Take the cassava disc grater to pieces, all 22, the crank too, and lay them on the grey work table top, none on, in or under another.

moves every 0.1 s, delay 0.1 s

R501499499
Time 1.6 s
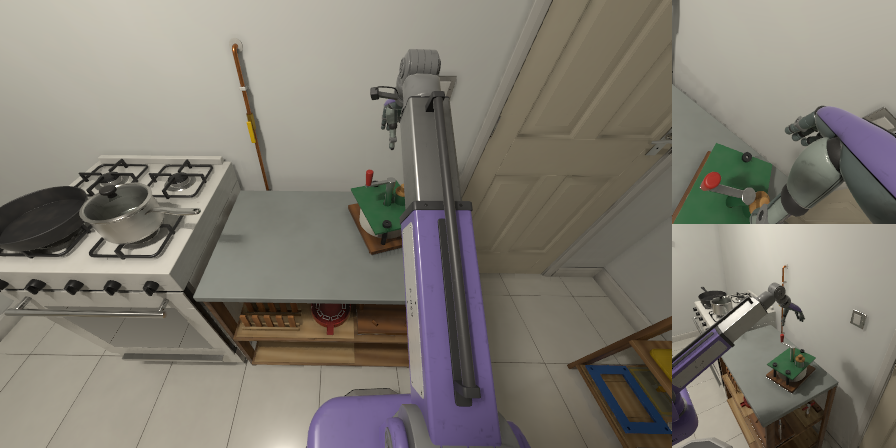C546 R539591427500600500496500600093t515490622i521603619m504605623r487605619l472601598e544553377

R501497499
R501493499e500494500
R501487499e500488500
R501481499e500482500
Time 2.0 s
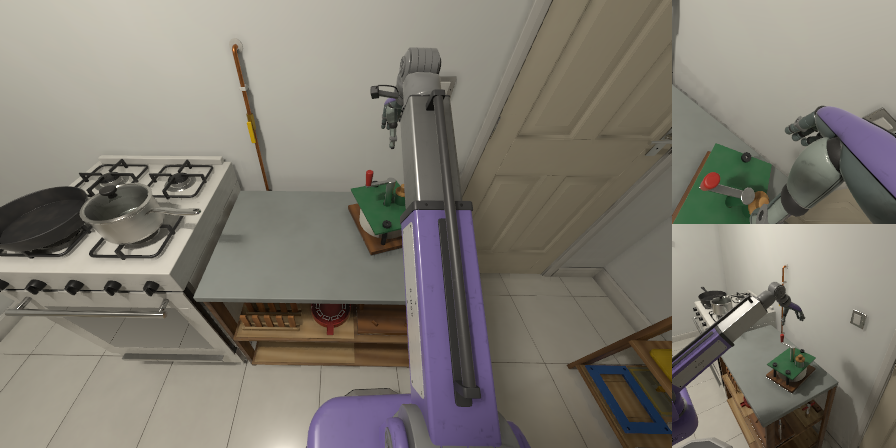C546 R539590427500600500496500600093t515490622i521603619m504605623r487605619l472601598e544552377

R501476499e500477500
R500471499e499472500
R500471499e499472500
R501473499e500474500
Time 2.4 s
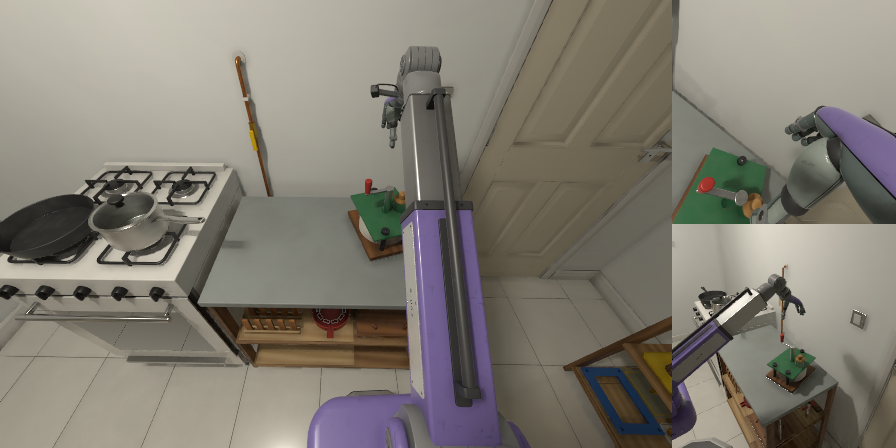C545 R541583430500600500497500600093t515490622i521603619m504605623r487605619l472601598e546547380

R501476499e500477500
R501476499e500477500
R501476499e500477500
R501476499e500477500
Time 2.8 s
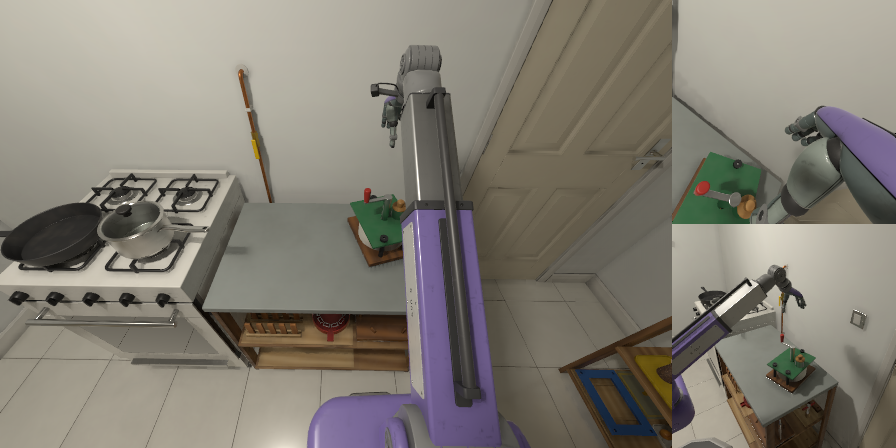C546 R539588428500600500497500600093t515490622i521603619m504605623r487605619l472601598e544551378

R501477499e500478500
R501478499e500479500
R501478499e500479500
R500478499e500479500
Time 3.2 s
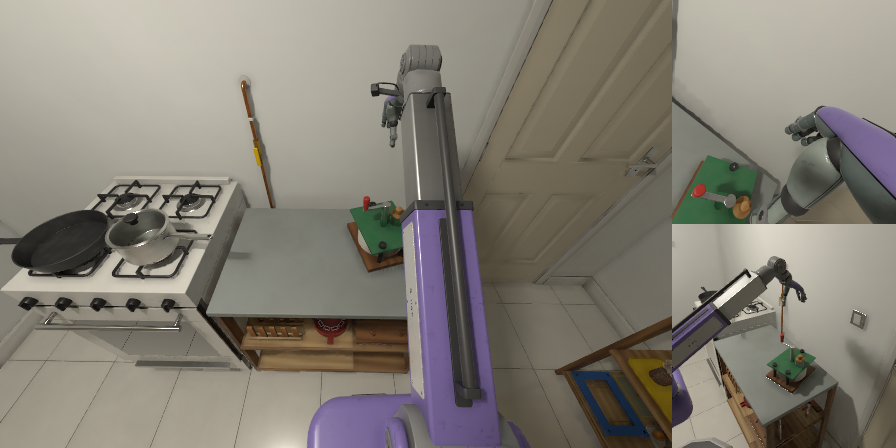C546 R536585428500600500497500600093t515490622i521603619m504605623r487605619l472601598e541548378

R500479499e500480500
R501482499e499482500
R501479499e500479500
R501477499e500477500
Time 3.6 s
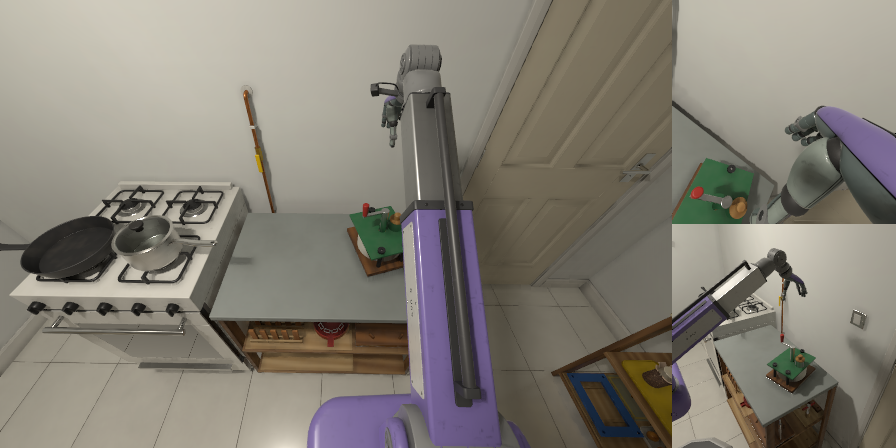C546 R538591423500600500498500600093t515490622i521603619m504605623r487605619l472601598e541554373

R501479499e500479500
R501485499e501486500
R501491499e501492500
hold
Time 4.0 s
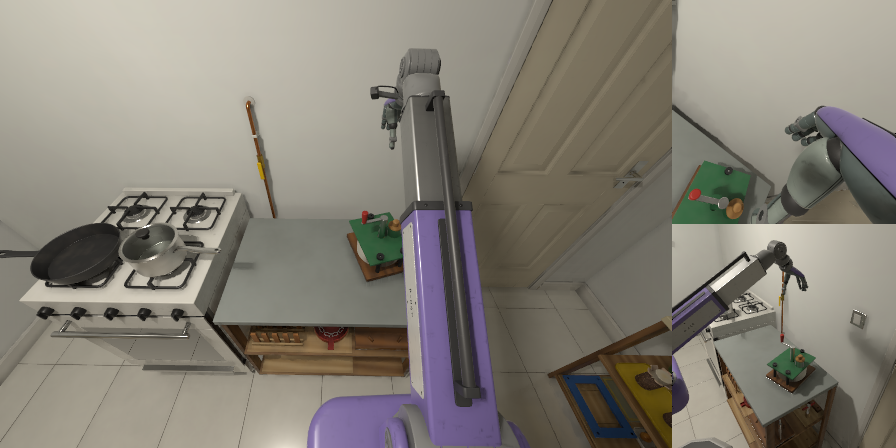C547 R538592425500600500496500600093t515490622i521603619m504605623r487605619l472601598e542554375

Re500498500
hold
hold
hold
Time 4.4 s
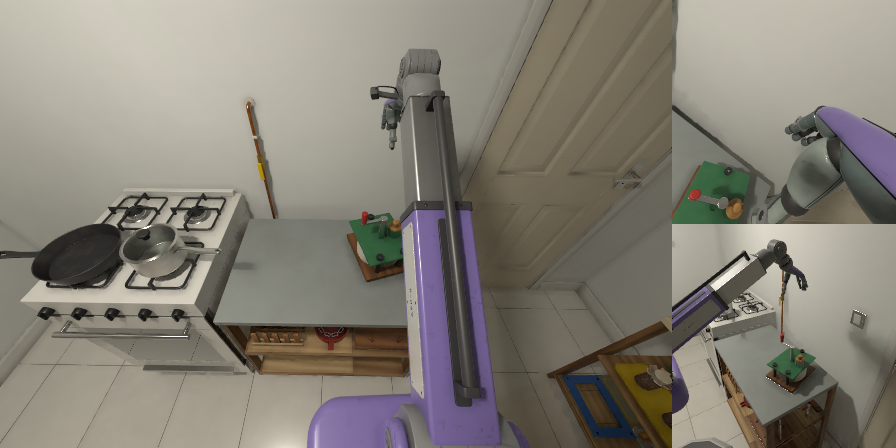C547 R538592425500600500496500600093t515490622i521603619m504605623r487605619l472601598e542554375

B500499502
B498490512
B494475528
B491461544
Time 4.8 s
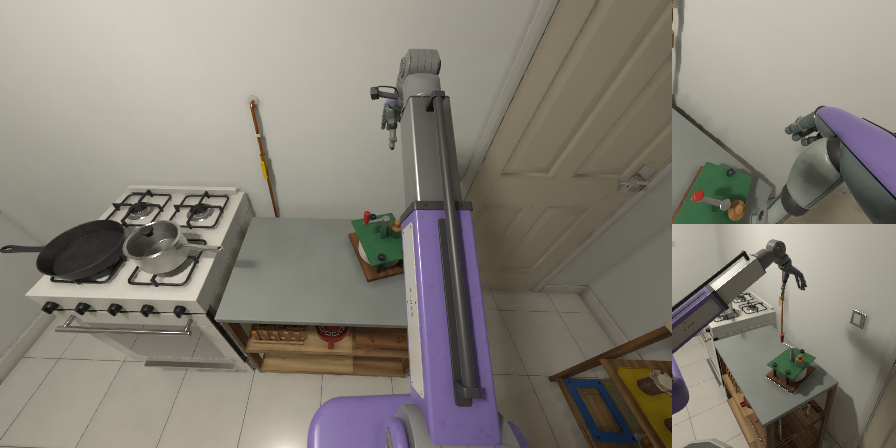C546 R538587426500600500496500600093t515490622i521603619m504605623r487605619l472601598e545549376

R505498497 B490453553
B491453553
B492459546
B494471533
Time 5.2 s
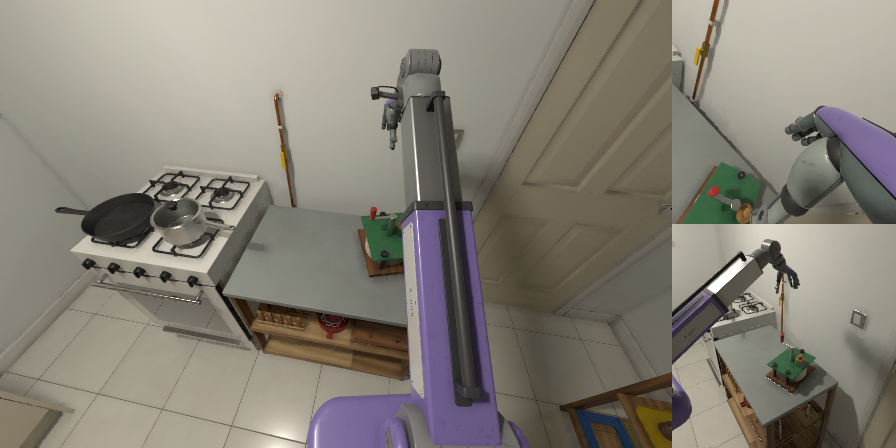C545 R533588429500600500494500600093t515490622i521603619m504605623r487605619l472601598e538550380

B497488515
hold
hold
hold
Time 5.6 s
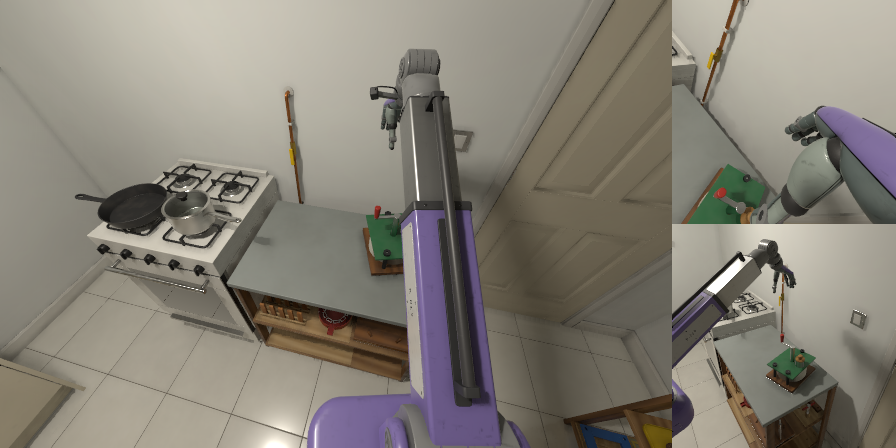C546 R536590429500600500497500600093t515490622i521603619m504605623r487605619l472601598e541552379

hold
hold
hold
hold
hold
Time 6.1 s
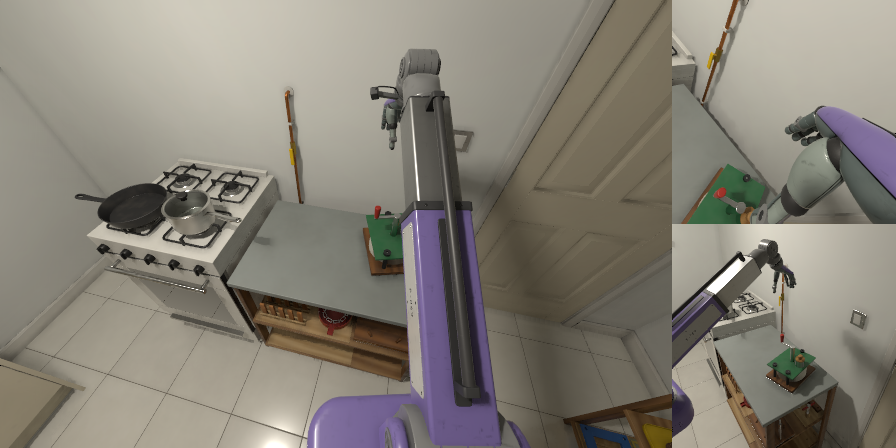C546 R537590428500600500497500600093t515490622i521603619m504605623r487605619l472601598e542552379

Ri501500500r500493502l500499501
Ri502500500m501500500r500469502l501484506
Rm502500500r502439484l505455503
Rr503437461l508440484
Ri501500500r501459458l508452470
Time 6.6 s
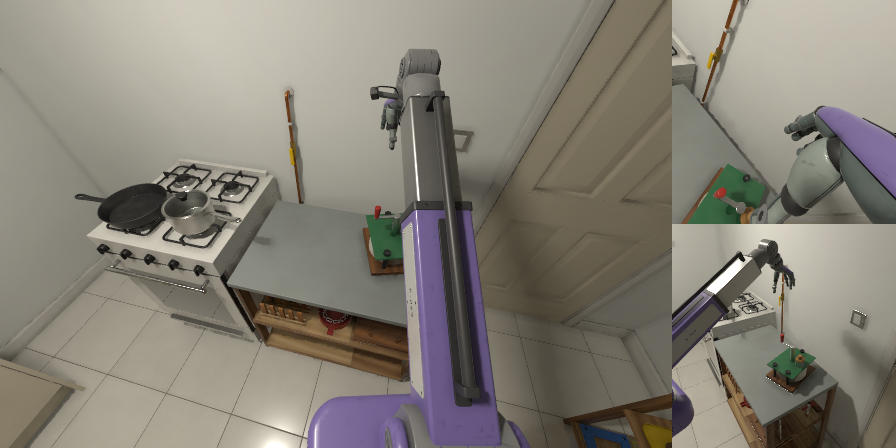C546 R537590428500600500497500600093t515490622i523603619m505605623r490572621l473582605e542552379

Rr501488475l505476473
Rr501498491l503492483
Rr501499496
R503504499t500504500i500497501m500497500l502498495
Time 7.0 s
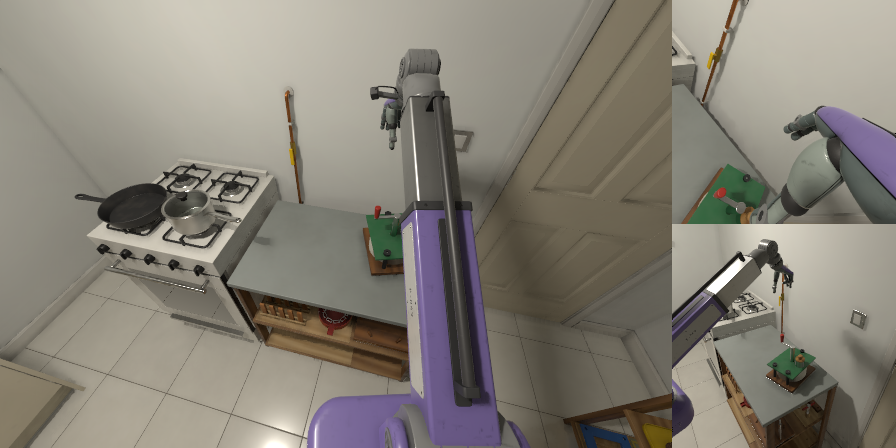C546 R537590428500600500497500600093t515490622i524603619m506605623r491533581l480534576e542552379

R506514499t500507500i500494502m500493500
R511530500t500510500i500492503m500490500l501500499
R517548501500499500500t500510500i500492502m500489500
R521561501t500511500i500491502m500489500
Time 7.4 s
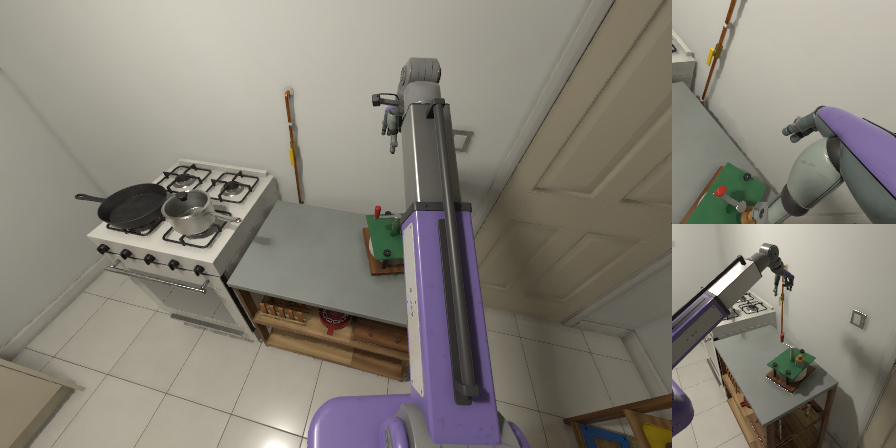C546 R539596429500600500497500600086t515497622i524598621m506598623r492531578l481532571e543557379

R523566501500499500500t500511500i500490501m500489500
R523567501t500510500i500490501m500489500
R523567501501499500500t500507500i500490500m501489500
R523568501501499500500t500506500i500495500m501495500
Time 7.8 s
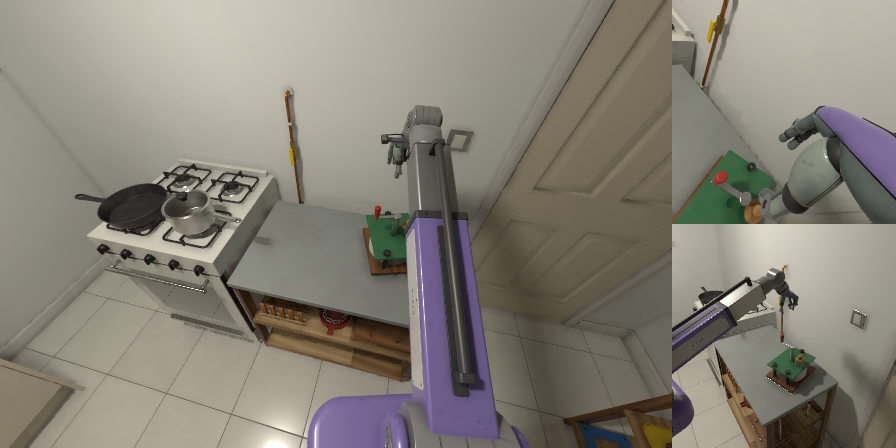C546 R547622430500600499495501600060t515510622i524586623m506584623r492531578l481532571e551579378

R522567501t500505500i500496500m500496500
R521565501500499500500t500501500i500497500m500496499
R518561501t501520495i499485498m499485496r500499497l501500498
R515550500t500498500i500498500m499500500r499500500l501500500
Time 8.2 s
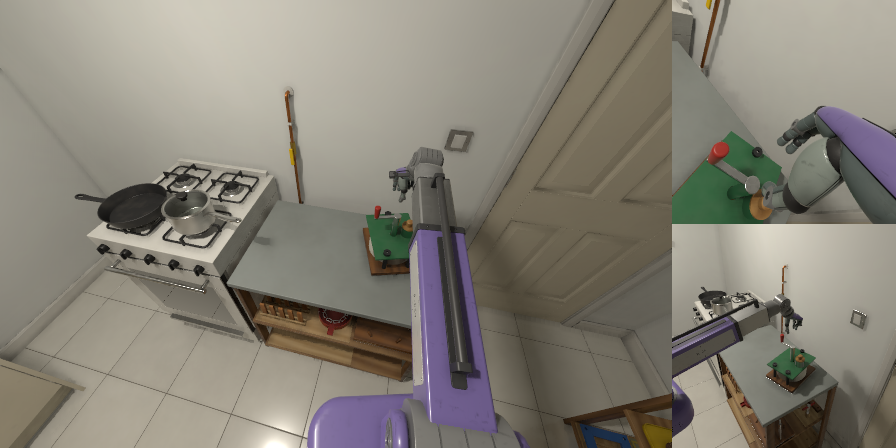C546 R556649430500600500494500600047t515516622i524579623m506577623r492531578l481532571e558603378

R509534499t500498500m500504501r500500501
R505518499
R502507499
hold
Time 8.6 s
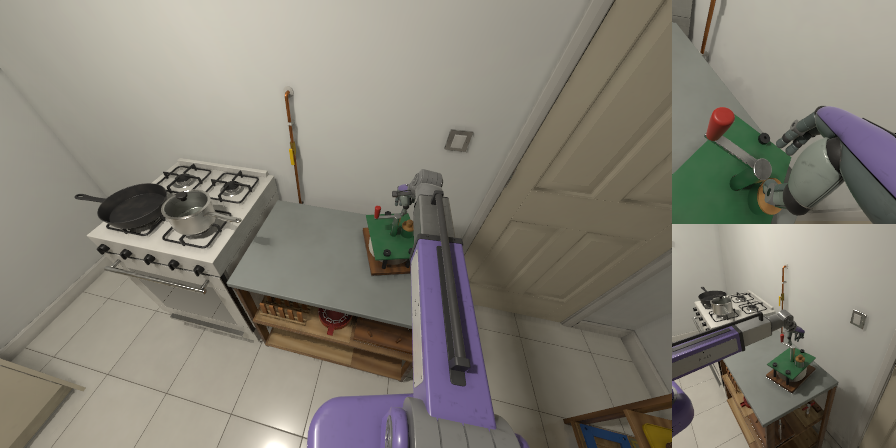C546 R560665431500600500493500600043t515518622i524576623m506576623r491531578l482532570e562616378

hold
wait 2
R500498499
hold
R501498498
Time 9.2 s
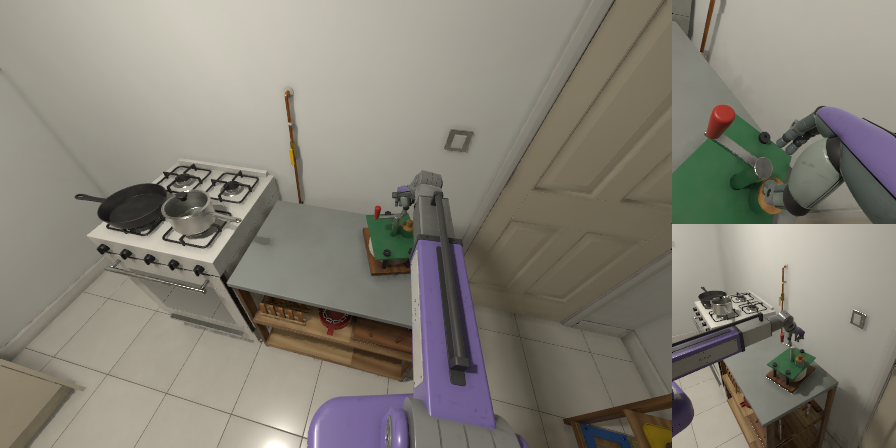C546 R560665431500600500494500600044t515518622i524577623m506577623r492531578l482532570e562616378

hold
hold
hold
R497507499
R495515499
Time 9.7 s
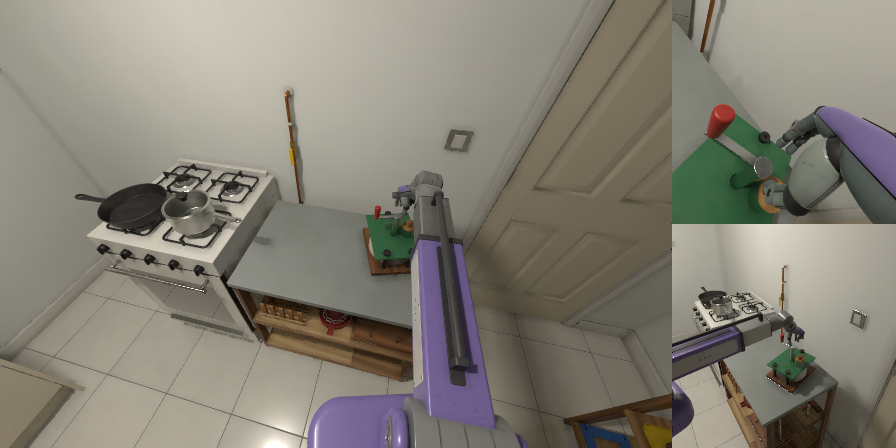C546 R561665430500600500494500600044t515518622i524577623m506577623r492531578l482532570e562616378

R495522499500501500500
R498524499
R499519499
R500513499
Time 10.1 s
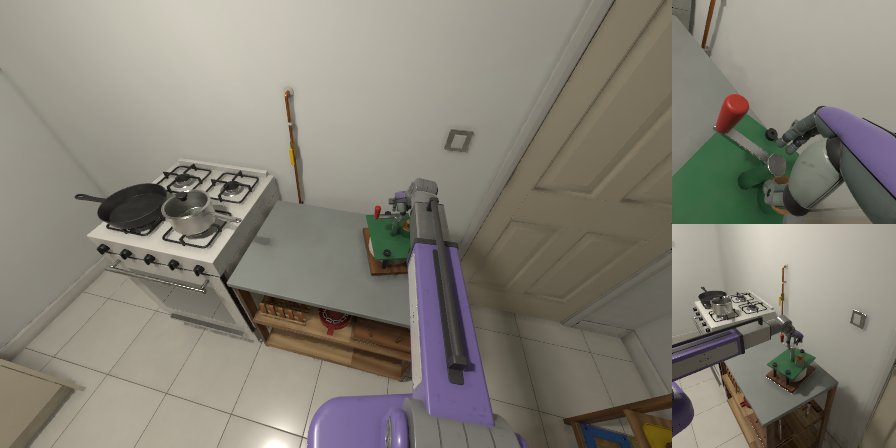C546 R559673430500600500495500600044t515518622i524577623m506577623r492531578l482532570e560623378

R500505499
hold
hold
Rt500504500i500496500m500497500
Rt500505500i500495500m500495500
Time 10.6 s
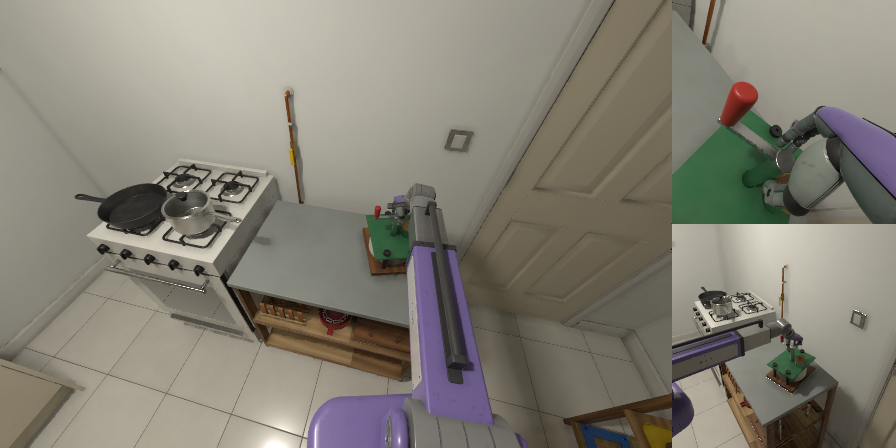C546 R559676430500600500494500600044t515518622i524577623m506577623r492531578l482532570e560625378

Ri500495500
Rt500504500i500495500m500495500
Rt500503500i500495500m500495500
Rt500503500i500495500m500495500
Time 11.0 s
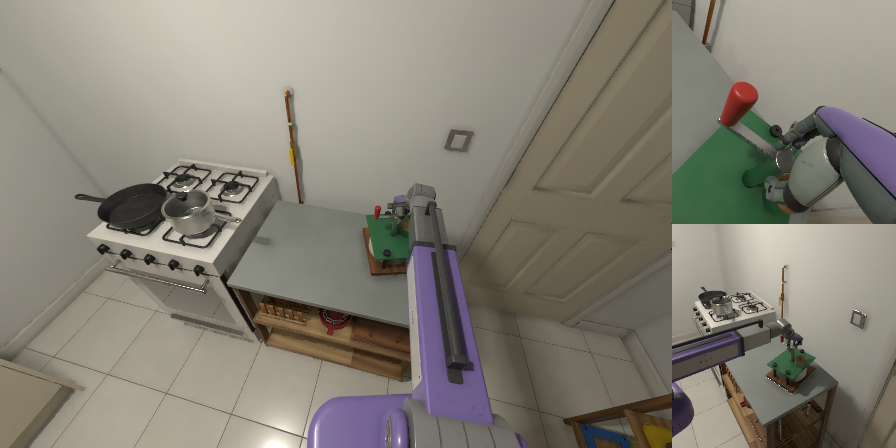C546 R559676430500600500494500600034t515523622i524571623m506572623r492531578l482532570e560625378

Rt500503500i500495500m500495500
Rt500504500i500495500m500495500
Ri500494499m500497500
Rt499500500i500498500m500499500
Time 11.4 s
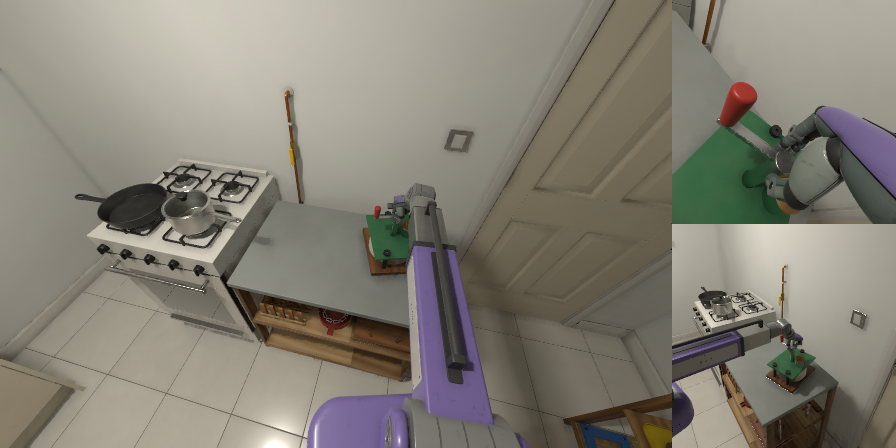C546 R559676430500600500494500600025t516526622i524566623m506566623r492531578l482532570e560625378

Rt500511497i499493499m500494498r500500498l501500499
Rt502522492i498488497m500488495r500499496l501499496
Rt503529488i497483495m499484493l502499496
Rr500499496l502499496
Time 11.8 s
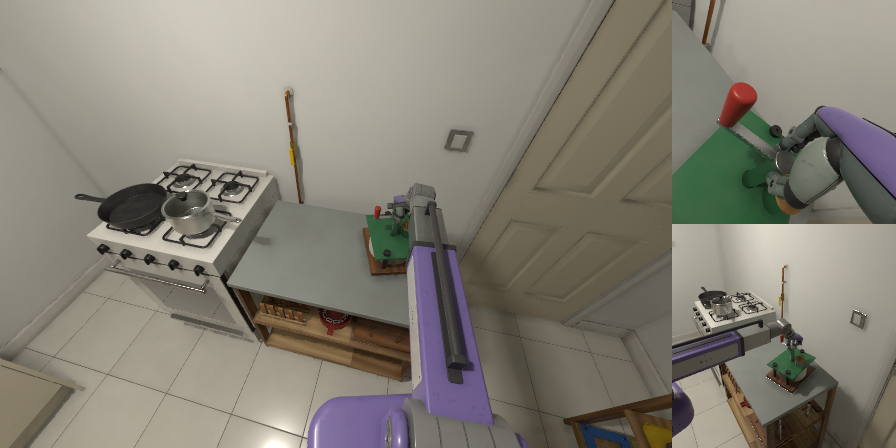C546 R559676430500600500495500600021t516528621i524564623m507565623r492530576l482531568e560625378

Rt503528488i497483495m499484493r500499496l502500496
Rt501520493i498488497m500488496r500499496l501499496
Rr500499496l501499496
Rr500499496l501499496
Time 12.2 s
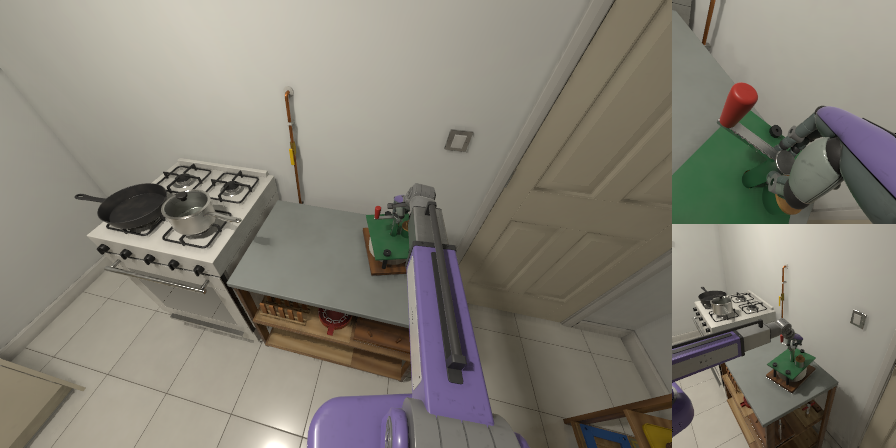C546 R559676430500600500495500600021t516529621i524564623m506565623r492529572l484530563e560625378

Rr500499496
Rr500499496
R501497499r500499496l500501499
R501494499
R500488499t501521492m500487495r500500497l500501499
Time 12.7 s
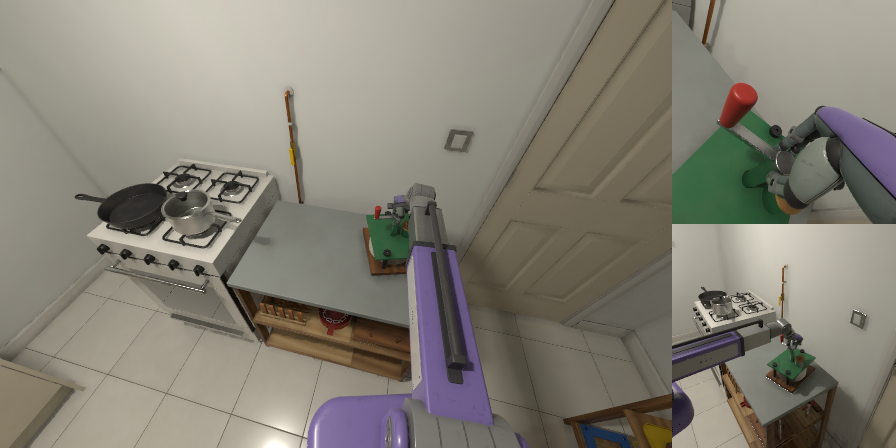C546 R559676430500600500494500600021t516528622i524564623m506565623r492528568l484530559e560625378

R500482499t502524491i498486497m500486494l500501499
R500478498t502527489i498485496m499485493
R501480498t503528488m499484492r500501498
R501489499500500500500t503529488
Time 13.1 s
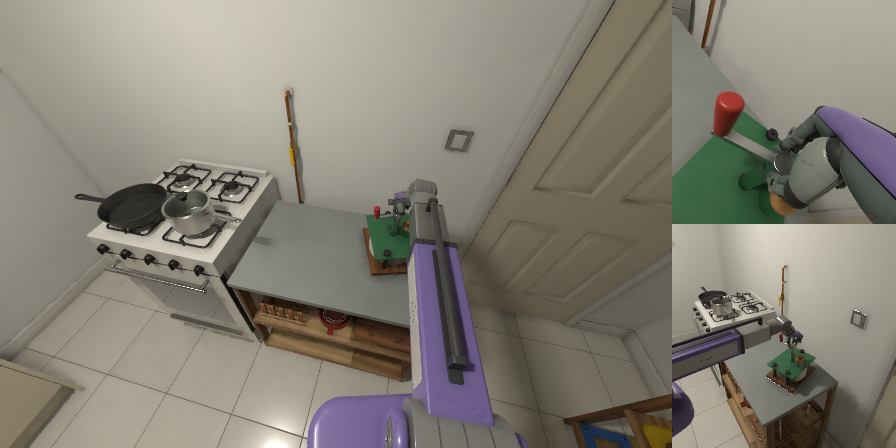C546 R559671430500600500494500600020t515528622i524562623m506564623r492528565l483531557e560621377

Rr500501498
R500498499
hold
hold
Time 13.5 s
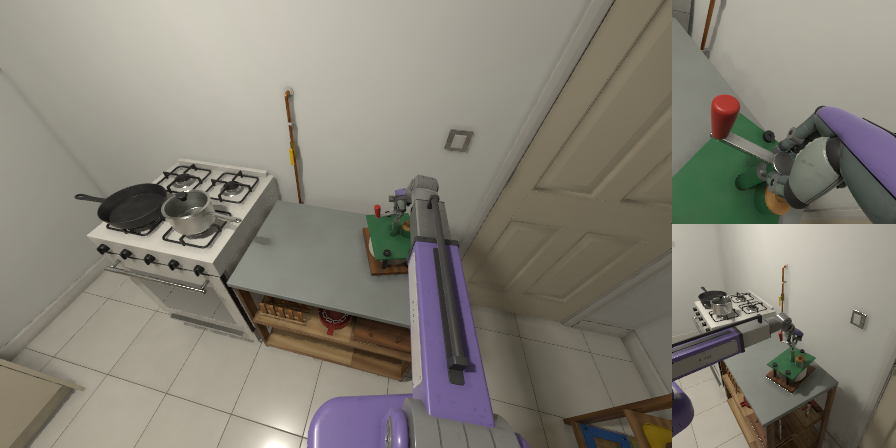C546 R559669430500600500494500600020t515528622i524561623m506564622r492529564l483531557e560619378

R498493505
R495486513500501500500
R488481528500502500500
R481480542500503499500
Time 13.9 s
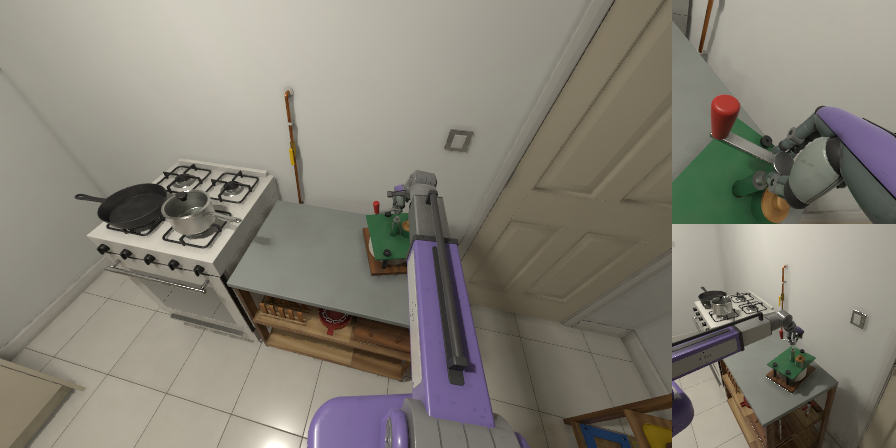C546 R557665434500600500495500600020t515528622i524561623m506564622r492529564l483531556e559617380

R474481552500504499500
R469485554501504499500
R464489551501506499500
R460494544501507498500
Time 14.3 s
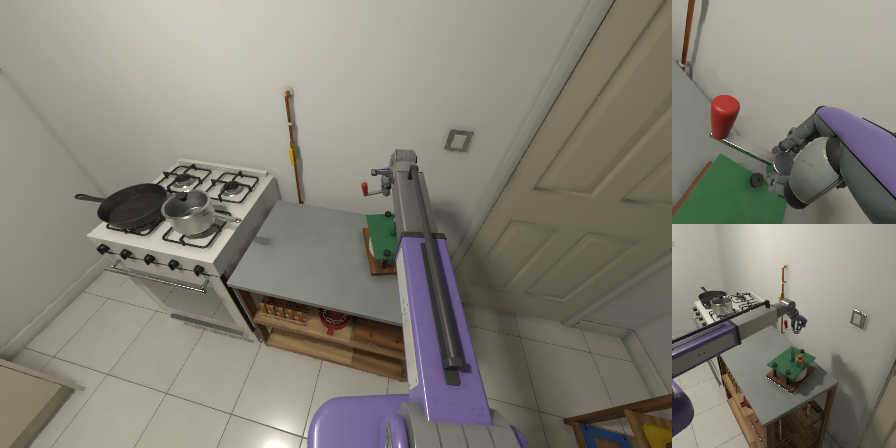C546 R547659455502600499501501600020t515528622i524561623m506564622r492529564l483531556e550611399

R458502525501508498500
R459512503501508498500
R465522478501507498500
R471531461500506498500
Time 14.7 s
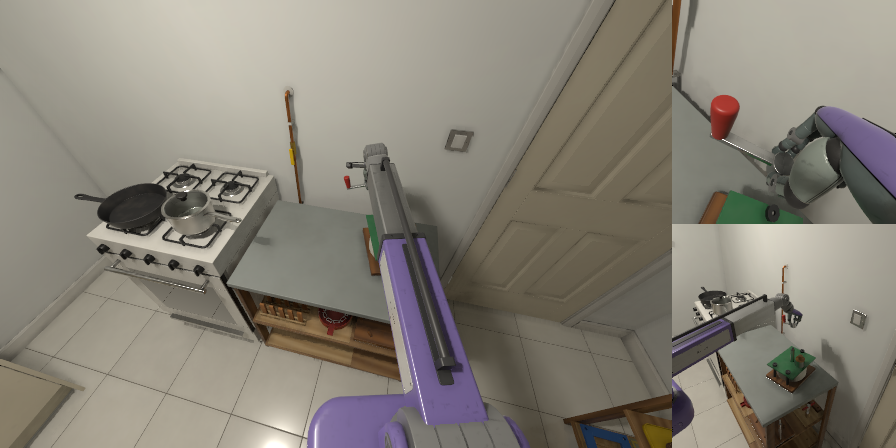C546 R530662462505600499512500599020t515528622i524561623m506564622r492529564l483531556e532612410

R477537452500505499500
R482541451500505499500t504530487m499485494
R487543454500504499500
R490547456499503499500
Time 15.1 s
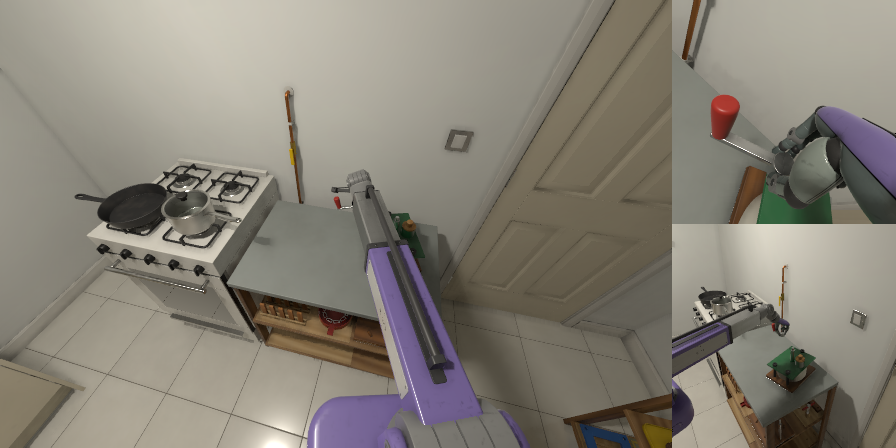C546 R521677445507600499519499598020t516528622i524561623m506564623r492529564l483531556e521624394

R493551461499502500500
R495555466499502500500
R496558474
R497559480500501500500
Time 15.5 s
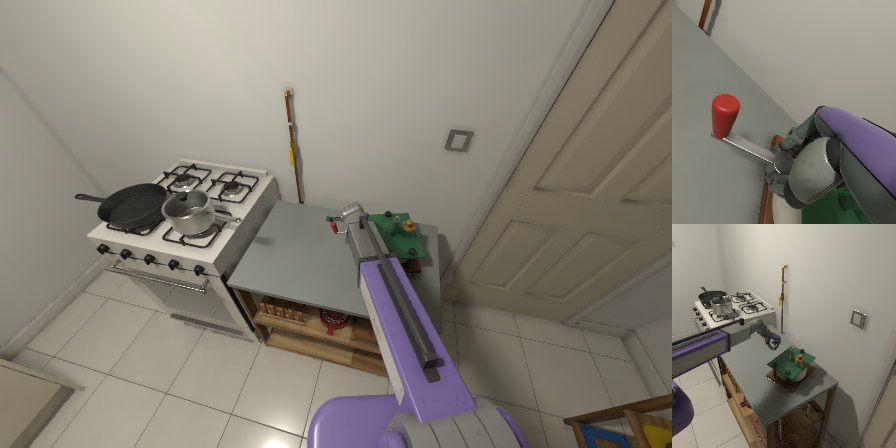C546 R518699430508600498522500598019t516528622i524561623m506564623r492529564l483531556e517642380

R499554488
R500545494
R501532498
R501520498
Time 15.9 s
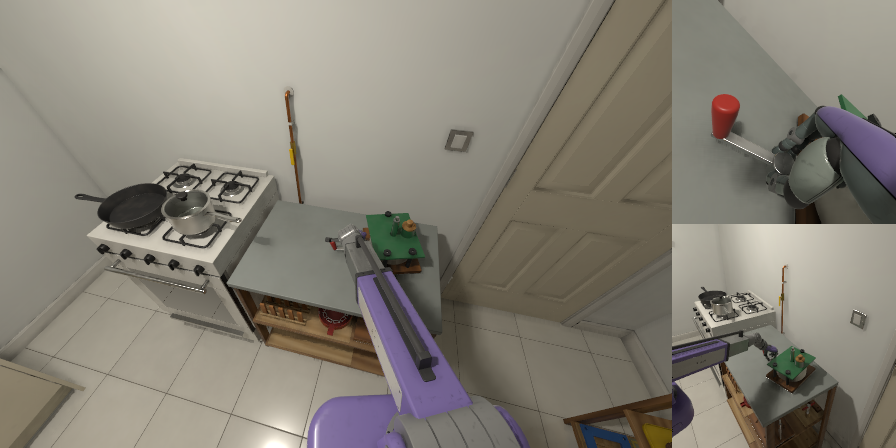C546 R517720426509600498523500597019t516528622i524561623m506564623r492529564l483531556e515661375

R501510499
R501505499
hold
hold
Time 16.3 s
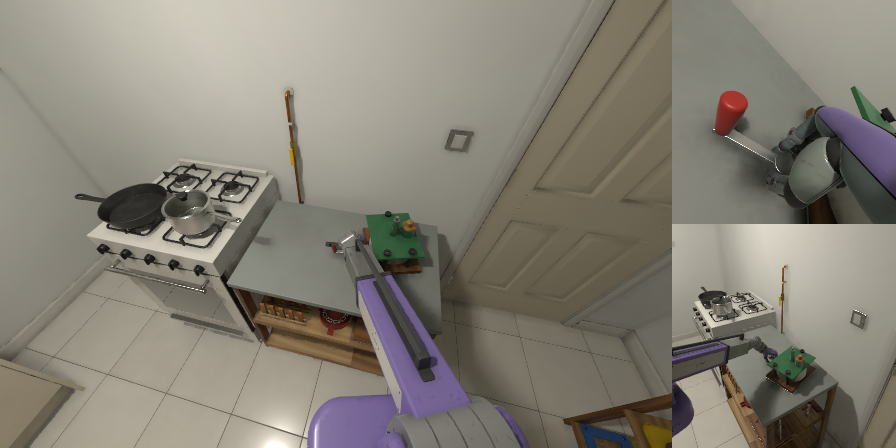C546 R517725426508600498523500597019t516529622i524561623m506564623r492529564l483531556e515666375

Rt502522491i498490497m500488495
Rt501508498i499497499m500496499
Rt500499500i500501500m500501500r500500501
Rr500500501
Rt500499500m500501500r500500499
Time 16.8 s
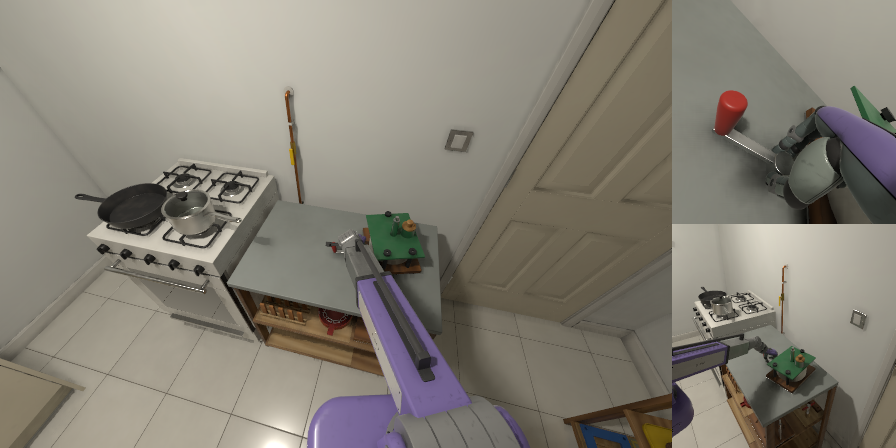C546 R517725426508600498523500597023t516527622i525563623m506566623r493529565l483531557e515666375

Ri500500501r500500499
Rt500498500i500503501m500503500
Rt500494499i499509500m500507499r500500503l500499503
Rt499491500i499512500m500509500r499501507l499500504
Rt499494500i499509500m500506500r499501505l499500509
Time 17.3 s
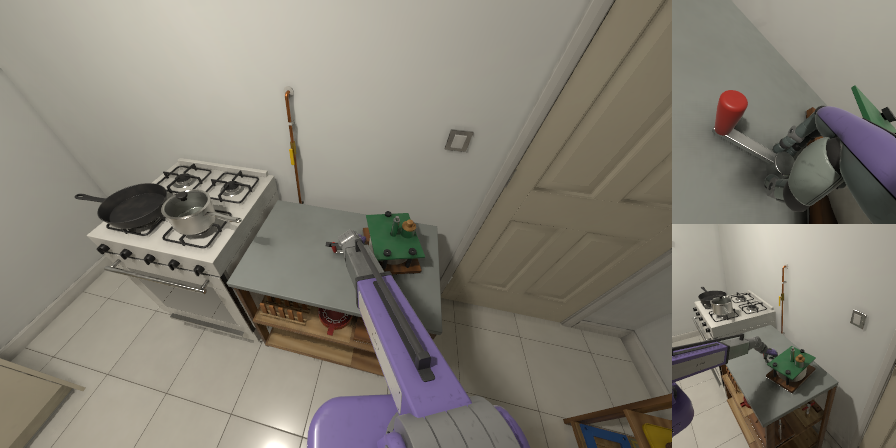C546 R517725426508600498523500597032t516523621i524569624m506571623r493529567l483531558e516666375

Rt499499500i500504499r499502508l500501507
Rt500501500r499502507l500501505
Rr500501504l500502504
Rr500501503l500501505
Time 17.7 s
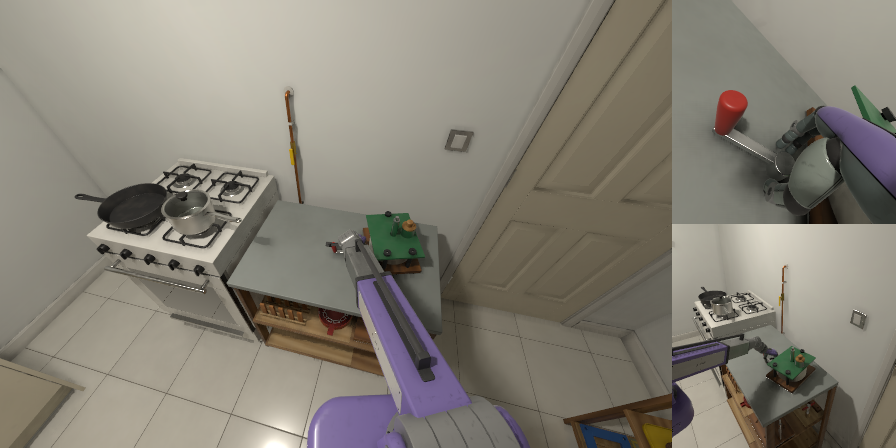C546 R517725426508600498523500597041t515520622i524575623m506575623r491531576l482532566e516666375

R501498500
R501490499l500500502
R501479500t500499500i500501500m501501500l500500501
R501461503
R503446509
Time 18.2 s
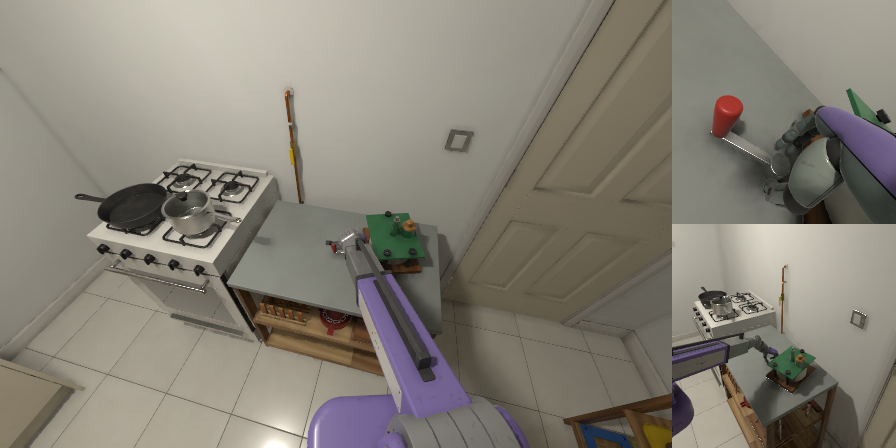C546 R518721426508600498523500597041t515520622i524575623m506576623r491532578l482532570e516663375

R507440520
R510443531
R514449541
R517454546500499501500
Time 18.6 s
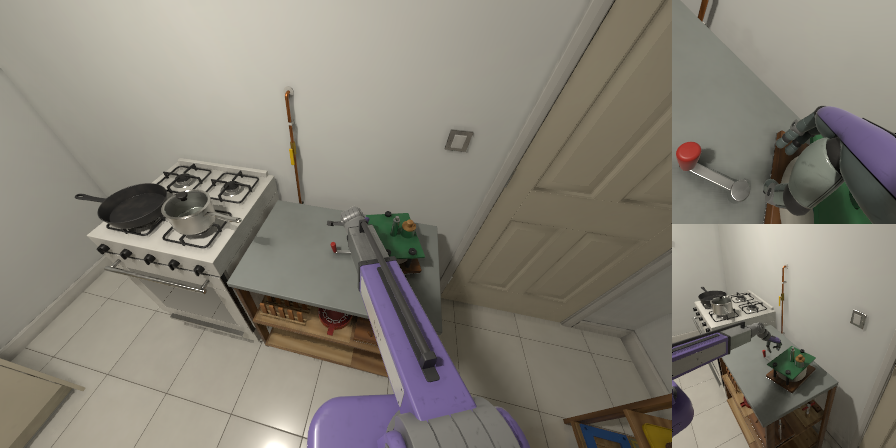C546 R520699433508600498523500597042t515519622i524576623m507576623r491532578l482532570e517645382

R522458550
R526462551501499502500
R533465548
R540469541501499502500
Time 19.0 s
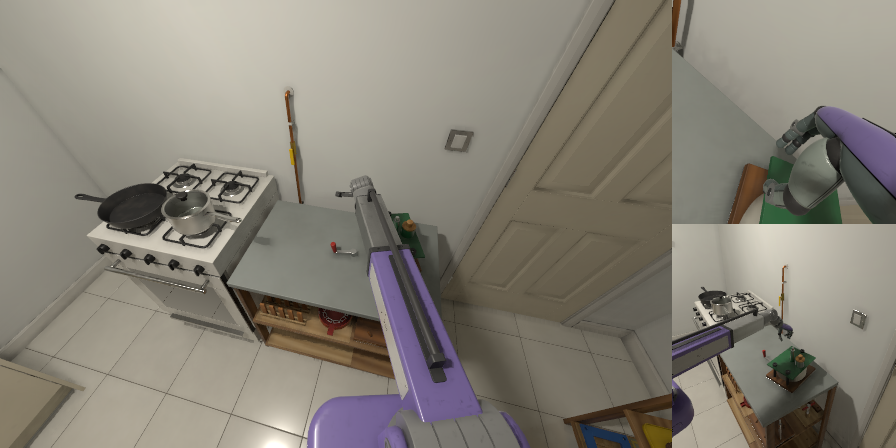C546 R528682453507600498522501598042t515519622i524576623m507576623r491532578l482532570e525630401

R548473524501499502500
R555478505502499502500
R555485481502499502500
R552492463501499502500
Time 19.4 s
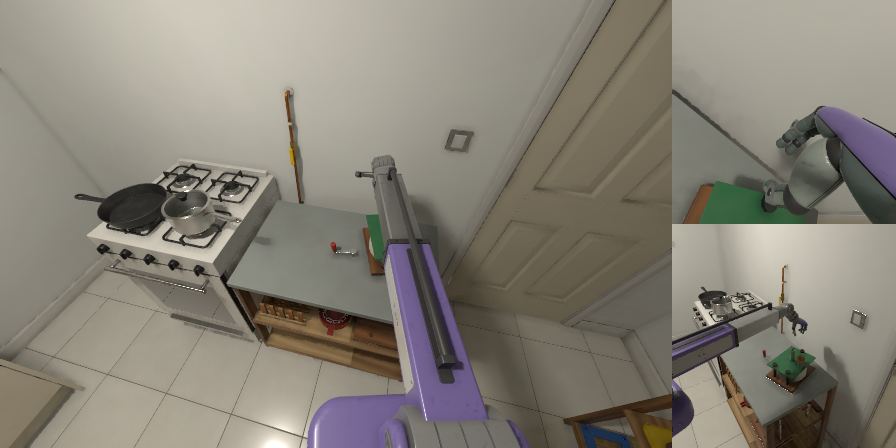C546 R546672464504600499520501598042t515519622i524576623m507576623r491532578l482532570e542621411

R547497450501499502500
R541501446
R534505446500500501500
R528507451499500501500
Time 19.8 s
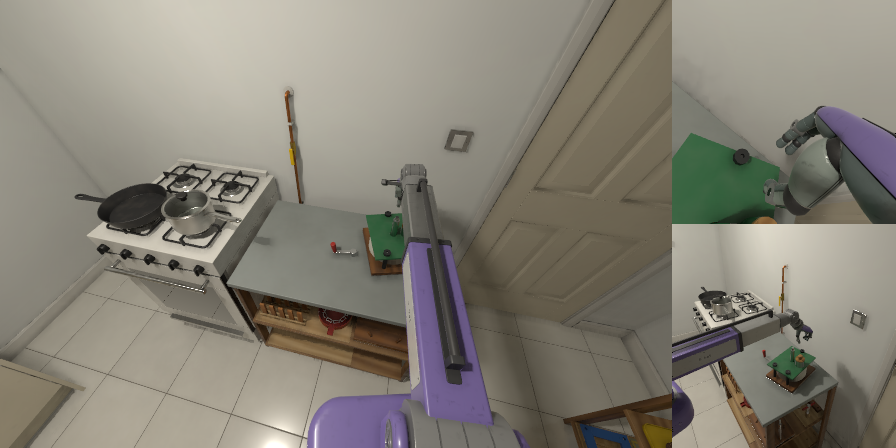C546 R565670447501600501519499598042t515519622i524576623m507576623r491532578l482532570e559620393

R519507465
R511507480
R505505491
hold
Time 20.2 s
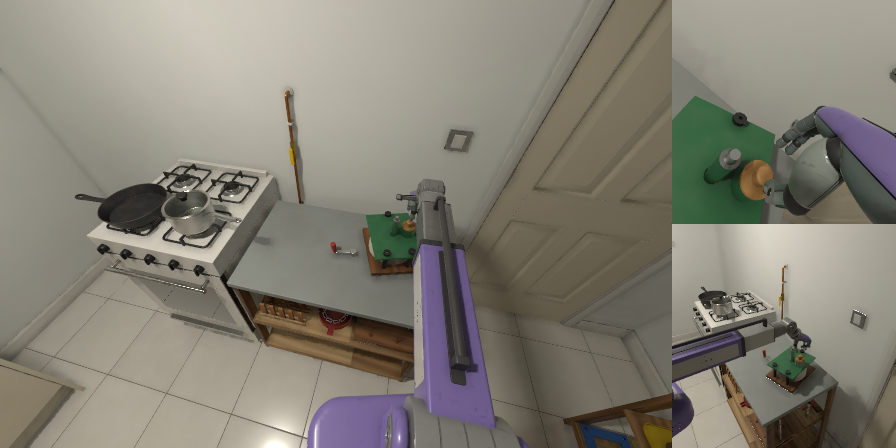C546 R573673432500600500519500598042t515519622i524576623m507576623r491532578l482532570e566623379

hold
hold
R500506500
R500515500
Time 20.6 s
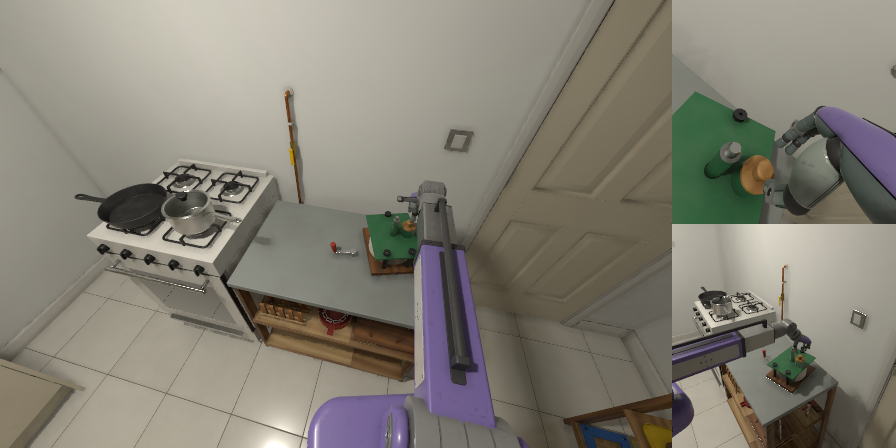C546 R573674431500600500519500598042t515519622i524576623m507576623r491532578l482532570e566623379

R500522500
R500524499
R500520499
R500513499
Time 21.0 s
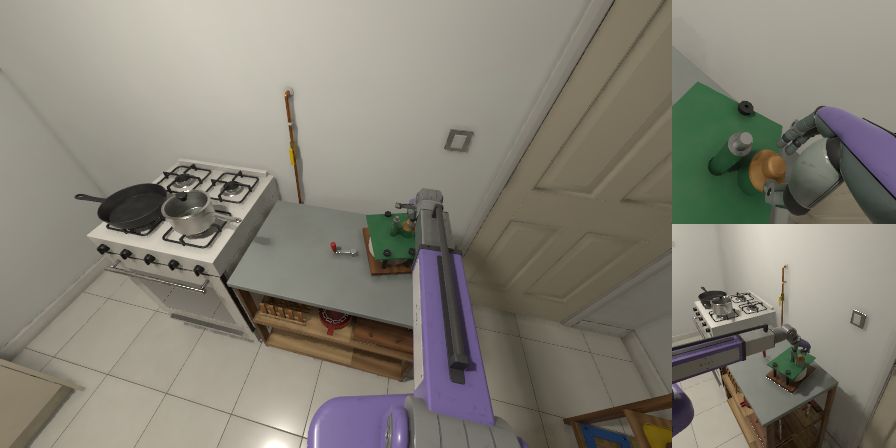C546 R573683432500600500519500598042t515519622i524576623m507576623r491532578l482532570e566630379

hold
hold
hold
Rt500503500i500497500m500496500
Rt500505500i500496500m500494500
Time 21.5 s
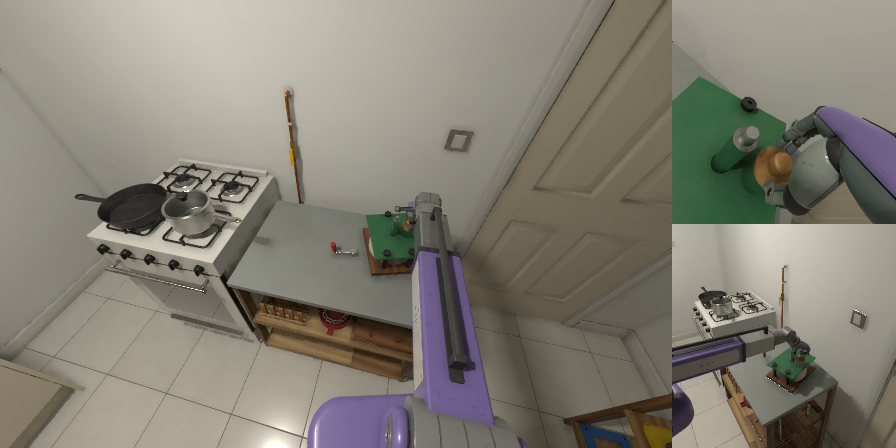C546 R573685432500600500519500598042t515519622i524576623m507576623r491532578l482532570e566633379

Ri500496500
Rt500504500i500496500m500494500
Rt500503500i500496500m500494500
Rt500503500i500496500m500494500
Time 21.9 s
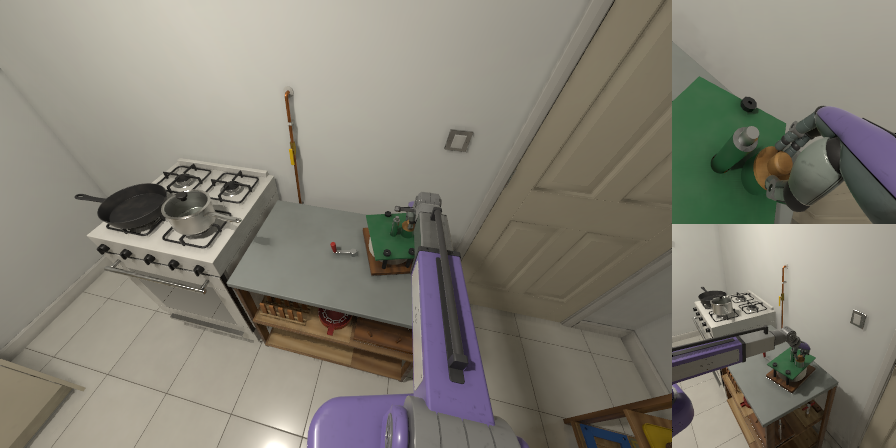C546 R573685432500600500519500598031t515524622i524571623m507569623r491532578l482532570e566633379

Rt500503500i500496500m500494500
Rt500504500i500496500m500499499
Ri500496500
Rt500499500i500496500
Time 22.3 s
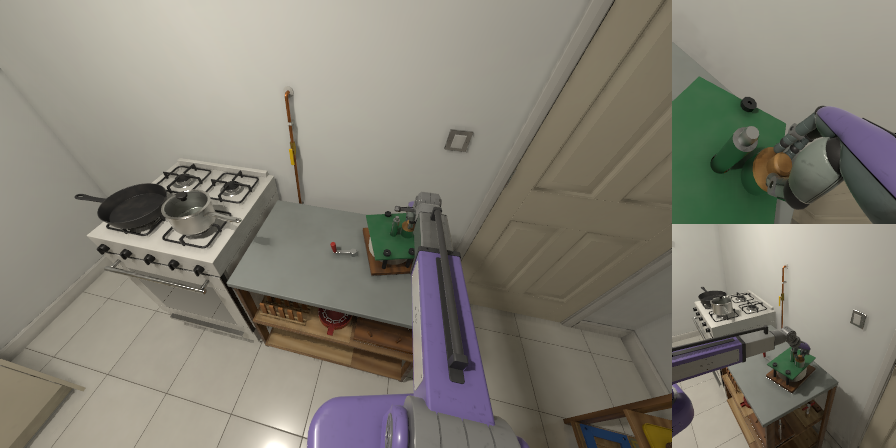C546 R573685432500600500519500598023t515527622i524566623m507565623r491532578l482532570e566633379

Ri500496500
Ri500495499m499500500
Rt500507498i499497499m499498499r500500499
Rt501517495i498494498m499493498r500499496l501499497
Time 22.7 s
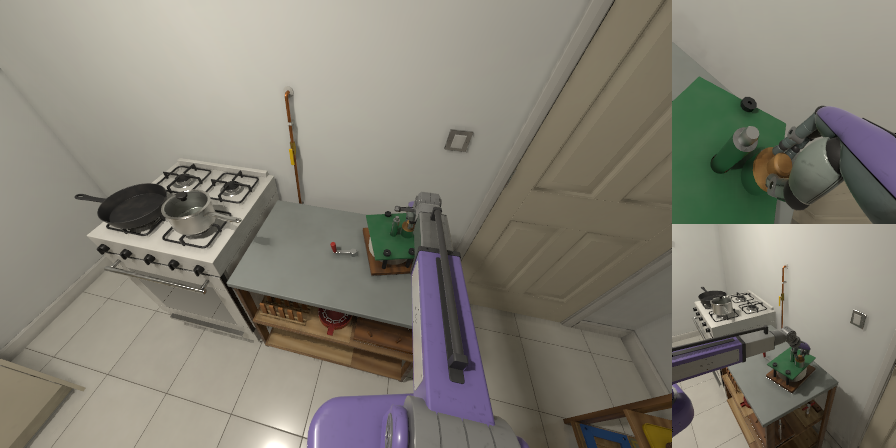C546 R573685432500600500519500598023t515526622i524562623m506565622r491532578l482532570e566633379

Rt501515496m500494498
Rt502515496i499492498m500493498r500499496l502499496
R501497499t502517495i499489498m500491497r500499496l502500496
R501493499t502518493m500491496r500499496l502500496
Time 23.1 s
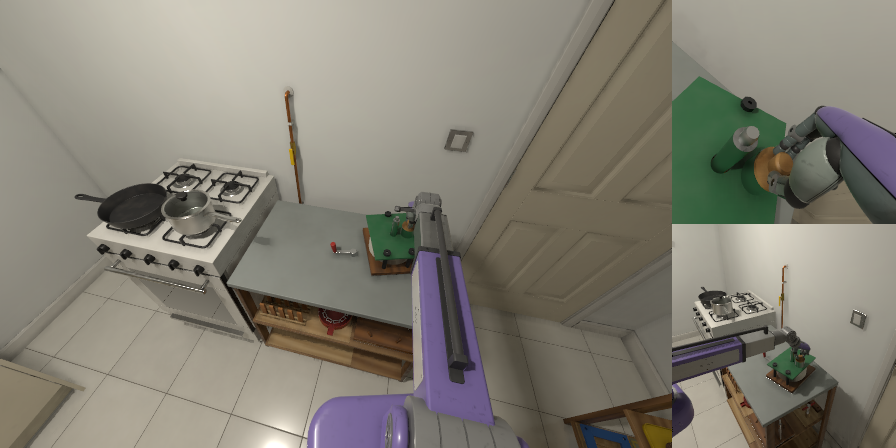C546 R573685432500600500519500598019t515530621i524563623m506564622r492531575l483531566e566633379

R500487499t502519493i498488497m500490496r500499496l501499496
R500480499i498489497r500499496l500499496
R500471499r500499496
R500465499t502522492i498488497m499489496r500499496l500500497
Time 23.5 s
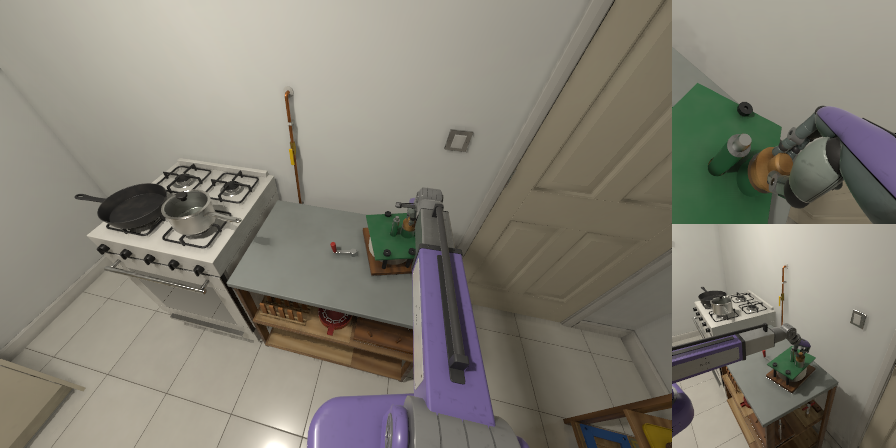C546 R573679431500600500519500598018t515529621i524561623m506564622r492529570l484530561e566629379

R500468500t503525490i497487496m499487495r500499496
R501477500t503528488i497485495m500486494r500500496
R501488499i497486496m500486494r500500496l500501499
hold
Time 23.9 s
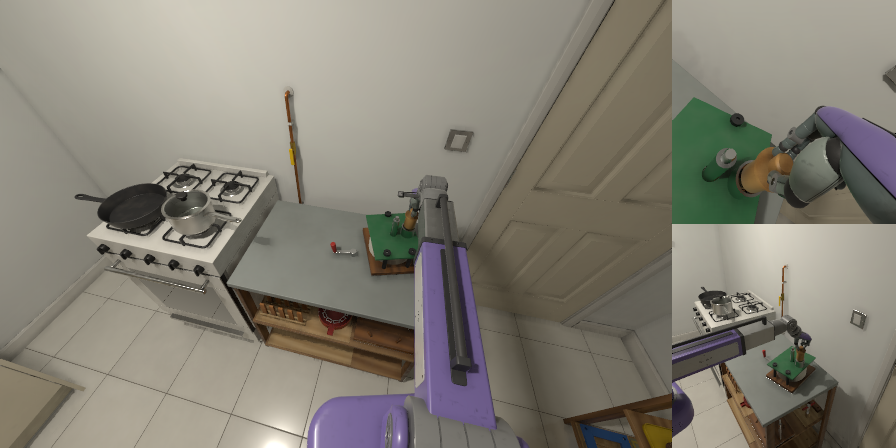C546 R573669432501600500519500598017t515530621i524560622m506563622r492529567l483530558e566619379

Rr500500497
R500499499
hold
R501494500
R504487501
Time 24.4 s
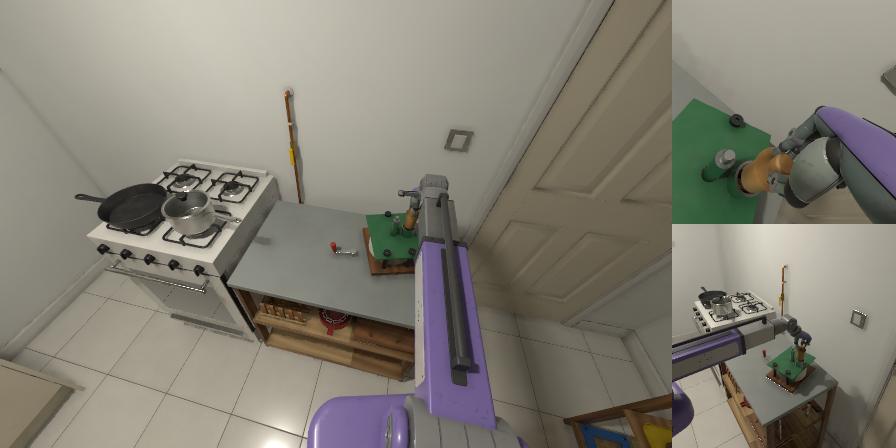C546 R573668431500600500519500598017t515530622i524560622m505563622r492529564l483531557e566618379

R513483505
R527484511500501500500
R538498516500502500500
R543520518501502500500
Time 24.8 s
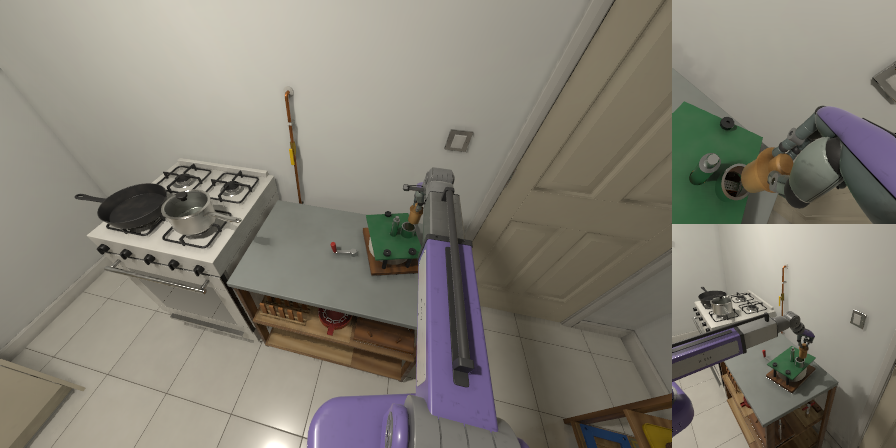C546 R578663434500600500519500598017t515530622i524560622m505563622r492529564l483531557e571614382

R539540517501502500500
R532552513
R523559509500502500500
R515563506
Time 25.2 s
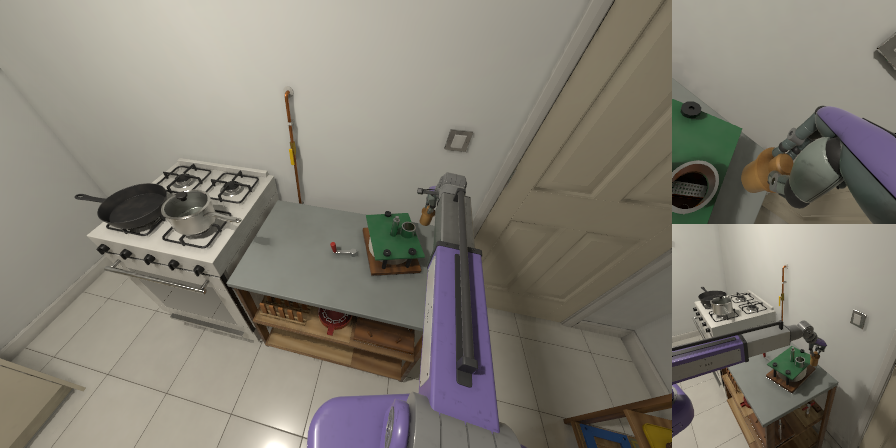C546 R594676441500600500522500598017t515530622i524560622m505563622r492529564l483531557e583625389

R509560503
R505553501
R502540499
R500527498
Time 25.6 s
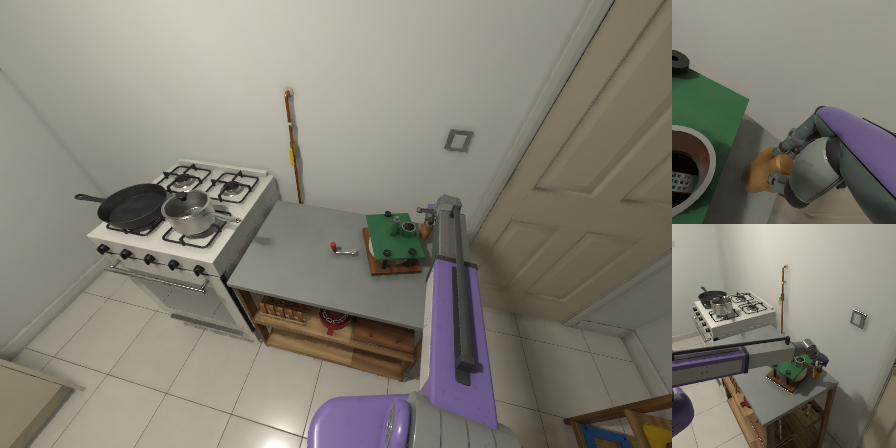C546 R598700443500600500523500597017t515530622i524559622m505563622r492529564l483531557e587646391

R500515498
R500508499
R500503500
hold
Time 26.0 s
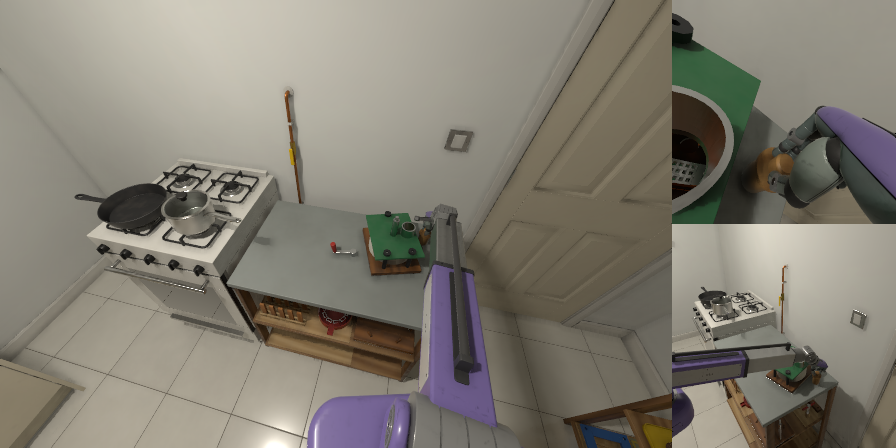C546 R598709443500600500523500597017t515530622i524559622m505563622r492529564l483531557e588653392

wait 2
Rt501515495i499494498m500493497r500500499
Rt500499500i500501500m500499500r500500501
Rm500501500r499500500
R500499499r500500499
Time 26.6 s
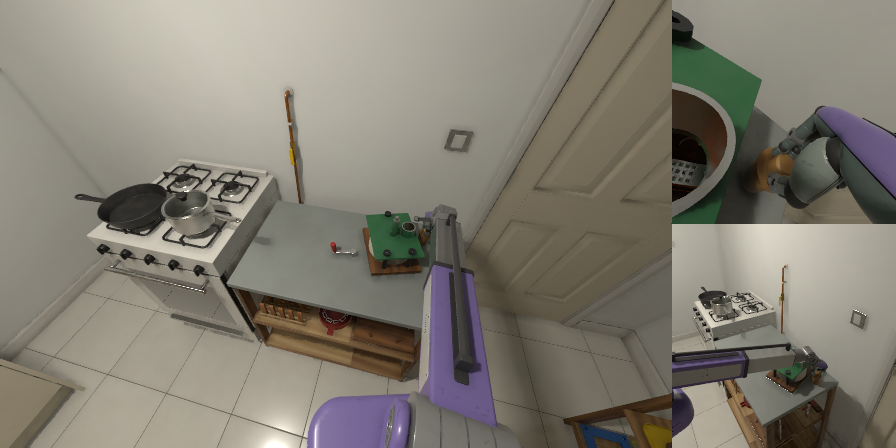C546 R598709443500600500523500597020t514528622i524560622m505564623r492528565l483531557e587654392

Rt500500499i500501500m500501499r500500499
Ri500501500
Rt500496500i500505501m500505500r500500501
Rt501493500i499513500m501510500r500500504l499501504
Ri500511500m501509501r499502509l499500506
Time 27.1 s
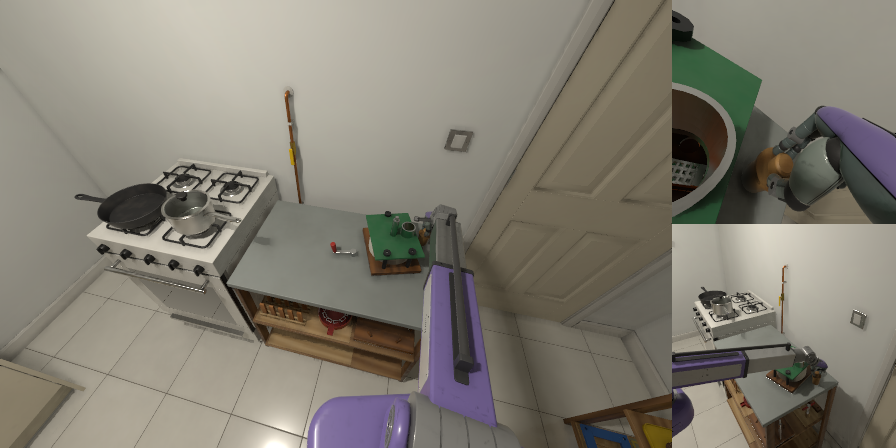C546 R598709443500600500523500597026t514525621i524564623m505568622r492528566l483531557e587654392

Rt500497500m501505500l500500510
Rm501500500r499502508l500501507
Rl500501506
R500494499r500501503
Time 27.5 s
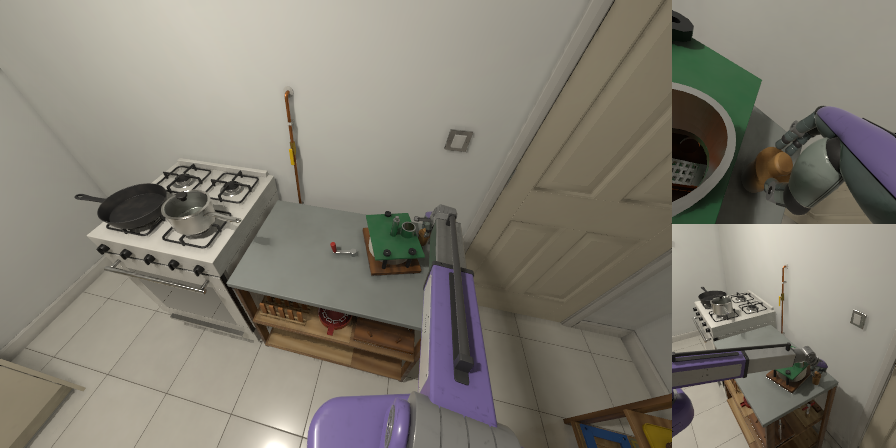C546 R598709443500600500523500597039t515521621i524574623m506575622r491531576l482532567e587654392

R500484499l500500503
R496469500500502500500i500501500
R490453503500507500500m500501500
R476449508499516500500l500501501
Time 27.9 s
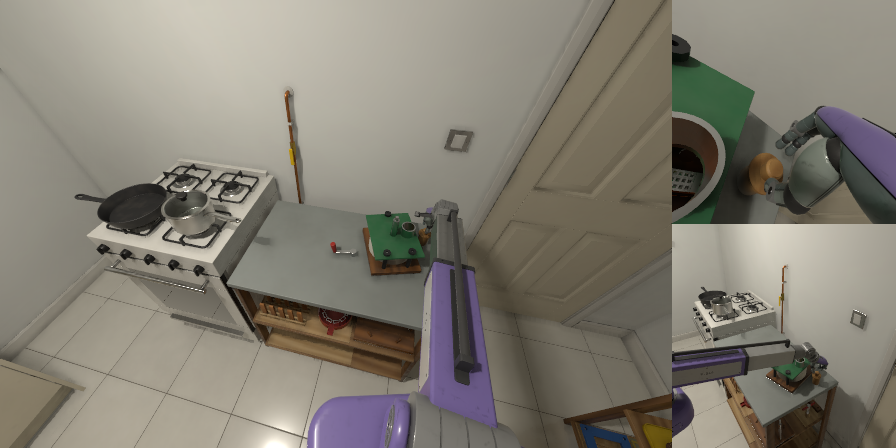C546 R597701443500600500525500597039t515521622i524574623m507574622r491531578l482532570e587649392

R459455515498527501500
R445468520498535501500
R438479524498540501500
R438490523498541502500
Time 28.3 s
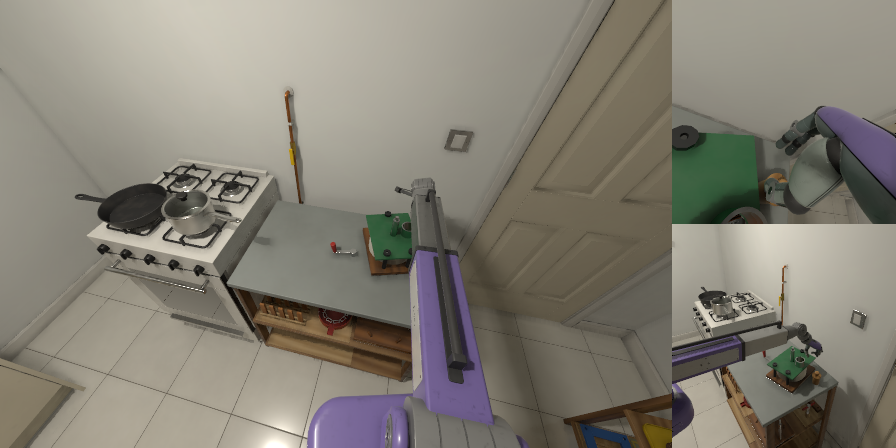C546 R580685449498600498560503580039t515521622i524575623m507575622r491532578l482533570e568633399

R441500522498539502500
R453507517498531501500
R470510511499520501500
R486508505499510501500
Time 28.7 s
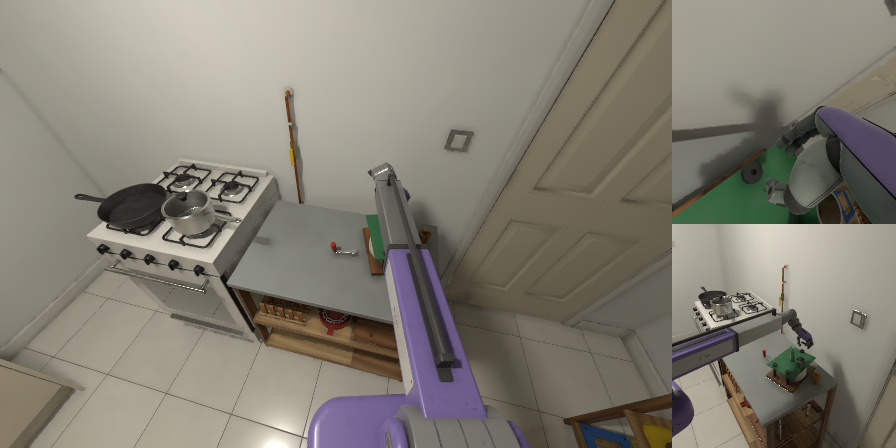C546 R560686457495600497590506543039t515521622i524575623m507575622r491532578l482533570e541632416

R495504501
hold
hold
hold
R501506499
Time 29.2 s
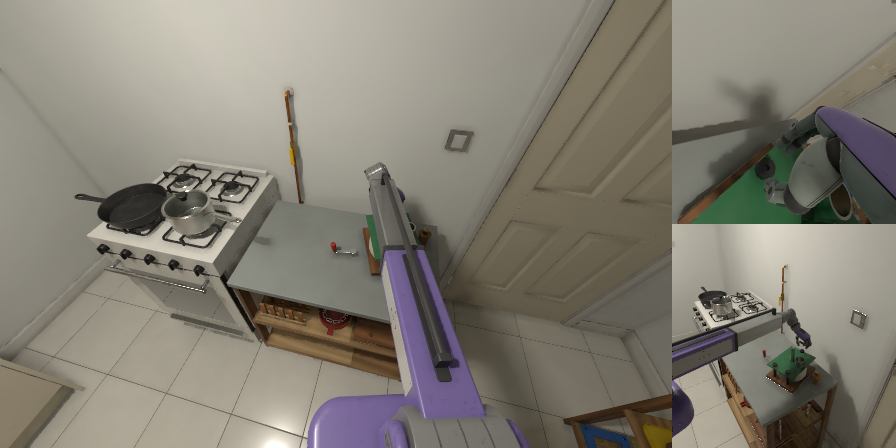C546 R557687458494600497592507538039t515521622i524575623m507575622r491532578l482533570e537634420

R502513499
R502519499
R502520499t500501500i500498500m500499500
R501517499t500505500i500495500m500496500
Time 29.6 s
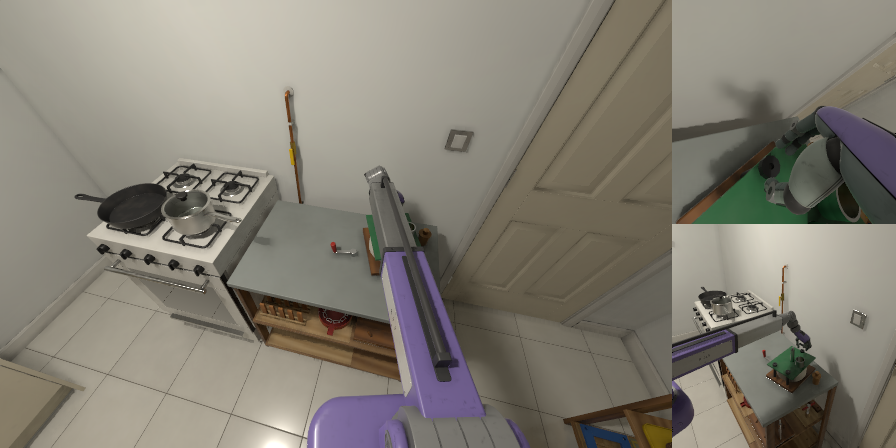C546 R557692458494600497592507539039t515521622i524575623m507575622r491532578l482533570e537638420

R501510499t500508500i500492500m500492500
R501504499t500510500m500490500
Rt500503500i500495500m500496500
Rt500497500i500495500m500496500
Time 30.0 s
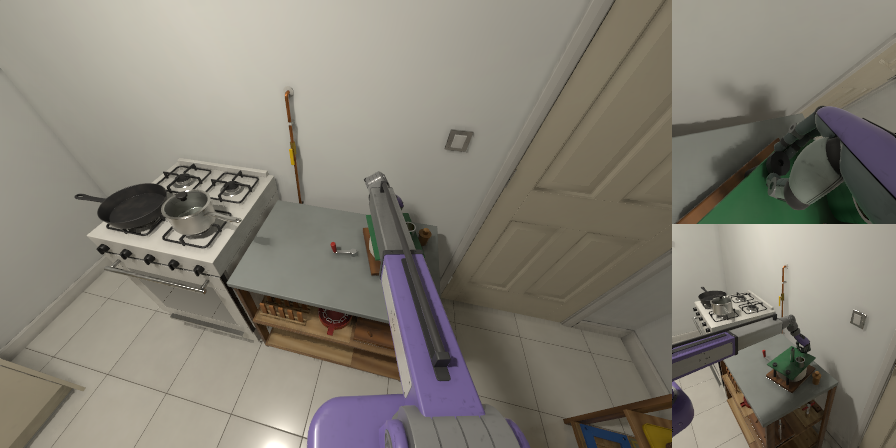C546 R558697458494600497592507539026t515527622i524568623m507568622r491532578l482533570e537642420

R500499500500496500500t501503499i499498500m500499500
R500499500500479500500t501510497i499496499m500497499r500499496l501499498
R499499499500460500500t502514496i499494498m499495498l502499496
R500499499500448500500t501514496i499493498m499493497r500499496
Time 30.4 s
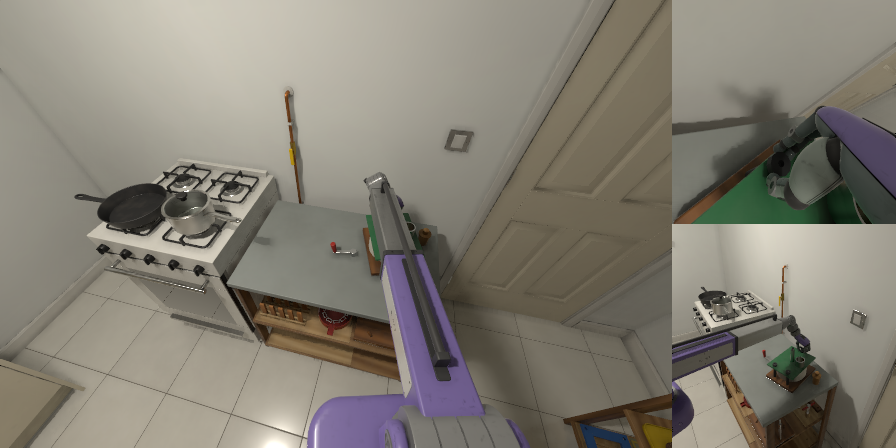C546 R557698459494600496587507548023t515528621i523566623m506566623r491531577l482532570e538642419

R500499499501445501500t500512497i499494499r500499496l502499496
R501499499501445501500r500499496l501499496
R500498499501445501500r500499496l501499496
R500499499501445501500t499512496i499493498r500499496l501499496
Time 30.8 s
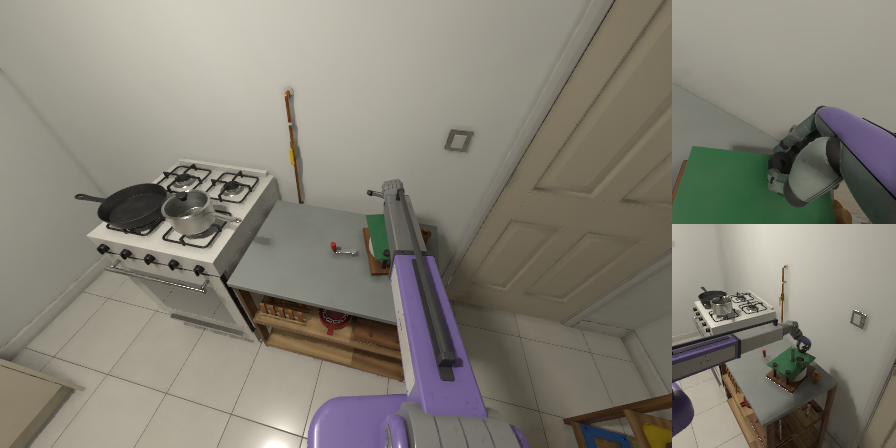C546 R557698459498600492533508594019t517531621i523564623m505564622r492530573l483531564e551642410

R500499499501444501500r500499496l501500496
R500499499500445501500
R500499499500445501500t499510497i499495499m501495499r500500497l500500499
R500499499500445501500t500504499i500498500m500498500r500500501l500500501
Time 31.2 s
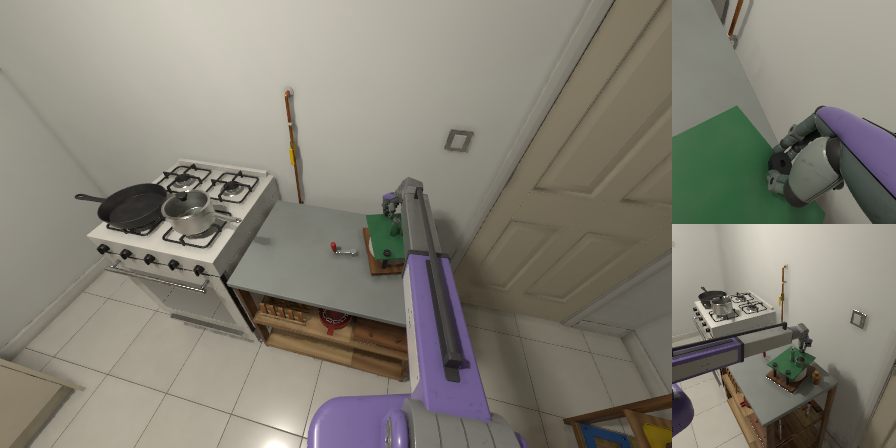C546 R557698458504600493460508591020t517530622i523564623m505565622r492529569l484530559e566642413

R500499499500448501500t500501500i500501500m499500500l500500502
R500499499500465501500t500501500m500500499
Rt499500500i500501500m500501500
Rt499500499i500501500m500502500
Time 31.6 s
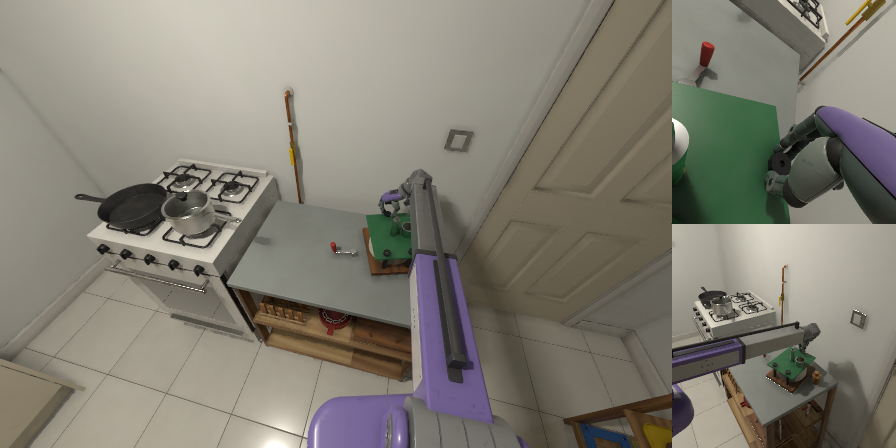C546 R557697458507600497412508548024t518528622i523566623m505566622r492529570l483530560e574642425

Rt499498499i500503500m500504500
Rt498494499i500507500m500507500r500501502l500500503
Rt497492500i500507500m501506500r500501503l499501505
Rt498495500i500505500r500501503
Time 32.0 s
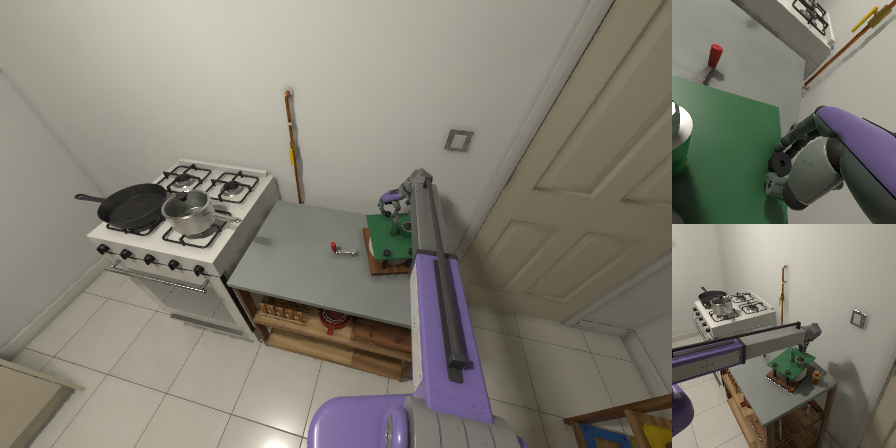C546 R557698458507600497411507545030t517525621i523569623m505570622r492529571l483530561e575642426

Rr500501503
R500499500500511500500r500501503l500501502
R501499500500532500500r499501504l500501506
R501499499500548500500
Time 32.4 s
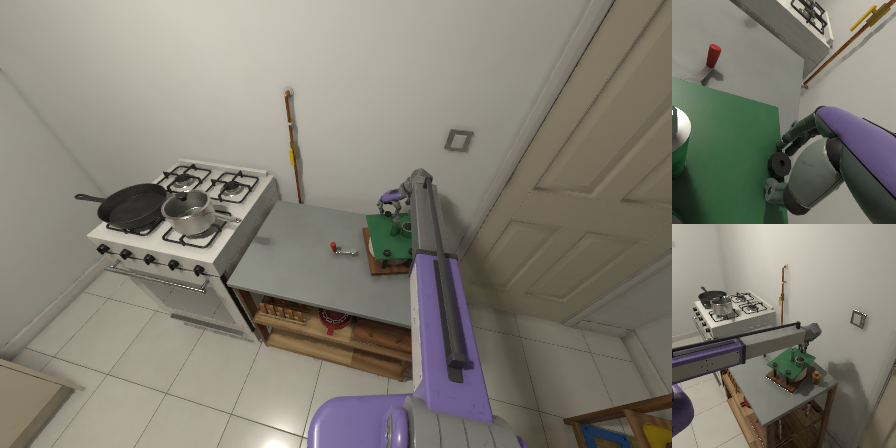C546 R557698458507600497413507549039t515520621i523574623m506574622r492530575l482531565e575642425

R501499499500555500500l500501502
R500499499501557500500l500501502
R501499499501557500500
R501499499501556499500
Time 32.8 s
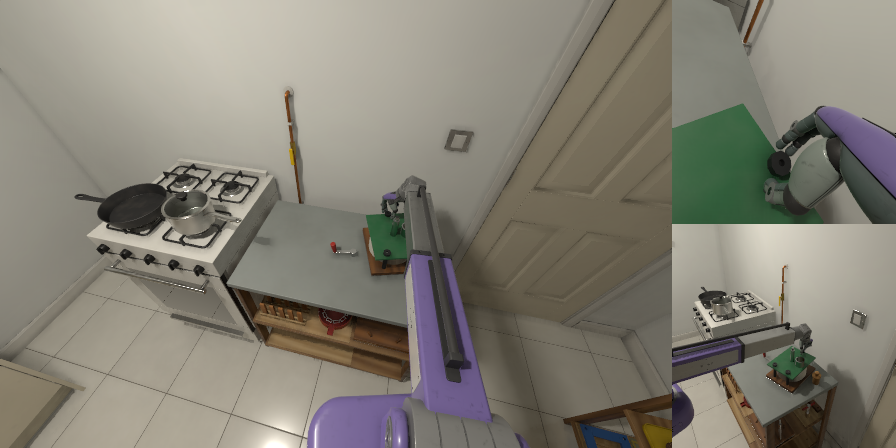C546 R557698458502600492467508594039t515520621i523574623m506574622r491531578l482532569e565642413

R501499499501556499500l500500501
R500498499501555498500
R500498499501556498500
R501498499500557498500
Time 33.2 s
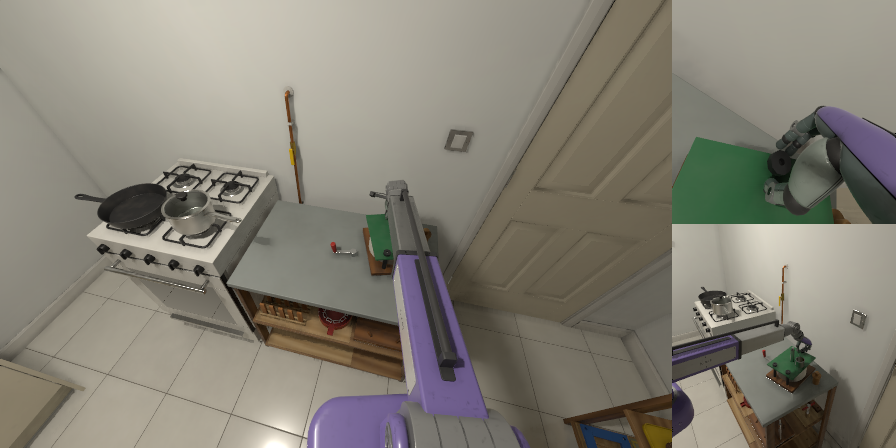C546 R557698458496600493541508591039t515520621i523574623m506574622r491531579l482532570e550642410

R502499499500557499500
R502499497500557499500t500503501i500497500m499499500
R500500498499556499500t500506500i500493500
R501499499499544499500t500509500i500490500
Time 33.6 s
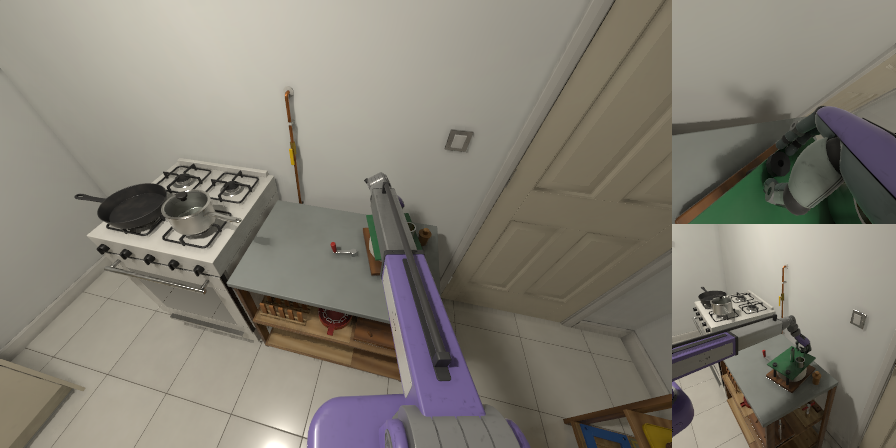C546 R558697458492600498593508535039t515520622i523574623m506575622r491531578l482532571e537642421

R500499499499524499500t500510500i500495500
Rt500503500i500495500
Ri500498500m500497500l501500500
R501500499499489500500t501506498i499494499m500494499r501499496l501500497
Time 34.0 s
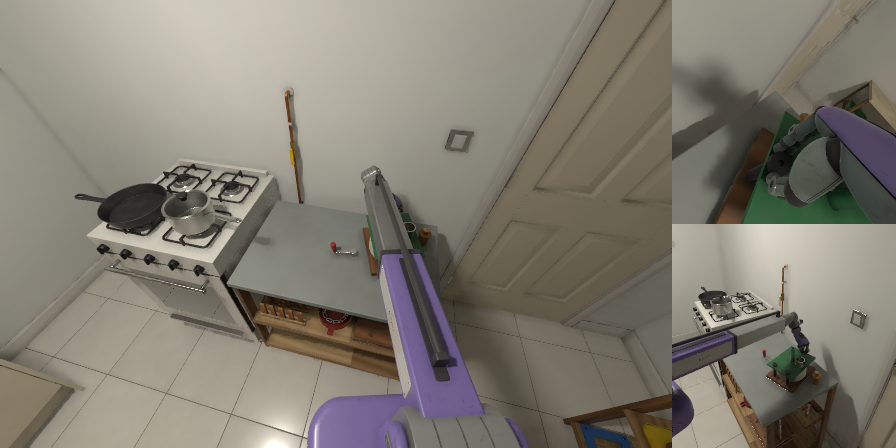C546 R557697458493600501600507495030t515527622i524567623m507577623r491531578l481532571e534642430

R501500500500468500500t501508497l502499496
R501499499500451500500t501506498m500498499r500499496
R501499499500444500500t499507498m500499500r500499496l502500496
R501499499500443500500t499508497i499495498m500499499r500499496l502500496
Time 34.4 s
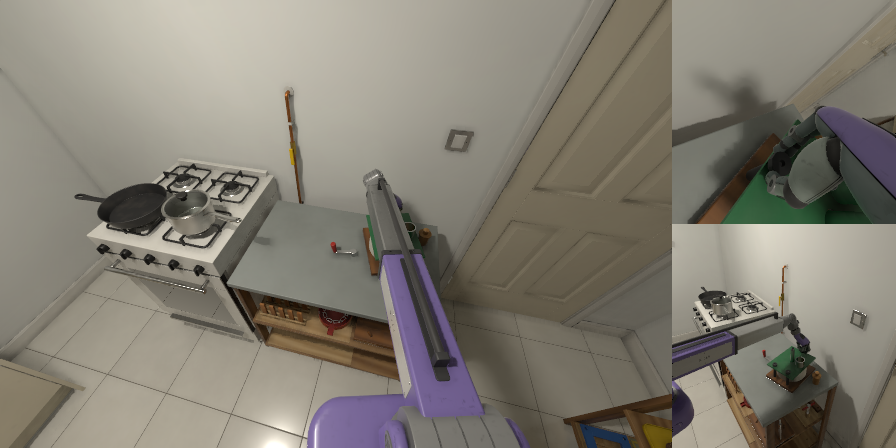C546 R558698458493600497595507531025t517528621i523565623m507571622r492530575l483531567e536642422

R501499499501444501500t498509497i499493498m499498499r500499496l501499496
R500499499501444501500t499511496m499497499r500499496l501499496
R501498499501444501500t499510497r500499496l500499496
R501498499501443501500t500511497i499491498m500497500r500499496
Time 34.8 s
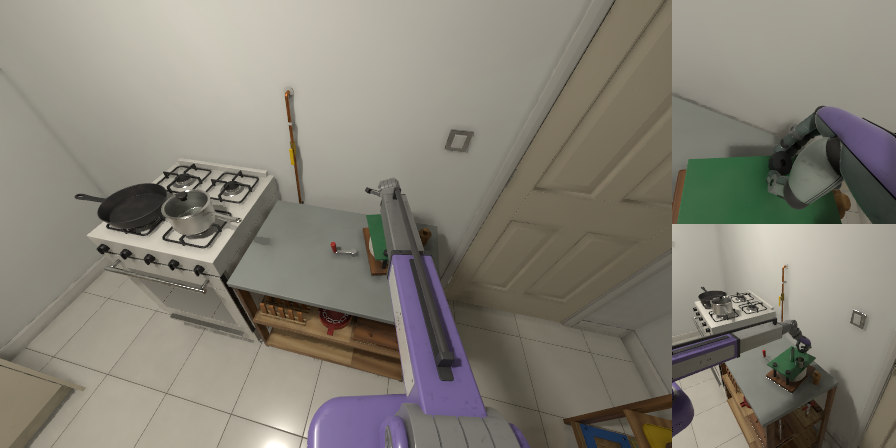C546 R557698458497600492546508589023t516529621i523565623m506569621r492529571l483530562e548642411

R501498499501444501500r500499496l500500498
R501498500501444501500i499490498r500500496l501501498
R501498500501444501500t500512497m500498500
R501498500501443502500t500506498i500495499m500499499r500500499l501500500
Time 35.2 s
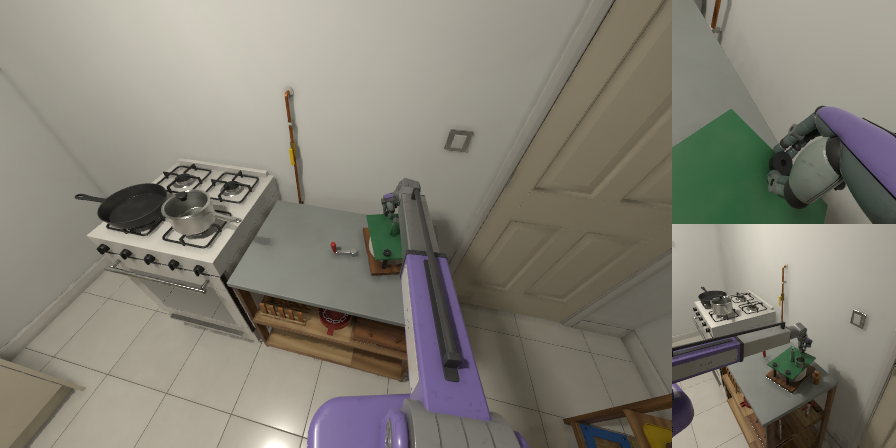C546 R557698458503600492470508595022t516529621i524565623m506568621r492528566l483530558e563642412

R500499499500443502500t500501500i500501500m500501500r500500502l500499501
R501498500500454501500t500500499
R500498500500475501500i499502500m500502501r500500501
Rt499500499m500502500l500500501
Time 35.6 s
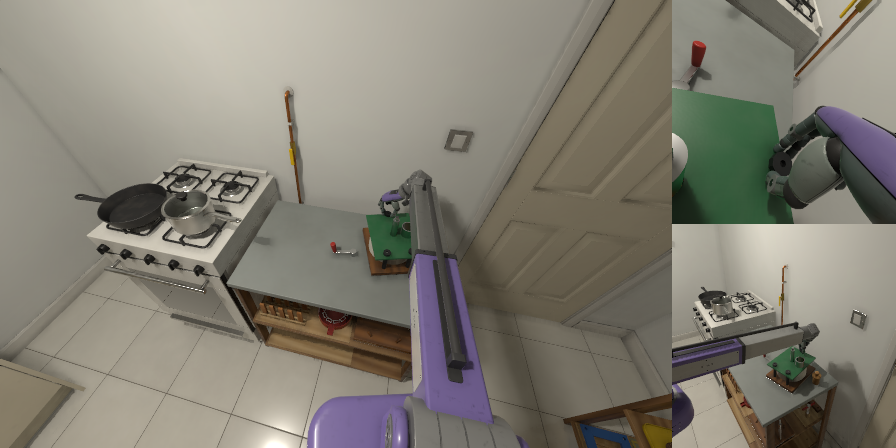C546 R557697458507600497414508551024t517528621i524566623m506568621r492528567l483530558e574642424

Rt498500500i500502500m500502500
Rt498497500i500504500m500504500
Rt498497500m500503500
Rt498497500m500501500
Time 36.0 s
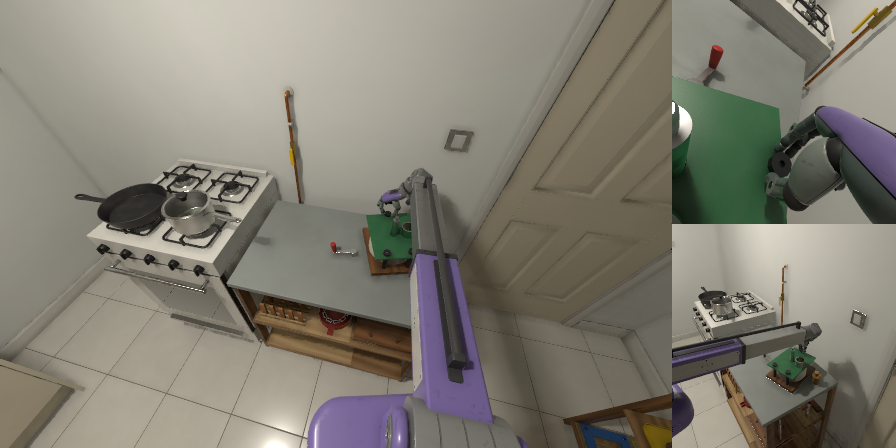C546 R557697458507600497411507545029t517525621i524568623m506571621r492528568l483530559e575642426

R501499499500504500500t499498500i500502500m500499500l500500501
R501499499500522500500t500498500i500503500m500500501r499501504l500500504
R501499499500541500500i500503500m500501501r499501506l500501507
R501499499500553500500t500498501i500503500m500502501
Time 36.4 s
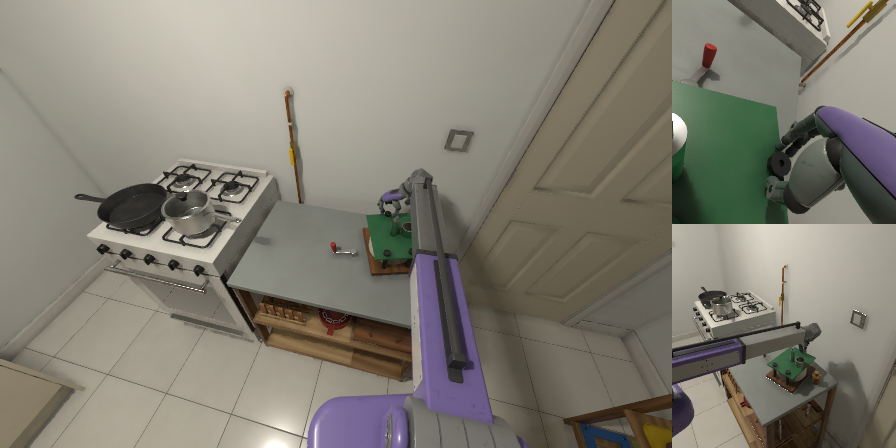C546 R557697458506600496416507554035t515522621i523572623m506572622r492528569l483530560e574642424

R501499499501556500500r500501503l500501504
R500499500501556499500r500501503
R500499499501556499500m500501500l500501503
R500498499501557499500r500501502
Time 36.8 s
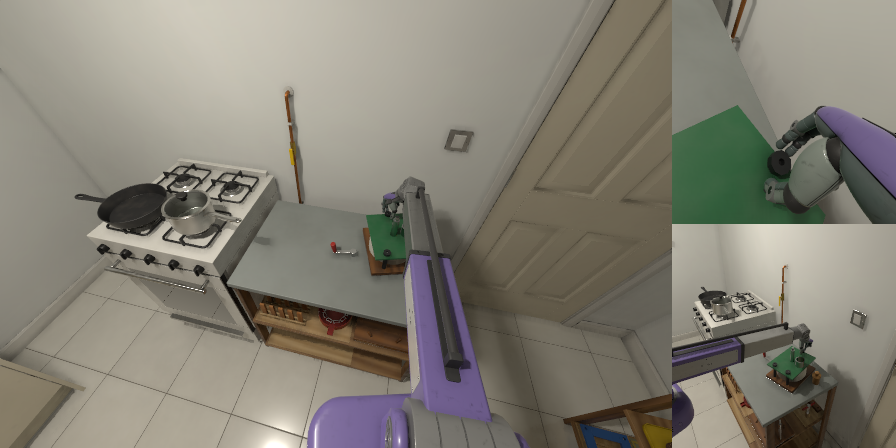C546 R557698458501600492475508597039t515520622i523574623m506574623r492530575l483531566e564642412

R501498499501557499500r500501502l500501503
R501498499501556499500
R501499499501557498500l500501502
R501499499500556498500l500501502
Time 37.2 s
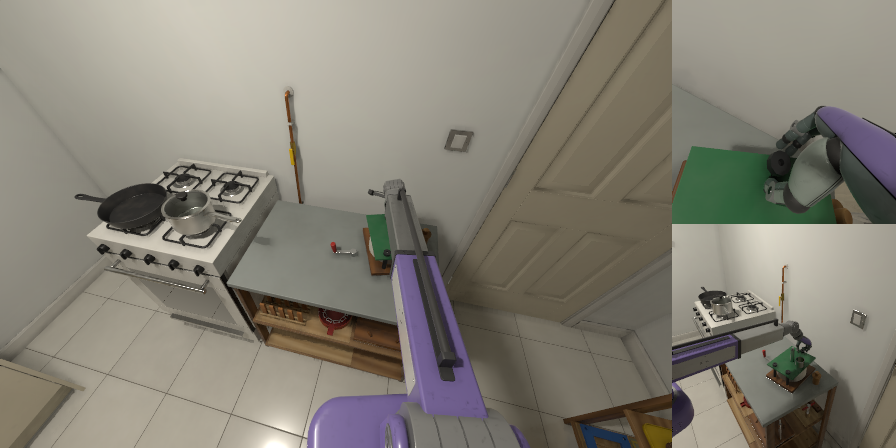C546 R558697458495600493550508586039t515520622i523575623m506574623r492531578l482532569e548642411

R501499499500556499500t500502500i500499500m500499500
R501499498500557499500t500506500i500496500m500495500
R500499498499554499500t500509500i500492500m500492500
R500499499499535499500t500505500i500490500m500490500
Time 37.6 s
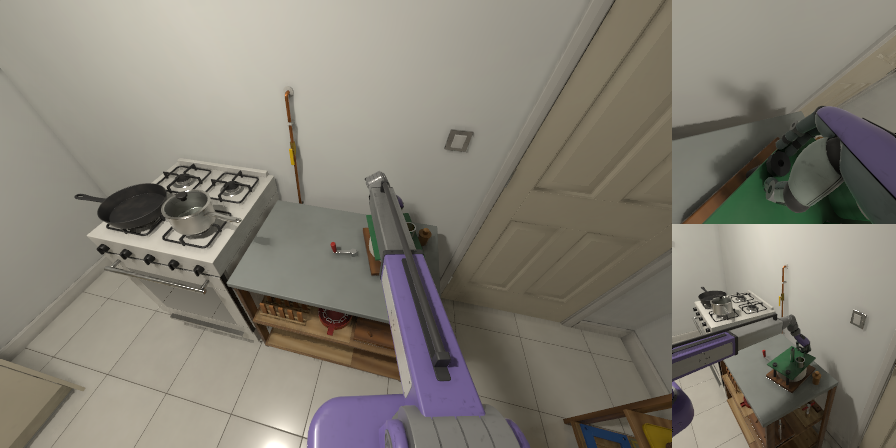C546 R558697458492600499596508526036t515522622i523573623m506573623r492531578l482532570e536642423

Rt500501500i500496500m500496500
Rt500499499i500496500
R500499499499497500500t501507498i500498499m500499499r500500499
R500499499499479500500t501512497i499495499m500495498r500499496l501499497
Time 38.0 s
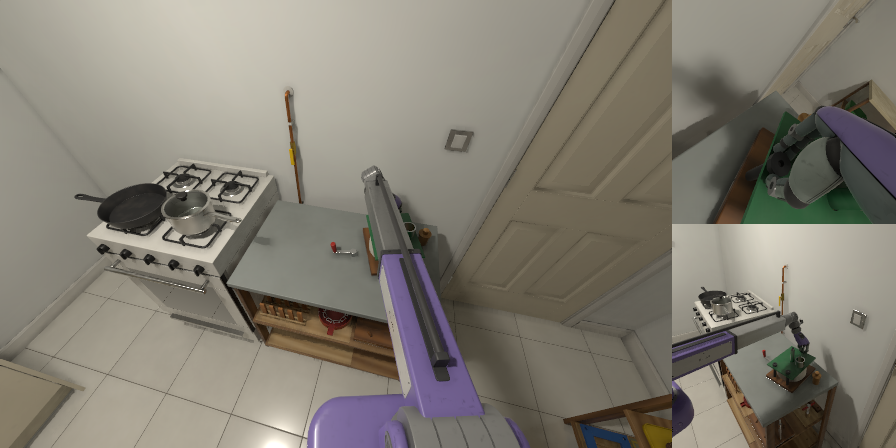C546 R558697458493600501600507495026t515526622i524566623m506566623r492531578l482532570e534642430

R500499500500459500500t501512497l501499496
R501498499500447500500i499494499m500495498r500499496l502499496
R501498500501444500500t500512497i499493499m500494498r500499496l502499496
R500499500501444500500t500513496i499492498m500493498r500499496l501499496
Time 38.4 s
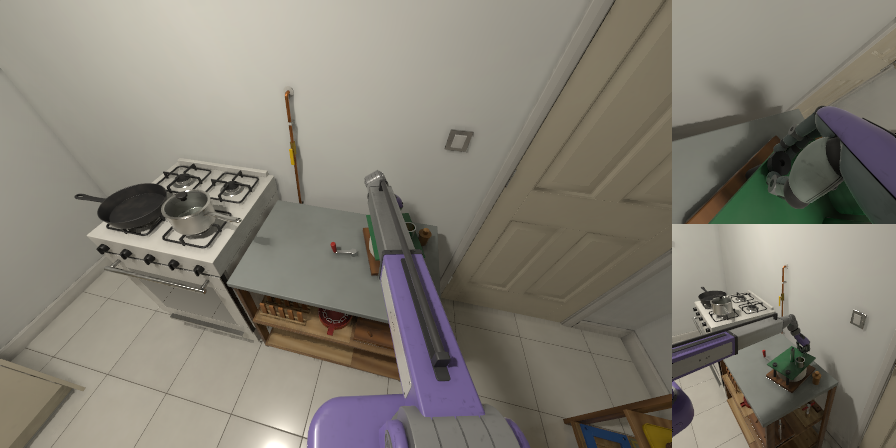C546 R557697458494600496591507541023t516528622i523566623m506566622r492530575l483531566e537642420

R500499499501443500500t500514496r500499496l501499496
R500499499501443501500r500499496l501499496
R500499499501444501500r500499496
R500499499501444501500r500499496l500500498
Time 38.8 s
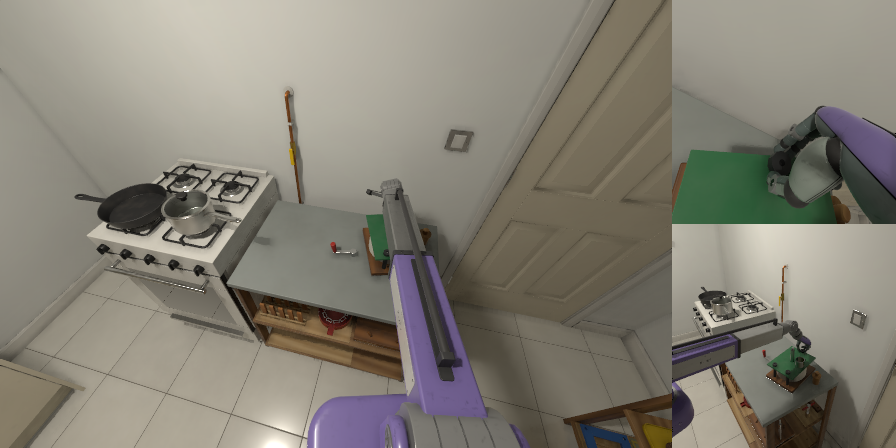C546 R557697459498600492536508593022t515529622i523565623m506566623r492529571l484530561e550642410

R500499499501443501500r500499496
R500499499500443501500
R500499499500443501500t500510497i500495499m500494498l500501499
R500499499500444502500t500504499i500498500m500498499r500501500l501500500
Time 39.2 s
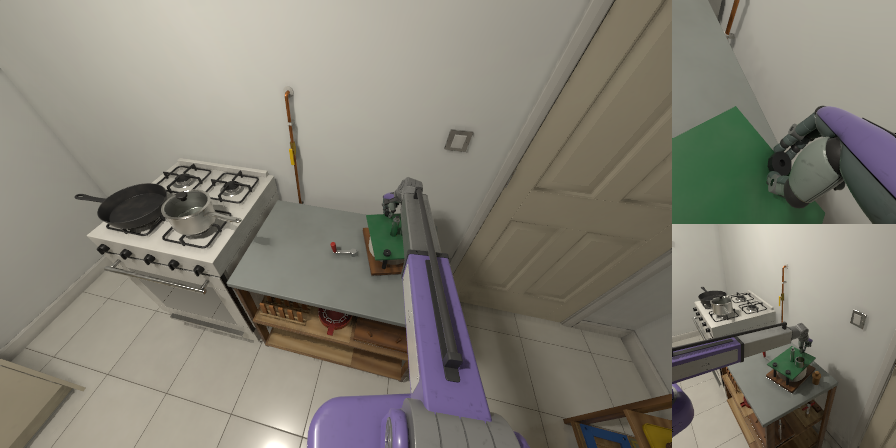C546 R557697458504600493461508592022t515529622i523565623m506566623r492528567l483530559e565642413

R500498498500447502500t500499500i500501500m500501500r500500501l500500501
R500498499500465502500
R500499499499485501500i500501500m500501500
Rt499500500i500502500m500502500
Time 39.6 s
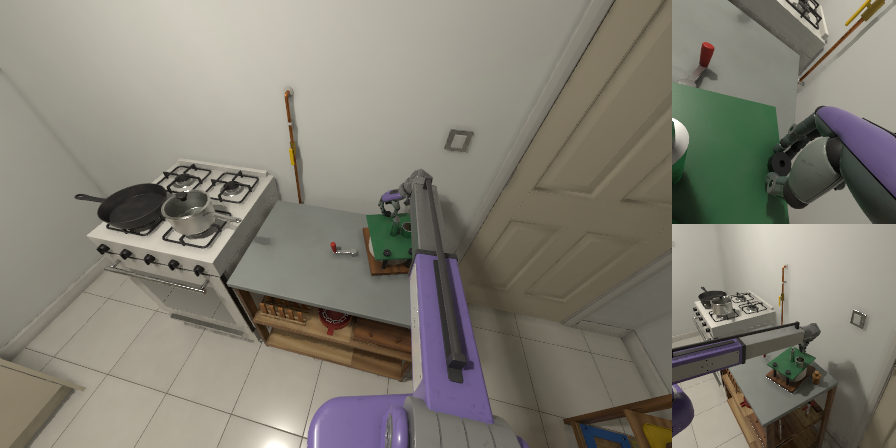C546 R557697458507600497412507548025t517527622i524566623m506567623r492528568l483530559e575642425

Rt499498500i500504500m500504500
Rt498493499i500507500m500507500r500501502l500500502
Rt498493499r499502505
Rt499496500i500504500r499501504l500501507
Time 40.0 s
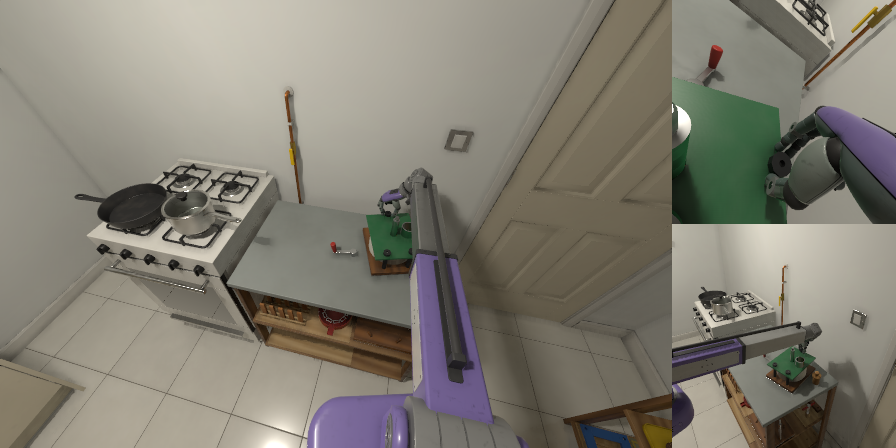C546 R557697458507600497411507545032t516524622i524570623m506571623r492528569l483530559e575642426

Rr499502507l500501507
R500498499500511500500r500501503
R501499500500532500500t500501500r500501503l500501504
R501499499501549500500r500501502
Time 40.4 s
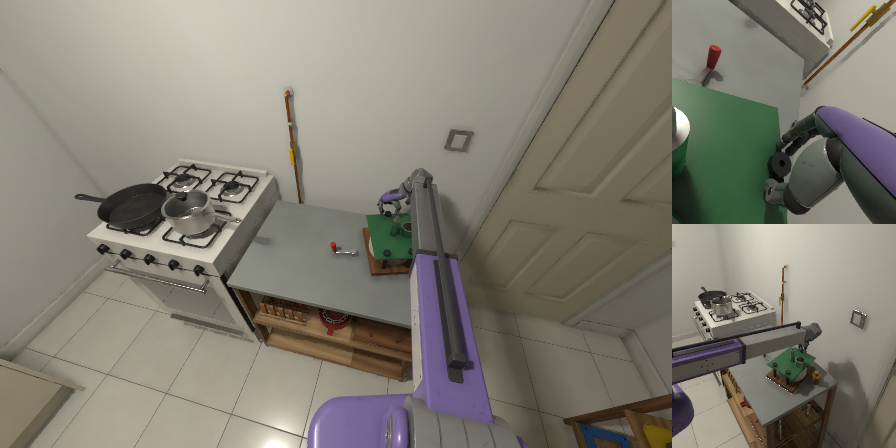C546 R557697458506600496413507549040t515520622i524574623m506574623r491530576l483531566e575642425

R501499499501555500500l500501502
R500499499501556500500l500501502
R501499500501556499500
R501499499501557499500l500501502
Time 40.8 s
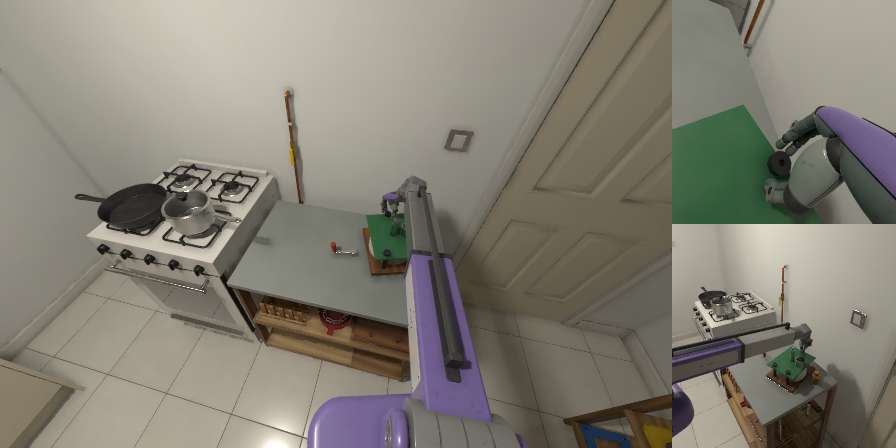C546 R557697458502600492466508594039t515520622i524574623m506574623r491531578l483532569e565642413

R501498499501557499500
R500498499501556499500
R500499499500556498500l500500501
R501499499500557498500
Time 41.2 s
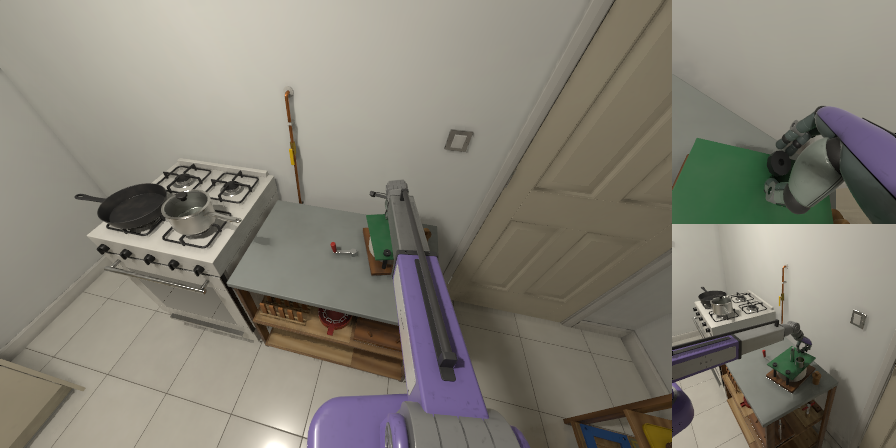C546 R557697458496600493541508591039t515520622i524574623m506574623r491531579l482532570e550642410

R501499499500557498500
R501499499500557499500t500503500i500497500m500497500
R501499498500556499500t500507500i500494500m500494500
R501498498499545499500t500510500i500491500m500491500
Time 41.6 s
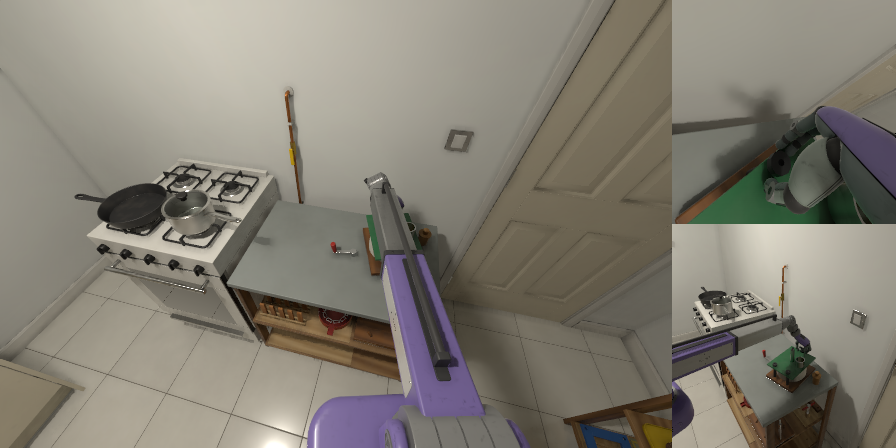C546 R557697458492600498593508535038t515521622i524573623m506574623r491531579l482532570e537642421

R500498499499525499500t500502500i500499500m500499500
Rt501506498i500499499m500499499r500499497l500500499
Rt502511496i499497499m500497498r500499496l501499497
R501499499499488500500t502514496i499494499m500494498r500499496l502499496
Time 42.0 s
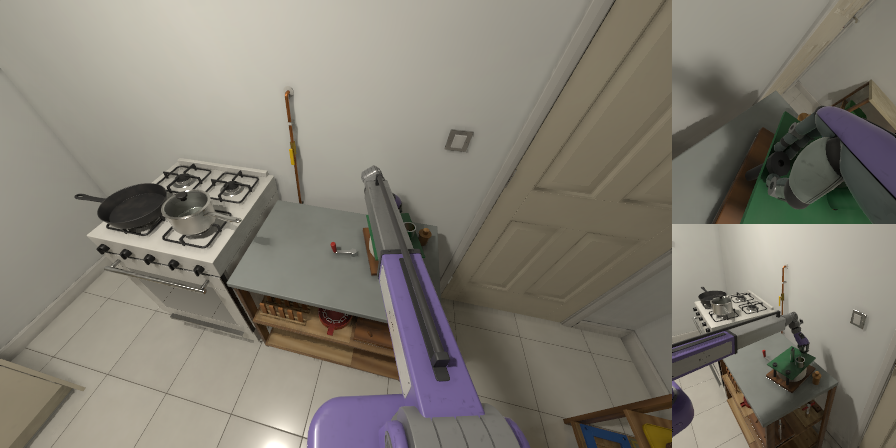C546 R558697458493600501600507495027t514527622i524568623m506569622r491531578l482532570e534642430

R501499500500468500500r500499496l502499496
R501499500500451500500i499494499r500499496l502500496
R501499500500445500500t501513496m500496499r500499496l501499496
R501499500500444500500m500495499r500499496l501499496
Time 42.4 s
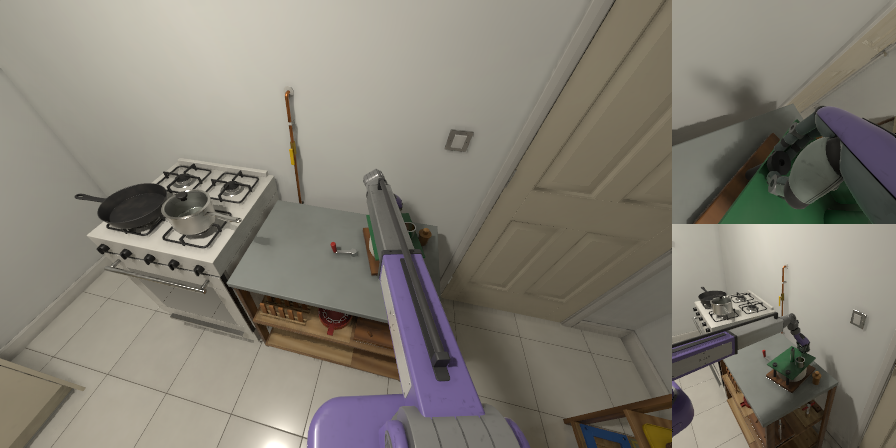C546 R558697458493600497595507532023t515529621i523567622m506566621r492530574l483531565e537642422

R500499500501444501500i500494499r500499496l500499496
R500499500501443501500t500513496r500499496
R500499499501443501500r500499496
R500499499501443501500r500499496l501501499
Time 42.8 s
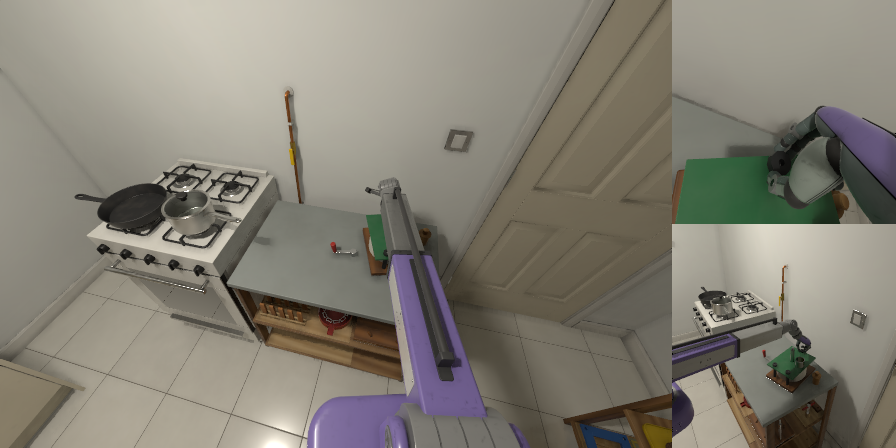C546 R557697459497600492545508589023t515529621i524566623m506566622r492529569l483530560e548642411

R500499499501444501500
R499499499501444501500
R499499499500444501500m500494498r500500497l500501499
R499499499500443502500t500506498i499497499m500497499r500500499
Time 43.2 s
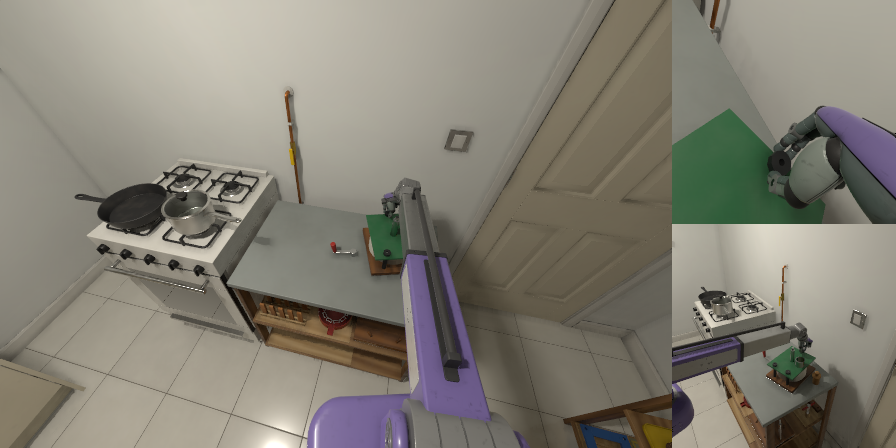C546 R557697458504600493470508595022t515529621i524566623m506566622r492528567l484530558e563642412

R499499499500443502500t501500500i500501500m500499500r500500501l500500501
R499499499500455502500t500499500m500501500r500500501l500499501
R500499499499476501500i500501500
R500498499499492501500t499500500i500502500m500502500
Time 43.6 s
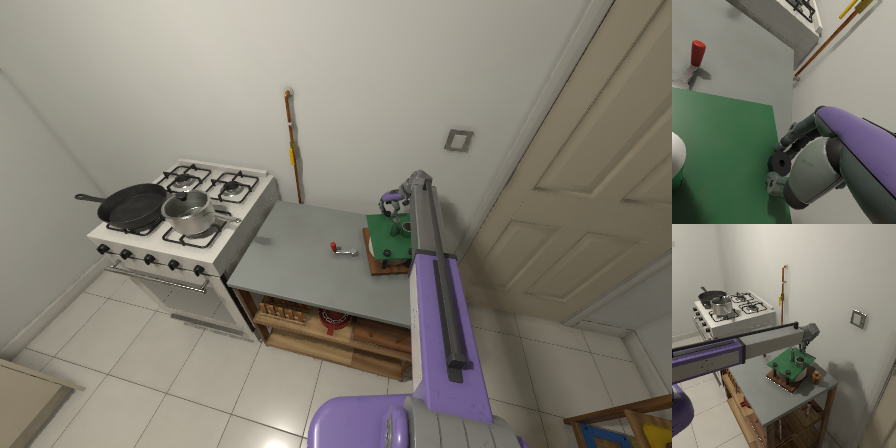C546 R557697458507600497414507551025t516527622i524567622m506567622r492528567l483531558e574642424

Ri500502500m500502500
Rt499496499i500505500m500505500r500500501l500500501
Rt498494499i500505500m500505500r500500503l500501505
Rt498493500m500504501r499502508l500500505
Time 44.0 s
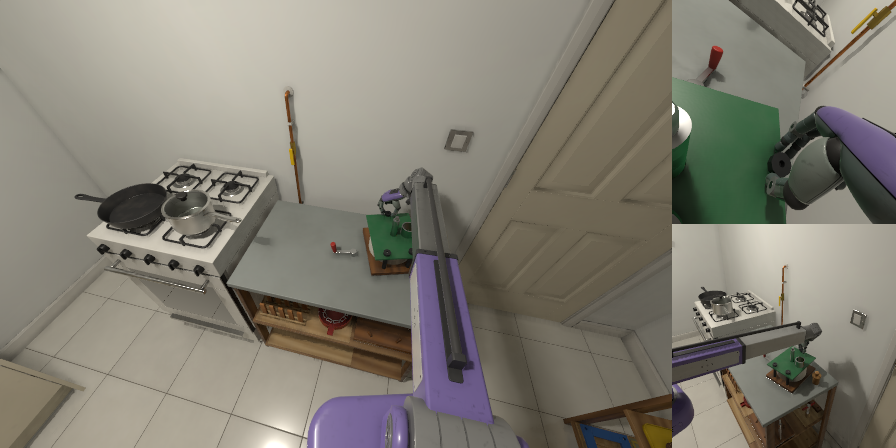C546 R557697458506600497411507545029t516525622i524570622m506570622r492528567l483530558e575642426

R500499499500504500500t499497501i500502501m500503501r499503506l499501509
R501500499500522500500r500502505l499501505
R501500500500541500500i500501500l500501504
R501499499500553500500r500501503l500501502
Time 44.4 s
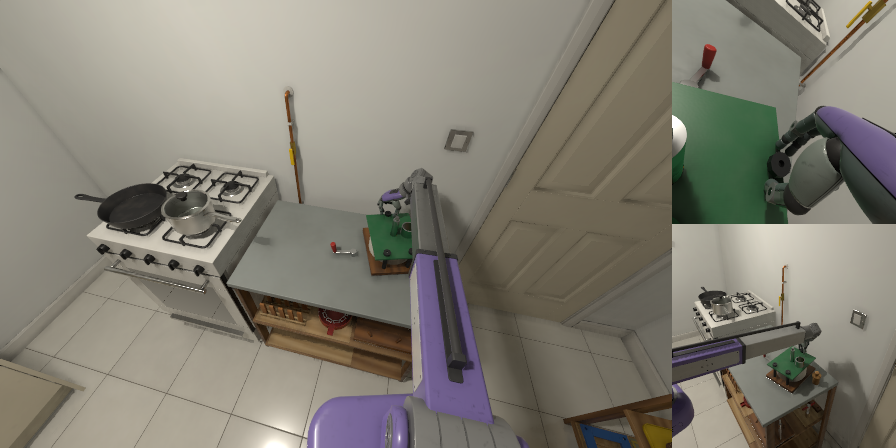C546 R557697458506600496416507555039t514520622i524574623m506574623r491530575l482531566e574642424

R500498499501556499500l500501504
R500498499501556499500
R501499499501556499500
R501499499501556499500
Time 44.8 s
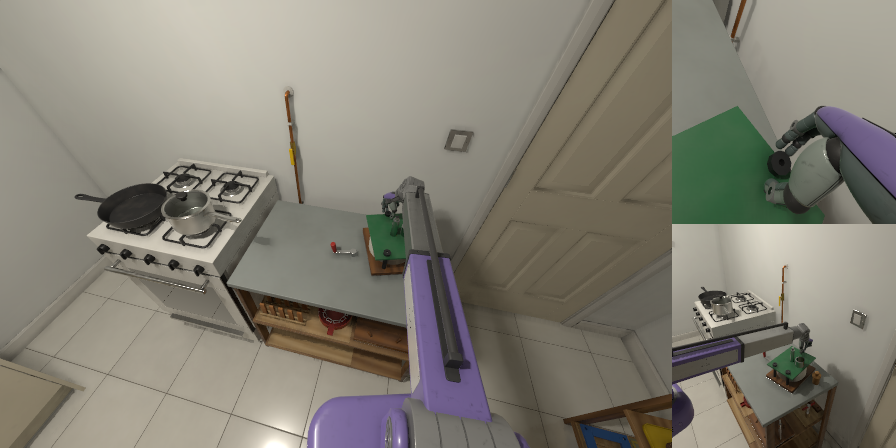C546 R557697458502600492476508597040t514520622i524574623m506574623r491531578l482532570e563642412

R500499499501556499500
R501499499501557499500
R501499499501556499500
R501498499500557498500
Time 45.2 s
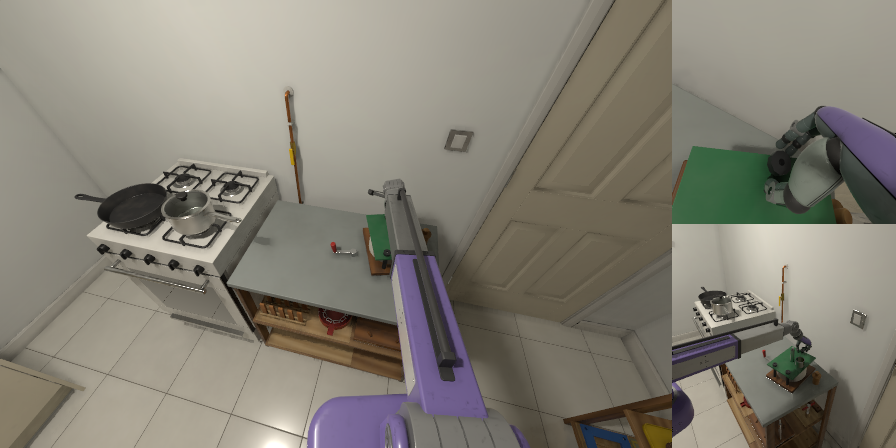C546 R557697458495600493550508586040t514520622i524574623m506574623r491531578l482532570e548642411

R501499499500557498500t501502500i500499500m500498500
R501499499500556499500t501506500i500496500m500494500
R500499498499553499500t500509500i500492500m500491500
R500498498499535499500t500507500i500490500m500495500
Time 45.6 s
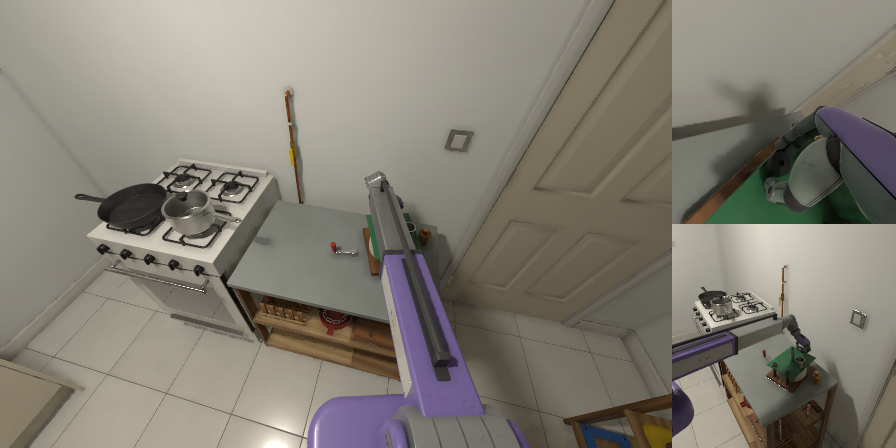C546 R558697458492600499596508526036t515522622i524573623m506572623r491531578l482532570e536642423

R500498499499515499500i500496500m500494500
Rt500499500i500498500
R501499499499496500500t501506498m500497499r500500499
R500499500500478500500t502512496i499495499m500496498r500499496l501500497
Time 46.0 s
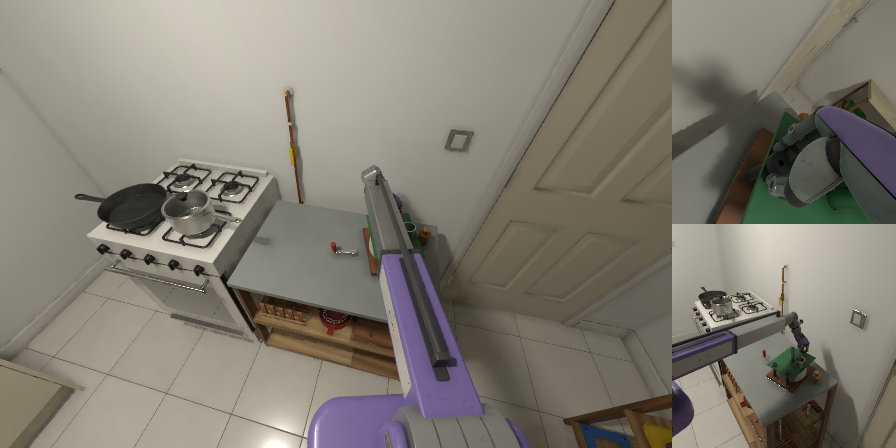C546 R558697458493600501600507495025t514526623i524567623m506565623r491531578l482532570e534642430

R500499500500459500500l502499496
R500499500500447500500t501512497i499494499m500495498r500499496
R500499500500444500500t501513497i499493499m500494498r500499496l502499496
R500499500501444500500t500514496m500493497r500499496l501499496
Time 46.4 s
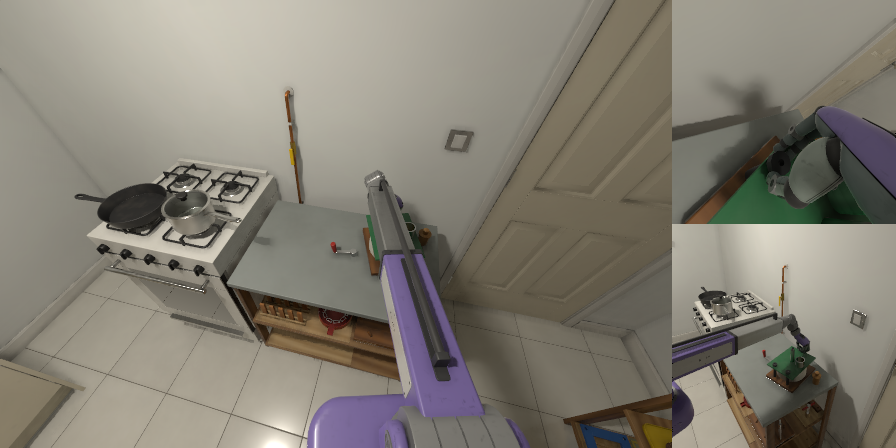C546 R558697458494600496591507541023t515528622i524566623m506565623r492530575l483531567e537642420

R500499500501444501500t501515495i499492498m500492497r500499496l501499496
R500499500501444501500r500499496l501499496
R499499499501444501500r500499496l501500497
R499499499501444501500r500499496
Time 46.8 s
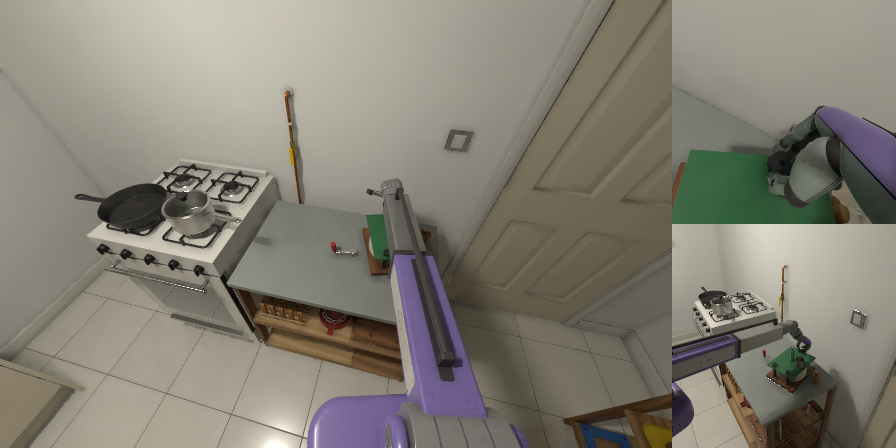C546 R557697459498600492536508593022t515529622i524565623m506565623r492529571l484530562e550642410

R499499499500443501500r500499496l500501498
R499499499500444501500
R499499499500444502500t501511497i499494499m500494498
R499499498499444502500t500504499i500498500m500498500r500500501l500500501
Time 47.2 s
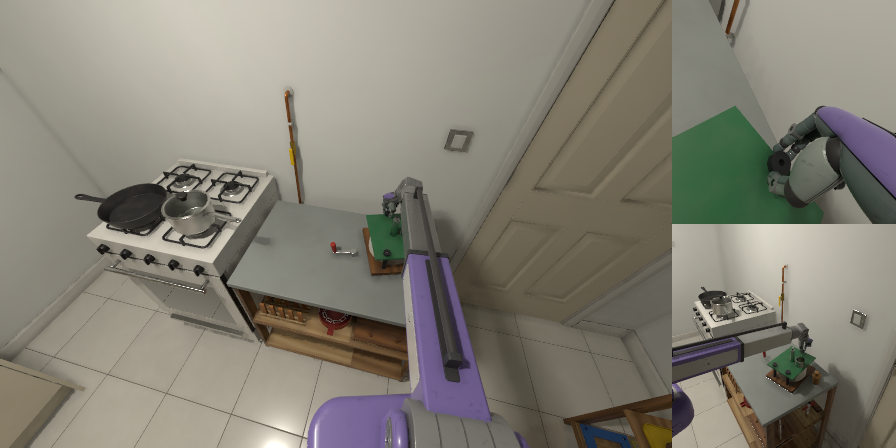C546 R557697459505600493461508592022t515529622i524566623m505565623r492528567l483530558e565642413

R499499498499447502500t500500499i500501500m500501500
R499498499500465502500t500499500
R500498499500485501500i500501500m500501500
Rt499500500i500502500m500501500
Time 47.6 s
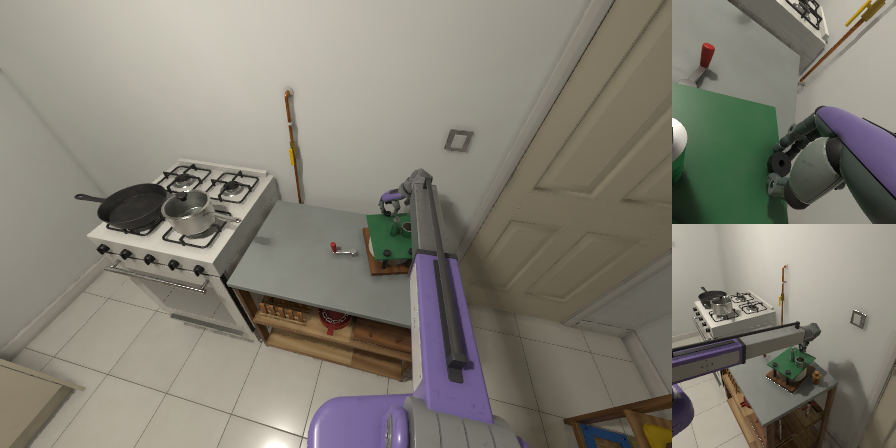C546 R557697458507600497412507547025t515526622i524566623m505566623r492528568l483530559e575642425

Rt500498500i500504500m500503500
Rt500494500i500507500m500507500r500501503l500500502
R500499499t500494500m501507500r500502505l500501505
Rt500496500i499504500
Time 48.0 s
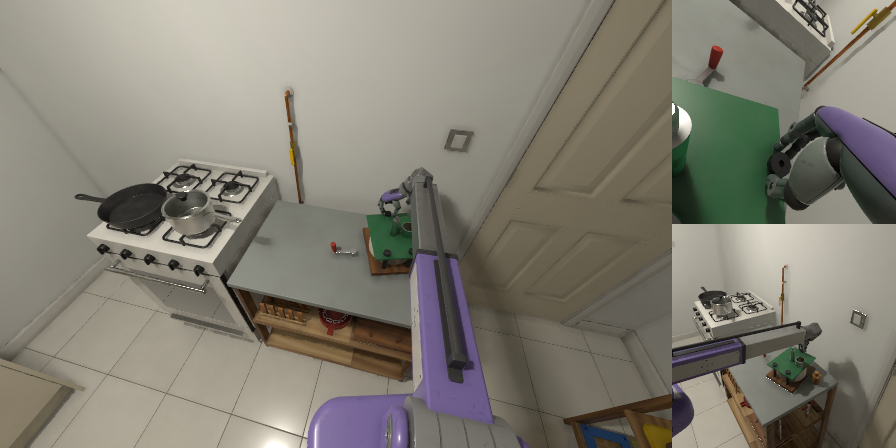C546 R557697458507600497411507545031t515524622i525570623m505570623r492528569l483530559e575642426

Rt500499500r499502506l499501507
R501499499500512500500l499501507
R501499500500532500500
R501499499500549500500r500501502
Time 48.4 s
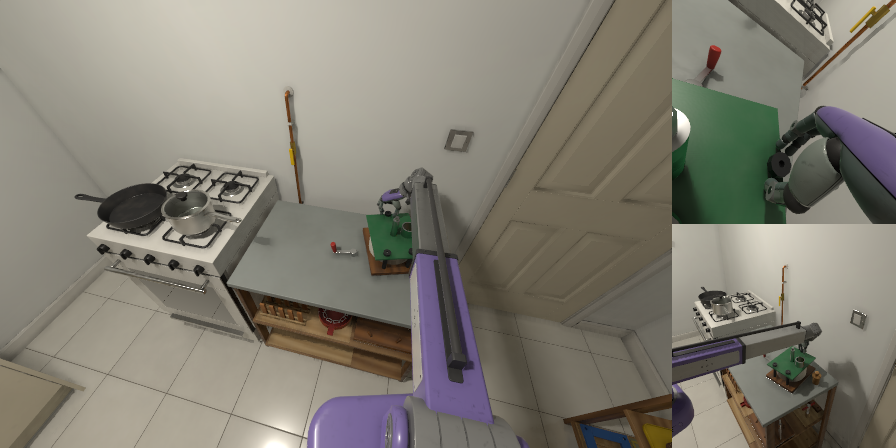C546 R557697458506600497413507549039t515520622i524574623m506574623r491531576l482531567e575642425

R501499499500555500500l500501502
R500499499501556500500
R500499500501556499500
R500499499501556499500
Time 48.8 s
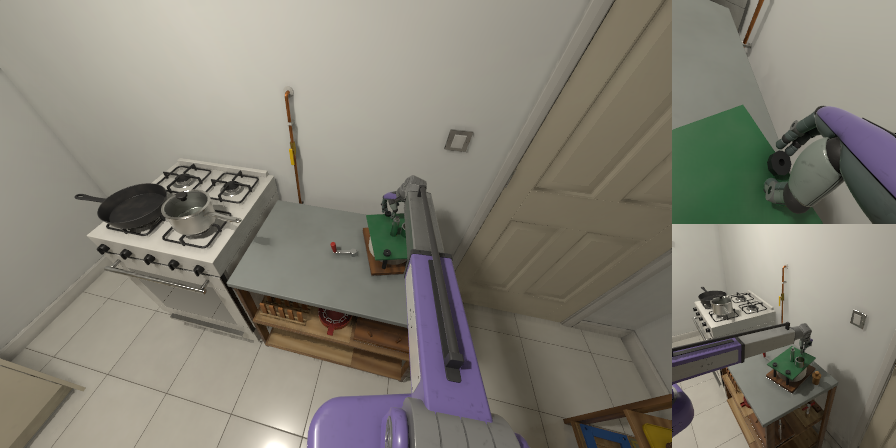C546 R557697458502600492467508594039t515521622i524574623m506575623r491532578l482532570e565642413

R501499499501556499500
R501498499501556499500
R501498499501557499500
R501499499500557498500
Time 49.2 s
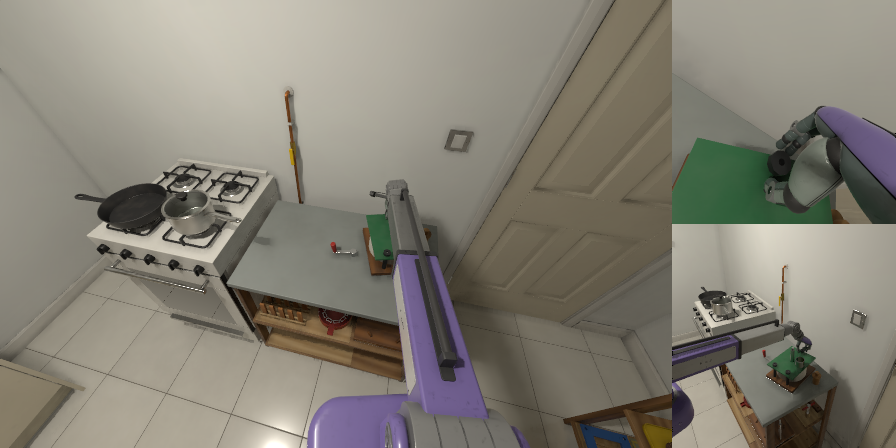C546 R557697458496600493541508591039t515521622i524574623m506575623r491532578l482532570e550642410

R501499499500556498500
R501499499500556498500t500504500i500497500m500496500
R500498498500557499500t500507500i500493500m500493500
R501498498499546499500t500510500i500490500m500490500
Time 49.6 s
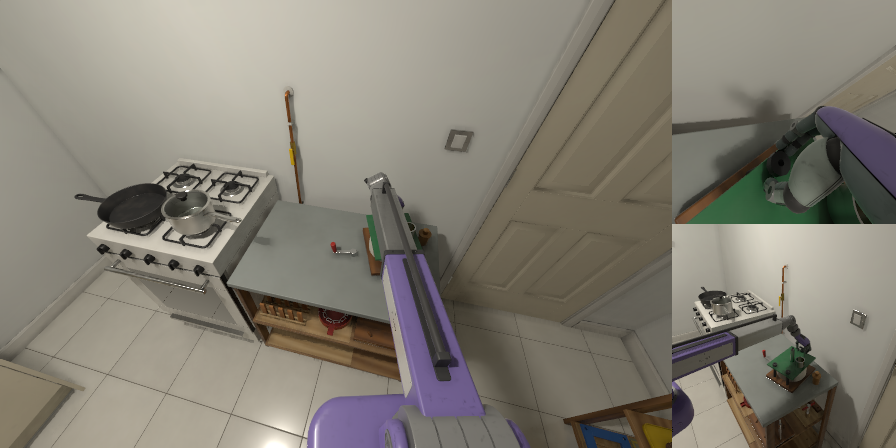C546 R558697458493600498593508536038t515521622i524574623m506574623r491532578l482532570e537642421

R500498499499524499500t500505500i500495500m500495500
R500499499499508499500t500499500i500495500m500495500
Rt501504498i500498499m500499499r500499499
R501499500500488500500t502511497i499495499m500496498r500499496l501499498
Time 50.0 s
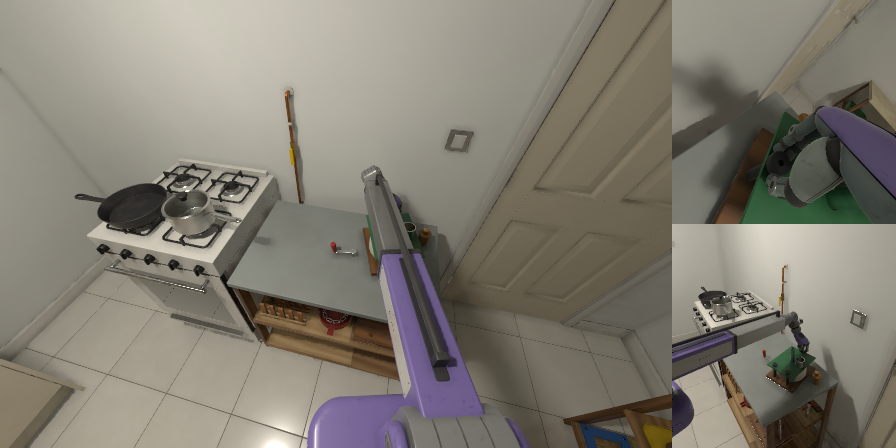C546 R558697458493600501600507495025t514527623i524566623m506566623r491532578l482532570e534642430

R500499500500467500500t502517495i499493498m500494497l502499496
R501499500500451500500t502515496r500499496
R500499500500446500500t502516495i499491498m500493498r500499496l502499496
R500499500500444500500t502515495r500499496l501499496
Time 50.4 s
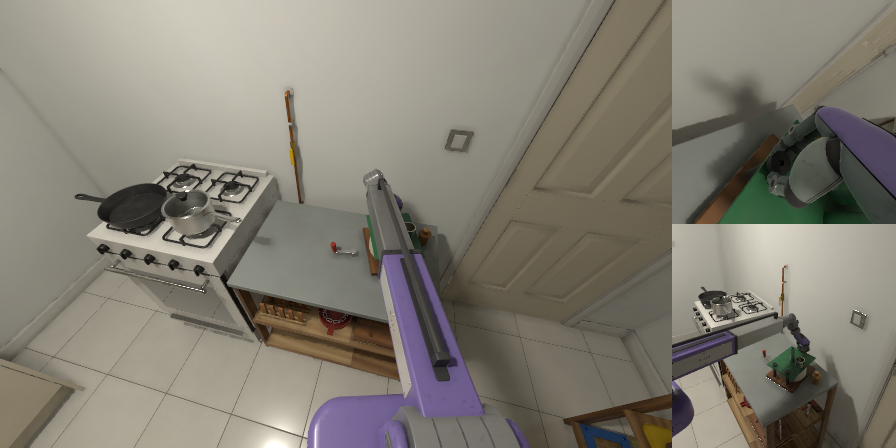C546 R558697458494600497595507532022t515528622i524566623m506564622r491531575l483531566e536642422

R500499500501444501500r500499496l501499496
R499499500501444501500r500499496l501499496
R499499500501444501500r500499496l501500497
R499499499501444501500r500499496
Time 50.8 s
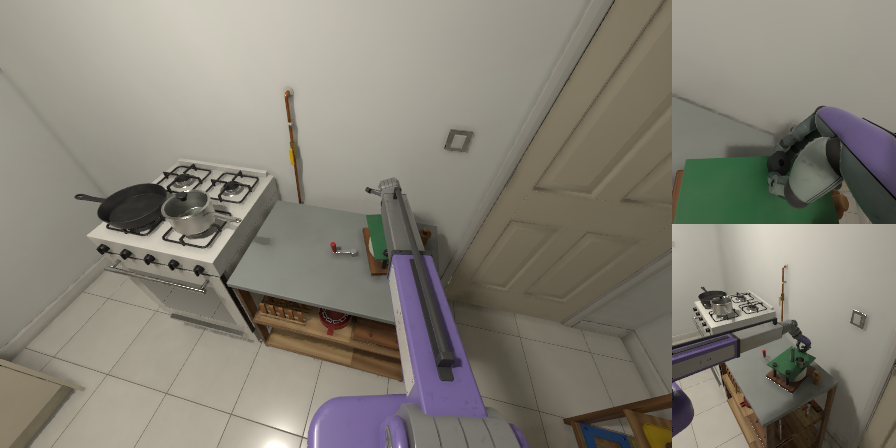C546 R557697459497600493545508589022t514529622i524566623m506564623r492529571l484530561e548642411

R499499499500444501500r500499496l500501498
R499499499500443501500
R499499499500443501500r500500496l500501498
R499499498500444501500t501508498i499496499m500497499r500500499l501500500
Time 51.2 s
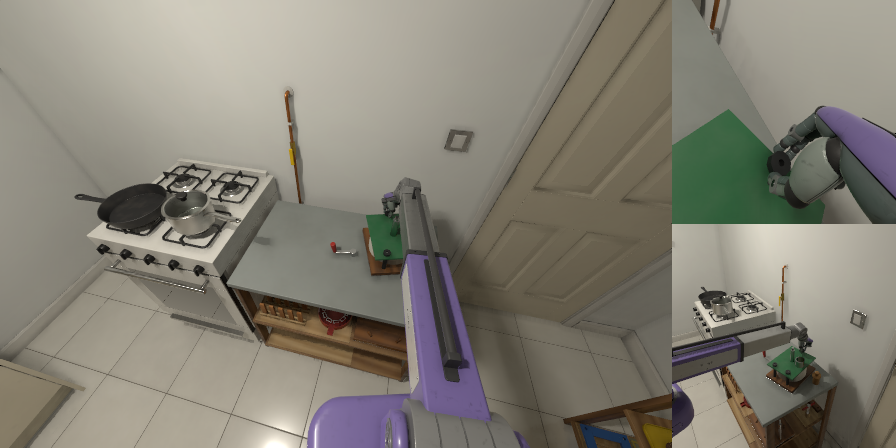C546 R557697459503600493470508595022t514529622i524565623m506564623r492528567l483531558e564642412

R499499498500444501500t500501500i500501500m500501500r500500502l500500501
R499498498500455501500t500499500r500500502
R500498498500476501500i500501500m500501500
Ri500501500m500501500
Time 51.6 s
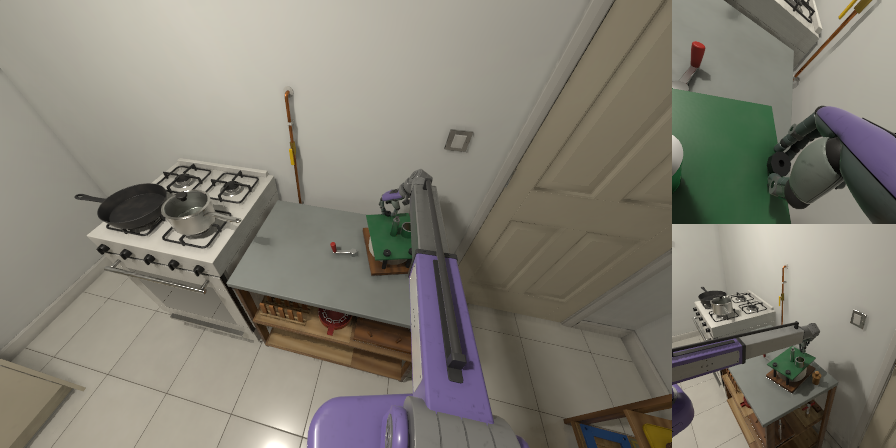C546 R557697458507600497414507551025t514527622i524567623m506566623r492528568l483531558e574642424

R501499499500499500500t500500499i500502500m500501500
Rt500496500i500505500m500505500r500500501l500500501
Rt501492500i500507500m500509500r500501503l500500502
Rt501494500l500499506
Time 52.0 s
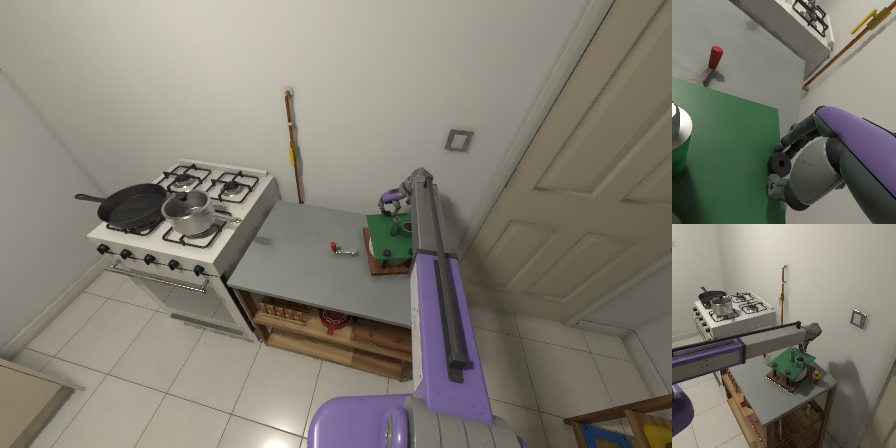C546 R557697458507600497411507545029t514525622i524569623m506568623r492528568l483531558e575642426

Rt501498500m500503500r499502507l500501509
R500499499500504500500r499502505l499501507
R500499500500522500500r499502504l499501505
R501499500500541500500r500501502l499501504
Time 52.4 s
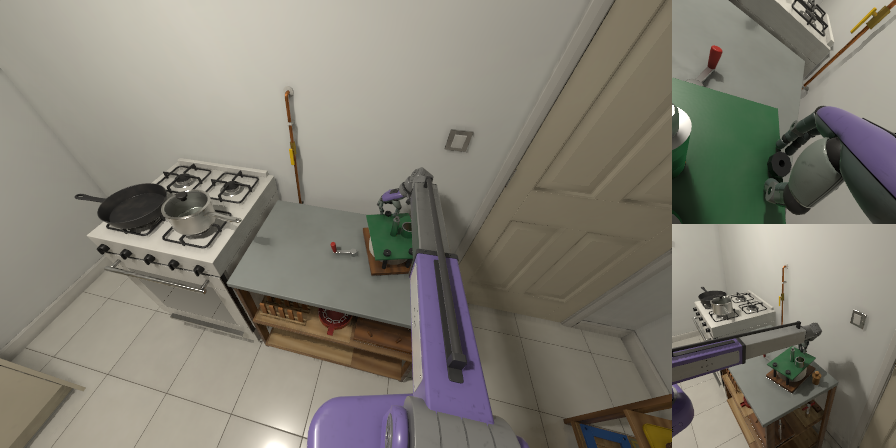C546 R557697458506600497412507546040t515520622i524575623m506575623r491530575l483531566e575642426

R501499499500553500500
R501499499501556500500r500500501
R500499499501556500500
R501499499501556499500
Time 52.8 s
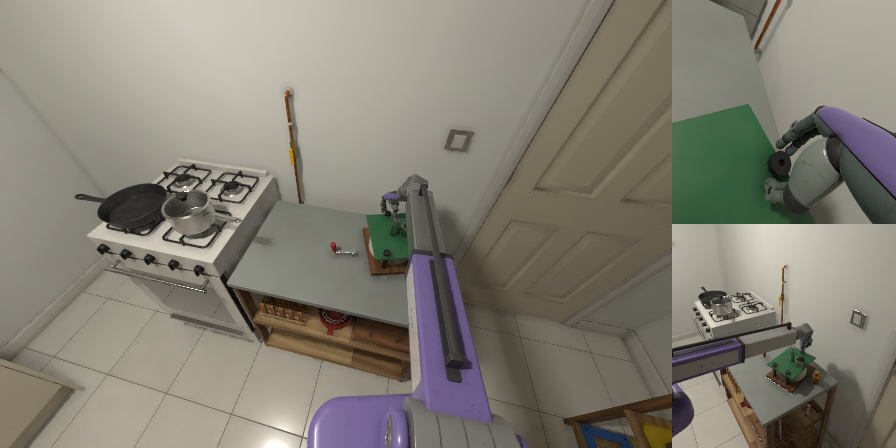C546 R557697458503600493458508590039t515521622i524575623m506575623r491531578l482532570e567642414

R500498499501557499500
R500498499501557499500
R501498499501556499500
R501499499500556498500
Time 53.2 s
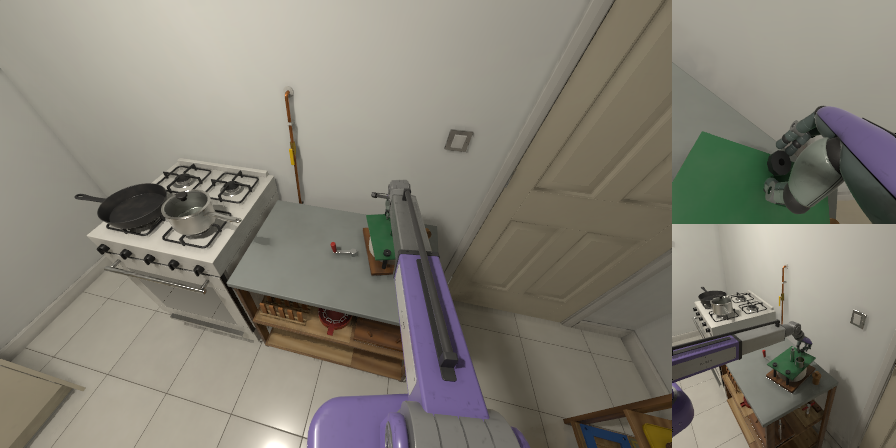C546 R557697458496600493533508594039t515521622i524575623m506575623r491531578l481532570e552641410

R501499499500556498500
R501499499500556498500t500502500i500498500m500498500
R501499499500557499500t500505500i500494500m500494500
R500498499500553499500t500508500i500491500m500491500
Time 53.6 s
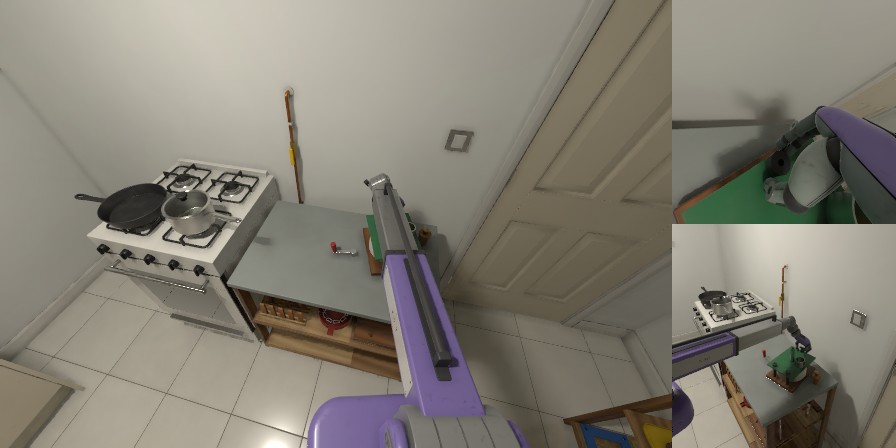C546 R558697458493600497589508544039t515521622i524574623m506574623r491531578l481532570e538642419

R500498499499534499500t500510500i500494500m500494500
R500498499499515499500t500504500i500494500m500494500
Rt501502499i500498499m500499499r500500499
R501499499499497500500t502507497i499496499m500497498r500499497l501500498
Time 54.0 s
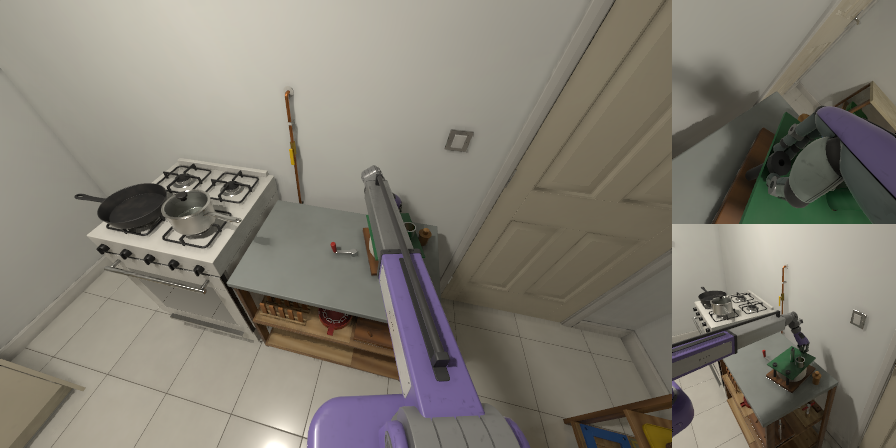C546 R557697458493600501600507495025t514527623i524567623m506566623r491531578l481532570e534642430

R501499499500478500500t502514495i499494498m500494497r500499496l502499496
R501499500500458500500i499493498r500499496
R501498500500447500500t501515495i499491498m500493498r500499496l502500496
R500498500500444500500t501514496r500499496l502500496
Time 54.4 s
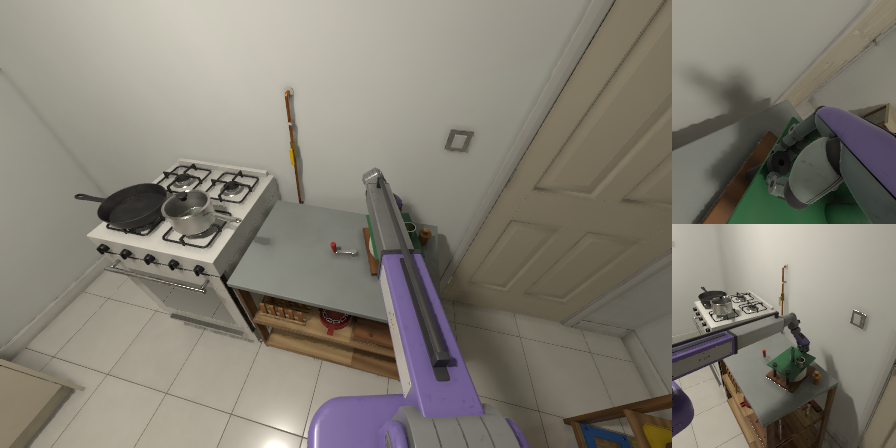C546 R558697458493600498597507523023t515528621i523566623m506565622r491531575l483531566e536642424

R500498500501444500500r500499496l501500496
R500499500501444501500m499494498r500499496l501499496
R499499500501444501500r500499496l500499496
R499498499501443501500r500499496l500500497
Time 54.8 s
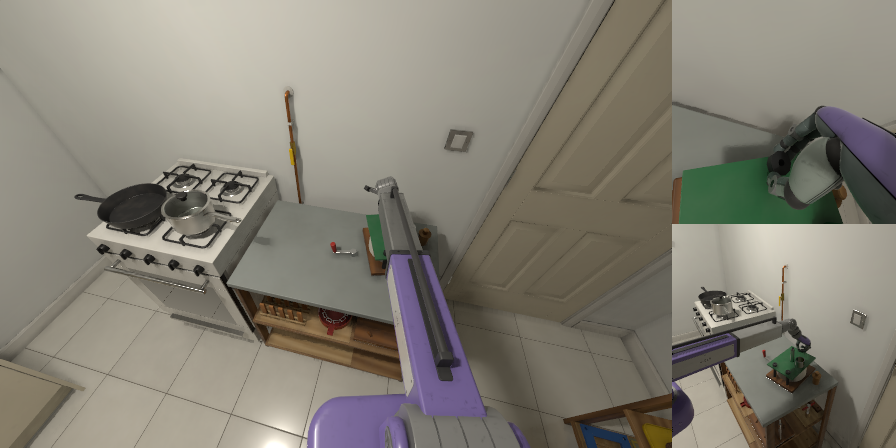C546 R557697458497600493554508584022t515528621i523565623m506564622r491529571l484531561e546642412

R499498499501443501500r500499496
R499499499501443501500r500500496l500501499
R499499499500444501500
R499499499500444502500t501511497i499494499m500496499r500500498
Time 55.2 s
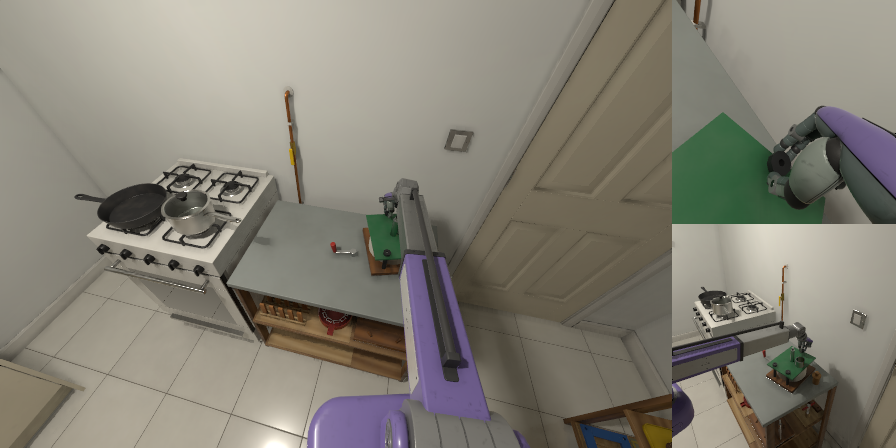C546 R557697458503600493479508598022t515528621i523565623m505564622r492528567l483531558e562641411

R499499498499443502500t500504499i500498500m500499500r500499500
R499498498499447502500t501500500i500501500m500501500r500500501
R499498499500465501500t500499500
R500499499500486501500i500501500m500501500
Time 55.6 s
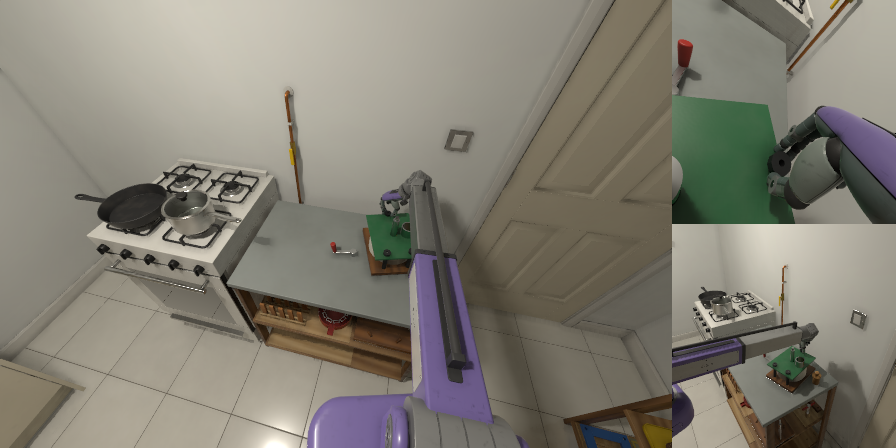C546 R557697458507600496417508556024t515527622i523566623m505565623r492528567l483531557e574642423

Rt499500500i500501500m500501500
Rt500498500i500503500m500503500l500499500
Rt500493500i500507500m500509500r500500503l500499504
Rt500494500m501509500r500502505l499501505
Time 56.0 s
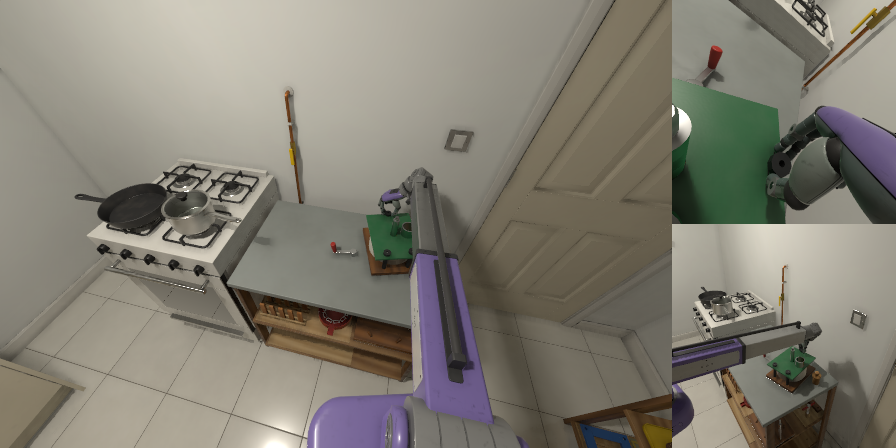C546 R557697458506600497411507545027t515525622i523568623m505567623r492528567l483531557e575642426

Rt500497500m501505500r500502506l500500505
Rr500502506l500501509
R500499499500511500500r500501505l500501508
R501499500500532500500l500501503
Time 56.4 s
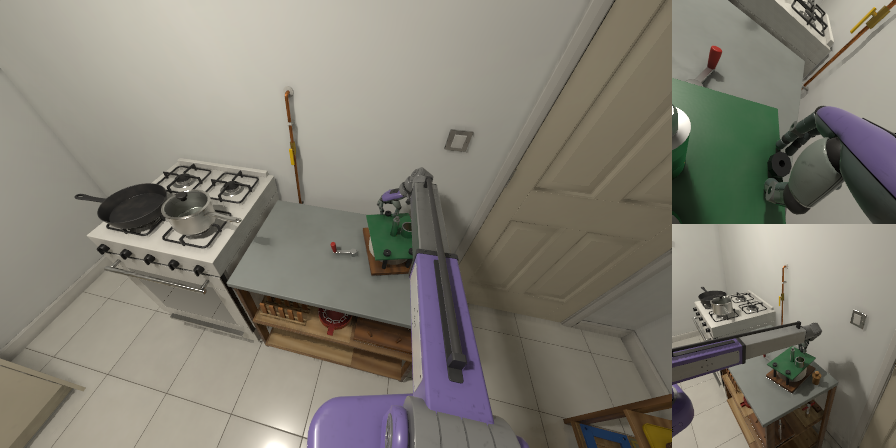C546 R557697458506600497411507545039t515520622i523574623m506575623r492530574l483531564e575642426

R501499499500549500500r500500502l500501502
R501498499500555500500l500501502
R500498499501556500500
R500499499501556499500
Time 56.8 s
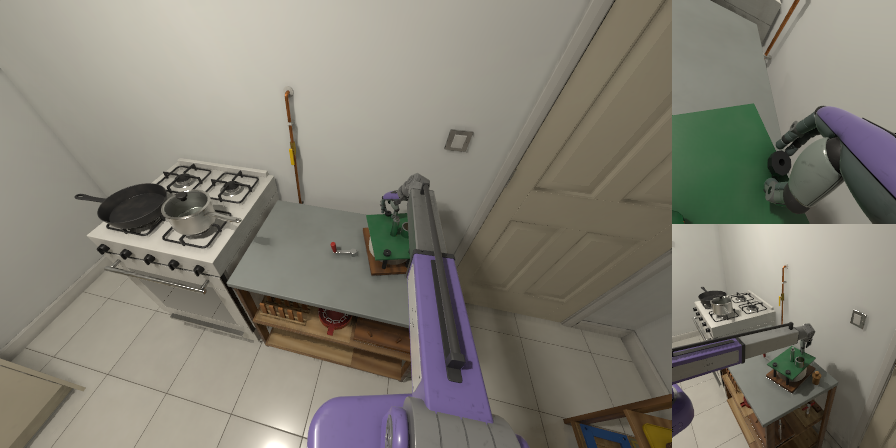C546 R557697458503600493449508586039t515520622i523574623m506574623r492531578l482532569e569642415

R500499499501556499500
R501498499501557499500l500500501
R501498499501557499500
R501499499501556498500
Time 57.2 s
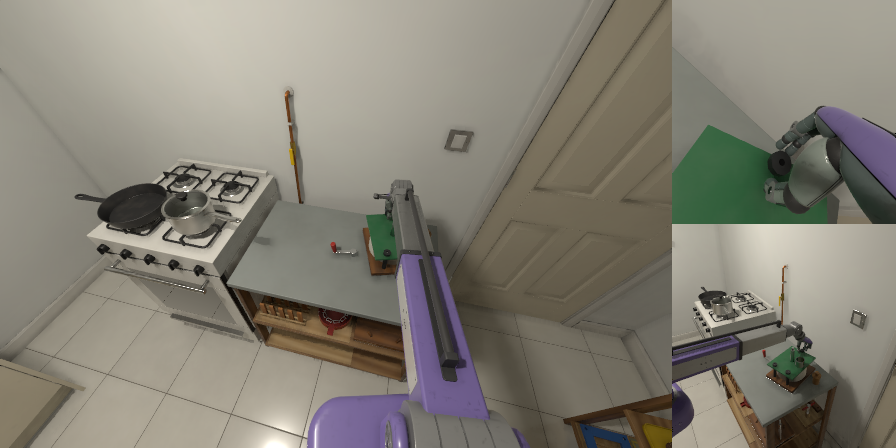C546 R557697458497600492524508597039t515520622i523574623m506574623r492531578l482532570e554641409

R501499499500557498500
R501499499500557499500
R501498499500557499500t500504500i500495500m500497500
R500499499499556499500t500507500i500493500m500494500
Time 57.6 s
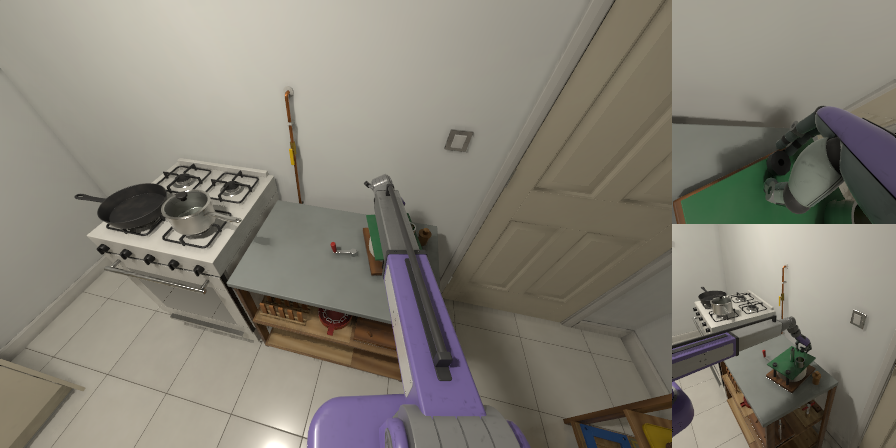C546 R558697458493600497585508552039t515520622i523574623m506574623r492531579l482532570e540641417

R500498499499544498500t500510500i500493500m500491500
R500498499499524499500t500504500i500493500m500496500
Rt500499500m500496500
Rt501503499m500499500
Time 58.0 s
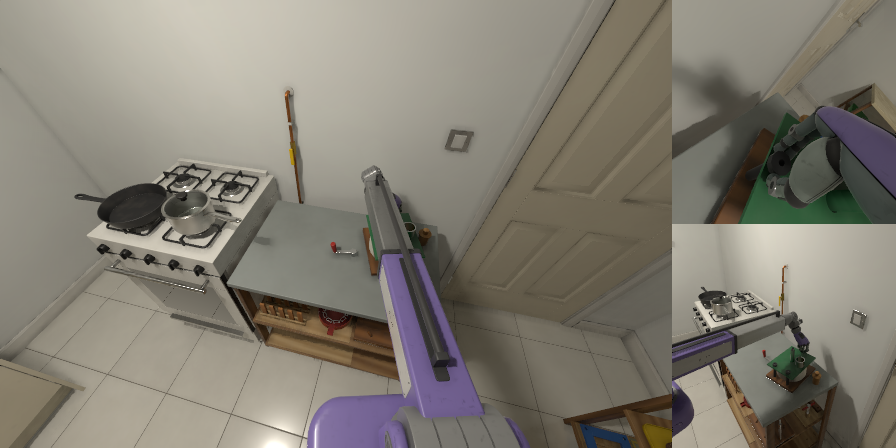C546 R557697458493600501600507496025t514527622i524567623m506567623r492531579l482532570e534642430

R501499499500488500500t502510497i499496499m500497499r500500497l500500498
R500499500500468500500t502511497r500499496l501499496
R500499500500452500500t501509498r500499496
R500499500500444500500t500510498i500495499m500498499r500499496l502499496
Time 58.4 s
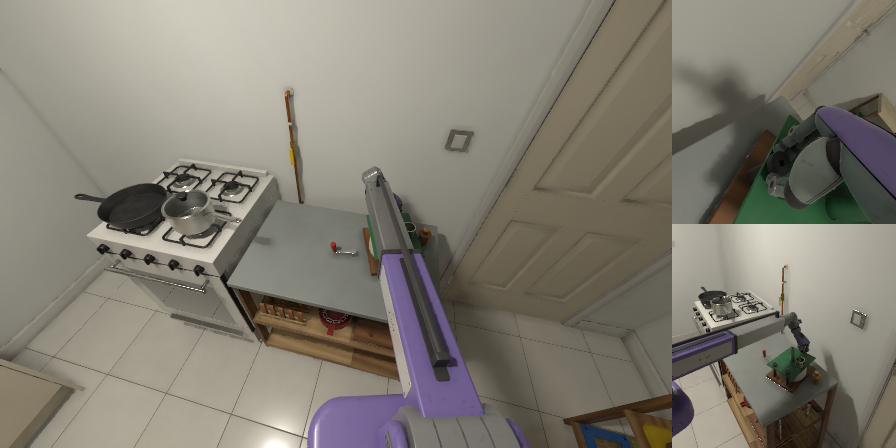C546 R558697458493600499599507513024t515527622i523566623m506565622r492531577l482532568e535642426

R500499500501443500500t500511497i500494499m500497499r500499496l502500496
R500499500501443500500t501512497i499493499m500496499r500499496l501500496
R500499500501444500500t501513496i499492498m500495498r500499496l501499496
R500499499501444501500t501515495i499491498m500494498r500499496l500499496
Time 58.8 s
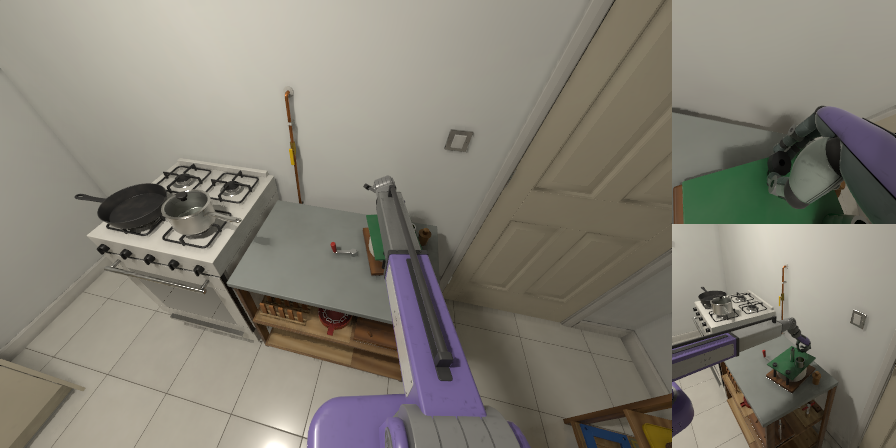C546 R557697459496600493562508578023t515528622i524566623m506566622r492529572l484531563e544641413

R500499499501444501500r500499496
R500499499501443501500i499492498r500499496l500500498
R499499499500443501500r500500496l500501498
R499499499500443501500
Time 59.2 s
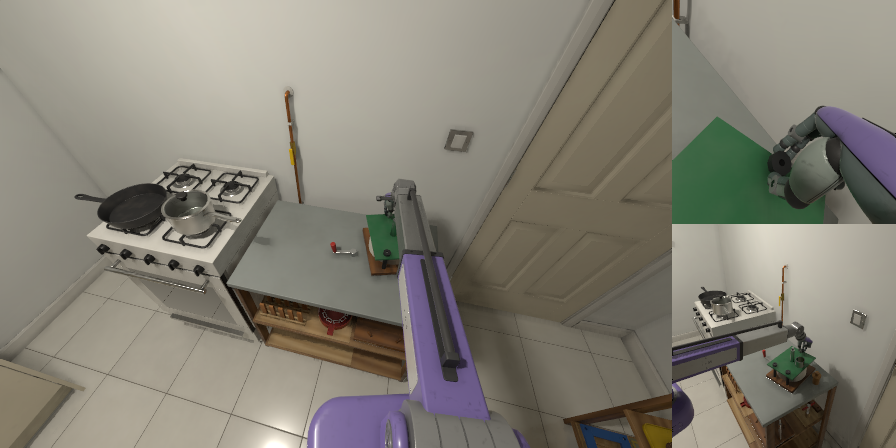C546 R557697458502600492489508599022t514528622i524565623m506565622r492528568l483530559e560641410

R499499499500443502500t501507498i499496499m500497499r500500499
R499498499500444502500t501500500i500500501m500501500r500500502l500499501
R499498499500455502500t501500500i500501500
R499498499500476501500t500499500i500501500m500501500
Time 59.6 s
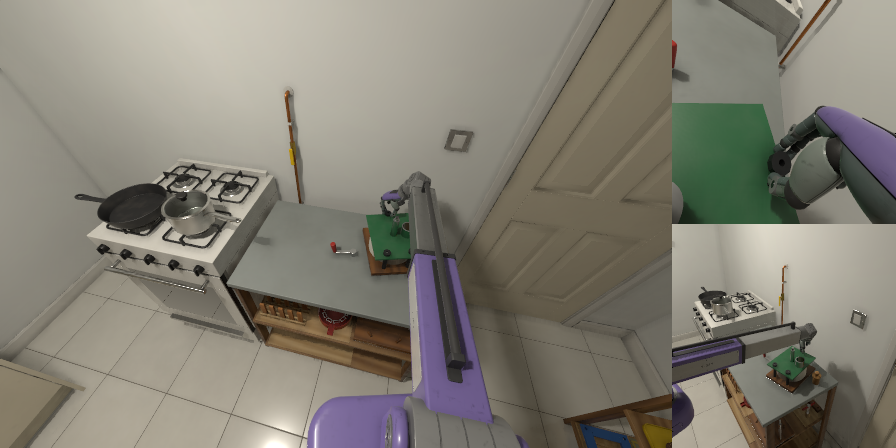C546 R557697458507600496423508563024t514527622i524566623m506565622r492528567l483531557e573641421

R500499498499492501500i500501500m500501500
Rt499500500i500501500m500502500
Rt499496500i500505500m500506500l500500501
Rt500494499i500508499m500508500r500501505l500501507
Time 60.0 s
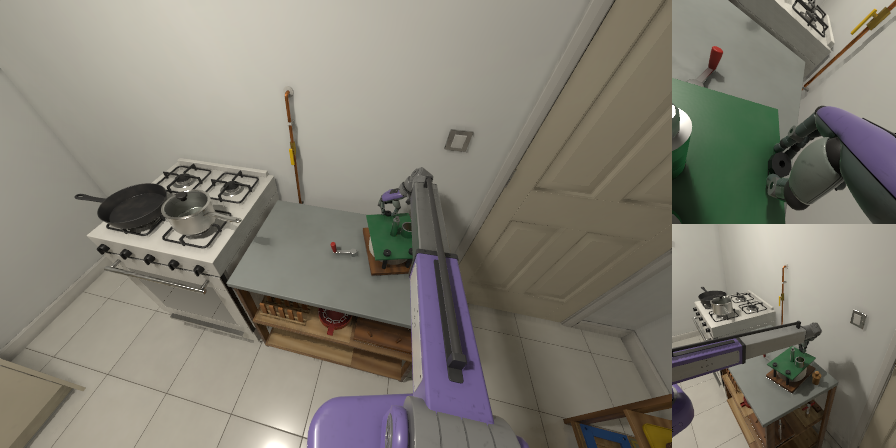C546 R557697458506600497411507545027t515526622i524567623m506567622r492528568l483530558e575642426

Rt500495500m500506501r500501503l500502509
Rt501498500i500503500r500501503
R500499500500504500500i500501500r499501503l500500504
R501499500500522500500r499501503l500500504
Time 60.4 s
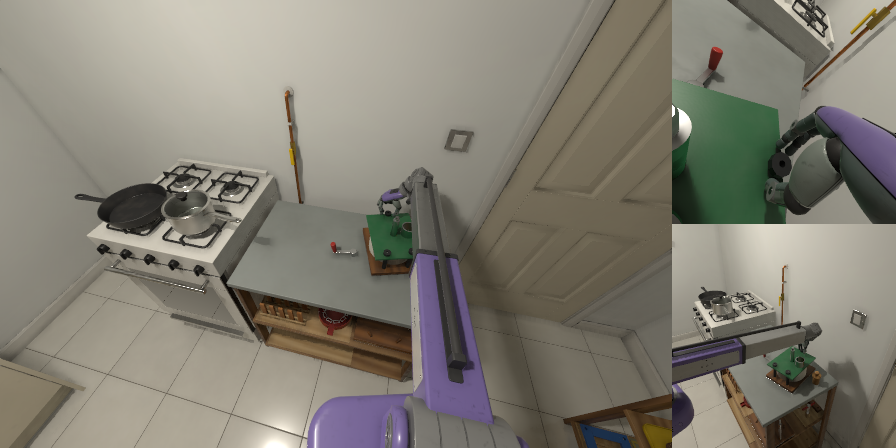C546 R557697458506600497411507545040t514520622i524575623m506575623r492529573l483531565e575642426

R501499500500541499500r499501503l500501502
R501498499500553499500r500501502l500501502
R500498499501556500500r500501502l500501502
R500499499502556500500l500501502
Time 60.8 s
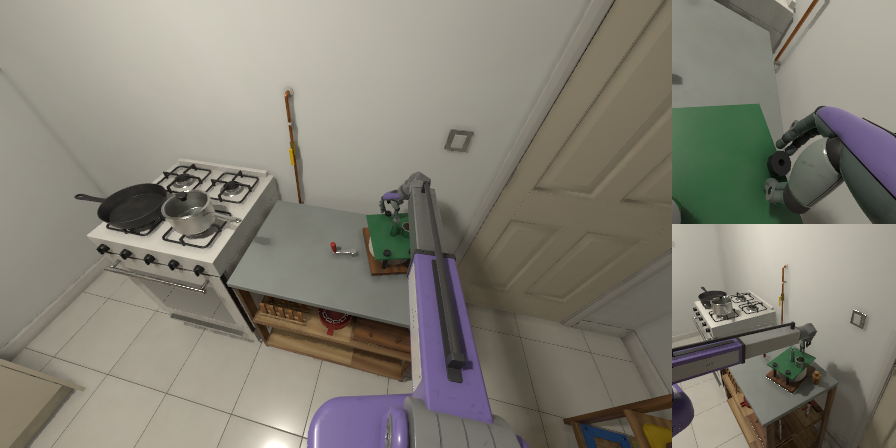C546 R557697458505600493441508580040t515521622i524575623m506575623r491531577l482532568e570641417

R501499499501557499500l500501502
R500498499501556499500
R500498499501556499500
R501499499501556499500
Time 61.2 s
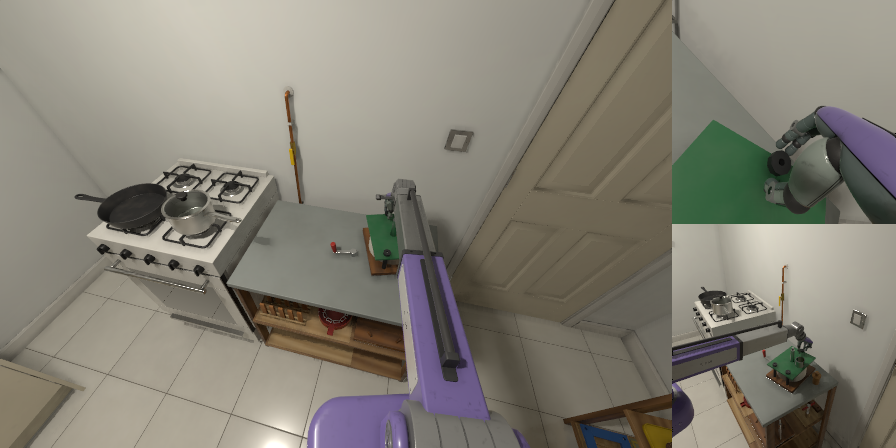C546 R557697458498600492514508599040t515521622i524575623m506575623r491531578l482532570e556641410

R501499499500556498500
R501499499500557498500
R501498499500557498500t500502500i500499500m500497500
R501498499500557499500t500505500i500496500m500494500
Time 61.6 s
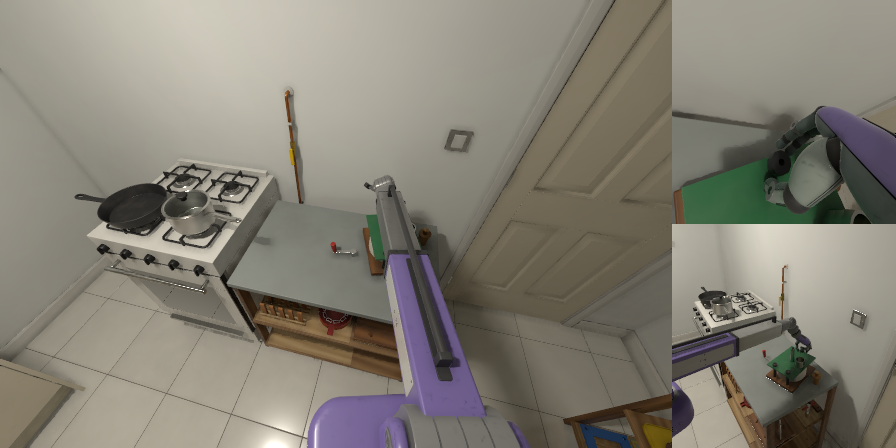C546 R557697458493600495579508561040t515521622i524575623m506575623r491531578l482532570e541641416

R501498498500553499500t500508500i500492500m500491500
R500499499499535499500t500510500i500490500m500494500
R500499499499515499500t500501500i500496500m500494500
Rt501498500i500496500
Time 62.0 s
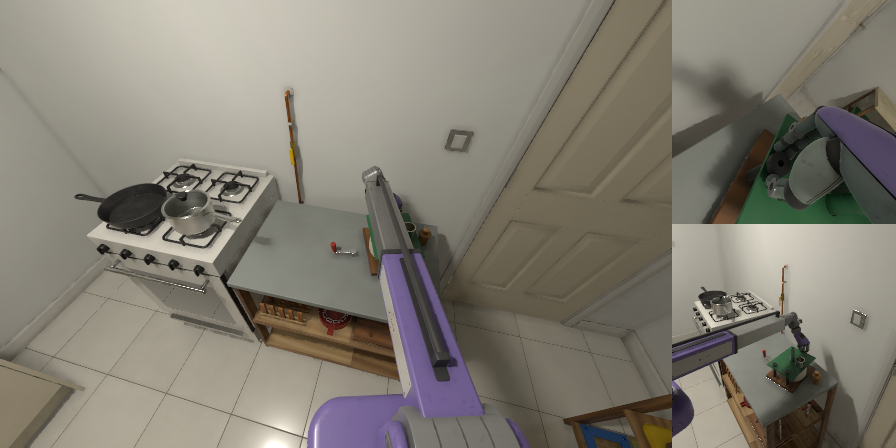C546 R558697458493600501600507498026t514526622i524567623m506567623r491531578l482532570e534642429

R501499499500497500500t502505498i499498499m500497498r500500499l501500500
R500499500500478500500t502513497i499496499m500495498r500499496l501499497
R500499500500458500500t502518495i499494499m499493497l502499496
R500498500500447500500i499494499r500499496
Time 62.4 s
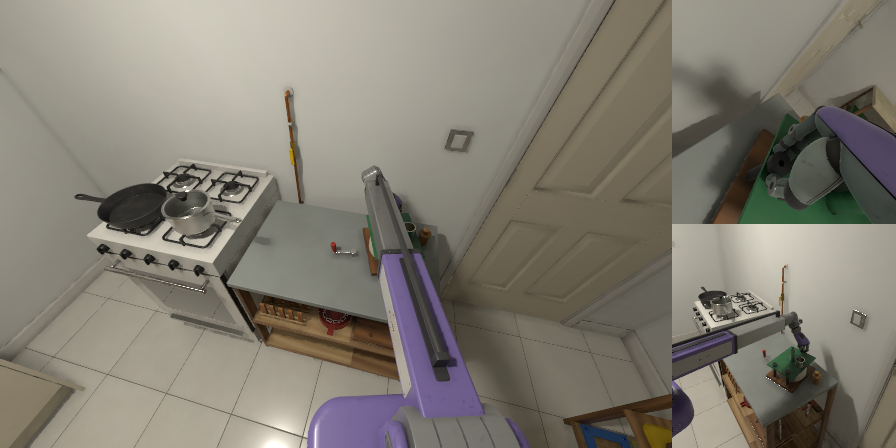C546 R557697458493600500600507506024t515527622i523565623m506565623r491531578l482532570e535642428

R501499500500445500500t500515495i499492498r500499496l502499496
R500499500500444500500r500499496l501499496
R500499500501443500500r500499496l501499496
R500499499501444501500r500499496l501499496
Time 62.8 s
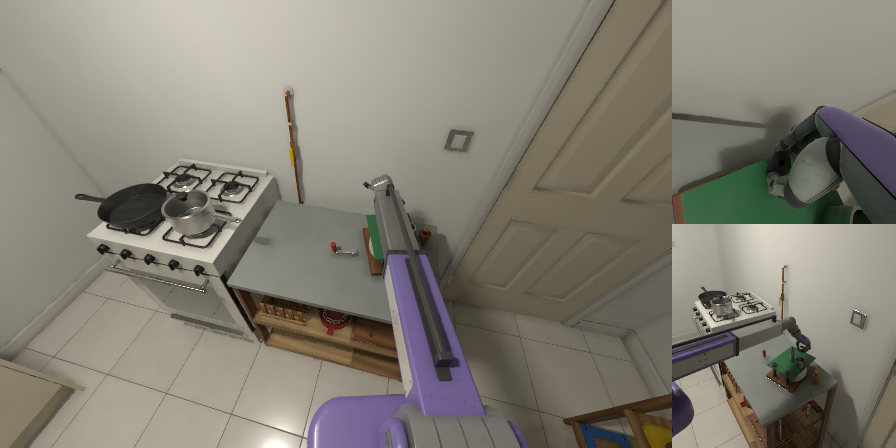C546 R557697459496600494569508572022t515528622i523565623m505565623r492530573l483531564e543641414

R500498499501444501500i499493499r500499496l501500497
R500498499501444501500r500499496
R500499499500444502500r500499496l500501498
R499499499500444502500
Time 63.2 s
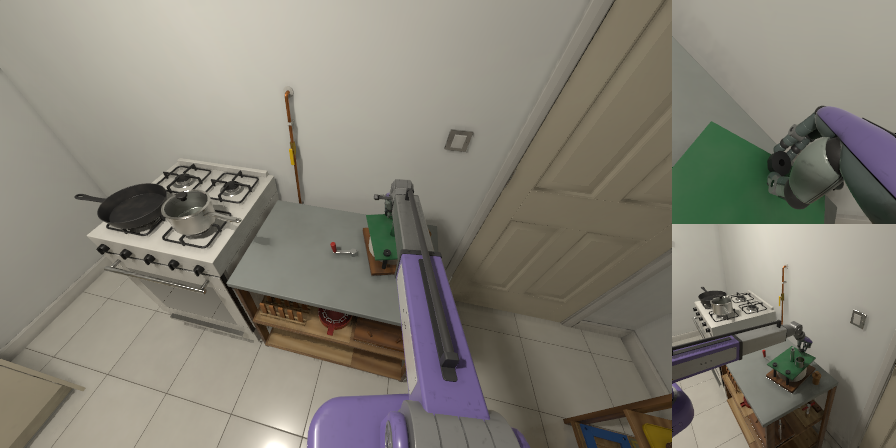C546 R557697458502600492499508600022t515528622i523565623m505565623r492529569l484530560e558641410

R499499499500443502500t500511497i500494499m501494498
R499499499500443501500t500504499i500498499m500498499r500500501l500500501
R499499499500447501500t501500500i500501500m500501500
R499498499499465502500t500499500
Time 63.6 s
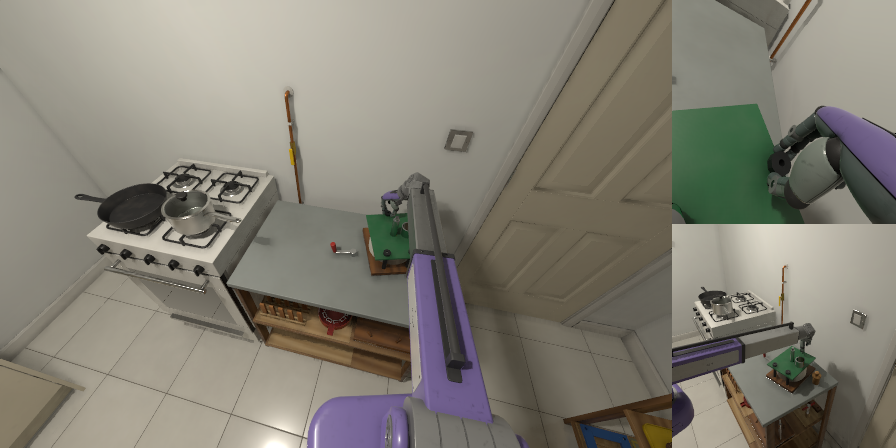C546 R557697459506600496429508570023t514527622i524565623m506565623r492528567l483531558e571641419

R500498499499485502500i500501500m500502500
Rt499500499i500502500
Rt500498499i500504500m500503500
R500499499t500494500i500508500m500507500r500501503l500500502
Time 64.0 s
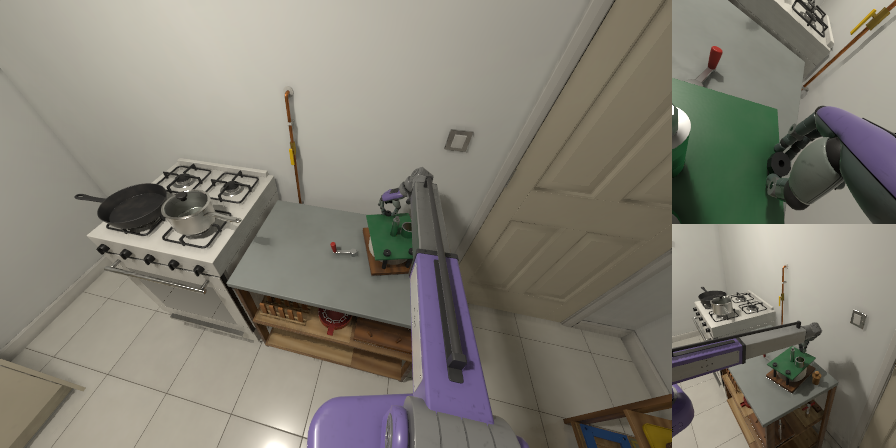C546 R557696458506600497411507545027t515526622i524567623m506567623r492528568l483530559e575641426

Rt500494500m500507500r499502505l499501505
Rt500497501i500504500r499502506l500500505
Rm501502500r499502506l499501507
R500499499500512500500l500501507
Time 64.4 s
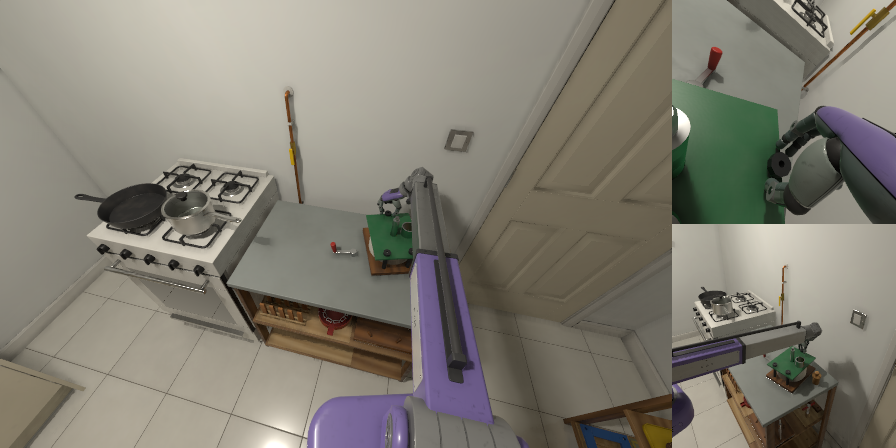C546 R557696458506600497411507545039t515520622i524575623m506574623r491530573l482531563e575642426

R501499499500532499500r500501503l500501502
R501499499500549500500l500501502
R501499499500555500500l500501502
R500499500501556500500l500501503
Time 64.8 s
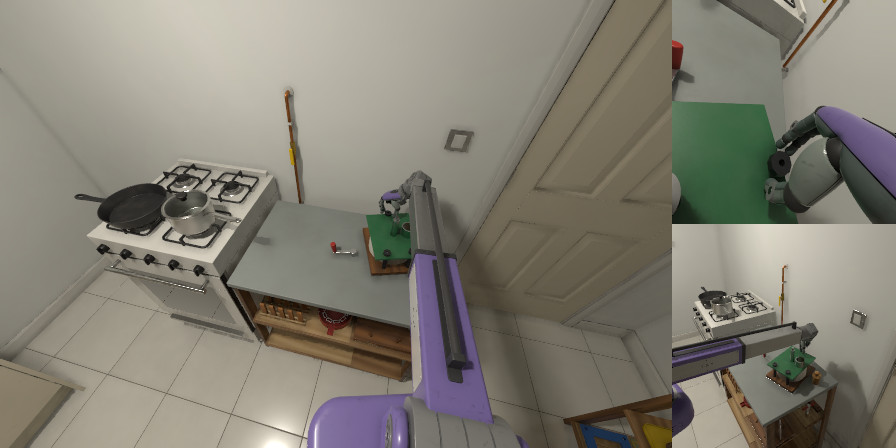C546 R557697458505600494433508574039t515520622i524575623m507574623r491531578l482532568e571641418

R500499500501557499500
R500498499501557499500
R501498499501556499500l500500501
R501498499501556499500
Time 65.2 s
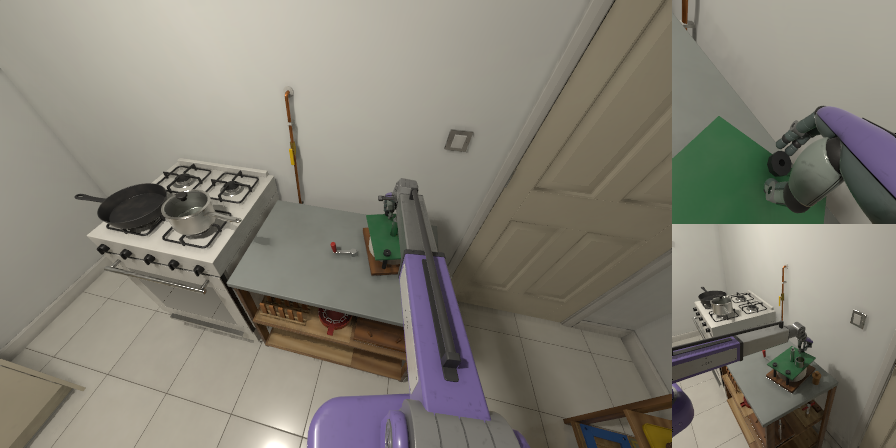C546 R557697458499600492505508600039t515520622i524575623m507574623r491531578l482532570e558641410

R501499499501557498500
R501499499500556498500
R501499499500556498500
R501498499500556499500t500504500i500496500m500497500
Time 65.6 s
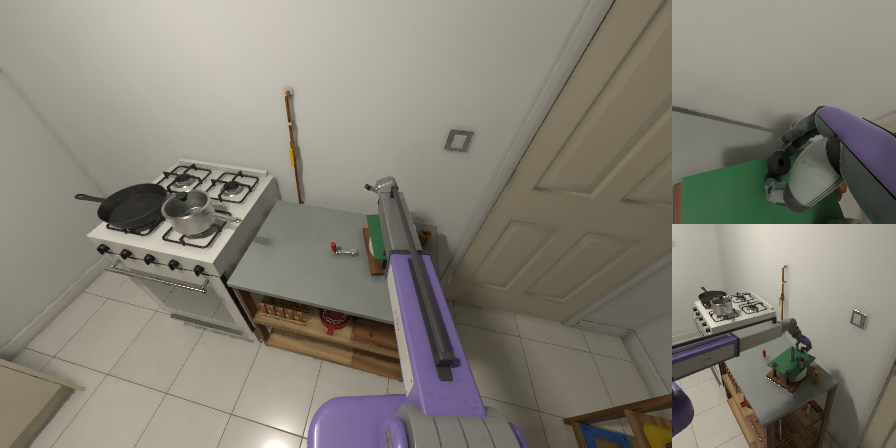C546 R558697458494600495573508568039t515520622i524575623m507574623r491531578l482532570e543641414

R500498498500557499500t500508500i500492500m500493500
R501498498499546499500t500511500i500491500m500490500
R500499499499524499500t500505500m500495500
Rt501499499i500495500m500495500
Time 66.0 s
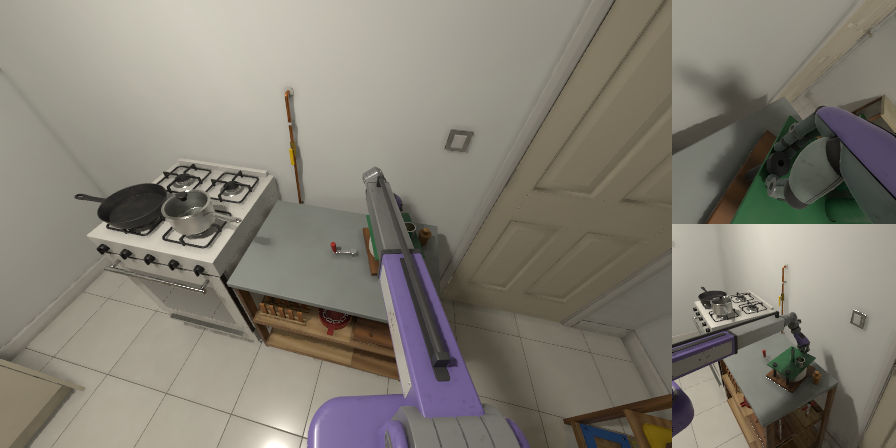C546 R558697458493600501600507502027t514526623i524568623m507568623r491531578l482532570e535641428

Rt502506498i500497499m500499499
R501499500500488500500t502513496i499495499m499496498r500499496l501499497
R500499500500468500500t502514496l502499496
R500498500500452500500r500499496
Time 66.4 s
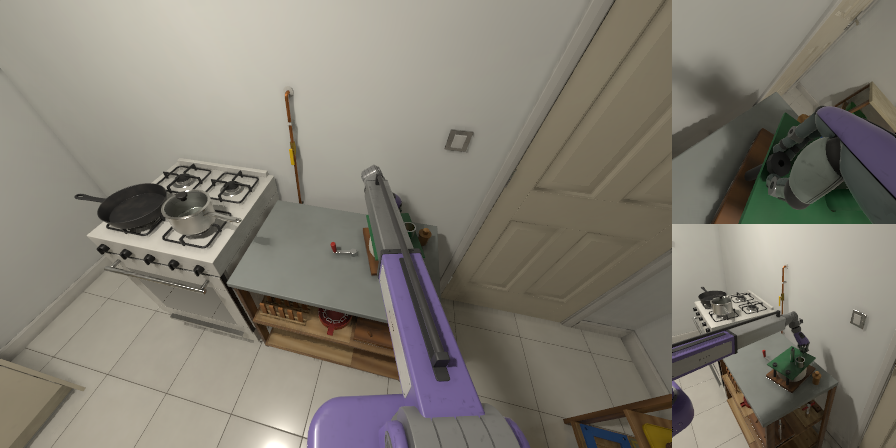C546 R558697458493600500600507501024t514527622i524565623m506566622r491531578l482532570e534642429

R500498500500445500500i499494499m500496499r500499496l502500496
R501498500500443500500t500514496i499493498m500495498r500499496l501499496
R501499499501444500500t500515496i499492498m500494498r500499496l501499496
R500499499501444501500r500499496l501499496
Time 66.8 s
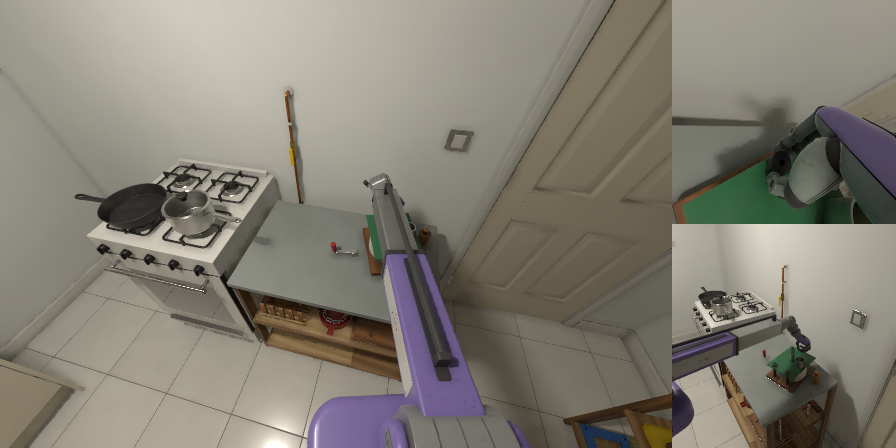C546 R557697459495600494576508565023t515528622i523565623m506565622r491530573l483531564e541641415

R500498499501444501500r500499496
R500498500501444501500r500499496l500500497
R500499499501443501500r500499496
R500499499501443501500
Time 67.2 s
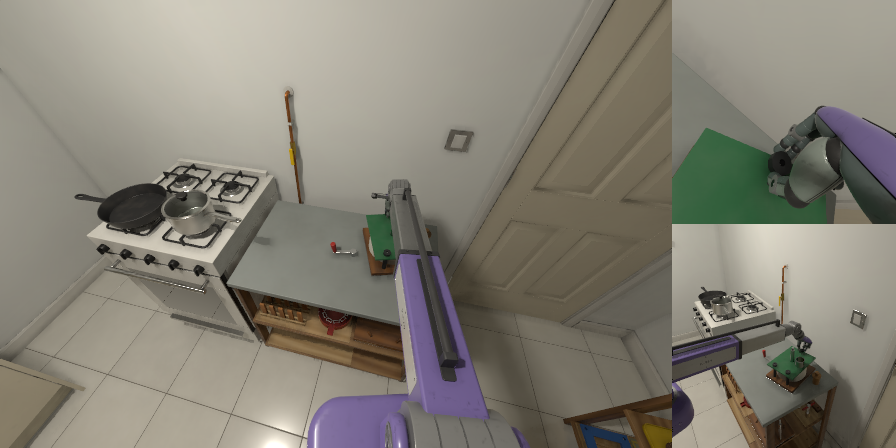C546 R557697458500600492508508599022t514528622i523565623m506566622r492529569l484530559e556641410

R500499499500443501500r500500496l500501499
R500498499500444502500t500507498i500496499m500497499r500500499
R499498499499444502500t500499500i500499500m500499500r500500501l500500501
R499498499500455502500i500501500m500501500
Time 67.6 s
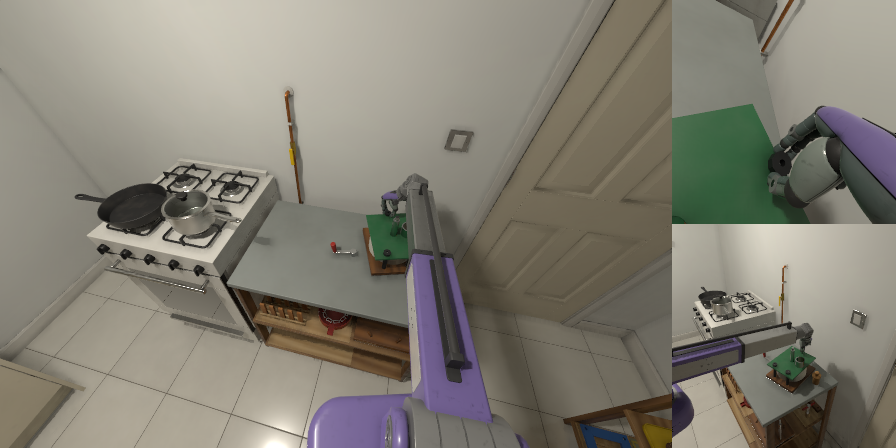C546 R557696458506600495436508577023t514528622i524565623m506566622r492528566l483531557e570641417

R500498499500475501500m500501500
Rt499501500i500502500m500502500
R500499499t499500500i500502500m500502500
Rt500496499i500505500m500505500r500500501
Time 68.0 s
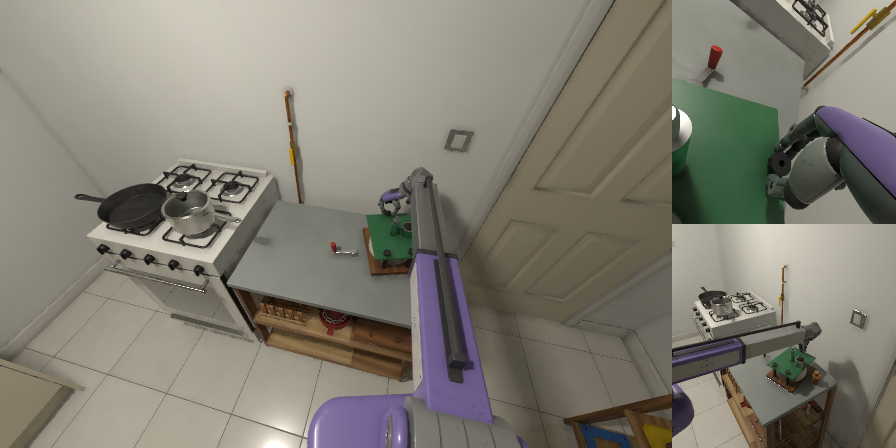C546 R557696458507600498411507545026t515526622i524567623m506567622r492528568l483530558e575641426

Rt500493499i500507500m500507500r500500503l500501504
Rt501495499r500500504l500500505
Rt501498500m501503500r500503506l499501509
R501499499500512500500r500503506
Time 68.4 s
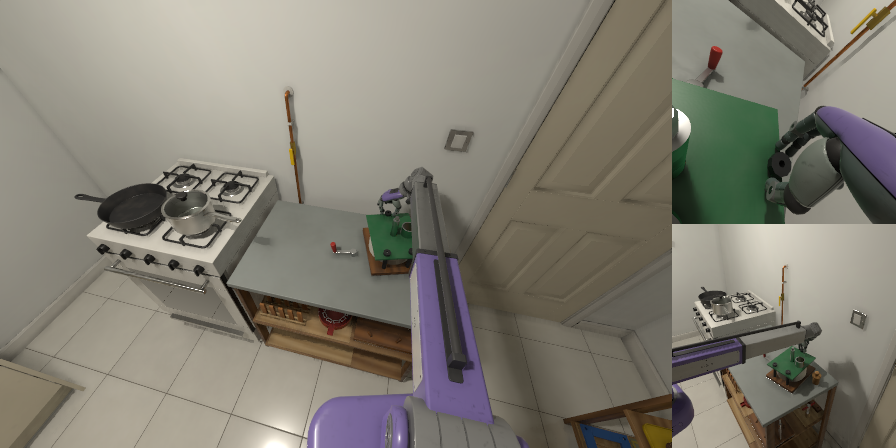C546 R557696458507600497411507545038t514520622i524573623m506574622r492528571l483531561e575641426

R501499500500532500500l500501505
R501499499500548500500r499501503
R500498499500555500500l500501502
R500498499501557500500l500501502
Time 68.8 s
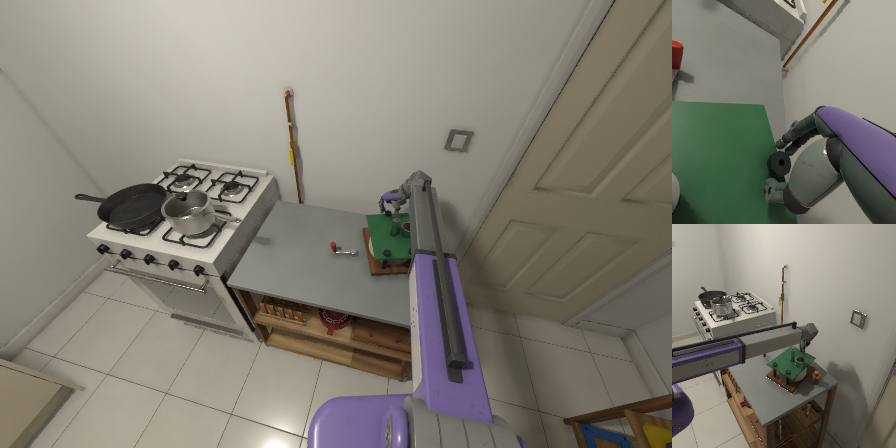C546 R557697458505600494433508574039t515520622i524574623m507574622r492531577l482531568e571641419

R501499500501556499500l500501502
R501499499501557499500
R501499499501556499500
R500498499501557499500
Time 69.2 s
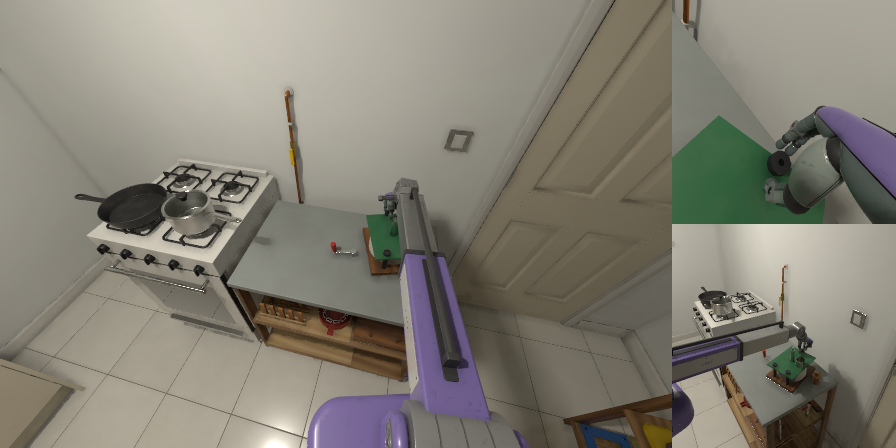C546 R557697458499600492504508600039t515520622i524574623m507574622r491531578l482532570e558641410

R500499499501556499500
R501499499501557498500
R501499499500556498500
R501498499499557499500t500503500i500497500m500497500
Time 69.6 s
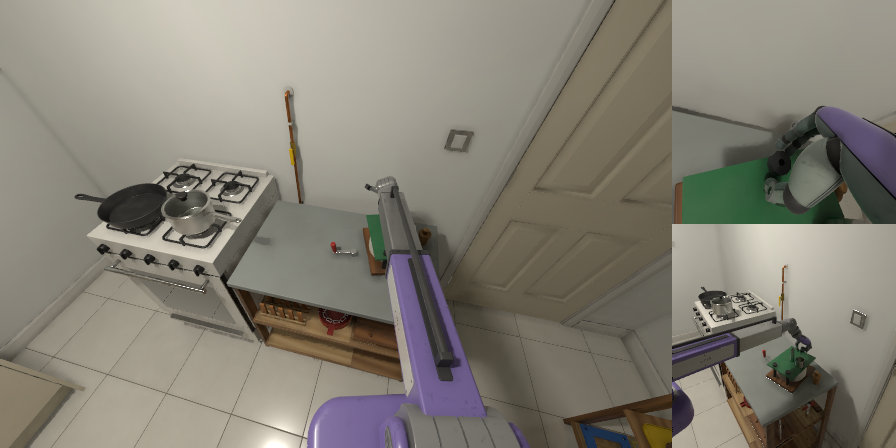C546 R557697458494600495573508568039t515520622i524574623m507574622r491531578l482532570e543641414

R501498498499557499500t500507500i500493500m500494500
R501498498499545498500t500510500i500490500m500491500
R500498499499524499500t500502500i500499500m499500500
R500498499499508499500t500505498i500499499m500499499r500499498l501500499
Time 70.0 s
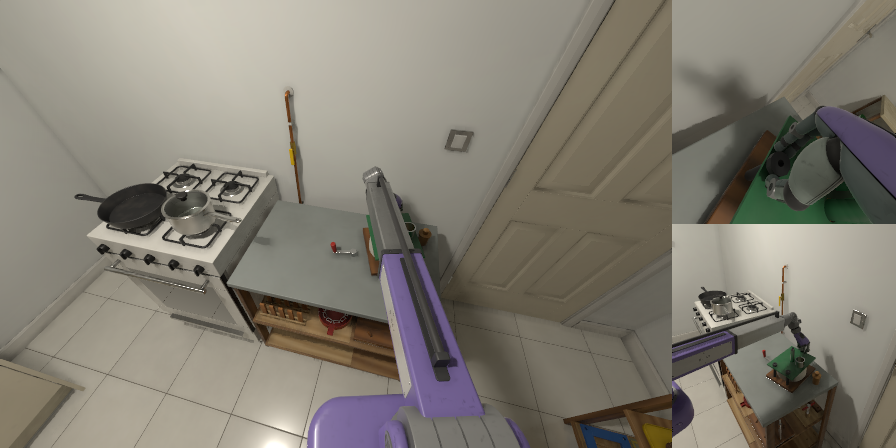C546 R558696458493600500600507502028t515526622i524568623m507569623r491531578l482532570e535641428

R501499499t501510497i499497499m500497499r501499496l501499496
R501499500500489500500t501509497m500496499l502499496
R501499500500468500500t501509497r500499496l502499496
R501499499500452500500t501509497i500497499m500498499r500499496l501500496
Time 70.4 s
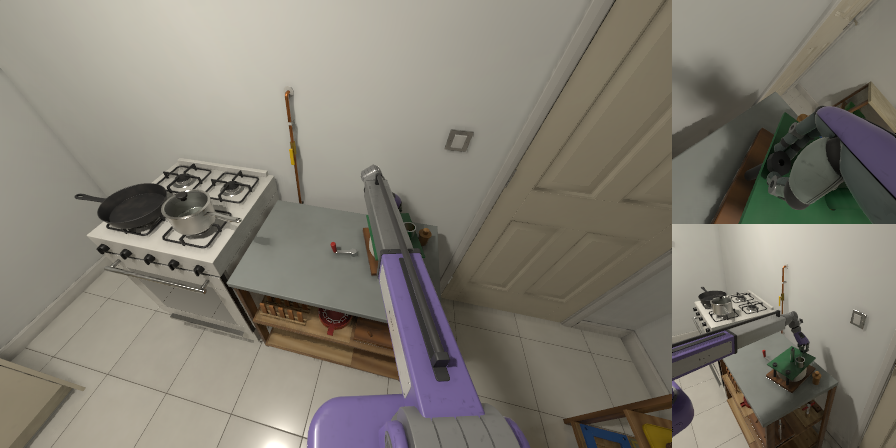C546 R557696458493600500600507500024t515528621i523567623m506567622r492531575l483531567e534641429

R501499499500446500500t500510497i500496499m500497499r500499496l501499496
R501499500501445501500t499510497r500499496l501499496
R501498500501445501500t499512497i499494499m500495499r500499496l501500496
R501498499501444500500r500499496l500500497
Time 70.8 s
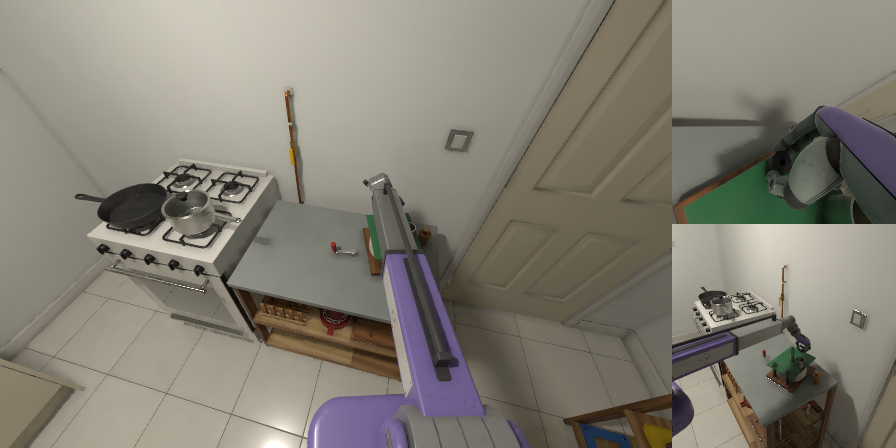C546 R557696459495600495577508563023t516529621i524566622m506567622r492529571l484530561e541641416

R501499499501444500500r500499496
R501499499501445501500m500495498r500499496l500500498
R500499500501445501500r500500496
R500499500501445501500l500501499
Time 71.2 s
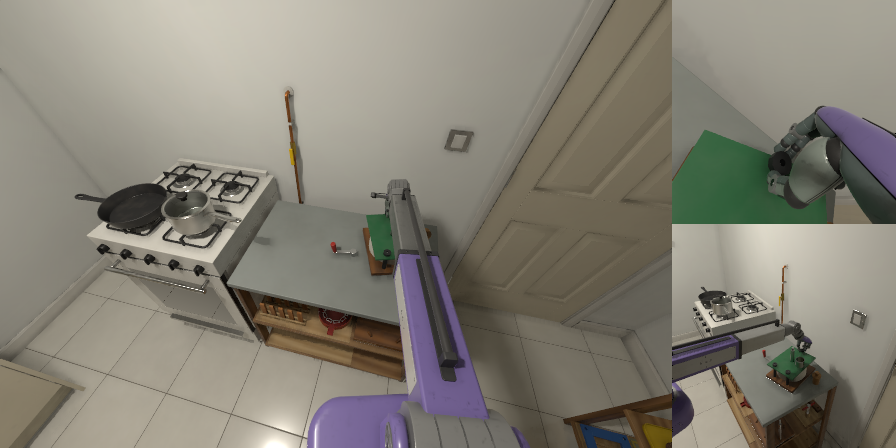C546 R557696458500600492512508599022t516529621i523566622m506566622r492528567l484530558e555641410

R500499499500445501500
R500499499500456502500
R500499500500476502500r500501497
hold
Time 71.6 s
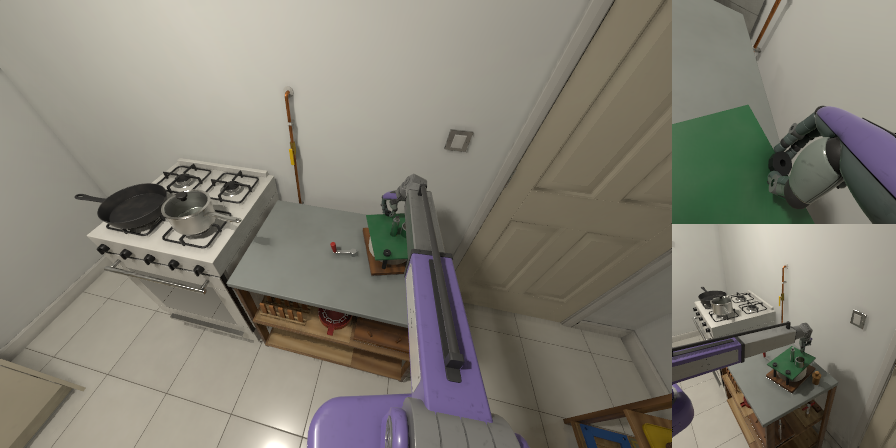C546 R557696458505600494445508583022t515529621i523565622m506566622r492528565l483531556e568641416

hold
hold
R500497500
R500495500
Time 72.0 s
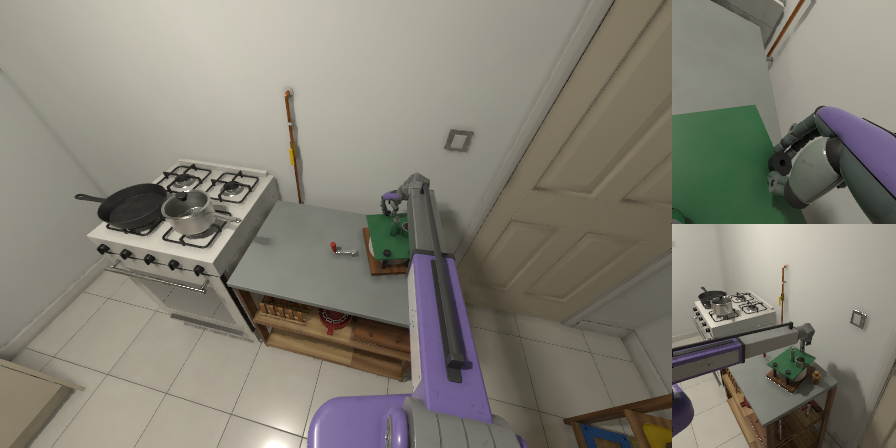C546 R557696458505600494439507579022t515529621i523565622m506566622r492529564l483531556e570641417

hold
hold
hold
R500491500
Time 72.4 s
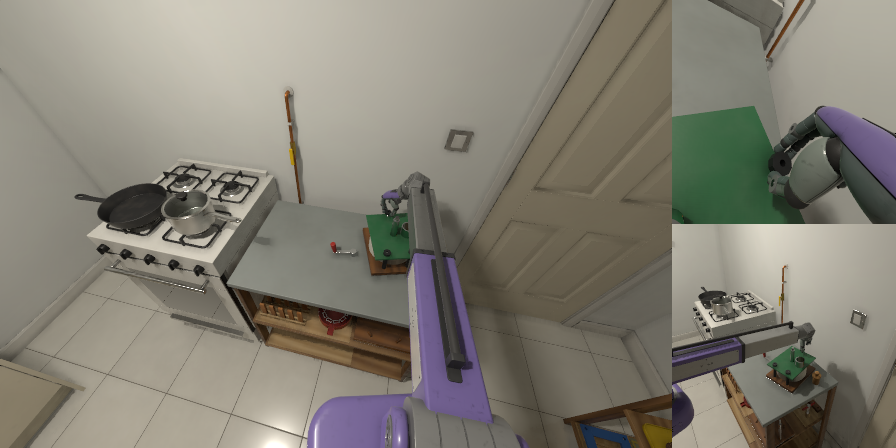C546 R557695458504600494439507579022t515529621i523565622m506566622r492529564l483531556e570640417

R497484502501503500500
R487480509501514500500
R476480517500526500500
R466481523500537500500
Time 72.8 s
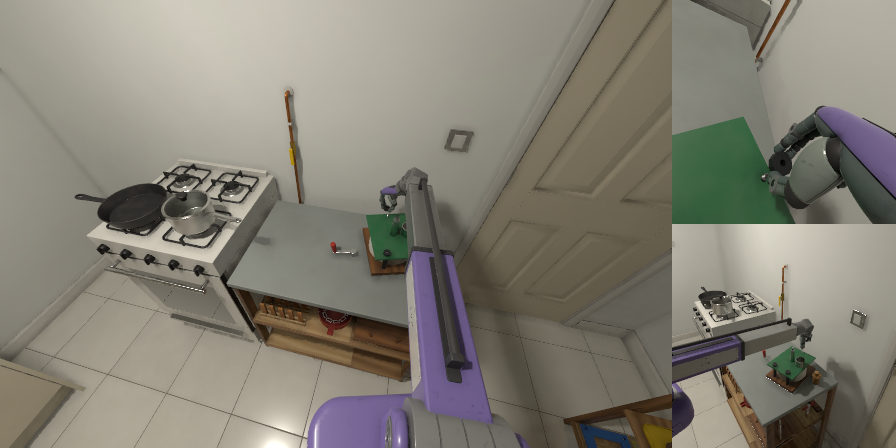C546 R554690461504600494449507586022t515529621i523565622m506567622r492529564l483531556e567636417

R461482525500543500500
R458484521501547500500
R459488514501548499500
R459492503501548499500
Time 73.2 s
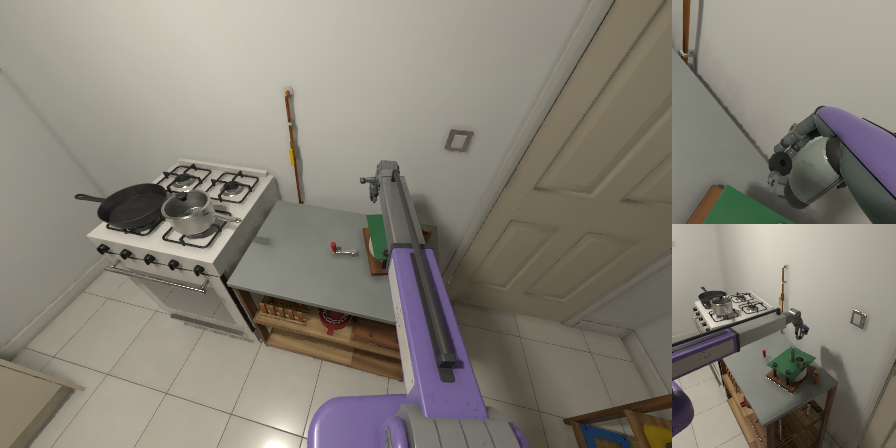C546 R538684470499600492506508600022t514529621i523565622m506567622r492529564l483531556e545631421

R460498491501546499500
R463508474501540499500
R468520459500531499500
R477533450500518499500
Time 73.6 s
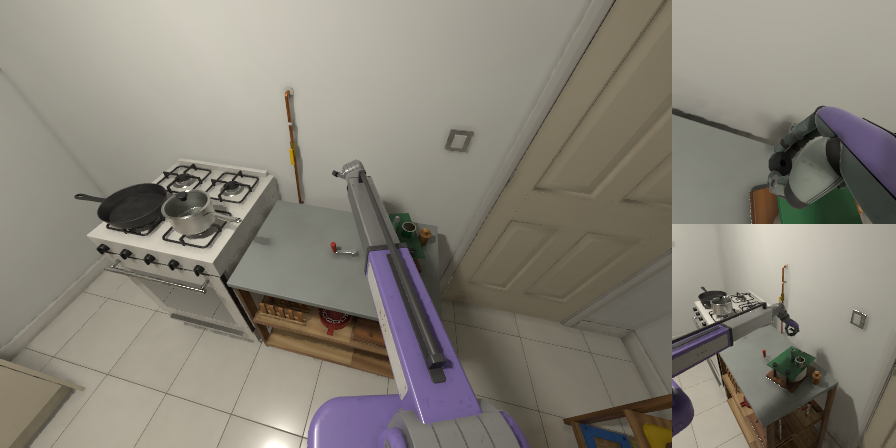C546 R523685465495600495560507580022t514529621i523565622m506567622r492529564l483531556e518630420

R485543449
R493552455
R497557464499500500500
R499557476
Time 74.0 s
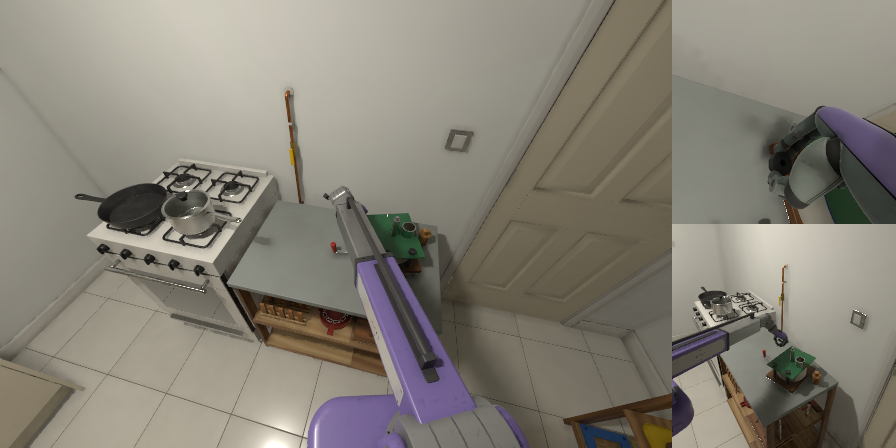C546 R517703447496600496568506573022t514529621i523565622m506567622r492529564l483531556e509645403

R499552486
R500539493
R501526497
R501513499
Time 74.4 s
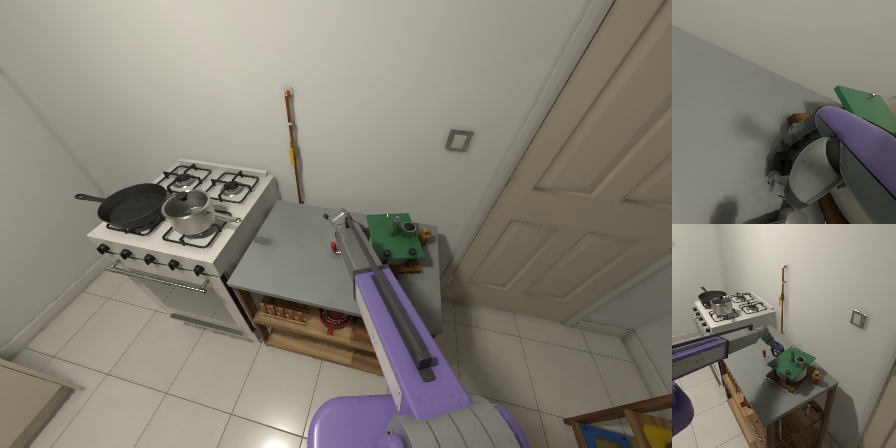C546 R517723442496600495568507573022t514529621i523565622m506567622r492529564l483531556e508663398

R501507499
hold
R501500499
hold
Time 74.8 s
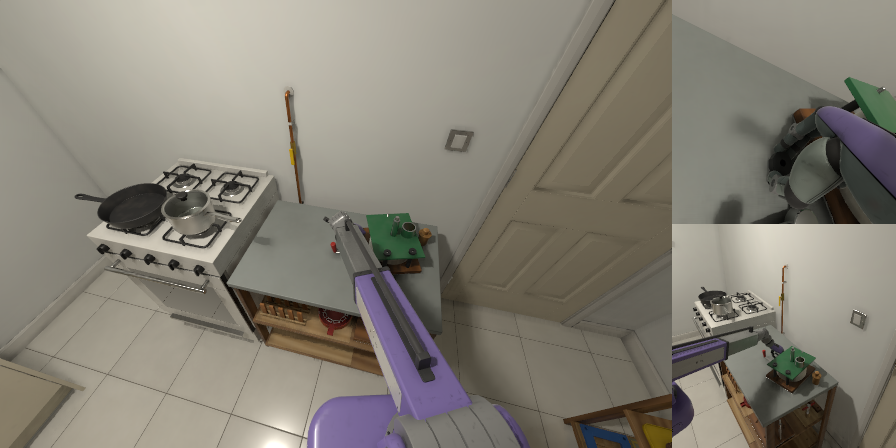C546 R517726442496600495568507573022t514529621i523565622m506567622r492529564l483531556e508666398

hold
Rt501506498i500498499m500497499r500500499
Rt500501500i500501500m500501500r500500499l501500500
Rt500499500r499500500l499500500
Rr499500500l499500500
Rt500499500i500501500m500501500r500500499l500500501
Rt500499500r501500500l501500500
Rt500494500i500505500m500505500r500500501l501500501
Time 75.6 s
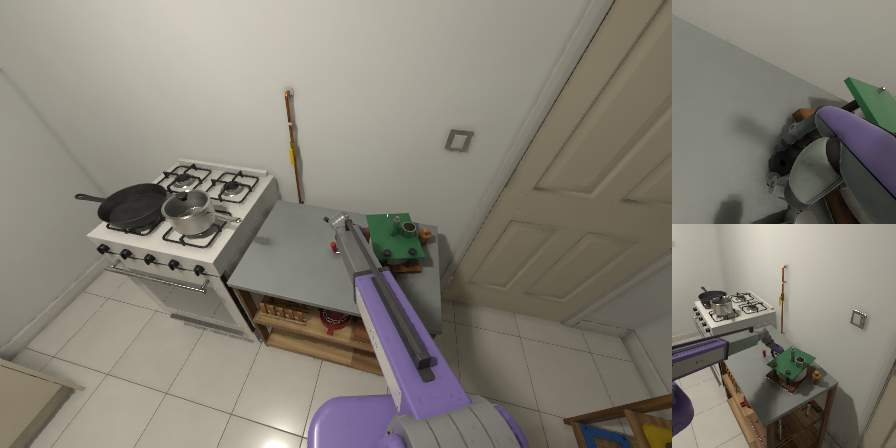C546 R517726442496600495568507573026t514527621i523567622m506569622r492529564l482531556e508666398

Rt500494500i500506500m500505500r499501505l500500507
Rr499500506l500499508
Rm500502501r500500504l500500506
R501493499i500501501r500500506l500501507
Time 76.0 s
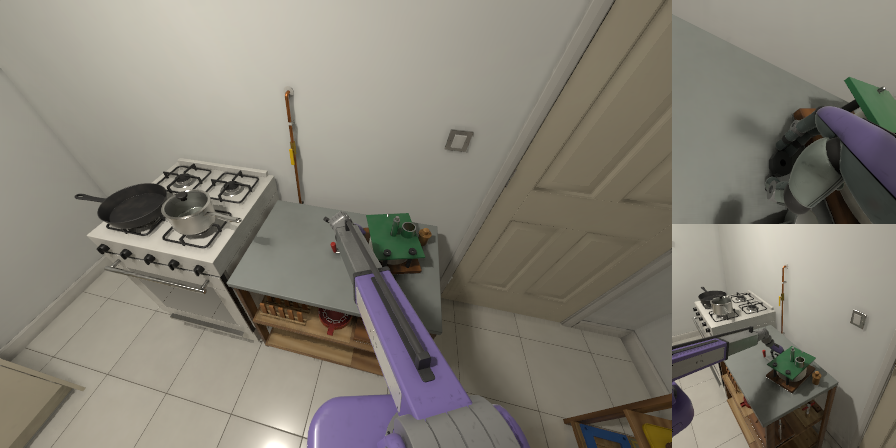C546 R517726442496600495568507573037t514522621i523573622m507574622r492529570l482531562e508666398

R501484499t501499501i500501501l500501506
R501470494500503500500i500501500r500500504l500501506
R501455484500507500500r500501503
R504447471500514500500
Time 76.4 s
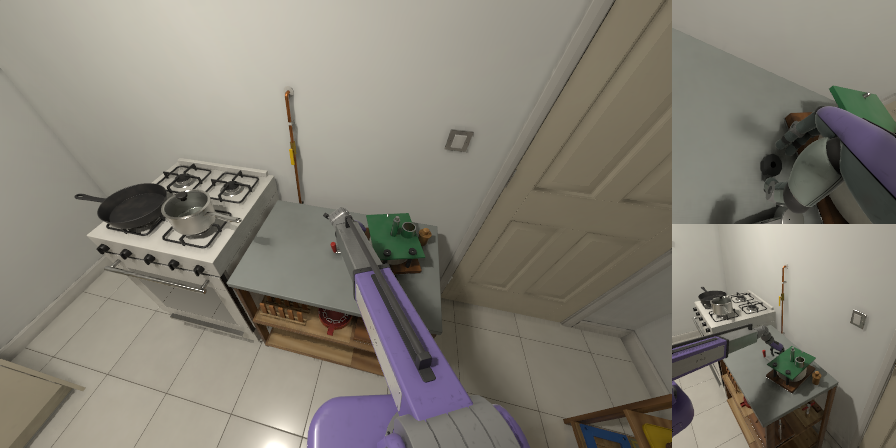C546 R517718440495600495570507571039t515521622i524574623m507575623r492530576l482531568e508661397

R509449458500521500500l500501502
R516456450500528500500r499501501
R524461447499532500500
R534465449499535500500
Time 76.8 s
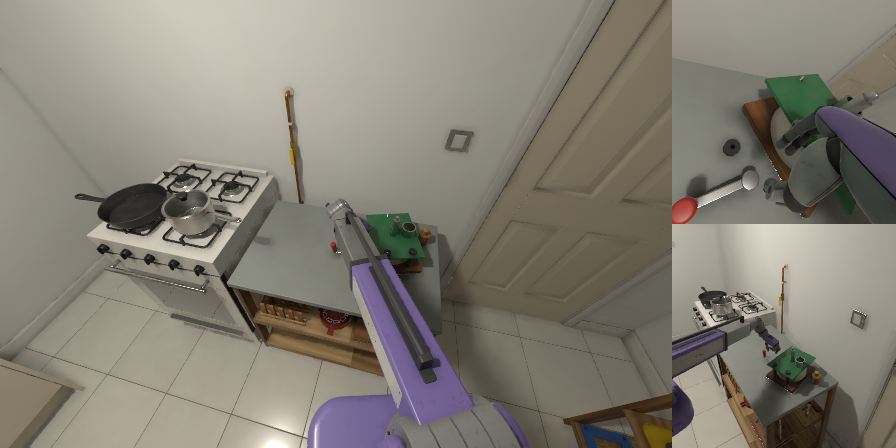C546 R521699424494600498588507546039t515521622i524575623m507575623r491531578l482532570e507644386

R544470454499537500500
R551477462499536500500
R553484471499533500500
R546492481499526499500
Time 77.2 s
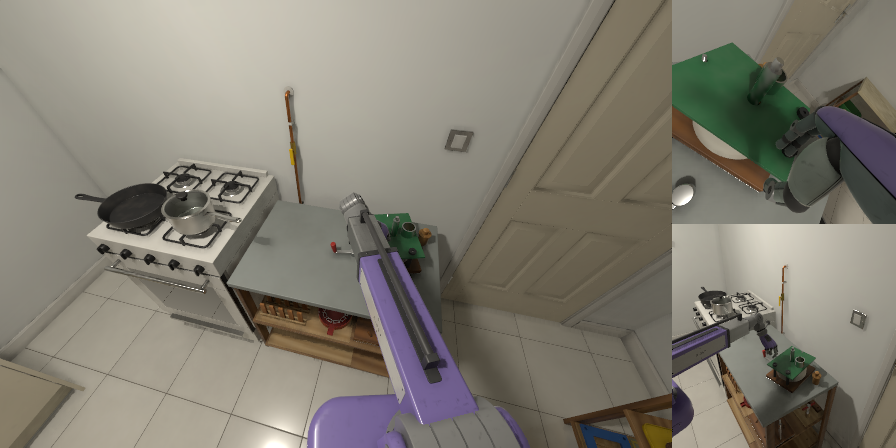C546 R538688407492600501600508500039t515521622i524575623m507575623r491531579l482532570e516634378

R532499489499517499500
R518503495499509499500
hold
hold
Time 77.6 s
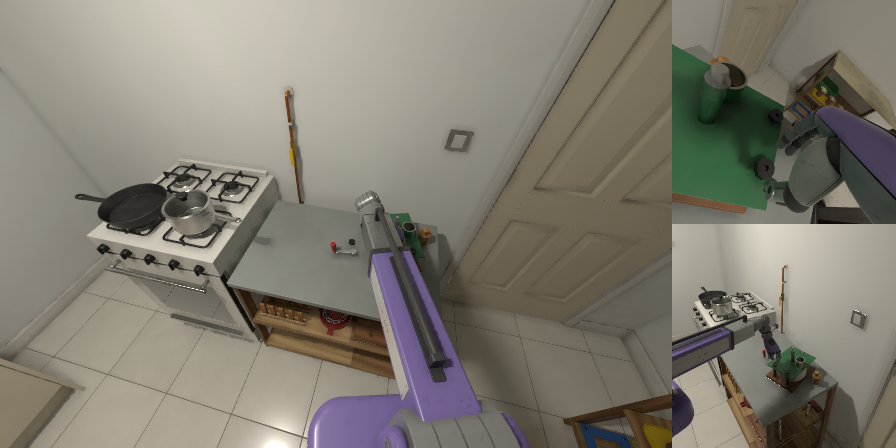C546 R549687403493600502597507479039t515521622i524575623m507575623r491531579l482532570e527633379

hold
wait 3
R502500499
hold
hold
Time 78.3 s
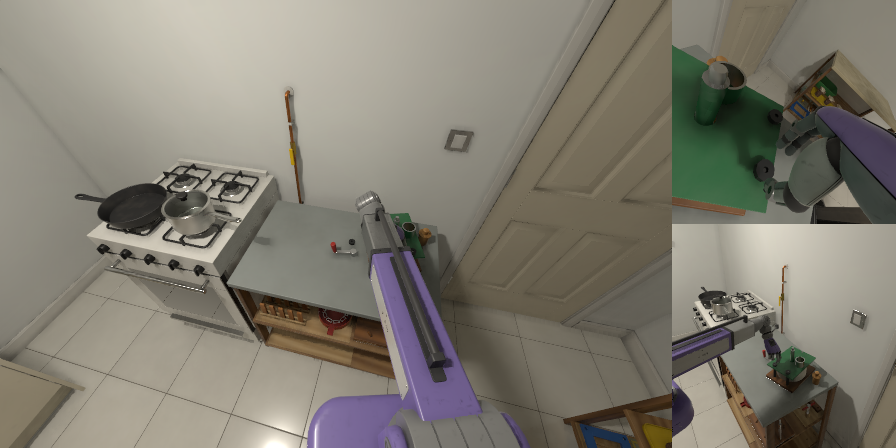C546 R549688403494600502597507478039t515521622i524575623m507575623r491531579l482532570e527633380

hold
R500506500
R500513500
R500519499
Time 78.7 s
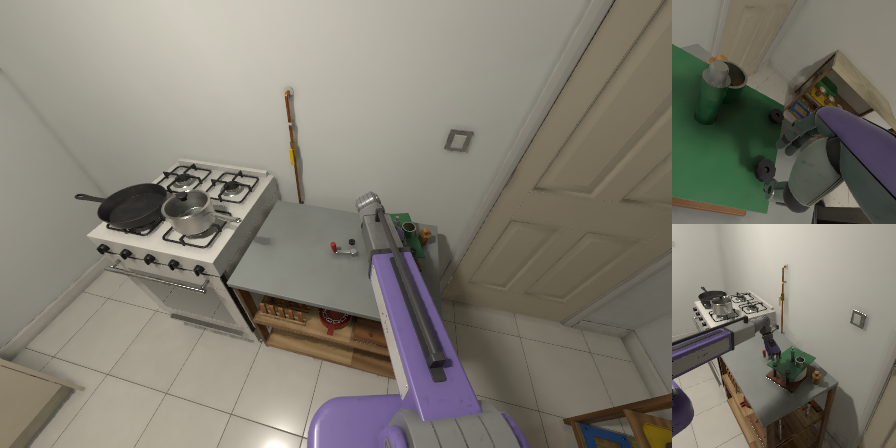C546 R549689403494600502597507479039t515521622i524575623m507575623r491531579l482532570e527634380

R500520499500501501500t500503500m500498500
R501516499t500506500i500496501m500494500
R501510500t500509500i500493501m500491500
R501504499t500505500i500492500m500494500
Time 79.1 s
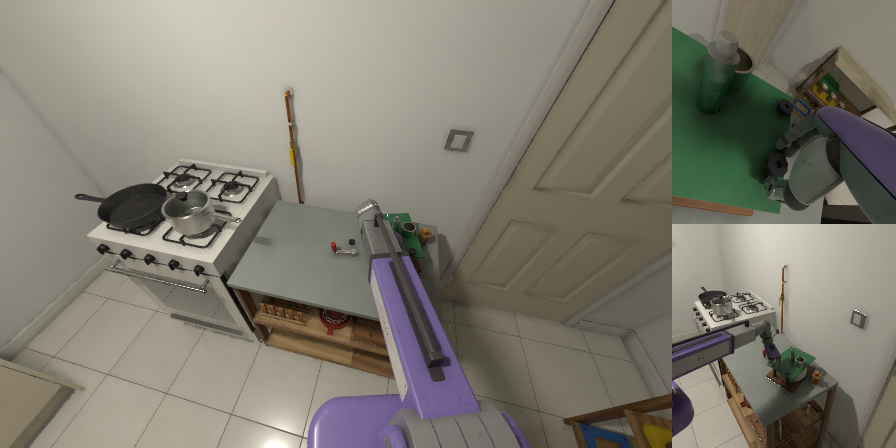C546 R549697403493600502597507478032t515524622i524573623m507571623r491531579l482532570e527640380

Rt500500499i500493500m500494500
R501500499t500503498i500495499m500499499
R501500500500496500500t500509498i500493499m500497499r500499497l501500499
R500500500500477500500t501515496i499492498m499495497r501499496l501499496
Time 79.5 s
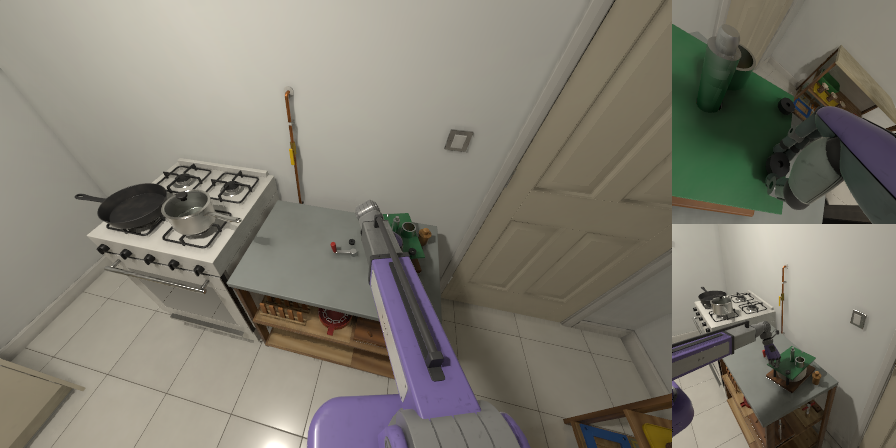C546 R549698403493600502597507478023t515527622i524565623m507565623r491531578l482532570e527641380

R500499500500455500500r501499496l502499496
R501499499500443500500i499494498m500495498r500499496l502499496
R501499499501440500500t499512496i499493498r500499496l502500496
R500499499501439500500r500499496l501499496
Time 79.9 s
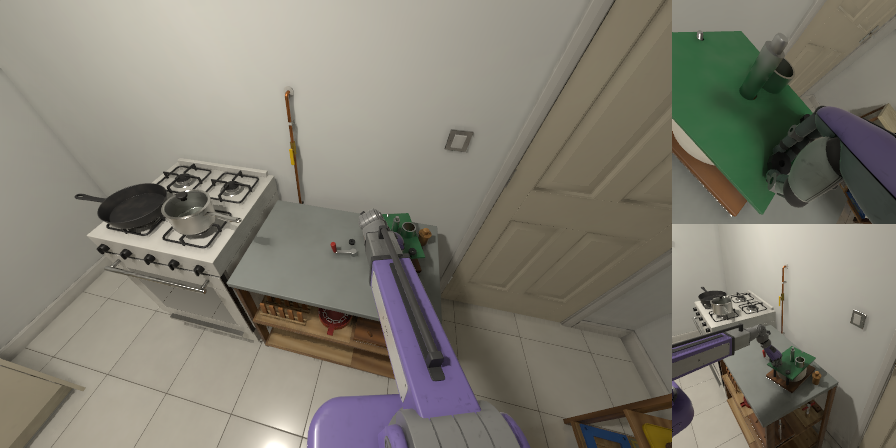C546 R549698404493600496593508537019t517530621i524563623m506564622r492530574l483531565e529641369

R500499499501440500500r500499496l501499496
R500499499501441500500r500499496l500499496
R500499499501442501500r500499496
R501499499501442501500t498513496r500499496l500500498
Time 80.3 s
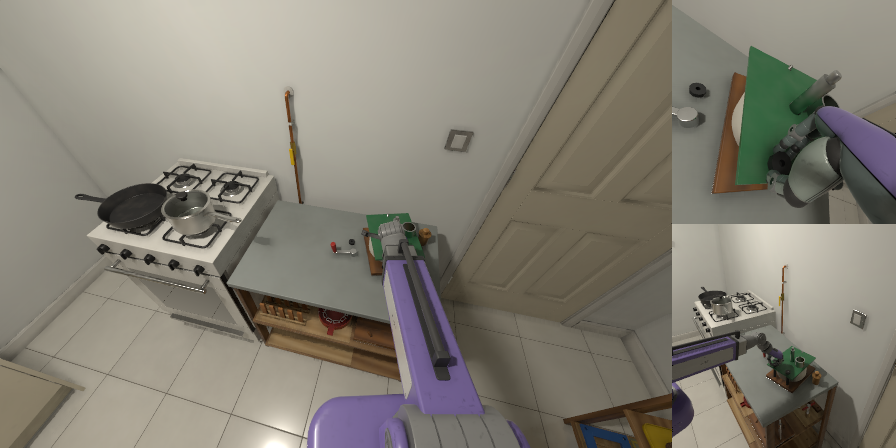C546 R548698404498600492536508593020t517530622i524564623m506565622r492529569l483530560e541641356

R501499499501442501500m500493498r500500496l501501498
R501499499501441501500
R500499499500441502500
R500499499500440502500r500500497l500500499
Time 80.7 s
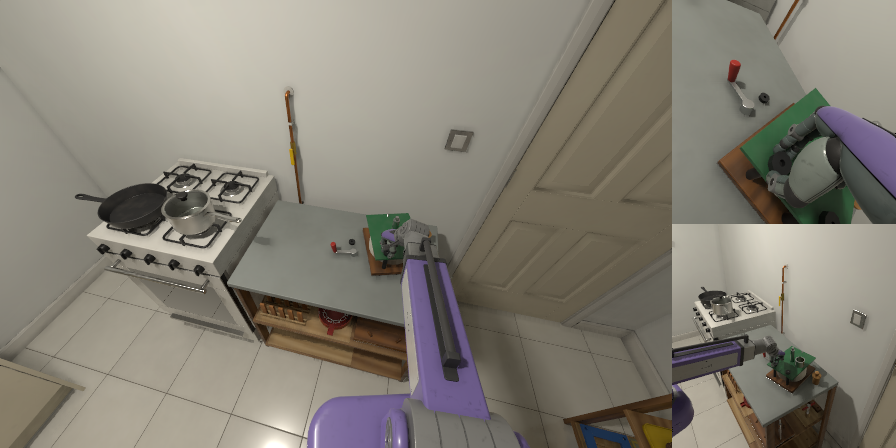C546 R548697404504600493458508591021t516529622i524564623m507566623r492528566l484531557e555641358

R500499499500439502500
R501499499500439501500
R501499499500439501500
R501499499499439501500
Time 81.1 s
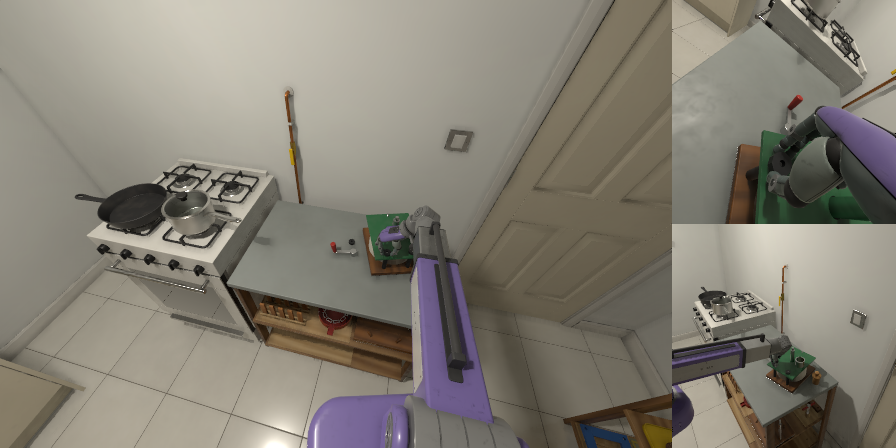C546 R548697403508600499405508530021t515529622i524564623m507566623r492528564l483531556e566641373

R501499499499439501500t500512496i499493499m499493498
R501499499499440500500t500505498i500497499m500497499
R500499499499441500500t500499500i500501500m500501500r500500501
R500499499498459500500r500500501
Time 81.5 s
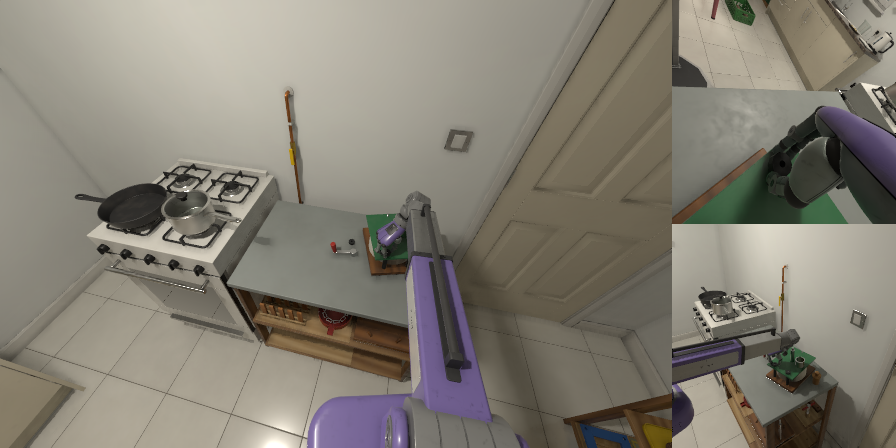C546 R548697403506600505414508450022t515528622i524564623m506566623r492528564l483531556e564642391

R500499499498480500500i500501500m500501500r500500499
R500499499499495500500t499500500i500501500m500502500r500500499
Rt499499500i500503500m500503500
Rt499495499i500507500m500506500r500500503l500500502
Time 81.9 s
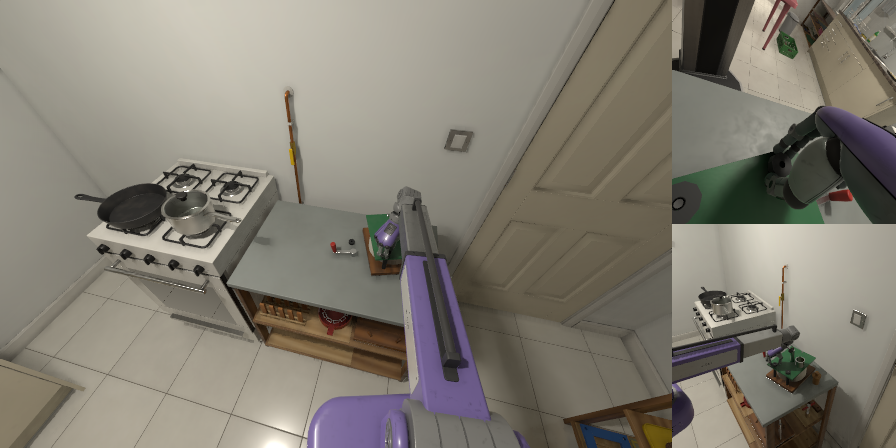C546 R548697403505600505430507429026t516526622i524565623m506568623r492528565l483531556e559642398

Rt498493499i500508500m500506500l500500508
Rr499502507l500500506
R501499499500501500500t499498500r499501506l499501509
R501499500500520500500m500501500r499501505
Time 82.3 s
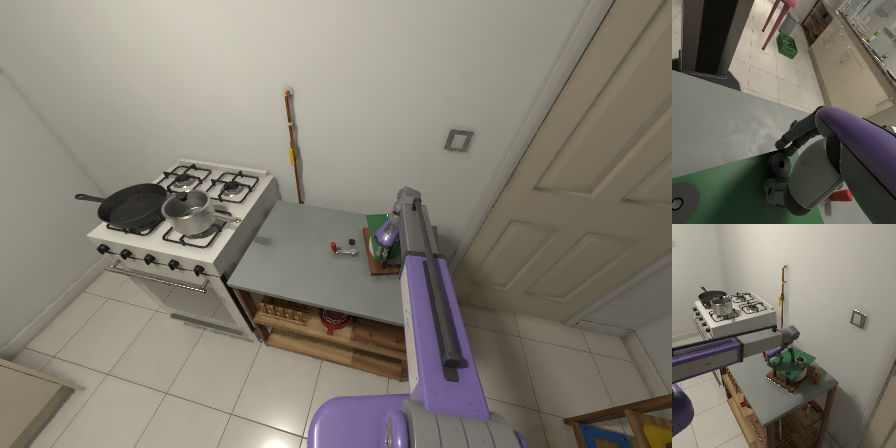C546 R548697403505600505430507429040t515519621i524574623m506574623r492529571l483530562e559642398

R500499500500543500500r500501503l500501505
R500499500500559500500r500501503l500501504
R500499500501564500500r500501503
R500499500501564500500
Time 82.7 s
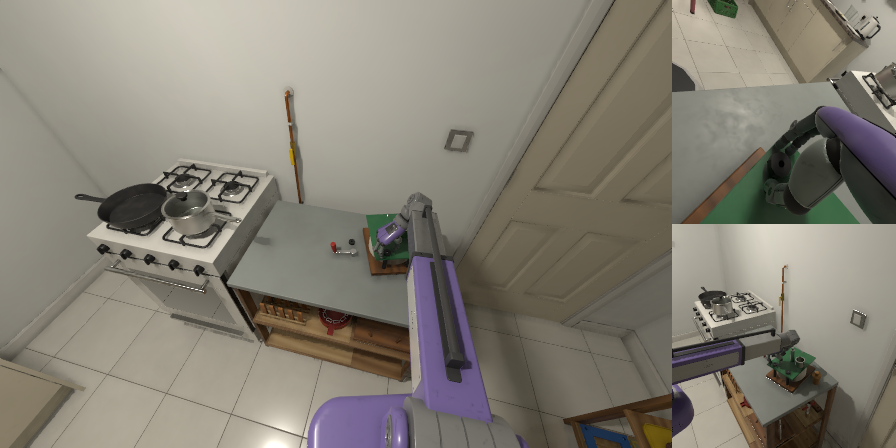C546 R548697403507600501402507480040t515520622i524574623m506574623r492530576l482531568e565642390

R501499500501564500500l500501502
R501500500501564500500
R501500499501564500500
R501500499501565500500
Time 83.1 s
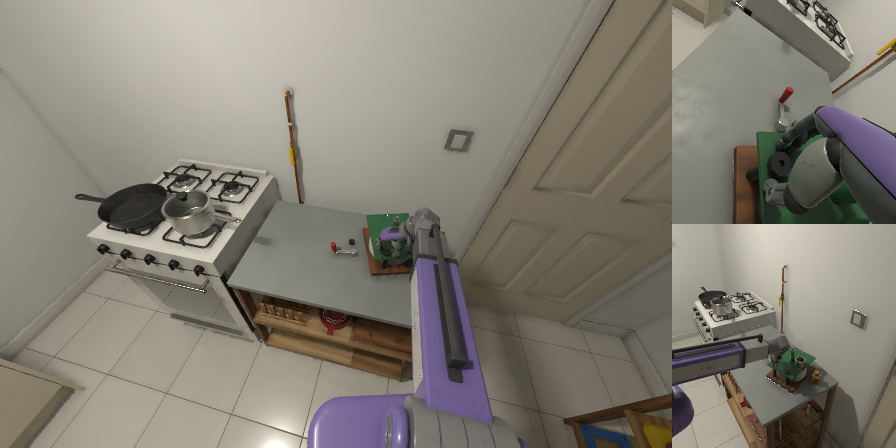C546 R548697404506600494422508563040t515520622i524574623m507574622r492531578l482532570e565641370

R502500500501564499500
R502500500501562499500m499501501
R501500500501560499500
R501500499501560499500
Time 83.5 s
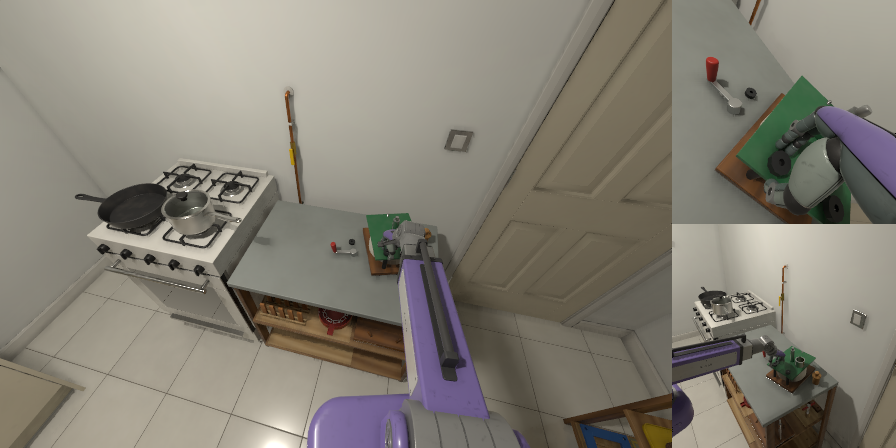C546 R548697404499600491498509600040t514520622i524574623m506574623r492531578l482532570e553641357

R501500499501560499500
R502500499500561498500
R502500500500562498500
R502500499500564498500
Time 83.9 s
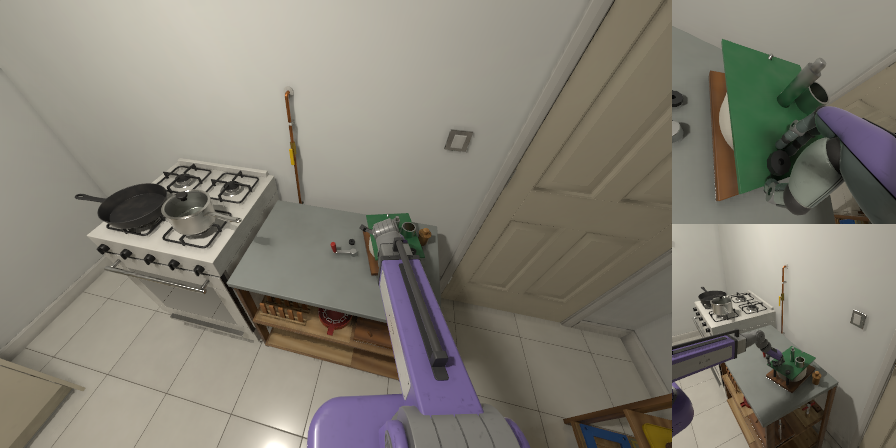C546 R549697404494600495572508569040t514520622i524574623m506575623r492531578l482532570e537641358

R501500499499565499500
R501500499499564499500m501501500
R500500499499565500500
R500500498499564500500t500503500i500498500m500496500
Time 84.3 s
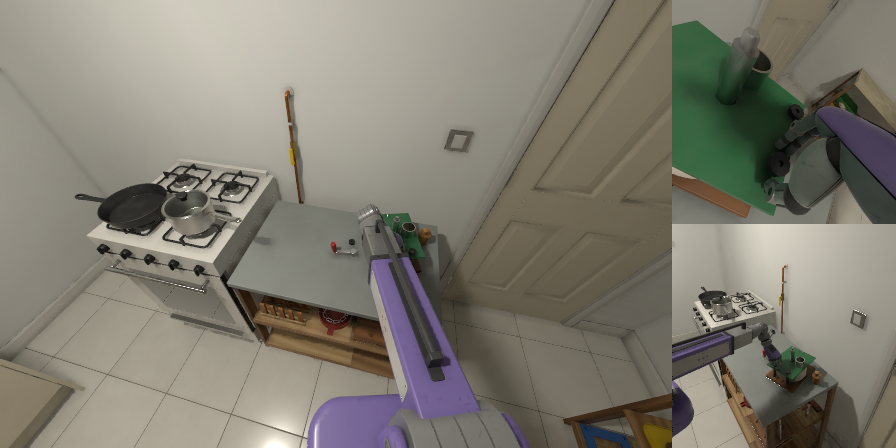C546 R549697403493600502599508488040t515520622i524574623m506575623r492531578l482532570e528641375

R500500498498564500500t500507500i500494500m500492500
R500499499498551500500t500510500i500491500m500490500
R501499500498527500500t500509500i500494500m500495500
R501499499t501498500i499496500m500501500
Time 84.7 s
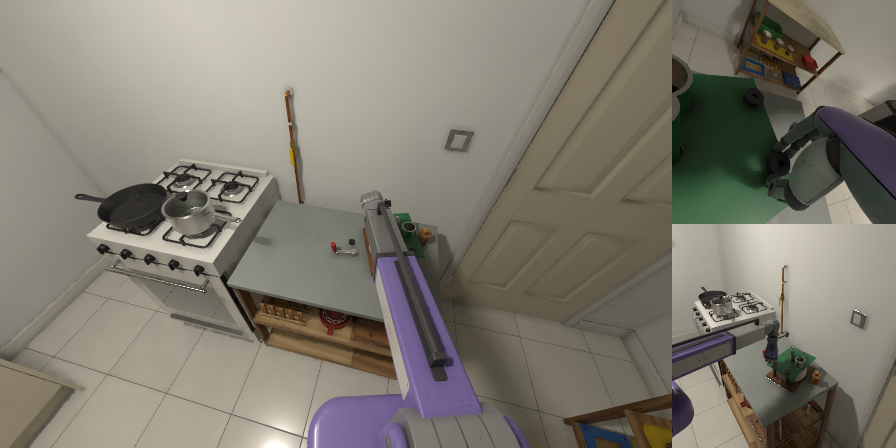C546 R548697403496600506563507423027t514526622i524567623m507568623r492531578l482532570e531642393

Rt502502499i499500500m500499499
R501499499500487500500t502508497i499497499m500495498r500500497l501500498
R501499500500464500500t501512497i499496499m499493498r500499496l502499496
R501499500500445501500t501509498i500497499m499496499r500499496
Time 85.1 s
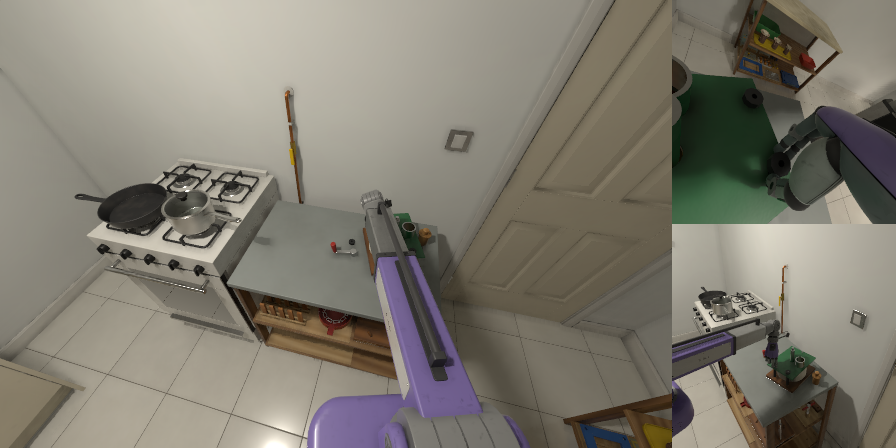C546 R549698403495600505570507429024t515526621i523565623m507565622r492531577l482532569e532642394

R501499499500438500500t500509498i500496499m500496499r500499496l502499496
R501499499501436500500t500511497r500499496l501499496
R501499500501435500500t500513496i499495499m500495498r500499496l501499496
R501499500501435500500t500514496i499494499m500494498r500499496l501499496
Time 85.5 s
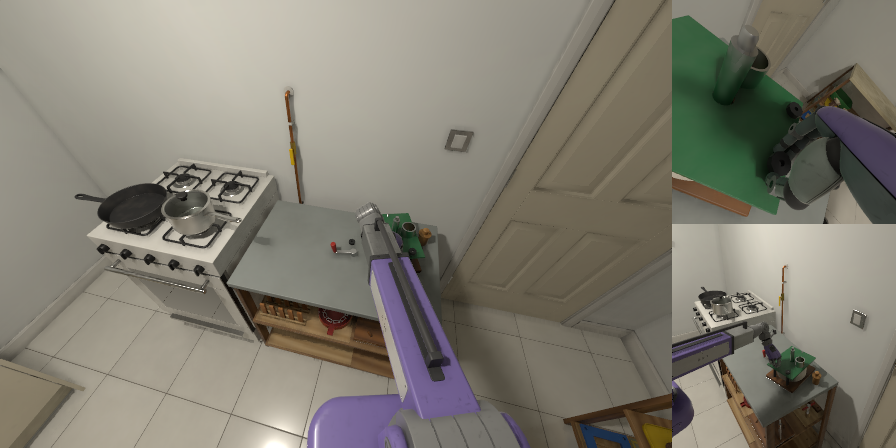C546 R549697404492600499600508505023t516527622i524565622m506565622r492530573l483531564e527641377

R500499500501435500500r500499496l501500496
R500499499502437500500t499514496r500499496
R500499499502438501500t499513496r500499496l500500498
R500499499501439501500r500500496l500501498
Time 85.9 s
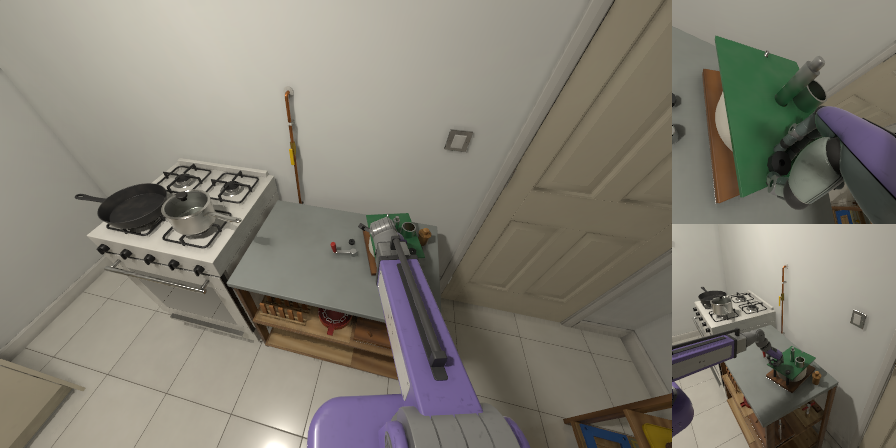C546 R548697404496600493560508580023t516528621i524565623m506565622r492528568l484530559e536641360

R500499499501440501500
R500499499501441501500
R500499499501439501500r500500497
R499499499501437501500
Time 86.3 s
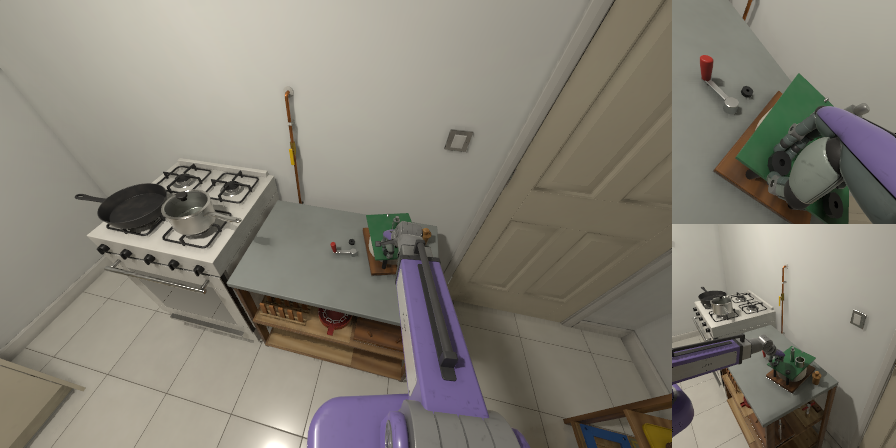C546 R548697404502600492482509598023t515528621i524566623m506566622r492528566l483531557e551640356

R499499499501436502500
R500499499500435502500
R500499499500436502500
R500499498499436501500
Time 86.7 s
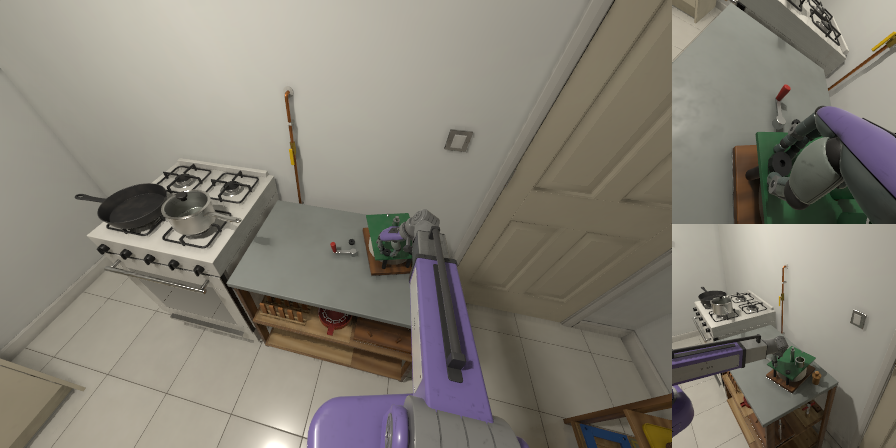C546 R548697404507600497413508548022t515528621i524565623m506566622r492528564l483531557e564641368

R500499498499436501500
R500499498499436500500t501508498i499496499m500495498
R500499498499435500500t500502500i500499500m500499500r500500499
R500499499499443500500t501500500i500501500m500501500r500500501
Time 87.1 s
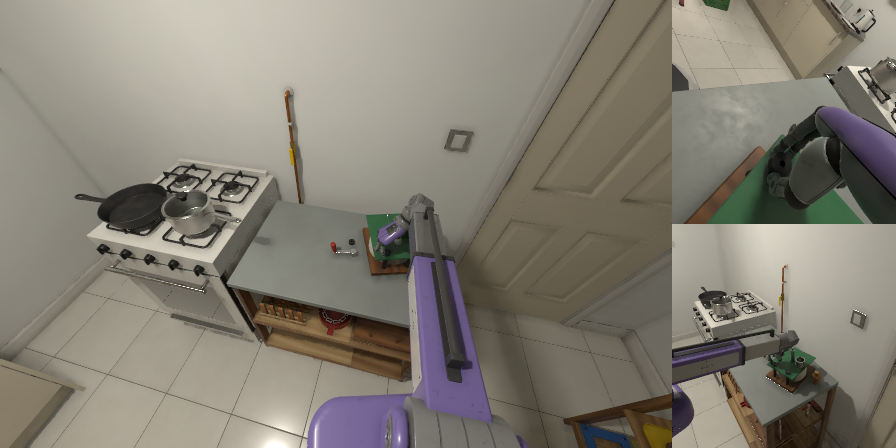C546 R548697403507600504407508463023t514527622i523564622m506565622r492528564l483531557e566641388

R500499499498466501500t500500499i500502500r499500500
R500499499498486500500m500502500r500500499
R500499499499497500500t499500499i500502500m500502500r500500499
Rt499498500i500504500m500504500
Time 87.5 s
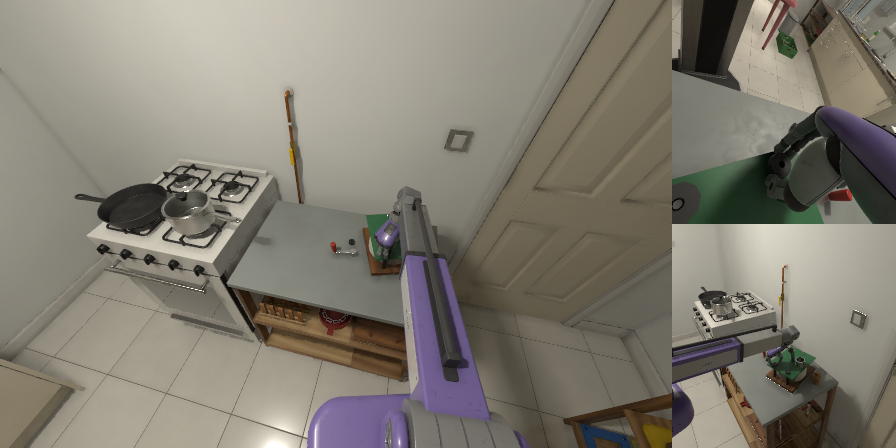C546 R548697403505600505430507429027t515525621i523566623m506567622r492528565l483531557e559642398

Rt499495500i500507500m500507500r500500503l500500505
Rt500495500
Rt500497500i500504500r499502508l499500509
R501499499500517500500t500500501r499501506l500500504
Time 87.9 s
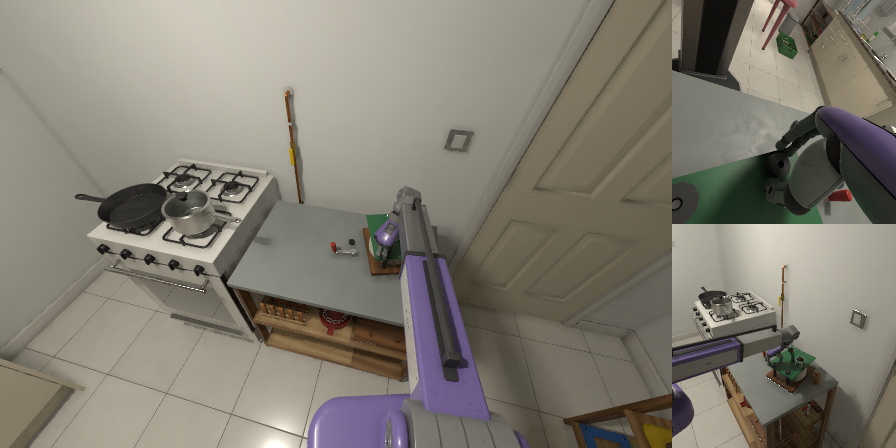C546 R548697403505600505430507429038t515520621i523573623m506574622r492528568l483531561e559642398

R500500500500541500500r499501505l500500506
R501499500500558500500i500501500r500501503l500500505
R500499500500564500500r500501503
R501499500501564500500r500501502l500501502
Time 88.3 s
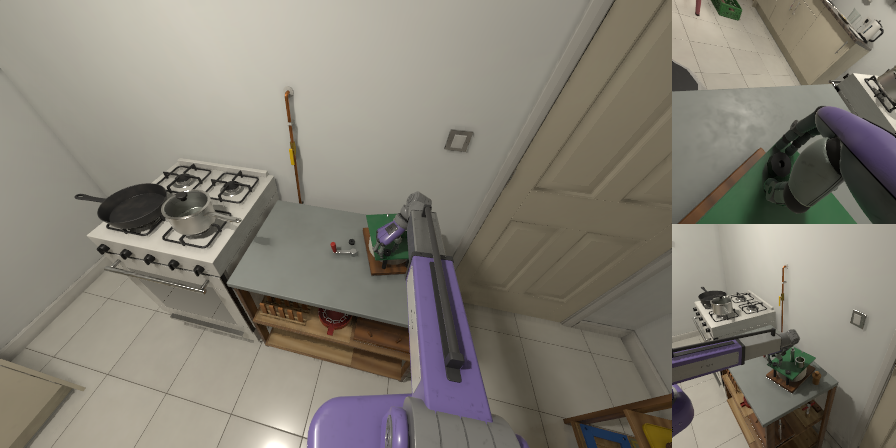C546 R548697403507600501403507478039t515521622i523574623m506574622r492530576l482531568e565642391

R500499500501564500500r500501502l500501502
R501499500501565500500
R501499500501565500500l500501502
R501499499502564500500
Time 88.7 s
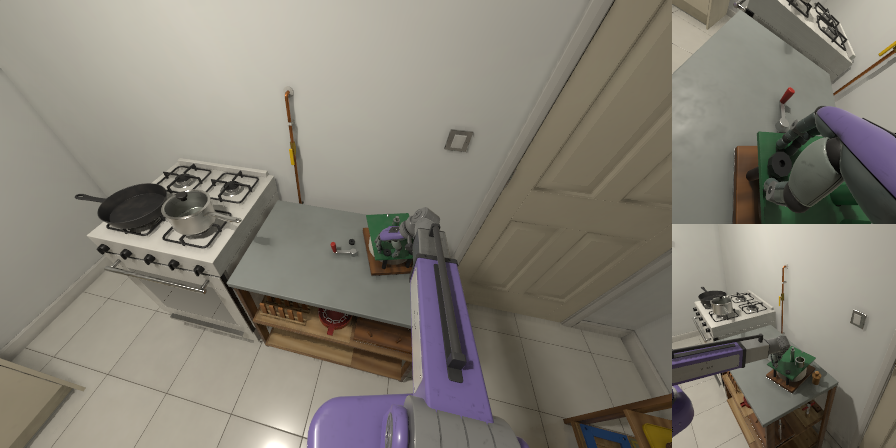C546 R548697404506600494421508561039t515521622i523575623m506574622r492531578l482532570e565641371

R502499499502564499500
R501499499501563499500m500501501
R501499500501560499500
R501499500501559499500
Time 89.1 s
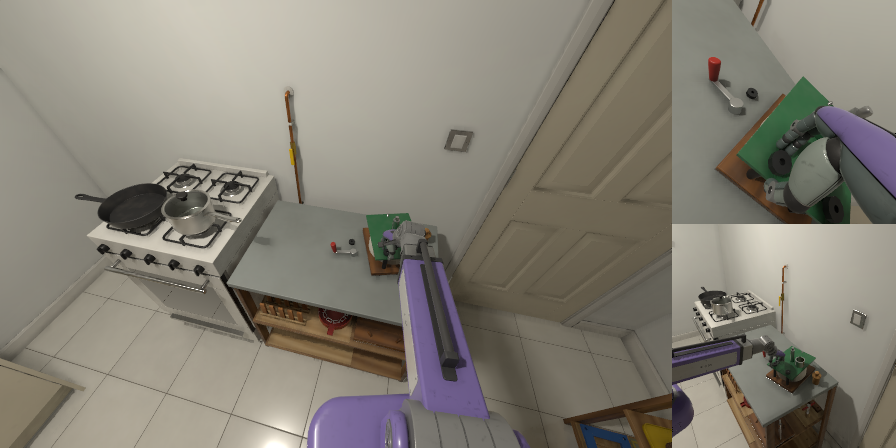C546 R548697404499600491496509600039t515521622i523575623m507574623r492531578l482532571e553640356

R501499500501559499500
R501499499501561498500
R502499499500563498500
R502499499500563498500m499500500
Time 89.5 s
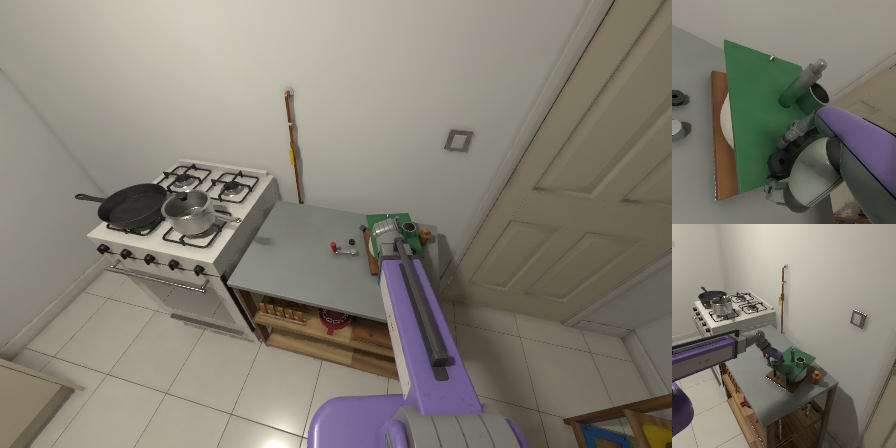C546 R548697403494600495571508570039t515521622i523575623m507575623r492531578l482532571e537640358

R502499500500564499500
R501499499499565499500
R500499499499564499500
R500500499498564499500t500504500i500499501m501496500
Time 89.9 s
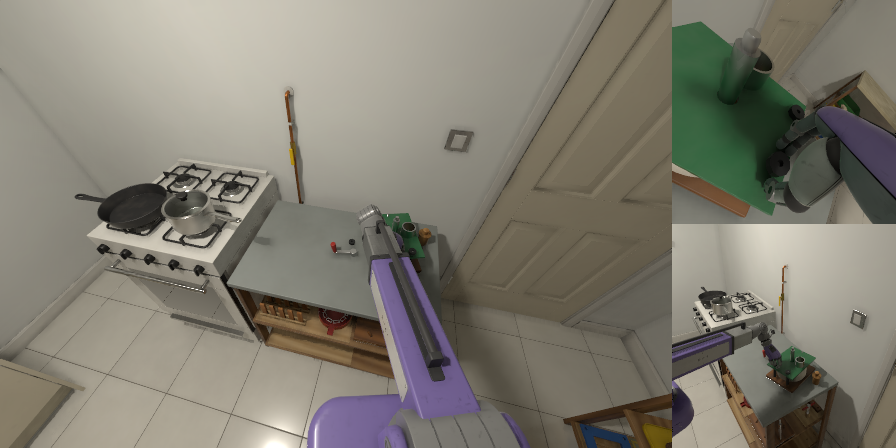C546 R549697403492600502599508490039t515521622i523575623m506575623r492531578l482532571e528641374

R500500499498564500500t500508500i500495501m501493500
R500499499499553500500t500506500i500492500m500490500
R501498499499530500500t500505500i500492500m500494500
Rt501501499m500499499
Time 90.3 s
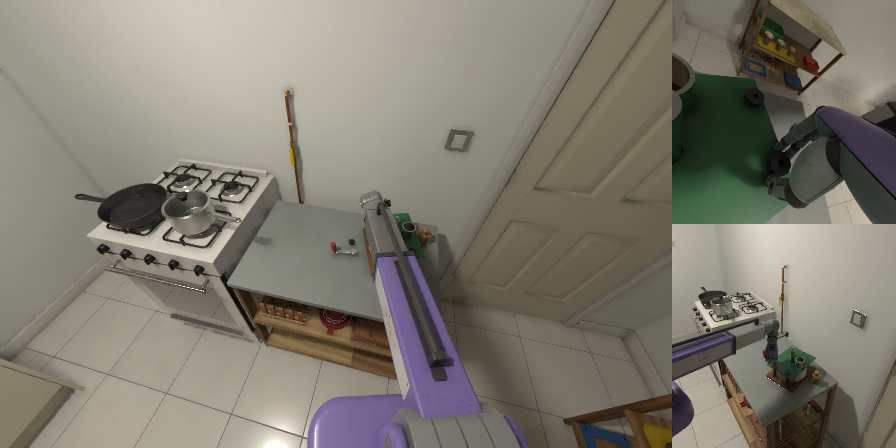C546 R548697403496600506564508423027t514526623i523569623m506566623r492531578l482532571e531642393

Rt502507498i500495499m500499499r500500498l501500499
R501499499499489500500t502512496i500494498m500496498r500499496l501499496
R501499499500466500500t502510497i500496499m500497499l502499496
R502499500500446500500t502508498m500499500r500499496l502499496
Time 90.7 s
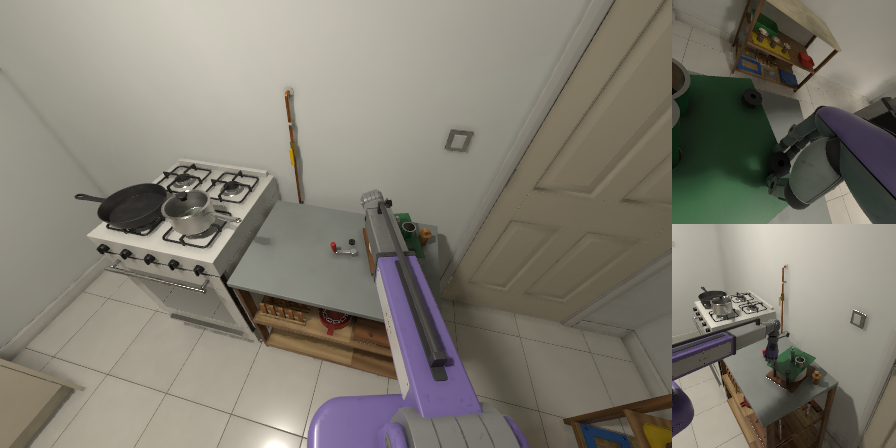C546 R549697403495600505568507427023t514527622i524565623m506565622r492531576l482531568e532642394

R502499500500437500500t501509498i499496500m500498500r500499496l502500496
R501499500501436500500t500510497i499494499m500498499r500499496l501499496
R501499500501436500500t500512497m500497499r500499496l501499496
R501499500501436500500t500513496i499493498m500496498r500499496l501499496
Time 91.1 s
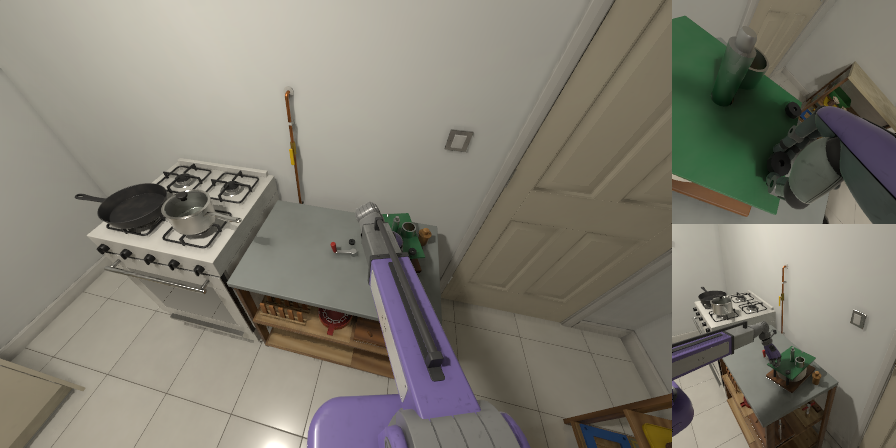C546 R549697404492600499600508503023t515527622i524565623m506565622r492530572l484530563e527641377

R500499500501436500500t500515495i499492498m500495498r500499496
R500499500501437501500r500499496
R500499499501438501500i499491498m500494498r500499496l500501499
R500499499502439501500r500500496l500501499
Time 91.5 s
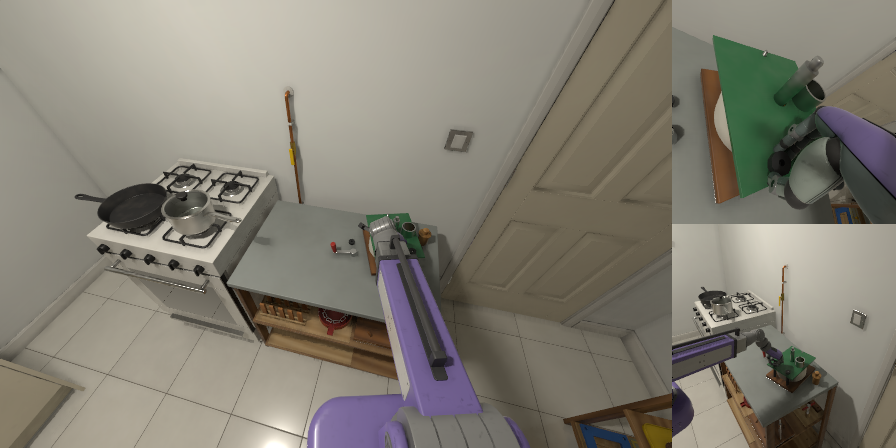C546 R548697404496600492561509579022t515528621i524565623m506565622r492528568l484530559e536640360

R500499499502441501500
R500499499501442501500t501514496r500500497l500501499
R499499499501440501500
R499499499500438502500
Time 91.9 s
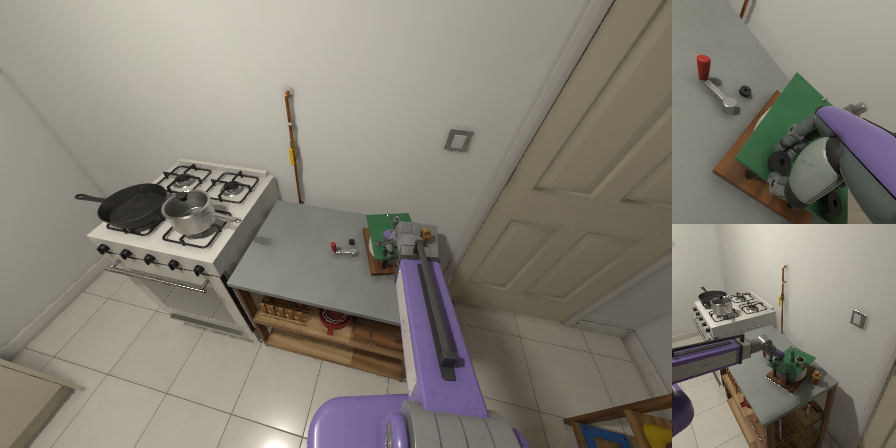C546 R548697404503600492484508598022t514529621i524565623m507565622r492528565l483531557e550640356

R499499499500436502500r500501498
R499499499500436502500
R499499498500435502500
R500499498499436502500
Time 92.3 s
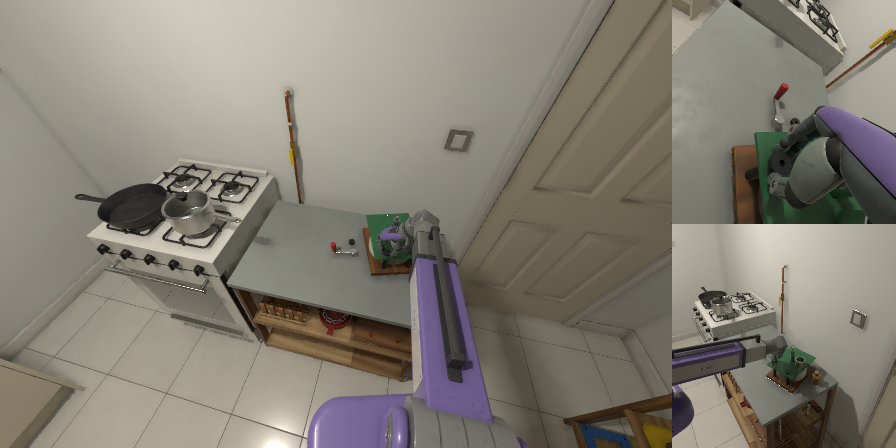C546 R548697404507600497414508550022t513528622i524565623m506565622r492529564l483531556e564641368

R500499498499436501500
R500499498499436500500t502510498i499494499m500495499
R500499498499437500500t501503500i500498500m500499500r500500499
R501499498498443500500t500500499i500501500m500501500r500499500
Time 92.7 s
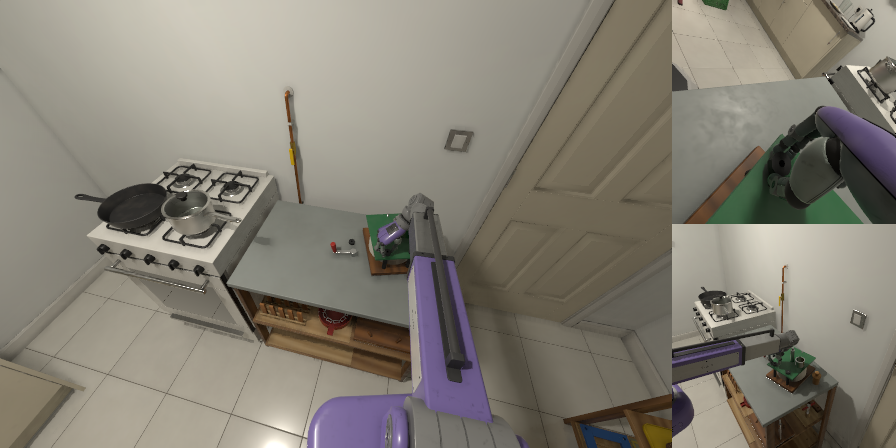C546 R548697403507600504407508464022t513527622i524564623m506565622r492529564l483531556e566641388

R501499498498464500500t500500499r499500500
R500499499499485500500i500501500m500502500r500501500
Rt499500500i500502500r500501500
Rt500498500i500504500m500504500
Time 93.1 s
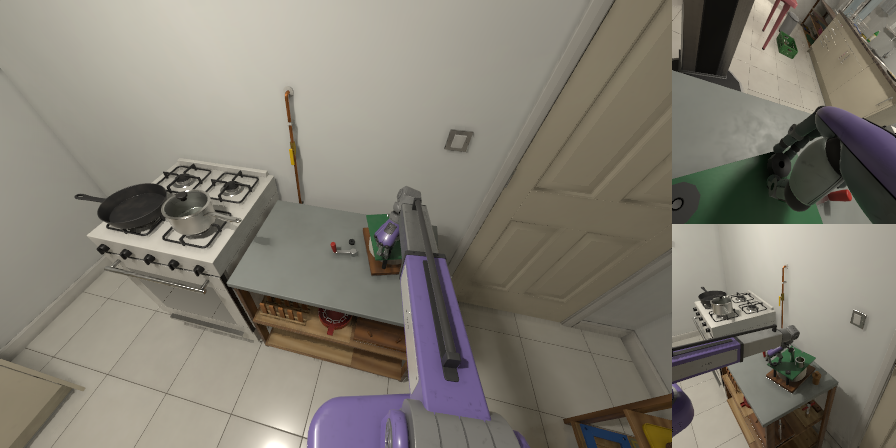C546 R548697403505600505430507429026t513525622i524566623m506567622r492529565l483531557e559641398

Rt500494500i500508500m500507500r500500503l500500502
Rt501495500r499501505l500500508
Rt502497500r499501506l500499508
Rm500502500r499501506l499500505
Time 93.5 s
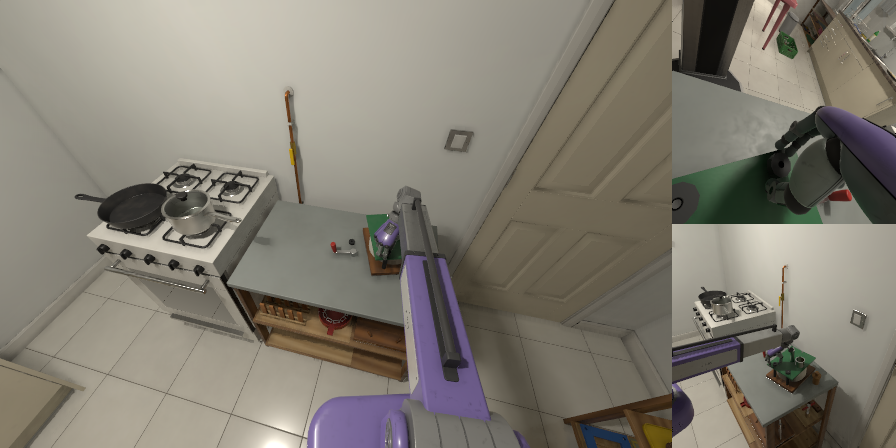C546 R548697403505600505430507429038t514521622i524574623m506573622r492530569l483531561e559641398

R500499499500514500500l500500503
R500500500500536500500r500501503l500501502
R501500500500552500500r500501503l500501502
R501499500500557500500r500501503l500501502
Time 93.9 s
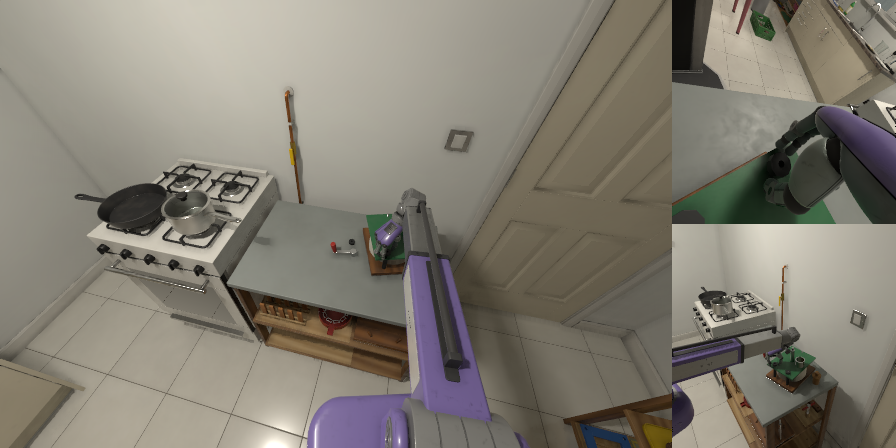C546 R548697403507600503412507453039t515520622i524574623m506575622r492531574l482531565e562642395

R501498500501558500500r500500503l500501505
R500498500501559500500
R501499500501559500500
R501499500501559500500
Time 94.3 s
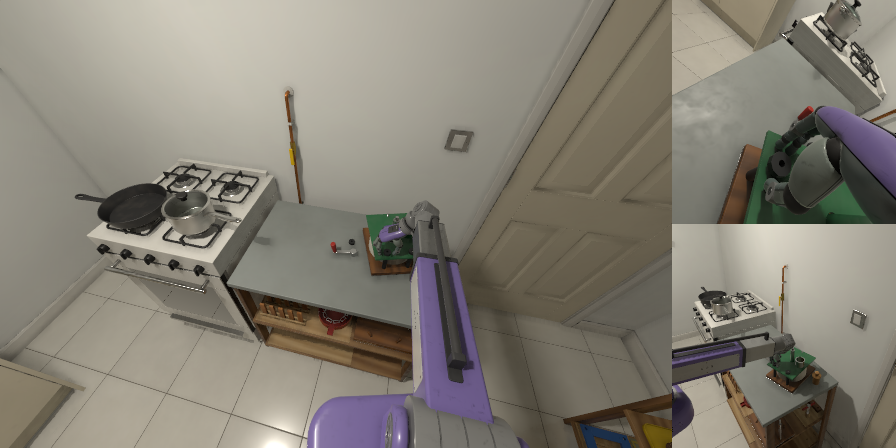C546 R548697404507600496405508531039t515520622i524574623m506575622r492531578l482532570e567641378

R501499499502559500500
R501499499502559500500
R501499499501559499500
R501498500501558499500
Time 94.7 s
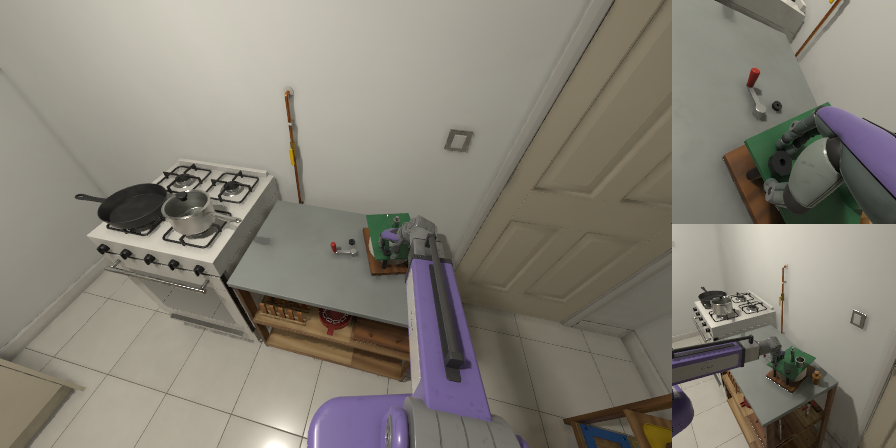C546 R548697404502600492458508590039t515520622i524574623m506575622r492531578l482532570e560641361

R501498500501557499500
R501498500501557499500
R501499500501557499500
R501499500501557498500
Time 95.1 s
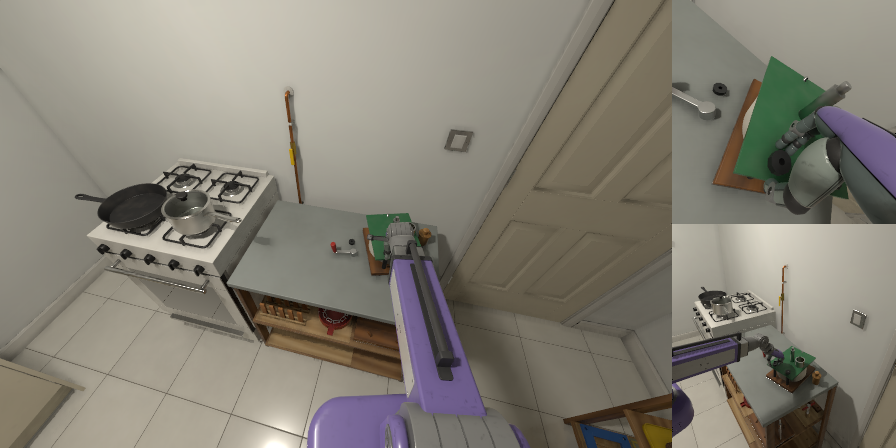C546 R548697403496600492534509594039t515520622i524574623m506575622r492531578l482532570e545640355

R501499499501558498500
R501498499500559498500
R501498499500560498500
R501499500499558499500
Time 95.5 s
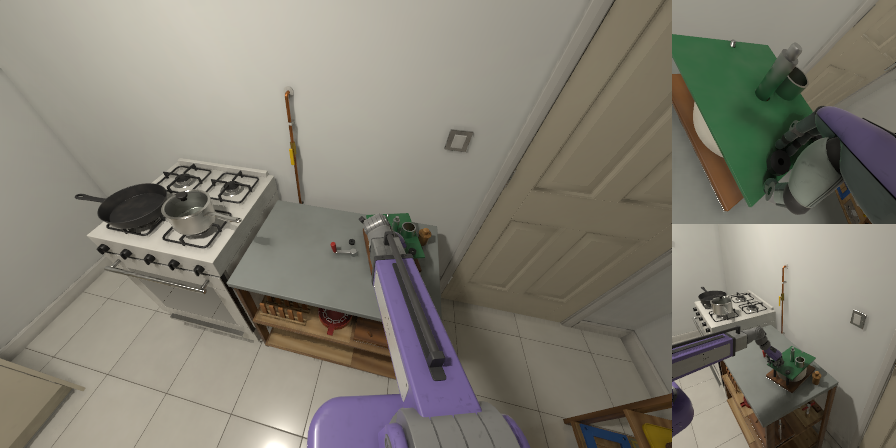C546 R549697403492600497591508540039t515520622i524574623m506575622r492531578l482532570e532641363

R501500499499558499500
R501499499499559499500
R500499498499559500500t500503500i500496500m500497500
R500499499499559500500t500507500i500492500m500494500
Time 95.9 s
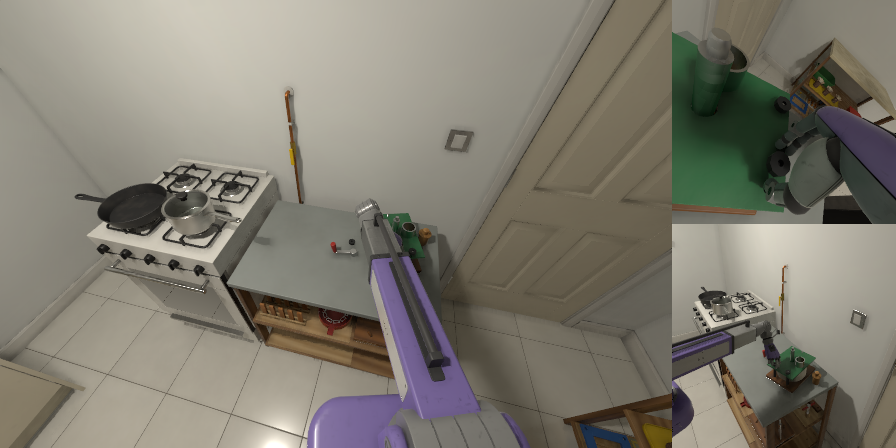C546 R549697403493600504592508462039t515520622i524574623m506575622r492531578l482532570e527641381

R500499499498546500500t500510500i500494500m500491500
R501498499498525500500t500509500i499494500m500496500
Rt500498500i499495500m500496500
R501499499t501501499i500498499m499500500
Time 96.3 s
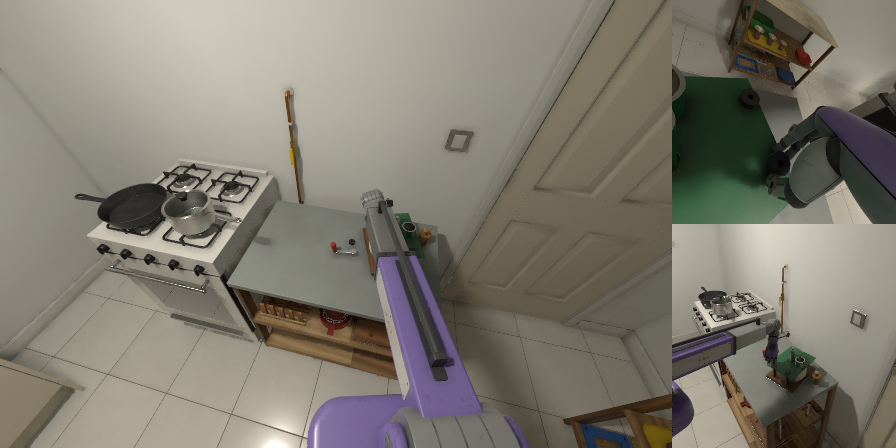C546 R548697403496600506561507421025t514527622i524566623m506567622r492531578l482532570e532641395

Rt501508497i500497499m500497499r500500498l500500499
Rt502513497i499496499m500496499r500499496l501499496
Rt501508498i499498499m500498499
Rt502509498i499496499m500498499r500499496l502499496
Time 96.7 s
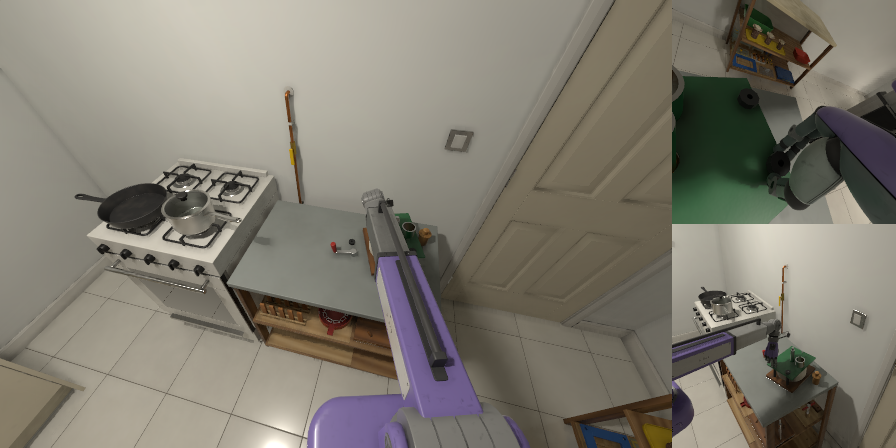C546 R548697403496600505560507421023t514527622i524565623m506565622r492531576l482532568e532641395

Rt502510498i500495499r500499496l501500496
R501499499500496500500t502511497i500494499m500497499r500499496l501500496
R502499499501476500500t502513497i499493499m500496499r500499496l501500496
R502499499501453501500t502514496m500495499r500499496l501500496
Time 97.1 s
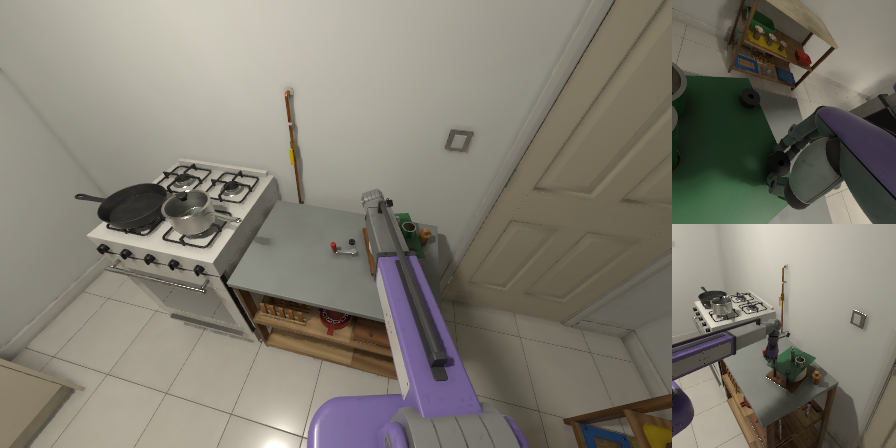C546 R548697403495600505564507424022t514528622i524565623m506564622r492530572l483531562e532641395

R502499500500440500500r500499496l501500496
R502499500500436500500t502515495i499492498r500499496l500500497
R501499501501435500500r500499496l500500498
R501499501501436500500r500500496
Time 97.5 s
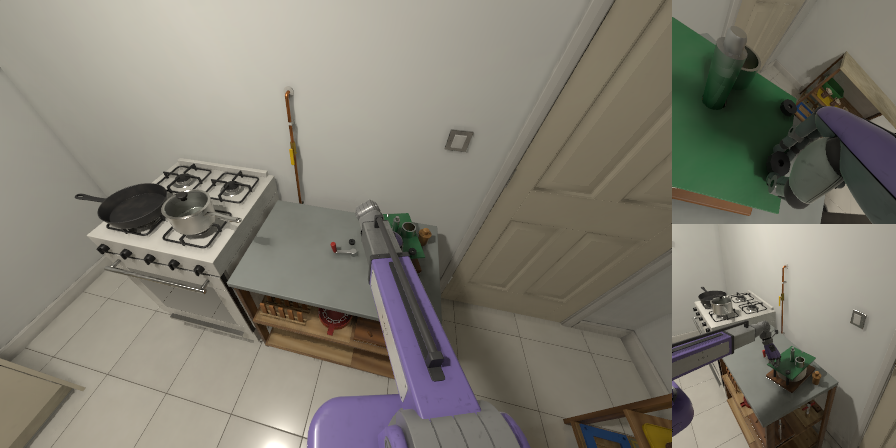C546 R549697403492600499600508495022t515528622i524565623m506564622r492528567l484531558e527641379

R500499501501436500500
R500499500501437500500
R499499500502438501500
R499499500502439501500t501514496m500495498r500501498
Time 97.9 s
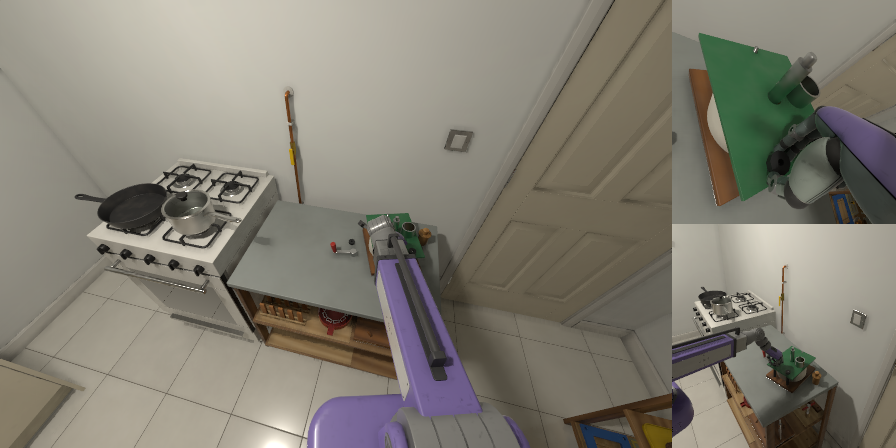C546 R549697404496600493568508573022t515529621i524566623m506564622r492528565l484531557e534640361

R499499500501440501500
R499499500501441501500
R499499500501440502500
R499499499501438502500
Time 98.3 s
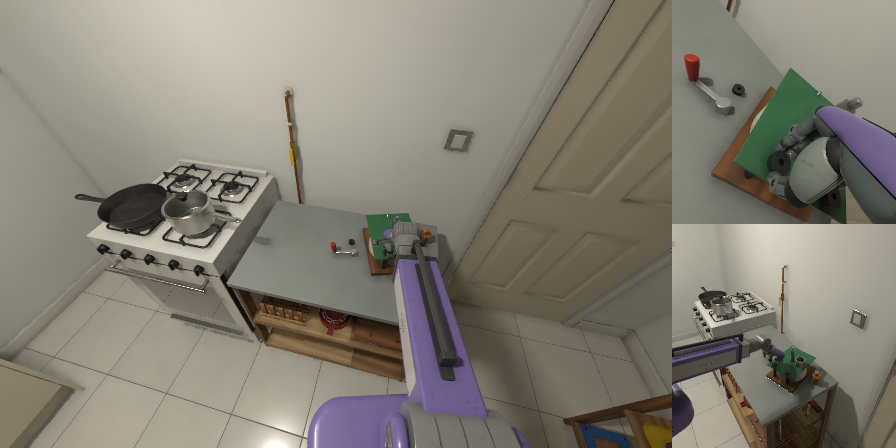C546 R548697404502600492492508599022t514529622i524566623m506565622r492529565l483531556e549640355

R499499499500437502500
R498499499500436502500
R498499498499436502500
R499499498499436502500
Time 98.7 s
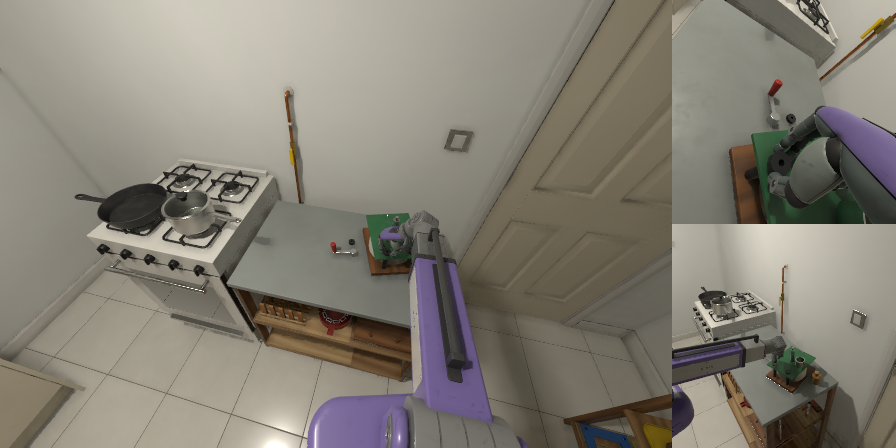C546 R548697404507600496418508557022t513528622i524565623m506565622r492529565l483531556e563640366

R499499498499436501500
R500499497500436501500t503512497i499493499
R500499497499437500500t501506498i500497499m500498499r500500499
R501499497499437500500t500501500i500501500m500501500r500500501
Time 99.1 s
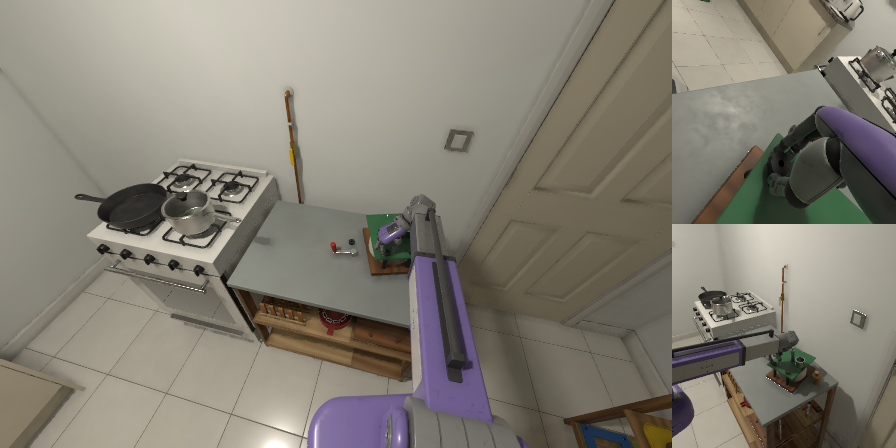C546 R548697403507600503404507473022t513528622i523565623m506564622r492529565l483531556e566641386

R501499498499454500500t500500499r499500500
R501499498499478500500t500500499i500501500m500502500r500500499
Rt499500500i500501500r500500499
Rt500499500i500502500m500503500
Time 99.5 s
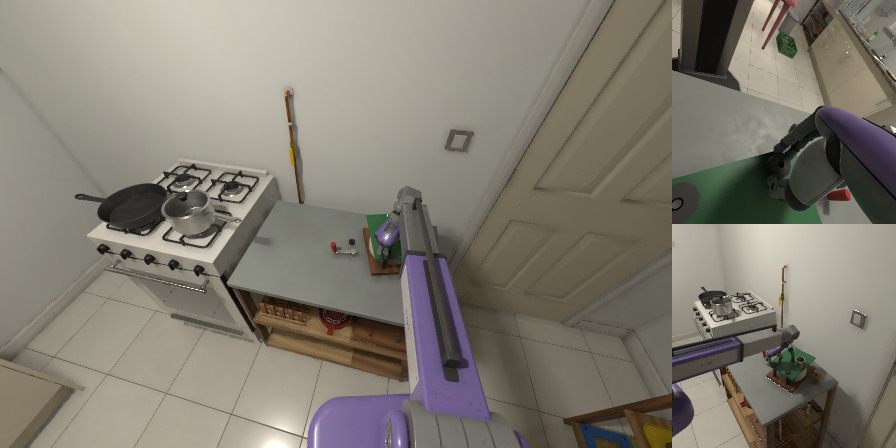C546 R548697403505600505430507429026t513525622i524566623m506566622r492529565l483531557e559641398

Rt500496500i500506500m500506500r500500502l500500502
Rt501494500i500507500m500508501r499500503
Rt502496500i500506500m500505501r499502509l499501507
Rl499501510
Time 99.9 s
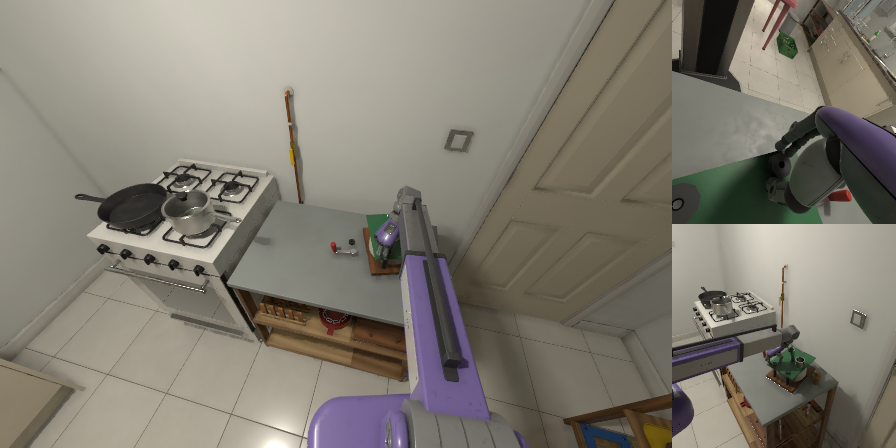C546 R548697403505600505430507429037t513521622i524572623m506573623r492529568l483531558e559641398

R500499500500507500500m500501500r500501506
R500500500500529500500r500501503l500500506
R500500500500550500500r500501503l500501504
R500499500501562500500
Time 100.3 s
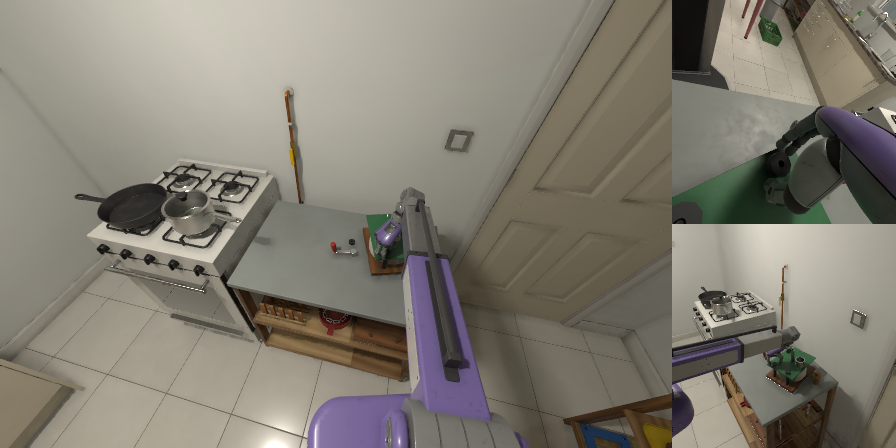C546 R548697403506600503415507448040t515520622i524575623m506575623r492531576l482531568e561641396

R500498500501564500500l500501502
R501498500501564501500
R501499500501564501500
R501499500501564500500
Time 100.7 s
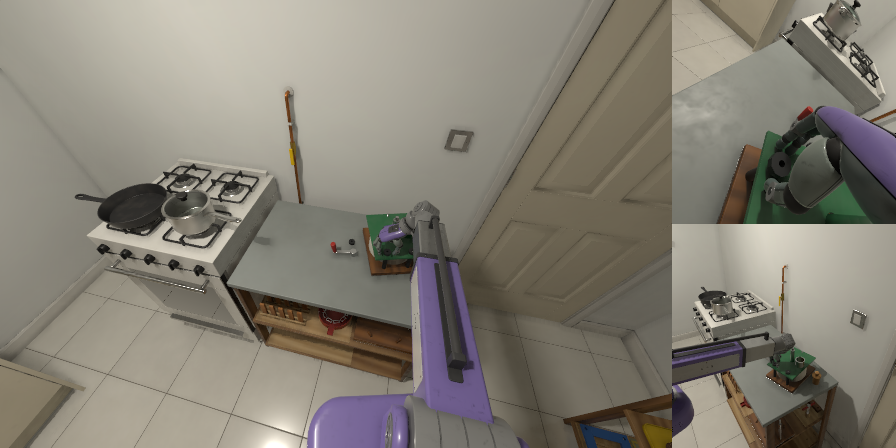C546 R548697404507600497405507532040t515520622i524575623m506575623r492532578l482532570e567641378

R501499499501565499500
R501499499501564499500
R501498499502563499500
R501498500502561499500
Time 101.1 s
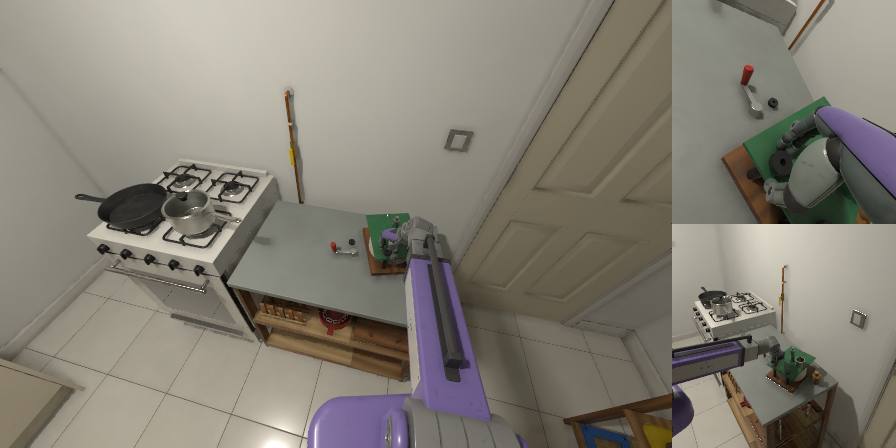C546 R548697403502600491465509593040t515520622i524575623m506575623r492532578l482532570e558640360

R501498500502559499500
R501499500501559499500
R501499500501560499500
R501498500501562498500
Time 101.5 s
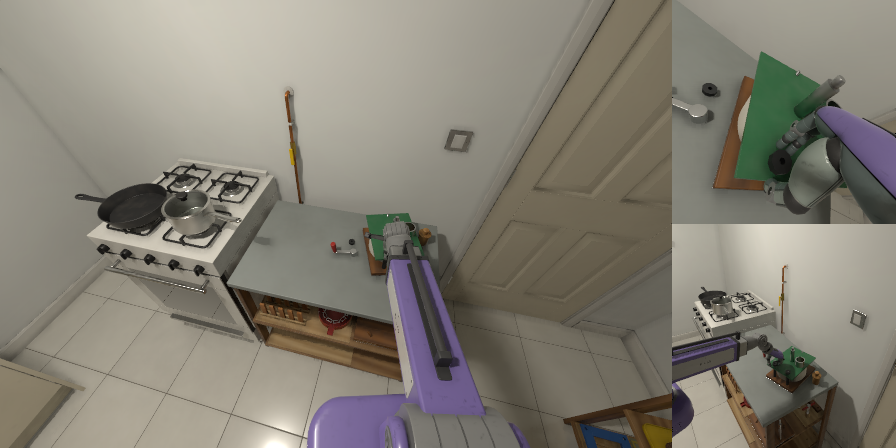C546 R548697403495600492545509589040t515520622i524575623m506575623r492532578l482532570e543640355

R502498500500564498500
R502498499500565498500
R501499499499564499500
R500499499499564499500
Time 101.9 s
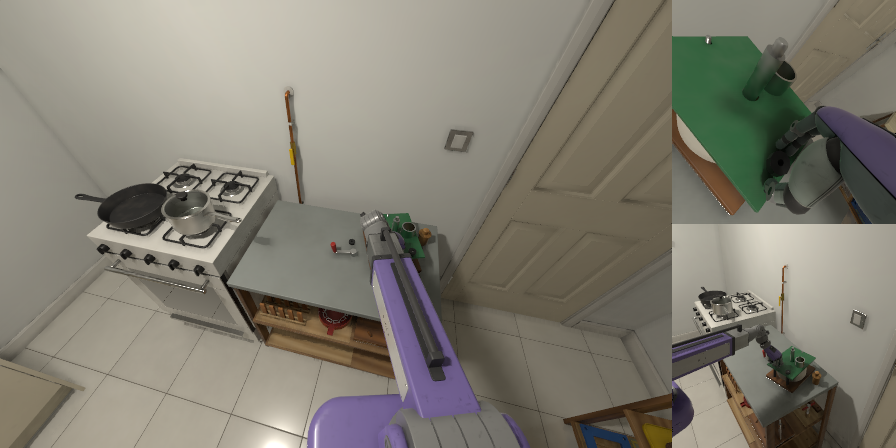C546 R549697403492600499597508522040t515520622i524575623m506575623r492532578l482532570e530640367

R500499499499564499500t500501500i500499500m500499500
R500499499498564499500t500505500i500495500m500495500
R500499499498561500500t500508500i500492500m500492500
R500498499498541500500t500510500i500493500m500493500
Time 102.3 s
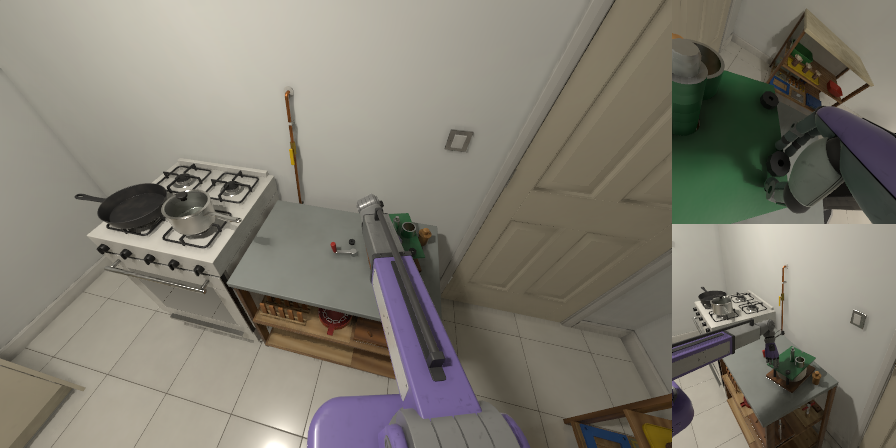C546 R548697403494600505579508439034t515523622i524572623m506572623r492532578l482532570e529641387

R501498499499518500500t500504500i500494500m500495500
Rt501500500i500498500m500499500
R501499499500498500500t501505498i500498499m500498499r500499499l501500500
R502499499500478500500t502511496i499495499m500496498r500499496l501499496
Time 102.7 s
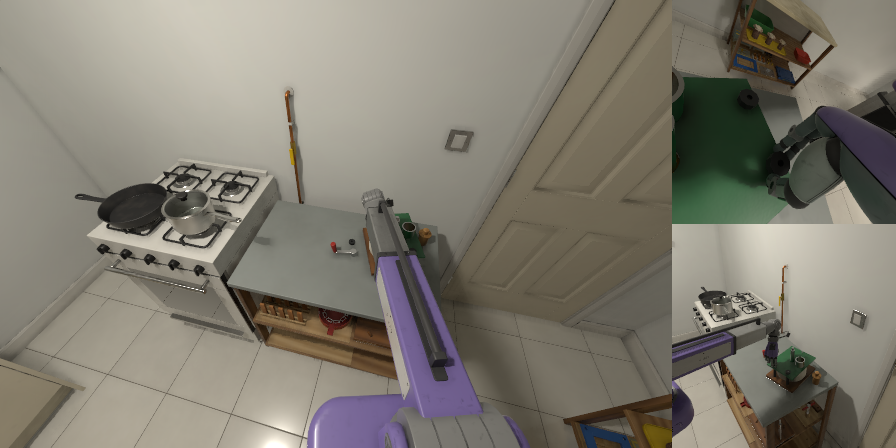C546 R548697403496600506561507421025t514526622i524566623m506566623r492532578l482532570e532641395

R502499500500455500500t502515495i499494498m500494497
R502499500500440500500m500495498r500499496l502499496
R501499500500436500500t501514496i499492499m500494499r500499496l502500496
R501498500501436500500r500499496l501500496
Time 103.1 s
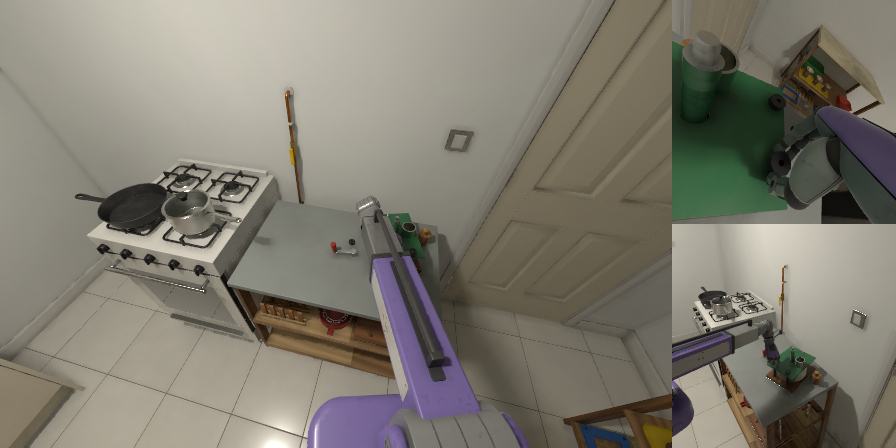C546 R549697403493600502595507470022t515528621i523565622m506564622r492530574l483531565e528641385

R501499500501436500500r500499496l501499496
R500499500501436500500i499492498r500499496l500499496
R500499500501436500500i499493498r500499496l500500496
R499499500501437501500r500499496
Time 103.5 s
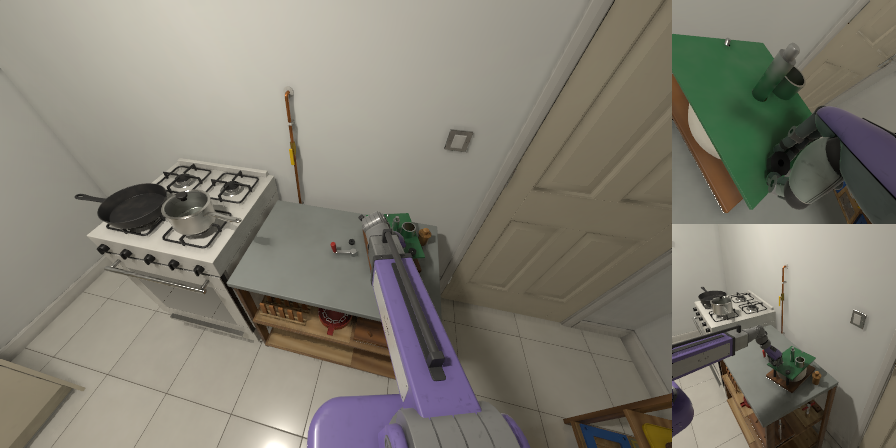C546 R549697404494600495583508555022t515528622i524566623m507564623r492529569l484530560e531640365

R499499500501438501500i499492498m499495497r500499496l500501498
R499499500501440501500
R499499499502441501500t501513496m500494497r500500497
R499499499501440502500
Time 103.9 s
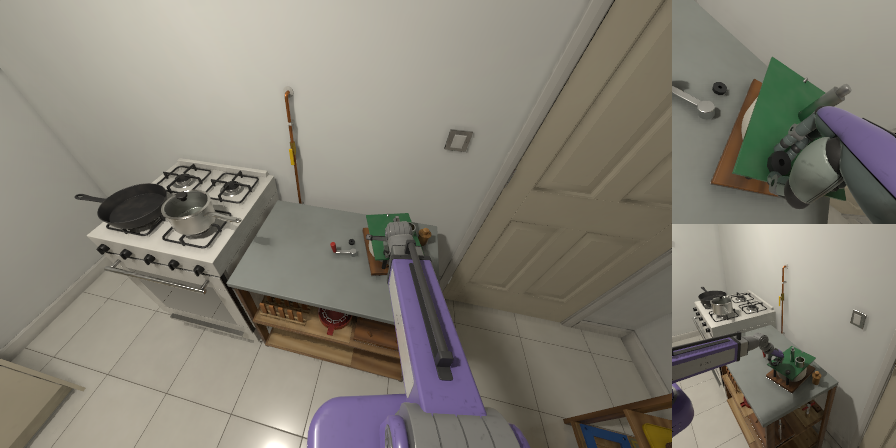C546 R548697404500600491514509599022t514529621i524566623m506565622r492528566l483531557e545640355

R499499499501438502500
R499499499500437502500
R499499499500436502500
R499499499500436502500
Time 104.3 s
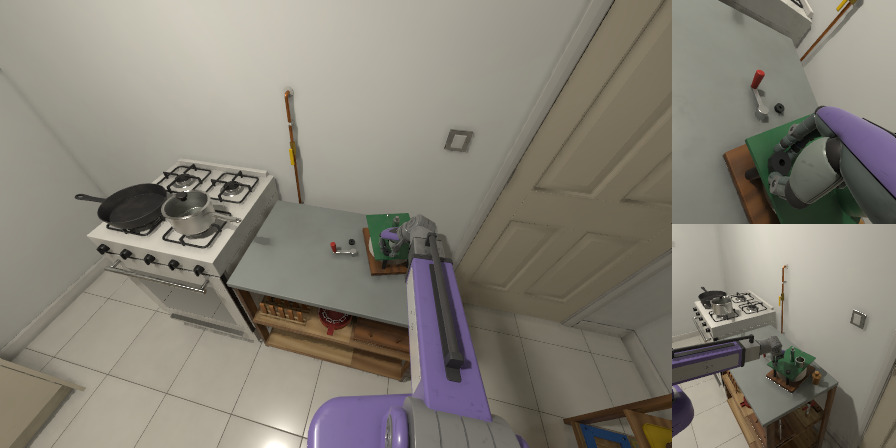C546 R548697404506600494435508575022t513529621i524566623m506565622r492528565l483531557e560640362

R499499498500436501500
R500499498500436501500
R500499497499437500500t503513496
R500499497499437500500t501506498i500497499m500497499
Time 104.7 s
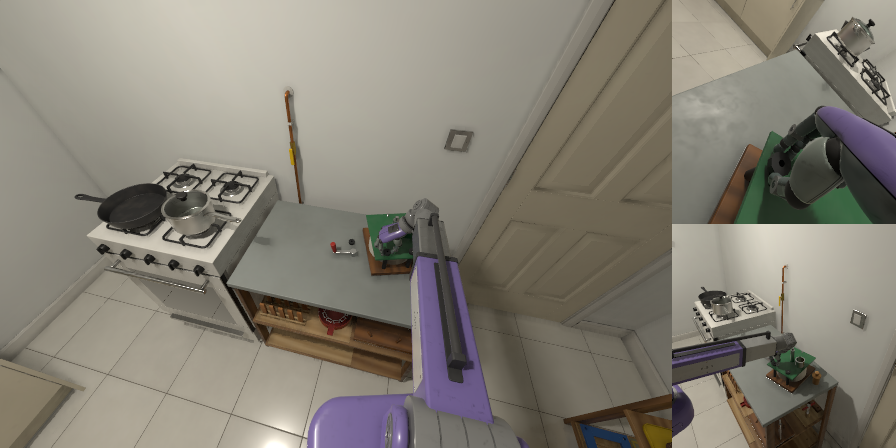C546 R548697403507600501400507497022t513528622i523565623m506565622r492528565l483531557e567641380

R501499497499437500500t500501500i500501500m500501500r500500501
R501499498499452500500t501500500r500500501
R500499499499476500500t501500500i500501500m500502500r500500499
R500499499499493500500i500501500r500500499
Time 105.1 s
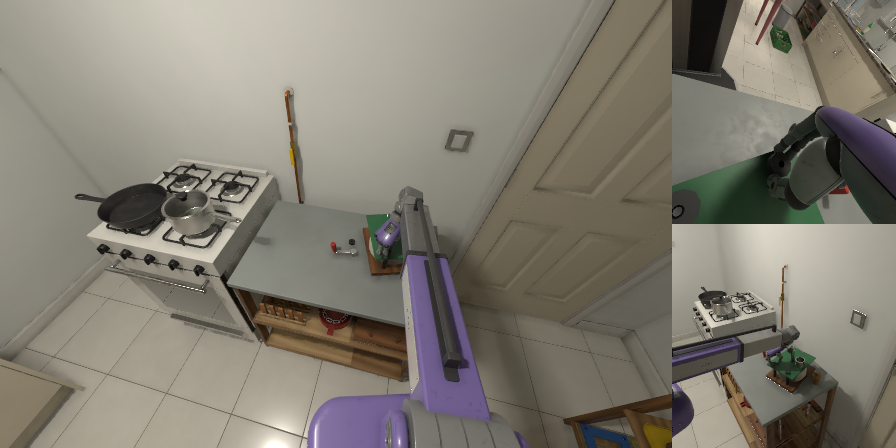C546 R548696403505600505429507430025t514526622i524566623m506566622r492528566l483531557e560641397

Rt499499500i500502500m500502500
Rt499496499i500506500m500505500r500500501l500500501
Rt500494499i500507500m500507500r499501506l500499505
Rt501495500m500506501l499500509
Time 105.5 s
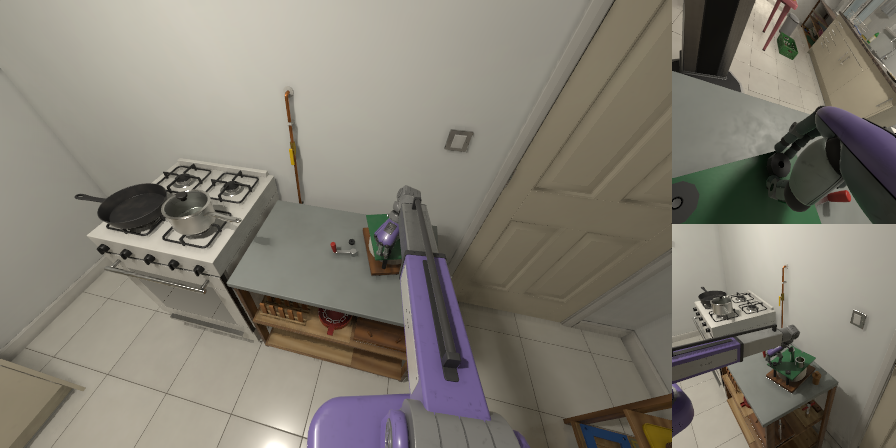C546 R548696403505600505431506428032t513523621i524570623m506570622r492528566l483531557e559641399

Rt501498501r500500505l500500505
R501499499500506500500i500501500r500501503l500500505
R501500499500527500500t501501500r500501503l500500505
R500500500501549500500r500501503
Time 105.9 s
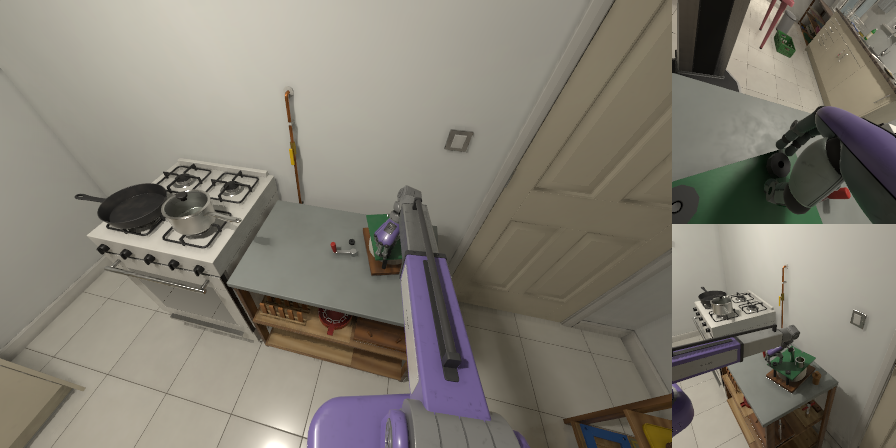C546 R548696403505600504426507433039t514520622i524574623m506574623r492529573l482531565e560641398

R500499500501561500500r500501503
R500498500500564500500r500501502l500501502
R501498500500565500500r499501502
R501499500501564500500l500501502
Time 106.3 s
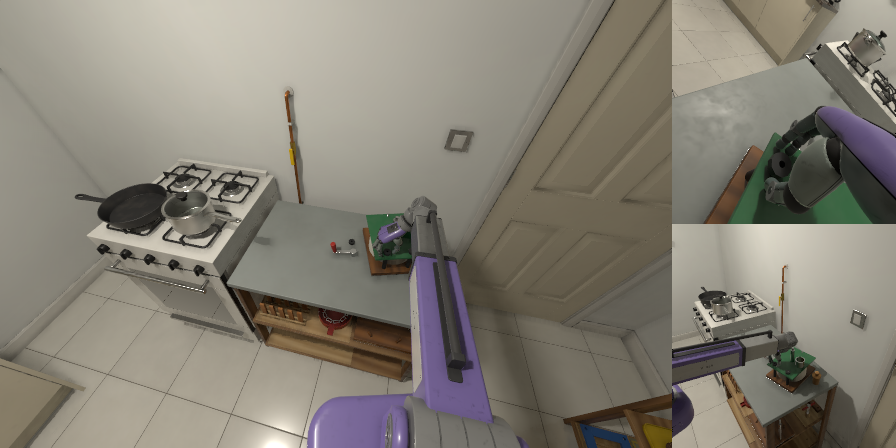C546 R548697403508600498401508508039t515521622i524574623m506574623r492531577l482531569e567641384

R501499500502565500500l500501502
R501499500502564500500
R502499500501564500500
R502498500501563499500
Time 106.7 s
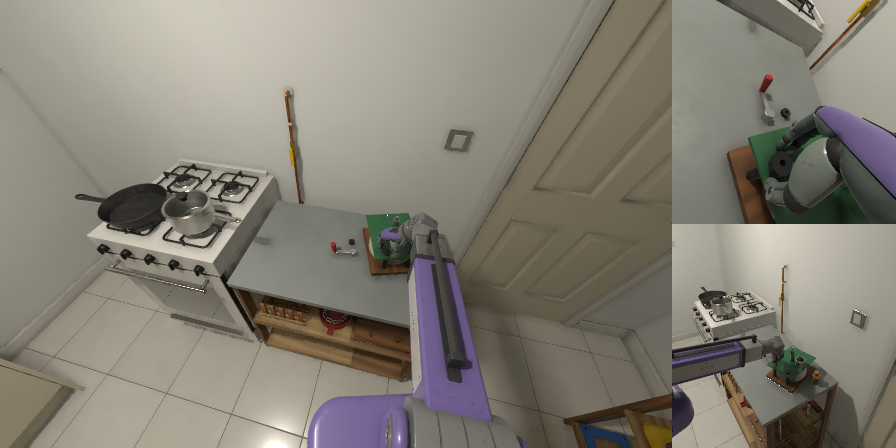C546 R548697404504600492444508582039t515521622i524574623m506574623r491531578l482532570e562640364

R501498500502561499500
R500498500502559499500
R500498500501560499500
R501498500501560498500
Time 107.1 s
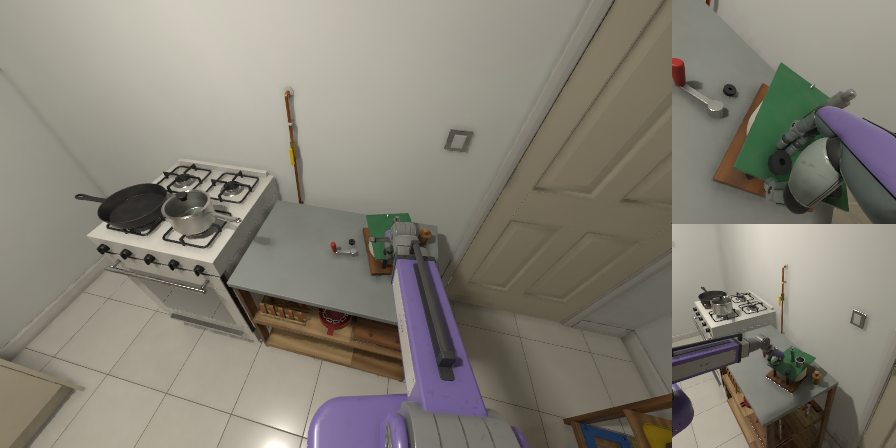C546 R548697404497600492524509597039t515521622i524574623m506574623r491531578l481532570e548640355

R502498500501562498500
R502499499500564498500
R501499499500564498500
R501499499499564498500
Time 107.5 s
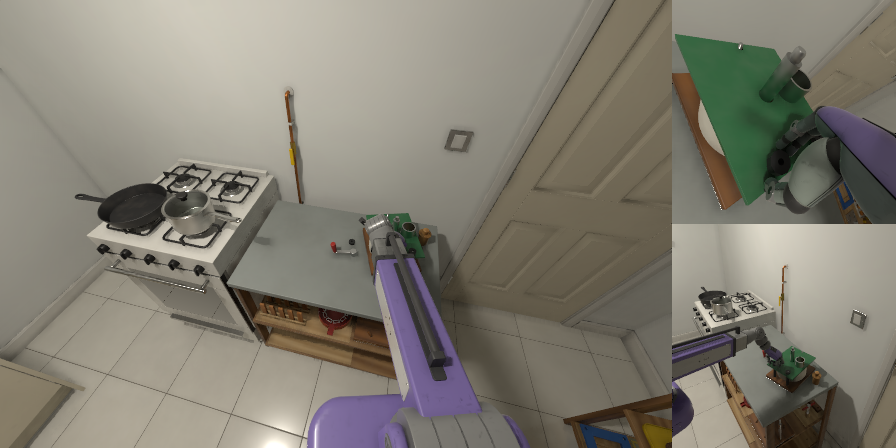C546 R549697403492600497589508545039t515521622i524574623m506574623r491531578l481532570e533640362

R501498499499564499500
R500499499499564499500m500499500
R500499499499564500500t500504500i500496500m500495500
R500499499499563500500t500507500i500493500m500492500
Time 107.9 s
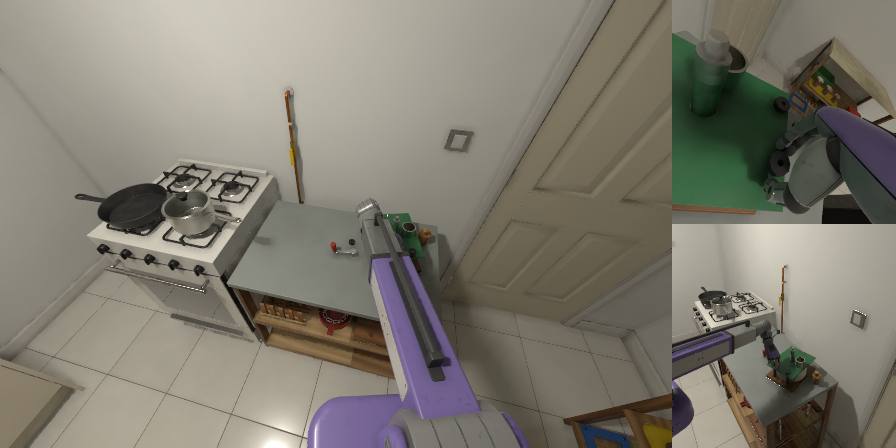C546 R549697403493600504591508460038t515521622i524574623m506574623r491531578l481532570e527641381

R500498499498544500500t500510500i500490500m500495500
R501498499498521500500t500504500i500496500m500495500
Rt500498500i500496500m500495500
R501499499500499500500t501504499i500499500m500498500r500500499l501500500
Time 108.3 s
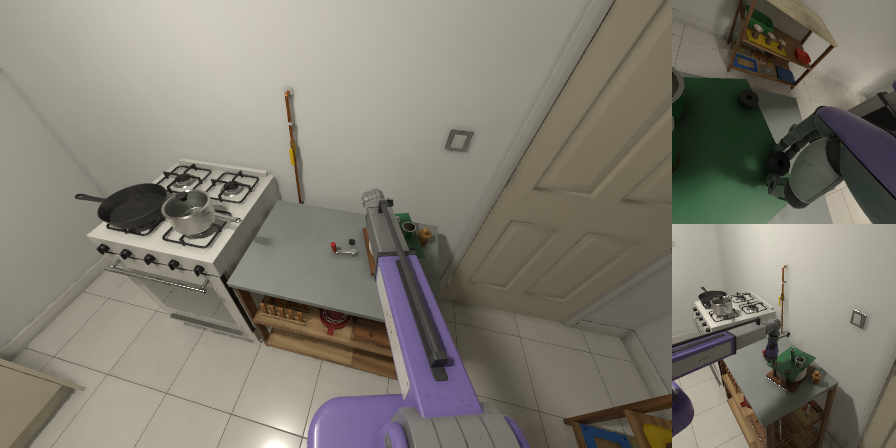C546 R548696403496600506560507421025t514526622i524566623m506566623r491531578l481532570e532641395

R501499500500481500500t502510497i499496499m500497498r501499496l501500497
R501499500500459500500t502516495i499494498m500495497l502499496
R502499500500445500500i499493498r500499496
R502499500500440500500t501514496i499492498m500494498r500499496l502500496
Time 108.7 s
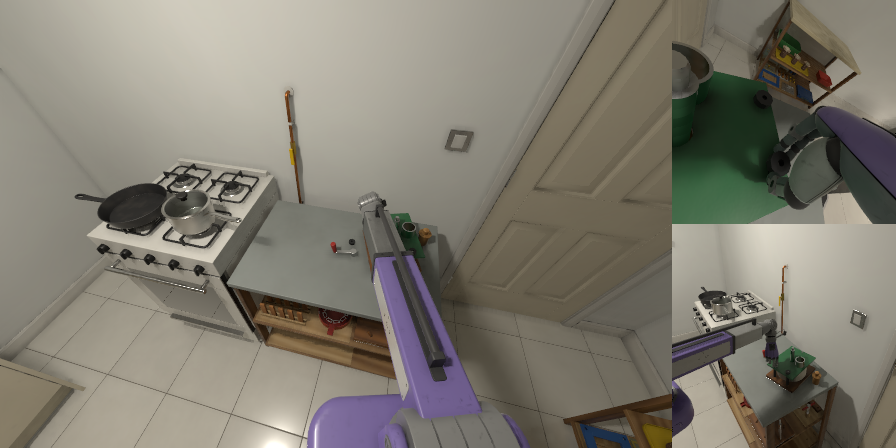C546 R549697403494600503584507447022t515528621i523566623m506564622r492531575l483531567e529641390

R501499500501440500500r500499496l501500496
R501499501501440500500r500499496l501499496
R500499501501440500500r500499496l501499496
R500499500501439500500r500499496l501500496
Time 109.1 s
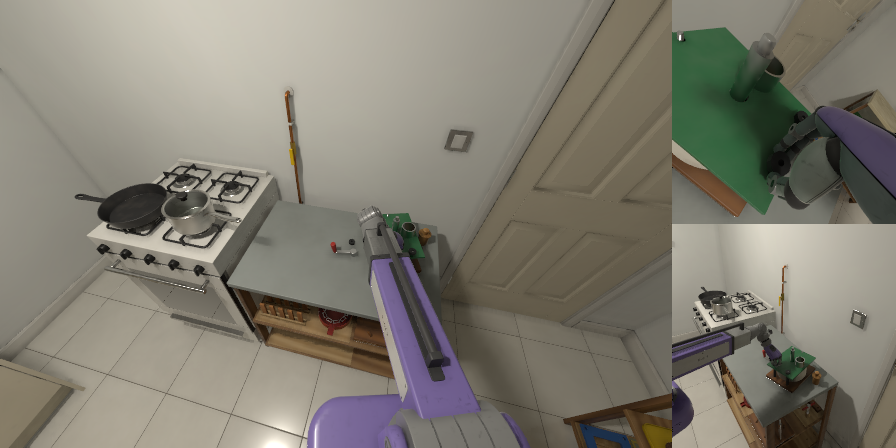C546 R549697404493600497596508526022t515528622i523565623m506564622r492529571l483531562e528640372

R500499500501440501500r500499496
R500499500501440501500r500499496l500500498
R499499500502441501500t501513496i499491498r500500496l500500498
R499499499502442501500
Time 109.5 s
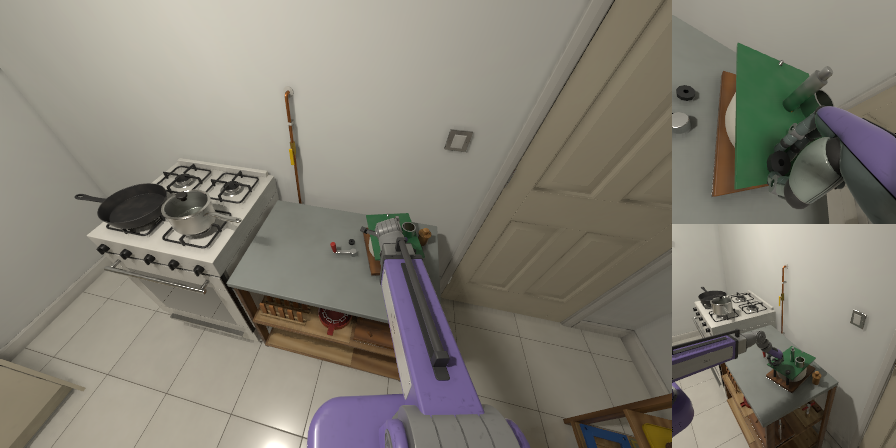C546 R548697404497600492545509589022t515529621i523566623m506564622r492528567l484530558e539640358

R499499499501442501500
R499499499501443501500r500500497
R499499499500442502500
R499499499500441502500
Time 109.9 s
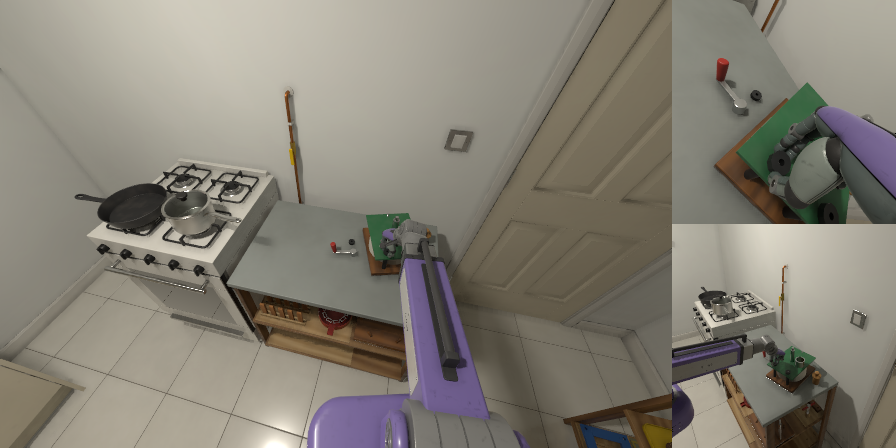C546 R548696404504600493468508595022t514529621i524566623m506565622r492528565l483531556e553640357

R499499499500440502500
R499499498500440502500
R499499498499440502500
R500499498499440501500
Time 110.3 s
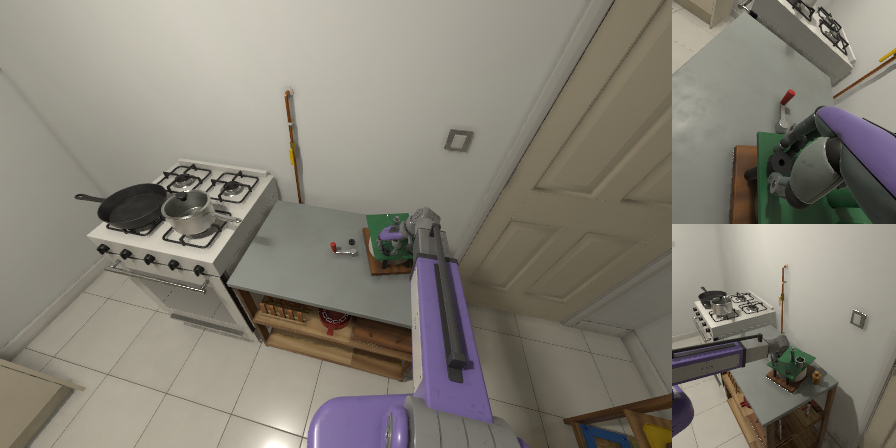C546 R548696403507600498409508540022t513529621i524565623m506565622r492528564l483531556e565640370

R500499498499455501500
R500499499499477501500t505513496m499493497
hold
hold
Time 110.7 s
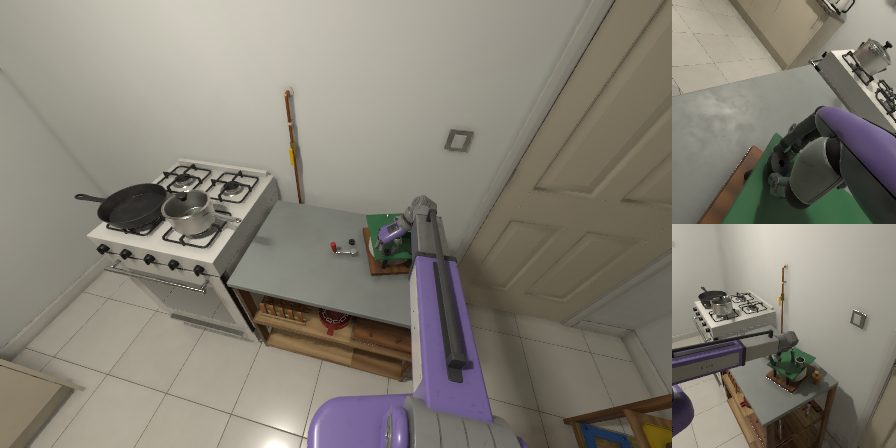C546 R548696403507600501401507490022t513528621i524565622m506564622r492528564l483531556e567641385

hold
R500497498t503514496i499493499m500495499
R500495498
hold
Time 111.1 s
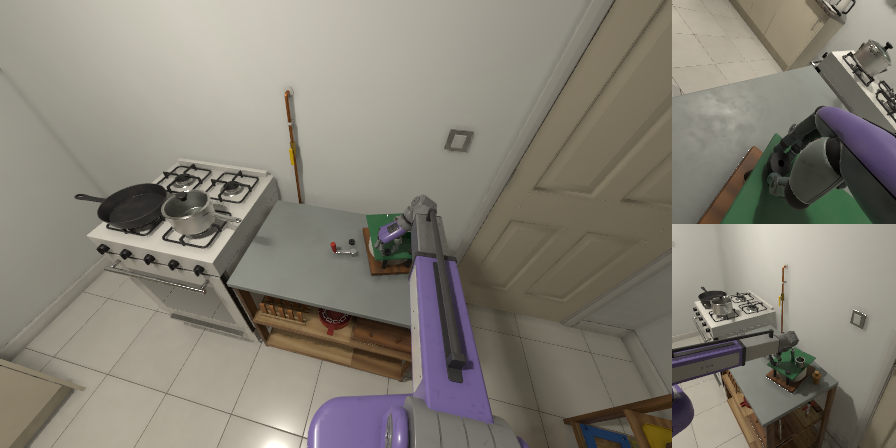C546 R548696403507600500401507490022t514528621i524565623m505564622r492528564l483531556e567641385

hold
hold
R501492499
R503484499500503500500
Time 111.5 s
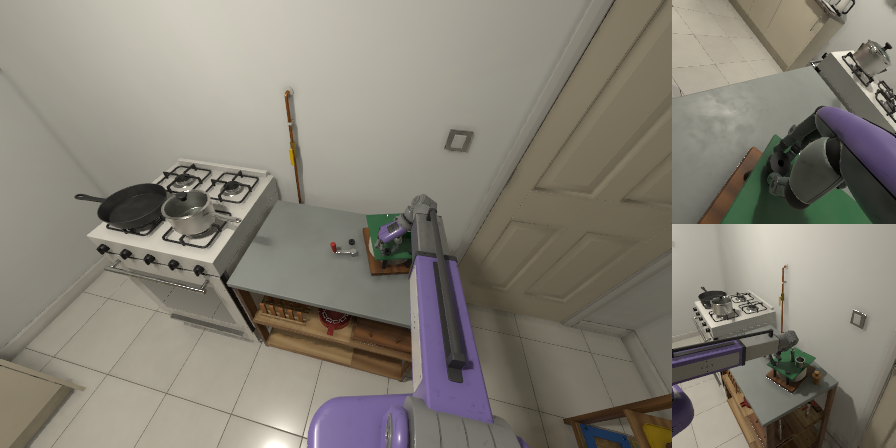C546 R548695403507600500401507490022t514528621i524565623m506564622r492528564l483531556e567640385

R513478501500514500500
R524477503500526500500
R534478504500536500500
R540482504500542500500
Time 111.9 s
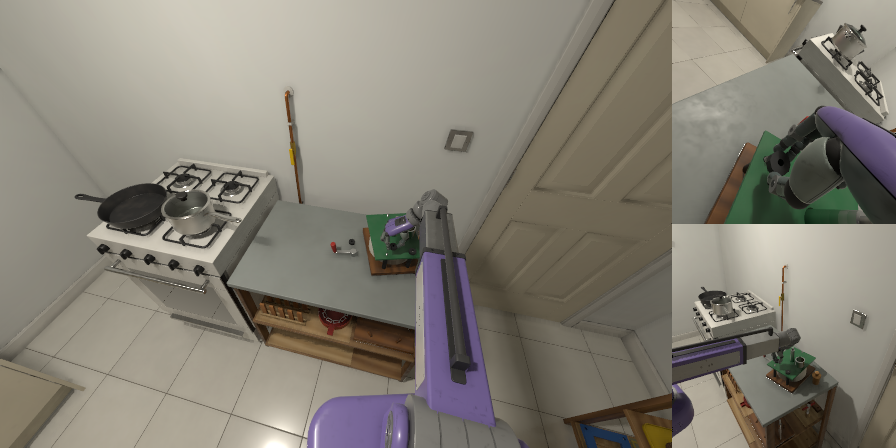C546 R554687404507600498401507514021t514528621i524565623m506564622r492528564l483531556e571634382

R542487505501545500500
R543492505501546499500i499491498
R542498505500546499500
R542503505500546499500
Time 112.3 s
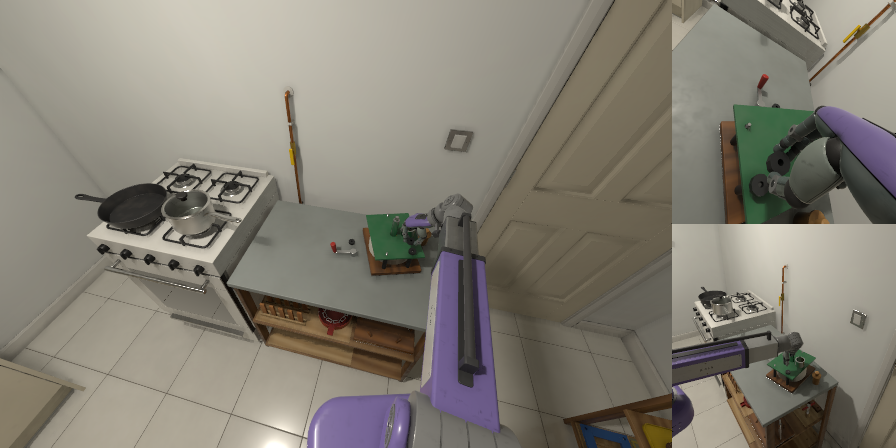C546 R571683406504600495428507569021t514528622i524565623m506564622r492528564l483531556e582629370

R543512504501545499500
R542521504501545499500
R540535504501543499500
R536547504500539499500
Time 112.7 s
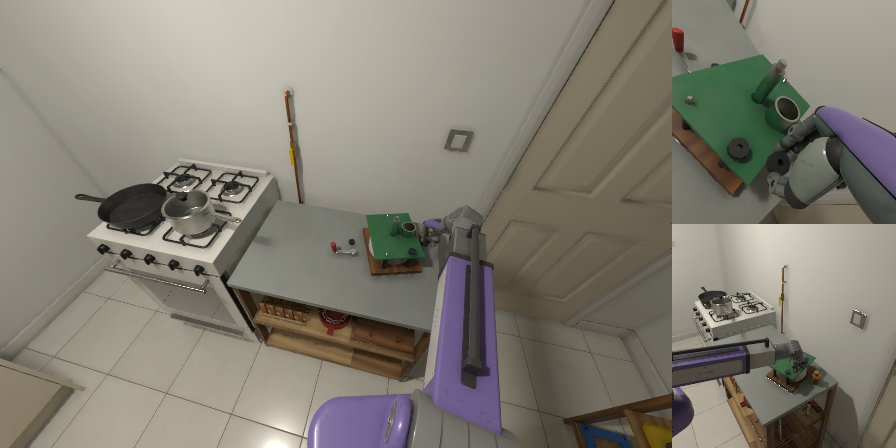C546 R588689408500600493482507598021t514528622i524565623m506564622r492528564l483531556e586633363

R527556503500530498500
R519560502500521498500
R511557501501512498500
R505549500501506499500
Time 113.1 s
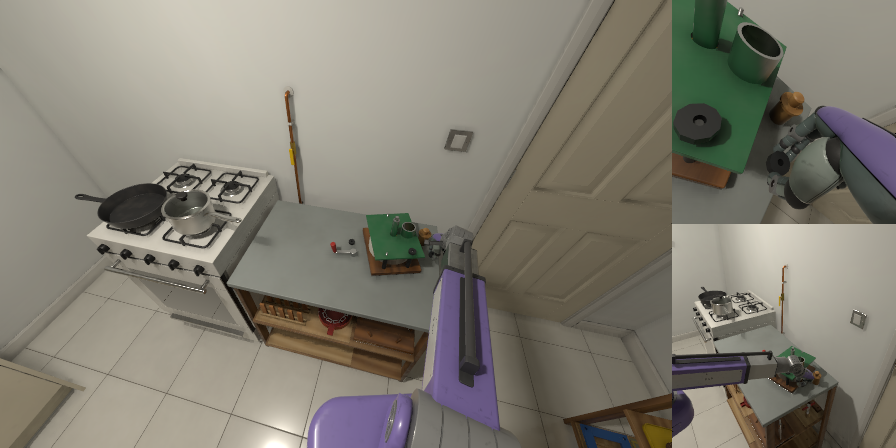C546 R598711409497600492520508598021t514528622i524565623m506564622r492528564l483531556e587650363

R501536500
R500524499500501499500
R500513499
R500507499
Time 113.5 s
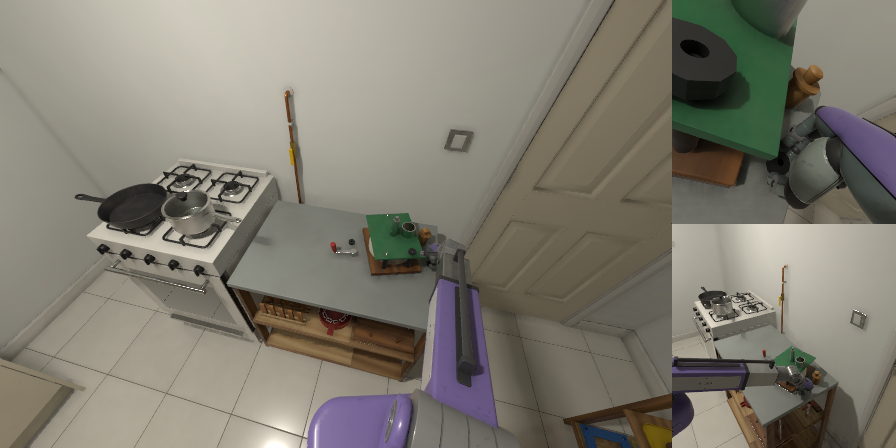C546 R598724409498600493523507597021t514528622i524565623m506564622r492528564l483531556e587663363

hold
hold
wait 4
R499499500
hold
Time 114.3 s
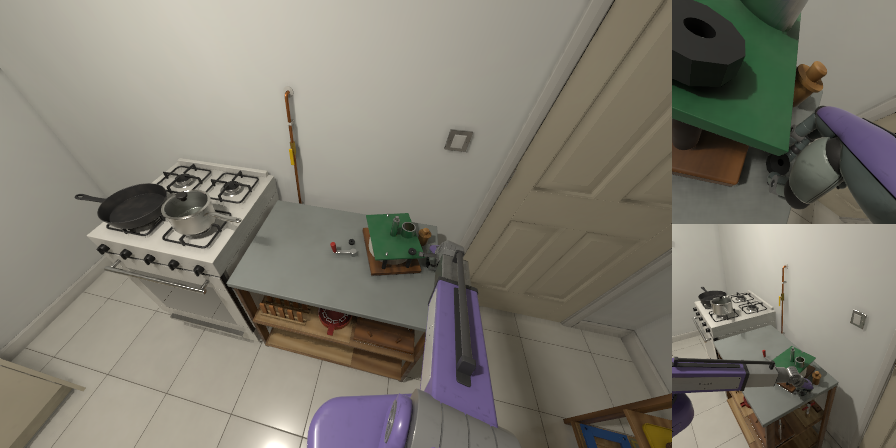C546 R598726409498600493523507597021t514528622i524565623m506564622r492528564l483531556e587665363

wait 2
Rt501507498i499495499m500498499r500500499
Rt501500500i500501500m500501500r500500499
Rt500499500r499500500
Rr499500500
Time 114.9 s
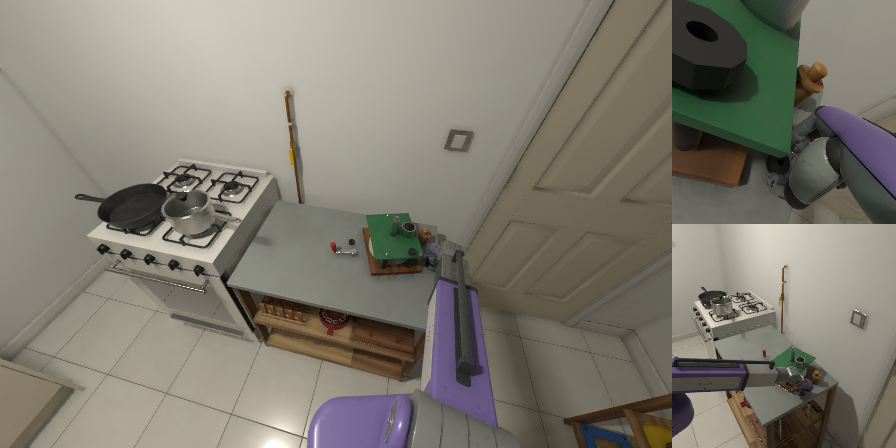C546 R598726409498600493523507597024t515527622i524567623m506565623r492528565l483531556e587665363

Rt500499500i500501500m500501500r500500499
Rt500499500r500500499
Rt500495500i500505500m500505500r501500500l500500501
Rt500493500i500507500m500508500r500501506l499500505
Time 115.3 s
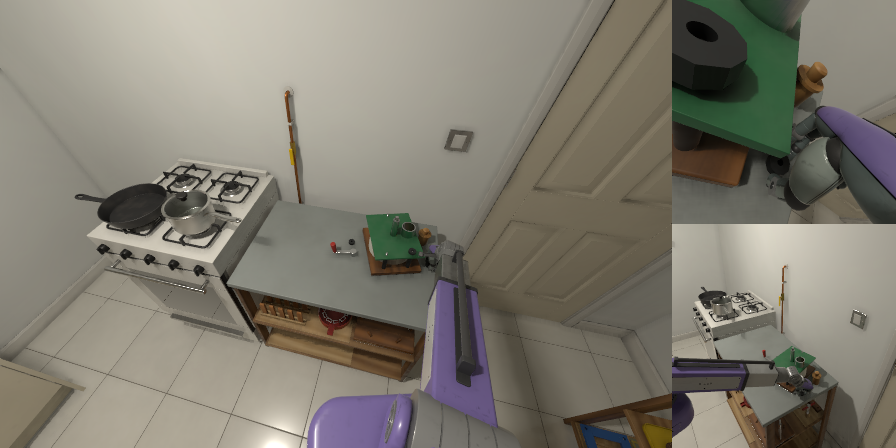C546 R598726409498600493523507597026t515526622i524568623m506566623r492528565l483531556e587665363

Rt500495500m500508500l500499507
Rl499501507
Ri499501500m501502500r499502507l500501507
Rr499502506
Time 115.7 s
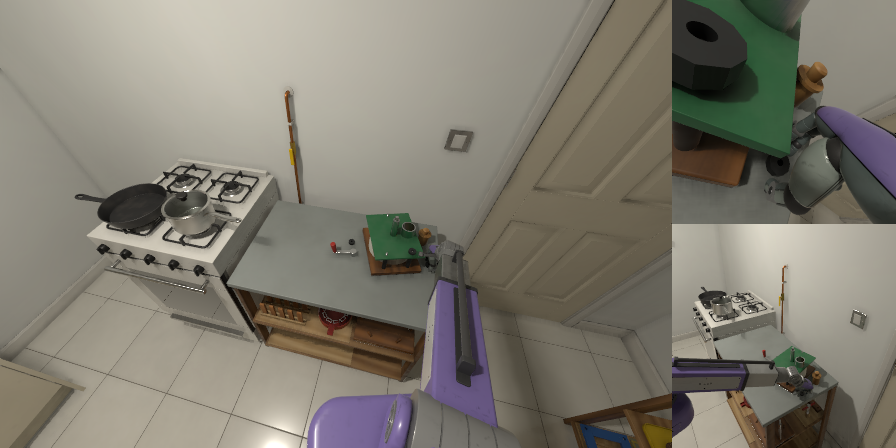C546 R598726409498600493523507597039t514520622i524574623m506574623r492529571l482531563e587665363

R500495500l500501502
R500486500r500501502l500501502
R499470496500504500500l500501502
R496453489500512500500r500500501l500501504
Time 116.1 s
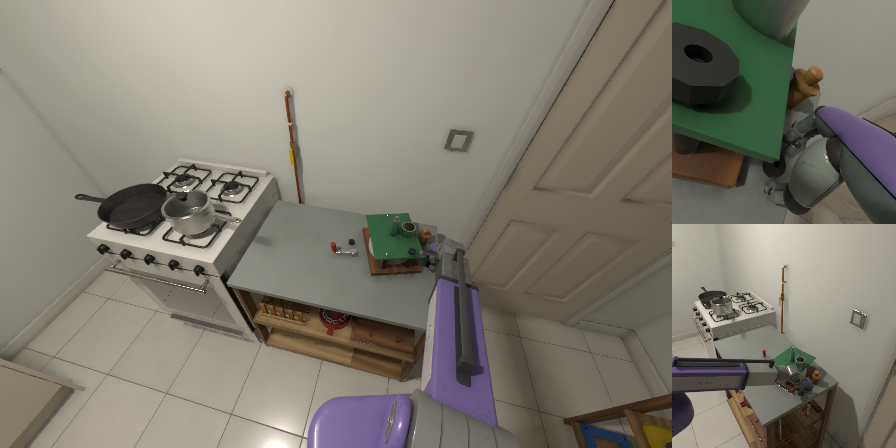C546 R598722409498600493524507597040t514520622i523575623m507574623r491531577l482532567e587663363

R491444482500522500500
R487445477500533500500
R483451476499542500500
R481458479499546500500
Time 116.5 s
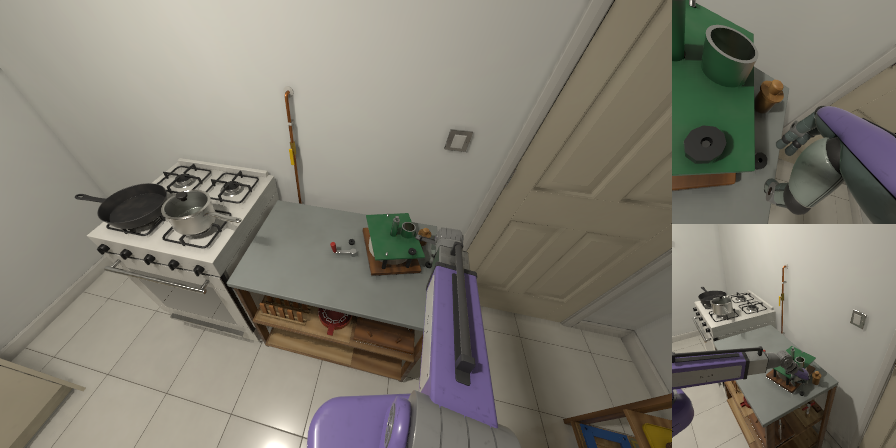C546 R594701402495600494555507583040t514520622i523575623m507575623r491531578l482532570e578646358

R479463486499547499500
R478469493499547499500
R476475500499547499500
R474480507499548500500
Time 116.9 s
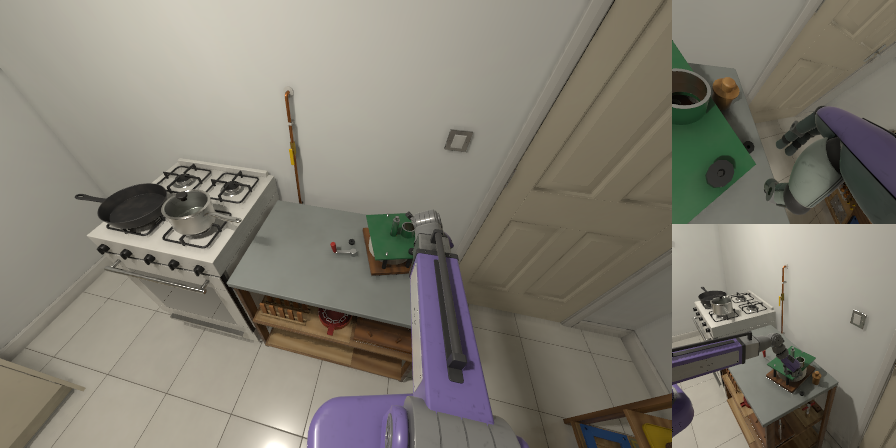C546 R585687398493600498594508533040t514520622i523575623m507575623r491531578l482532570e561634360

R474488513499546500500
R475497517499541500500
R481506516499531500500
R489512510499519500500
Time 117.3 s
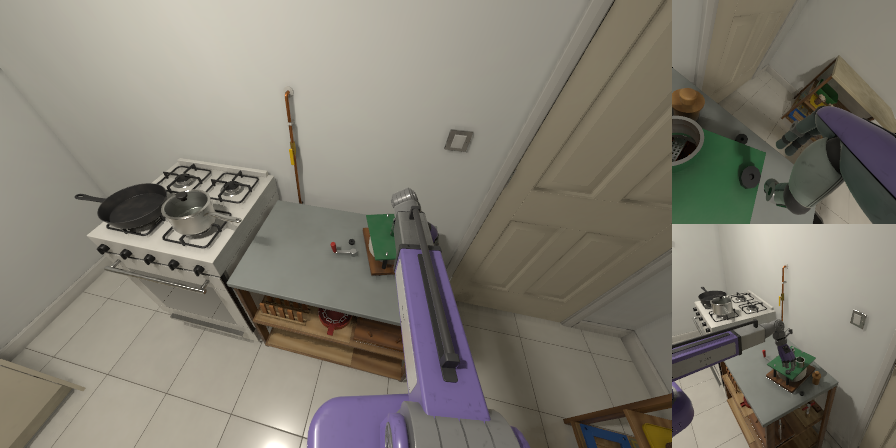C546 R575684403493600502596507474040t514520622i523575623m507575623r491531578l482532570e550630378

R496512504
R499506501
hold
R500500500500500500500
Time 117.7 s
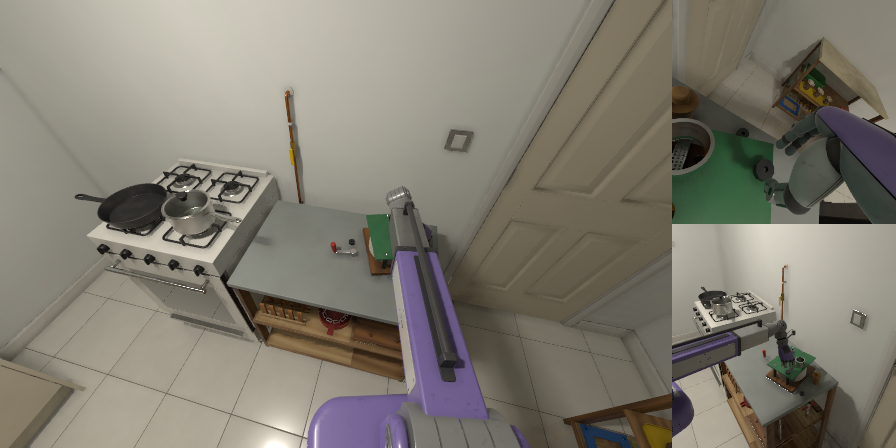C546 R573687405494600502593507463040t514520622i523575623m507575623r491531578l482532570e548633385

hold
hold
R501506498
R501513498
R501519498
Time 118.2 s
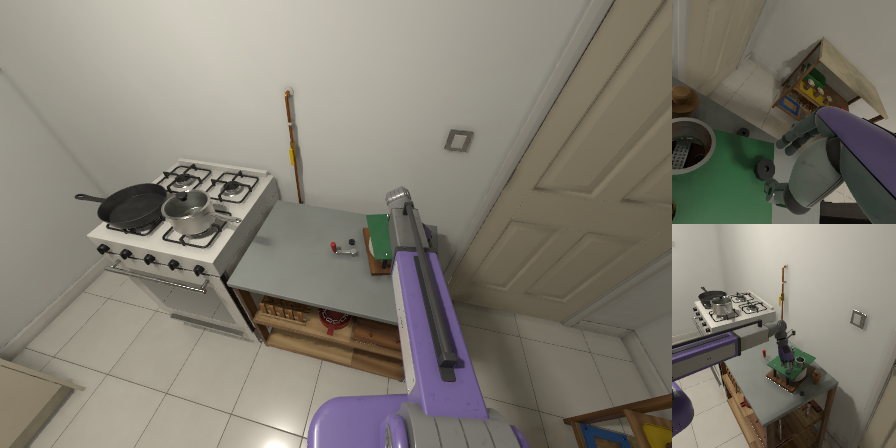C546 R573688405494600502593507463040t514520622i523575623m507575623r491531578l482532570e548634385

R500520499t501502500i500496500m500499500
R500516499t501505500i500493500m500495500
R500511499t500508500i500493500m500492500
Rt500510500i500493500m500490500
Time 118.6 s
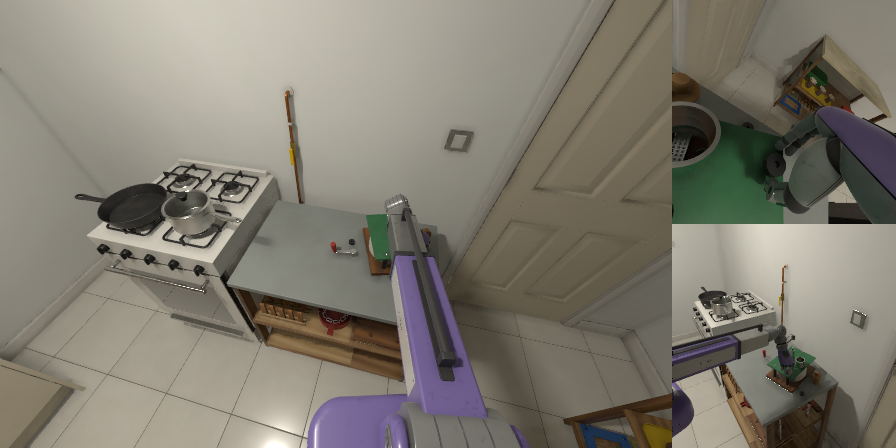C546 R573696405494600502593507463035t515522622i523571623m507573623r491531578l482532570e548641385

R501501500t500503500i500494499m500495500
Rt500499500i500497500m499500500
R501500499500497500500t501505498i500495499m500499499r500500498l500500499
R500499500500477501500t502512496i499493498m500496498r500499496l501499496
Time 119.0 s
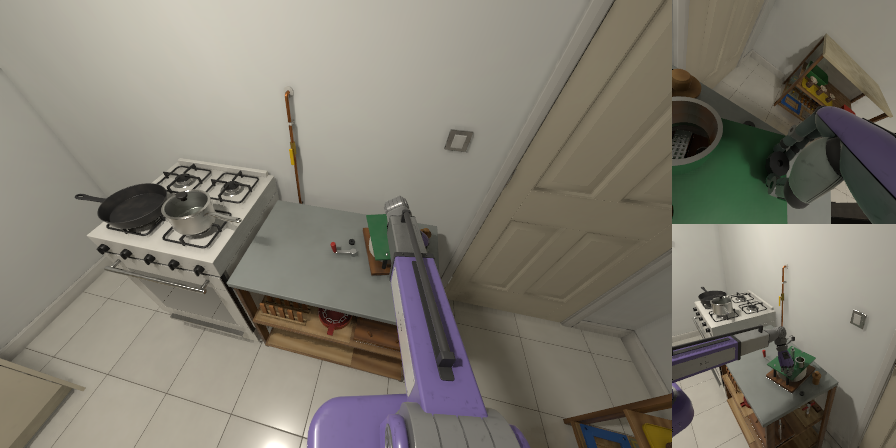C546 R574697405494600502593507463025t515526622i524566623m506565623r491531578l482532570e548642385

R500499500500456501500t502516495i499491498m500494498l502499496
R500499500501443500500t501514496r500499496l502500496
R500499500501440500500t501514496i499490498r500499496l502500496
R500499500501439500500r500499496l501499496
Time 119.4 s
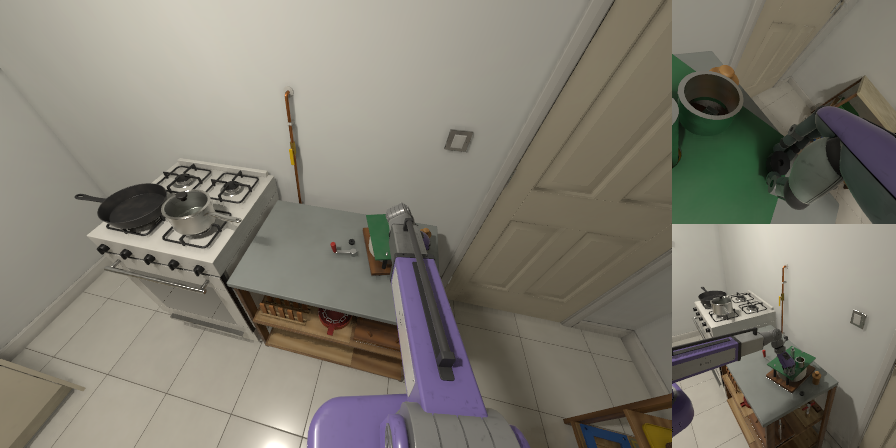C546 R573698405492600498599508511022t515528621i524566623m506565622r492530575l483531566e548641374

R500499500501440500500m500494498r500499496l501499496
R499499500501441501500t501513496r500499496l500499496
R499499500501442501500
R499499499501442501500i498489498r500499496l500500497
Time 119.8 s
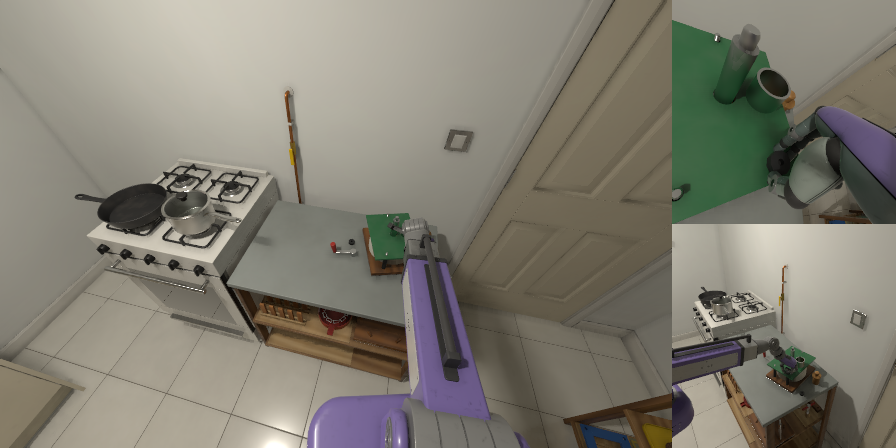C546 R573698405496600493559508581022t515529621i524566623m506565622r492529570l484531560e558641360

R499499499501443501500
R499499499501442501500r500500496
R498499499501440502500
R498499498500440502500
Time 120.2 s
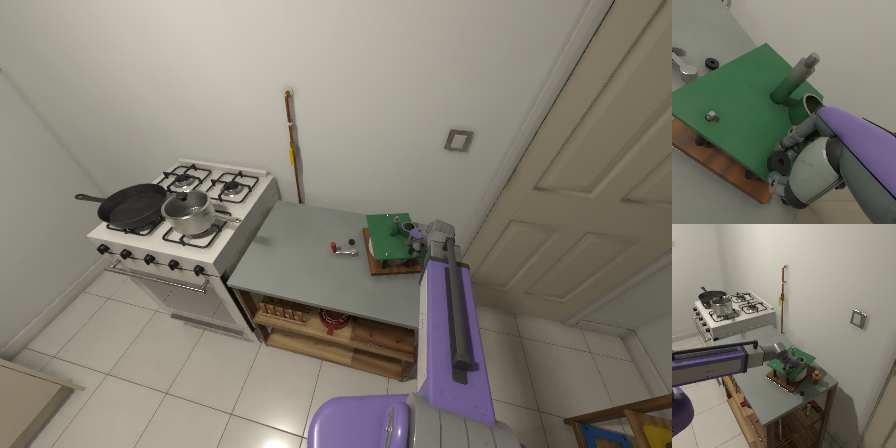C546 R573697405502600492484508598022t514529621i524566623m506565622r492528567l483530557e573641359

R498499498500439502500t503512496r500500497
R499499498500439501500
R499499497500440501500t505513496
R500499497499440500500
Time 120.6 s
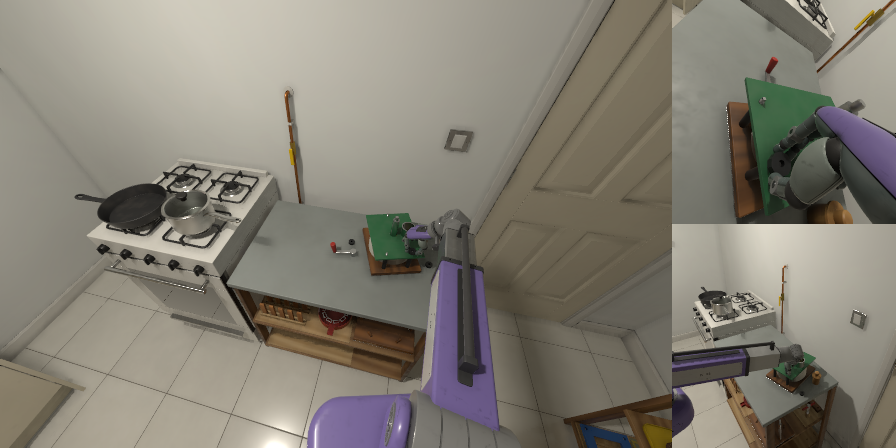C546 R573697405506600497416507553022t513528621i524565623m506565622r492528565l483531557e586641372

R500499497499440500500t504512497i499492498m500495498
R500499497499440500500t502505499i499497499m500498499r500500499
R500499497499443500500t499500500i500501500m500501500r500500501l501500500
R501499498499459500500r500500501l501500500
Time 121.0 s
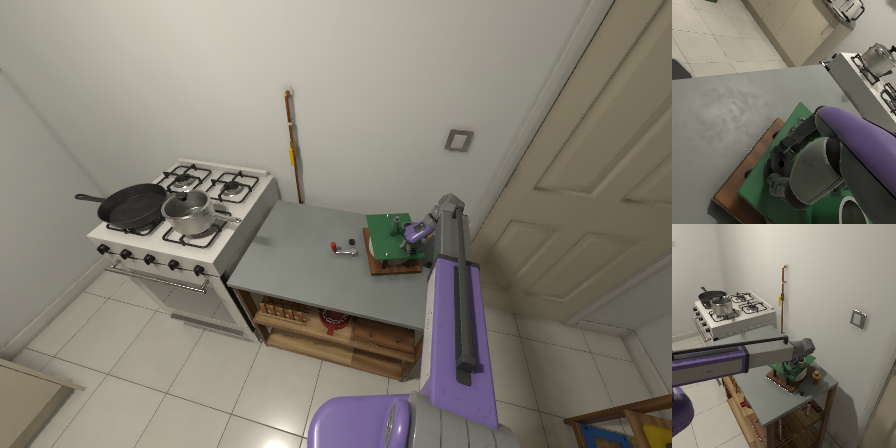C546 R573697405507600503404507473023t513527622i524565623m506564622r492528565l483531557e587642391

Rt500500499i500501500m500502500r500500499l499500500
R500499499499496500500t500500499i500502500r500500499l499500500
Rt500499500i500503500m500502500
Rt500495500i500507500m500506500r500500503l500500502
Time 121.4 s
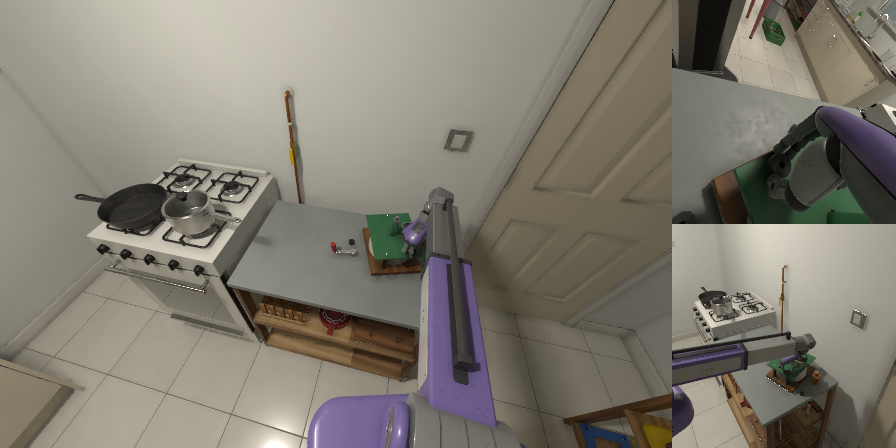C546 R573697405506600504420507441026t513525621i524566623m506567622r492528565l483530556e583642398

Rt501493500i500508500m500507500l500501505
Rt502495500i500506500r499502509l500501510
Rt501499501m500503501r499502508l500501510
R500500499500508500500
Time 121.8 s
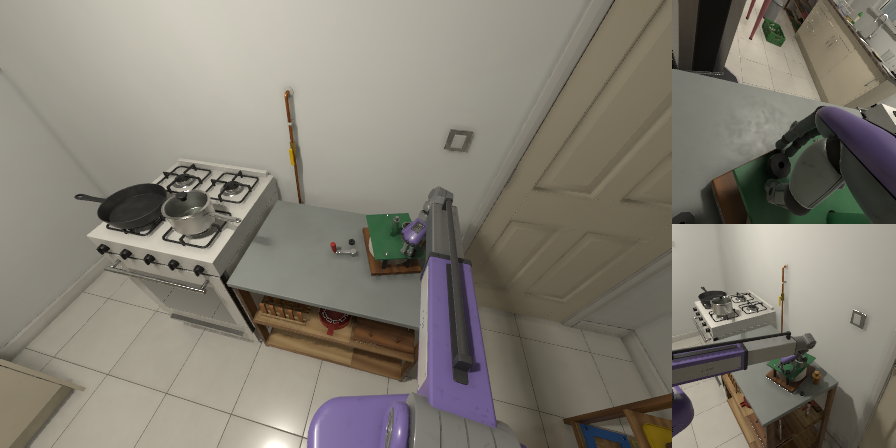C546 R573697405506600504420507441040t514519621i524574623m506573622r492529570l482531561e583642398

R500500499500529500500t500501500r500501503l500500504
R501500500500548500500i500499500r500501502l500501502
R501499500501557500500l500501502
R500499501501558500500l500501502
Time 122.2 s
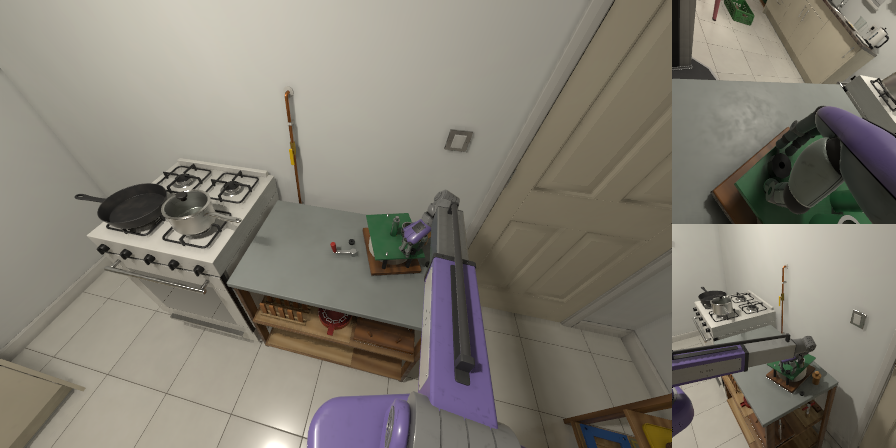C546 R573697405507600501404507472040t515520622i524575623m506574623r492531577l482531568e587642392

R500500500501559500500
R501500500501559500500
R502500500501559500500
R501500500501559500500m500501500
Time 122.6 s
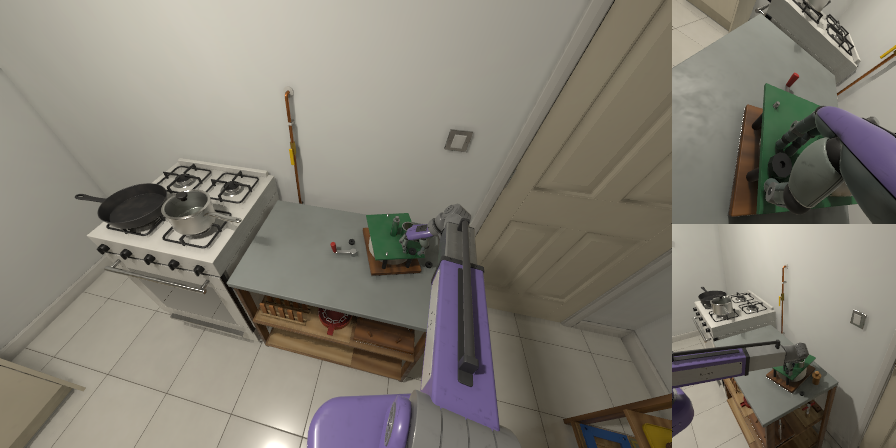C546 R573697405506600496413507549039t515520622i524574623m506574623r491531578l482532570e587641374

R501500500501558499500
R501500499501558499500
R501500499500559499500
R501500499500559499500
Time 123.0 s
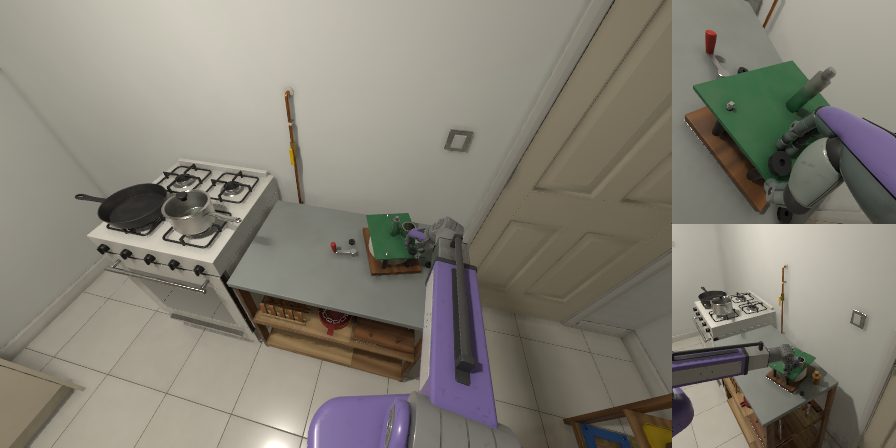C546 R573697405501600492476508597040t515520622i524574623m506575623r491531578l482532570e575641360

R501500500501558498500
R502500500501559498500
R502499500500559499500
R502499500500559499500
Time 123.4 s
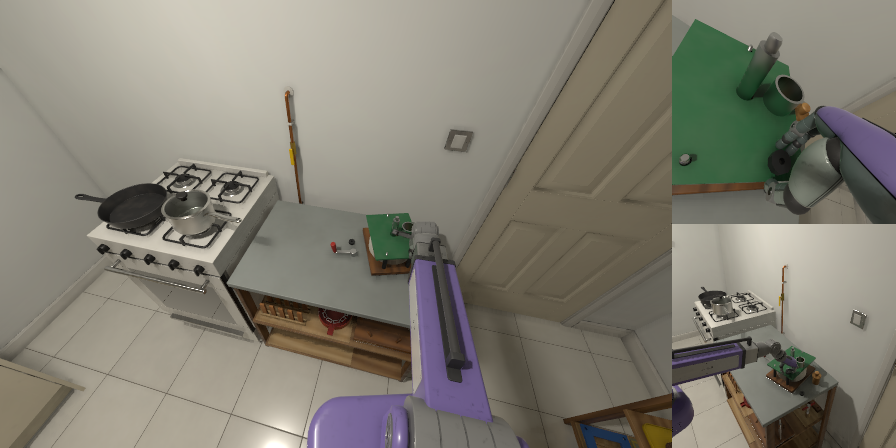C546 R573697405495600494553508584040t515520622i524574623m506575623r491531578l482532570e560641358

R501500499499559498500
R501500499499559498500
R501499499499559499500
R500499499499558500500
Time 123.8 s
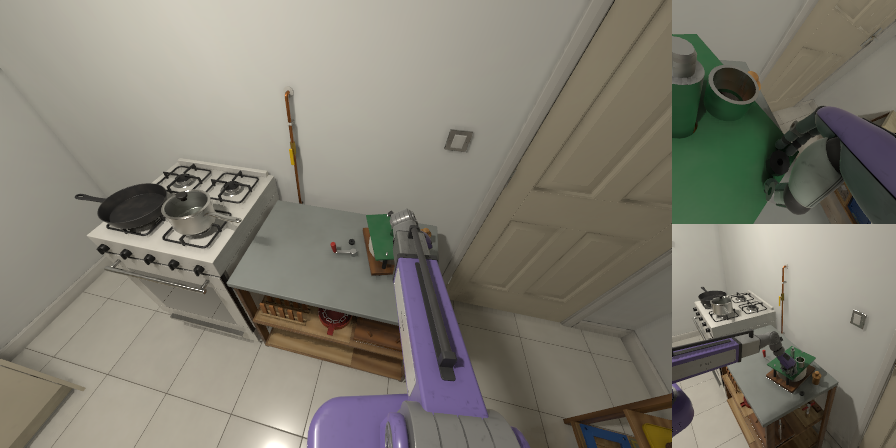C546 R574697405492600499598508519040t515520622i524574623m506575623r491531578l482532570e549641372

R500500498499559500500m500499500
R499500498499559500500t500502500i500496500m500497500
R499499499499559500500t500506500i500494500m500494500
R500498499498550500500t500509500i500494500m500491500
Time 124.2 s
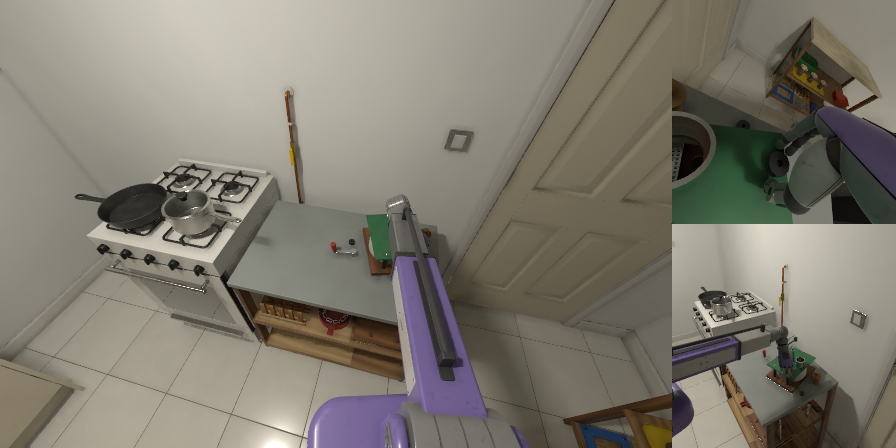C546 R573697404494600505581508442038t515520622i524573623m506574623r491531578l482532570e550642390

R501498499498530500500t500510500i500493500m500495500
Rt500499500i500494500m500495500
R501499499t502502499i500498499m500499499
Rt502508498i499497499m500497499r500499497l501500499
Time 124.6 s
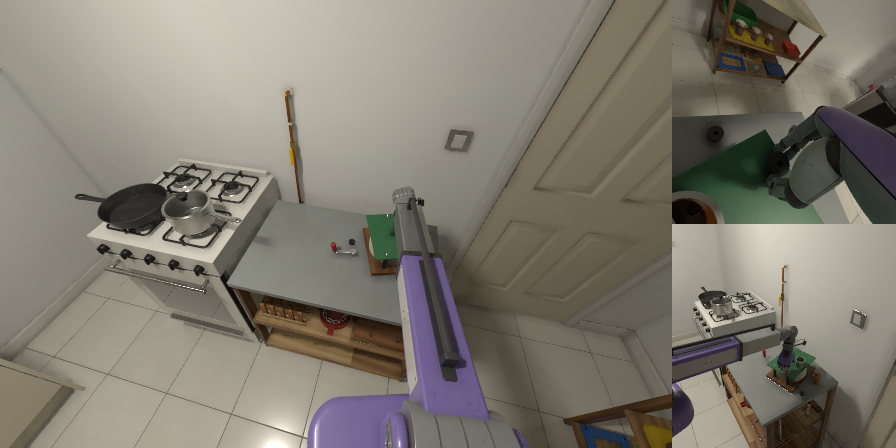C546 R573697404497600506547507412025t514526622i524566623m506566623r491531578l482532570e556642399

Rt502515496i499495499m500495498r500499496l501499496
Rt502515495i499494498r500499496l502499496
Rt502516495i499492498m500494498r500499496l502499496
Rr500499496l501500496
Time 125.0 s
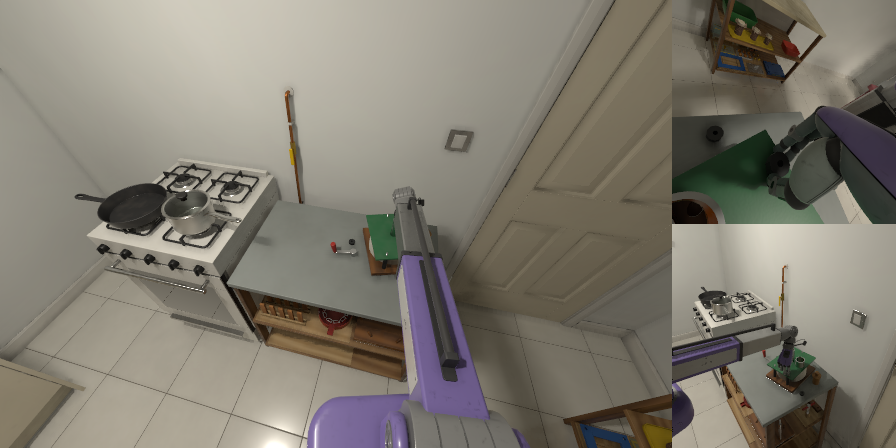C546 R573697404497600506547507412023t514527622i524565623m506564622r492530575l483531566e556642399

R501499499500498500500r500499496l501499496
R501499499500480500500r500499496l501499496
R502499499501457501500r500499496l501500496
R502499500501441500500t502514497m500496499r500499496
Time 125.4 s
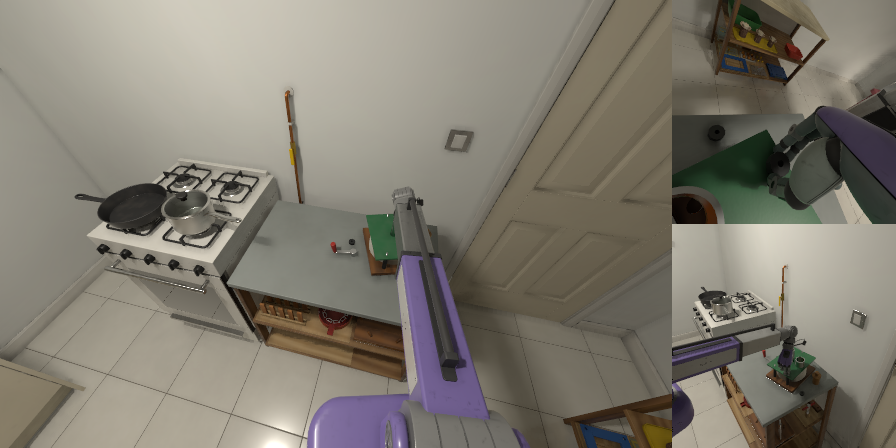C546 R573697405496600505555507417022t514527622i524565623m506563622r492529571l484530561e554642398

R501499500501437500500t502515495m499495498r500499496
R501499500500436500500r500500496l500500498
R500499500501436500500t502515495
R500499500501436500500i499491498r500500497
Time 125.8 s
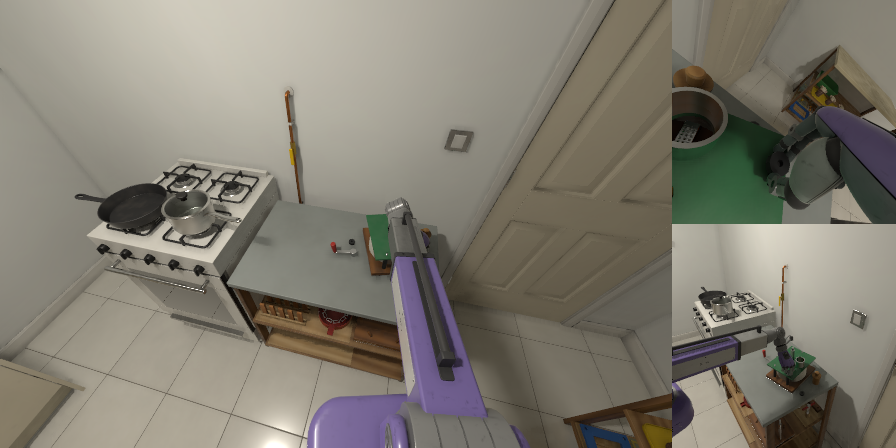C546 R574697405492600500599508485022t514527622i524565623m506563622r492528567l484531558e548641380

R499499500502437500500
R499499500502438500500
R499499500502438500500
R499499500501439501500t500513496r500501498
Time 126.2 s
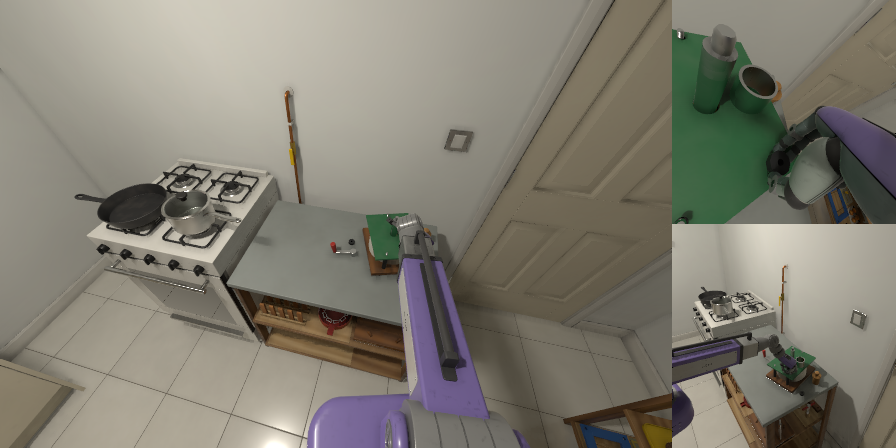C546 R573697405494600494575508566021t514529621i524566623m505563622r492528565l484530556e555641362

R498499499501441501500
R498499499501440501500
R499500499501439501500
R499499499501437502500t503511497i498489498m501492498
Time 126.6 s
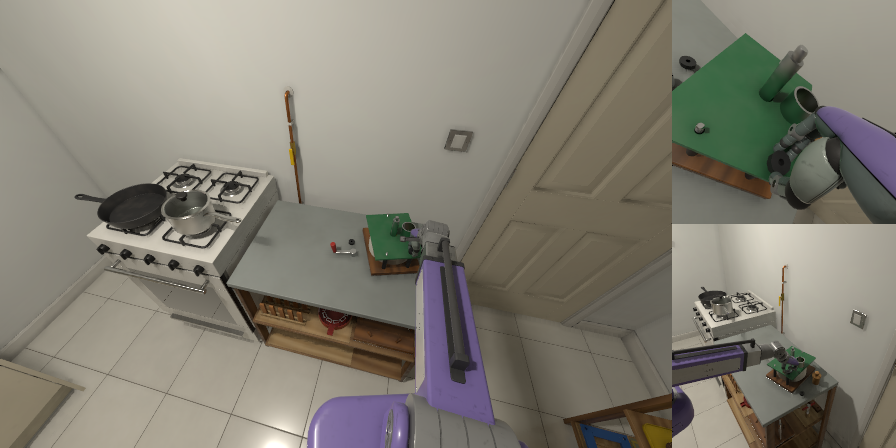C546 R573697405501600492501508600021t512529621i524566623m505565622r492529565l483531556e569641358

R498499498500436502500
R498500498500436502500
R498500497499436502500
R499500497499435501500t505513496i499491498
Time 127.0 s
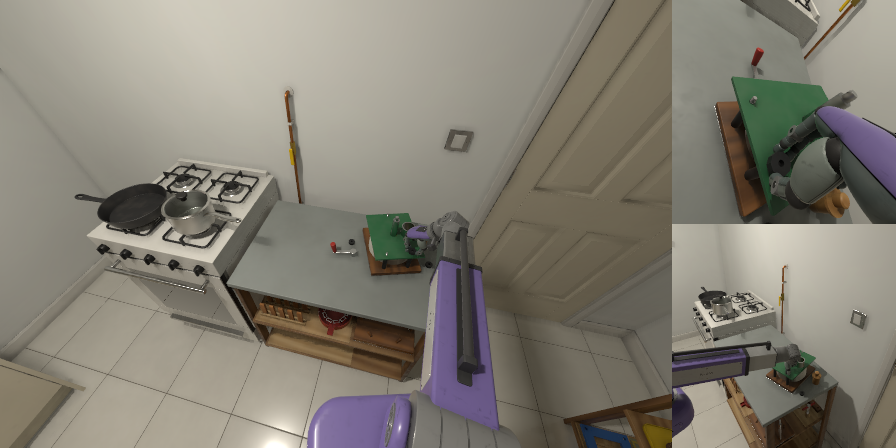C546 R573697405507600496425508565021t512528621i524565623m506564622r492529564l483531556e584641369

R500499496499435501500
R500499496499436501500t503507498i499496499m500497498
R501500497498437500500t500501500i500501500m500501500r500499500
R501499497498449500500t499500500r500500501
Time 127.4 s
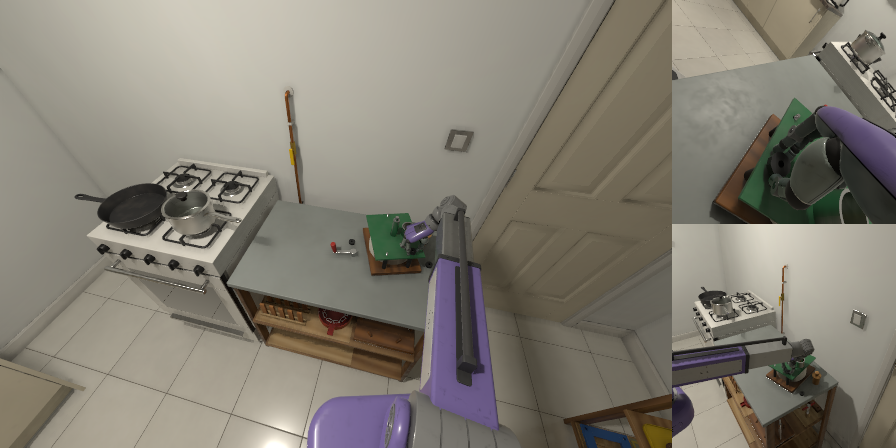C546 R573697405507600503402508483022t512527621i524564623m506563622r492529564l483531556e588641388

R501499498498473500500t501500500i500501500m500501500r500501500
Rt501500500i500501500m500501500r500500499
R500500499499499500500t501500500i500502500m500501500r500500499
Rt501496500i500506500m500505500r499500500
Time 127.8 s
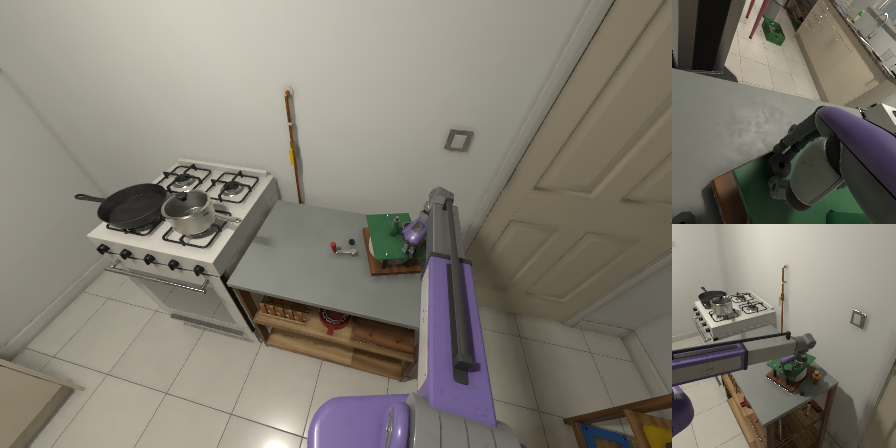C546 R573697404506600504420507441026t511525622i524566623m506566622r493529565l484530556e583642398

Rt502493500i500509500m500510500r500500504l500500505
Rt503493500i500507500m500508500r499501509l500499507
Rt503498500m500504500l499501509
R500499500500504500500r499502506
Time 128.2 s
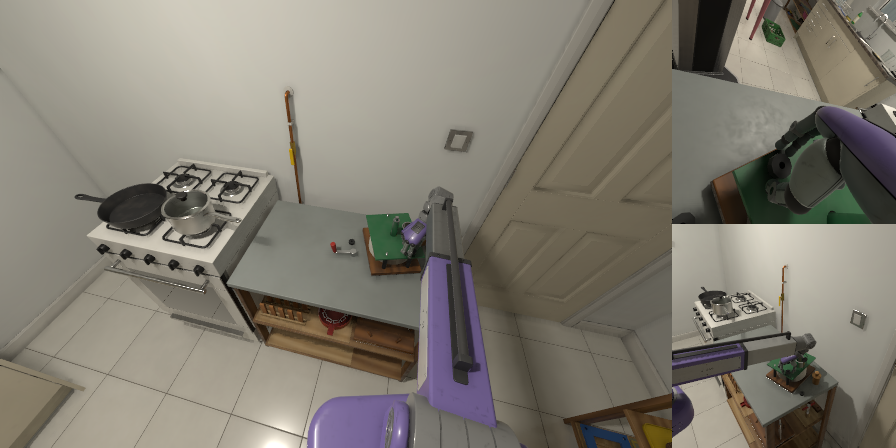C546 R573697404506600504420507441040t513519622i524574623m506574623r492529570l483530560e583642398

R500499500501524500500t501502500r500501503l500501504
R500499500501547500500r500501503
R501499499500561500500l500501502
R500499500500564500500r500501502l500501503
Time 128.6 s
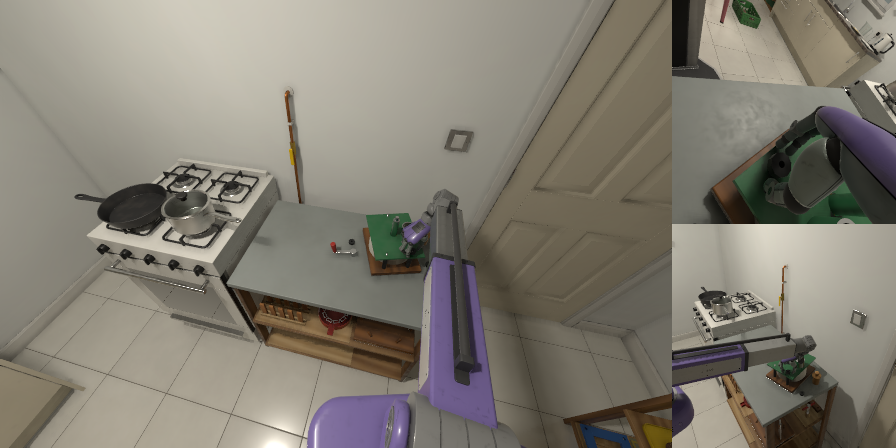C546 R573697405507600502406507468040t515520622i524575623m506575623r492531576l483531567e586642392

R500498500501564500500l499501504
R501498500501565500500l500501502
R501499500501565500500l500501502
R501499500502565500500
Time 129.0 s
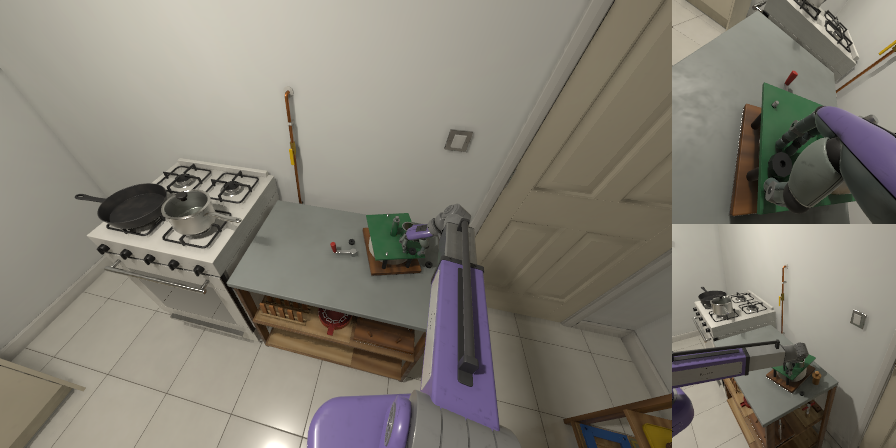C546 R573697405506600495415508552039t515521622i524575623m506575623r492532578l482532570e586641373

R501499500502564499500l500500501
R501499499501564499500
R501499499501562499500
R501499500501560499500
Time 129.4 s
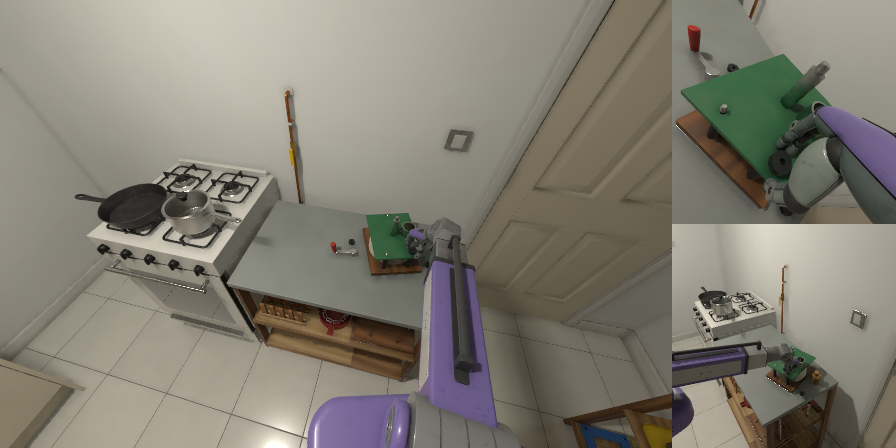C546 R573697405500600491487509599039t515521622i524575623m506575622r492532579l482532571e573641359

R500499500501559498500
R500499500501560498500m500500501
R501499499500562498500
R502499499500563499500
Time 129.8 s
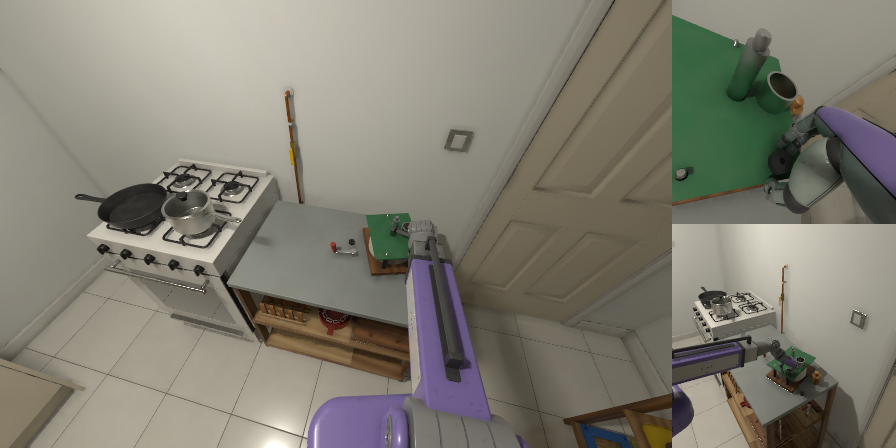C546 R573697405494600494564509577039t515521622i524575623m506575623r492532579l482532571e557641360

R502499499500564499500
R501499499499565499500
R500499499498565499500
R500499499498564499500i500498500m500498500
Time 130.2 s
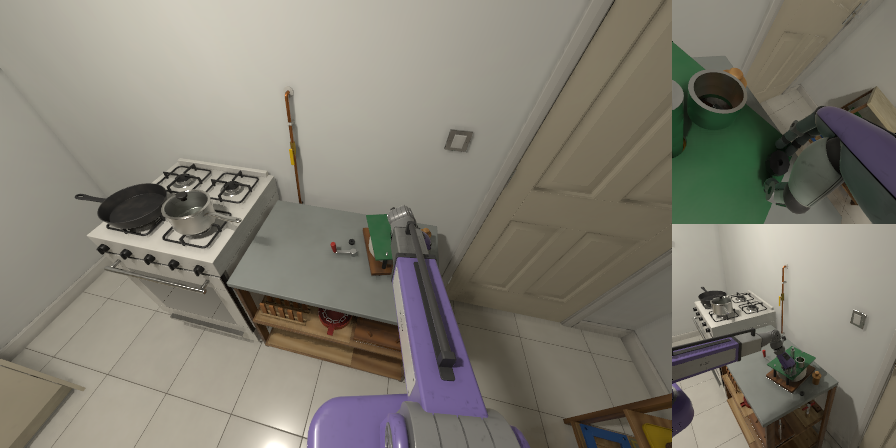C546 R574697405492600501600508500039t515521622i524575623m506575623r492532579l482532571e548641376

R500499499499564499500t500504500i500495500m500495500
R499499499499563500500t500508500i500492500m500494500
R500499499498547500500t500510500m500494500
R501498499498523500500t500504500i500494500m500494500
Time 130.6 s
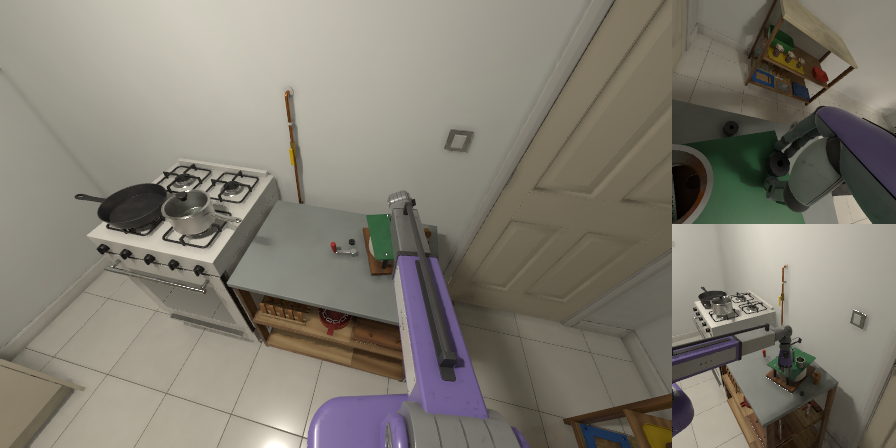C546 R573697404496600507564508423031t515524622i524570623m506570623r492532579l482532571e553641395

Rt501501499i499498499m500498499
R501499499500500501500t502506498i499497499m500498498r500499497l501500499
R501500499500482501500t502510497i499496499m500497498r500499496l501499496
R502499499500459500500t502508498i500497499m500498499r500499496l502499496
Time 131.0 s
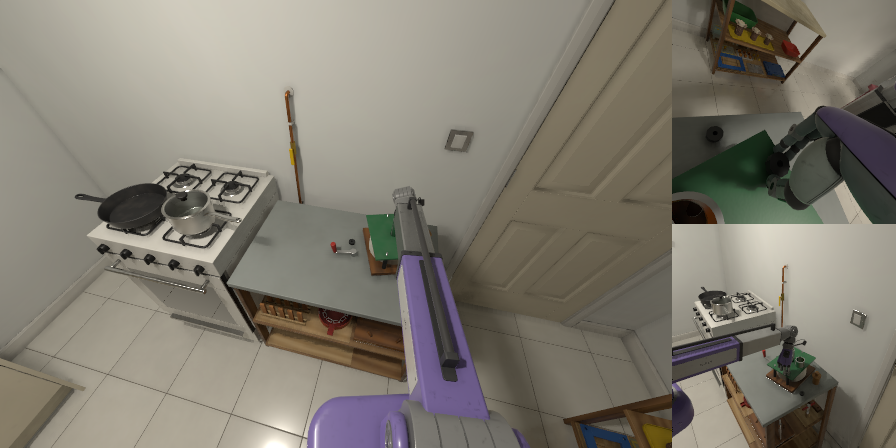C546 R573697404497600506547507412025t514526622i523565623m506566622r492532578l482532570e556642399

R501499499500443500500t501508498i500496500m500498500r500499496l502499496
R501499500500437500500t501510497i500496499r500499496l502499496
R501499500501435500500t500511497i499494499m500497499r500499496l501499496
R500499500501435500500t500512496i499493498m500496498r500499496l501499496
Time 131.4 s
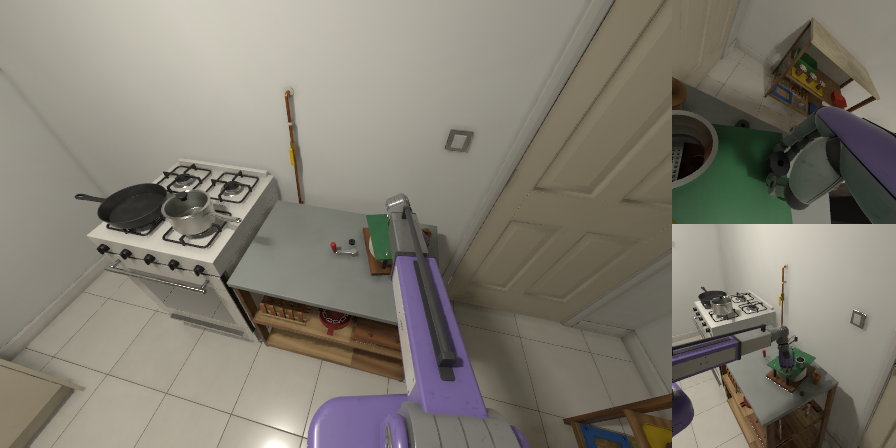C546 R574697405493600502592508461023t515527622i524565623m506564622r492530574l484531565e549641386

R500499500501436500500t501514496m500495498r500499496l501500497
R500499500501436500500i499492498r500499496l500500497
R499499500502437500500r500499496
R499499500502438500500t500512496r500499496l500500498
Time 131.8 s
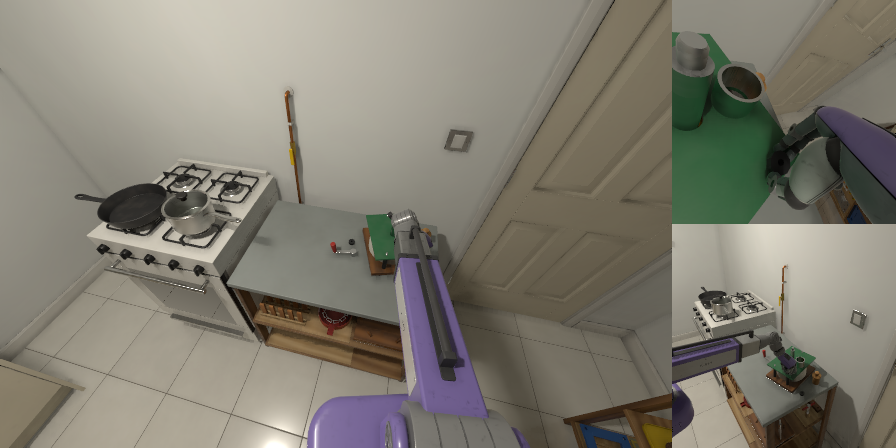C546 R574697405493600495588509547022t515528621i524566623m506564622r492529569l484530560e552641367

R499499500502439501500r500500496l500501499
R499499499501441501500
R499499499501440501500
R498499499501438501500t502511497r500500497l501500499
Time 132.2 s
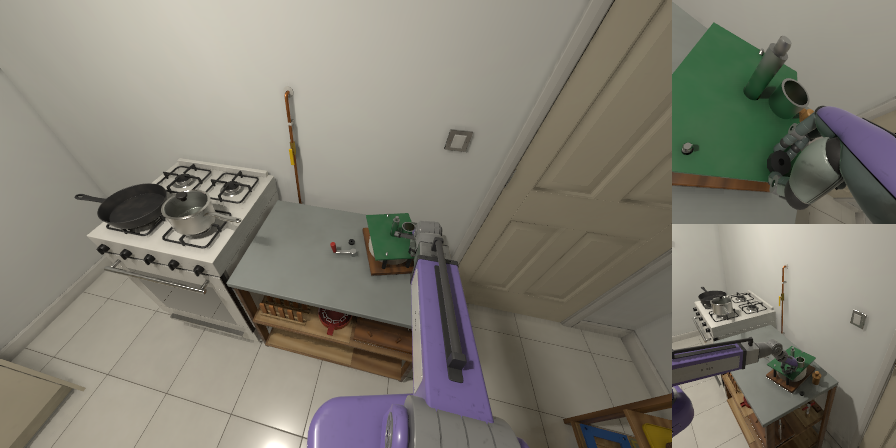C546 R573697405499600492524508597022t514529621i524566623m506565622r492529566l483531557e565640357

R498499499501437502500
R498499498501436502500
R498499498500436502500
R499499497500436501500
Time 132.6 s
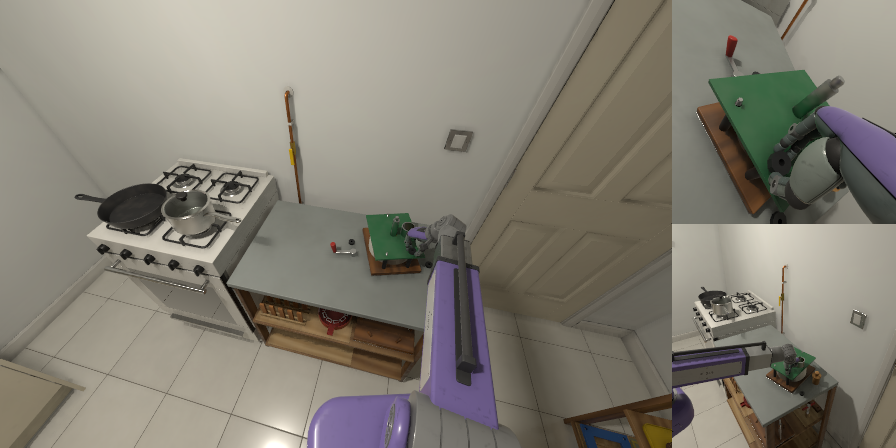C546 R573697405505600494442508581022t513529621i524566623m506565622r492528564l483531556e581641364

R499499497500437501500
R499499497499436501500
R500499497499436500500t503507498i499496499m500497499
R500499497499437500500t501501500i500501500m500501500r500500499
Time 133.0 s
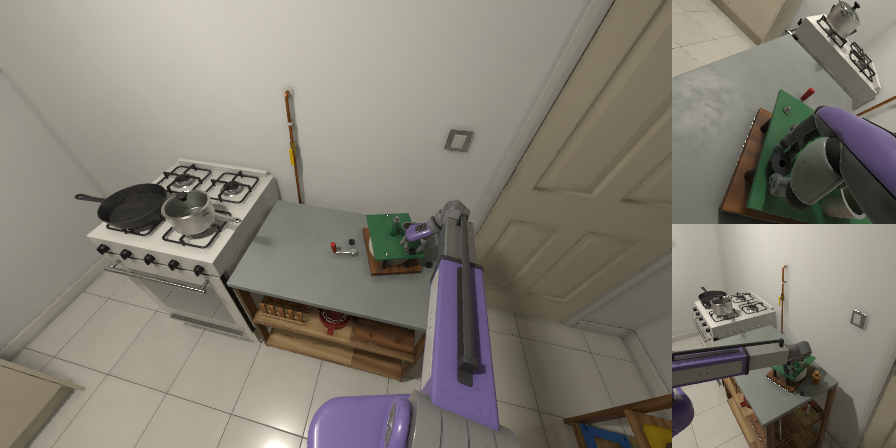C546 R573697405507600500400507506022t512528621i524564623m506564622r492528564l483530556e588641383

R500498497499448500500t500501500i500501500r500500501
R500499498499470501500t500501500i500502500m500502500r499500500
R500499499t500501499r500500499
Rt499500499i500502500m500502500r500500499
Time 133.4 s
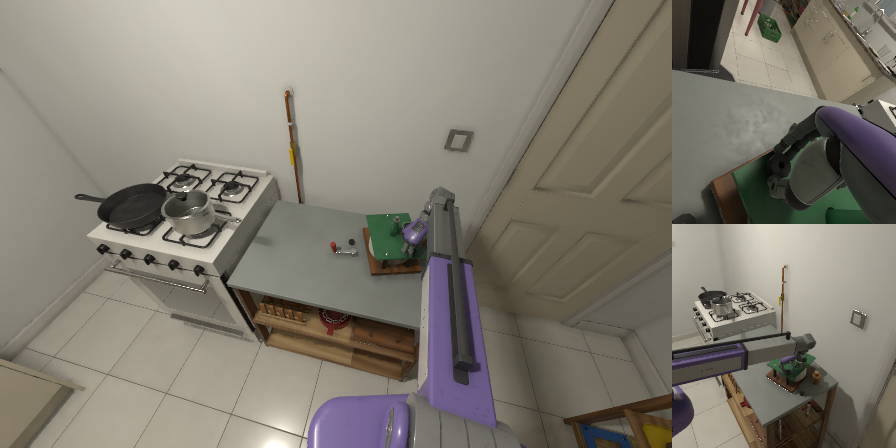C546 R573697404505600505419507442026t513525622i524566623m506566622r492528565l484530556e583641397

Rt499497499i500505500m500504500
Rt501495500i500506501m500507501r500500503l500500502
Rt502495500i500506500r499502509l499500508
R501499499500503499500t502498500l499500507
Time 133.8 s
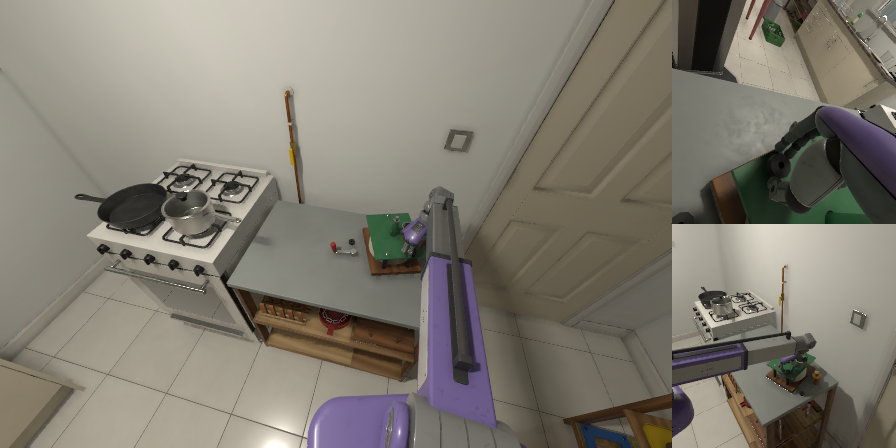C546 R573697405505600504420506441033t512523621i523571623m506570622r493528565l483530556e583642398

R501500499500520499500t502499501m500502500r499501505l499501510
R500500500500541500500t501500501i500501500r499501505l500502507
R500499500500555500500r500501503l500502506
R500498500500559500500r500501503l500501502
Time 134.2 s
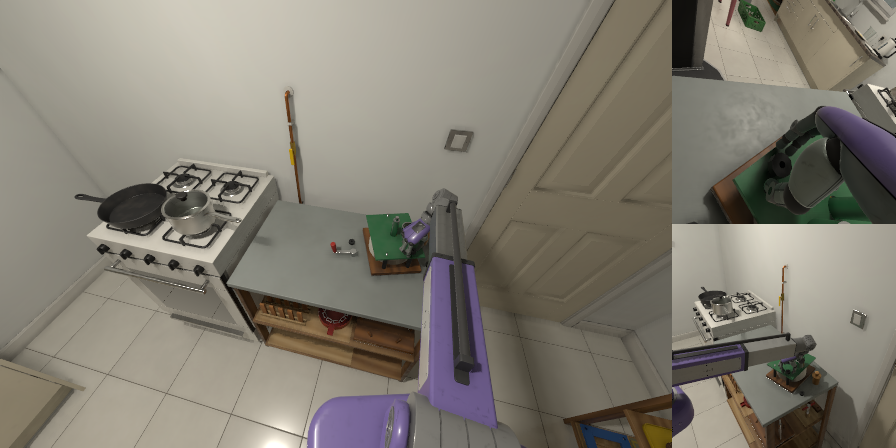C546 R573697405507600502407507463039t515520622i523574623m506574623r491530575l482531567e586642393

R500498500501559500500l500501502
R500499500501559500500
R501499500501559500500
R501499500502560500500
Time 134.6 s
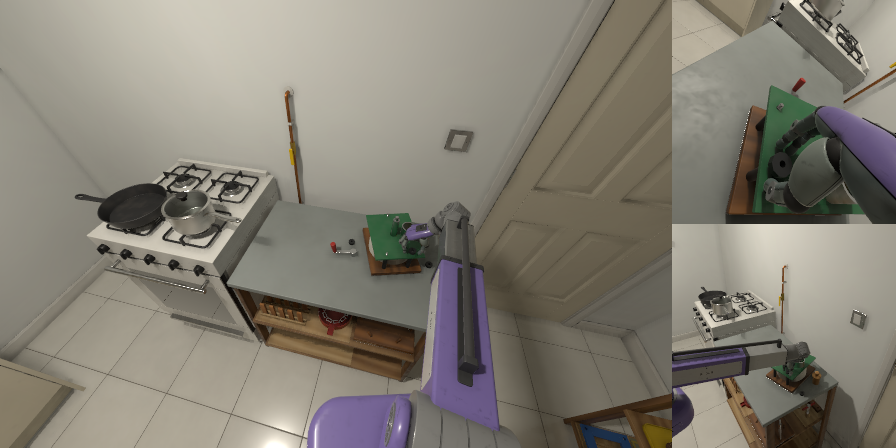C546 R573697405507600496409508541040t515520622i524575623m506575623r491531578l482532570e587641376

R501499500502559500500
R501499499501559499500
R501498499501559499500
R500498500501559499500
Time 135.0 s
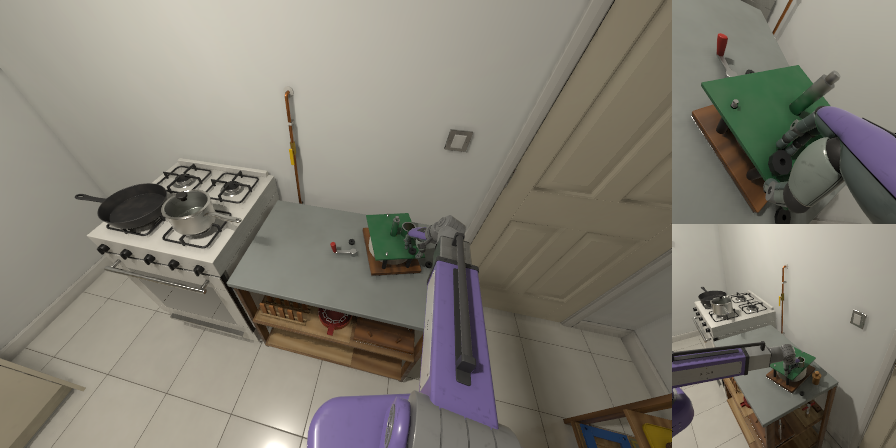C546 R573697405502600492468509594040t515520622i523575623m506575623r491531578l482532570e577641361

R500498500501558499500
R500499500501558498500
R501498500501559498500
R501498500501559498500
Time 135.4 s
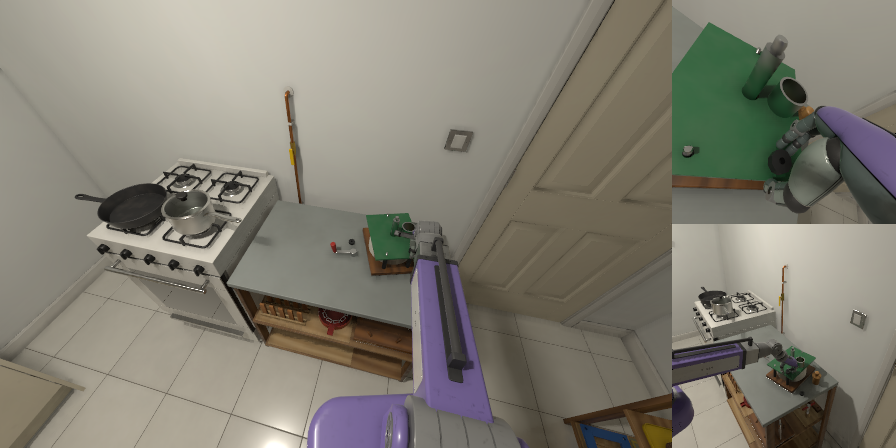C546 R573697405495600492546509588040t515520622i523575623m506575623r491531578l482532570e561640358

R502498500500558498500
R501499499500559498500
R501499499500559499500
R500499499499559499500
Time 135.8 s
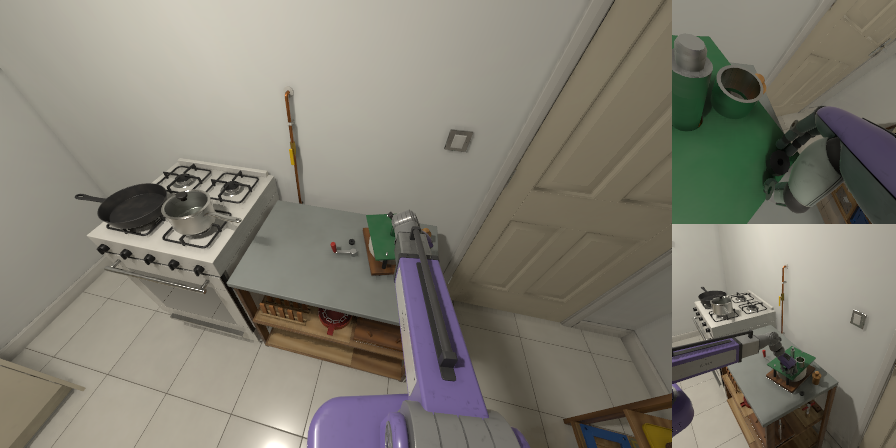C546 R574697405492600498596508527040t515520622i523575623m506575623r491531578l482532570e550641370

R500499499499559500500
R500499499499558500500t500502500m500499500
R500499499499559500500t500506500i500496500m500496500
R500499499498556500500t500509500i500493500m500492500
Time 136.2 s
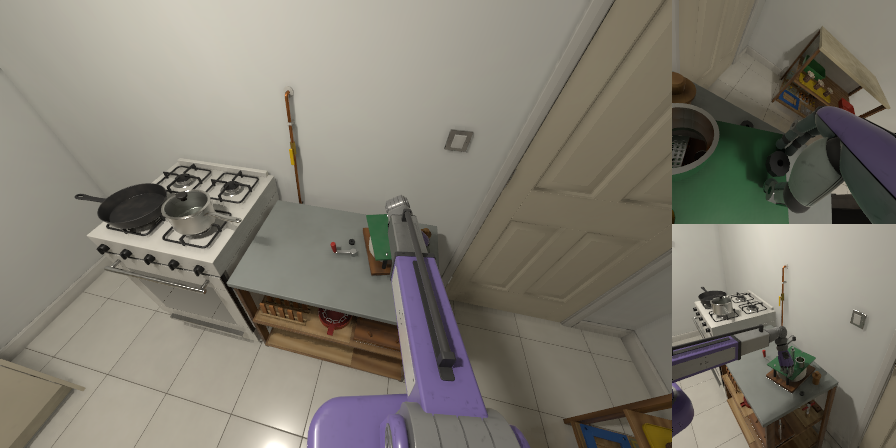C546 R573697405493600505586508449039t515521622i523575623m506574623r491531578l482532570e549641388

R500498499498539500500t500505500i500490500m500490500
Rt500500499i500496500m500495500
Rt501499499i500496500m500496500
Rt501505499i500499500m500499500
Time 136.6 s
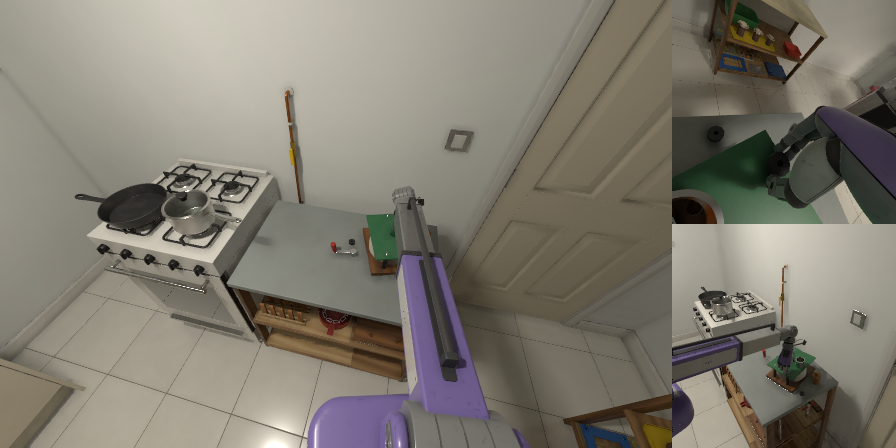C546 R573697404497600506548507412025t514525622i524566623m506565623r491531578l482532570e556641399

Rt501511498i500497500m500497499r500499497l501499499
Rt502516496i499495499m500495498r500499496l501499496
Ri499494499r500499496l502499496
Rt502516495i499493498m500494497r500499496l502500496
Rr500499496l502500496
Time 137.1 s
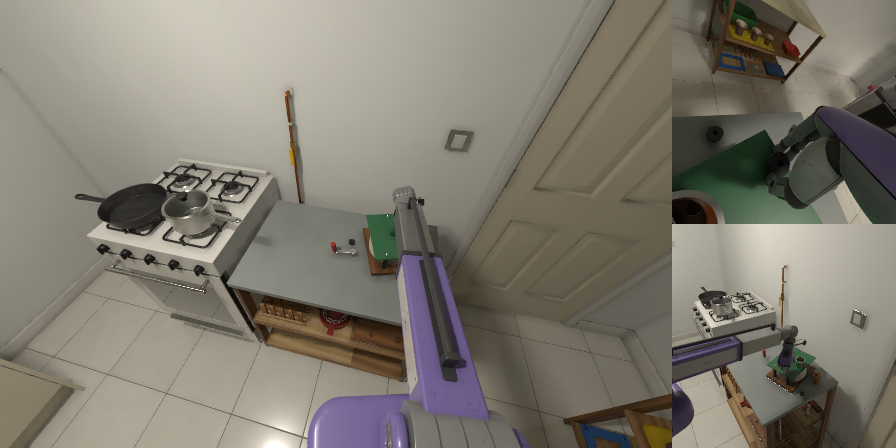C546 R573697405497600506548507412022t515527622i523565623m506563622r492530575l483531566e556641399

R501499499500490500500r500499496l501499496
R502499499501467500500m499495498r500499496l500499496
R502499499501447500500r500499496l500499496
R501499500500438500500r500499496
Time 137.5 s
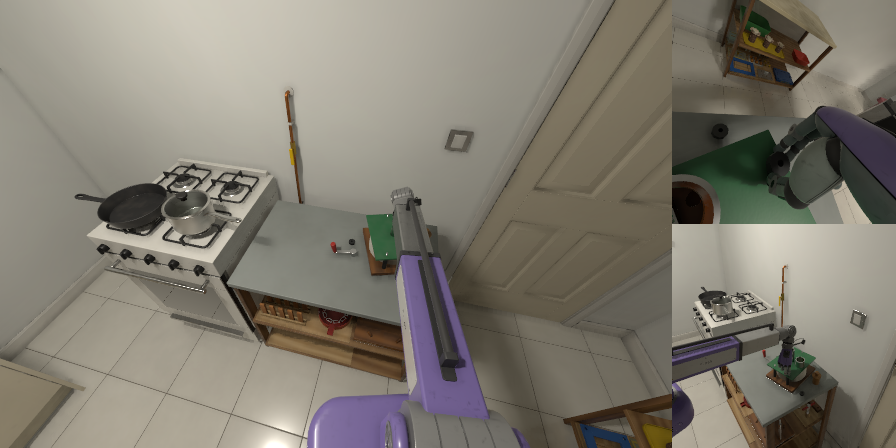C546 R573697405495600505563507423022t514528622i523565623m506563622r492529571l484531561e553641396

R501499500500436500500r500499496l500500498
R501499500501436500500r500500496
R500499500501436500500
R500499500501436500500
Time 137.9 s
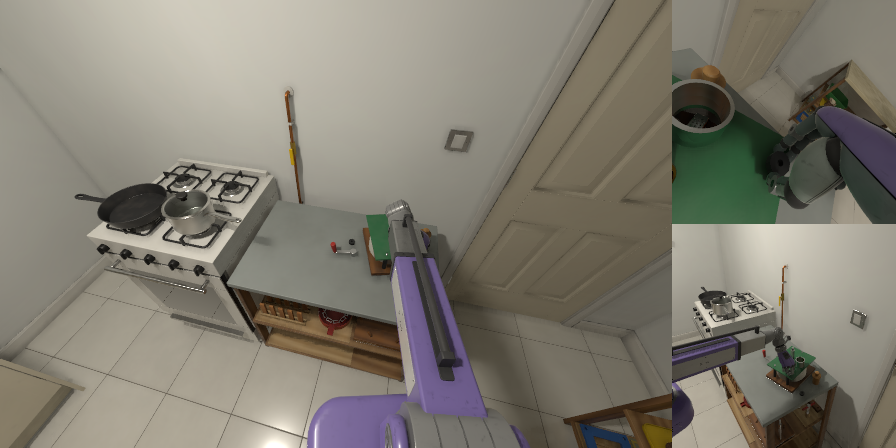C546 R574697405492600499600508498021t515528622i524565623m506563622r492528567l483530558e548641377

R499499500502437500500t501514496i499492498r500500497l501501499
R499499500502437501500
R499499500501439501500
R499499500501440501500
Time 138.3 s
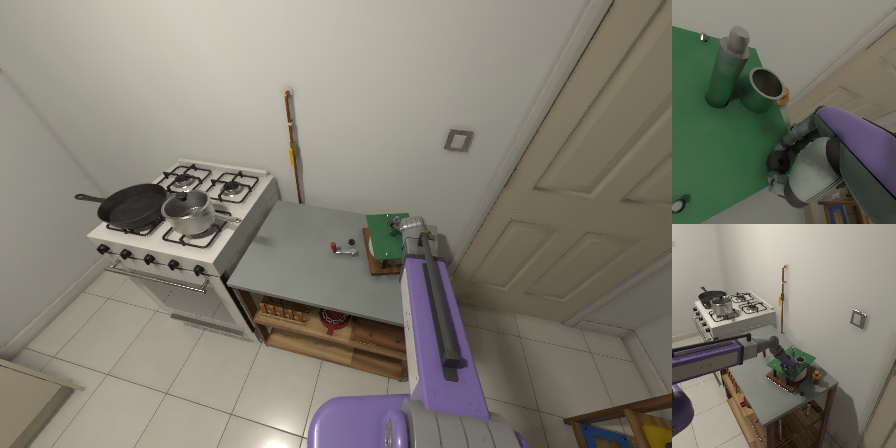C546 R573697405495600493565508575021t515529622i524567623m505564622r492528565l483531556e557640361

R499499500502441501500
R498500499502440501500
R498500499501438502500
R498499499500437502500
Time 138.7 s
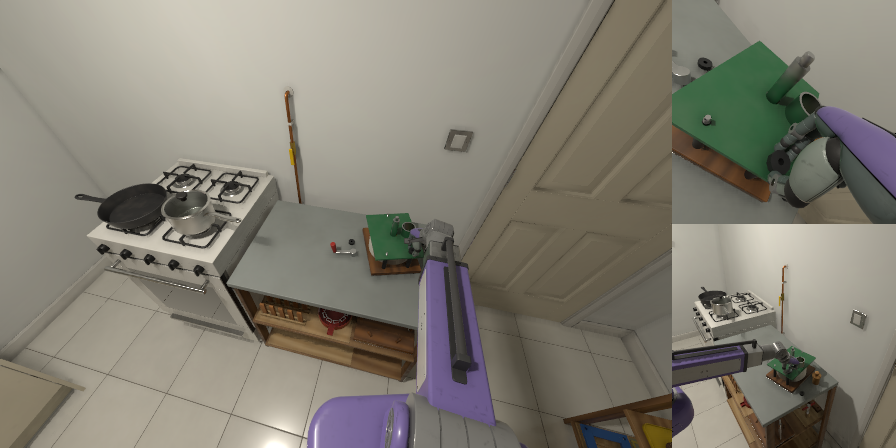C546 R573697405502600492489508599021t514530621i524567623m505564622r492528564l483531556e572640358

R498499498500436502500
R498500498500435502500
R498499498499436501500
R499499497499437501500
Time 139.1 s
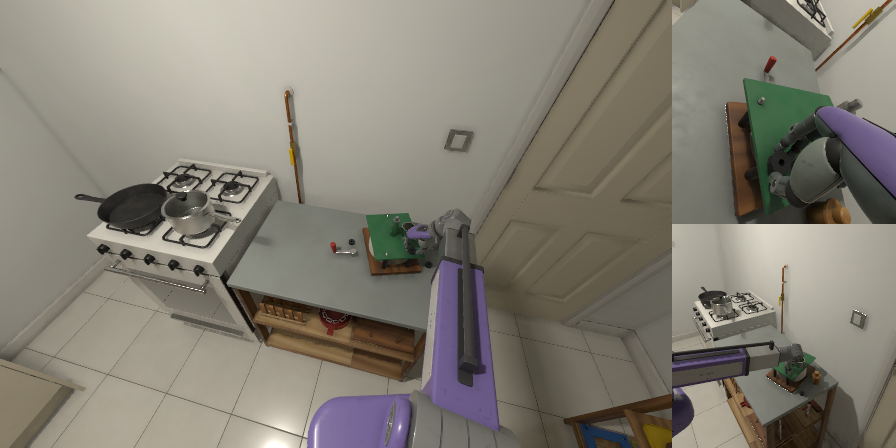C546 R573697405507600497416507554021t513529622i524566623m505564622r492528564l483531556e586641371

R499499497499436501500t503509498i499494499m501496499
R500499497499436501500t501503499i500499500m500499500r500500499
R500499497499442500500t500501500i500501500m500501500r500500501
R500499498499464500500t501501500i500502500r499500500
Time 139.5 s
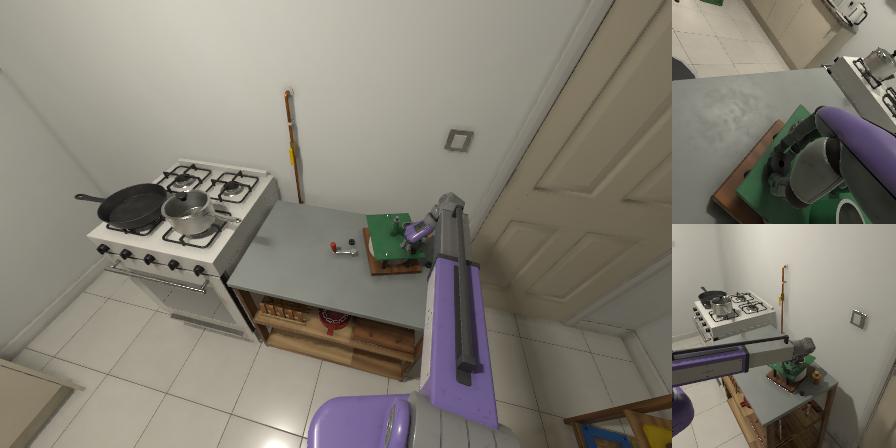C546 R573697405507600503405507469022t512527622i523565623m506564622r492528564l483531556e587641391

R500499499499485500500t501501500i500502500m500502500r500500499
R500500499t500501499i500502500r500500499
Rt500499499i500504500m500504500
Rt501494499i500507500m500507500r500500503l500500502
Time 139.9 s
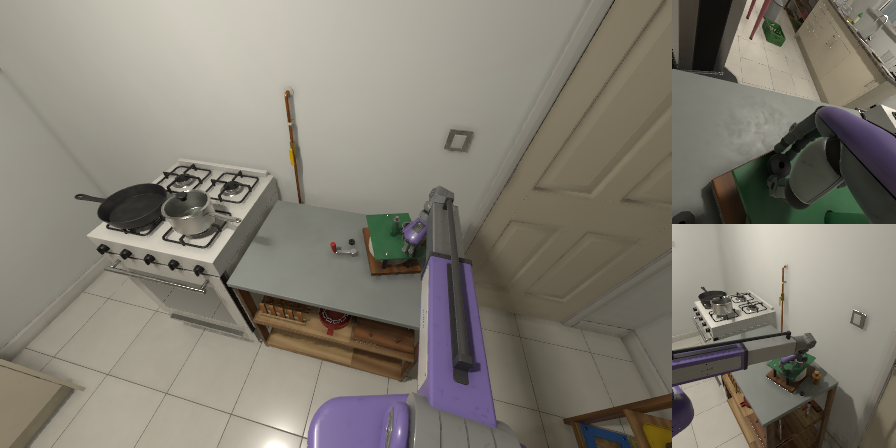C546 R573696405505600504420507440027t513526622i523568623m505566622r492528565l484531556e583641398

Rt502494499r500501506l499500509
Rt502495500m501505500l499500507
R500499500500506500500t501499500r499503507l499501509
R500499500500527500500r499502505l500501505
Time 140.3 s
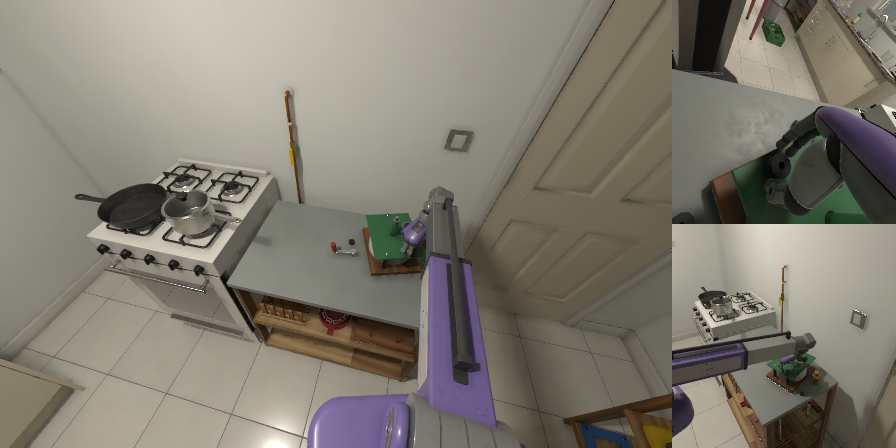C546 R573697404505600504420507441039t514520621i523574623m506573622r492529570l483531562e583641398

R500499500500549500500r499502504l500501504
R501499499500561500500r500501503l500501502
R501499500501564500500l500501502
R500499500501564500500
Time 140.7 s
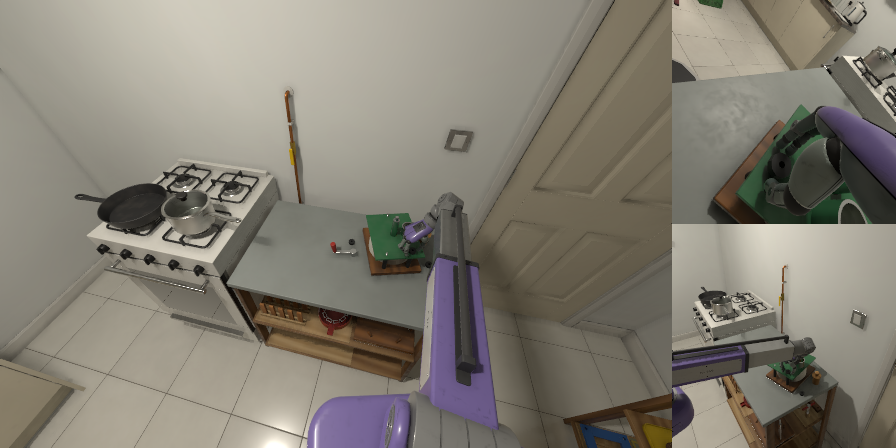C546 R573697405507600500401507491040t515520621i523574623m506575622r491531576l482532568e588641387

R500498500501564500500r500500501l500500503
R501498500501564500500l500500501
R501499500501565499500l500500501
R501499500501564499500l500500501
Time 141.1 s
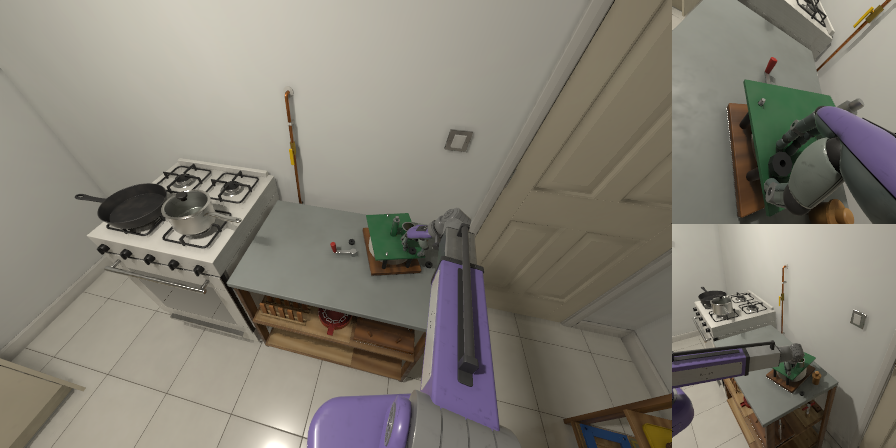C546 R573697405505600493430508571040t515520621i523574623m506575622r492532578l482532570e584641368

R501499499502563499500
R501498499502561499500
R501498500502560499500
R501498500501559498500
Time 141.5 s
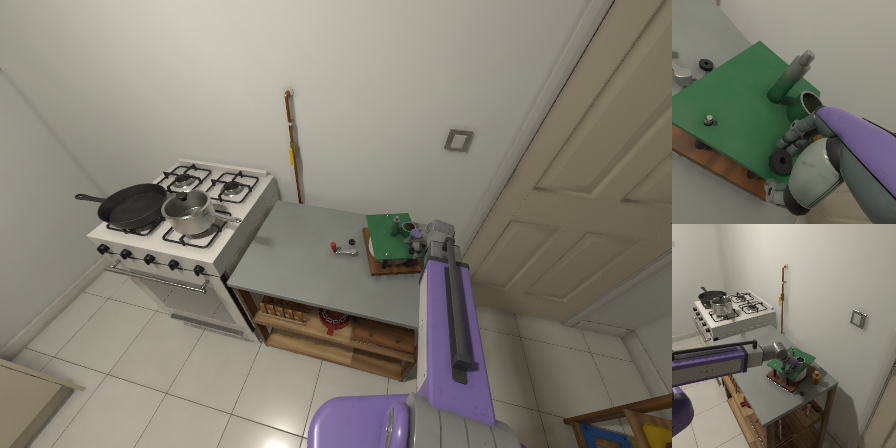C546 R573697405498600491510509599040t515520621i523574623m506575622r492532578l482532570e569640357

R500498500500560498500
R501498500500562498500
R501498500500563498500
R501499499500564498500
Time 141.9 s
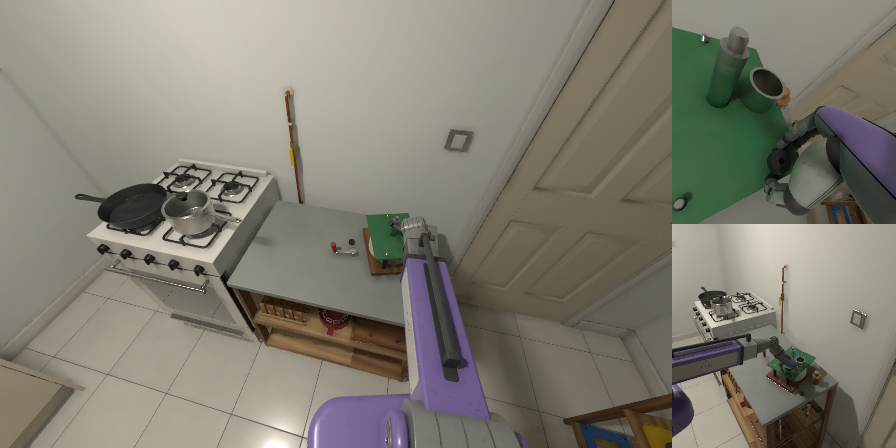C546 R573697405493600495580509560040t515520621i523574623m506575622r492532578l482532570e554640363

R501499499499564499500
R501499499499564499500
R500499499499565499500
R499499499499564499500t500504500i500497500m500496500
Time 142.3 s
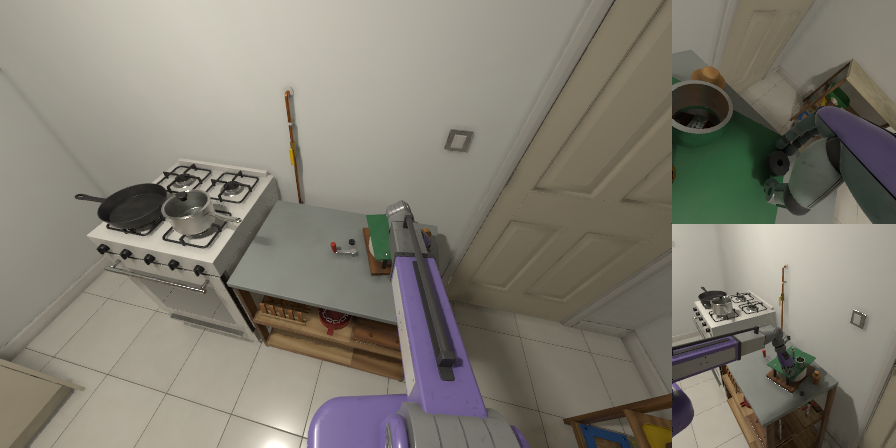C546 R574697405492600503597508476040t515520621i523574623m506575622r492532578l482532570e548641381

R499498499498562500500t500507500i500494500m500493500
R500498499498544500500t500510500i500491500m500490500
R501498499499521500500t500501500i500499500m500500501
R501499499t501504499i500501500m500500499r500499498l501500499
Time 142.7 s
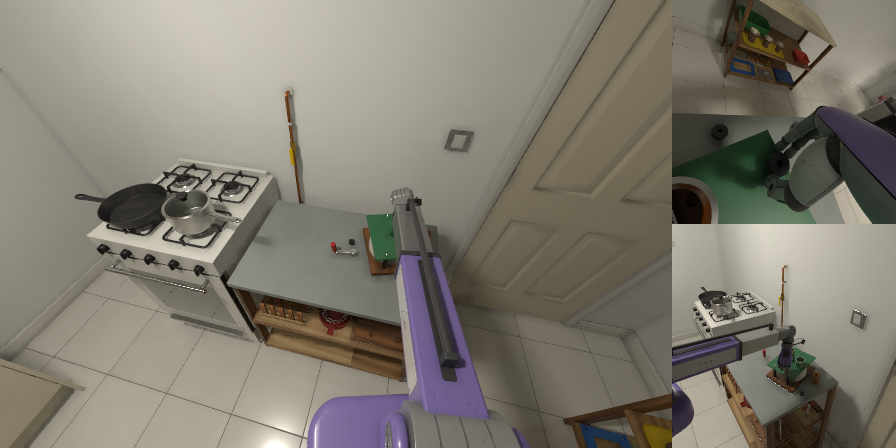C546 R573697404497600506551507414028t514526621i523569623m506568623r492532578l482532570e555641398

R501499499499499501500t502509497i500499499m500498498r500499496l501499496
R501499500500480501500t502513496i499495499m500495498l502499496
R502499500500457501500r500499496l502499496
R502499499500442500500t502512497i500496499m500496499r500499496l502500496
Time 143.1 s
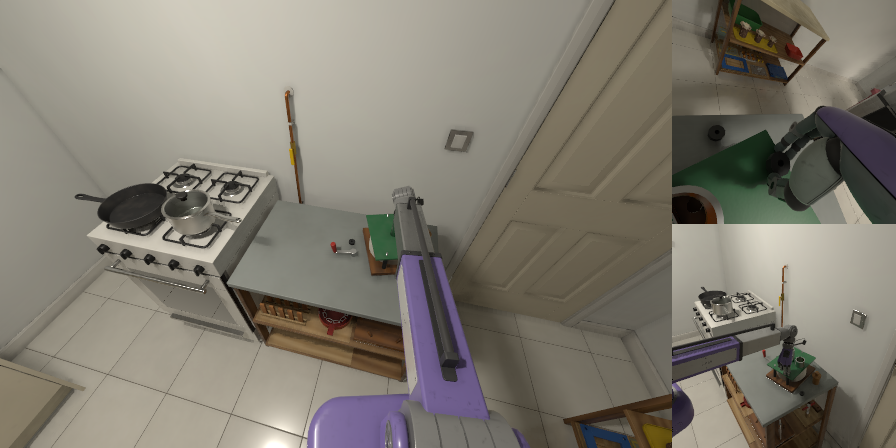C546 R573697405496600506555507417024t515528621i523567622m506566621r492531575l482531567e555641398

R502499499501436499500t501512497r500499496l501499496
R501498499501435499500r500499496l501499496
R501498500501435500500r500499496l500499496
R501499500501435500500i499496500r500499496
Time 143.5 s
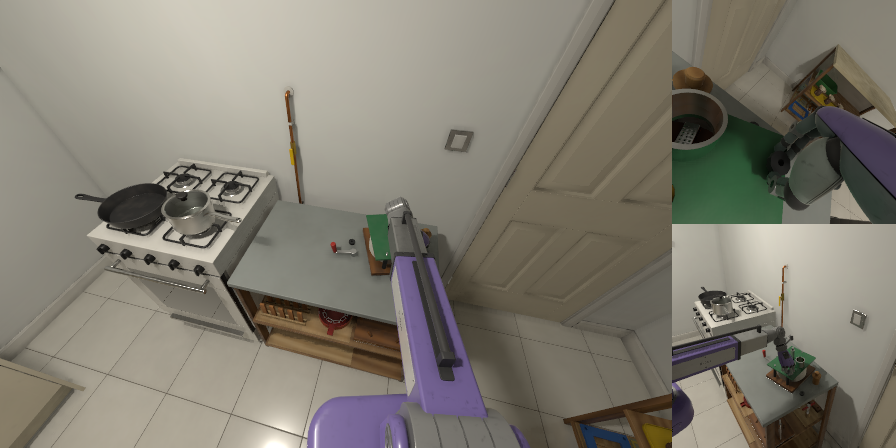C546 R574697405492600501598508484023t515528621i524567622m506565621r492530571l484530562e548641380

R500499500501435500500m500496499r500499496l500500498
R500499500501437500500t500512496i499494499r500499496l501501498
R500499500502438500500i499493499m500495499r500500496
R499499500502439500500
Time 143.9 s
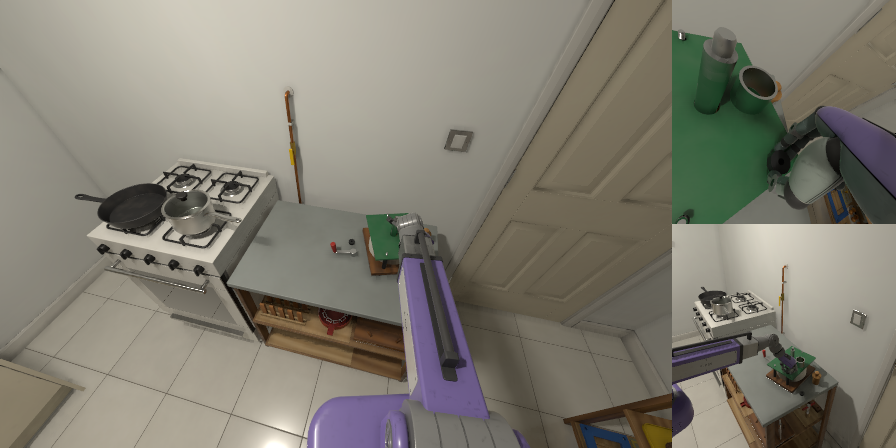C546 R573697405494600493575509566022t515529621i523568623m506565622r492528567l483530558e555640363

R499499500502440501500
R499499500501440501500t501511497m500493498r500500497
R499499499501438501500
R499499499501437501500
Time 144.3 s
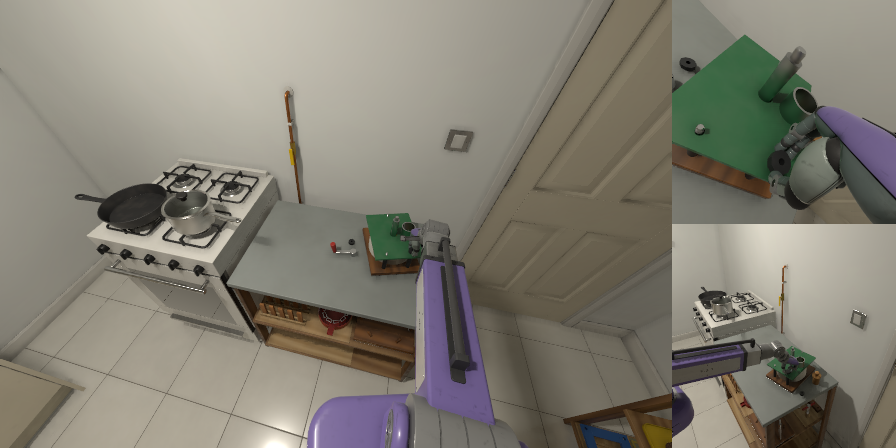C546 R573697405500600492502508600022t514530621i523568623m506566622r492529566l484531557e569640358

R498499499501435501500
R498499498500436502500
R499499498499436502500
R499500498499437501500
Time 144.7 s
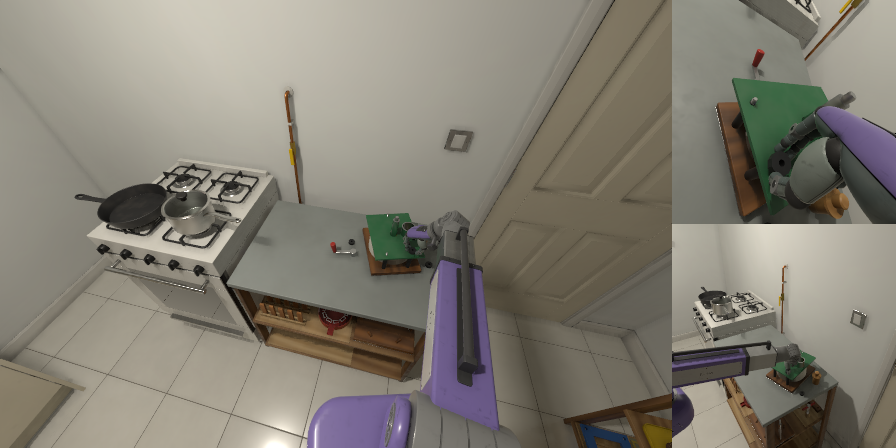C546 R573696405506600496424508565022t513529621i523566623m506566622r492528565l484531557e584640369

R499499497500436501500t504513497
R499499497500437500500t502507498i500497499m500497499r500500499l500500501
R500500497499436500500t500501500i500501500m500501500r500500501l501500500
R500499497499450500500t500500499r499500500l501500500
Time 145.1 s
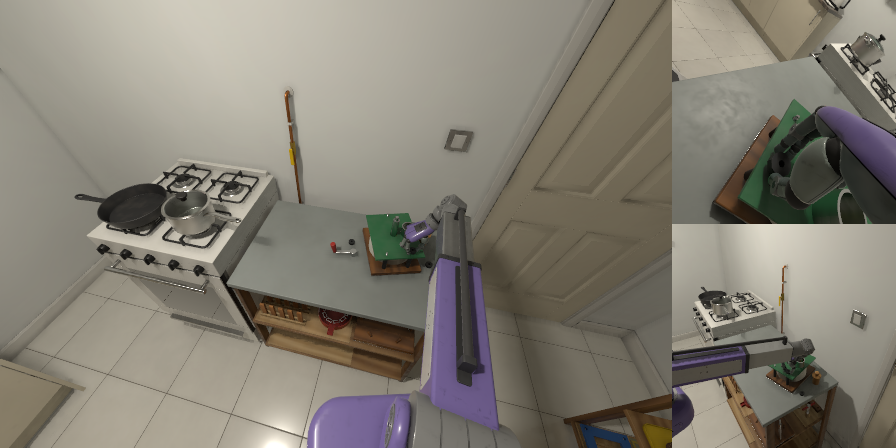C546 R573696405507600502402507482023t513528622i523566623m506565622r492528565l484531557e587641389

R500499498498474500500i500502500m500502500r500500499l501500500
R500499498499492500500t500501499i500502500m500502500r500500499l499500500
R500500499t499501500i500502500m500502500l500500501
Rt499497500i500505500m500505500r500500501
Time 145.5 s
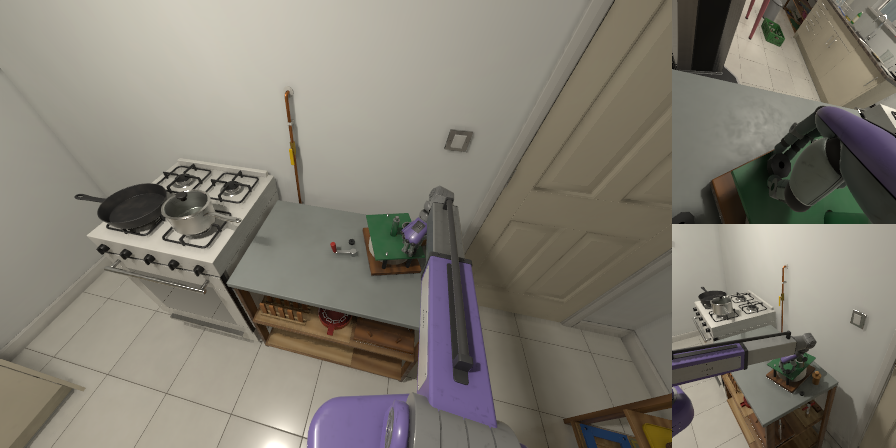C546 R573696405505600504420507441027t513525621i523568623m506567622r492528565l484531556e583641398

Rt501495500i500506500m500506500r499501505l500500505
Rt502495500r499501505l500499507
R501499499500504500500t502497500i501502500m500503500l499501509
R501499500500524499500m500502501r500501503l499501505
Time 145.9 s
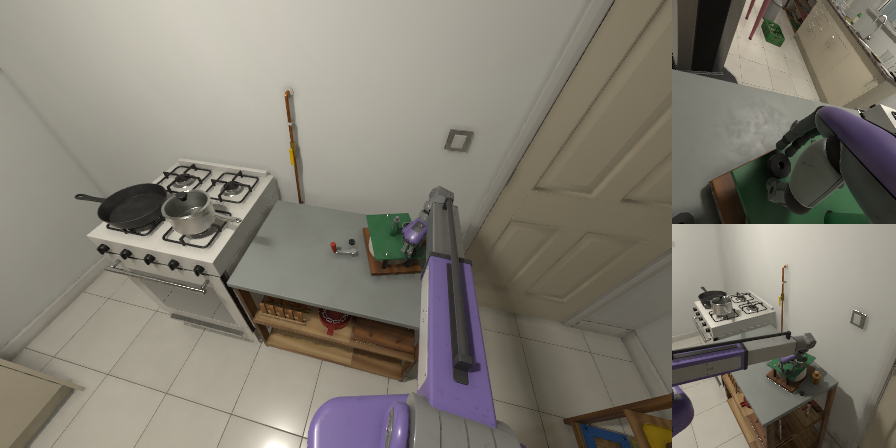C546 R573696405505600504420506441037t513521621i523573623m506573622r492529570l483530560e583641398

R500499500500547499500t501500501r500501503l500501503
R500499500500561500500i500501500r500501503l500501502
R500499500501564501500r500501503l500501502
R500499500501565500500r500501503l500501502
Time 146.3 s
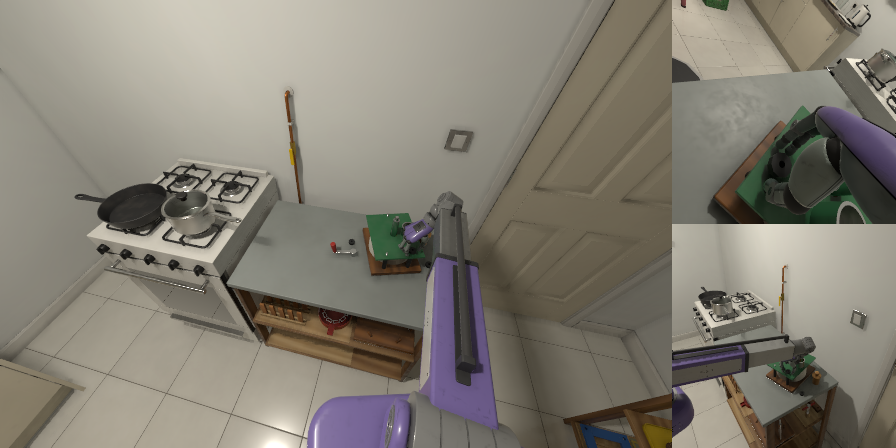C546 R573697405508600500401508489040t515520622i524574623m506575623r492530574l482531566e588641388

R500499500501565500500r500501503l500501505
R501498500501565500500
R501498500501564500500
R501499499501564499500l500500501
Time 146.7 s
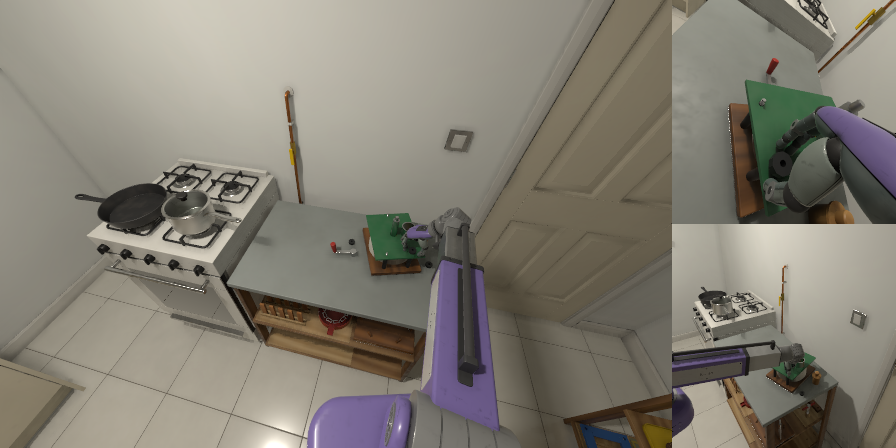C546 R573697405505600493429508570040t515520622i524575623m506575623r492532578l482532570e584641368

R501499499502564499500
R501498500502562498500
R501498500501559498500
R501498500501559499500
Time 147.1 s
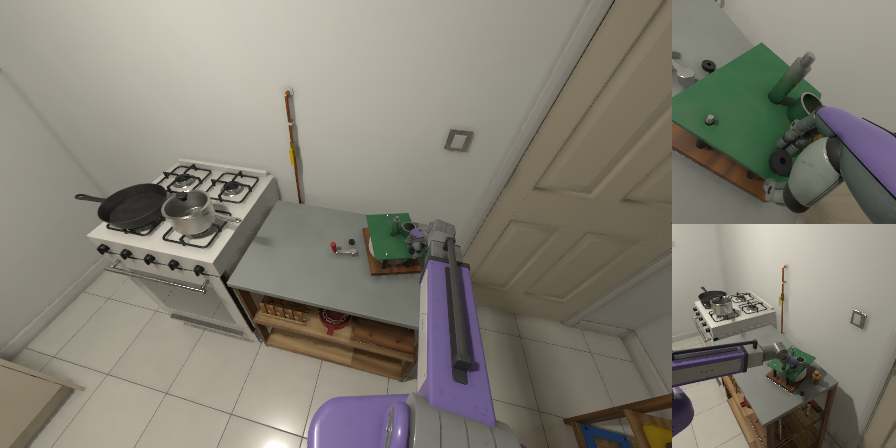C546 R573697405498600491508509599040t515520622i524575623m506575623r492532578l482532571e569640357

R500498500501560499500
R501498500501562498500
R501498500500563498500
R501499499499564498500
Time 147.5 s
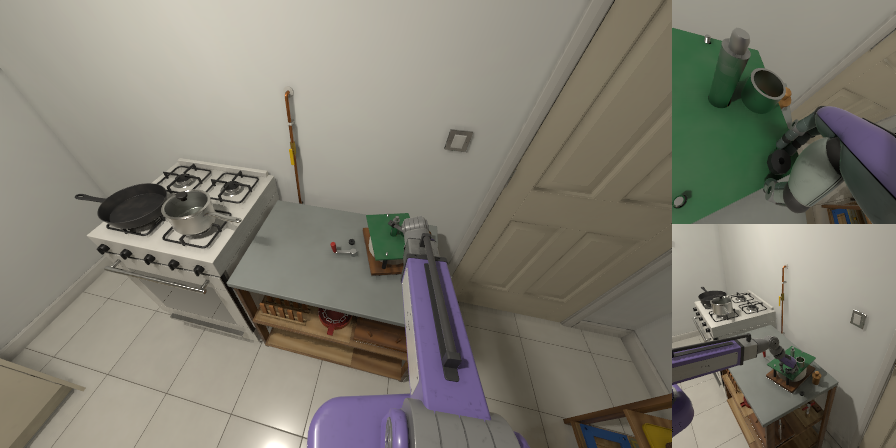C546 R573697405492600495578509562040t515520622i524575623m506575623r492532578l482532571e554640362

R501499499499565498500
R501499499499564499500
R500499499499564499500t500502500i500501501m500499500
R499499499499564500500t500505500i500498501m500495500
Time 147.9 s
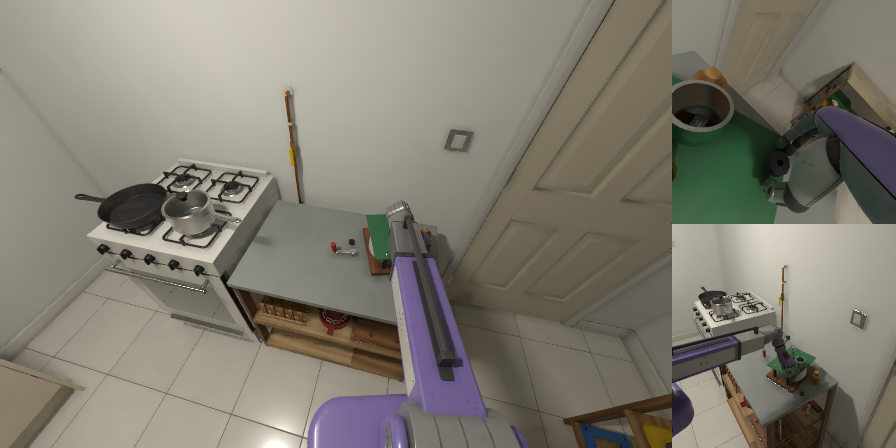C546 R574697405492600502597508478040t515520622i524575623m506575623r492532578l482532571e548641381

R499498499499563500500t500508500i500494500m500492500
R500498499498547500500t500506500i500491500m500494500
R501498499498523500500t500505500i500491500m500494500
Rt500501500m500497500
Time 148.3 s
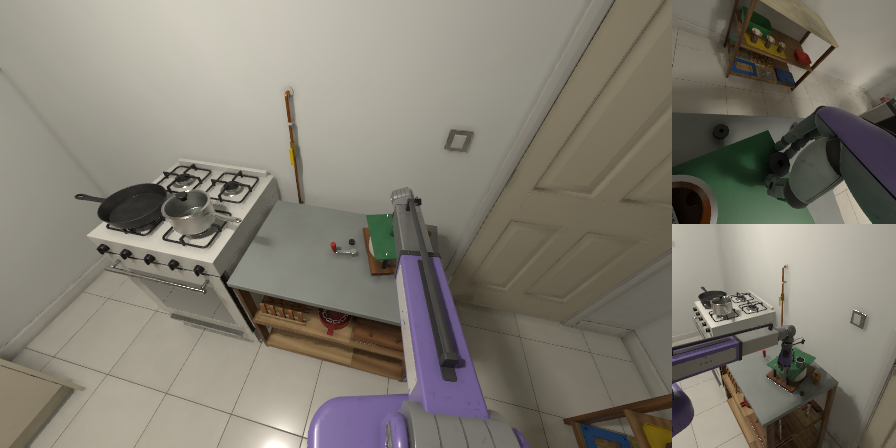C546 R573696405497600507552508415028t515526623i524570623m506568623r492532578l482532571e555641398

Rt501506498i500498499m500498499r500499499l501500499
R501500499500483501500t502512496i499496499m500496498r500499496l501499497
R502500500500461501500t502517494i499494498m500494497l502499496
R501499499500445500500r500499496l502499496
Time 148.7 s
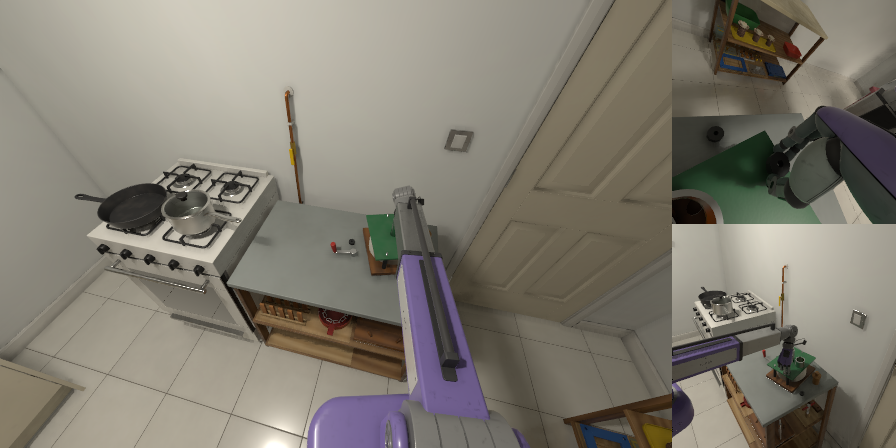C546 R573697405496600506553507416023t514527622i524566623m506564622r492531577l482532569e555641398

R501498500501441499500t502517495i499492498m500494498r500499496l502499496
R501498500501440500500t501516495i499491498r500499496l501499496
R501498500501439500500r500499496l501499496
R501498500501439500500m499494498r500499496l501500496
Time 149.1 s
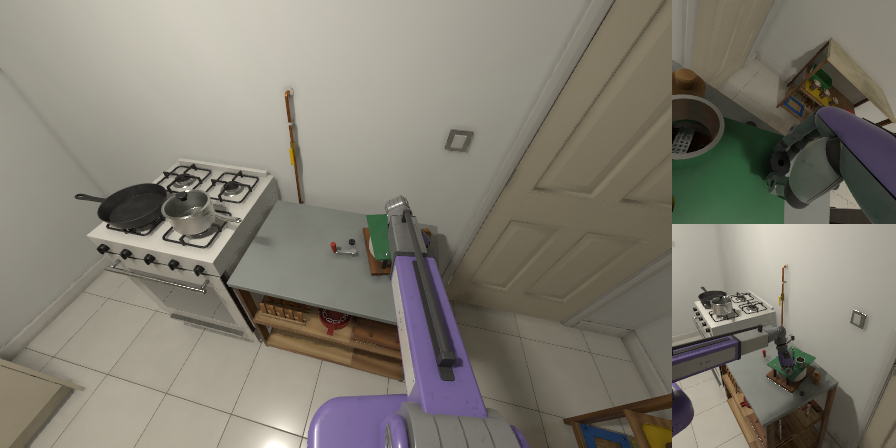C546 R574697405492600501597508477022t515528622i524566623m507564622r492530573l484530564e548641382

R500499500501439500500r500499496
R499499500501440500500r500499496l500500498
R499499500502440500500r500499496l500500498
R499499500502440500500
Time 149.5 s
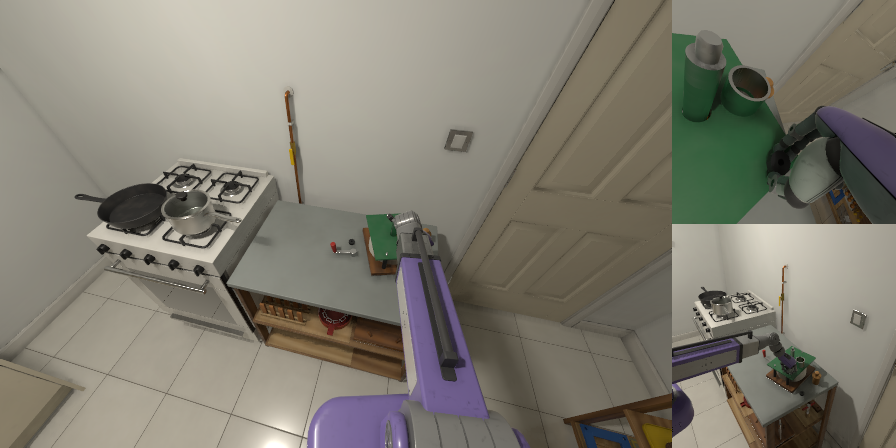C546 R573697405494600494582509556021t515529622i524566623m506564622r492529569l484530559e553640365

R499498499502441501500t502514496r500500496l500501499
R499499499501442501500
R499499499501441501500
R499499499501440501500
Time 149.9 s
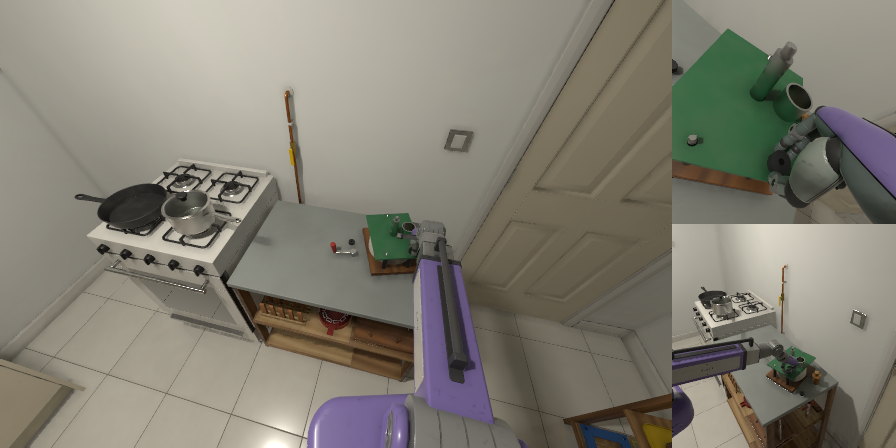C546 R573696405499600492515508599021t514530622i524567623m506565622r492528565l483531557e567640357

R498499499501440502500
R498499499500439502500
R499499498500439502500
R499499498500440501500
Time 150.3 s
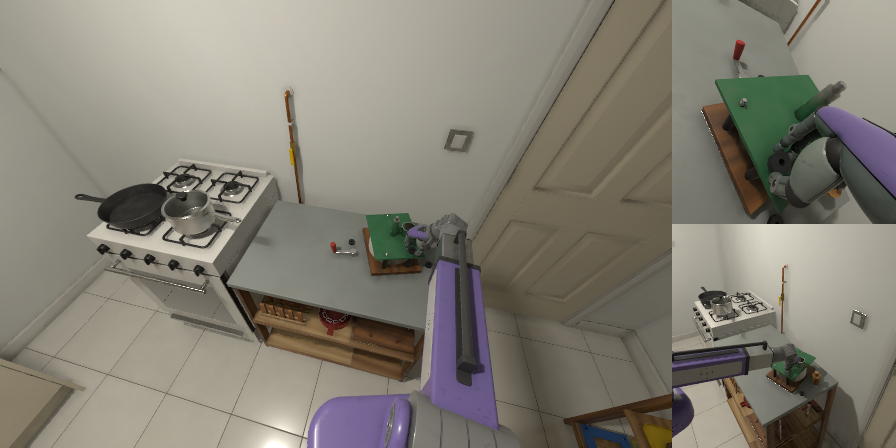C546 R573696405505600494437508578021t512529622i524566623m506565622r492528565l483531557e582640365

R499499498500440501500
R499499498499454501500
R500499498499477501500t506515495m500492497r499501498
hold
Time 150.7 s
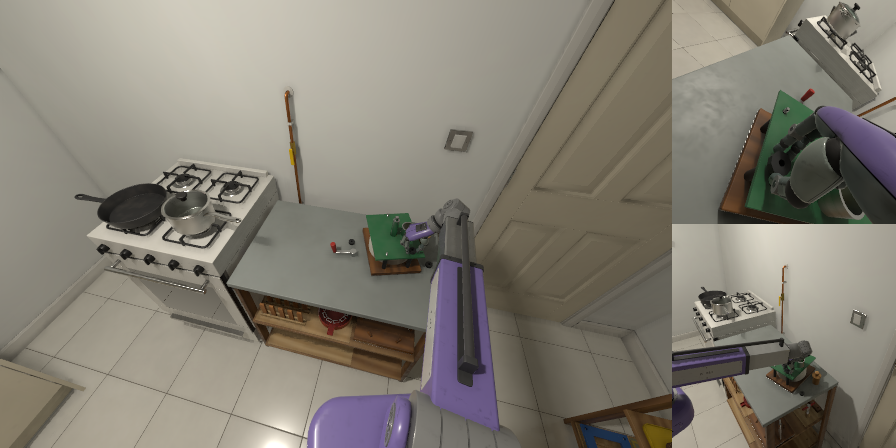C546 R573696405507600500401507511021t512529622i524565623m506564622r492528565l483531557e588641382

hold
R500498498
R500497498
R500496498
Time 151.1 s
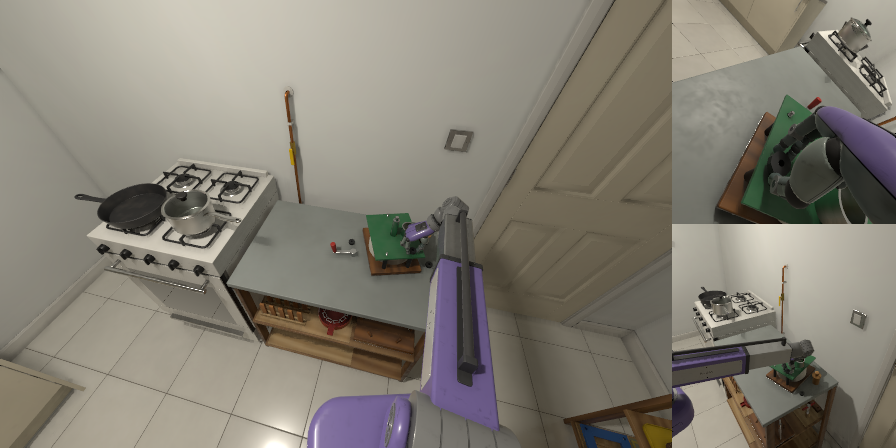C546 R573696405507600500400507505021t513528622i524565623m506564622r492529564l483531557e589641384

R500496498
Rm500494498l501500500
hold
R500499498
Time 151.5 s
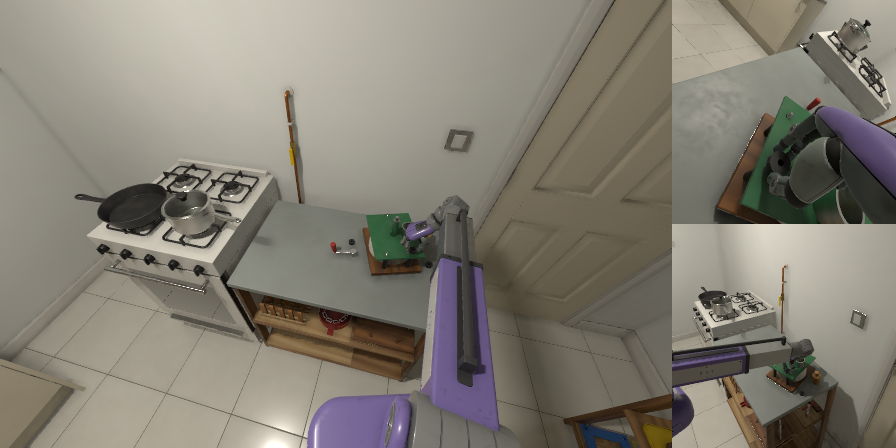C546 R573695405507600500400507505021t514528622i524565623m506563622r492529564l483531557e589640384

hold
R500495498
R499488498
R491483494
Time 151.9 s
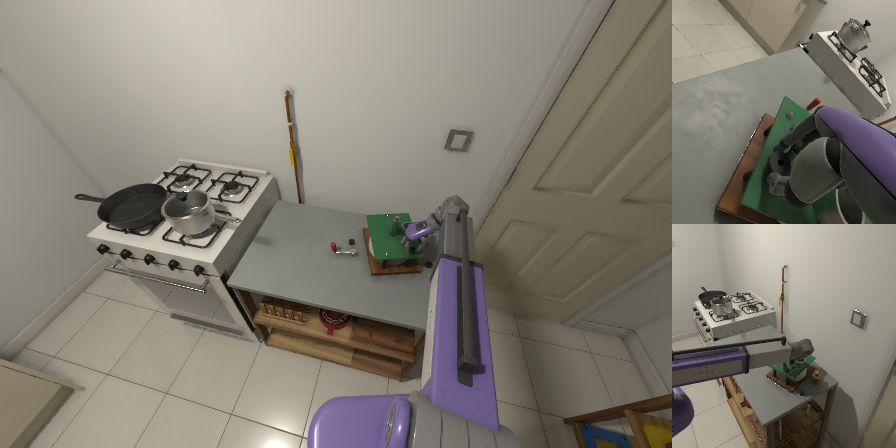C546 R573695405506600499400506505021t514528622i524565623m506563622r492529564l483531556e589640384

R477482488
R461486480
R450491474
R445497469500501500500
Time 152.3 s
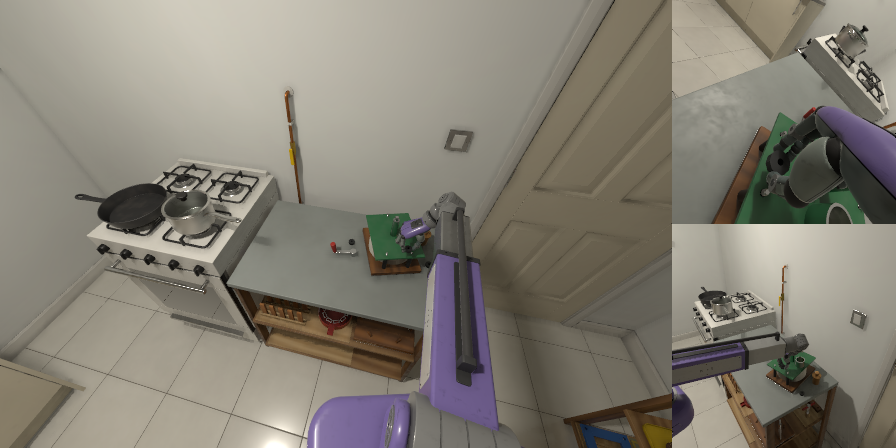C546 R564689401507600499400507506021t515529622i524566623m506563622r492529564l483531556e581634379

R445502466500503500500t502515496i498490498
R456509466500509501500
R475515469500515501500
R502521476500521501500
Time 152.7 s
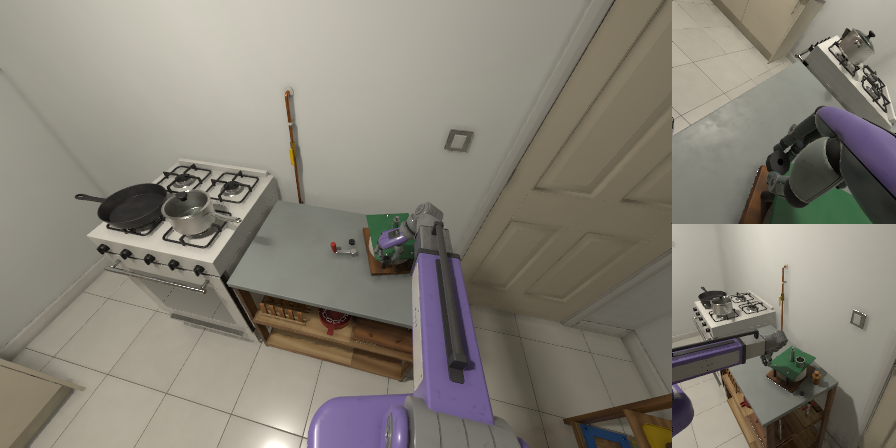C546 R543690388508600499401508511021t515529622i524566623m506563622r492529564l483531556e563635365

R528526484500526501500
R547529492500526500500
R556530498500524500500t501514496
R559532502500521500500
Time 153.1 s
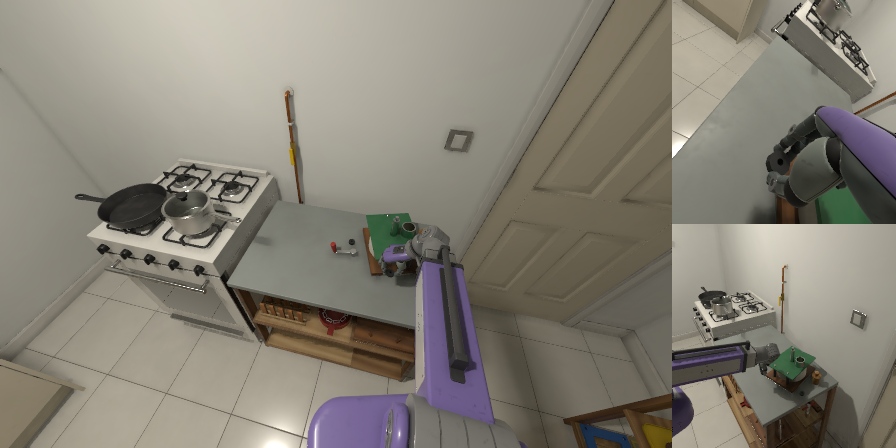C546 R551700381506600497410507542021t515529622i524566623m506563622r492529564l483531556e568643351

R558534505500518499500
R550536505500515499500
R538537504500511499500
R524533503501506499500
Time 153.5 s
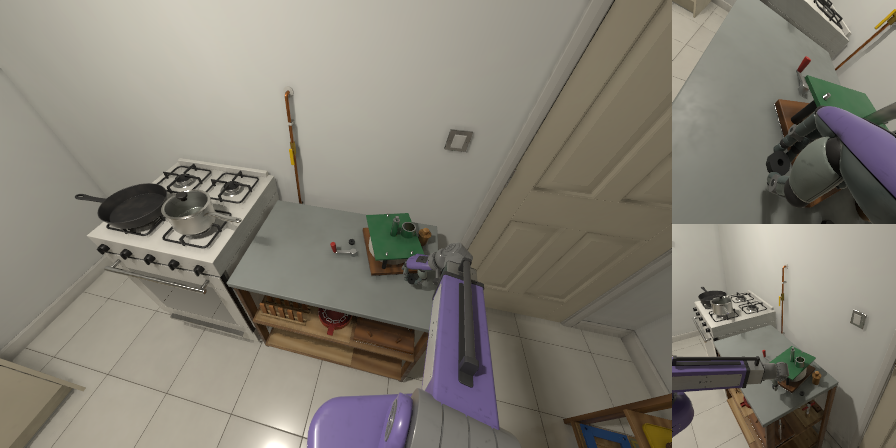C546 R573713382504600495424506564021t514528622i524566623m506563622r492529564l483531556e584654348

R512525501
R504516500
R501508500500500499500
R500504500
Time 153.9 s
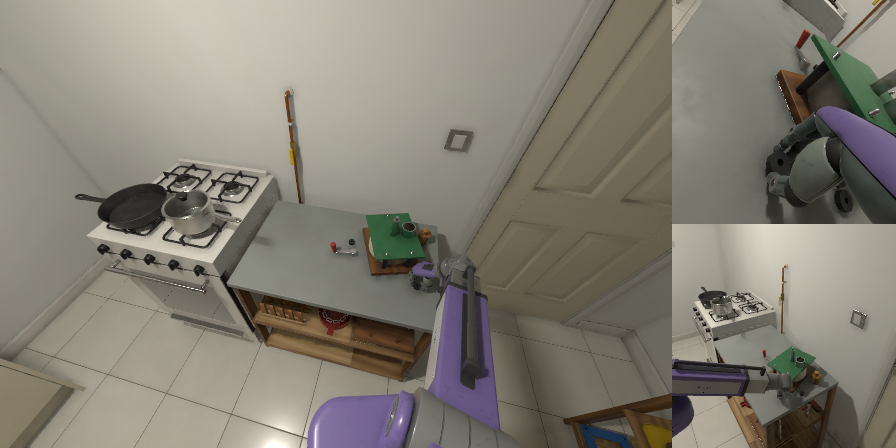C546 R579724383504600495427506568021t514528622i524566623m506563622r492529564l483531556e589663348

hold
hold
hold
Rt500507498i499495499m500497499r500500499
Rt499500500i500499500m499500500r500500501l499500500
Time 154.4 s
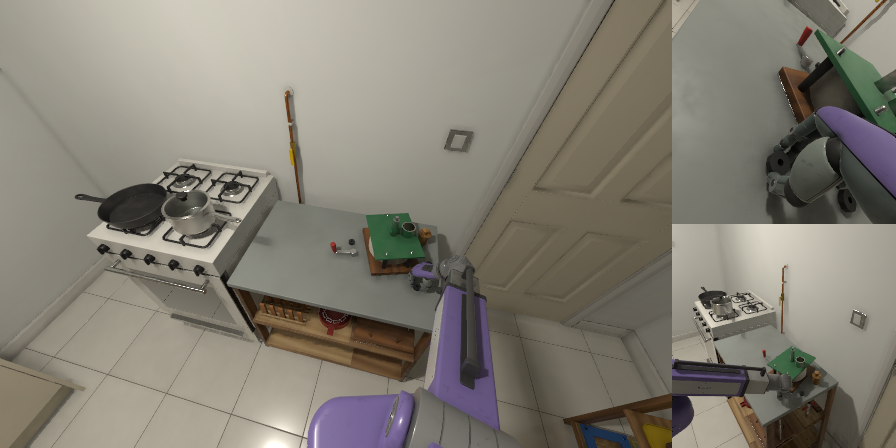C546 R579725383505600495427507568021t514528622i524566623m506563622r492529564l483531556e588664348

Rt500499500i500501500m500501500r499500500l499500500
Ri500501500r500500499l501500500
Rt501500500i500501500m501501500r500500499l501500500
Rt501499500i500501500m500501500
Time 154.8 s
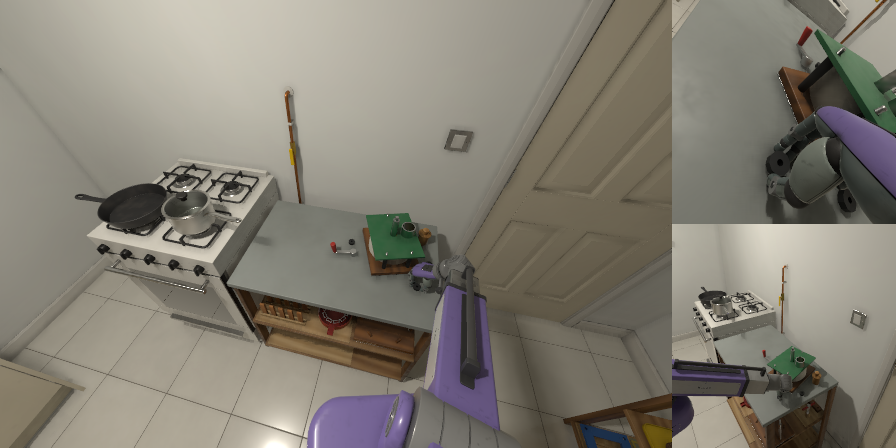C546 R579725383505600495427507568025t514526622i524567623m506565622r492529564l483531556e588664348

Rt500495500i500505500m500505500r500500501l500500501
Rt500493499i500507499m500508500r500501507l500500506
Rt500495500i500506500m500508501r500501506l500501510
Rt501498500l500500506
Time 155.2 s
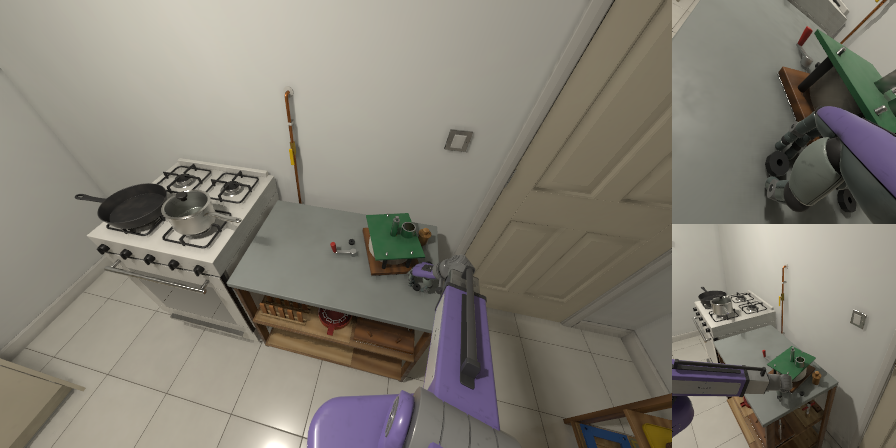C546 R579725383505600495427507568036t514521622i524573623m506571622r492529568l483531560e588664348

Rr499501503l500500506
Rm501501500r499501503l500500505
R500495499r499501503
R500487499r500501503
R500473499501497501500t500498500i500502500m500502500r500501502l501501502
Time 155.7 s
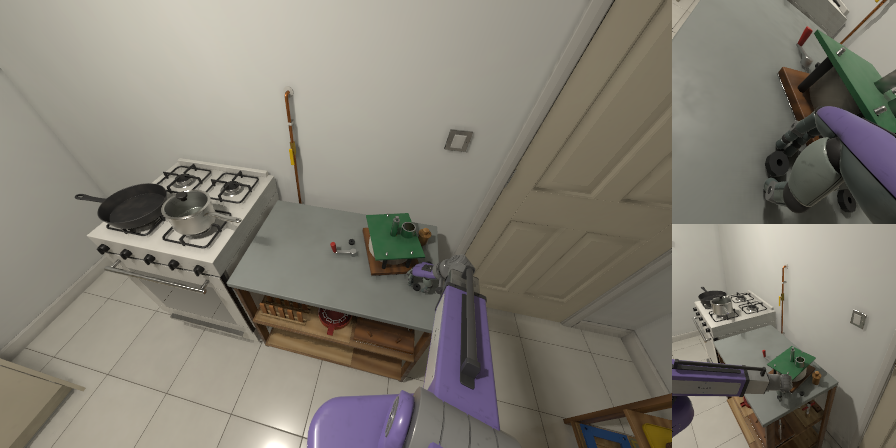C546 R579725383505600495427507568039t515520622i524575623m506574623r491531575l482531567e588664348

R502456498503492501500t500495500i500505500m500506500r500500502l501501502
R503445502507485503500t500491500i500508500m500509500
R504441510511478505500t500489500i500510500m500510500r500500501l500501502
R504446524513476507500t500489500i500511500m500511500
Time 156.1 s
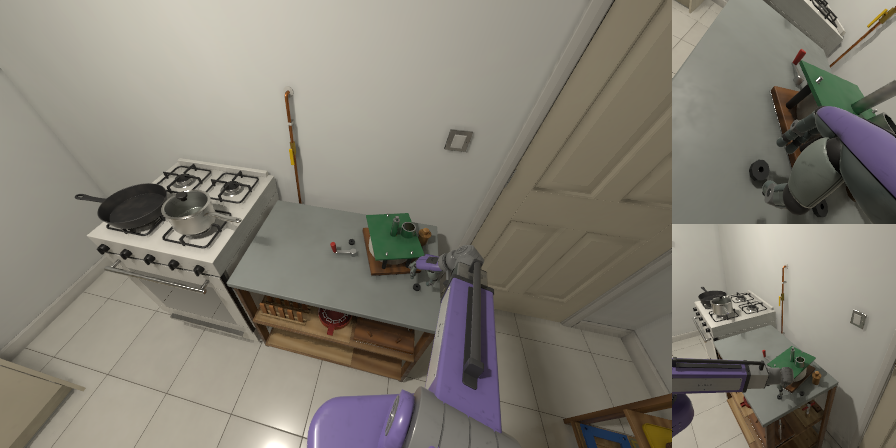C546 R579709383504600500421503561049t515516622i524580623m507580623r491531578l482531569e590652348

R503454539514477507500t500490500i500509499m500509500
R503464550514480507500
R503472557514482506500
R503478559512483507500i500501500
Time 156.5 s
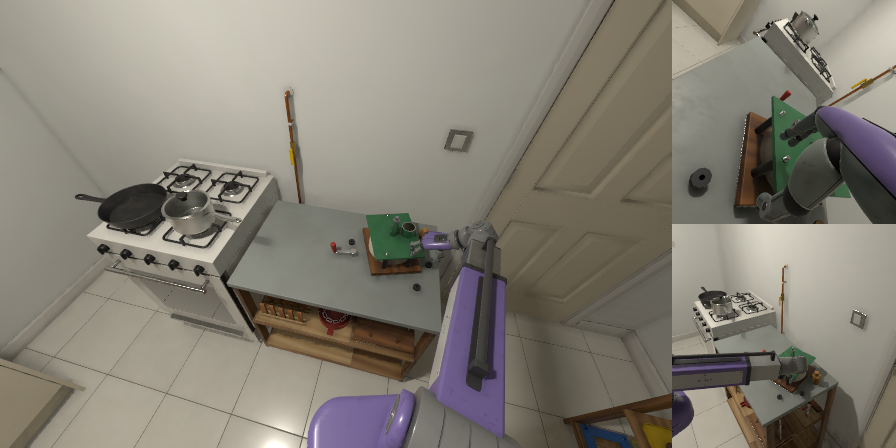C546 R580691397492598518406487532073t515504622i524591623m507592623r491532578l482532570e599641361

R504481558509483507500
R504484553506484506500
R503487545504485505500
R501490534502488504500
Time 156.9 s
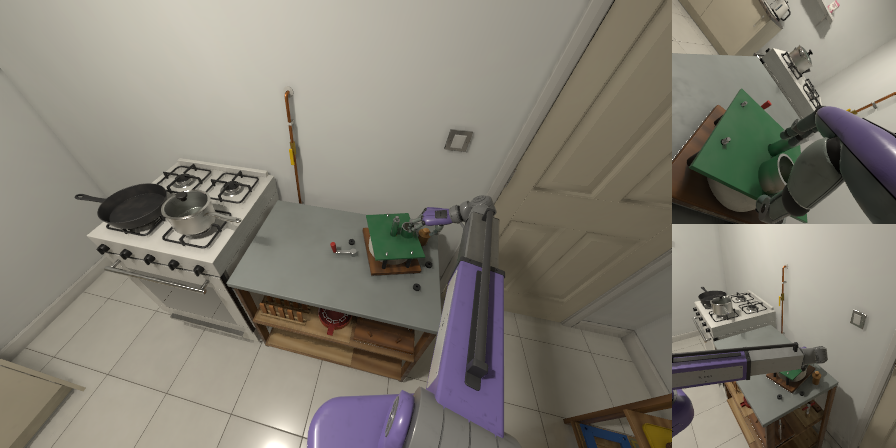C546 R581683420479594527403476507075t515502622i524592622m507592623r491532578l482532570e608639386

R500494522501492502500
R499497511501496501500
hold
R500499500
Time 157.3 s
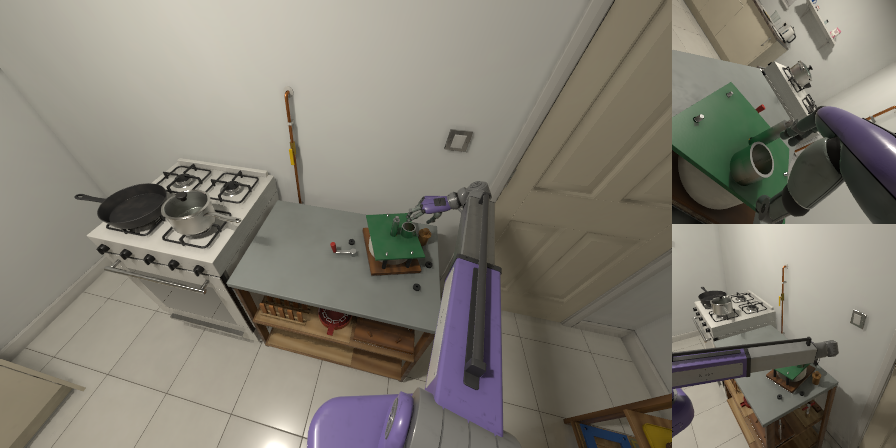C546 R581680431472592526404472494075t515502622i524592622m507592623r491532578l482532570e611638401

hold
hold
R496505499
R492511498
R487517498
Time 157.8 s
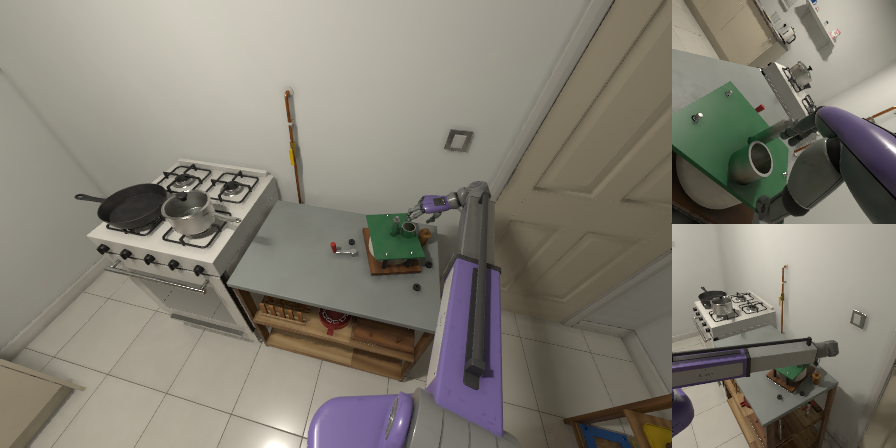C546 R581681431472592526404472494075t515502622i524592622m507592623r491532578l482532570e611639401

R485519498
R489522499
R495522499
R500517499
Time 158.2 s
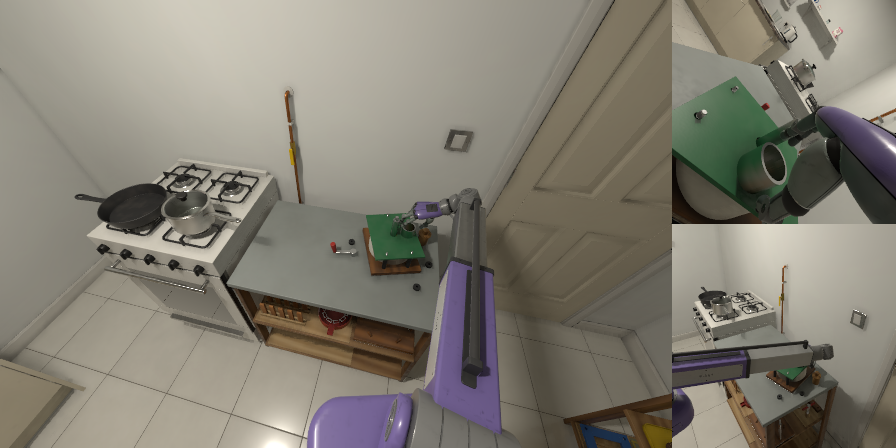C546 R576689431471592526404472494075t515502622i524592622m507592623r491532578l482532570e606646400

R500511498
R498506499
R495504499
hold
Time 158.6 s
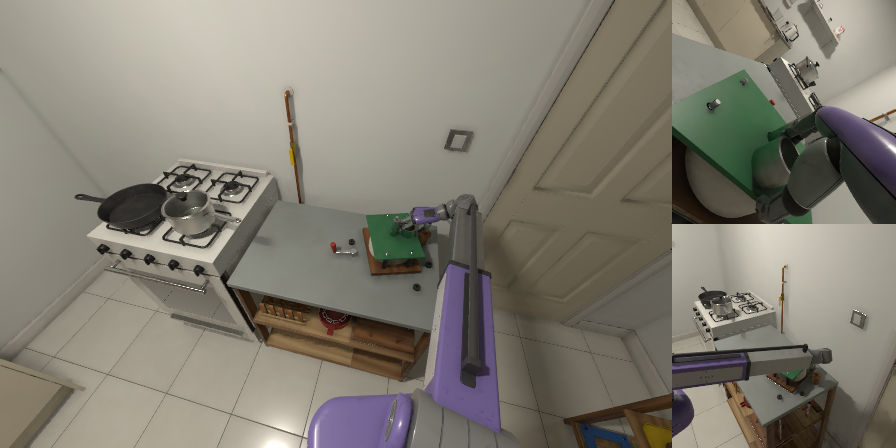C546 R575694431471592526404472494075t515502622i524592622m507592623r491532578l482532570e606650400

hold
Rm500502499
Rt500504500i500496501m500498500
Rt500506500i500495501m500496500
Ri500495501m500495500
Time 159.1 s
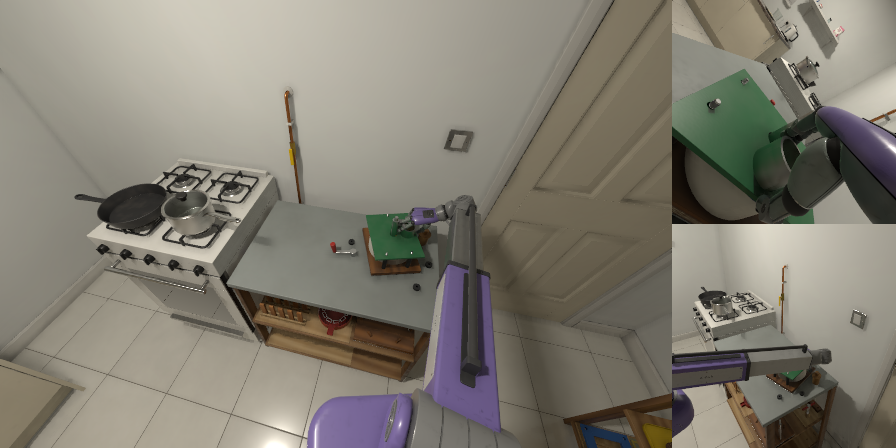C546 R574695431471592526404471494073t515503622i524591622m506590623r491532578l482532570e605651400

Ri500501500m500495500
Rt500502500m500495500
Rt500498500m500495500
Rm500495500
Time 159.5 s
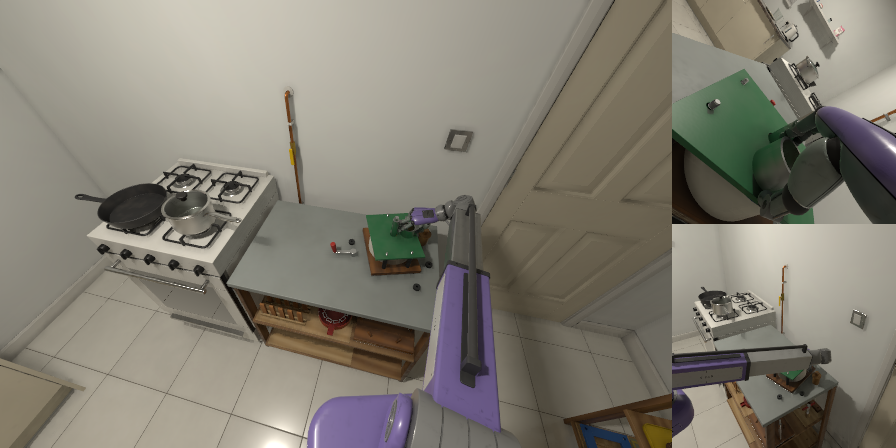C546 R574695431471592526404472494065t515507622i524590623m506584623r491532578l482532570e605651400

Rt500507499i500497500m500496499
Rt501523497i499490501m500489497r500499496l501500497
Rt502537492i499483501m499483495l502499496
Rt503539490i499483500m499480494r500499496
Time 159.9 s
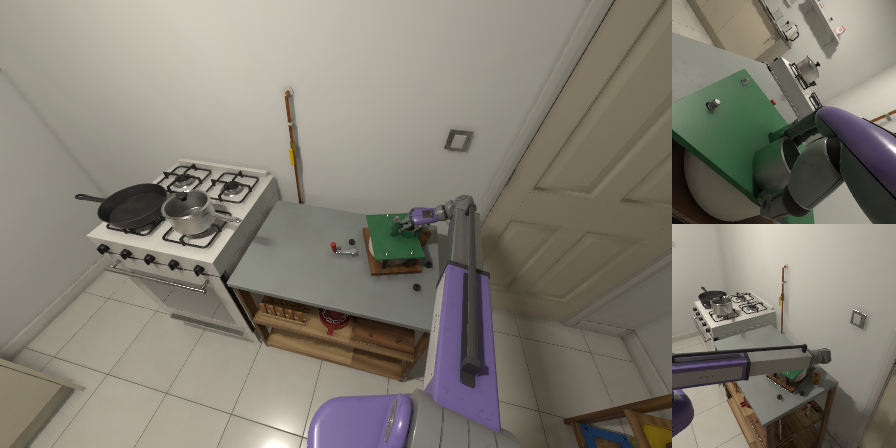C546 R574695431472592526404472494062t515507622i524587623m506582623r491532578l482532570e605651400

Rt503541489i499483500m499479495r500499496l502499496
R500499499i498484499m500480495r500499496l501499496
Rr500499496l501499496
R500496499r500499496l501500496
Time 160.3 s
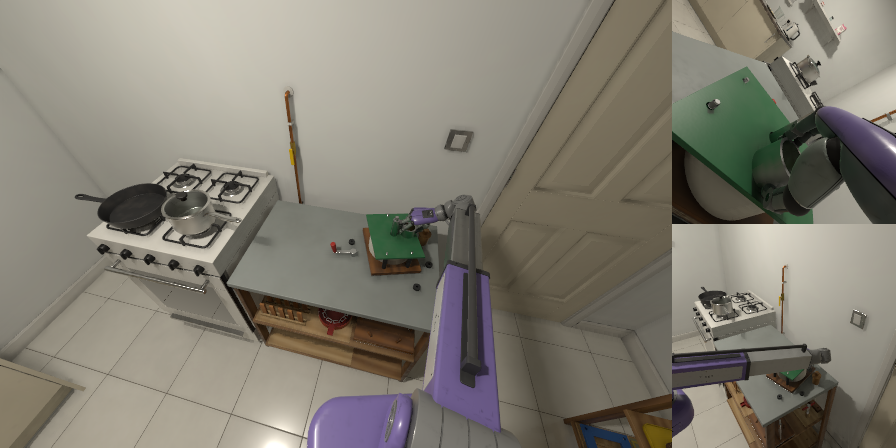C546 R574695431472593526404473494051t515514622i524581624m506579623r492530572l483530563e605651400

R500492499500499501500i499487499m500480494r500499496l501500497
R500482499t503535489r500499496l501500497
R500472499i499489500r500499496l500500498
R500460498
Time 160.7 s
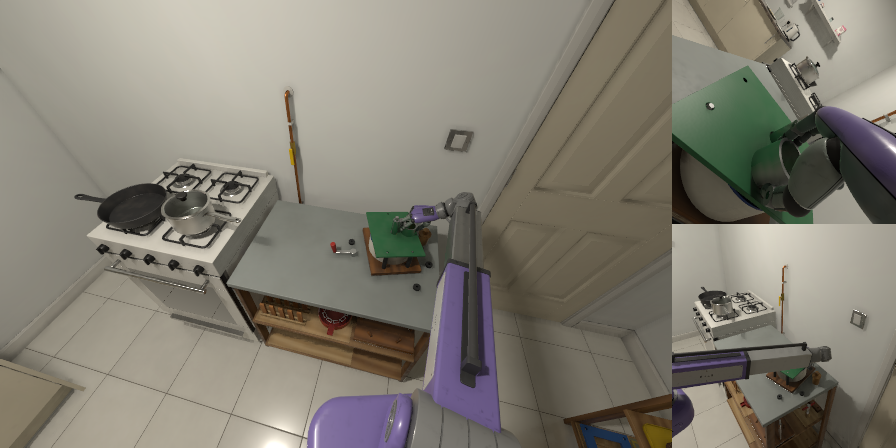C546 R574691431472593526404473494050t516514622i524580623m506579623r492529568l484530559e605648400

R500454498r500500496l500501499
R500451499
R500452499
R500461499
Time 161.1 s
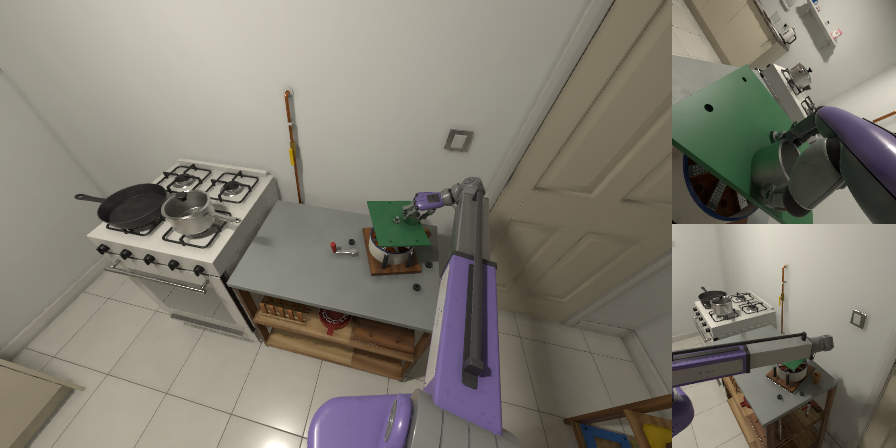C546 R574674431472593526404473494050t516515622i524581624m506579623r492529565l483531557e605634400

R500471499
R500484499
hold
hold
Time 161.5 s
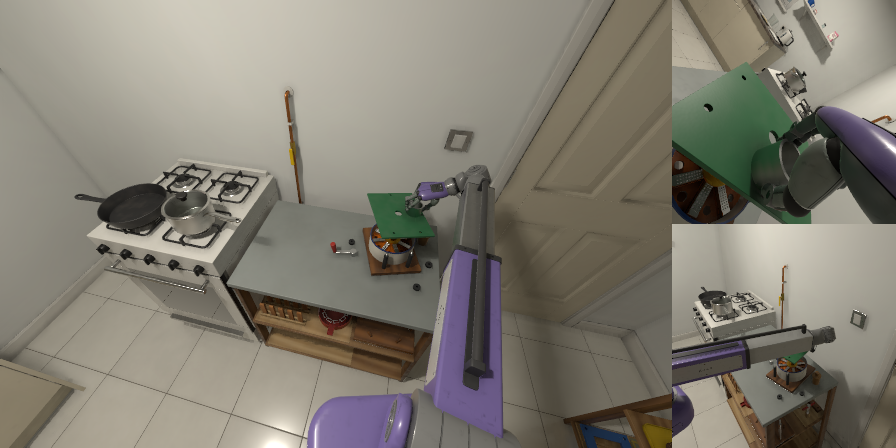C546 R574664431472593526404473494050t515515622i524580624m506579623r492529565l483531557e605624400

R501498499
hold
hold
R498493498
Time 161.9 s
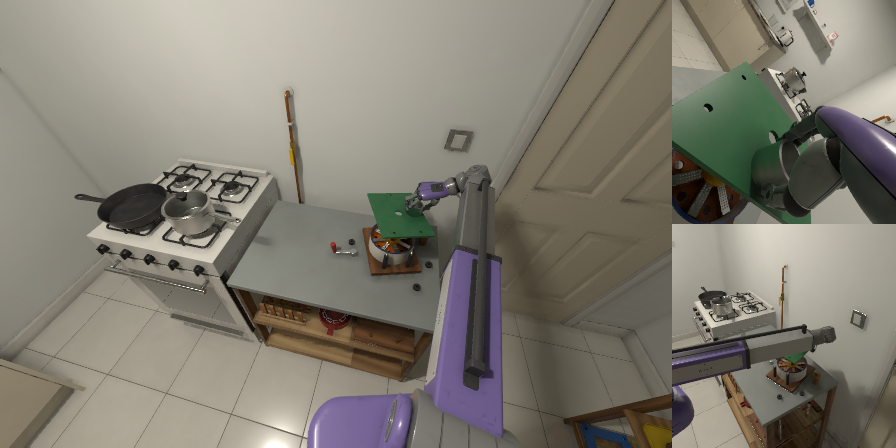C546 R574664431472593526404473494050t515515622i524580624m507579623r492529565l483531557e605624400

R493487498
R479485496500502501500
R463488494500503501500
R451495493500503500500
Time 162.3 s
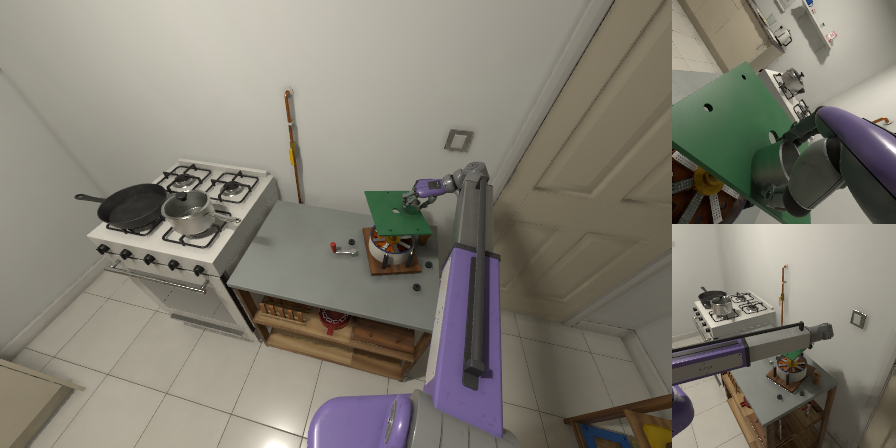C546 R569660430472592526404473495050t515515622i524580624m506579623r492529565l483531557e602621399

R446502492500503500500
R445508492500504500500
R445511491500504500500
R445514491500504500500
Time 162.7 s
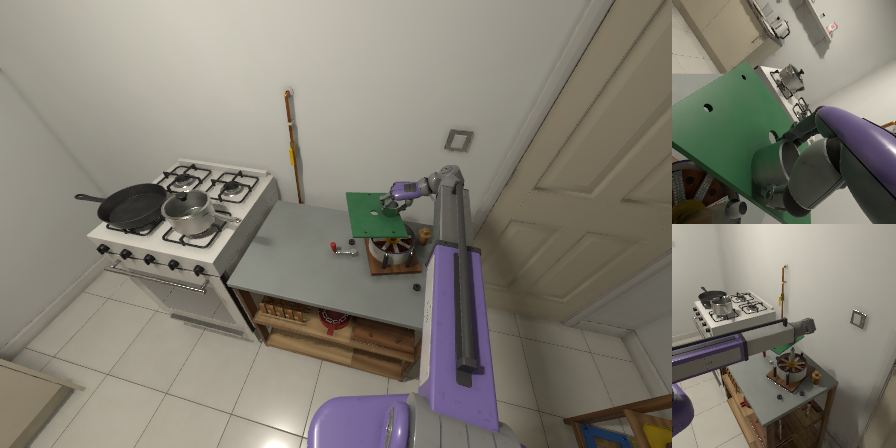C546 R547662428475593527403474500050t515515622i524580624m506579623r492529565l483531557e583621394

R445515491500503500500
R445516491501503500500
R447517492501503500500
R447519492500504501500
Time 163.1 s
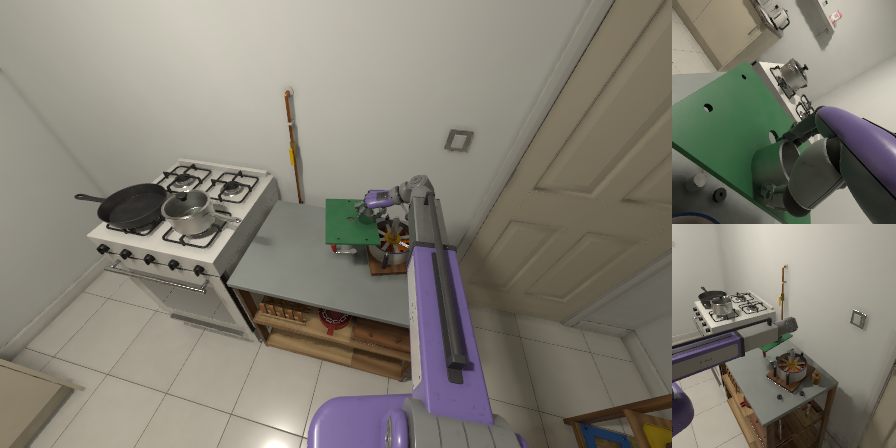C546 R525669425478593528403476504050t515515622i524580624m506579623r492529565l483531557e562626389

R447519492500504501500
R447520492500504500500
R448521492501503500500
R448521492501503500500
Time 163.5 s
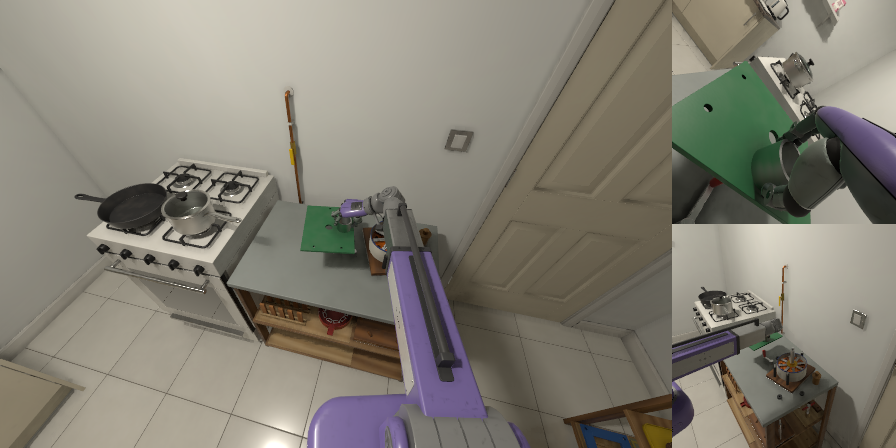C546 R504678422481594529403477510050t515515622i524580624m506579623r492529565l483531557e544633384

R448522491500503500500
R449522492500504501500
R449524492500503501500
R450524493501503500500
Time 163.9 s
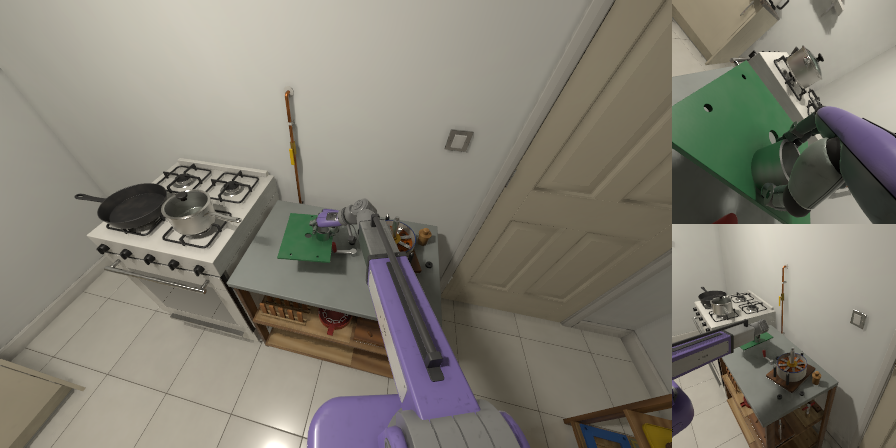C546 R483688420483594530404478514050t515515622i524580624m506579623r492529565l483531557e525641380

R450525492501503500500
R451526492500504500500
R452527492500503501500
R452529493500503501500
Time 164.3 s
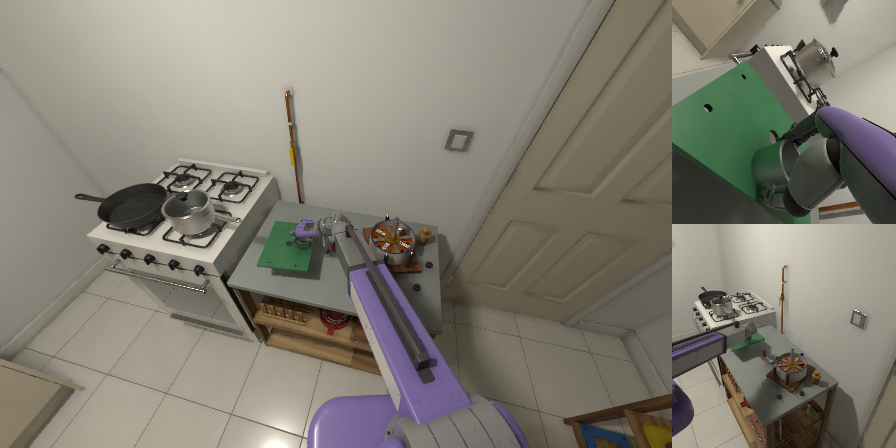C546 R463699416486594530404480519050t515515622i524580624m506579623r492529565l483531557e507649376

R455530494501503500500
R463532495501503500500
R472532495
R485527497500501501500
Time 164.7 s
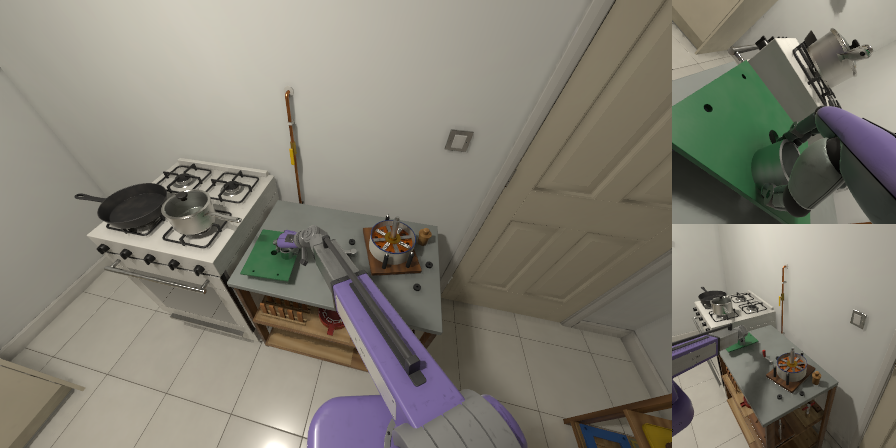C546 R446712414488594531405480522049t515515622i524580624m506579623r492529565l483531557e491660374

R494519498
R500511499
R501505499
hold
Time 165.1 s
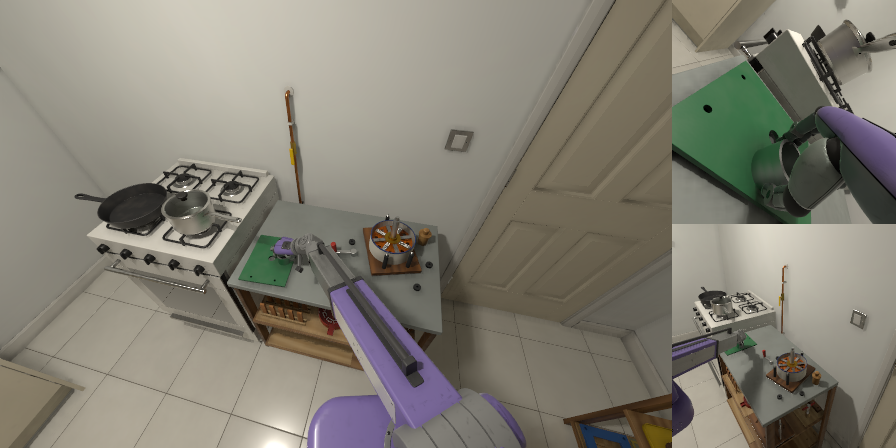C546 R443720414488594531405480523049t515515622i524580624m506579623r492529565l483531557e487668374

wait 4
R502498499
hold
hold
hold
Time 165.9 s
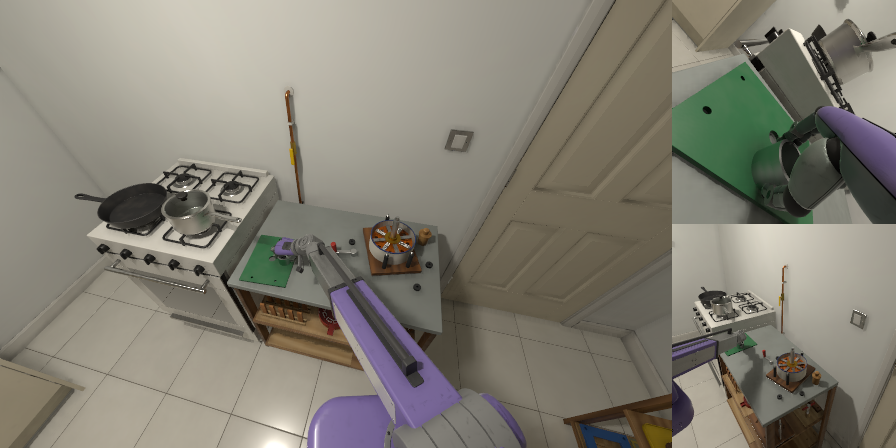C546 R444720414488594531405480523049t515515622i524580624m506579623r492529565l483531557e487669374

R501498499t501518497i499494500m500490498
Rt501500500i499500500m501500500r500499500
Rt500499500i500501500m500501500r500500499
Rr500501500
R501498499500500500500t500500499i500501500m500501500r500501500
Rm500501500
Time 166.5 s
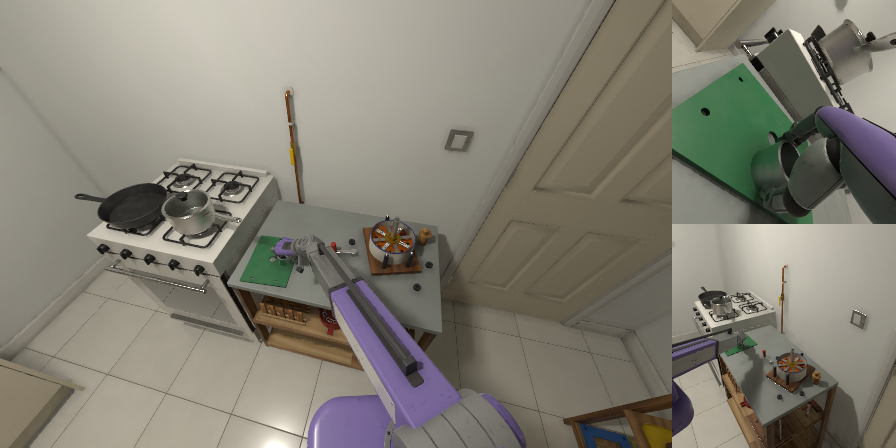C546 R444720414488594531405480523054t515513622i524582624m507581623r492529565l483531557e487669374

Rt500496500i500504500m500505500
Rt500490500i500511498m500507500r500500505l499501504
R501499500t500492500i500513498r499501507l499501506
Rt500497500i500508499r499501505l500501510
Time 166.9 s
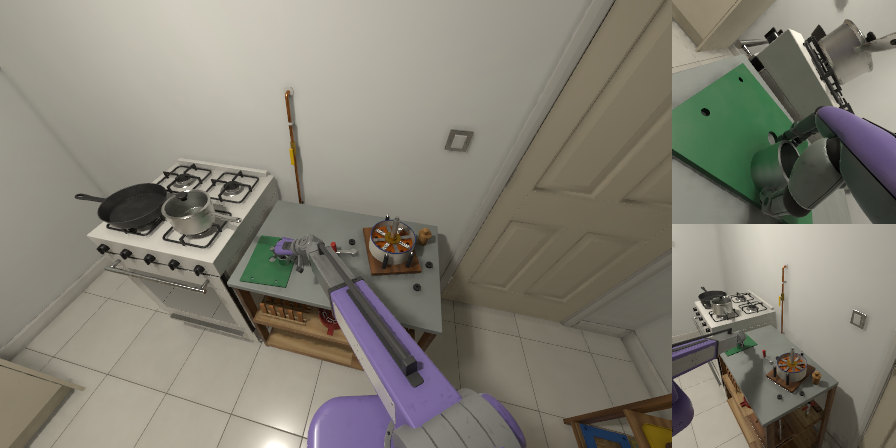C546 R444720414488594531405480523063t515508622i524587623m507586623r492529567l483531558e487669374

R501493499t500501500r499502507l500501509
R501483499i500499500r500501503l500500506
R501474499t500501500r500501503l500500504
R501471500i500498500r500500502l500501502
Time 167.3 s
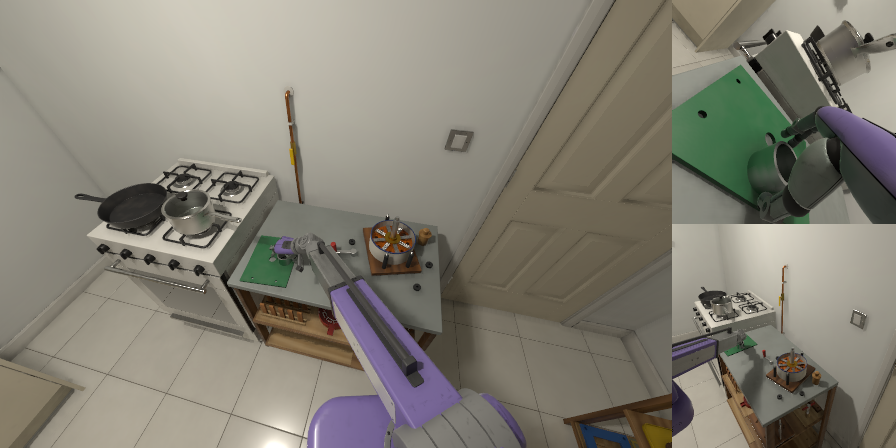C546 R444718414488594531405480523071t515505622i524594622m507589623r491531576l482532568e487666374

R501477499i500498501l500501502
R501487500i500498501
Ri500497501
hold
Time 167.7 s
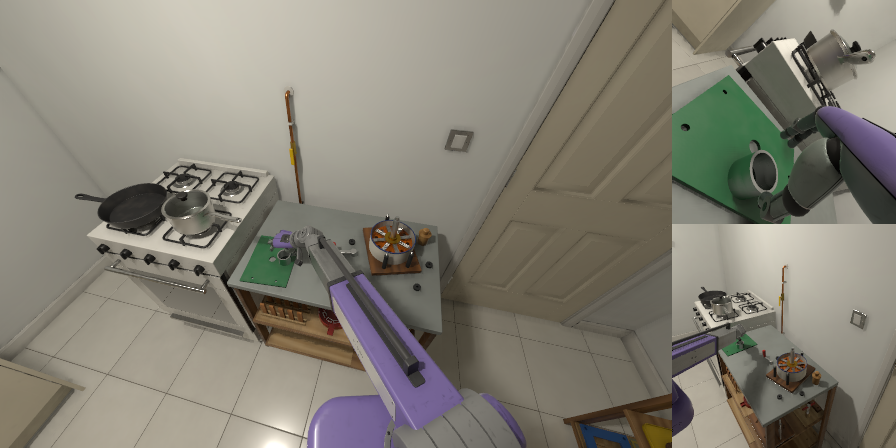C546 R444709414488594531405480523070t515506622i524592622m507589623r491531578l482532570e487659373

R501499499i500497500
Ri500499500
Rt501499500i499502499m499496499
Rt500494501i496507499m498481496
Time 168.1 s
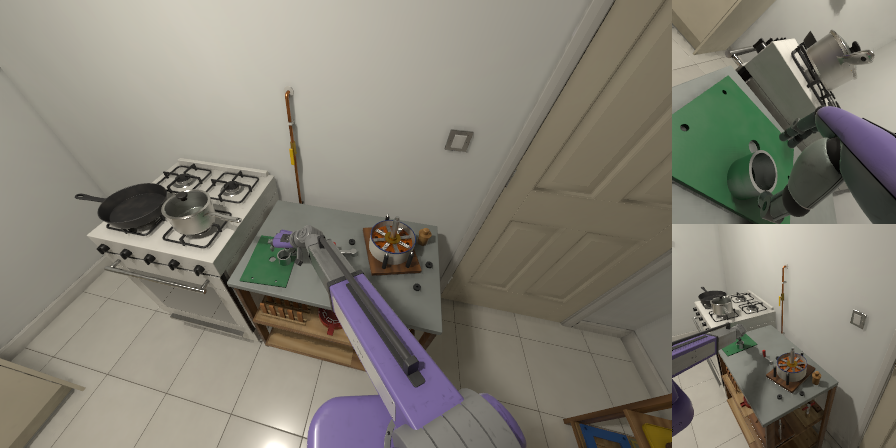C546 R444709414488594531405480523068t515506622i524589623m507589623r491531578l482532570e487659373

Rt500488500i493511497m498465486
Rt500486500i493512497m500457471
Rm501470475
Rm502484479
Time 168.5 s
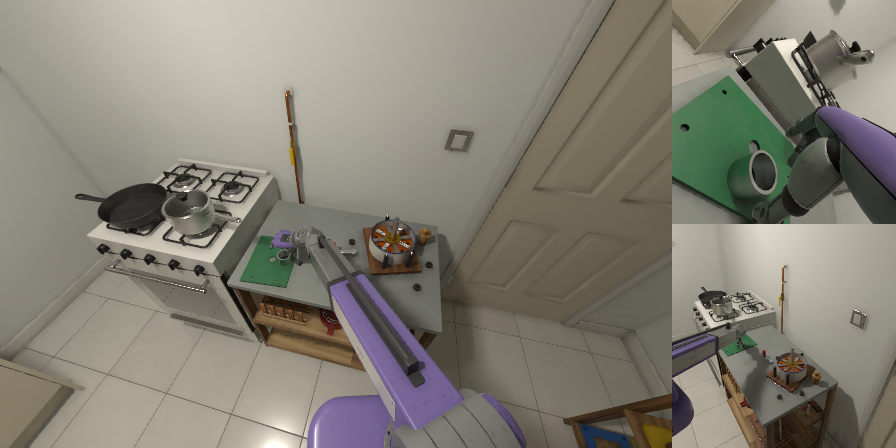C546 R444709414488594531405480523066t515493622i517601619m505547603r491531578l482532570e487659373

hold
Rm501497493
R502497500t500501500i500499501
R506491500499501500500t500505500i500496502
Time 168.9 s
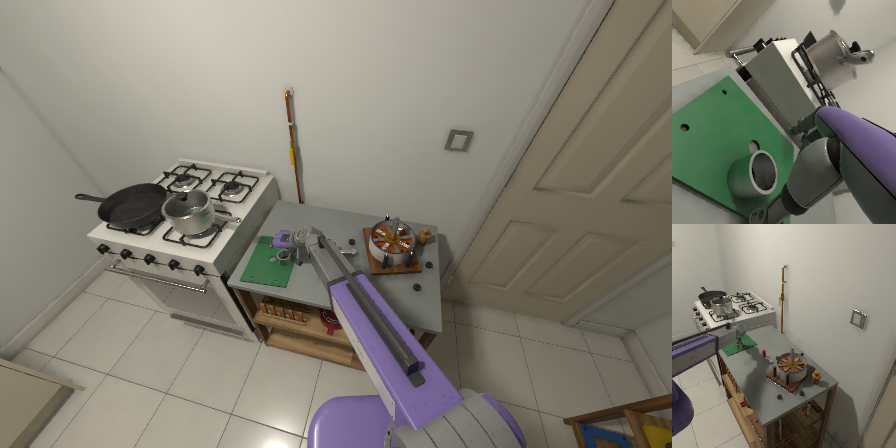C546 R444709414488594531405480523065t515490622i516603619m507537588r491531578l482532570e487659373

R513483502498502500500
R529473505495505500500t500504500i500496501
R544467508492507501500t500503500i500496501r500500499
R556465510490510501500t500515501i500485503m500499497r500499497l501499498
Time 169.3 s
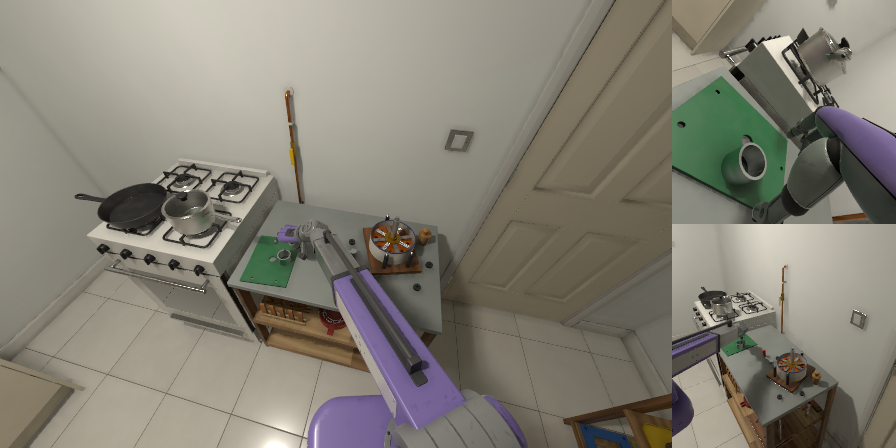C546 R452702415489596527406481528057t515496622i516598620m507537587r491531578l482532570e492654374

R559467510489511501500t500501500i499500500m499500500r500500499l500500501
R562469511489511501500t500511500i500492501m500499499r500500498l501500500
R564471512489511502500t500493499i500507498m500500502r500501501l500501502
R565474512489511502500
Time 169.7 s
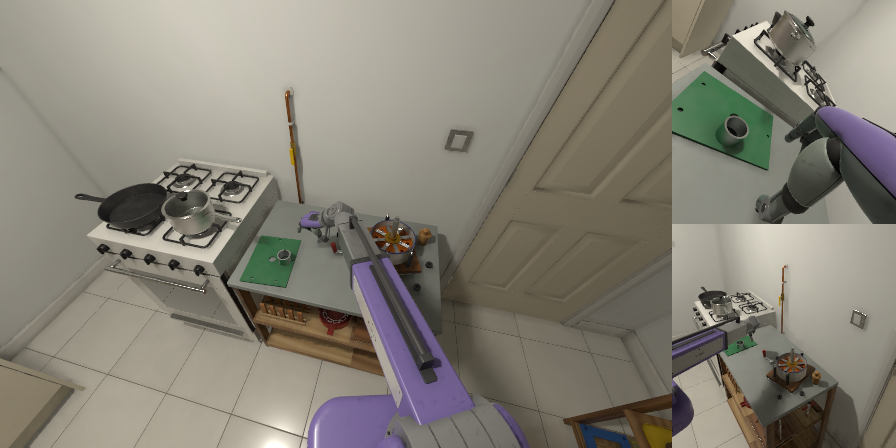C546 R475689419490598514411485544044t515504623i515590622m506536585r492531577l482532570e510641378

R565475512489512503500
R566477512488512503500
R567478512488512504500i500501500
R568480512489513505500
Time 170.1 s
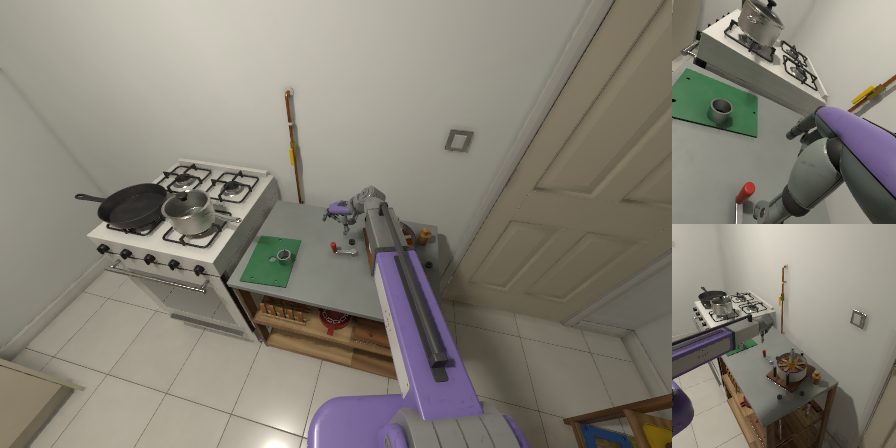C546 R500680424487599501421489560055t515497622i516597620m506536587r492532578l482533571e530633384

R568482512489513505500
R569485512489513506500
R569488512489513506500
R569493512490513506500
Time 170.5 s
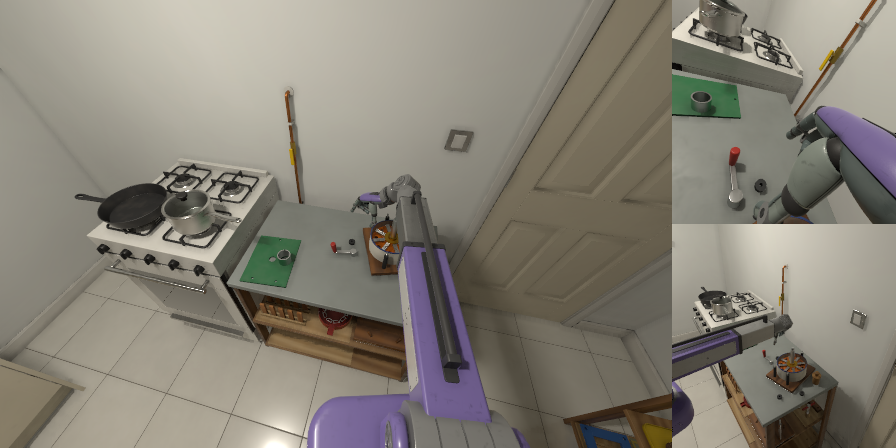C546 R527673429477597489433493574055t515497622i515598620m506536587r492532578l482533571e554627390

R569497512490513507500
R569506511491513508500
R565515510492513507500
R553527508493510506500
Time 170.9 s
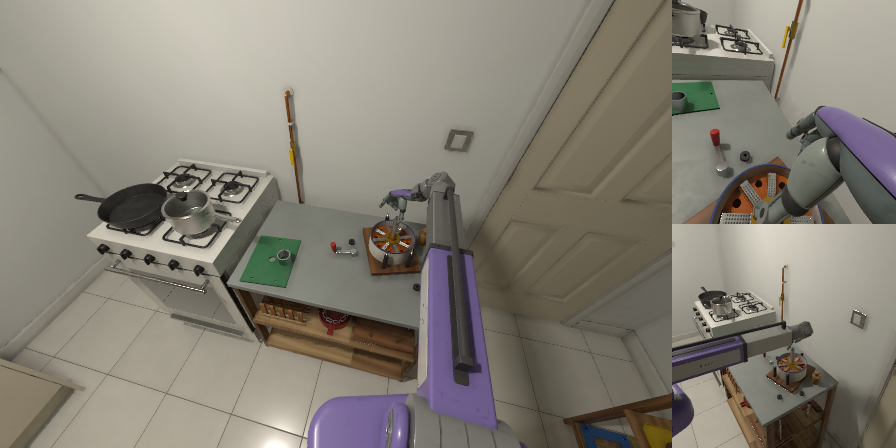C546 R554674433464592481449497586055t515497622i515598620m506536587r492532578l482533571e579628396

R539535506495508504500
R521532503498504502500
R508522500499502501500
R502510499
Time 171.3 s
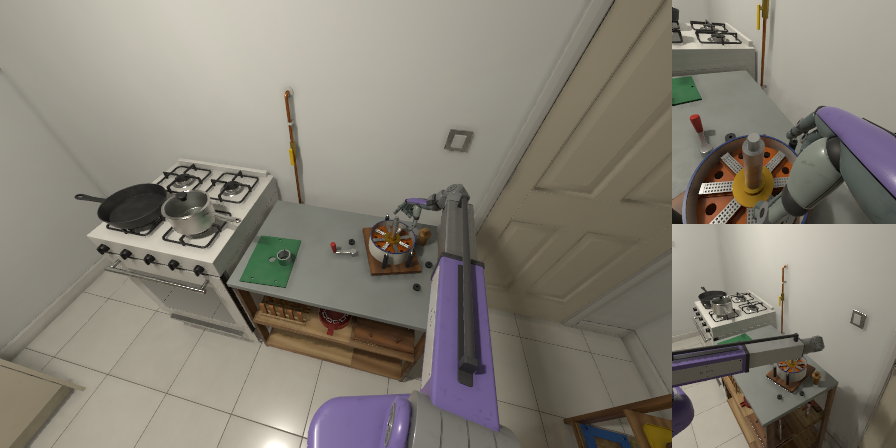C546 R567686435457588480457500590055t515497622i515598620m506536587r492532578l482533571e594639398

R500503499
hold
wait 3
R499499499
hold
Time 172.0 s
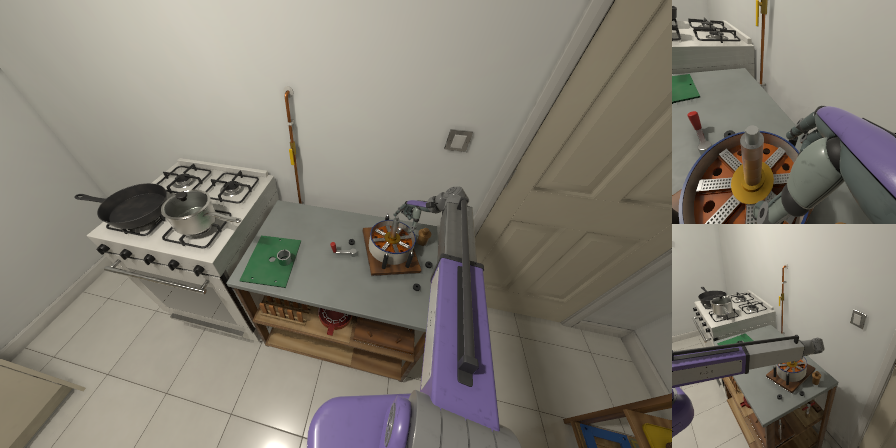C546 R567688435457588479457500590055t515497622i515598620m506536587r492532578l482533571e595642399

hold
hold
R496507497501499500500
R491515494501497500500
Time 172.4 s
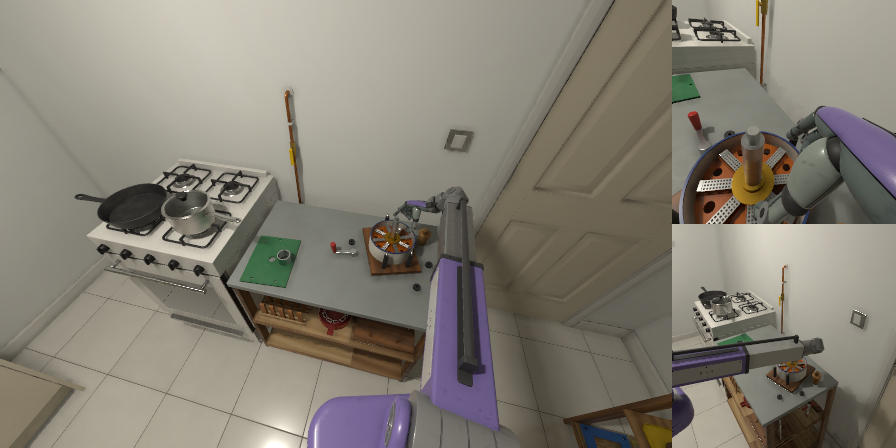C546 R567688435457588479457500590055t515497622i515598620m506536587r492532578l482533571e594642399

R482523491500495499500
R478527489500494499500
R483531492
R493529496
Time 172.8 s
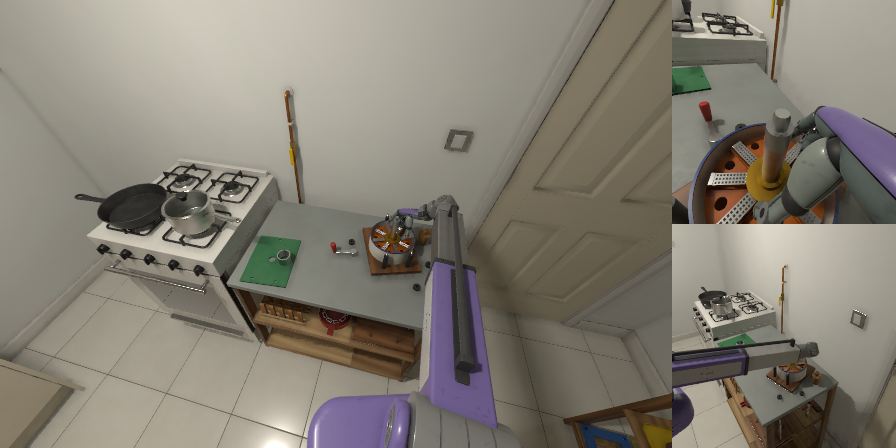C546 R560698432459588477451500587055t515497622i515598620m506536587r492532578l482533571e590649398

R499522498
R500514499
hold
hold
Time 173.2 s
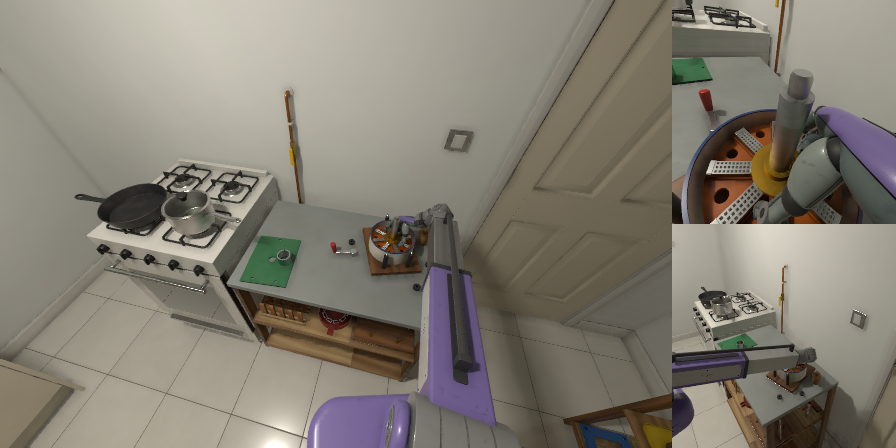C546 R559707432459588477451500587055t515497622i515598620m506536587r492532578l482533571e588658397

R500499499
Rt500503500i500501500
Rt500505500i500499500
hold
Rt500505500
Rt500504500i500501500
Rt500504500i500502500
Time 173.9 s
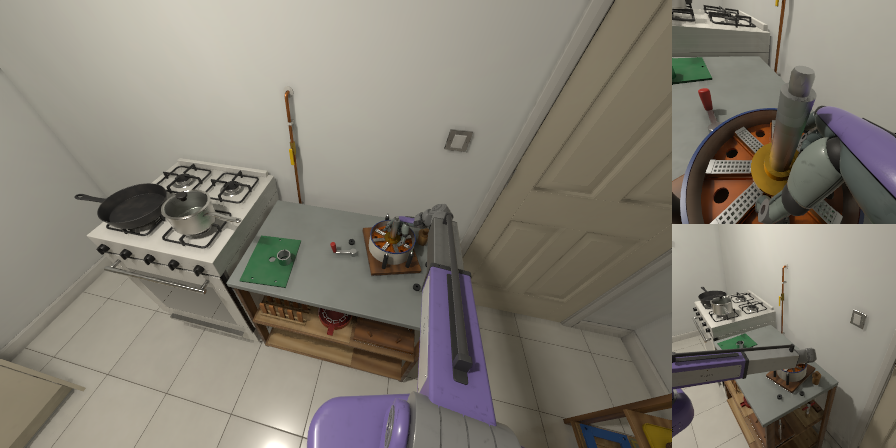C546 R559707432459588477451500587049t515502622i515597620m506536587r492532578l482533571e588658397

Rt500503500
Rt500503500i500497501
Ri500496501
Rt500498500i500496501
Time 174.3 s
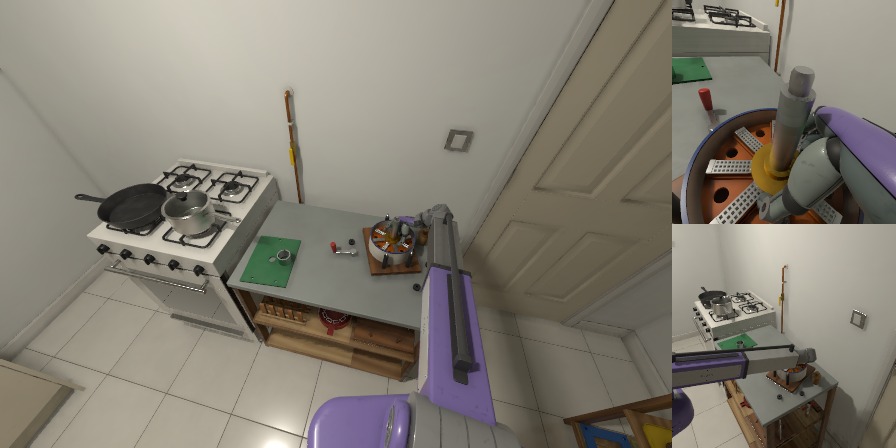C546 R559707432459588477451500587047t515505622i515597621m506536587r492532578l482533571e588658397

Ri500496501
hold
Ri500497501
Ri500496501
Ri500495501
Ri500495501
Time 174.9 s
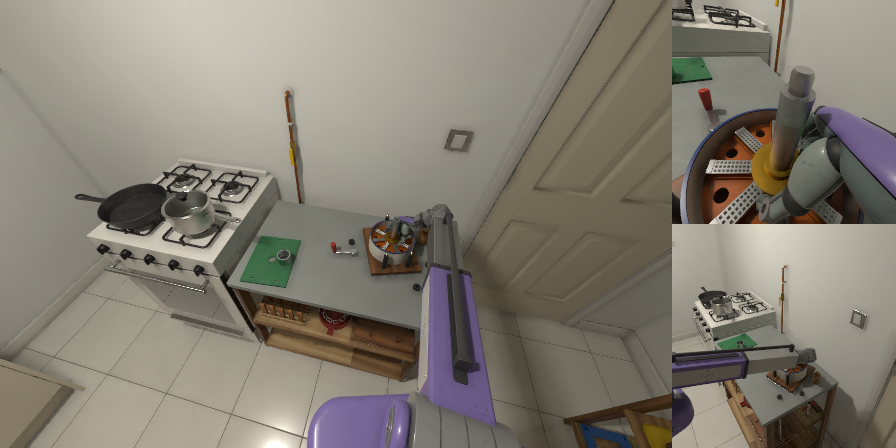C546 R559707432459588477451500587046t515503622i516591622m506536587r492532578l482533571e588658397

Ri499495501
Ri499496500
Ri500494500
Ri500497500
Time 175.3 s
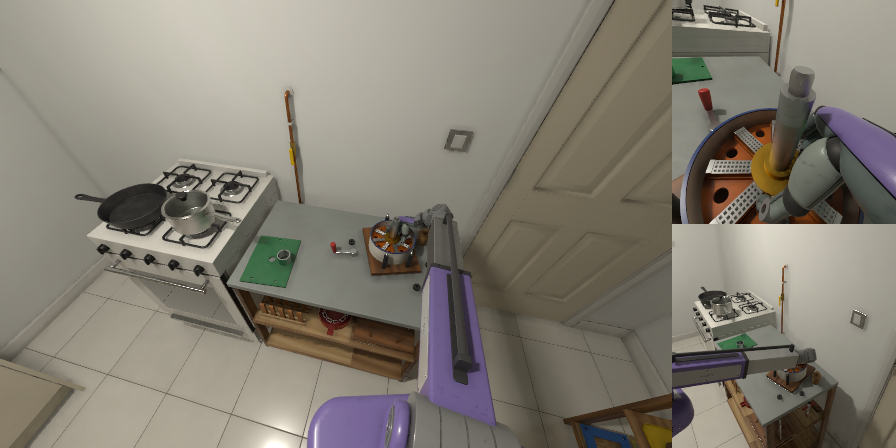C546 R559707432459588477451500587043t515503622i515585623m506536587r492532578l482533571e588658397

Rt500505500i500495500m500500499r500499499l501500499
Rt500510500i500491501m500499496r500499496l501499497
Rt500513500i501487501m500498496l502499496
Rm500498496r500499496l502499496
Rt501513500i502486500m500498496r500499496l502499496
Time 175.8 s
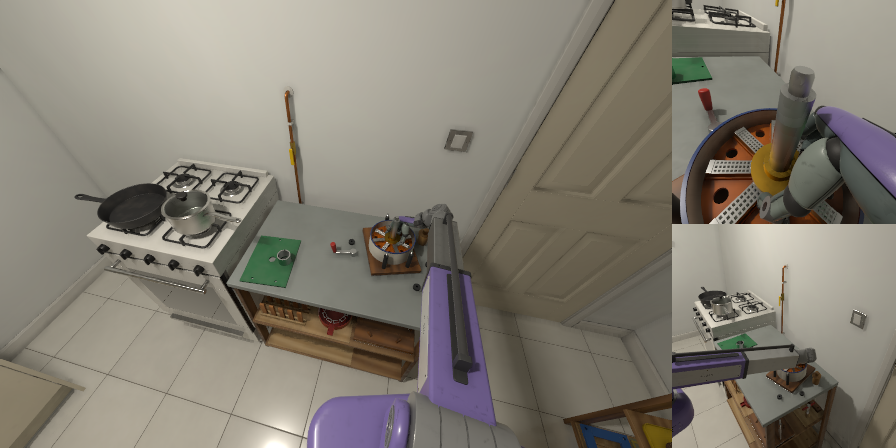C546 R559707432459588477451500587039t515505622i515582623m507535584r492531576l482532568e588658397

Rt501513499m500498496r500499496l501499496
Rm500499496r500499496l501499496
Rm500499496r500499496l501499496
Ri500487499m500499496r500499496l501500497
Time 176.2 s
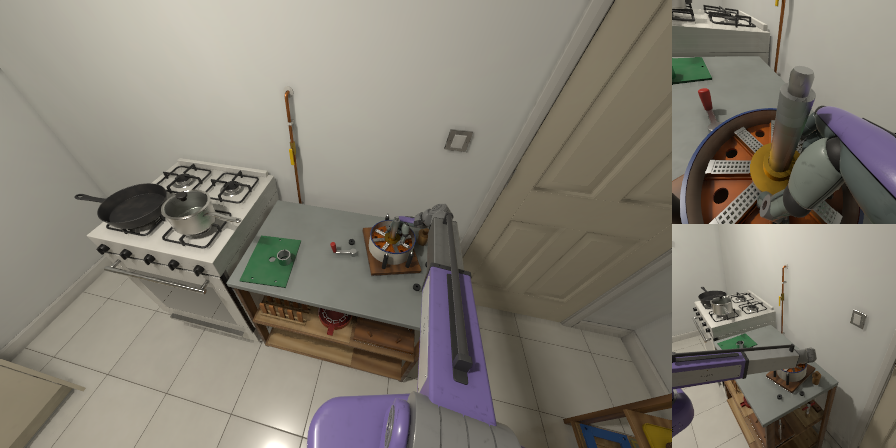C546 R559707432459588477451500587037t515506622i516582623m507533578r492530571l484530562e588658397

Rm500499496r500499496l500500498
Rm500499496r500499496l500500498
hold
Ri501486500m500500497r500500496l500501499
hold
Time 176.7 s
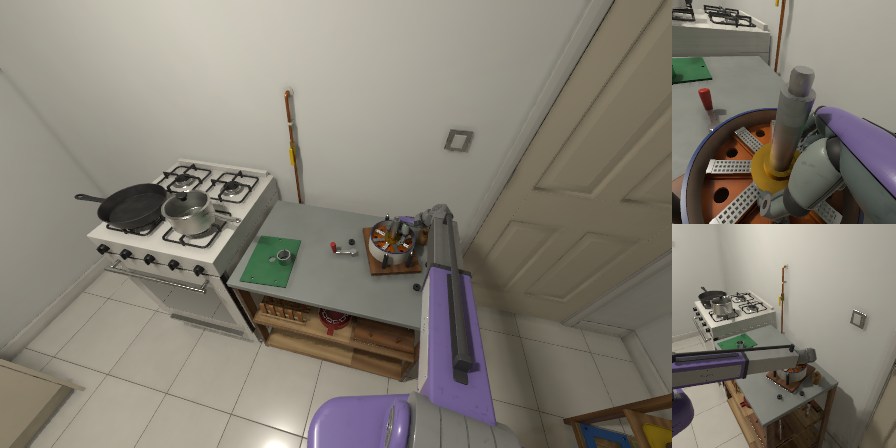C546 R559707432459588477451500587036t515506622i515583623m507531572r492528566l483530558e588658397

hold
R500495499t500511499m500501498r500501497l501500500
R500490499
R500480499
R500470499
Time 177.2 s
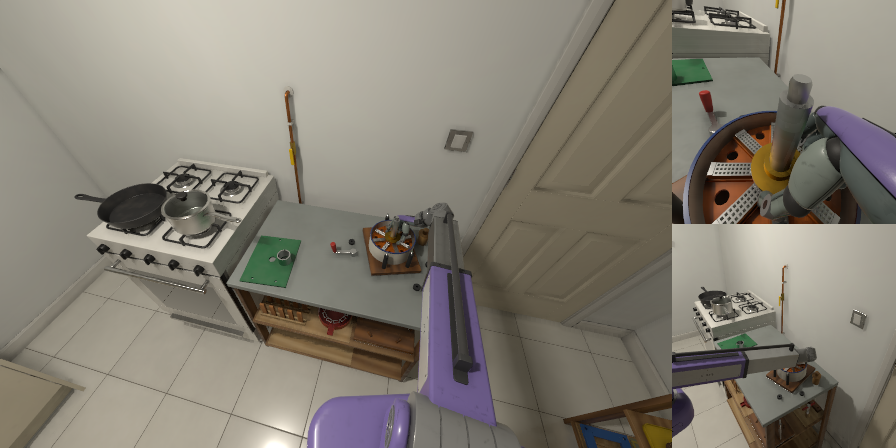C546 R559704431459588477451500587036t515506622i514583623m507532570r492529564l483531556e588657397

R500458499
R500449499
R500445499
R500447499
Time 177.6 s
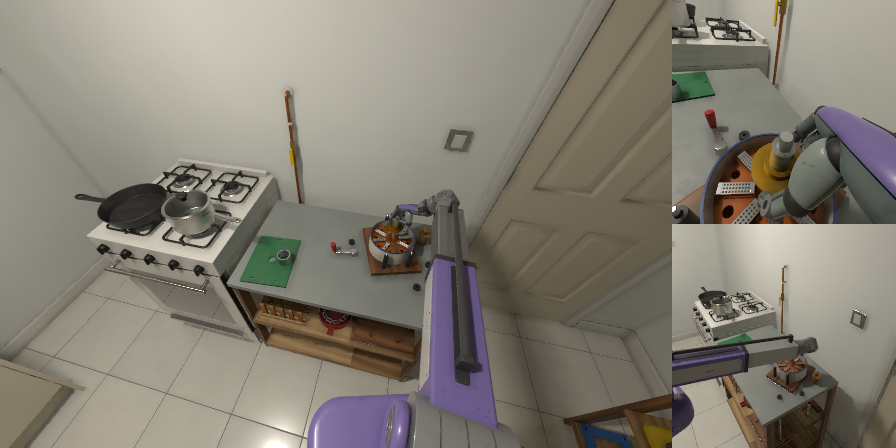C546 R559687431460589477451500587036t515506622i514583623m507533570r493529564l483531556e588644397

R500456499
R500469499
R500483499
hold
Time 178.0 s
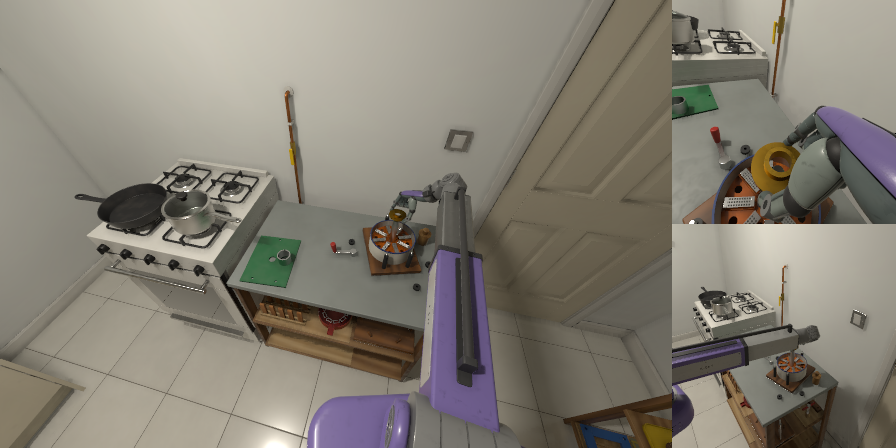C546 R559672432460589477451500587036t515506622i514583623m507533570r493529564l483531556e588629396

R501498499
hold
hold
hold
R499492494501499500500
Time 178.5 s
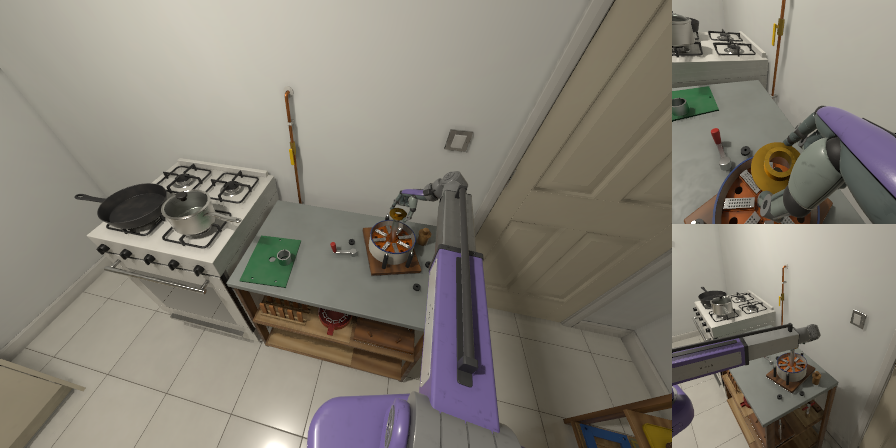C546 R559671432459588477451500587036t515506622i514583623m507533570r493529564l483531556e588628396

R499487486501497499500
R497492468502494496500
R496503451504492494500
R495517441505491493500
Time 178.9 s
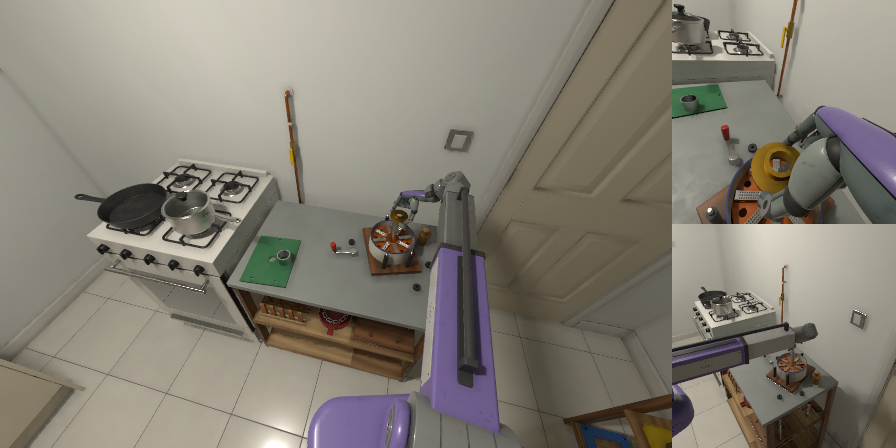C546 R558669423464590477446500584036t515506622i514583623m507533570r493529564l483531556e587625392

R495528440505490494500
R495538443504490494500
R495544447504490494500
R495550453503491495500
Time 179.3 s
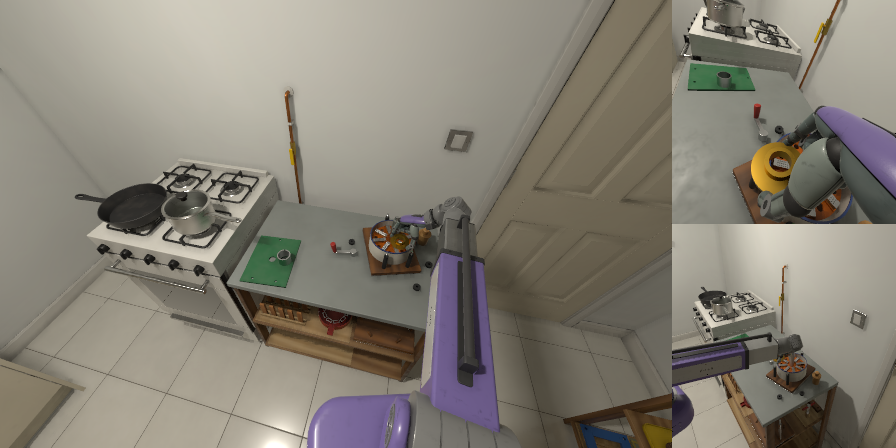C546 R557682401475595480436499577036t515506622i514583623m507533570r493529564l483531556e582632370

R496553460503493496500
R498558468503495496500
R499561474502496497500
R499558483501497498500
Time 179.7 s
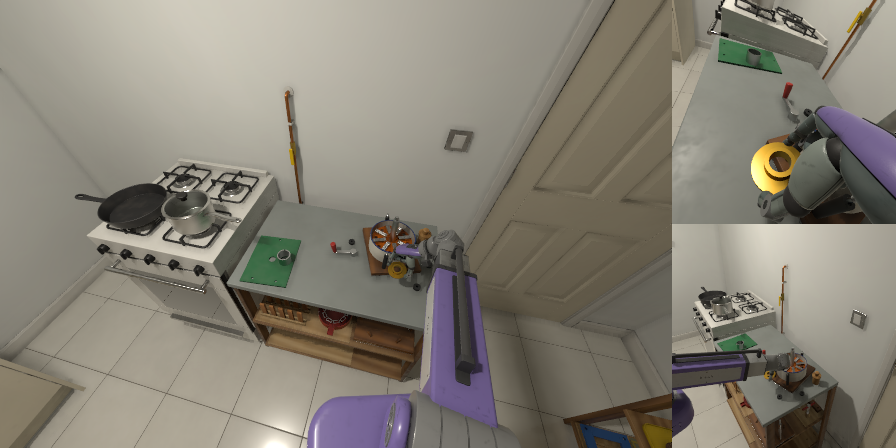C546 R555705386482597482429499571036t515506622i514583623m507533570r493529564l483531556e578648356

R499549490501498499500
R500535496
R501523498
R501512500
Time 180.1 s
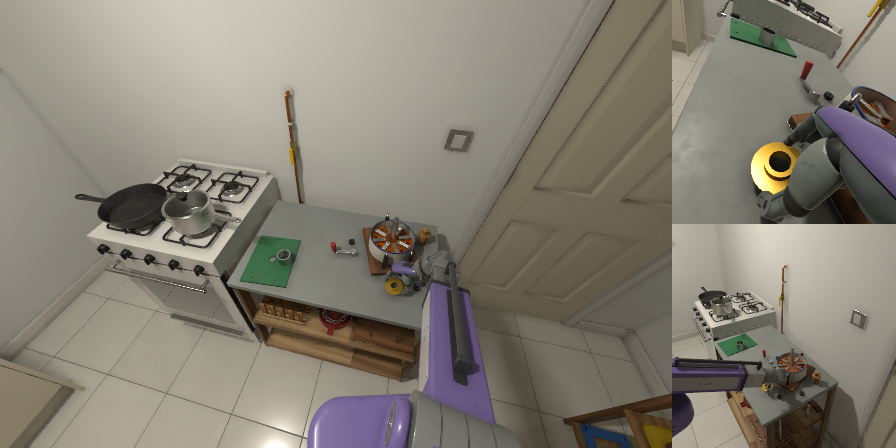C546 R555723382483597483428499569036t515506622i514583623m507533570r493529564l483531556e578665352

R500506499
hold
R500500499
hold
R500499500
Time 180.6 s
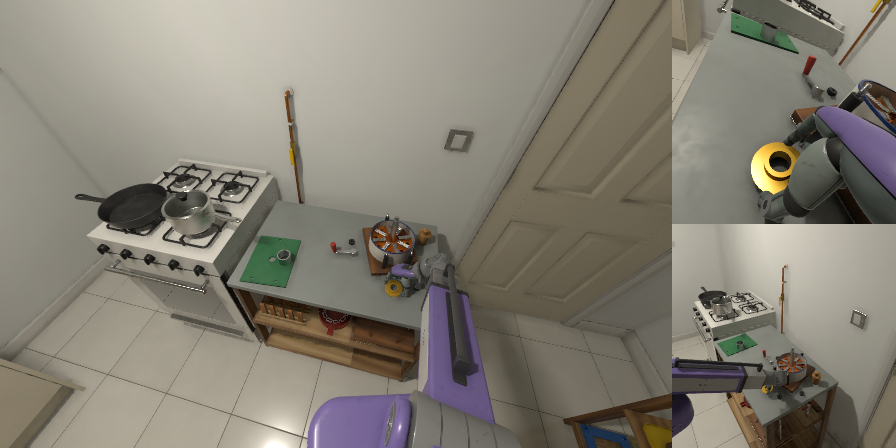C546 R555726382483597483428500569036t515507622i514583623m507533570r493529564l483531556e578668352

hold
hold
hold
R501500500
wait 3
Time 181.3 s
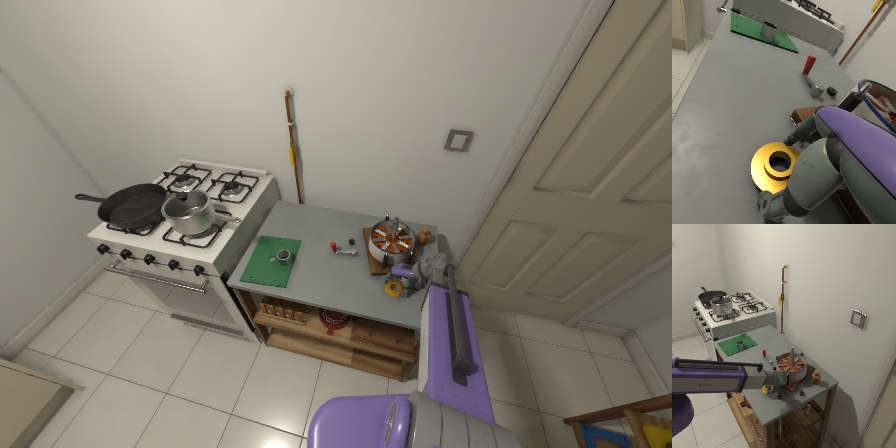C546 R555726382483597483428500569036t516507622i514583623m507533570r493529564l483531556e578668353

Rt499505500i501493500r500500499
Rt500499500i500499500r500500499l499500500
Ri500501500r499500500l499500500
Rt500499500r499500500l501500500
Rt500499500i500501500r500500501l501500500
Rt500498500r501500500
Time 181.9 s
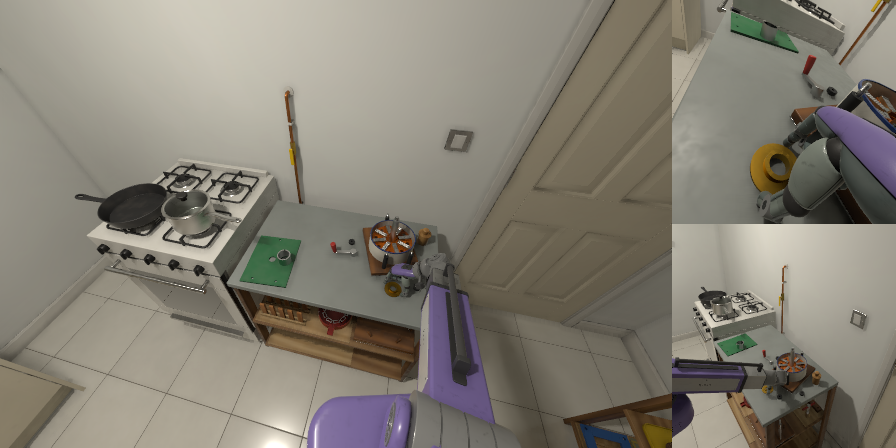C546 R555726382483597483428500569038t516506622i514584623m507533570r492529564l482531556e578668353

Rt500494500i500505500m500500501r500500501l500500501
Rt500490499i501509498m500501508r500500503l500500506
Rt499489499i500509498m500502509r499501509l500499507
Rt499494499i500506499m500502509r499501508l500501507
Rt499501500m500503508r499501506l500501505
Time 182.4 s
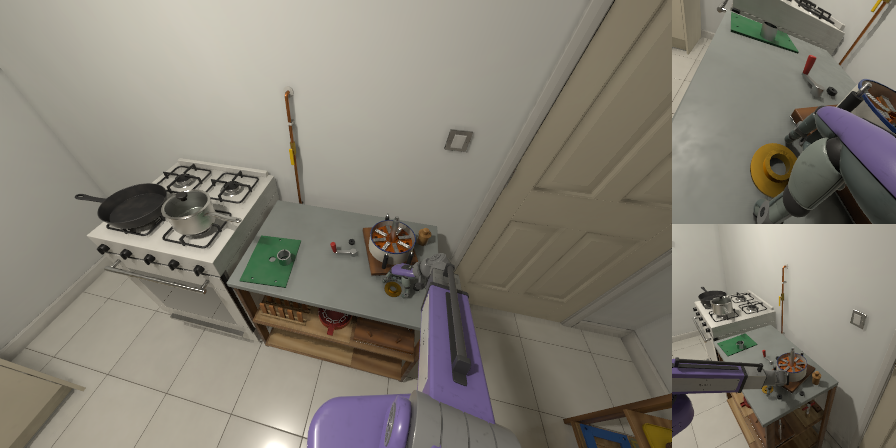C546 R555726382483597483428500569052t516496622i515593621m507533576r492529569l483530561e578668353

Rt500504501m500502507r499502504
R500494500t500504501m500501506r500501503l500501502
R500484500r500501503l500501502
R500467501501498499500t500503500i500497501l500501505
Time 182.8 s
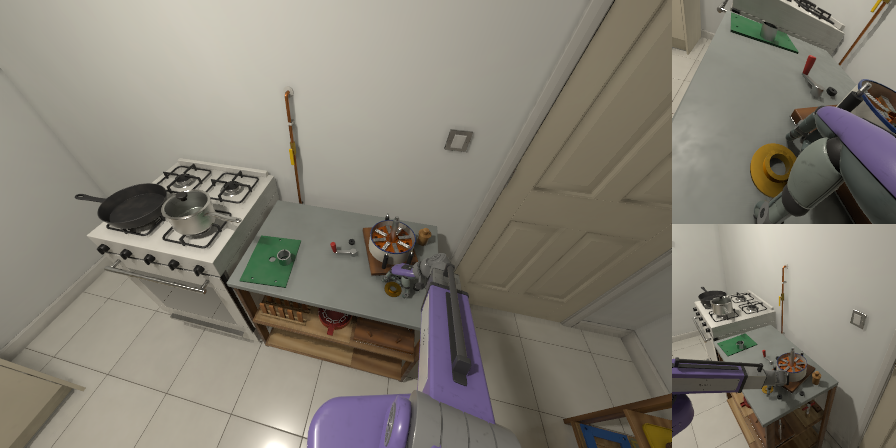C546 R555725382483597483428500569053t515498622i515595621m507536585r491531576l482531566e578668353

R501448503502495498500t500506500i500493502
R502437511505488496500t500508500i500490502
R504435521509479493500t500510500i500490502
R506444531515470492500t500510500i500490501
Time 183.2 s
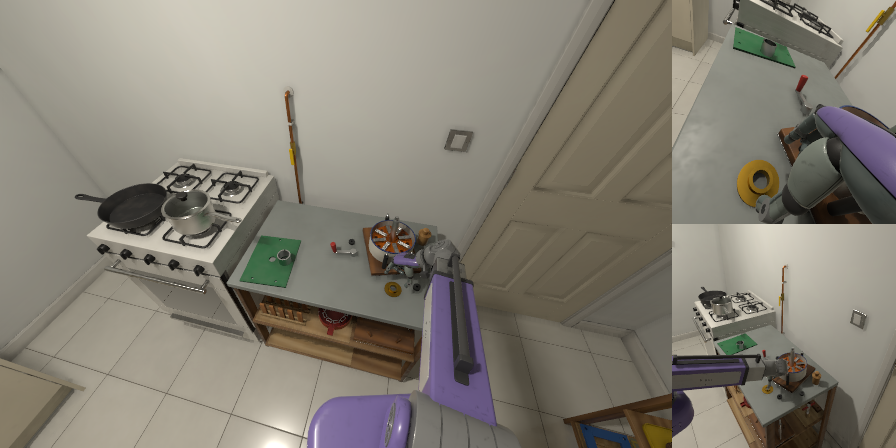C546 R556707384488598485423500563044t515504622i515588622m507536587r491531578l482532570e577652354

R508459538519463492500t500508499i500489500
R510476540522460493500t500506500i500491500
R511491539522461496500t500505500i500493500
R509502532518468498500t500506500i500494500
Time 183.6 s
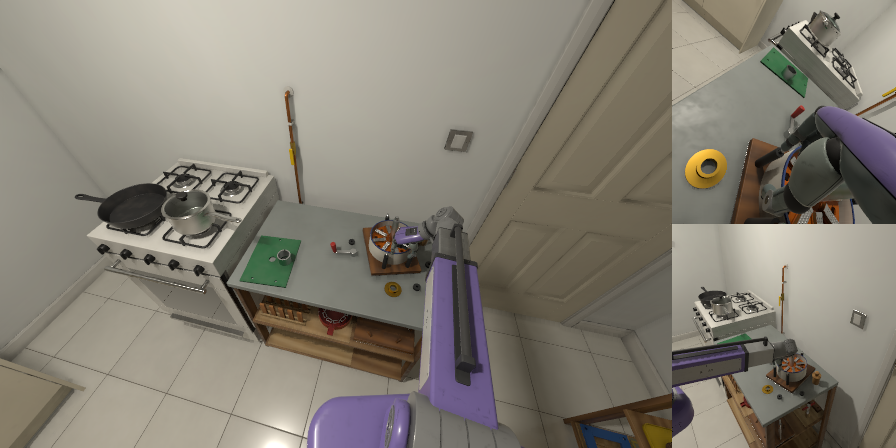C546 R559690399501600507402500521026t515514622i515575623m507536587r491531578l482532570e579637369

R507508521512479500500t500507500i500496500
R504509510507489500500t500508500
Rt500499499i500496499
Rt501505499i501491499m500499497r500499496l500500498
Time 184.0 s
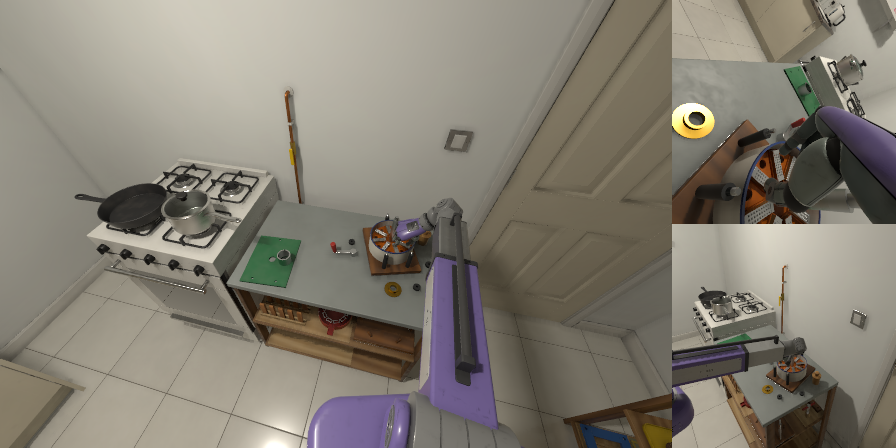C546 R562692409497597526401500488016t515522622i515570623m507536587r491531578l482532570e582639379

Rt500503500i500501500m500501500r500500499l500500501
hold
R500500500r500500501
R499505504l500501501
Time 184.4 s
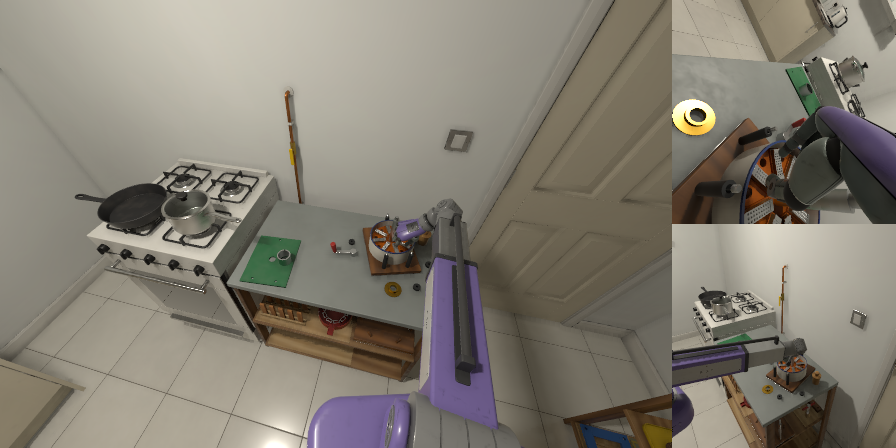C546 R562693409497596526401501487012t515525622i515568623m507536586r491531578l482532569e582640379

R499511509
R498517516499500501500
R498520519499499501500
R498523513
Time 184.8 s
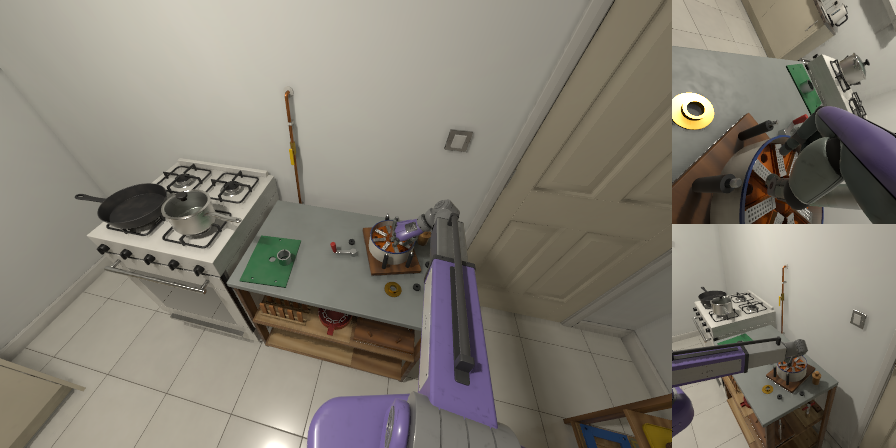C546 R561697413497597526401500488013t515526622i515569623m507537587r491531578l482532570e582643383

R499524505
R500518499
R500512498
hold
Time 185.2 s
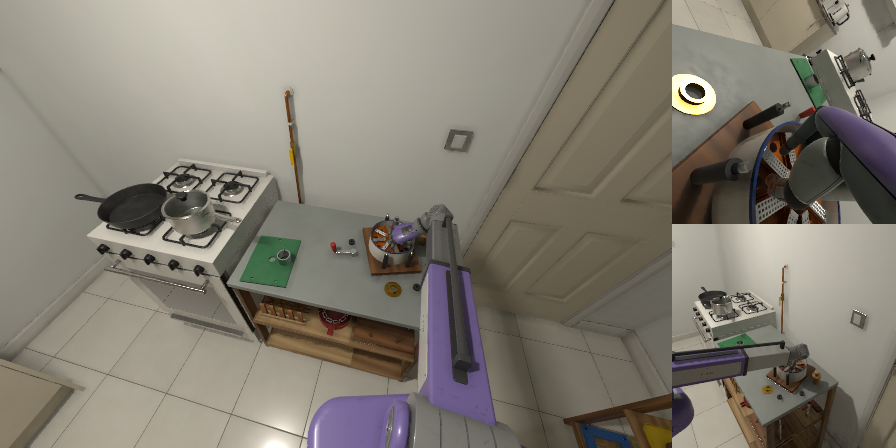C546 R561706416496597525401499487013t515526622i515569623m507537587r491531578l482532570e582651387

hold
hold
Rt500504500i500494499
Rt500505500i501493499
Rt500505500
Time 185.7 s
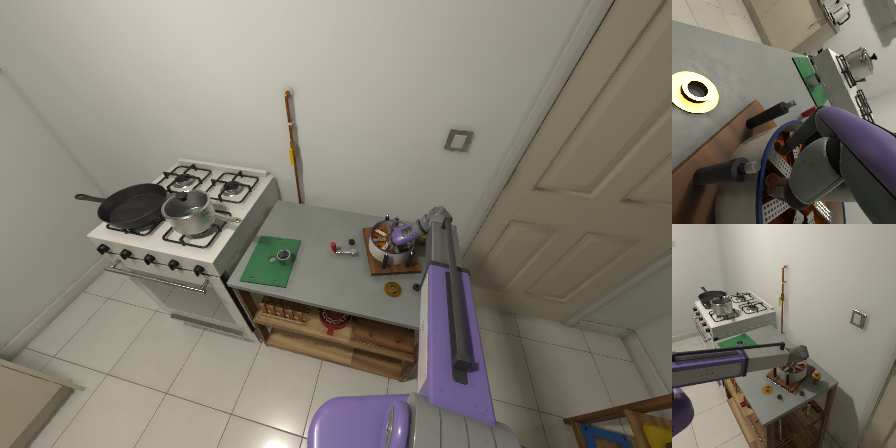C546 R561707416496597525401500487011t515526622i515568623m507537587r491531578l482532570e582653387

Rt500505500i500499500
Rt500504500i500501500
Rt500504500
Rt500504500
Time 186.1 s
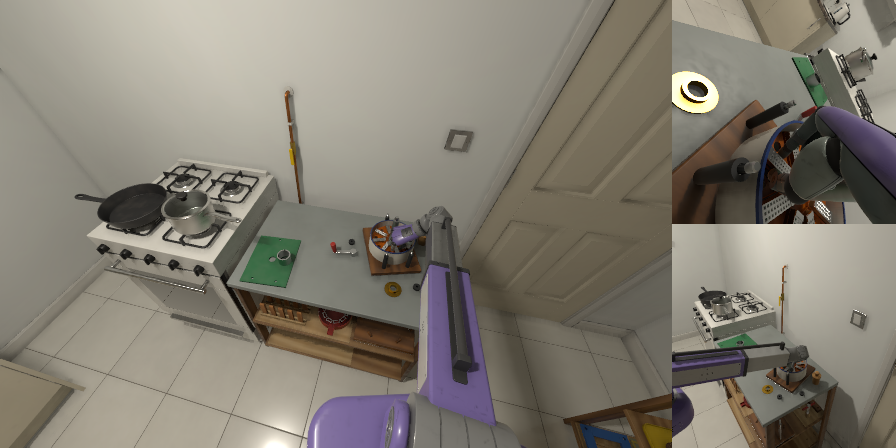C546 R561707416496597525401500487003t515533622i516564622m507537587r491531578l482532570e582653387

Rt500499500i500501501
R500500500t500499500i500502501
Ri499500500
Ri500497500
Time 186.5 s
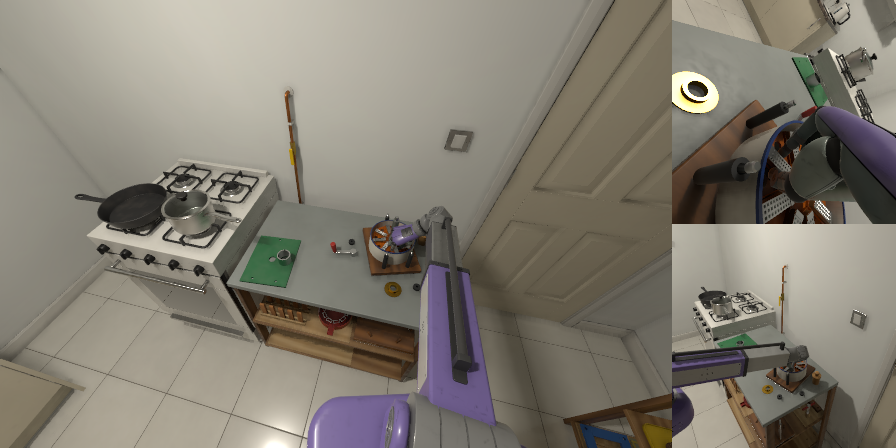C546 R561707416496597525401500487003t515533622i516565623m507537587r491531578l482532570e582653387

hold
hold
Rt500501500i500501500
Rt501506498i501495499m500499499r500500498
Rt501509497i501492498m500498496r500499496l501499496
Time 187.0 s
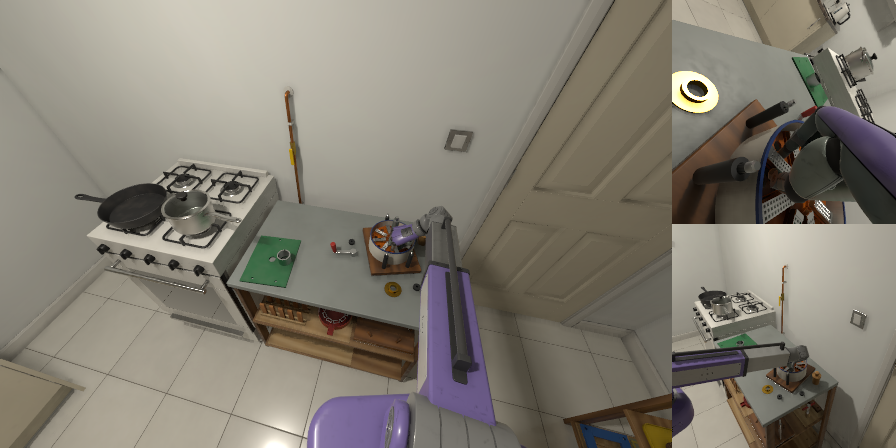C546 R561708416496597525401500487002t515533622i516563622m507537587r491531578l482532570e582653387

Rt501506498i501494499
Rm500498496r500499496l501499496
Rt500506498m500498496r500499496l501499496
Rt500507498i501493499m500498496r500499496
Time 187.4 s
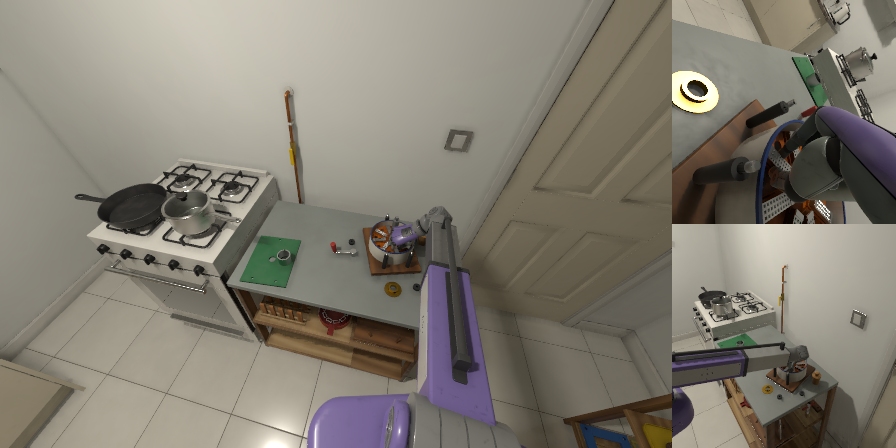C546 R561708416496597525401500487000t515535622i516562622m507535583r492530575l483531566e582653387

R500498499m500499496r500499496l501500497
R501495499t501508498m500499496r500499496l501500497
R501489499m500499496r500499496l501500497
R501481499m500500496r500499496
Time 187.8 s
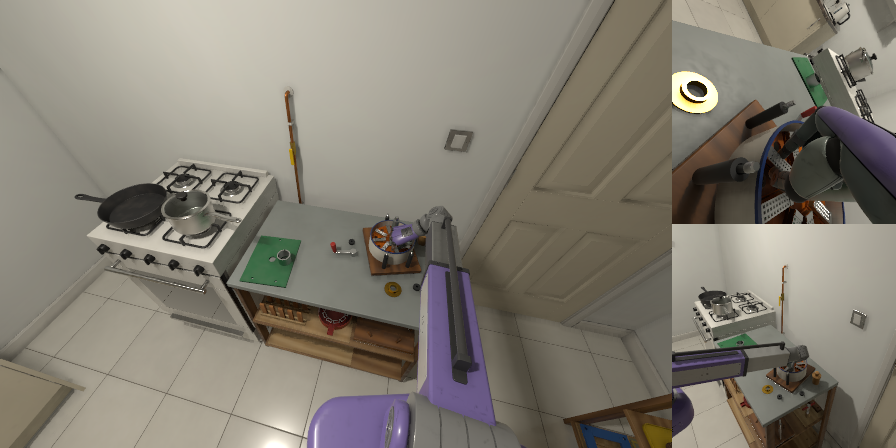C546 R561707416496597525401500487000t515535622i516562622m507533578r492529570l483531562e582652387

R500477499t501508497r500500496
R500477499
R500483500m500500498
R500490500
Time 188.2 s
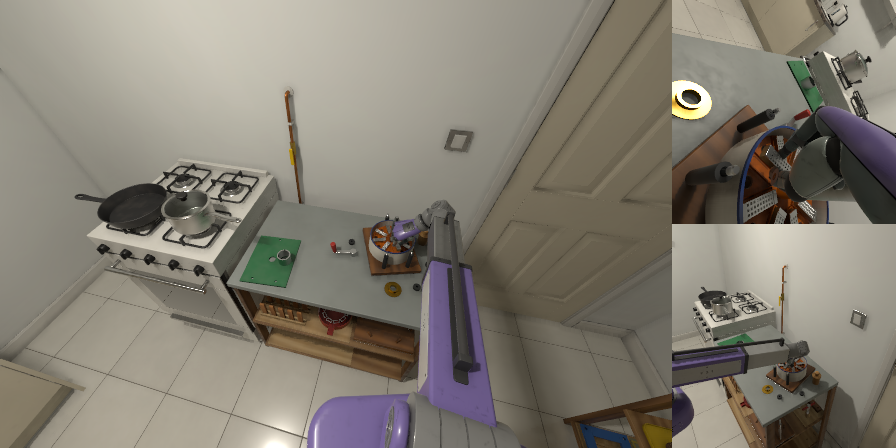C546 R561699416496597525401500487000t515535622i516562622m507533574r492529567l483531559e582646387

hold
hold
hold
R496497498500506500500
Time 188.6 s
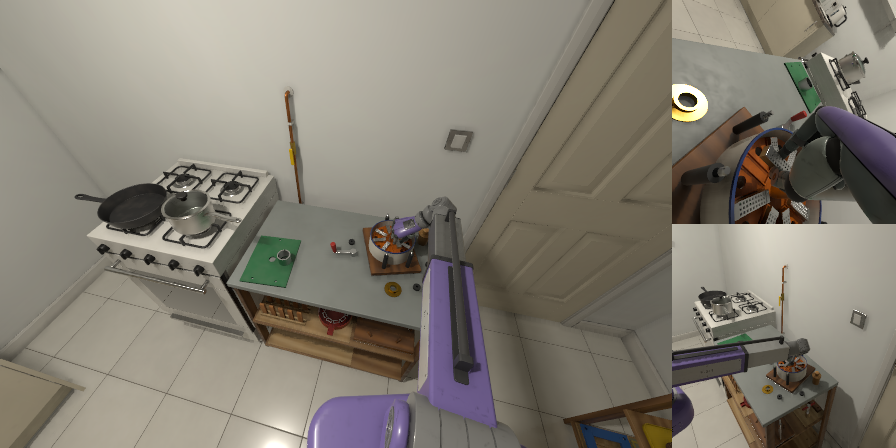C546 R561697416496597525401500487000t515535622i516562622m507533572r492529567l483531559e582644387

R489493498500514500500
R479488496501526500500
R472485495501535500500
R467484494500542500500t501509497i501492498m500500499r500500497l500500499
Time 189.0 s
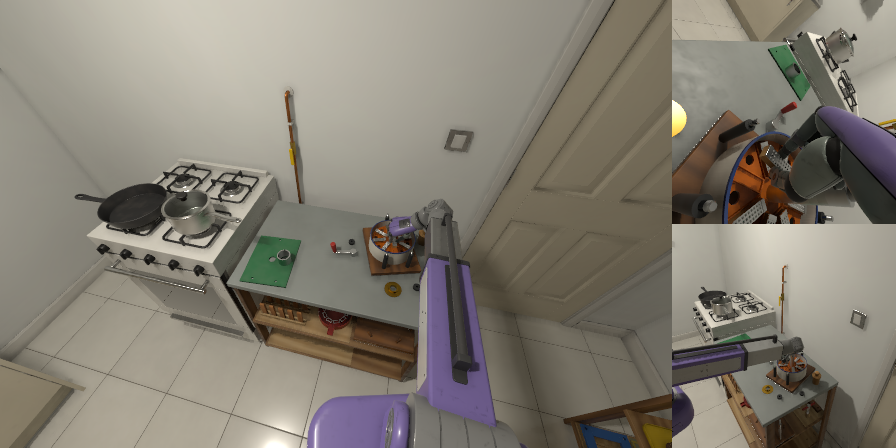C546 R555694416503597525401500512000t515535622i516562622m507533572r492529567l483531559e577642381

R465485494500545500500t501511497i501490498
R465489495501545500500t501512496i501489497m500500498r500500497
R465492495501544499500t502513495i502487497r500500497
R468497496501541499500t502513495l501500500
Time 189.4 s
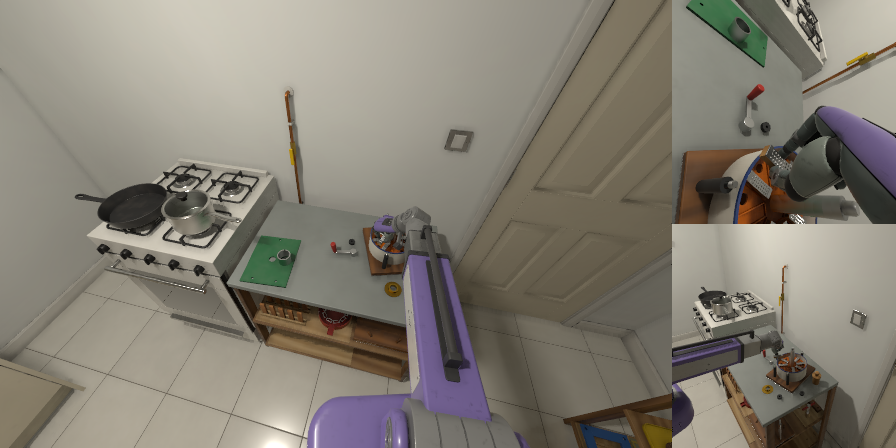C546 R542690414517597518425501566000t515536622i516562622m507533571r492529565l483531557e557637366

R470501496501538500500
R472505497502535500500
R474510497502534499500
R474520497501535499500
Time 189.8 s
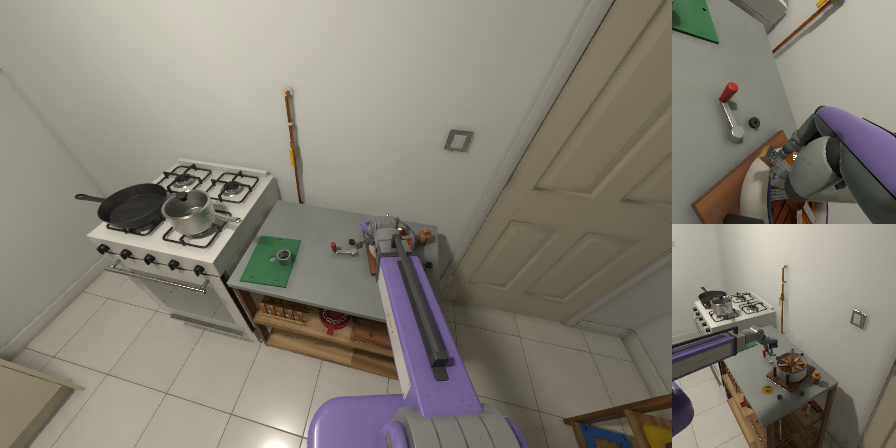C546 R531691412524597508468500595000t515535622i516561622m507533570r492529564l483531557e536637358

R474531497500535499500
R477544498500531499500
R482554499501525499500
R488555499501516500500
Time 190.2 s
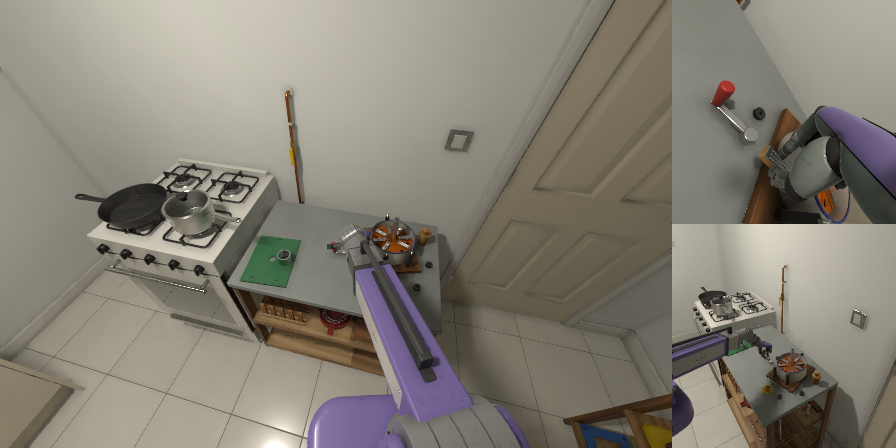C546 R521705411525597496512501599000t515535622i516561622m507533570r492529564l483531557e517647360

R494548499500508500500
R498534499
R500522499500501500500
R501512499
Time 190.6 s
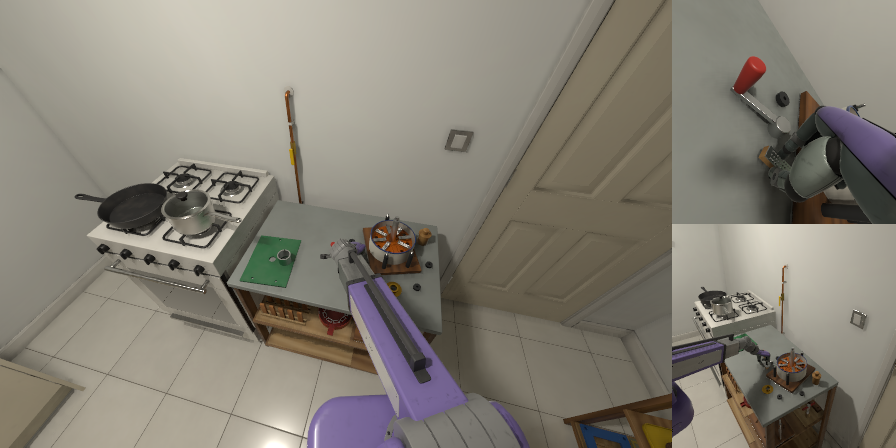C546 R519723410525597494523500597000t515535622i516561622m507533570r492529564l483531557e510663363

R501506499
hold
hold
hold
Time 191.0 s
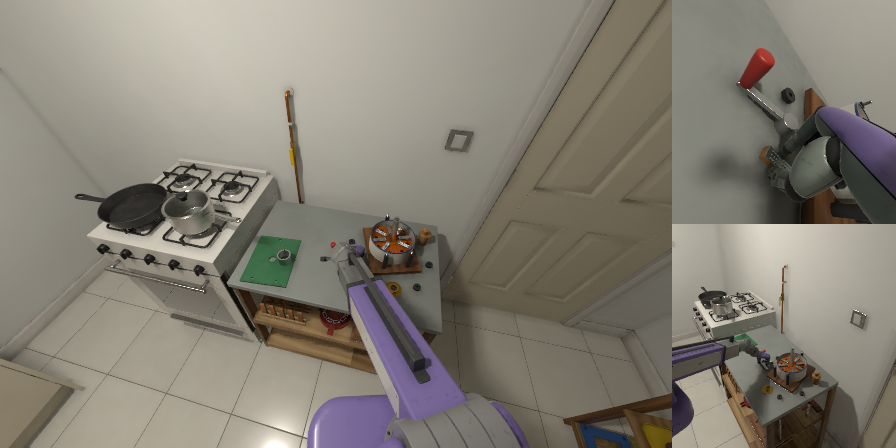C546 R519725410525597494524500597000t515535622i516561622m507533570r492529564l483531557e510667363

Rt501507498i501494499r500500499
Rt501500500i500501500r500500501
Rt500499500r499500500
Rr500500499
Rt500499500i500501500r500500499
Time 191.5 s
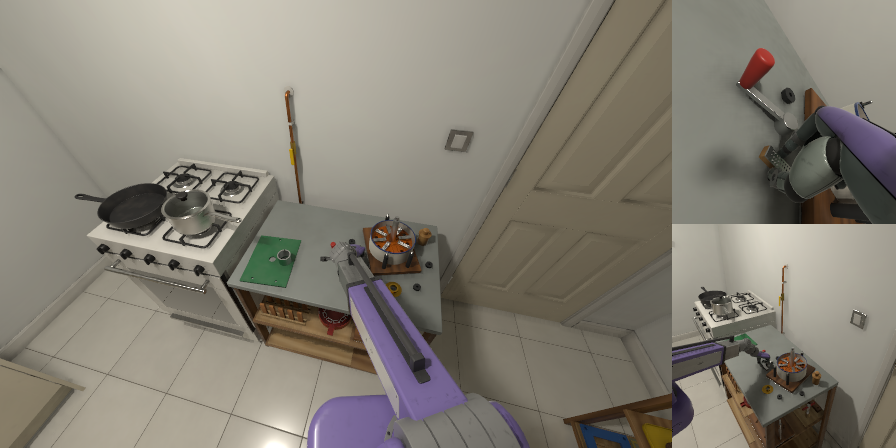C546 R519725410525597494524500597000t516533622i516562622m507533570r492528565l483531557e510667363

hold
Rt500495500i499505501m500500501r500500501l500500501
Ri499505501m500502505r499501506l500499504
R501500500m500501510l500501508
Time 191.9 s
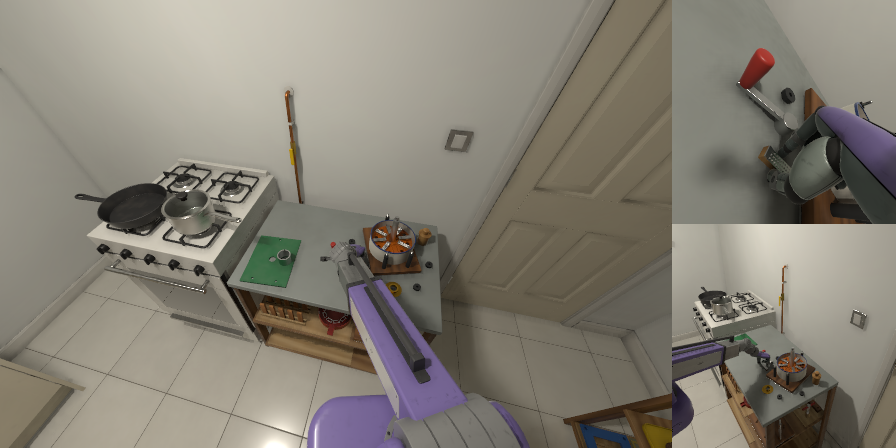C546 R519725410525597494524500597004t515530622i516565623m507533571r493528565l483530557e510667363

Rm500500509l500501506
Rm499502509r500501503l499502509
Rm499503507r500501503
R500494499t500498500i500502500r500501503
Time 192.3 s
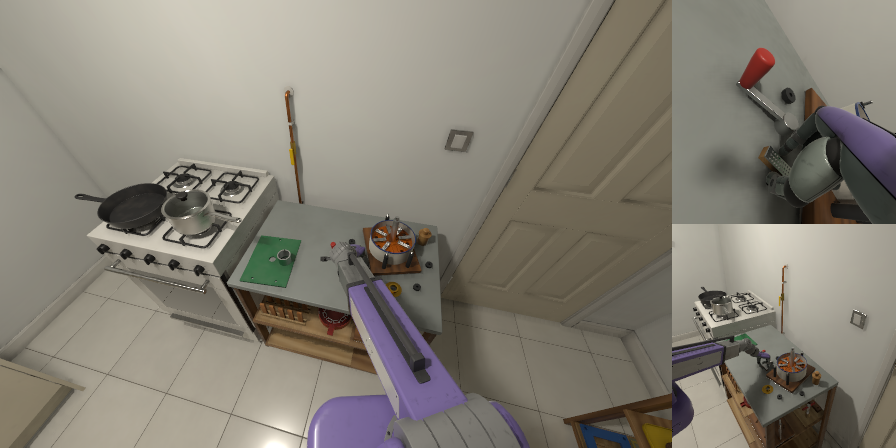C546 R519726410525597494524500597008t515528622i515568623m506535582r492530573l482531566e510667363

R500486499m500501503r499501503
R503472498r499501503l501501502
R508455496500501501500
R518446492500503502500
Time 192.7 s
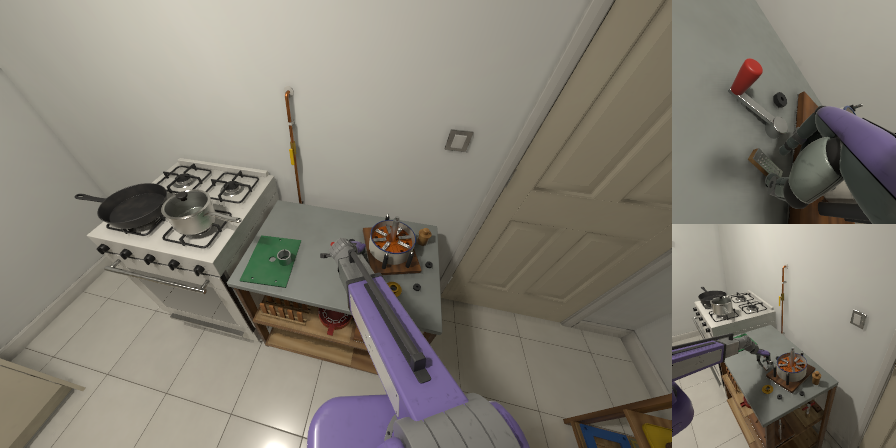C546 R519718410525597494524500597012t515526622i515570623m506536586r491531577l481532570e510662362

R530445488501506503500
R542452486502508505500
R551460487502510506500
R559469492502512506500
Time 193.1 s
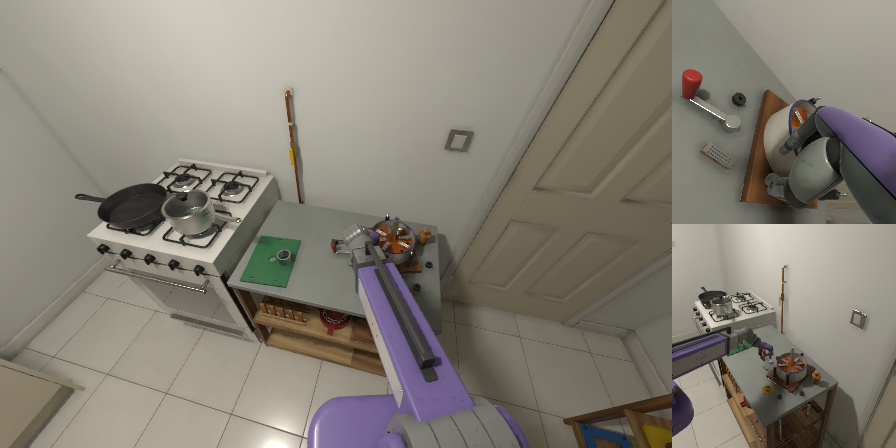C546 R531698406519598494532500595012t515526622i515570623m506536587r491532578l481532571e519644358

R564477498503513507500
R565485507503513507500
R565491516504514507500
R560498524504513506500
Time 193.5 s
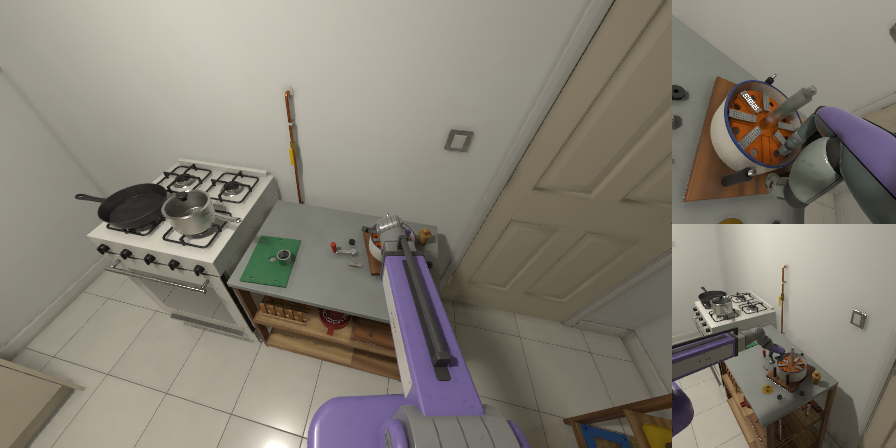C546 R556689406508600495548501588012t515526622i515570623m506536587r491532578l481532571e539636357

R552504528504511505500
R538507525503509503500
R523509517502506502500
R512507509
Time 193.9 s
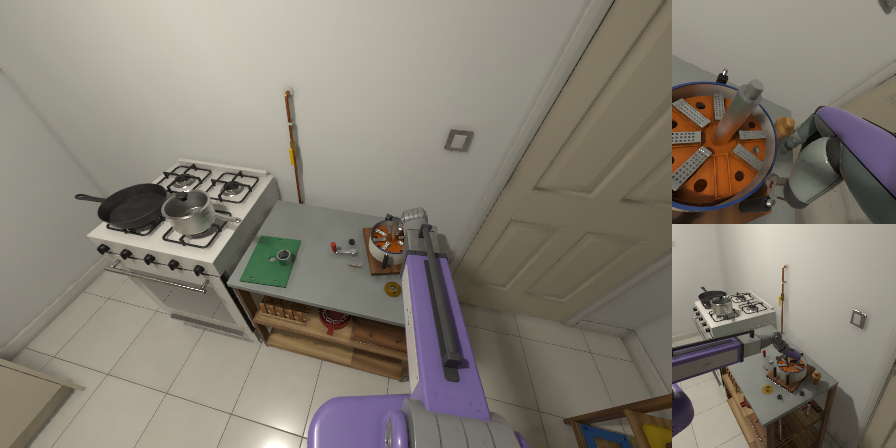C546 R574691416500600499560501580012t515526622i515570623m506536587r491532578l481532571e556637366

hold
R501500500
hold
hold
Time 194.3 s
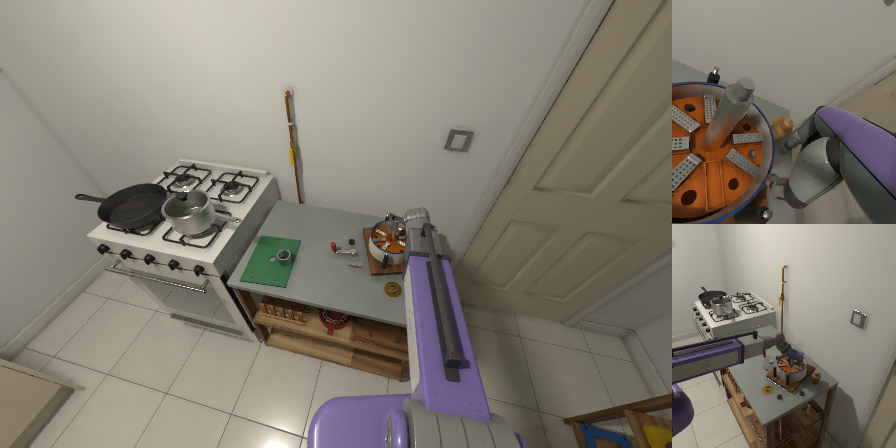C546 R576692418500600499561501579012t515526622i515570623m506536587r491532578l481532571e558638369

R496505502501501500500
R492511505
R487518509501502500500
R485522510
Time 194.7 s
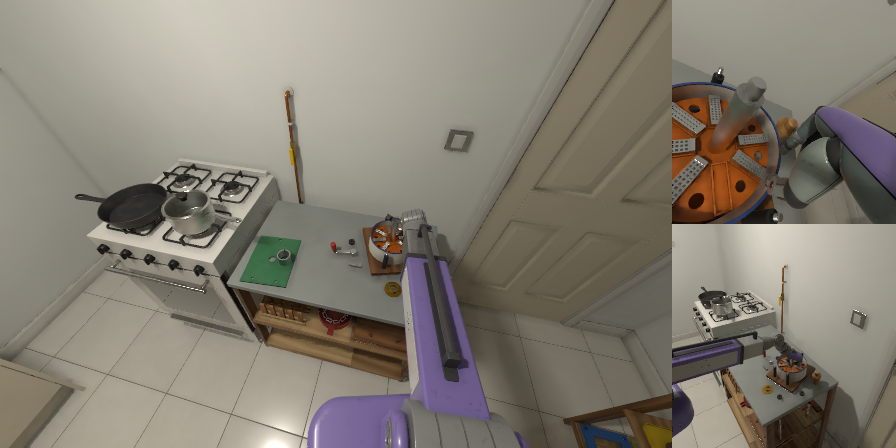C546 R573695419500600500562500579012t515526622i515570623m506536587r491532578l481532571e557640370

R489524507500501500500
R496524503
R500518500
R500512499
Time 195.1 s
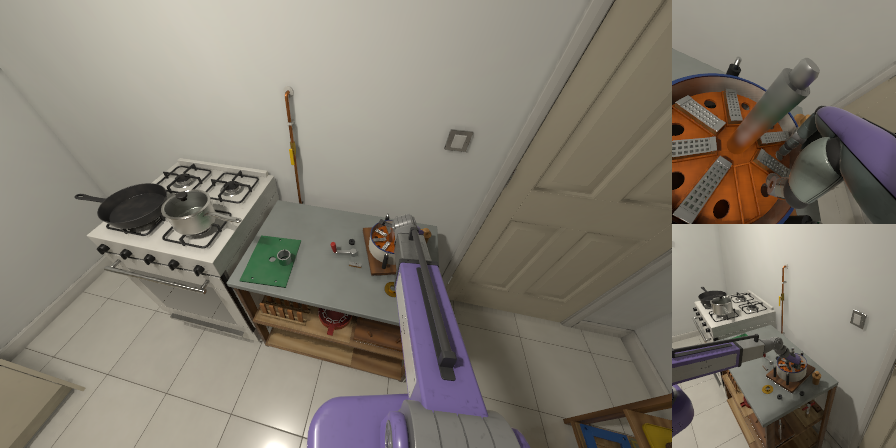C546 R570705422500600500563500578012t515526622i515570623m506536587r491532578l481532571e553648373

R500505499
hold
R501499499
Rt500505499i500494499
Rt500506499i501493499
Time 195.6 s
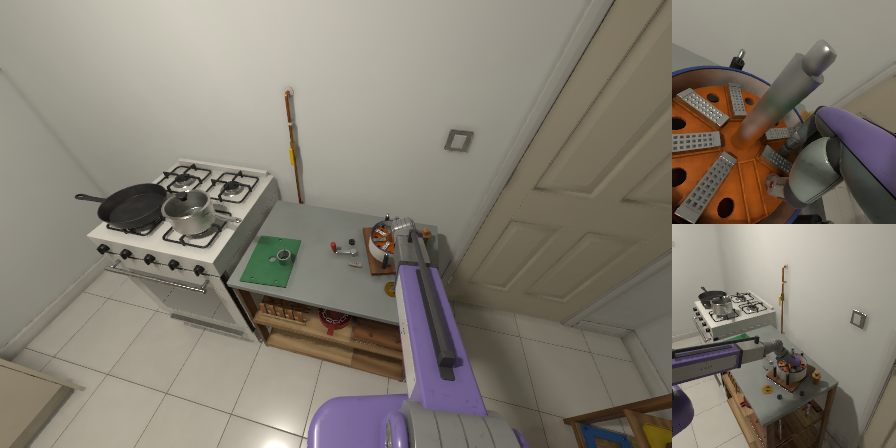C546 R570707422500600500563500578012t515526622i515569623m506536587r491532578l481532571e553651373

Rt500506500
Rt500504500i500499500
Rt500503500i500501500
Rt500504500
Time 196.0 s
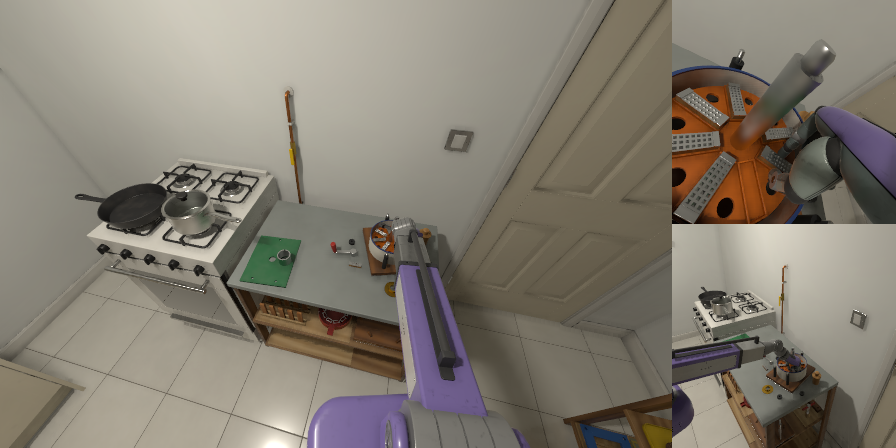C546 R570707422500600500563500578003t515533622i516564622m506536587r491532578l481532571e553651373

Rt500504500i499500500
Rt499504500i499501500
Rt500499500
Ri500501500
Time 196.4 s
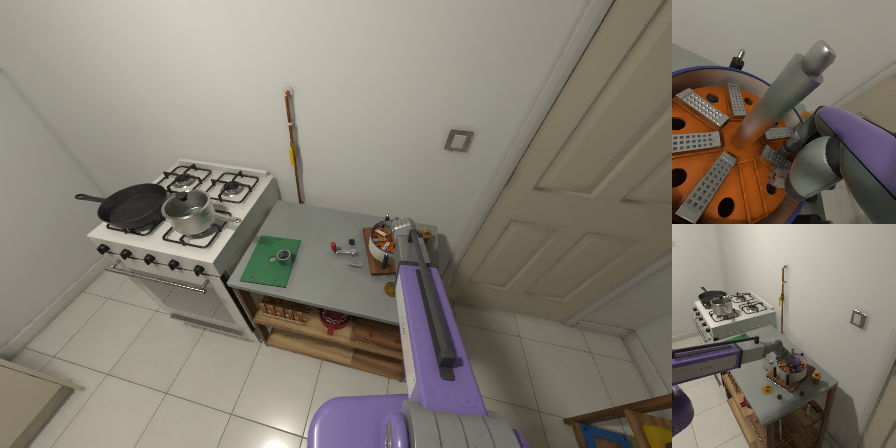C546 R570707422500600500563500578000t515536622i515565623m506536587r491532578l481532571e553651373

Rt500505498i500498500l501500500
Rt501511496i501492499m500498496r500499496l501499497
Rt502514495i502488498l502499496
Rm500498496r500499496
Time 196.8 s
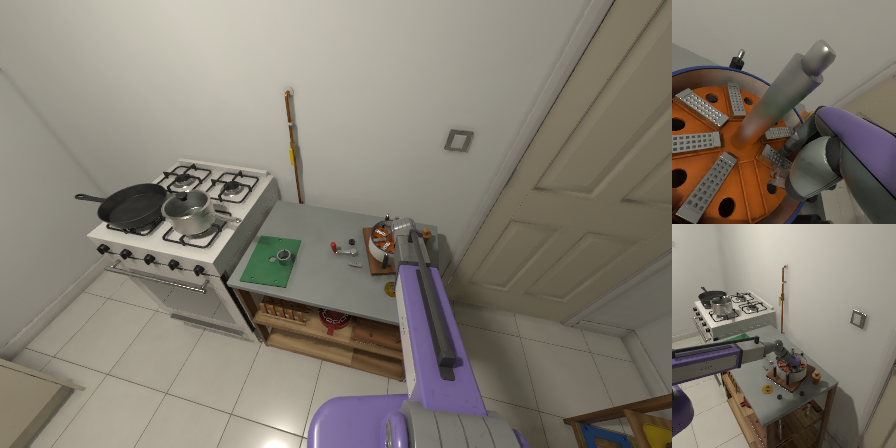C546 R570707422500600500563500578000t515537621i515564623m506535585r491531576l482532569e553651373

R500497499t502514495i502488497m500498496r500499496l502500496
R500493499t501514495m501498496r500499496l502500496
R501485499m501499496r500499496
R501478500m500499496r500499496l501500496
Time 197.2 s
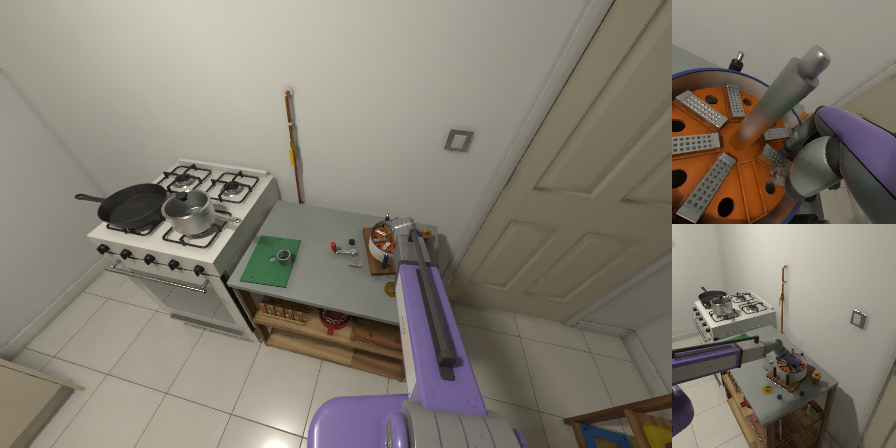C546 R570706422500600500563500578000t515538621i516564622m507533580r492530572l483531564e553650373

R500476500m500499496r500499496l501499496
R500479499m500499496r500499496
R500487499m500499496r500499496l500500497
Rm500499496r500500496
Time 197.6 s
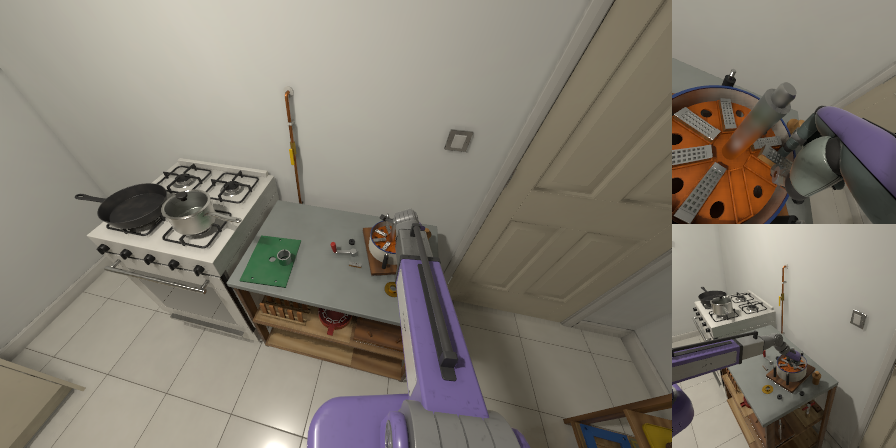C546 R570697422500600500563500578000t515538621i516564622m507532576r492529568l483530559e553643373

hold
Ri502487497m500500497r500500497
hold
R503495500
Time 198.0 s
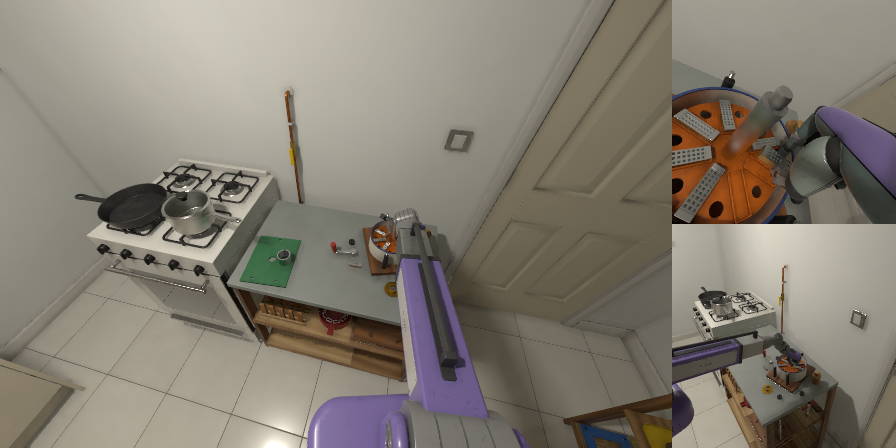C546 R570697422500600500563500578000t515538621i516564623m507532572r492528565l483531557e553642373

R507489501500499500500
R518483507500496500500
R533481516500492500500
R545485526500489500500
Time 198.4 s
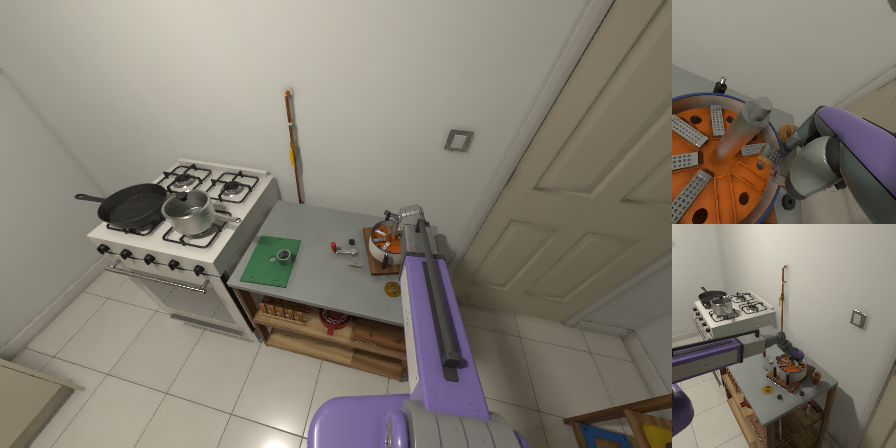C546 R575692424500600500560500580000t515539621i516564623m507532571r492528565l483531557e556640374

R549493535501487500500
R545503543501486500500t502512496m500501499l501500500
R537512549501485500500
R527522552501486500500
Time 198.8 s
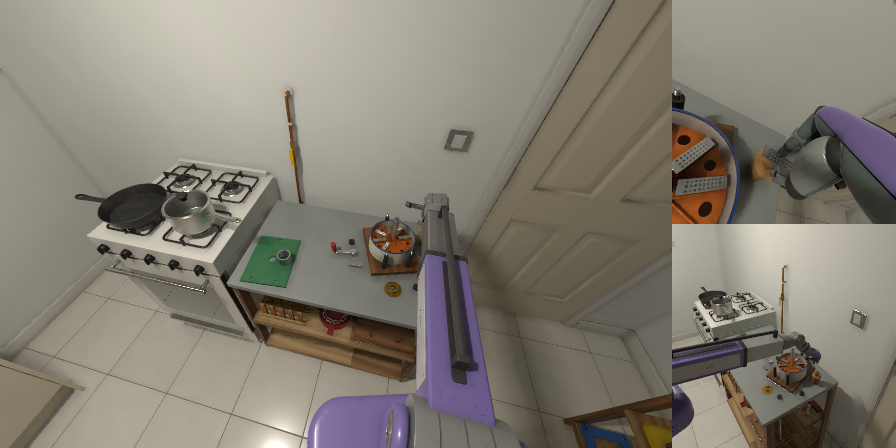C546 R592691439500600500544500590000t515539621i516564623m507532570r492528564l483531557e575637385

R518530552501487499500
R510539547501489499500
R504547541501491500500
R500551530501494500500
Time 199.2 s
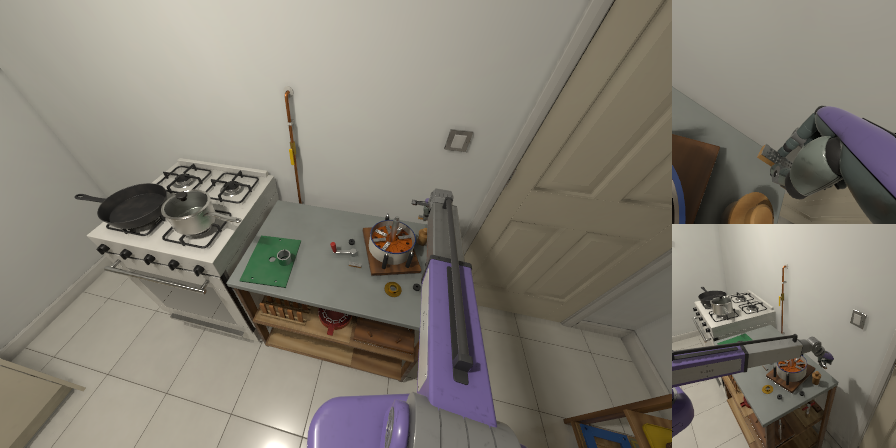C546 R599704458500600500528500596000t515539622i516564623m507533570r492528564l483531556e587647405

R499548518501497500500
R498537507
R498526501501499500500
R499516499
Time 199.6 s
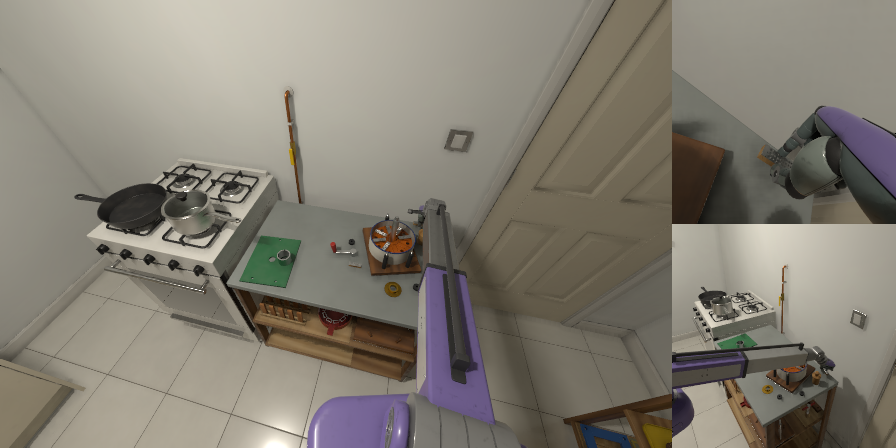C546 R599722465500600500524500597000t515539622i516564623m507533570r492528564l483531556e589664414

R500509499t503512495
R500503499
hold
hold
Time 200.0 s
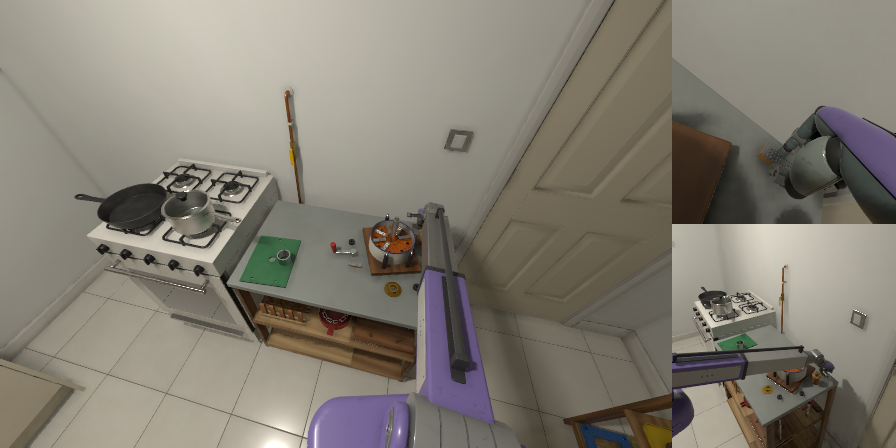C546 R599725465500600501523499597000t516539622i516564623m507533570r492528564l483531556e589668414

hold
hold
R500499499
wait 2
R500498499t500506498i500493499
Rt499500500i500501500r500500499
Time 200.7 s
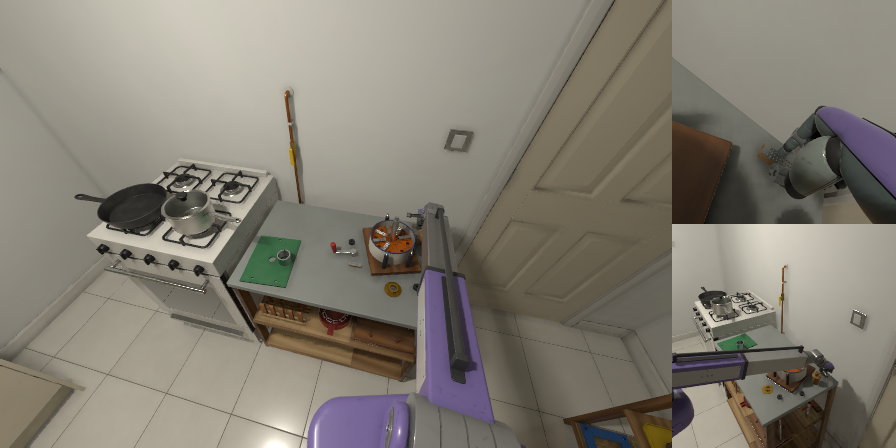C546 R599725465500600501523499597000t516539622i516565623m507533570r492528564l483531556e589669414

Rt500499500r500500499
Rr499500500
Rt500499500i500501500r499500500
Rt500499500r500500499
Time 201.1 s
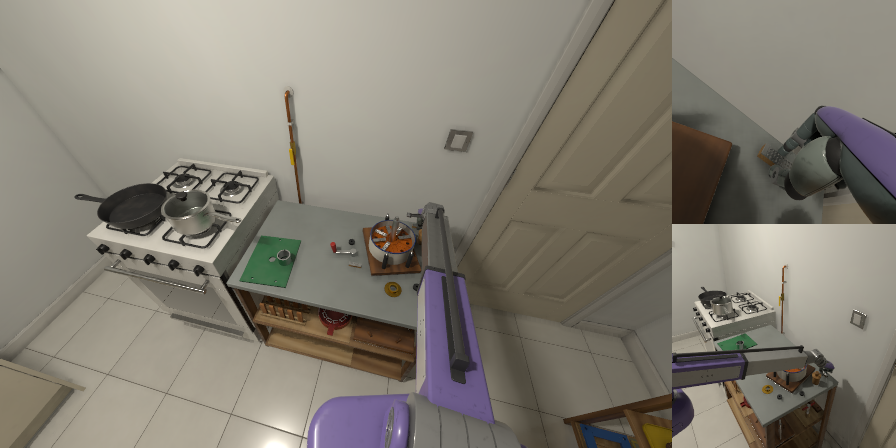C546 R599725465500600501523499597000t516537622i516566623m507533570r492528565l483531556e589668414

Rt500497500i500503500r501500500
hold
Rt500496500m500500504r500500503l500500503
Rt499494500i499501500m500501506l499500508
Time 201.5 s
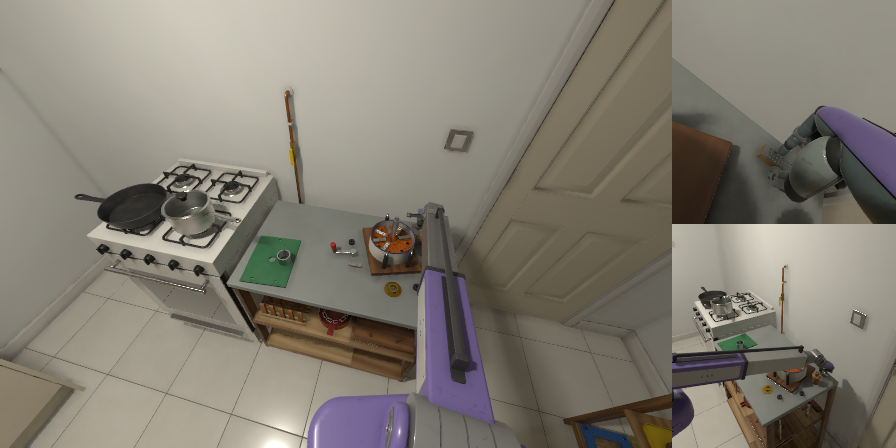C546 R599725465500600501523499597002t516534622i516569623m507533570r493528565l483531557e589668414

R500494499t499492500i499503500m500502511r499502507l499500506
R500485499m500501506r499501506l500501509
R498470495500499500500i500501500m500500507
R494455490500498500500i500499500m499501505r500501503l500501506
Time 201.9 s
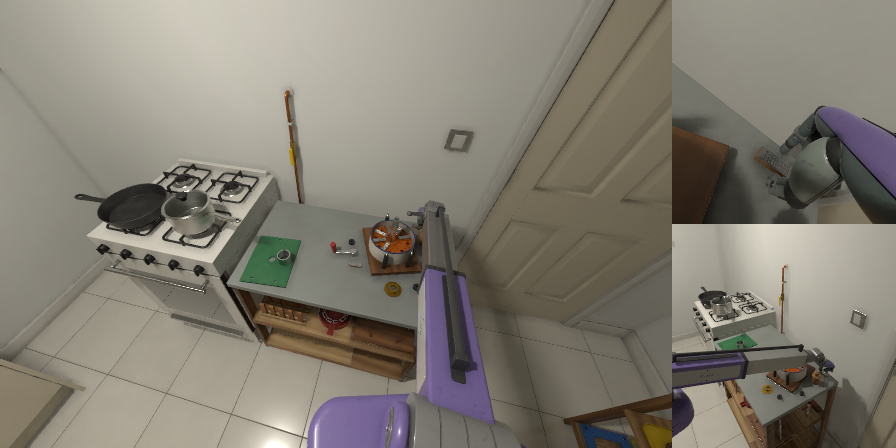C546 R599722465500600501523499597012t515526622i515572623m507534580r492529573l482531565e589666414

R489447480500495500500i499498500m499501505r500501503l500501502
R482447469500491500500r500501503l500501502
R477453458500488500500i500499500m500501502l500501502
R473461452499485500500m500502502
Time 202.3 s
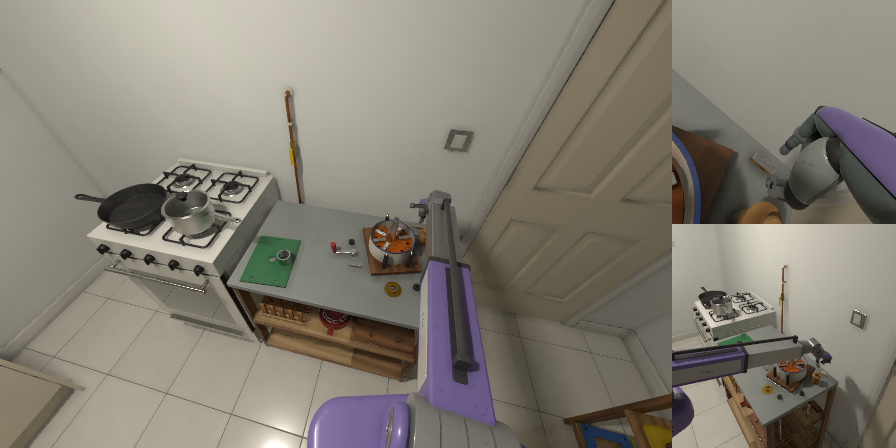C546 R594702456501600501515499599012t515526622i515570623m506535585r492531577l482532569e586650406

R471471450499485501500
R472480451500485501500m500501501
R477490460500488501500
R485499473499492500500
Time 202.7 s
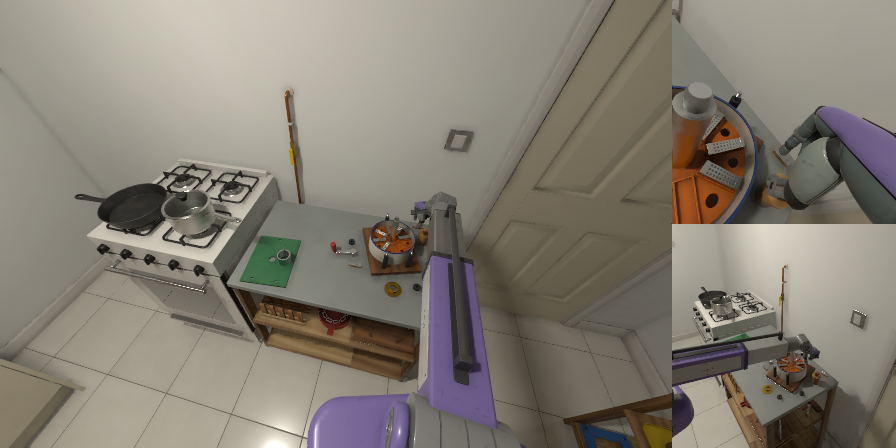C546 R583691437501600501495499600013t515526622i515570623m506537587r492531578l481532570e581639387

R493504486499496500500
R498503495499498501500
R500501499
hold
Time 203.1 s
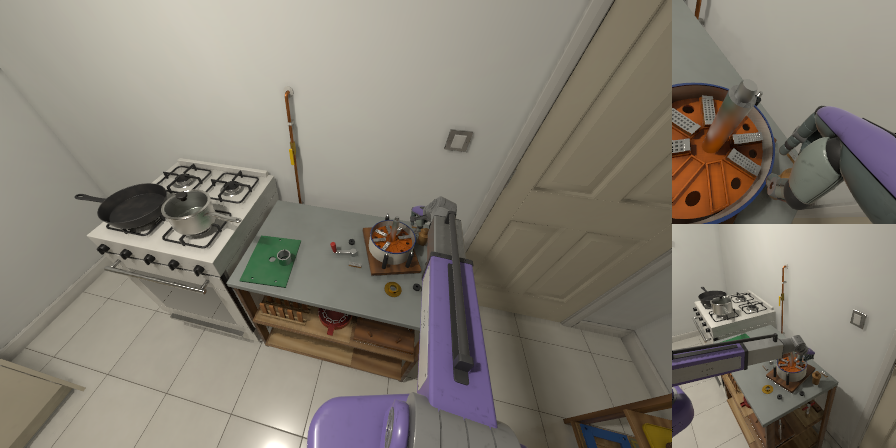C546 R580692432500600500489500599013t515526622i515570623m506537587r492531578l481532570e579639381

R500500499500500500500
R499500499
R496505499
R491511499500499500500
R484517498500498500500
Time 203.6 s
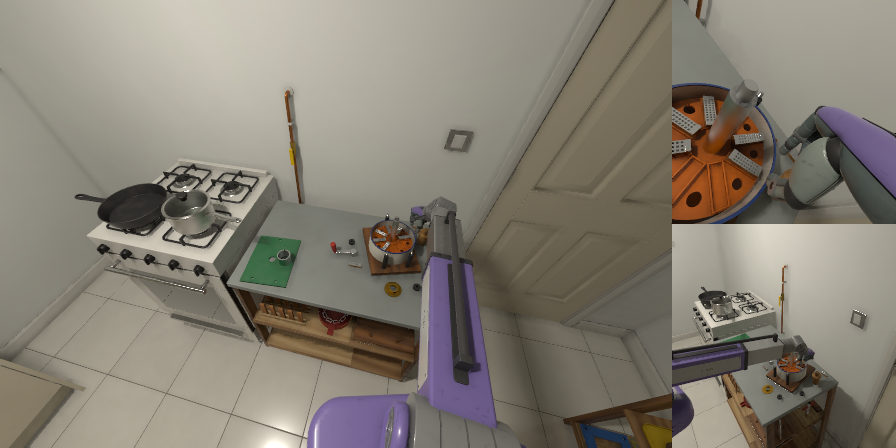C546 R579693432500600500489500599013t515526622i515570623m506537587r492531578l481532570e578640381

R481521498500498500500
R486524498
R495524499
R500519499
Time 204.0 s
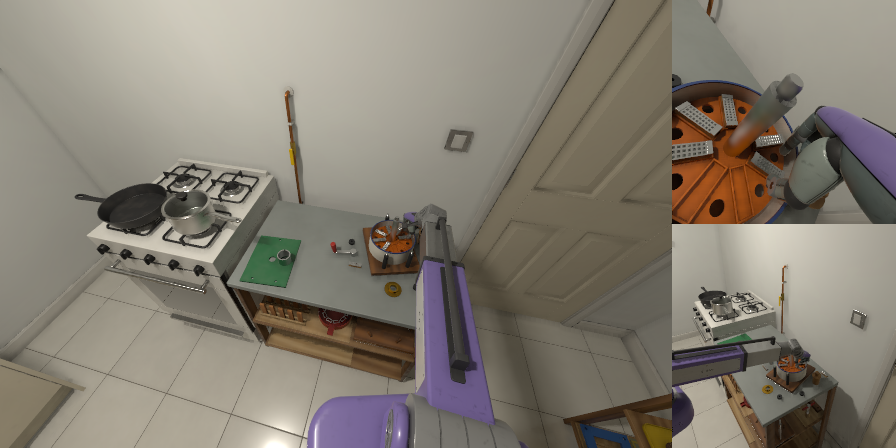C546 R573701432500600500487500599013t515526622i515570623m506537587r492531578l481532570e574647381

R501512500
R500505499
R500501499
hold
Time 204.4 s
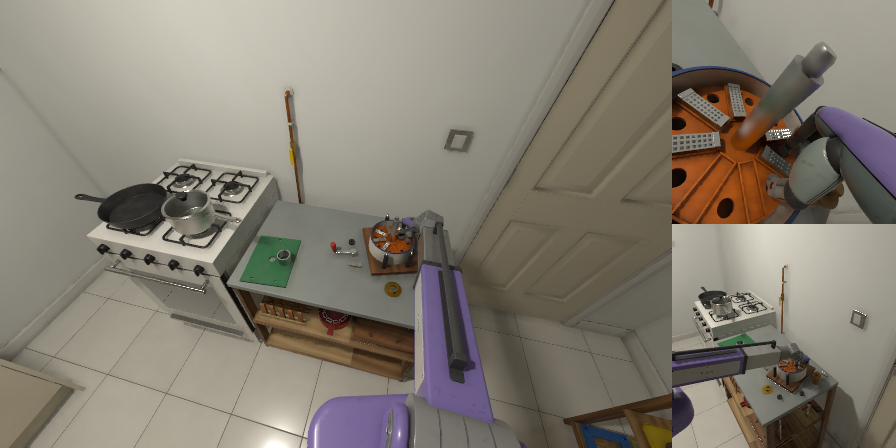C546 R573707432500600500487500599013t515526622i515570623m506537587r492531578l481532570e574652381

Rt500504500i500497500
Rt500505500i500496500
Rt500505500i500495500
Rt500505500i500495499
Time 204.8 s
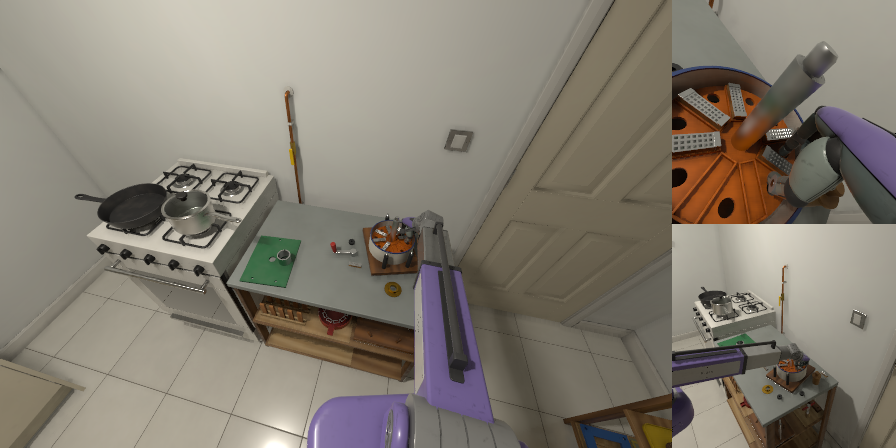C546 R573707432500600500487500599007t515529622i515567623m506537587r492531578l481532570e574652381

Rt500504500i500495499
Rt500504500i500497500
Rt500504500i499506501
Rt500501500i499504501
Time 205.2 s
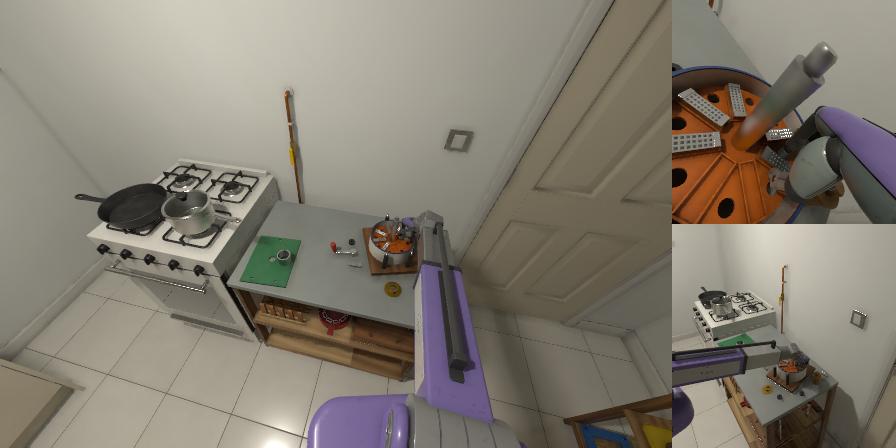C546 R573707432500600500487500599001t515534622i516563622m506537587r492531578l481532570e574652381

Rt501505498i501498500m500499498r500500499l501500499
Rt501509496i501490498m500498496r500499496l502499496
Rt502512495i502488497m500498496
Rt501510496m500498496r500499496l502499496
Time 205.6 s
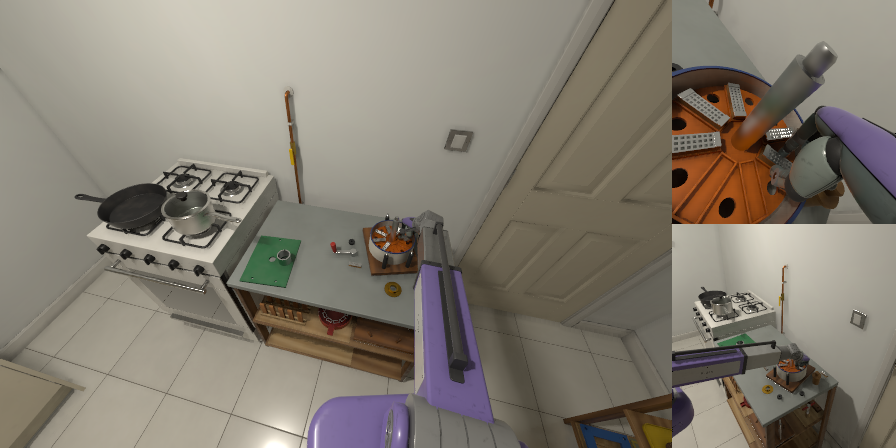C546 R573707432500600500487500599000t515537621i516564622m506535584r492530576l482531568e574652381

Rt501511496i502488497m500498496r500499496l502500496
Rm500498496r500499496l501500496
Rm501499496r500499496l501499496
Ri501489498m501499496r500499496l500499496
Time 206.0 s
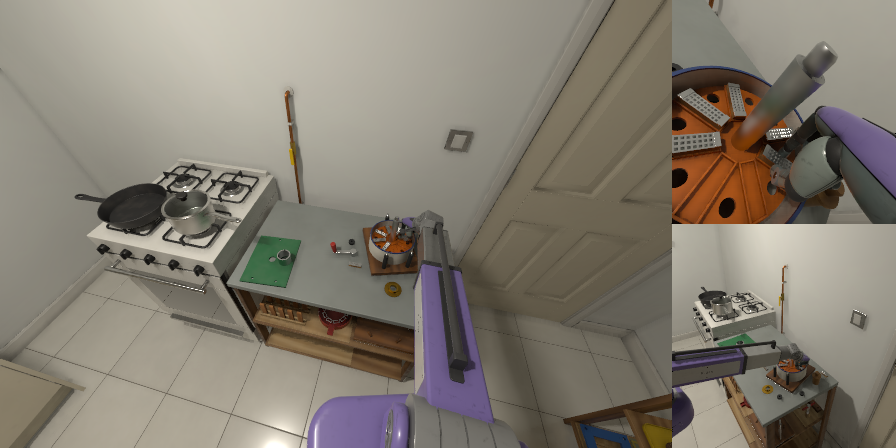C546 R573707432500600500487500599000t515537621i516563622m506533580r492529571l484531562e574652381

Rm500499496r500499496
Rm500499496r500499496
R500496499m500499496r500500496l500501498
R500493499
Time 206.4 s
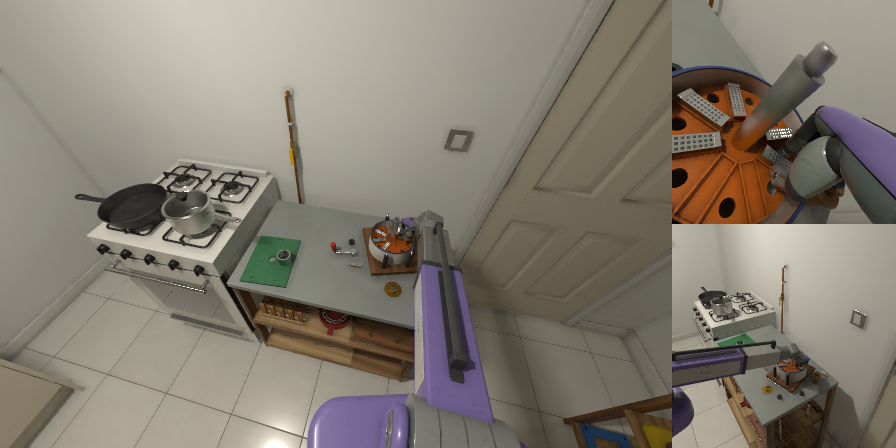C546 R573707432500600500487500599000t515537621i516563622m507532575r492528567l483530559e574652381

R500485499t501512496m500500497r500500497
R501479499
R501476499
R500479499m500501498r500501498
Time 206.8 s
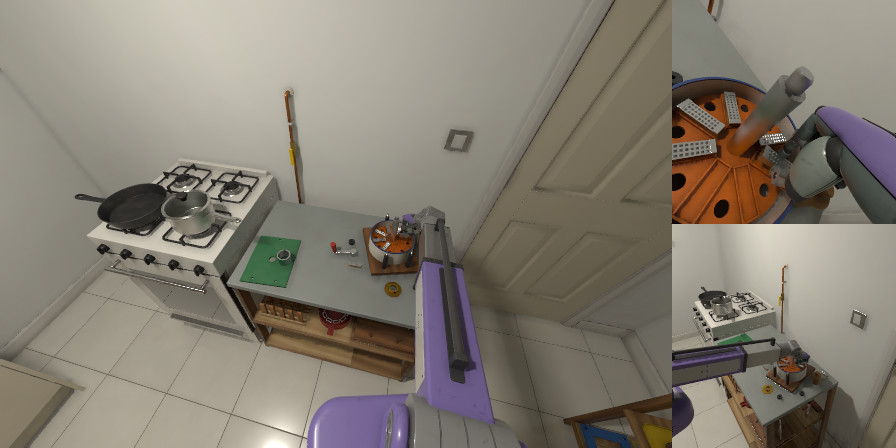C546 R573701432500600500487500599000t515537621i516563622m507532572r492528565l483531557e574647381

R500487499
R500494500
hold
hold
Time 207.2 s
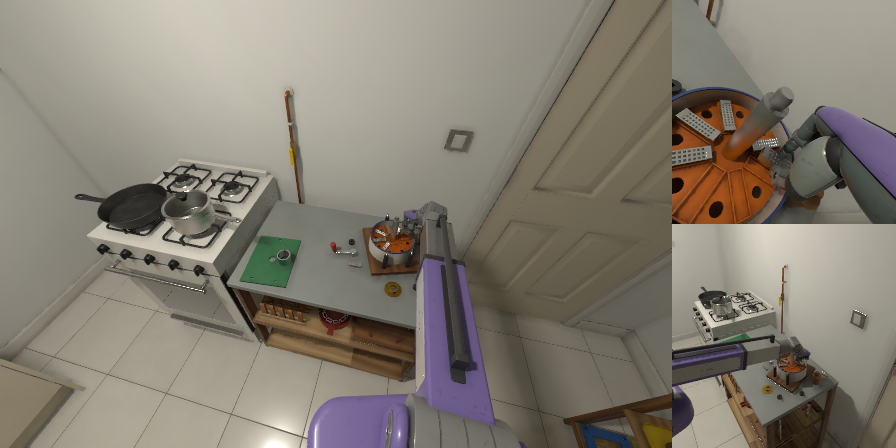C546 R573697432500600500487500599000t515537622i516563622m507533570r493529564l483531557e574643381

hold
R500496507500501500500
R500492518500503500500
R498486535500506500500
R493482548501508500500
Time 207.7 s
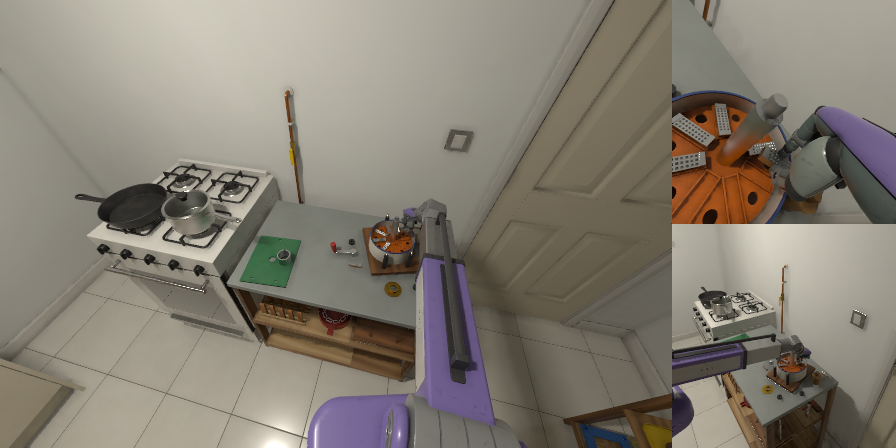C546 R573696435500600500489500599000t515537622i516563622m507533570r493529564l483531557e573642384

R485482556501511500500
R477486557501512500500
R467495554501513500500
R459506547501513500500
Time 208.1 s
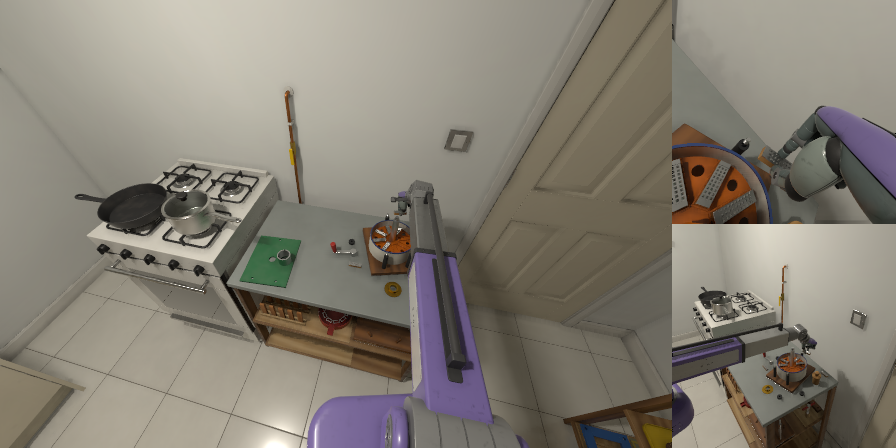C546 R567690456500600500503500600000t515537622i516563622m507533570r493529564l483531557e566637404

R455521537501511500500
R456535528501509499500
R464548519501507499500
R473555511500505500500
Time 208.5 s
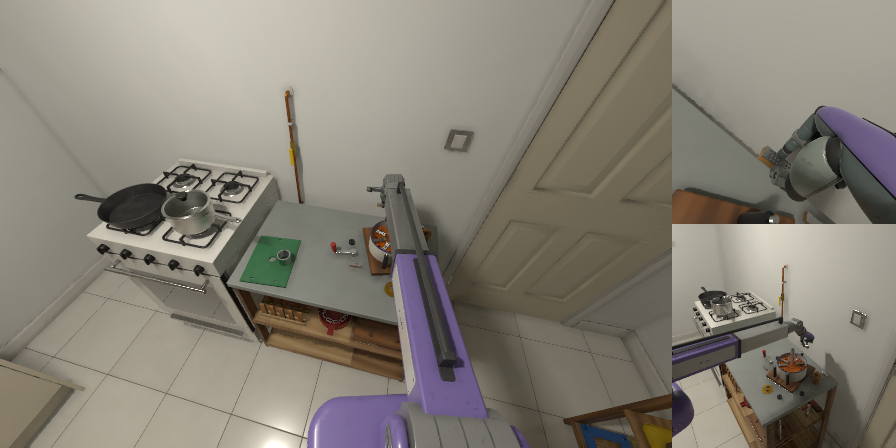C546 R551697473500600500518500598000t515537622i516563622m507533570r493529564l483531557e548643420

R484553505500503500500
R492546502501502500500
R497534500
R499523499
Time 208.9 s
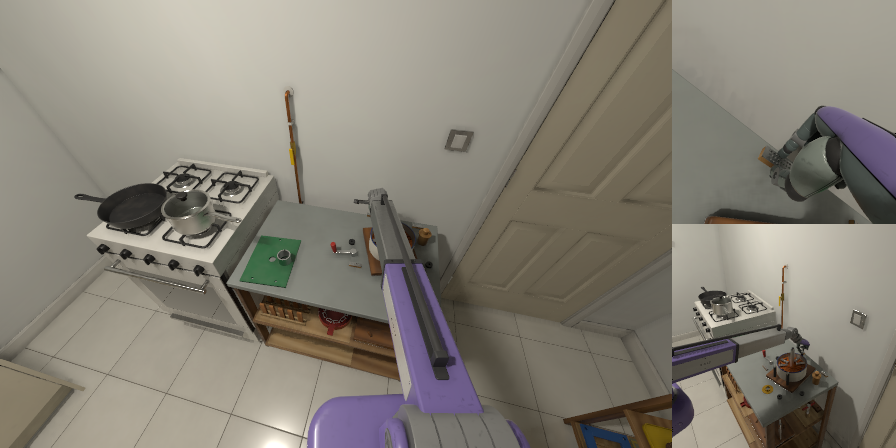C546 R543718476500600500523500597000t515537622i516563622m507533570r493529564l483531557e540662424

R500512499
R500506499
R500502500
hold
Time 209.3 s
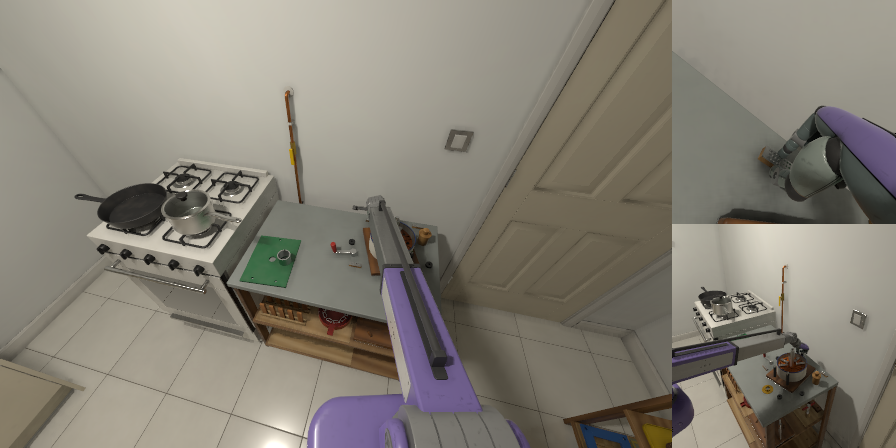C546 R543725476500600501524499597000t515537622i516563622m507533570r493529564l483531557e540668424

R501499499t502513495
hold
hold
hold
Rt502510496i501493498
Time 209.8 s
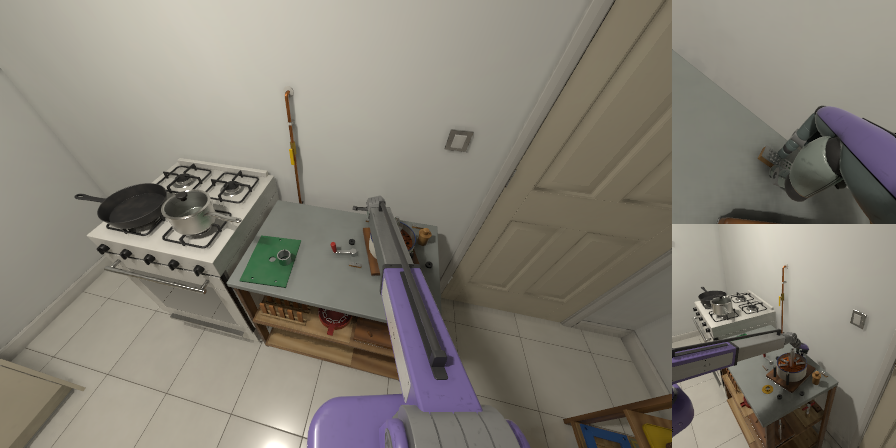C546 R543725476500600501524499597000t515537622i516563622m507533570r493529564l483531557e540669424

Rt500503499i500498500
Rt500499500i500501500r500500499
Rr500500499
Rt500499500i500501500r499500500
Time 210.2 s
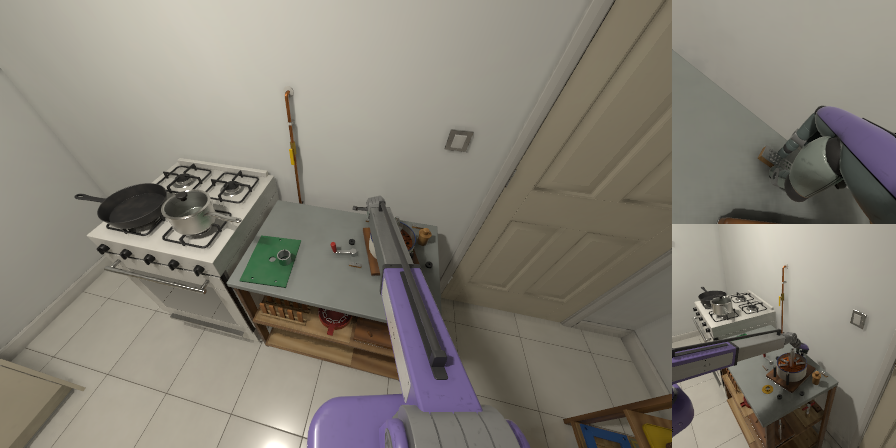C546 R543725476500600501524499597000t515536622i516564622m507533570r493529564l483531557e540669424

Rr499500500
Rt500497500i499503501r500500499
Rt500493500i499505501m500500504r500500503l500500503
Rt500494500i500504500m500501506r500501507l500500505
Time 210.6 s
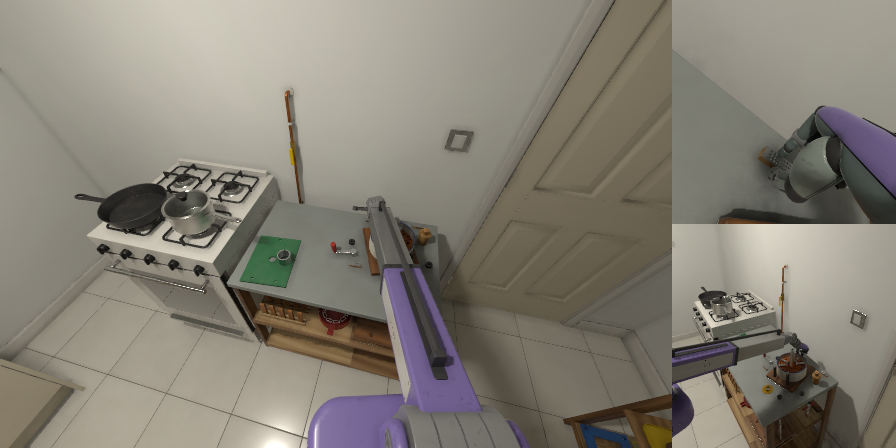C546 R543725476500600501524499597000t515534622i515565623m507533570r492529564l483531557e540669424

Ri500501500m499502511r499501506l500501510
R500497499m500501506l500501506
R500489499t500497500i500501500m500500507r499501503
R501477499500499500500m500501506r500501503l500501502
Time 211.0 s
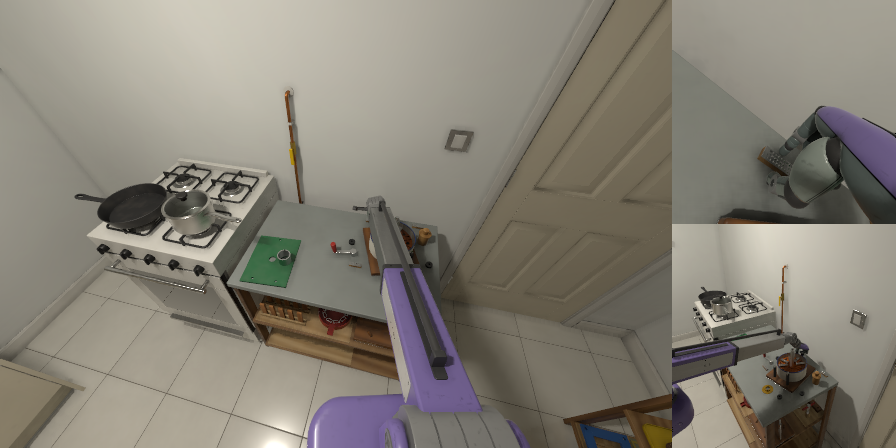C546 R543725476500600501524499597008t515528622i515568623m507534580r492530572l482531564e540668424

R504459497500497500500r500501503l500501503
R507444493500493500500r500501503
R514437485500485500500m500501502r500501503l500501502
R521439478500477500500l500500502
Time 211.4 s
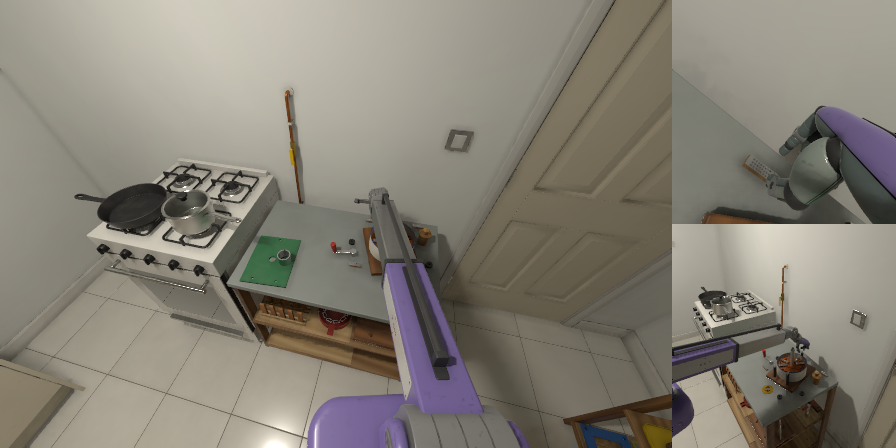C546 R544711475500600501519499598012t515526622i515569623m507535585r492531576l482532567e542656422

R531446469499467500500m500501501l500500503
R536455464499460501500l500500503
R541468459500455501500
R542482458500453501500
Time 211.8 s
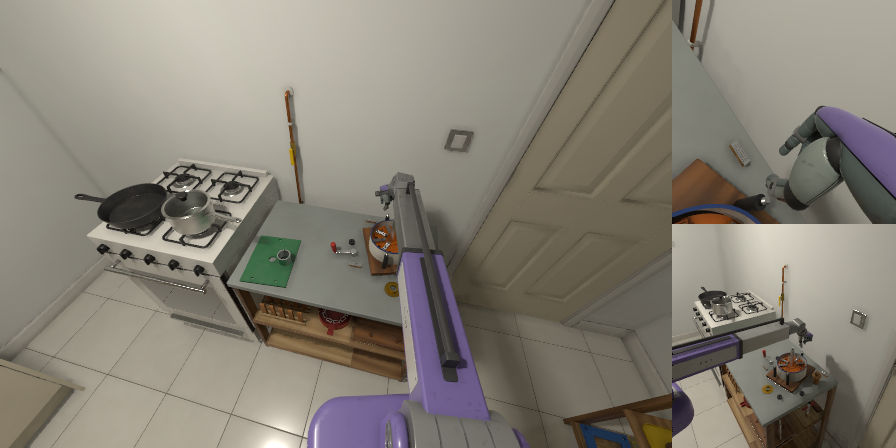C546 R554689464501600500478500598012t515526622i515569623m507536587r492532578l482532570e560637413

R539499461500456501500
R534513467499463501500
R522519479499476501500
R511518490499488500500
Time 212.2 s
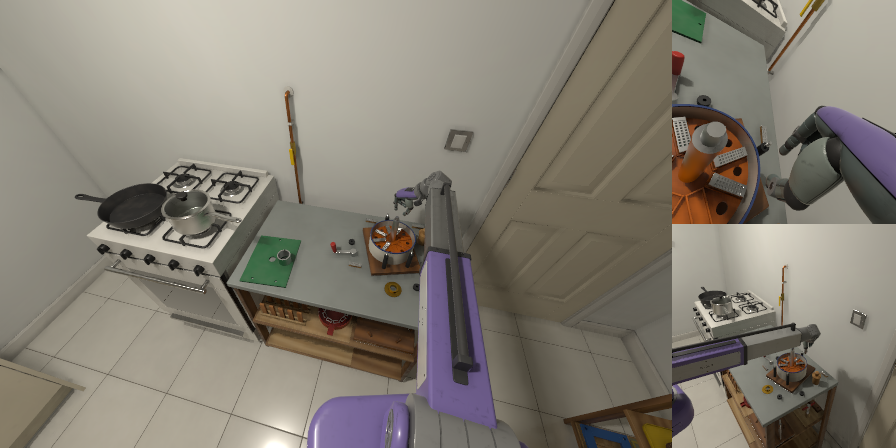C546 R569687449501600501428499569012t515526622i515569623m507536587r492532578l482532570e584635408

R503512496499496500500
hold
hold
hold
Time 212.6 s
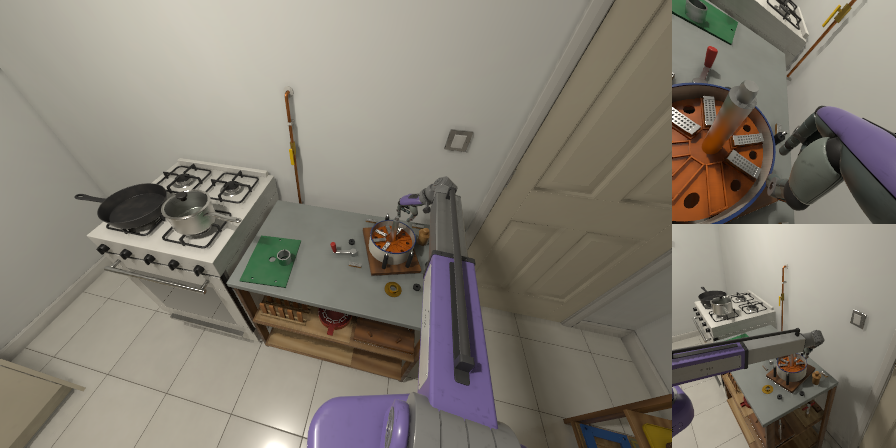C546 R571692447500600501421500561012t515526622i515569623m507536587r492532578l482532570e588639408

R498504495
R495511491
R491517486499499500500
R489521485
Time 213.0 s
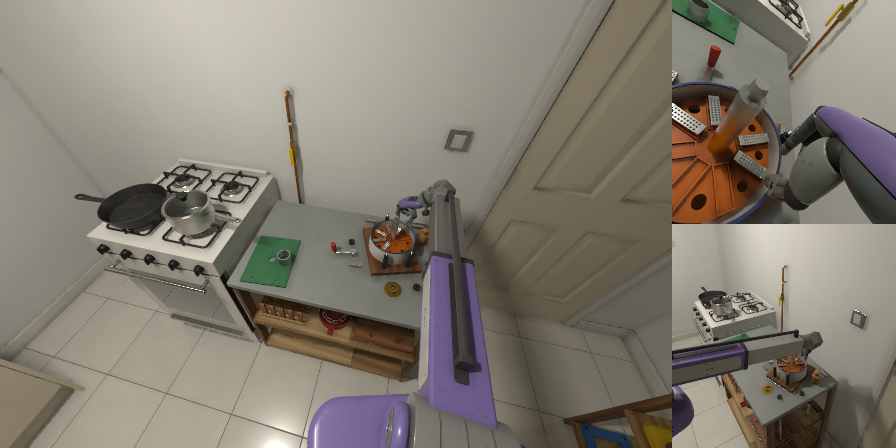C546 R570695445500600500421500561012t515526622i515569623m507536587r492532578l482532570e587641407

R492524489
R497524495
R500519498
R500511499
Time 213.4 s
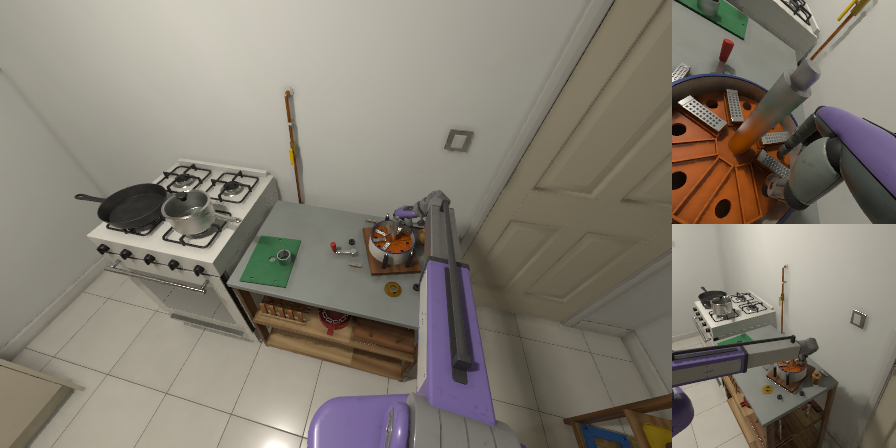C546 R568705441500600500420500560012t515526622i515569623m507536587r492532578l482532570e585649404

R500505499
R500501499
hold
Rt500502500
Rt500505500i500497500
hold
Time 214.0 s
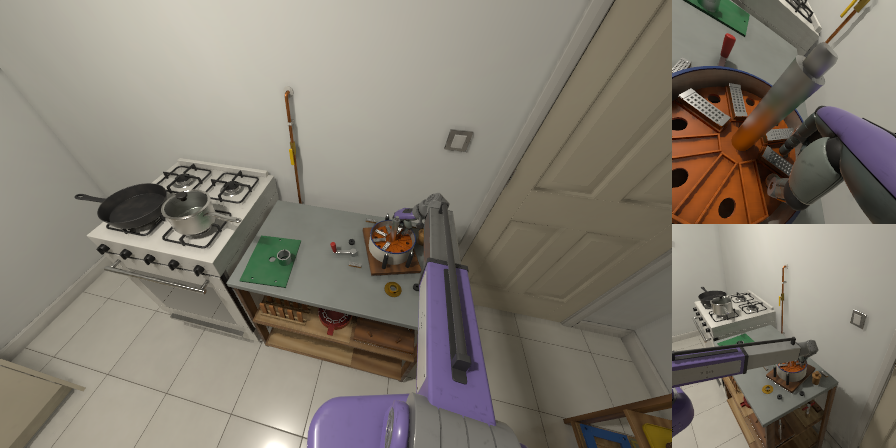C546 R568707441500600500420500560012t515526622i515569623m507536587r492532578l482532570e585652404

Rt500504500i500497500
Rt500504500i500496499
Rt500504500i501495499
Rt500504500i500497500
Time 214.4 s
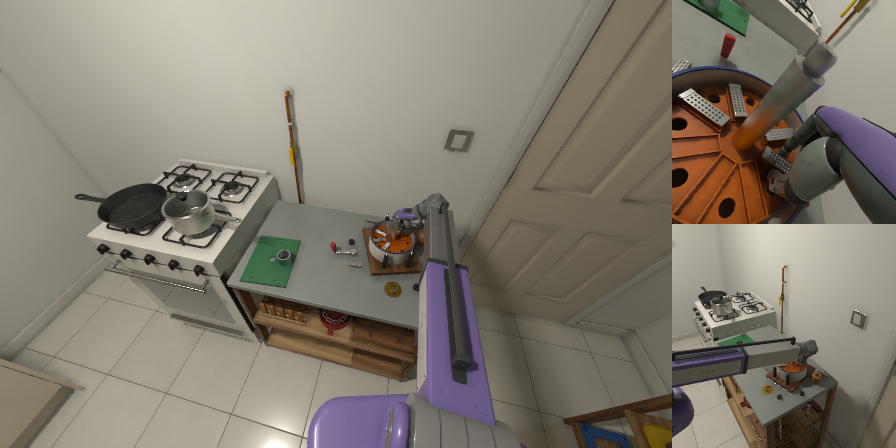C546 R568707441500600500420500560005t515531622i515565623m507536587r492532578l482532570e585652404

Rt500504500i500501500
Rt500501500i499507501
Rt500503499i500499500m500500499r500499499
Rt501508497i501493499m500499496r500499496l501499497
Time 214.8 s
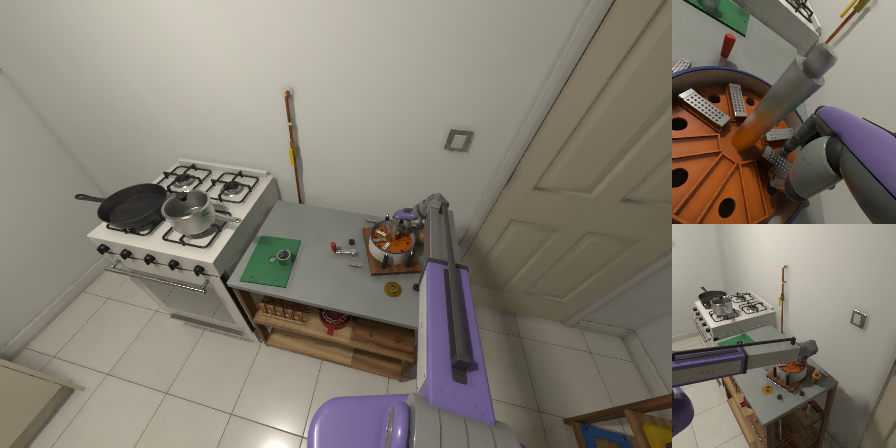C546 R568707441500600500420500560001t515535622i515566623m507536587r492532578l482532570e585652404

Rt501512495i502487497m500498496l502499496
Rm500498496r500499496
Rt501513496i502487497m500498496r500499496l502499496
R500497499m500498496r500499496l501499496
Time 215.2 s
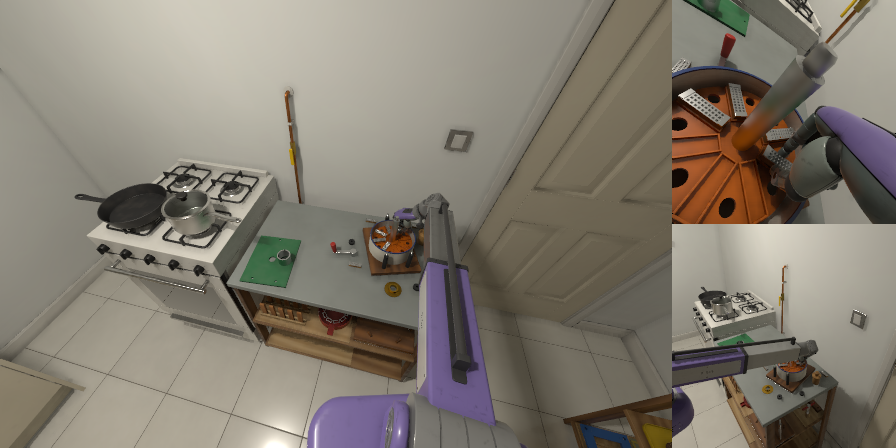C546 R568707441500600500420500560000t515537621i516564622m507534583r492531575l483531567e585652404

R500495499m500499496r500499496l501499496
R500489499m500499496r500499496l501499496
R500481499m500499496r500499496l501500497
R500477499m500499496r500499496
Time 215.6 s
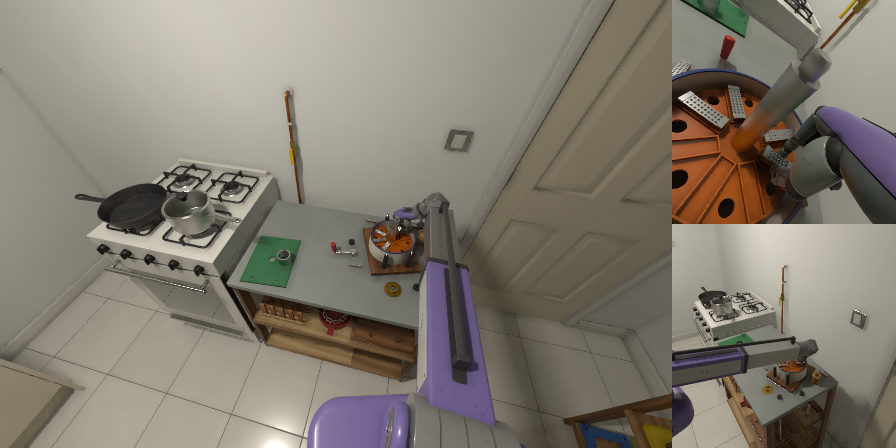C546 R567706441500600500420500560000t515538622i516564622m507533578r492529571l484530562e585651404

R500477499m500499496r500499496l500501498
R500483499
R500490499m500500497r500500496l500501498
hold
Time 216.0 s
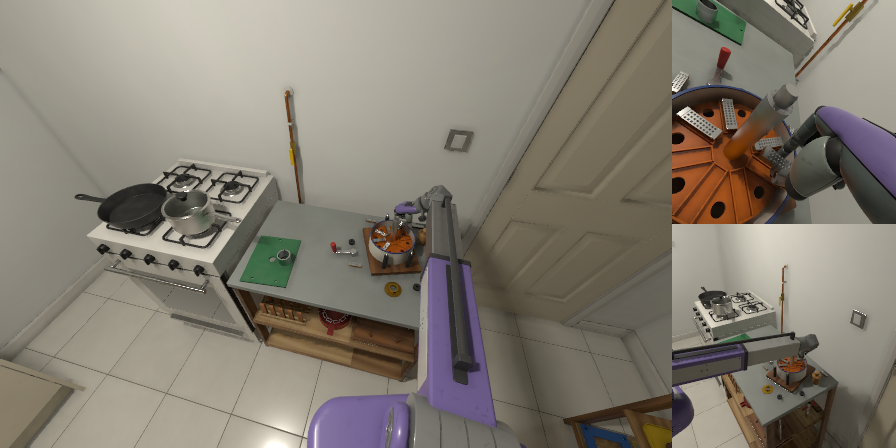C546 R567698441500600500420500560000t515538622i516564622m507532573r492528567l483530558e585644404

hold
Rm500501498r499501498
R500498500
R498492503500502500500
R493485508500506500500
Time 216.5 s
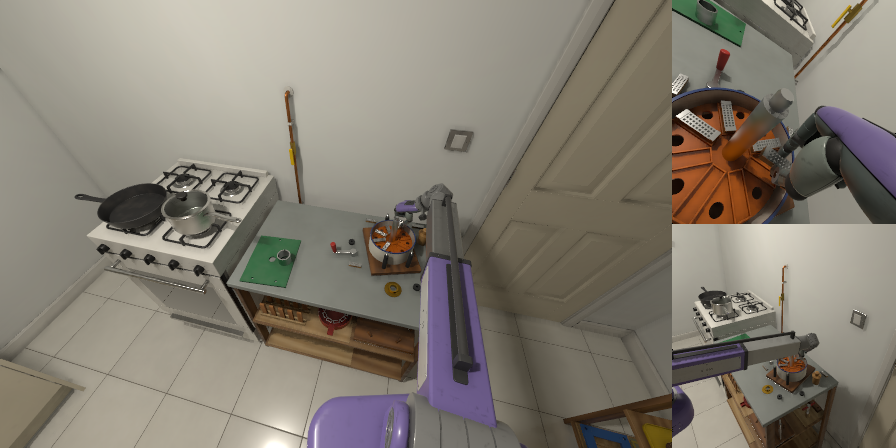C546 R567697441500600500420500560000t515538622i516564622m507533570r492529564l483531556e585643404

R481481521500515500500
R468483533501525500500
R457489538501532500500
R449497535501537500500
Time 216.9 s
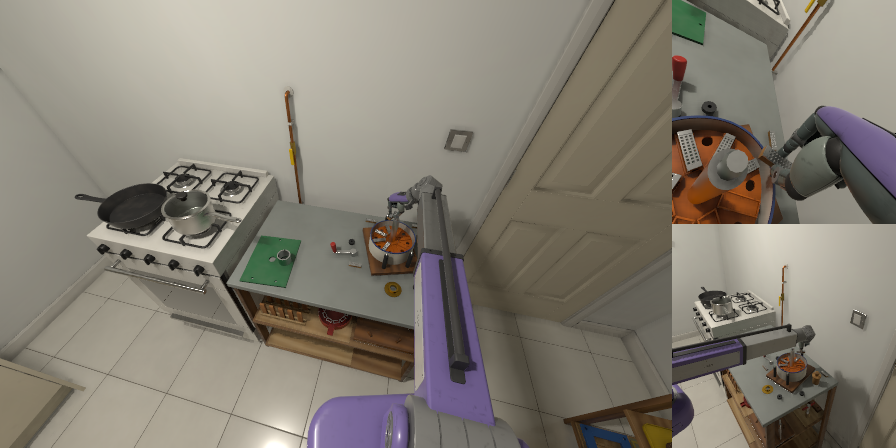C546 R558690451500600499438501578000t515538622i516564622m507533570r492529564l483531556e576638407

R443507527501538500500
R440515518501538500500
R441524508501535499500
R444532500501532499500
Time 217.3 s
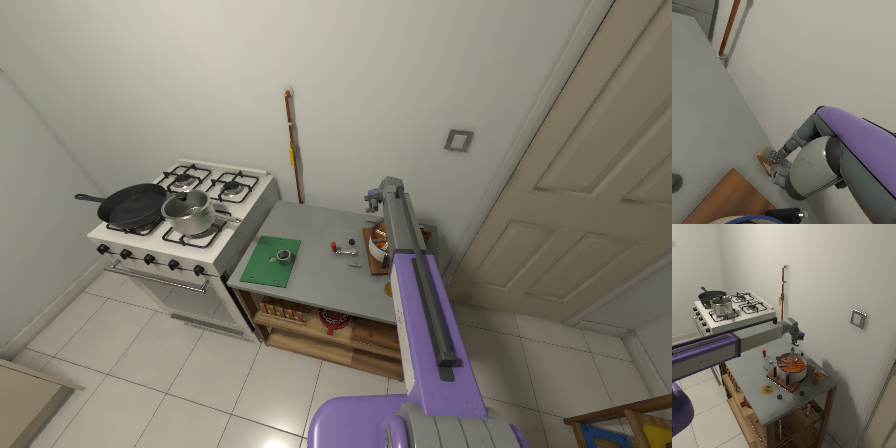C546 R536694462499600498485501599000t515538622i516564622m507533570r492529564l483531556e548640410

R452542495502527499500
R461548493502521500500
R474550493501514500500
R486544495500508500500
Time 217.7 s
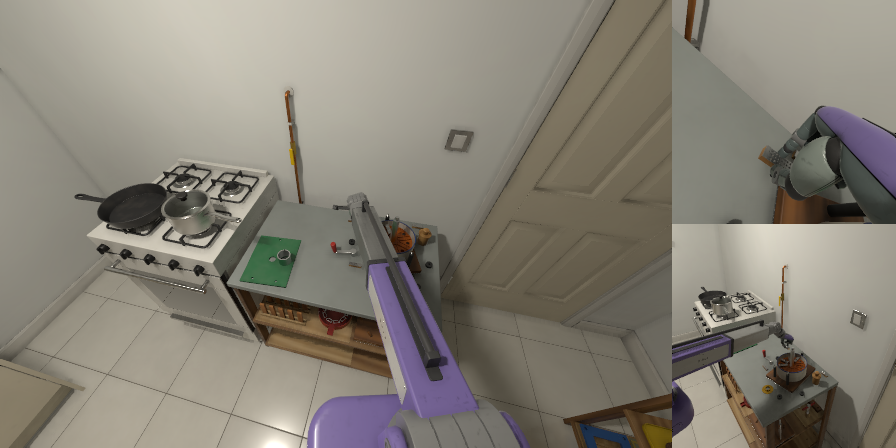C546 R518712460499600500519500598000t515538622i516564622m507533570r492529564l483531556e522654408

R495533497
R499521499
R500511499
R501506499
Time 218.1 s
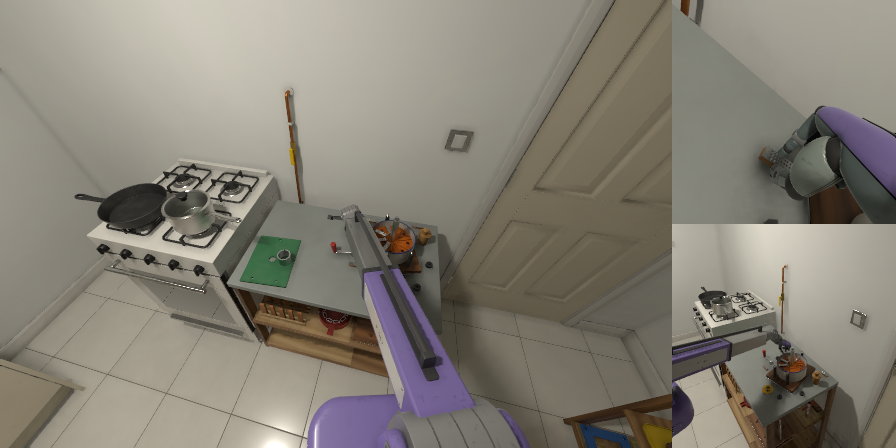C546 R516724460500600500523500597000t515538622i516564622m507533570r492529564l483531556e517666408

hold
R501500499
Rt503513495
hold
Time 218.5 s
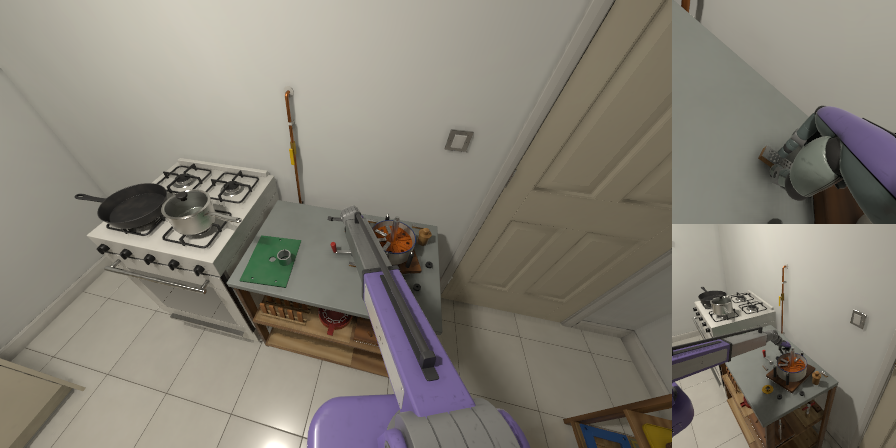C546 R516726460500600500523500597000t515538622i516564622m507533570r492529564l483531556e517668408

hold
hold
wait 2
R502499499
hold
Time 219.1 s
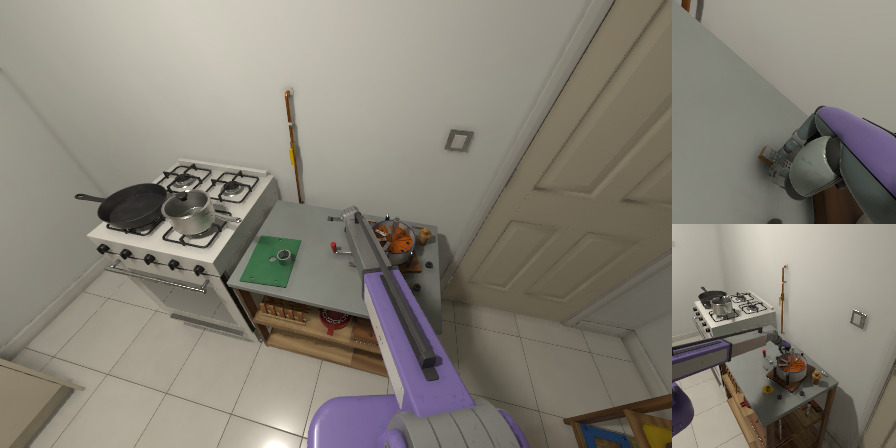C546 R516726460500600500523500597000t516538622i516564622m507533570r492529564l483531556e517668408

hold
hold
Rt501506498i501494499r500500499
Rt499500500i500501500r499500500
Rt500499500r499500500
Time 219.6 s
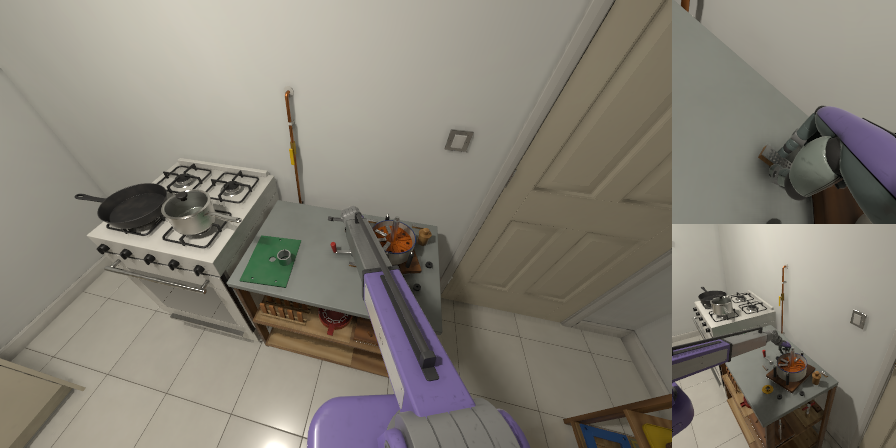C546 R516726460500600500523500597000t516537622i516564622m507533570r492529564l483531556e517668408

Rr500500499
Rt501499500i500501500r500500499
Rt500499500
Rt500495499i499505500m500500501r500500501l500500501
Rt499493500m500502505r500500505l500500502
Rm500501510r500499506l500501507
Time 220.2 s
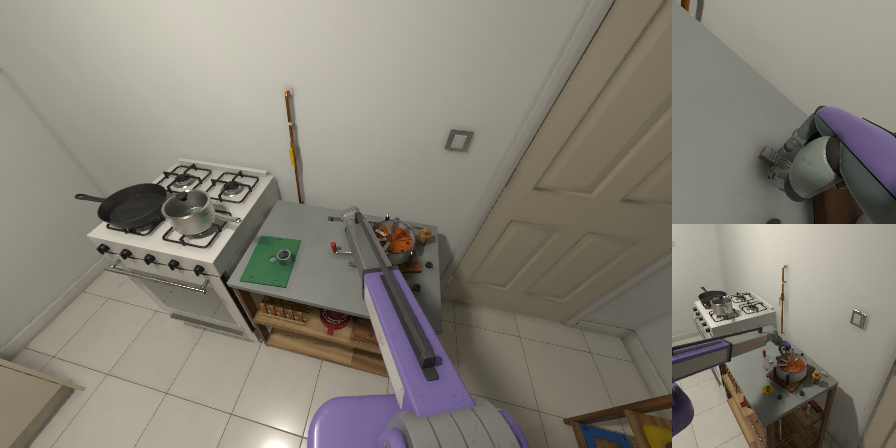C546 R516726460500600500523500597000t516534622i516566623m507533570r492529565l483531557e517668408

Ri500501500m500500509r500502508l500500507
R500493499t500496500i500501500m499502509r500502508l500500510
R500484499i501500500m499502507r500501503l500500506
R505474498500495499500i500499500m500501504r499501504l500501506
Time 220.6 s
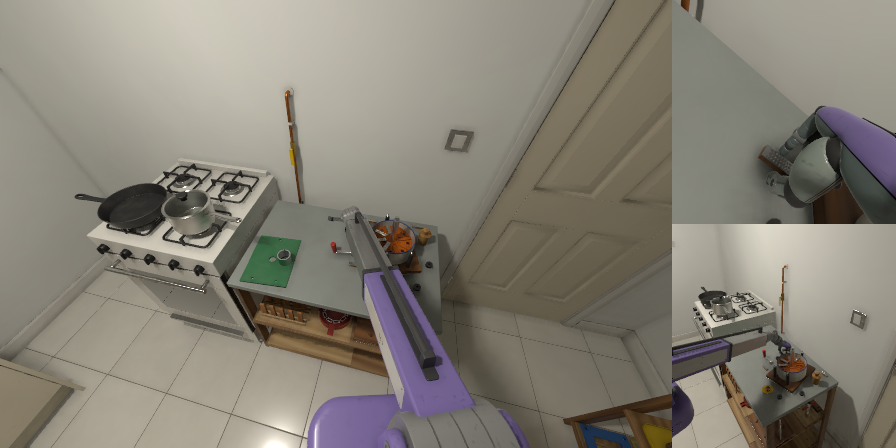C546 R516725460500600500523500597009t515528622i515570623m507534581r492530574l482531565e517667408

R514467496500485499500i500499500m500501503l500501502
R523462495500474498500l500501502
R529461493500466498500l500501502
R533461493501460498500
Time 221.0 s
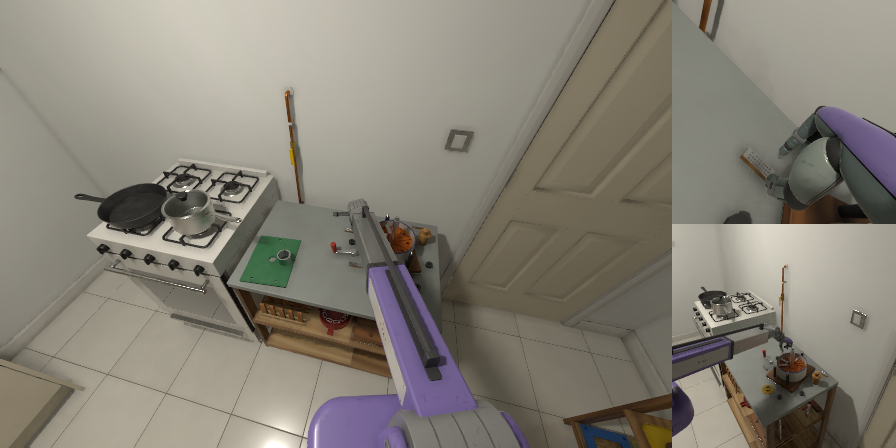C546 R520713458502600500505500600012t515526622i515569623m506536586r491531578l482532569e525657405

R537461492501456498500
R539462491501453498500
R540464490502452498500
R541468490502451498500
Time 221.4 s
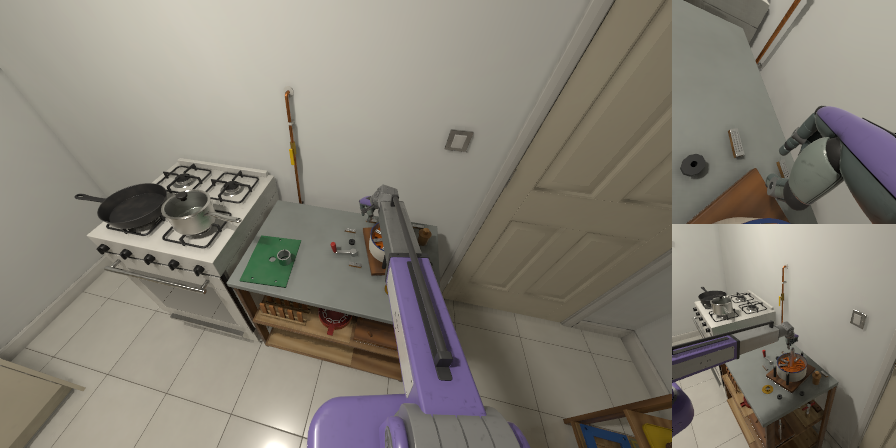C546 R534698456505600502449501586012t515526622i515569623m506536586r491531579l482532570e548644407

R541473490502451499500
R540482491502453499500
R536494492502458500500
R527505494501469500500
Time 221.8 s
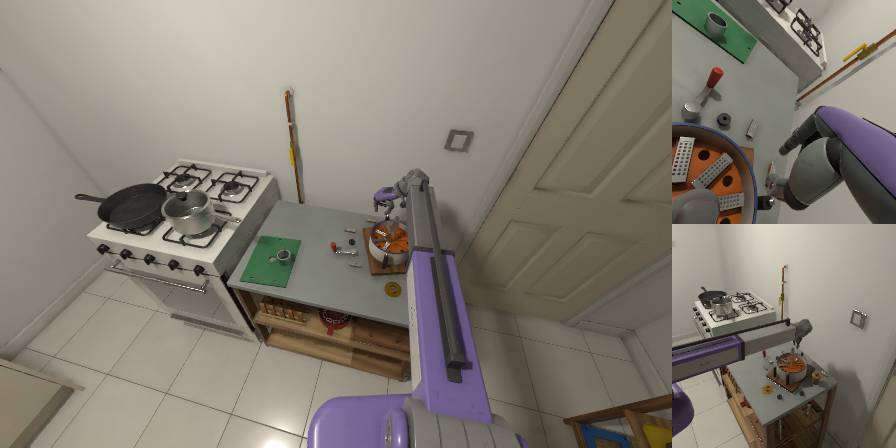C546 R549688452504599510407500536012t515526622i515569623m506536586r491531579l482532570e570635416

R515513496500482500500
R506513498
R502507499500498500500
hold
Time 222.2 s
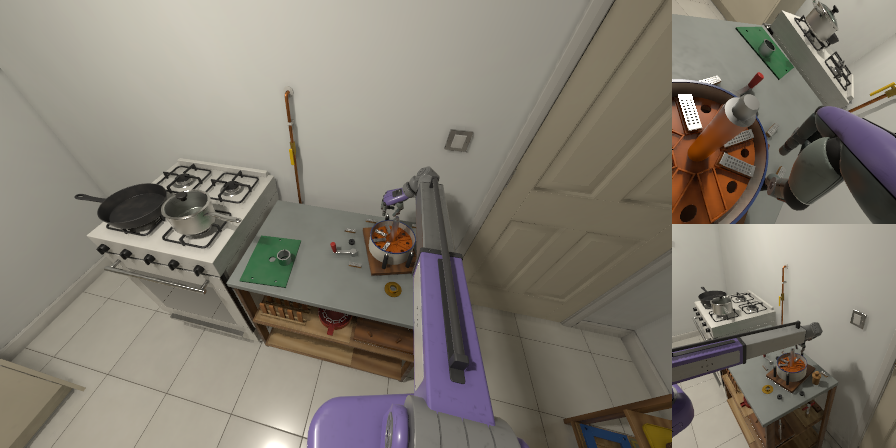C546 R556692451501599512400500507012t515526622i515569623m506536586r491531579l482532570e578639422

hold
hold
R501505494
R501511489
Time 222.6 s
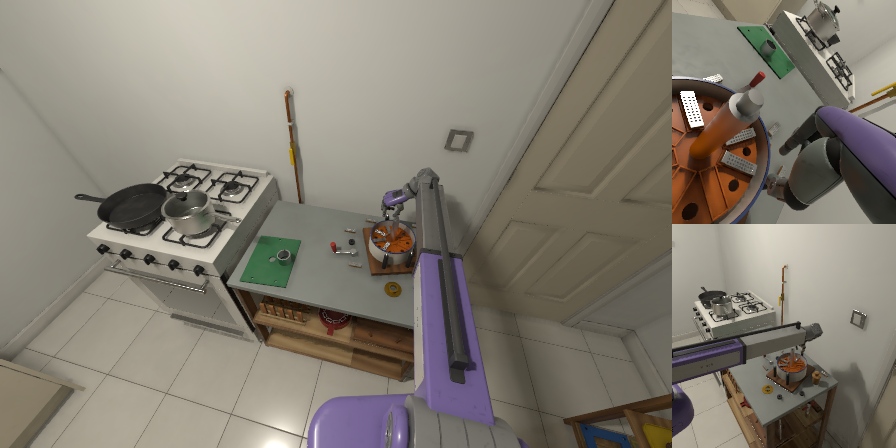C546 R556693451501599512400500507012t515526622i515569623m506536586r491531579l482532570e578639422

R502517483500499500500
R502520480
R501524485
R501524493
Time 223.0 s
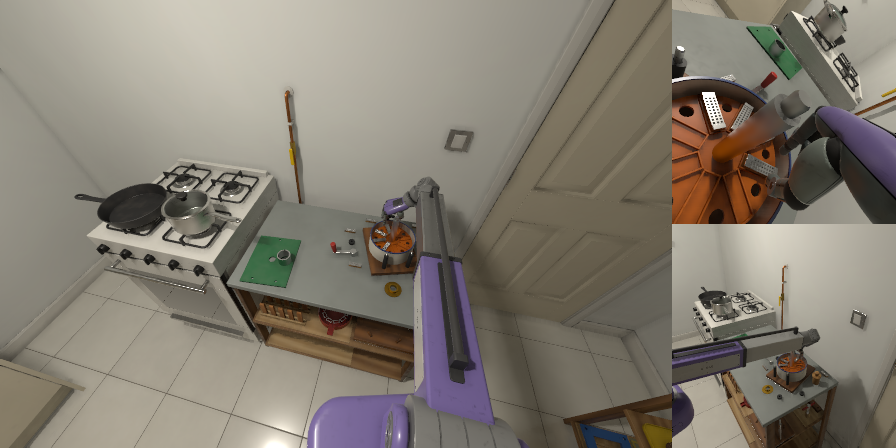C546 R557700444501599512400500506012t515526622i515569623m506536586r491531579l482532570e579645417

R501519499
R501512499
R500504499
hold
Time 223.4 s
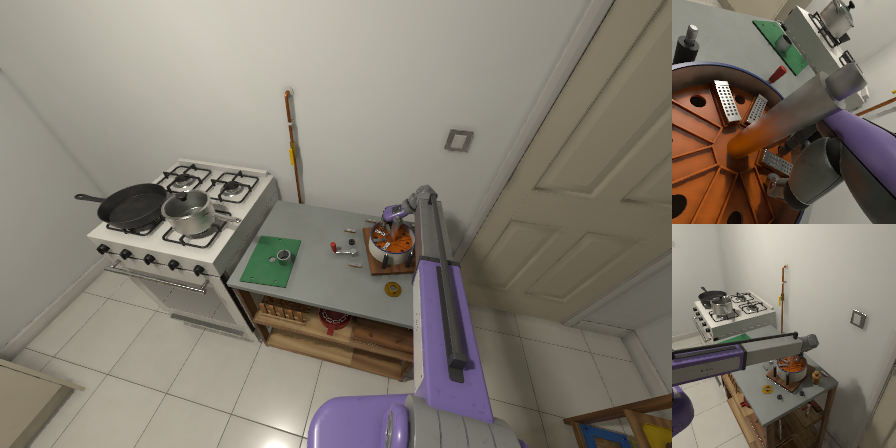C546 R557707444501599512400500506012t515526622i515569623m506536586r491531579l482532570e579652415

R500499499t500501500i500496499
Rt500504500i501493499
Ri500495499
Rt500504500i500500501
Rt500504500
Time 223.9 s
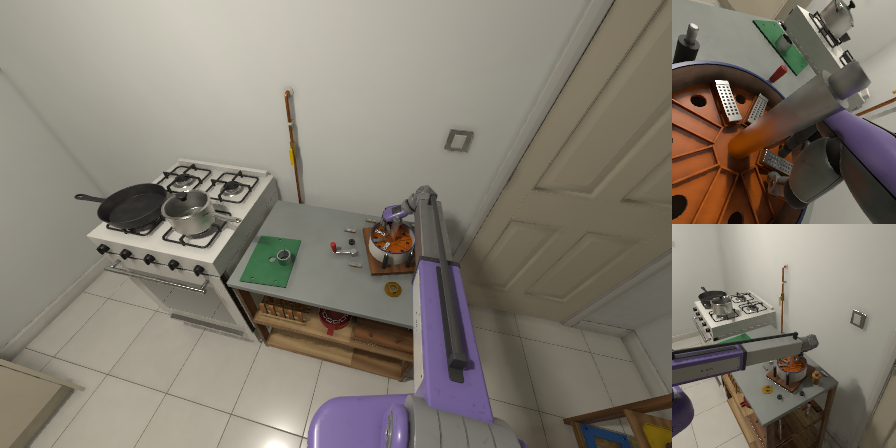C546 R557707444501599512400500506006t515529622i516563622m506536586r491531579l482532570e579652415

Rt500504500i500501500
Rt499504500i500497499
Rt499504500i500498500
Rt500499500i500501500
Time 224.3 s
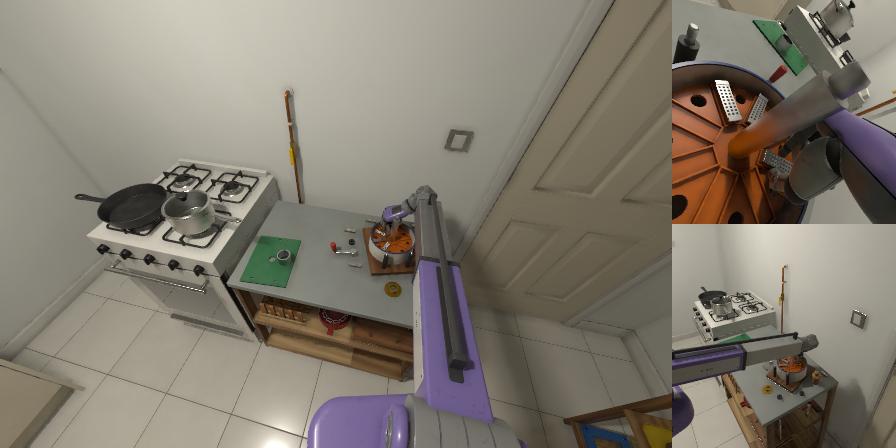C546 R557707444501599512400500506003t515533622i516564622m506536586r491531579l482532570e579652415

hold
Ri500498500
Ri501496499
Ri501495499
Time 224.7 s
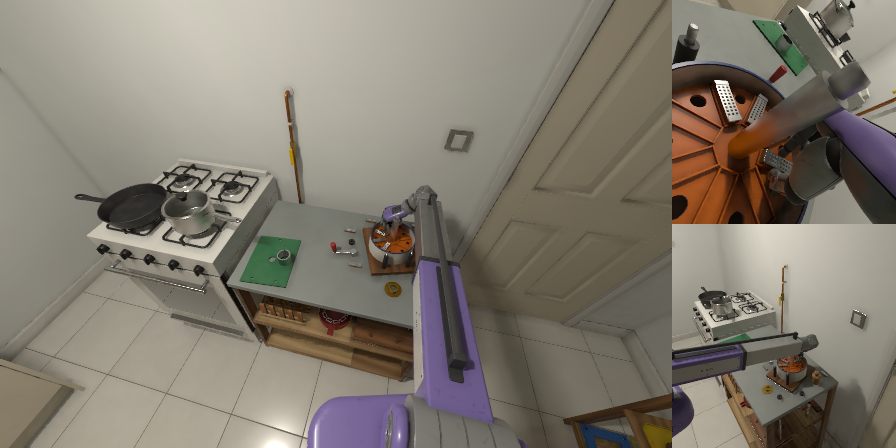C546 R557707444501599512400500506003t515532622i516564622m506536586r491531579l482532570e579652415

Ri499500500
Rt500505499i500499500r500500498l501500500
Rt501510497i501494499m500499496r501499496l501499497
Rt501514495i502489497m500498496l502499496
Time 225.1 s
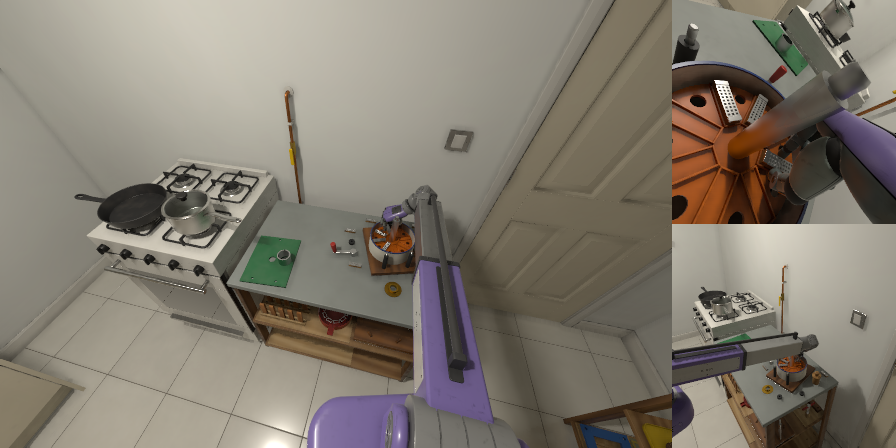C546 R557707444501599512400500506001t515533622i516562622m506536586r491531578l482532570e579652415

Rt501511496m500498496r500499496l502499496
Rt502513496i502487497m500498496r500499496l502499496
Rm500498496r500499496l501499496
Rm501499496r500499496l501499496
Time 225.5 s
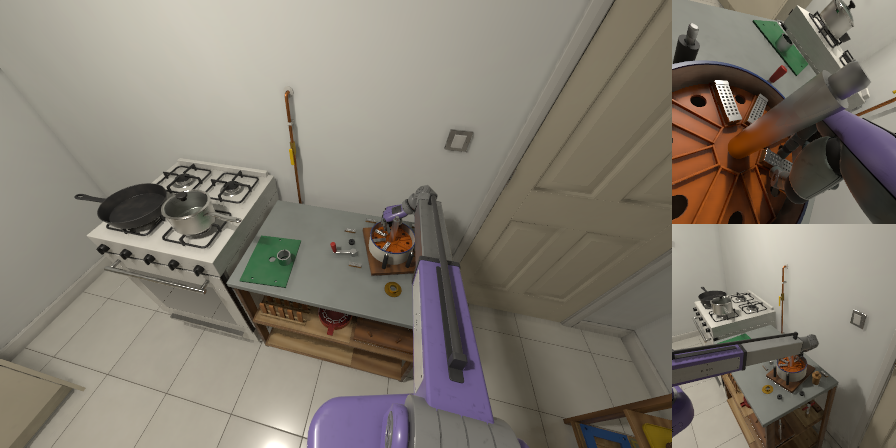C546 R557707444501599512400500506000t515535621i516562622m506534581r492530574l484531564e579652415

Rm501499496r500499496l501500497
Rm500499496r500499496l500500497
Rm500499496r500499496
R500496499t502514495m500499496r500499496l500500498
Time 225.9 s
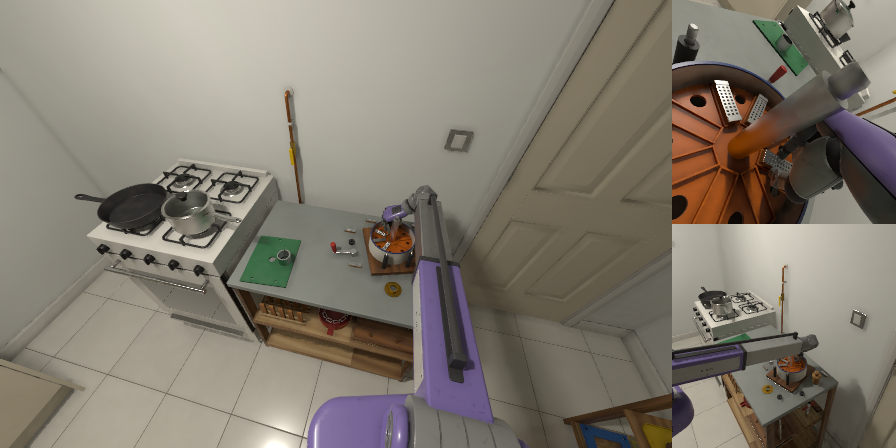C546 R557707444501599512400500506000t515534622i517560622m507532576r492529570l484530560e579652415

R500492499m500500496r500499496l500501498
R500485499
R501479499
R501476499m500501498r500501498
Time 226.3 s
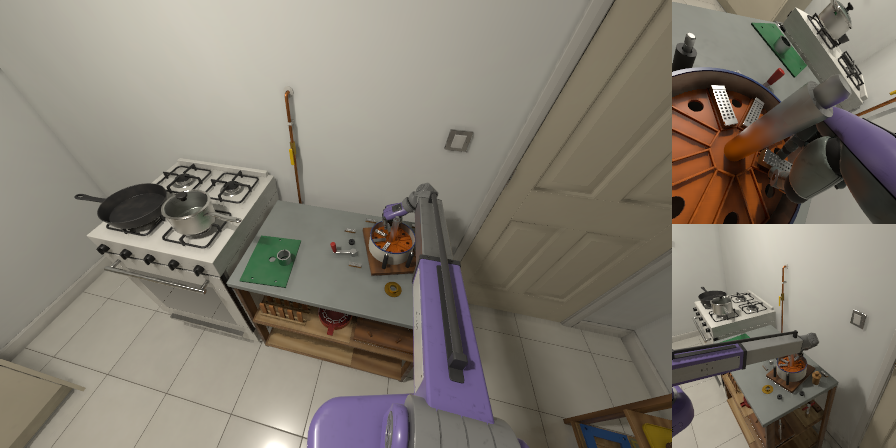C546 R557704444501599512400500506000t516534622i517560622m507532572r492528566l483531557e579650415

R500479499
R500486499
Ri501489497r500501498
hold
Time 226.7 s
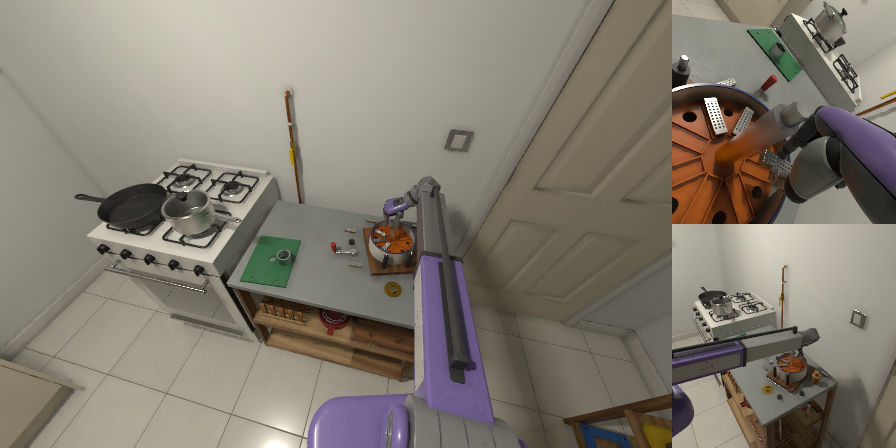C546 R557697444501599512400500506000t516534622i517560622m507533570r492528565l483531557e579643415

hold
R498491501500502500500
R494483504500506500500
R484482511500517500500
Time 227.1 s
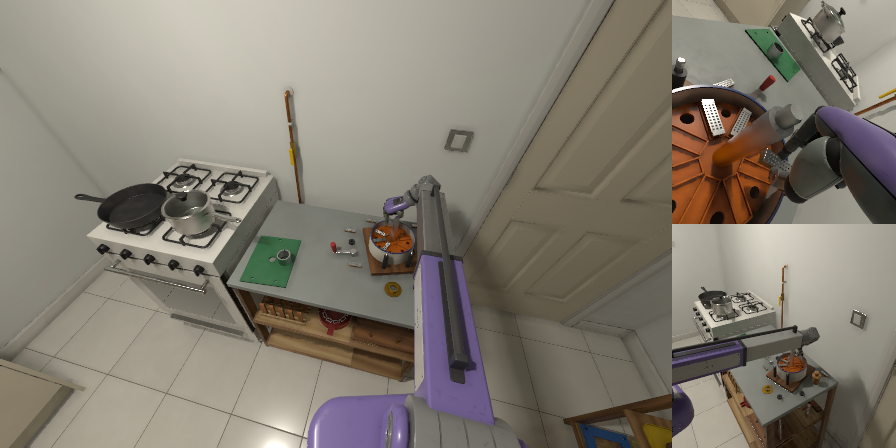C546 R556695444501599512400500508000t516534622i516560622m507533570r492529564l483531557e578642415

R474487519500529500500
R464497522500538500500
R459508521501543500500
R456516517501546500500
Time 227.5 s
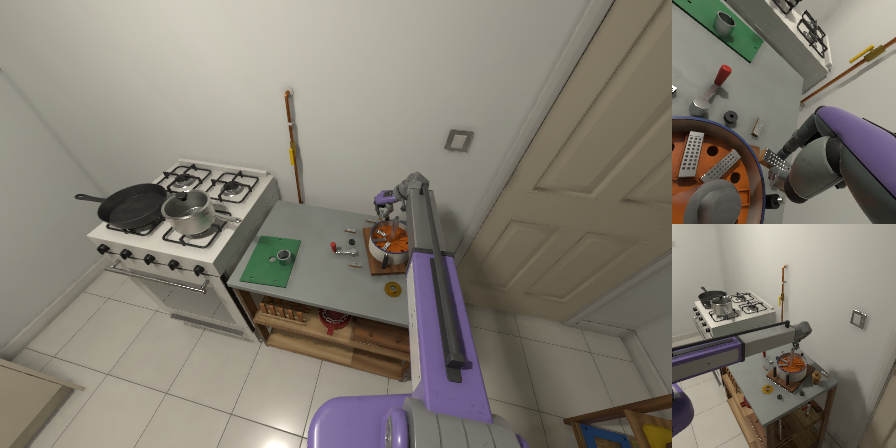C546 R546692452506599509412501547000t516534622i516560622m507533570r492529564l483531557e568638413

R455520513501547500500
R457523507502544500500
R459524503502542499500
R461524499502539499500
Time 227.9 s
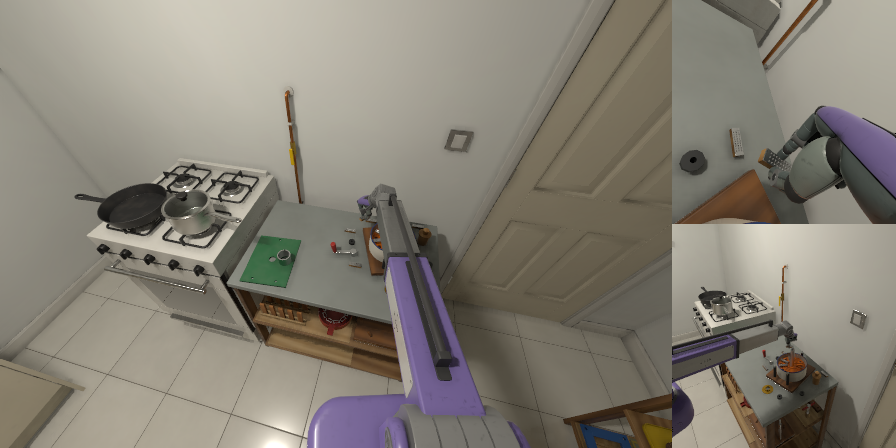C546 R529701457510599504456501590000t516534622i516560622m507533570r492529564l483531557e543645407

R462524496502537499500
R462527491501537499500
R461530488501538499500
R464530486501536499500
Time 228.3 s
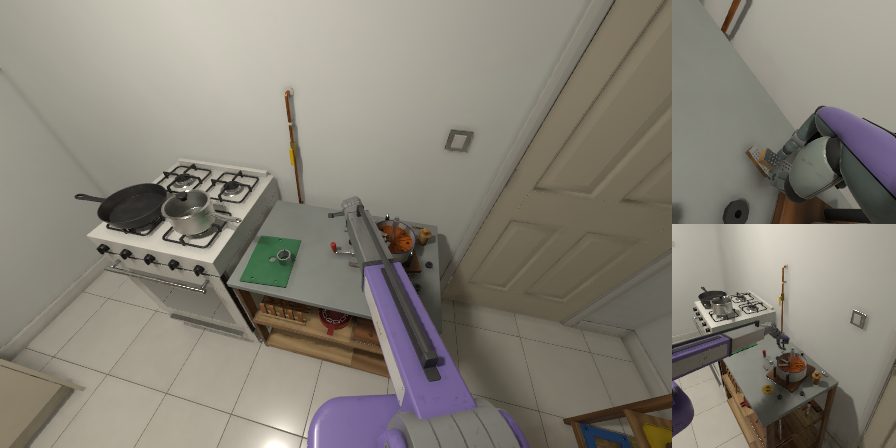C546 R514712455511599498507501600000t516534622i516560622m507533570r492529564l483531557e517654403

R469530485501531499500
R481524489500520499500
R492518495500509500500
R498511498
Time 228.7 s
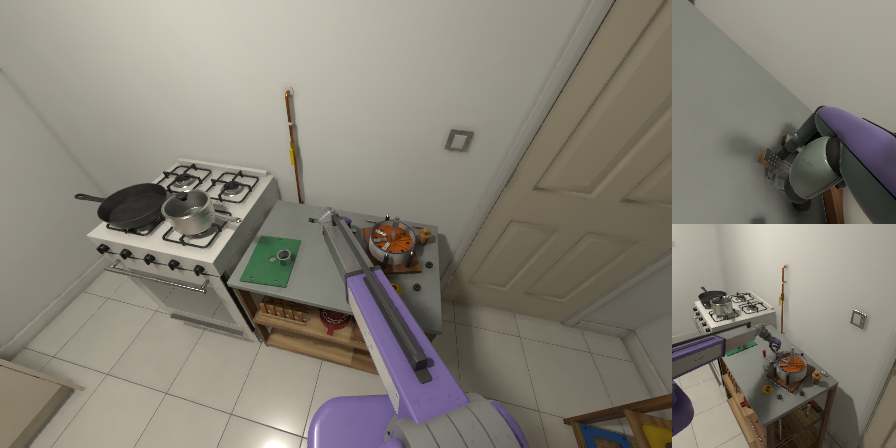C546 R503723449511599495542500591000t516534622i516560622m507533570r492529564l483531557e497665401

R500506499
R500502499
R501500499
hold
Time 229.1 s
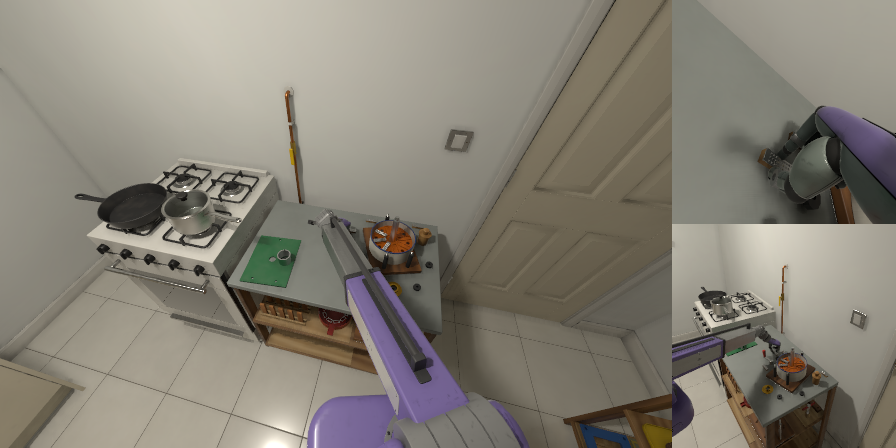C546 R503725449511599495543500590000t516534622i516560622m507533570r492529564l483531557e496668402

hold
Rt501511496i501492498
Rt500504499i500497499
Rt500499500i500501500r500500501
Rr500500501
Rt500499500i500501500r500500499
Ri500501500r500500499
Rt500497500i499503501
Rt500494500i499506501m500500504r500500503l500500503
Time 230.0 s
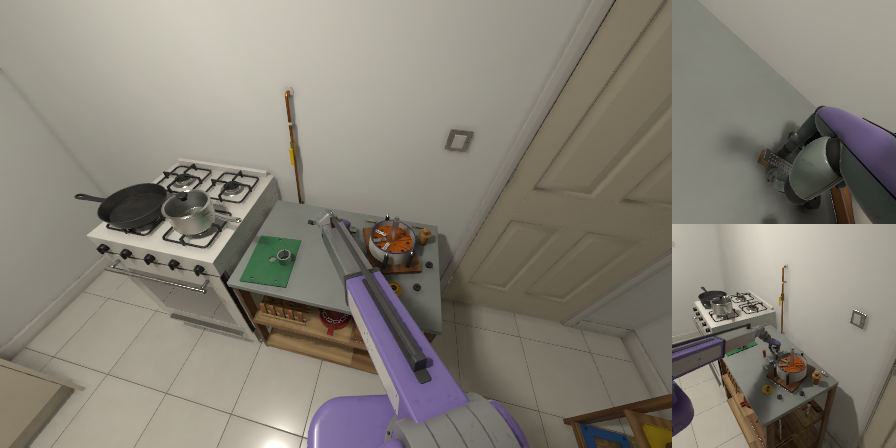C546 R503725449511599495543500590001t516532622i516563622m507533570r493529565l483531557e496668402

Rt500495500m500501506r499501507l500499506
Rt500498500i500503500m500502511r499501505l499500508
Rm500501506r499500503l500500505
Rm500500507r500501503
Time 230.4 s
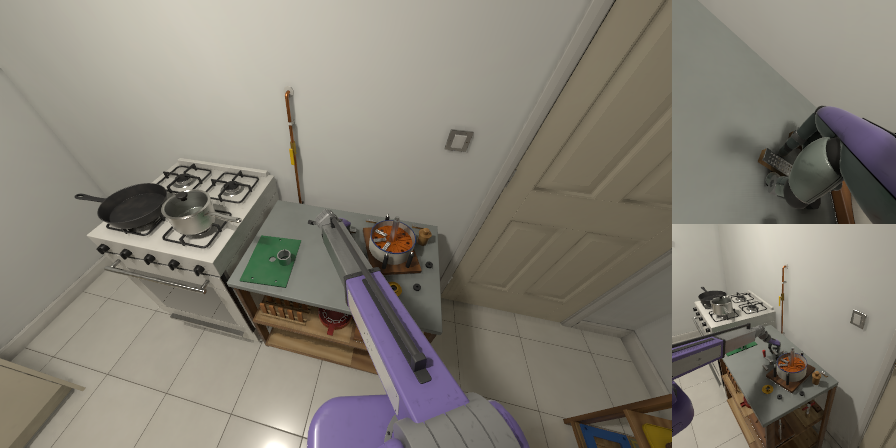C546 R503725449511599495543500590009t515527622i515567623m507534579r492530571l482530563e496668402

R501497499t500498500i500502500m499501506r500501503l500501502
R501490499r500501503l500501502
R503481499r499501503l500501502
R511472498500502499500m500501502r499501503l500501505
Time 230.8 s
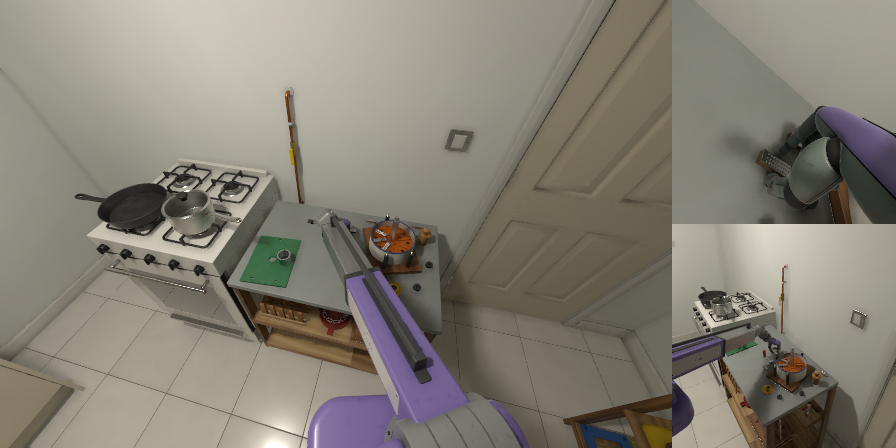C546 R503723449511599495543500590011t515526622i515569623m506535585r492531575l482531566e496667402

R521465496499503498500m500501501
R535460493498505496500
R546457491498506496500
R553458490497507495500
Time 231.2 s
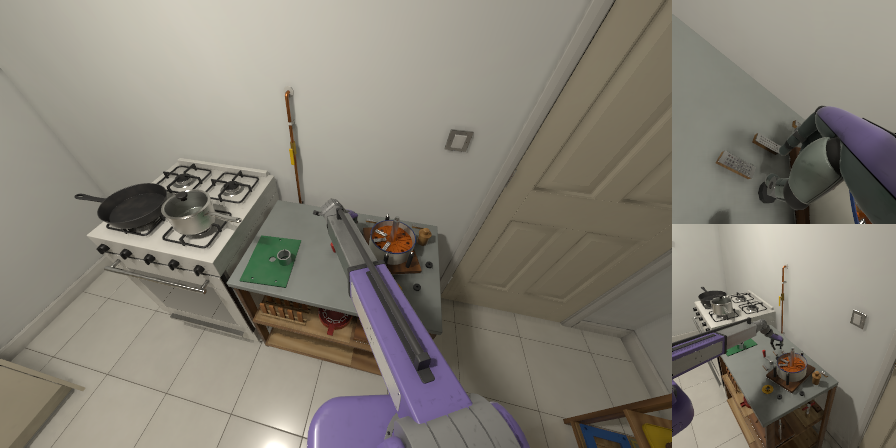C546 R513709447514599493547500588012t515526622i515569623m506536587r491532578l482532570e501656401

R555460490497507495500
R554465490497508495500
R549472491497507495500
R536484494498505496500
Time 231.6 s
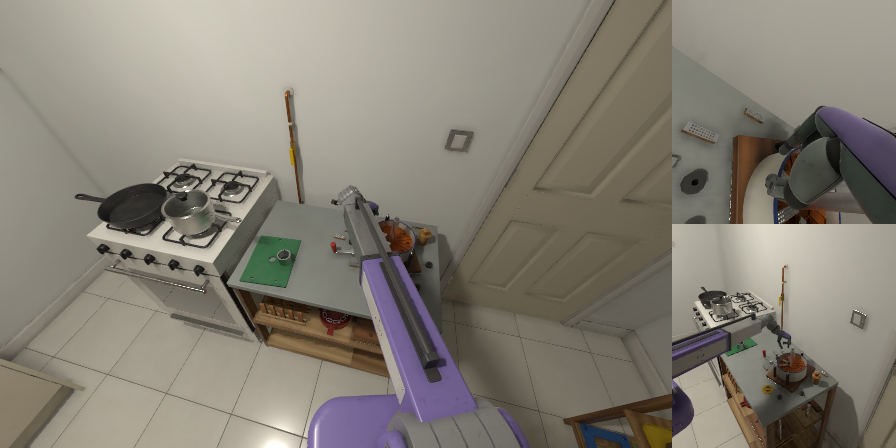C546 R534695444518597487556500583012t515526622i515569623m506536587r491532578l482532570e515643401

R522494496498503498500
R511499498
R504500499500501499500
hold
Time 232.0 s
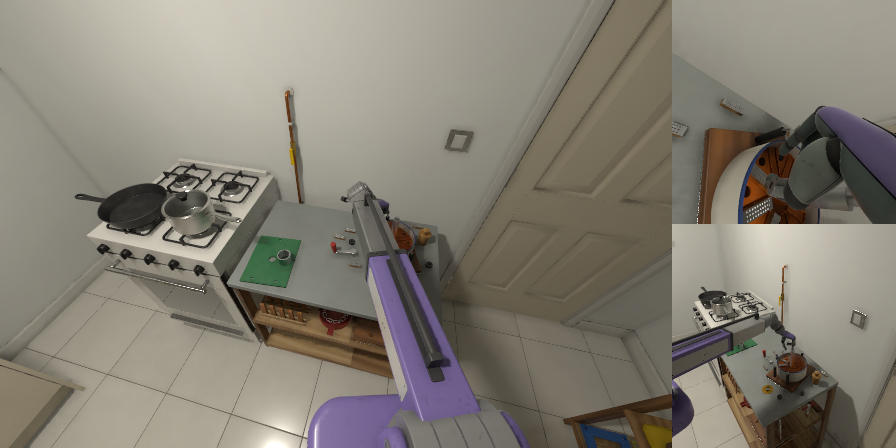C546 R542692443520597484559501581012t515526622i515569623m506536587r491532578l482532570e522639401

R500499499
hold
R503502497
R506508495
R511514491
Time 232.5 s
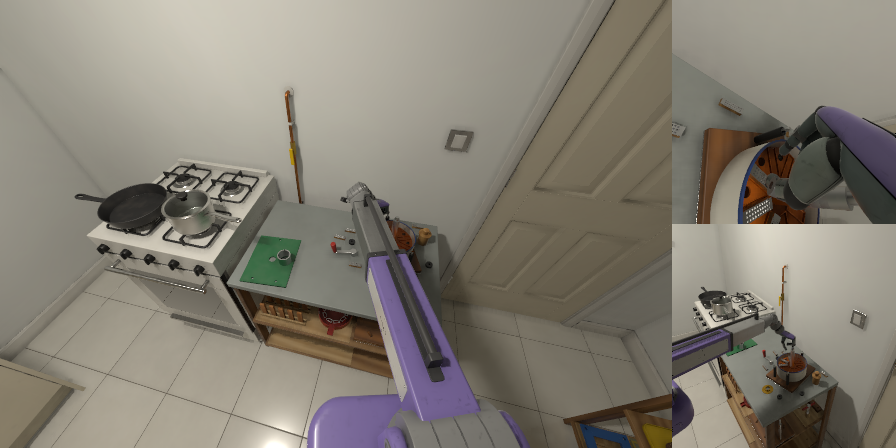C546 R542693443521597485559500580012t515526622i515569623m506536587r491532578l482532570e522640401

R516519489
R515522489
R509524493
R503521497
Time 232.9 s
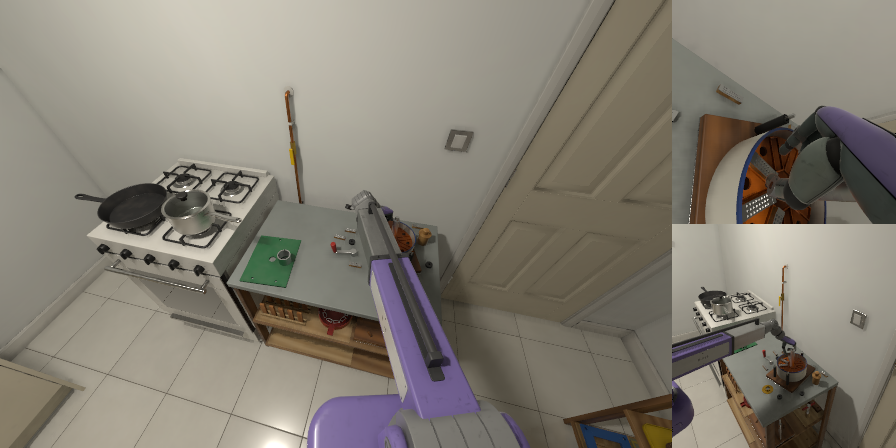C546 R547700439521597485559500580012t515526622i515569623m506536587r491532578l482532570e526646397

R501515500
R500508500
hold
hold
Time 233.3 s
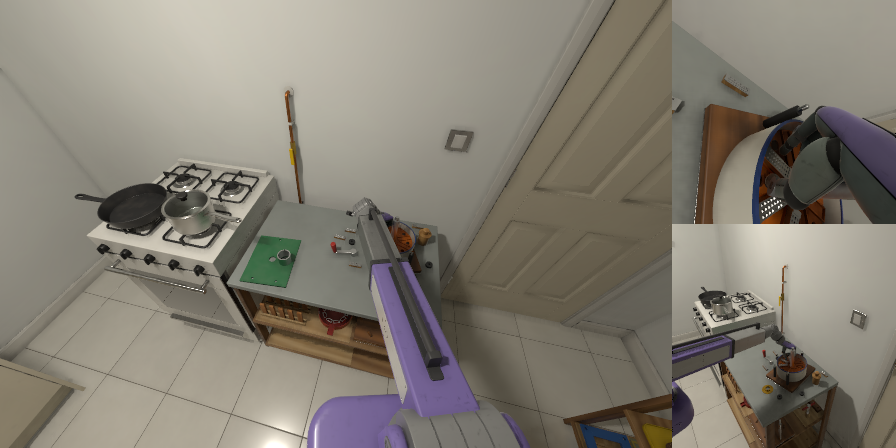C546 R548707439521597485559500580012t515526622i515569623m506536587r491532578l482532570e526652397

R501499499t500502500i500502500
Rt500505500i500498500
Rt500505500i500498500
Rt500505500
Rt500504500i500498500
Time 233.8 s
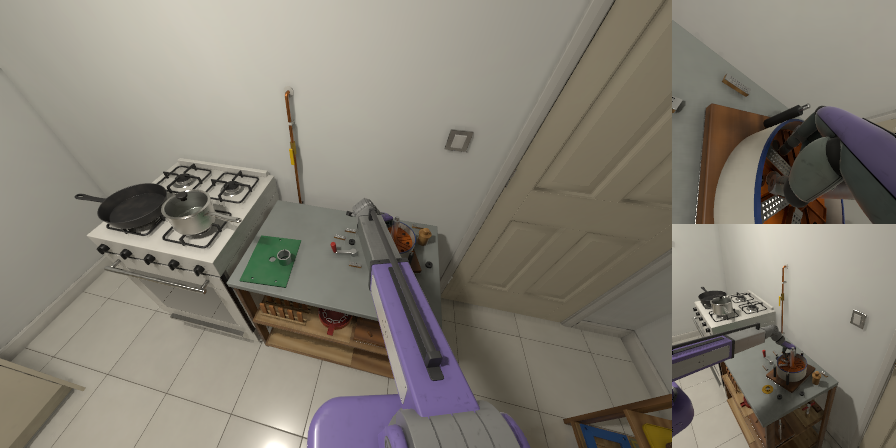C546 R548707439521597485559500580008t515529622i515568623m506536587r491532578l482532570e526653397

Rt500504500i500498500
Rt500504500i500498500
Rt499504500i500497500
Rt499499500i500497500
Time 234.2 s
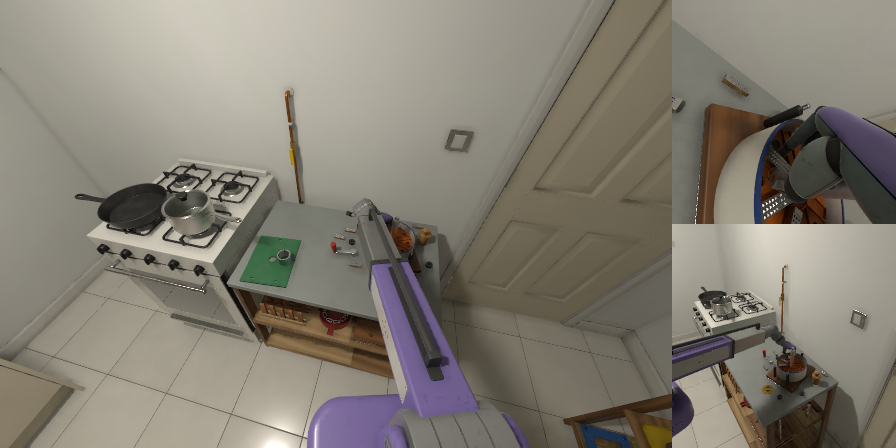C546 R548707439521597485559500580003t516534622i516566623m506536587r491532578l482532570e526653397

Ri500496500
Ri501495499
Rt500501500i500499500
Rt501506498i501495499m500500499
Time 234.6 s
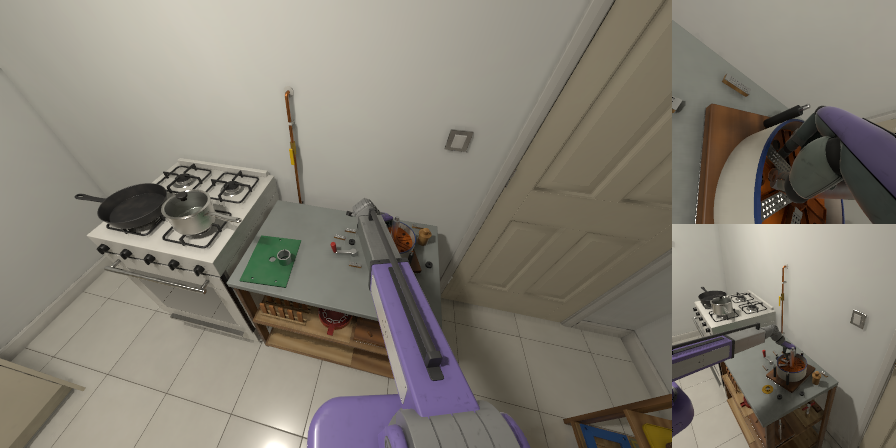C546 R548707439521597485559500580002t515533622i516563622m506536587r491532578l482532570e526653397

Rt501512496i501491498m500498496r501499496l501500497
Rt502514495i502486497l502499496
Rm500498496r500499496
R501498499i502486496m501498496r500499496l501499496
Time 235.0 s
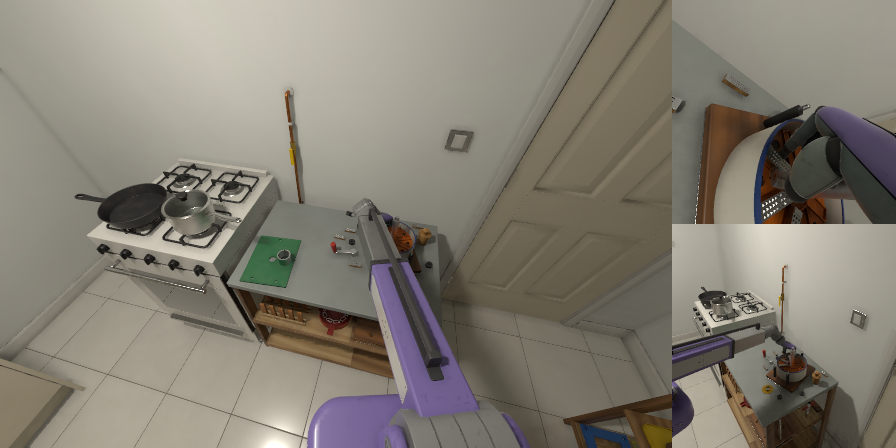C546 R548707439521597485559500580000t515535622i516562622m506535584r492531576l483532567e526653397

R500495499t501514495m501499496r500499496l501499496
R500489499m500499496r500499496l501499496
R500481499m500499496r500499496l501500496
R501476499m500499496r500499496
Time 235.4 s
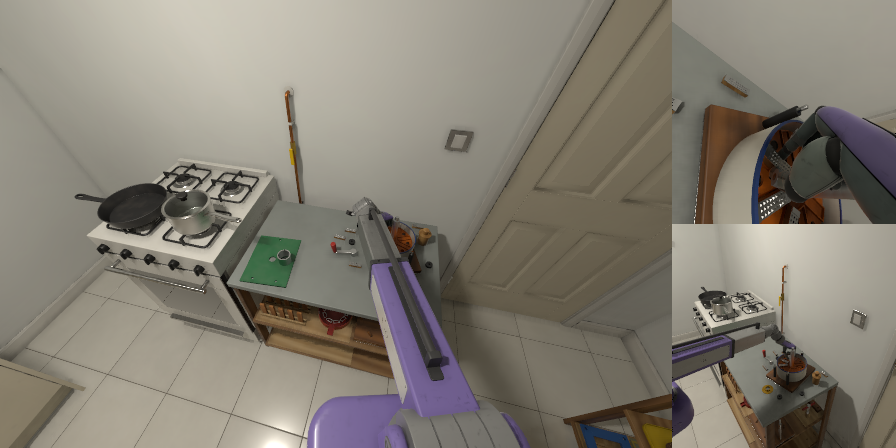C546 R548706439521597485559500580000t515535622i516561622m507533579r492530572l484530562e526651397

R501477499m500499496r500499496
R501483499m500499496r500499496l500500498
R501491499
Rm500500497r500500496l500501499
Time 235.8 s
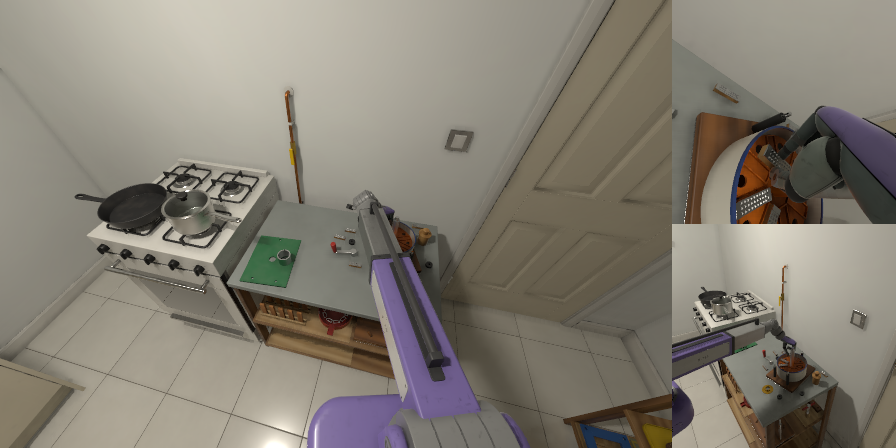C546 R548697439521597485559500580000t515535622i516561622m507532574r492529568l484530558e526644397

hold
hold
R491497500500499500500t502514495m500501498r500500497
R479495500500496500500
R460494502500492500500
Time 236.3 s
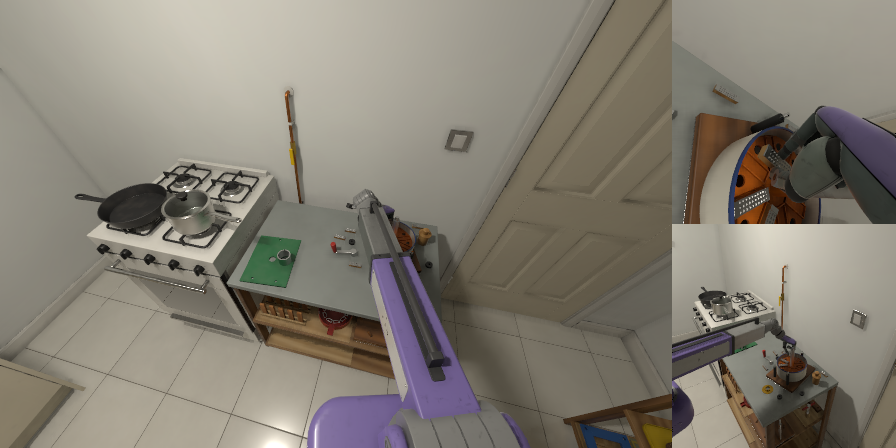C546 R547697439521597485559500581000t515535622i516561622m507532571r492529565l483531557e525643397

R445494502500489500500
R434497503500487501500
R432502503500486501500
R432510503500486501500
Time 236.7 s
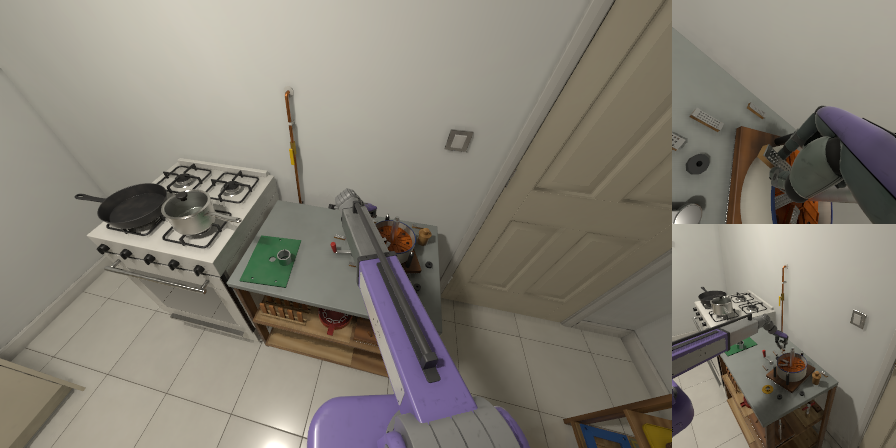C546 R527695440523596487548500588000t515535622i516561622m507533570r492529564l483531556e510642396

R436518503500486500500
R442531503500488501500
R452543502500490501500
R467549501501493501500
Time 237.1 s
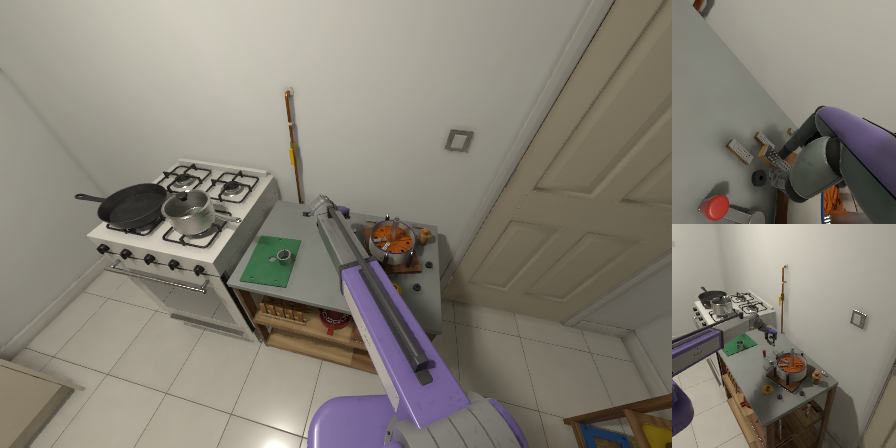C546 R501702441525596492530500595000t515535622i516561622m507533570r492529564l483531556e491648394

R481549500501496501500
R493538499500498501500
R498525499
R501513499
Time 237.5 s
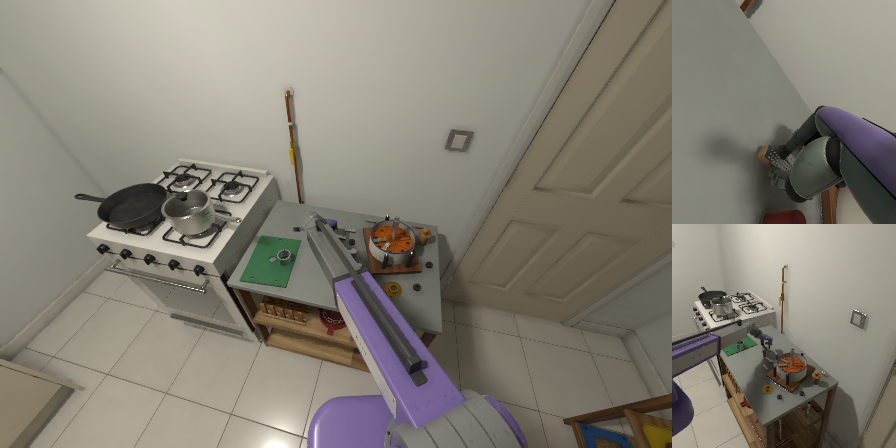C546 R491721442526596494524500597000t515535622i516561622m507533570r492529564l483531556e484664394

R501508499
hold
hold
hold
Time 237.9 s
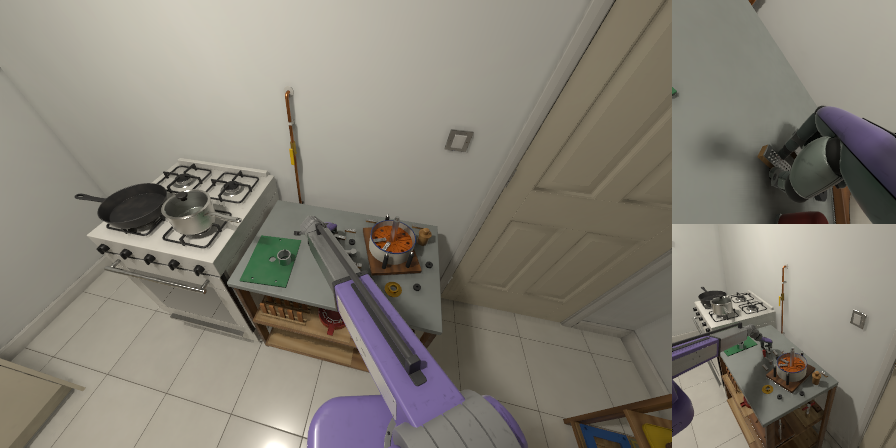C546 R491725442525597494523500597000t515535622i516561622m507533570r492529564l483531556e484668395

Rt502510497i502491498r500500499
Rt501504499i501497499l500500501
Rt500499500i499500500r499500500l500500499
Ri499500500r499500500l501500500
Rt500499500i499500500r500500499l501500500
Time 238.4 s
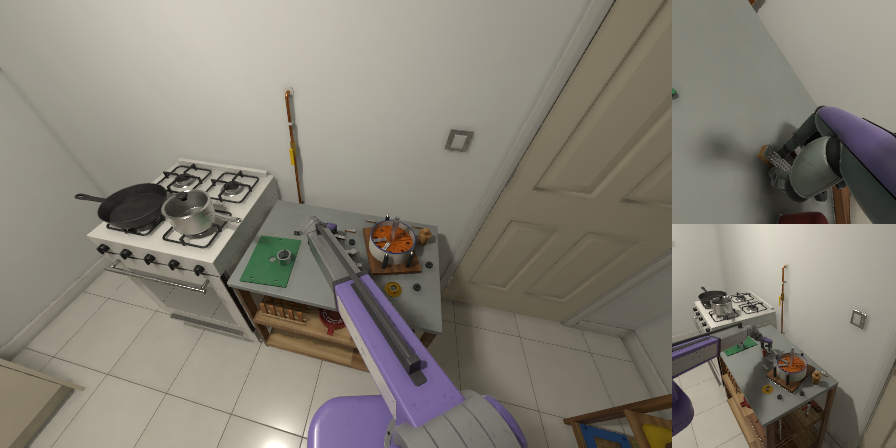C546 R491725442525597494523500597000t515534622i516562622m507533570r492529564l483531556e484668395

Rt500499500i500501500r501500500l500500501
Rt500497500i500502500
R501499499i500503500
Rt500497500m500500503r499500503l500500502
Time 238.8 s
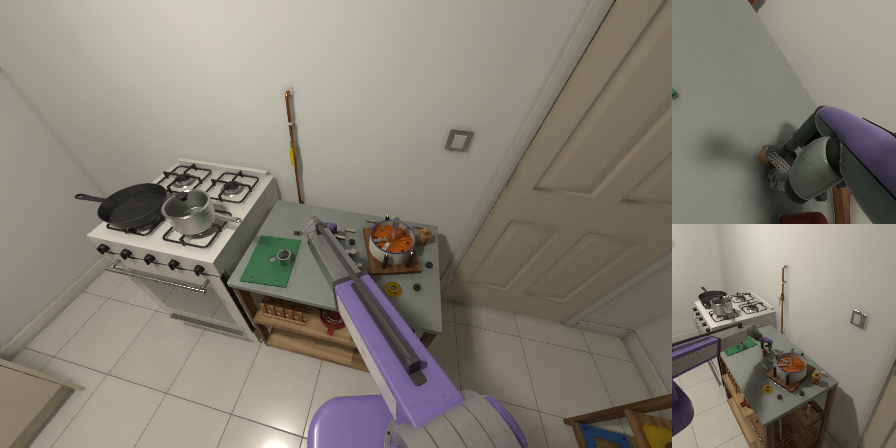C546 R491725442525597494523500597001t514532622i516563622m507533570r493529565l483531556e484668395

Rt500497500i499503500m500500506l500500508
Rm500502511r499502509l500500506
Rm500501506l500501508
R501497499t501498500i500502500m500501503r500501505l500501505
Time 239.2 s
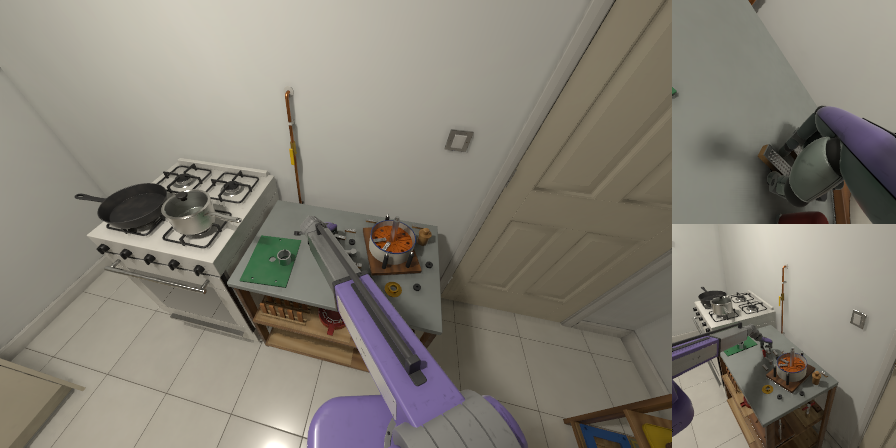C546 R491725442525597494523500597006t514529622i515566623m507533576r492529570l483531562e484668394

R501488499t501497500i500502500m500501503r500501503l499502504
R502475499r500501503l500501502
R506457498500499500500m499501503l500501502
R513442496500497500500m499501503l500500504
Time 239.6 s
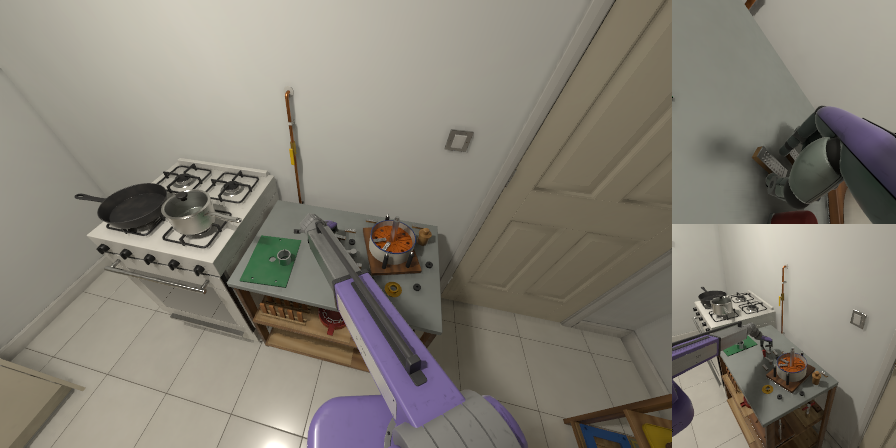C546 R491721442525597494523500597011t515526622i515568623m507535582r492531576l482533567e485664394

R524436492500495500500i500501500m500501503l500500503
R535439487500492500500m500501503r500500501l500500501
R548448483500490500500l500500501
R556458481500488500500m500500502
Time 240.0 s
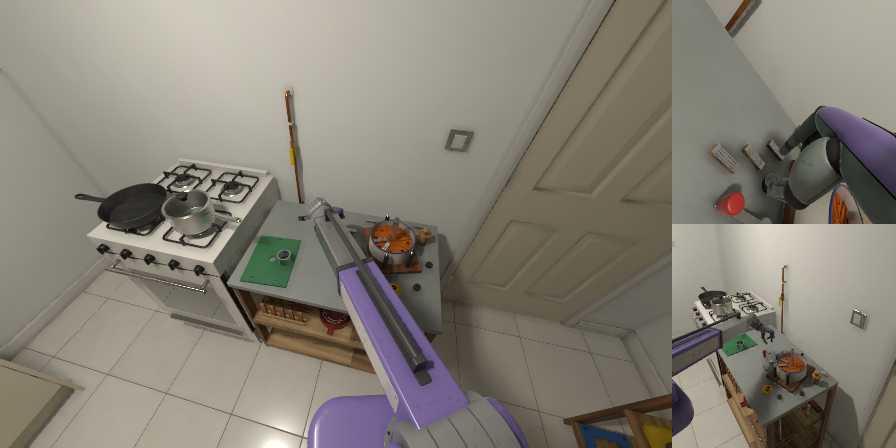C546 R499698439525597496517500599012t515526622i515569623m506536585r492531578l482532570e494644390

R563471480500486500500m500500501
R566483478500485500500
R563499479500486500500
R555512481500488500500
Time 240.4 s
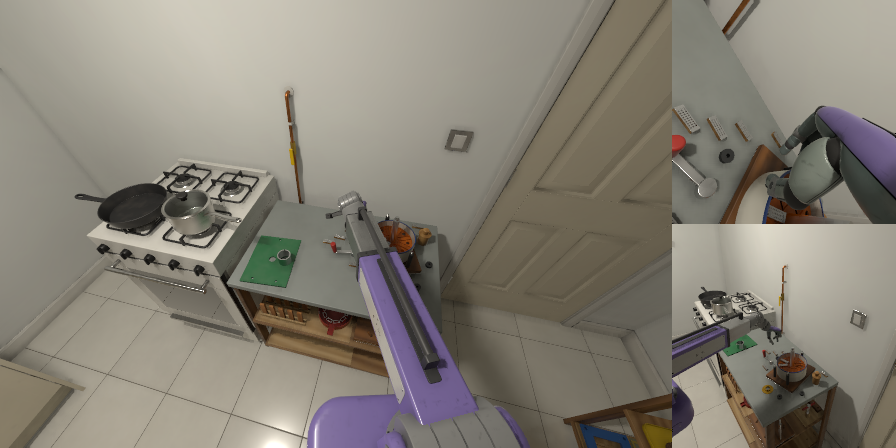C546 R523685432526597500498500600013t515526622i515570623m506536587r492531578l482532570e519633380

R536518488500492500500
R517517494
R505511498
R502504499500500499500
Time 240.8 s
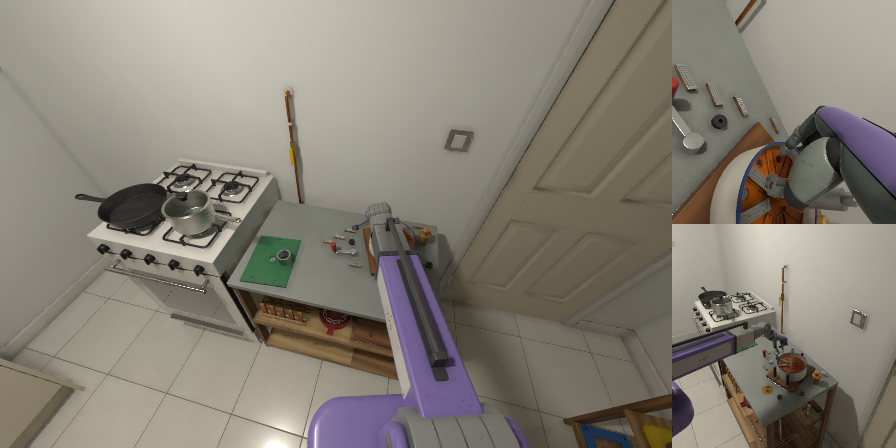C546 R538691427525597504486500599013t515526622i515570623m506536587r492531578l482532570e534638373

hold
hold
hold
R505505500
R510511501
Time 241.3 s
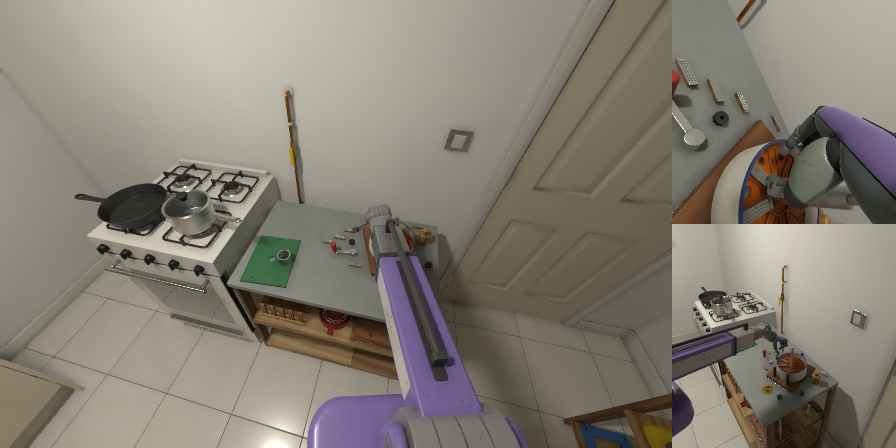C546 R538692427526597504486500599013t515526622i515570623m506536587r492531578l482532570e534639373

R517517502
R519521502
R514524501
R506525500
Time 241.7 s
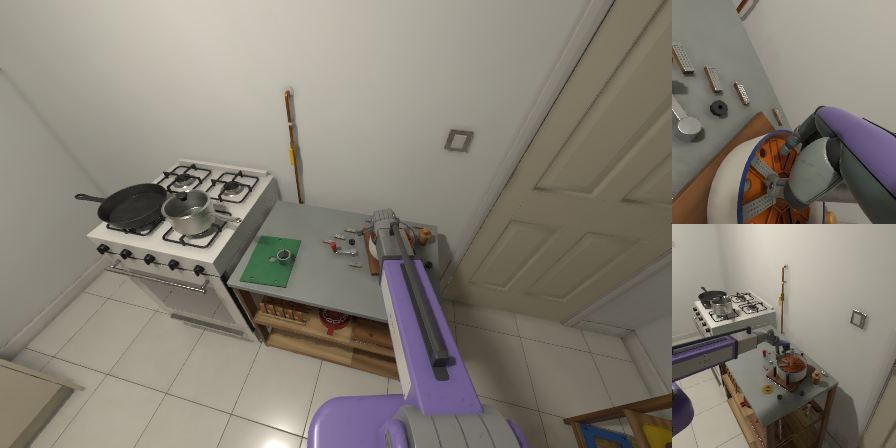C546 R544699428526597504486500599013t515526622i515570623m506536587r492531578l482532570e539644374

R501519500
R500512499
hold
hold
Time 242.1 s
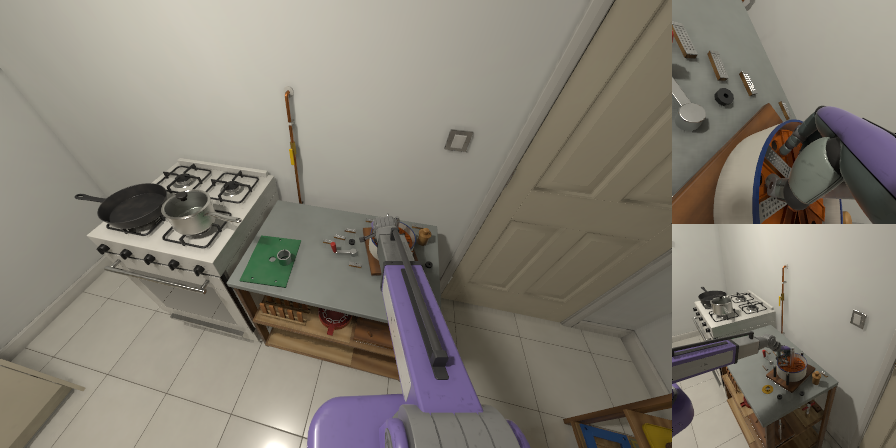C546 R545707428526597503486500599013t515526622i515570623m506536587r492531578l482532570e540651375

hold
Rt500504500
Rt500505500i500499500
Rt500505500
Rt500505500
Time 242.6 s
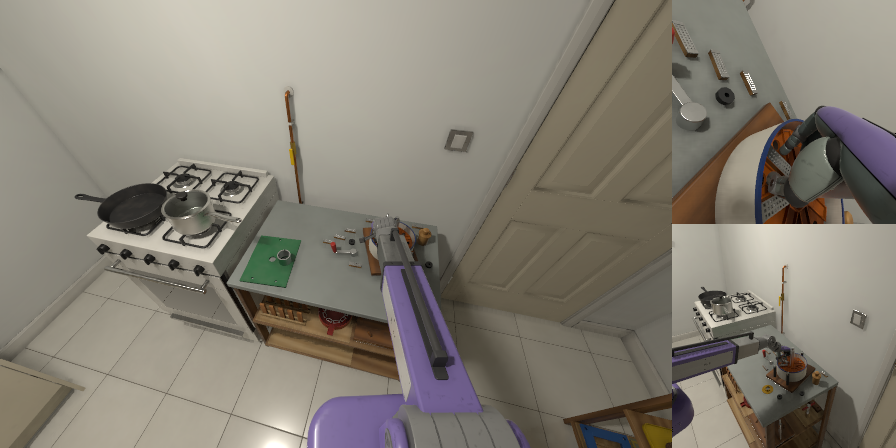C546 R545707428526597504486500599009t515529622i515569623m506536587r492531578l482532570e540652375

Rt500504500i500499500
Rt500504500
Rt500504500i500499500
Rt500504500i500499500
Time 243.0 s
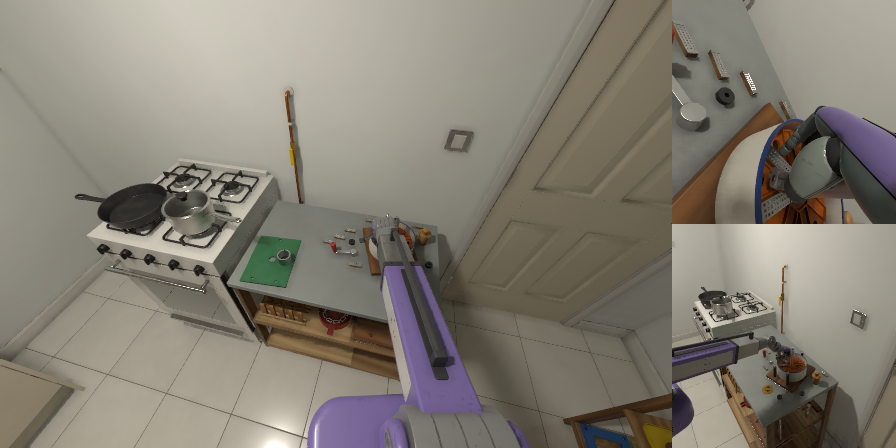C546 R545707428526597504486500599003t515534622i515568623m506536587r492531578l482532570e540652375

Rt500504500i500499500
Rt500499500i500498500
hold
Ri500498500
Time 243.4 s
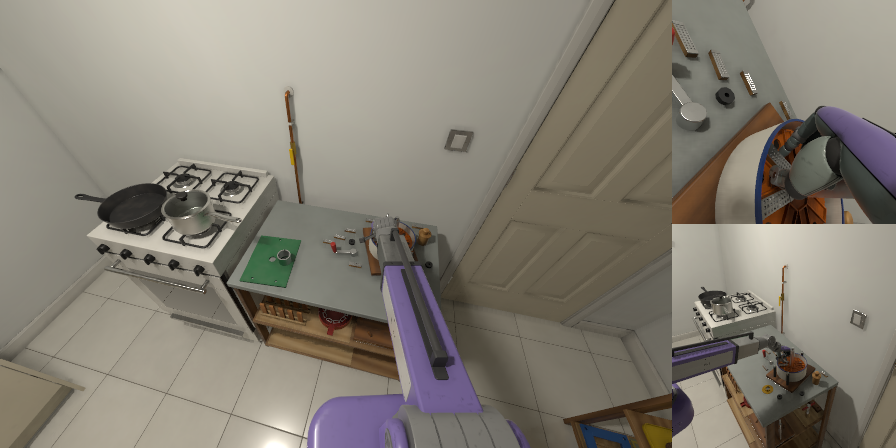C546 R545707428526597504486500599000t516536622i515567623m506536587r492531578l482532570e540652375

Ri500498500
Ri500497500
Ri501496500
Rt500502499i500499500
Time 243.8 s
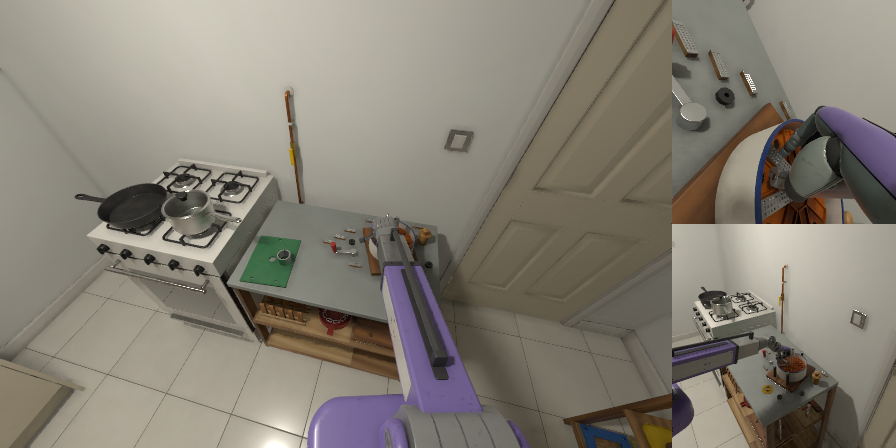C546 R545707428526597504486500599001t515534622i515565623m506536587r492531578l482532570e540652375

Rt500507498i500494499m500500499r500500498l501500499
Rt501512496i501490498m500498496r500499496l501499496
Rt501513495i502487497l502499496
Rm500498496r500499496l502499496
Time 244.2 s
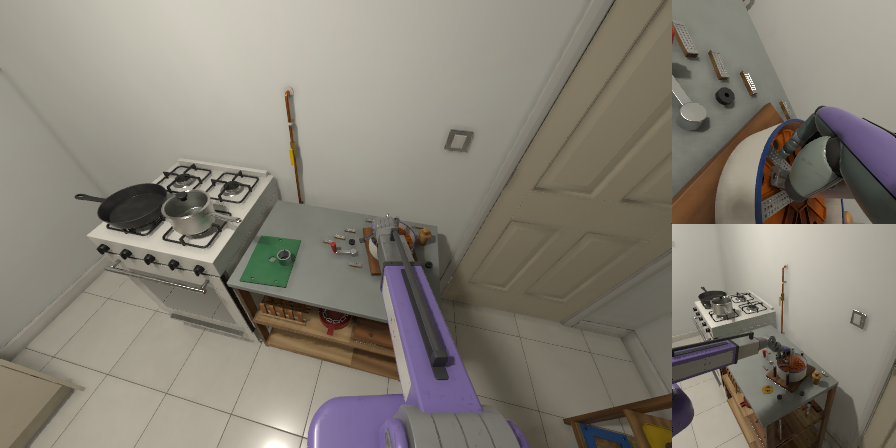C546 R545707428526597504486500599000t515536622i516562622m506535584r492531576l482532568e540652375

Rt501514495i502486497m500498496r500499496l502500496
Rm500498496r500499496l501499496
Rm500499496r500499496l501499496
Rm500499496r500499496l500499496
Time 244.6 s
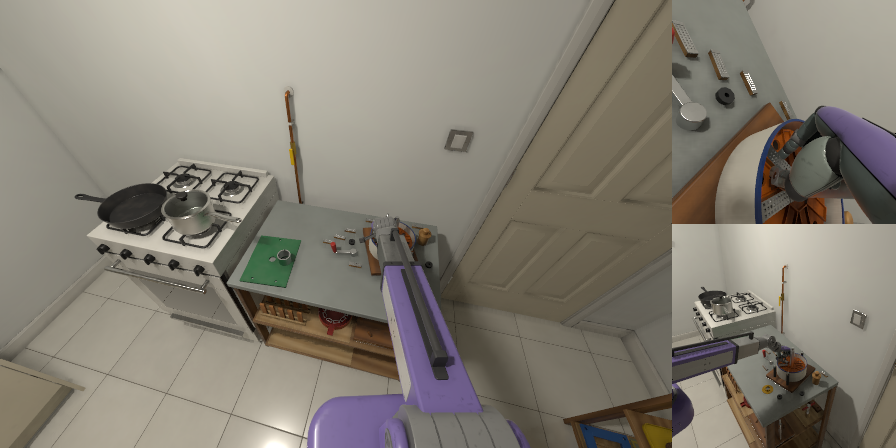C546 R545707428526597504486500599000t515536622i516562622m506533580r492530572l484531563e540652375

Rm500499496r500499496
Ri502488497m501499496r500499496l500500498
R501497499m501499496r500499496l500501498
R501493499
R500485499m500500497r500500497l500501499
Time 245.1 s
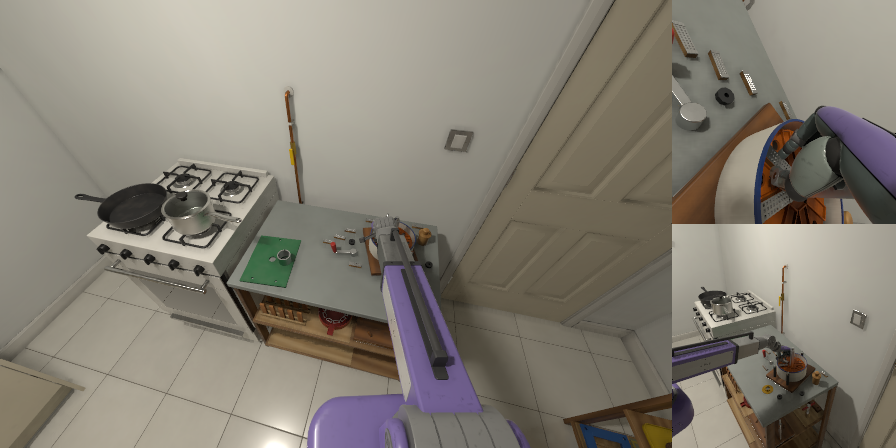C546 R545707428526597504486500599000t515536622i516562622m507531574r492528567l483530558e540651375

R500478500
R500476500
R501479499t502515495m500501498r500501498
R501487499
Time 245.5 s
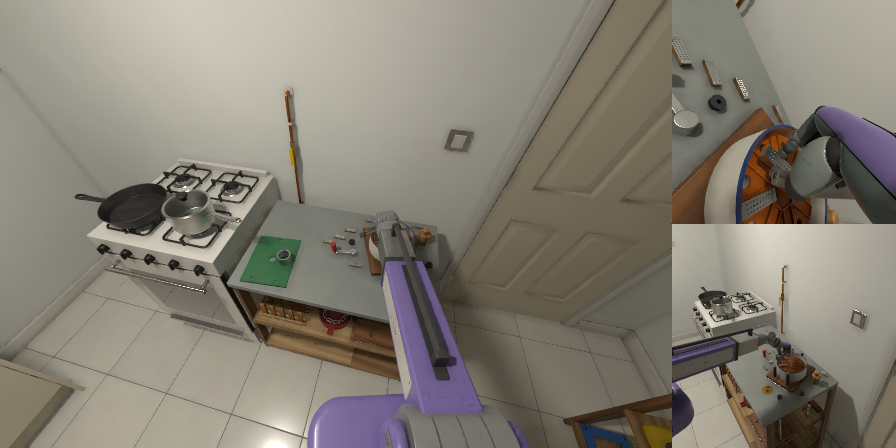C546 R545699428526597504486500599000t515536622i516562622m507532571r492528565l483531557e540646375

R501495499
hold
hold
R496493499500504500500
R490488498500510500500
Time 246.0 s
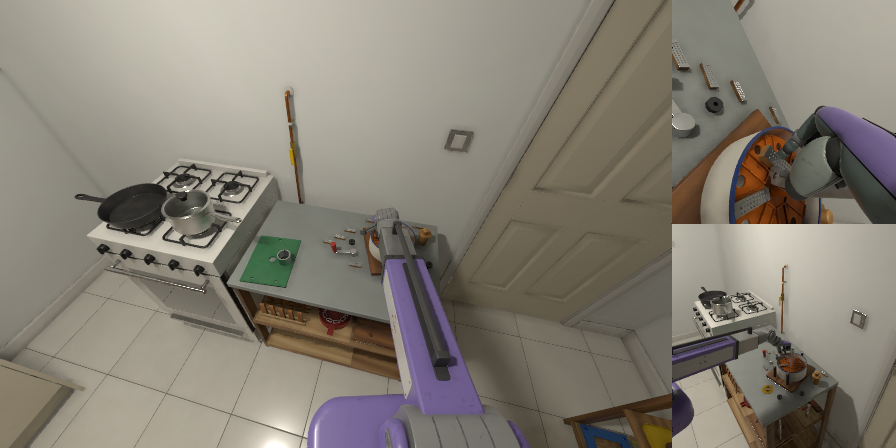C546 R545697428526597504486500599000t515536622i516561622m507532570r492529564l483531557e540643375

R480489494500522500500
R471496491500534500500
R466503487500543500500
R466508483500547499500
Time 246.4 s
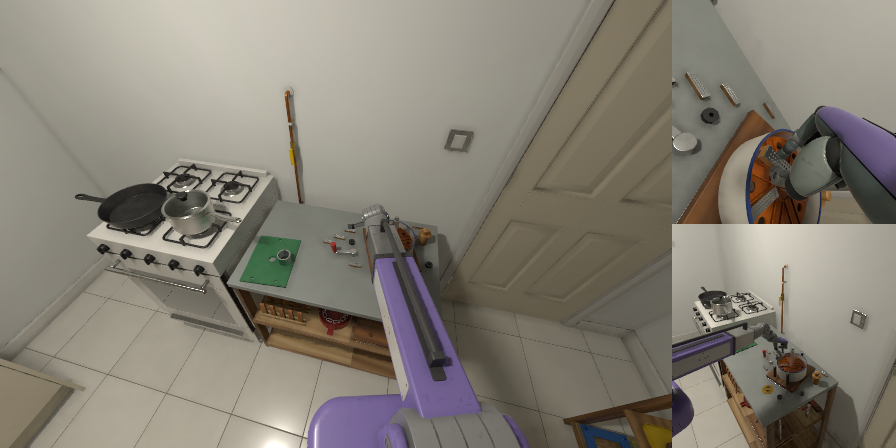C546 R538694426525597496513501599000t515536622i516561622m507532570r492529564l483531557e528640375

R470513479500549499500
R475517475500550499500
R481520471499550500500
R486523467499549500500
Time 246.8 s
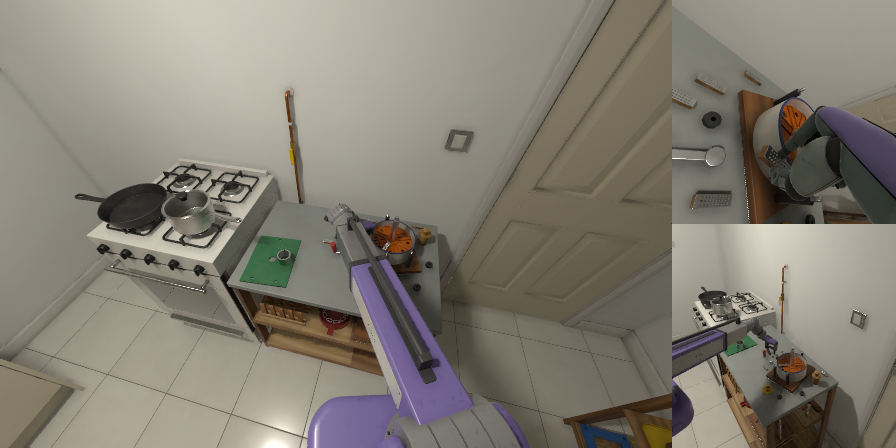C546 R526699418518597482571500570000t515536622i516561622m507532570r492529564l483531557e506645381

R491528463499550500500t503515494r499500498
R495533461498549500500
R500537463498543500500
R503540467498534500500
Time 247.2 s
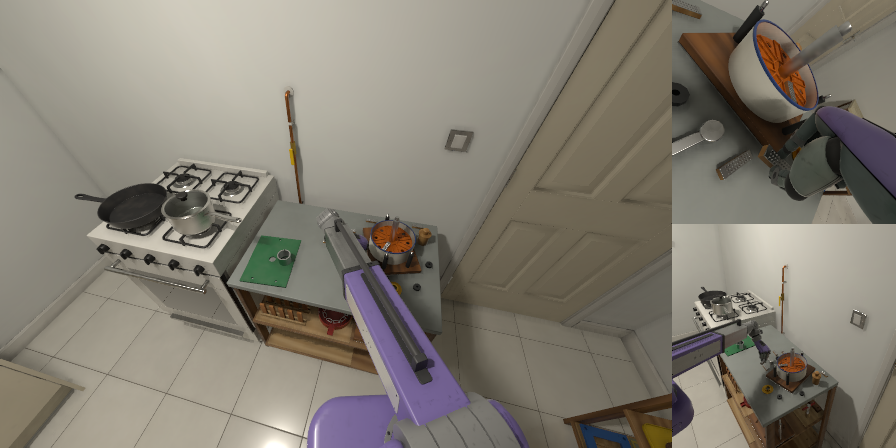C546 R521710403502597476600500510000t515536622i516562622m507532570r492529564l483531557e500654385

R503534478498521500500
R502524490499510501500
R501514497499503501500
R501508499
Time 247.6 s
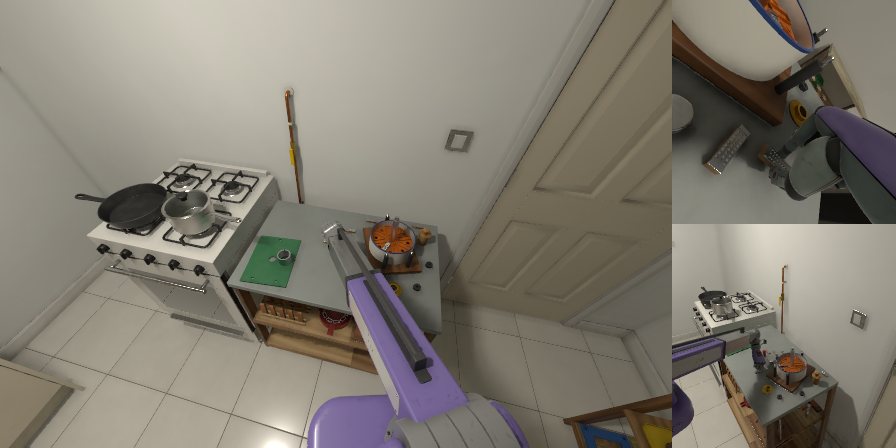C546 R520723395494597475597500477000t516536622i516562622m507532570r492529564l483531557e502666387

hold
hold
hold
Rt502511496i501491498r500500499
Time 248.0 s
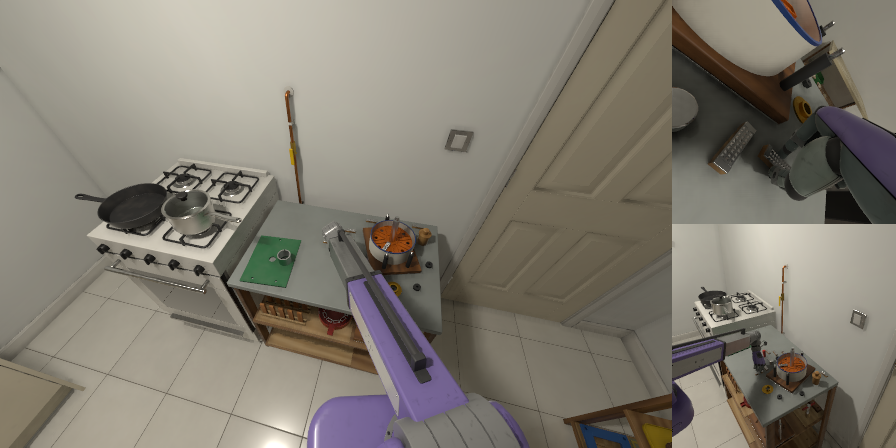C546 R521725395494597475597500476000t516536622i516562622m507532570r492529564l483531557e502668387

Rt500504499i500497500
Rt500499500i500501500r499500500l499500500
Rr499500500l499500500
Ri500501500r500500499l501500500
Rt500500499i500501500r501500500l501500500
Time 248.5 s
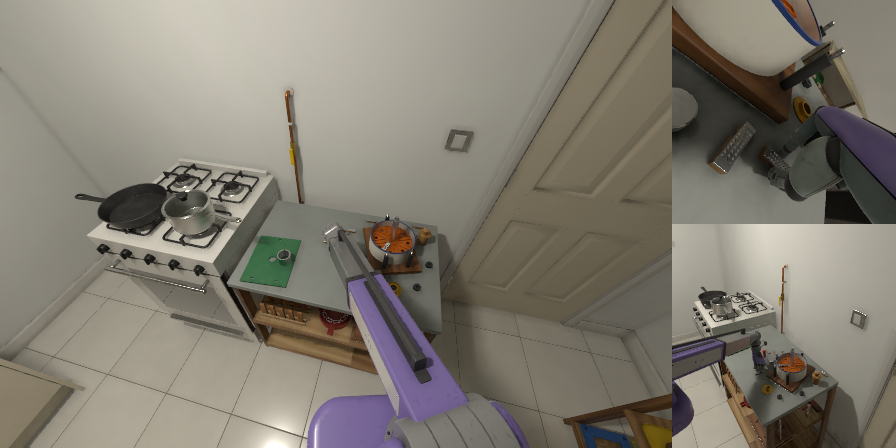C546 R521725395494597475597500477000t515534623i516563622m507532570r491529564l482531556e502668387

Rt500497499i499503500
Rt500492500i499506501m500500504r500500503l500500502
Rt500493500m500501507l500500508
Rt500496500i500502500m499502512r499501508l500500510
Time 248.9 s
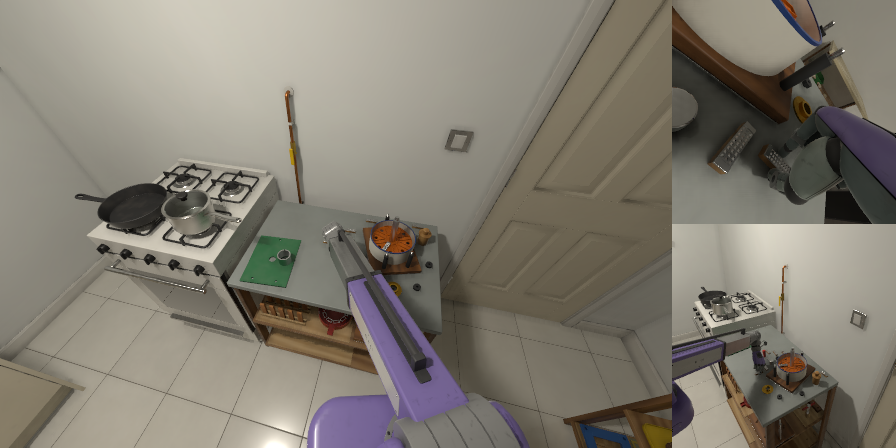C546 R520725395494597475597500477004t515531622i515566623m507532571r492529565l482531557e502668387

R501498499l500500505
R501490499t500498500i500501500m499502506l500501507
R502479500m500501503r500501503l500501506
R508463505502503499500t500499500m500501503r500501503
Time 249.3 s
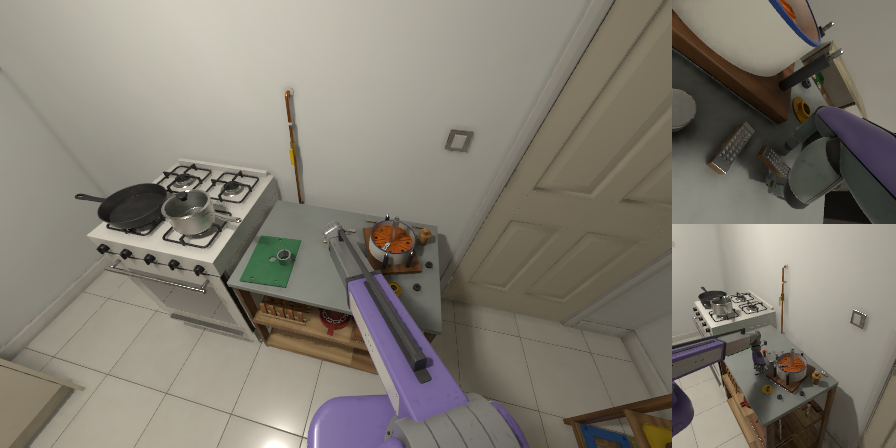C546 R521724395494597475597500477010t515527622i515568623m506534582r491529573l482531565e502667387

R517450510505507499500m500501503r500501503
R526445516507511498500m500501503r500501502l501501502
R533446521508514497500
R539450525510517495500
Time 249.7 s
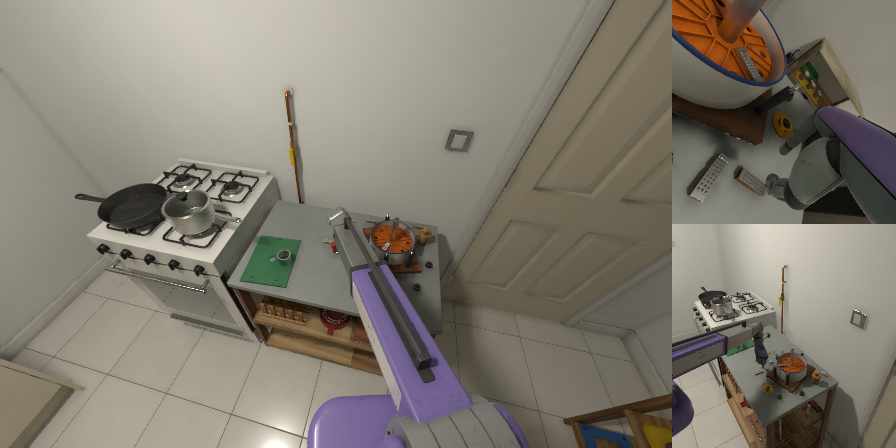C546 R526706398493598481595500469012t515526622i515570623m506536586r492531577l482532570e508651389

R542456527511518495500
R539472525510517495500
R533487522508514495500
R521502514505509496500
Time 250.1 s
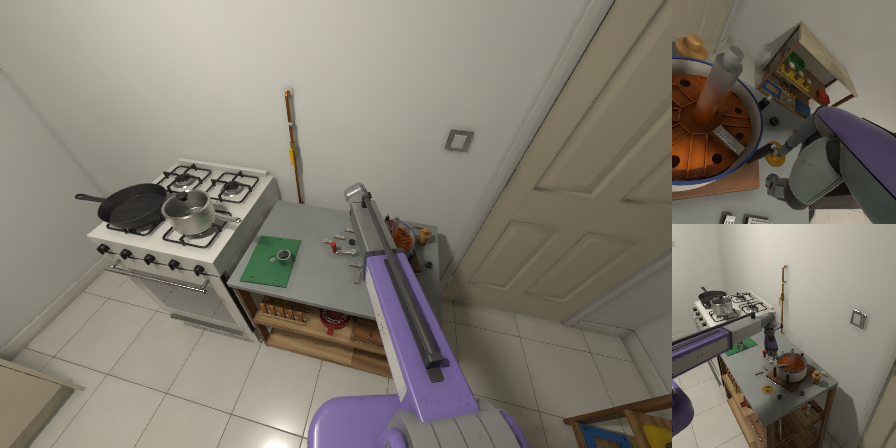C546 R541690409496600495585501447012t515526622i515570623m506536587r492531578l482532570e521637398

R510510506
R504509501501501499500
hold
hold
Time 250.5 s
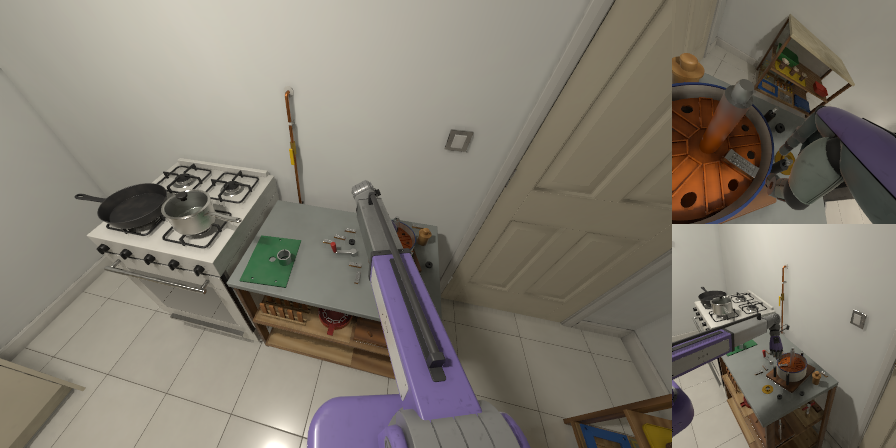C546 R547692414500600500581500441012t515526622i515570623m506536587r492531578l482532570e525639402

hold
R503505503
R506511507
R510517512
R512521514
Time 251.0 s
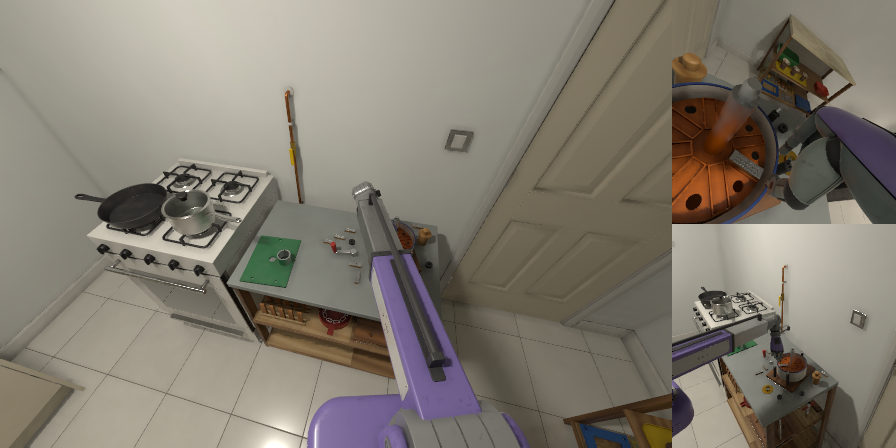C546 R548695415500600500580500441012t515526622i515570623m506536587r492531578l482532570e526641404

R509524510
R504524503
R501518499
R501511499
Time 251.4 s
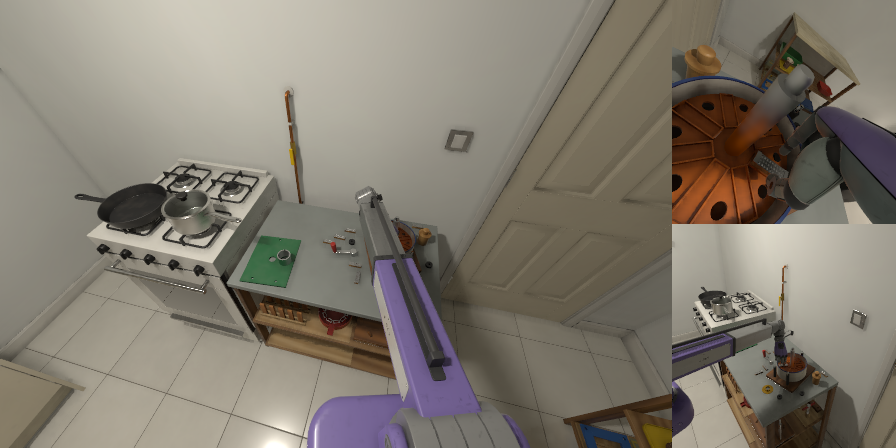C546 R551704419500600500580500441012t515526622i515570623m506536587r492531578l482532570e528649408

R501505499500501500500
hold
hold
Rt500502500i500498500
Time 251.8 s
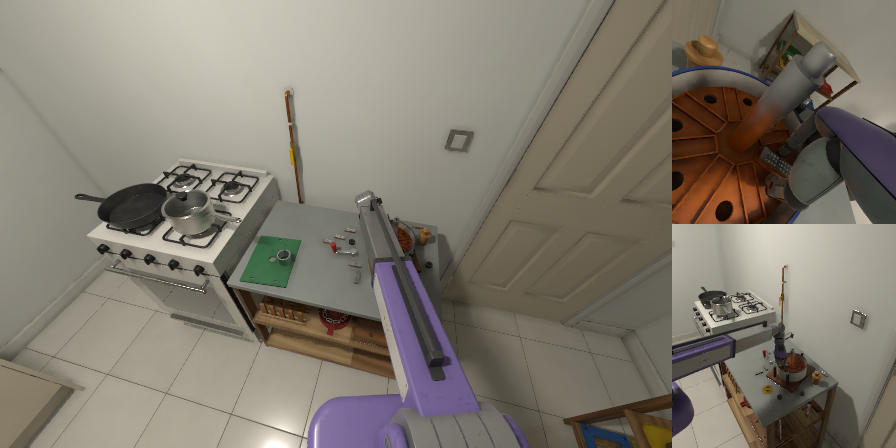C546 R551707419500600500580500440012t515526622i515570623m506536587r492531578l482532570e529652408

Rt500505500i500495500
hold
Rt500504500i501495499
Rt500504500i501495499
Rt499504500i500498500
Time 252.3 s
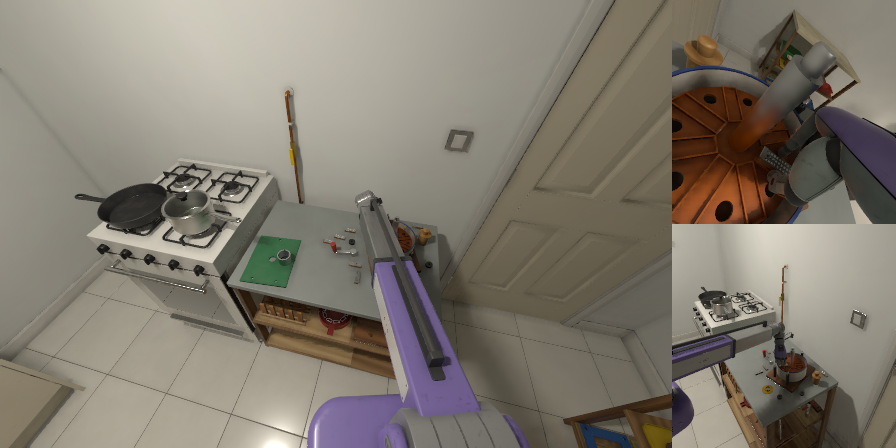C546 R551707419500600500580500440005t515530622i515564623m506536587r492531578l482532570e529652408

Rt499504500i499502500
Rt500499500
Ri500498500
Ri501496499
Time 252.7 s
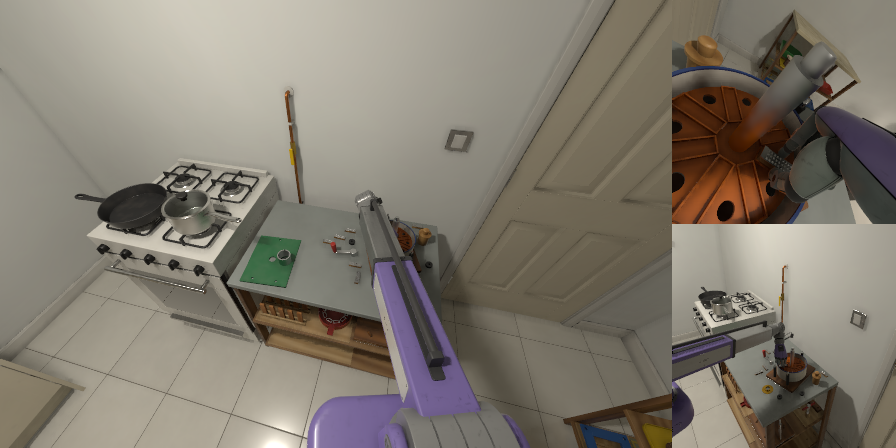C546 R551707419500600500580500440002t515533622i515564622m506536587r492531578l482532570e529652408

Ri501495499
Ri500501500
Rt500506499i500498500m500500499r500500499
Rt501511496i501492498m500499496r500499496l501500497
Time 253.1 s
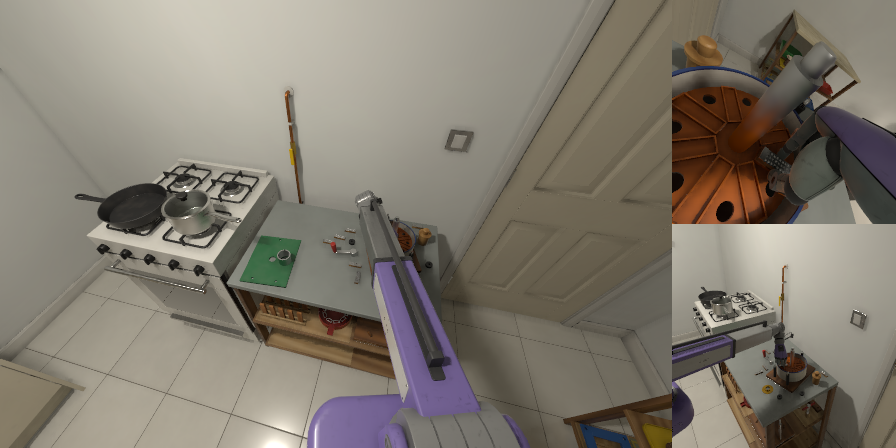C546 R551707419500600500580500440003t515531622i516561622m506536587r492531578l482532570e529652408

Rt502514495i502488497m500498496l502499496
Rt501512496i502488497m500498496r500499496
Rm500498496r500499496l502499496
Rm500498496r500499496l501499496
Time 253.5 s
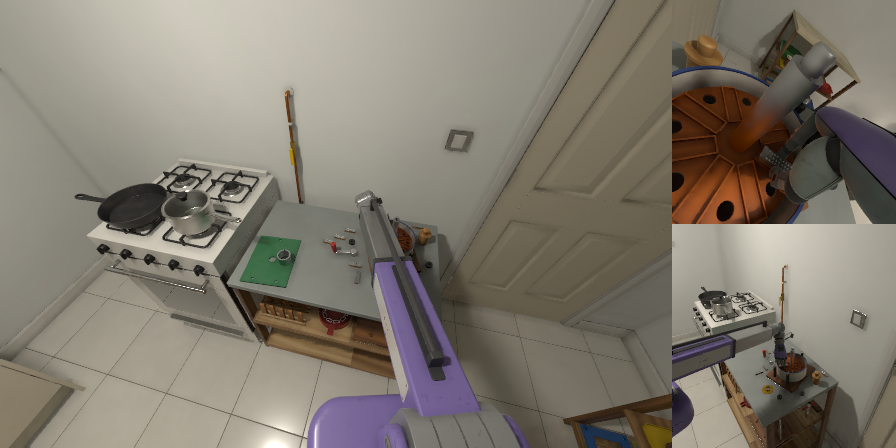C546 R551707419500600500580500440000t515535621i516561622m506534583r492531575l483531567e529652408

Rm500499496r500499496l501499496
Rm500499496r500499496l501499496
Rm500499496r500499496l501500497
Rm500499496r500499496l501500497
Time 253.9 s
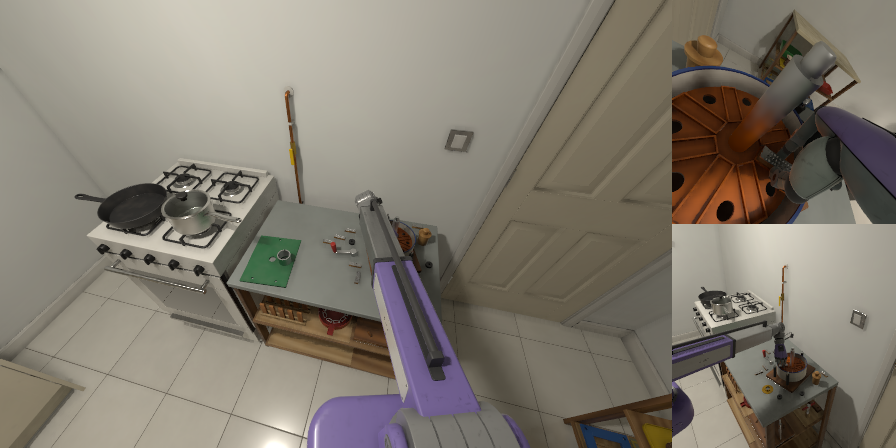C546 R551707419500600500580500440000t515535621i516561622m507533578r492529571l483530562e529652408

R500496499m500499496r500499496
R500492499
R501485499m500500497r500500496l500501499
R501479499
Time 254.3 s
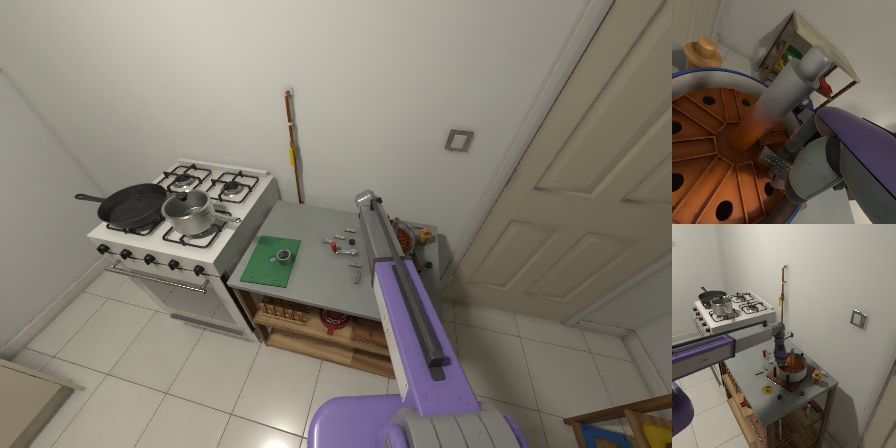C546 R551706419500600500580500440000t515535621i516561622m507531573r492528567l484530558e528651408

R501477499
R501479499t502511496m500501498r499501498l500501500
R501487499
hold
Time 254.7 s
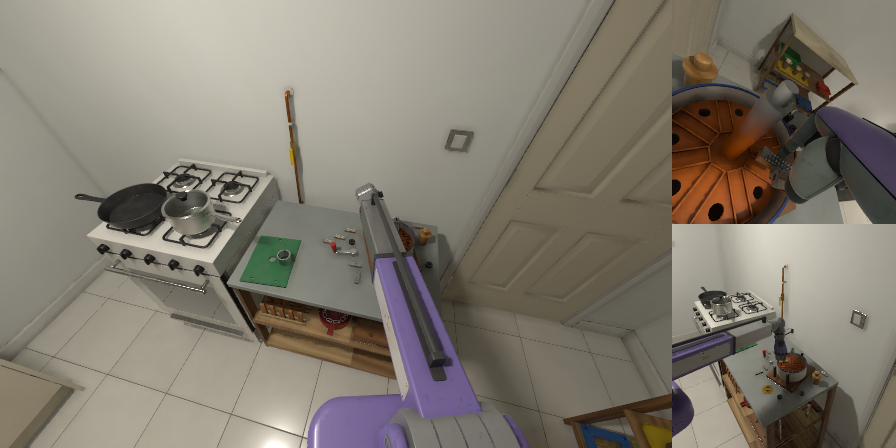C546 R551698419500600500580500440000t515535621i516561622m507532571r492529565l483531557e529644408

hold
hold
R502492495500499500500
R504484489500498500500
R511480473500494500500
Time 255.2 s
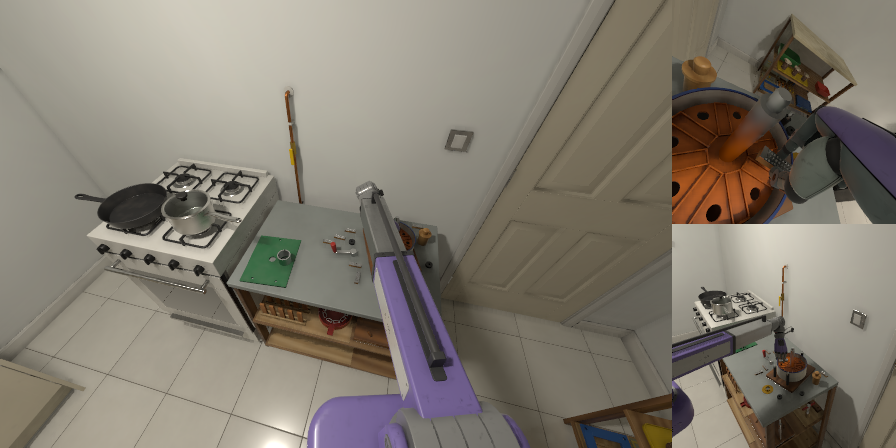C546 R551696419500600500580500440000t515535621i516561622m507533570r492529564l483531557e529642407

R519482458500491500500
R530489449500489500500
R537498449500488500500
R545508456500487500500
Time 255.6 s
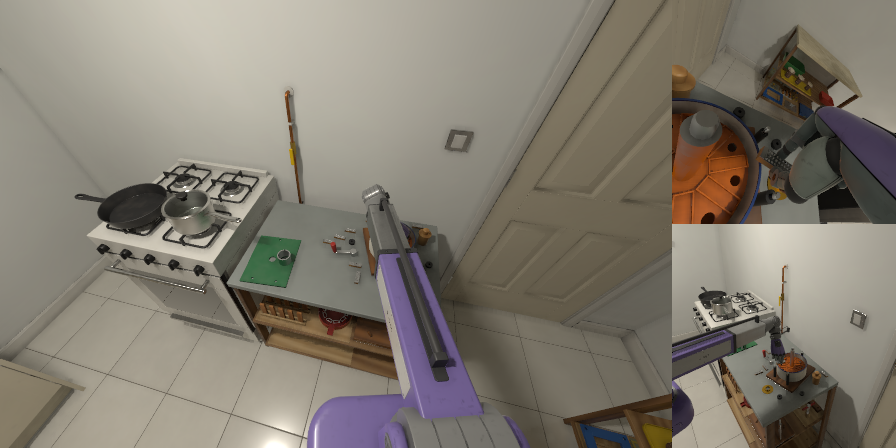C546 R558690405500600500586500449000t515535621i516561622m507533570r492529564l483531557e534637390

R550516464500486500500
R553527474500487499500
R551535483500489499500
R545544490500491499500
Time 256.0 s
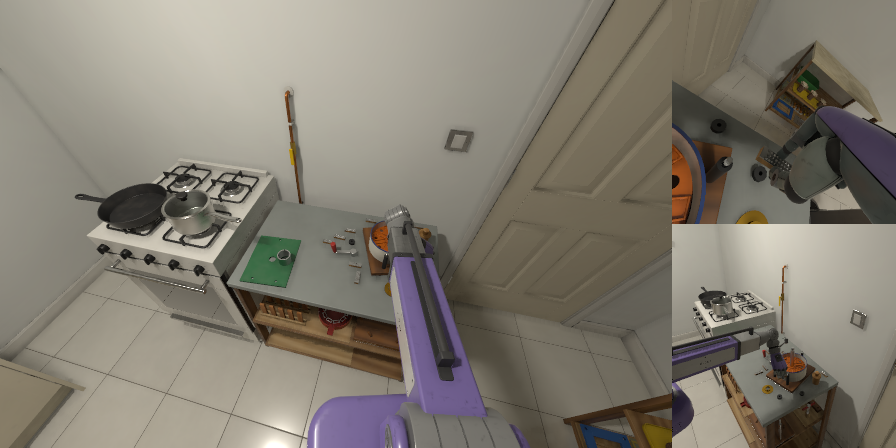C546 R577696390499600500594501466000t515535621i516561622m507533570r492529564l483531557e548641371

R536549495500493499500
R524549498
R514544500500498500500
R506533500
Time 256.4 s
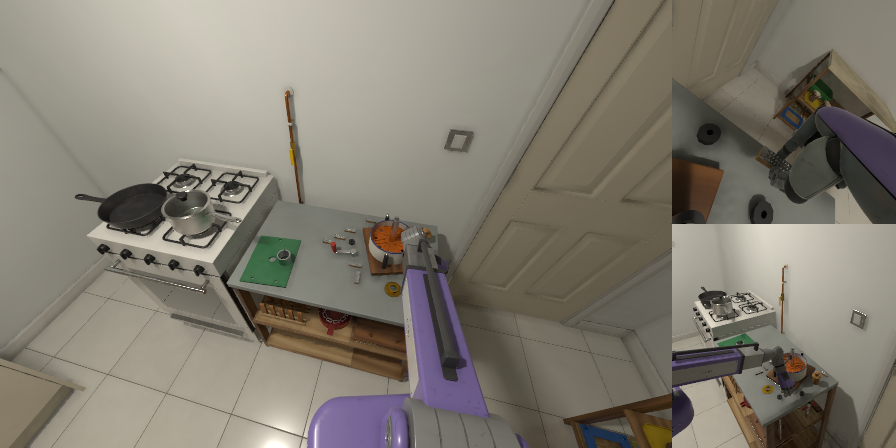C546 R592714387500600500597500476000t515535621i516561622m507533570r492529564l483531557e560657366

R502522500
R500512500
R500506500
R500502500
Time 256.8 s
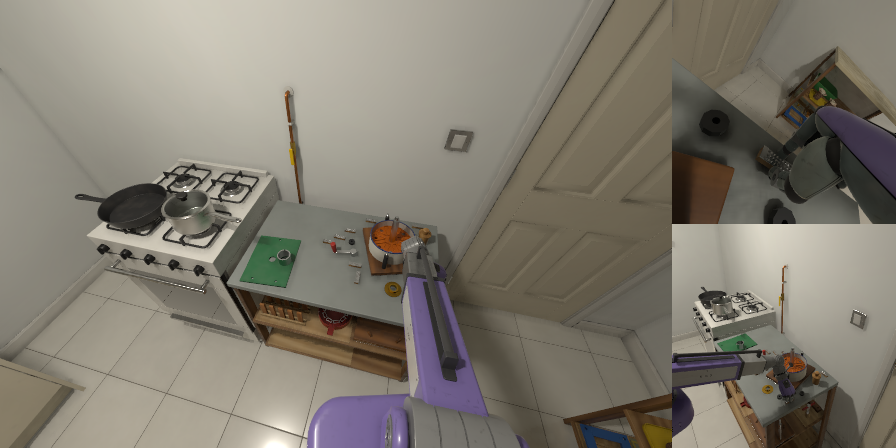C546 R593725387500600500597500476000t515535621i516561622m507533570r492529564l483531557e561665367

hold
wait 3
Rt501505498i501494498
Rt500499500i500499500r500499500
Ri500501500r500500499
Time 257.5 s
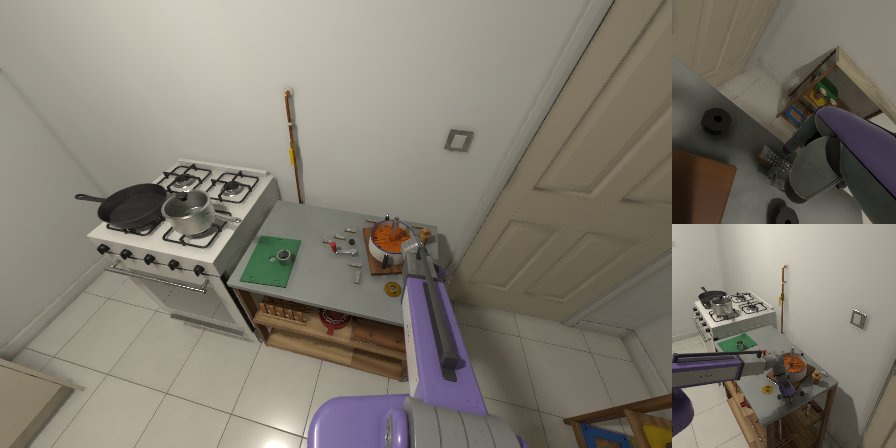C546 R593725387500600500597500476000t515534621i516561622m507533570r492529564l483531557e561666367

Rr500500499
Rt500499500i500501500r500501500
Ri500501500
Rt500495500i499505501m500500501l500500501
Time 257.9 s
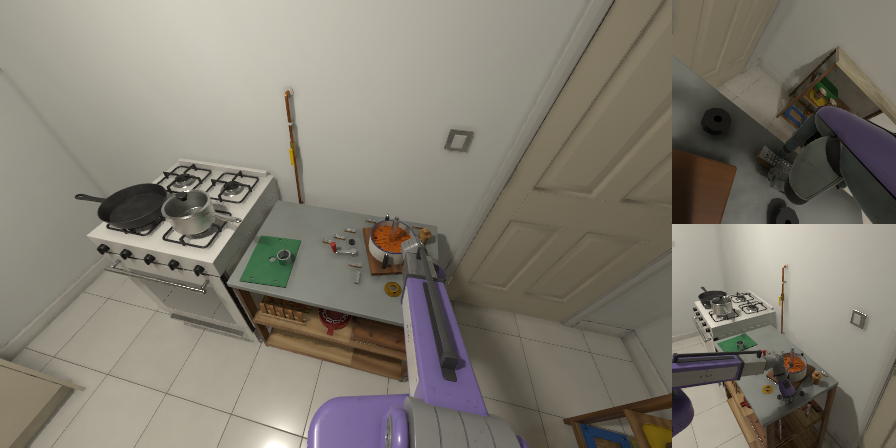C546 R593725387500600500597500476000t515533622i516563622m507533570r492529564l483531557e561666367

Rm500502505r500500505l499501504
Rm500502508r500500506l500500506
Rm500502512r500500504l500500510
R500497499m500501507r499502508l500501507
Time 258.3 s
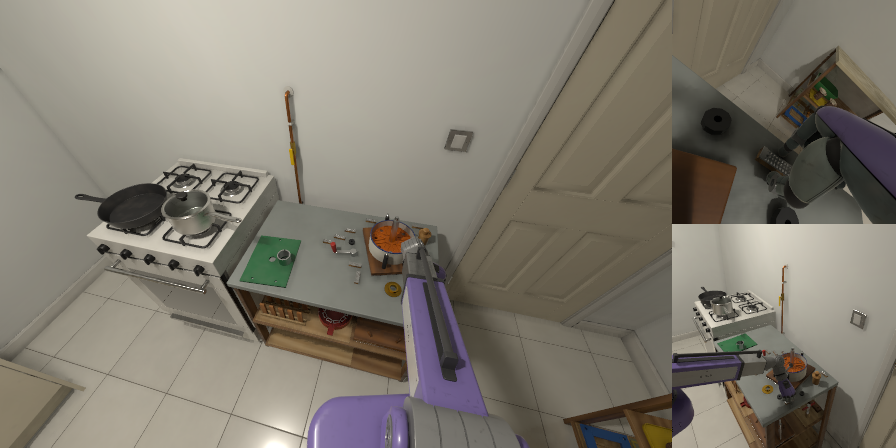C546 R593725387500600500597500476008t515528622i515567623m507534574r492529569l482532560e561666367

R500493499m500502507
R501489499m500501505r499501504l500501502
R501487500r500500502l500500502
R500489500l500500503
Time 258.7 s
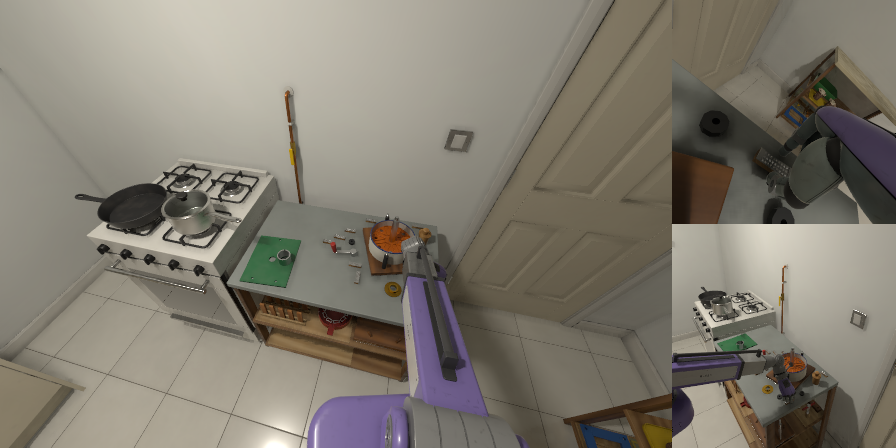C546 R593723387500600500597500476009t515528622i515568623m507536584r491531576l482532567e561664367

Rr500500501
hold
Rm500501501l501500501
hold
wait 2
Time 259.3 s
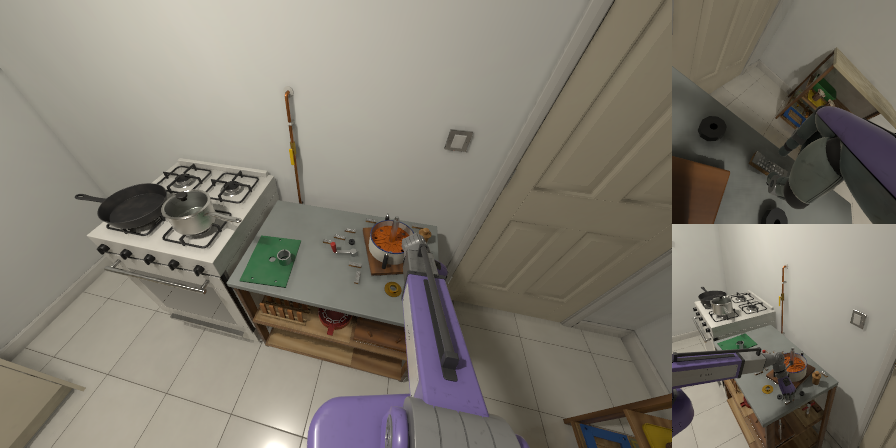C546 R593721387500600500597500476009t515528622i515568623m507537587r491531578l482532570e561662367

hold
hold
R500500500
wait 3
Rt500499500i500502500
Rt500491502i501511501m499505511
Rt499478503i503524499m498524528
Rt500468501i507530497m499545533
Rt500471499i507525496m501554524
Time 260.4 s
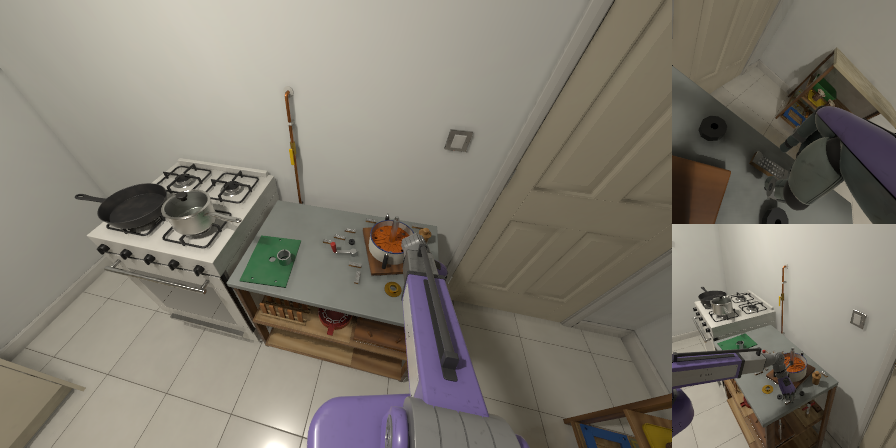C546 R593721387500600500597500476028t515519624i516579623m505543600r491531578l482532570e561662367

Rm502546509
Rt500492498m501527501
hold
hold
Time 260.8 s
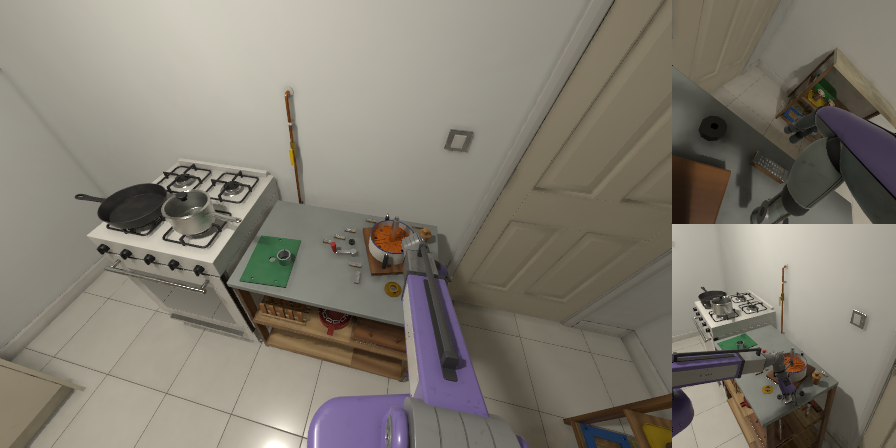C546 R593721387500600500597500476093t515491623i523603619m506602624r491531578l482532570e561662367

R498492500t500503500i501497501m500496500
R493482502500499500500t500507500i501494502m500492500
R482470506t500510500i500491503m500489500
R472461510500498500500t500511500i500490503m500489500
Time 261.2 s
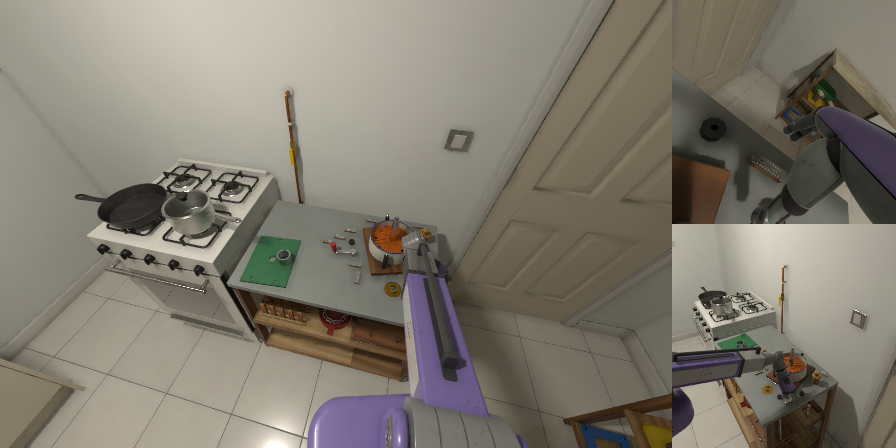C546 R592717388500600500597500477093t515493622i524601620m506601623r491531578l482532570e560659367

R465456516500498500500t500511500i500490502m500489500
R462455521500497500500t500511500i500490501m500489500
R462456526500497500500t500510500i500489501m500489500
R464456530500497500500t500508500i500489500m500489500
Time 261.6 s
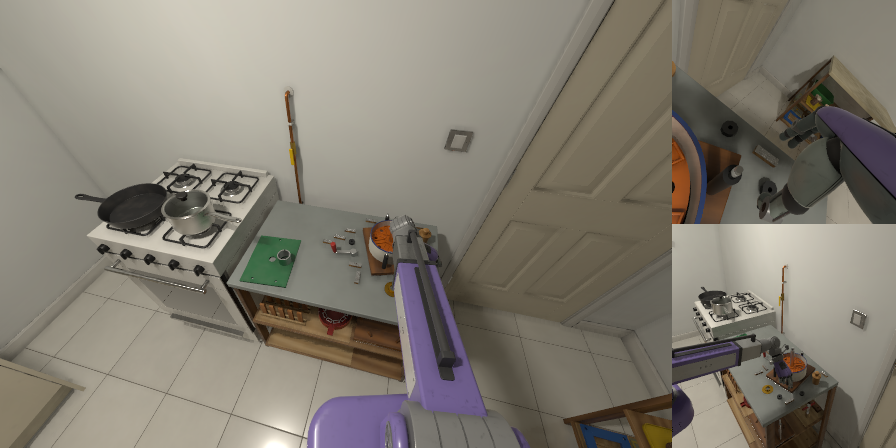C546 R579701394500600500598500479066t515506622i524588623m506587623r491531578l482532570e549646371

R469457535500497500500t500506500i500496500m500495500
R472458540500497501500t500506500i500498500m500496500
R477460544500497501500t500505500i500497500
R481462547501496500500t500499499m500496499r500500499
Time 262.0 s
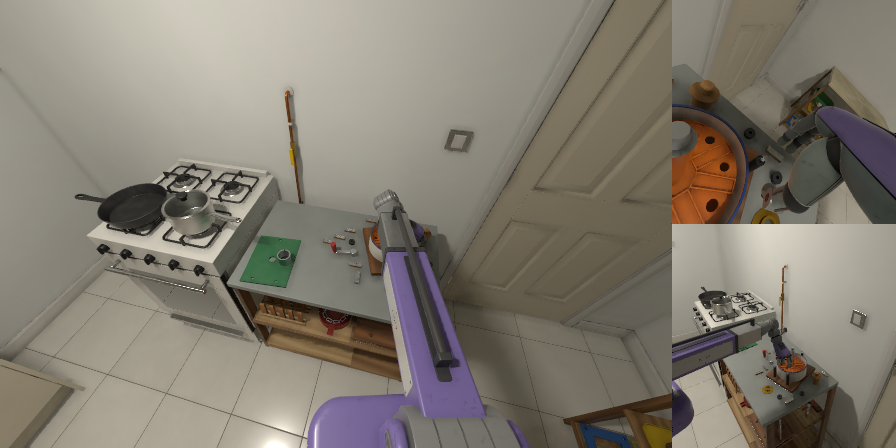C546 R566684407500600499599500483048t515516622i524580623m506577623r491531578l482532570e538632383

R487467546501496500500t500496500i500500499m500500499
R493474542t500499500i500499500m500501500
R497483531t500503500
R499493519500499500500t500502499m500499500
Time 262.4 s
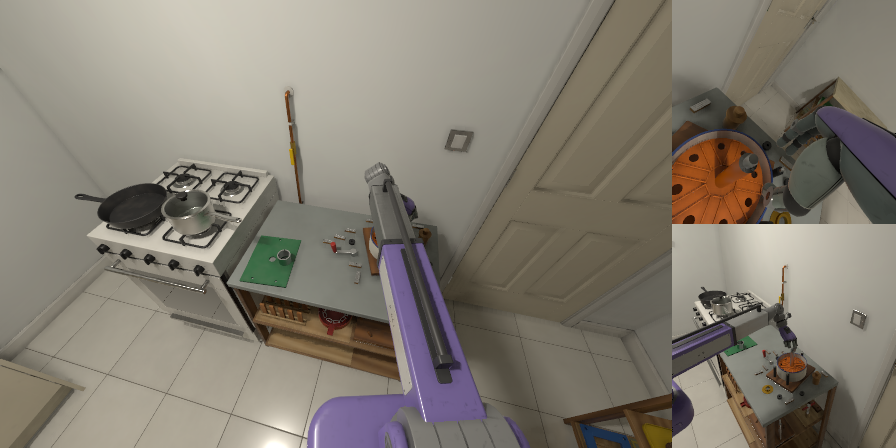C546 R560671425500600500599500488047t515515622i524577623m506576623r491531578l482532570e533621400

R500498508t500507499i500496500m500496499r500500498l501500499
Rt500499500i500499500m500499500r500500499l500500501
Rt500504500i500498500m500498500l500501500
Rt500499501i500502500m500502501r500500501l500501501
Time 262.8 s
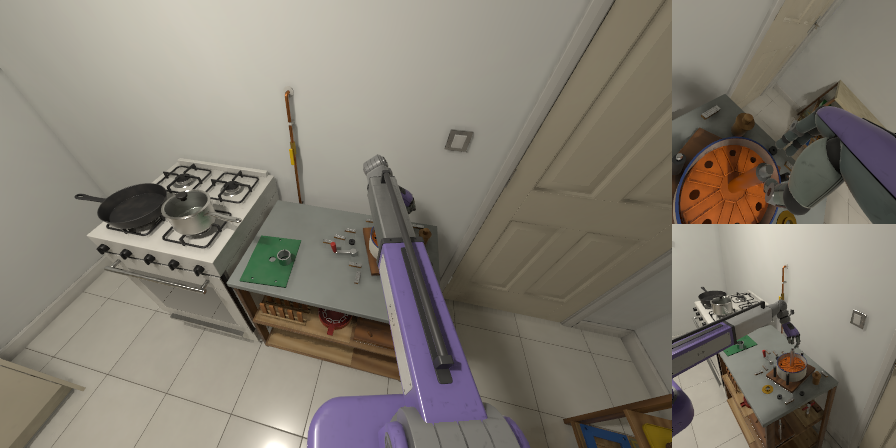C546 R559669431500600499599500488039t515520621i524574623m506574622r491531578l482532569e533619405

Rm500502500
Rt500499500
R501500499
R501508499r500500499
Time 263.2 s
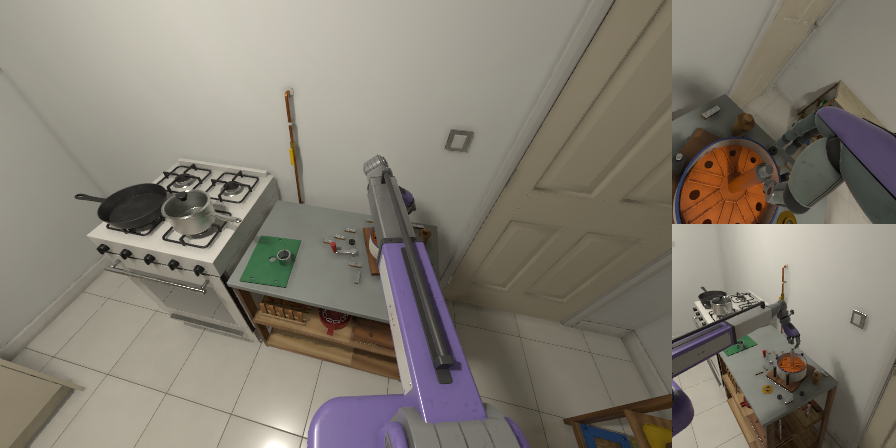C546 R559669431500600499599500488042t515519622i524576623m506576623r491531579l482533570e533619405

R501517499501499501500
R501525499
R501529499
R501524499
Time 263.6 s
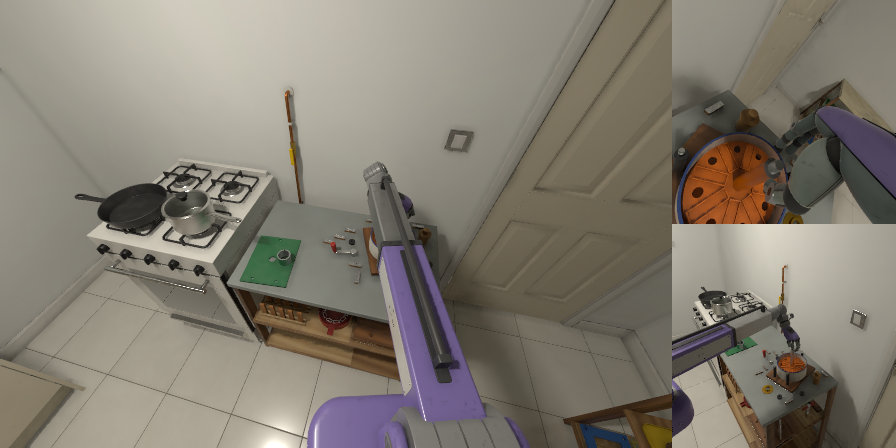C546 R560677431500600500599500489042t515519622i524576623m506576623r491531578l482533570e533625405

R500515499
R500505499
R500501499
hold
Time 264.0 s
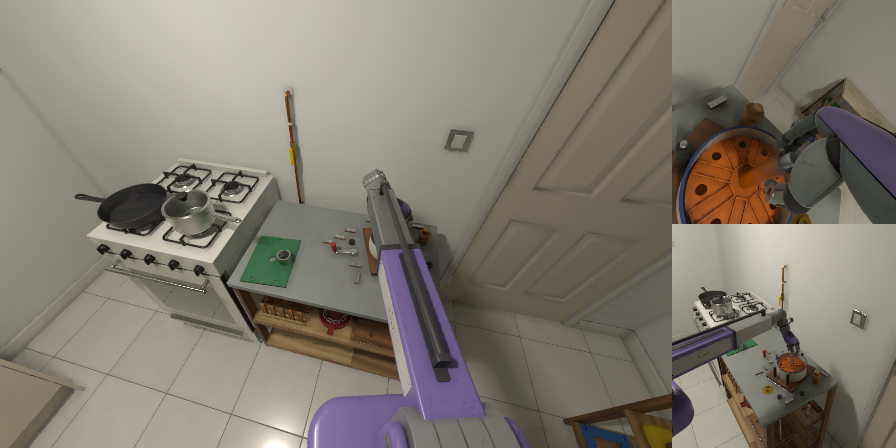C546 R559683431499600500599501489042t515519622i524576623m506576623r491531578l482533570e533631405

Rt500503500i500496500m500497500
R501499499t500505500i500494500m500496500
Ri500494500m500496500
Rt500504500i500494500m500496500
Rt500503500i500494500m500496500
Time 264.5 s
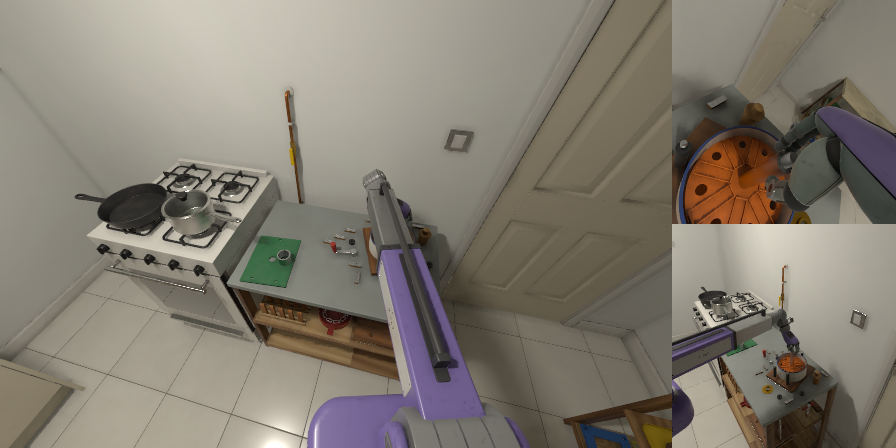C546 R560683431499600500599501489033t515524622i524570623m506572623r491531578l482533570e533631405

Rt500504500i500494500m500496500
Rt500504500i500494499m500496500
Rt500504500i500494499m500496500
Rt500499500i500495499m500496500
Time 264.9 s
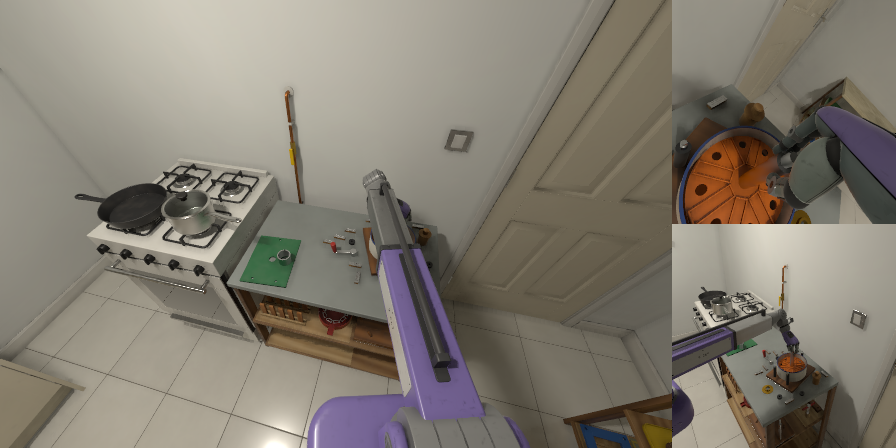C546 R560683431499600500599501489023t515527622i524563623m506567623r491531578l482533570e533631404

Ri500501500m500496500
Rm500496500
Rm500496500
Rt500506499i499499500m500498499
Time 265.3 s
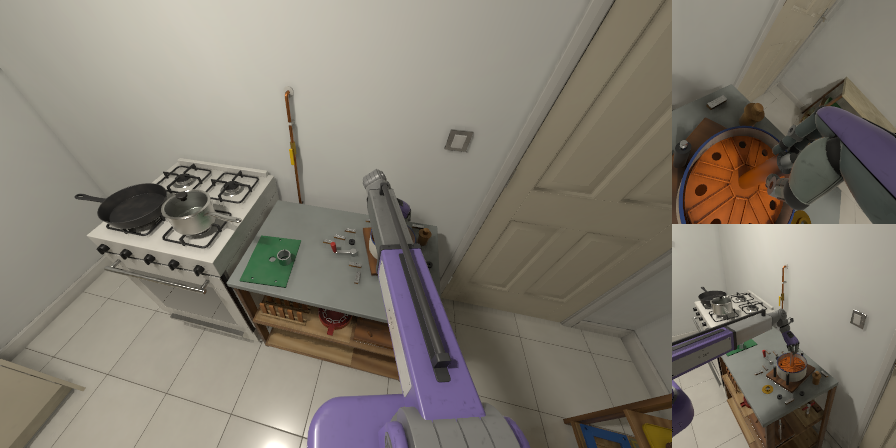C546 R560683431499600500599501489023t515525622i524564623m506563623r491531578l482533570e533631405

Rt501514496i499494499m500495497r500499496l501499498
Rl501499496
Rt501513496m500493497r500499496l502499496
Rt501515495i499493498m500492497r500499496l502500496
Rt502517494i498492497m499490496r500499496l502500496
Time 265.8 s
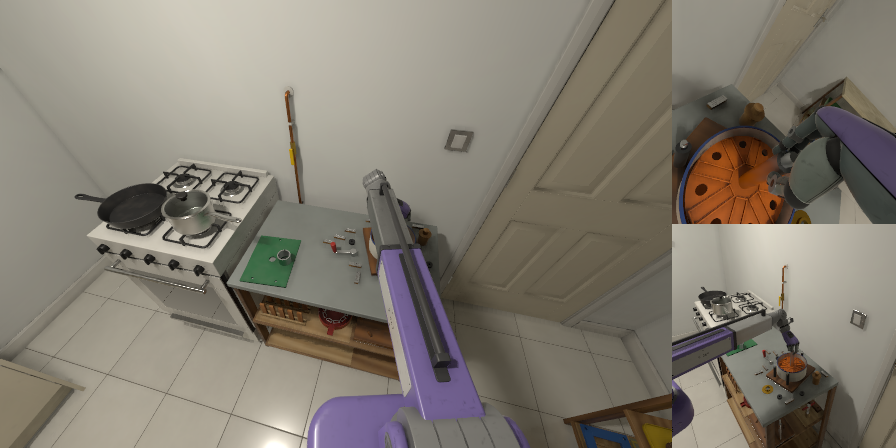C546 R560683431499600500599501489019t515528621i524562623m506563622r491530575l483531566e533631404

Ri498492498r500499496l501499496
R501498498t502518494i498491498r500499496l500499496
Ri499491498r500499496l500499496
Rr500499496
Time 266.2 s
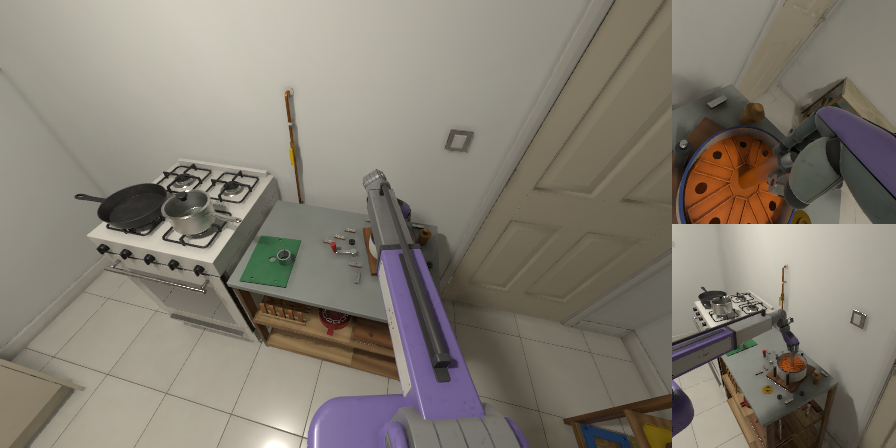C546 R560683430499600500599501489019t515529621i523562623m505562622r492529570l483531560e533631404

Rr500499496l500500498
Rt501518494r500500496l500501498
hold
R501498499
R501495499r500500497
R501491499
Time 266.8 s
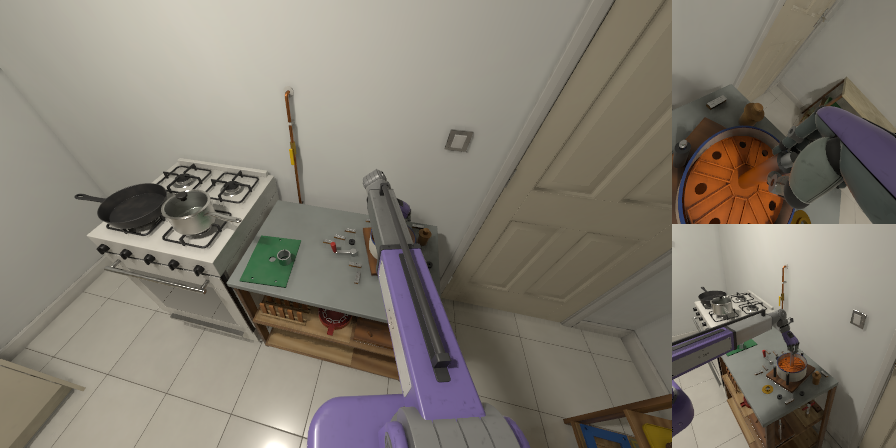C546 R560683430499600500599501489019t515529621i524562623m505562622r492528565l483531556e533631404

R501483499t502519493m500490496
R501474499t502522492i498489497m500489496
R501462498t502524491i498488497m500488495
R500455498t502525490i498487496m500487494
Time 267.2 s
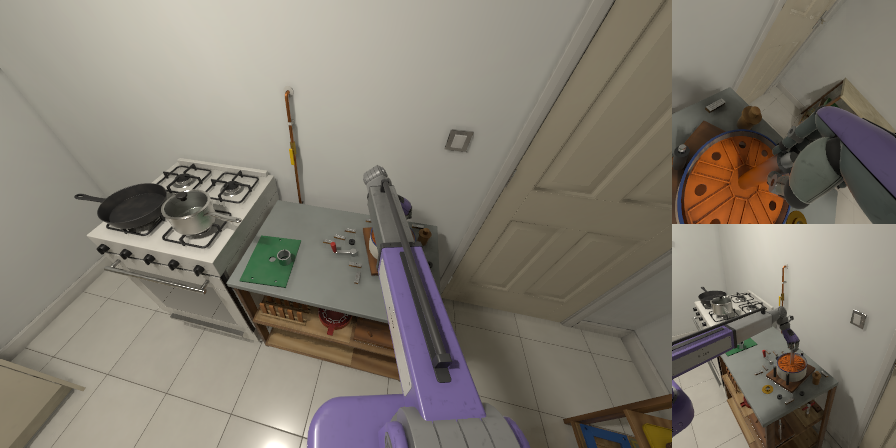C546 R560677430499600500599501489018t515529621i524562623m506562622r492528564l483531556e533626404

R500451499
R501453499
R501461499
R501472499
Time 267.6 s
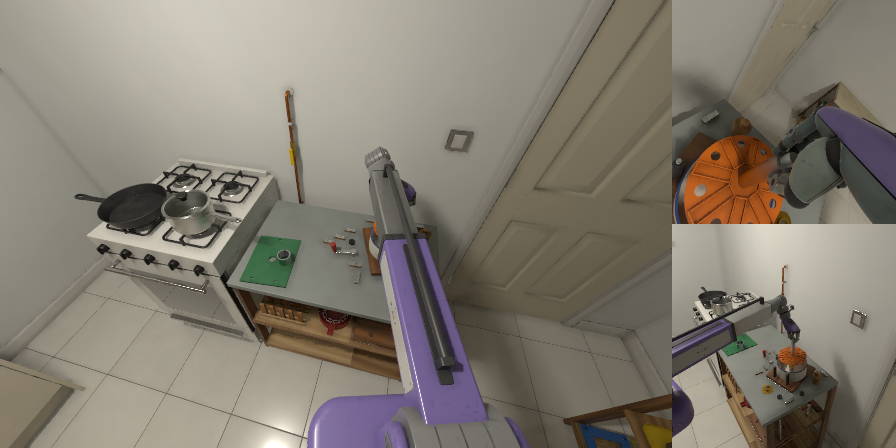C546 R560660430499600500599501489018t515529622i524561623m506562622r492528564l483531556e533611404

R501485499
R501493499
hold
hold
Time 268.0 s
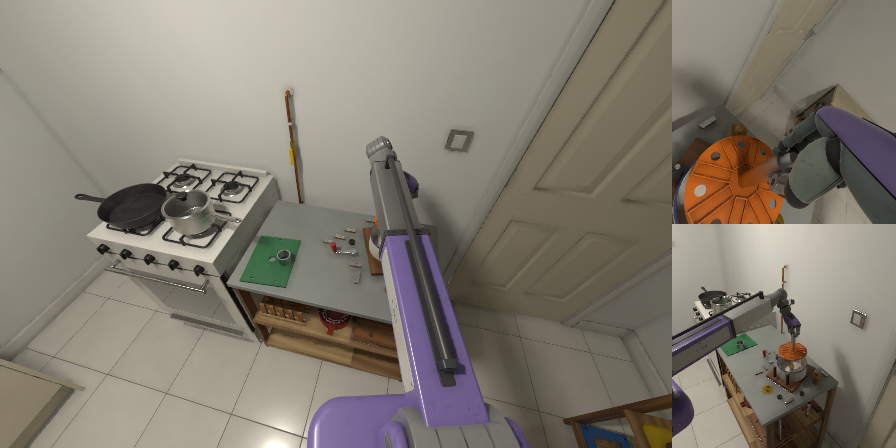C546 R560653430499600500599501489018t515529622i524561622m506562622r492528564l483531556e533605404

hold
R499493499
R497487501500498500500
R488483505500493500500
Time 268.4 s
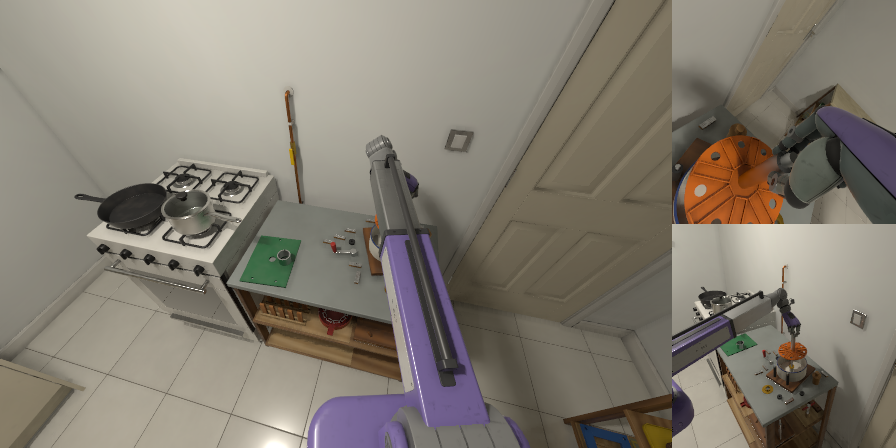C546 R559652430499600500599501490018t515529622i524561622m506562622r492528564l483531556e533605404

R478485509500487500500t504525489
R469491512500483500500
R466497514501481500500
R466503515501481500500
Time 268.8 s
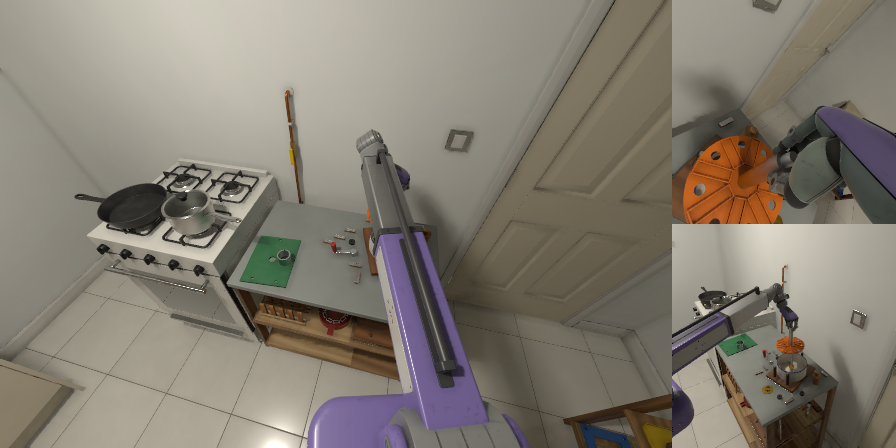C546 R550648435500600500600500508018t516529621i524562623m506562622r492528564l483531556e527601404

R466506514501481500500
R465508514500480500500
R466510514500480500500
R466512515501480501500
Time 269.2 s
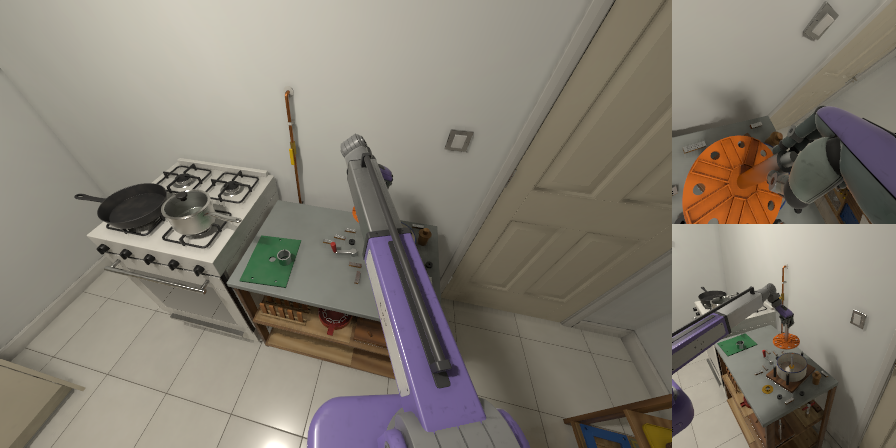C546 R536651441500600500594500534018t516529621i524562623m506562622r492528564l483531556e516603403

R466513515501480501500
R465513514501480501500
R466514514500481501500t502524490i497486496
R466516514500481501500
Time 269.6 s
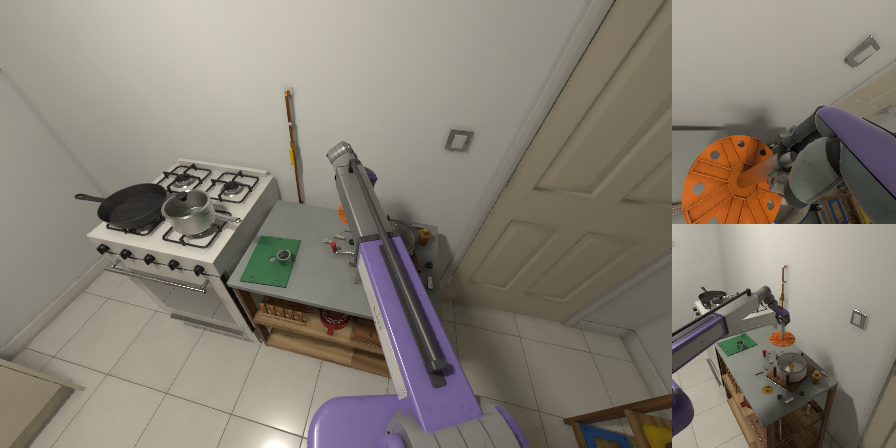C546 R522657447500600500581500559018t516529621i524562623m506562622r492528564l483531556e508608403

R466516515501480501500
R467517515501480500500
R466518514501481501500
R466519514501481501500
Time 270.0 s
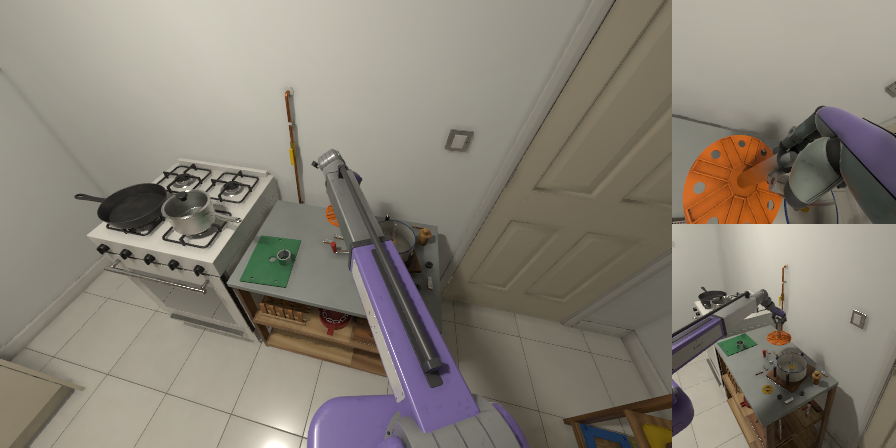C546 R508664453501600500562500578018t516529621i524562623m506562622r492528564l483531556e501614404

R467519514501480501500
R466520515500480501500
R465520515500480501500
R466522515501481501500
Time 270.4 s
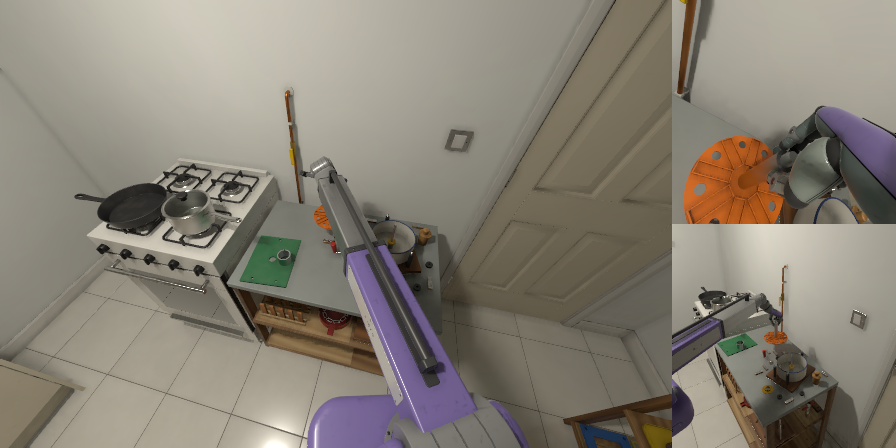C546 R494673459500600500539500592018t516529621i524562623m506562622r492528564l483531556e495622407

R467524515501480501500
R467526514501480501500
R467529514500481501500
R471531512500484501500
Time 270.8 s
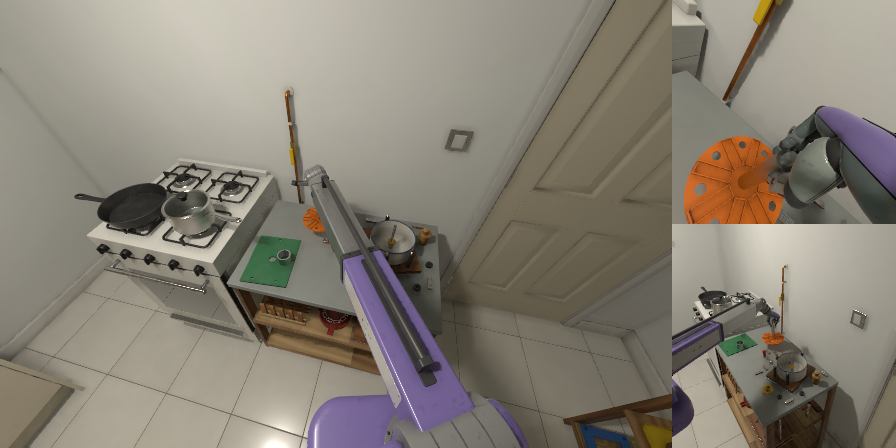C546 R480684465500600500513500599018t516529621i524562623m506562622r492528564l483531556e489631412

R477532510501487501500
R488526505501492501500
R496519501
R501510499
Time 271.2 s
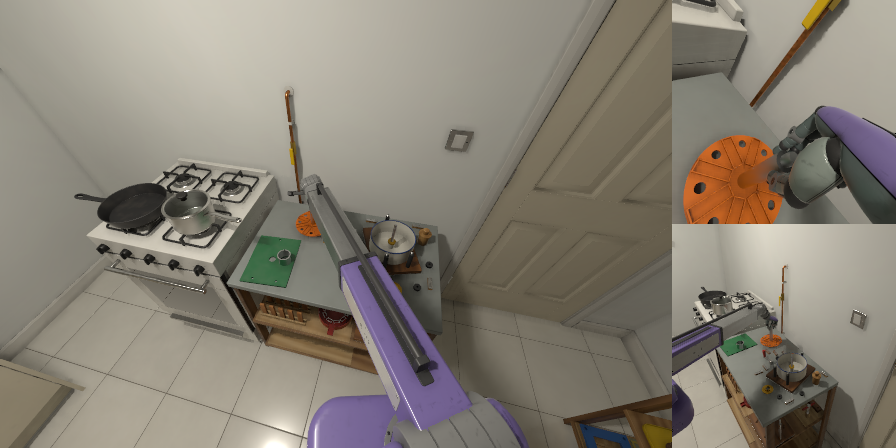C546 R472696469500600500497500600018t516529621i524562623m506562622r492528564l483531556e485642417

R502505499
hold
hold
R501497499
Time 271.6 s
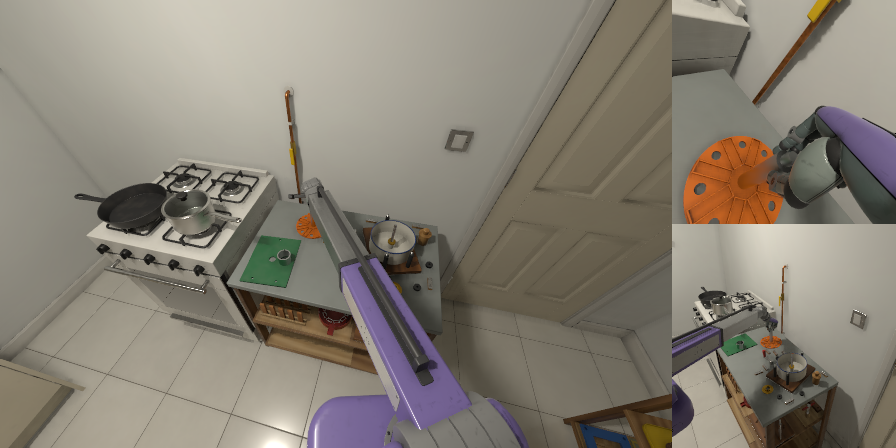C546 R472699469500600500497500600018t516529621i524562623m506562622r492528564l483531556e485645417

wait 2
R501499499t500513496i499493498m500494497r500500499
Rt500501500i500501500m500501500r500500499
Rt500499500r499500500
Rr499500500
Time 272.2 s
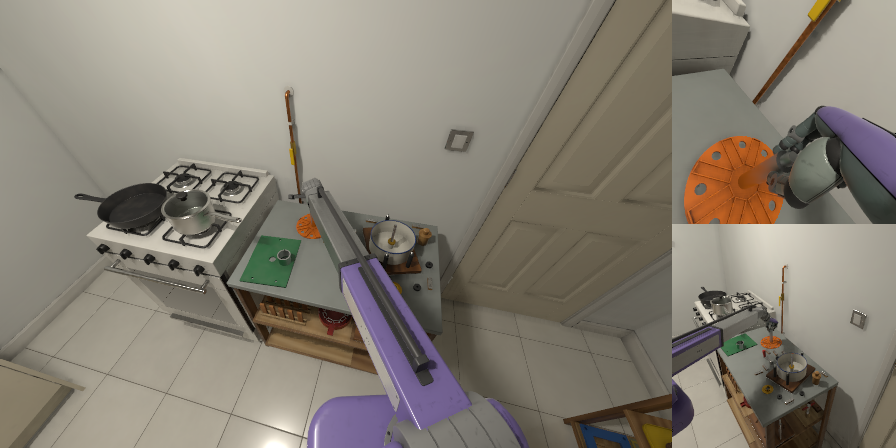C546 R472700469500600500497500600021t516528622i524564623m506564623r492528564l483531556e485646417

Rt500500499i500501500m500500499r500500499
Rt500499500m500501500r501500500l500500501
Rt500496500i500505500m500506500r500500501l500500502
Rt500492500i500508500m500510500r500500505l500500507
Rt500493500i500509500m500509500r499502509l500500505
Rt500496500l500500506
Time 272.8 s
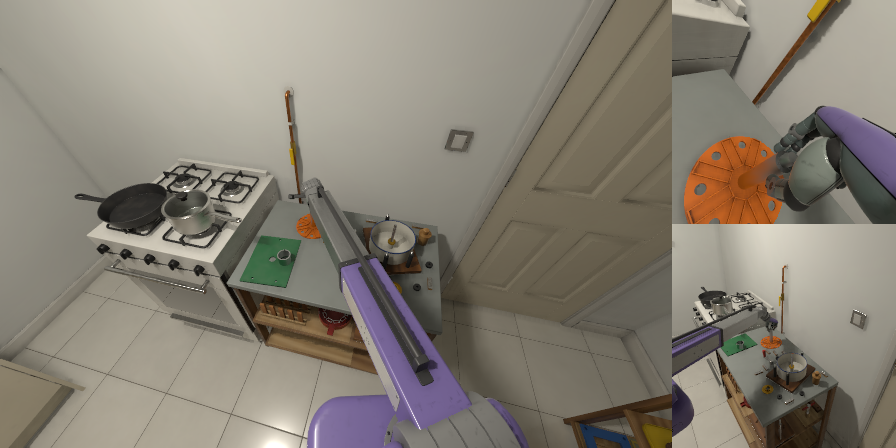C546 R472699469500600500497500600031t515523622i524569623m506570623r492528567l483531558e485646418

Rt500499500r500501505
Rr500501505l500501508
R501492499r500501504
R501481499
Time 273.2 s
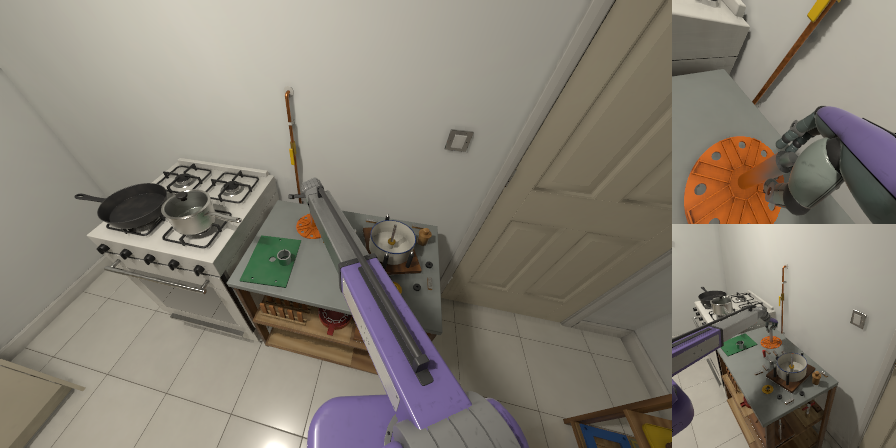C546 R472699469500600500497500600040t515519622i524575623m506575623r492530575l483531565e485646418

R501472499
R501469499
R501475499
R501487499
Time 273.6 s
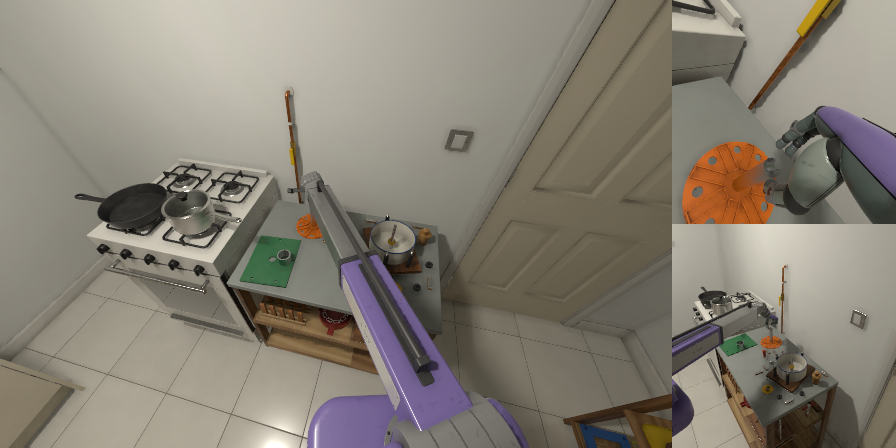C546 R472690469500600501497499600040t515519622i524575623m506575623r491531578l482532570e485638417

hold
R501498500
hold
hold
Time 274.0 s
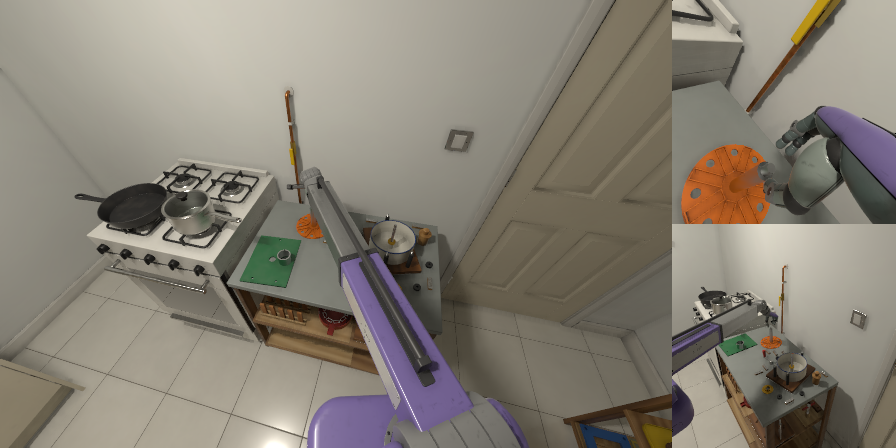C546 R472687469500600500497500600040t515519622i524575623m506575623r491531578l482532570e485635417

hold
Ri500502500
Rt499493502i498509500m499492497
Rt499483502i495519499m499479488
Rt500475500i493524496m499467473
Rt500478499i494519496m500474472
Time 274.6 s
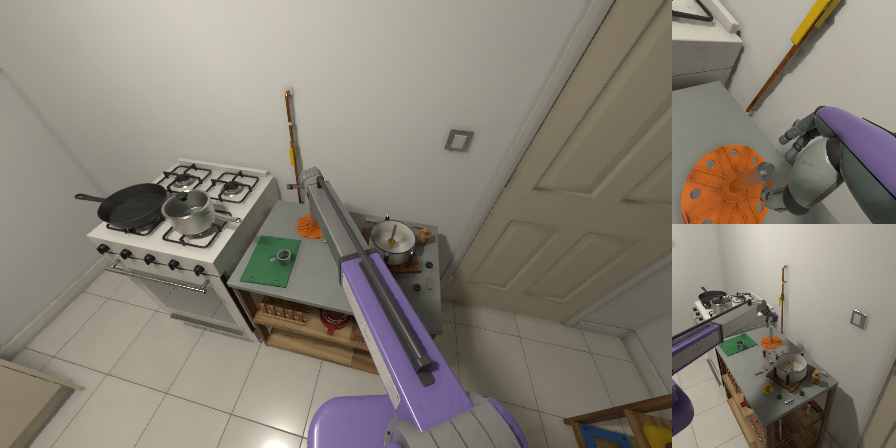C546 R472687469500600500497500600051t514508624i521589623m505560615r491531578l482532570e485635417

Ri498511497m501485482
Rt500494499i498504498m501494492
Rm501496493
hold
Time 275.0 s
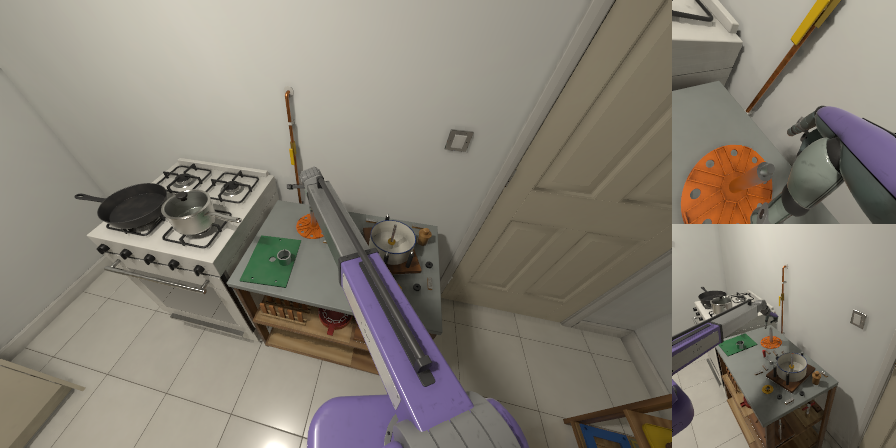C546 R472687469500600500497500600065t515491622i516603619m506538592r491531578l482532570e485635417

R505497497t501503500i500497501
R513494493500500501500t500507500i500494502m500500499
R528489488500501504500t500510500i500492503
R544485481500502506500t500511500i500492502
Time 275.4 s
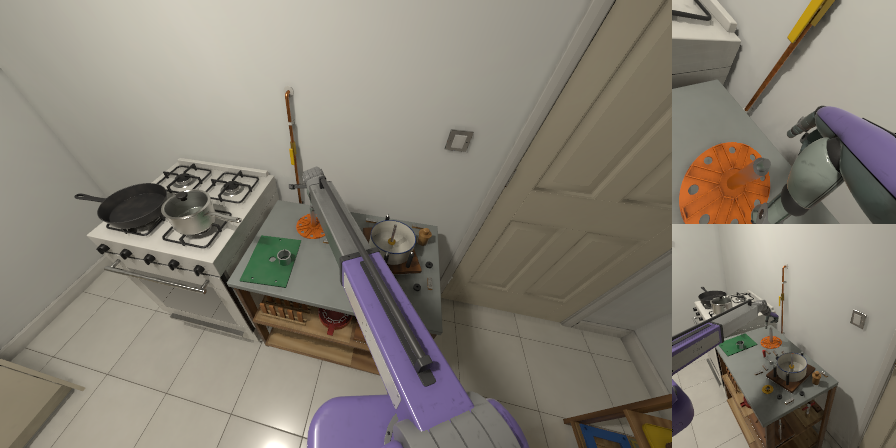C546 R475686468499600500497500600058t515495622i516599620m506536587r491531578l482532570e487634416

R556482476500503507500t500511500
R561481473500503507500t500511500i500494501
R562482473499502508500t500510500i500495501
R563484473499502508500t500507500i499493502
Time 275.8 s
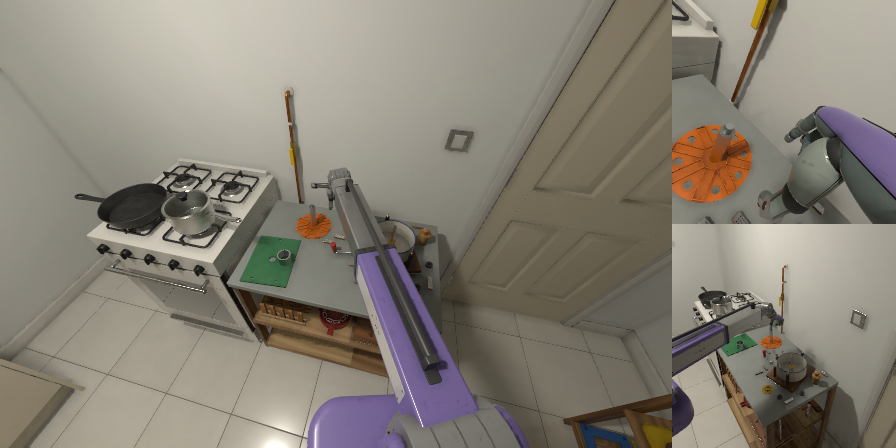C546 R496680459489599501501499600040t515508622i516591622m506536587r491531578l482532570e507630408

R564486473500502508500t500506500i499492501
R564487473500503508500i500491501
R565489472500503508500t500498500i500489500m500500499r500500498
R565492472500503508500t500493500i500499500m499500500r500500499
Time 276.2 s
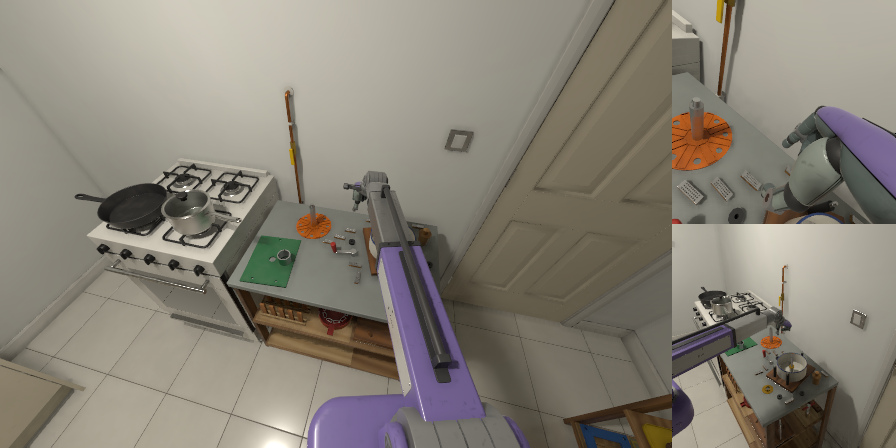C546 R521674449478597502505499600028t515515622i515581623m506536587r491531578l482532570e532626396

R565497472500502507500t500496500i500499500m500500501
R564502472500503507500t500502500i500502500m500500501
R563509473500503508500t500505500
R560518474500502508500t500505499i500498500
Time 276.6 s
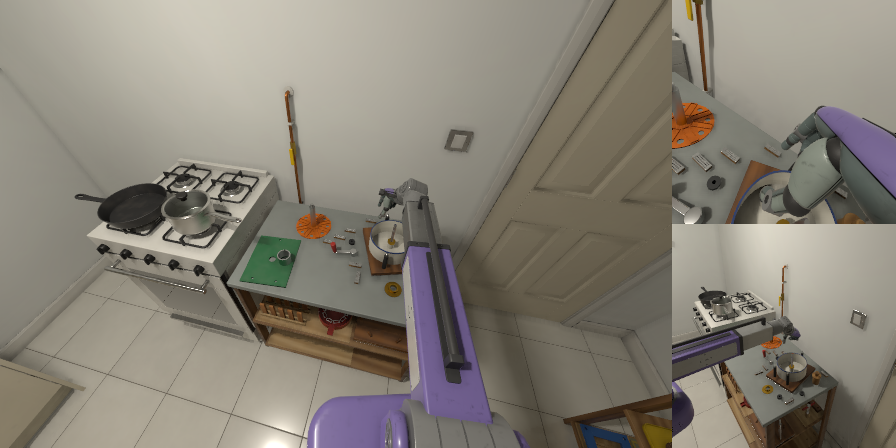C546 R546674438467594503508499600030t515512622i515579623m506536587r491531578l482532570e557626385

R552529478500502506500t501515497i501486499m500499497r500499497l500500499
R539539483500502504500t500502500i499500500m500500499r500500499l500500501
R523539489i500504500r500501500
R511529495500500501500m500501501r500500501
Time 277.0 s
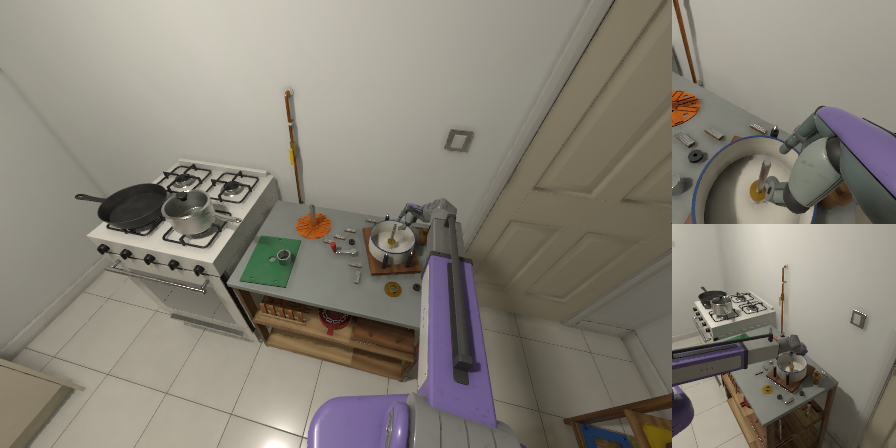C546 R564687430460591505511500599019t515521621i515574623m506536586r491531577l482532569e576637376

R504516498i500503500m500500501l500501501
R501507499t500499500
hold
Rr500500499
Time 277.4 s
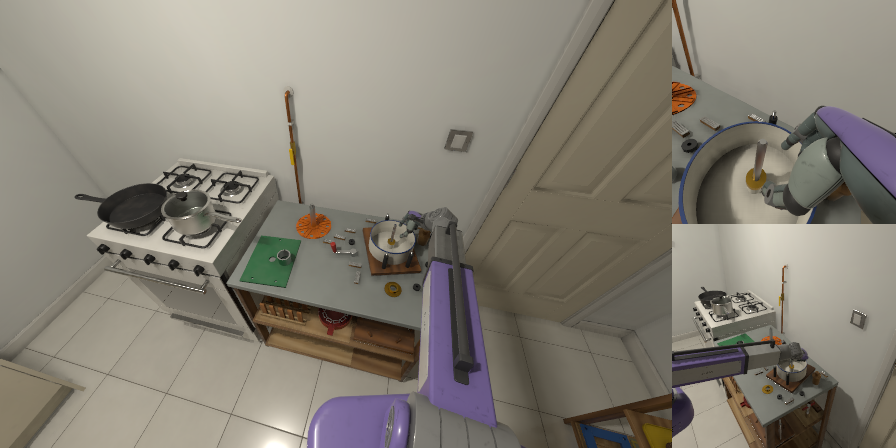C546 R566693429459591505511500599026t515517622i515579623m506536587r491531579l482532570e579644375

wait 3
R499499499
hold
hold
R500499500
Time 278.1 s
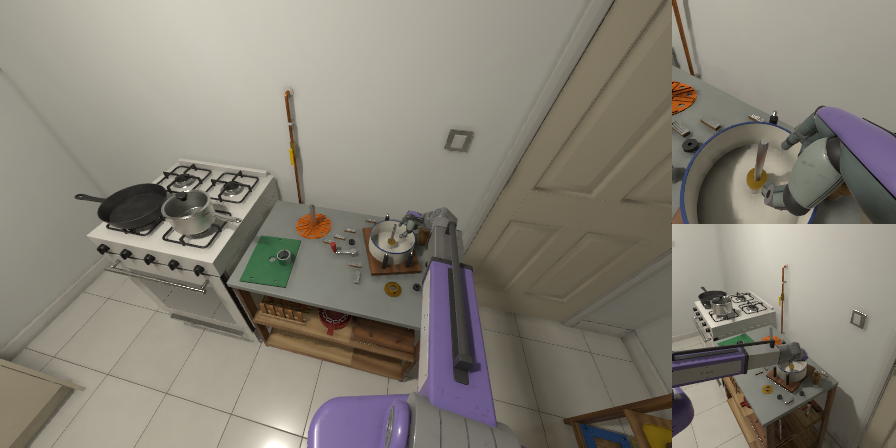C546 R566693429459591505511500599026t515517622i515579623m506536587r491531578l482533570e579644375

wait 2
R497506499
R493515500
R487525501
R483530501
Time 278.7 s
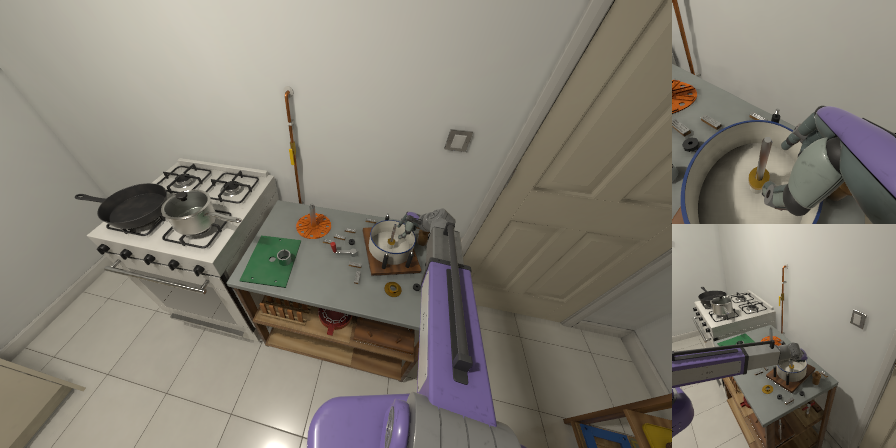C546 R564696429459591505511500599026t515517622i515579623m506536587r491531578l482533570e578647376

R487531500
R494529500
R500521499
R501513499
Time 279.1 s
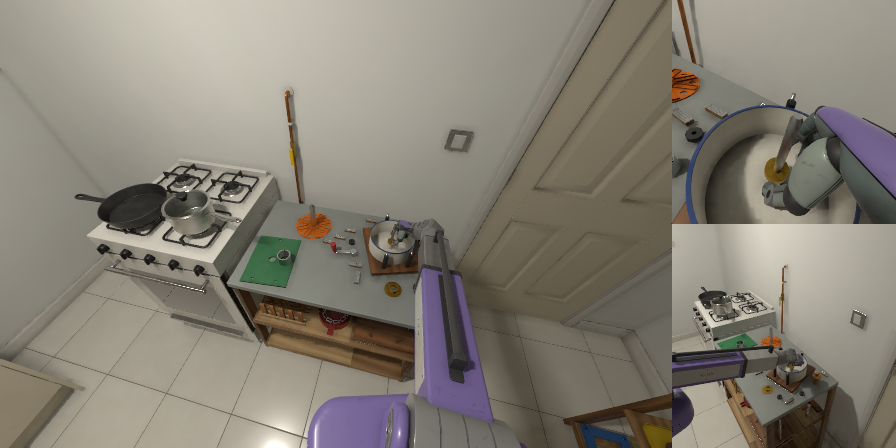C546 R560708430459591505511500599026t515517622i515579623m506536587r491531578l482533570e574657376

hold
hold
hold
Rt500503500
Rt500504500i500498500
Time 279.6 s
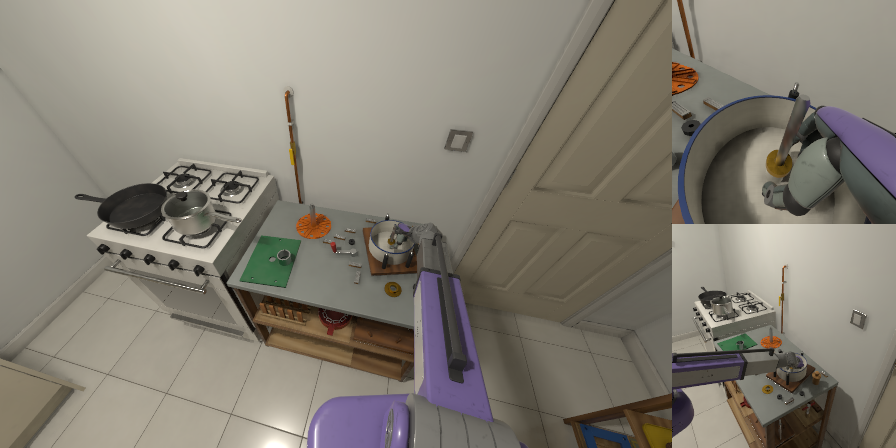C546 R560712430459591505511500599026t515517622i515579623m506536587r491531578l482533570e574660376

hold
Rt500504500
hold
Rt500503500
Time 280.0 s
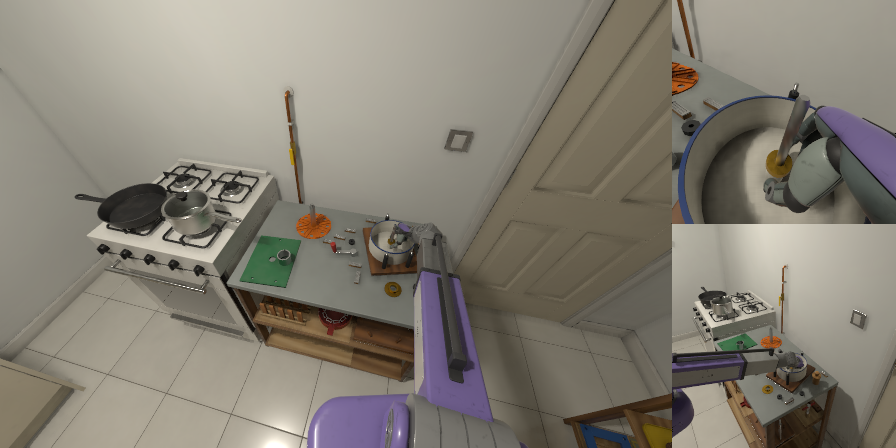C546 R560712430459591505511500599021t515521622i515577623m506536587r491531578l482533570e574660376

Rt500504500i500504500
Rt500504500
Rt500504500i500504500
Rt500504500i500504500
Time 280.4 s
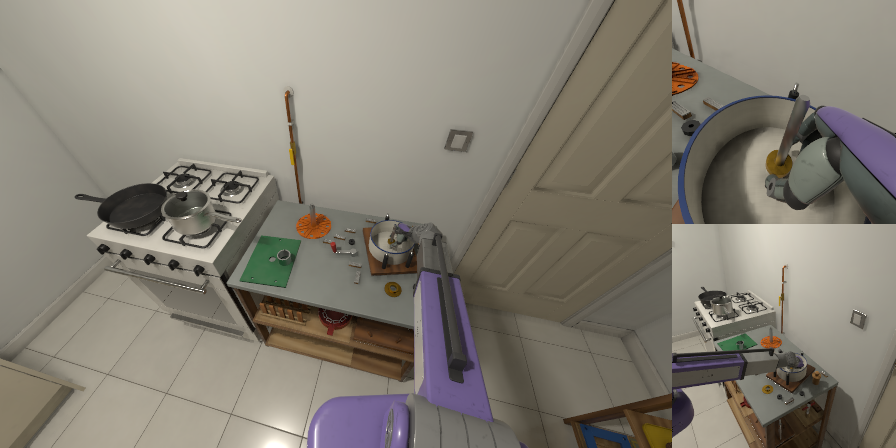C546 R560712430459591505511500599018t515525622i515581623m506536587r491531578l482533570e574660376

Rt500504500
Rt500504500i500503500
Rt500501499i500499500
Rt500506498i500494501m500499498r500499497l501500499
Rt500510496i500489500m500498496r500499496l501499496
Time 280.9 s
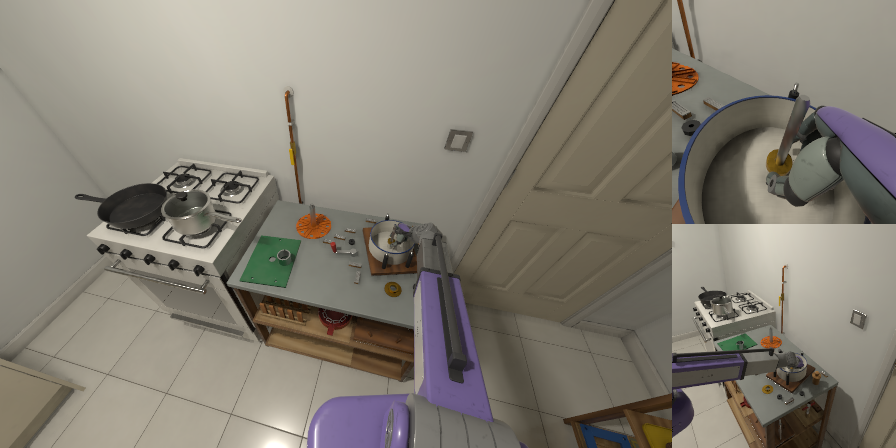C546 R560712430459591505511500599017t515528622i515584623m506536587r491531578l482533570e574660376

Rt501511496i501490500m500498496r500499496
Rt501511497i500493500m500498496r500499496l501499496
Rt501516497i500490499m500498496r500499496l502500496
Rm500499496r500499496
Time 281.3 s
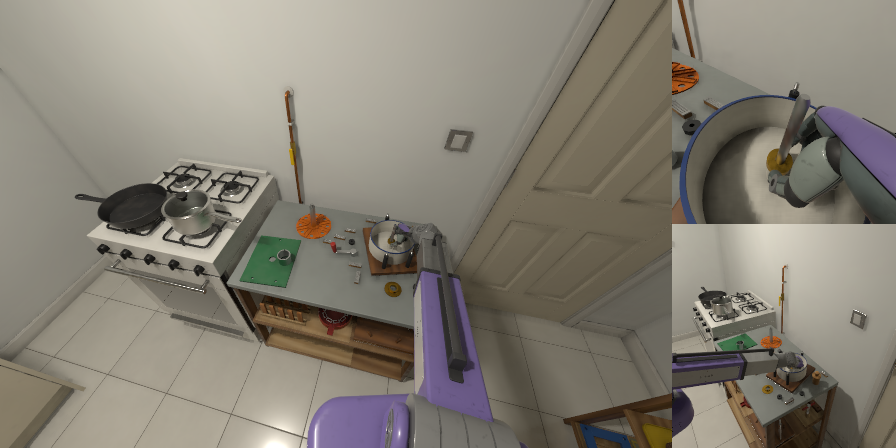C546 R560712430459591505511500599009t515530621i516574623m506534582r492530574l483531566e574660376

Rt502517496m500499496r500499496l501500496
Rm500499496r500499496l500499496
Ri501491499m500499496r500499496l500499496
Rm500499496r500499496l500500497
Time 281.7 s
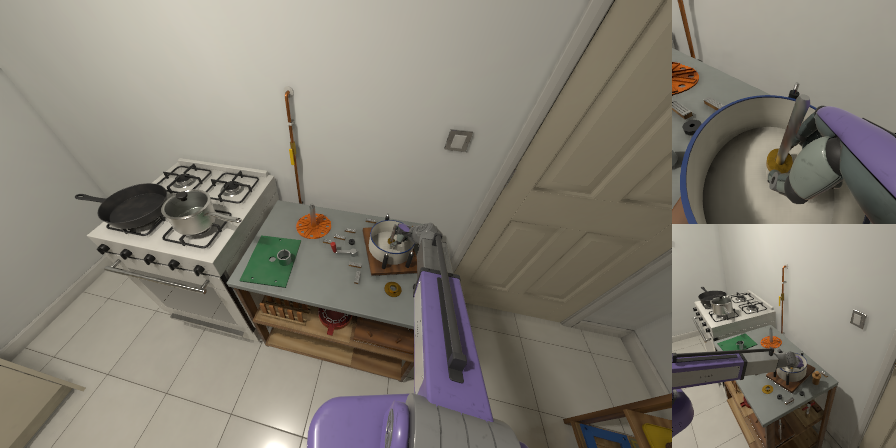C546 R560712430459591504511500599007t515531623i515573623m507533578r492529570l484531561e574660376

Rm500499496r500500496
R500500501
Rm500500497r500500497
R500497501
R500492501
R500483501m500501498r500501498
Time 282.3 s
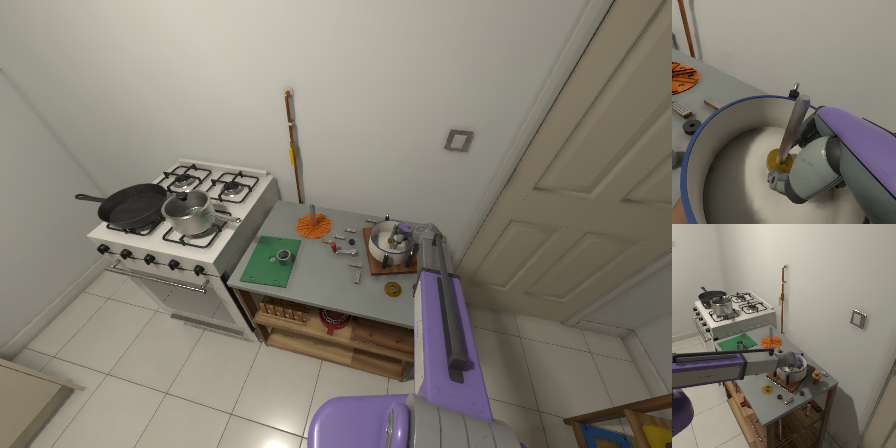C546 R560711430459591504511500599006t515531623i515573623m507532571r492528565l483531557e574660376

R501474501
R501464501
R500456501
R500452500
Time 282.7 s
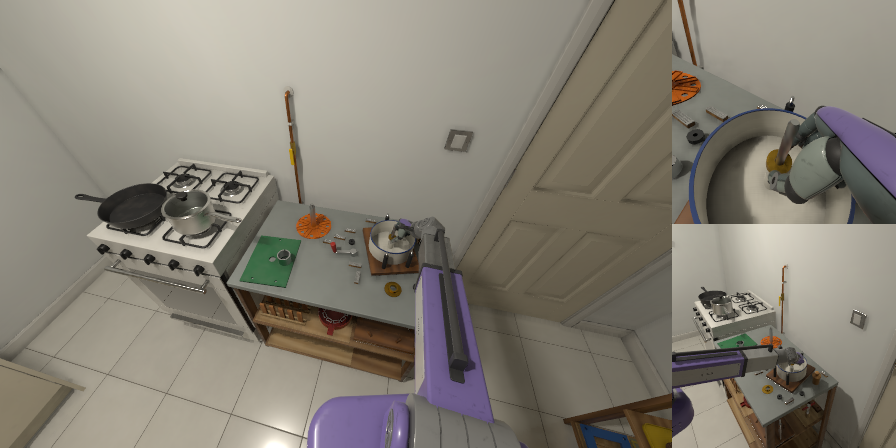C546 R560703430459591504511500599007t514531623i515573623m507532569r492529565l483531557e574652376

R500452500
R501460500
R501471501
R501484501
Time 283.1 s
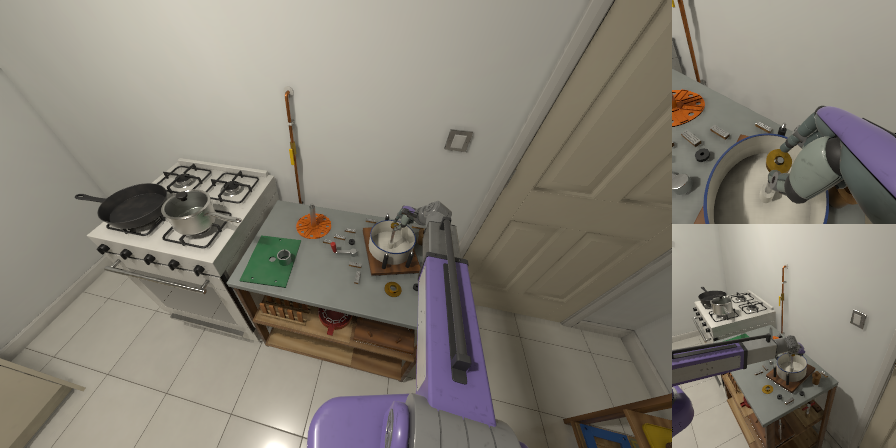C546 R560685430460591505511500599007t514531623i515573623m507532569r492529565l483531557e574638375

R500493500500500500500i502488499
R500498499
hold
hold
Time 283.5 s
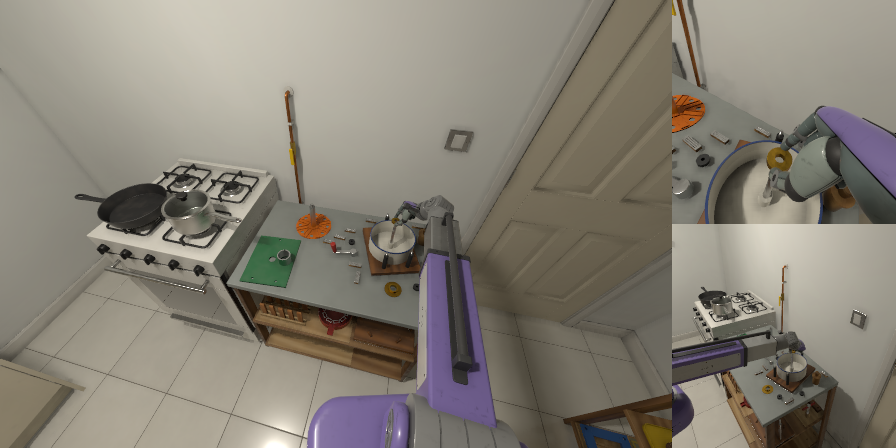C546 R560681430460591505511500599005t515534622i516576623m507532569r492529565l483531557e574634375

R504493498500502500500
R511489497500505499500
R526495494500513497500
R541508492499520495500
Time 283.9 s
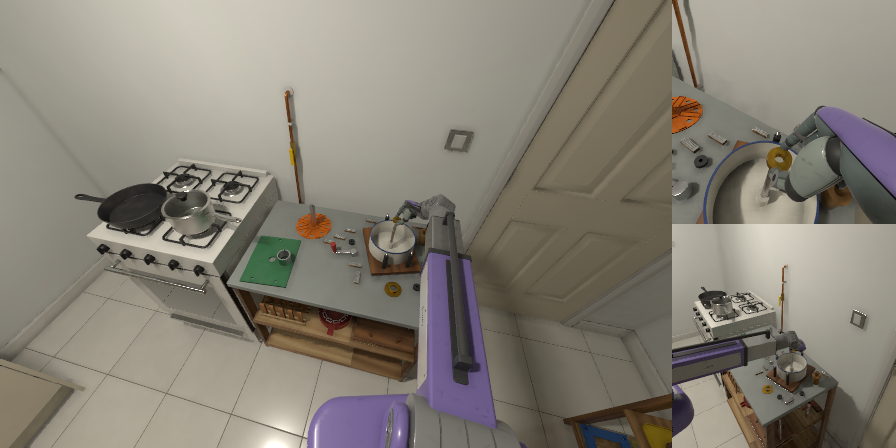C546 R562679430460592506514500599005t515534622i516576623m507532569r492529565l483531557e574633374

R550523491498524494500
R552534491497524493500
R549543491497523493500
R544549492497522494500
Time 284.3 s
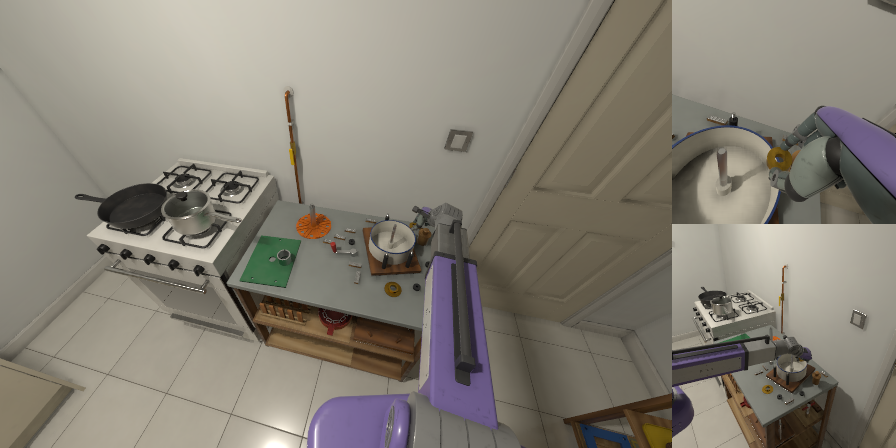C546 R580687427470594514542500591005t515534622i516576623m507532569r492529565l483531557e579638370

R538554493498519495500
R532557494498515496500
R522555496498511497500
R514549497498507497500
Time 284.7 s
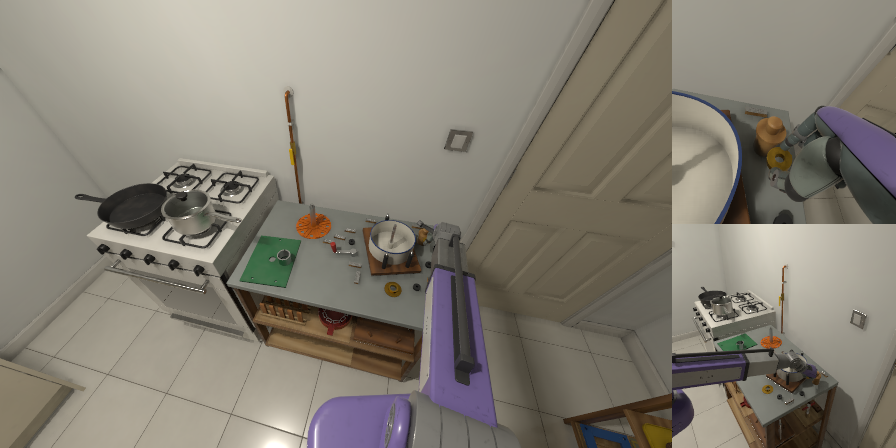C546 R596708424479596517564500577005t515534622i516576623m507532569r492529565l483531557e583654369

R506536498
R502523499
R500513499
R500507499
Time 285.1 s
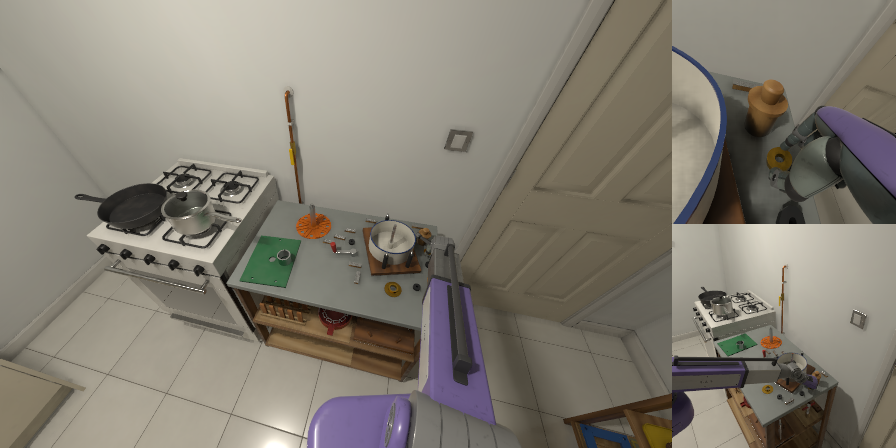C546 R599724424482597517569500573005t515534622i516576623m507532569r492529565l483531557e583667371

R500502499
hold
hold
Rt501507498i500493500
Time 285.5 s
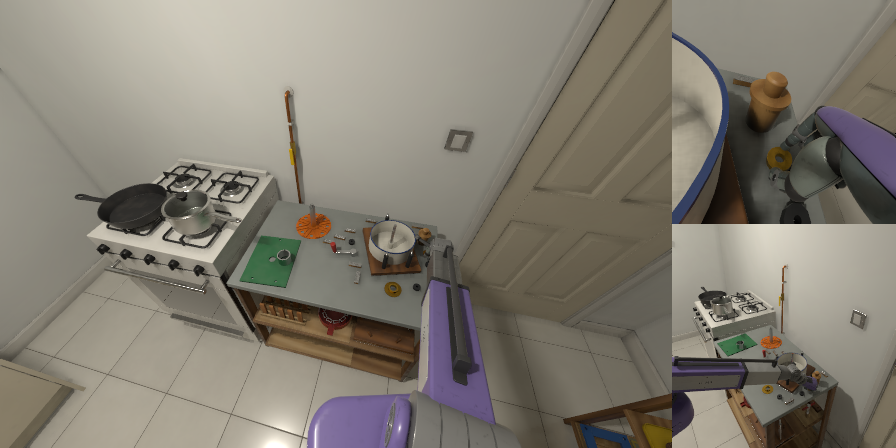C546 R599726424483597517569500573005t515534622i516576623m507532569r492529565l483531557e583669371

Rt500499500i500499500r500500501
Ri500501500r500500501
Rt500499500r500500499
Rt500499500i500501500r500500499
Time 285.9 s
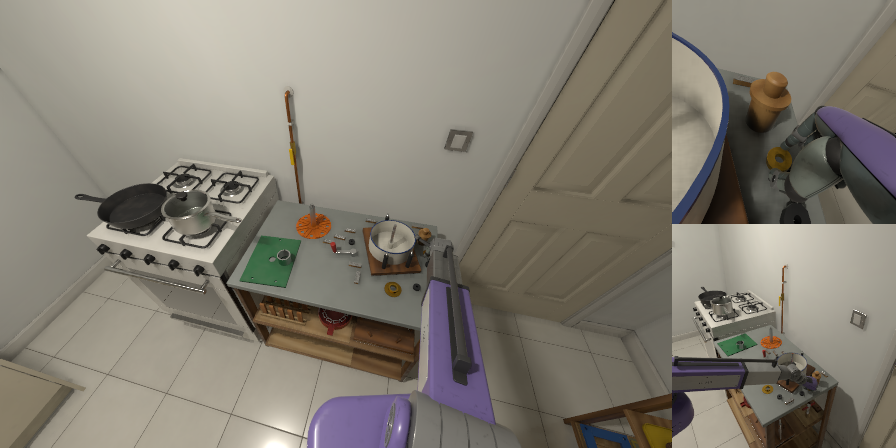C546 R599726424483597517569500573007t515533623i516577623m507532569r492529565l483531557e583669371

Ri500501500
Rt500494500i500505500m500500501r499500500
Rt500486499i500506499m500501508r500500504l499501504
Rt500484499i499504499m500502509r500499506l499500508
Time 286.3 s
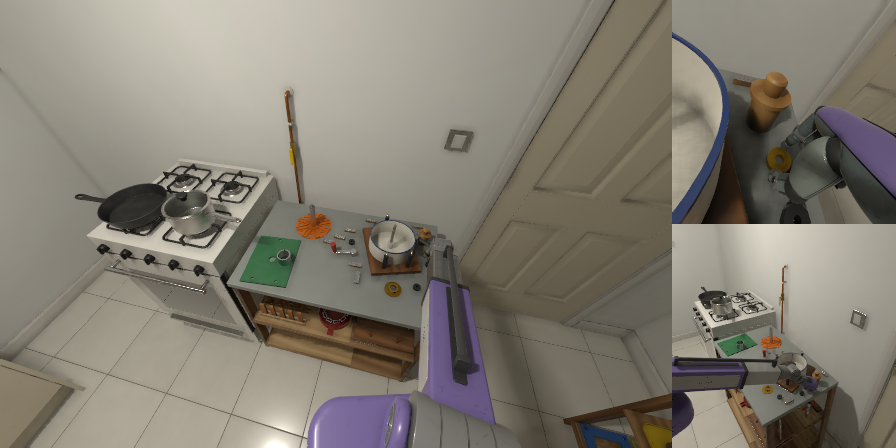C546 R599726424483597517569500573010t515531622i516579623m507532570r492529565l483531557e583669371

Rt500489500i499500500m500502509r499502508l500499508
R500495500t500496500i499497500m500503508r499502506l500501507
R500487500i500497500m500502507r499502505
R500480499i500496500m500501503l500502504
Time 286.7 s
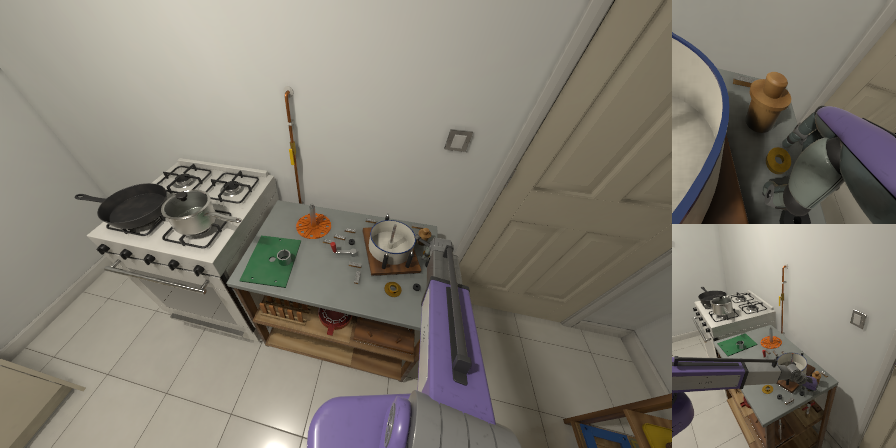C546 R599725424483597517569500573027t515517622i515582623m507535581r492530574l482531566e583669371

R500478499i500497500m500501502r500501503
R500482499m499501502
hold
Rm500500502l500500501
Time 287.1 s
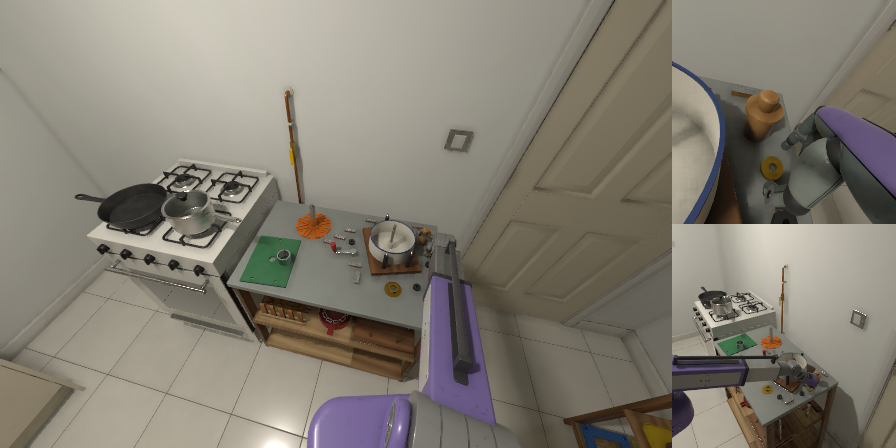C546 R599718424483597517569500573025t515517622i515578623m507536585r491531578l482533569e583662370

hold
Rl500500501
hold
Rt500497501i501504500m499502504
Rt500489502i502512499m498513520
Rt500480501i504520498m498536533
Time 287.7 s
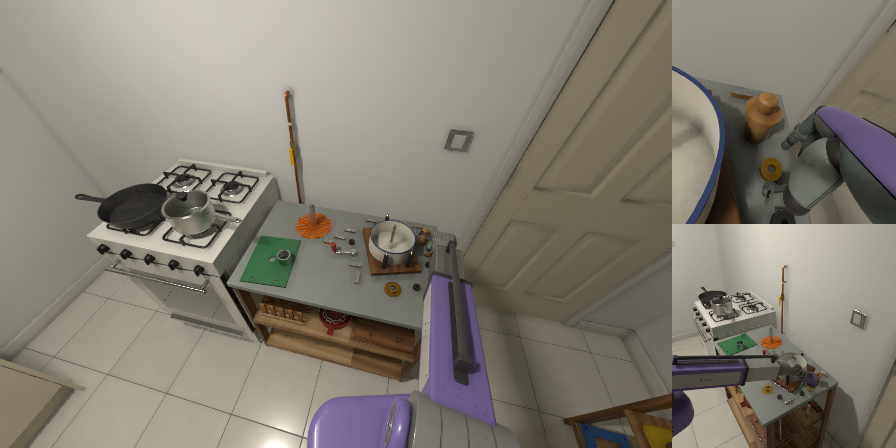C546 R599717424483597517569500573028t515516622i516580623m506537589r491532578l482532570e583662370

Rt500477499i506521496m499556530
Ri506514497m501549516
Rm502534503
Rt501497499m502517499
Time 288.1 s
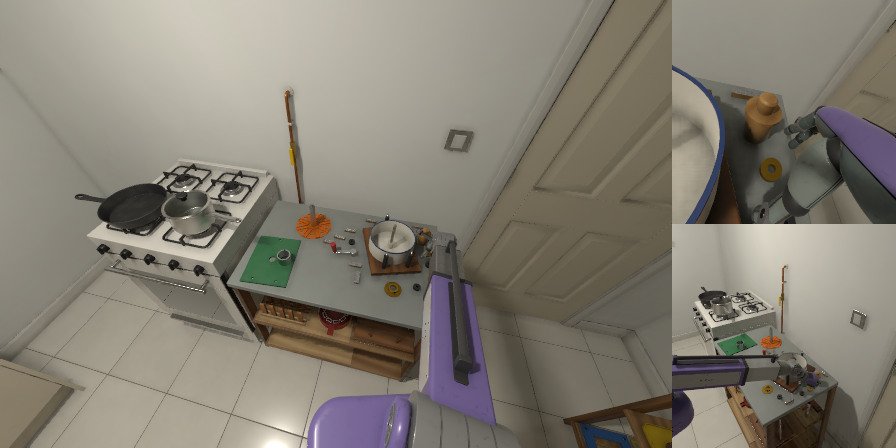C546 R599717424483597517569500573091t514492622i522603619m505594624r491532578l482532570e583662370

hold
R500498499t500502500i501499501m500497500
R501492496t500505500i501495501m500492500
R500484493501500501500t500509500i500492502m500489500
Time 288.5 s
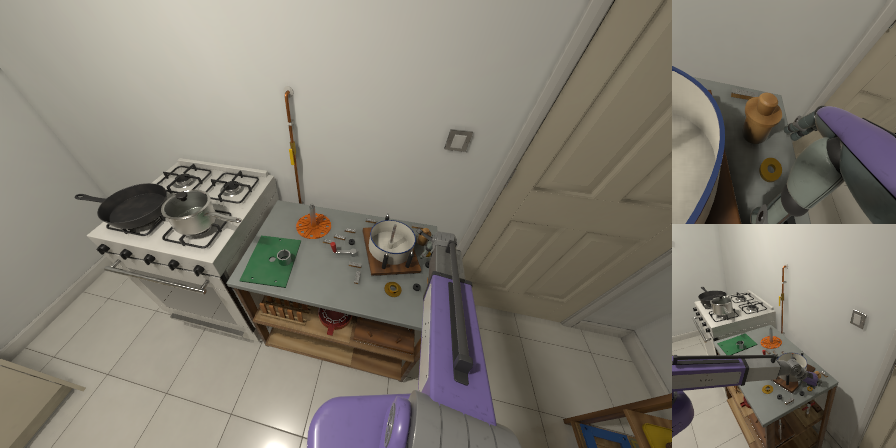C546 R599717424483597517569500573093t515492622i524603619m506602623r491532578l482532570e583662370

R494470491502500502500t500510500i500491502m500489500
R486459493502500503500t500511500i500493502m500489500
R474455499501500504500t500511500i500493502m500489500
R464458506500499506500t500511500i500492501m500489500
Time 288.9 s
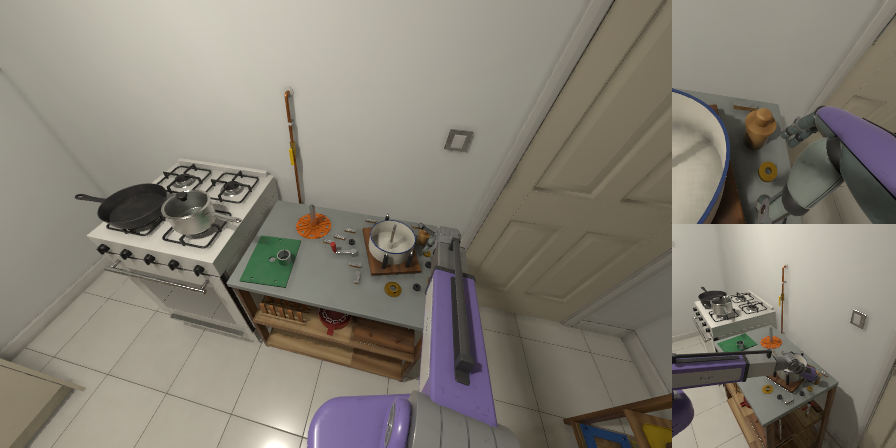C546 R596704421480596519569500573071t515504622i524593622m506588623r491532578l482532570e581653366

R453468510500498505500t500508500i500490501m500489500
R448480510502496504500t500507500i500489500m500495500
R449490508505493503500t500505500i500490500m500496500
R456495506506492503500t500506500i500497500
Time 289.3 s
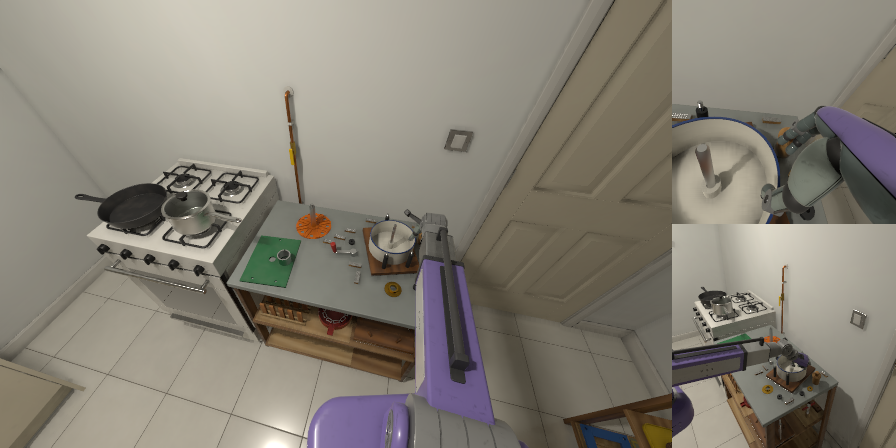C546 R577693425474595519566503575049t515515622i524580623m506577623r491532578l482532570e570642368

R469498503505493502500i500497500
R481499501t499500500i500498500
R492500500501498501500t499500500
R497500500t500498500i500498500m500499500
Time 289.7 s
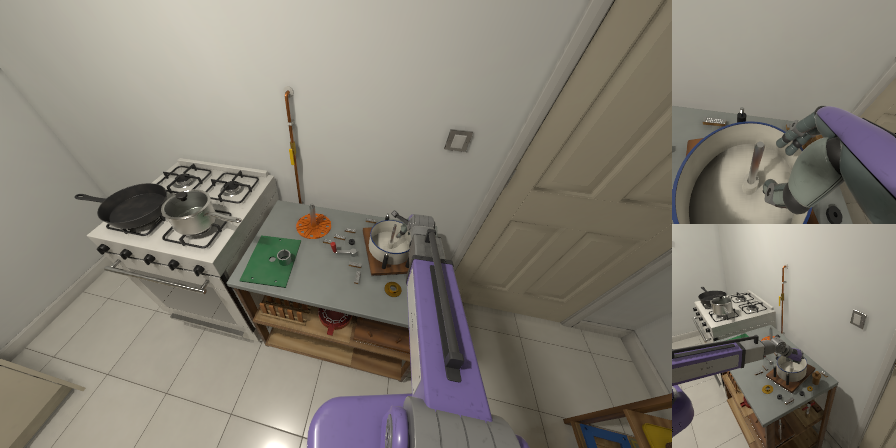C546 R565692426471593522560500580042t515518622i524576623m506575623r491532578l482532570e562643367

Rt501505499i500496500m500496499r500499498l501500499
Rt500501500i500499500m500499500r500500499l500500501
Rt500501500i500501500m500501500
R499504501
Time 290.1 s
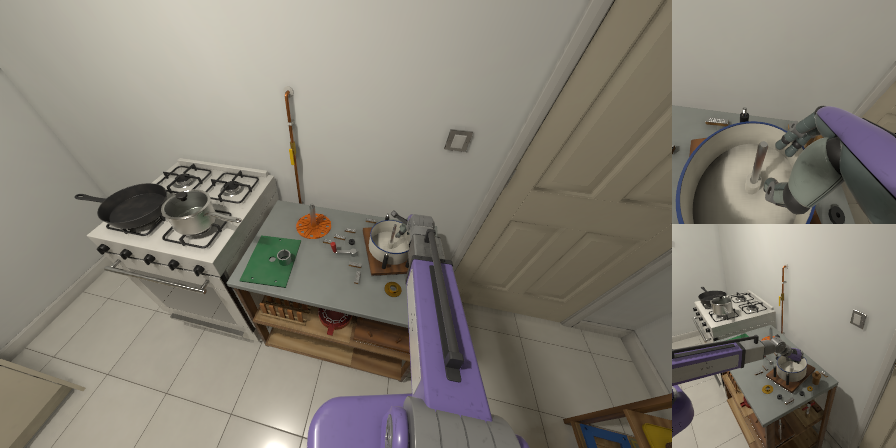C546 R565693427470593522559500580038t515520622i524573623m506573623r491531578l482532570e561643367

R495512503
R491523506
R487532509
R489536508
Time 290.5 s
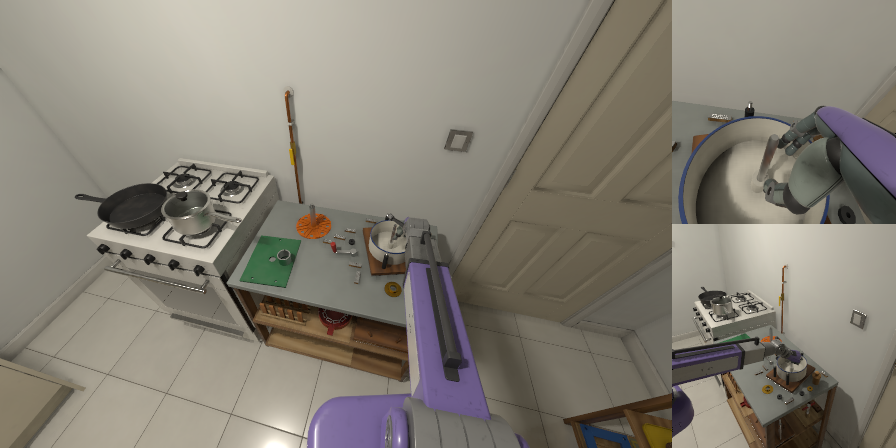C546 R562699428470593522559500580040t515520622i524575623m506575623r491532578l482532570e560647368

R494538504
R499532501
R500522499
R500511499
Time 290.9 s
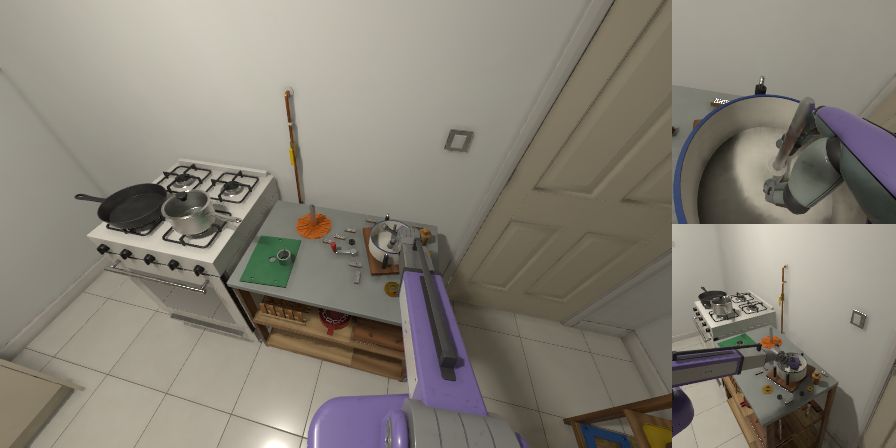C546 R560713430470593522559500580040t515520622i524575623m506575623r491532578l482532570e558659371

R500504499
hold
Rt500502500i500497500m500499500
Rt500505500i500494500m500495500
Ri500494500
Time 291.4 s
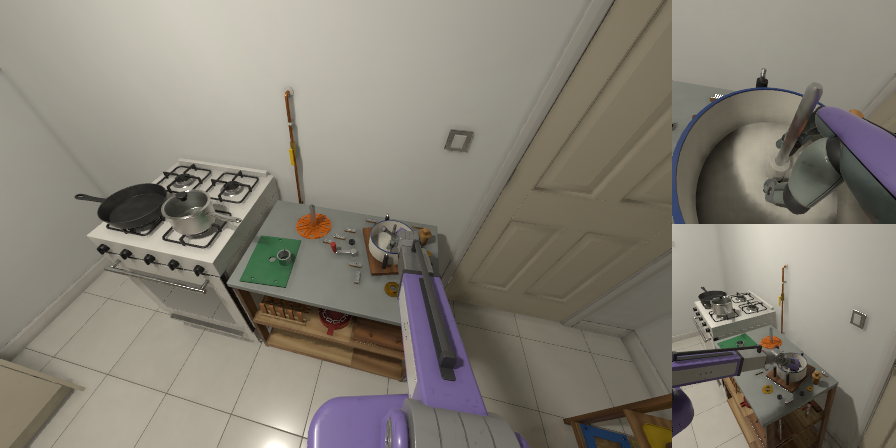C546 R560715430470593522559500580040t515520622i524575623m506575623r491532578l482532570e558662371

Rt500504500i500494500m500495500
Rt500504500i500494500m500495500
Rt500504500i500494500m500495500
Rt500504500i500493499m500495500
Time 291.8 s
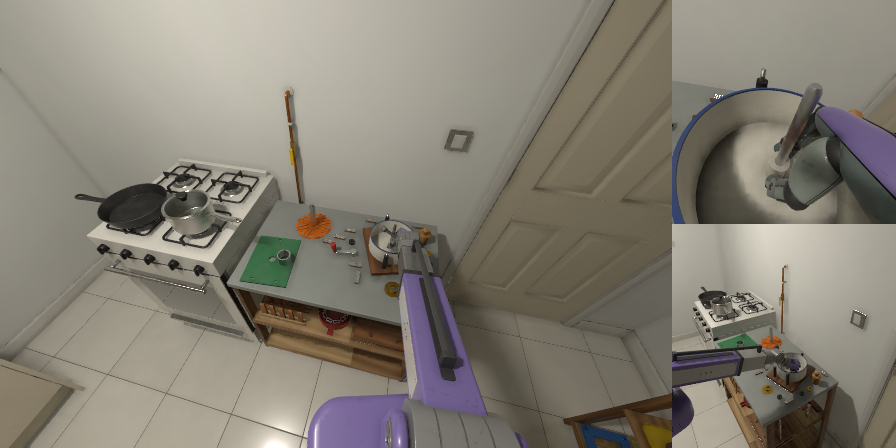C546 R560715430470593522560500580027t515525622i524567623m506569623r491532578l481532570e558662371

Rt500504500i500494499m500495500
Rt499500500i500499500m500495500
Rt500499500m500495500
Rt500506498i499496499m500498499l501500500
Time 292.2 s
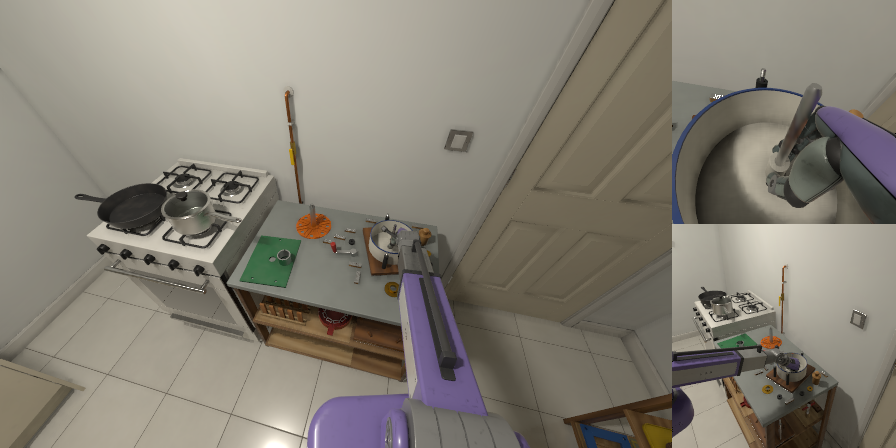C546 R560715430470593522560500580021t515527622i524563623m506562623r491532578l482532570e558662371

Rt502516495i498492498m500495497r500499496l501500497
Rt502520494i498490498m500493497l502499496
Rt502518494m500493497r500499496
Rr500499496l502500496
Rr500499496l501499496
R501497499r500499496l501499496
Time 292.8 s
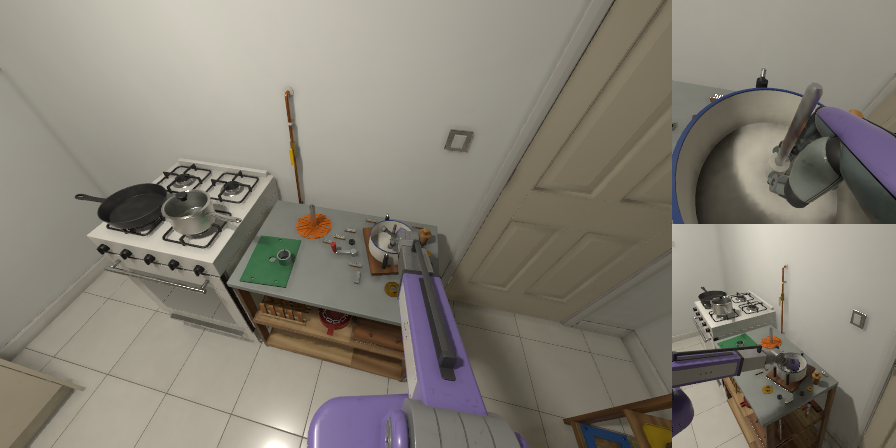C546 R560715430470593522559500580018t515529622i524562623m507562623r492530574l483531566e558662371

R501494499m499493497r500499496l501499496
R501487499t503518494i499490498m499492497r500499496l501500496
R500478499501500500500t504521492i499489497m499491496r500499496
R500467499t504523491i498488497m500490496r500499496l500500498
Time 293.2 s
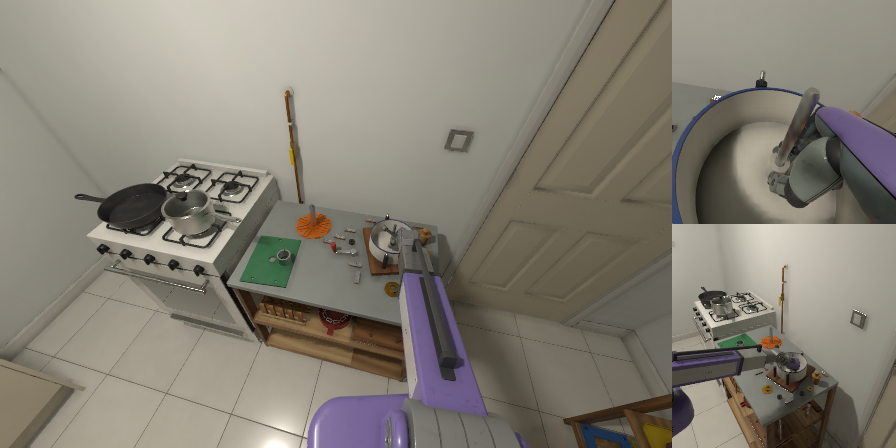C546 R560713430470593522560500580018t514529622i524562623m506561622r492529569l484530560e558660371

R500457499t504524491r500500496l500500498
R501451499i497487497r500500496
R501450499
R500451499
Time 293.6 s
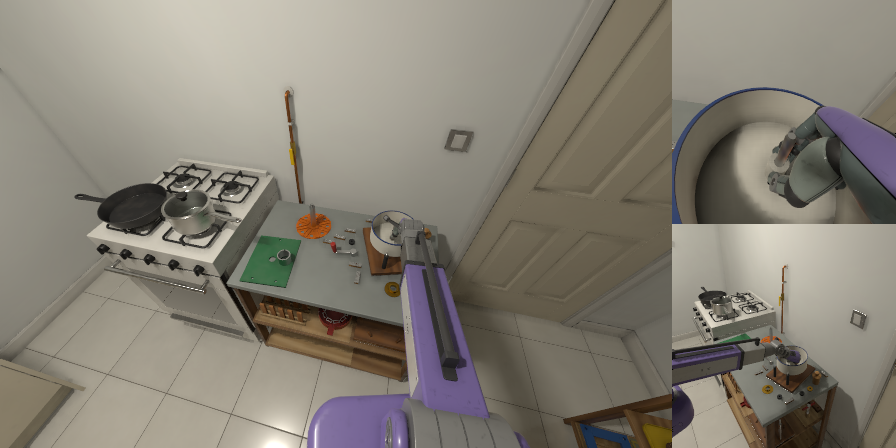C546 R560698430470593523560500580017t514529622i524561623m506561622r492528566l483530557e557648370

R500451499
R500456499
R500465499
R500478499
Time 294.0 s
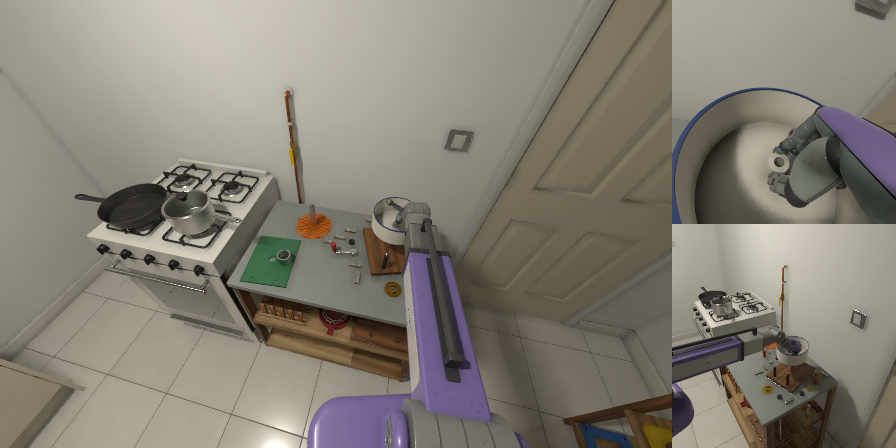C546 R560680430470593523560500580017t514529622i523561623m506561622r492528565l483530557e557632370

R501489499
hold
hold
hold
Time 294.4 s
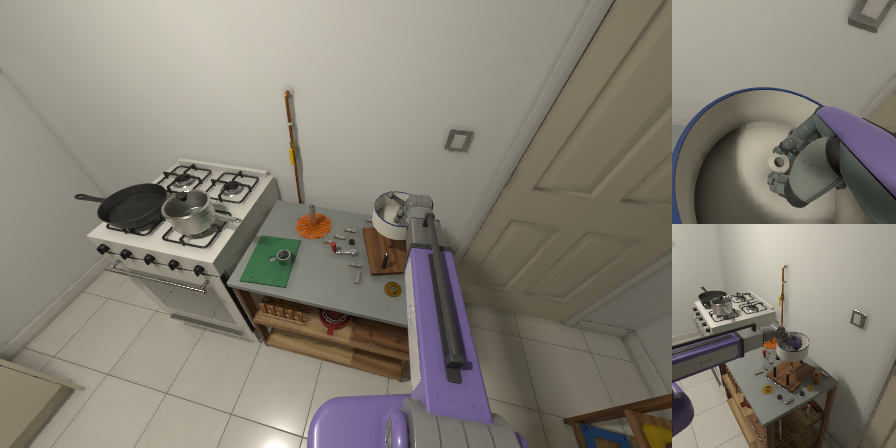C546 R560675430470593523559500580017t514529622i523561623m506560622r492528565l483530557e557628369

hold
R498493498
R493488495t505525490i499488497r500501498
R479485489499499499500
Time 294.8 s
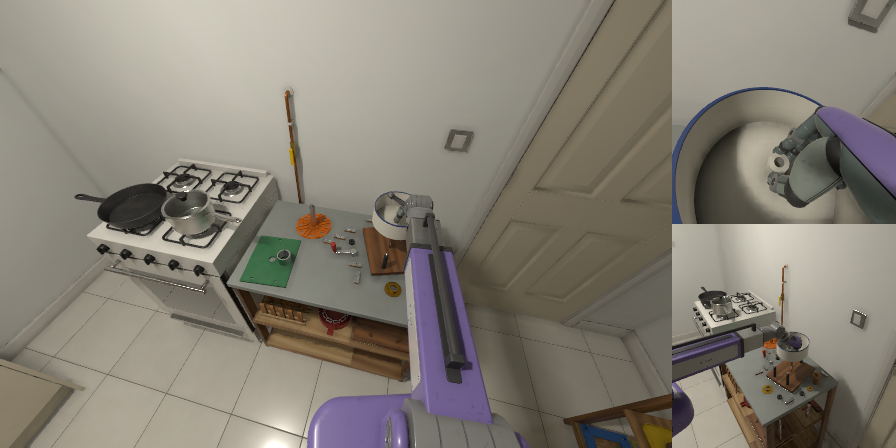C546 R560674430470593523559500580017t514529622i523561623m506560622r492528565l483530557e557628369

R465487484498498498500
R453493479498497497500
R448499477498497496500
R447504476497497496500
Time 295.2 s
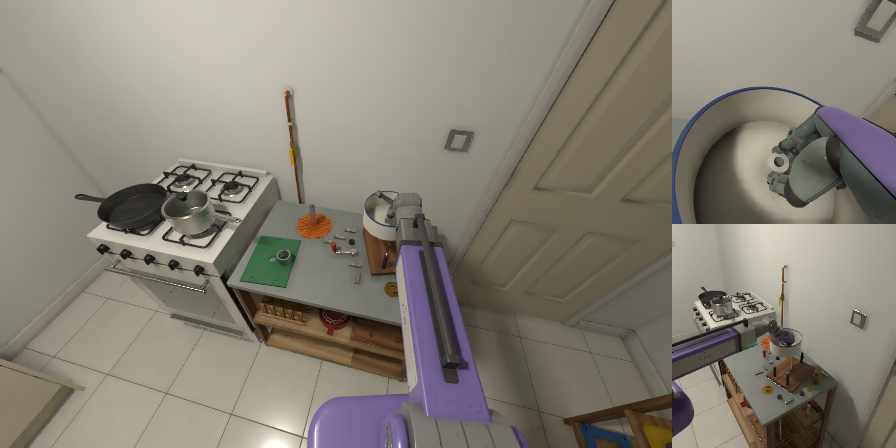C546 R547670425472594520558500582017t515529622i524561623m506560622r492529564l483530556e546624365

R448508476497497497500
R449512477498497497500
R449515477498497497500
R450518478497497497500
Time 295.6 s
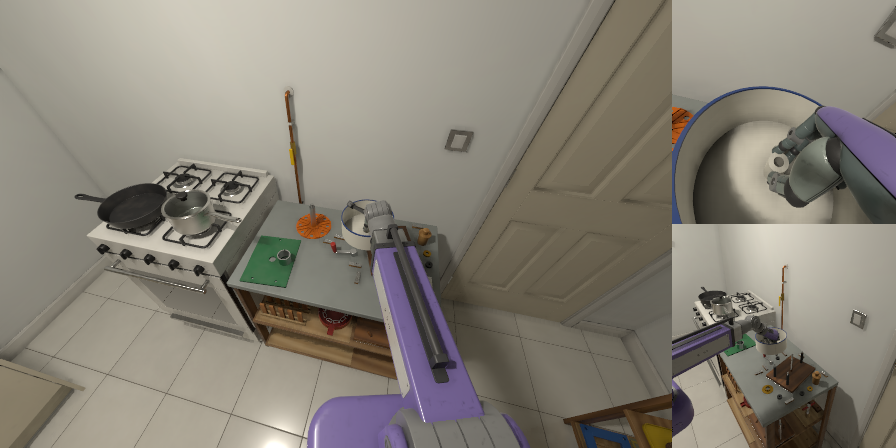C546 R526674415477596516555499584017t515529622i525561623m506560622r492529564l483530556e528626357

R451521478497497498500
R453526479498497498500
R456529480498497498500
R460533481498497497500
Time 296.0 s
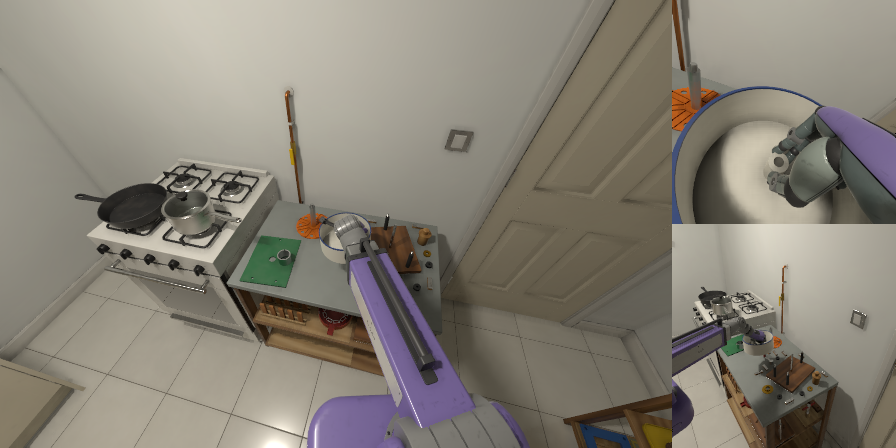C546 R506684407481597513552499586017t515529622i525561623m506560622r492529564l483530556e512633351

R463537482498498498500
R468543485498498498500
R475546488
R483547492499499499500
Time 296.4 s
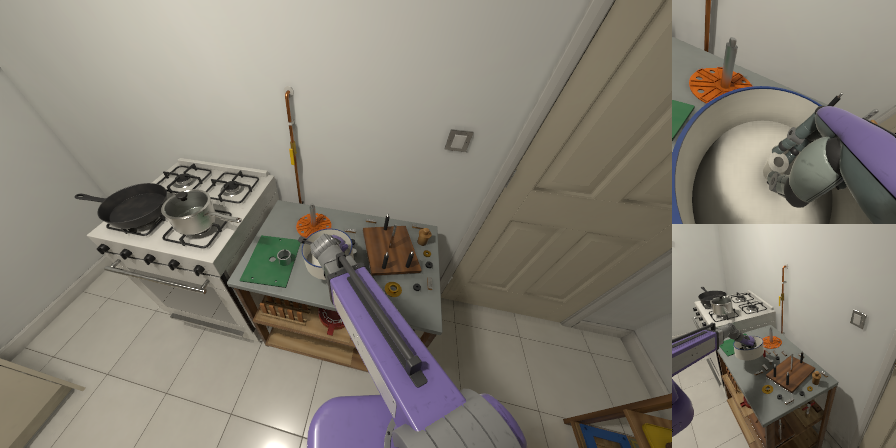C546 R491699399484598510549499587017t515529622i525561623m506560622r492529564l483530556e499645346

R491544494
R497534497
R500521498
R501510499
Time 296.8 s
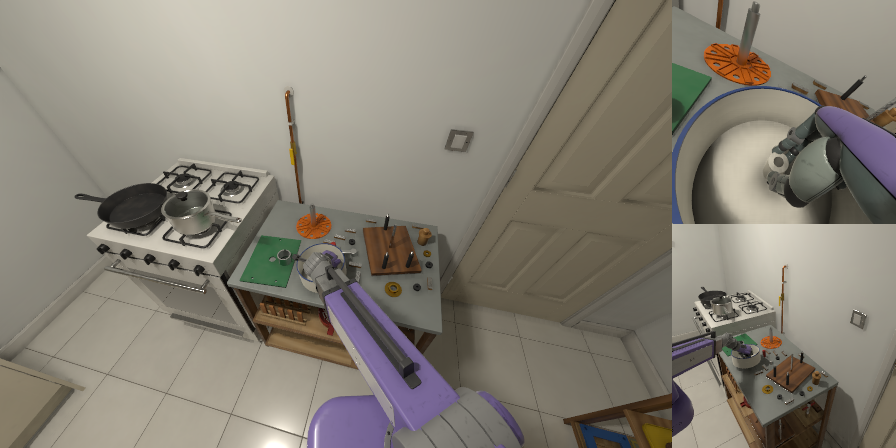C546 R486717397485598509548499588017t515529622i525561623m506560622r492529564l483530556e494660345

R501505499
hold
hold
R501500500t504519493i498491498m499495498
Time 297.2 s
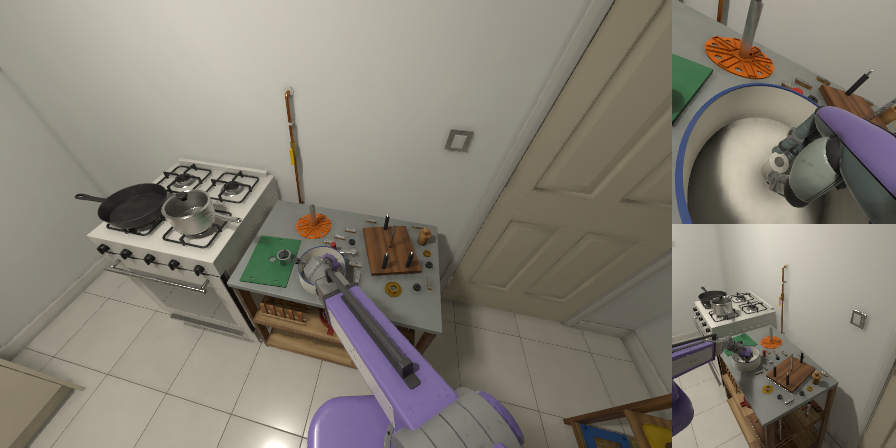C546 R486721397485598509548500588017t515529622i525561623m506560622r492529564l483530556e494663346

Rt501507498i499497499m500498499r500500499
Rt500499500i500501500m500501500r500500501
Rr499500500
Ri500501500m500501500r500500499
Rt500500499i500501500m500501500r500500499
Rt500498500i500503500m500503500
Rt500494500i500508500m500507500r500500503l500500502
Rt500492500i499510500m500510501r499501507l500501508
Ri499509500m500510501r499501505l500500507
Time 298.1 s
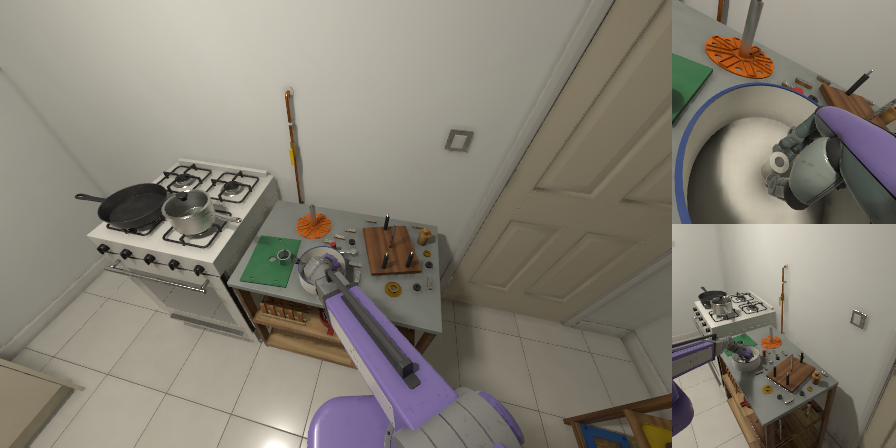C546 R486721398485598509548500588026t515525622i525567623m506564622r493529565l483530557e494663347

Rt500497500i499505499r499500503l499501509
Rm500504500r500501503
Rt500501500r500501503l500501505
Rr500501503l501501503
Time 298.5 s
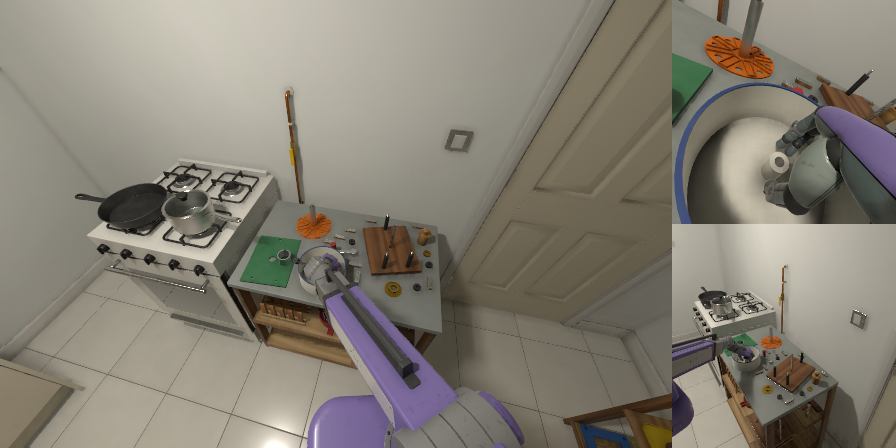C546 R486721398485598509548500588041t515519622i524575623m506574623r492530572l482531566e494663347

R501498499r499501503l501501502
R501490499r499501503l500501502
R502480500t500502500i500499500m500498500l500501502
R508466506500499500500t500504500i500496500m500496500r500500501
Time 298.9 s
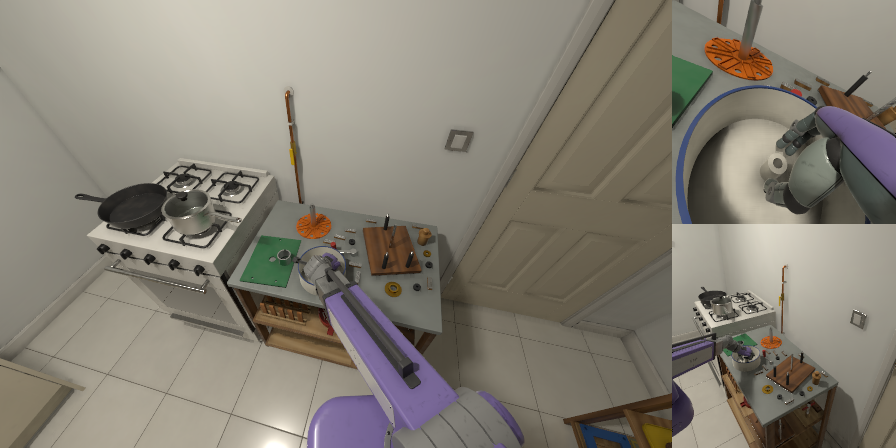C546 R486719397485598509548500588040t515520622i524575623m506575623r491532577l481532570e494662346

R516457513499499499500t501506499i500498500m500497499
R529457523499498498500t500501500i500501500m500499500
R538462532499498498500i500501500
R545468538499497497500t500508498i500496499m500495499r500499498l501500499
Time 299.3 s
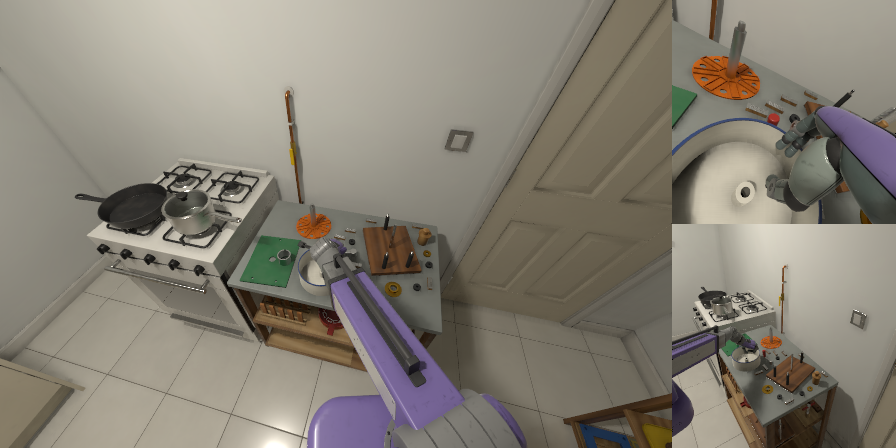C546 R494703404486599507546500589034t515524622i524574623m506572623r491532578l481532570e499649350

R547474540499497497500t500500501i500499500m500499500r500499500l501500500
R550478541499497497500t500500501i500501500
R550482541499498497500t500496501i500500501r500500501
R550484542499498496500
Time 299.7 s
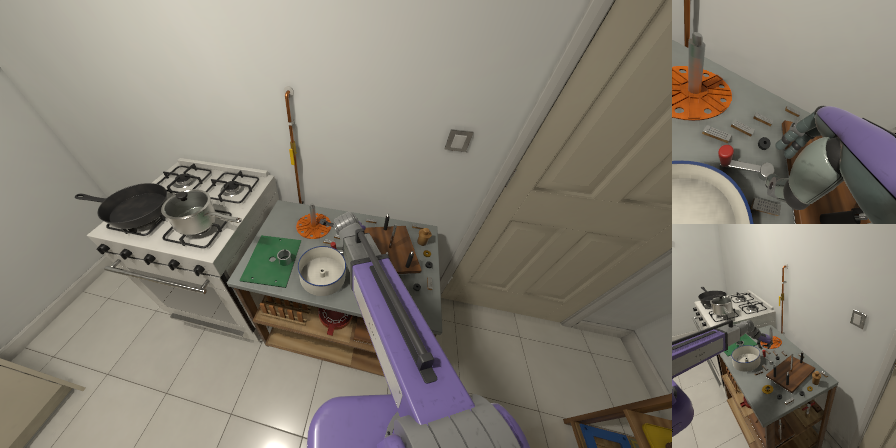C546 R513693421490599504543501590032t515525622i524573623m506571623r491531578l482532570e513641366

R551486543500497496500
R551489542500497497500
R551492542500497497500
R551495542499497496500
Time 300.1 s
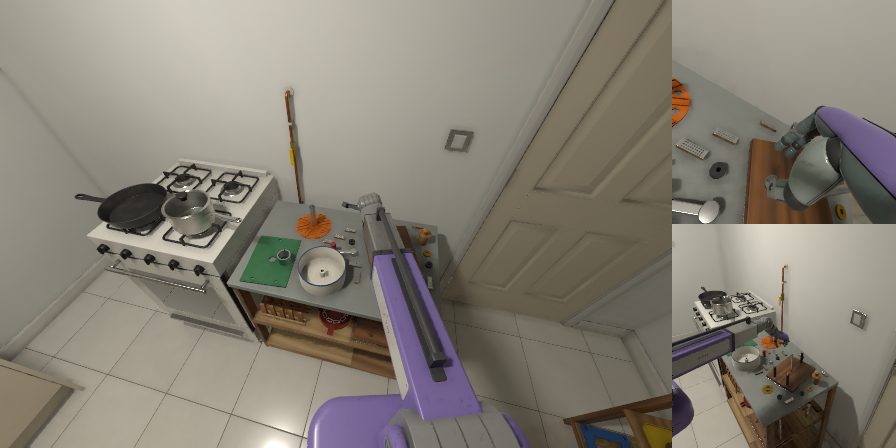C546 R533689438494600502539501592032t515524622i524571623m506571623r491531579l482532570e529636382

R551498542499497496500
R546505538500498497500
R539511533500498497500
R526514521
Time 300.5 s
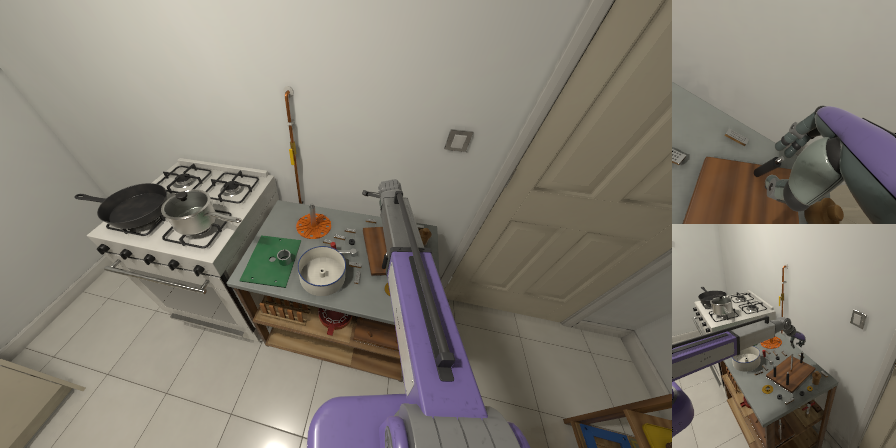C546 R552689454498600500535501594032t515524622i524571623m506571623r491531579l482532570e544636400

R514513510
R504507502
R501502500
hold
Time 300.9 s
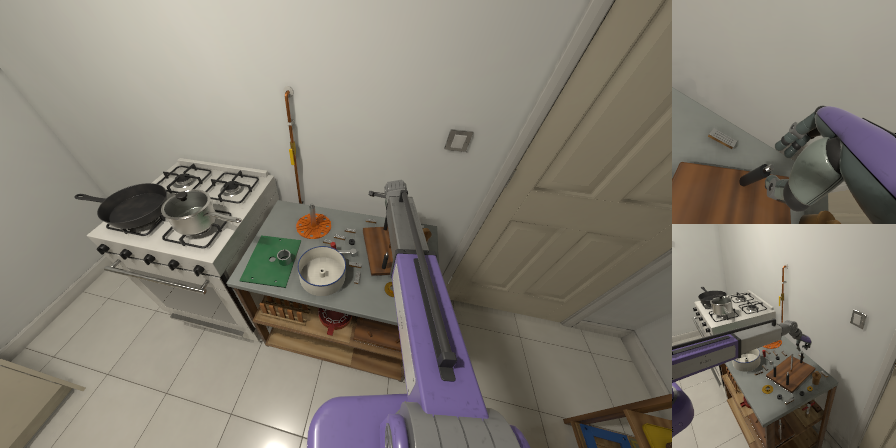C546 R558693458500600500534500594032t515524622i524571623m506571623r491531579l482532570e550640406

hold
hold
R500507498
R500516498
R500524498
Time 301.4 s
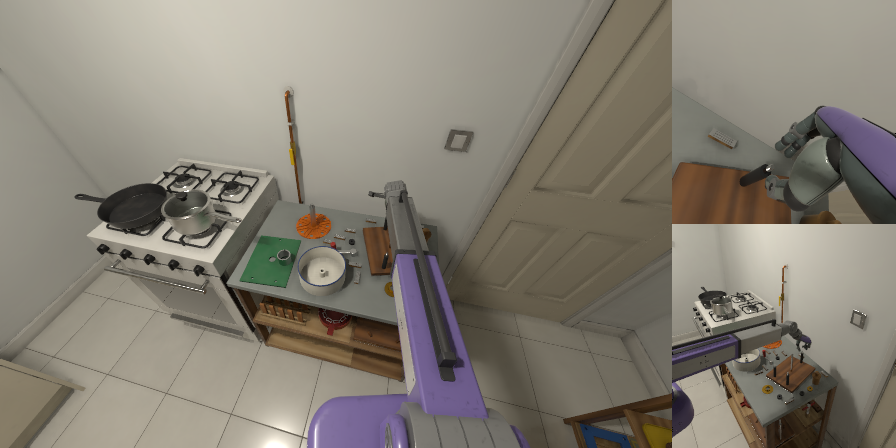C546 R558695458500600500535500594032t515524622i524571623m506571623r491531579l482532570e550641406

R500526499
R500521499
R500513499
R500505499
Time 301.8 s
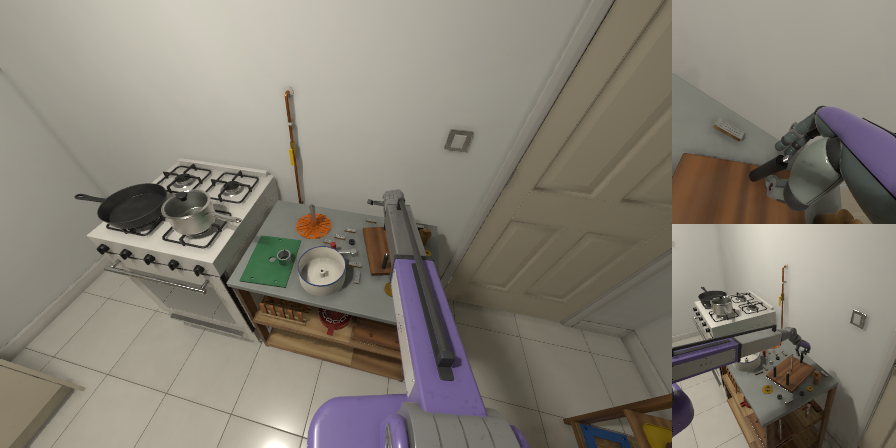C546 R557705458500600500535500594032t515524622i524571623m506571623r491531579l482532570e550650406

hold
hold
Rt500502500i500496500m500499500
Rt500505500i500492500m500495500
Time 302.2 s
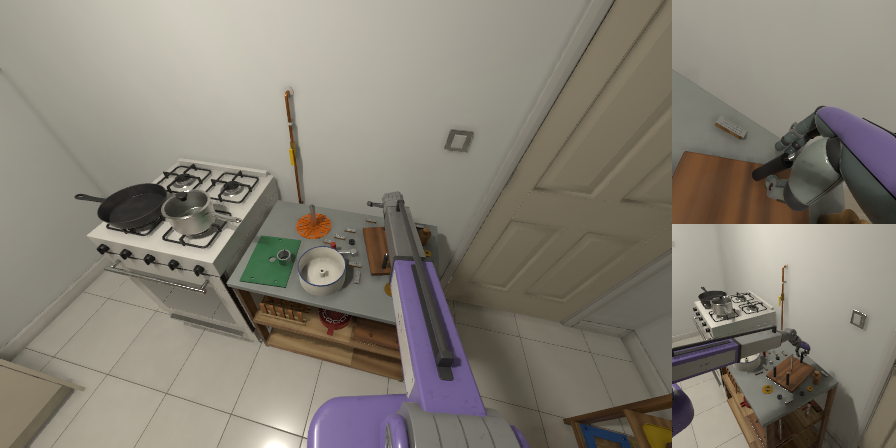C546 R557706458500600500535500594032t515524622i524571623m506571623r491531579l482532570e550651406

Rt500505500i500492500
Rt500505500i500492499m500495500
Rt500504500i500494499m500495500
Rt500504500i500495499m500495500
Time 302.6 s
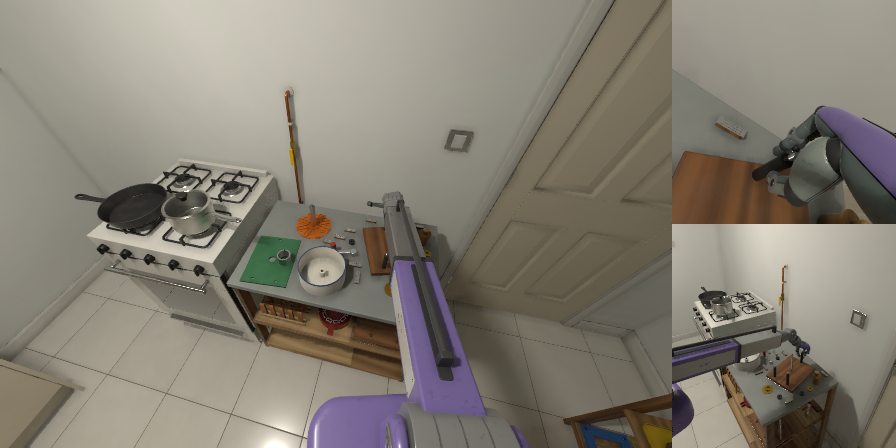C546 R557706458500600500535500594019t515530622i524561623m506565623r491531579l482532570e550651406

Rt500504500i500495499m500495500
Rt500505500i500498500m500495500
Rt499500500i500501500m500495500
Rt500501500i500499500m500499500
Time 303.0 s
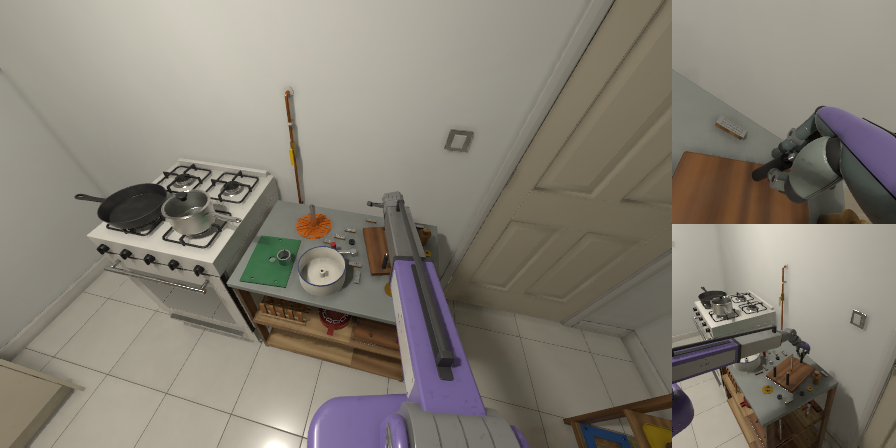C546 R557706458500600500535500594012t515533623i524558622m506560623r491531579l482532570e550651406

Rt500506498i499496499m500498499r500500498
Rt501507498r500499496l501499497
Rt501507498i499496499m500497499l501499496
Rr500499496
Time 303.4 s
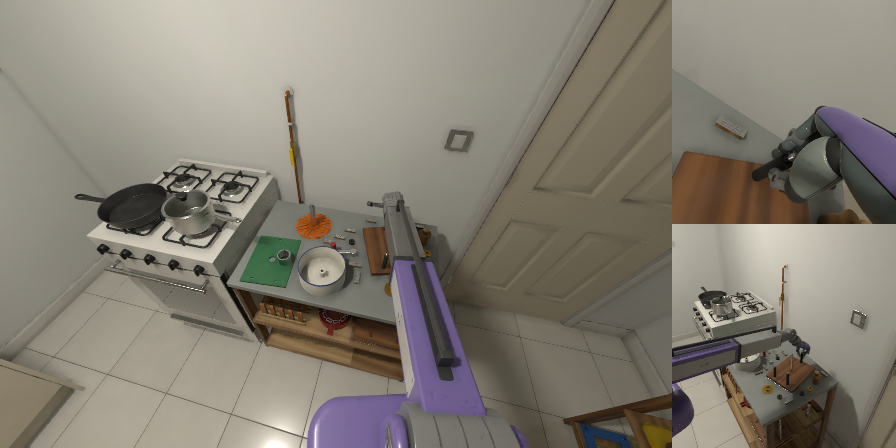C546 R557706458500600500535500594011t515533622i524558622m506559623r491531576l482531568e550651406

R501497499r500499496l501500497
R501495499r500499496l501500497
R501489499
R500482499t501507498i499496499r500500496l501500498
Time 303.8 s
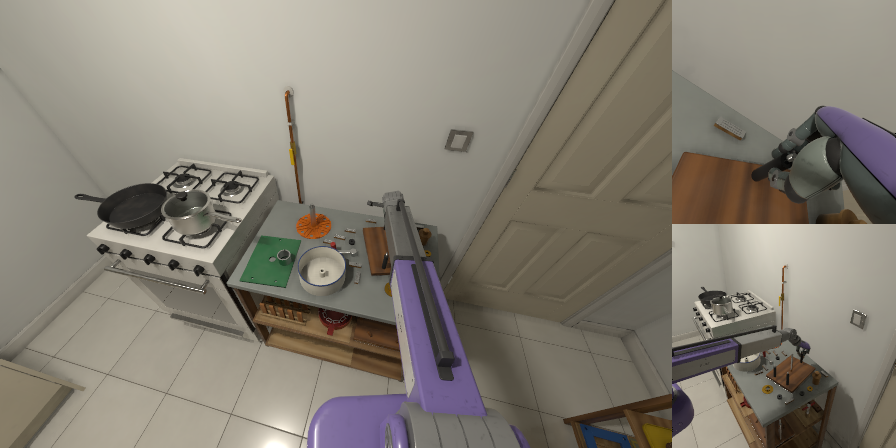C546 R557705458500600500535500594010t515533622i524558622m507559623r492529572l483531564e550650406

R500472499
R500462499m500497498r500500497l501500499
R501457498r500500497l501500499
R501455499t501508498r500500497
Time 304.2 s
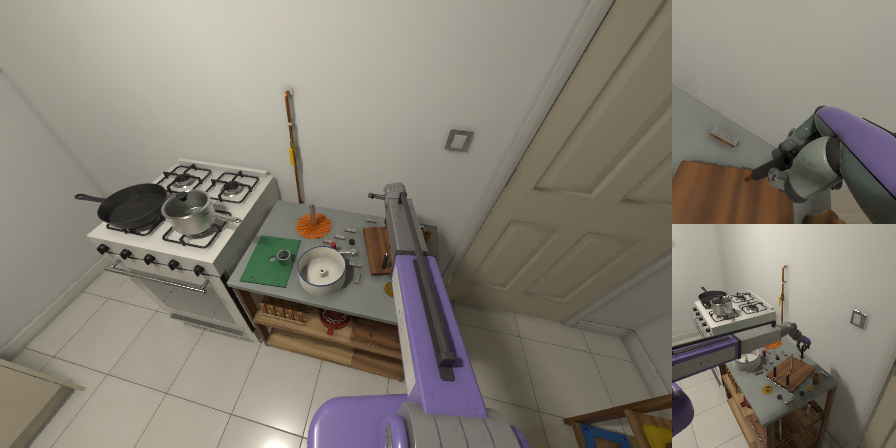C546 R557693458500600500535500594010t515533622i524557622m507559623r492529570l483531562e550642406

R501460499r500500497
R500469499t501508497l501500500
R500480499r500500497
Rm499496499l501500500
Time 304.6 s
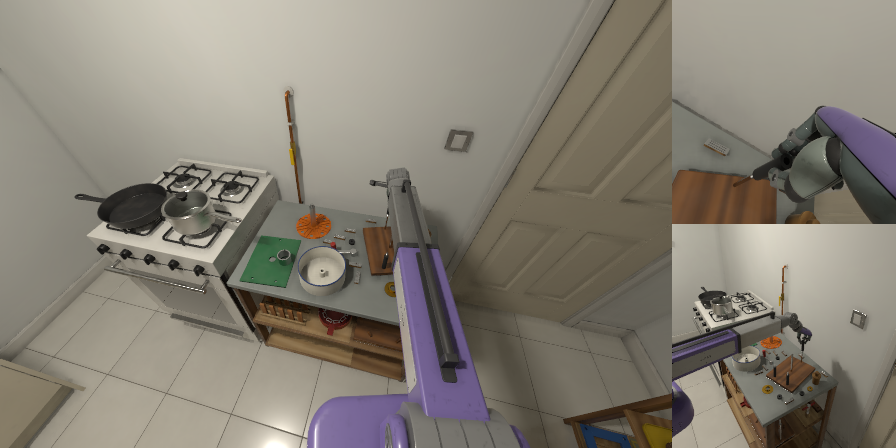C546 R557679458500600500535500594010t515533622i524557622m507559622r492529568l483531561e550629405

hold
Rl501500500
Rt501509498i499496499r499500497
R500498499
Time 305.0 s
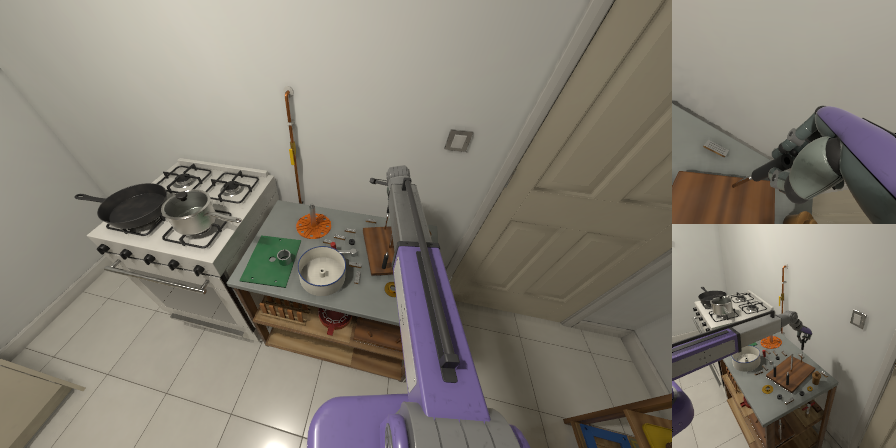C546 R557678458500600500535500594010t515533622i524557622m506559623r492529567l483531560e550627405

R498494500500499500500
R493492503500497500500
R481501508500493500500
R469515514500489500500
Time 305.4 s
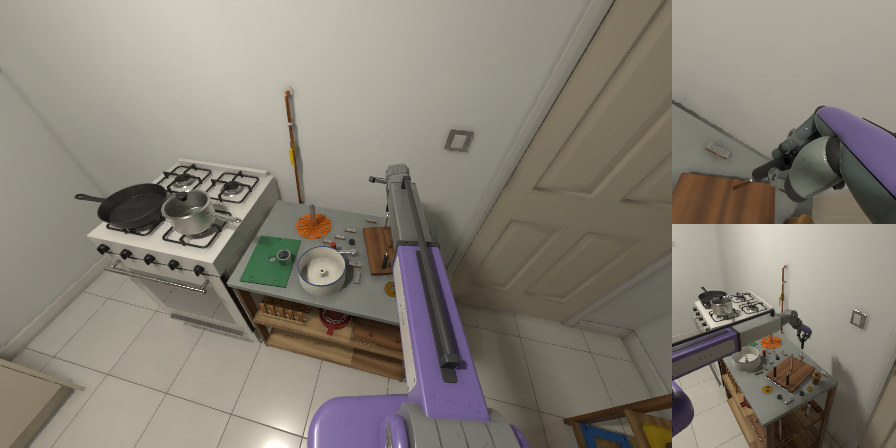C546 R555677459500600500532500595010t515534623i523557622m506559623r492529566l483531559e549626406

R461531518500486500500
R458541519501485500500
R458546518501486500500
R461548517501486501500
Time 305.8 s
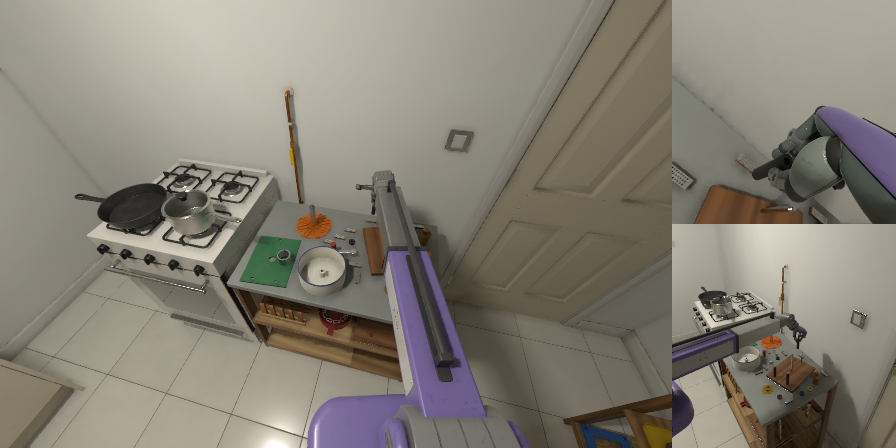C546 R540690467500600500514500599010t515534623i523557622m506559623r492529566l483531559e541635412

R467545515500488501500
R475539511500491500500
R485529505501495500500
R494520502t500508497l501500500
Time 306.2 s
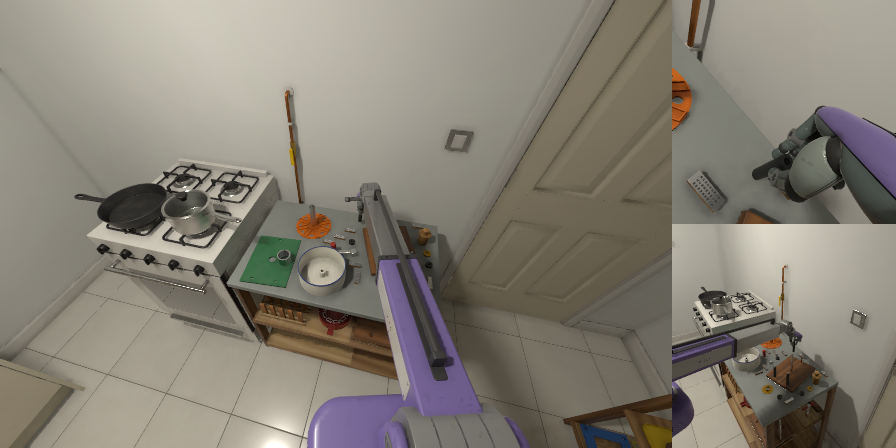C546 R527707472501600500499500600010t515534623i523557622m506559623r492529566l483531559e533651419

R499511499
R500506499
hold
hold
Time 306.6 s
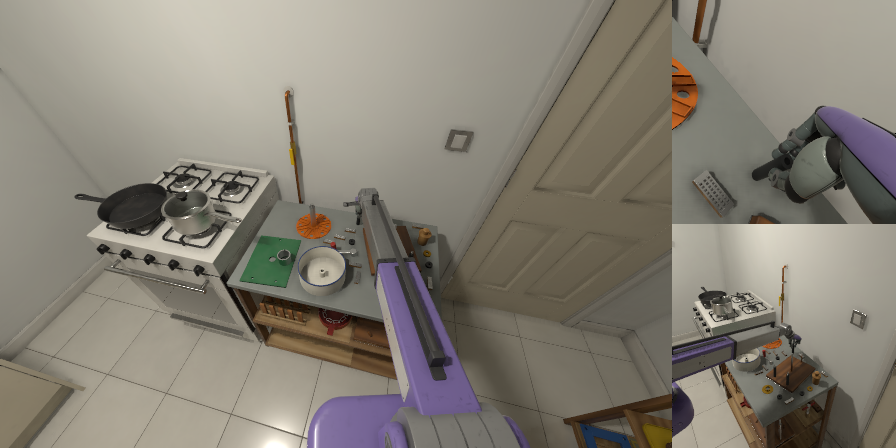C546 R526712473500600500498500600010t514534622i523557622m506559623r492529566l483531559e532657420

hold
hold
hold
R502498499
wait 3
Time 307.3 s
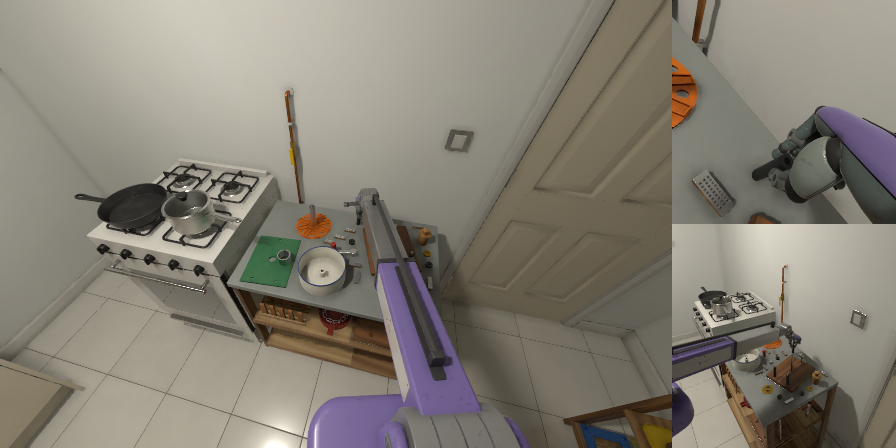C546 R527712473500600501498499600010t514534622i523557622m506559623r492529566l483531559e532657420

Rt500504498i500498499m500498499r500500499l500500501
Rt499500500i499500500m500501500r499500500l499500500
Rt500499500i500501500r499500500l501500500
Rm500501500r501500500l501500500
Rt501499500i500501500m500501500r501500500l501500500
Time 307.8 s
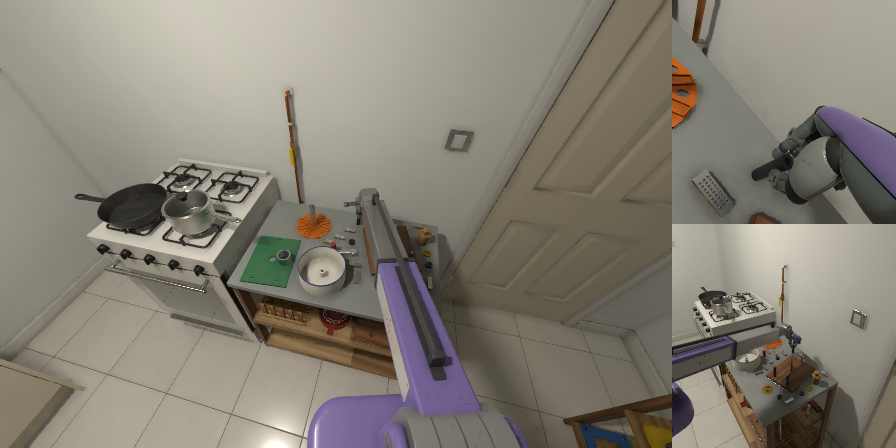C546 R527712473500600501498500600012t514532622i523559622m506560623r491529566l482530559e532657420

Ri500501500m500501500
Rt500496500i500505501m500505500l500500501
Rt500493500i500509501m500508500r499501504l500501506
Rt500492500i500511501m500509500r499501506l500500505
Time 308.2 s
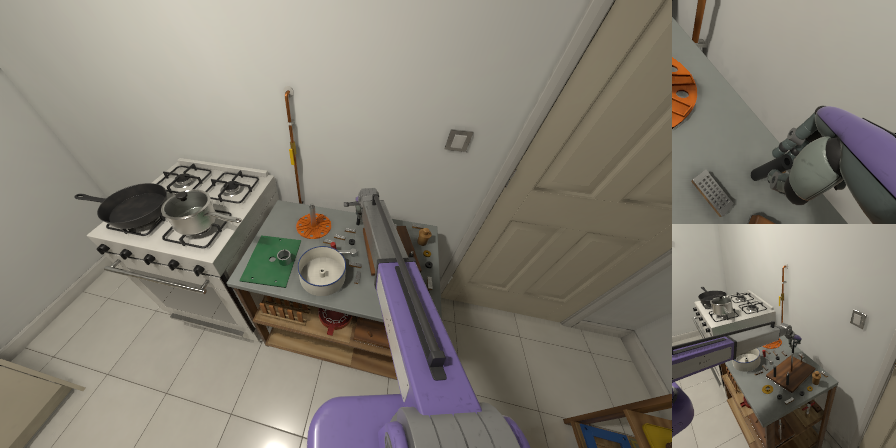C546 R527712473500600501498499600016t515531622i523561622m506562623r493529566l483530559e532657420

Rt501495500l500500506
Rr500501503l500501507
Rr500501503
Rr500501503l500502505
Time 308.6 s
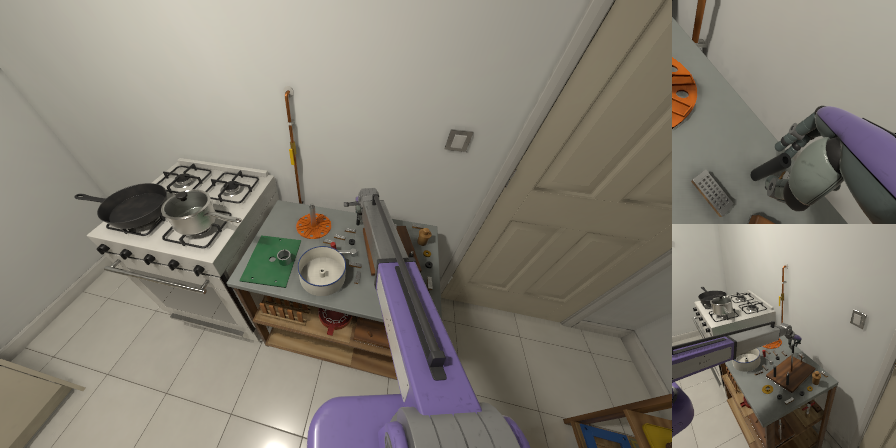C546 R527712473500600501498500600033t515524622i523571623m506571623r492530573l482531566e532657420

Rr499501503
hold
Rr500500501
R500495499
R500487499
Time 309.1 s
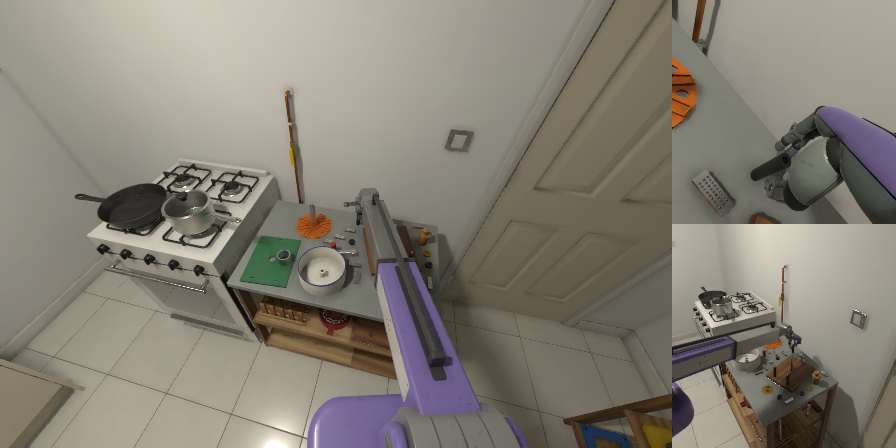C546 R527712473500600500498500600033t515523622i523571623m506571623r491532578l481532570e532657420

R501479498500499500500
R502474496500498500500
R506473485500496500500
R511474469500492500500
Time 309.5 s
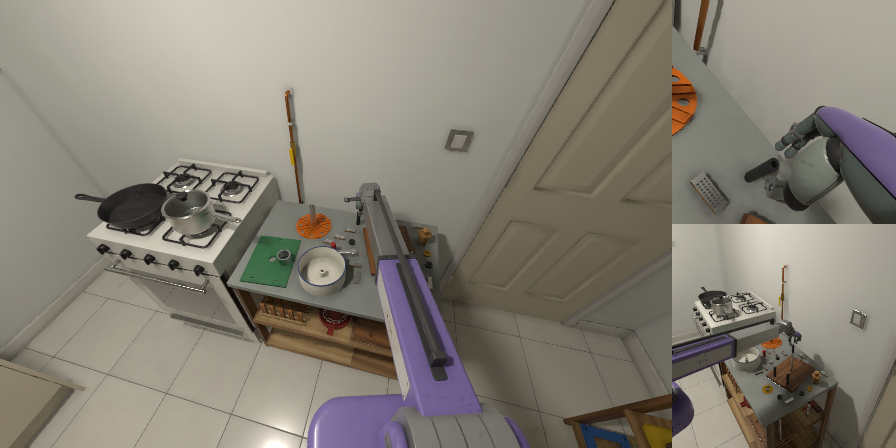C546 R527704472500600501496500600033t515523622i523571623m506571623r492531578l482532570e532651419

R515476454500487501500
R517479445499484501500
R519481441499483500500
R520483440500483500500
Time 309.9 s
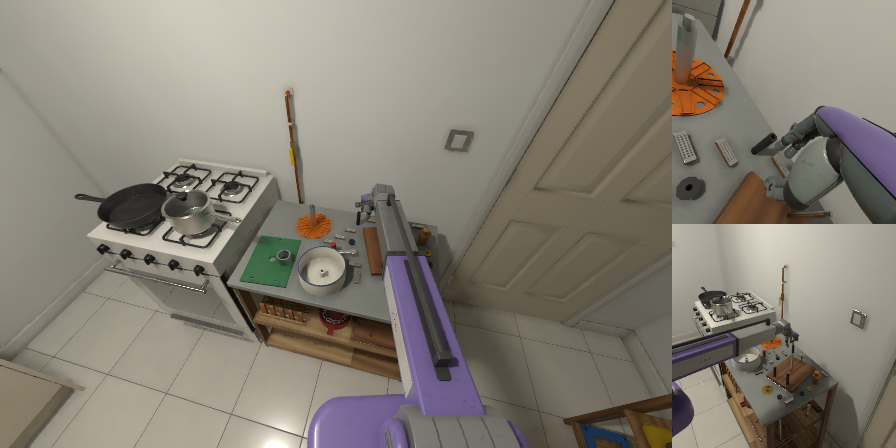C546 R532695453500600501479499598033t515523622i523571623m506571623r492531578l482532570e541642404

R521485439500482500500
R520487438499482500500
R520490437499482500500
R520493437499482500500
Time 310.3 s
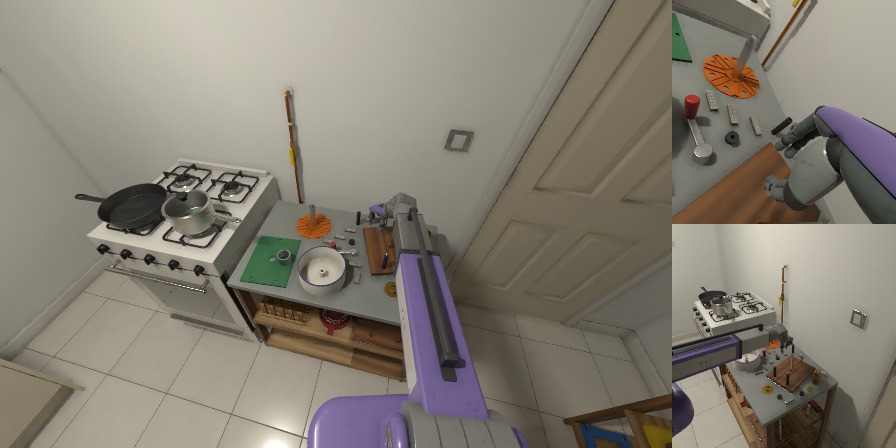C546 R540689429501600501456499590033t515523622i523571623m506571623r492531578l482532570e552637383

R520499441499483500500
R518506447498485501500
R513511461498488501500
R507514477499493500500
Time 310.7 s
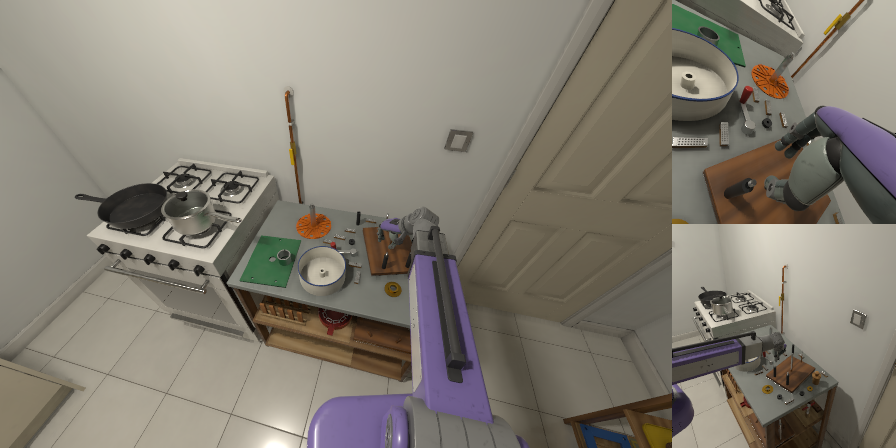C546 R547690407500600501437499578033t515523622i523571623m506571623r492531578l482532570e562636364

R503511490499497500500
hold
R501501499
hold
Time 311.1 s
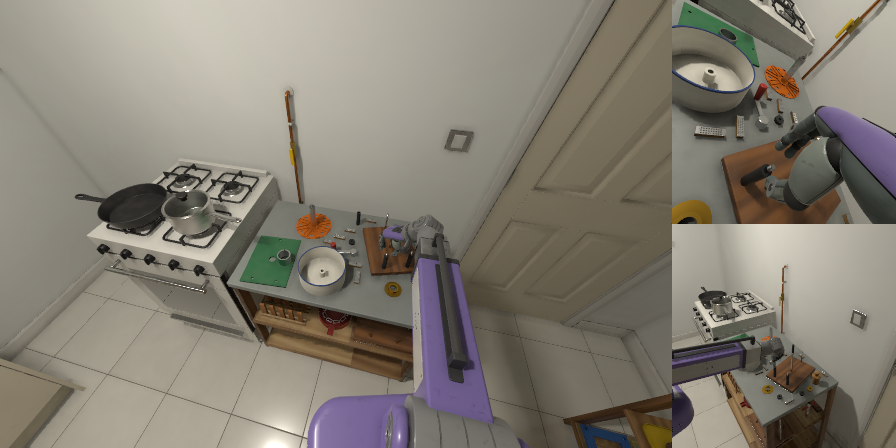C546 R548693403500600500434500575033t515523622i523571623m506571623r492531578l482532570e564639360

hold
hold
hold
R500500500
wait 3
R500508499
R500517499
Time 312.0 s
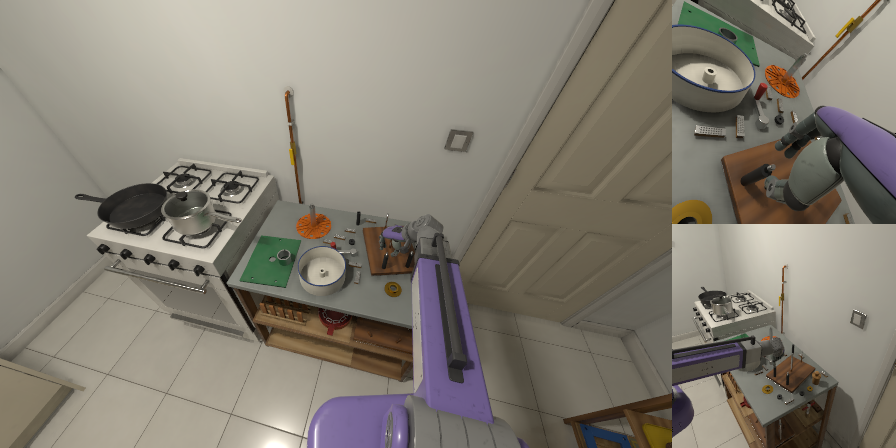C546 R548694403500600500434500575033t515523622i523571623m506571623r492531578l482532570e564639361

R500525500
R501526500
R501521500
R501514499
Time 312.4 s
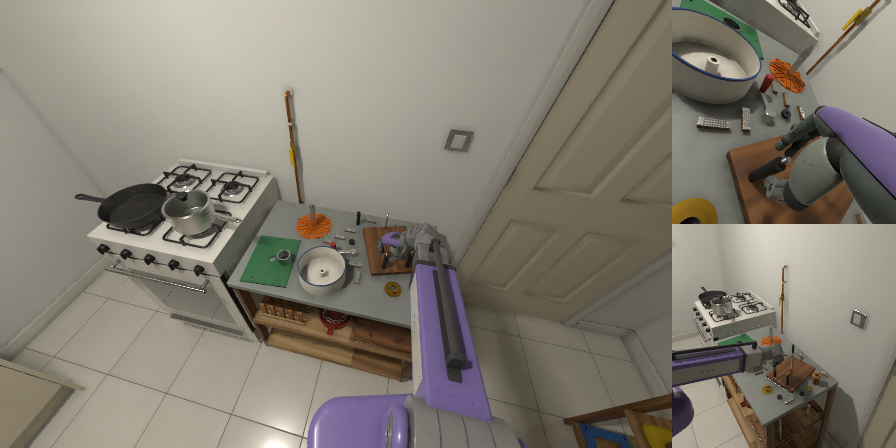C546 R548704403500600500434500575033t515523622i523571623m506571623r492531578l482532570e564647361

hold
R500501499
hold
Rt500505500i500492500m501496500
Rt500506500i500491500m501494500
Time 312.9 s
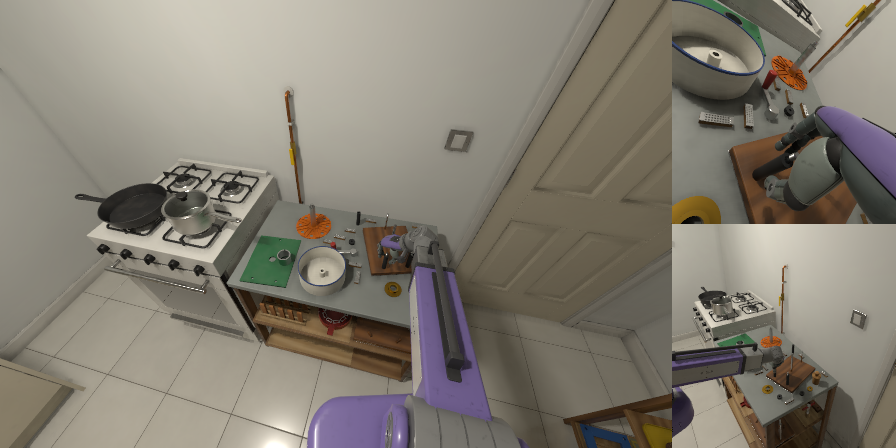C546 R548706403500600500434500575033t515523622i523571623m506571623r492531578l482532570e564650361

Rt500506500i500491499
Rt500505500i500493499m500494500
Rt500505500i500495499m500494500
Rt500505500i500496500m500494500
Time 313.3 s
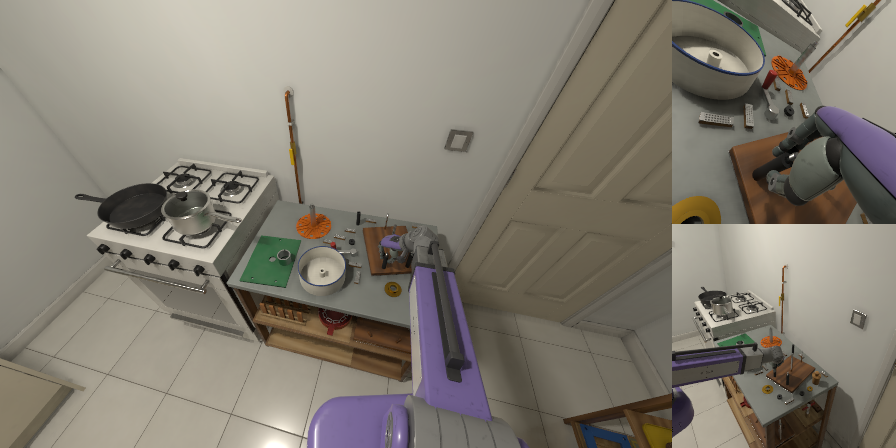C546 R548706403500600500434500575016t515531622i524560622m507563623r492531578l482532570e564650361

Rt500505500i500496499m500494500
Rt500500499i500499500m500499500
Rt500505498m499497498l501500500
Rt500509496i499498499m499495497r500499496l501499496
Rt500509497l502499496
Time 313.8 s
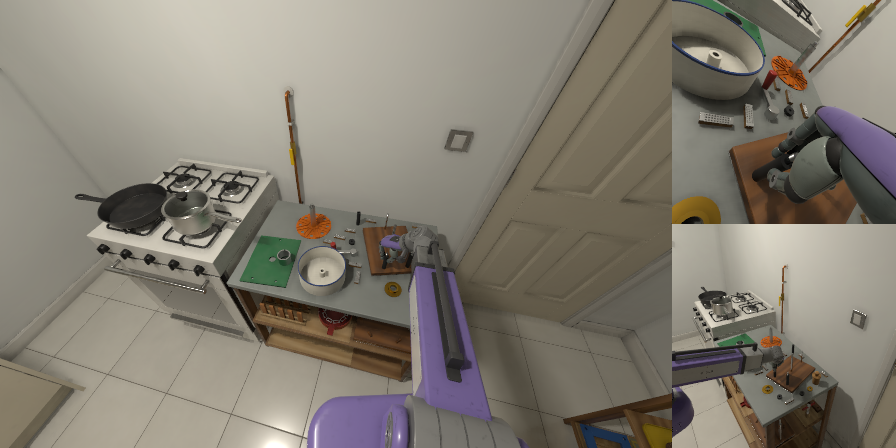C546 R548706403500600500434500575012t516532622i524559622m507560624r492531578l482532570e564650361

Ri499496499m500495498r500499496l502499496
Rr500499496l502500496
Rr500499496l501499496
R500497499r500499496l501499496
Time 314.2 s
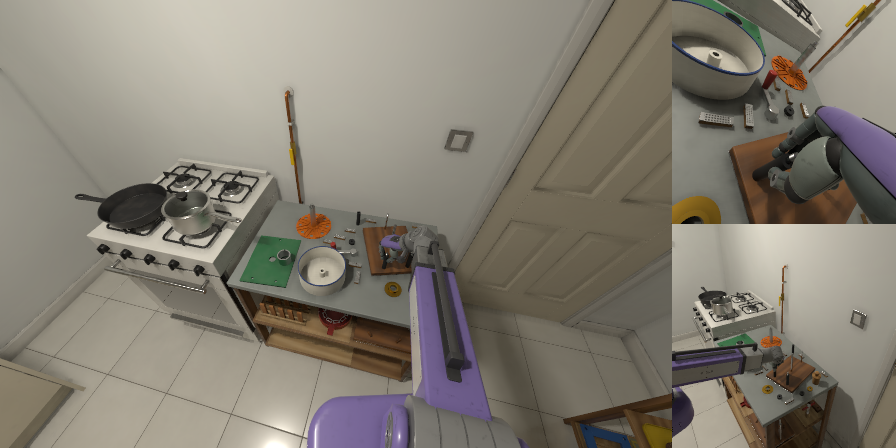C546 R548706403500600500434500575010t516534622i523558622m506560623r492530574l483531565e564650361

R501493499r500499496l500500497
R501485500r500499496
R501478500
R500468499r500500496l501500499
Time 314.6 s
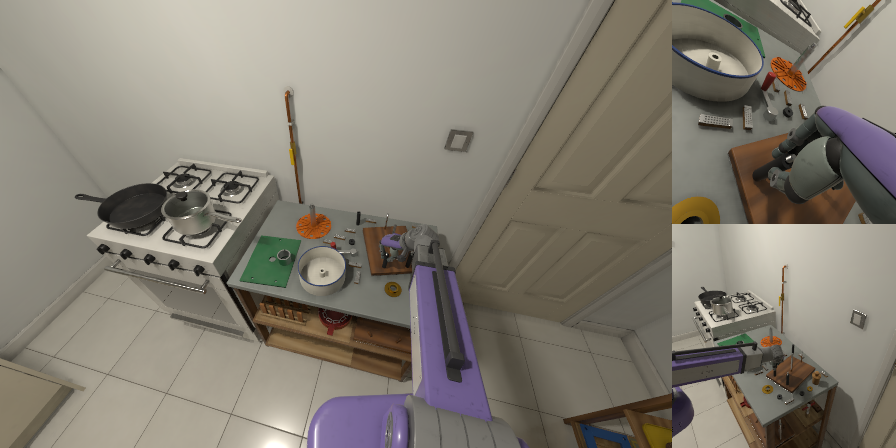C546 R548704403500600500434500575010t515534622i523558622m506560623r492529569l483531560e564648361

R500460499
R500456499
R501457500
R501465499
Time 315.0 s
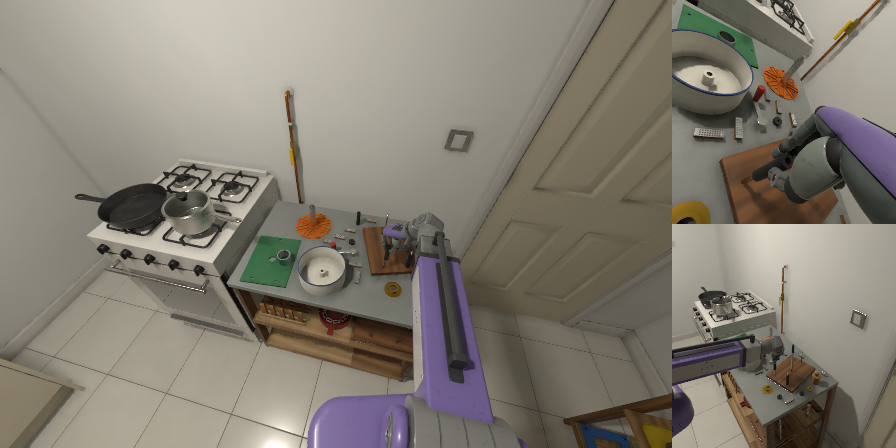C546 R548689403500600500434500575010t515534622i523558622m506560623r492529567l483531559e564636360

R501475499
R500487499
R500495500
hold
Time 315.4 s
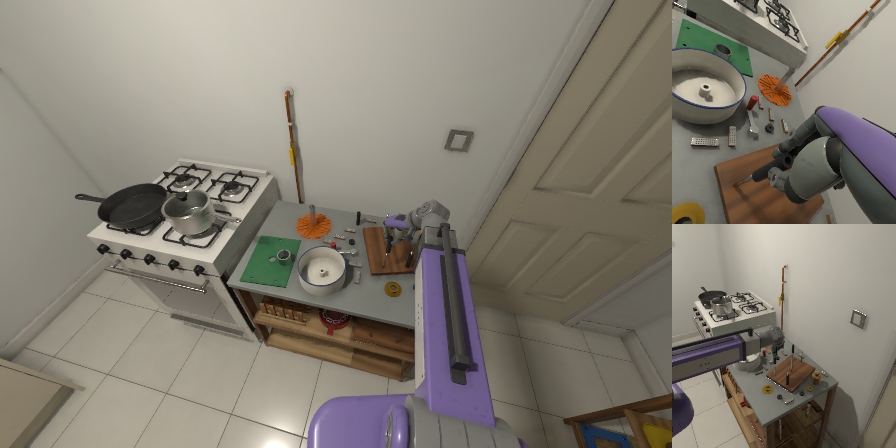C546 R548678403500600500434500575010t515534622i523558622m506560623r492529567l483530559e564627360

hold
hold
R504495497
R509492492500499500500
R520498482
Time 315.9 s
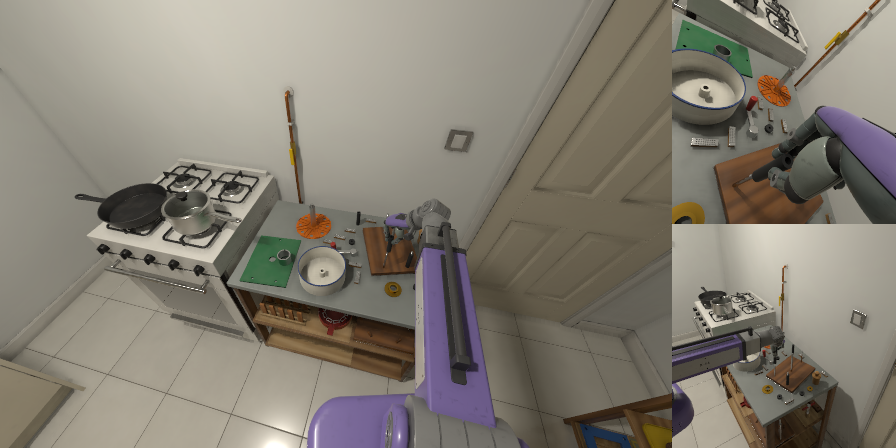C546 R549677403500600500434500575010t515534622i523558622m506560623r492529567l483530559e564627360

R531510473500498500500
R539522467500497500500
R542529465500497500500
R542534464500497500500
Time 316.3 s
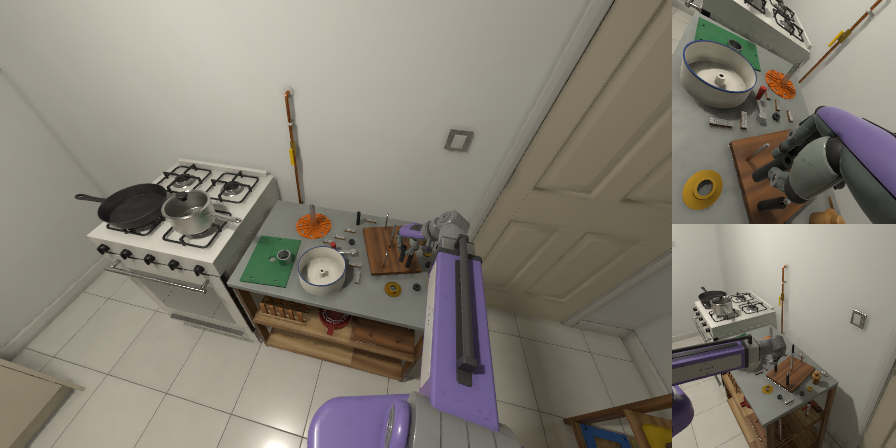C546 R561683392499600501432499573010t515534622i523558622m506560623r492529567l483530559e573629352

R541537465499497499500
R540539466499497499500
R538540468
R532537472499498499500
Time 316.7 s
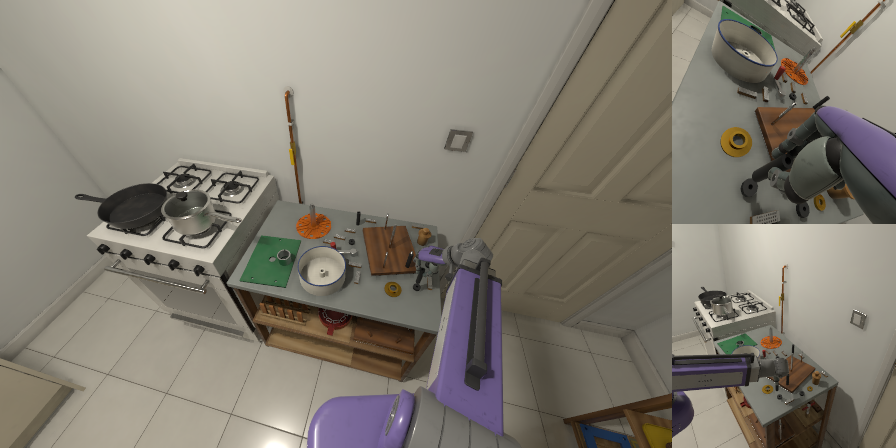C546 R578698378499600501429499570010t515534622i523558622m506560623r492529567l483531559e587641341

R524533478499498499500
R514525488
R506517495
R502510499
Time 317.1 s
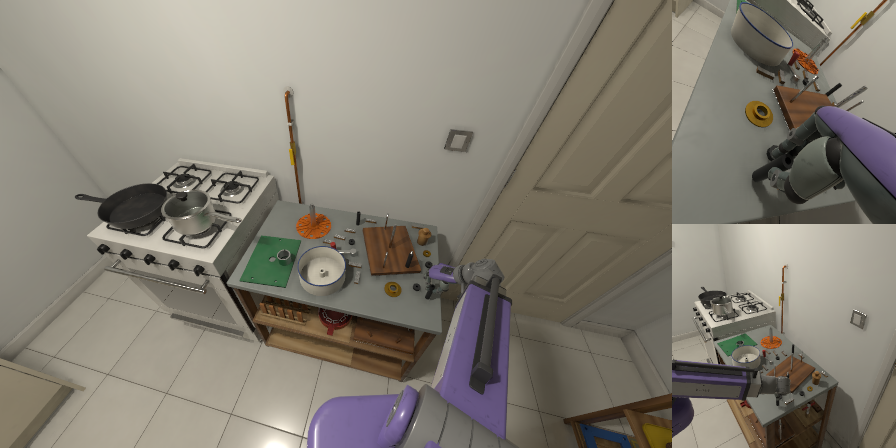C546 R586710371500600500428499569010t515534622i523558622m506560623r492529567l483530559e595652335

R500506500t499507498m500494498r499501498
R500503500
hold
hold
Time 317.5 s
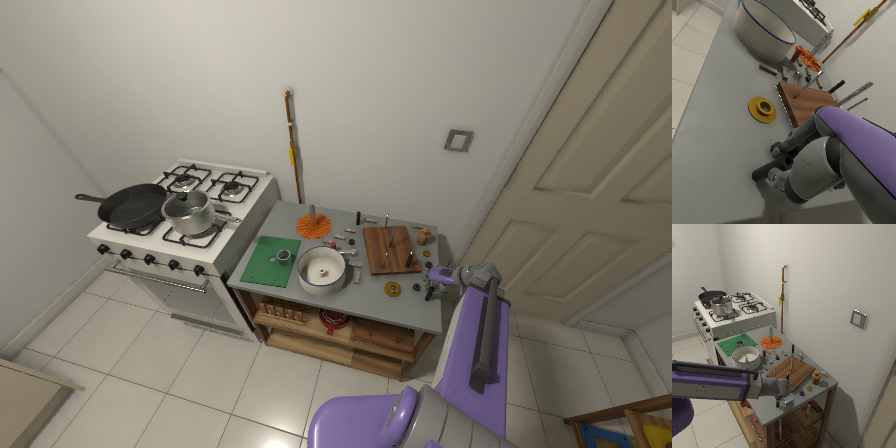C546 R586713371500600500428500569010t515533622i523557622m507560623r492529566l483531558e595654335

Rt500506499i500498500m499496499r500500498l500500501
Rt500502500i500499500m500499500r500500499l500500501
Rt500500499i500501500m500501500r500500501l501500500
Rt500499499r500500501l501500500
Ri500501500m500501499r500500499
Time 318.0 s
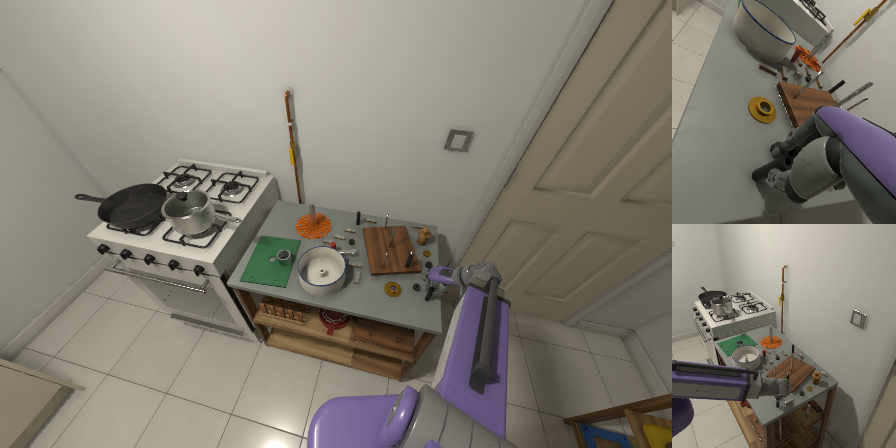C546 R586712371500600500428500569012t515532622i524558622m507561624r492529567l483530559e595654335

Rt500499500i500502500r500500499
Rt500497500i500503501m500503500
Rt500494500i500508501m500507500r500500503l500500502
Rt500491500i500511501m500510500r499501505l500500506
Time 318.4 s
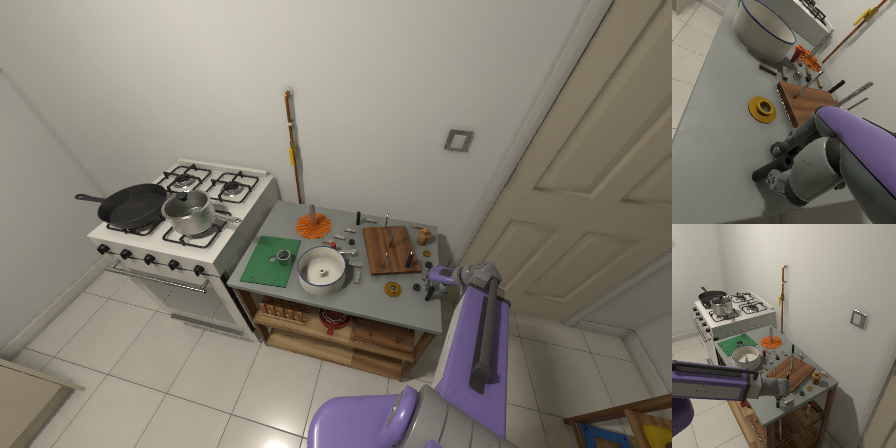C546 R586712371500600500428500569015t515531622i523560622m507562623r492529567l483530558e595654335

Rt500494500i500509500m500507500r499501505l500500505
Rt500498500r499502505l499502508
Rr500501503
Rr500501503l500501505
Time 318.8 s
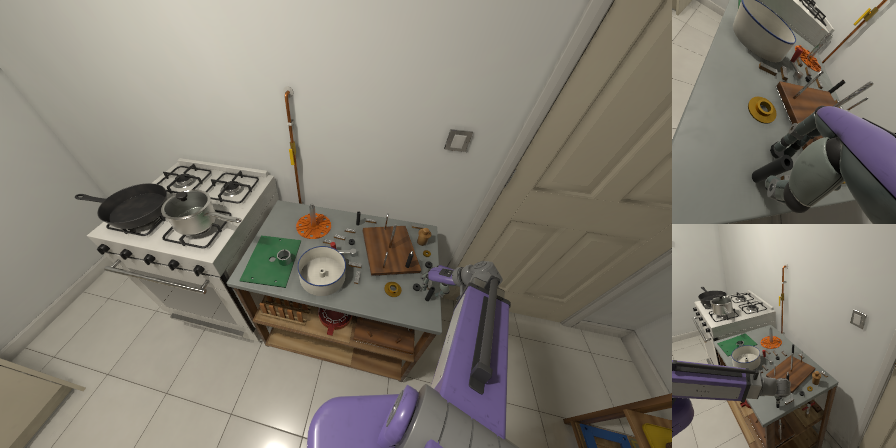C546 R586712371500600500428500569033t514523622i523570623m507571623r491530573l482531564e595654335

Rr500500502l500501504
R500498500r500500502l500501502
R500490499l500501502
R500481500r500500501
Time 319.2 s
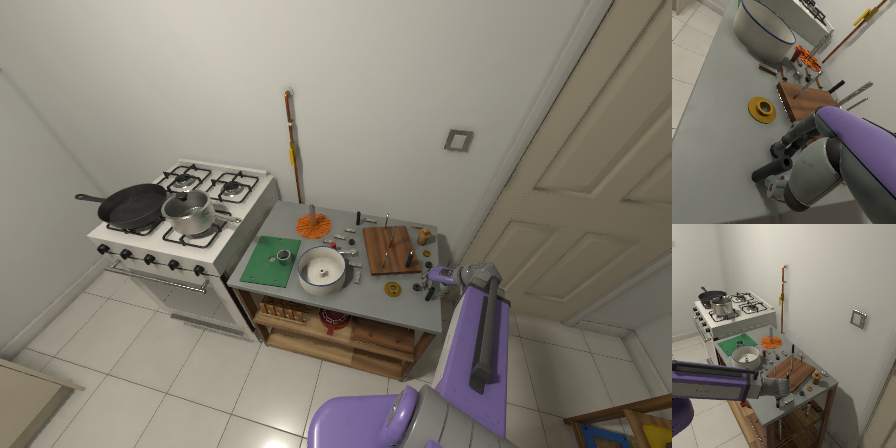C546 R586712371500600500428500569032t515524622i523571623m507571623r491531577l481532570e595654335

R498473504
R496468510
R490465526
R484465541
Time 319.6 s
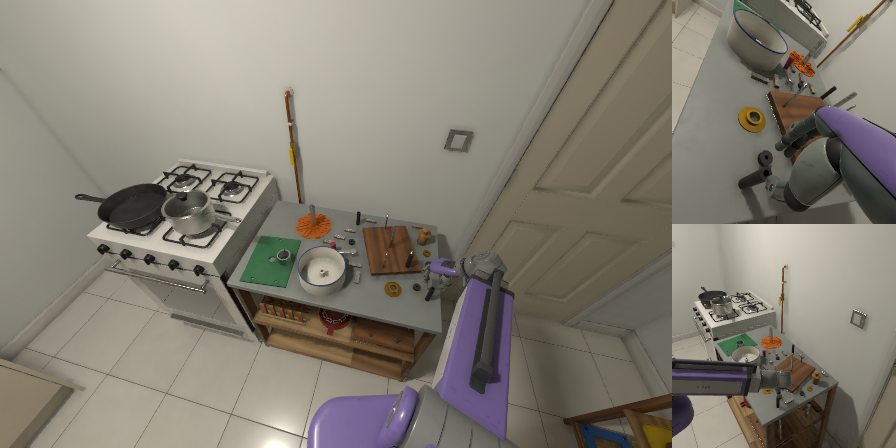C546 R585701374500600500428500569032t515524622i523571623m507571623r491531578l481532570e594646336

R479469553
R478476557501499501500
R479488554
R482501546
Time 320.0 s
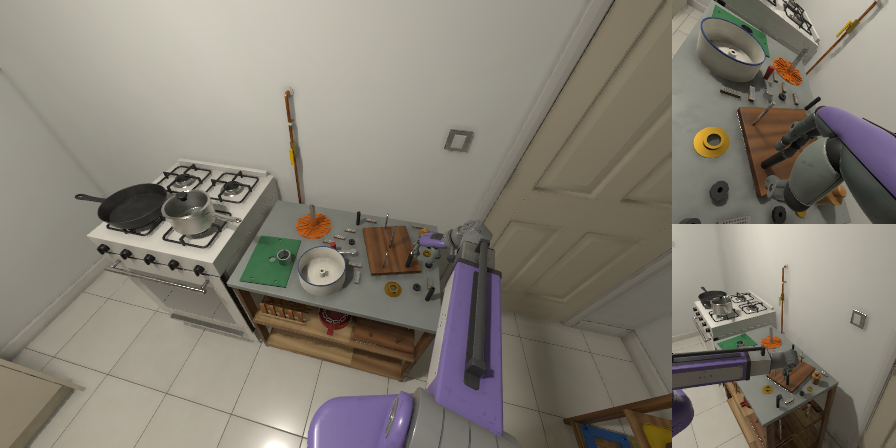C546 R577690395500600500427500568032t515524622i523571623m507571623r491531578l481532570e590637353

R488510529501500500500
R495513513
R499510503
hold
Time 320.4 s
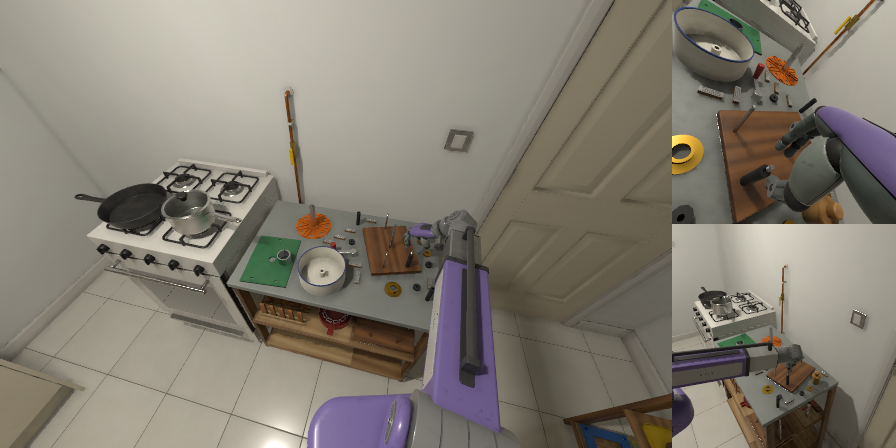C546 R573693405500600500427500568032t515524622i523571623m507571623r491531578l481532570e586639366

hold
hold
R500507499
R500516500
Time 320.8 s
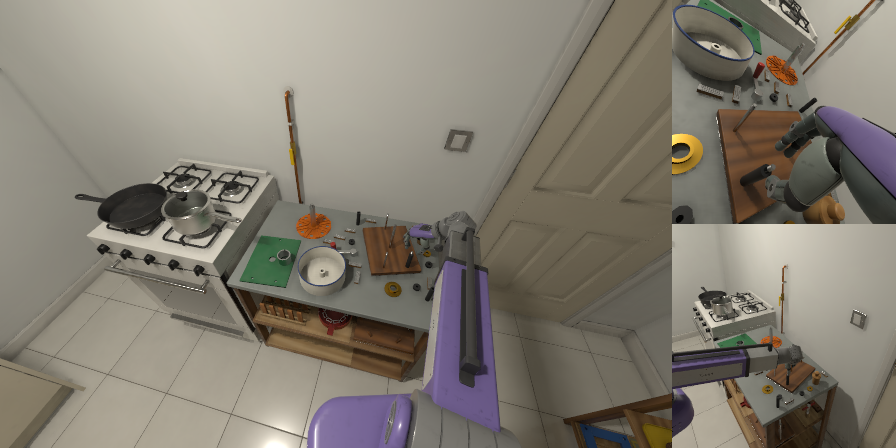C546 R573694405500600500427500568032t515524622i523571623m507571623r491531578l481532570e586640366

R500524500
R501527500
R500522499
R500513499
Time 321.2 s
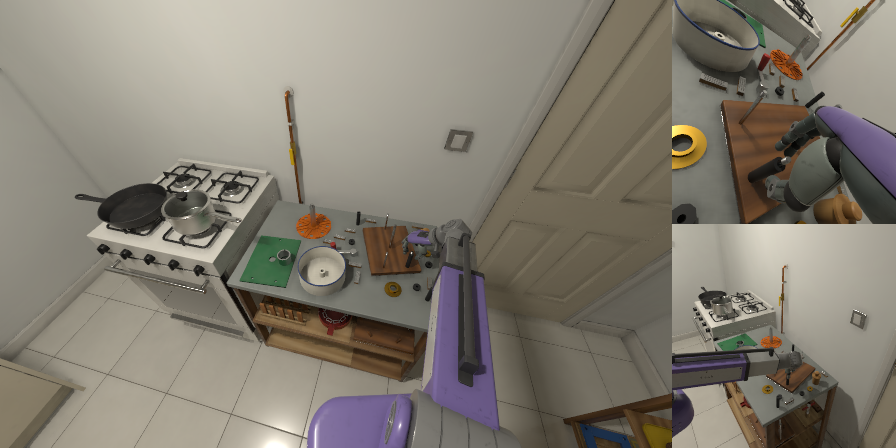C546 R573704405500600500427500568032t515524622i523571623m507571623r491531578l481532570e587647366

R500505499
hold
hold
Rt500503500i500498500m500496500
Rt500505500i500497500m500494500
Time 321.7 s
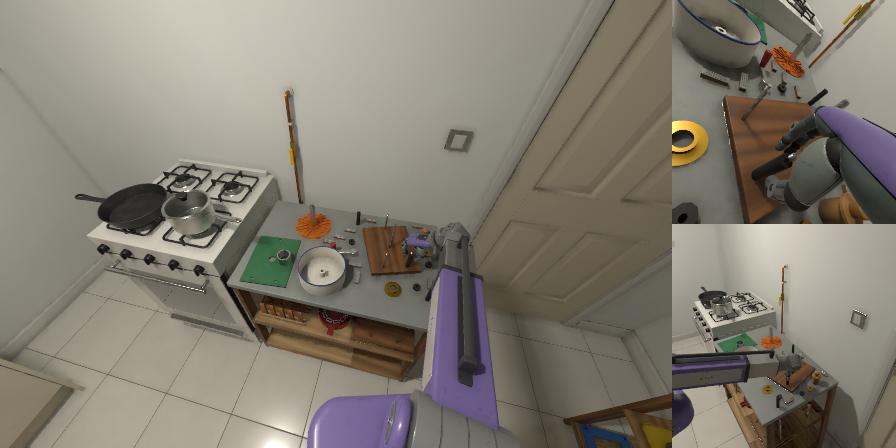C546 R573706405500600500427500568032t515524622i523571623m507571623r491531578l481532570e587650366

Ri500497500m500494500
Rt500504500i500497500m500494499
Rt500504500i500496500m500494500
Rt500504500m500495500
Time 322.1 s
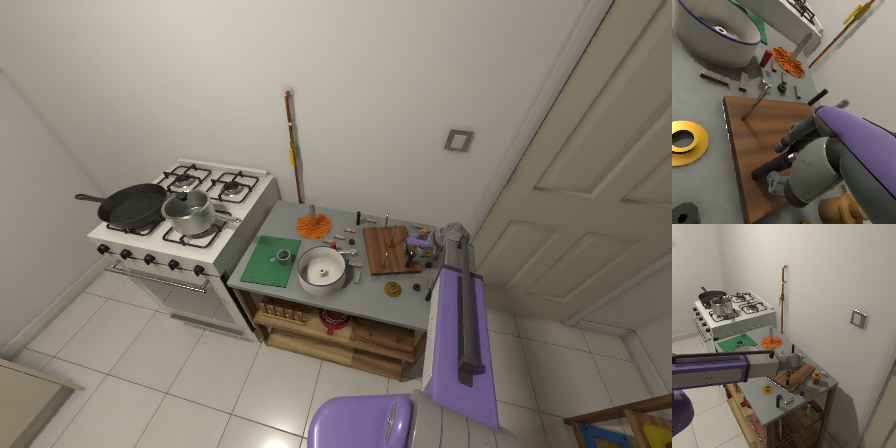C546 R573706405500600500427500568021t515529622i523567623m507563623r491531578l481532570e587650366

Rt500504500i500496500m500495500
Rt500504500i500496500m500495500
Rt500499500i500496500m500499500
Ri500496499
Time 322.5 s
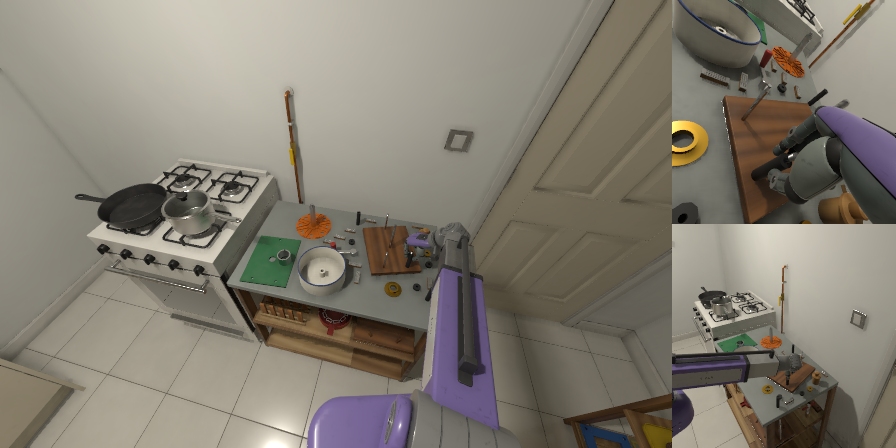C546 R573706405500600500427500568014t515532622i524562623m507559624r491531578l481532570e587650366

Ri500496499
hold
Rt500504499i500503501m499497499
Rt501509498i499501500m499495498r500499497l501499498
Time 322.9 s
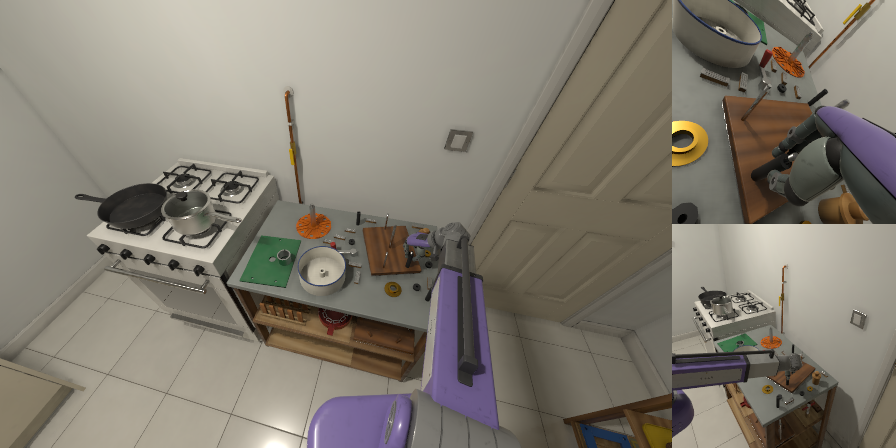C546 R573706405500600500427500568014t515531622i524559622m507560623r491531578l481532570e587650366

R500497499i499500500r500499496l502499496
R500493499t500506498r500499496
R500485499i500497500m500496499r500499496l502499496
R500478499r500499496l501499496
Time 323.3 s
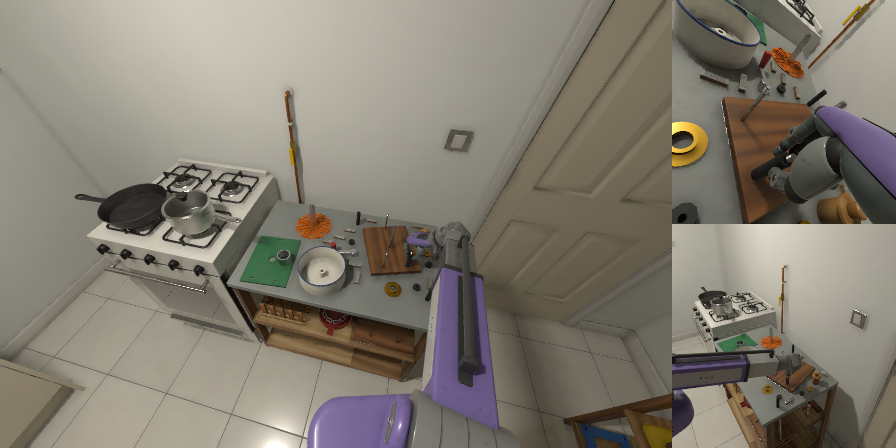C546 R573704405500600501427500568011t515534621i523562623m506558623r492530575l483531566e587649366

R500468499r500499496
R500460499t500505499m500496498r500499496l501500497
R500456499r500499496
R500457499
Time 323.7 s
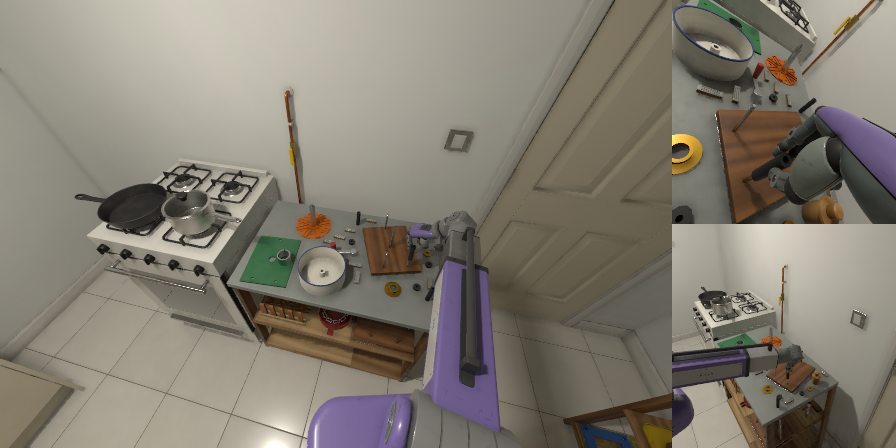C546 R573691405500600501427500568011t515533622i523561622m506558623r492529571l483530562e586639366

R500465500t500507498r500500497l500501499
R500476500r500500497l500501499
R500487500r500500497
Rt499504499i500499500m500497499
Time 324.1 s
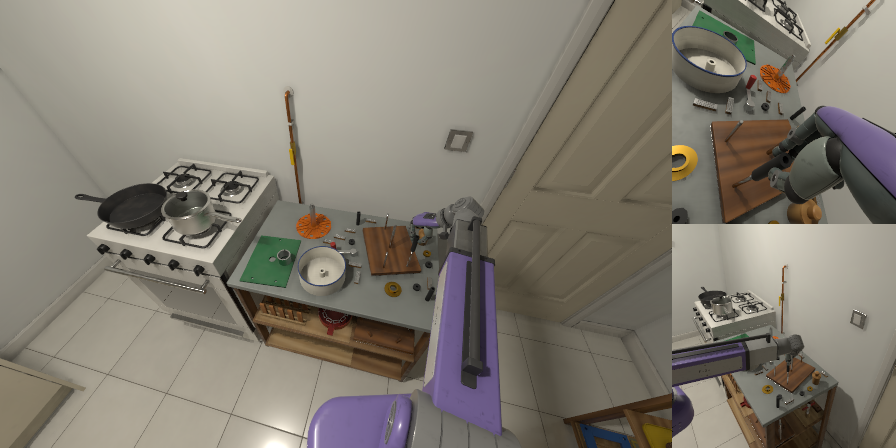C546 R573679405500600500427500568011t515533622i523560622m506558623r492529568l483531560e586628365

Rr500501499l501500502
hold
Rr500501500
R498497501500502500500
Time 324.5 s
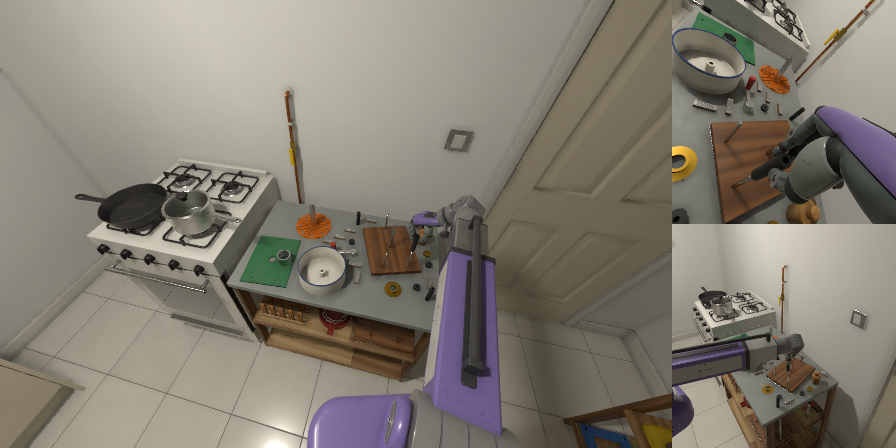C546 R573678405500600500427500568011t515533622i524561622m506558623r492530568l483531560e586627366

R492491504500507500500
R481490510500517500500
R467495517500529500500
R458501520500539500500
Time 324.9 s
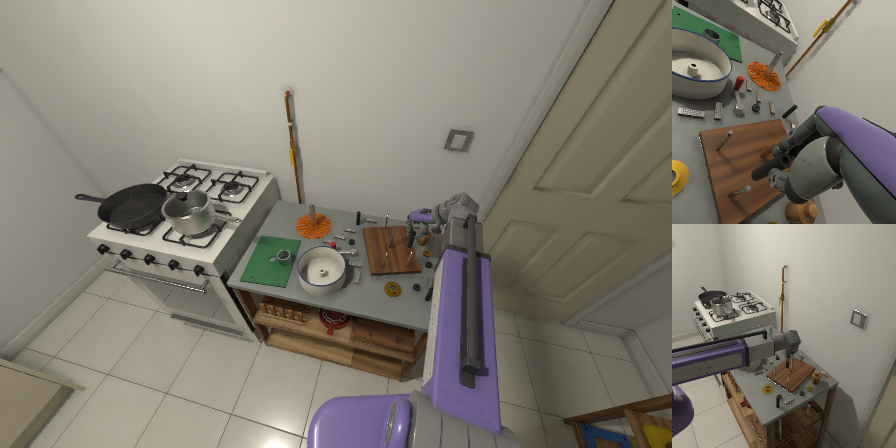C546 R568676408500600500439500579011t515533622i524560622m506558623r492530569l483531561e582625365

R456506517501543500500t500506498
R460510511501544500500t500508497i499497499m500495498r499500498
R465512505501542500500m500494498r499500497l501500500
R469513499501541500500l500500499
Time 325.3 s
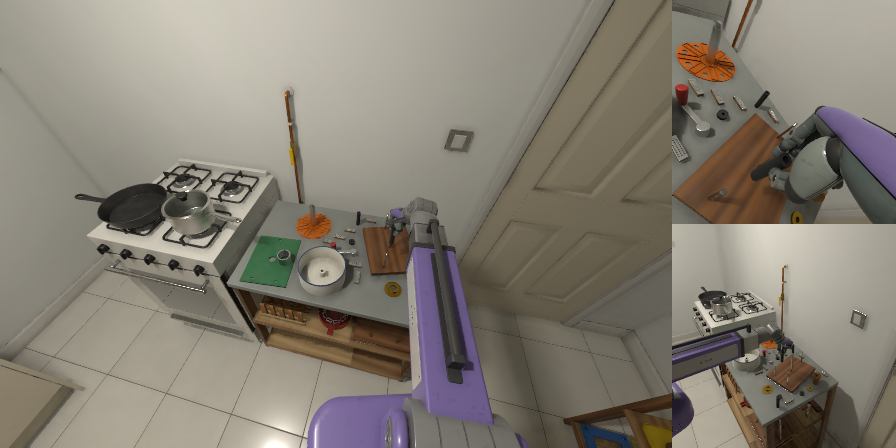C546 R552679414500600499492501600011t515534622i523561622m506558623r492530568l483531561e558627363

R473514494501540499500t500507498i500496499r500500496
R476517487501542499500
R479519481501544499500
R482522473500546499500
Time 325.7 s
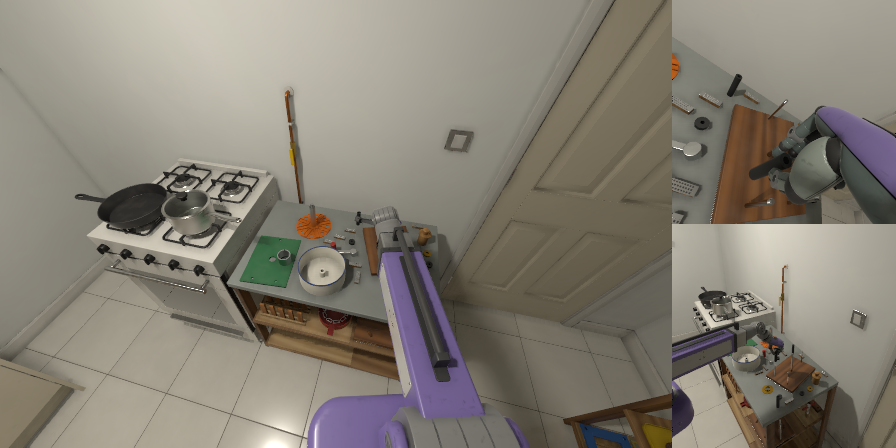C546 R541685411499600500547500588010t515533622i524560622m507557623r492530566l483531559e536632360

R486525466500547499500
R490528459500547500500
R495531453499546500500
R499534453499541499500
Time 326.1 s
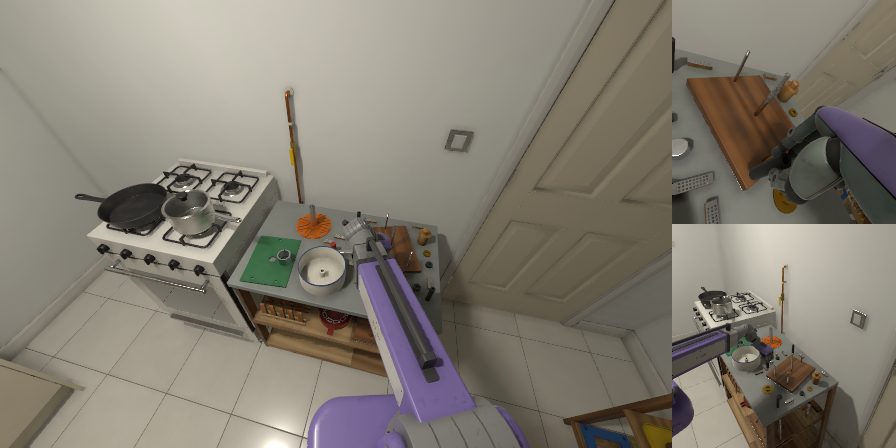C546 R536696398499600501590500543010t515533622i524560622m507557623r492530566l483531559e519640358

R501535459499533499500
R502530471498522500500
R501523484498511500500
R501515494
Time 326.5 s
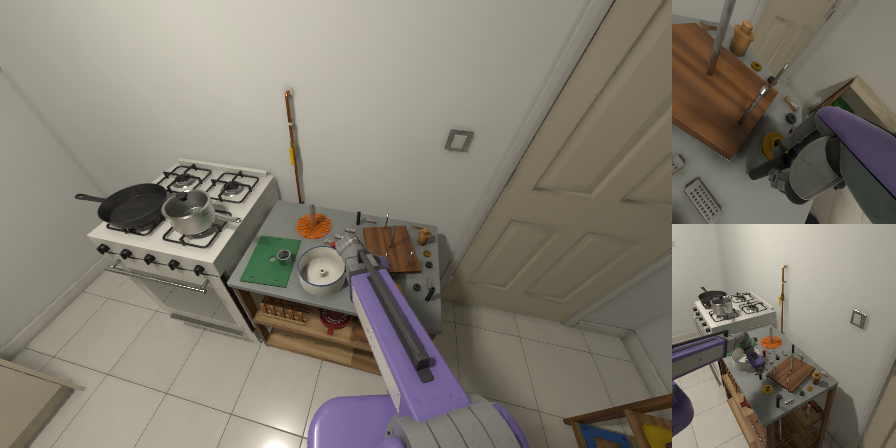C546 R536708384500600501600500504010t515533622i524560622m507557623r492530566l483531559e514651355

R501510498499501500500i499498500m499496499
R501505500t500506499i499499500r499500500l501500502
Rr500500501
Ri500497499m500496498l501500503
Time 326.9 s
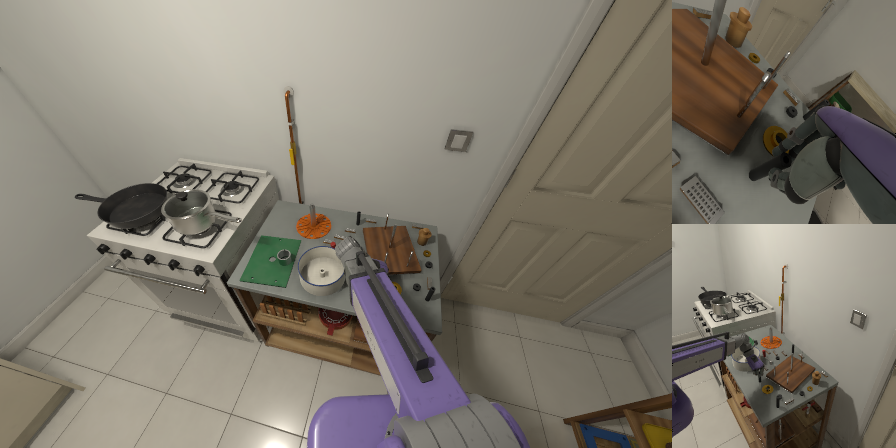C546 R536712383500600500600500502011t515534622i523561623m506557624r492530566l483531559e514654355

R501500499t500506498
hold
Rt500504499i499499500m500497499
Rt500501500m500499500r500500499l501500500
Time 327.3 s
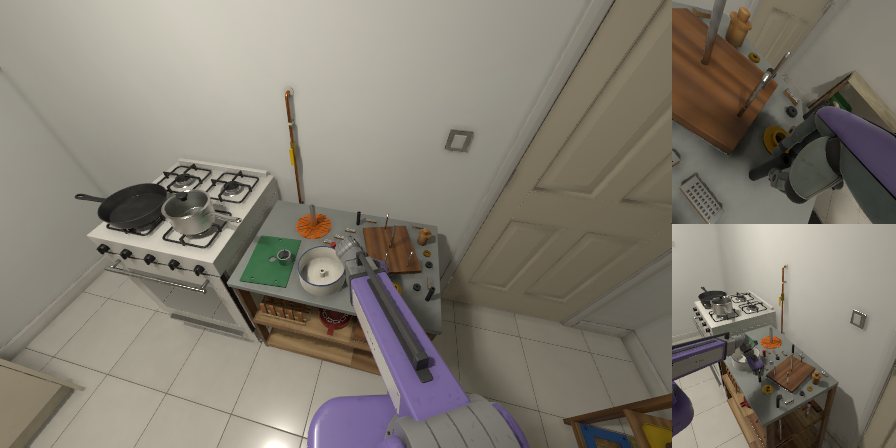C546 R536712383500600500600500502010t515533622i524560622m506557623r492530568l483531561e514654355

Rt500499500i499500500m500501500r500500499l500500499
Ri500501500r500500499
Rt500499500m500501500r499500500
Rt500499500i501502500m500501500r499500500l500500501
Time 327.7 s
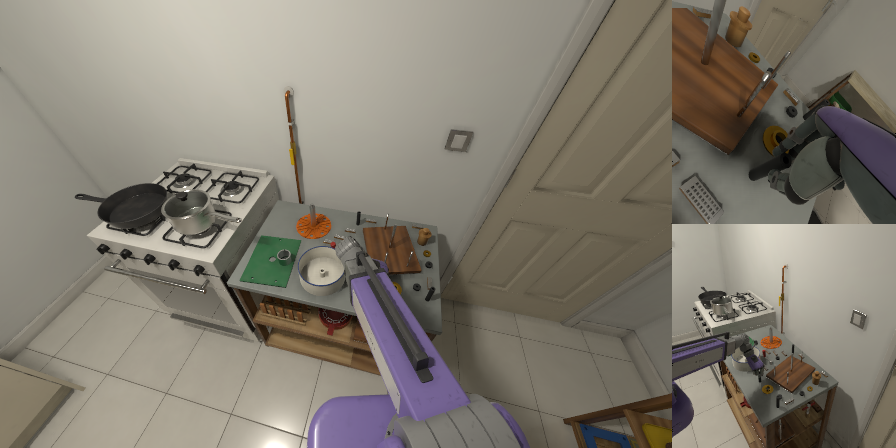C546 R536712383500600500600500502013t515532622i523561623m506558624r492530567l482531560e514655355

Rt500497500i501503500m500503500r500500501
Rt500494500i500507500m500508500r500500503l500500502
Rt500492499i500511500m500513499r500500505l500501504
Rt500495499i500508500m500510499r500500505l500502505
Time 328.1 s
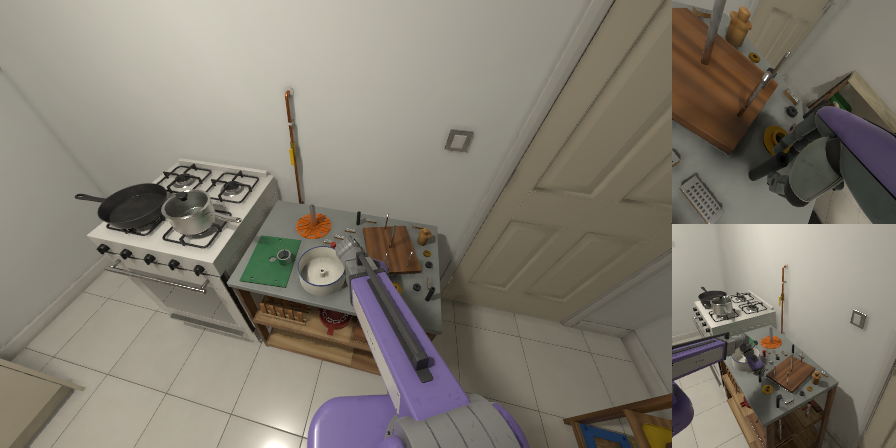C546 R536712383500600500600500502023t514528622i524567623m506564624r492530570l482531561e514655355

Rr499501506l500502507
Rt501499500i500500501r499501505
R501498500i500499500l500500504
R501490499l500500503
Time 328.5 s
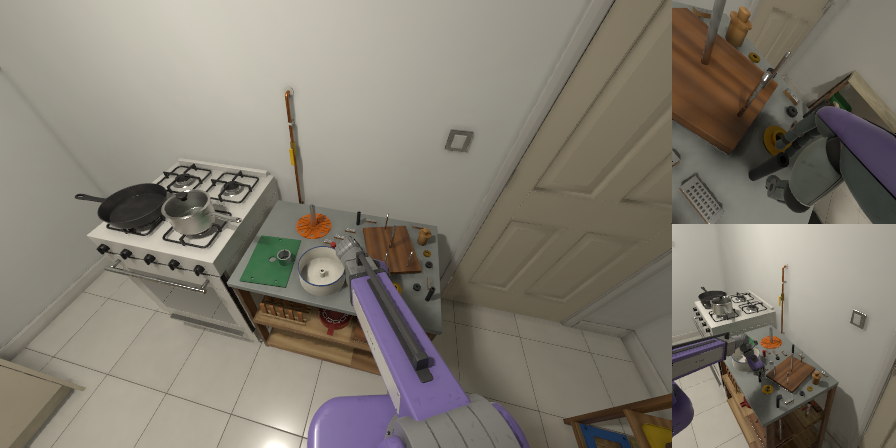C546 R536712383500600500600500502034t515524621i524573623m506572623r491531577l482532568e514655355

R501479500500499500500t500498500i500501499m500502500l500500501
R500463502500495500500t500495500i500505500m500505500l501500501
R500450506500490500500t500492500i500508500m500508500
R500440511500483500500t500490500i500510500m500510500
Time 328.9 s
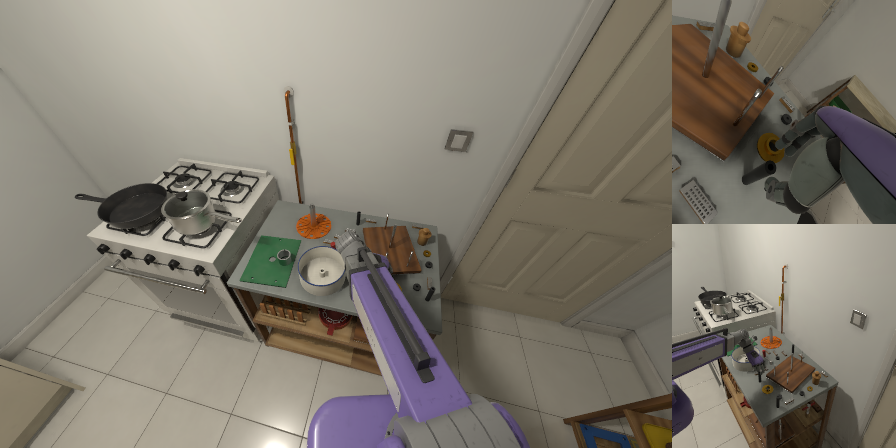C546 R536702384500600500600500507040t515521622i524575623m506575623r491531578l482532570e514648355

R501436515500476500500t500489500i500511500m500511500
R501433518500472500500t500488500i500511500m500511500
R501434519501470500500t500488500i500511499m500511500
R501436519501470500500t500489500i500510498m500511500
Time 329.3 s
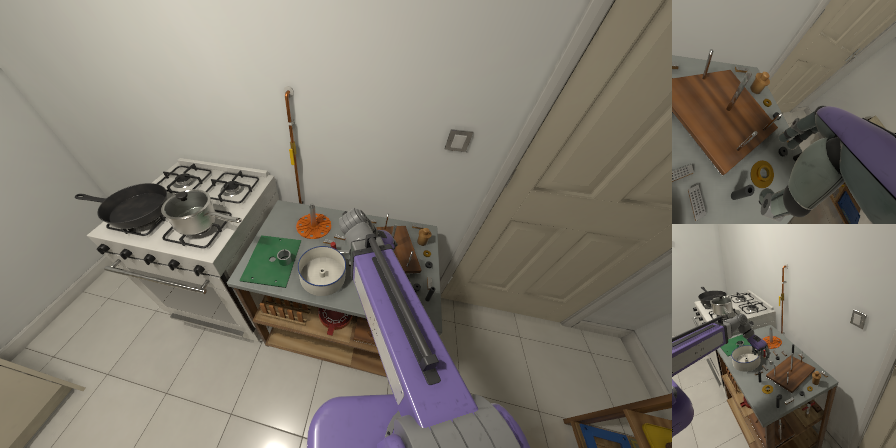C546 R536676390500600500592500539067t515507622i524589623m506588623r491531578l482532570e517628352

R501441519501471500500t500489500i500510498m500511500
R501457515501476500500t500489500i500510497m500511500
R501474511501483500500t500492500m500508500
R500489505500491500500
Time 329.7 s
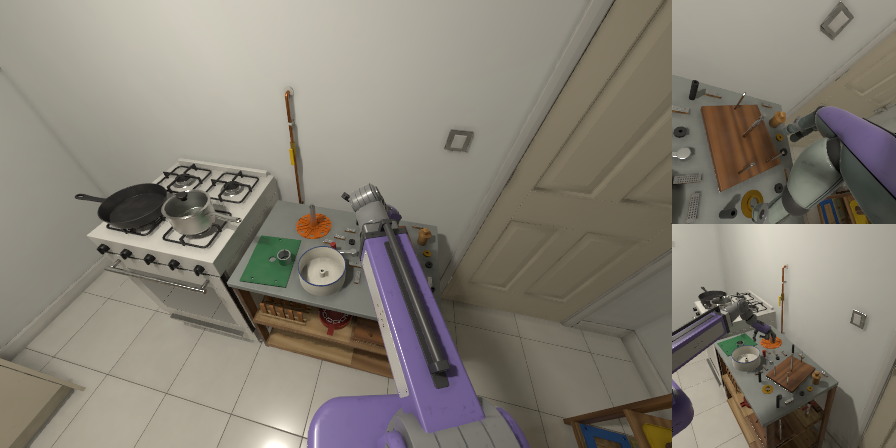C546 R536656397500600500573500569093t515493622i524601620m506602623r491531578l482532570e522610351

R501495502
hold
R501499500501500500500
hold
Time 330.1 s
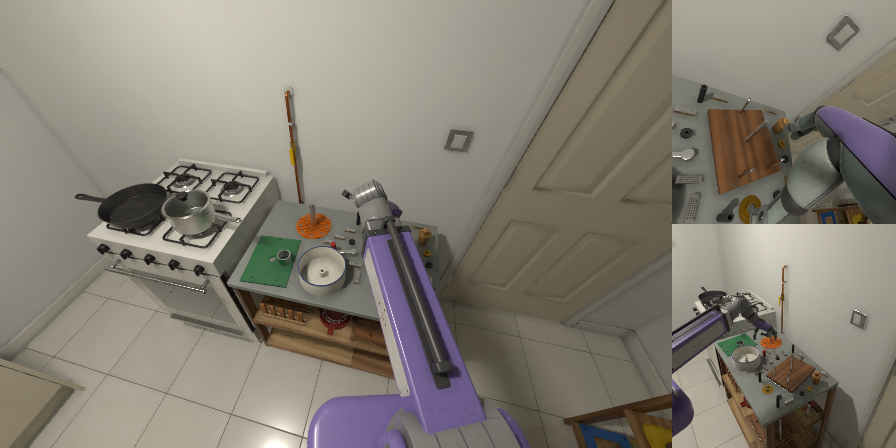C546 R536654398500600500569500572093t515490622i524603619m506605623r491531578l482532570e523607351

R501500499
hold
hold
hold
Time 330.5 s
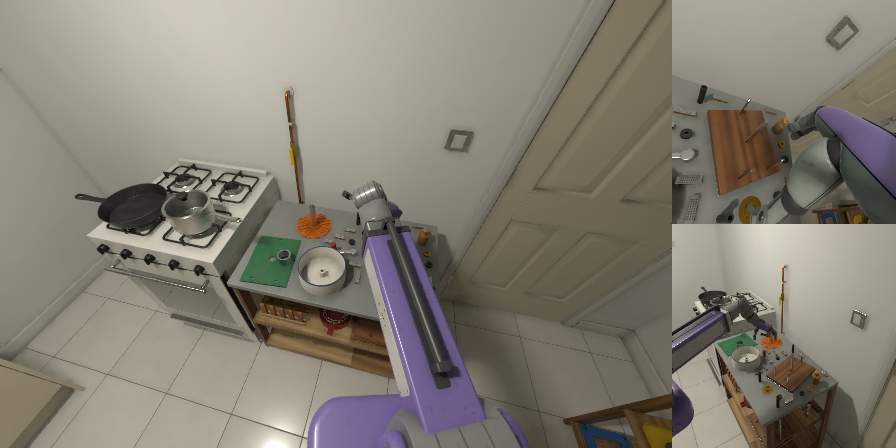C546 R536654398500600500569500573093t515490622i524603619m506605623r491531578l482532570e523608350

hold
hold
hold
hold
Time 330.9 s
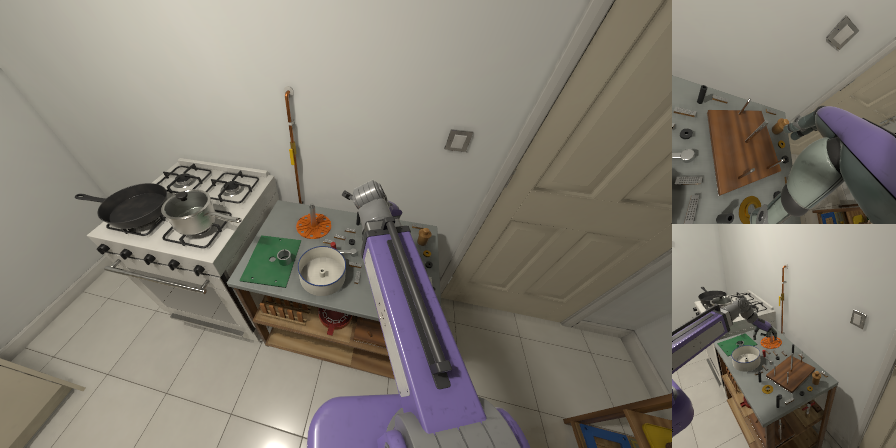C546 R536654398500600500569500572093t515490622i524603619m506605623r491531578l482532570e523608350

done
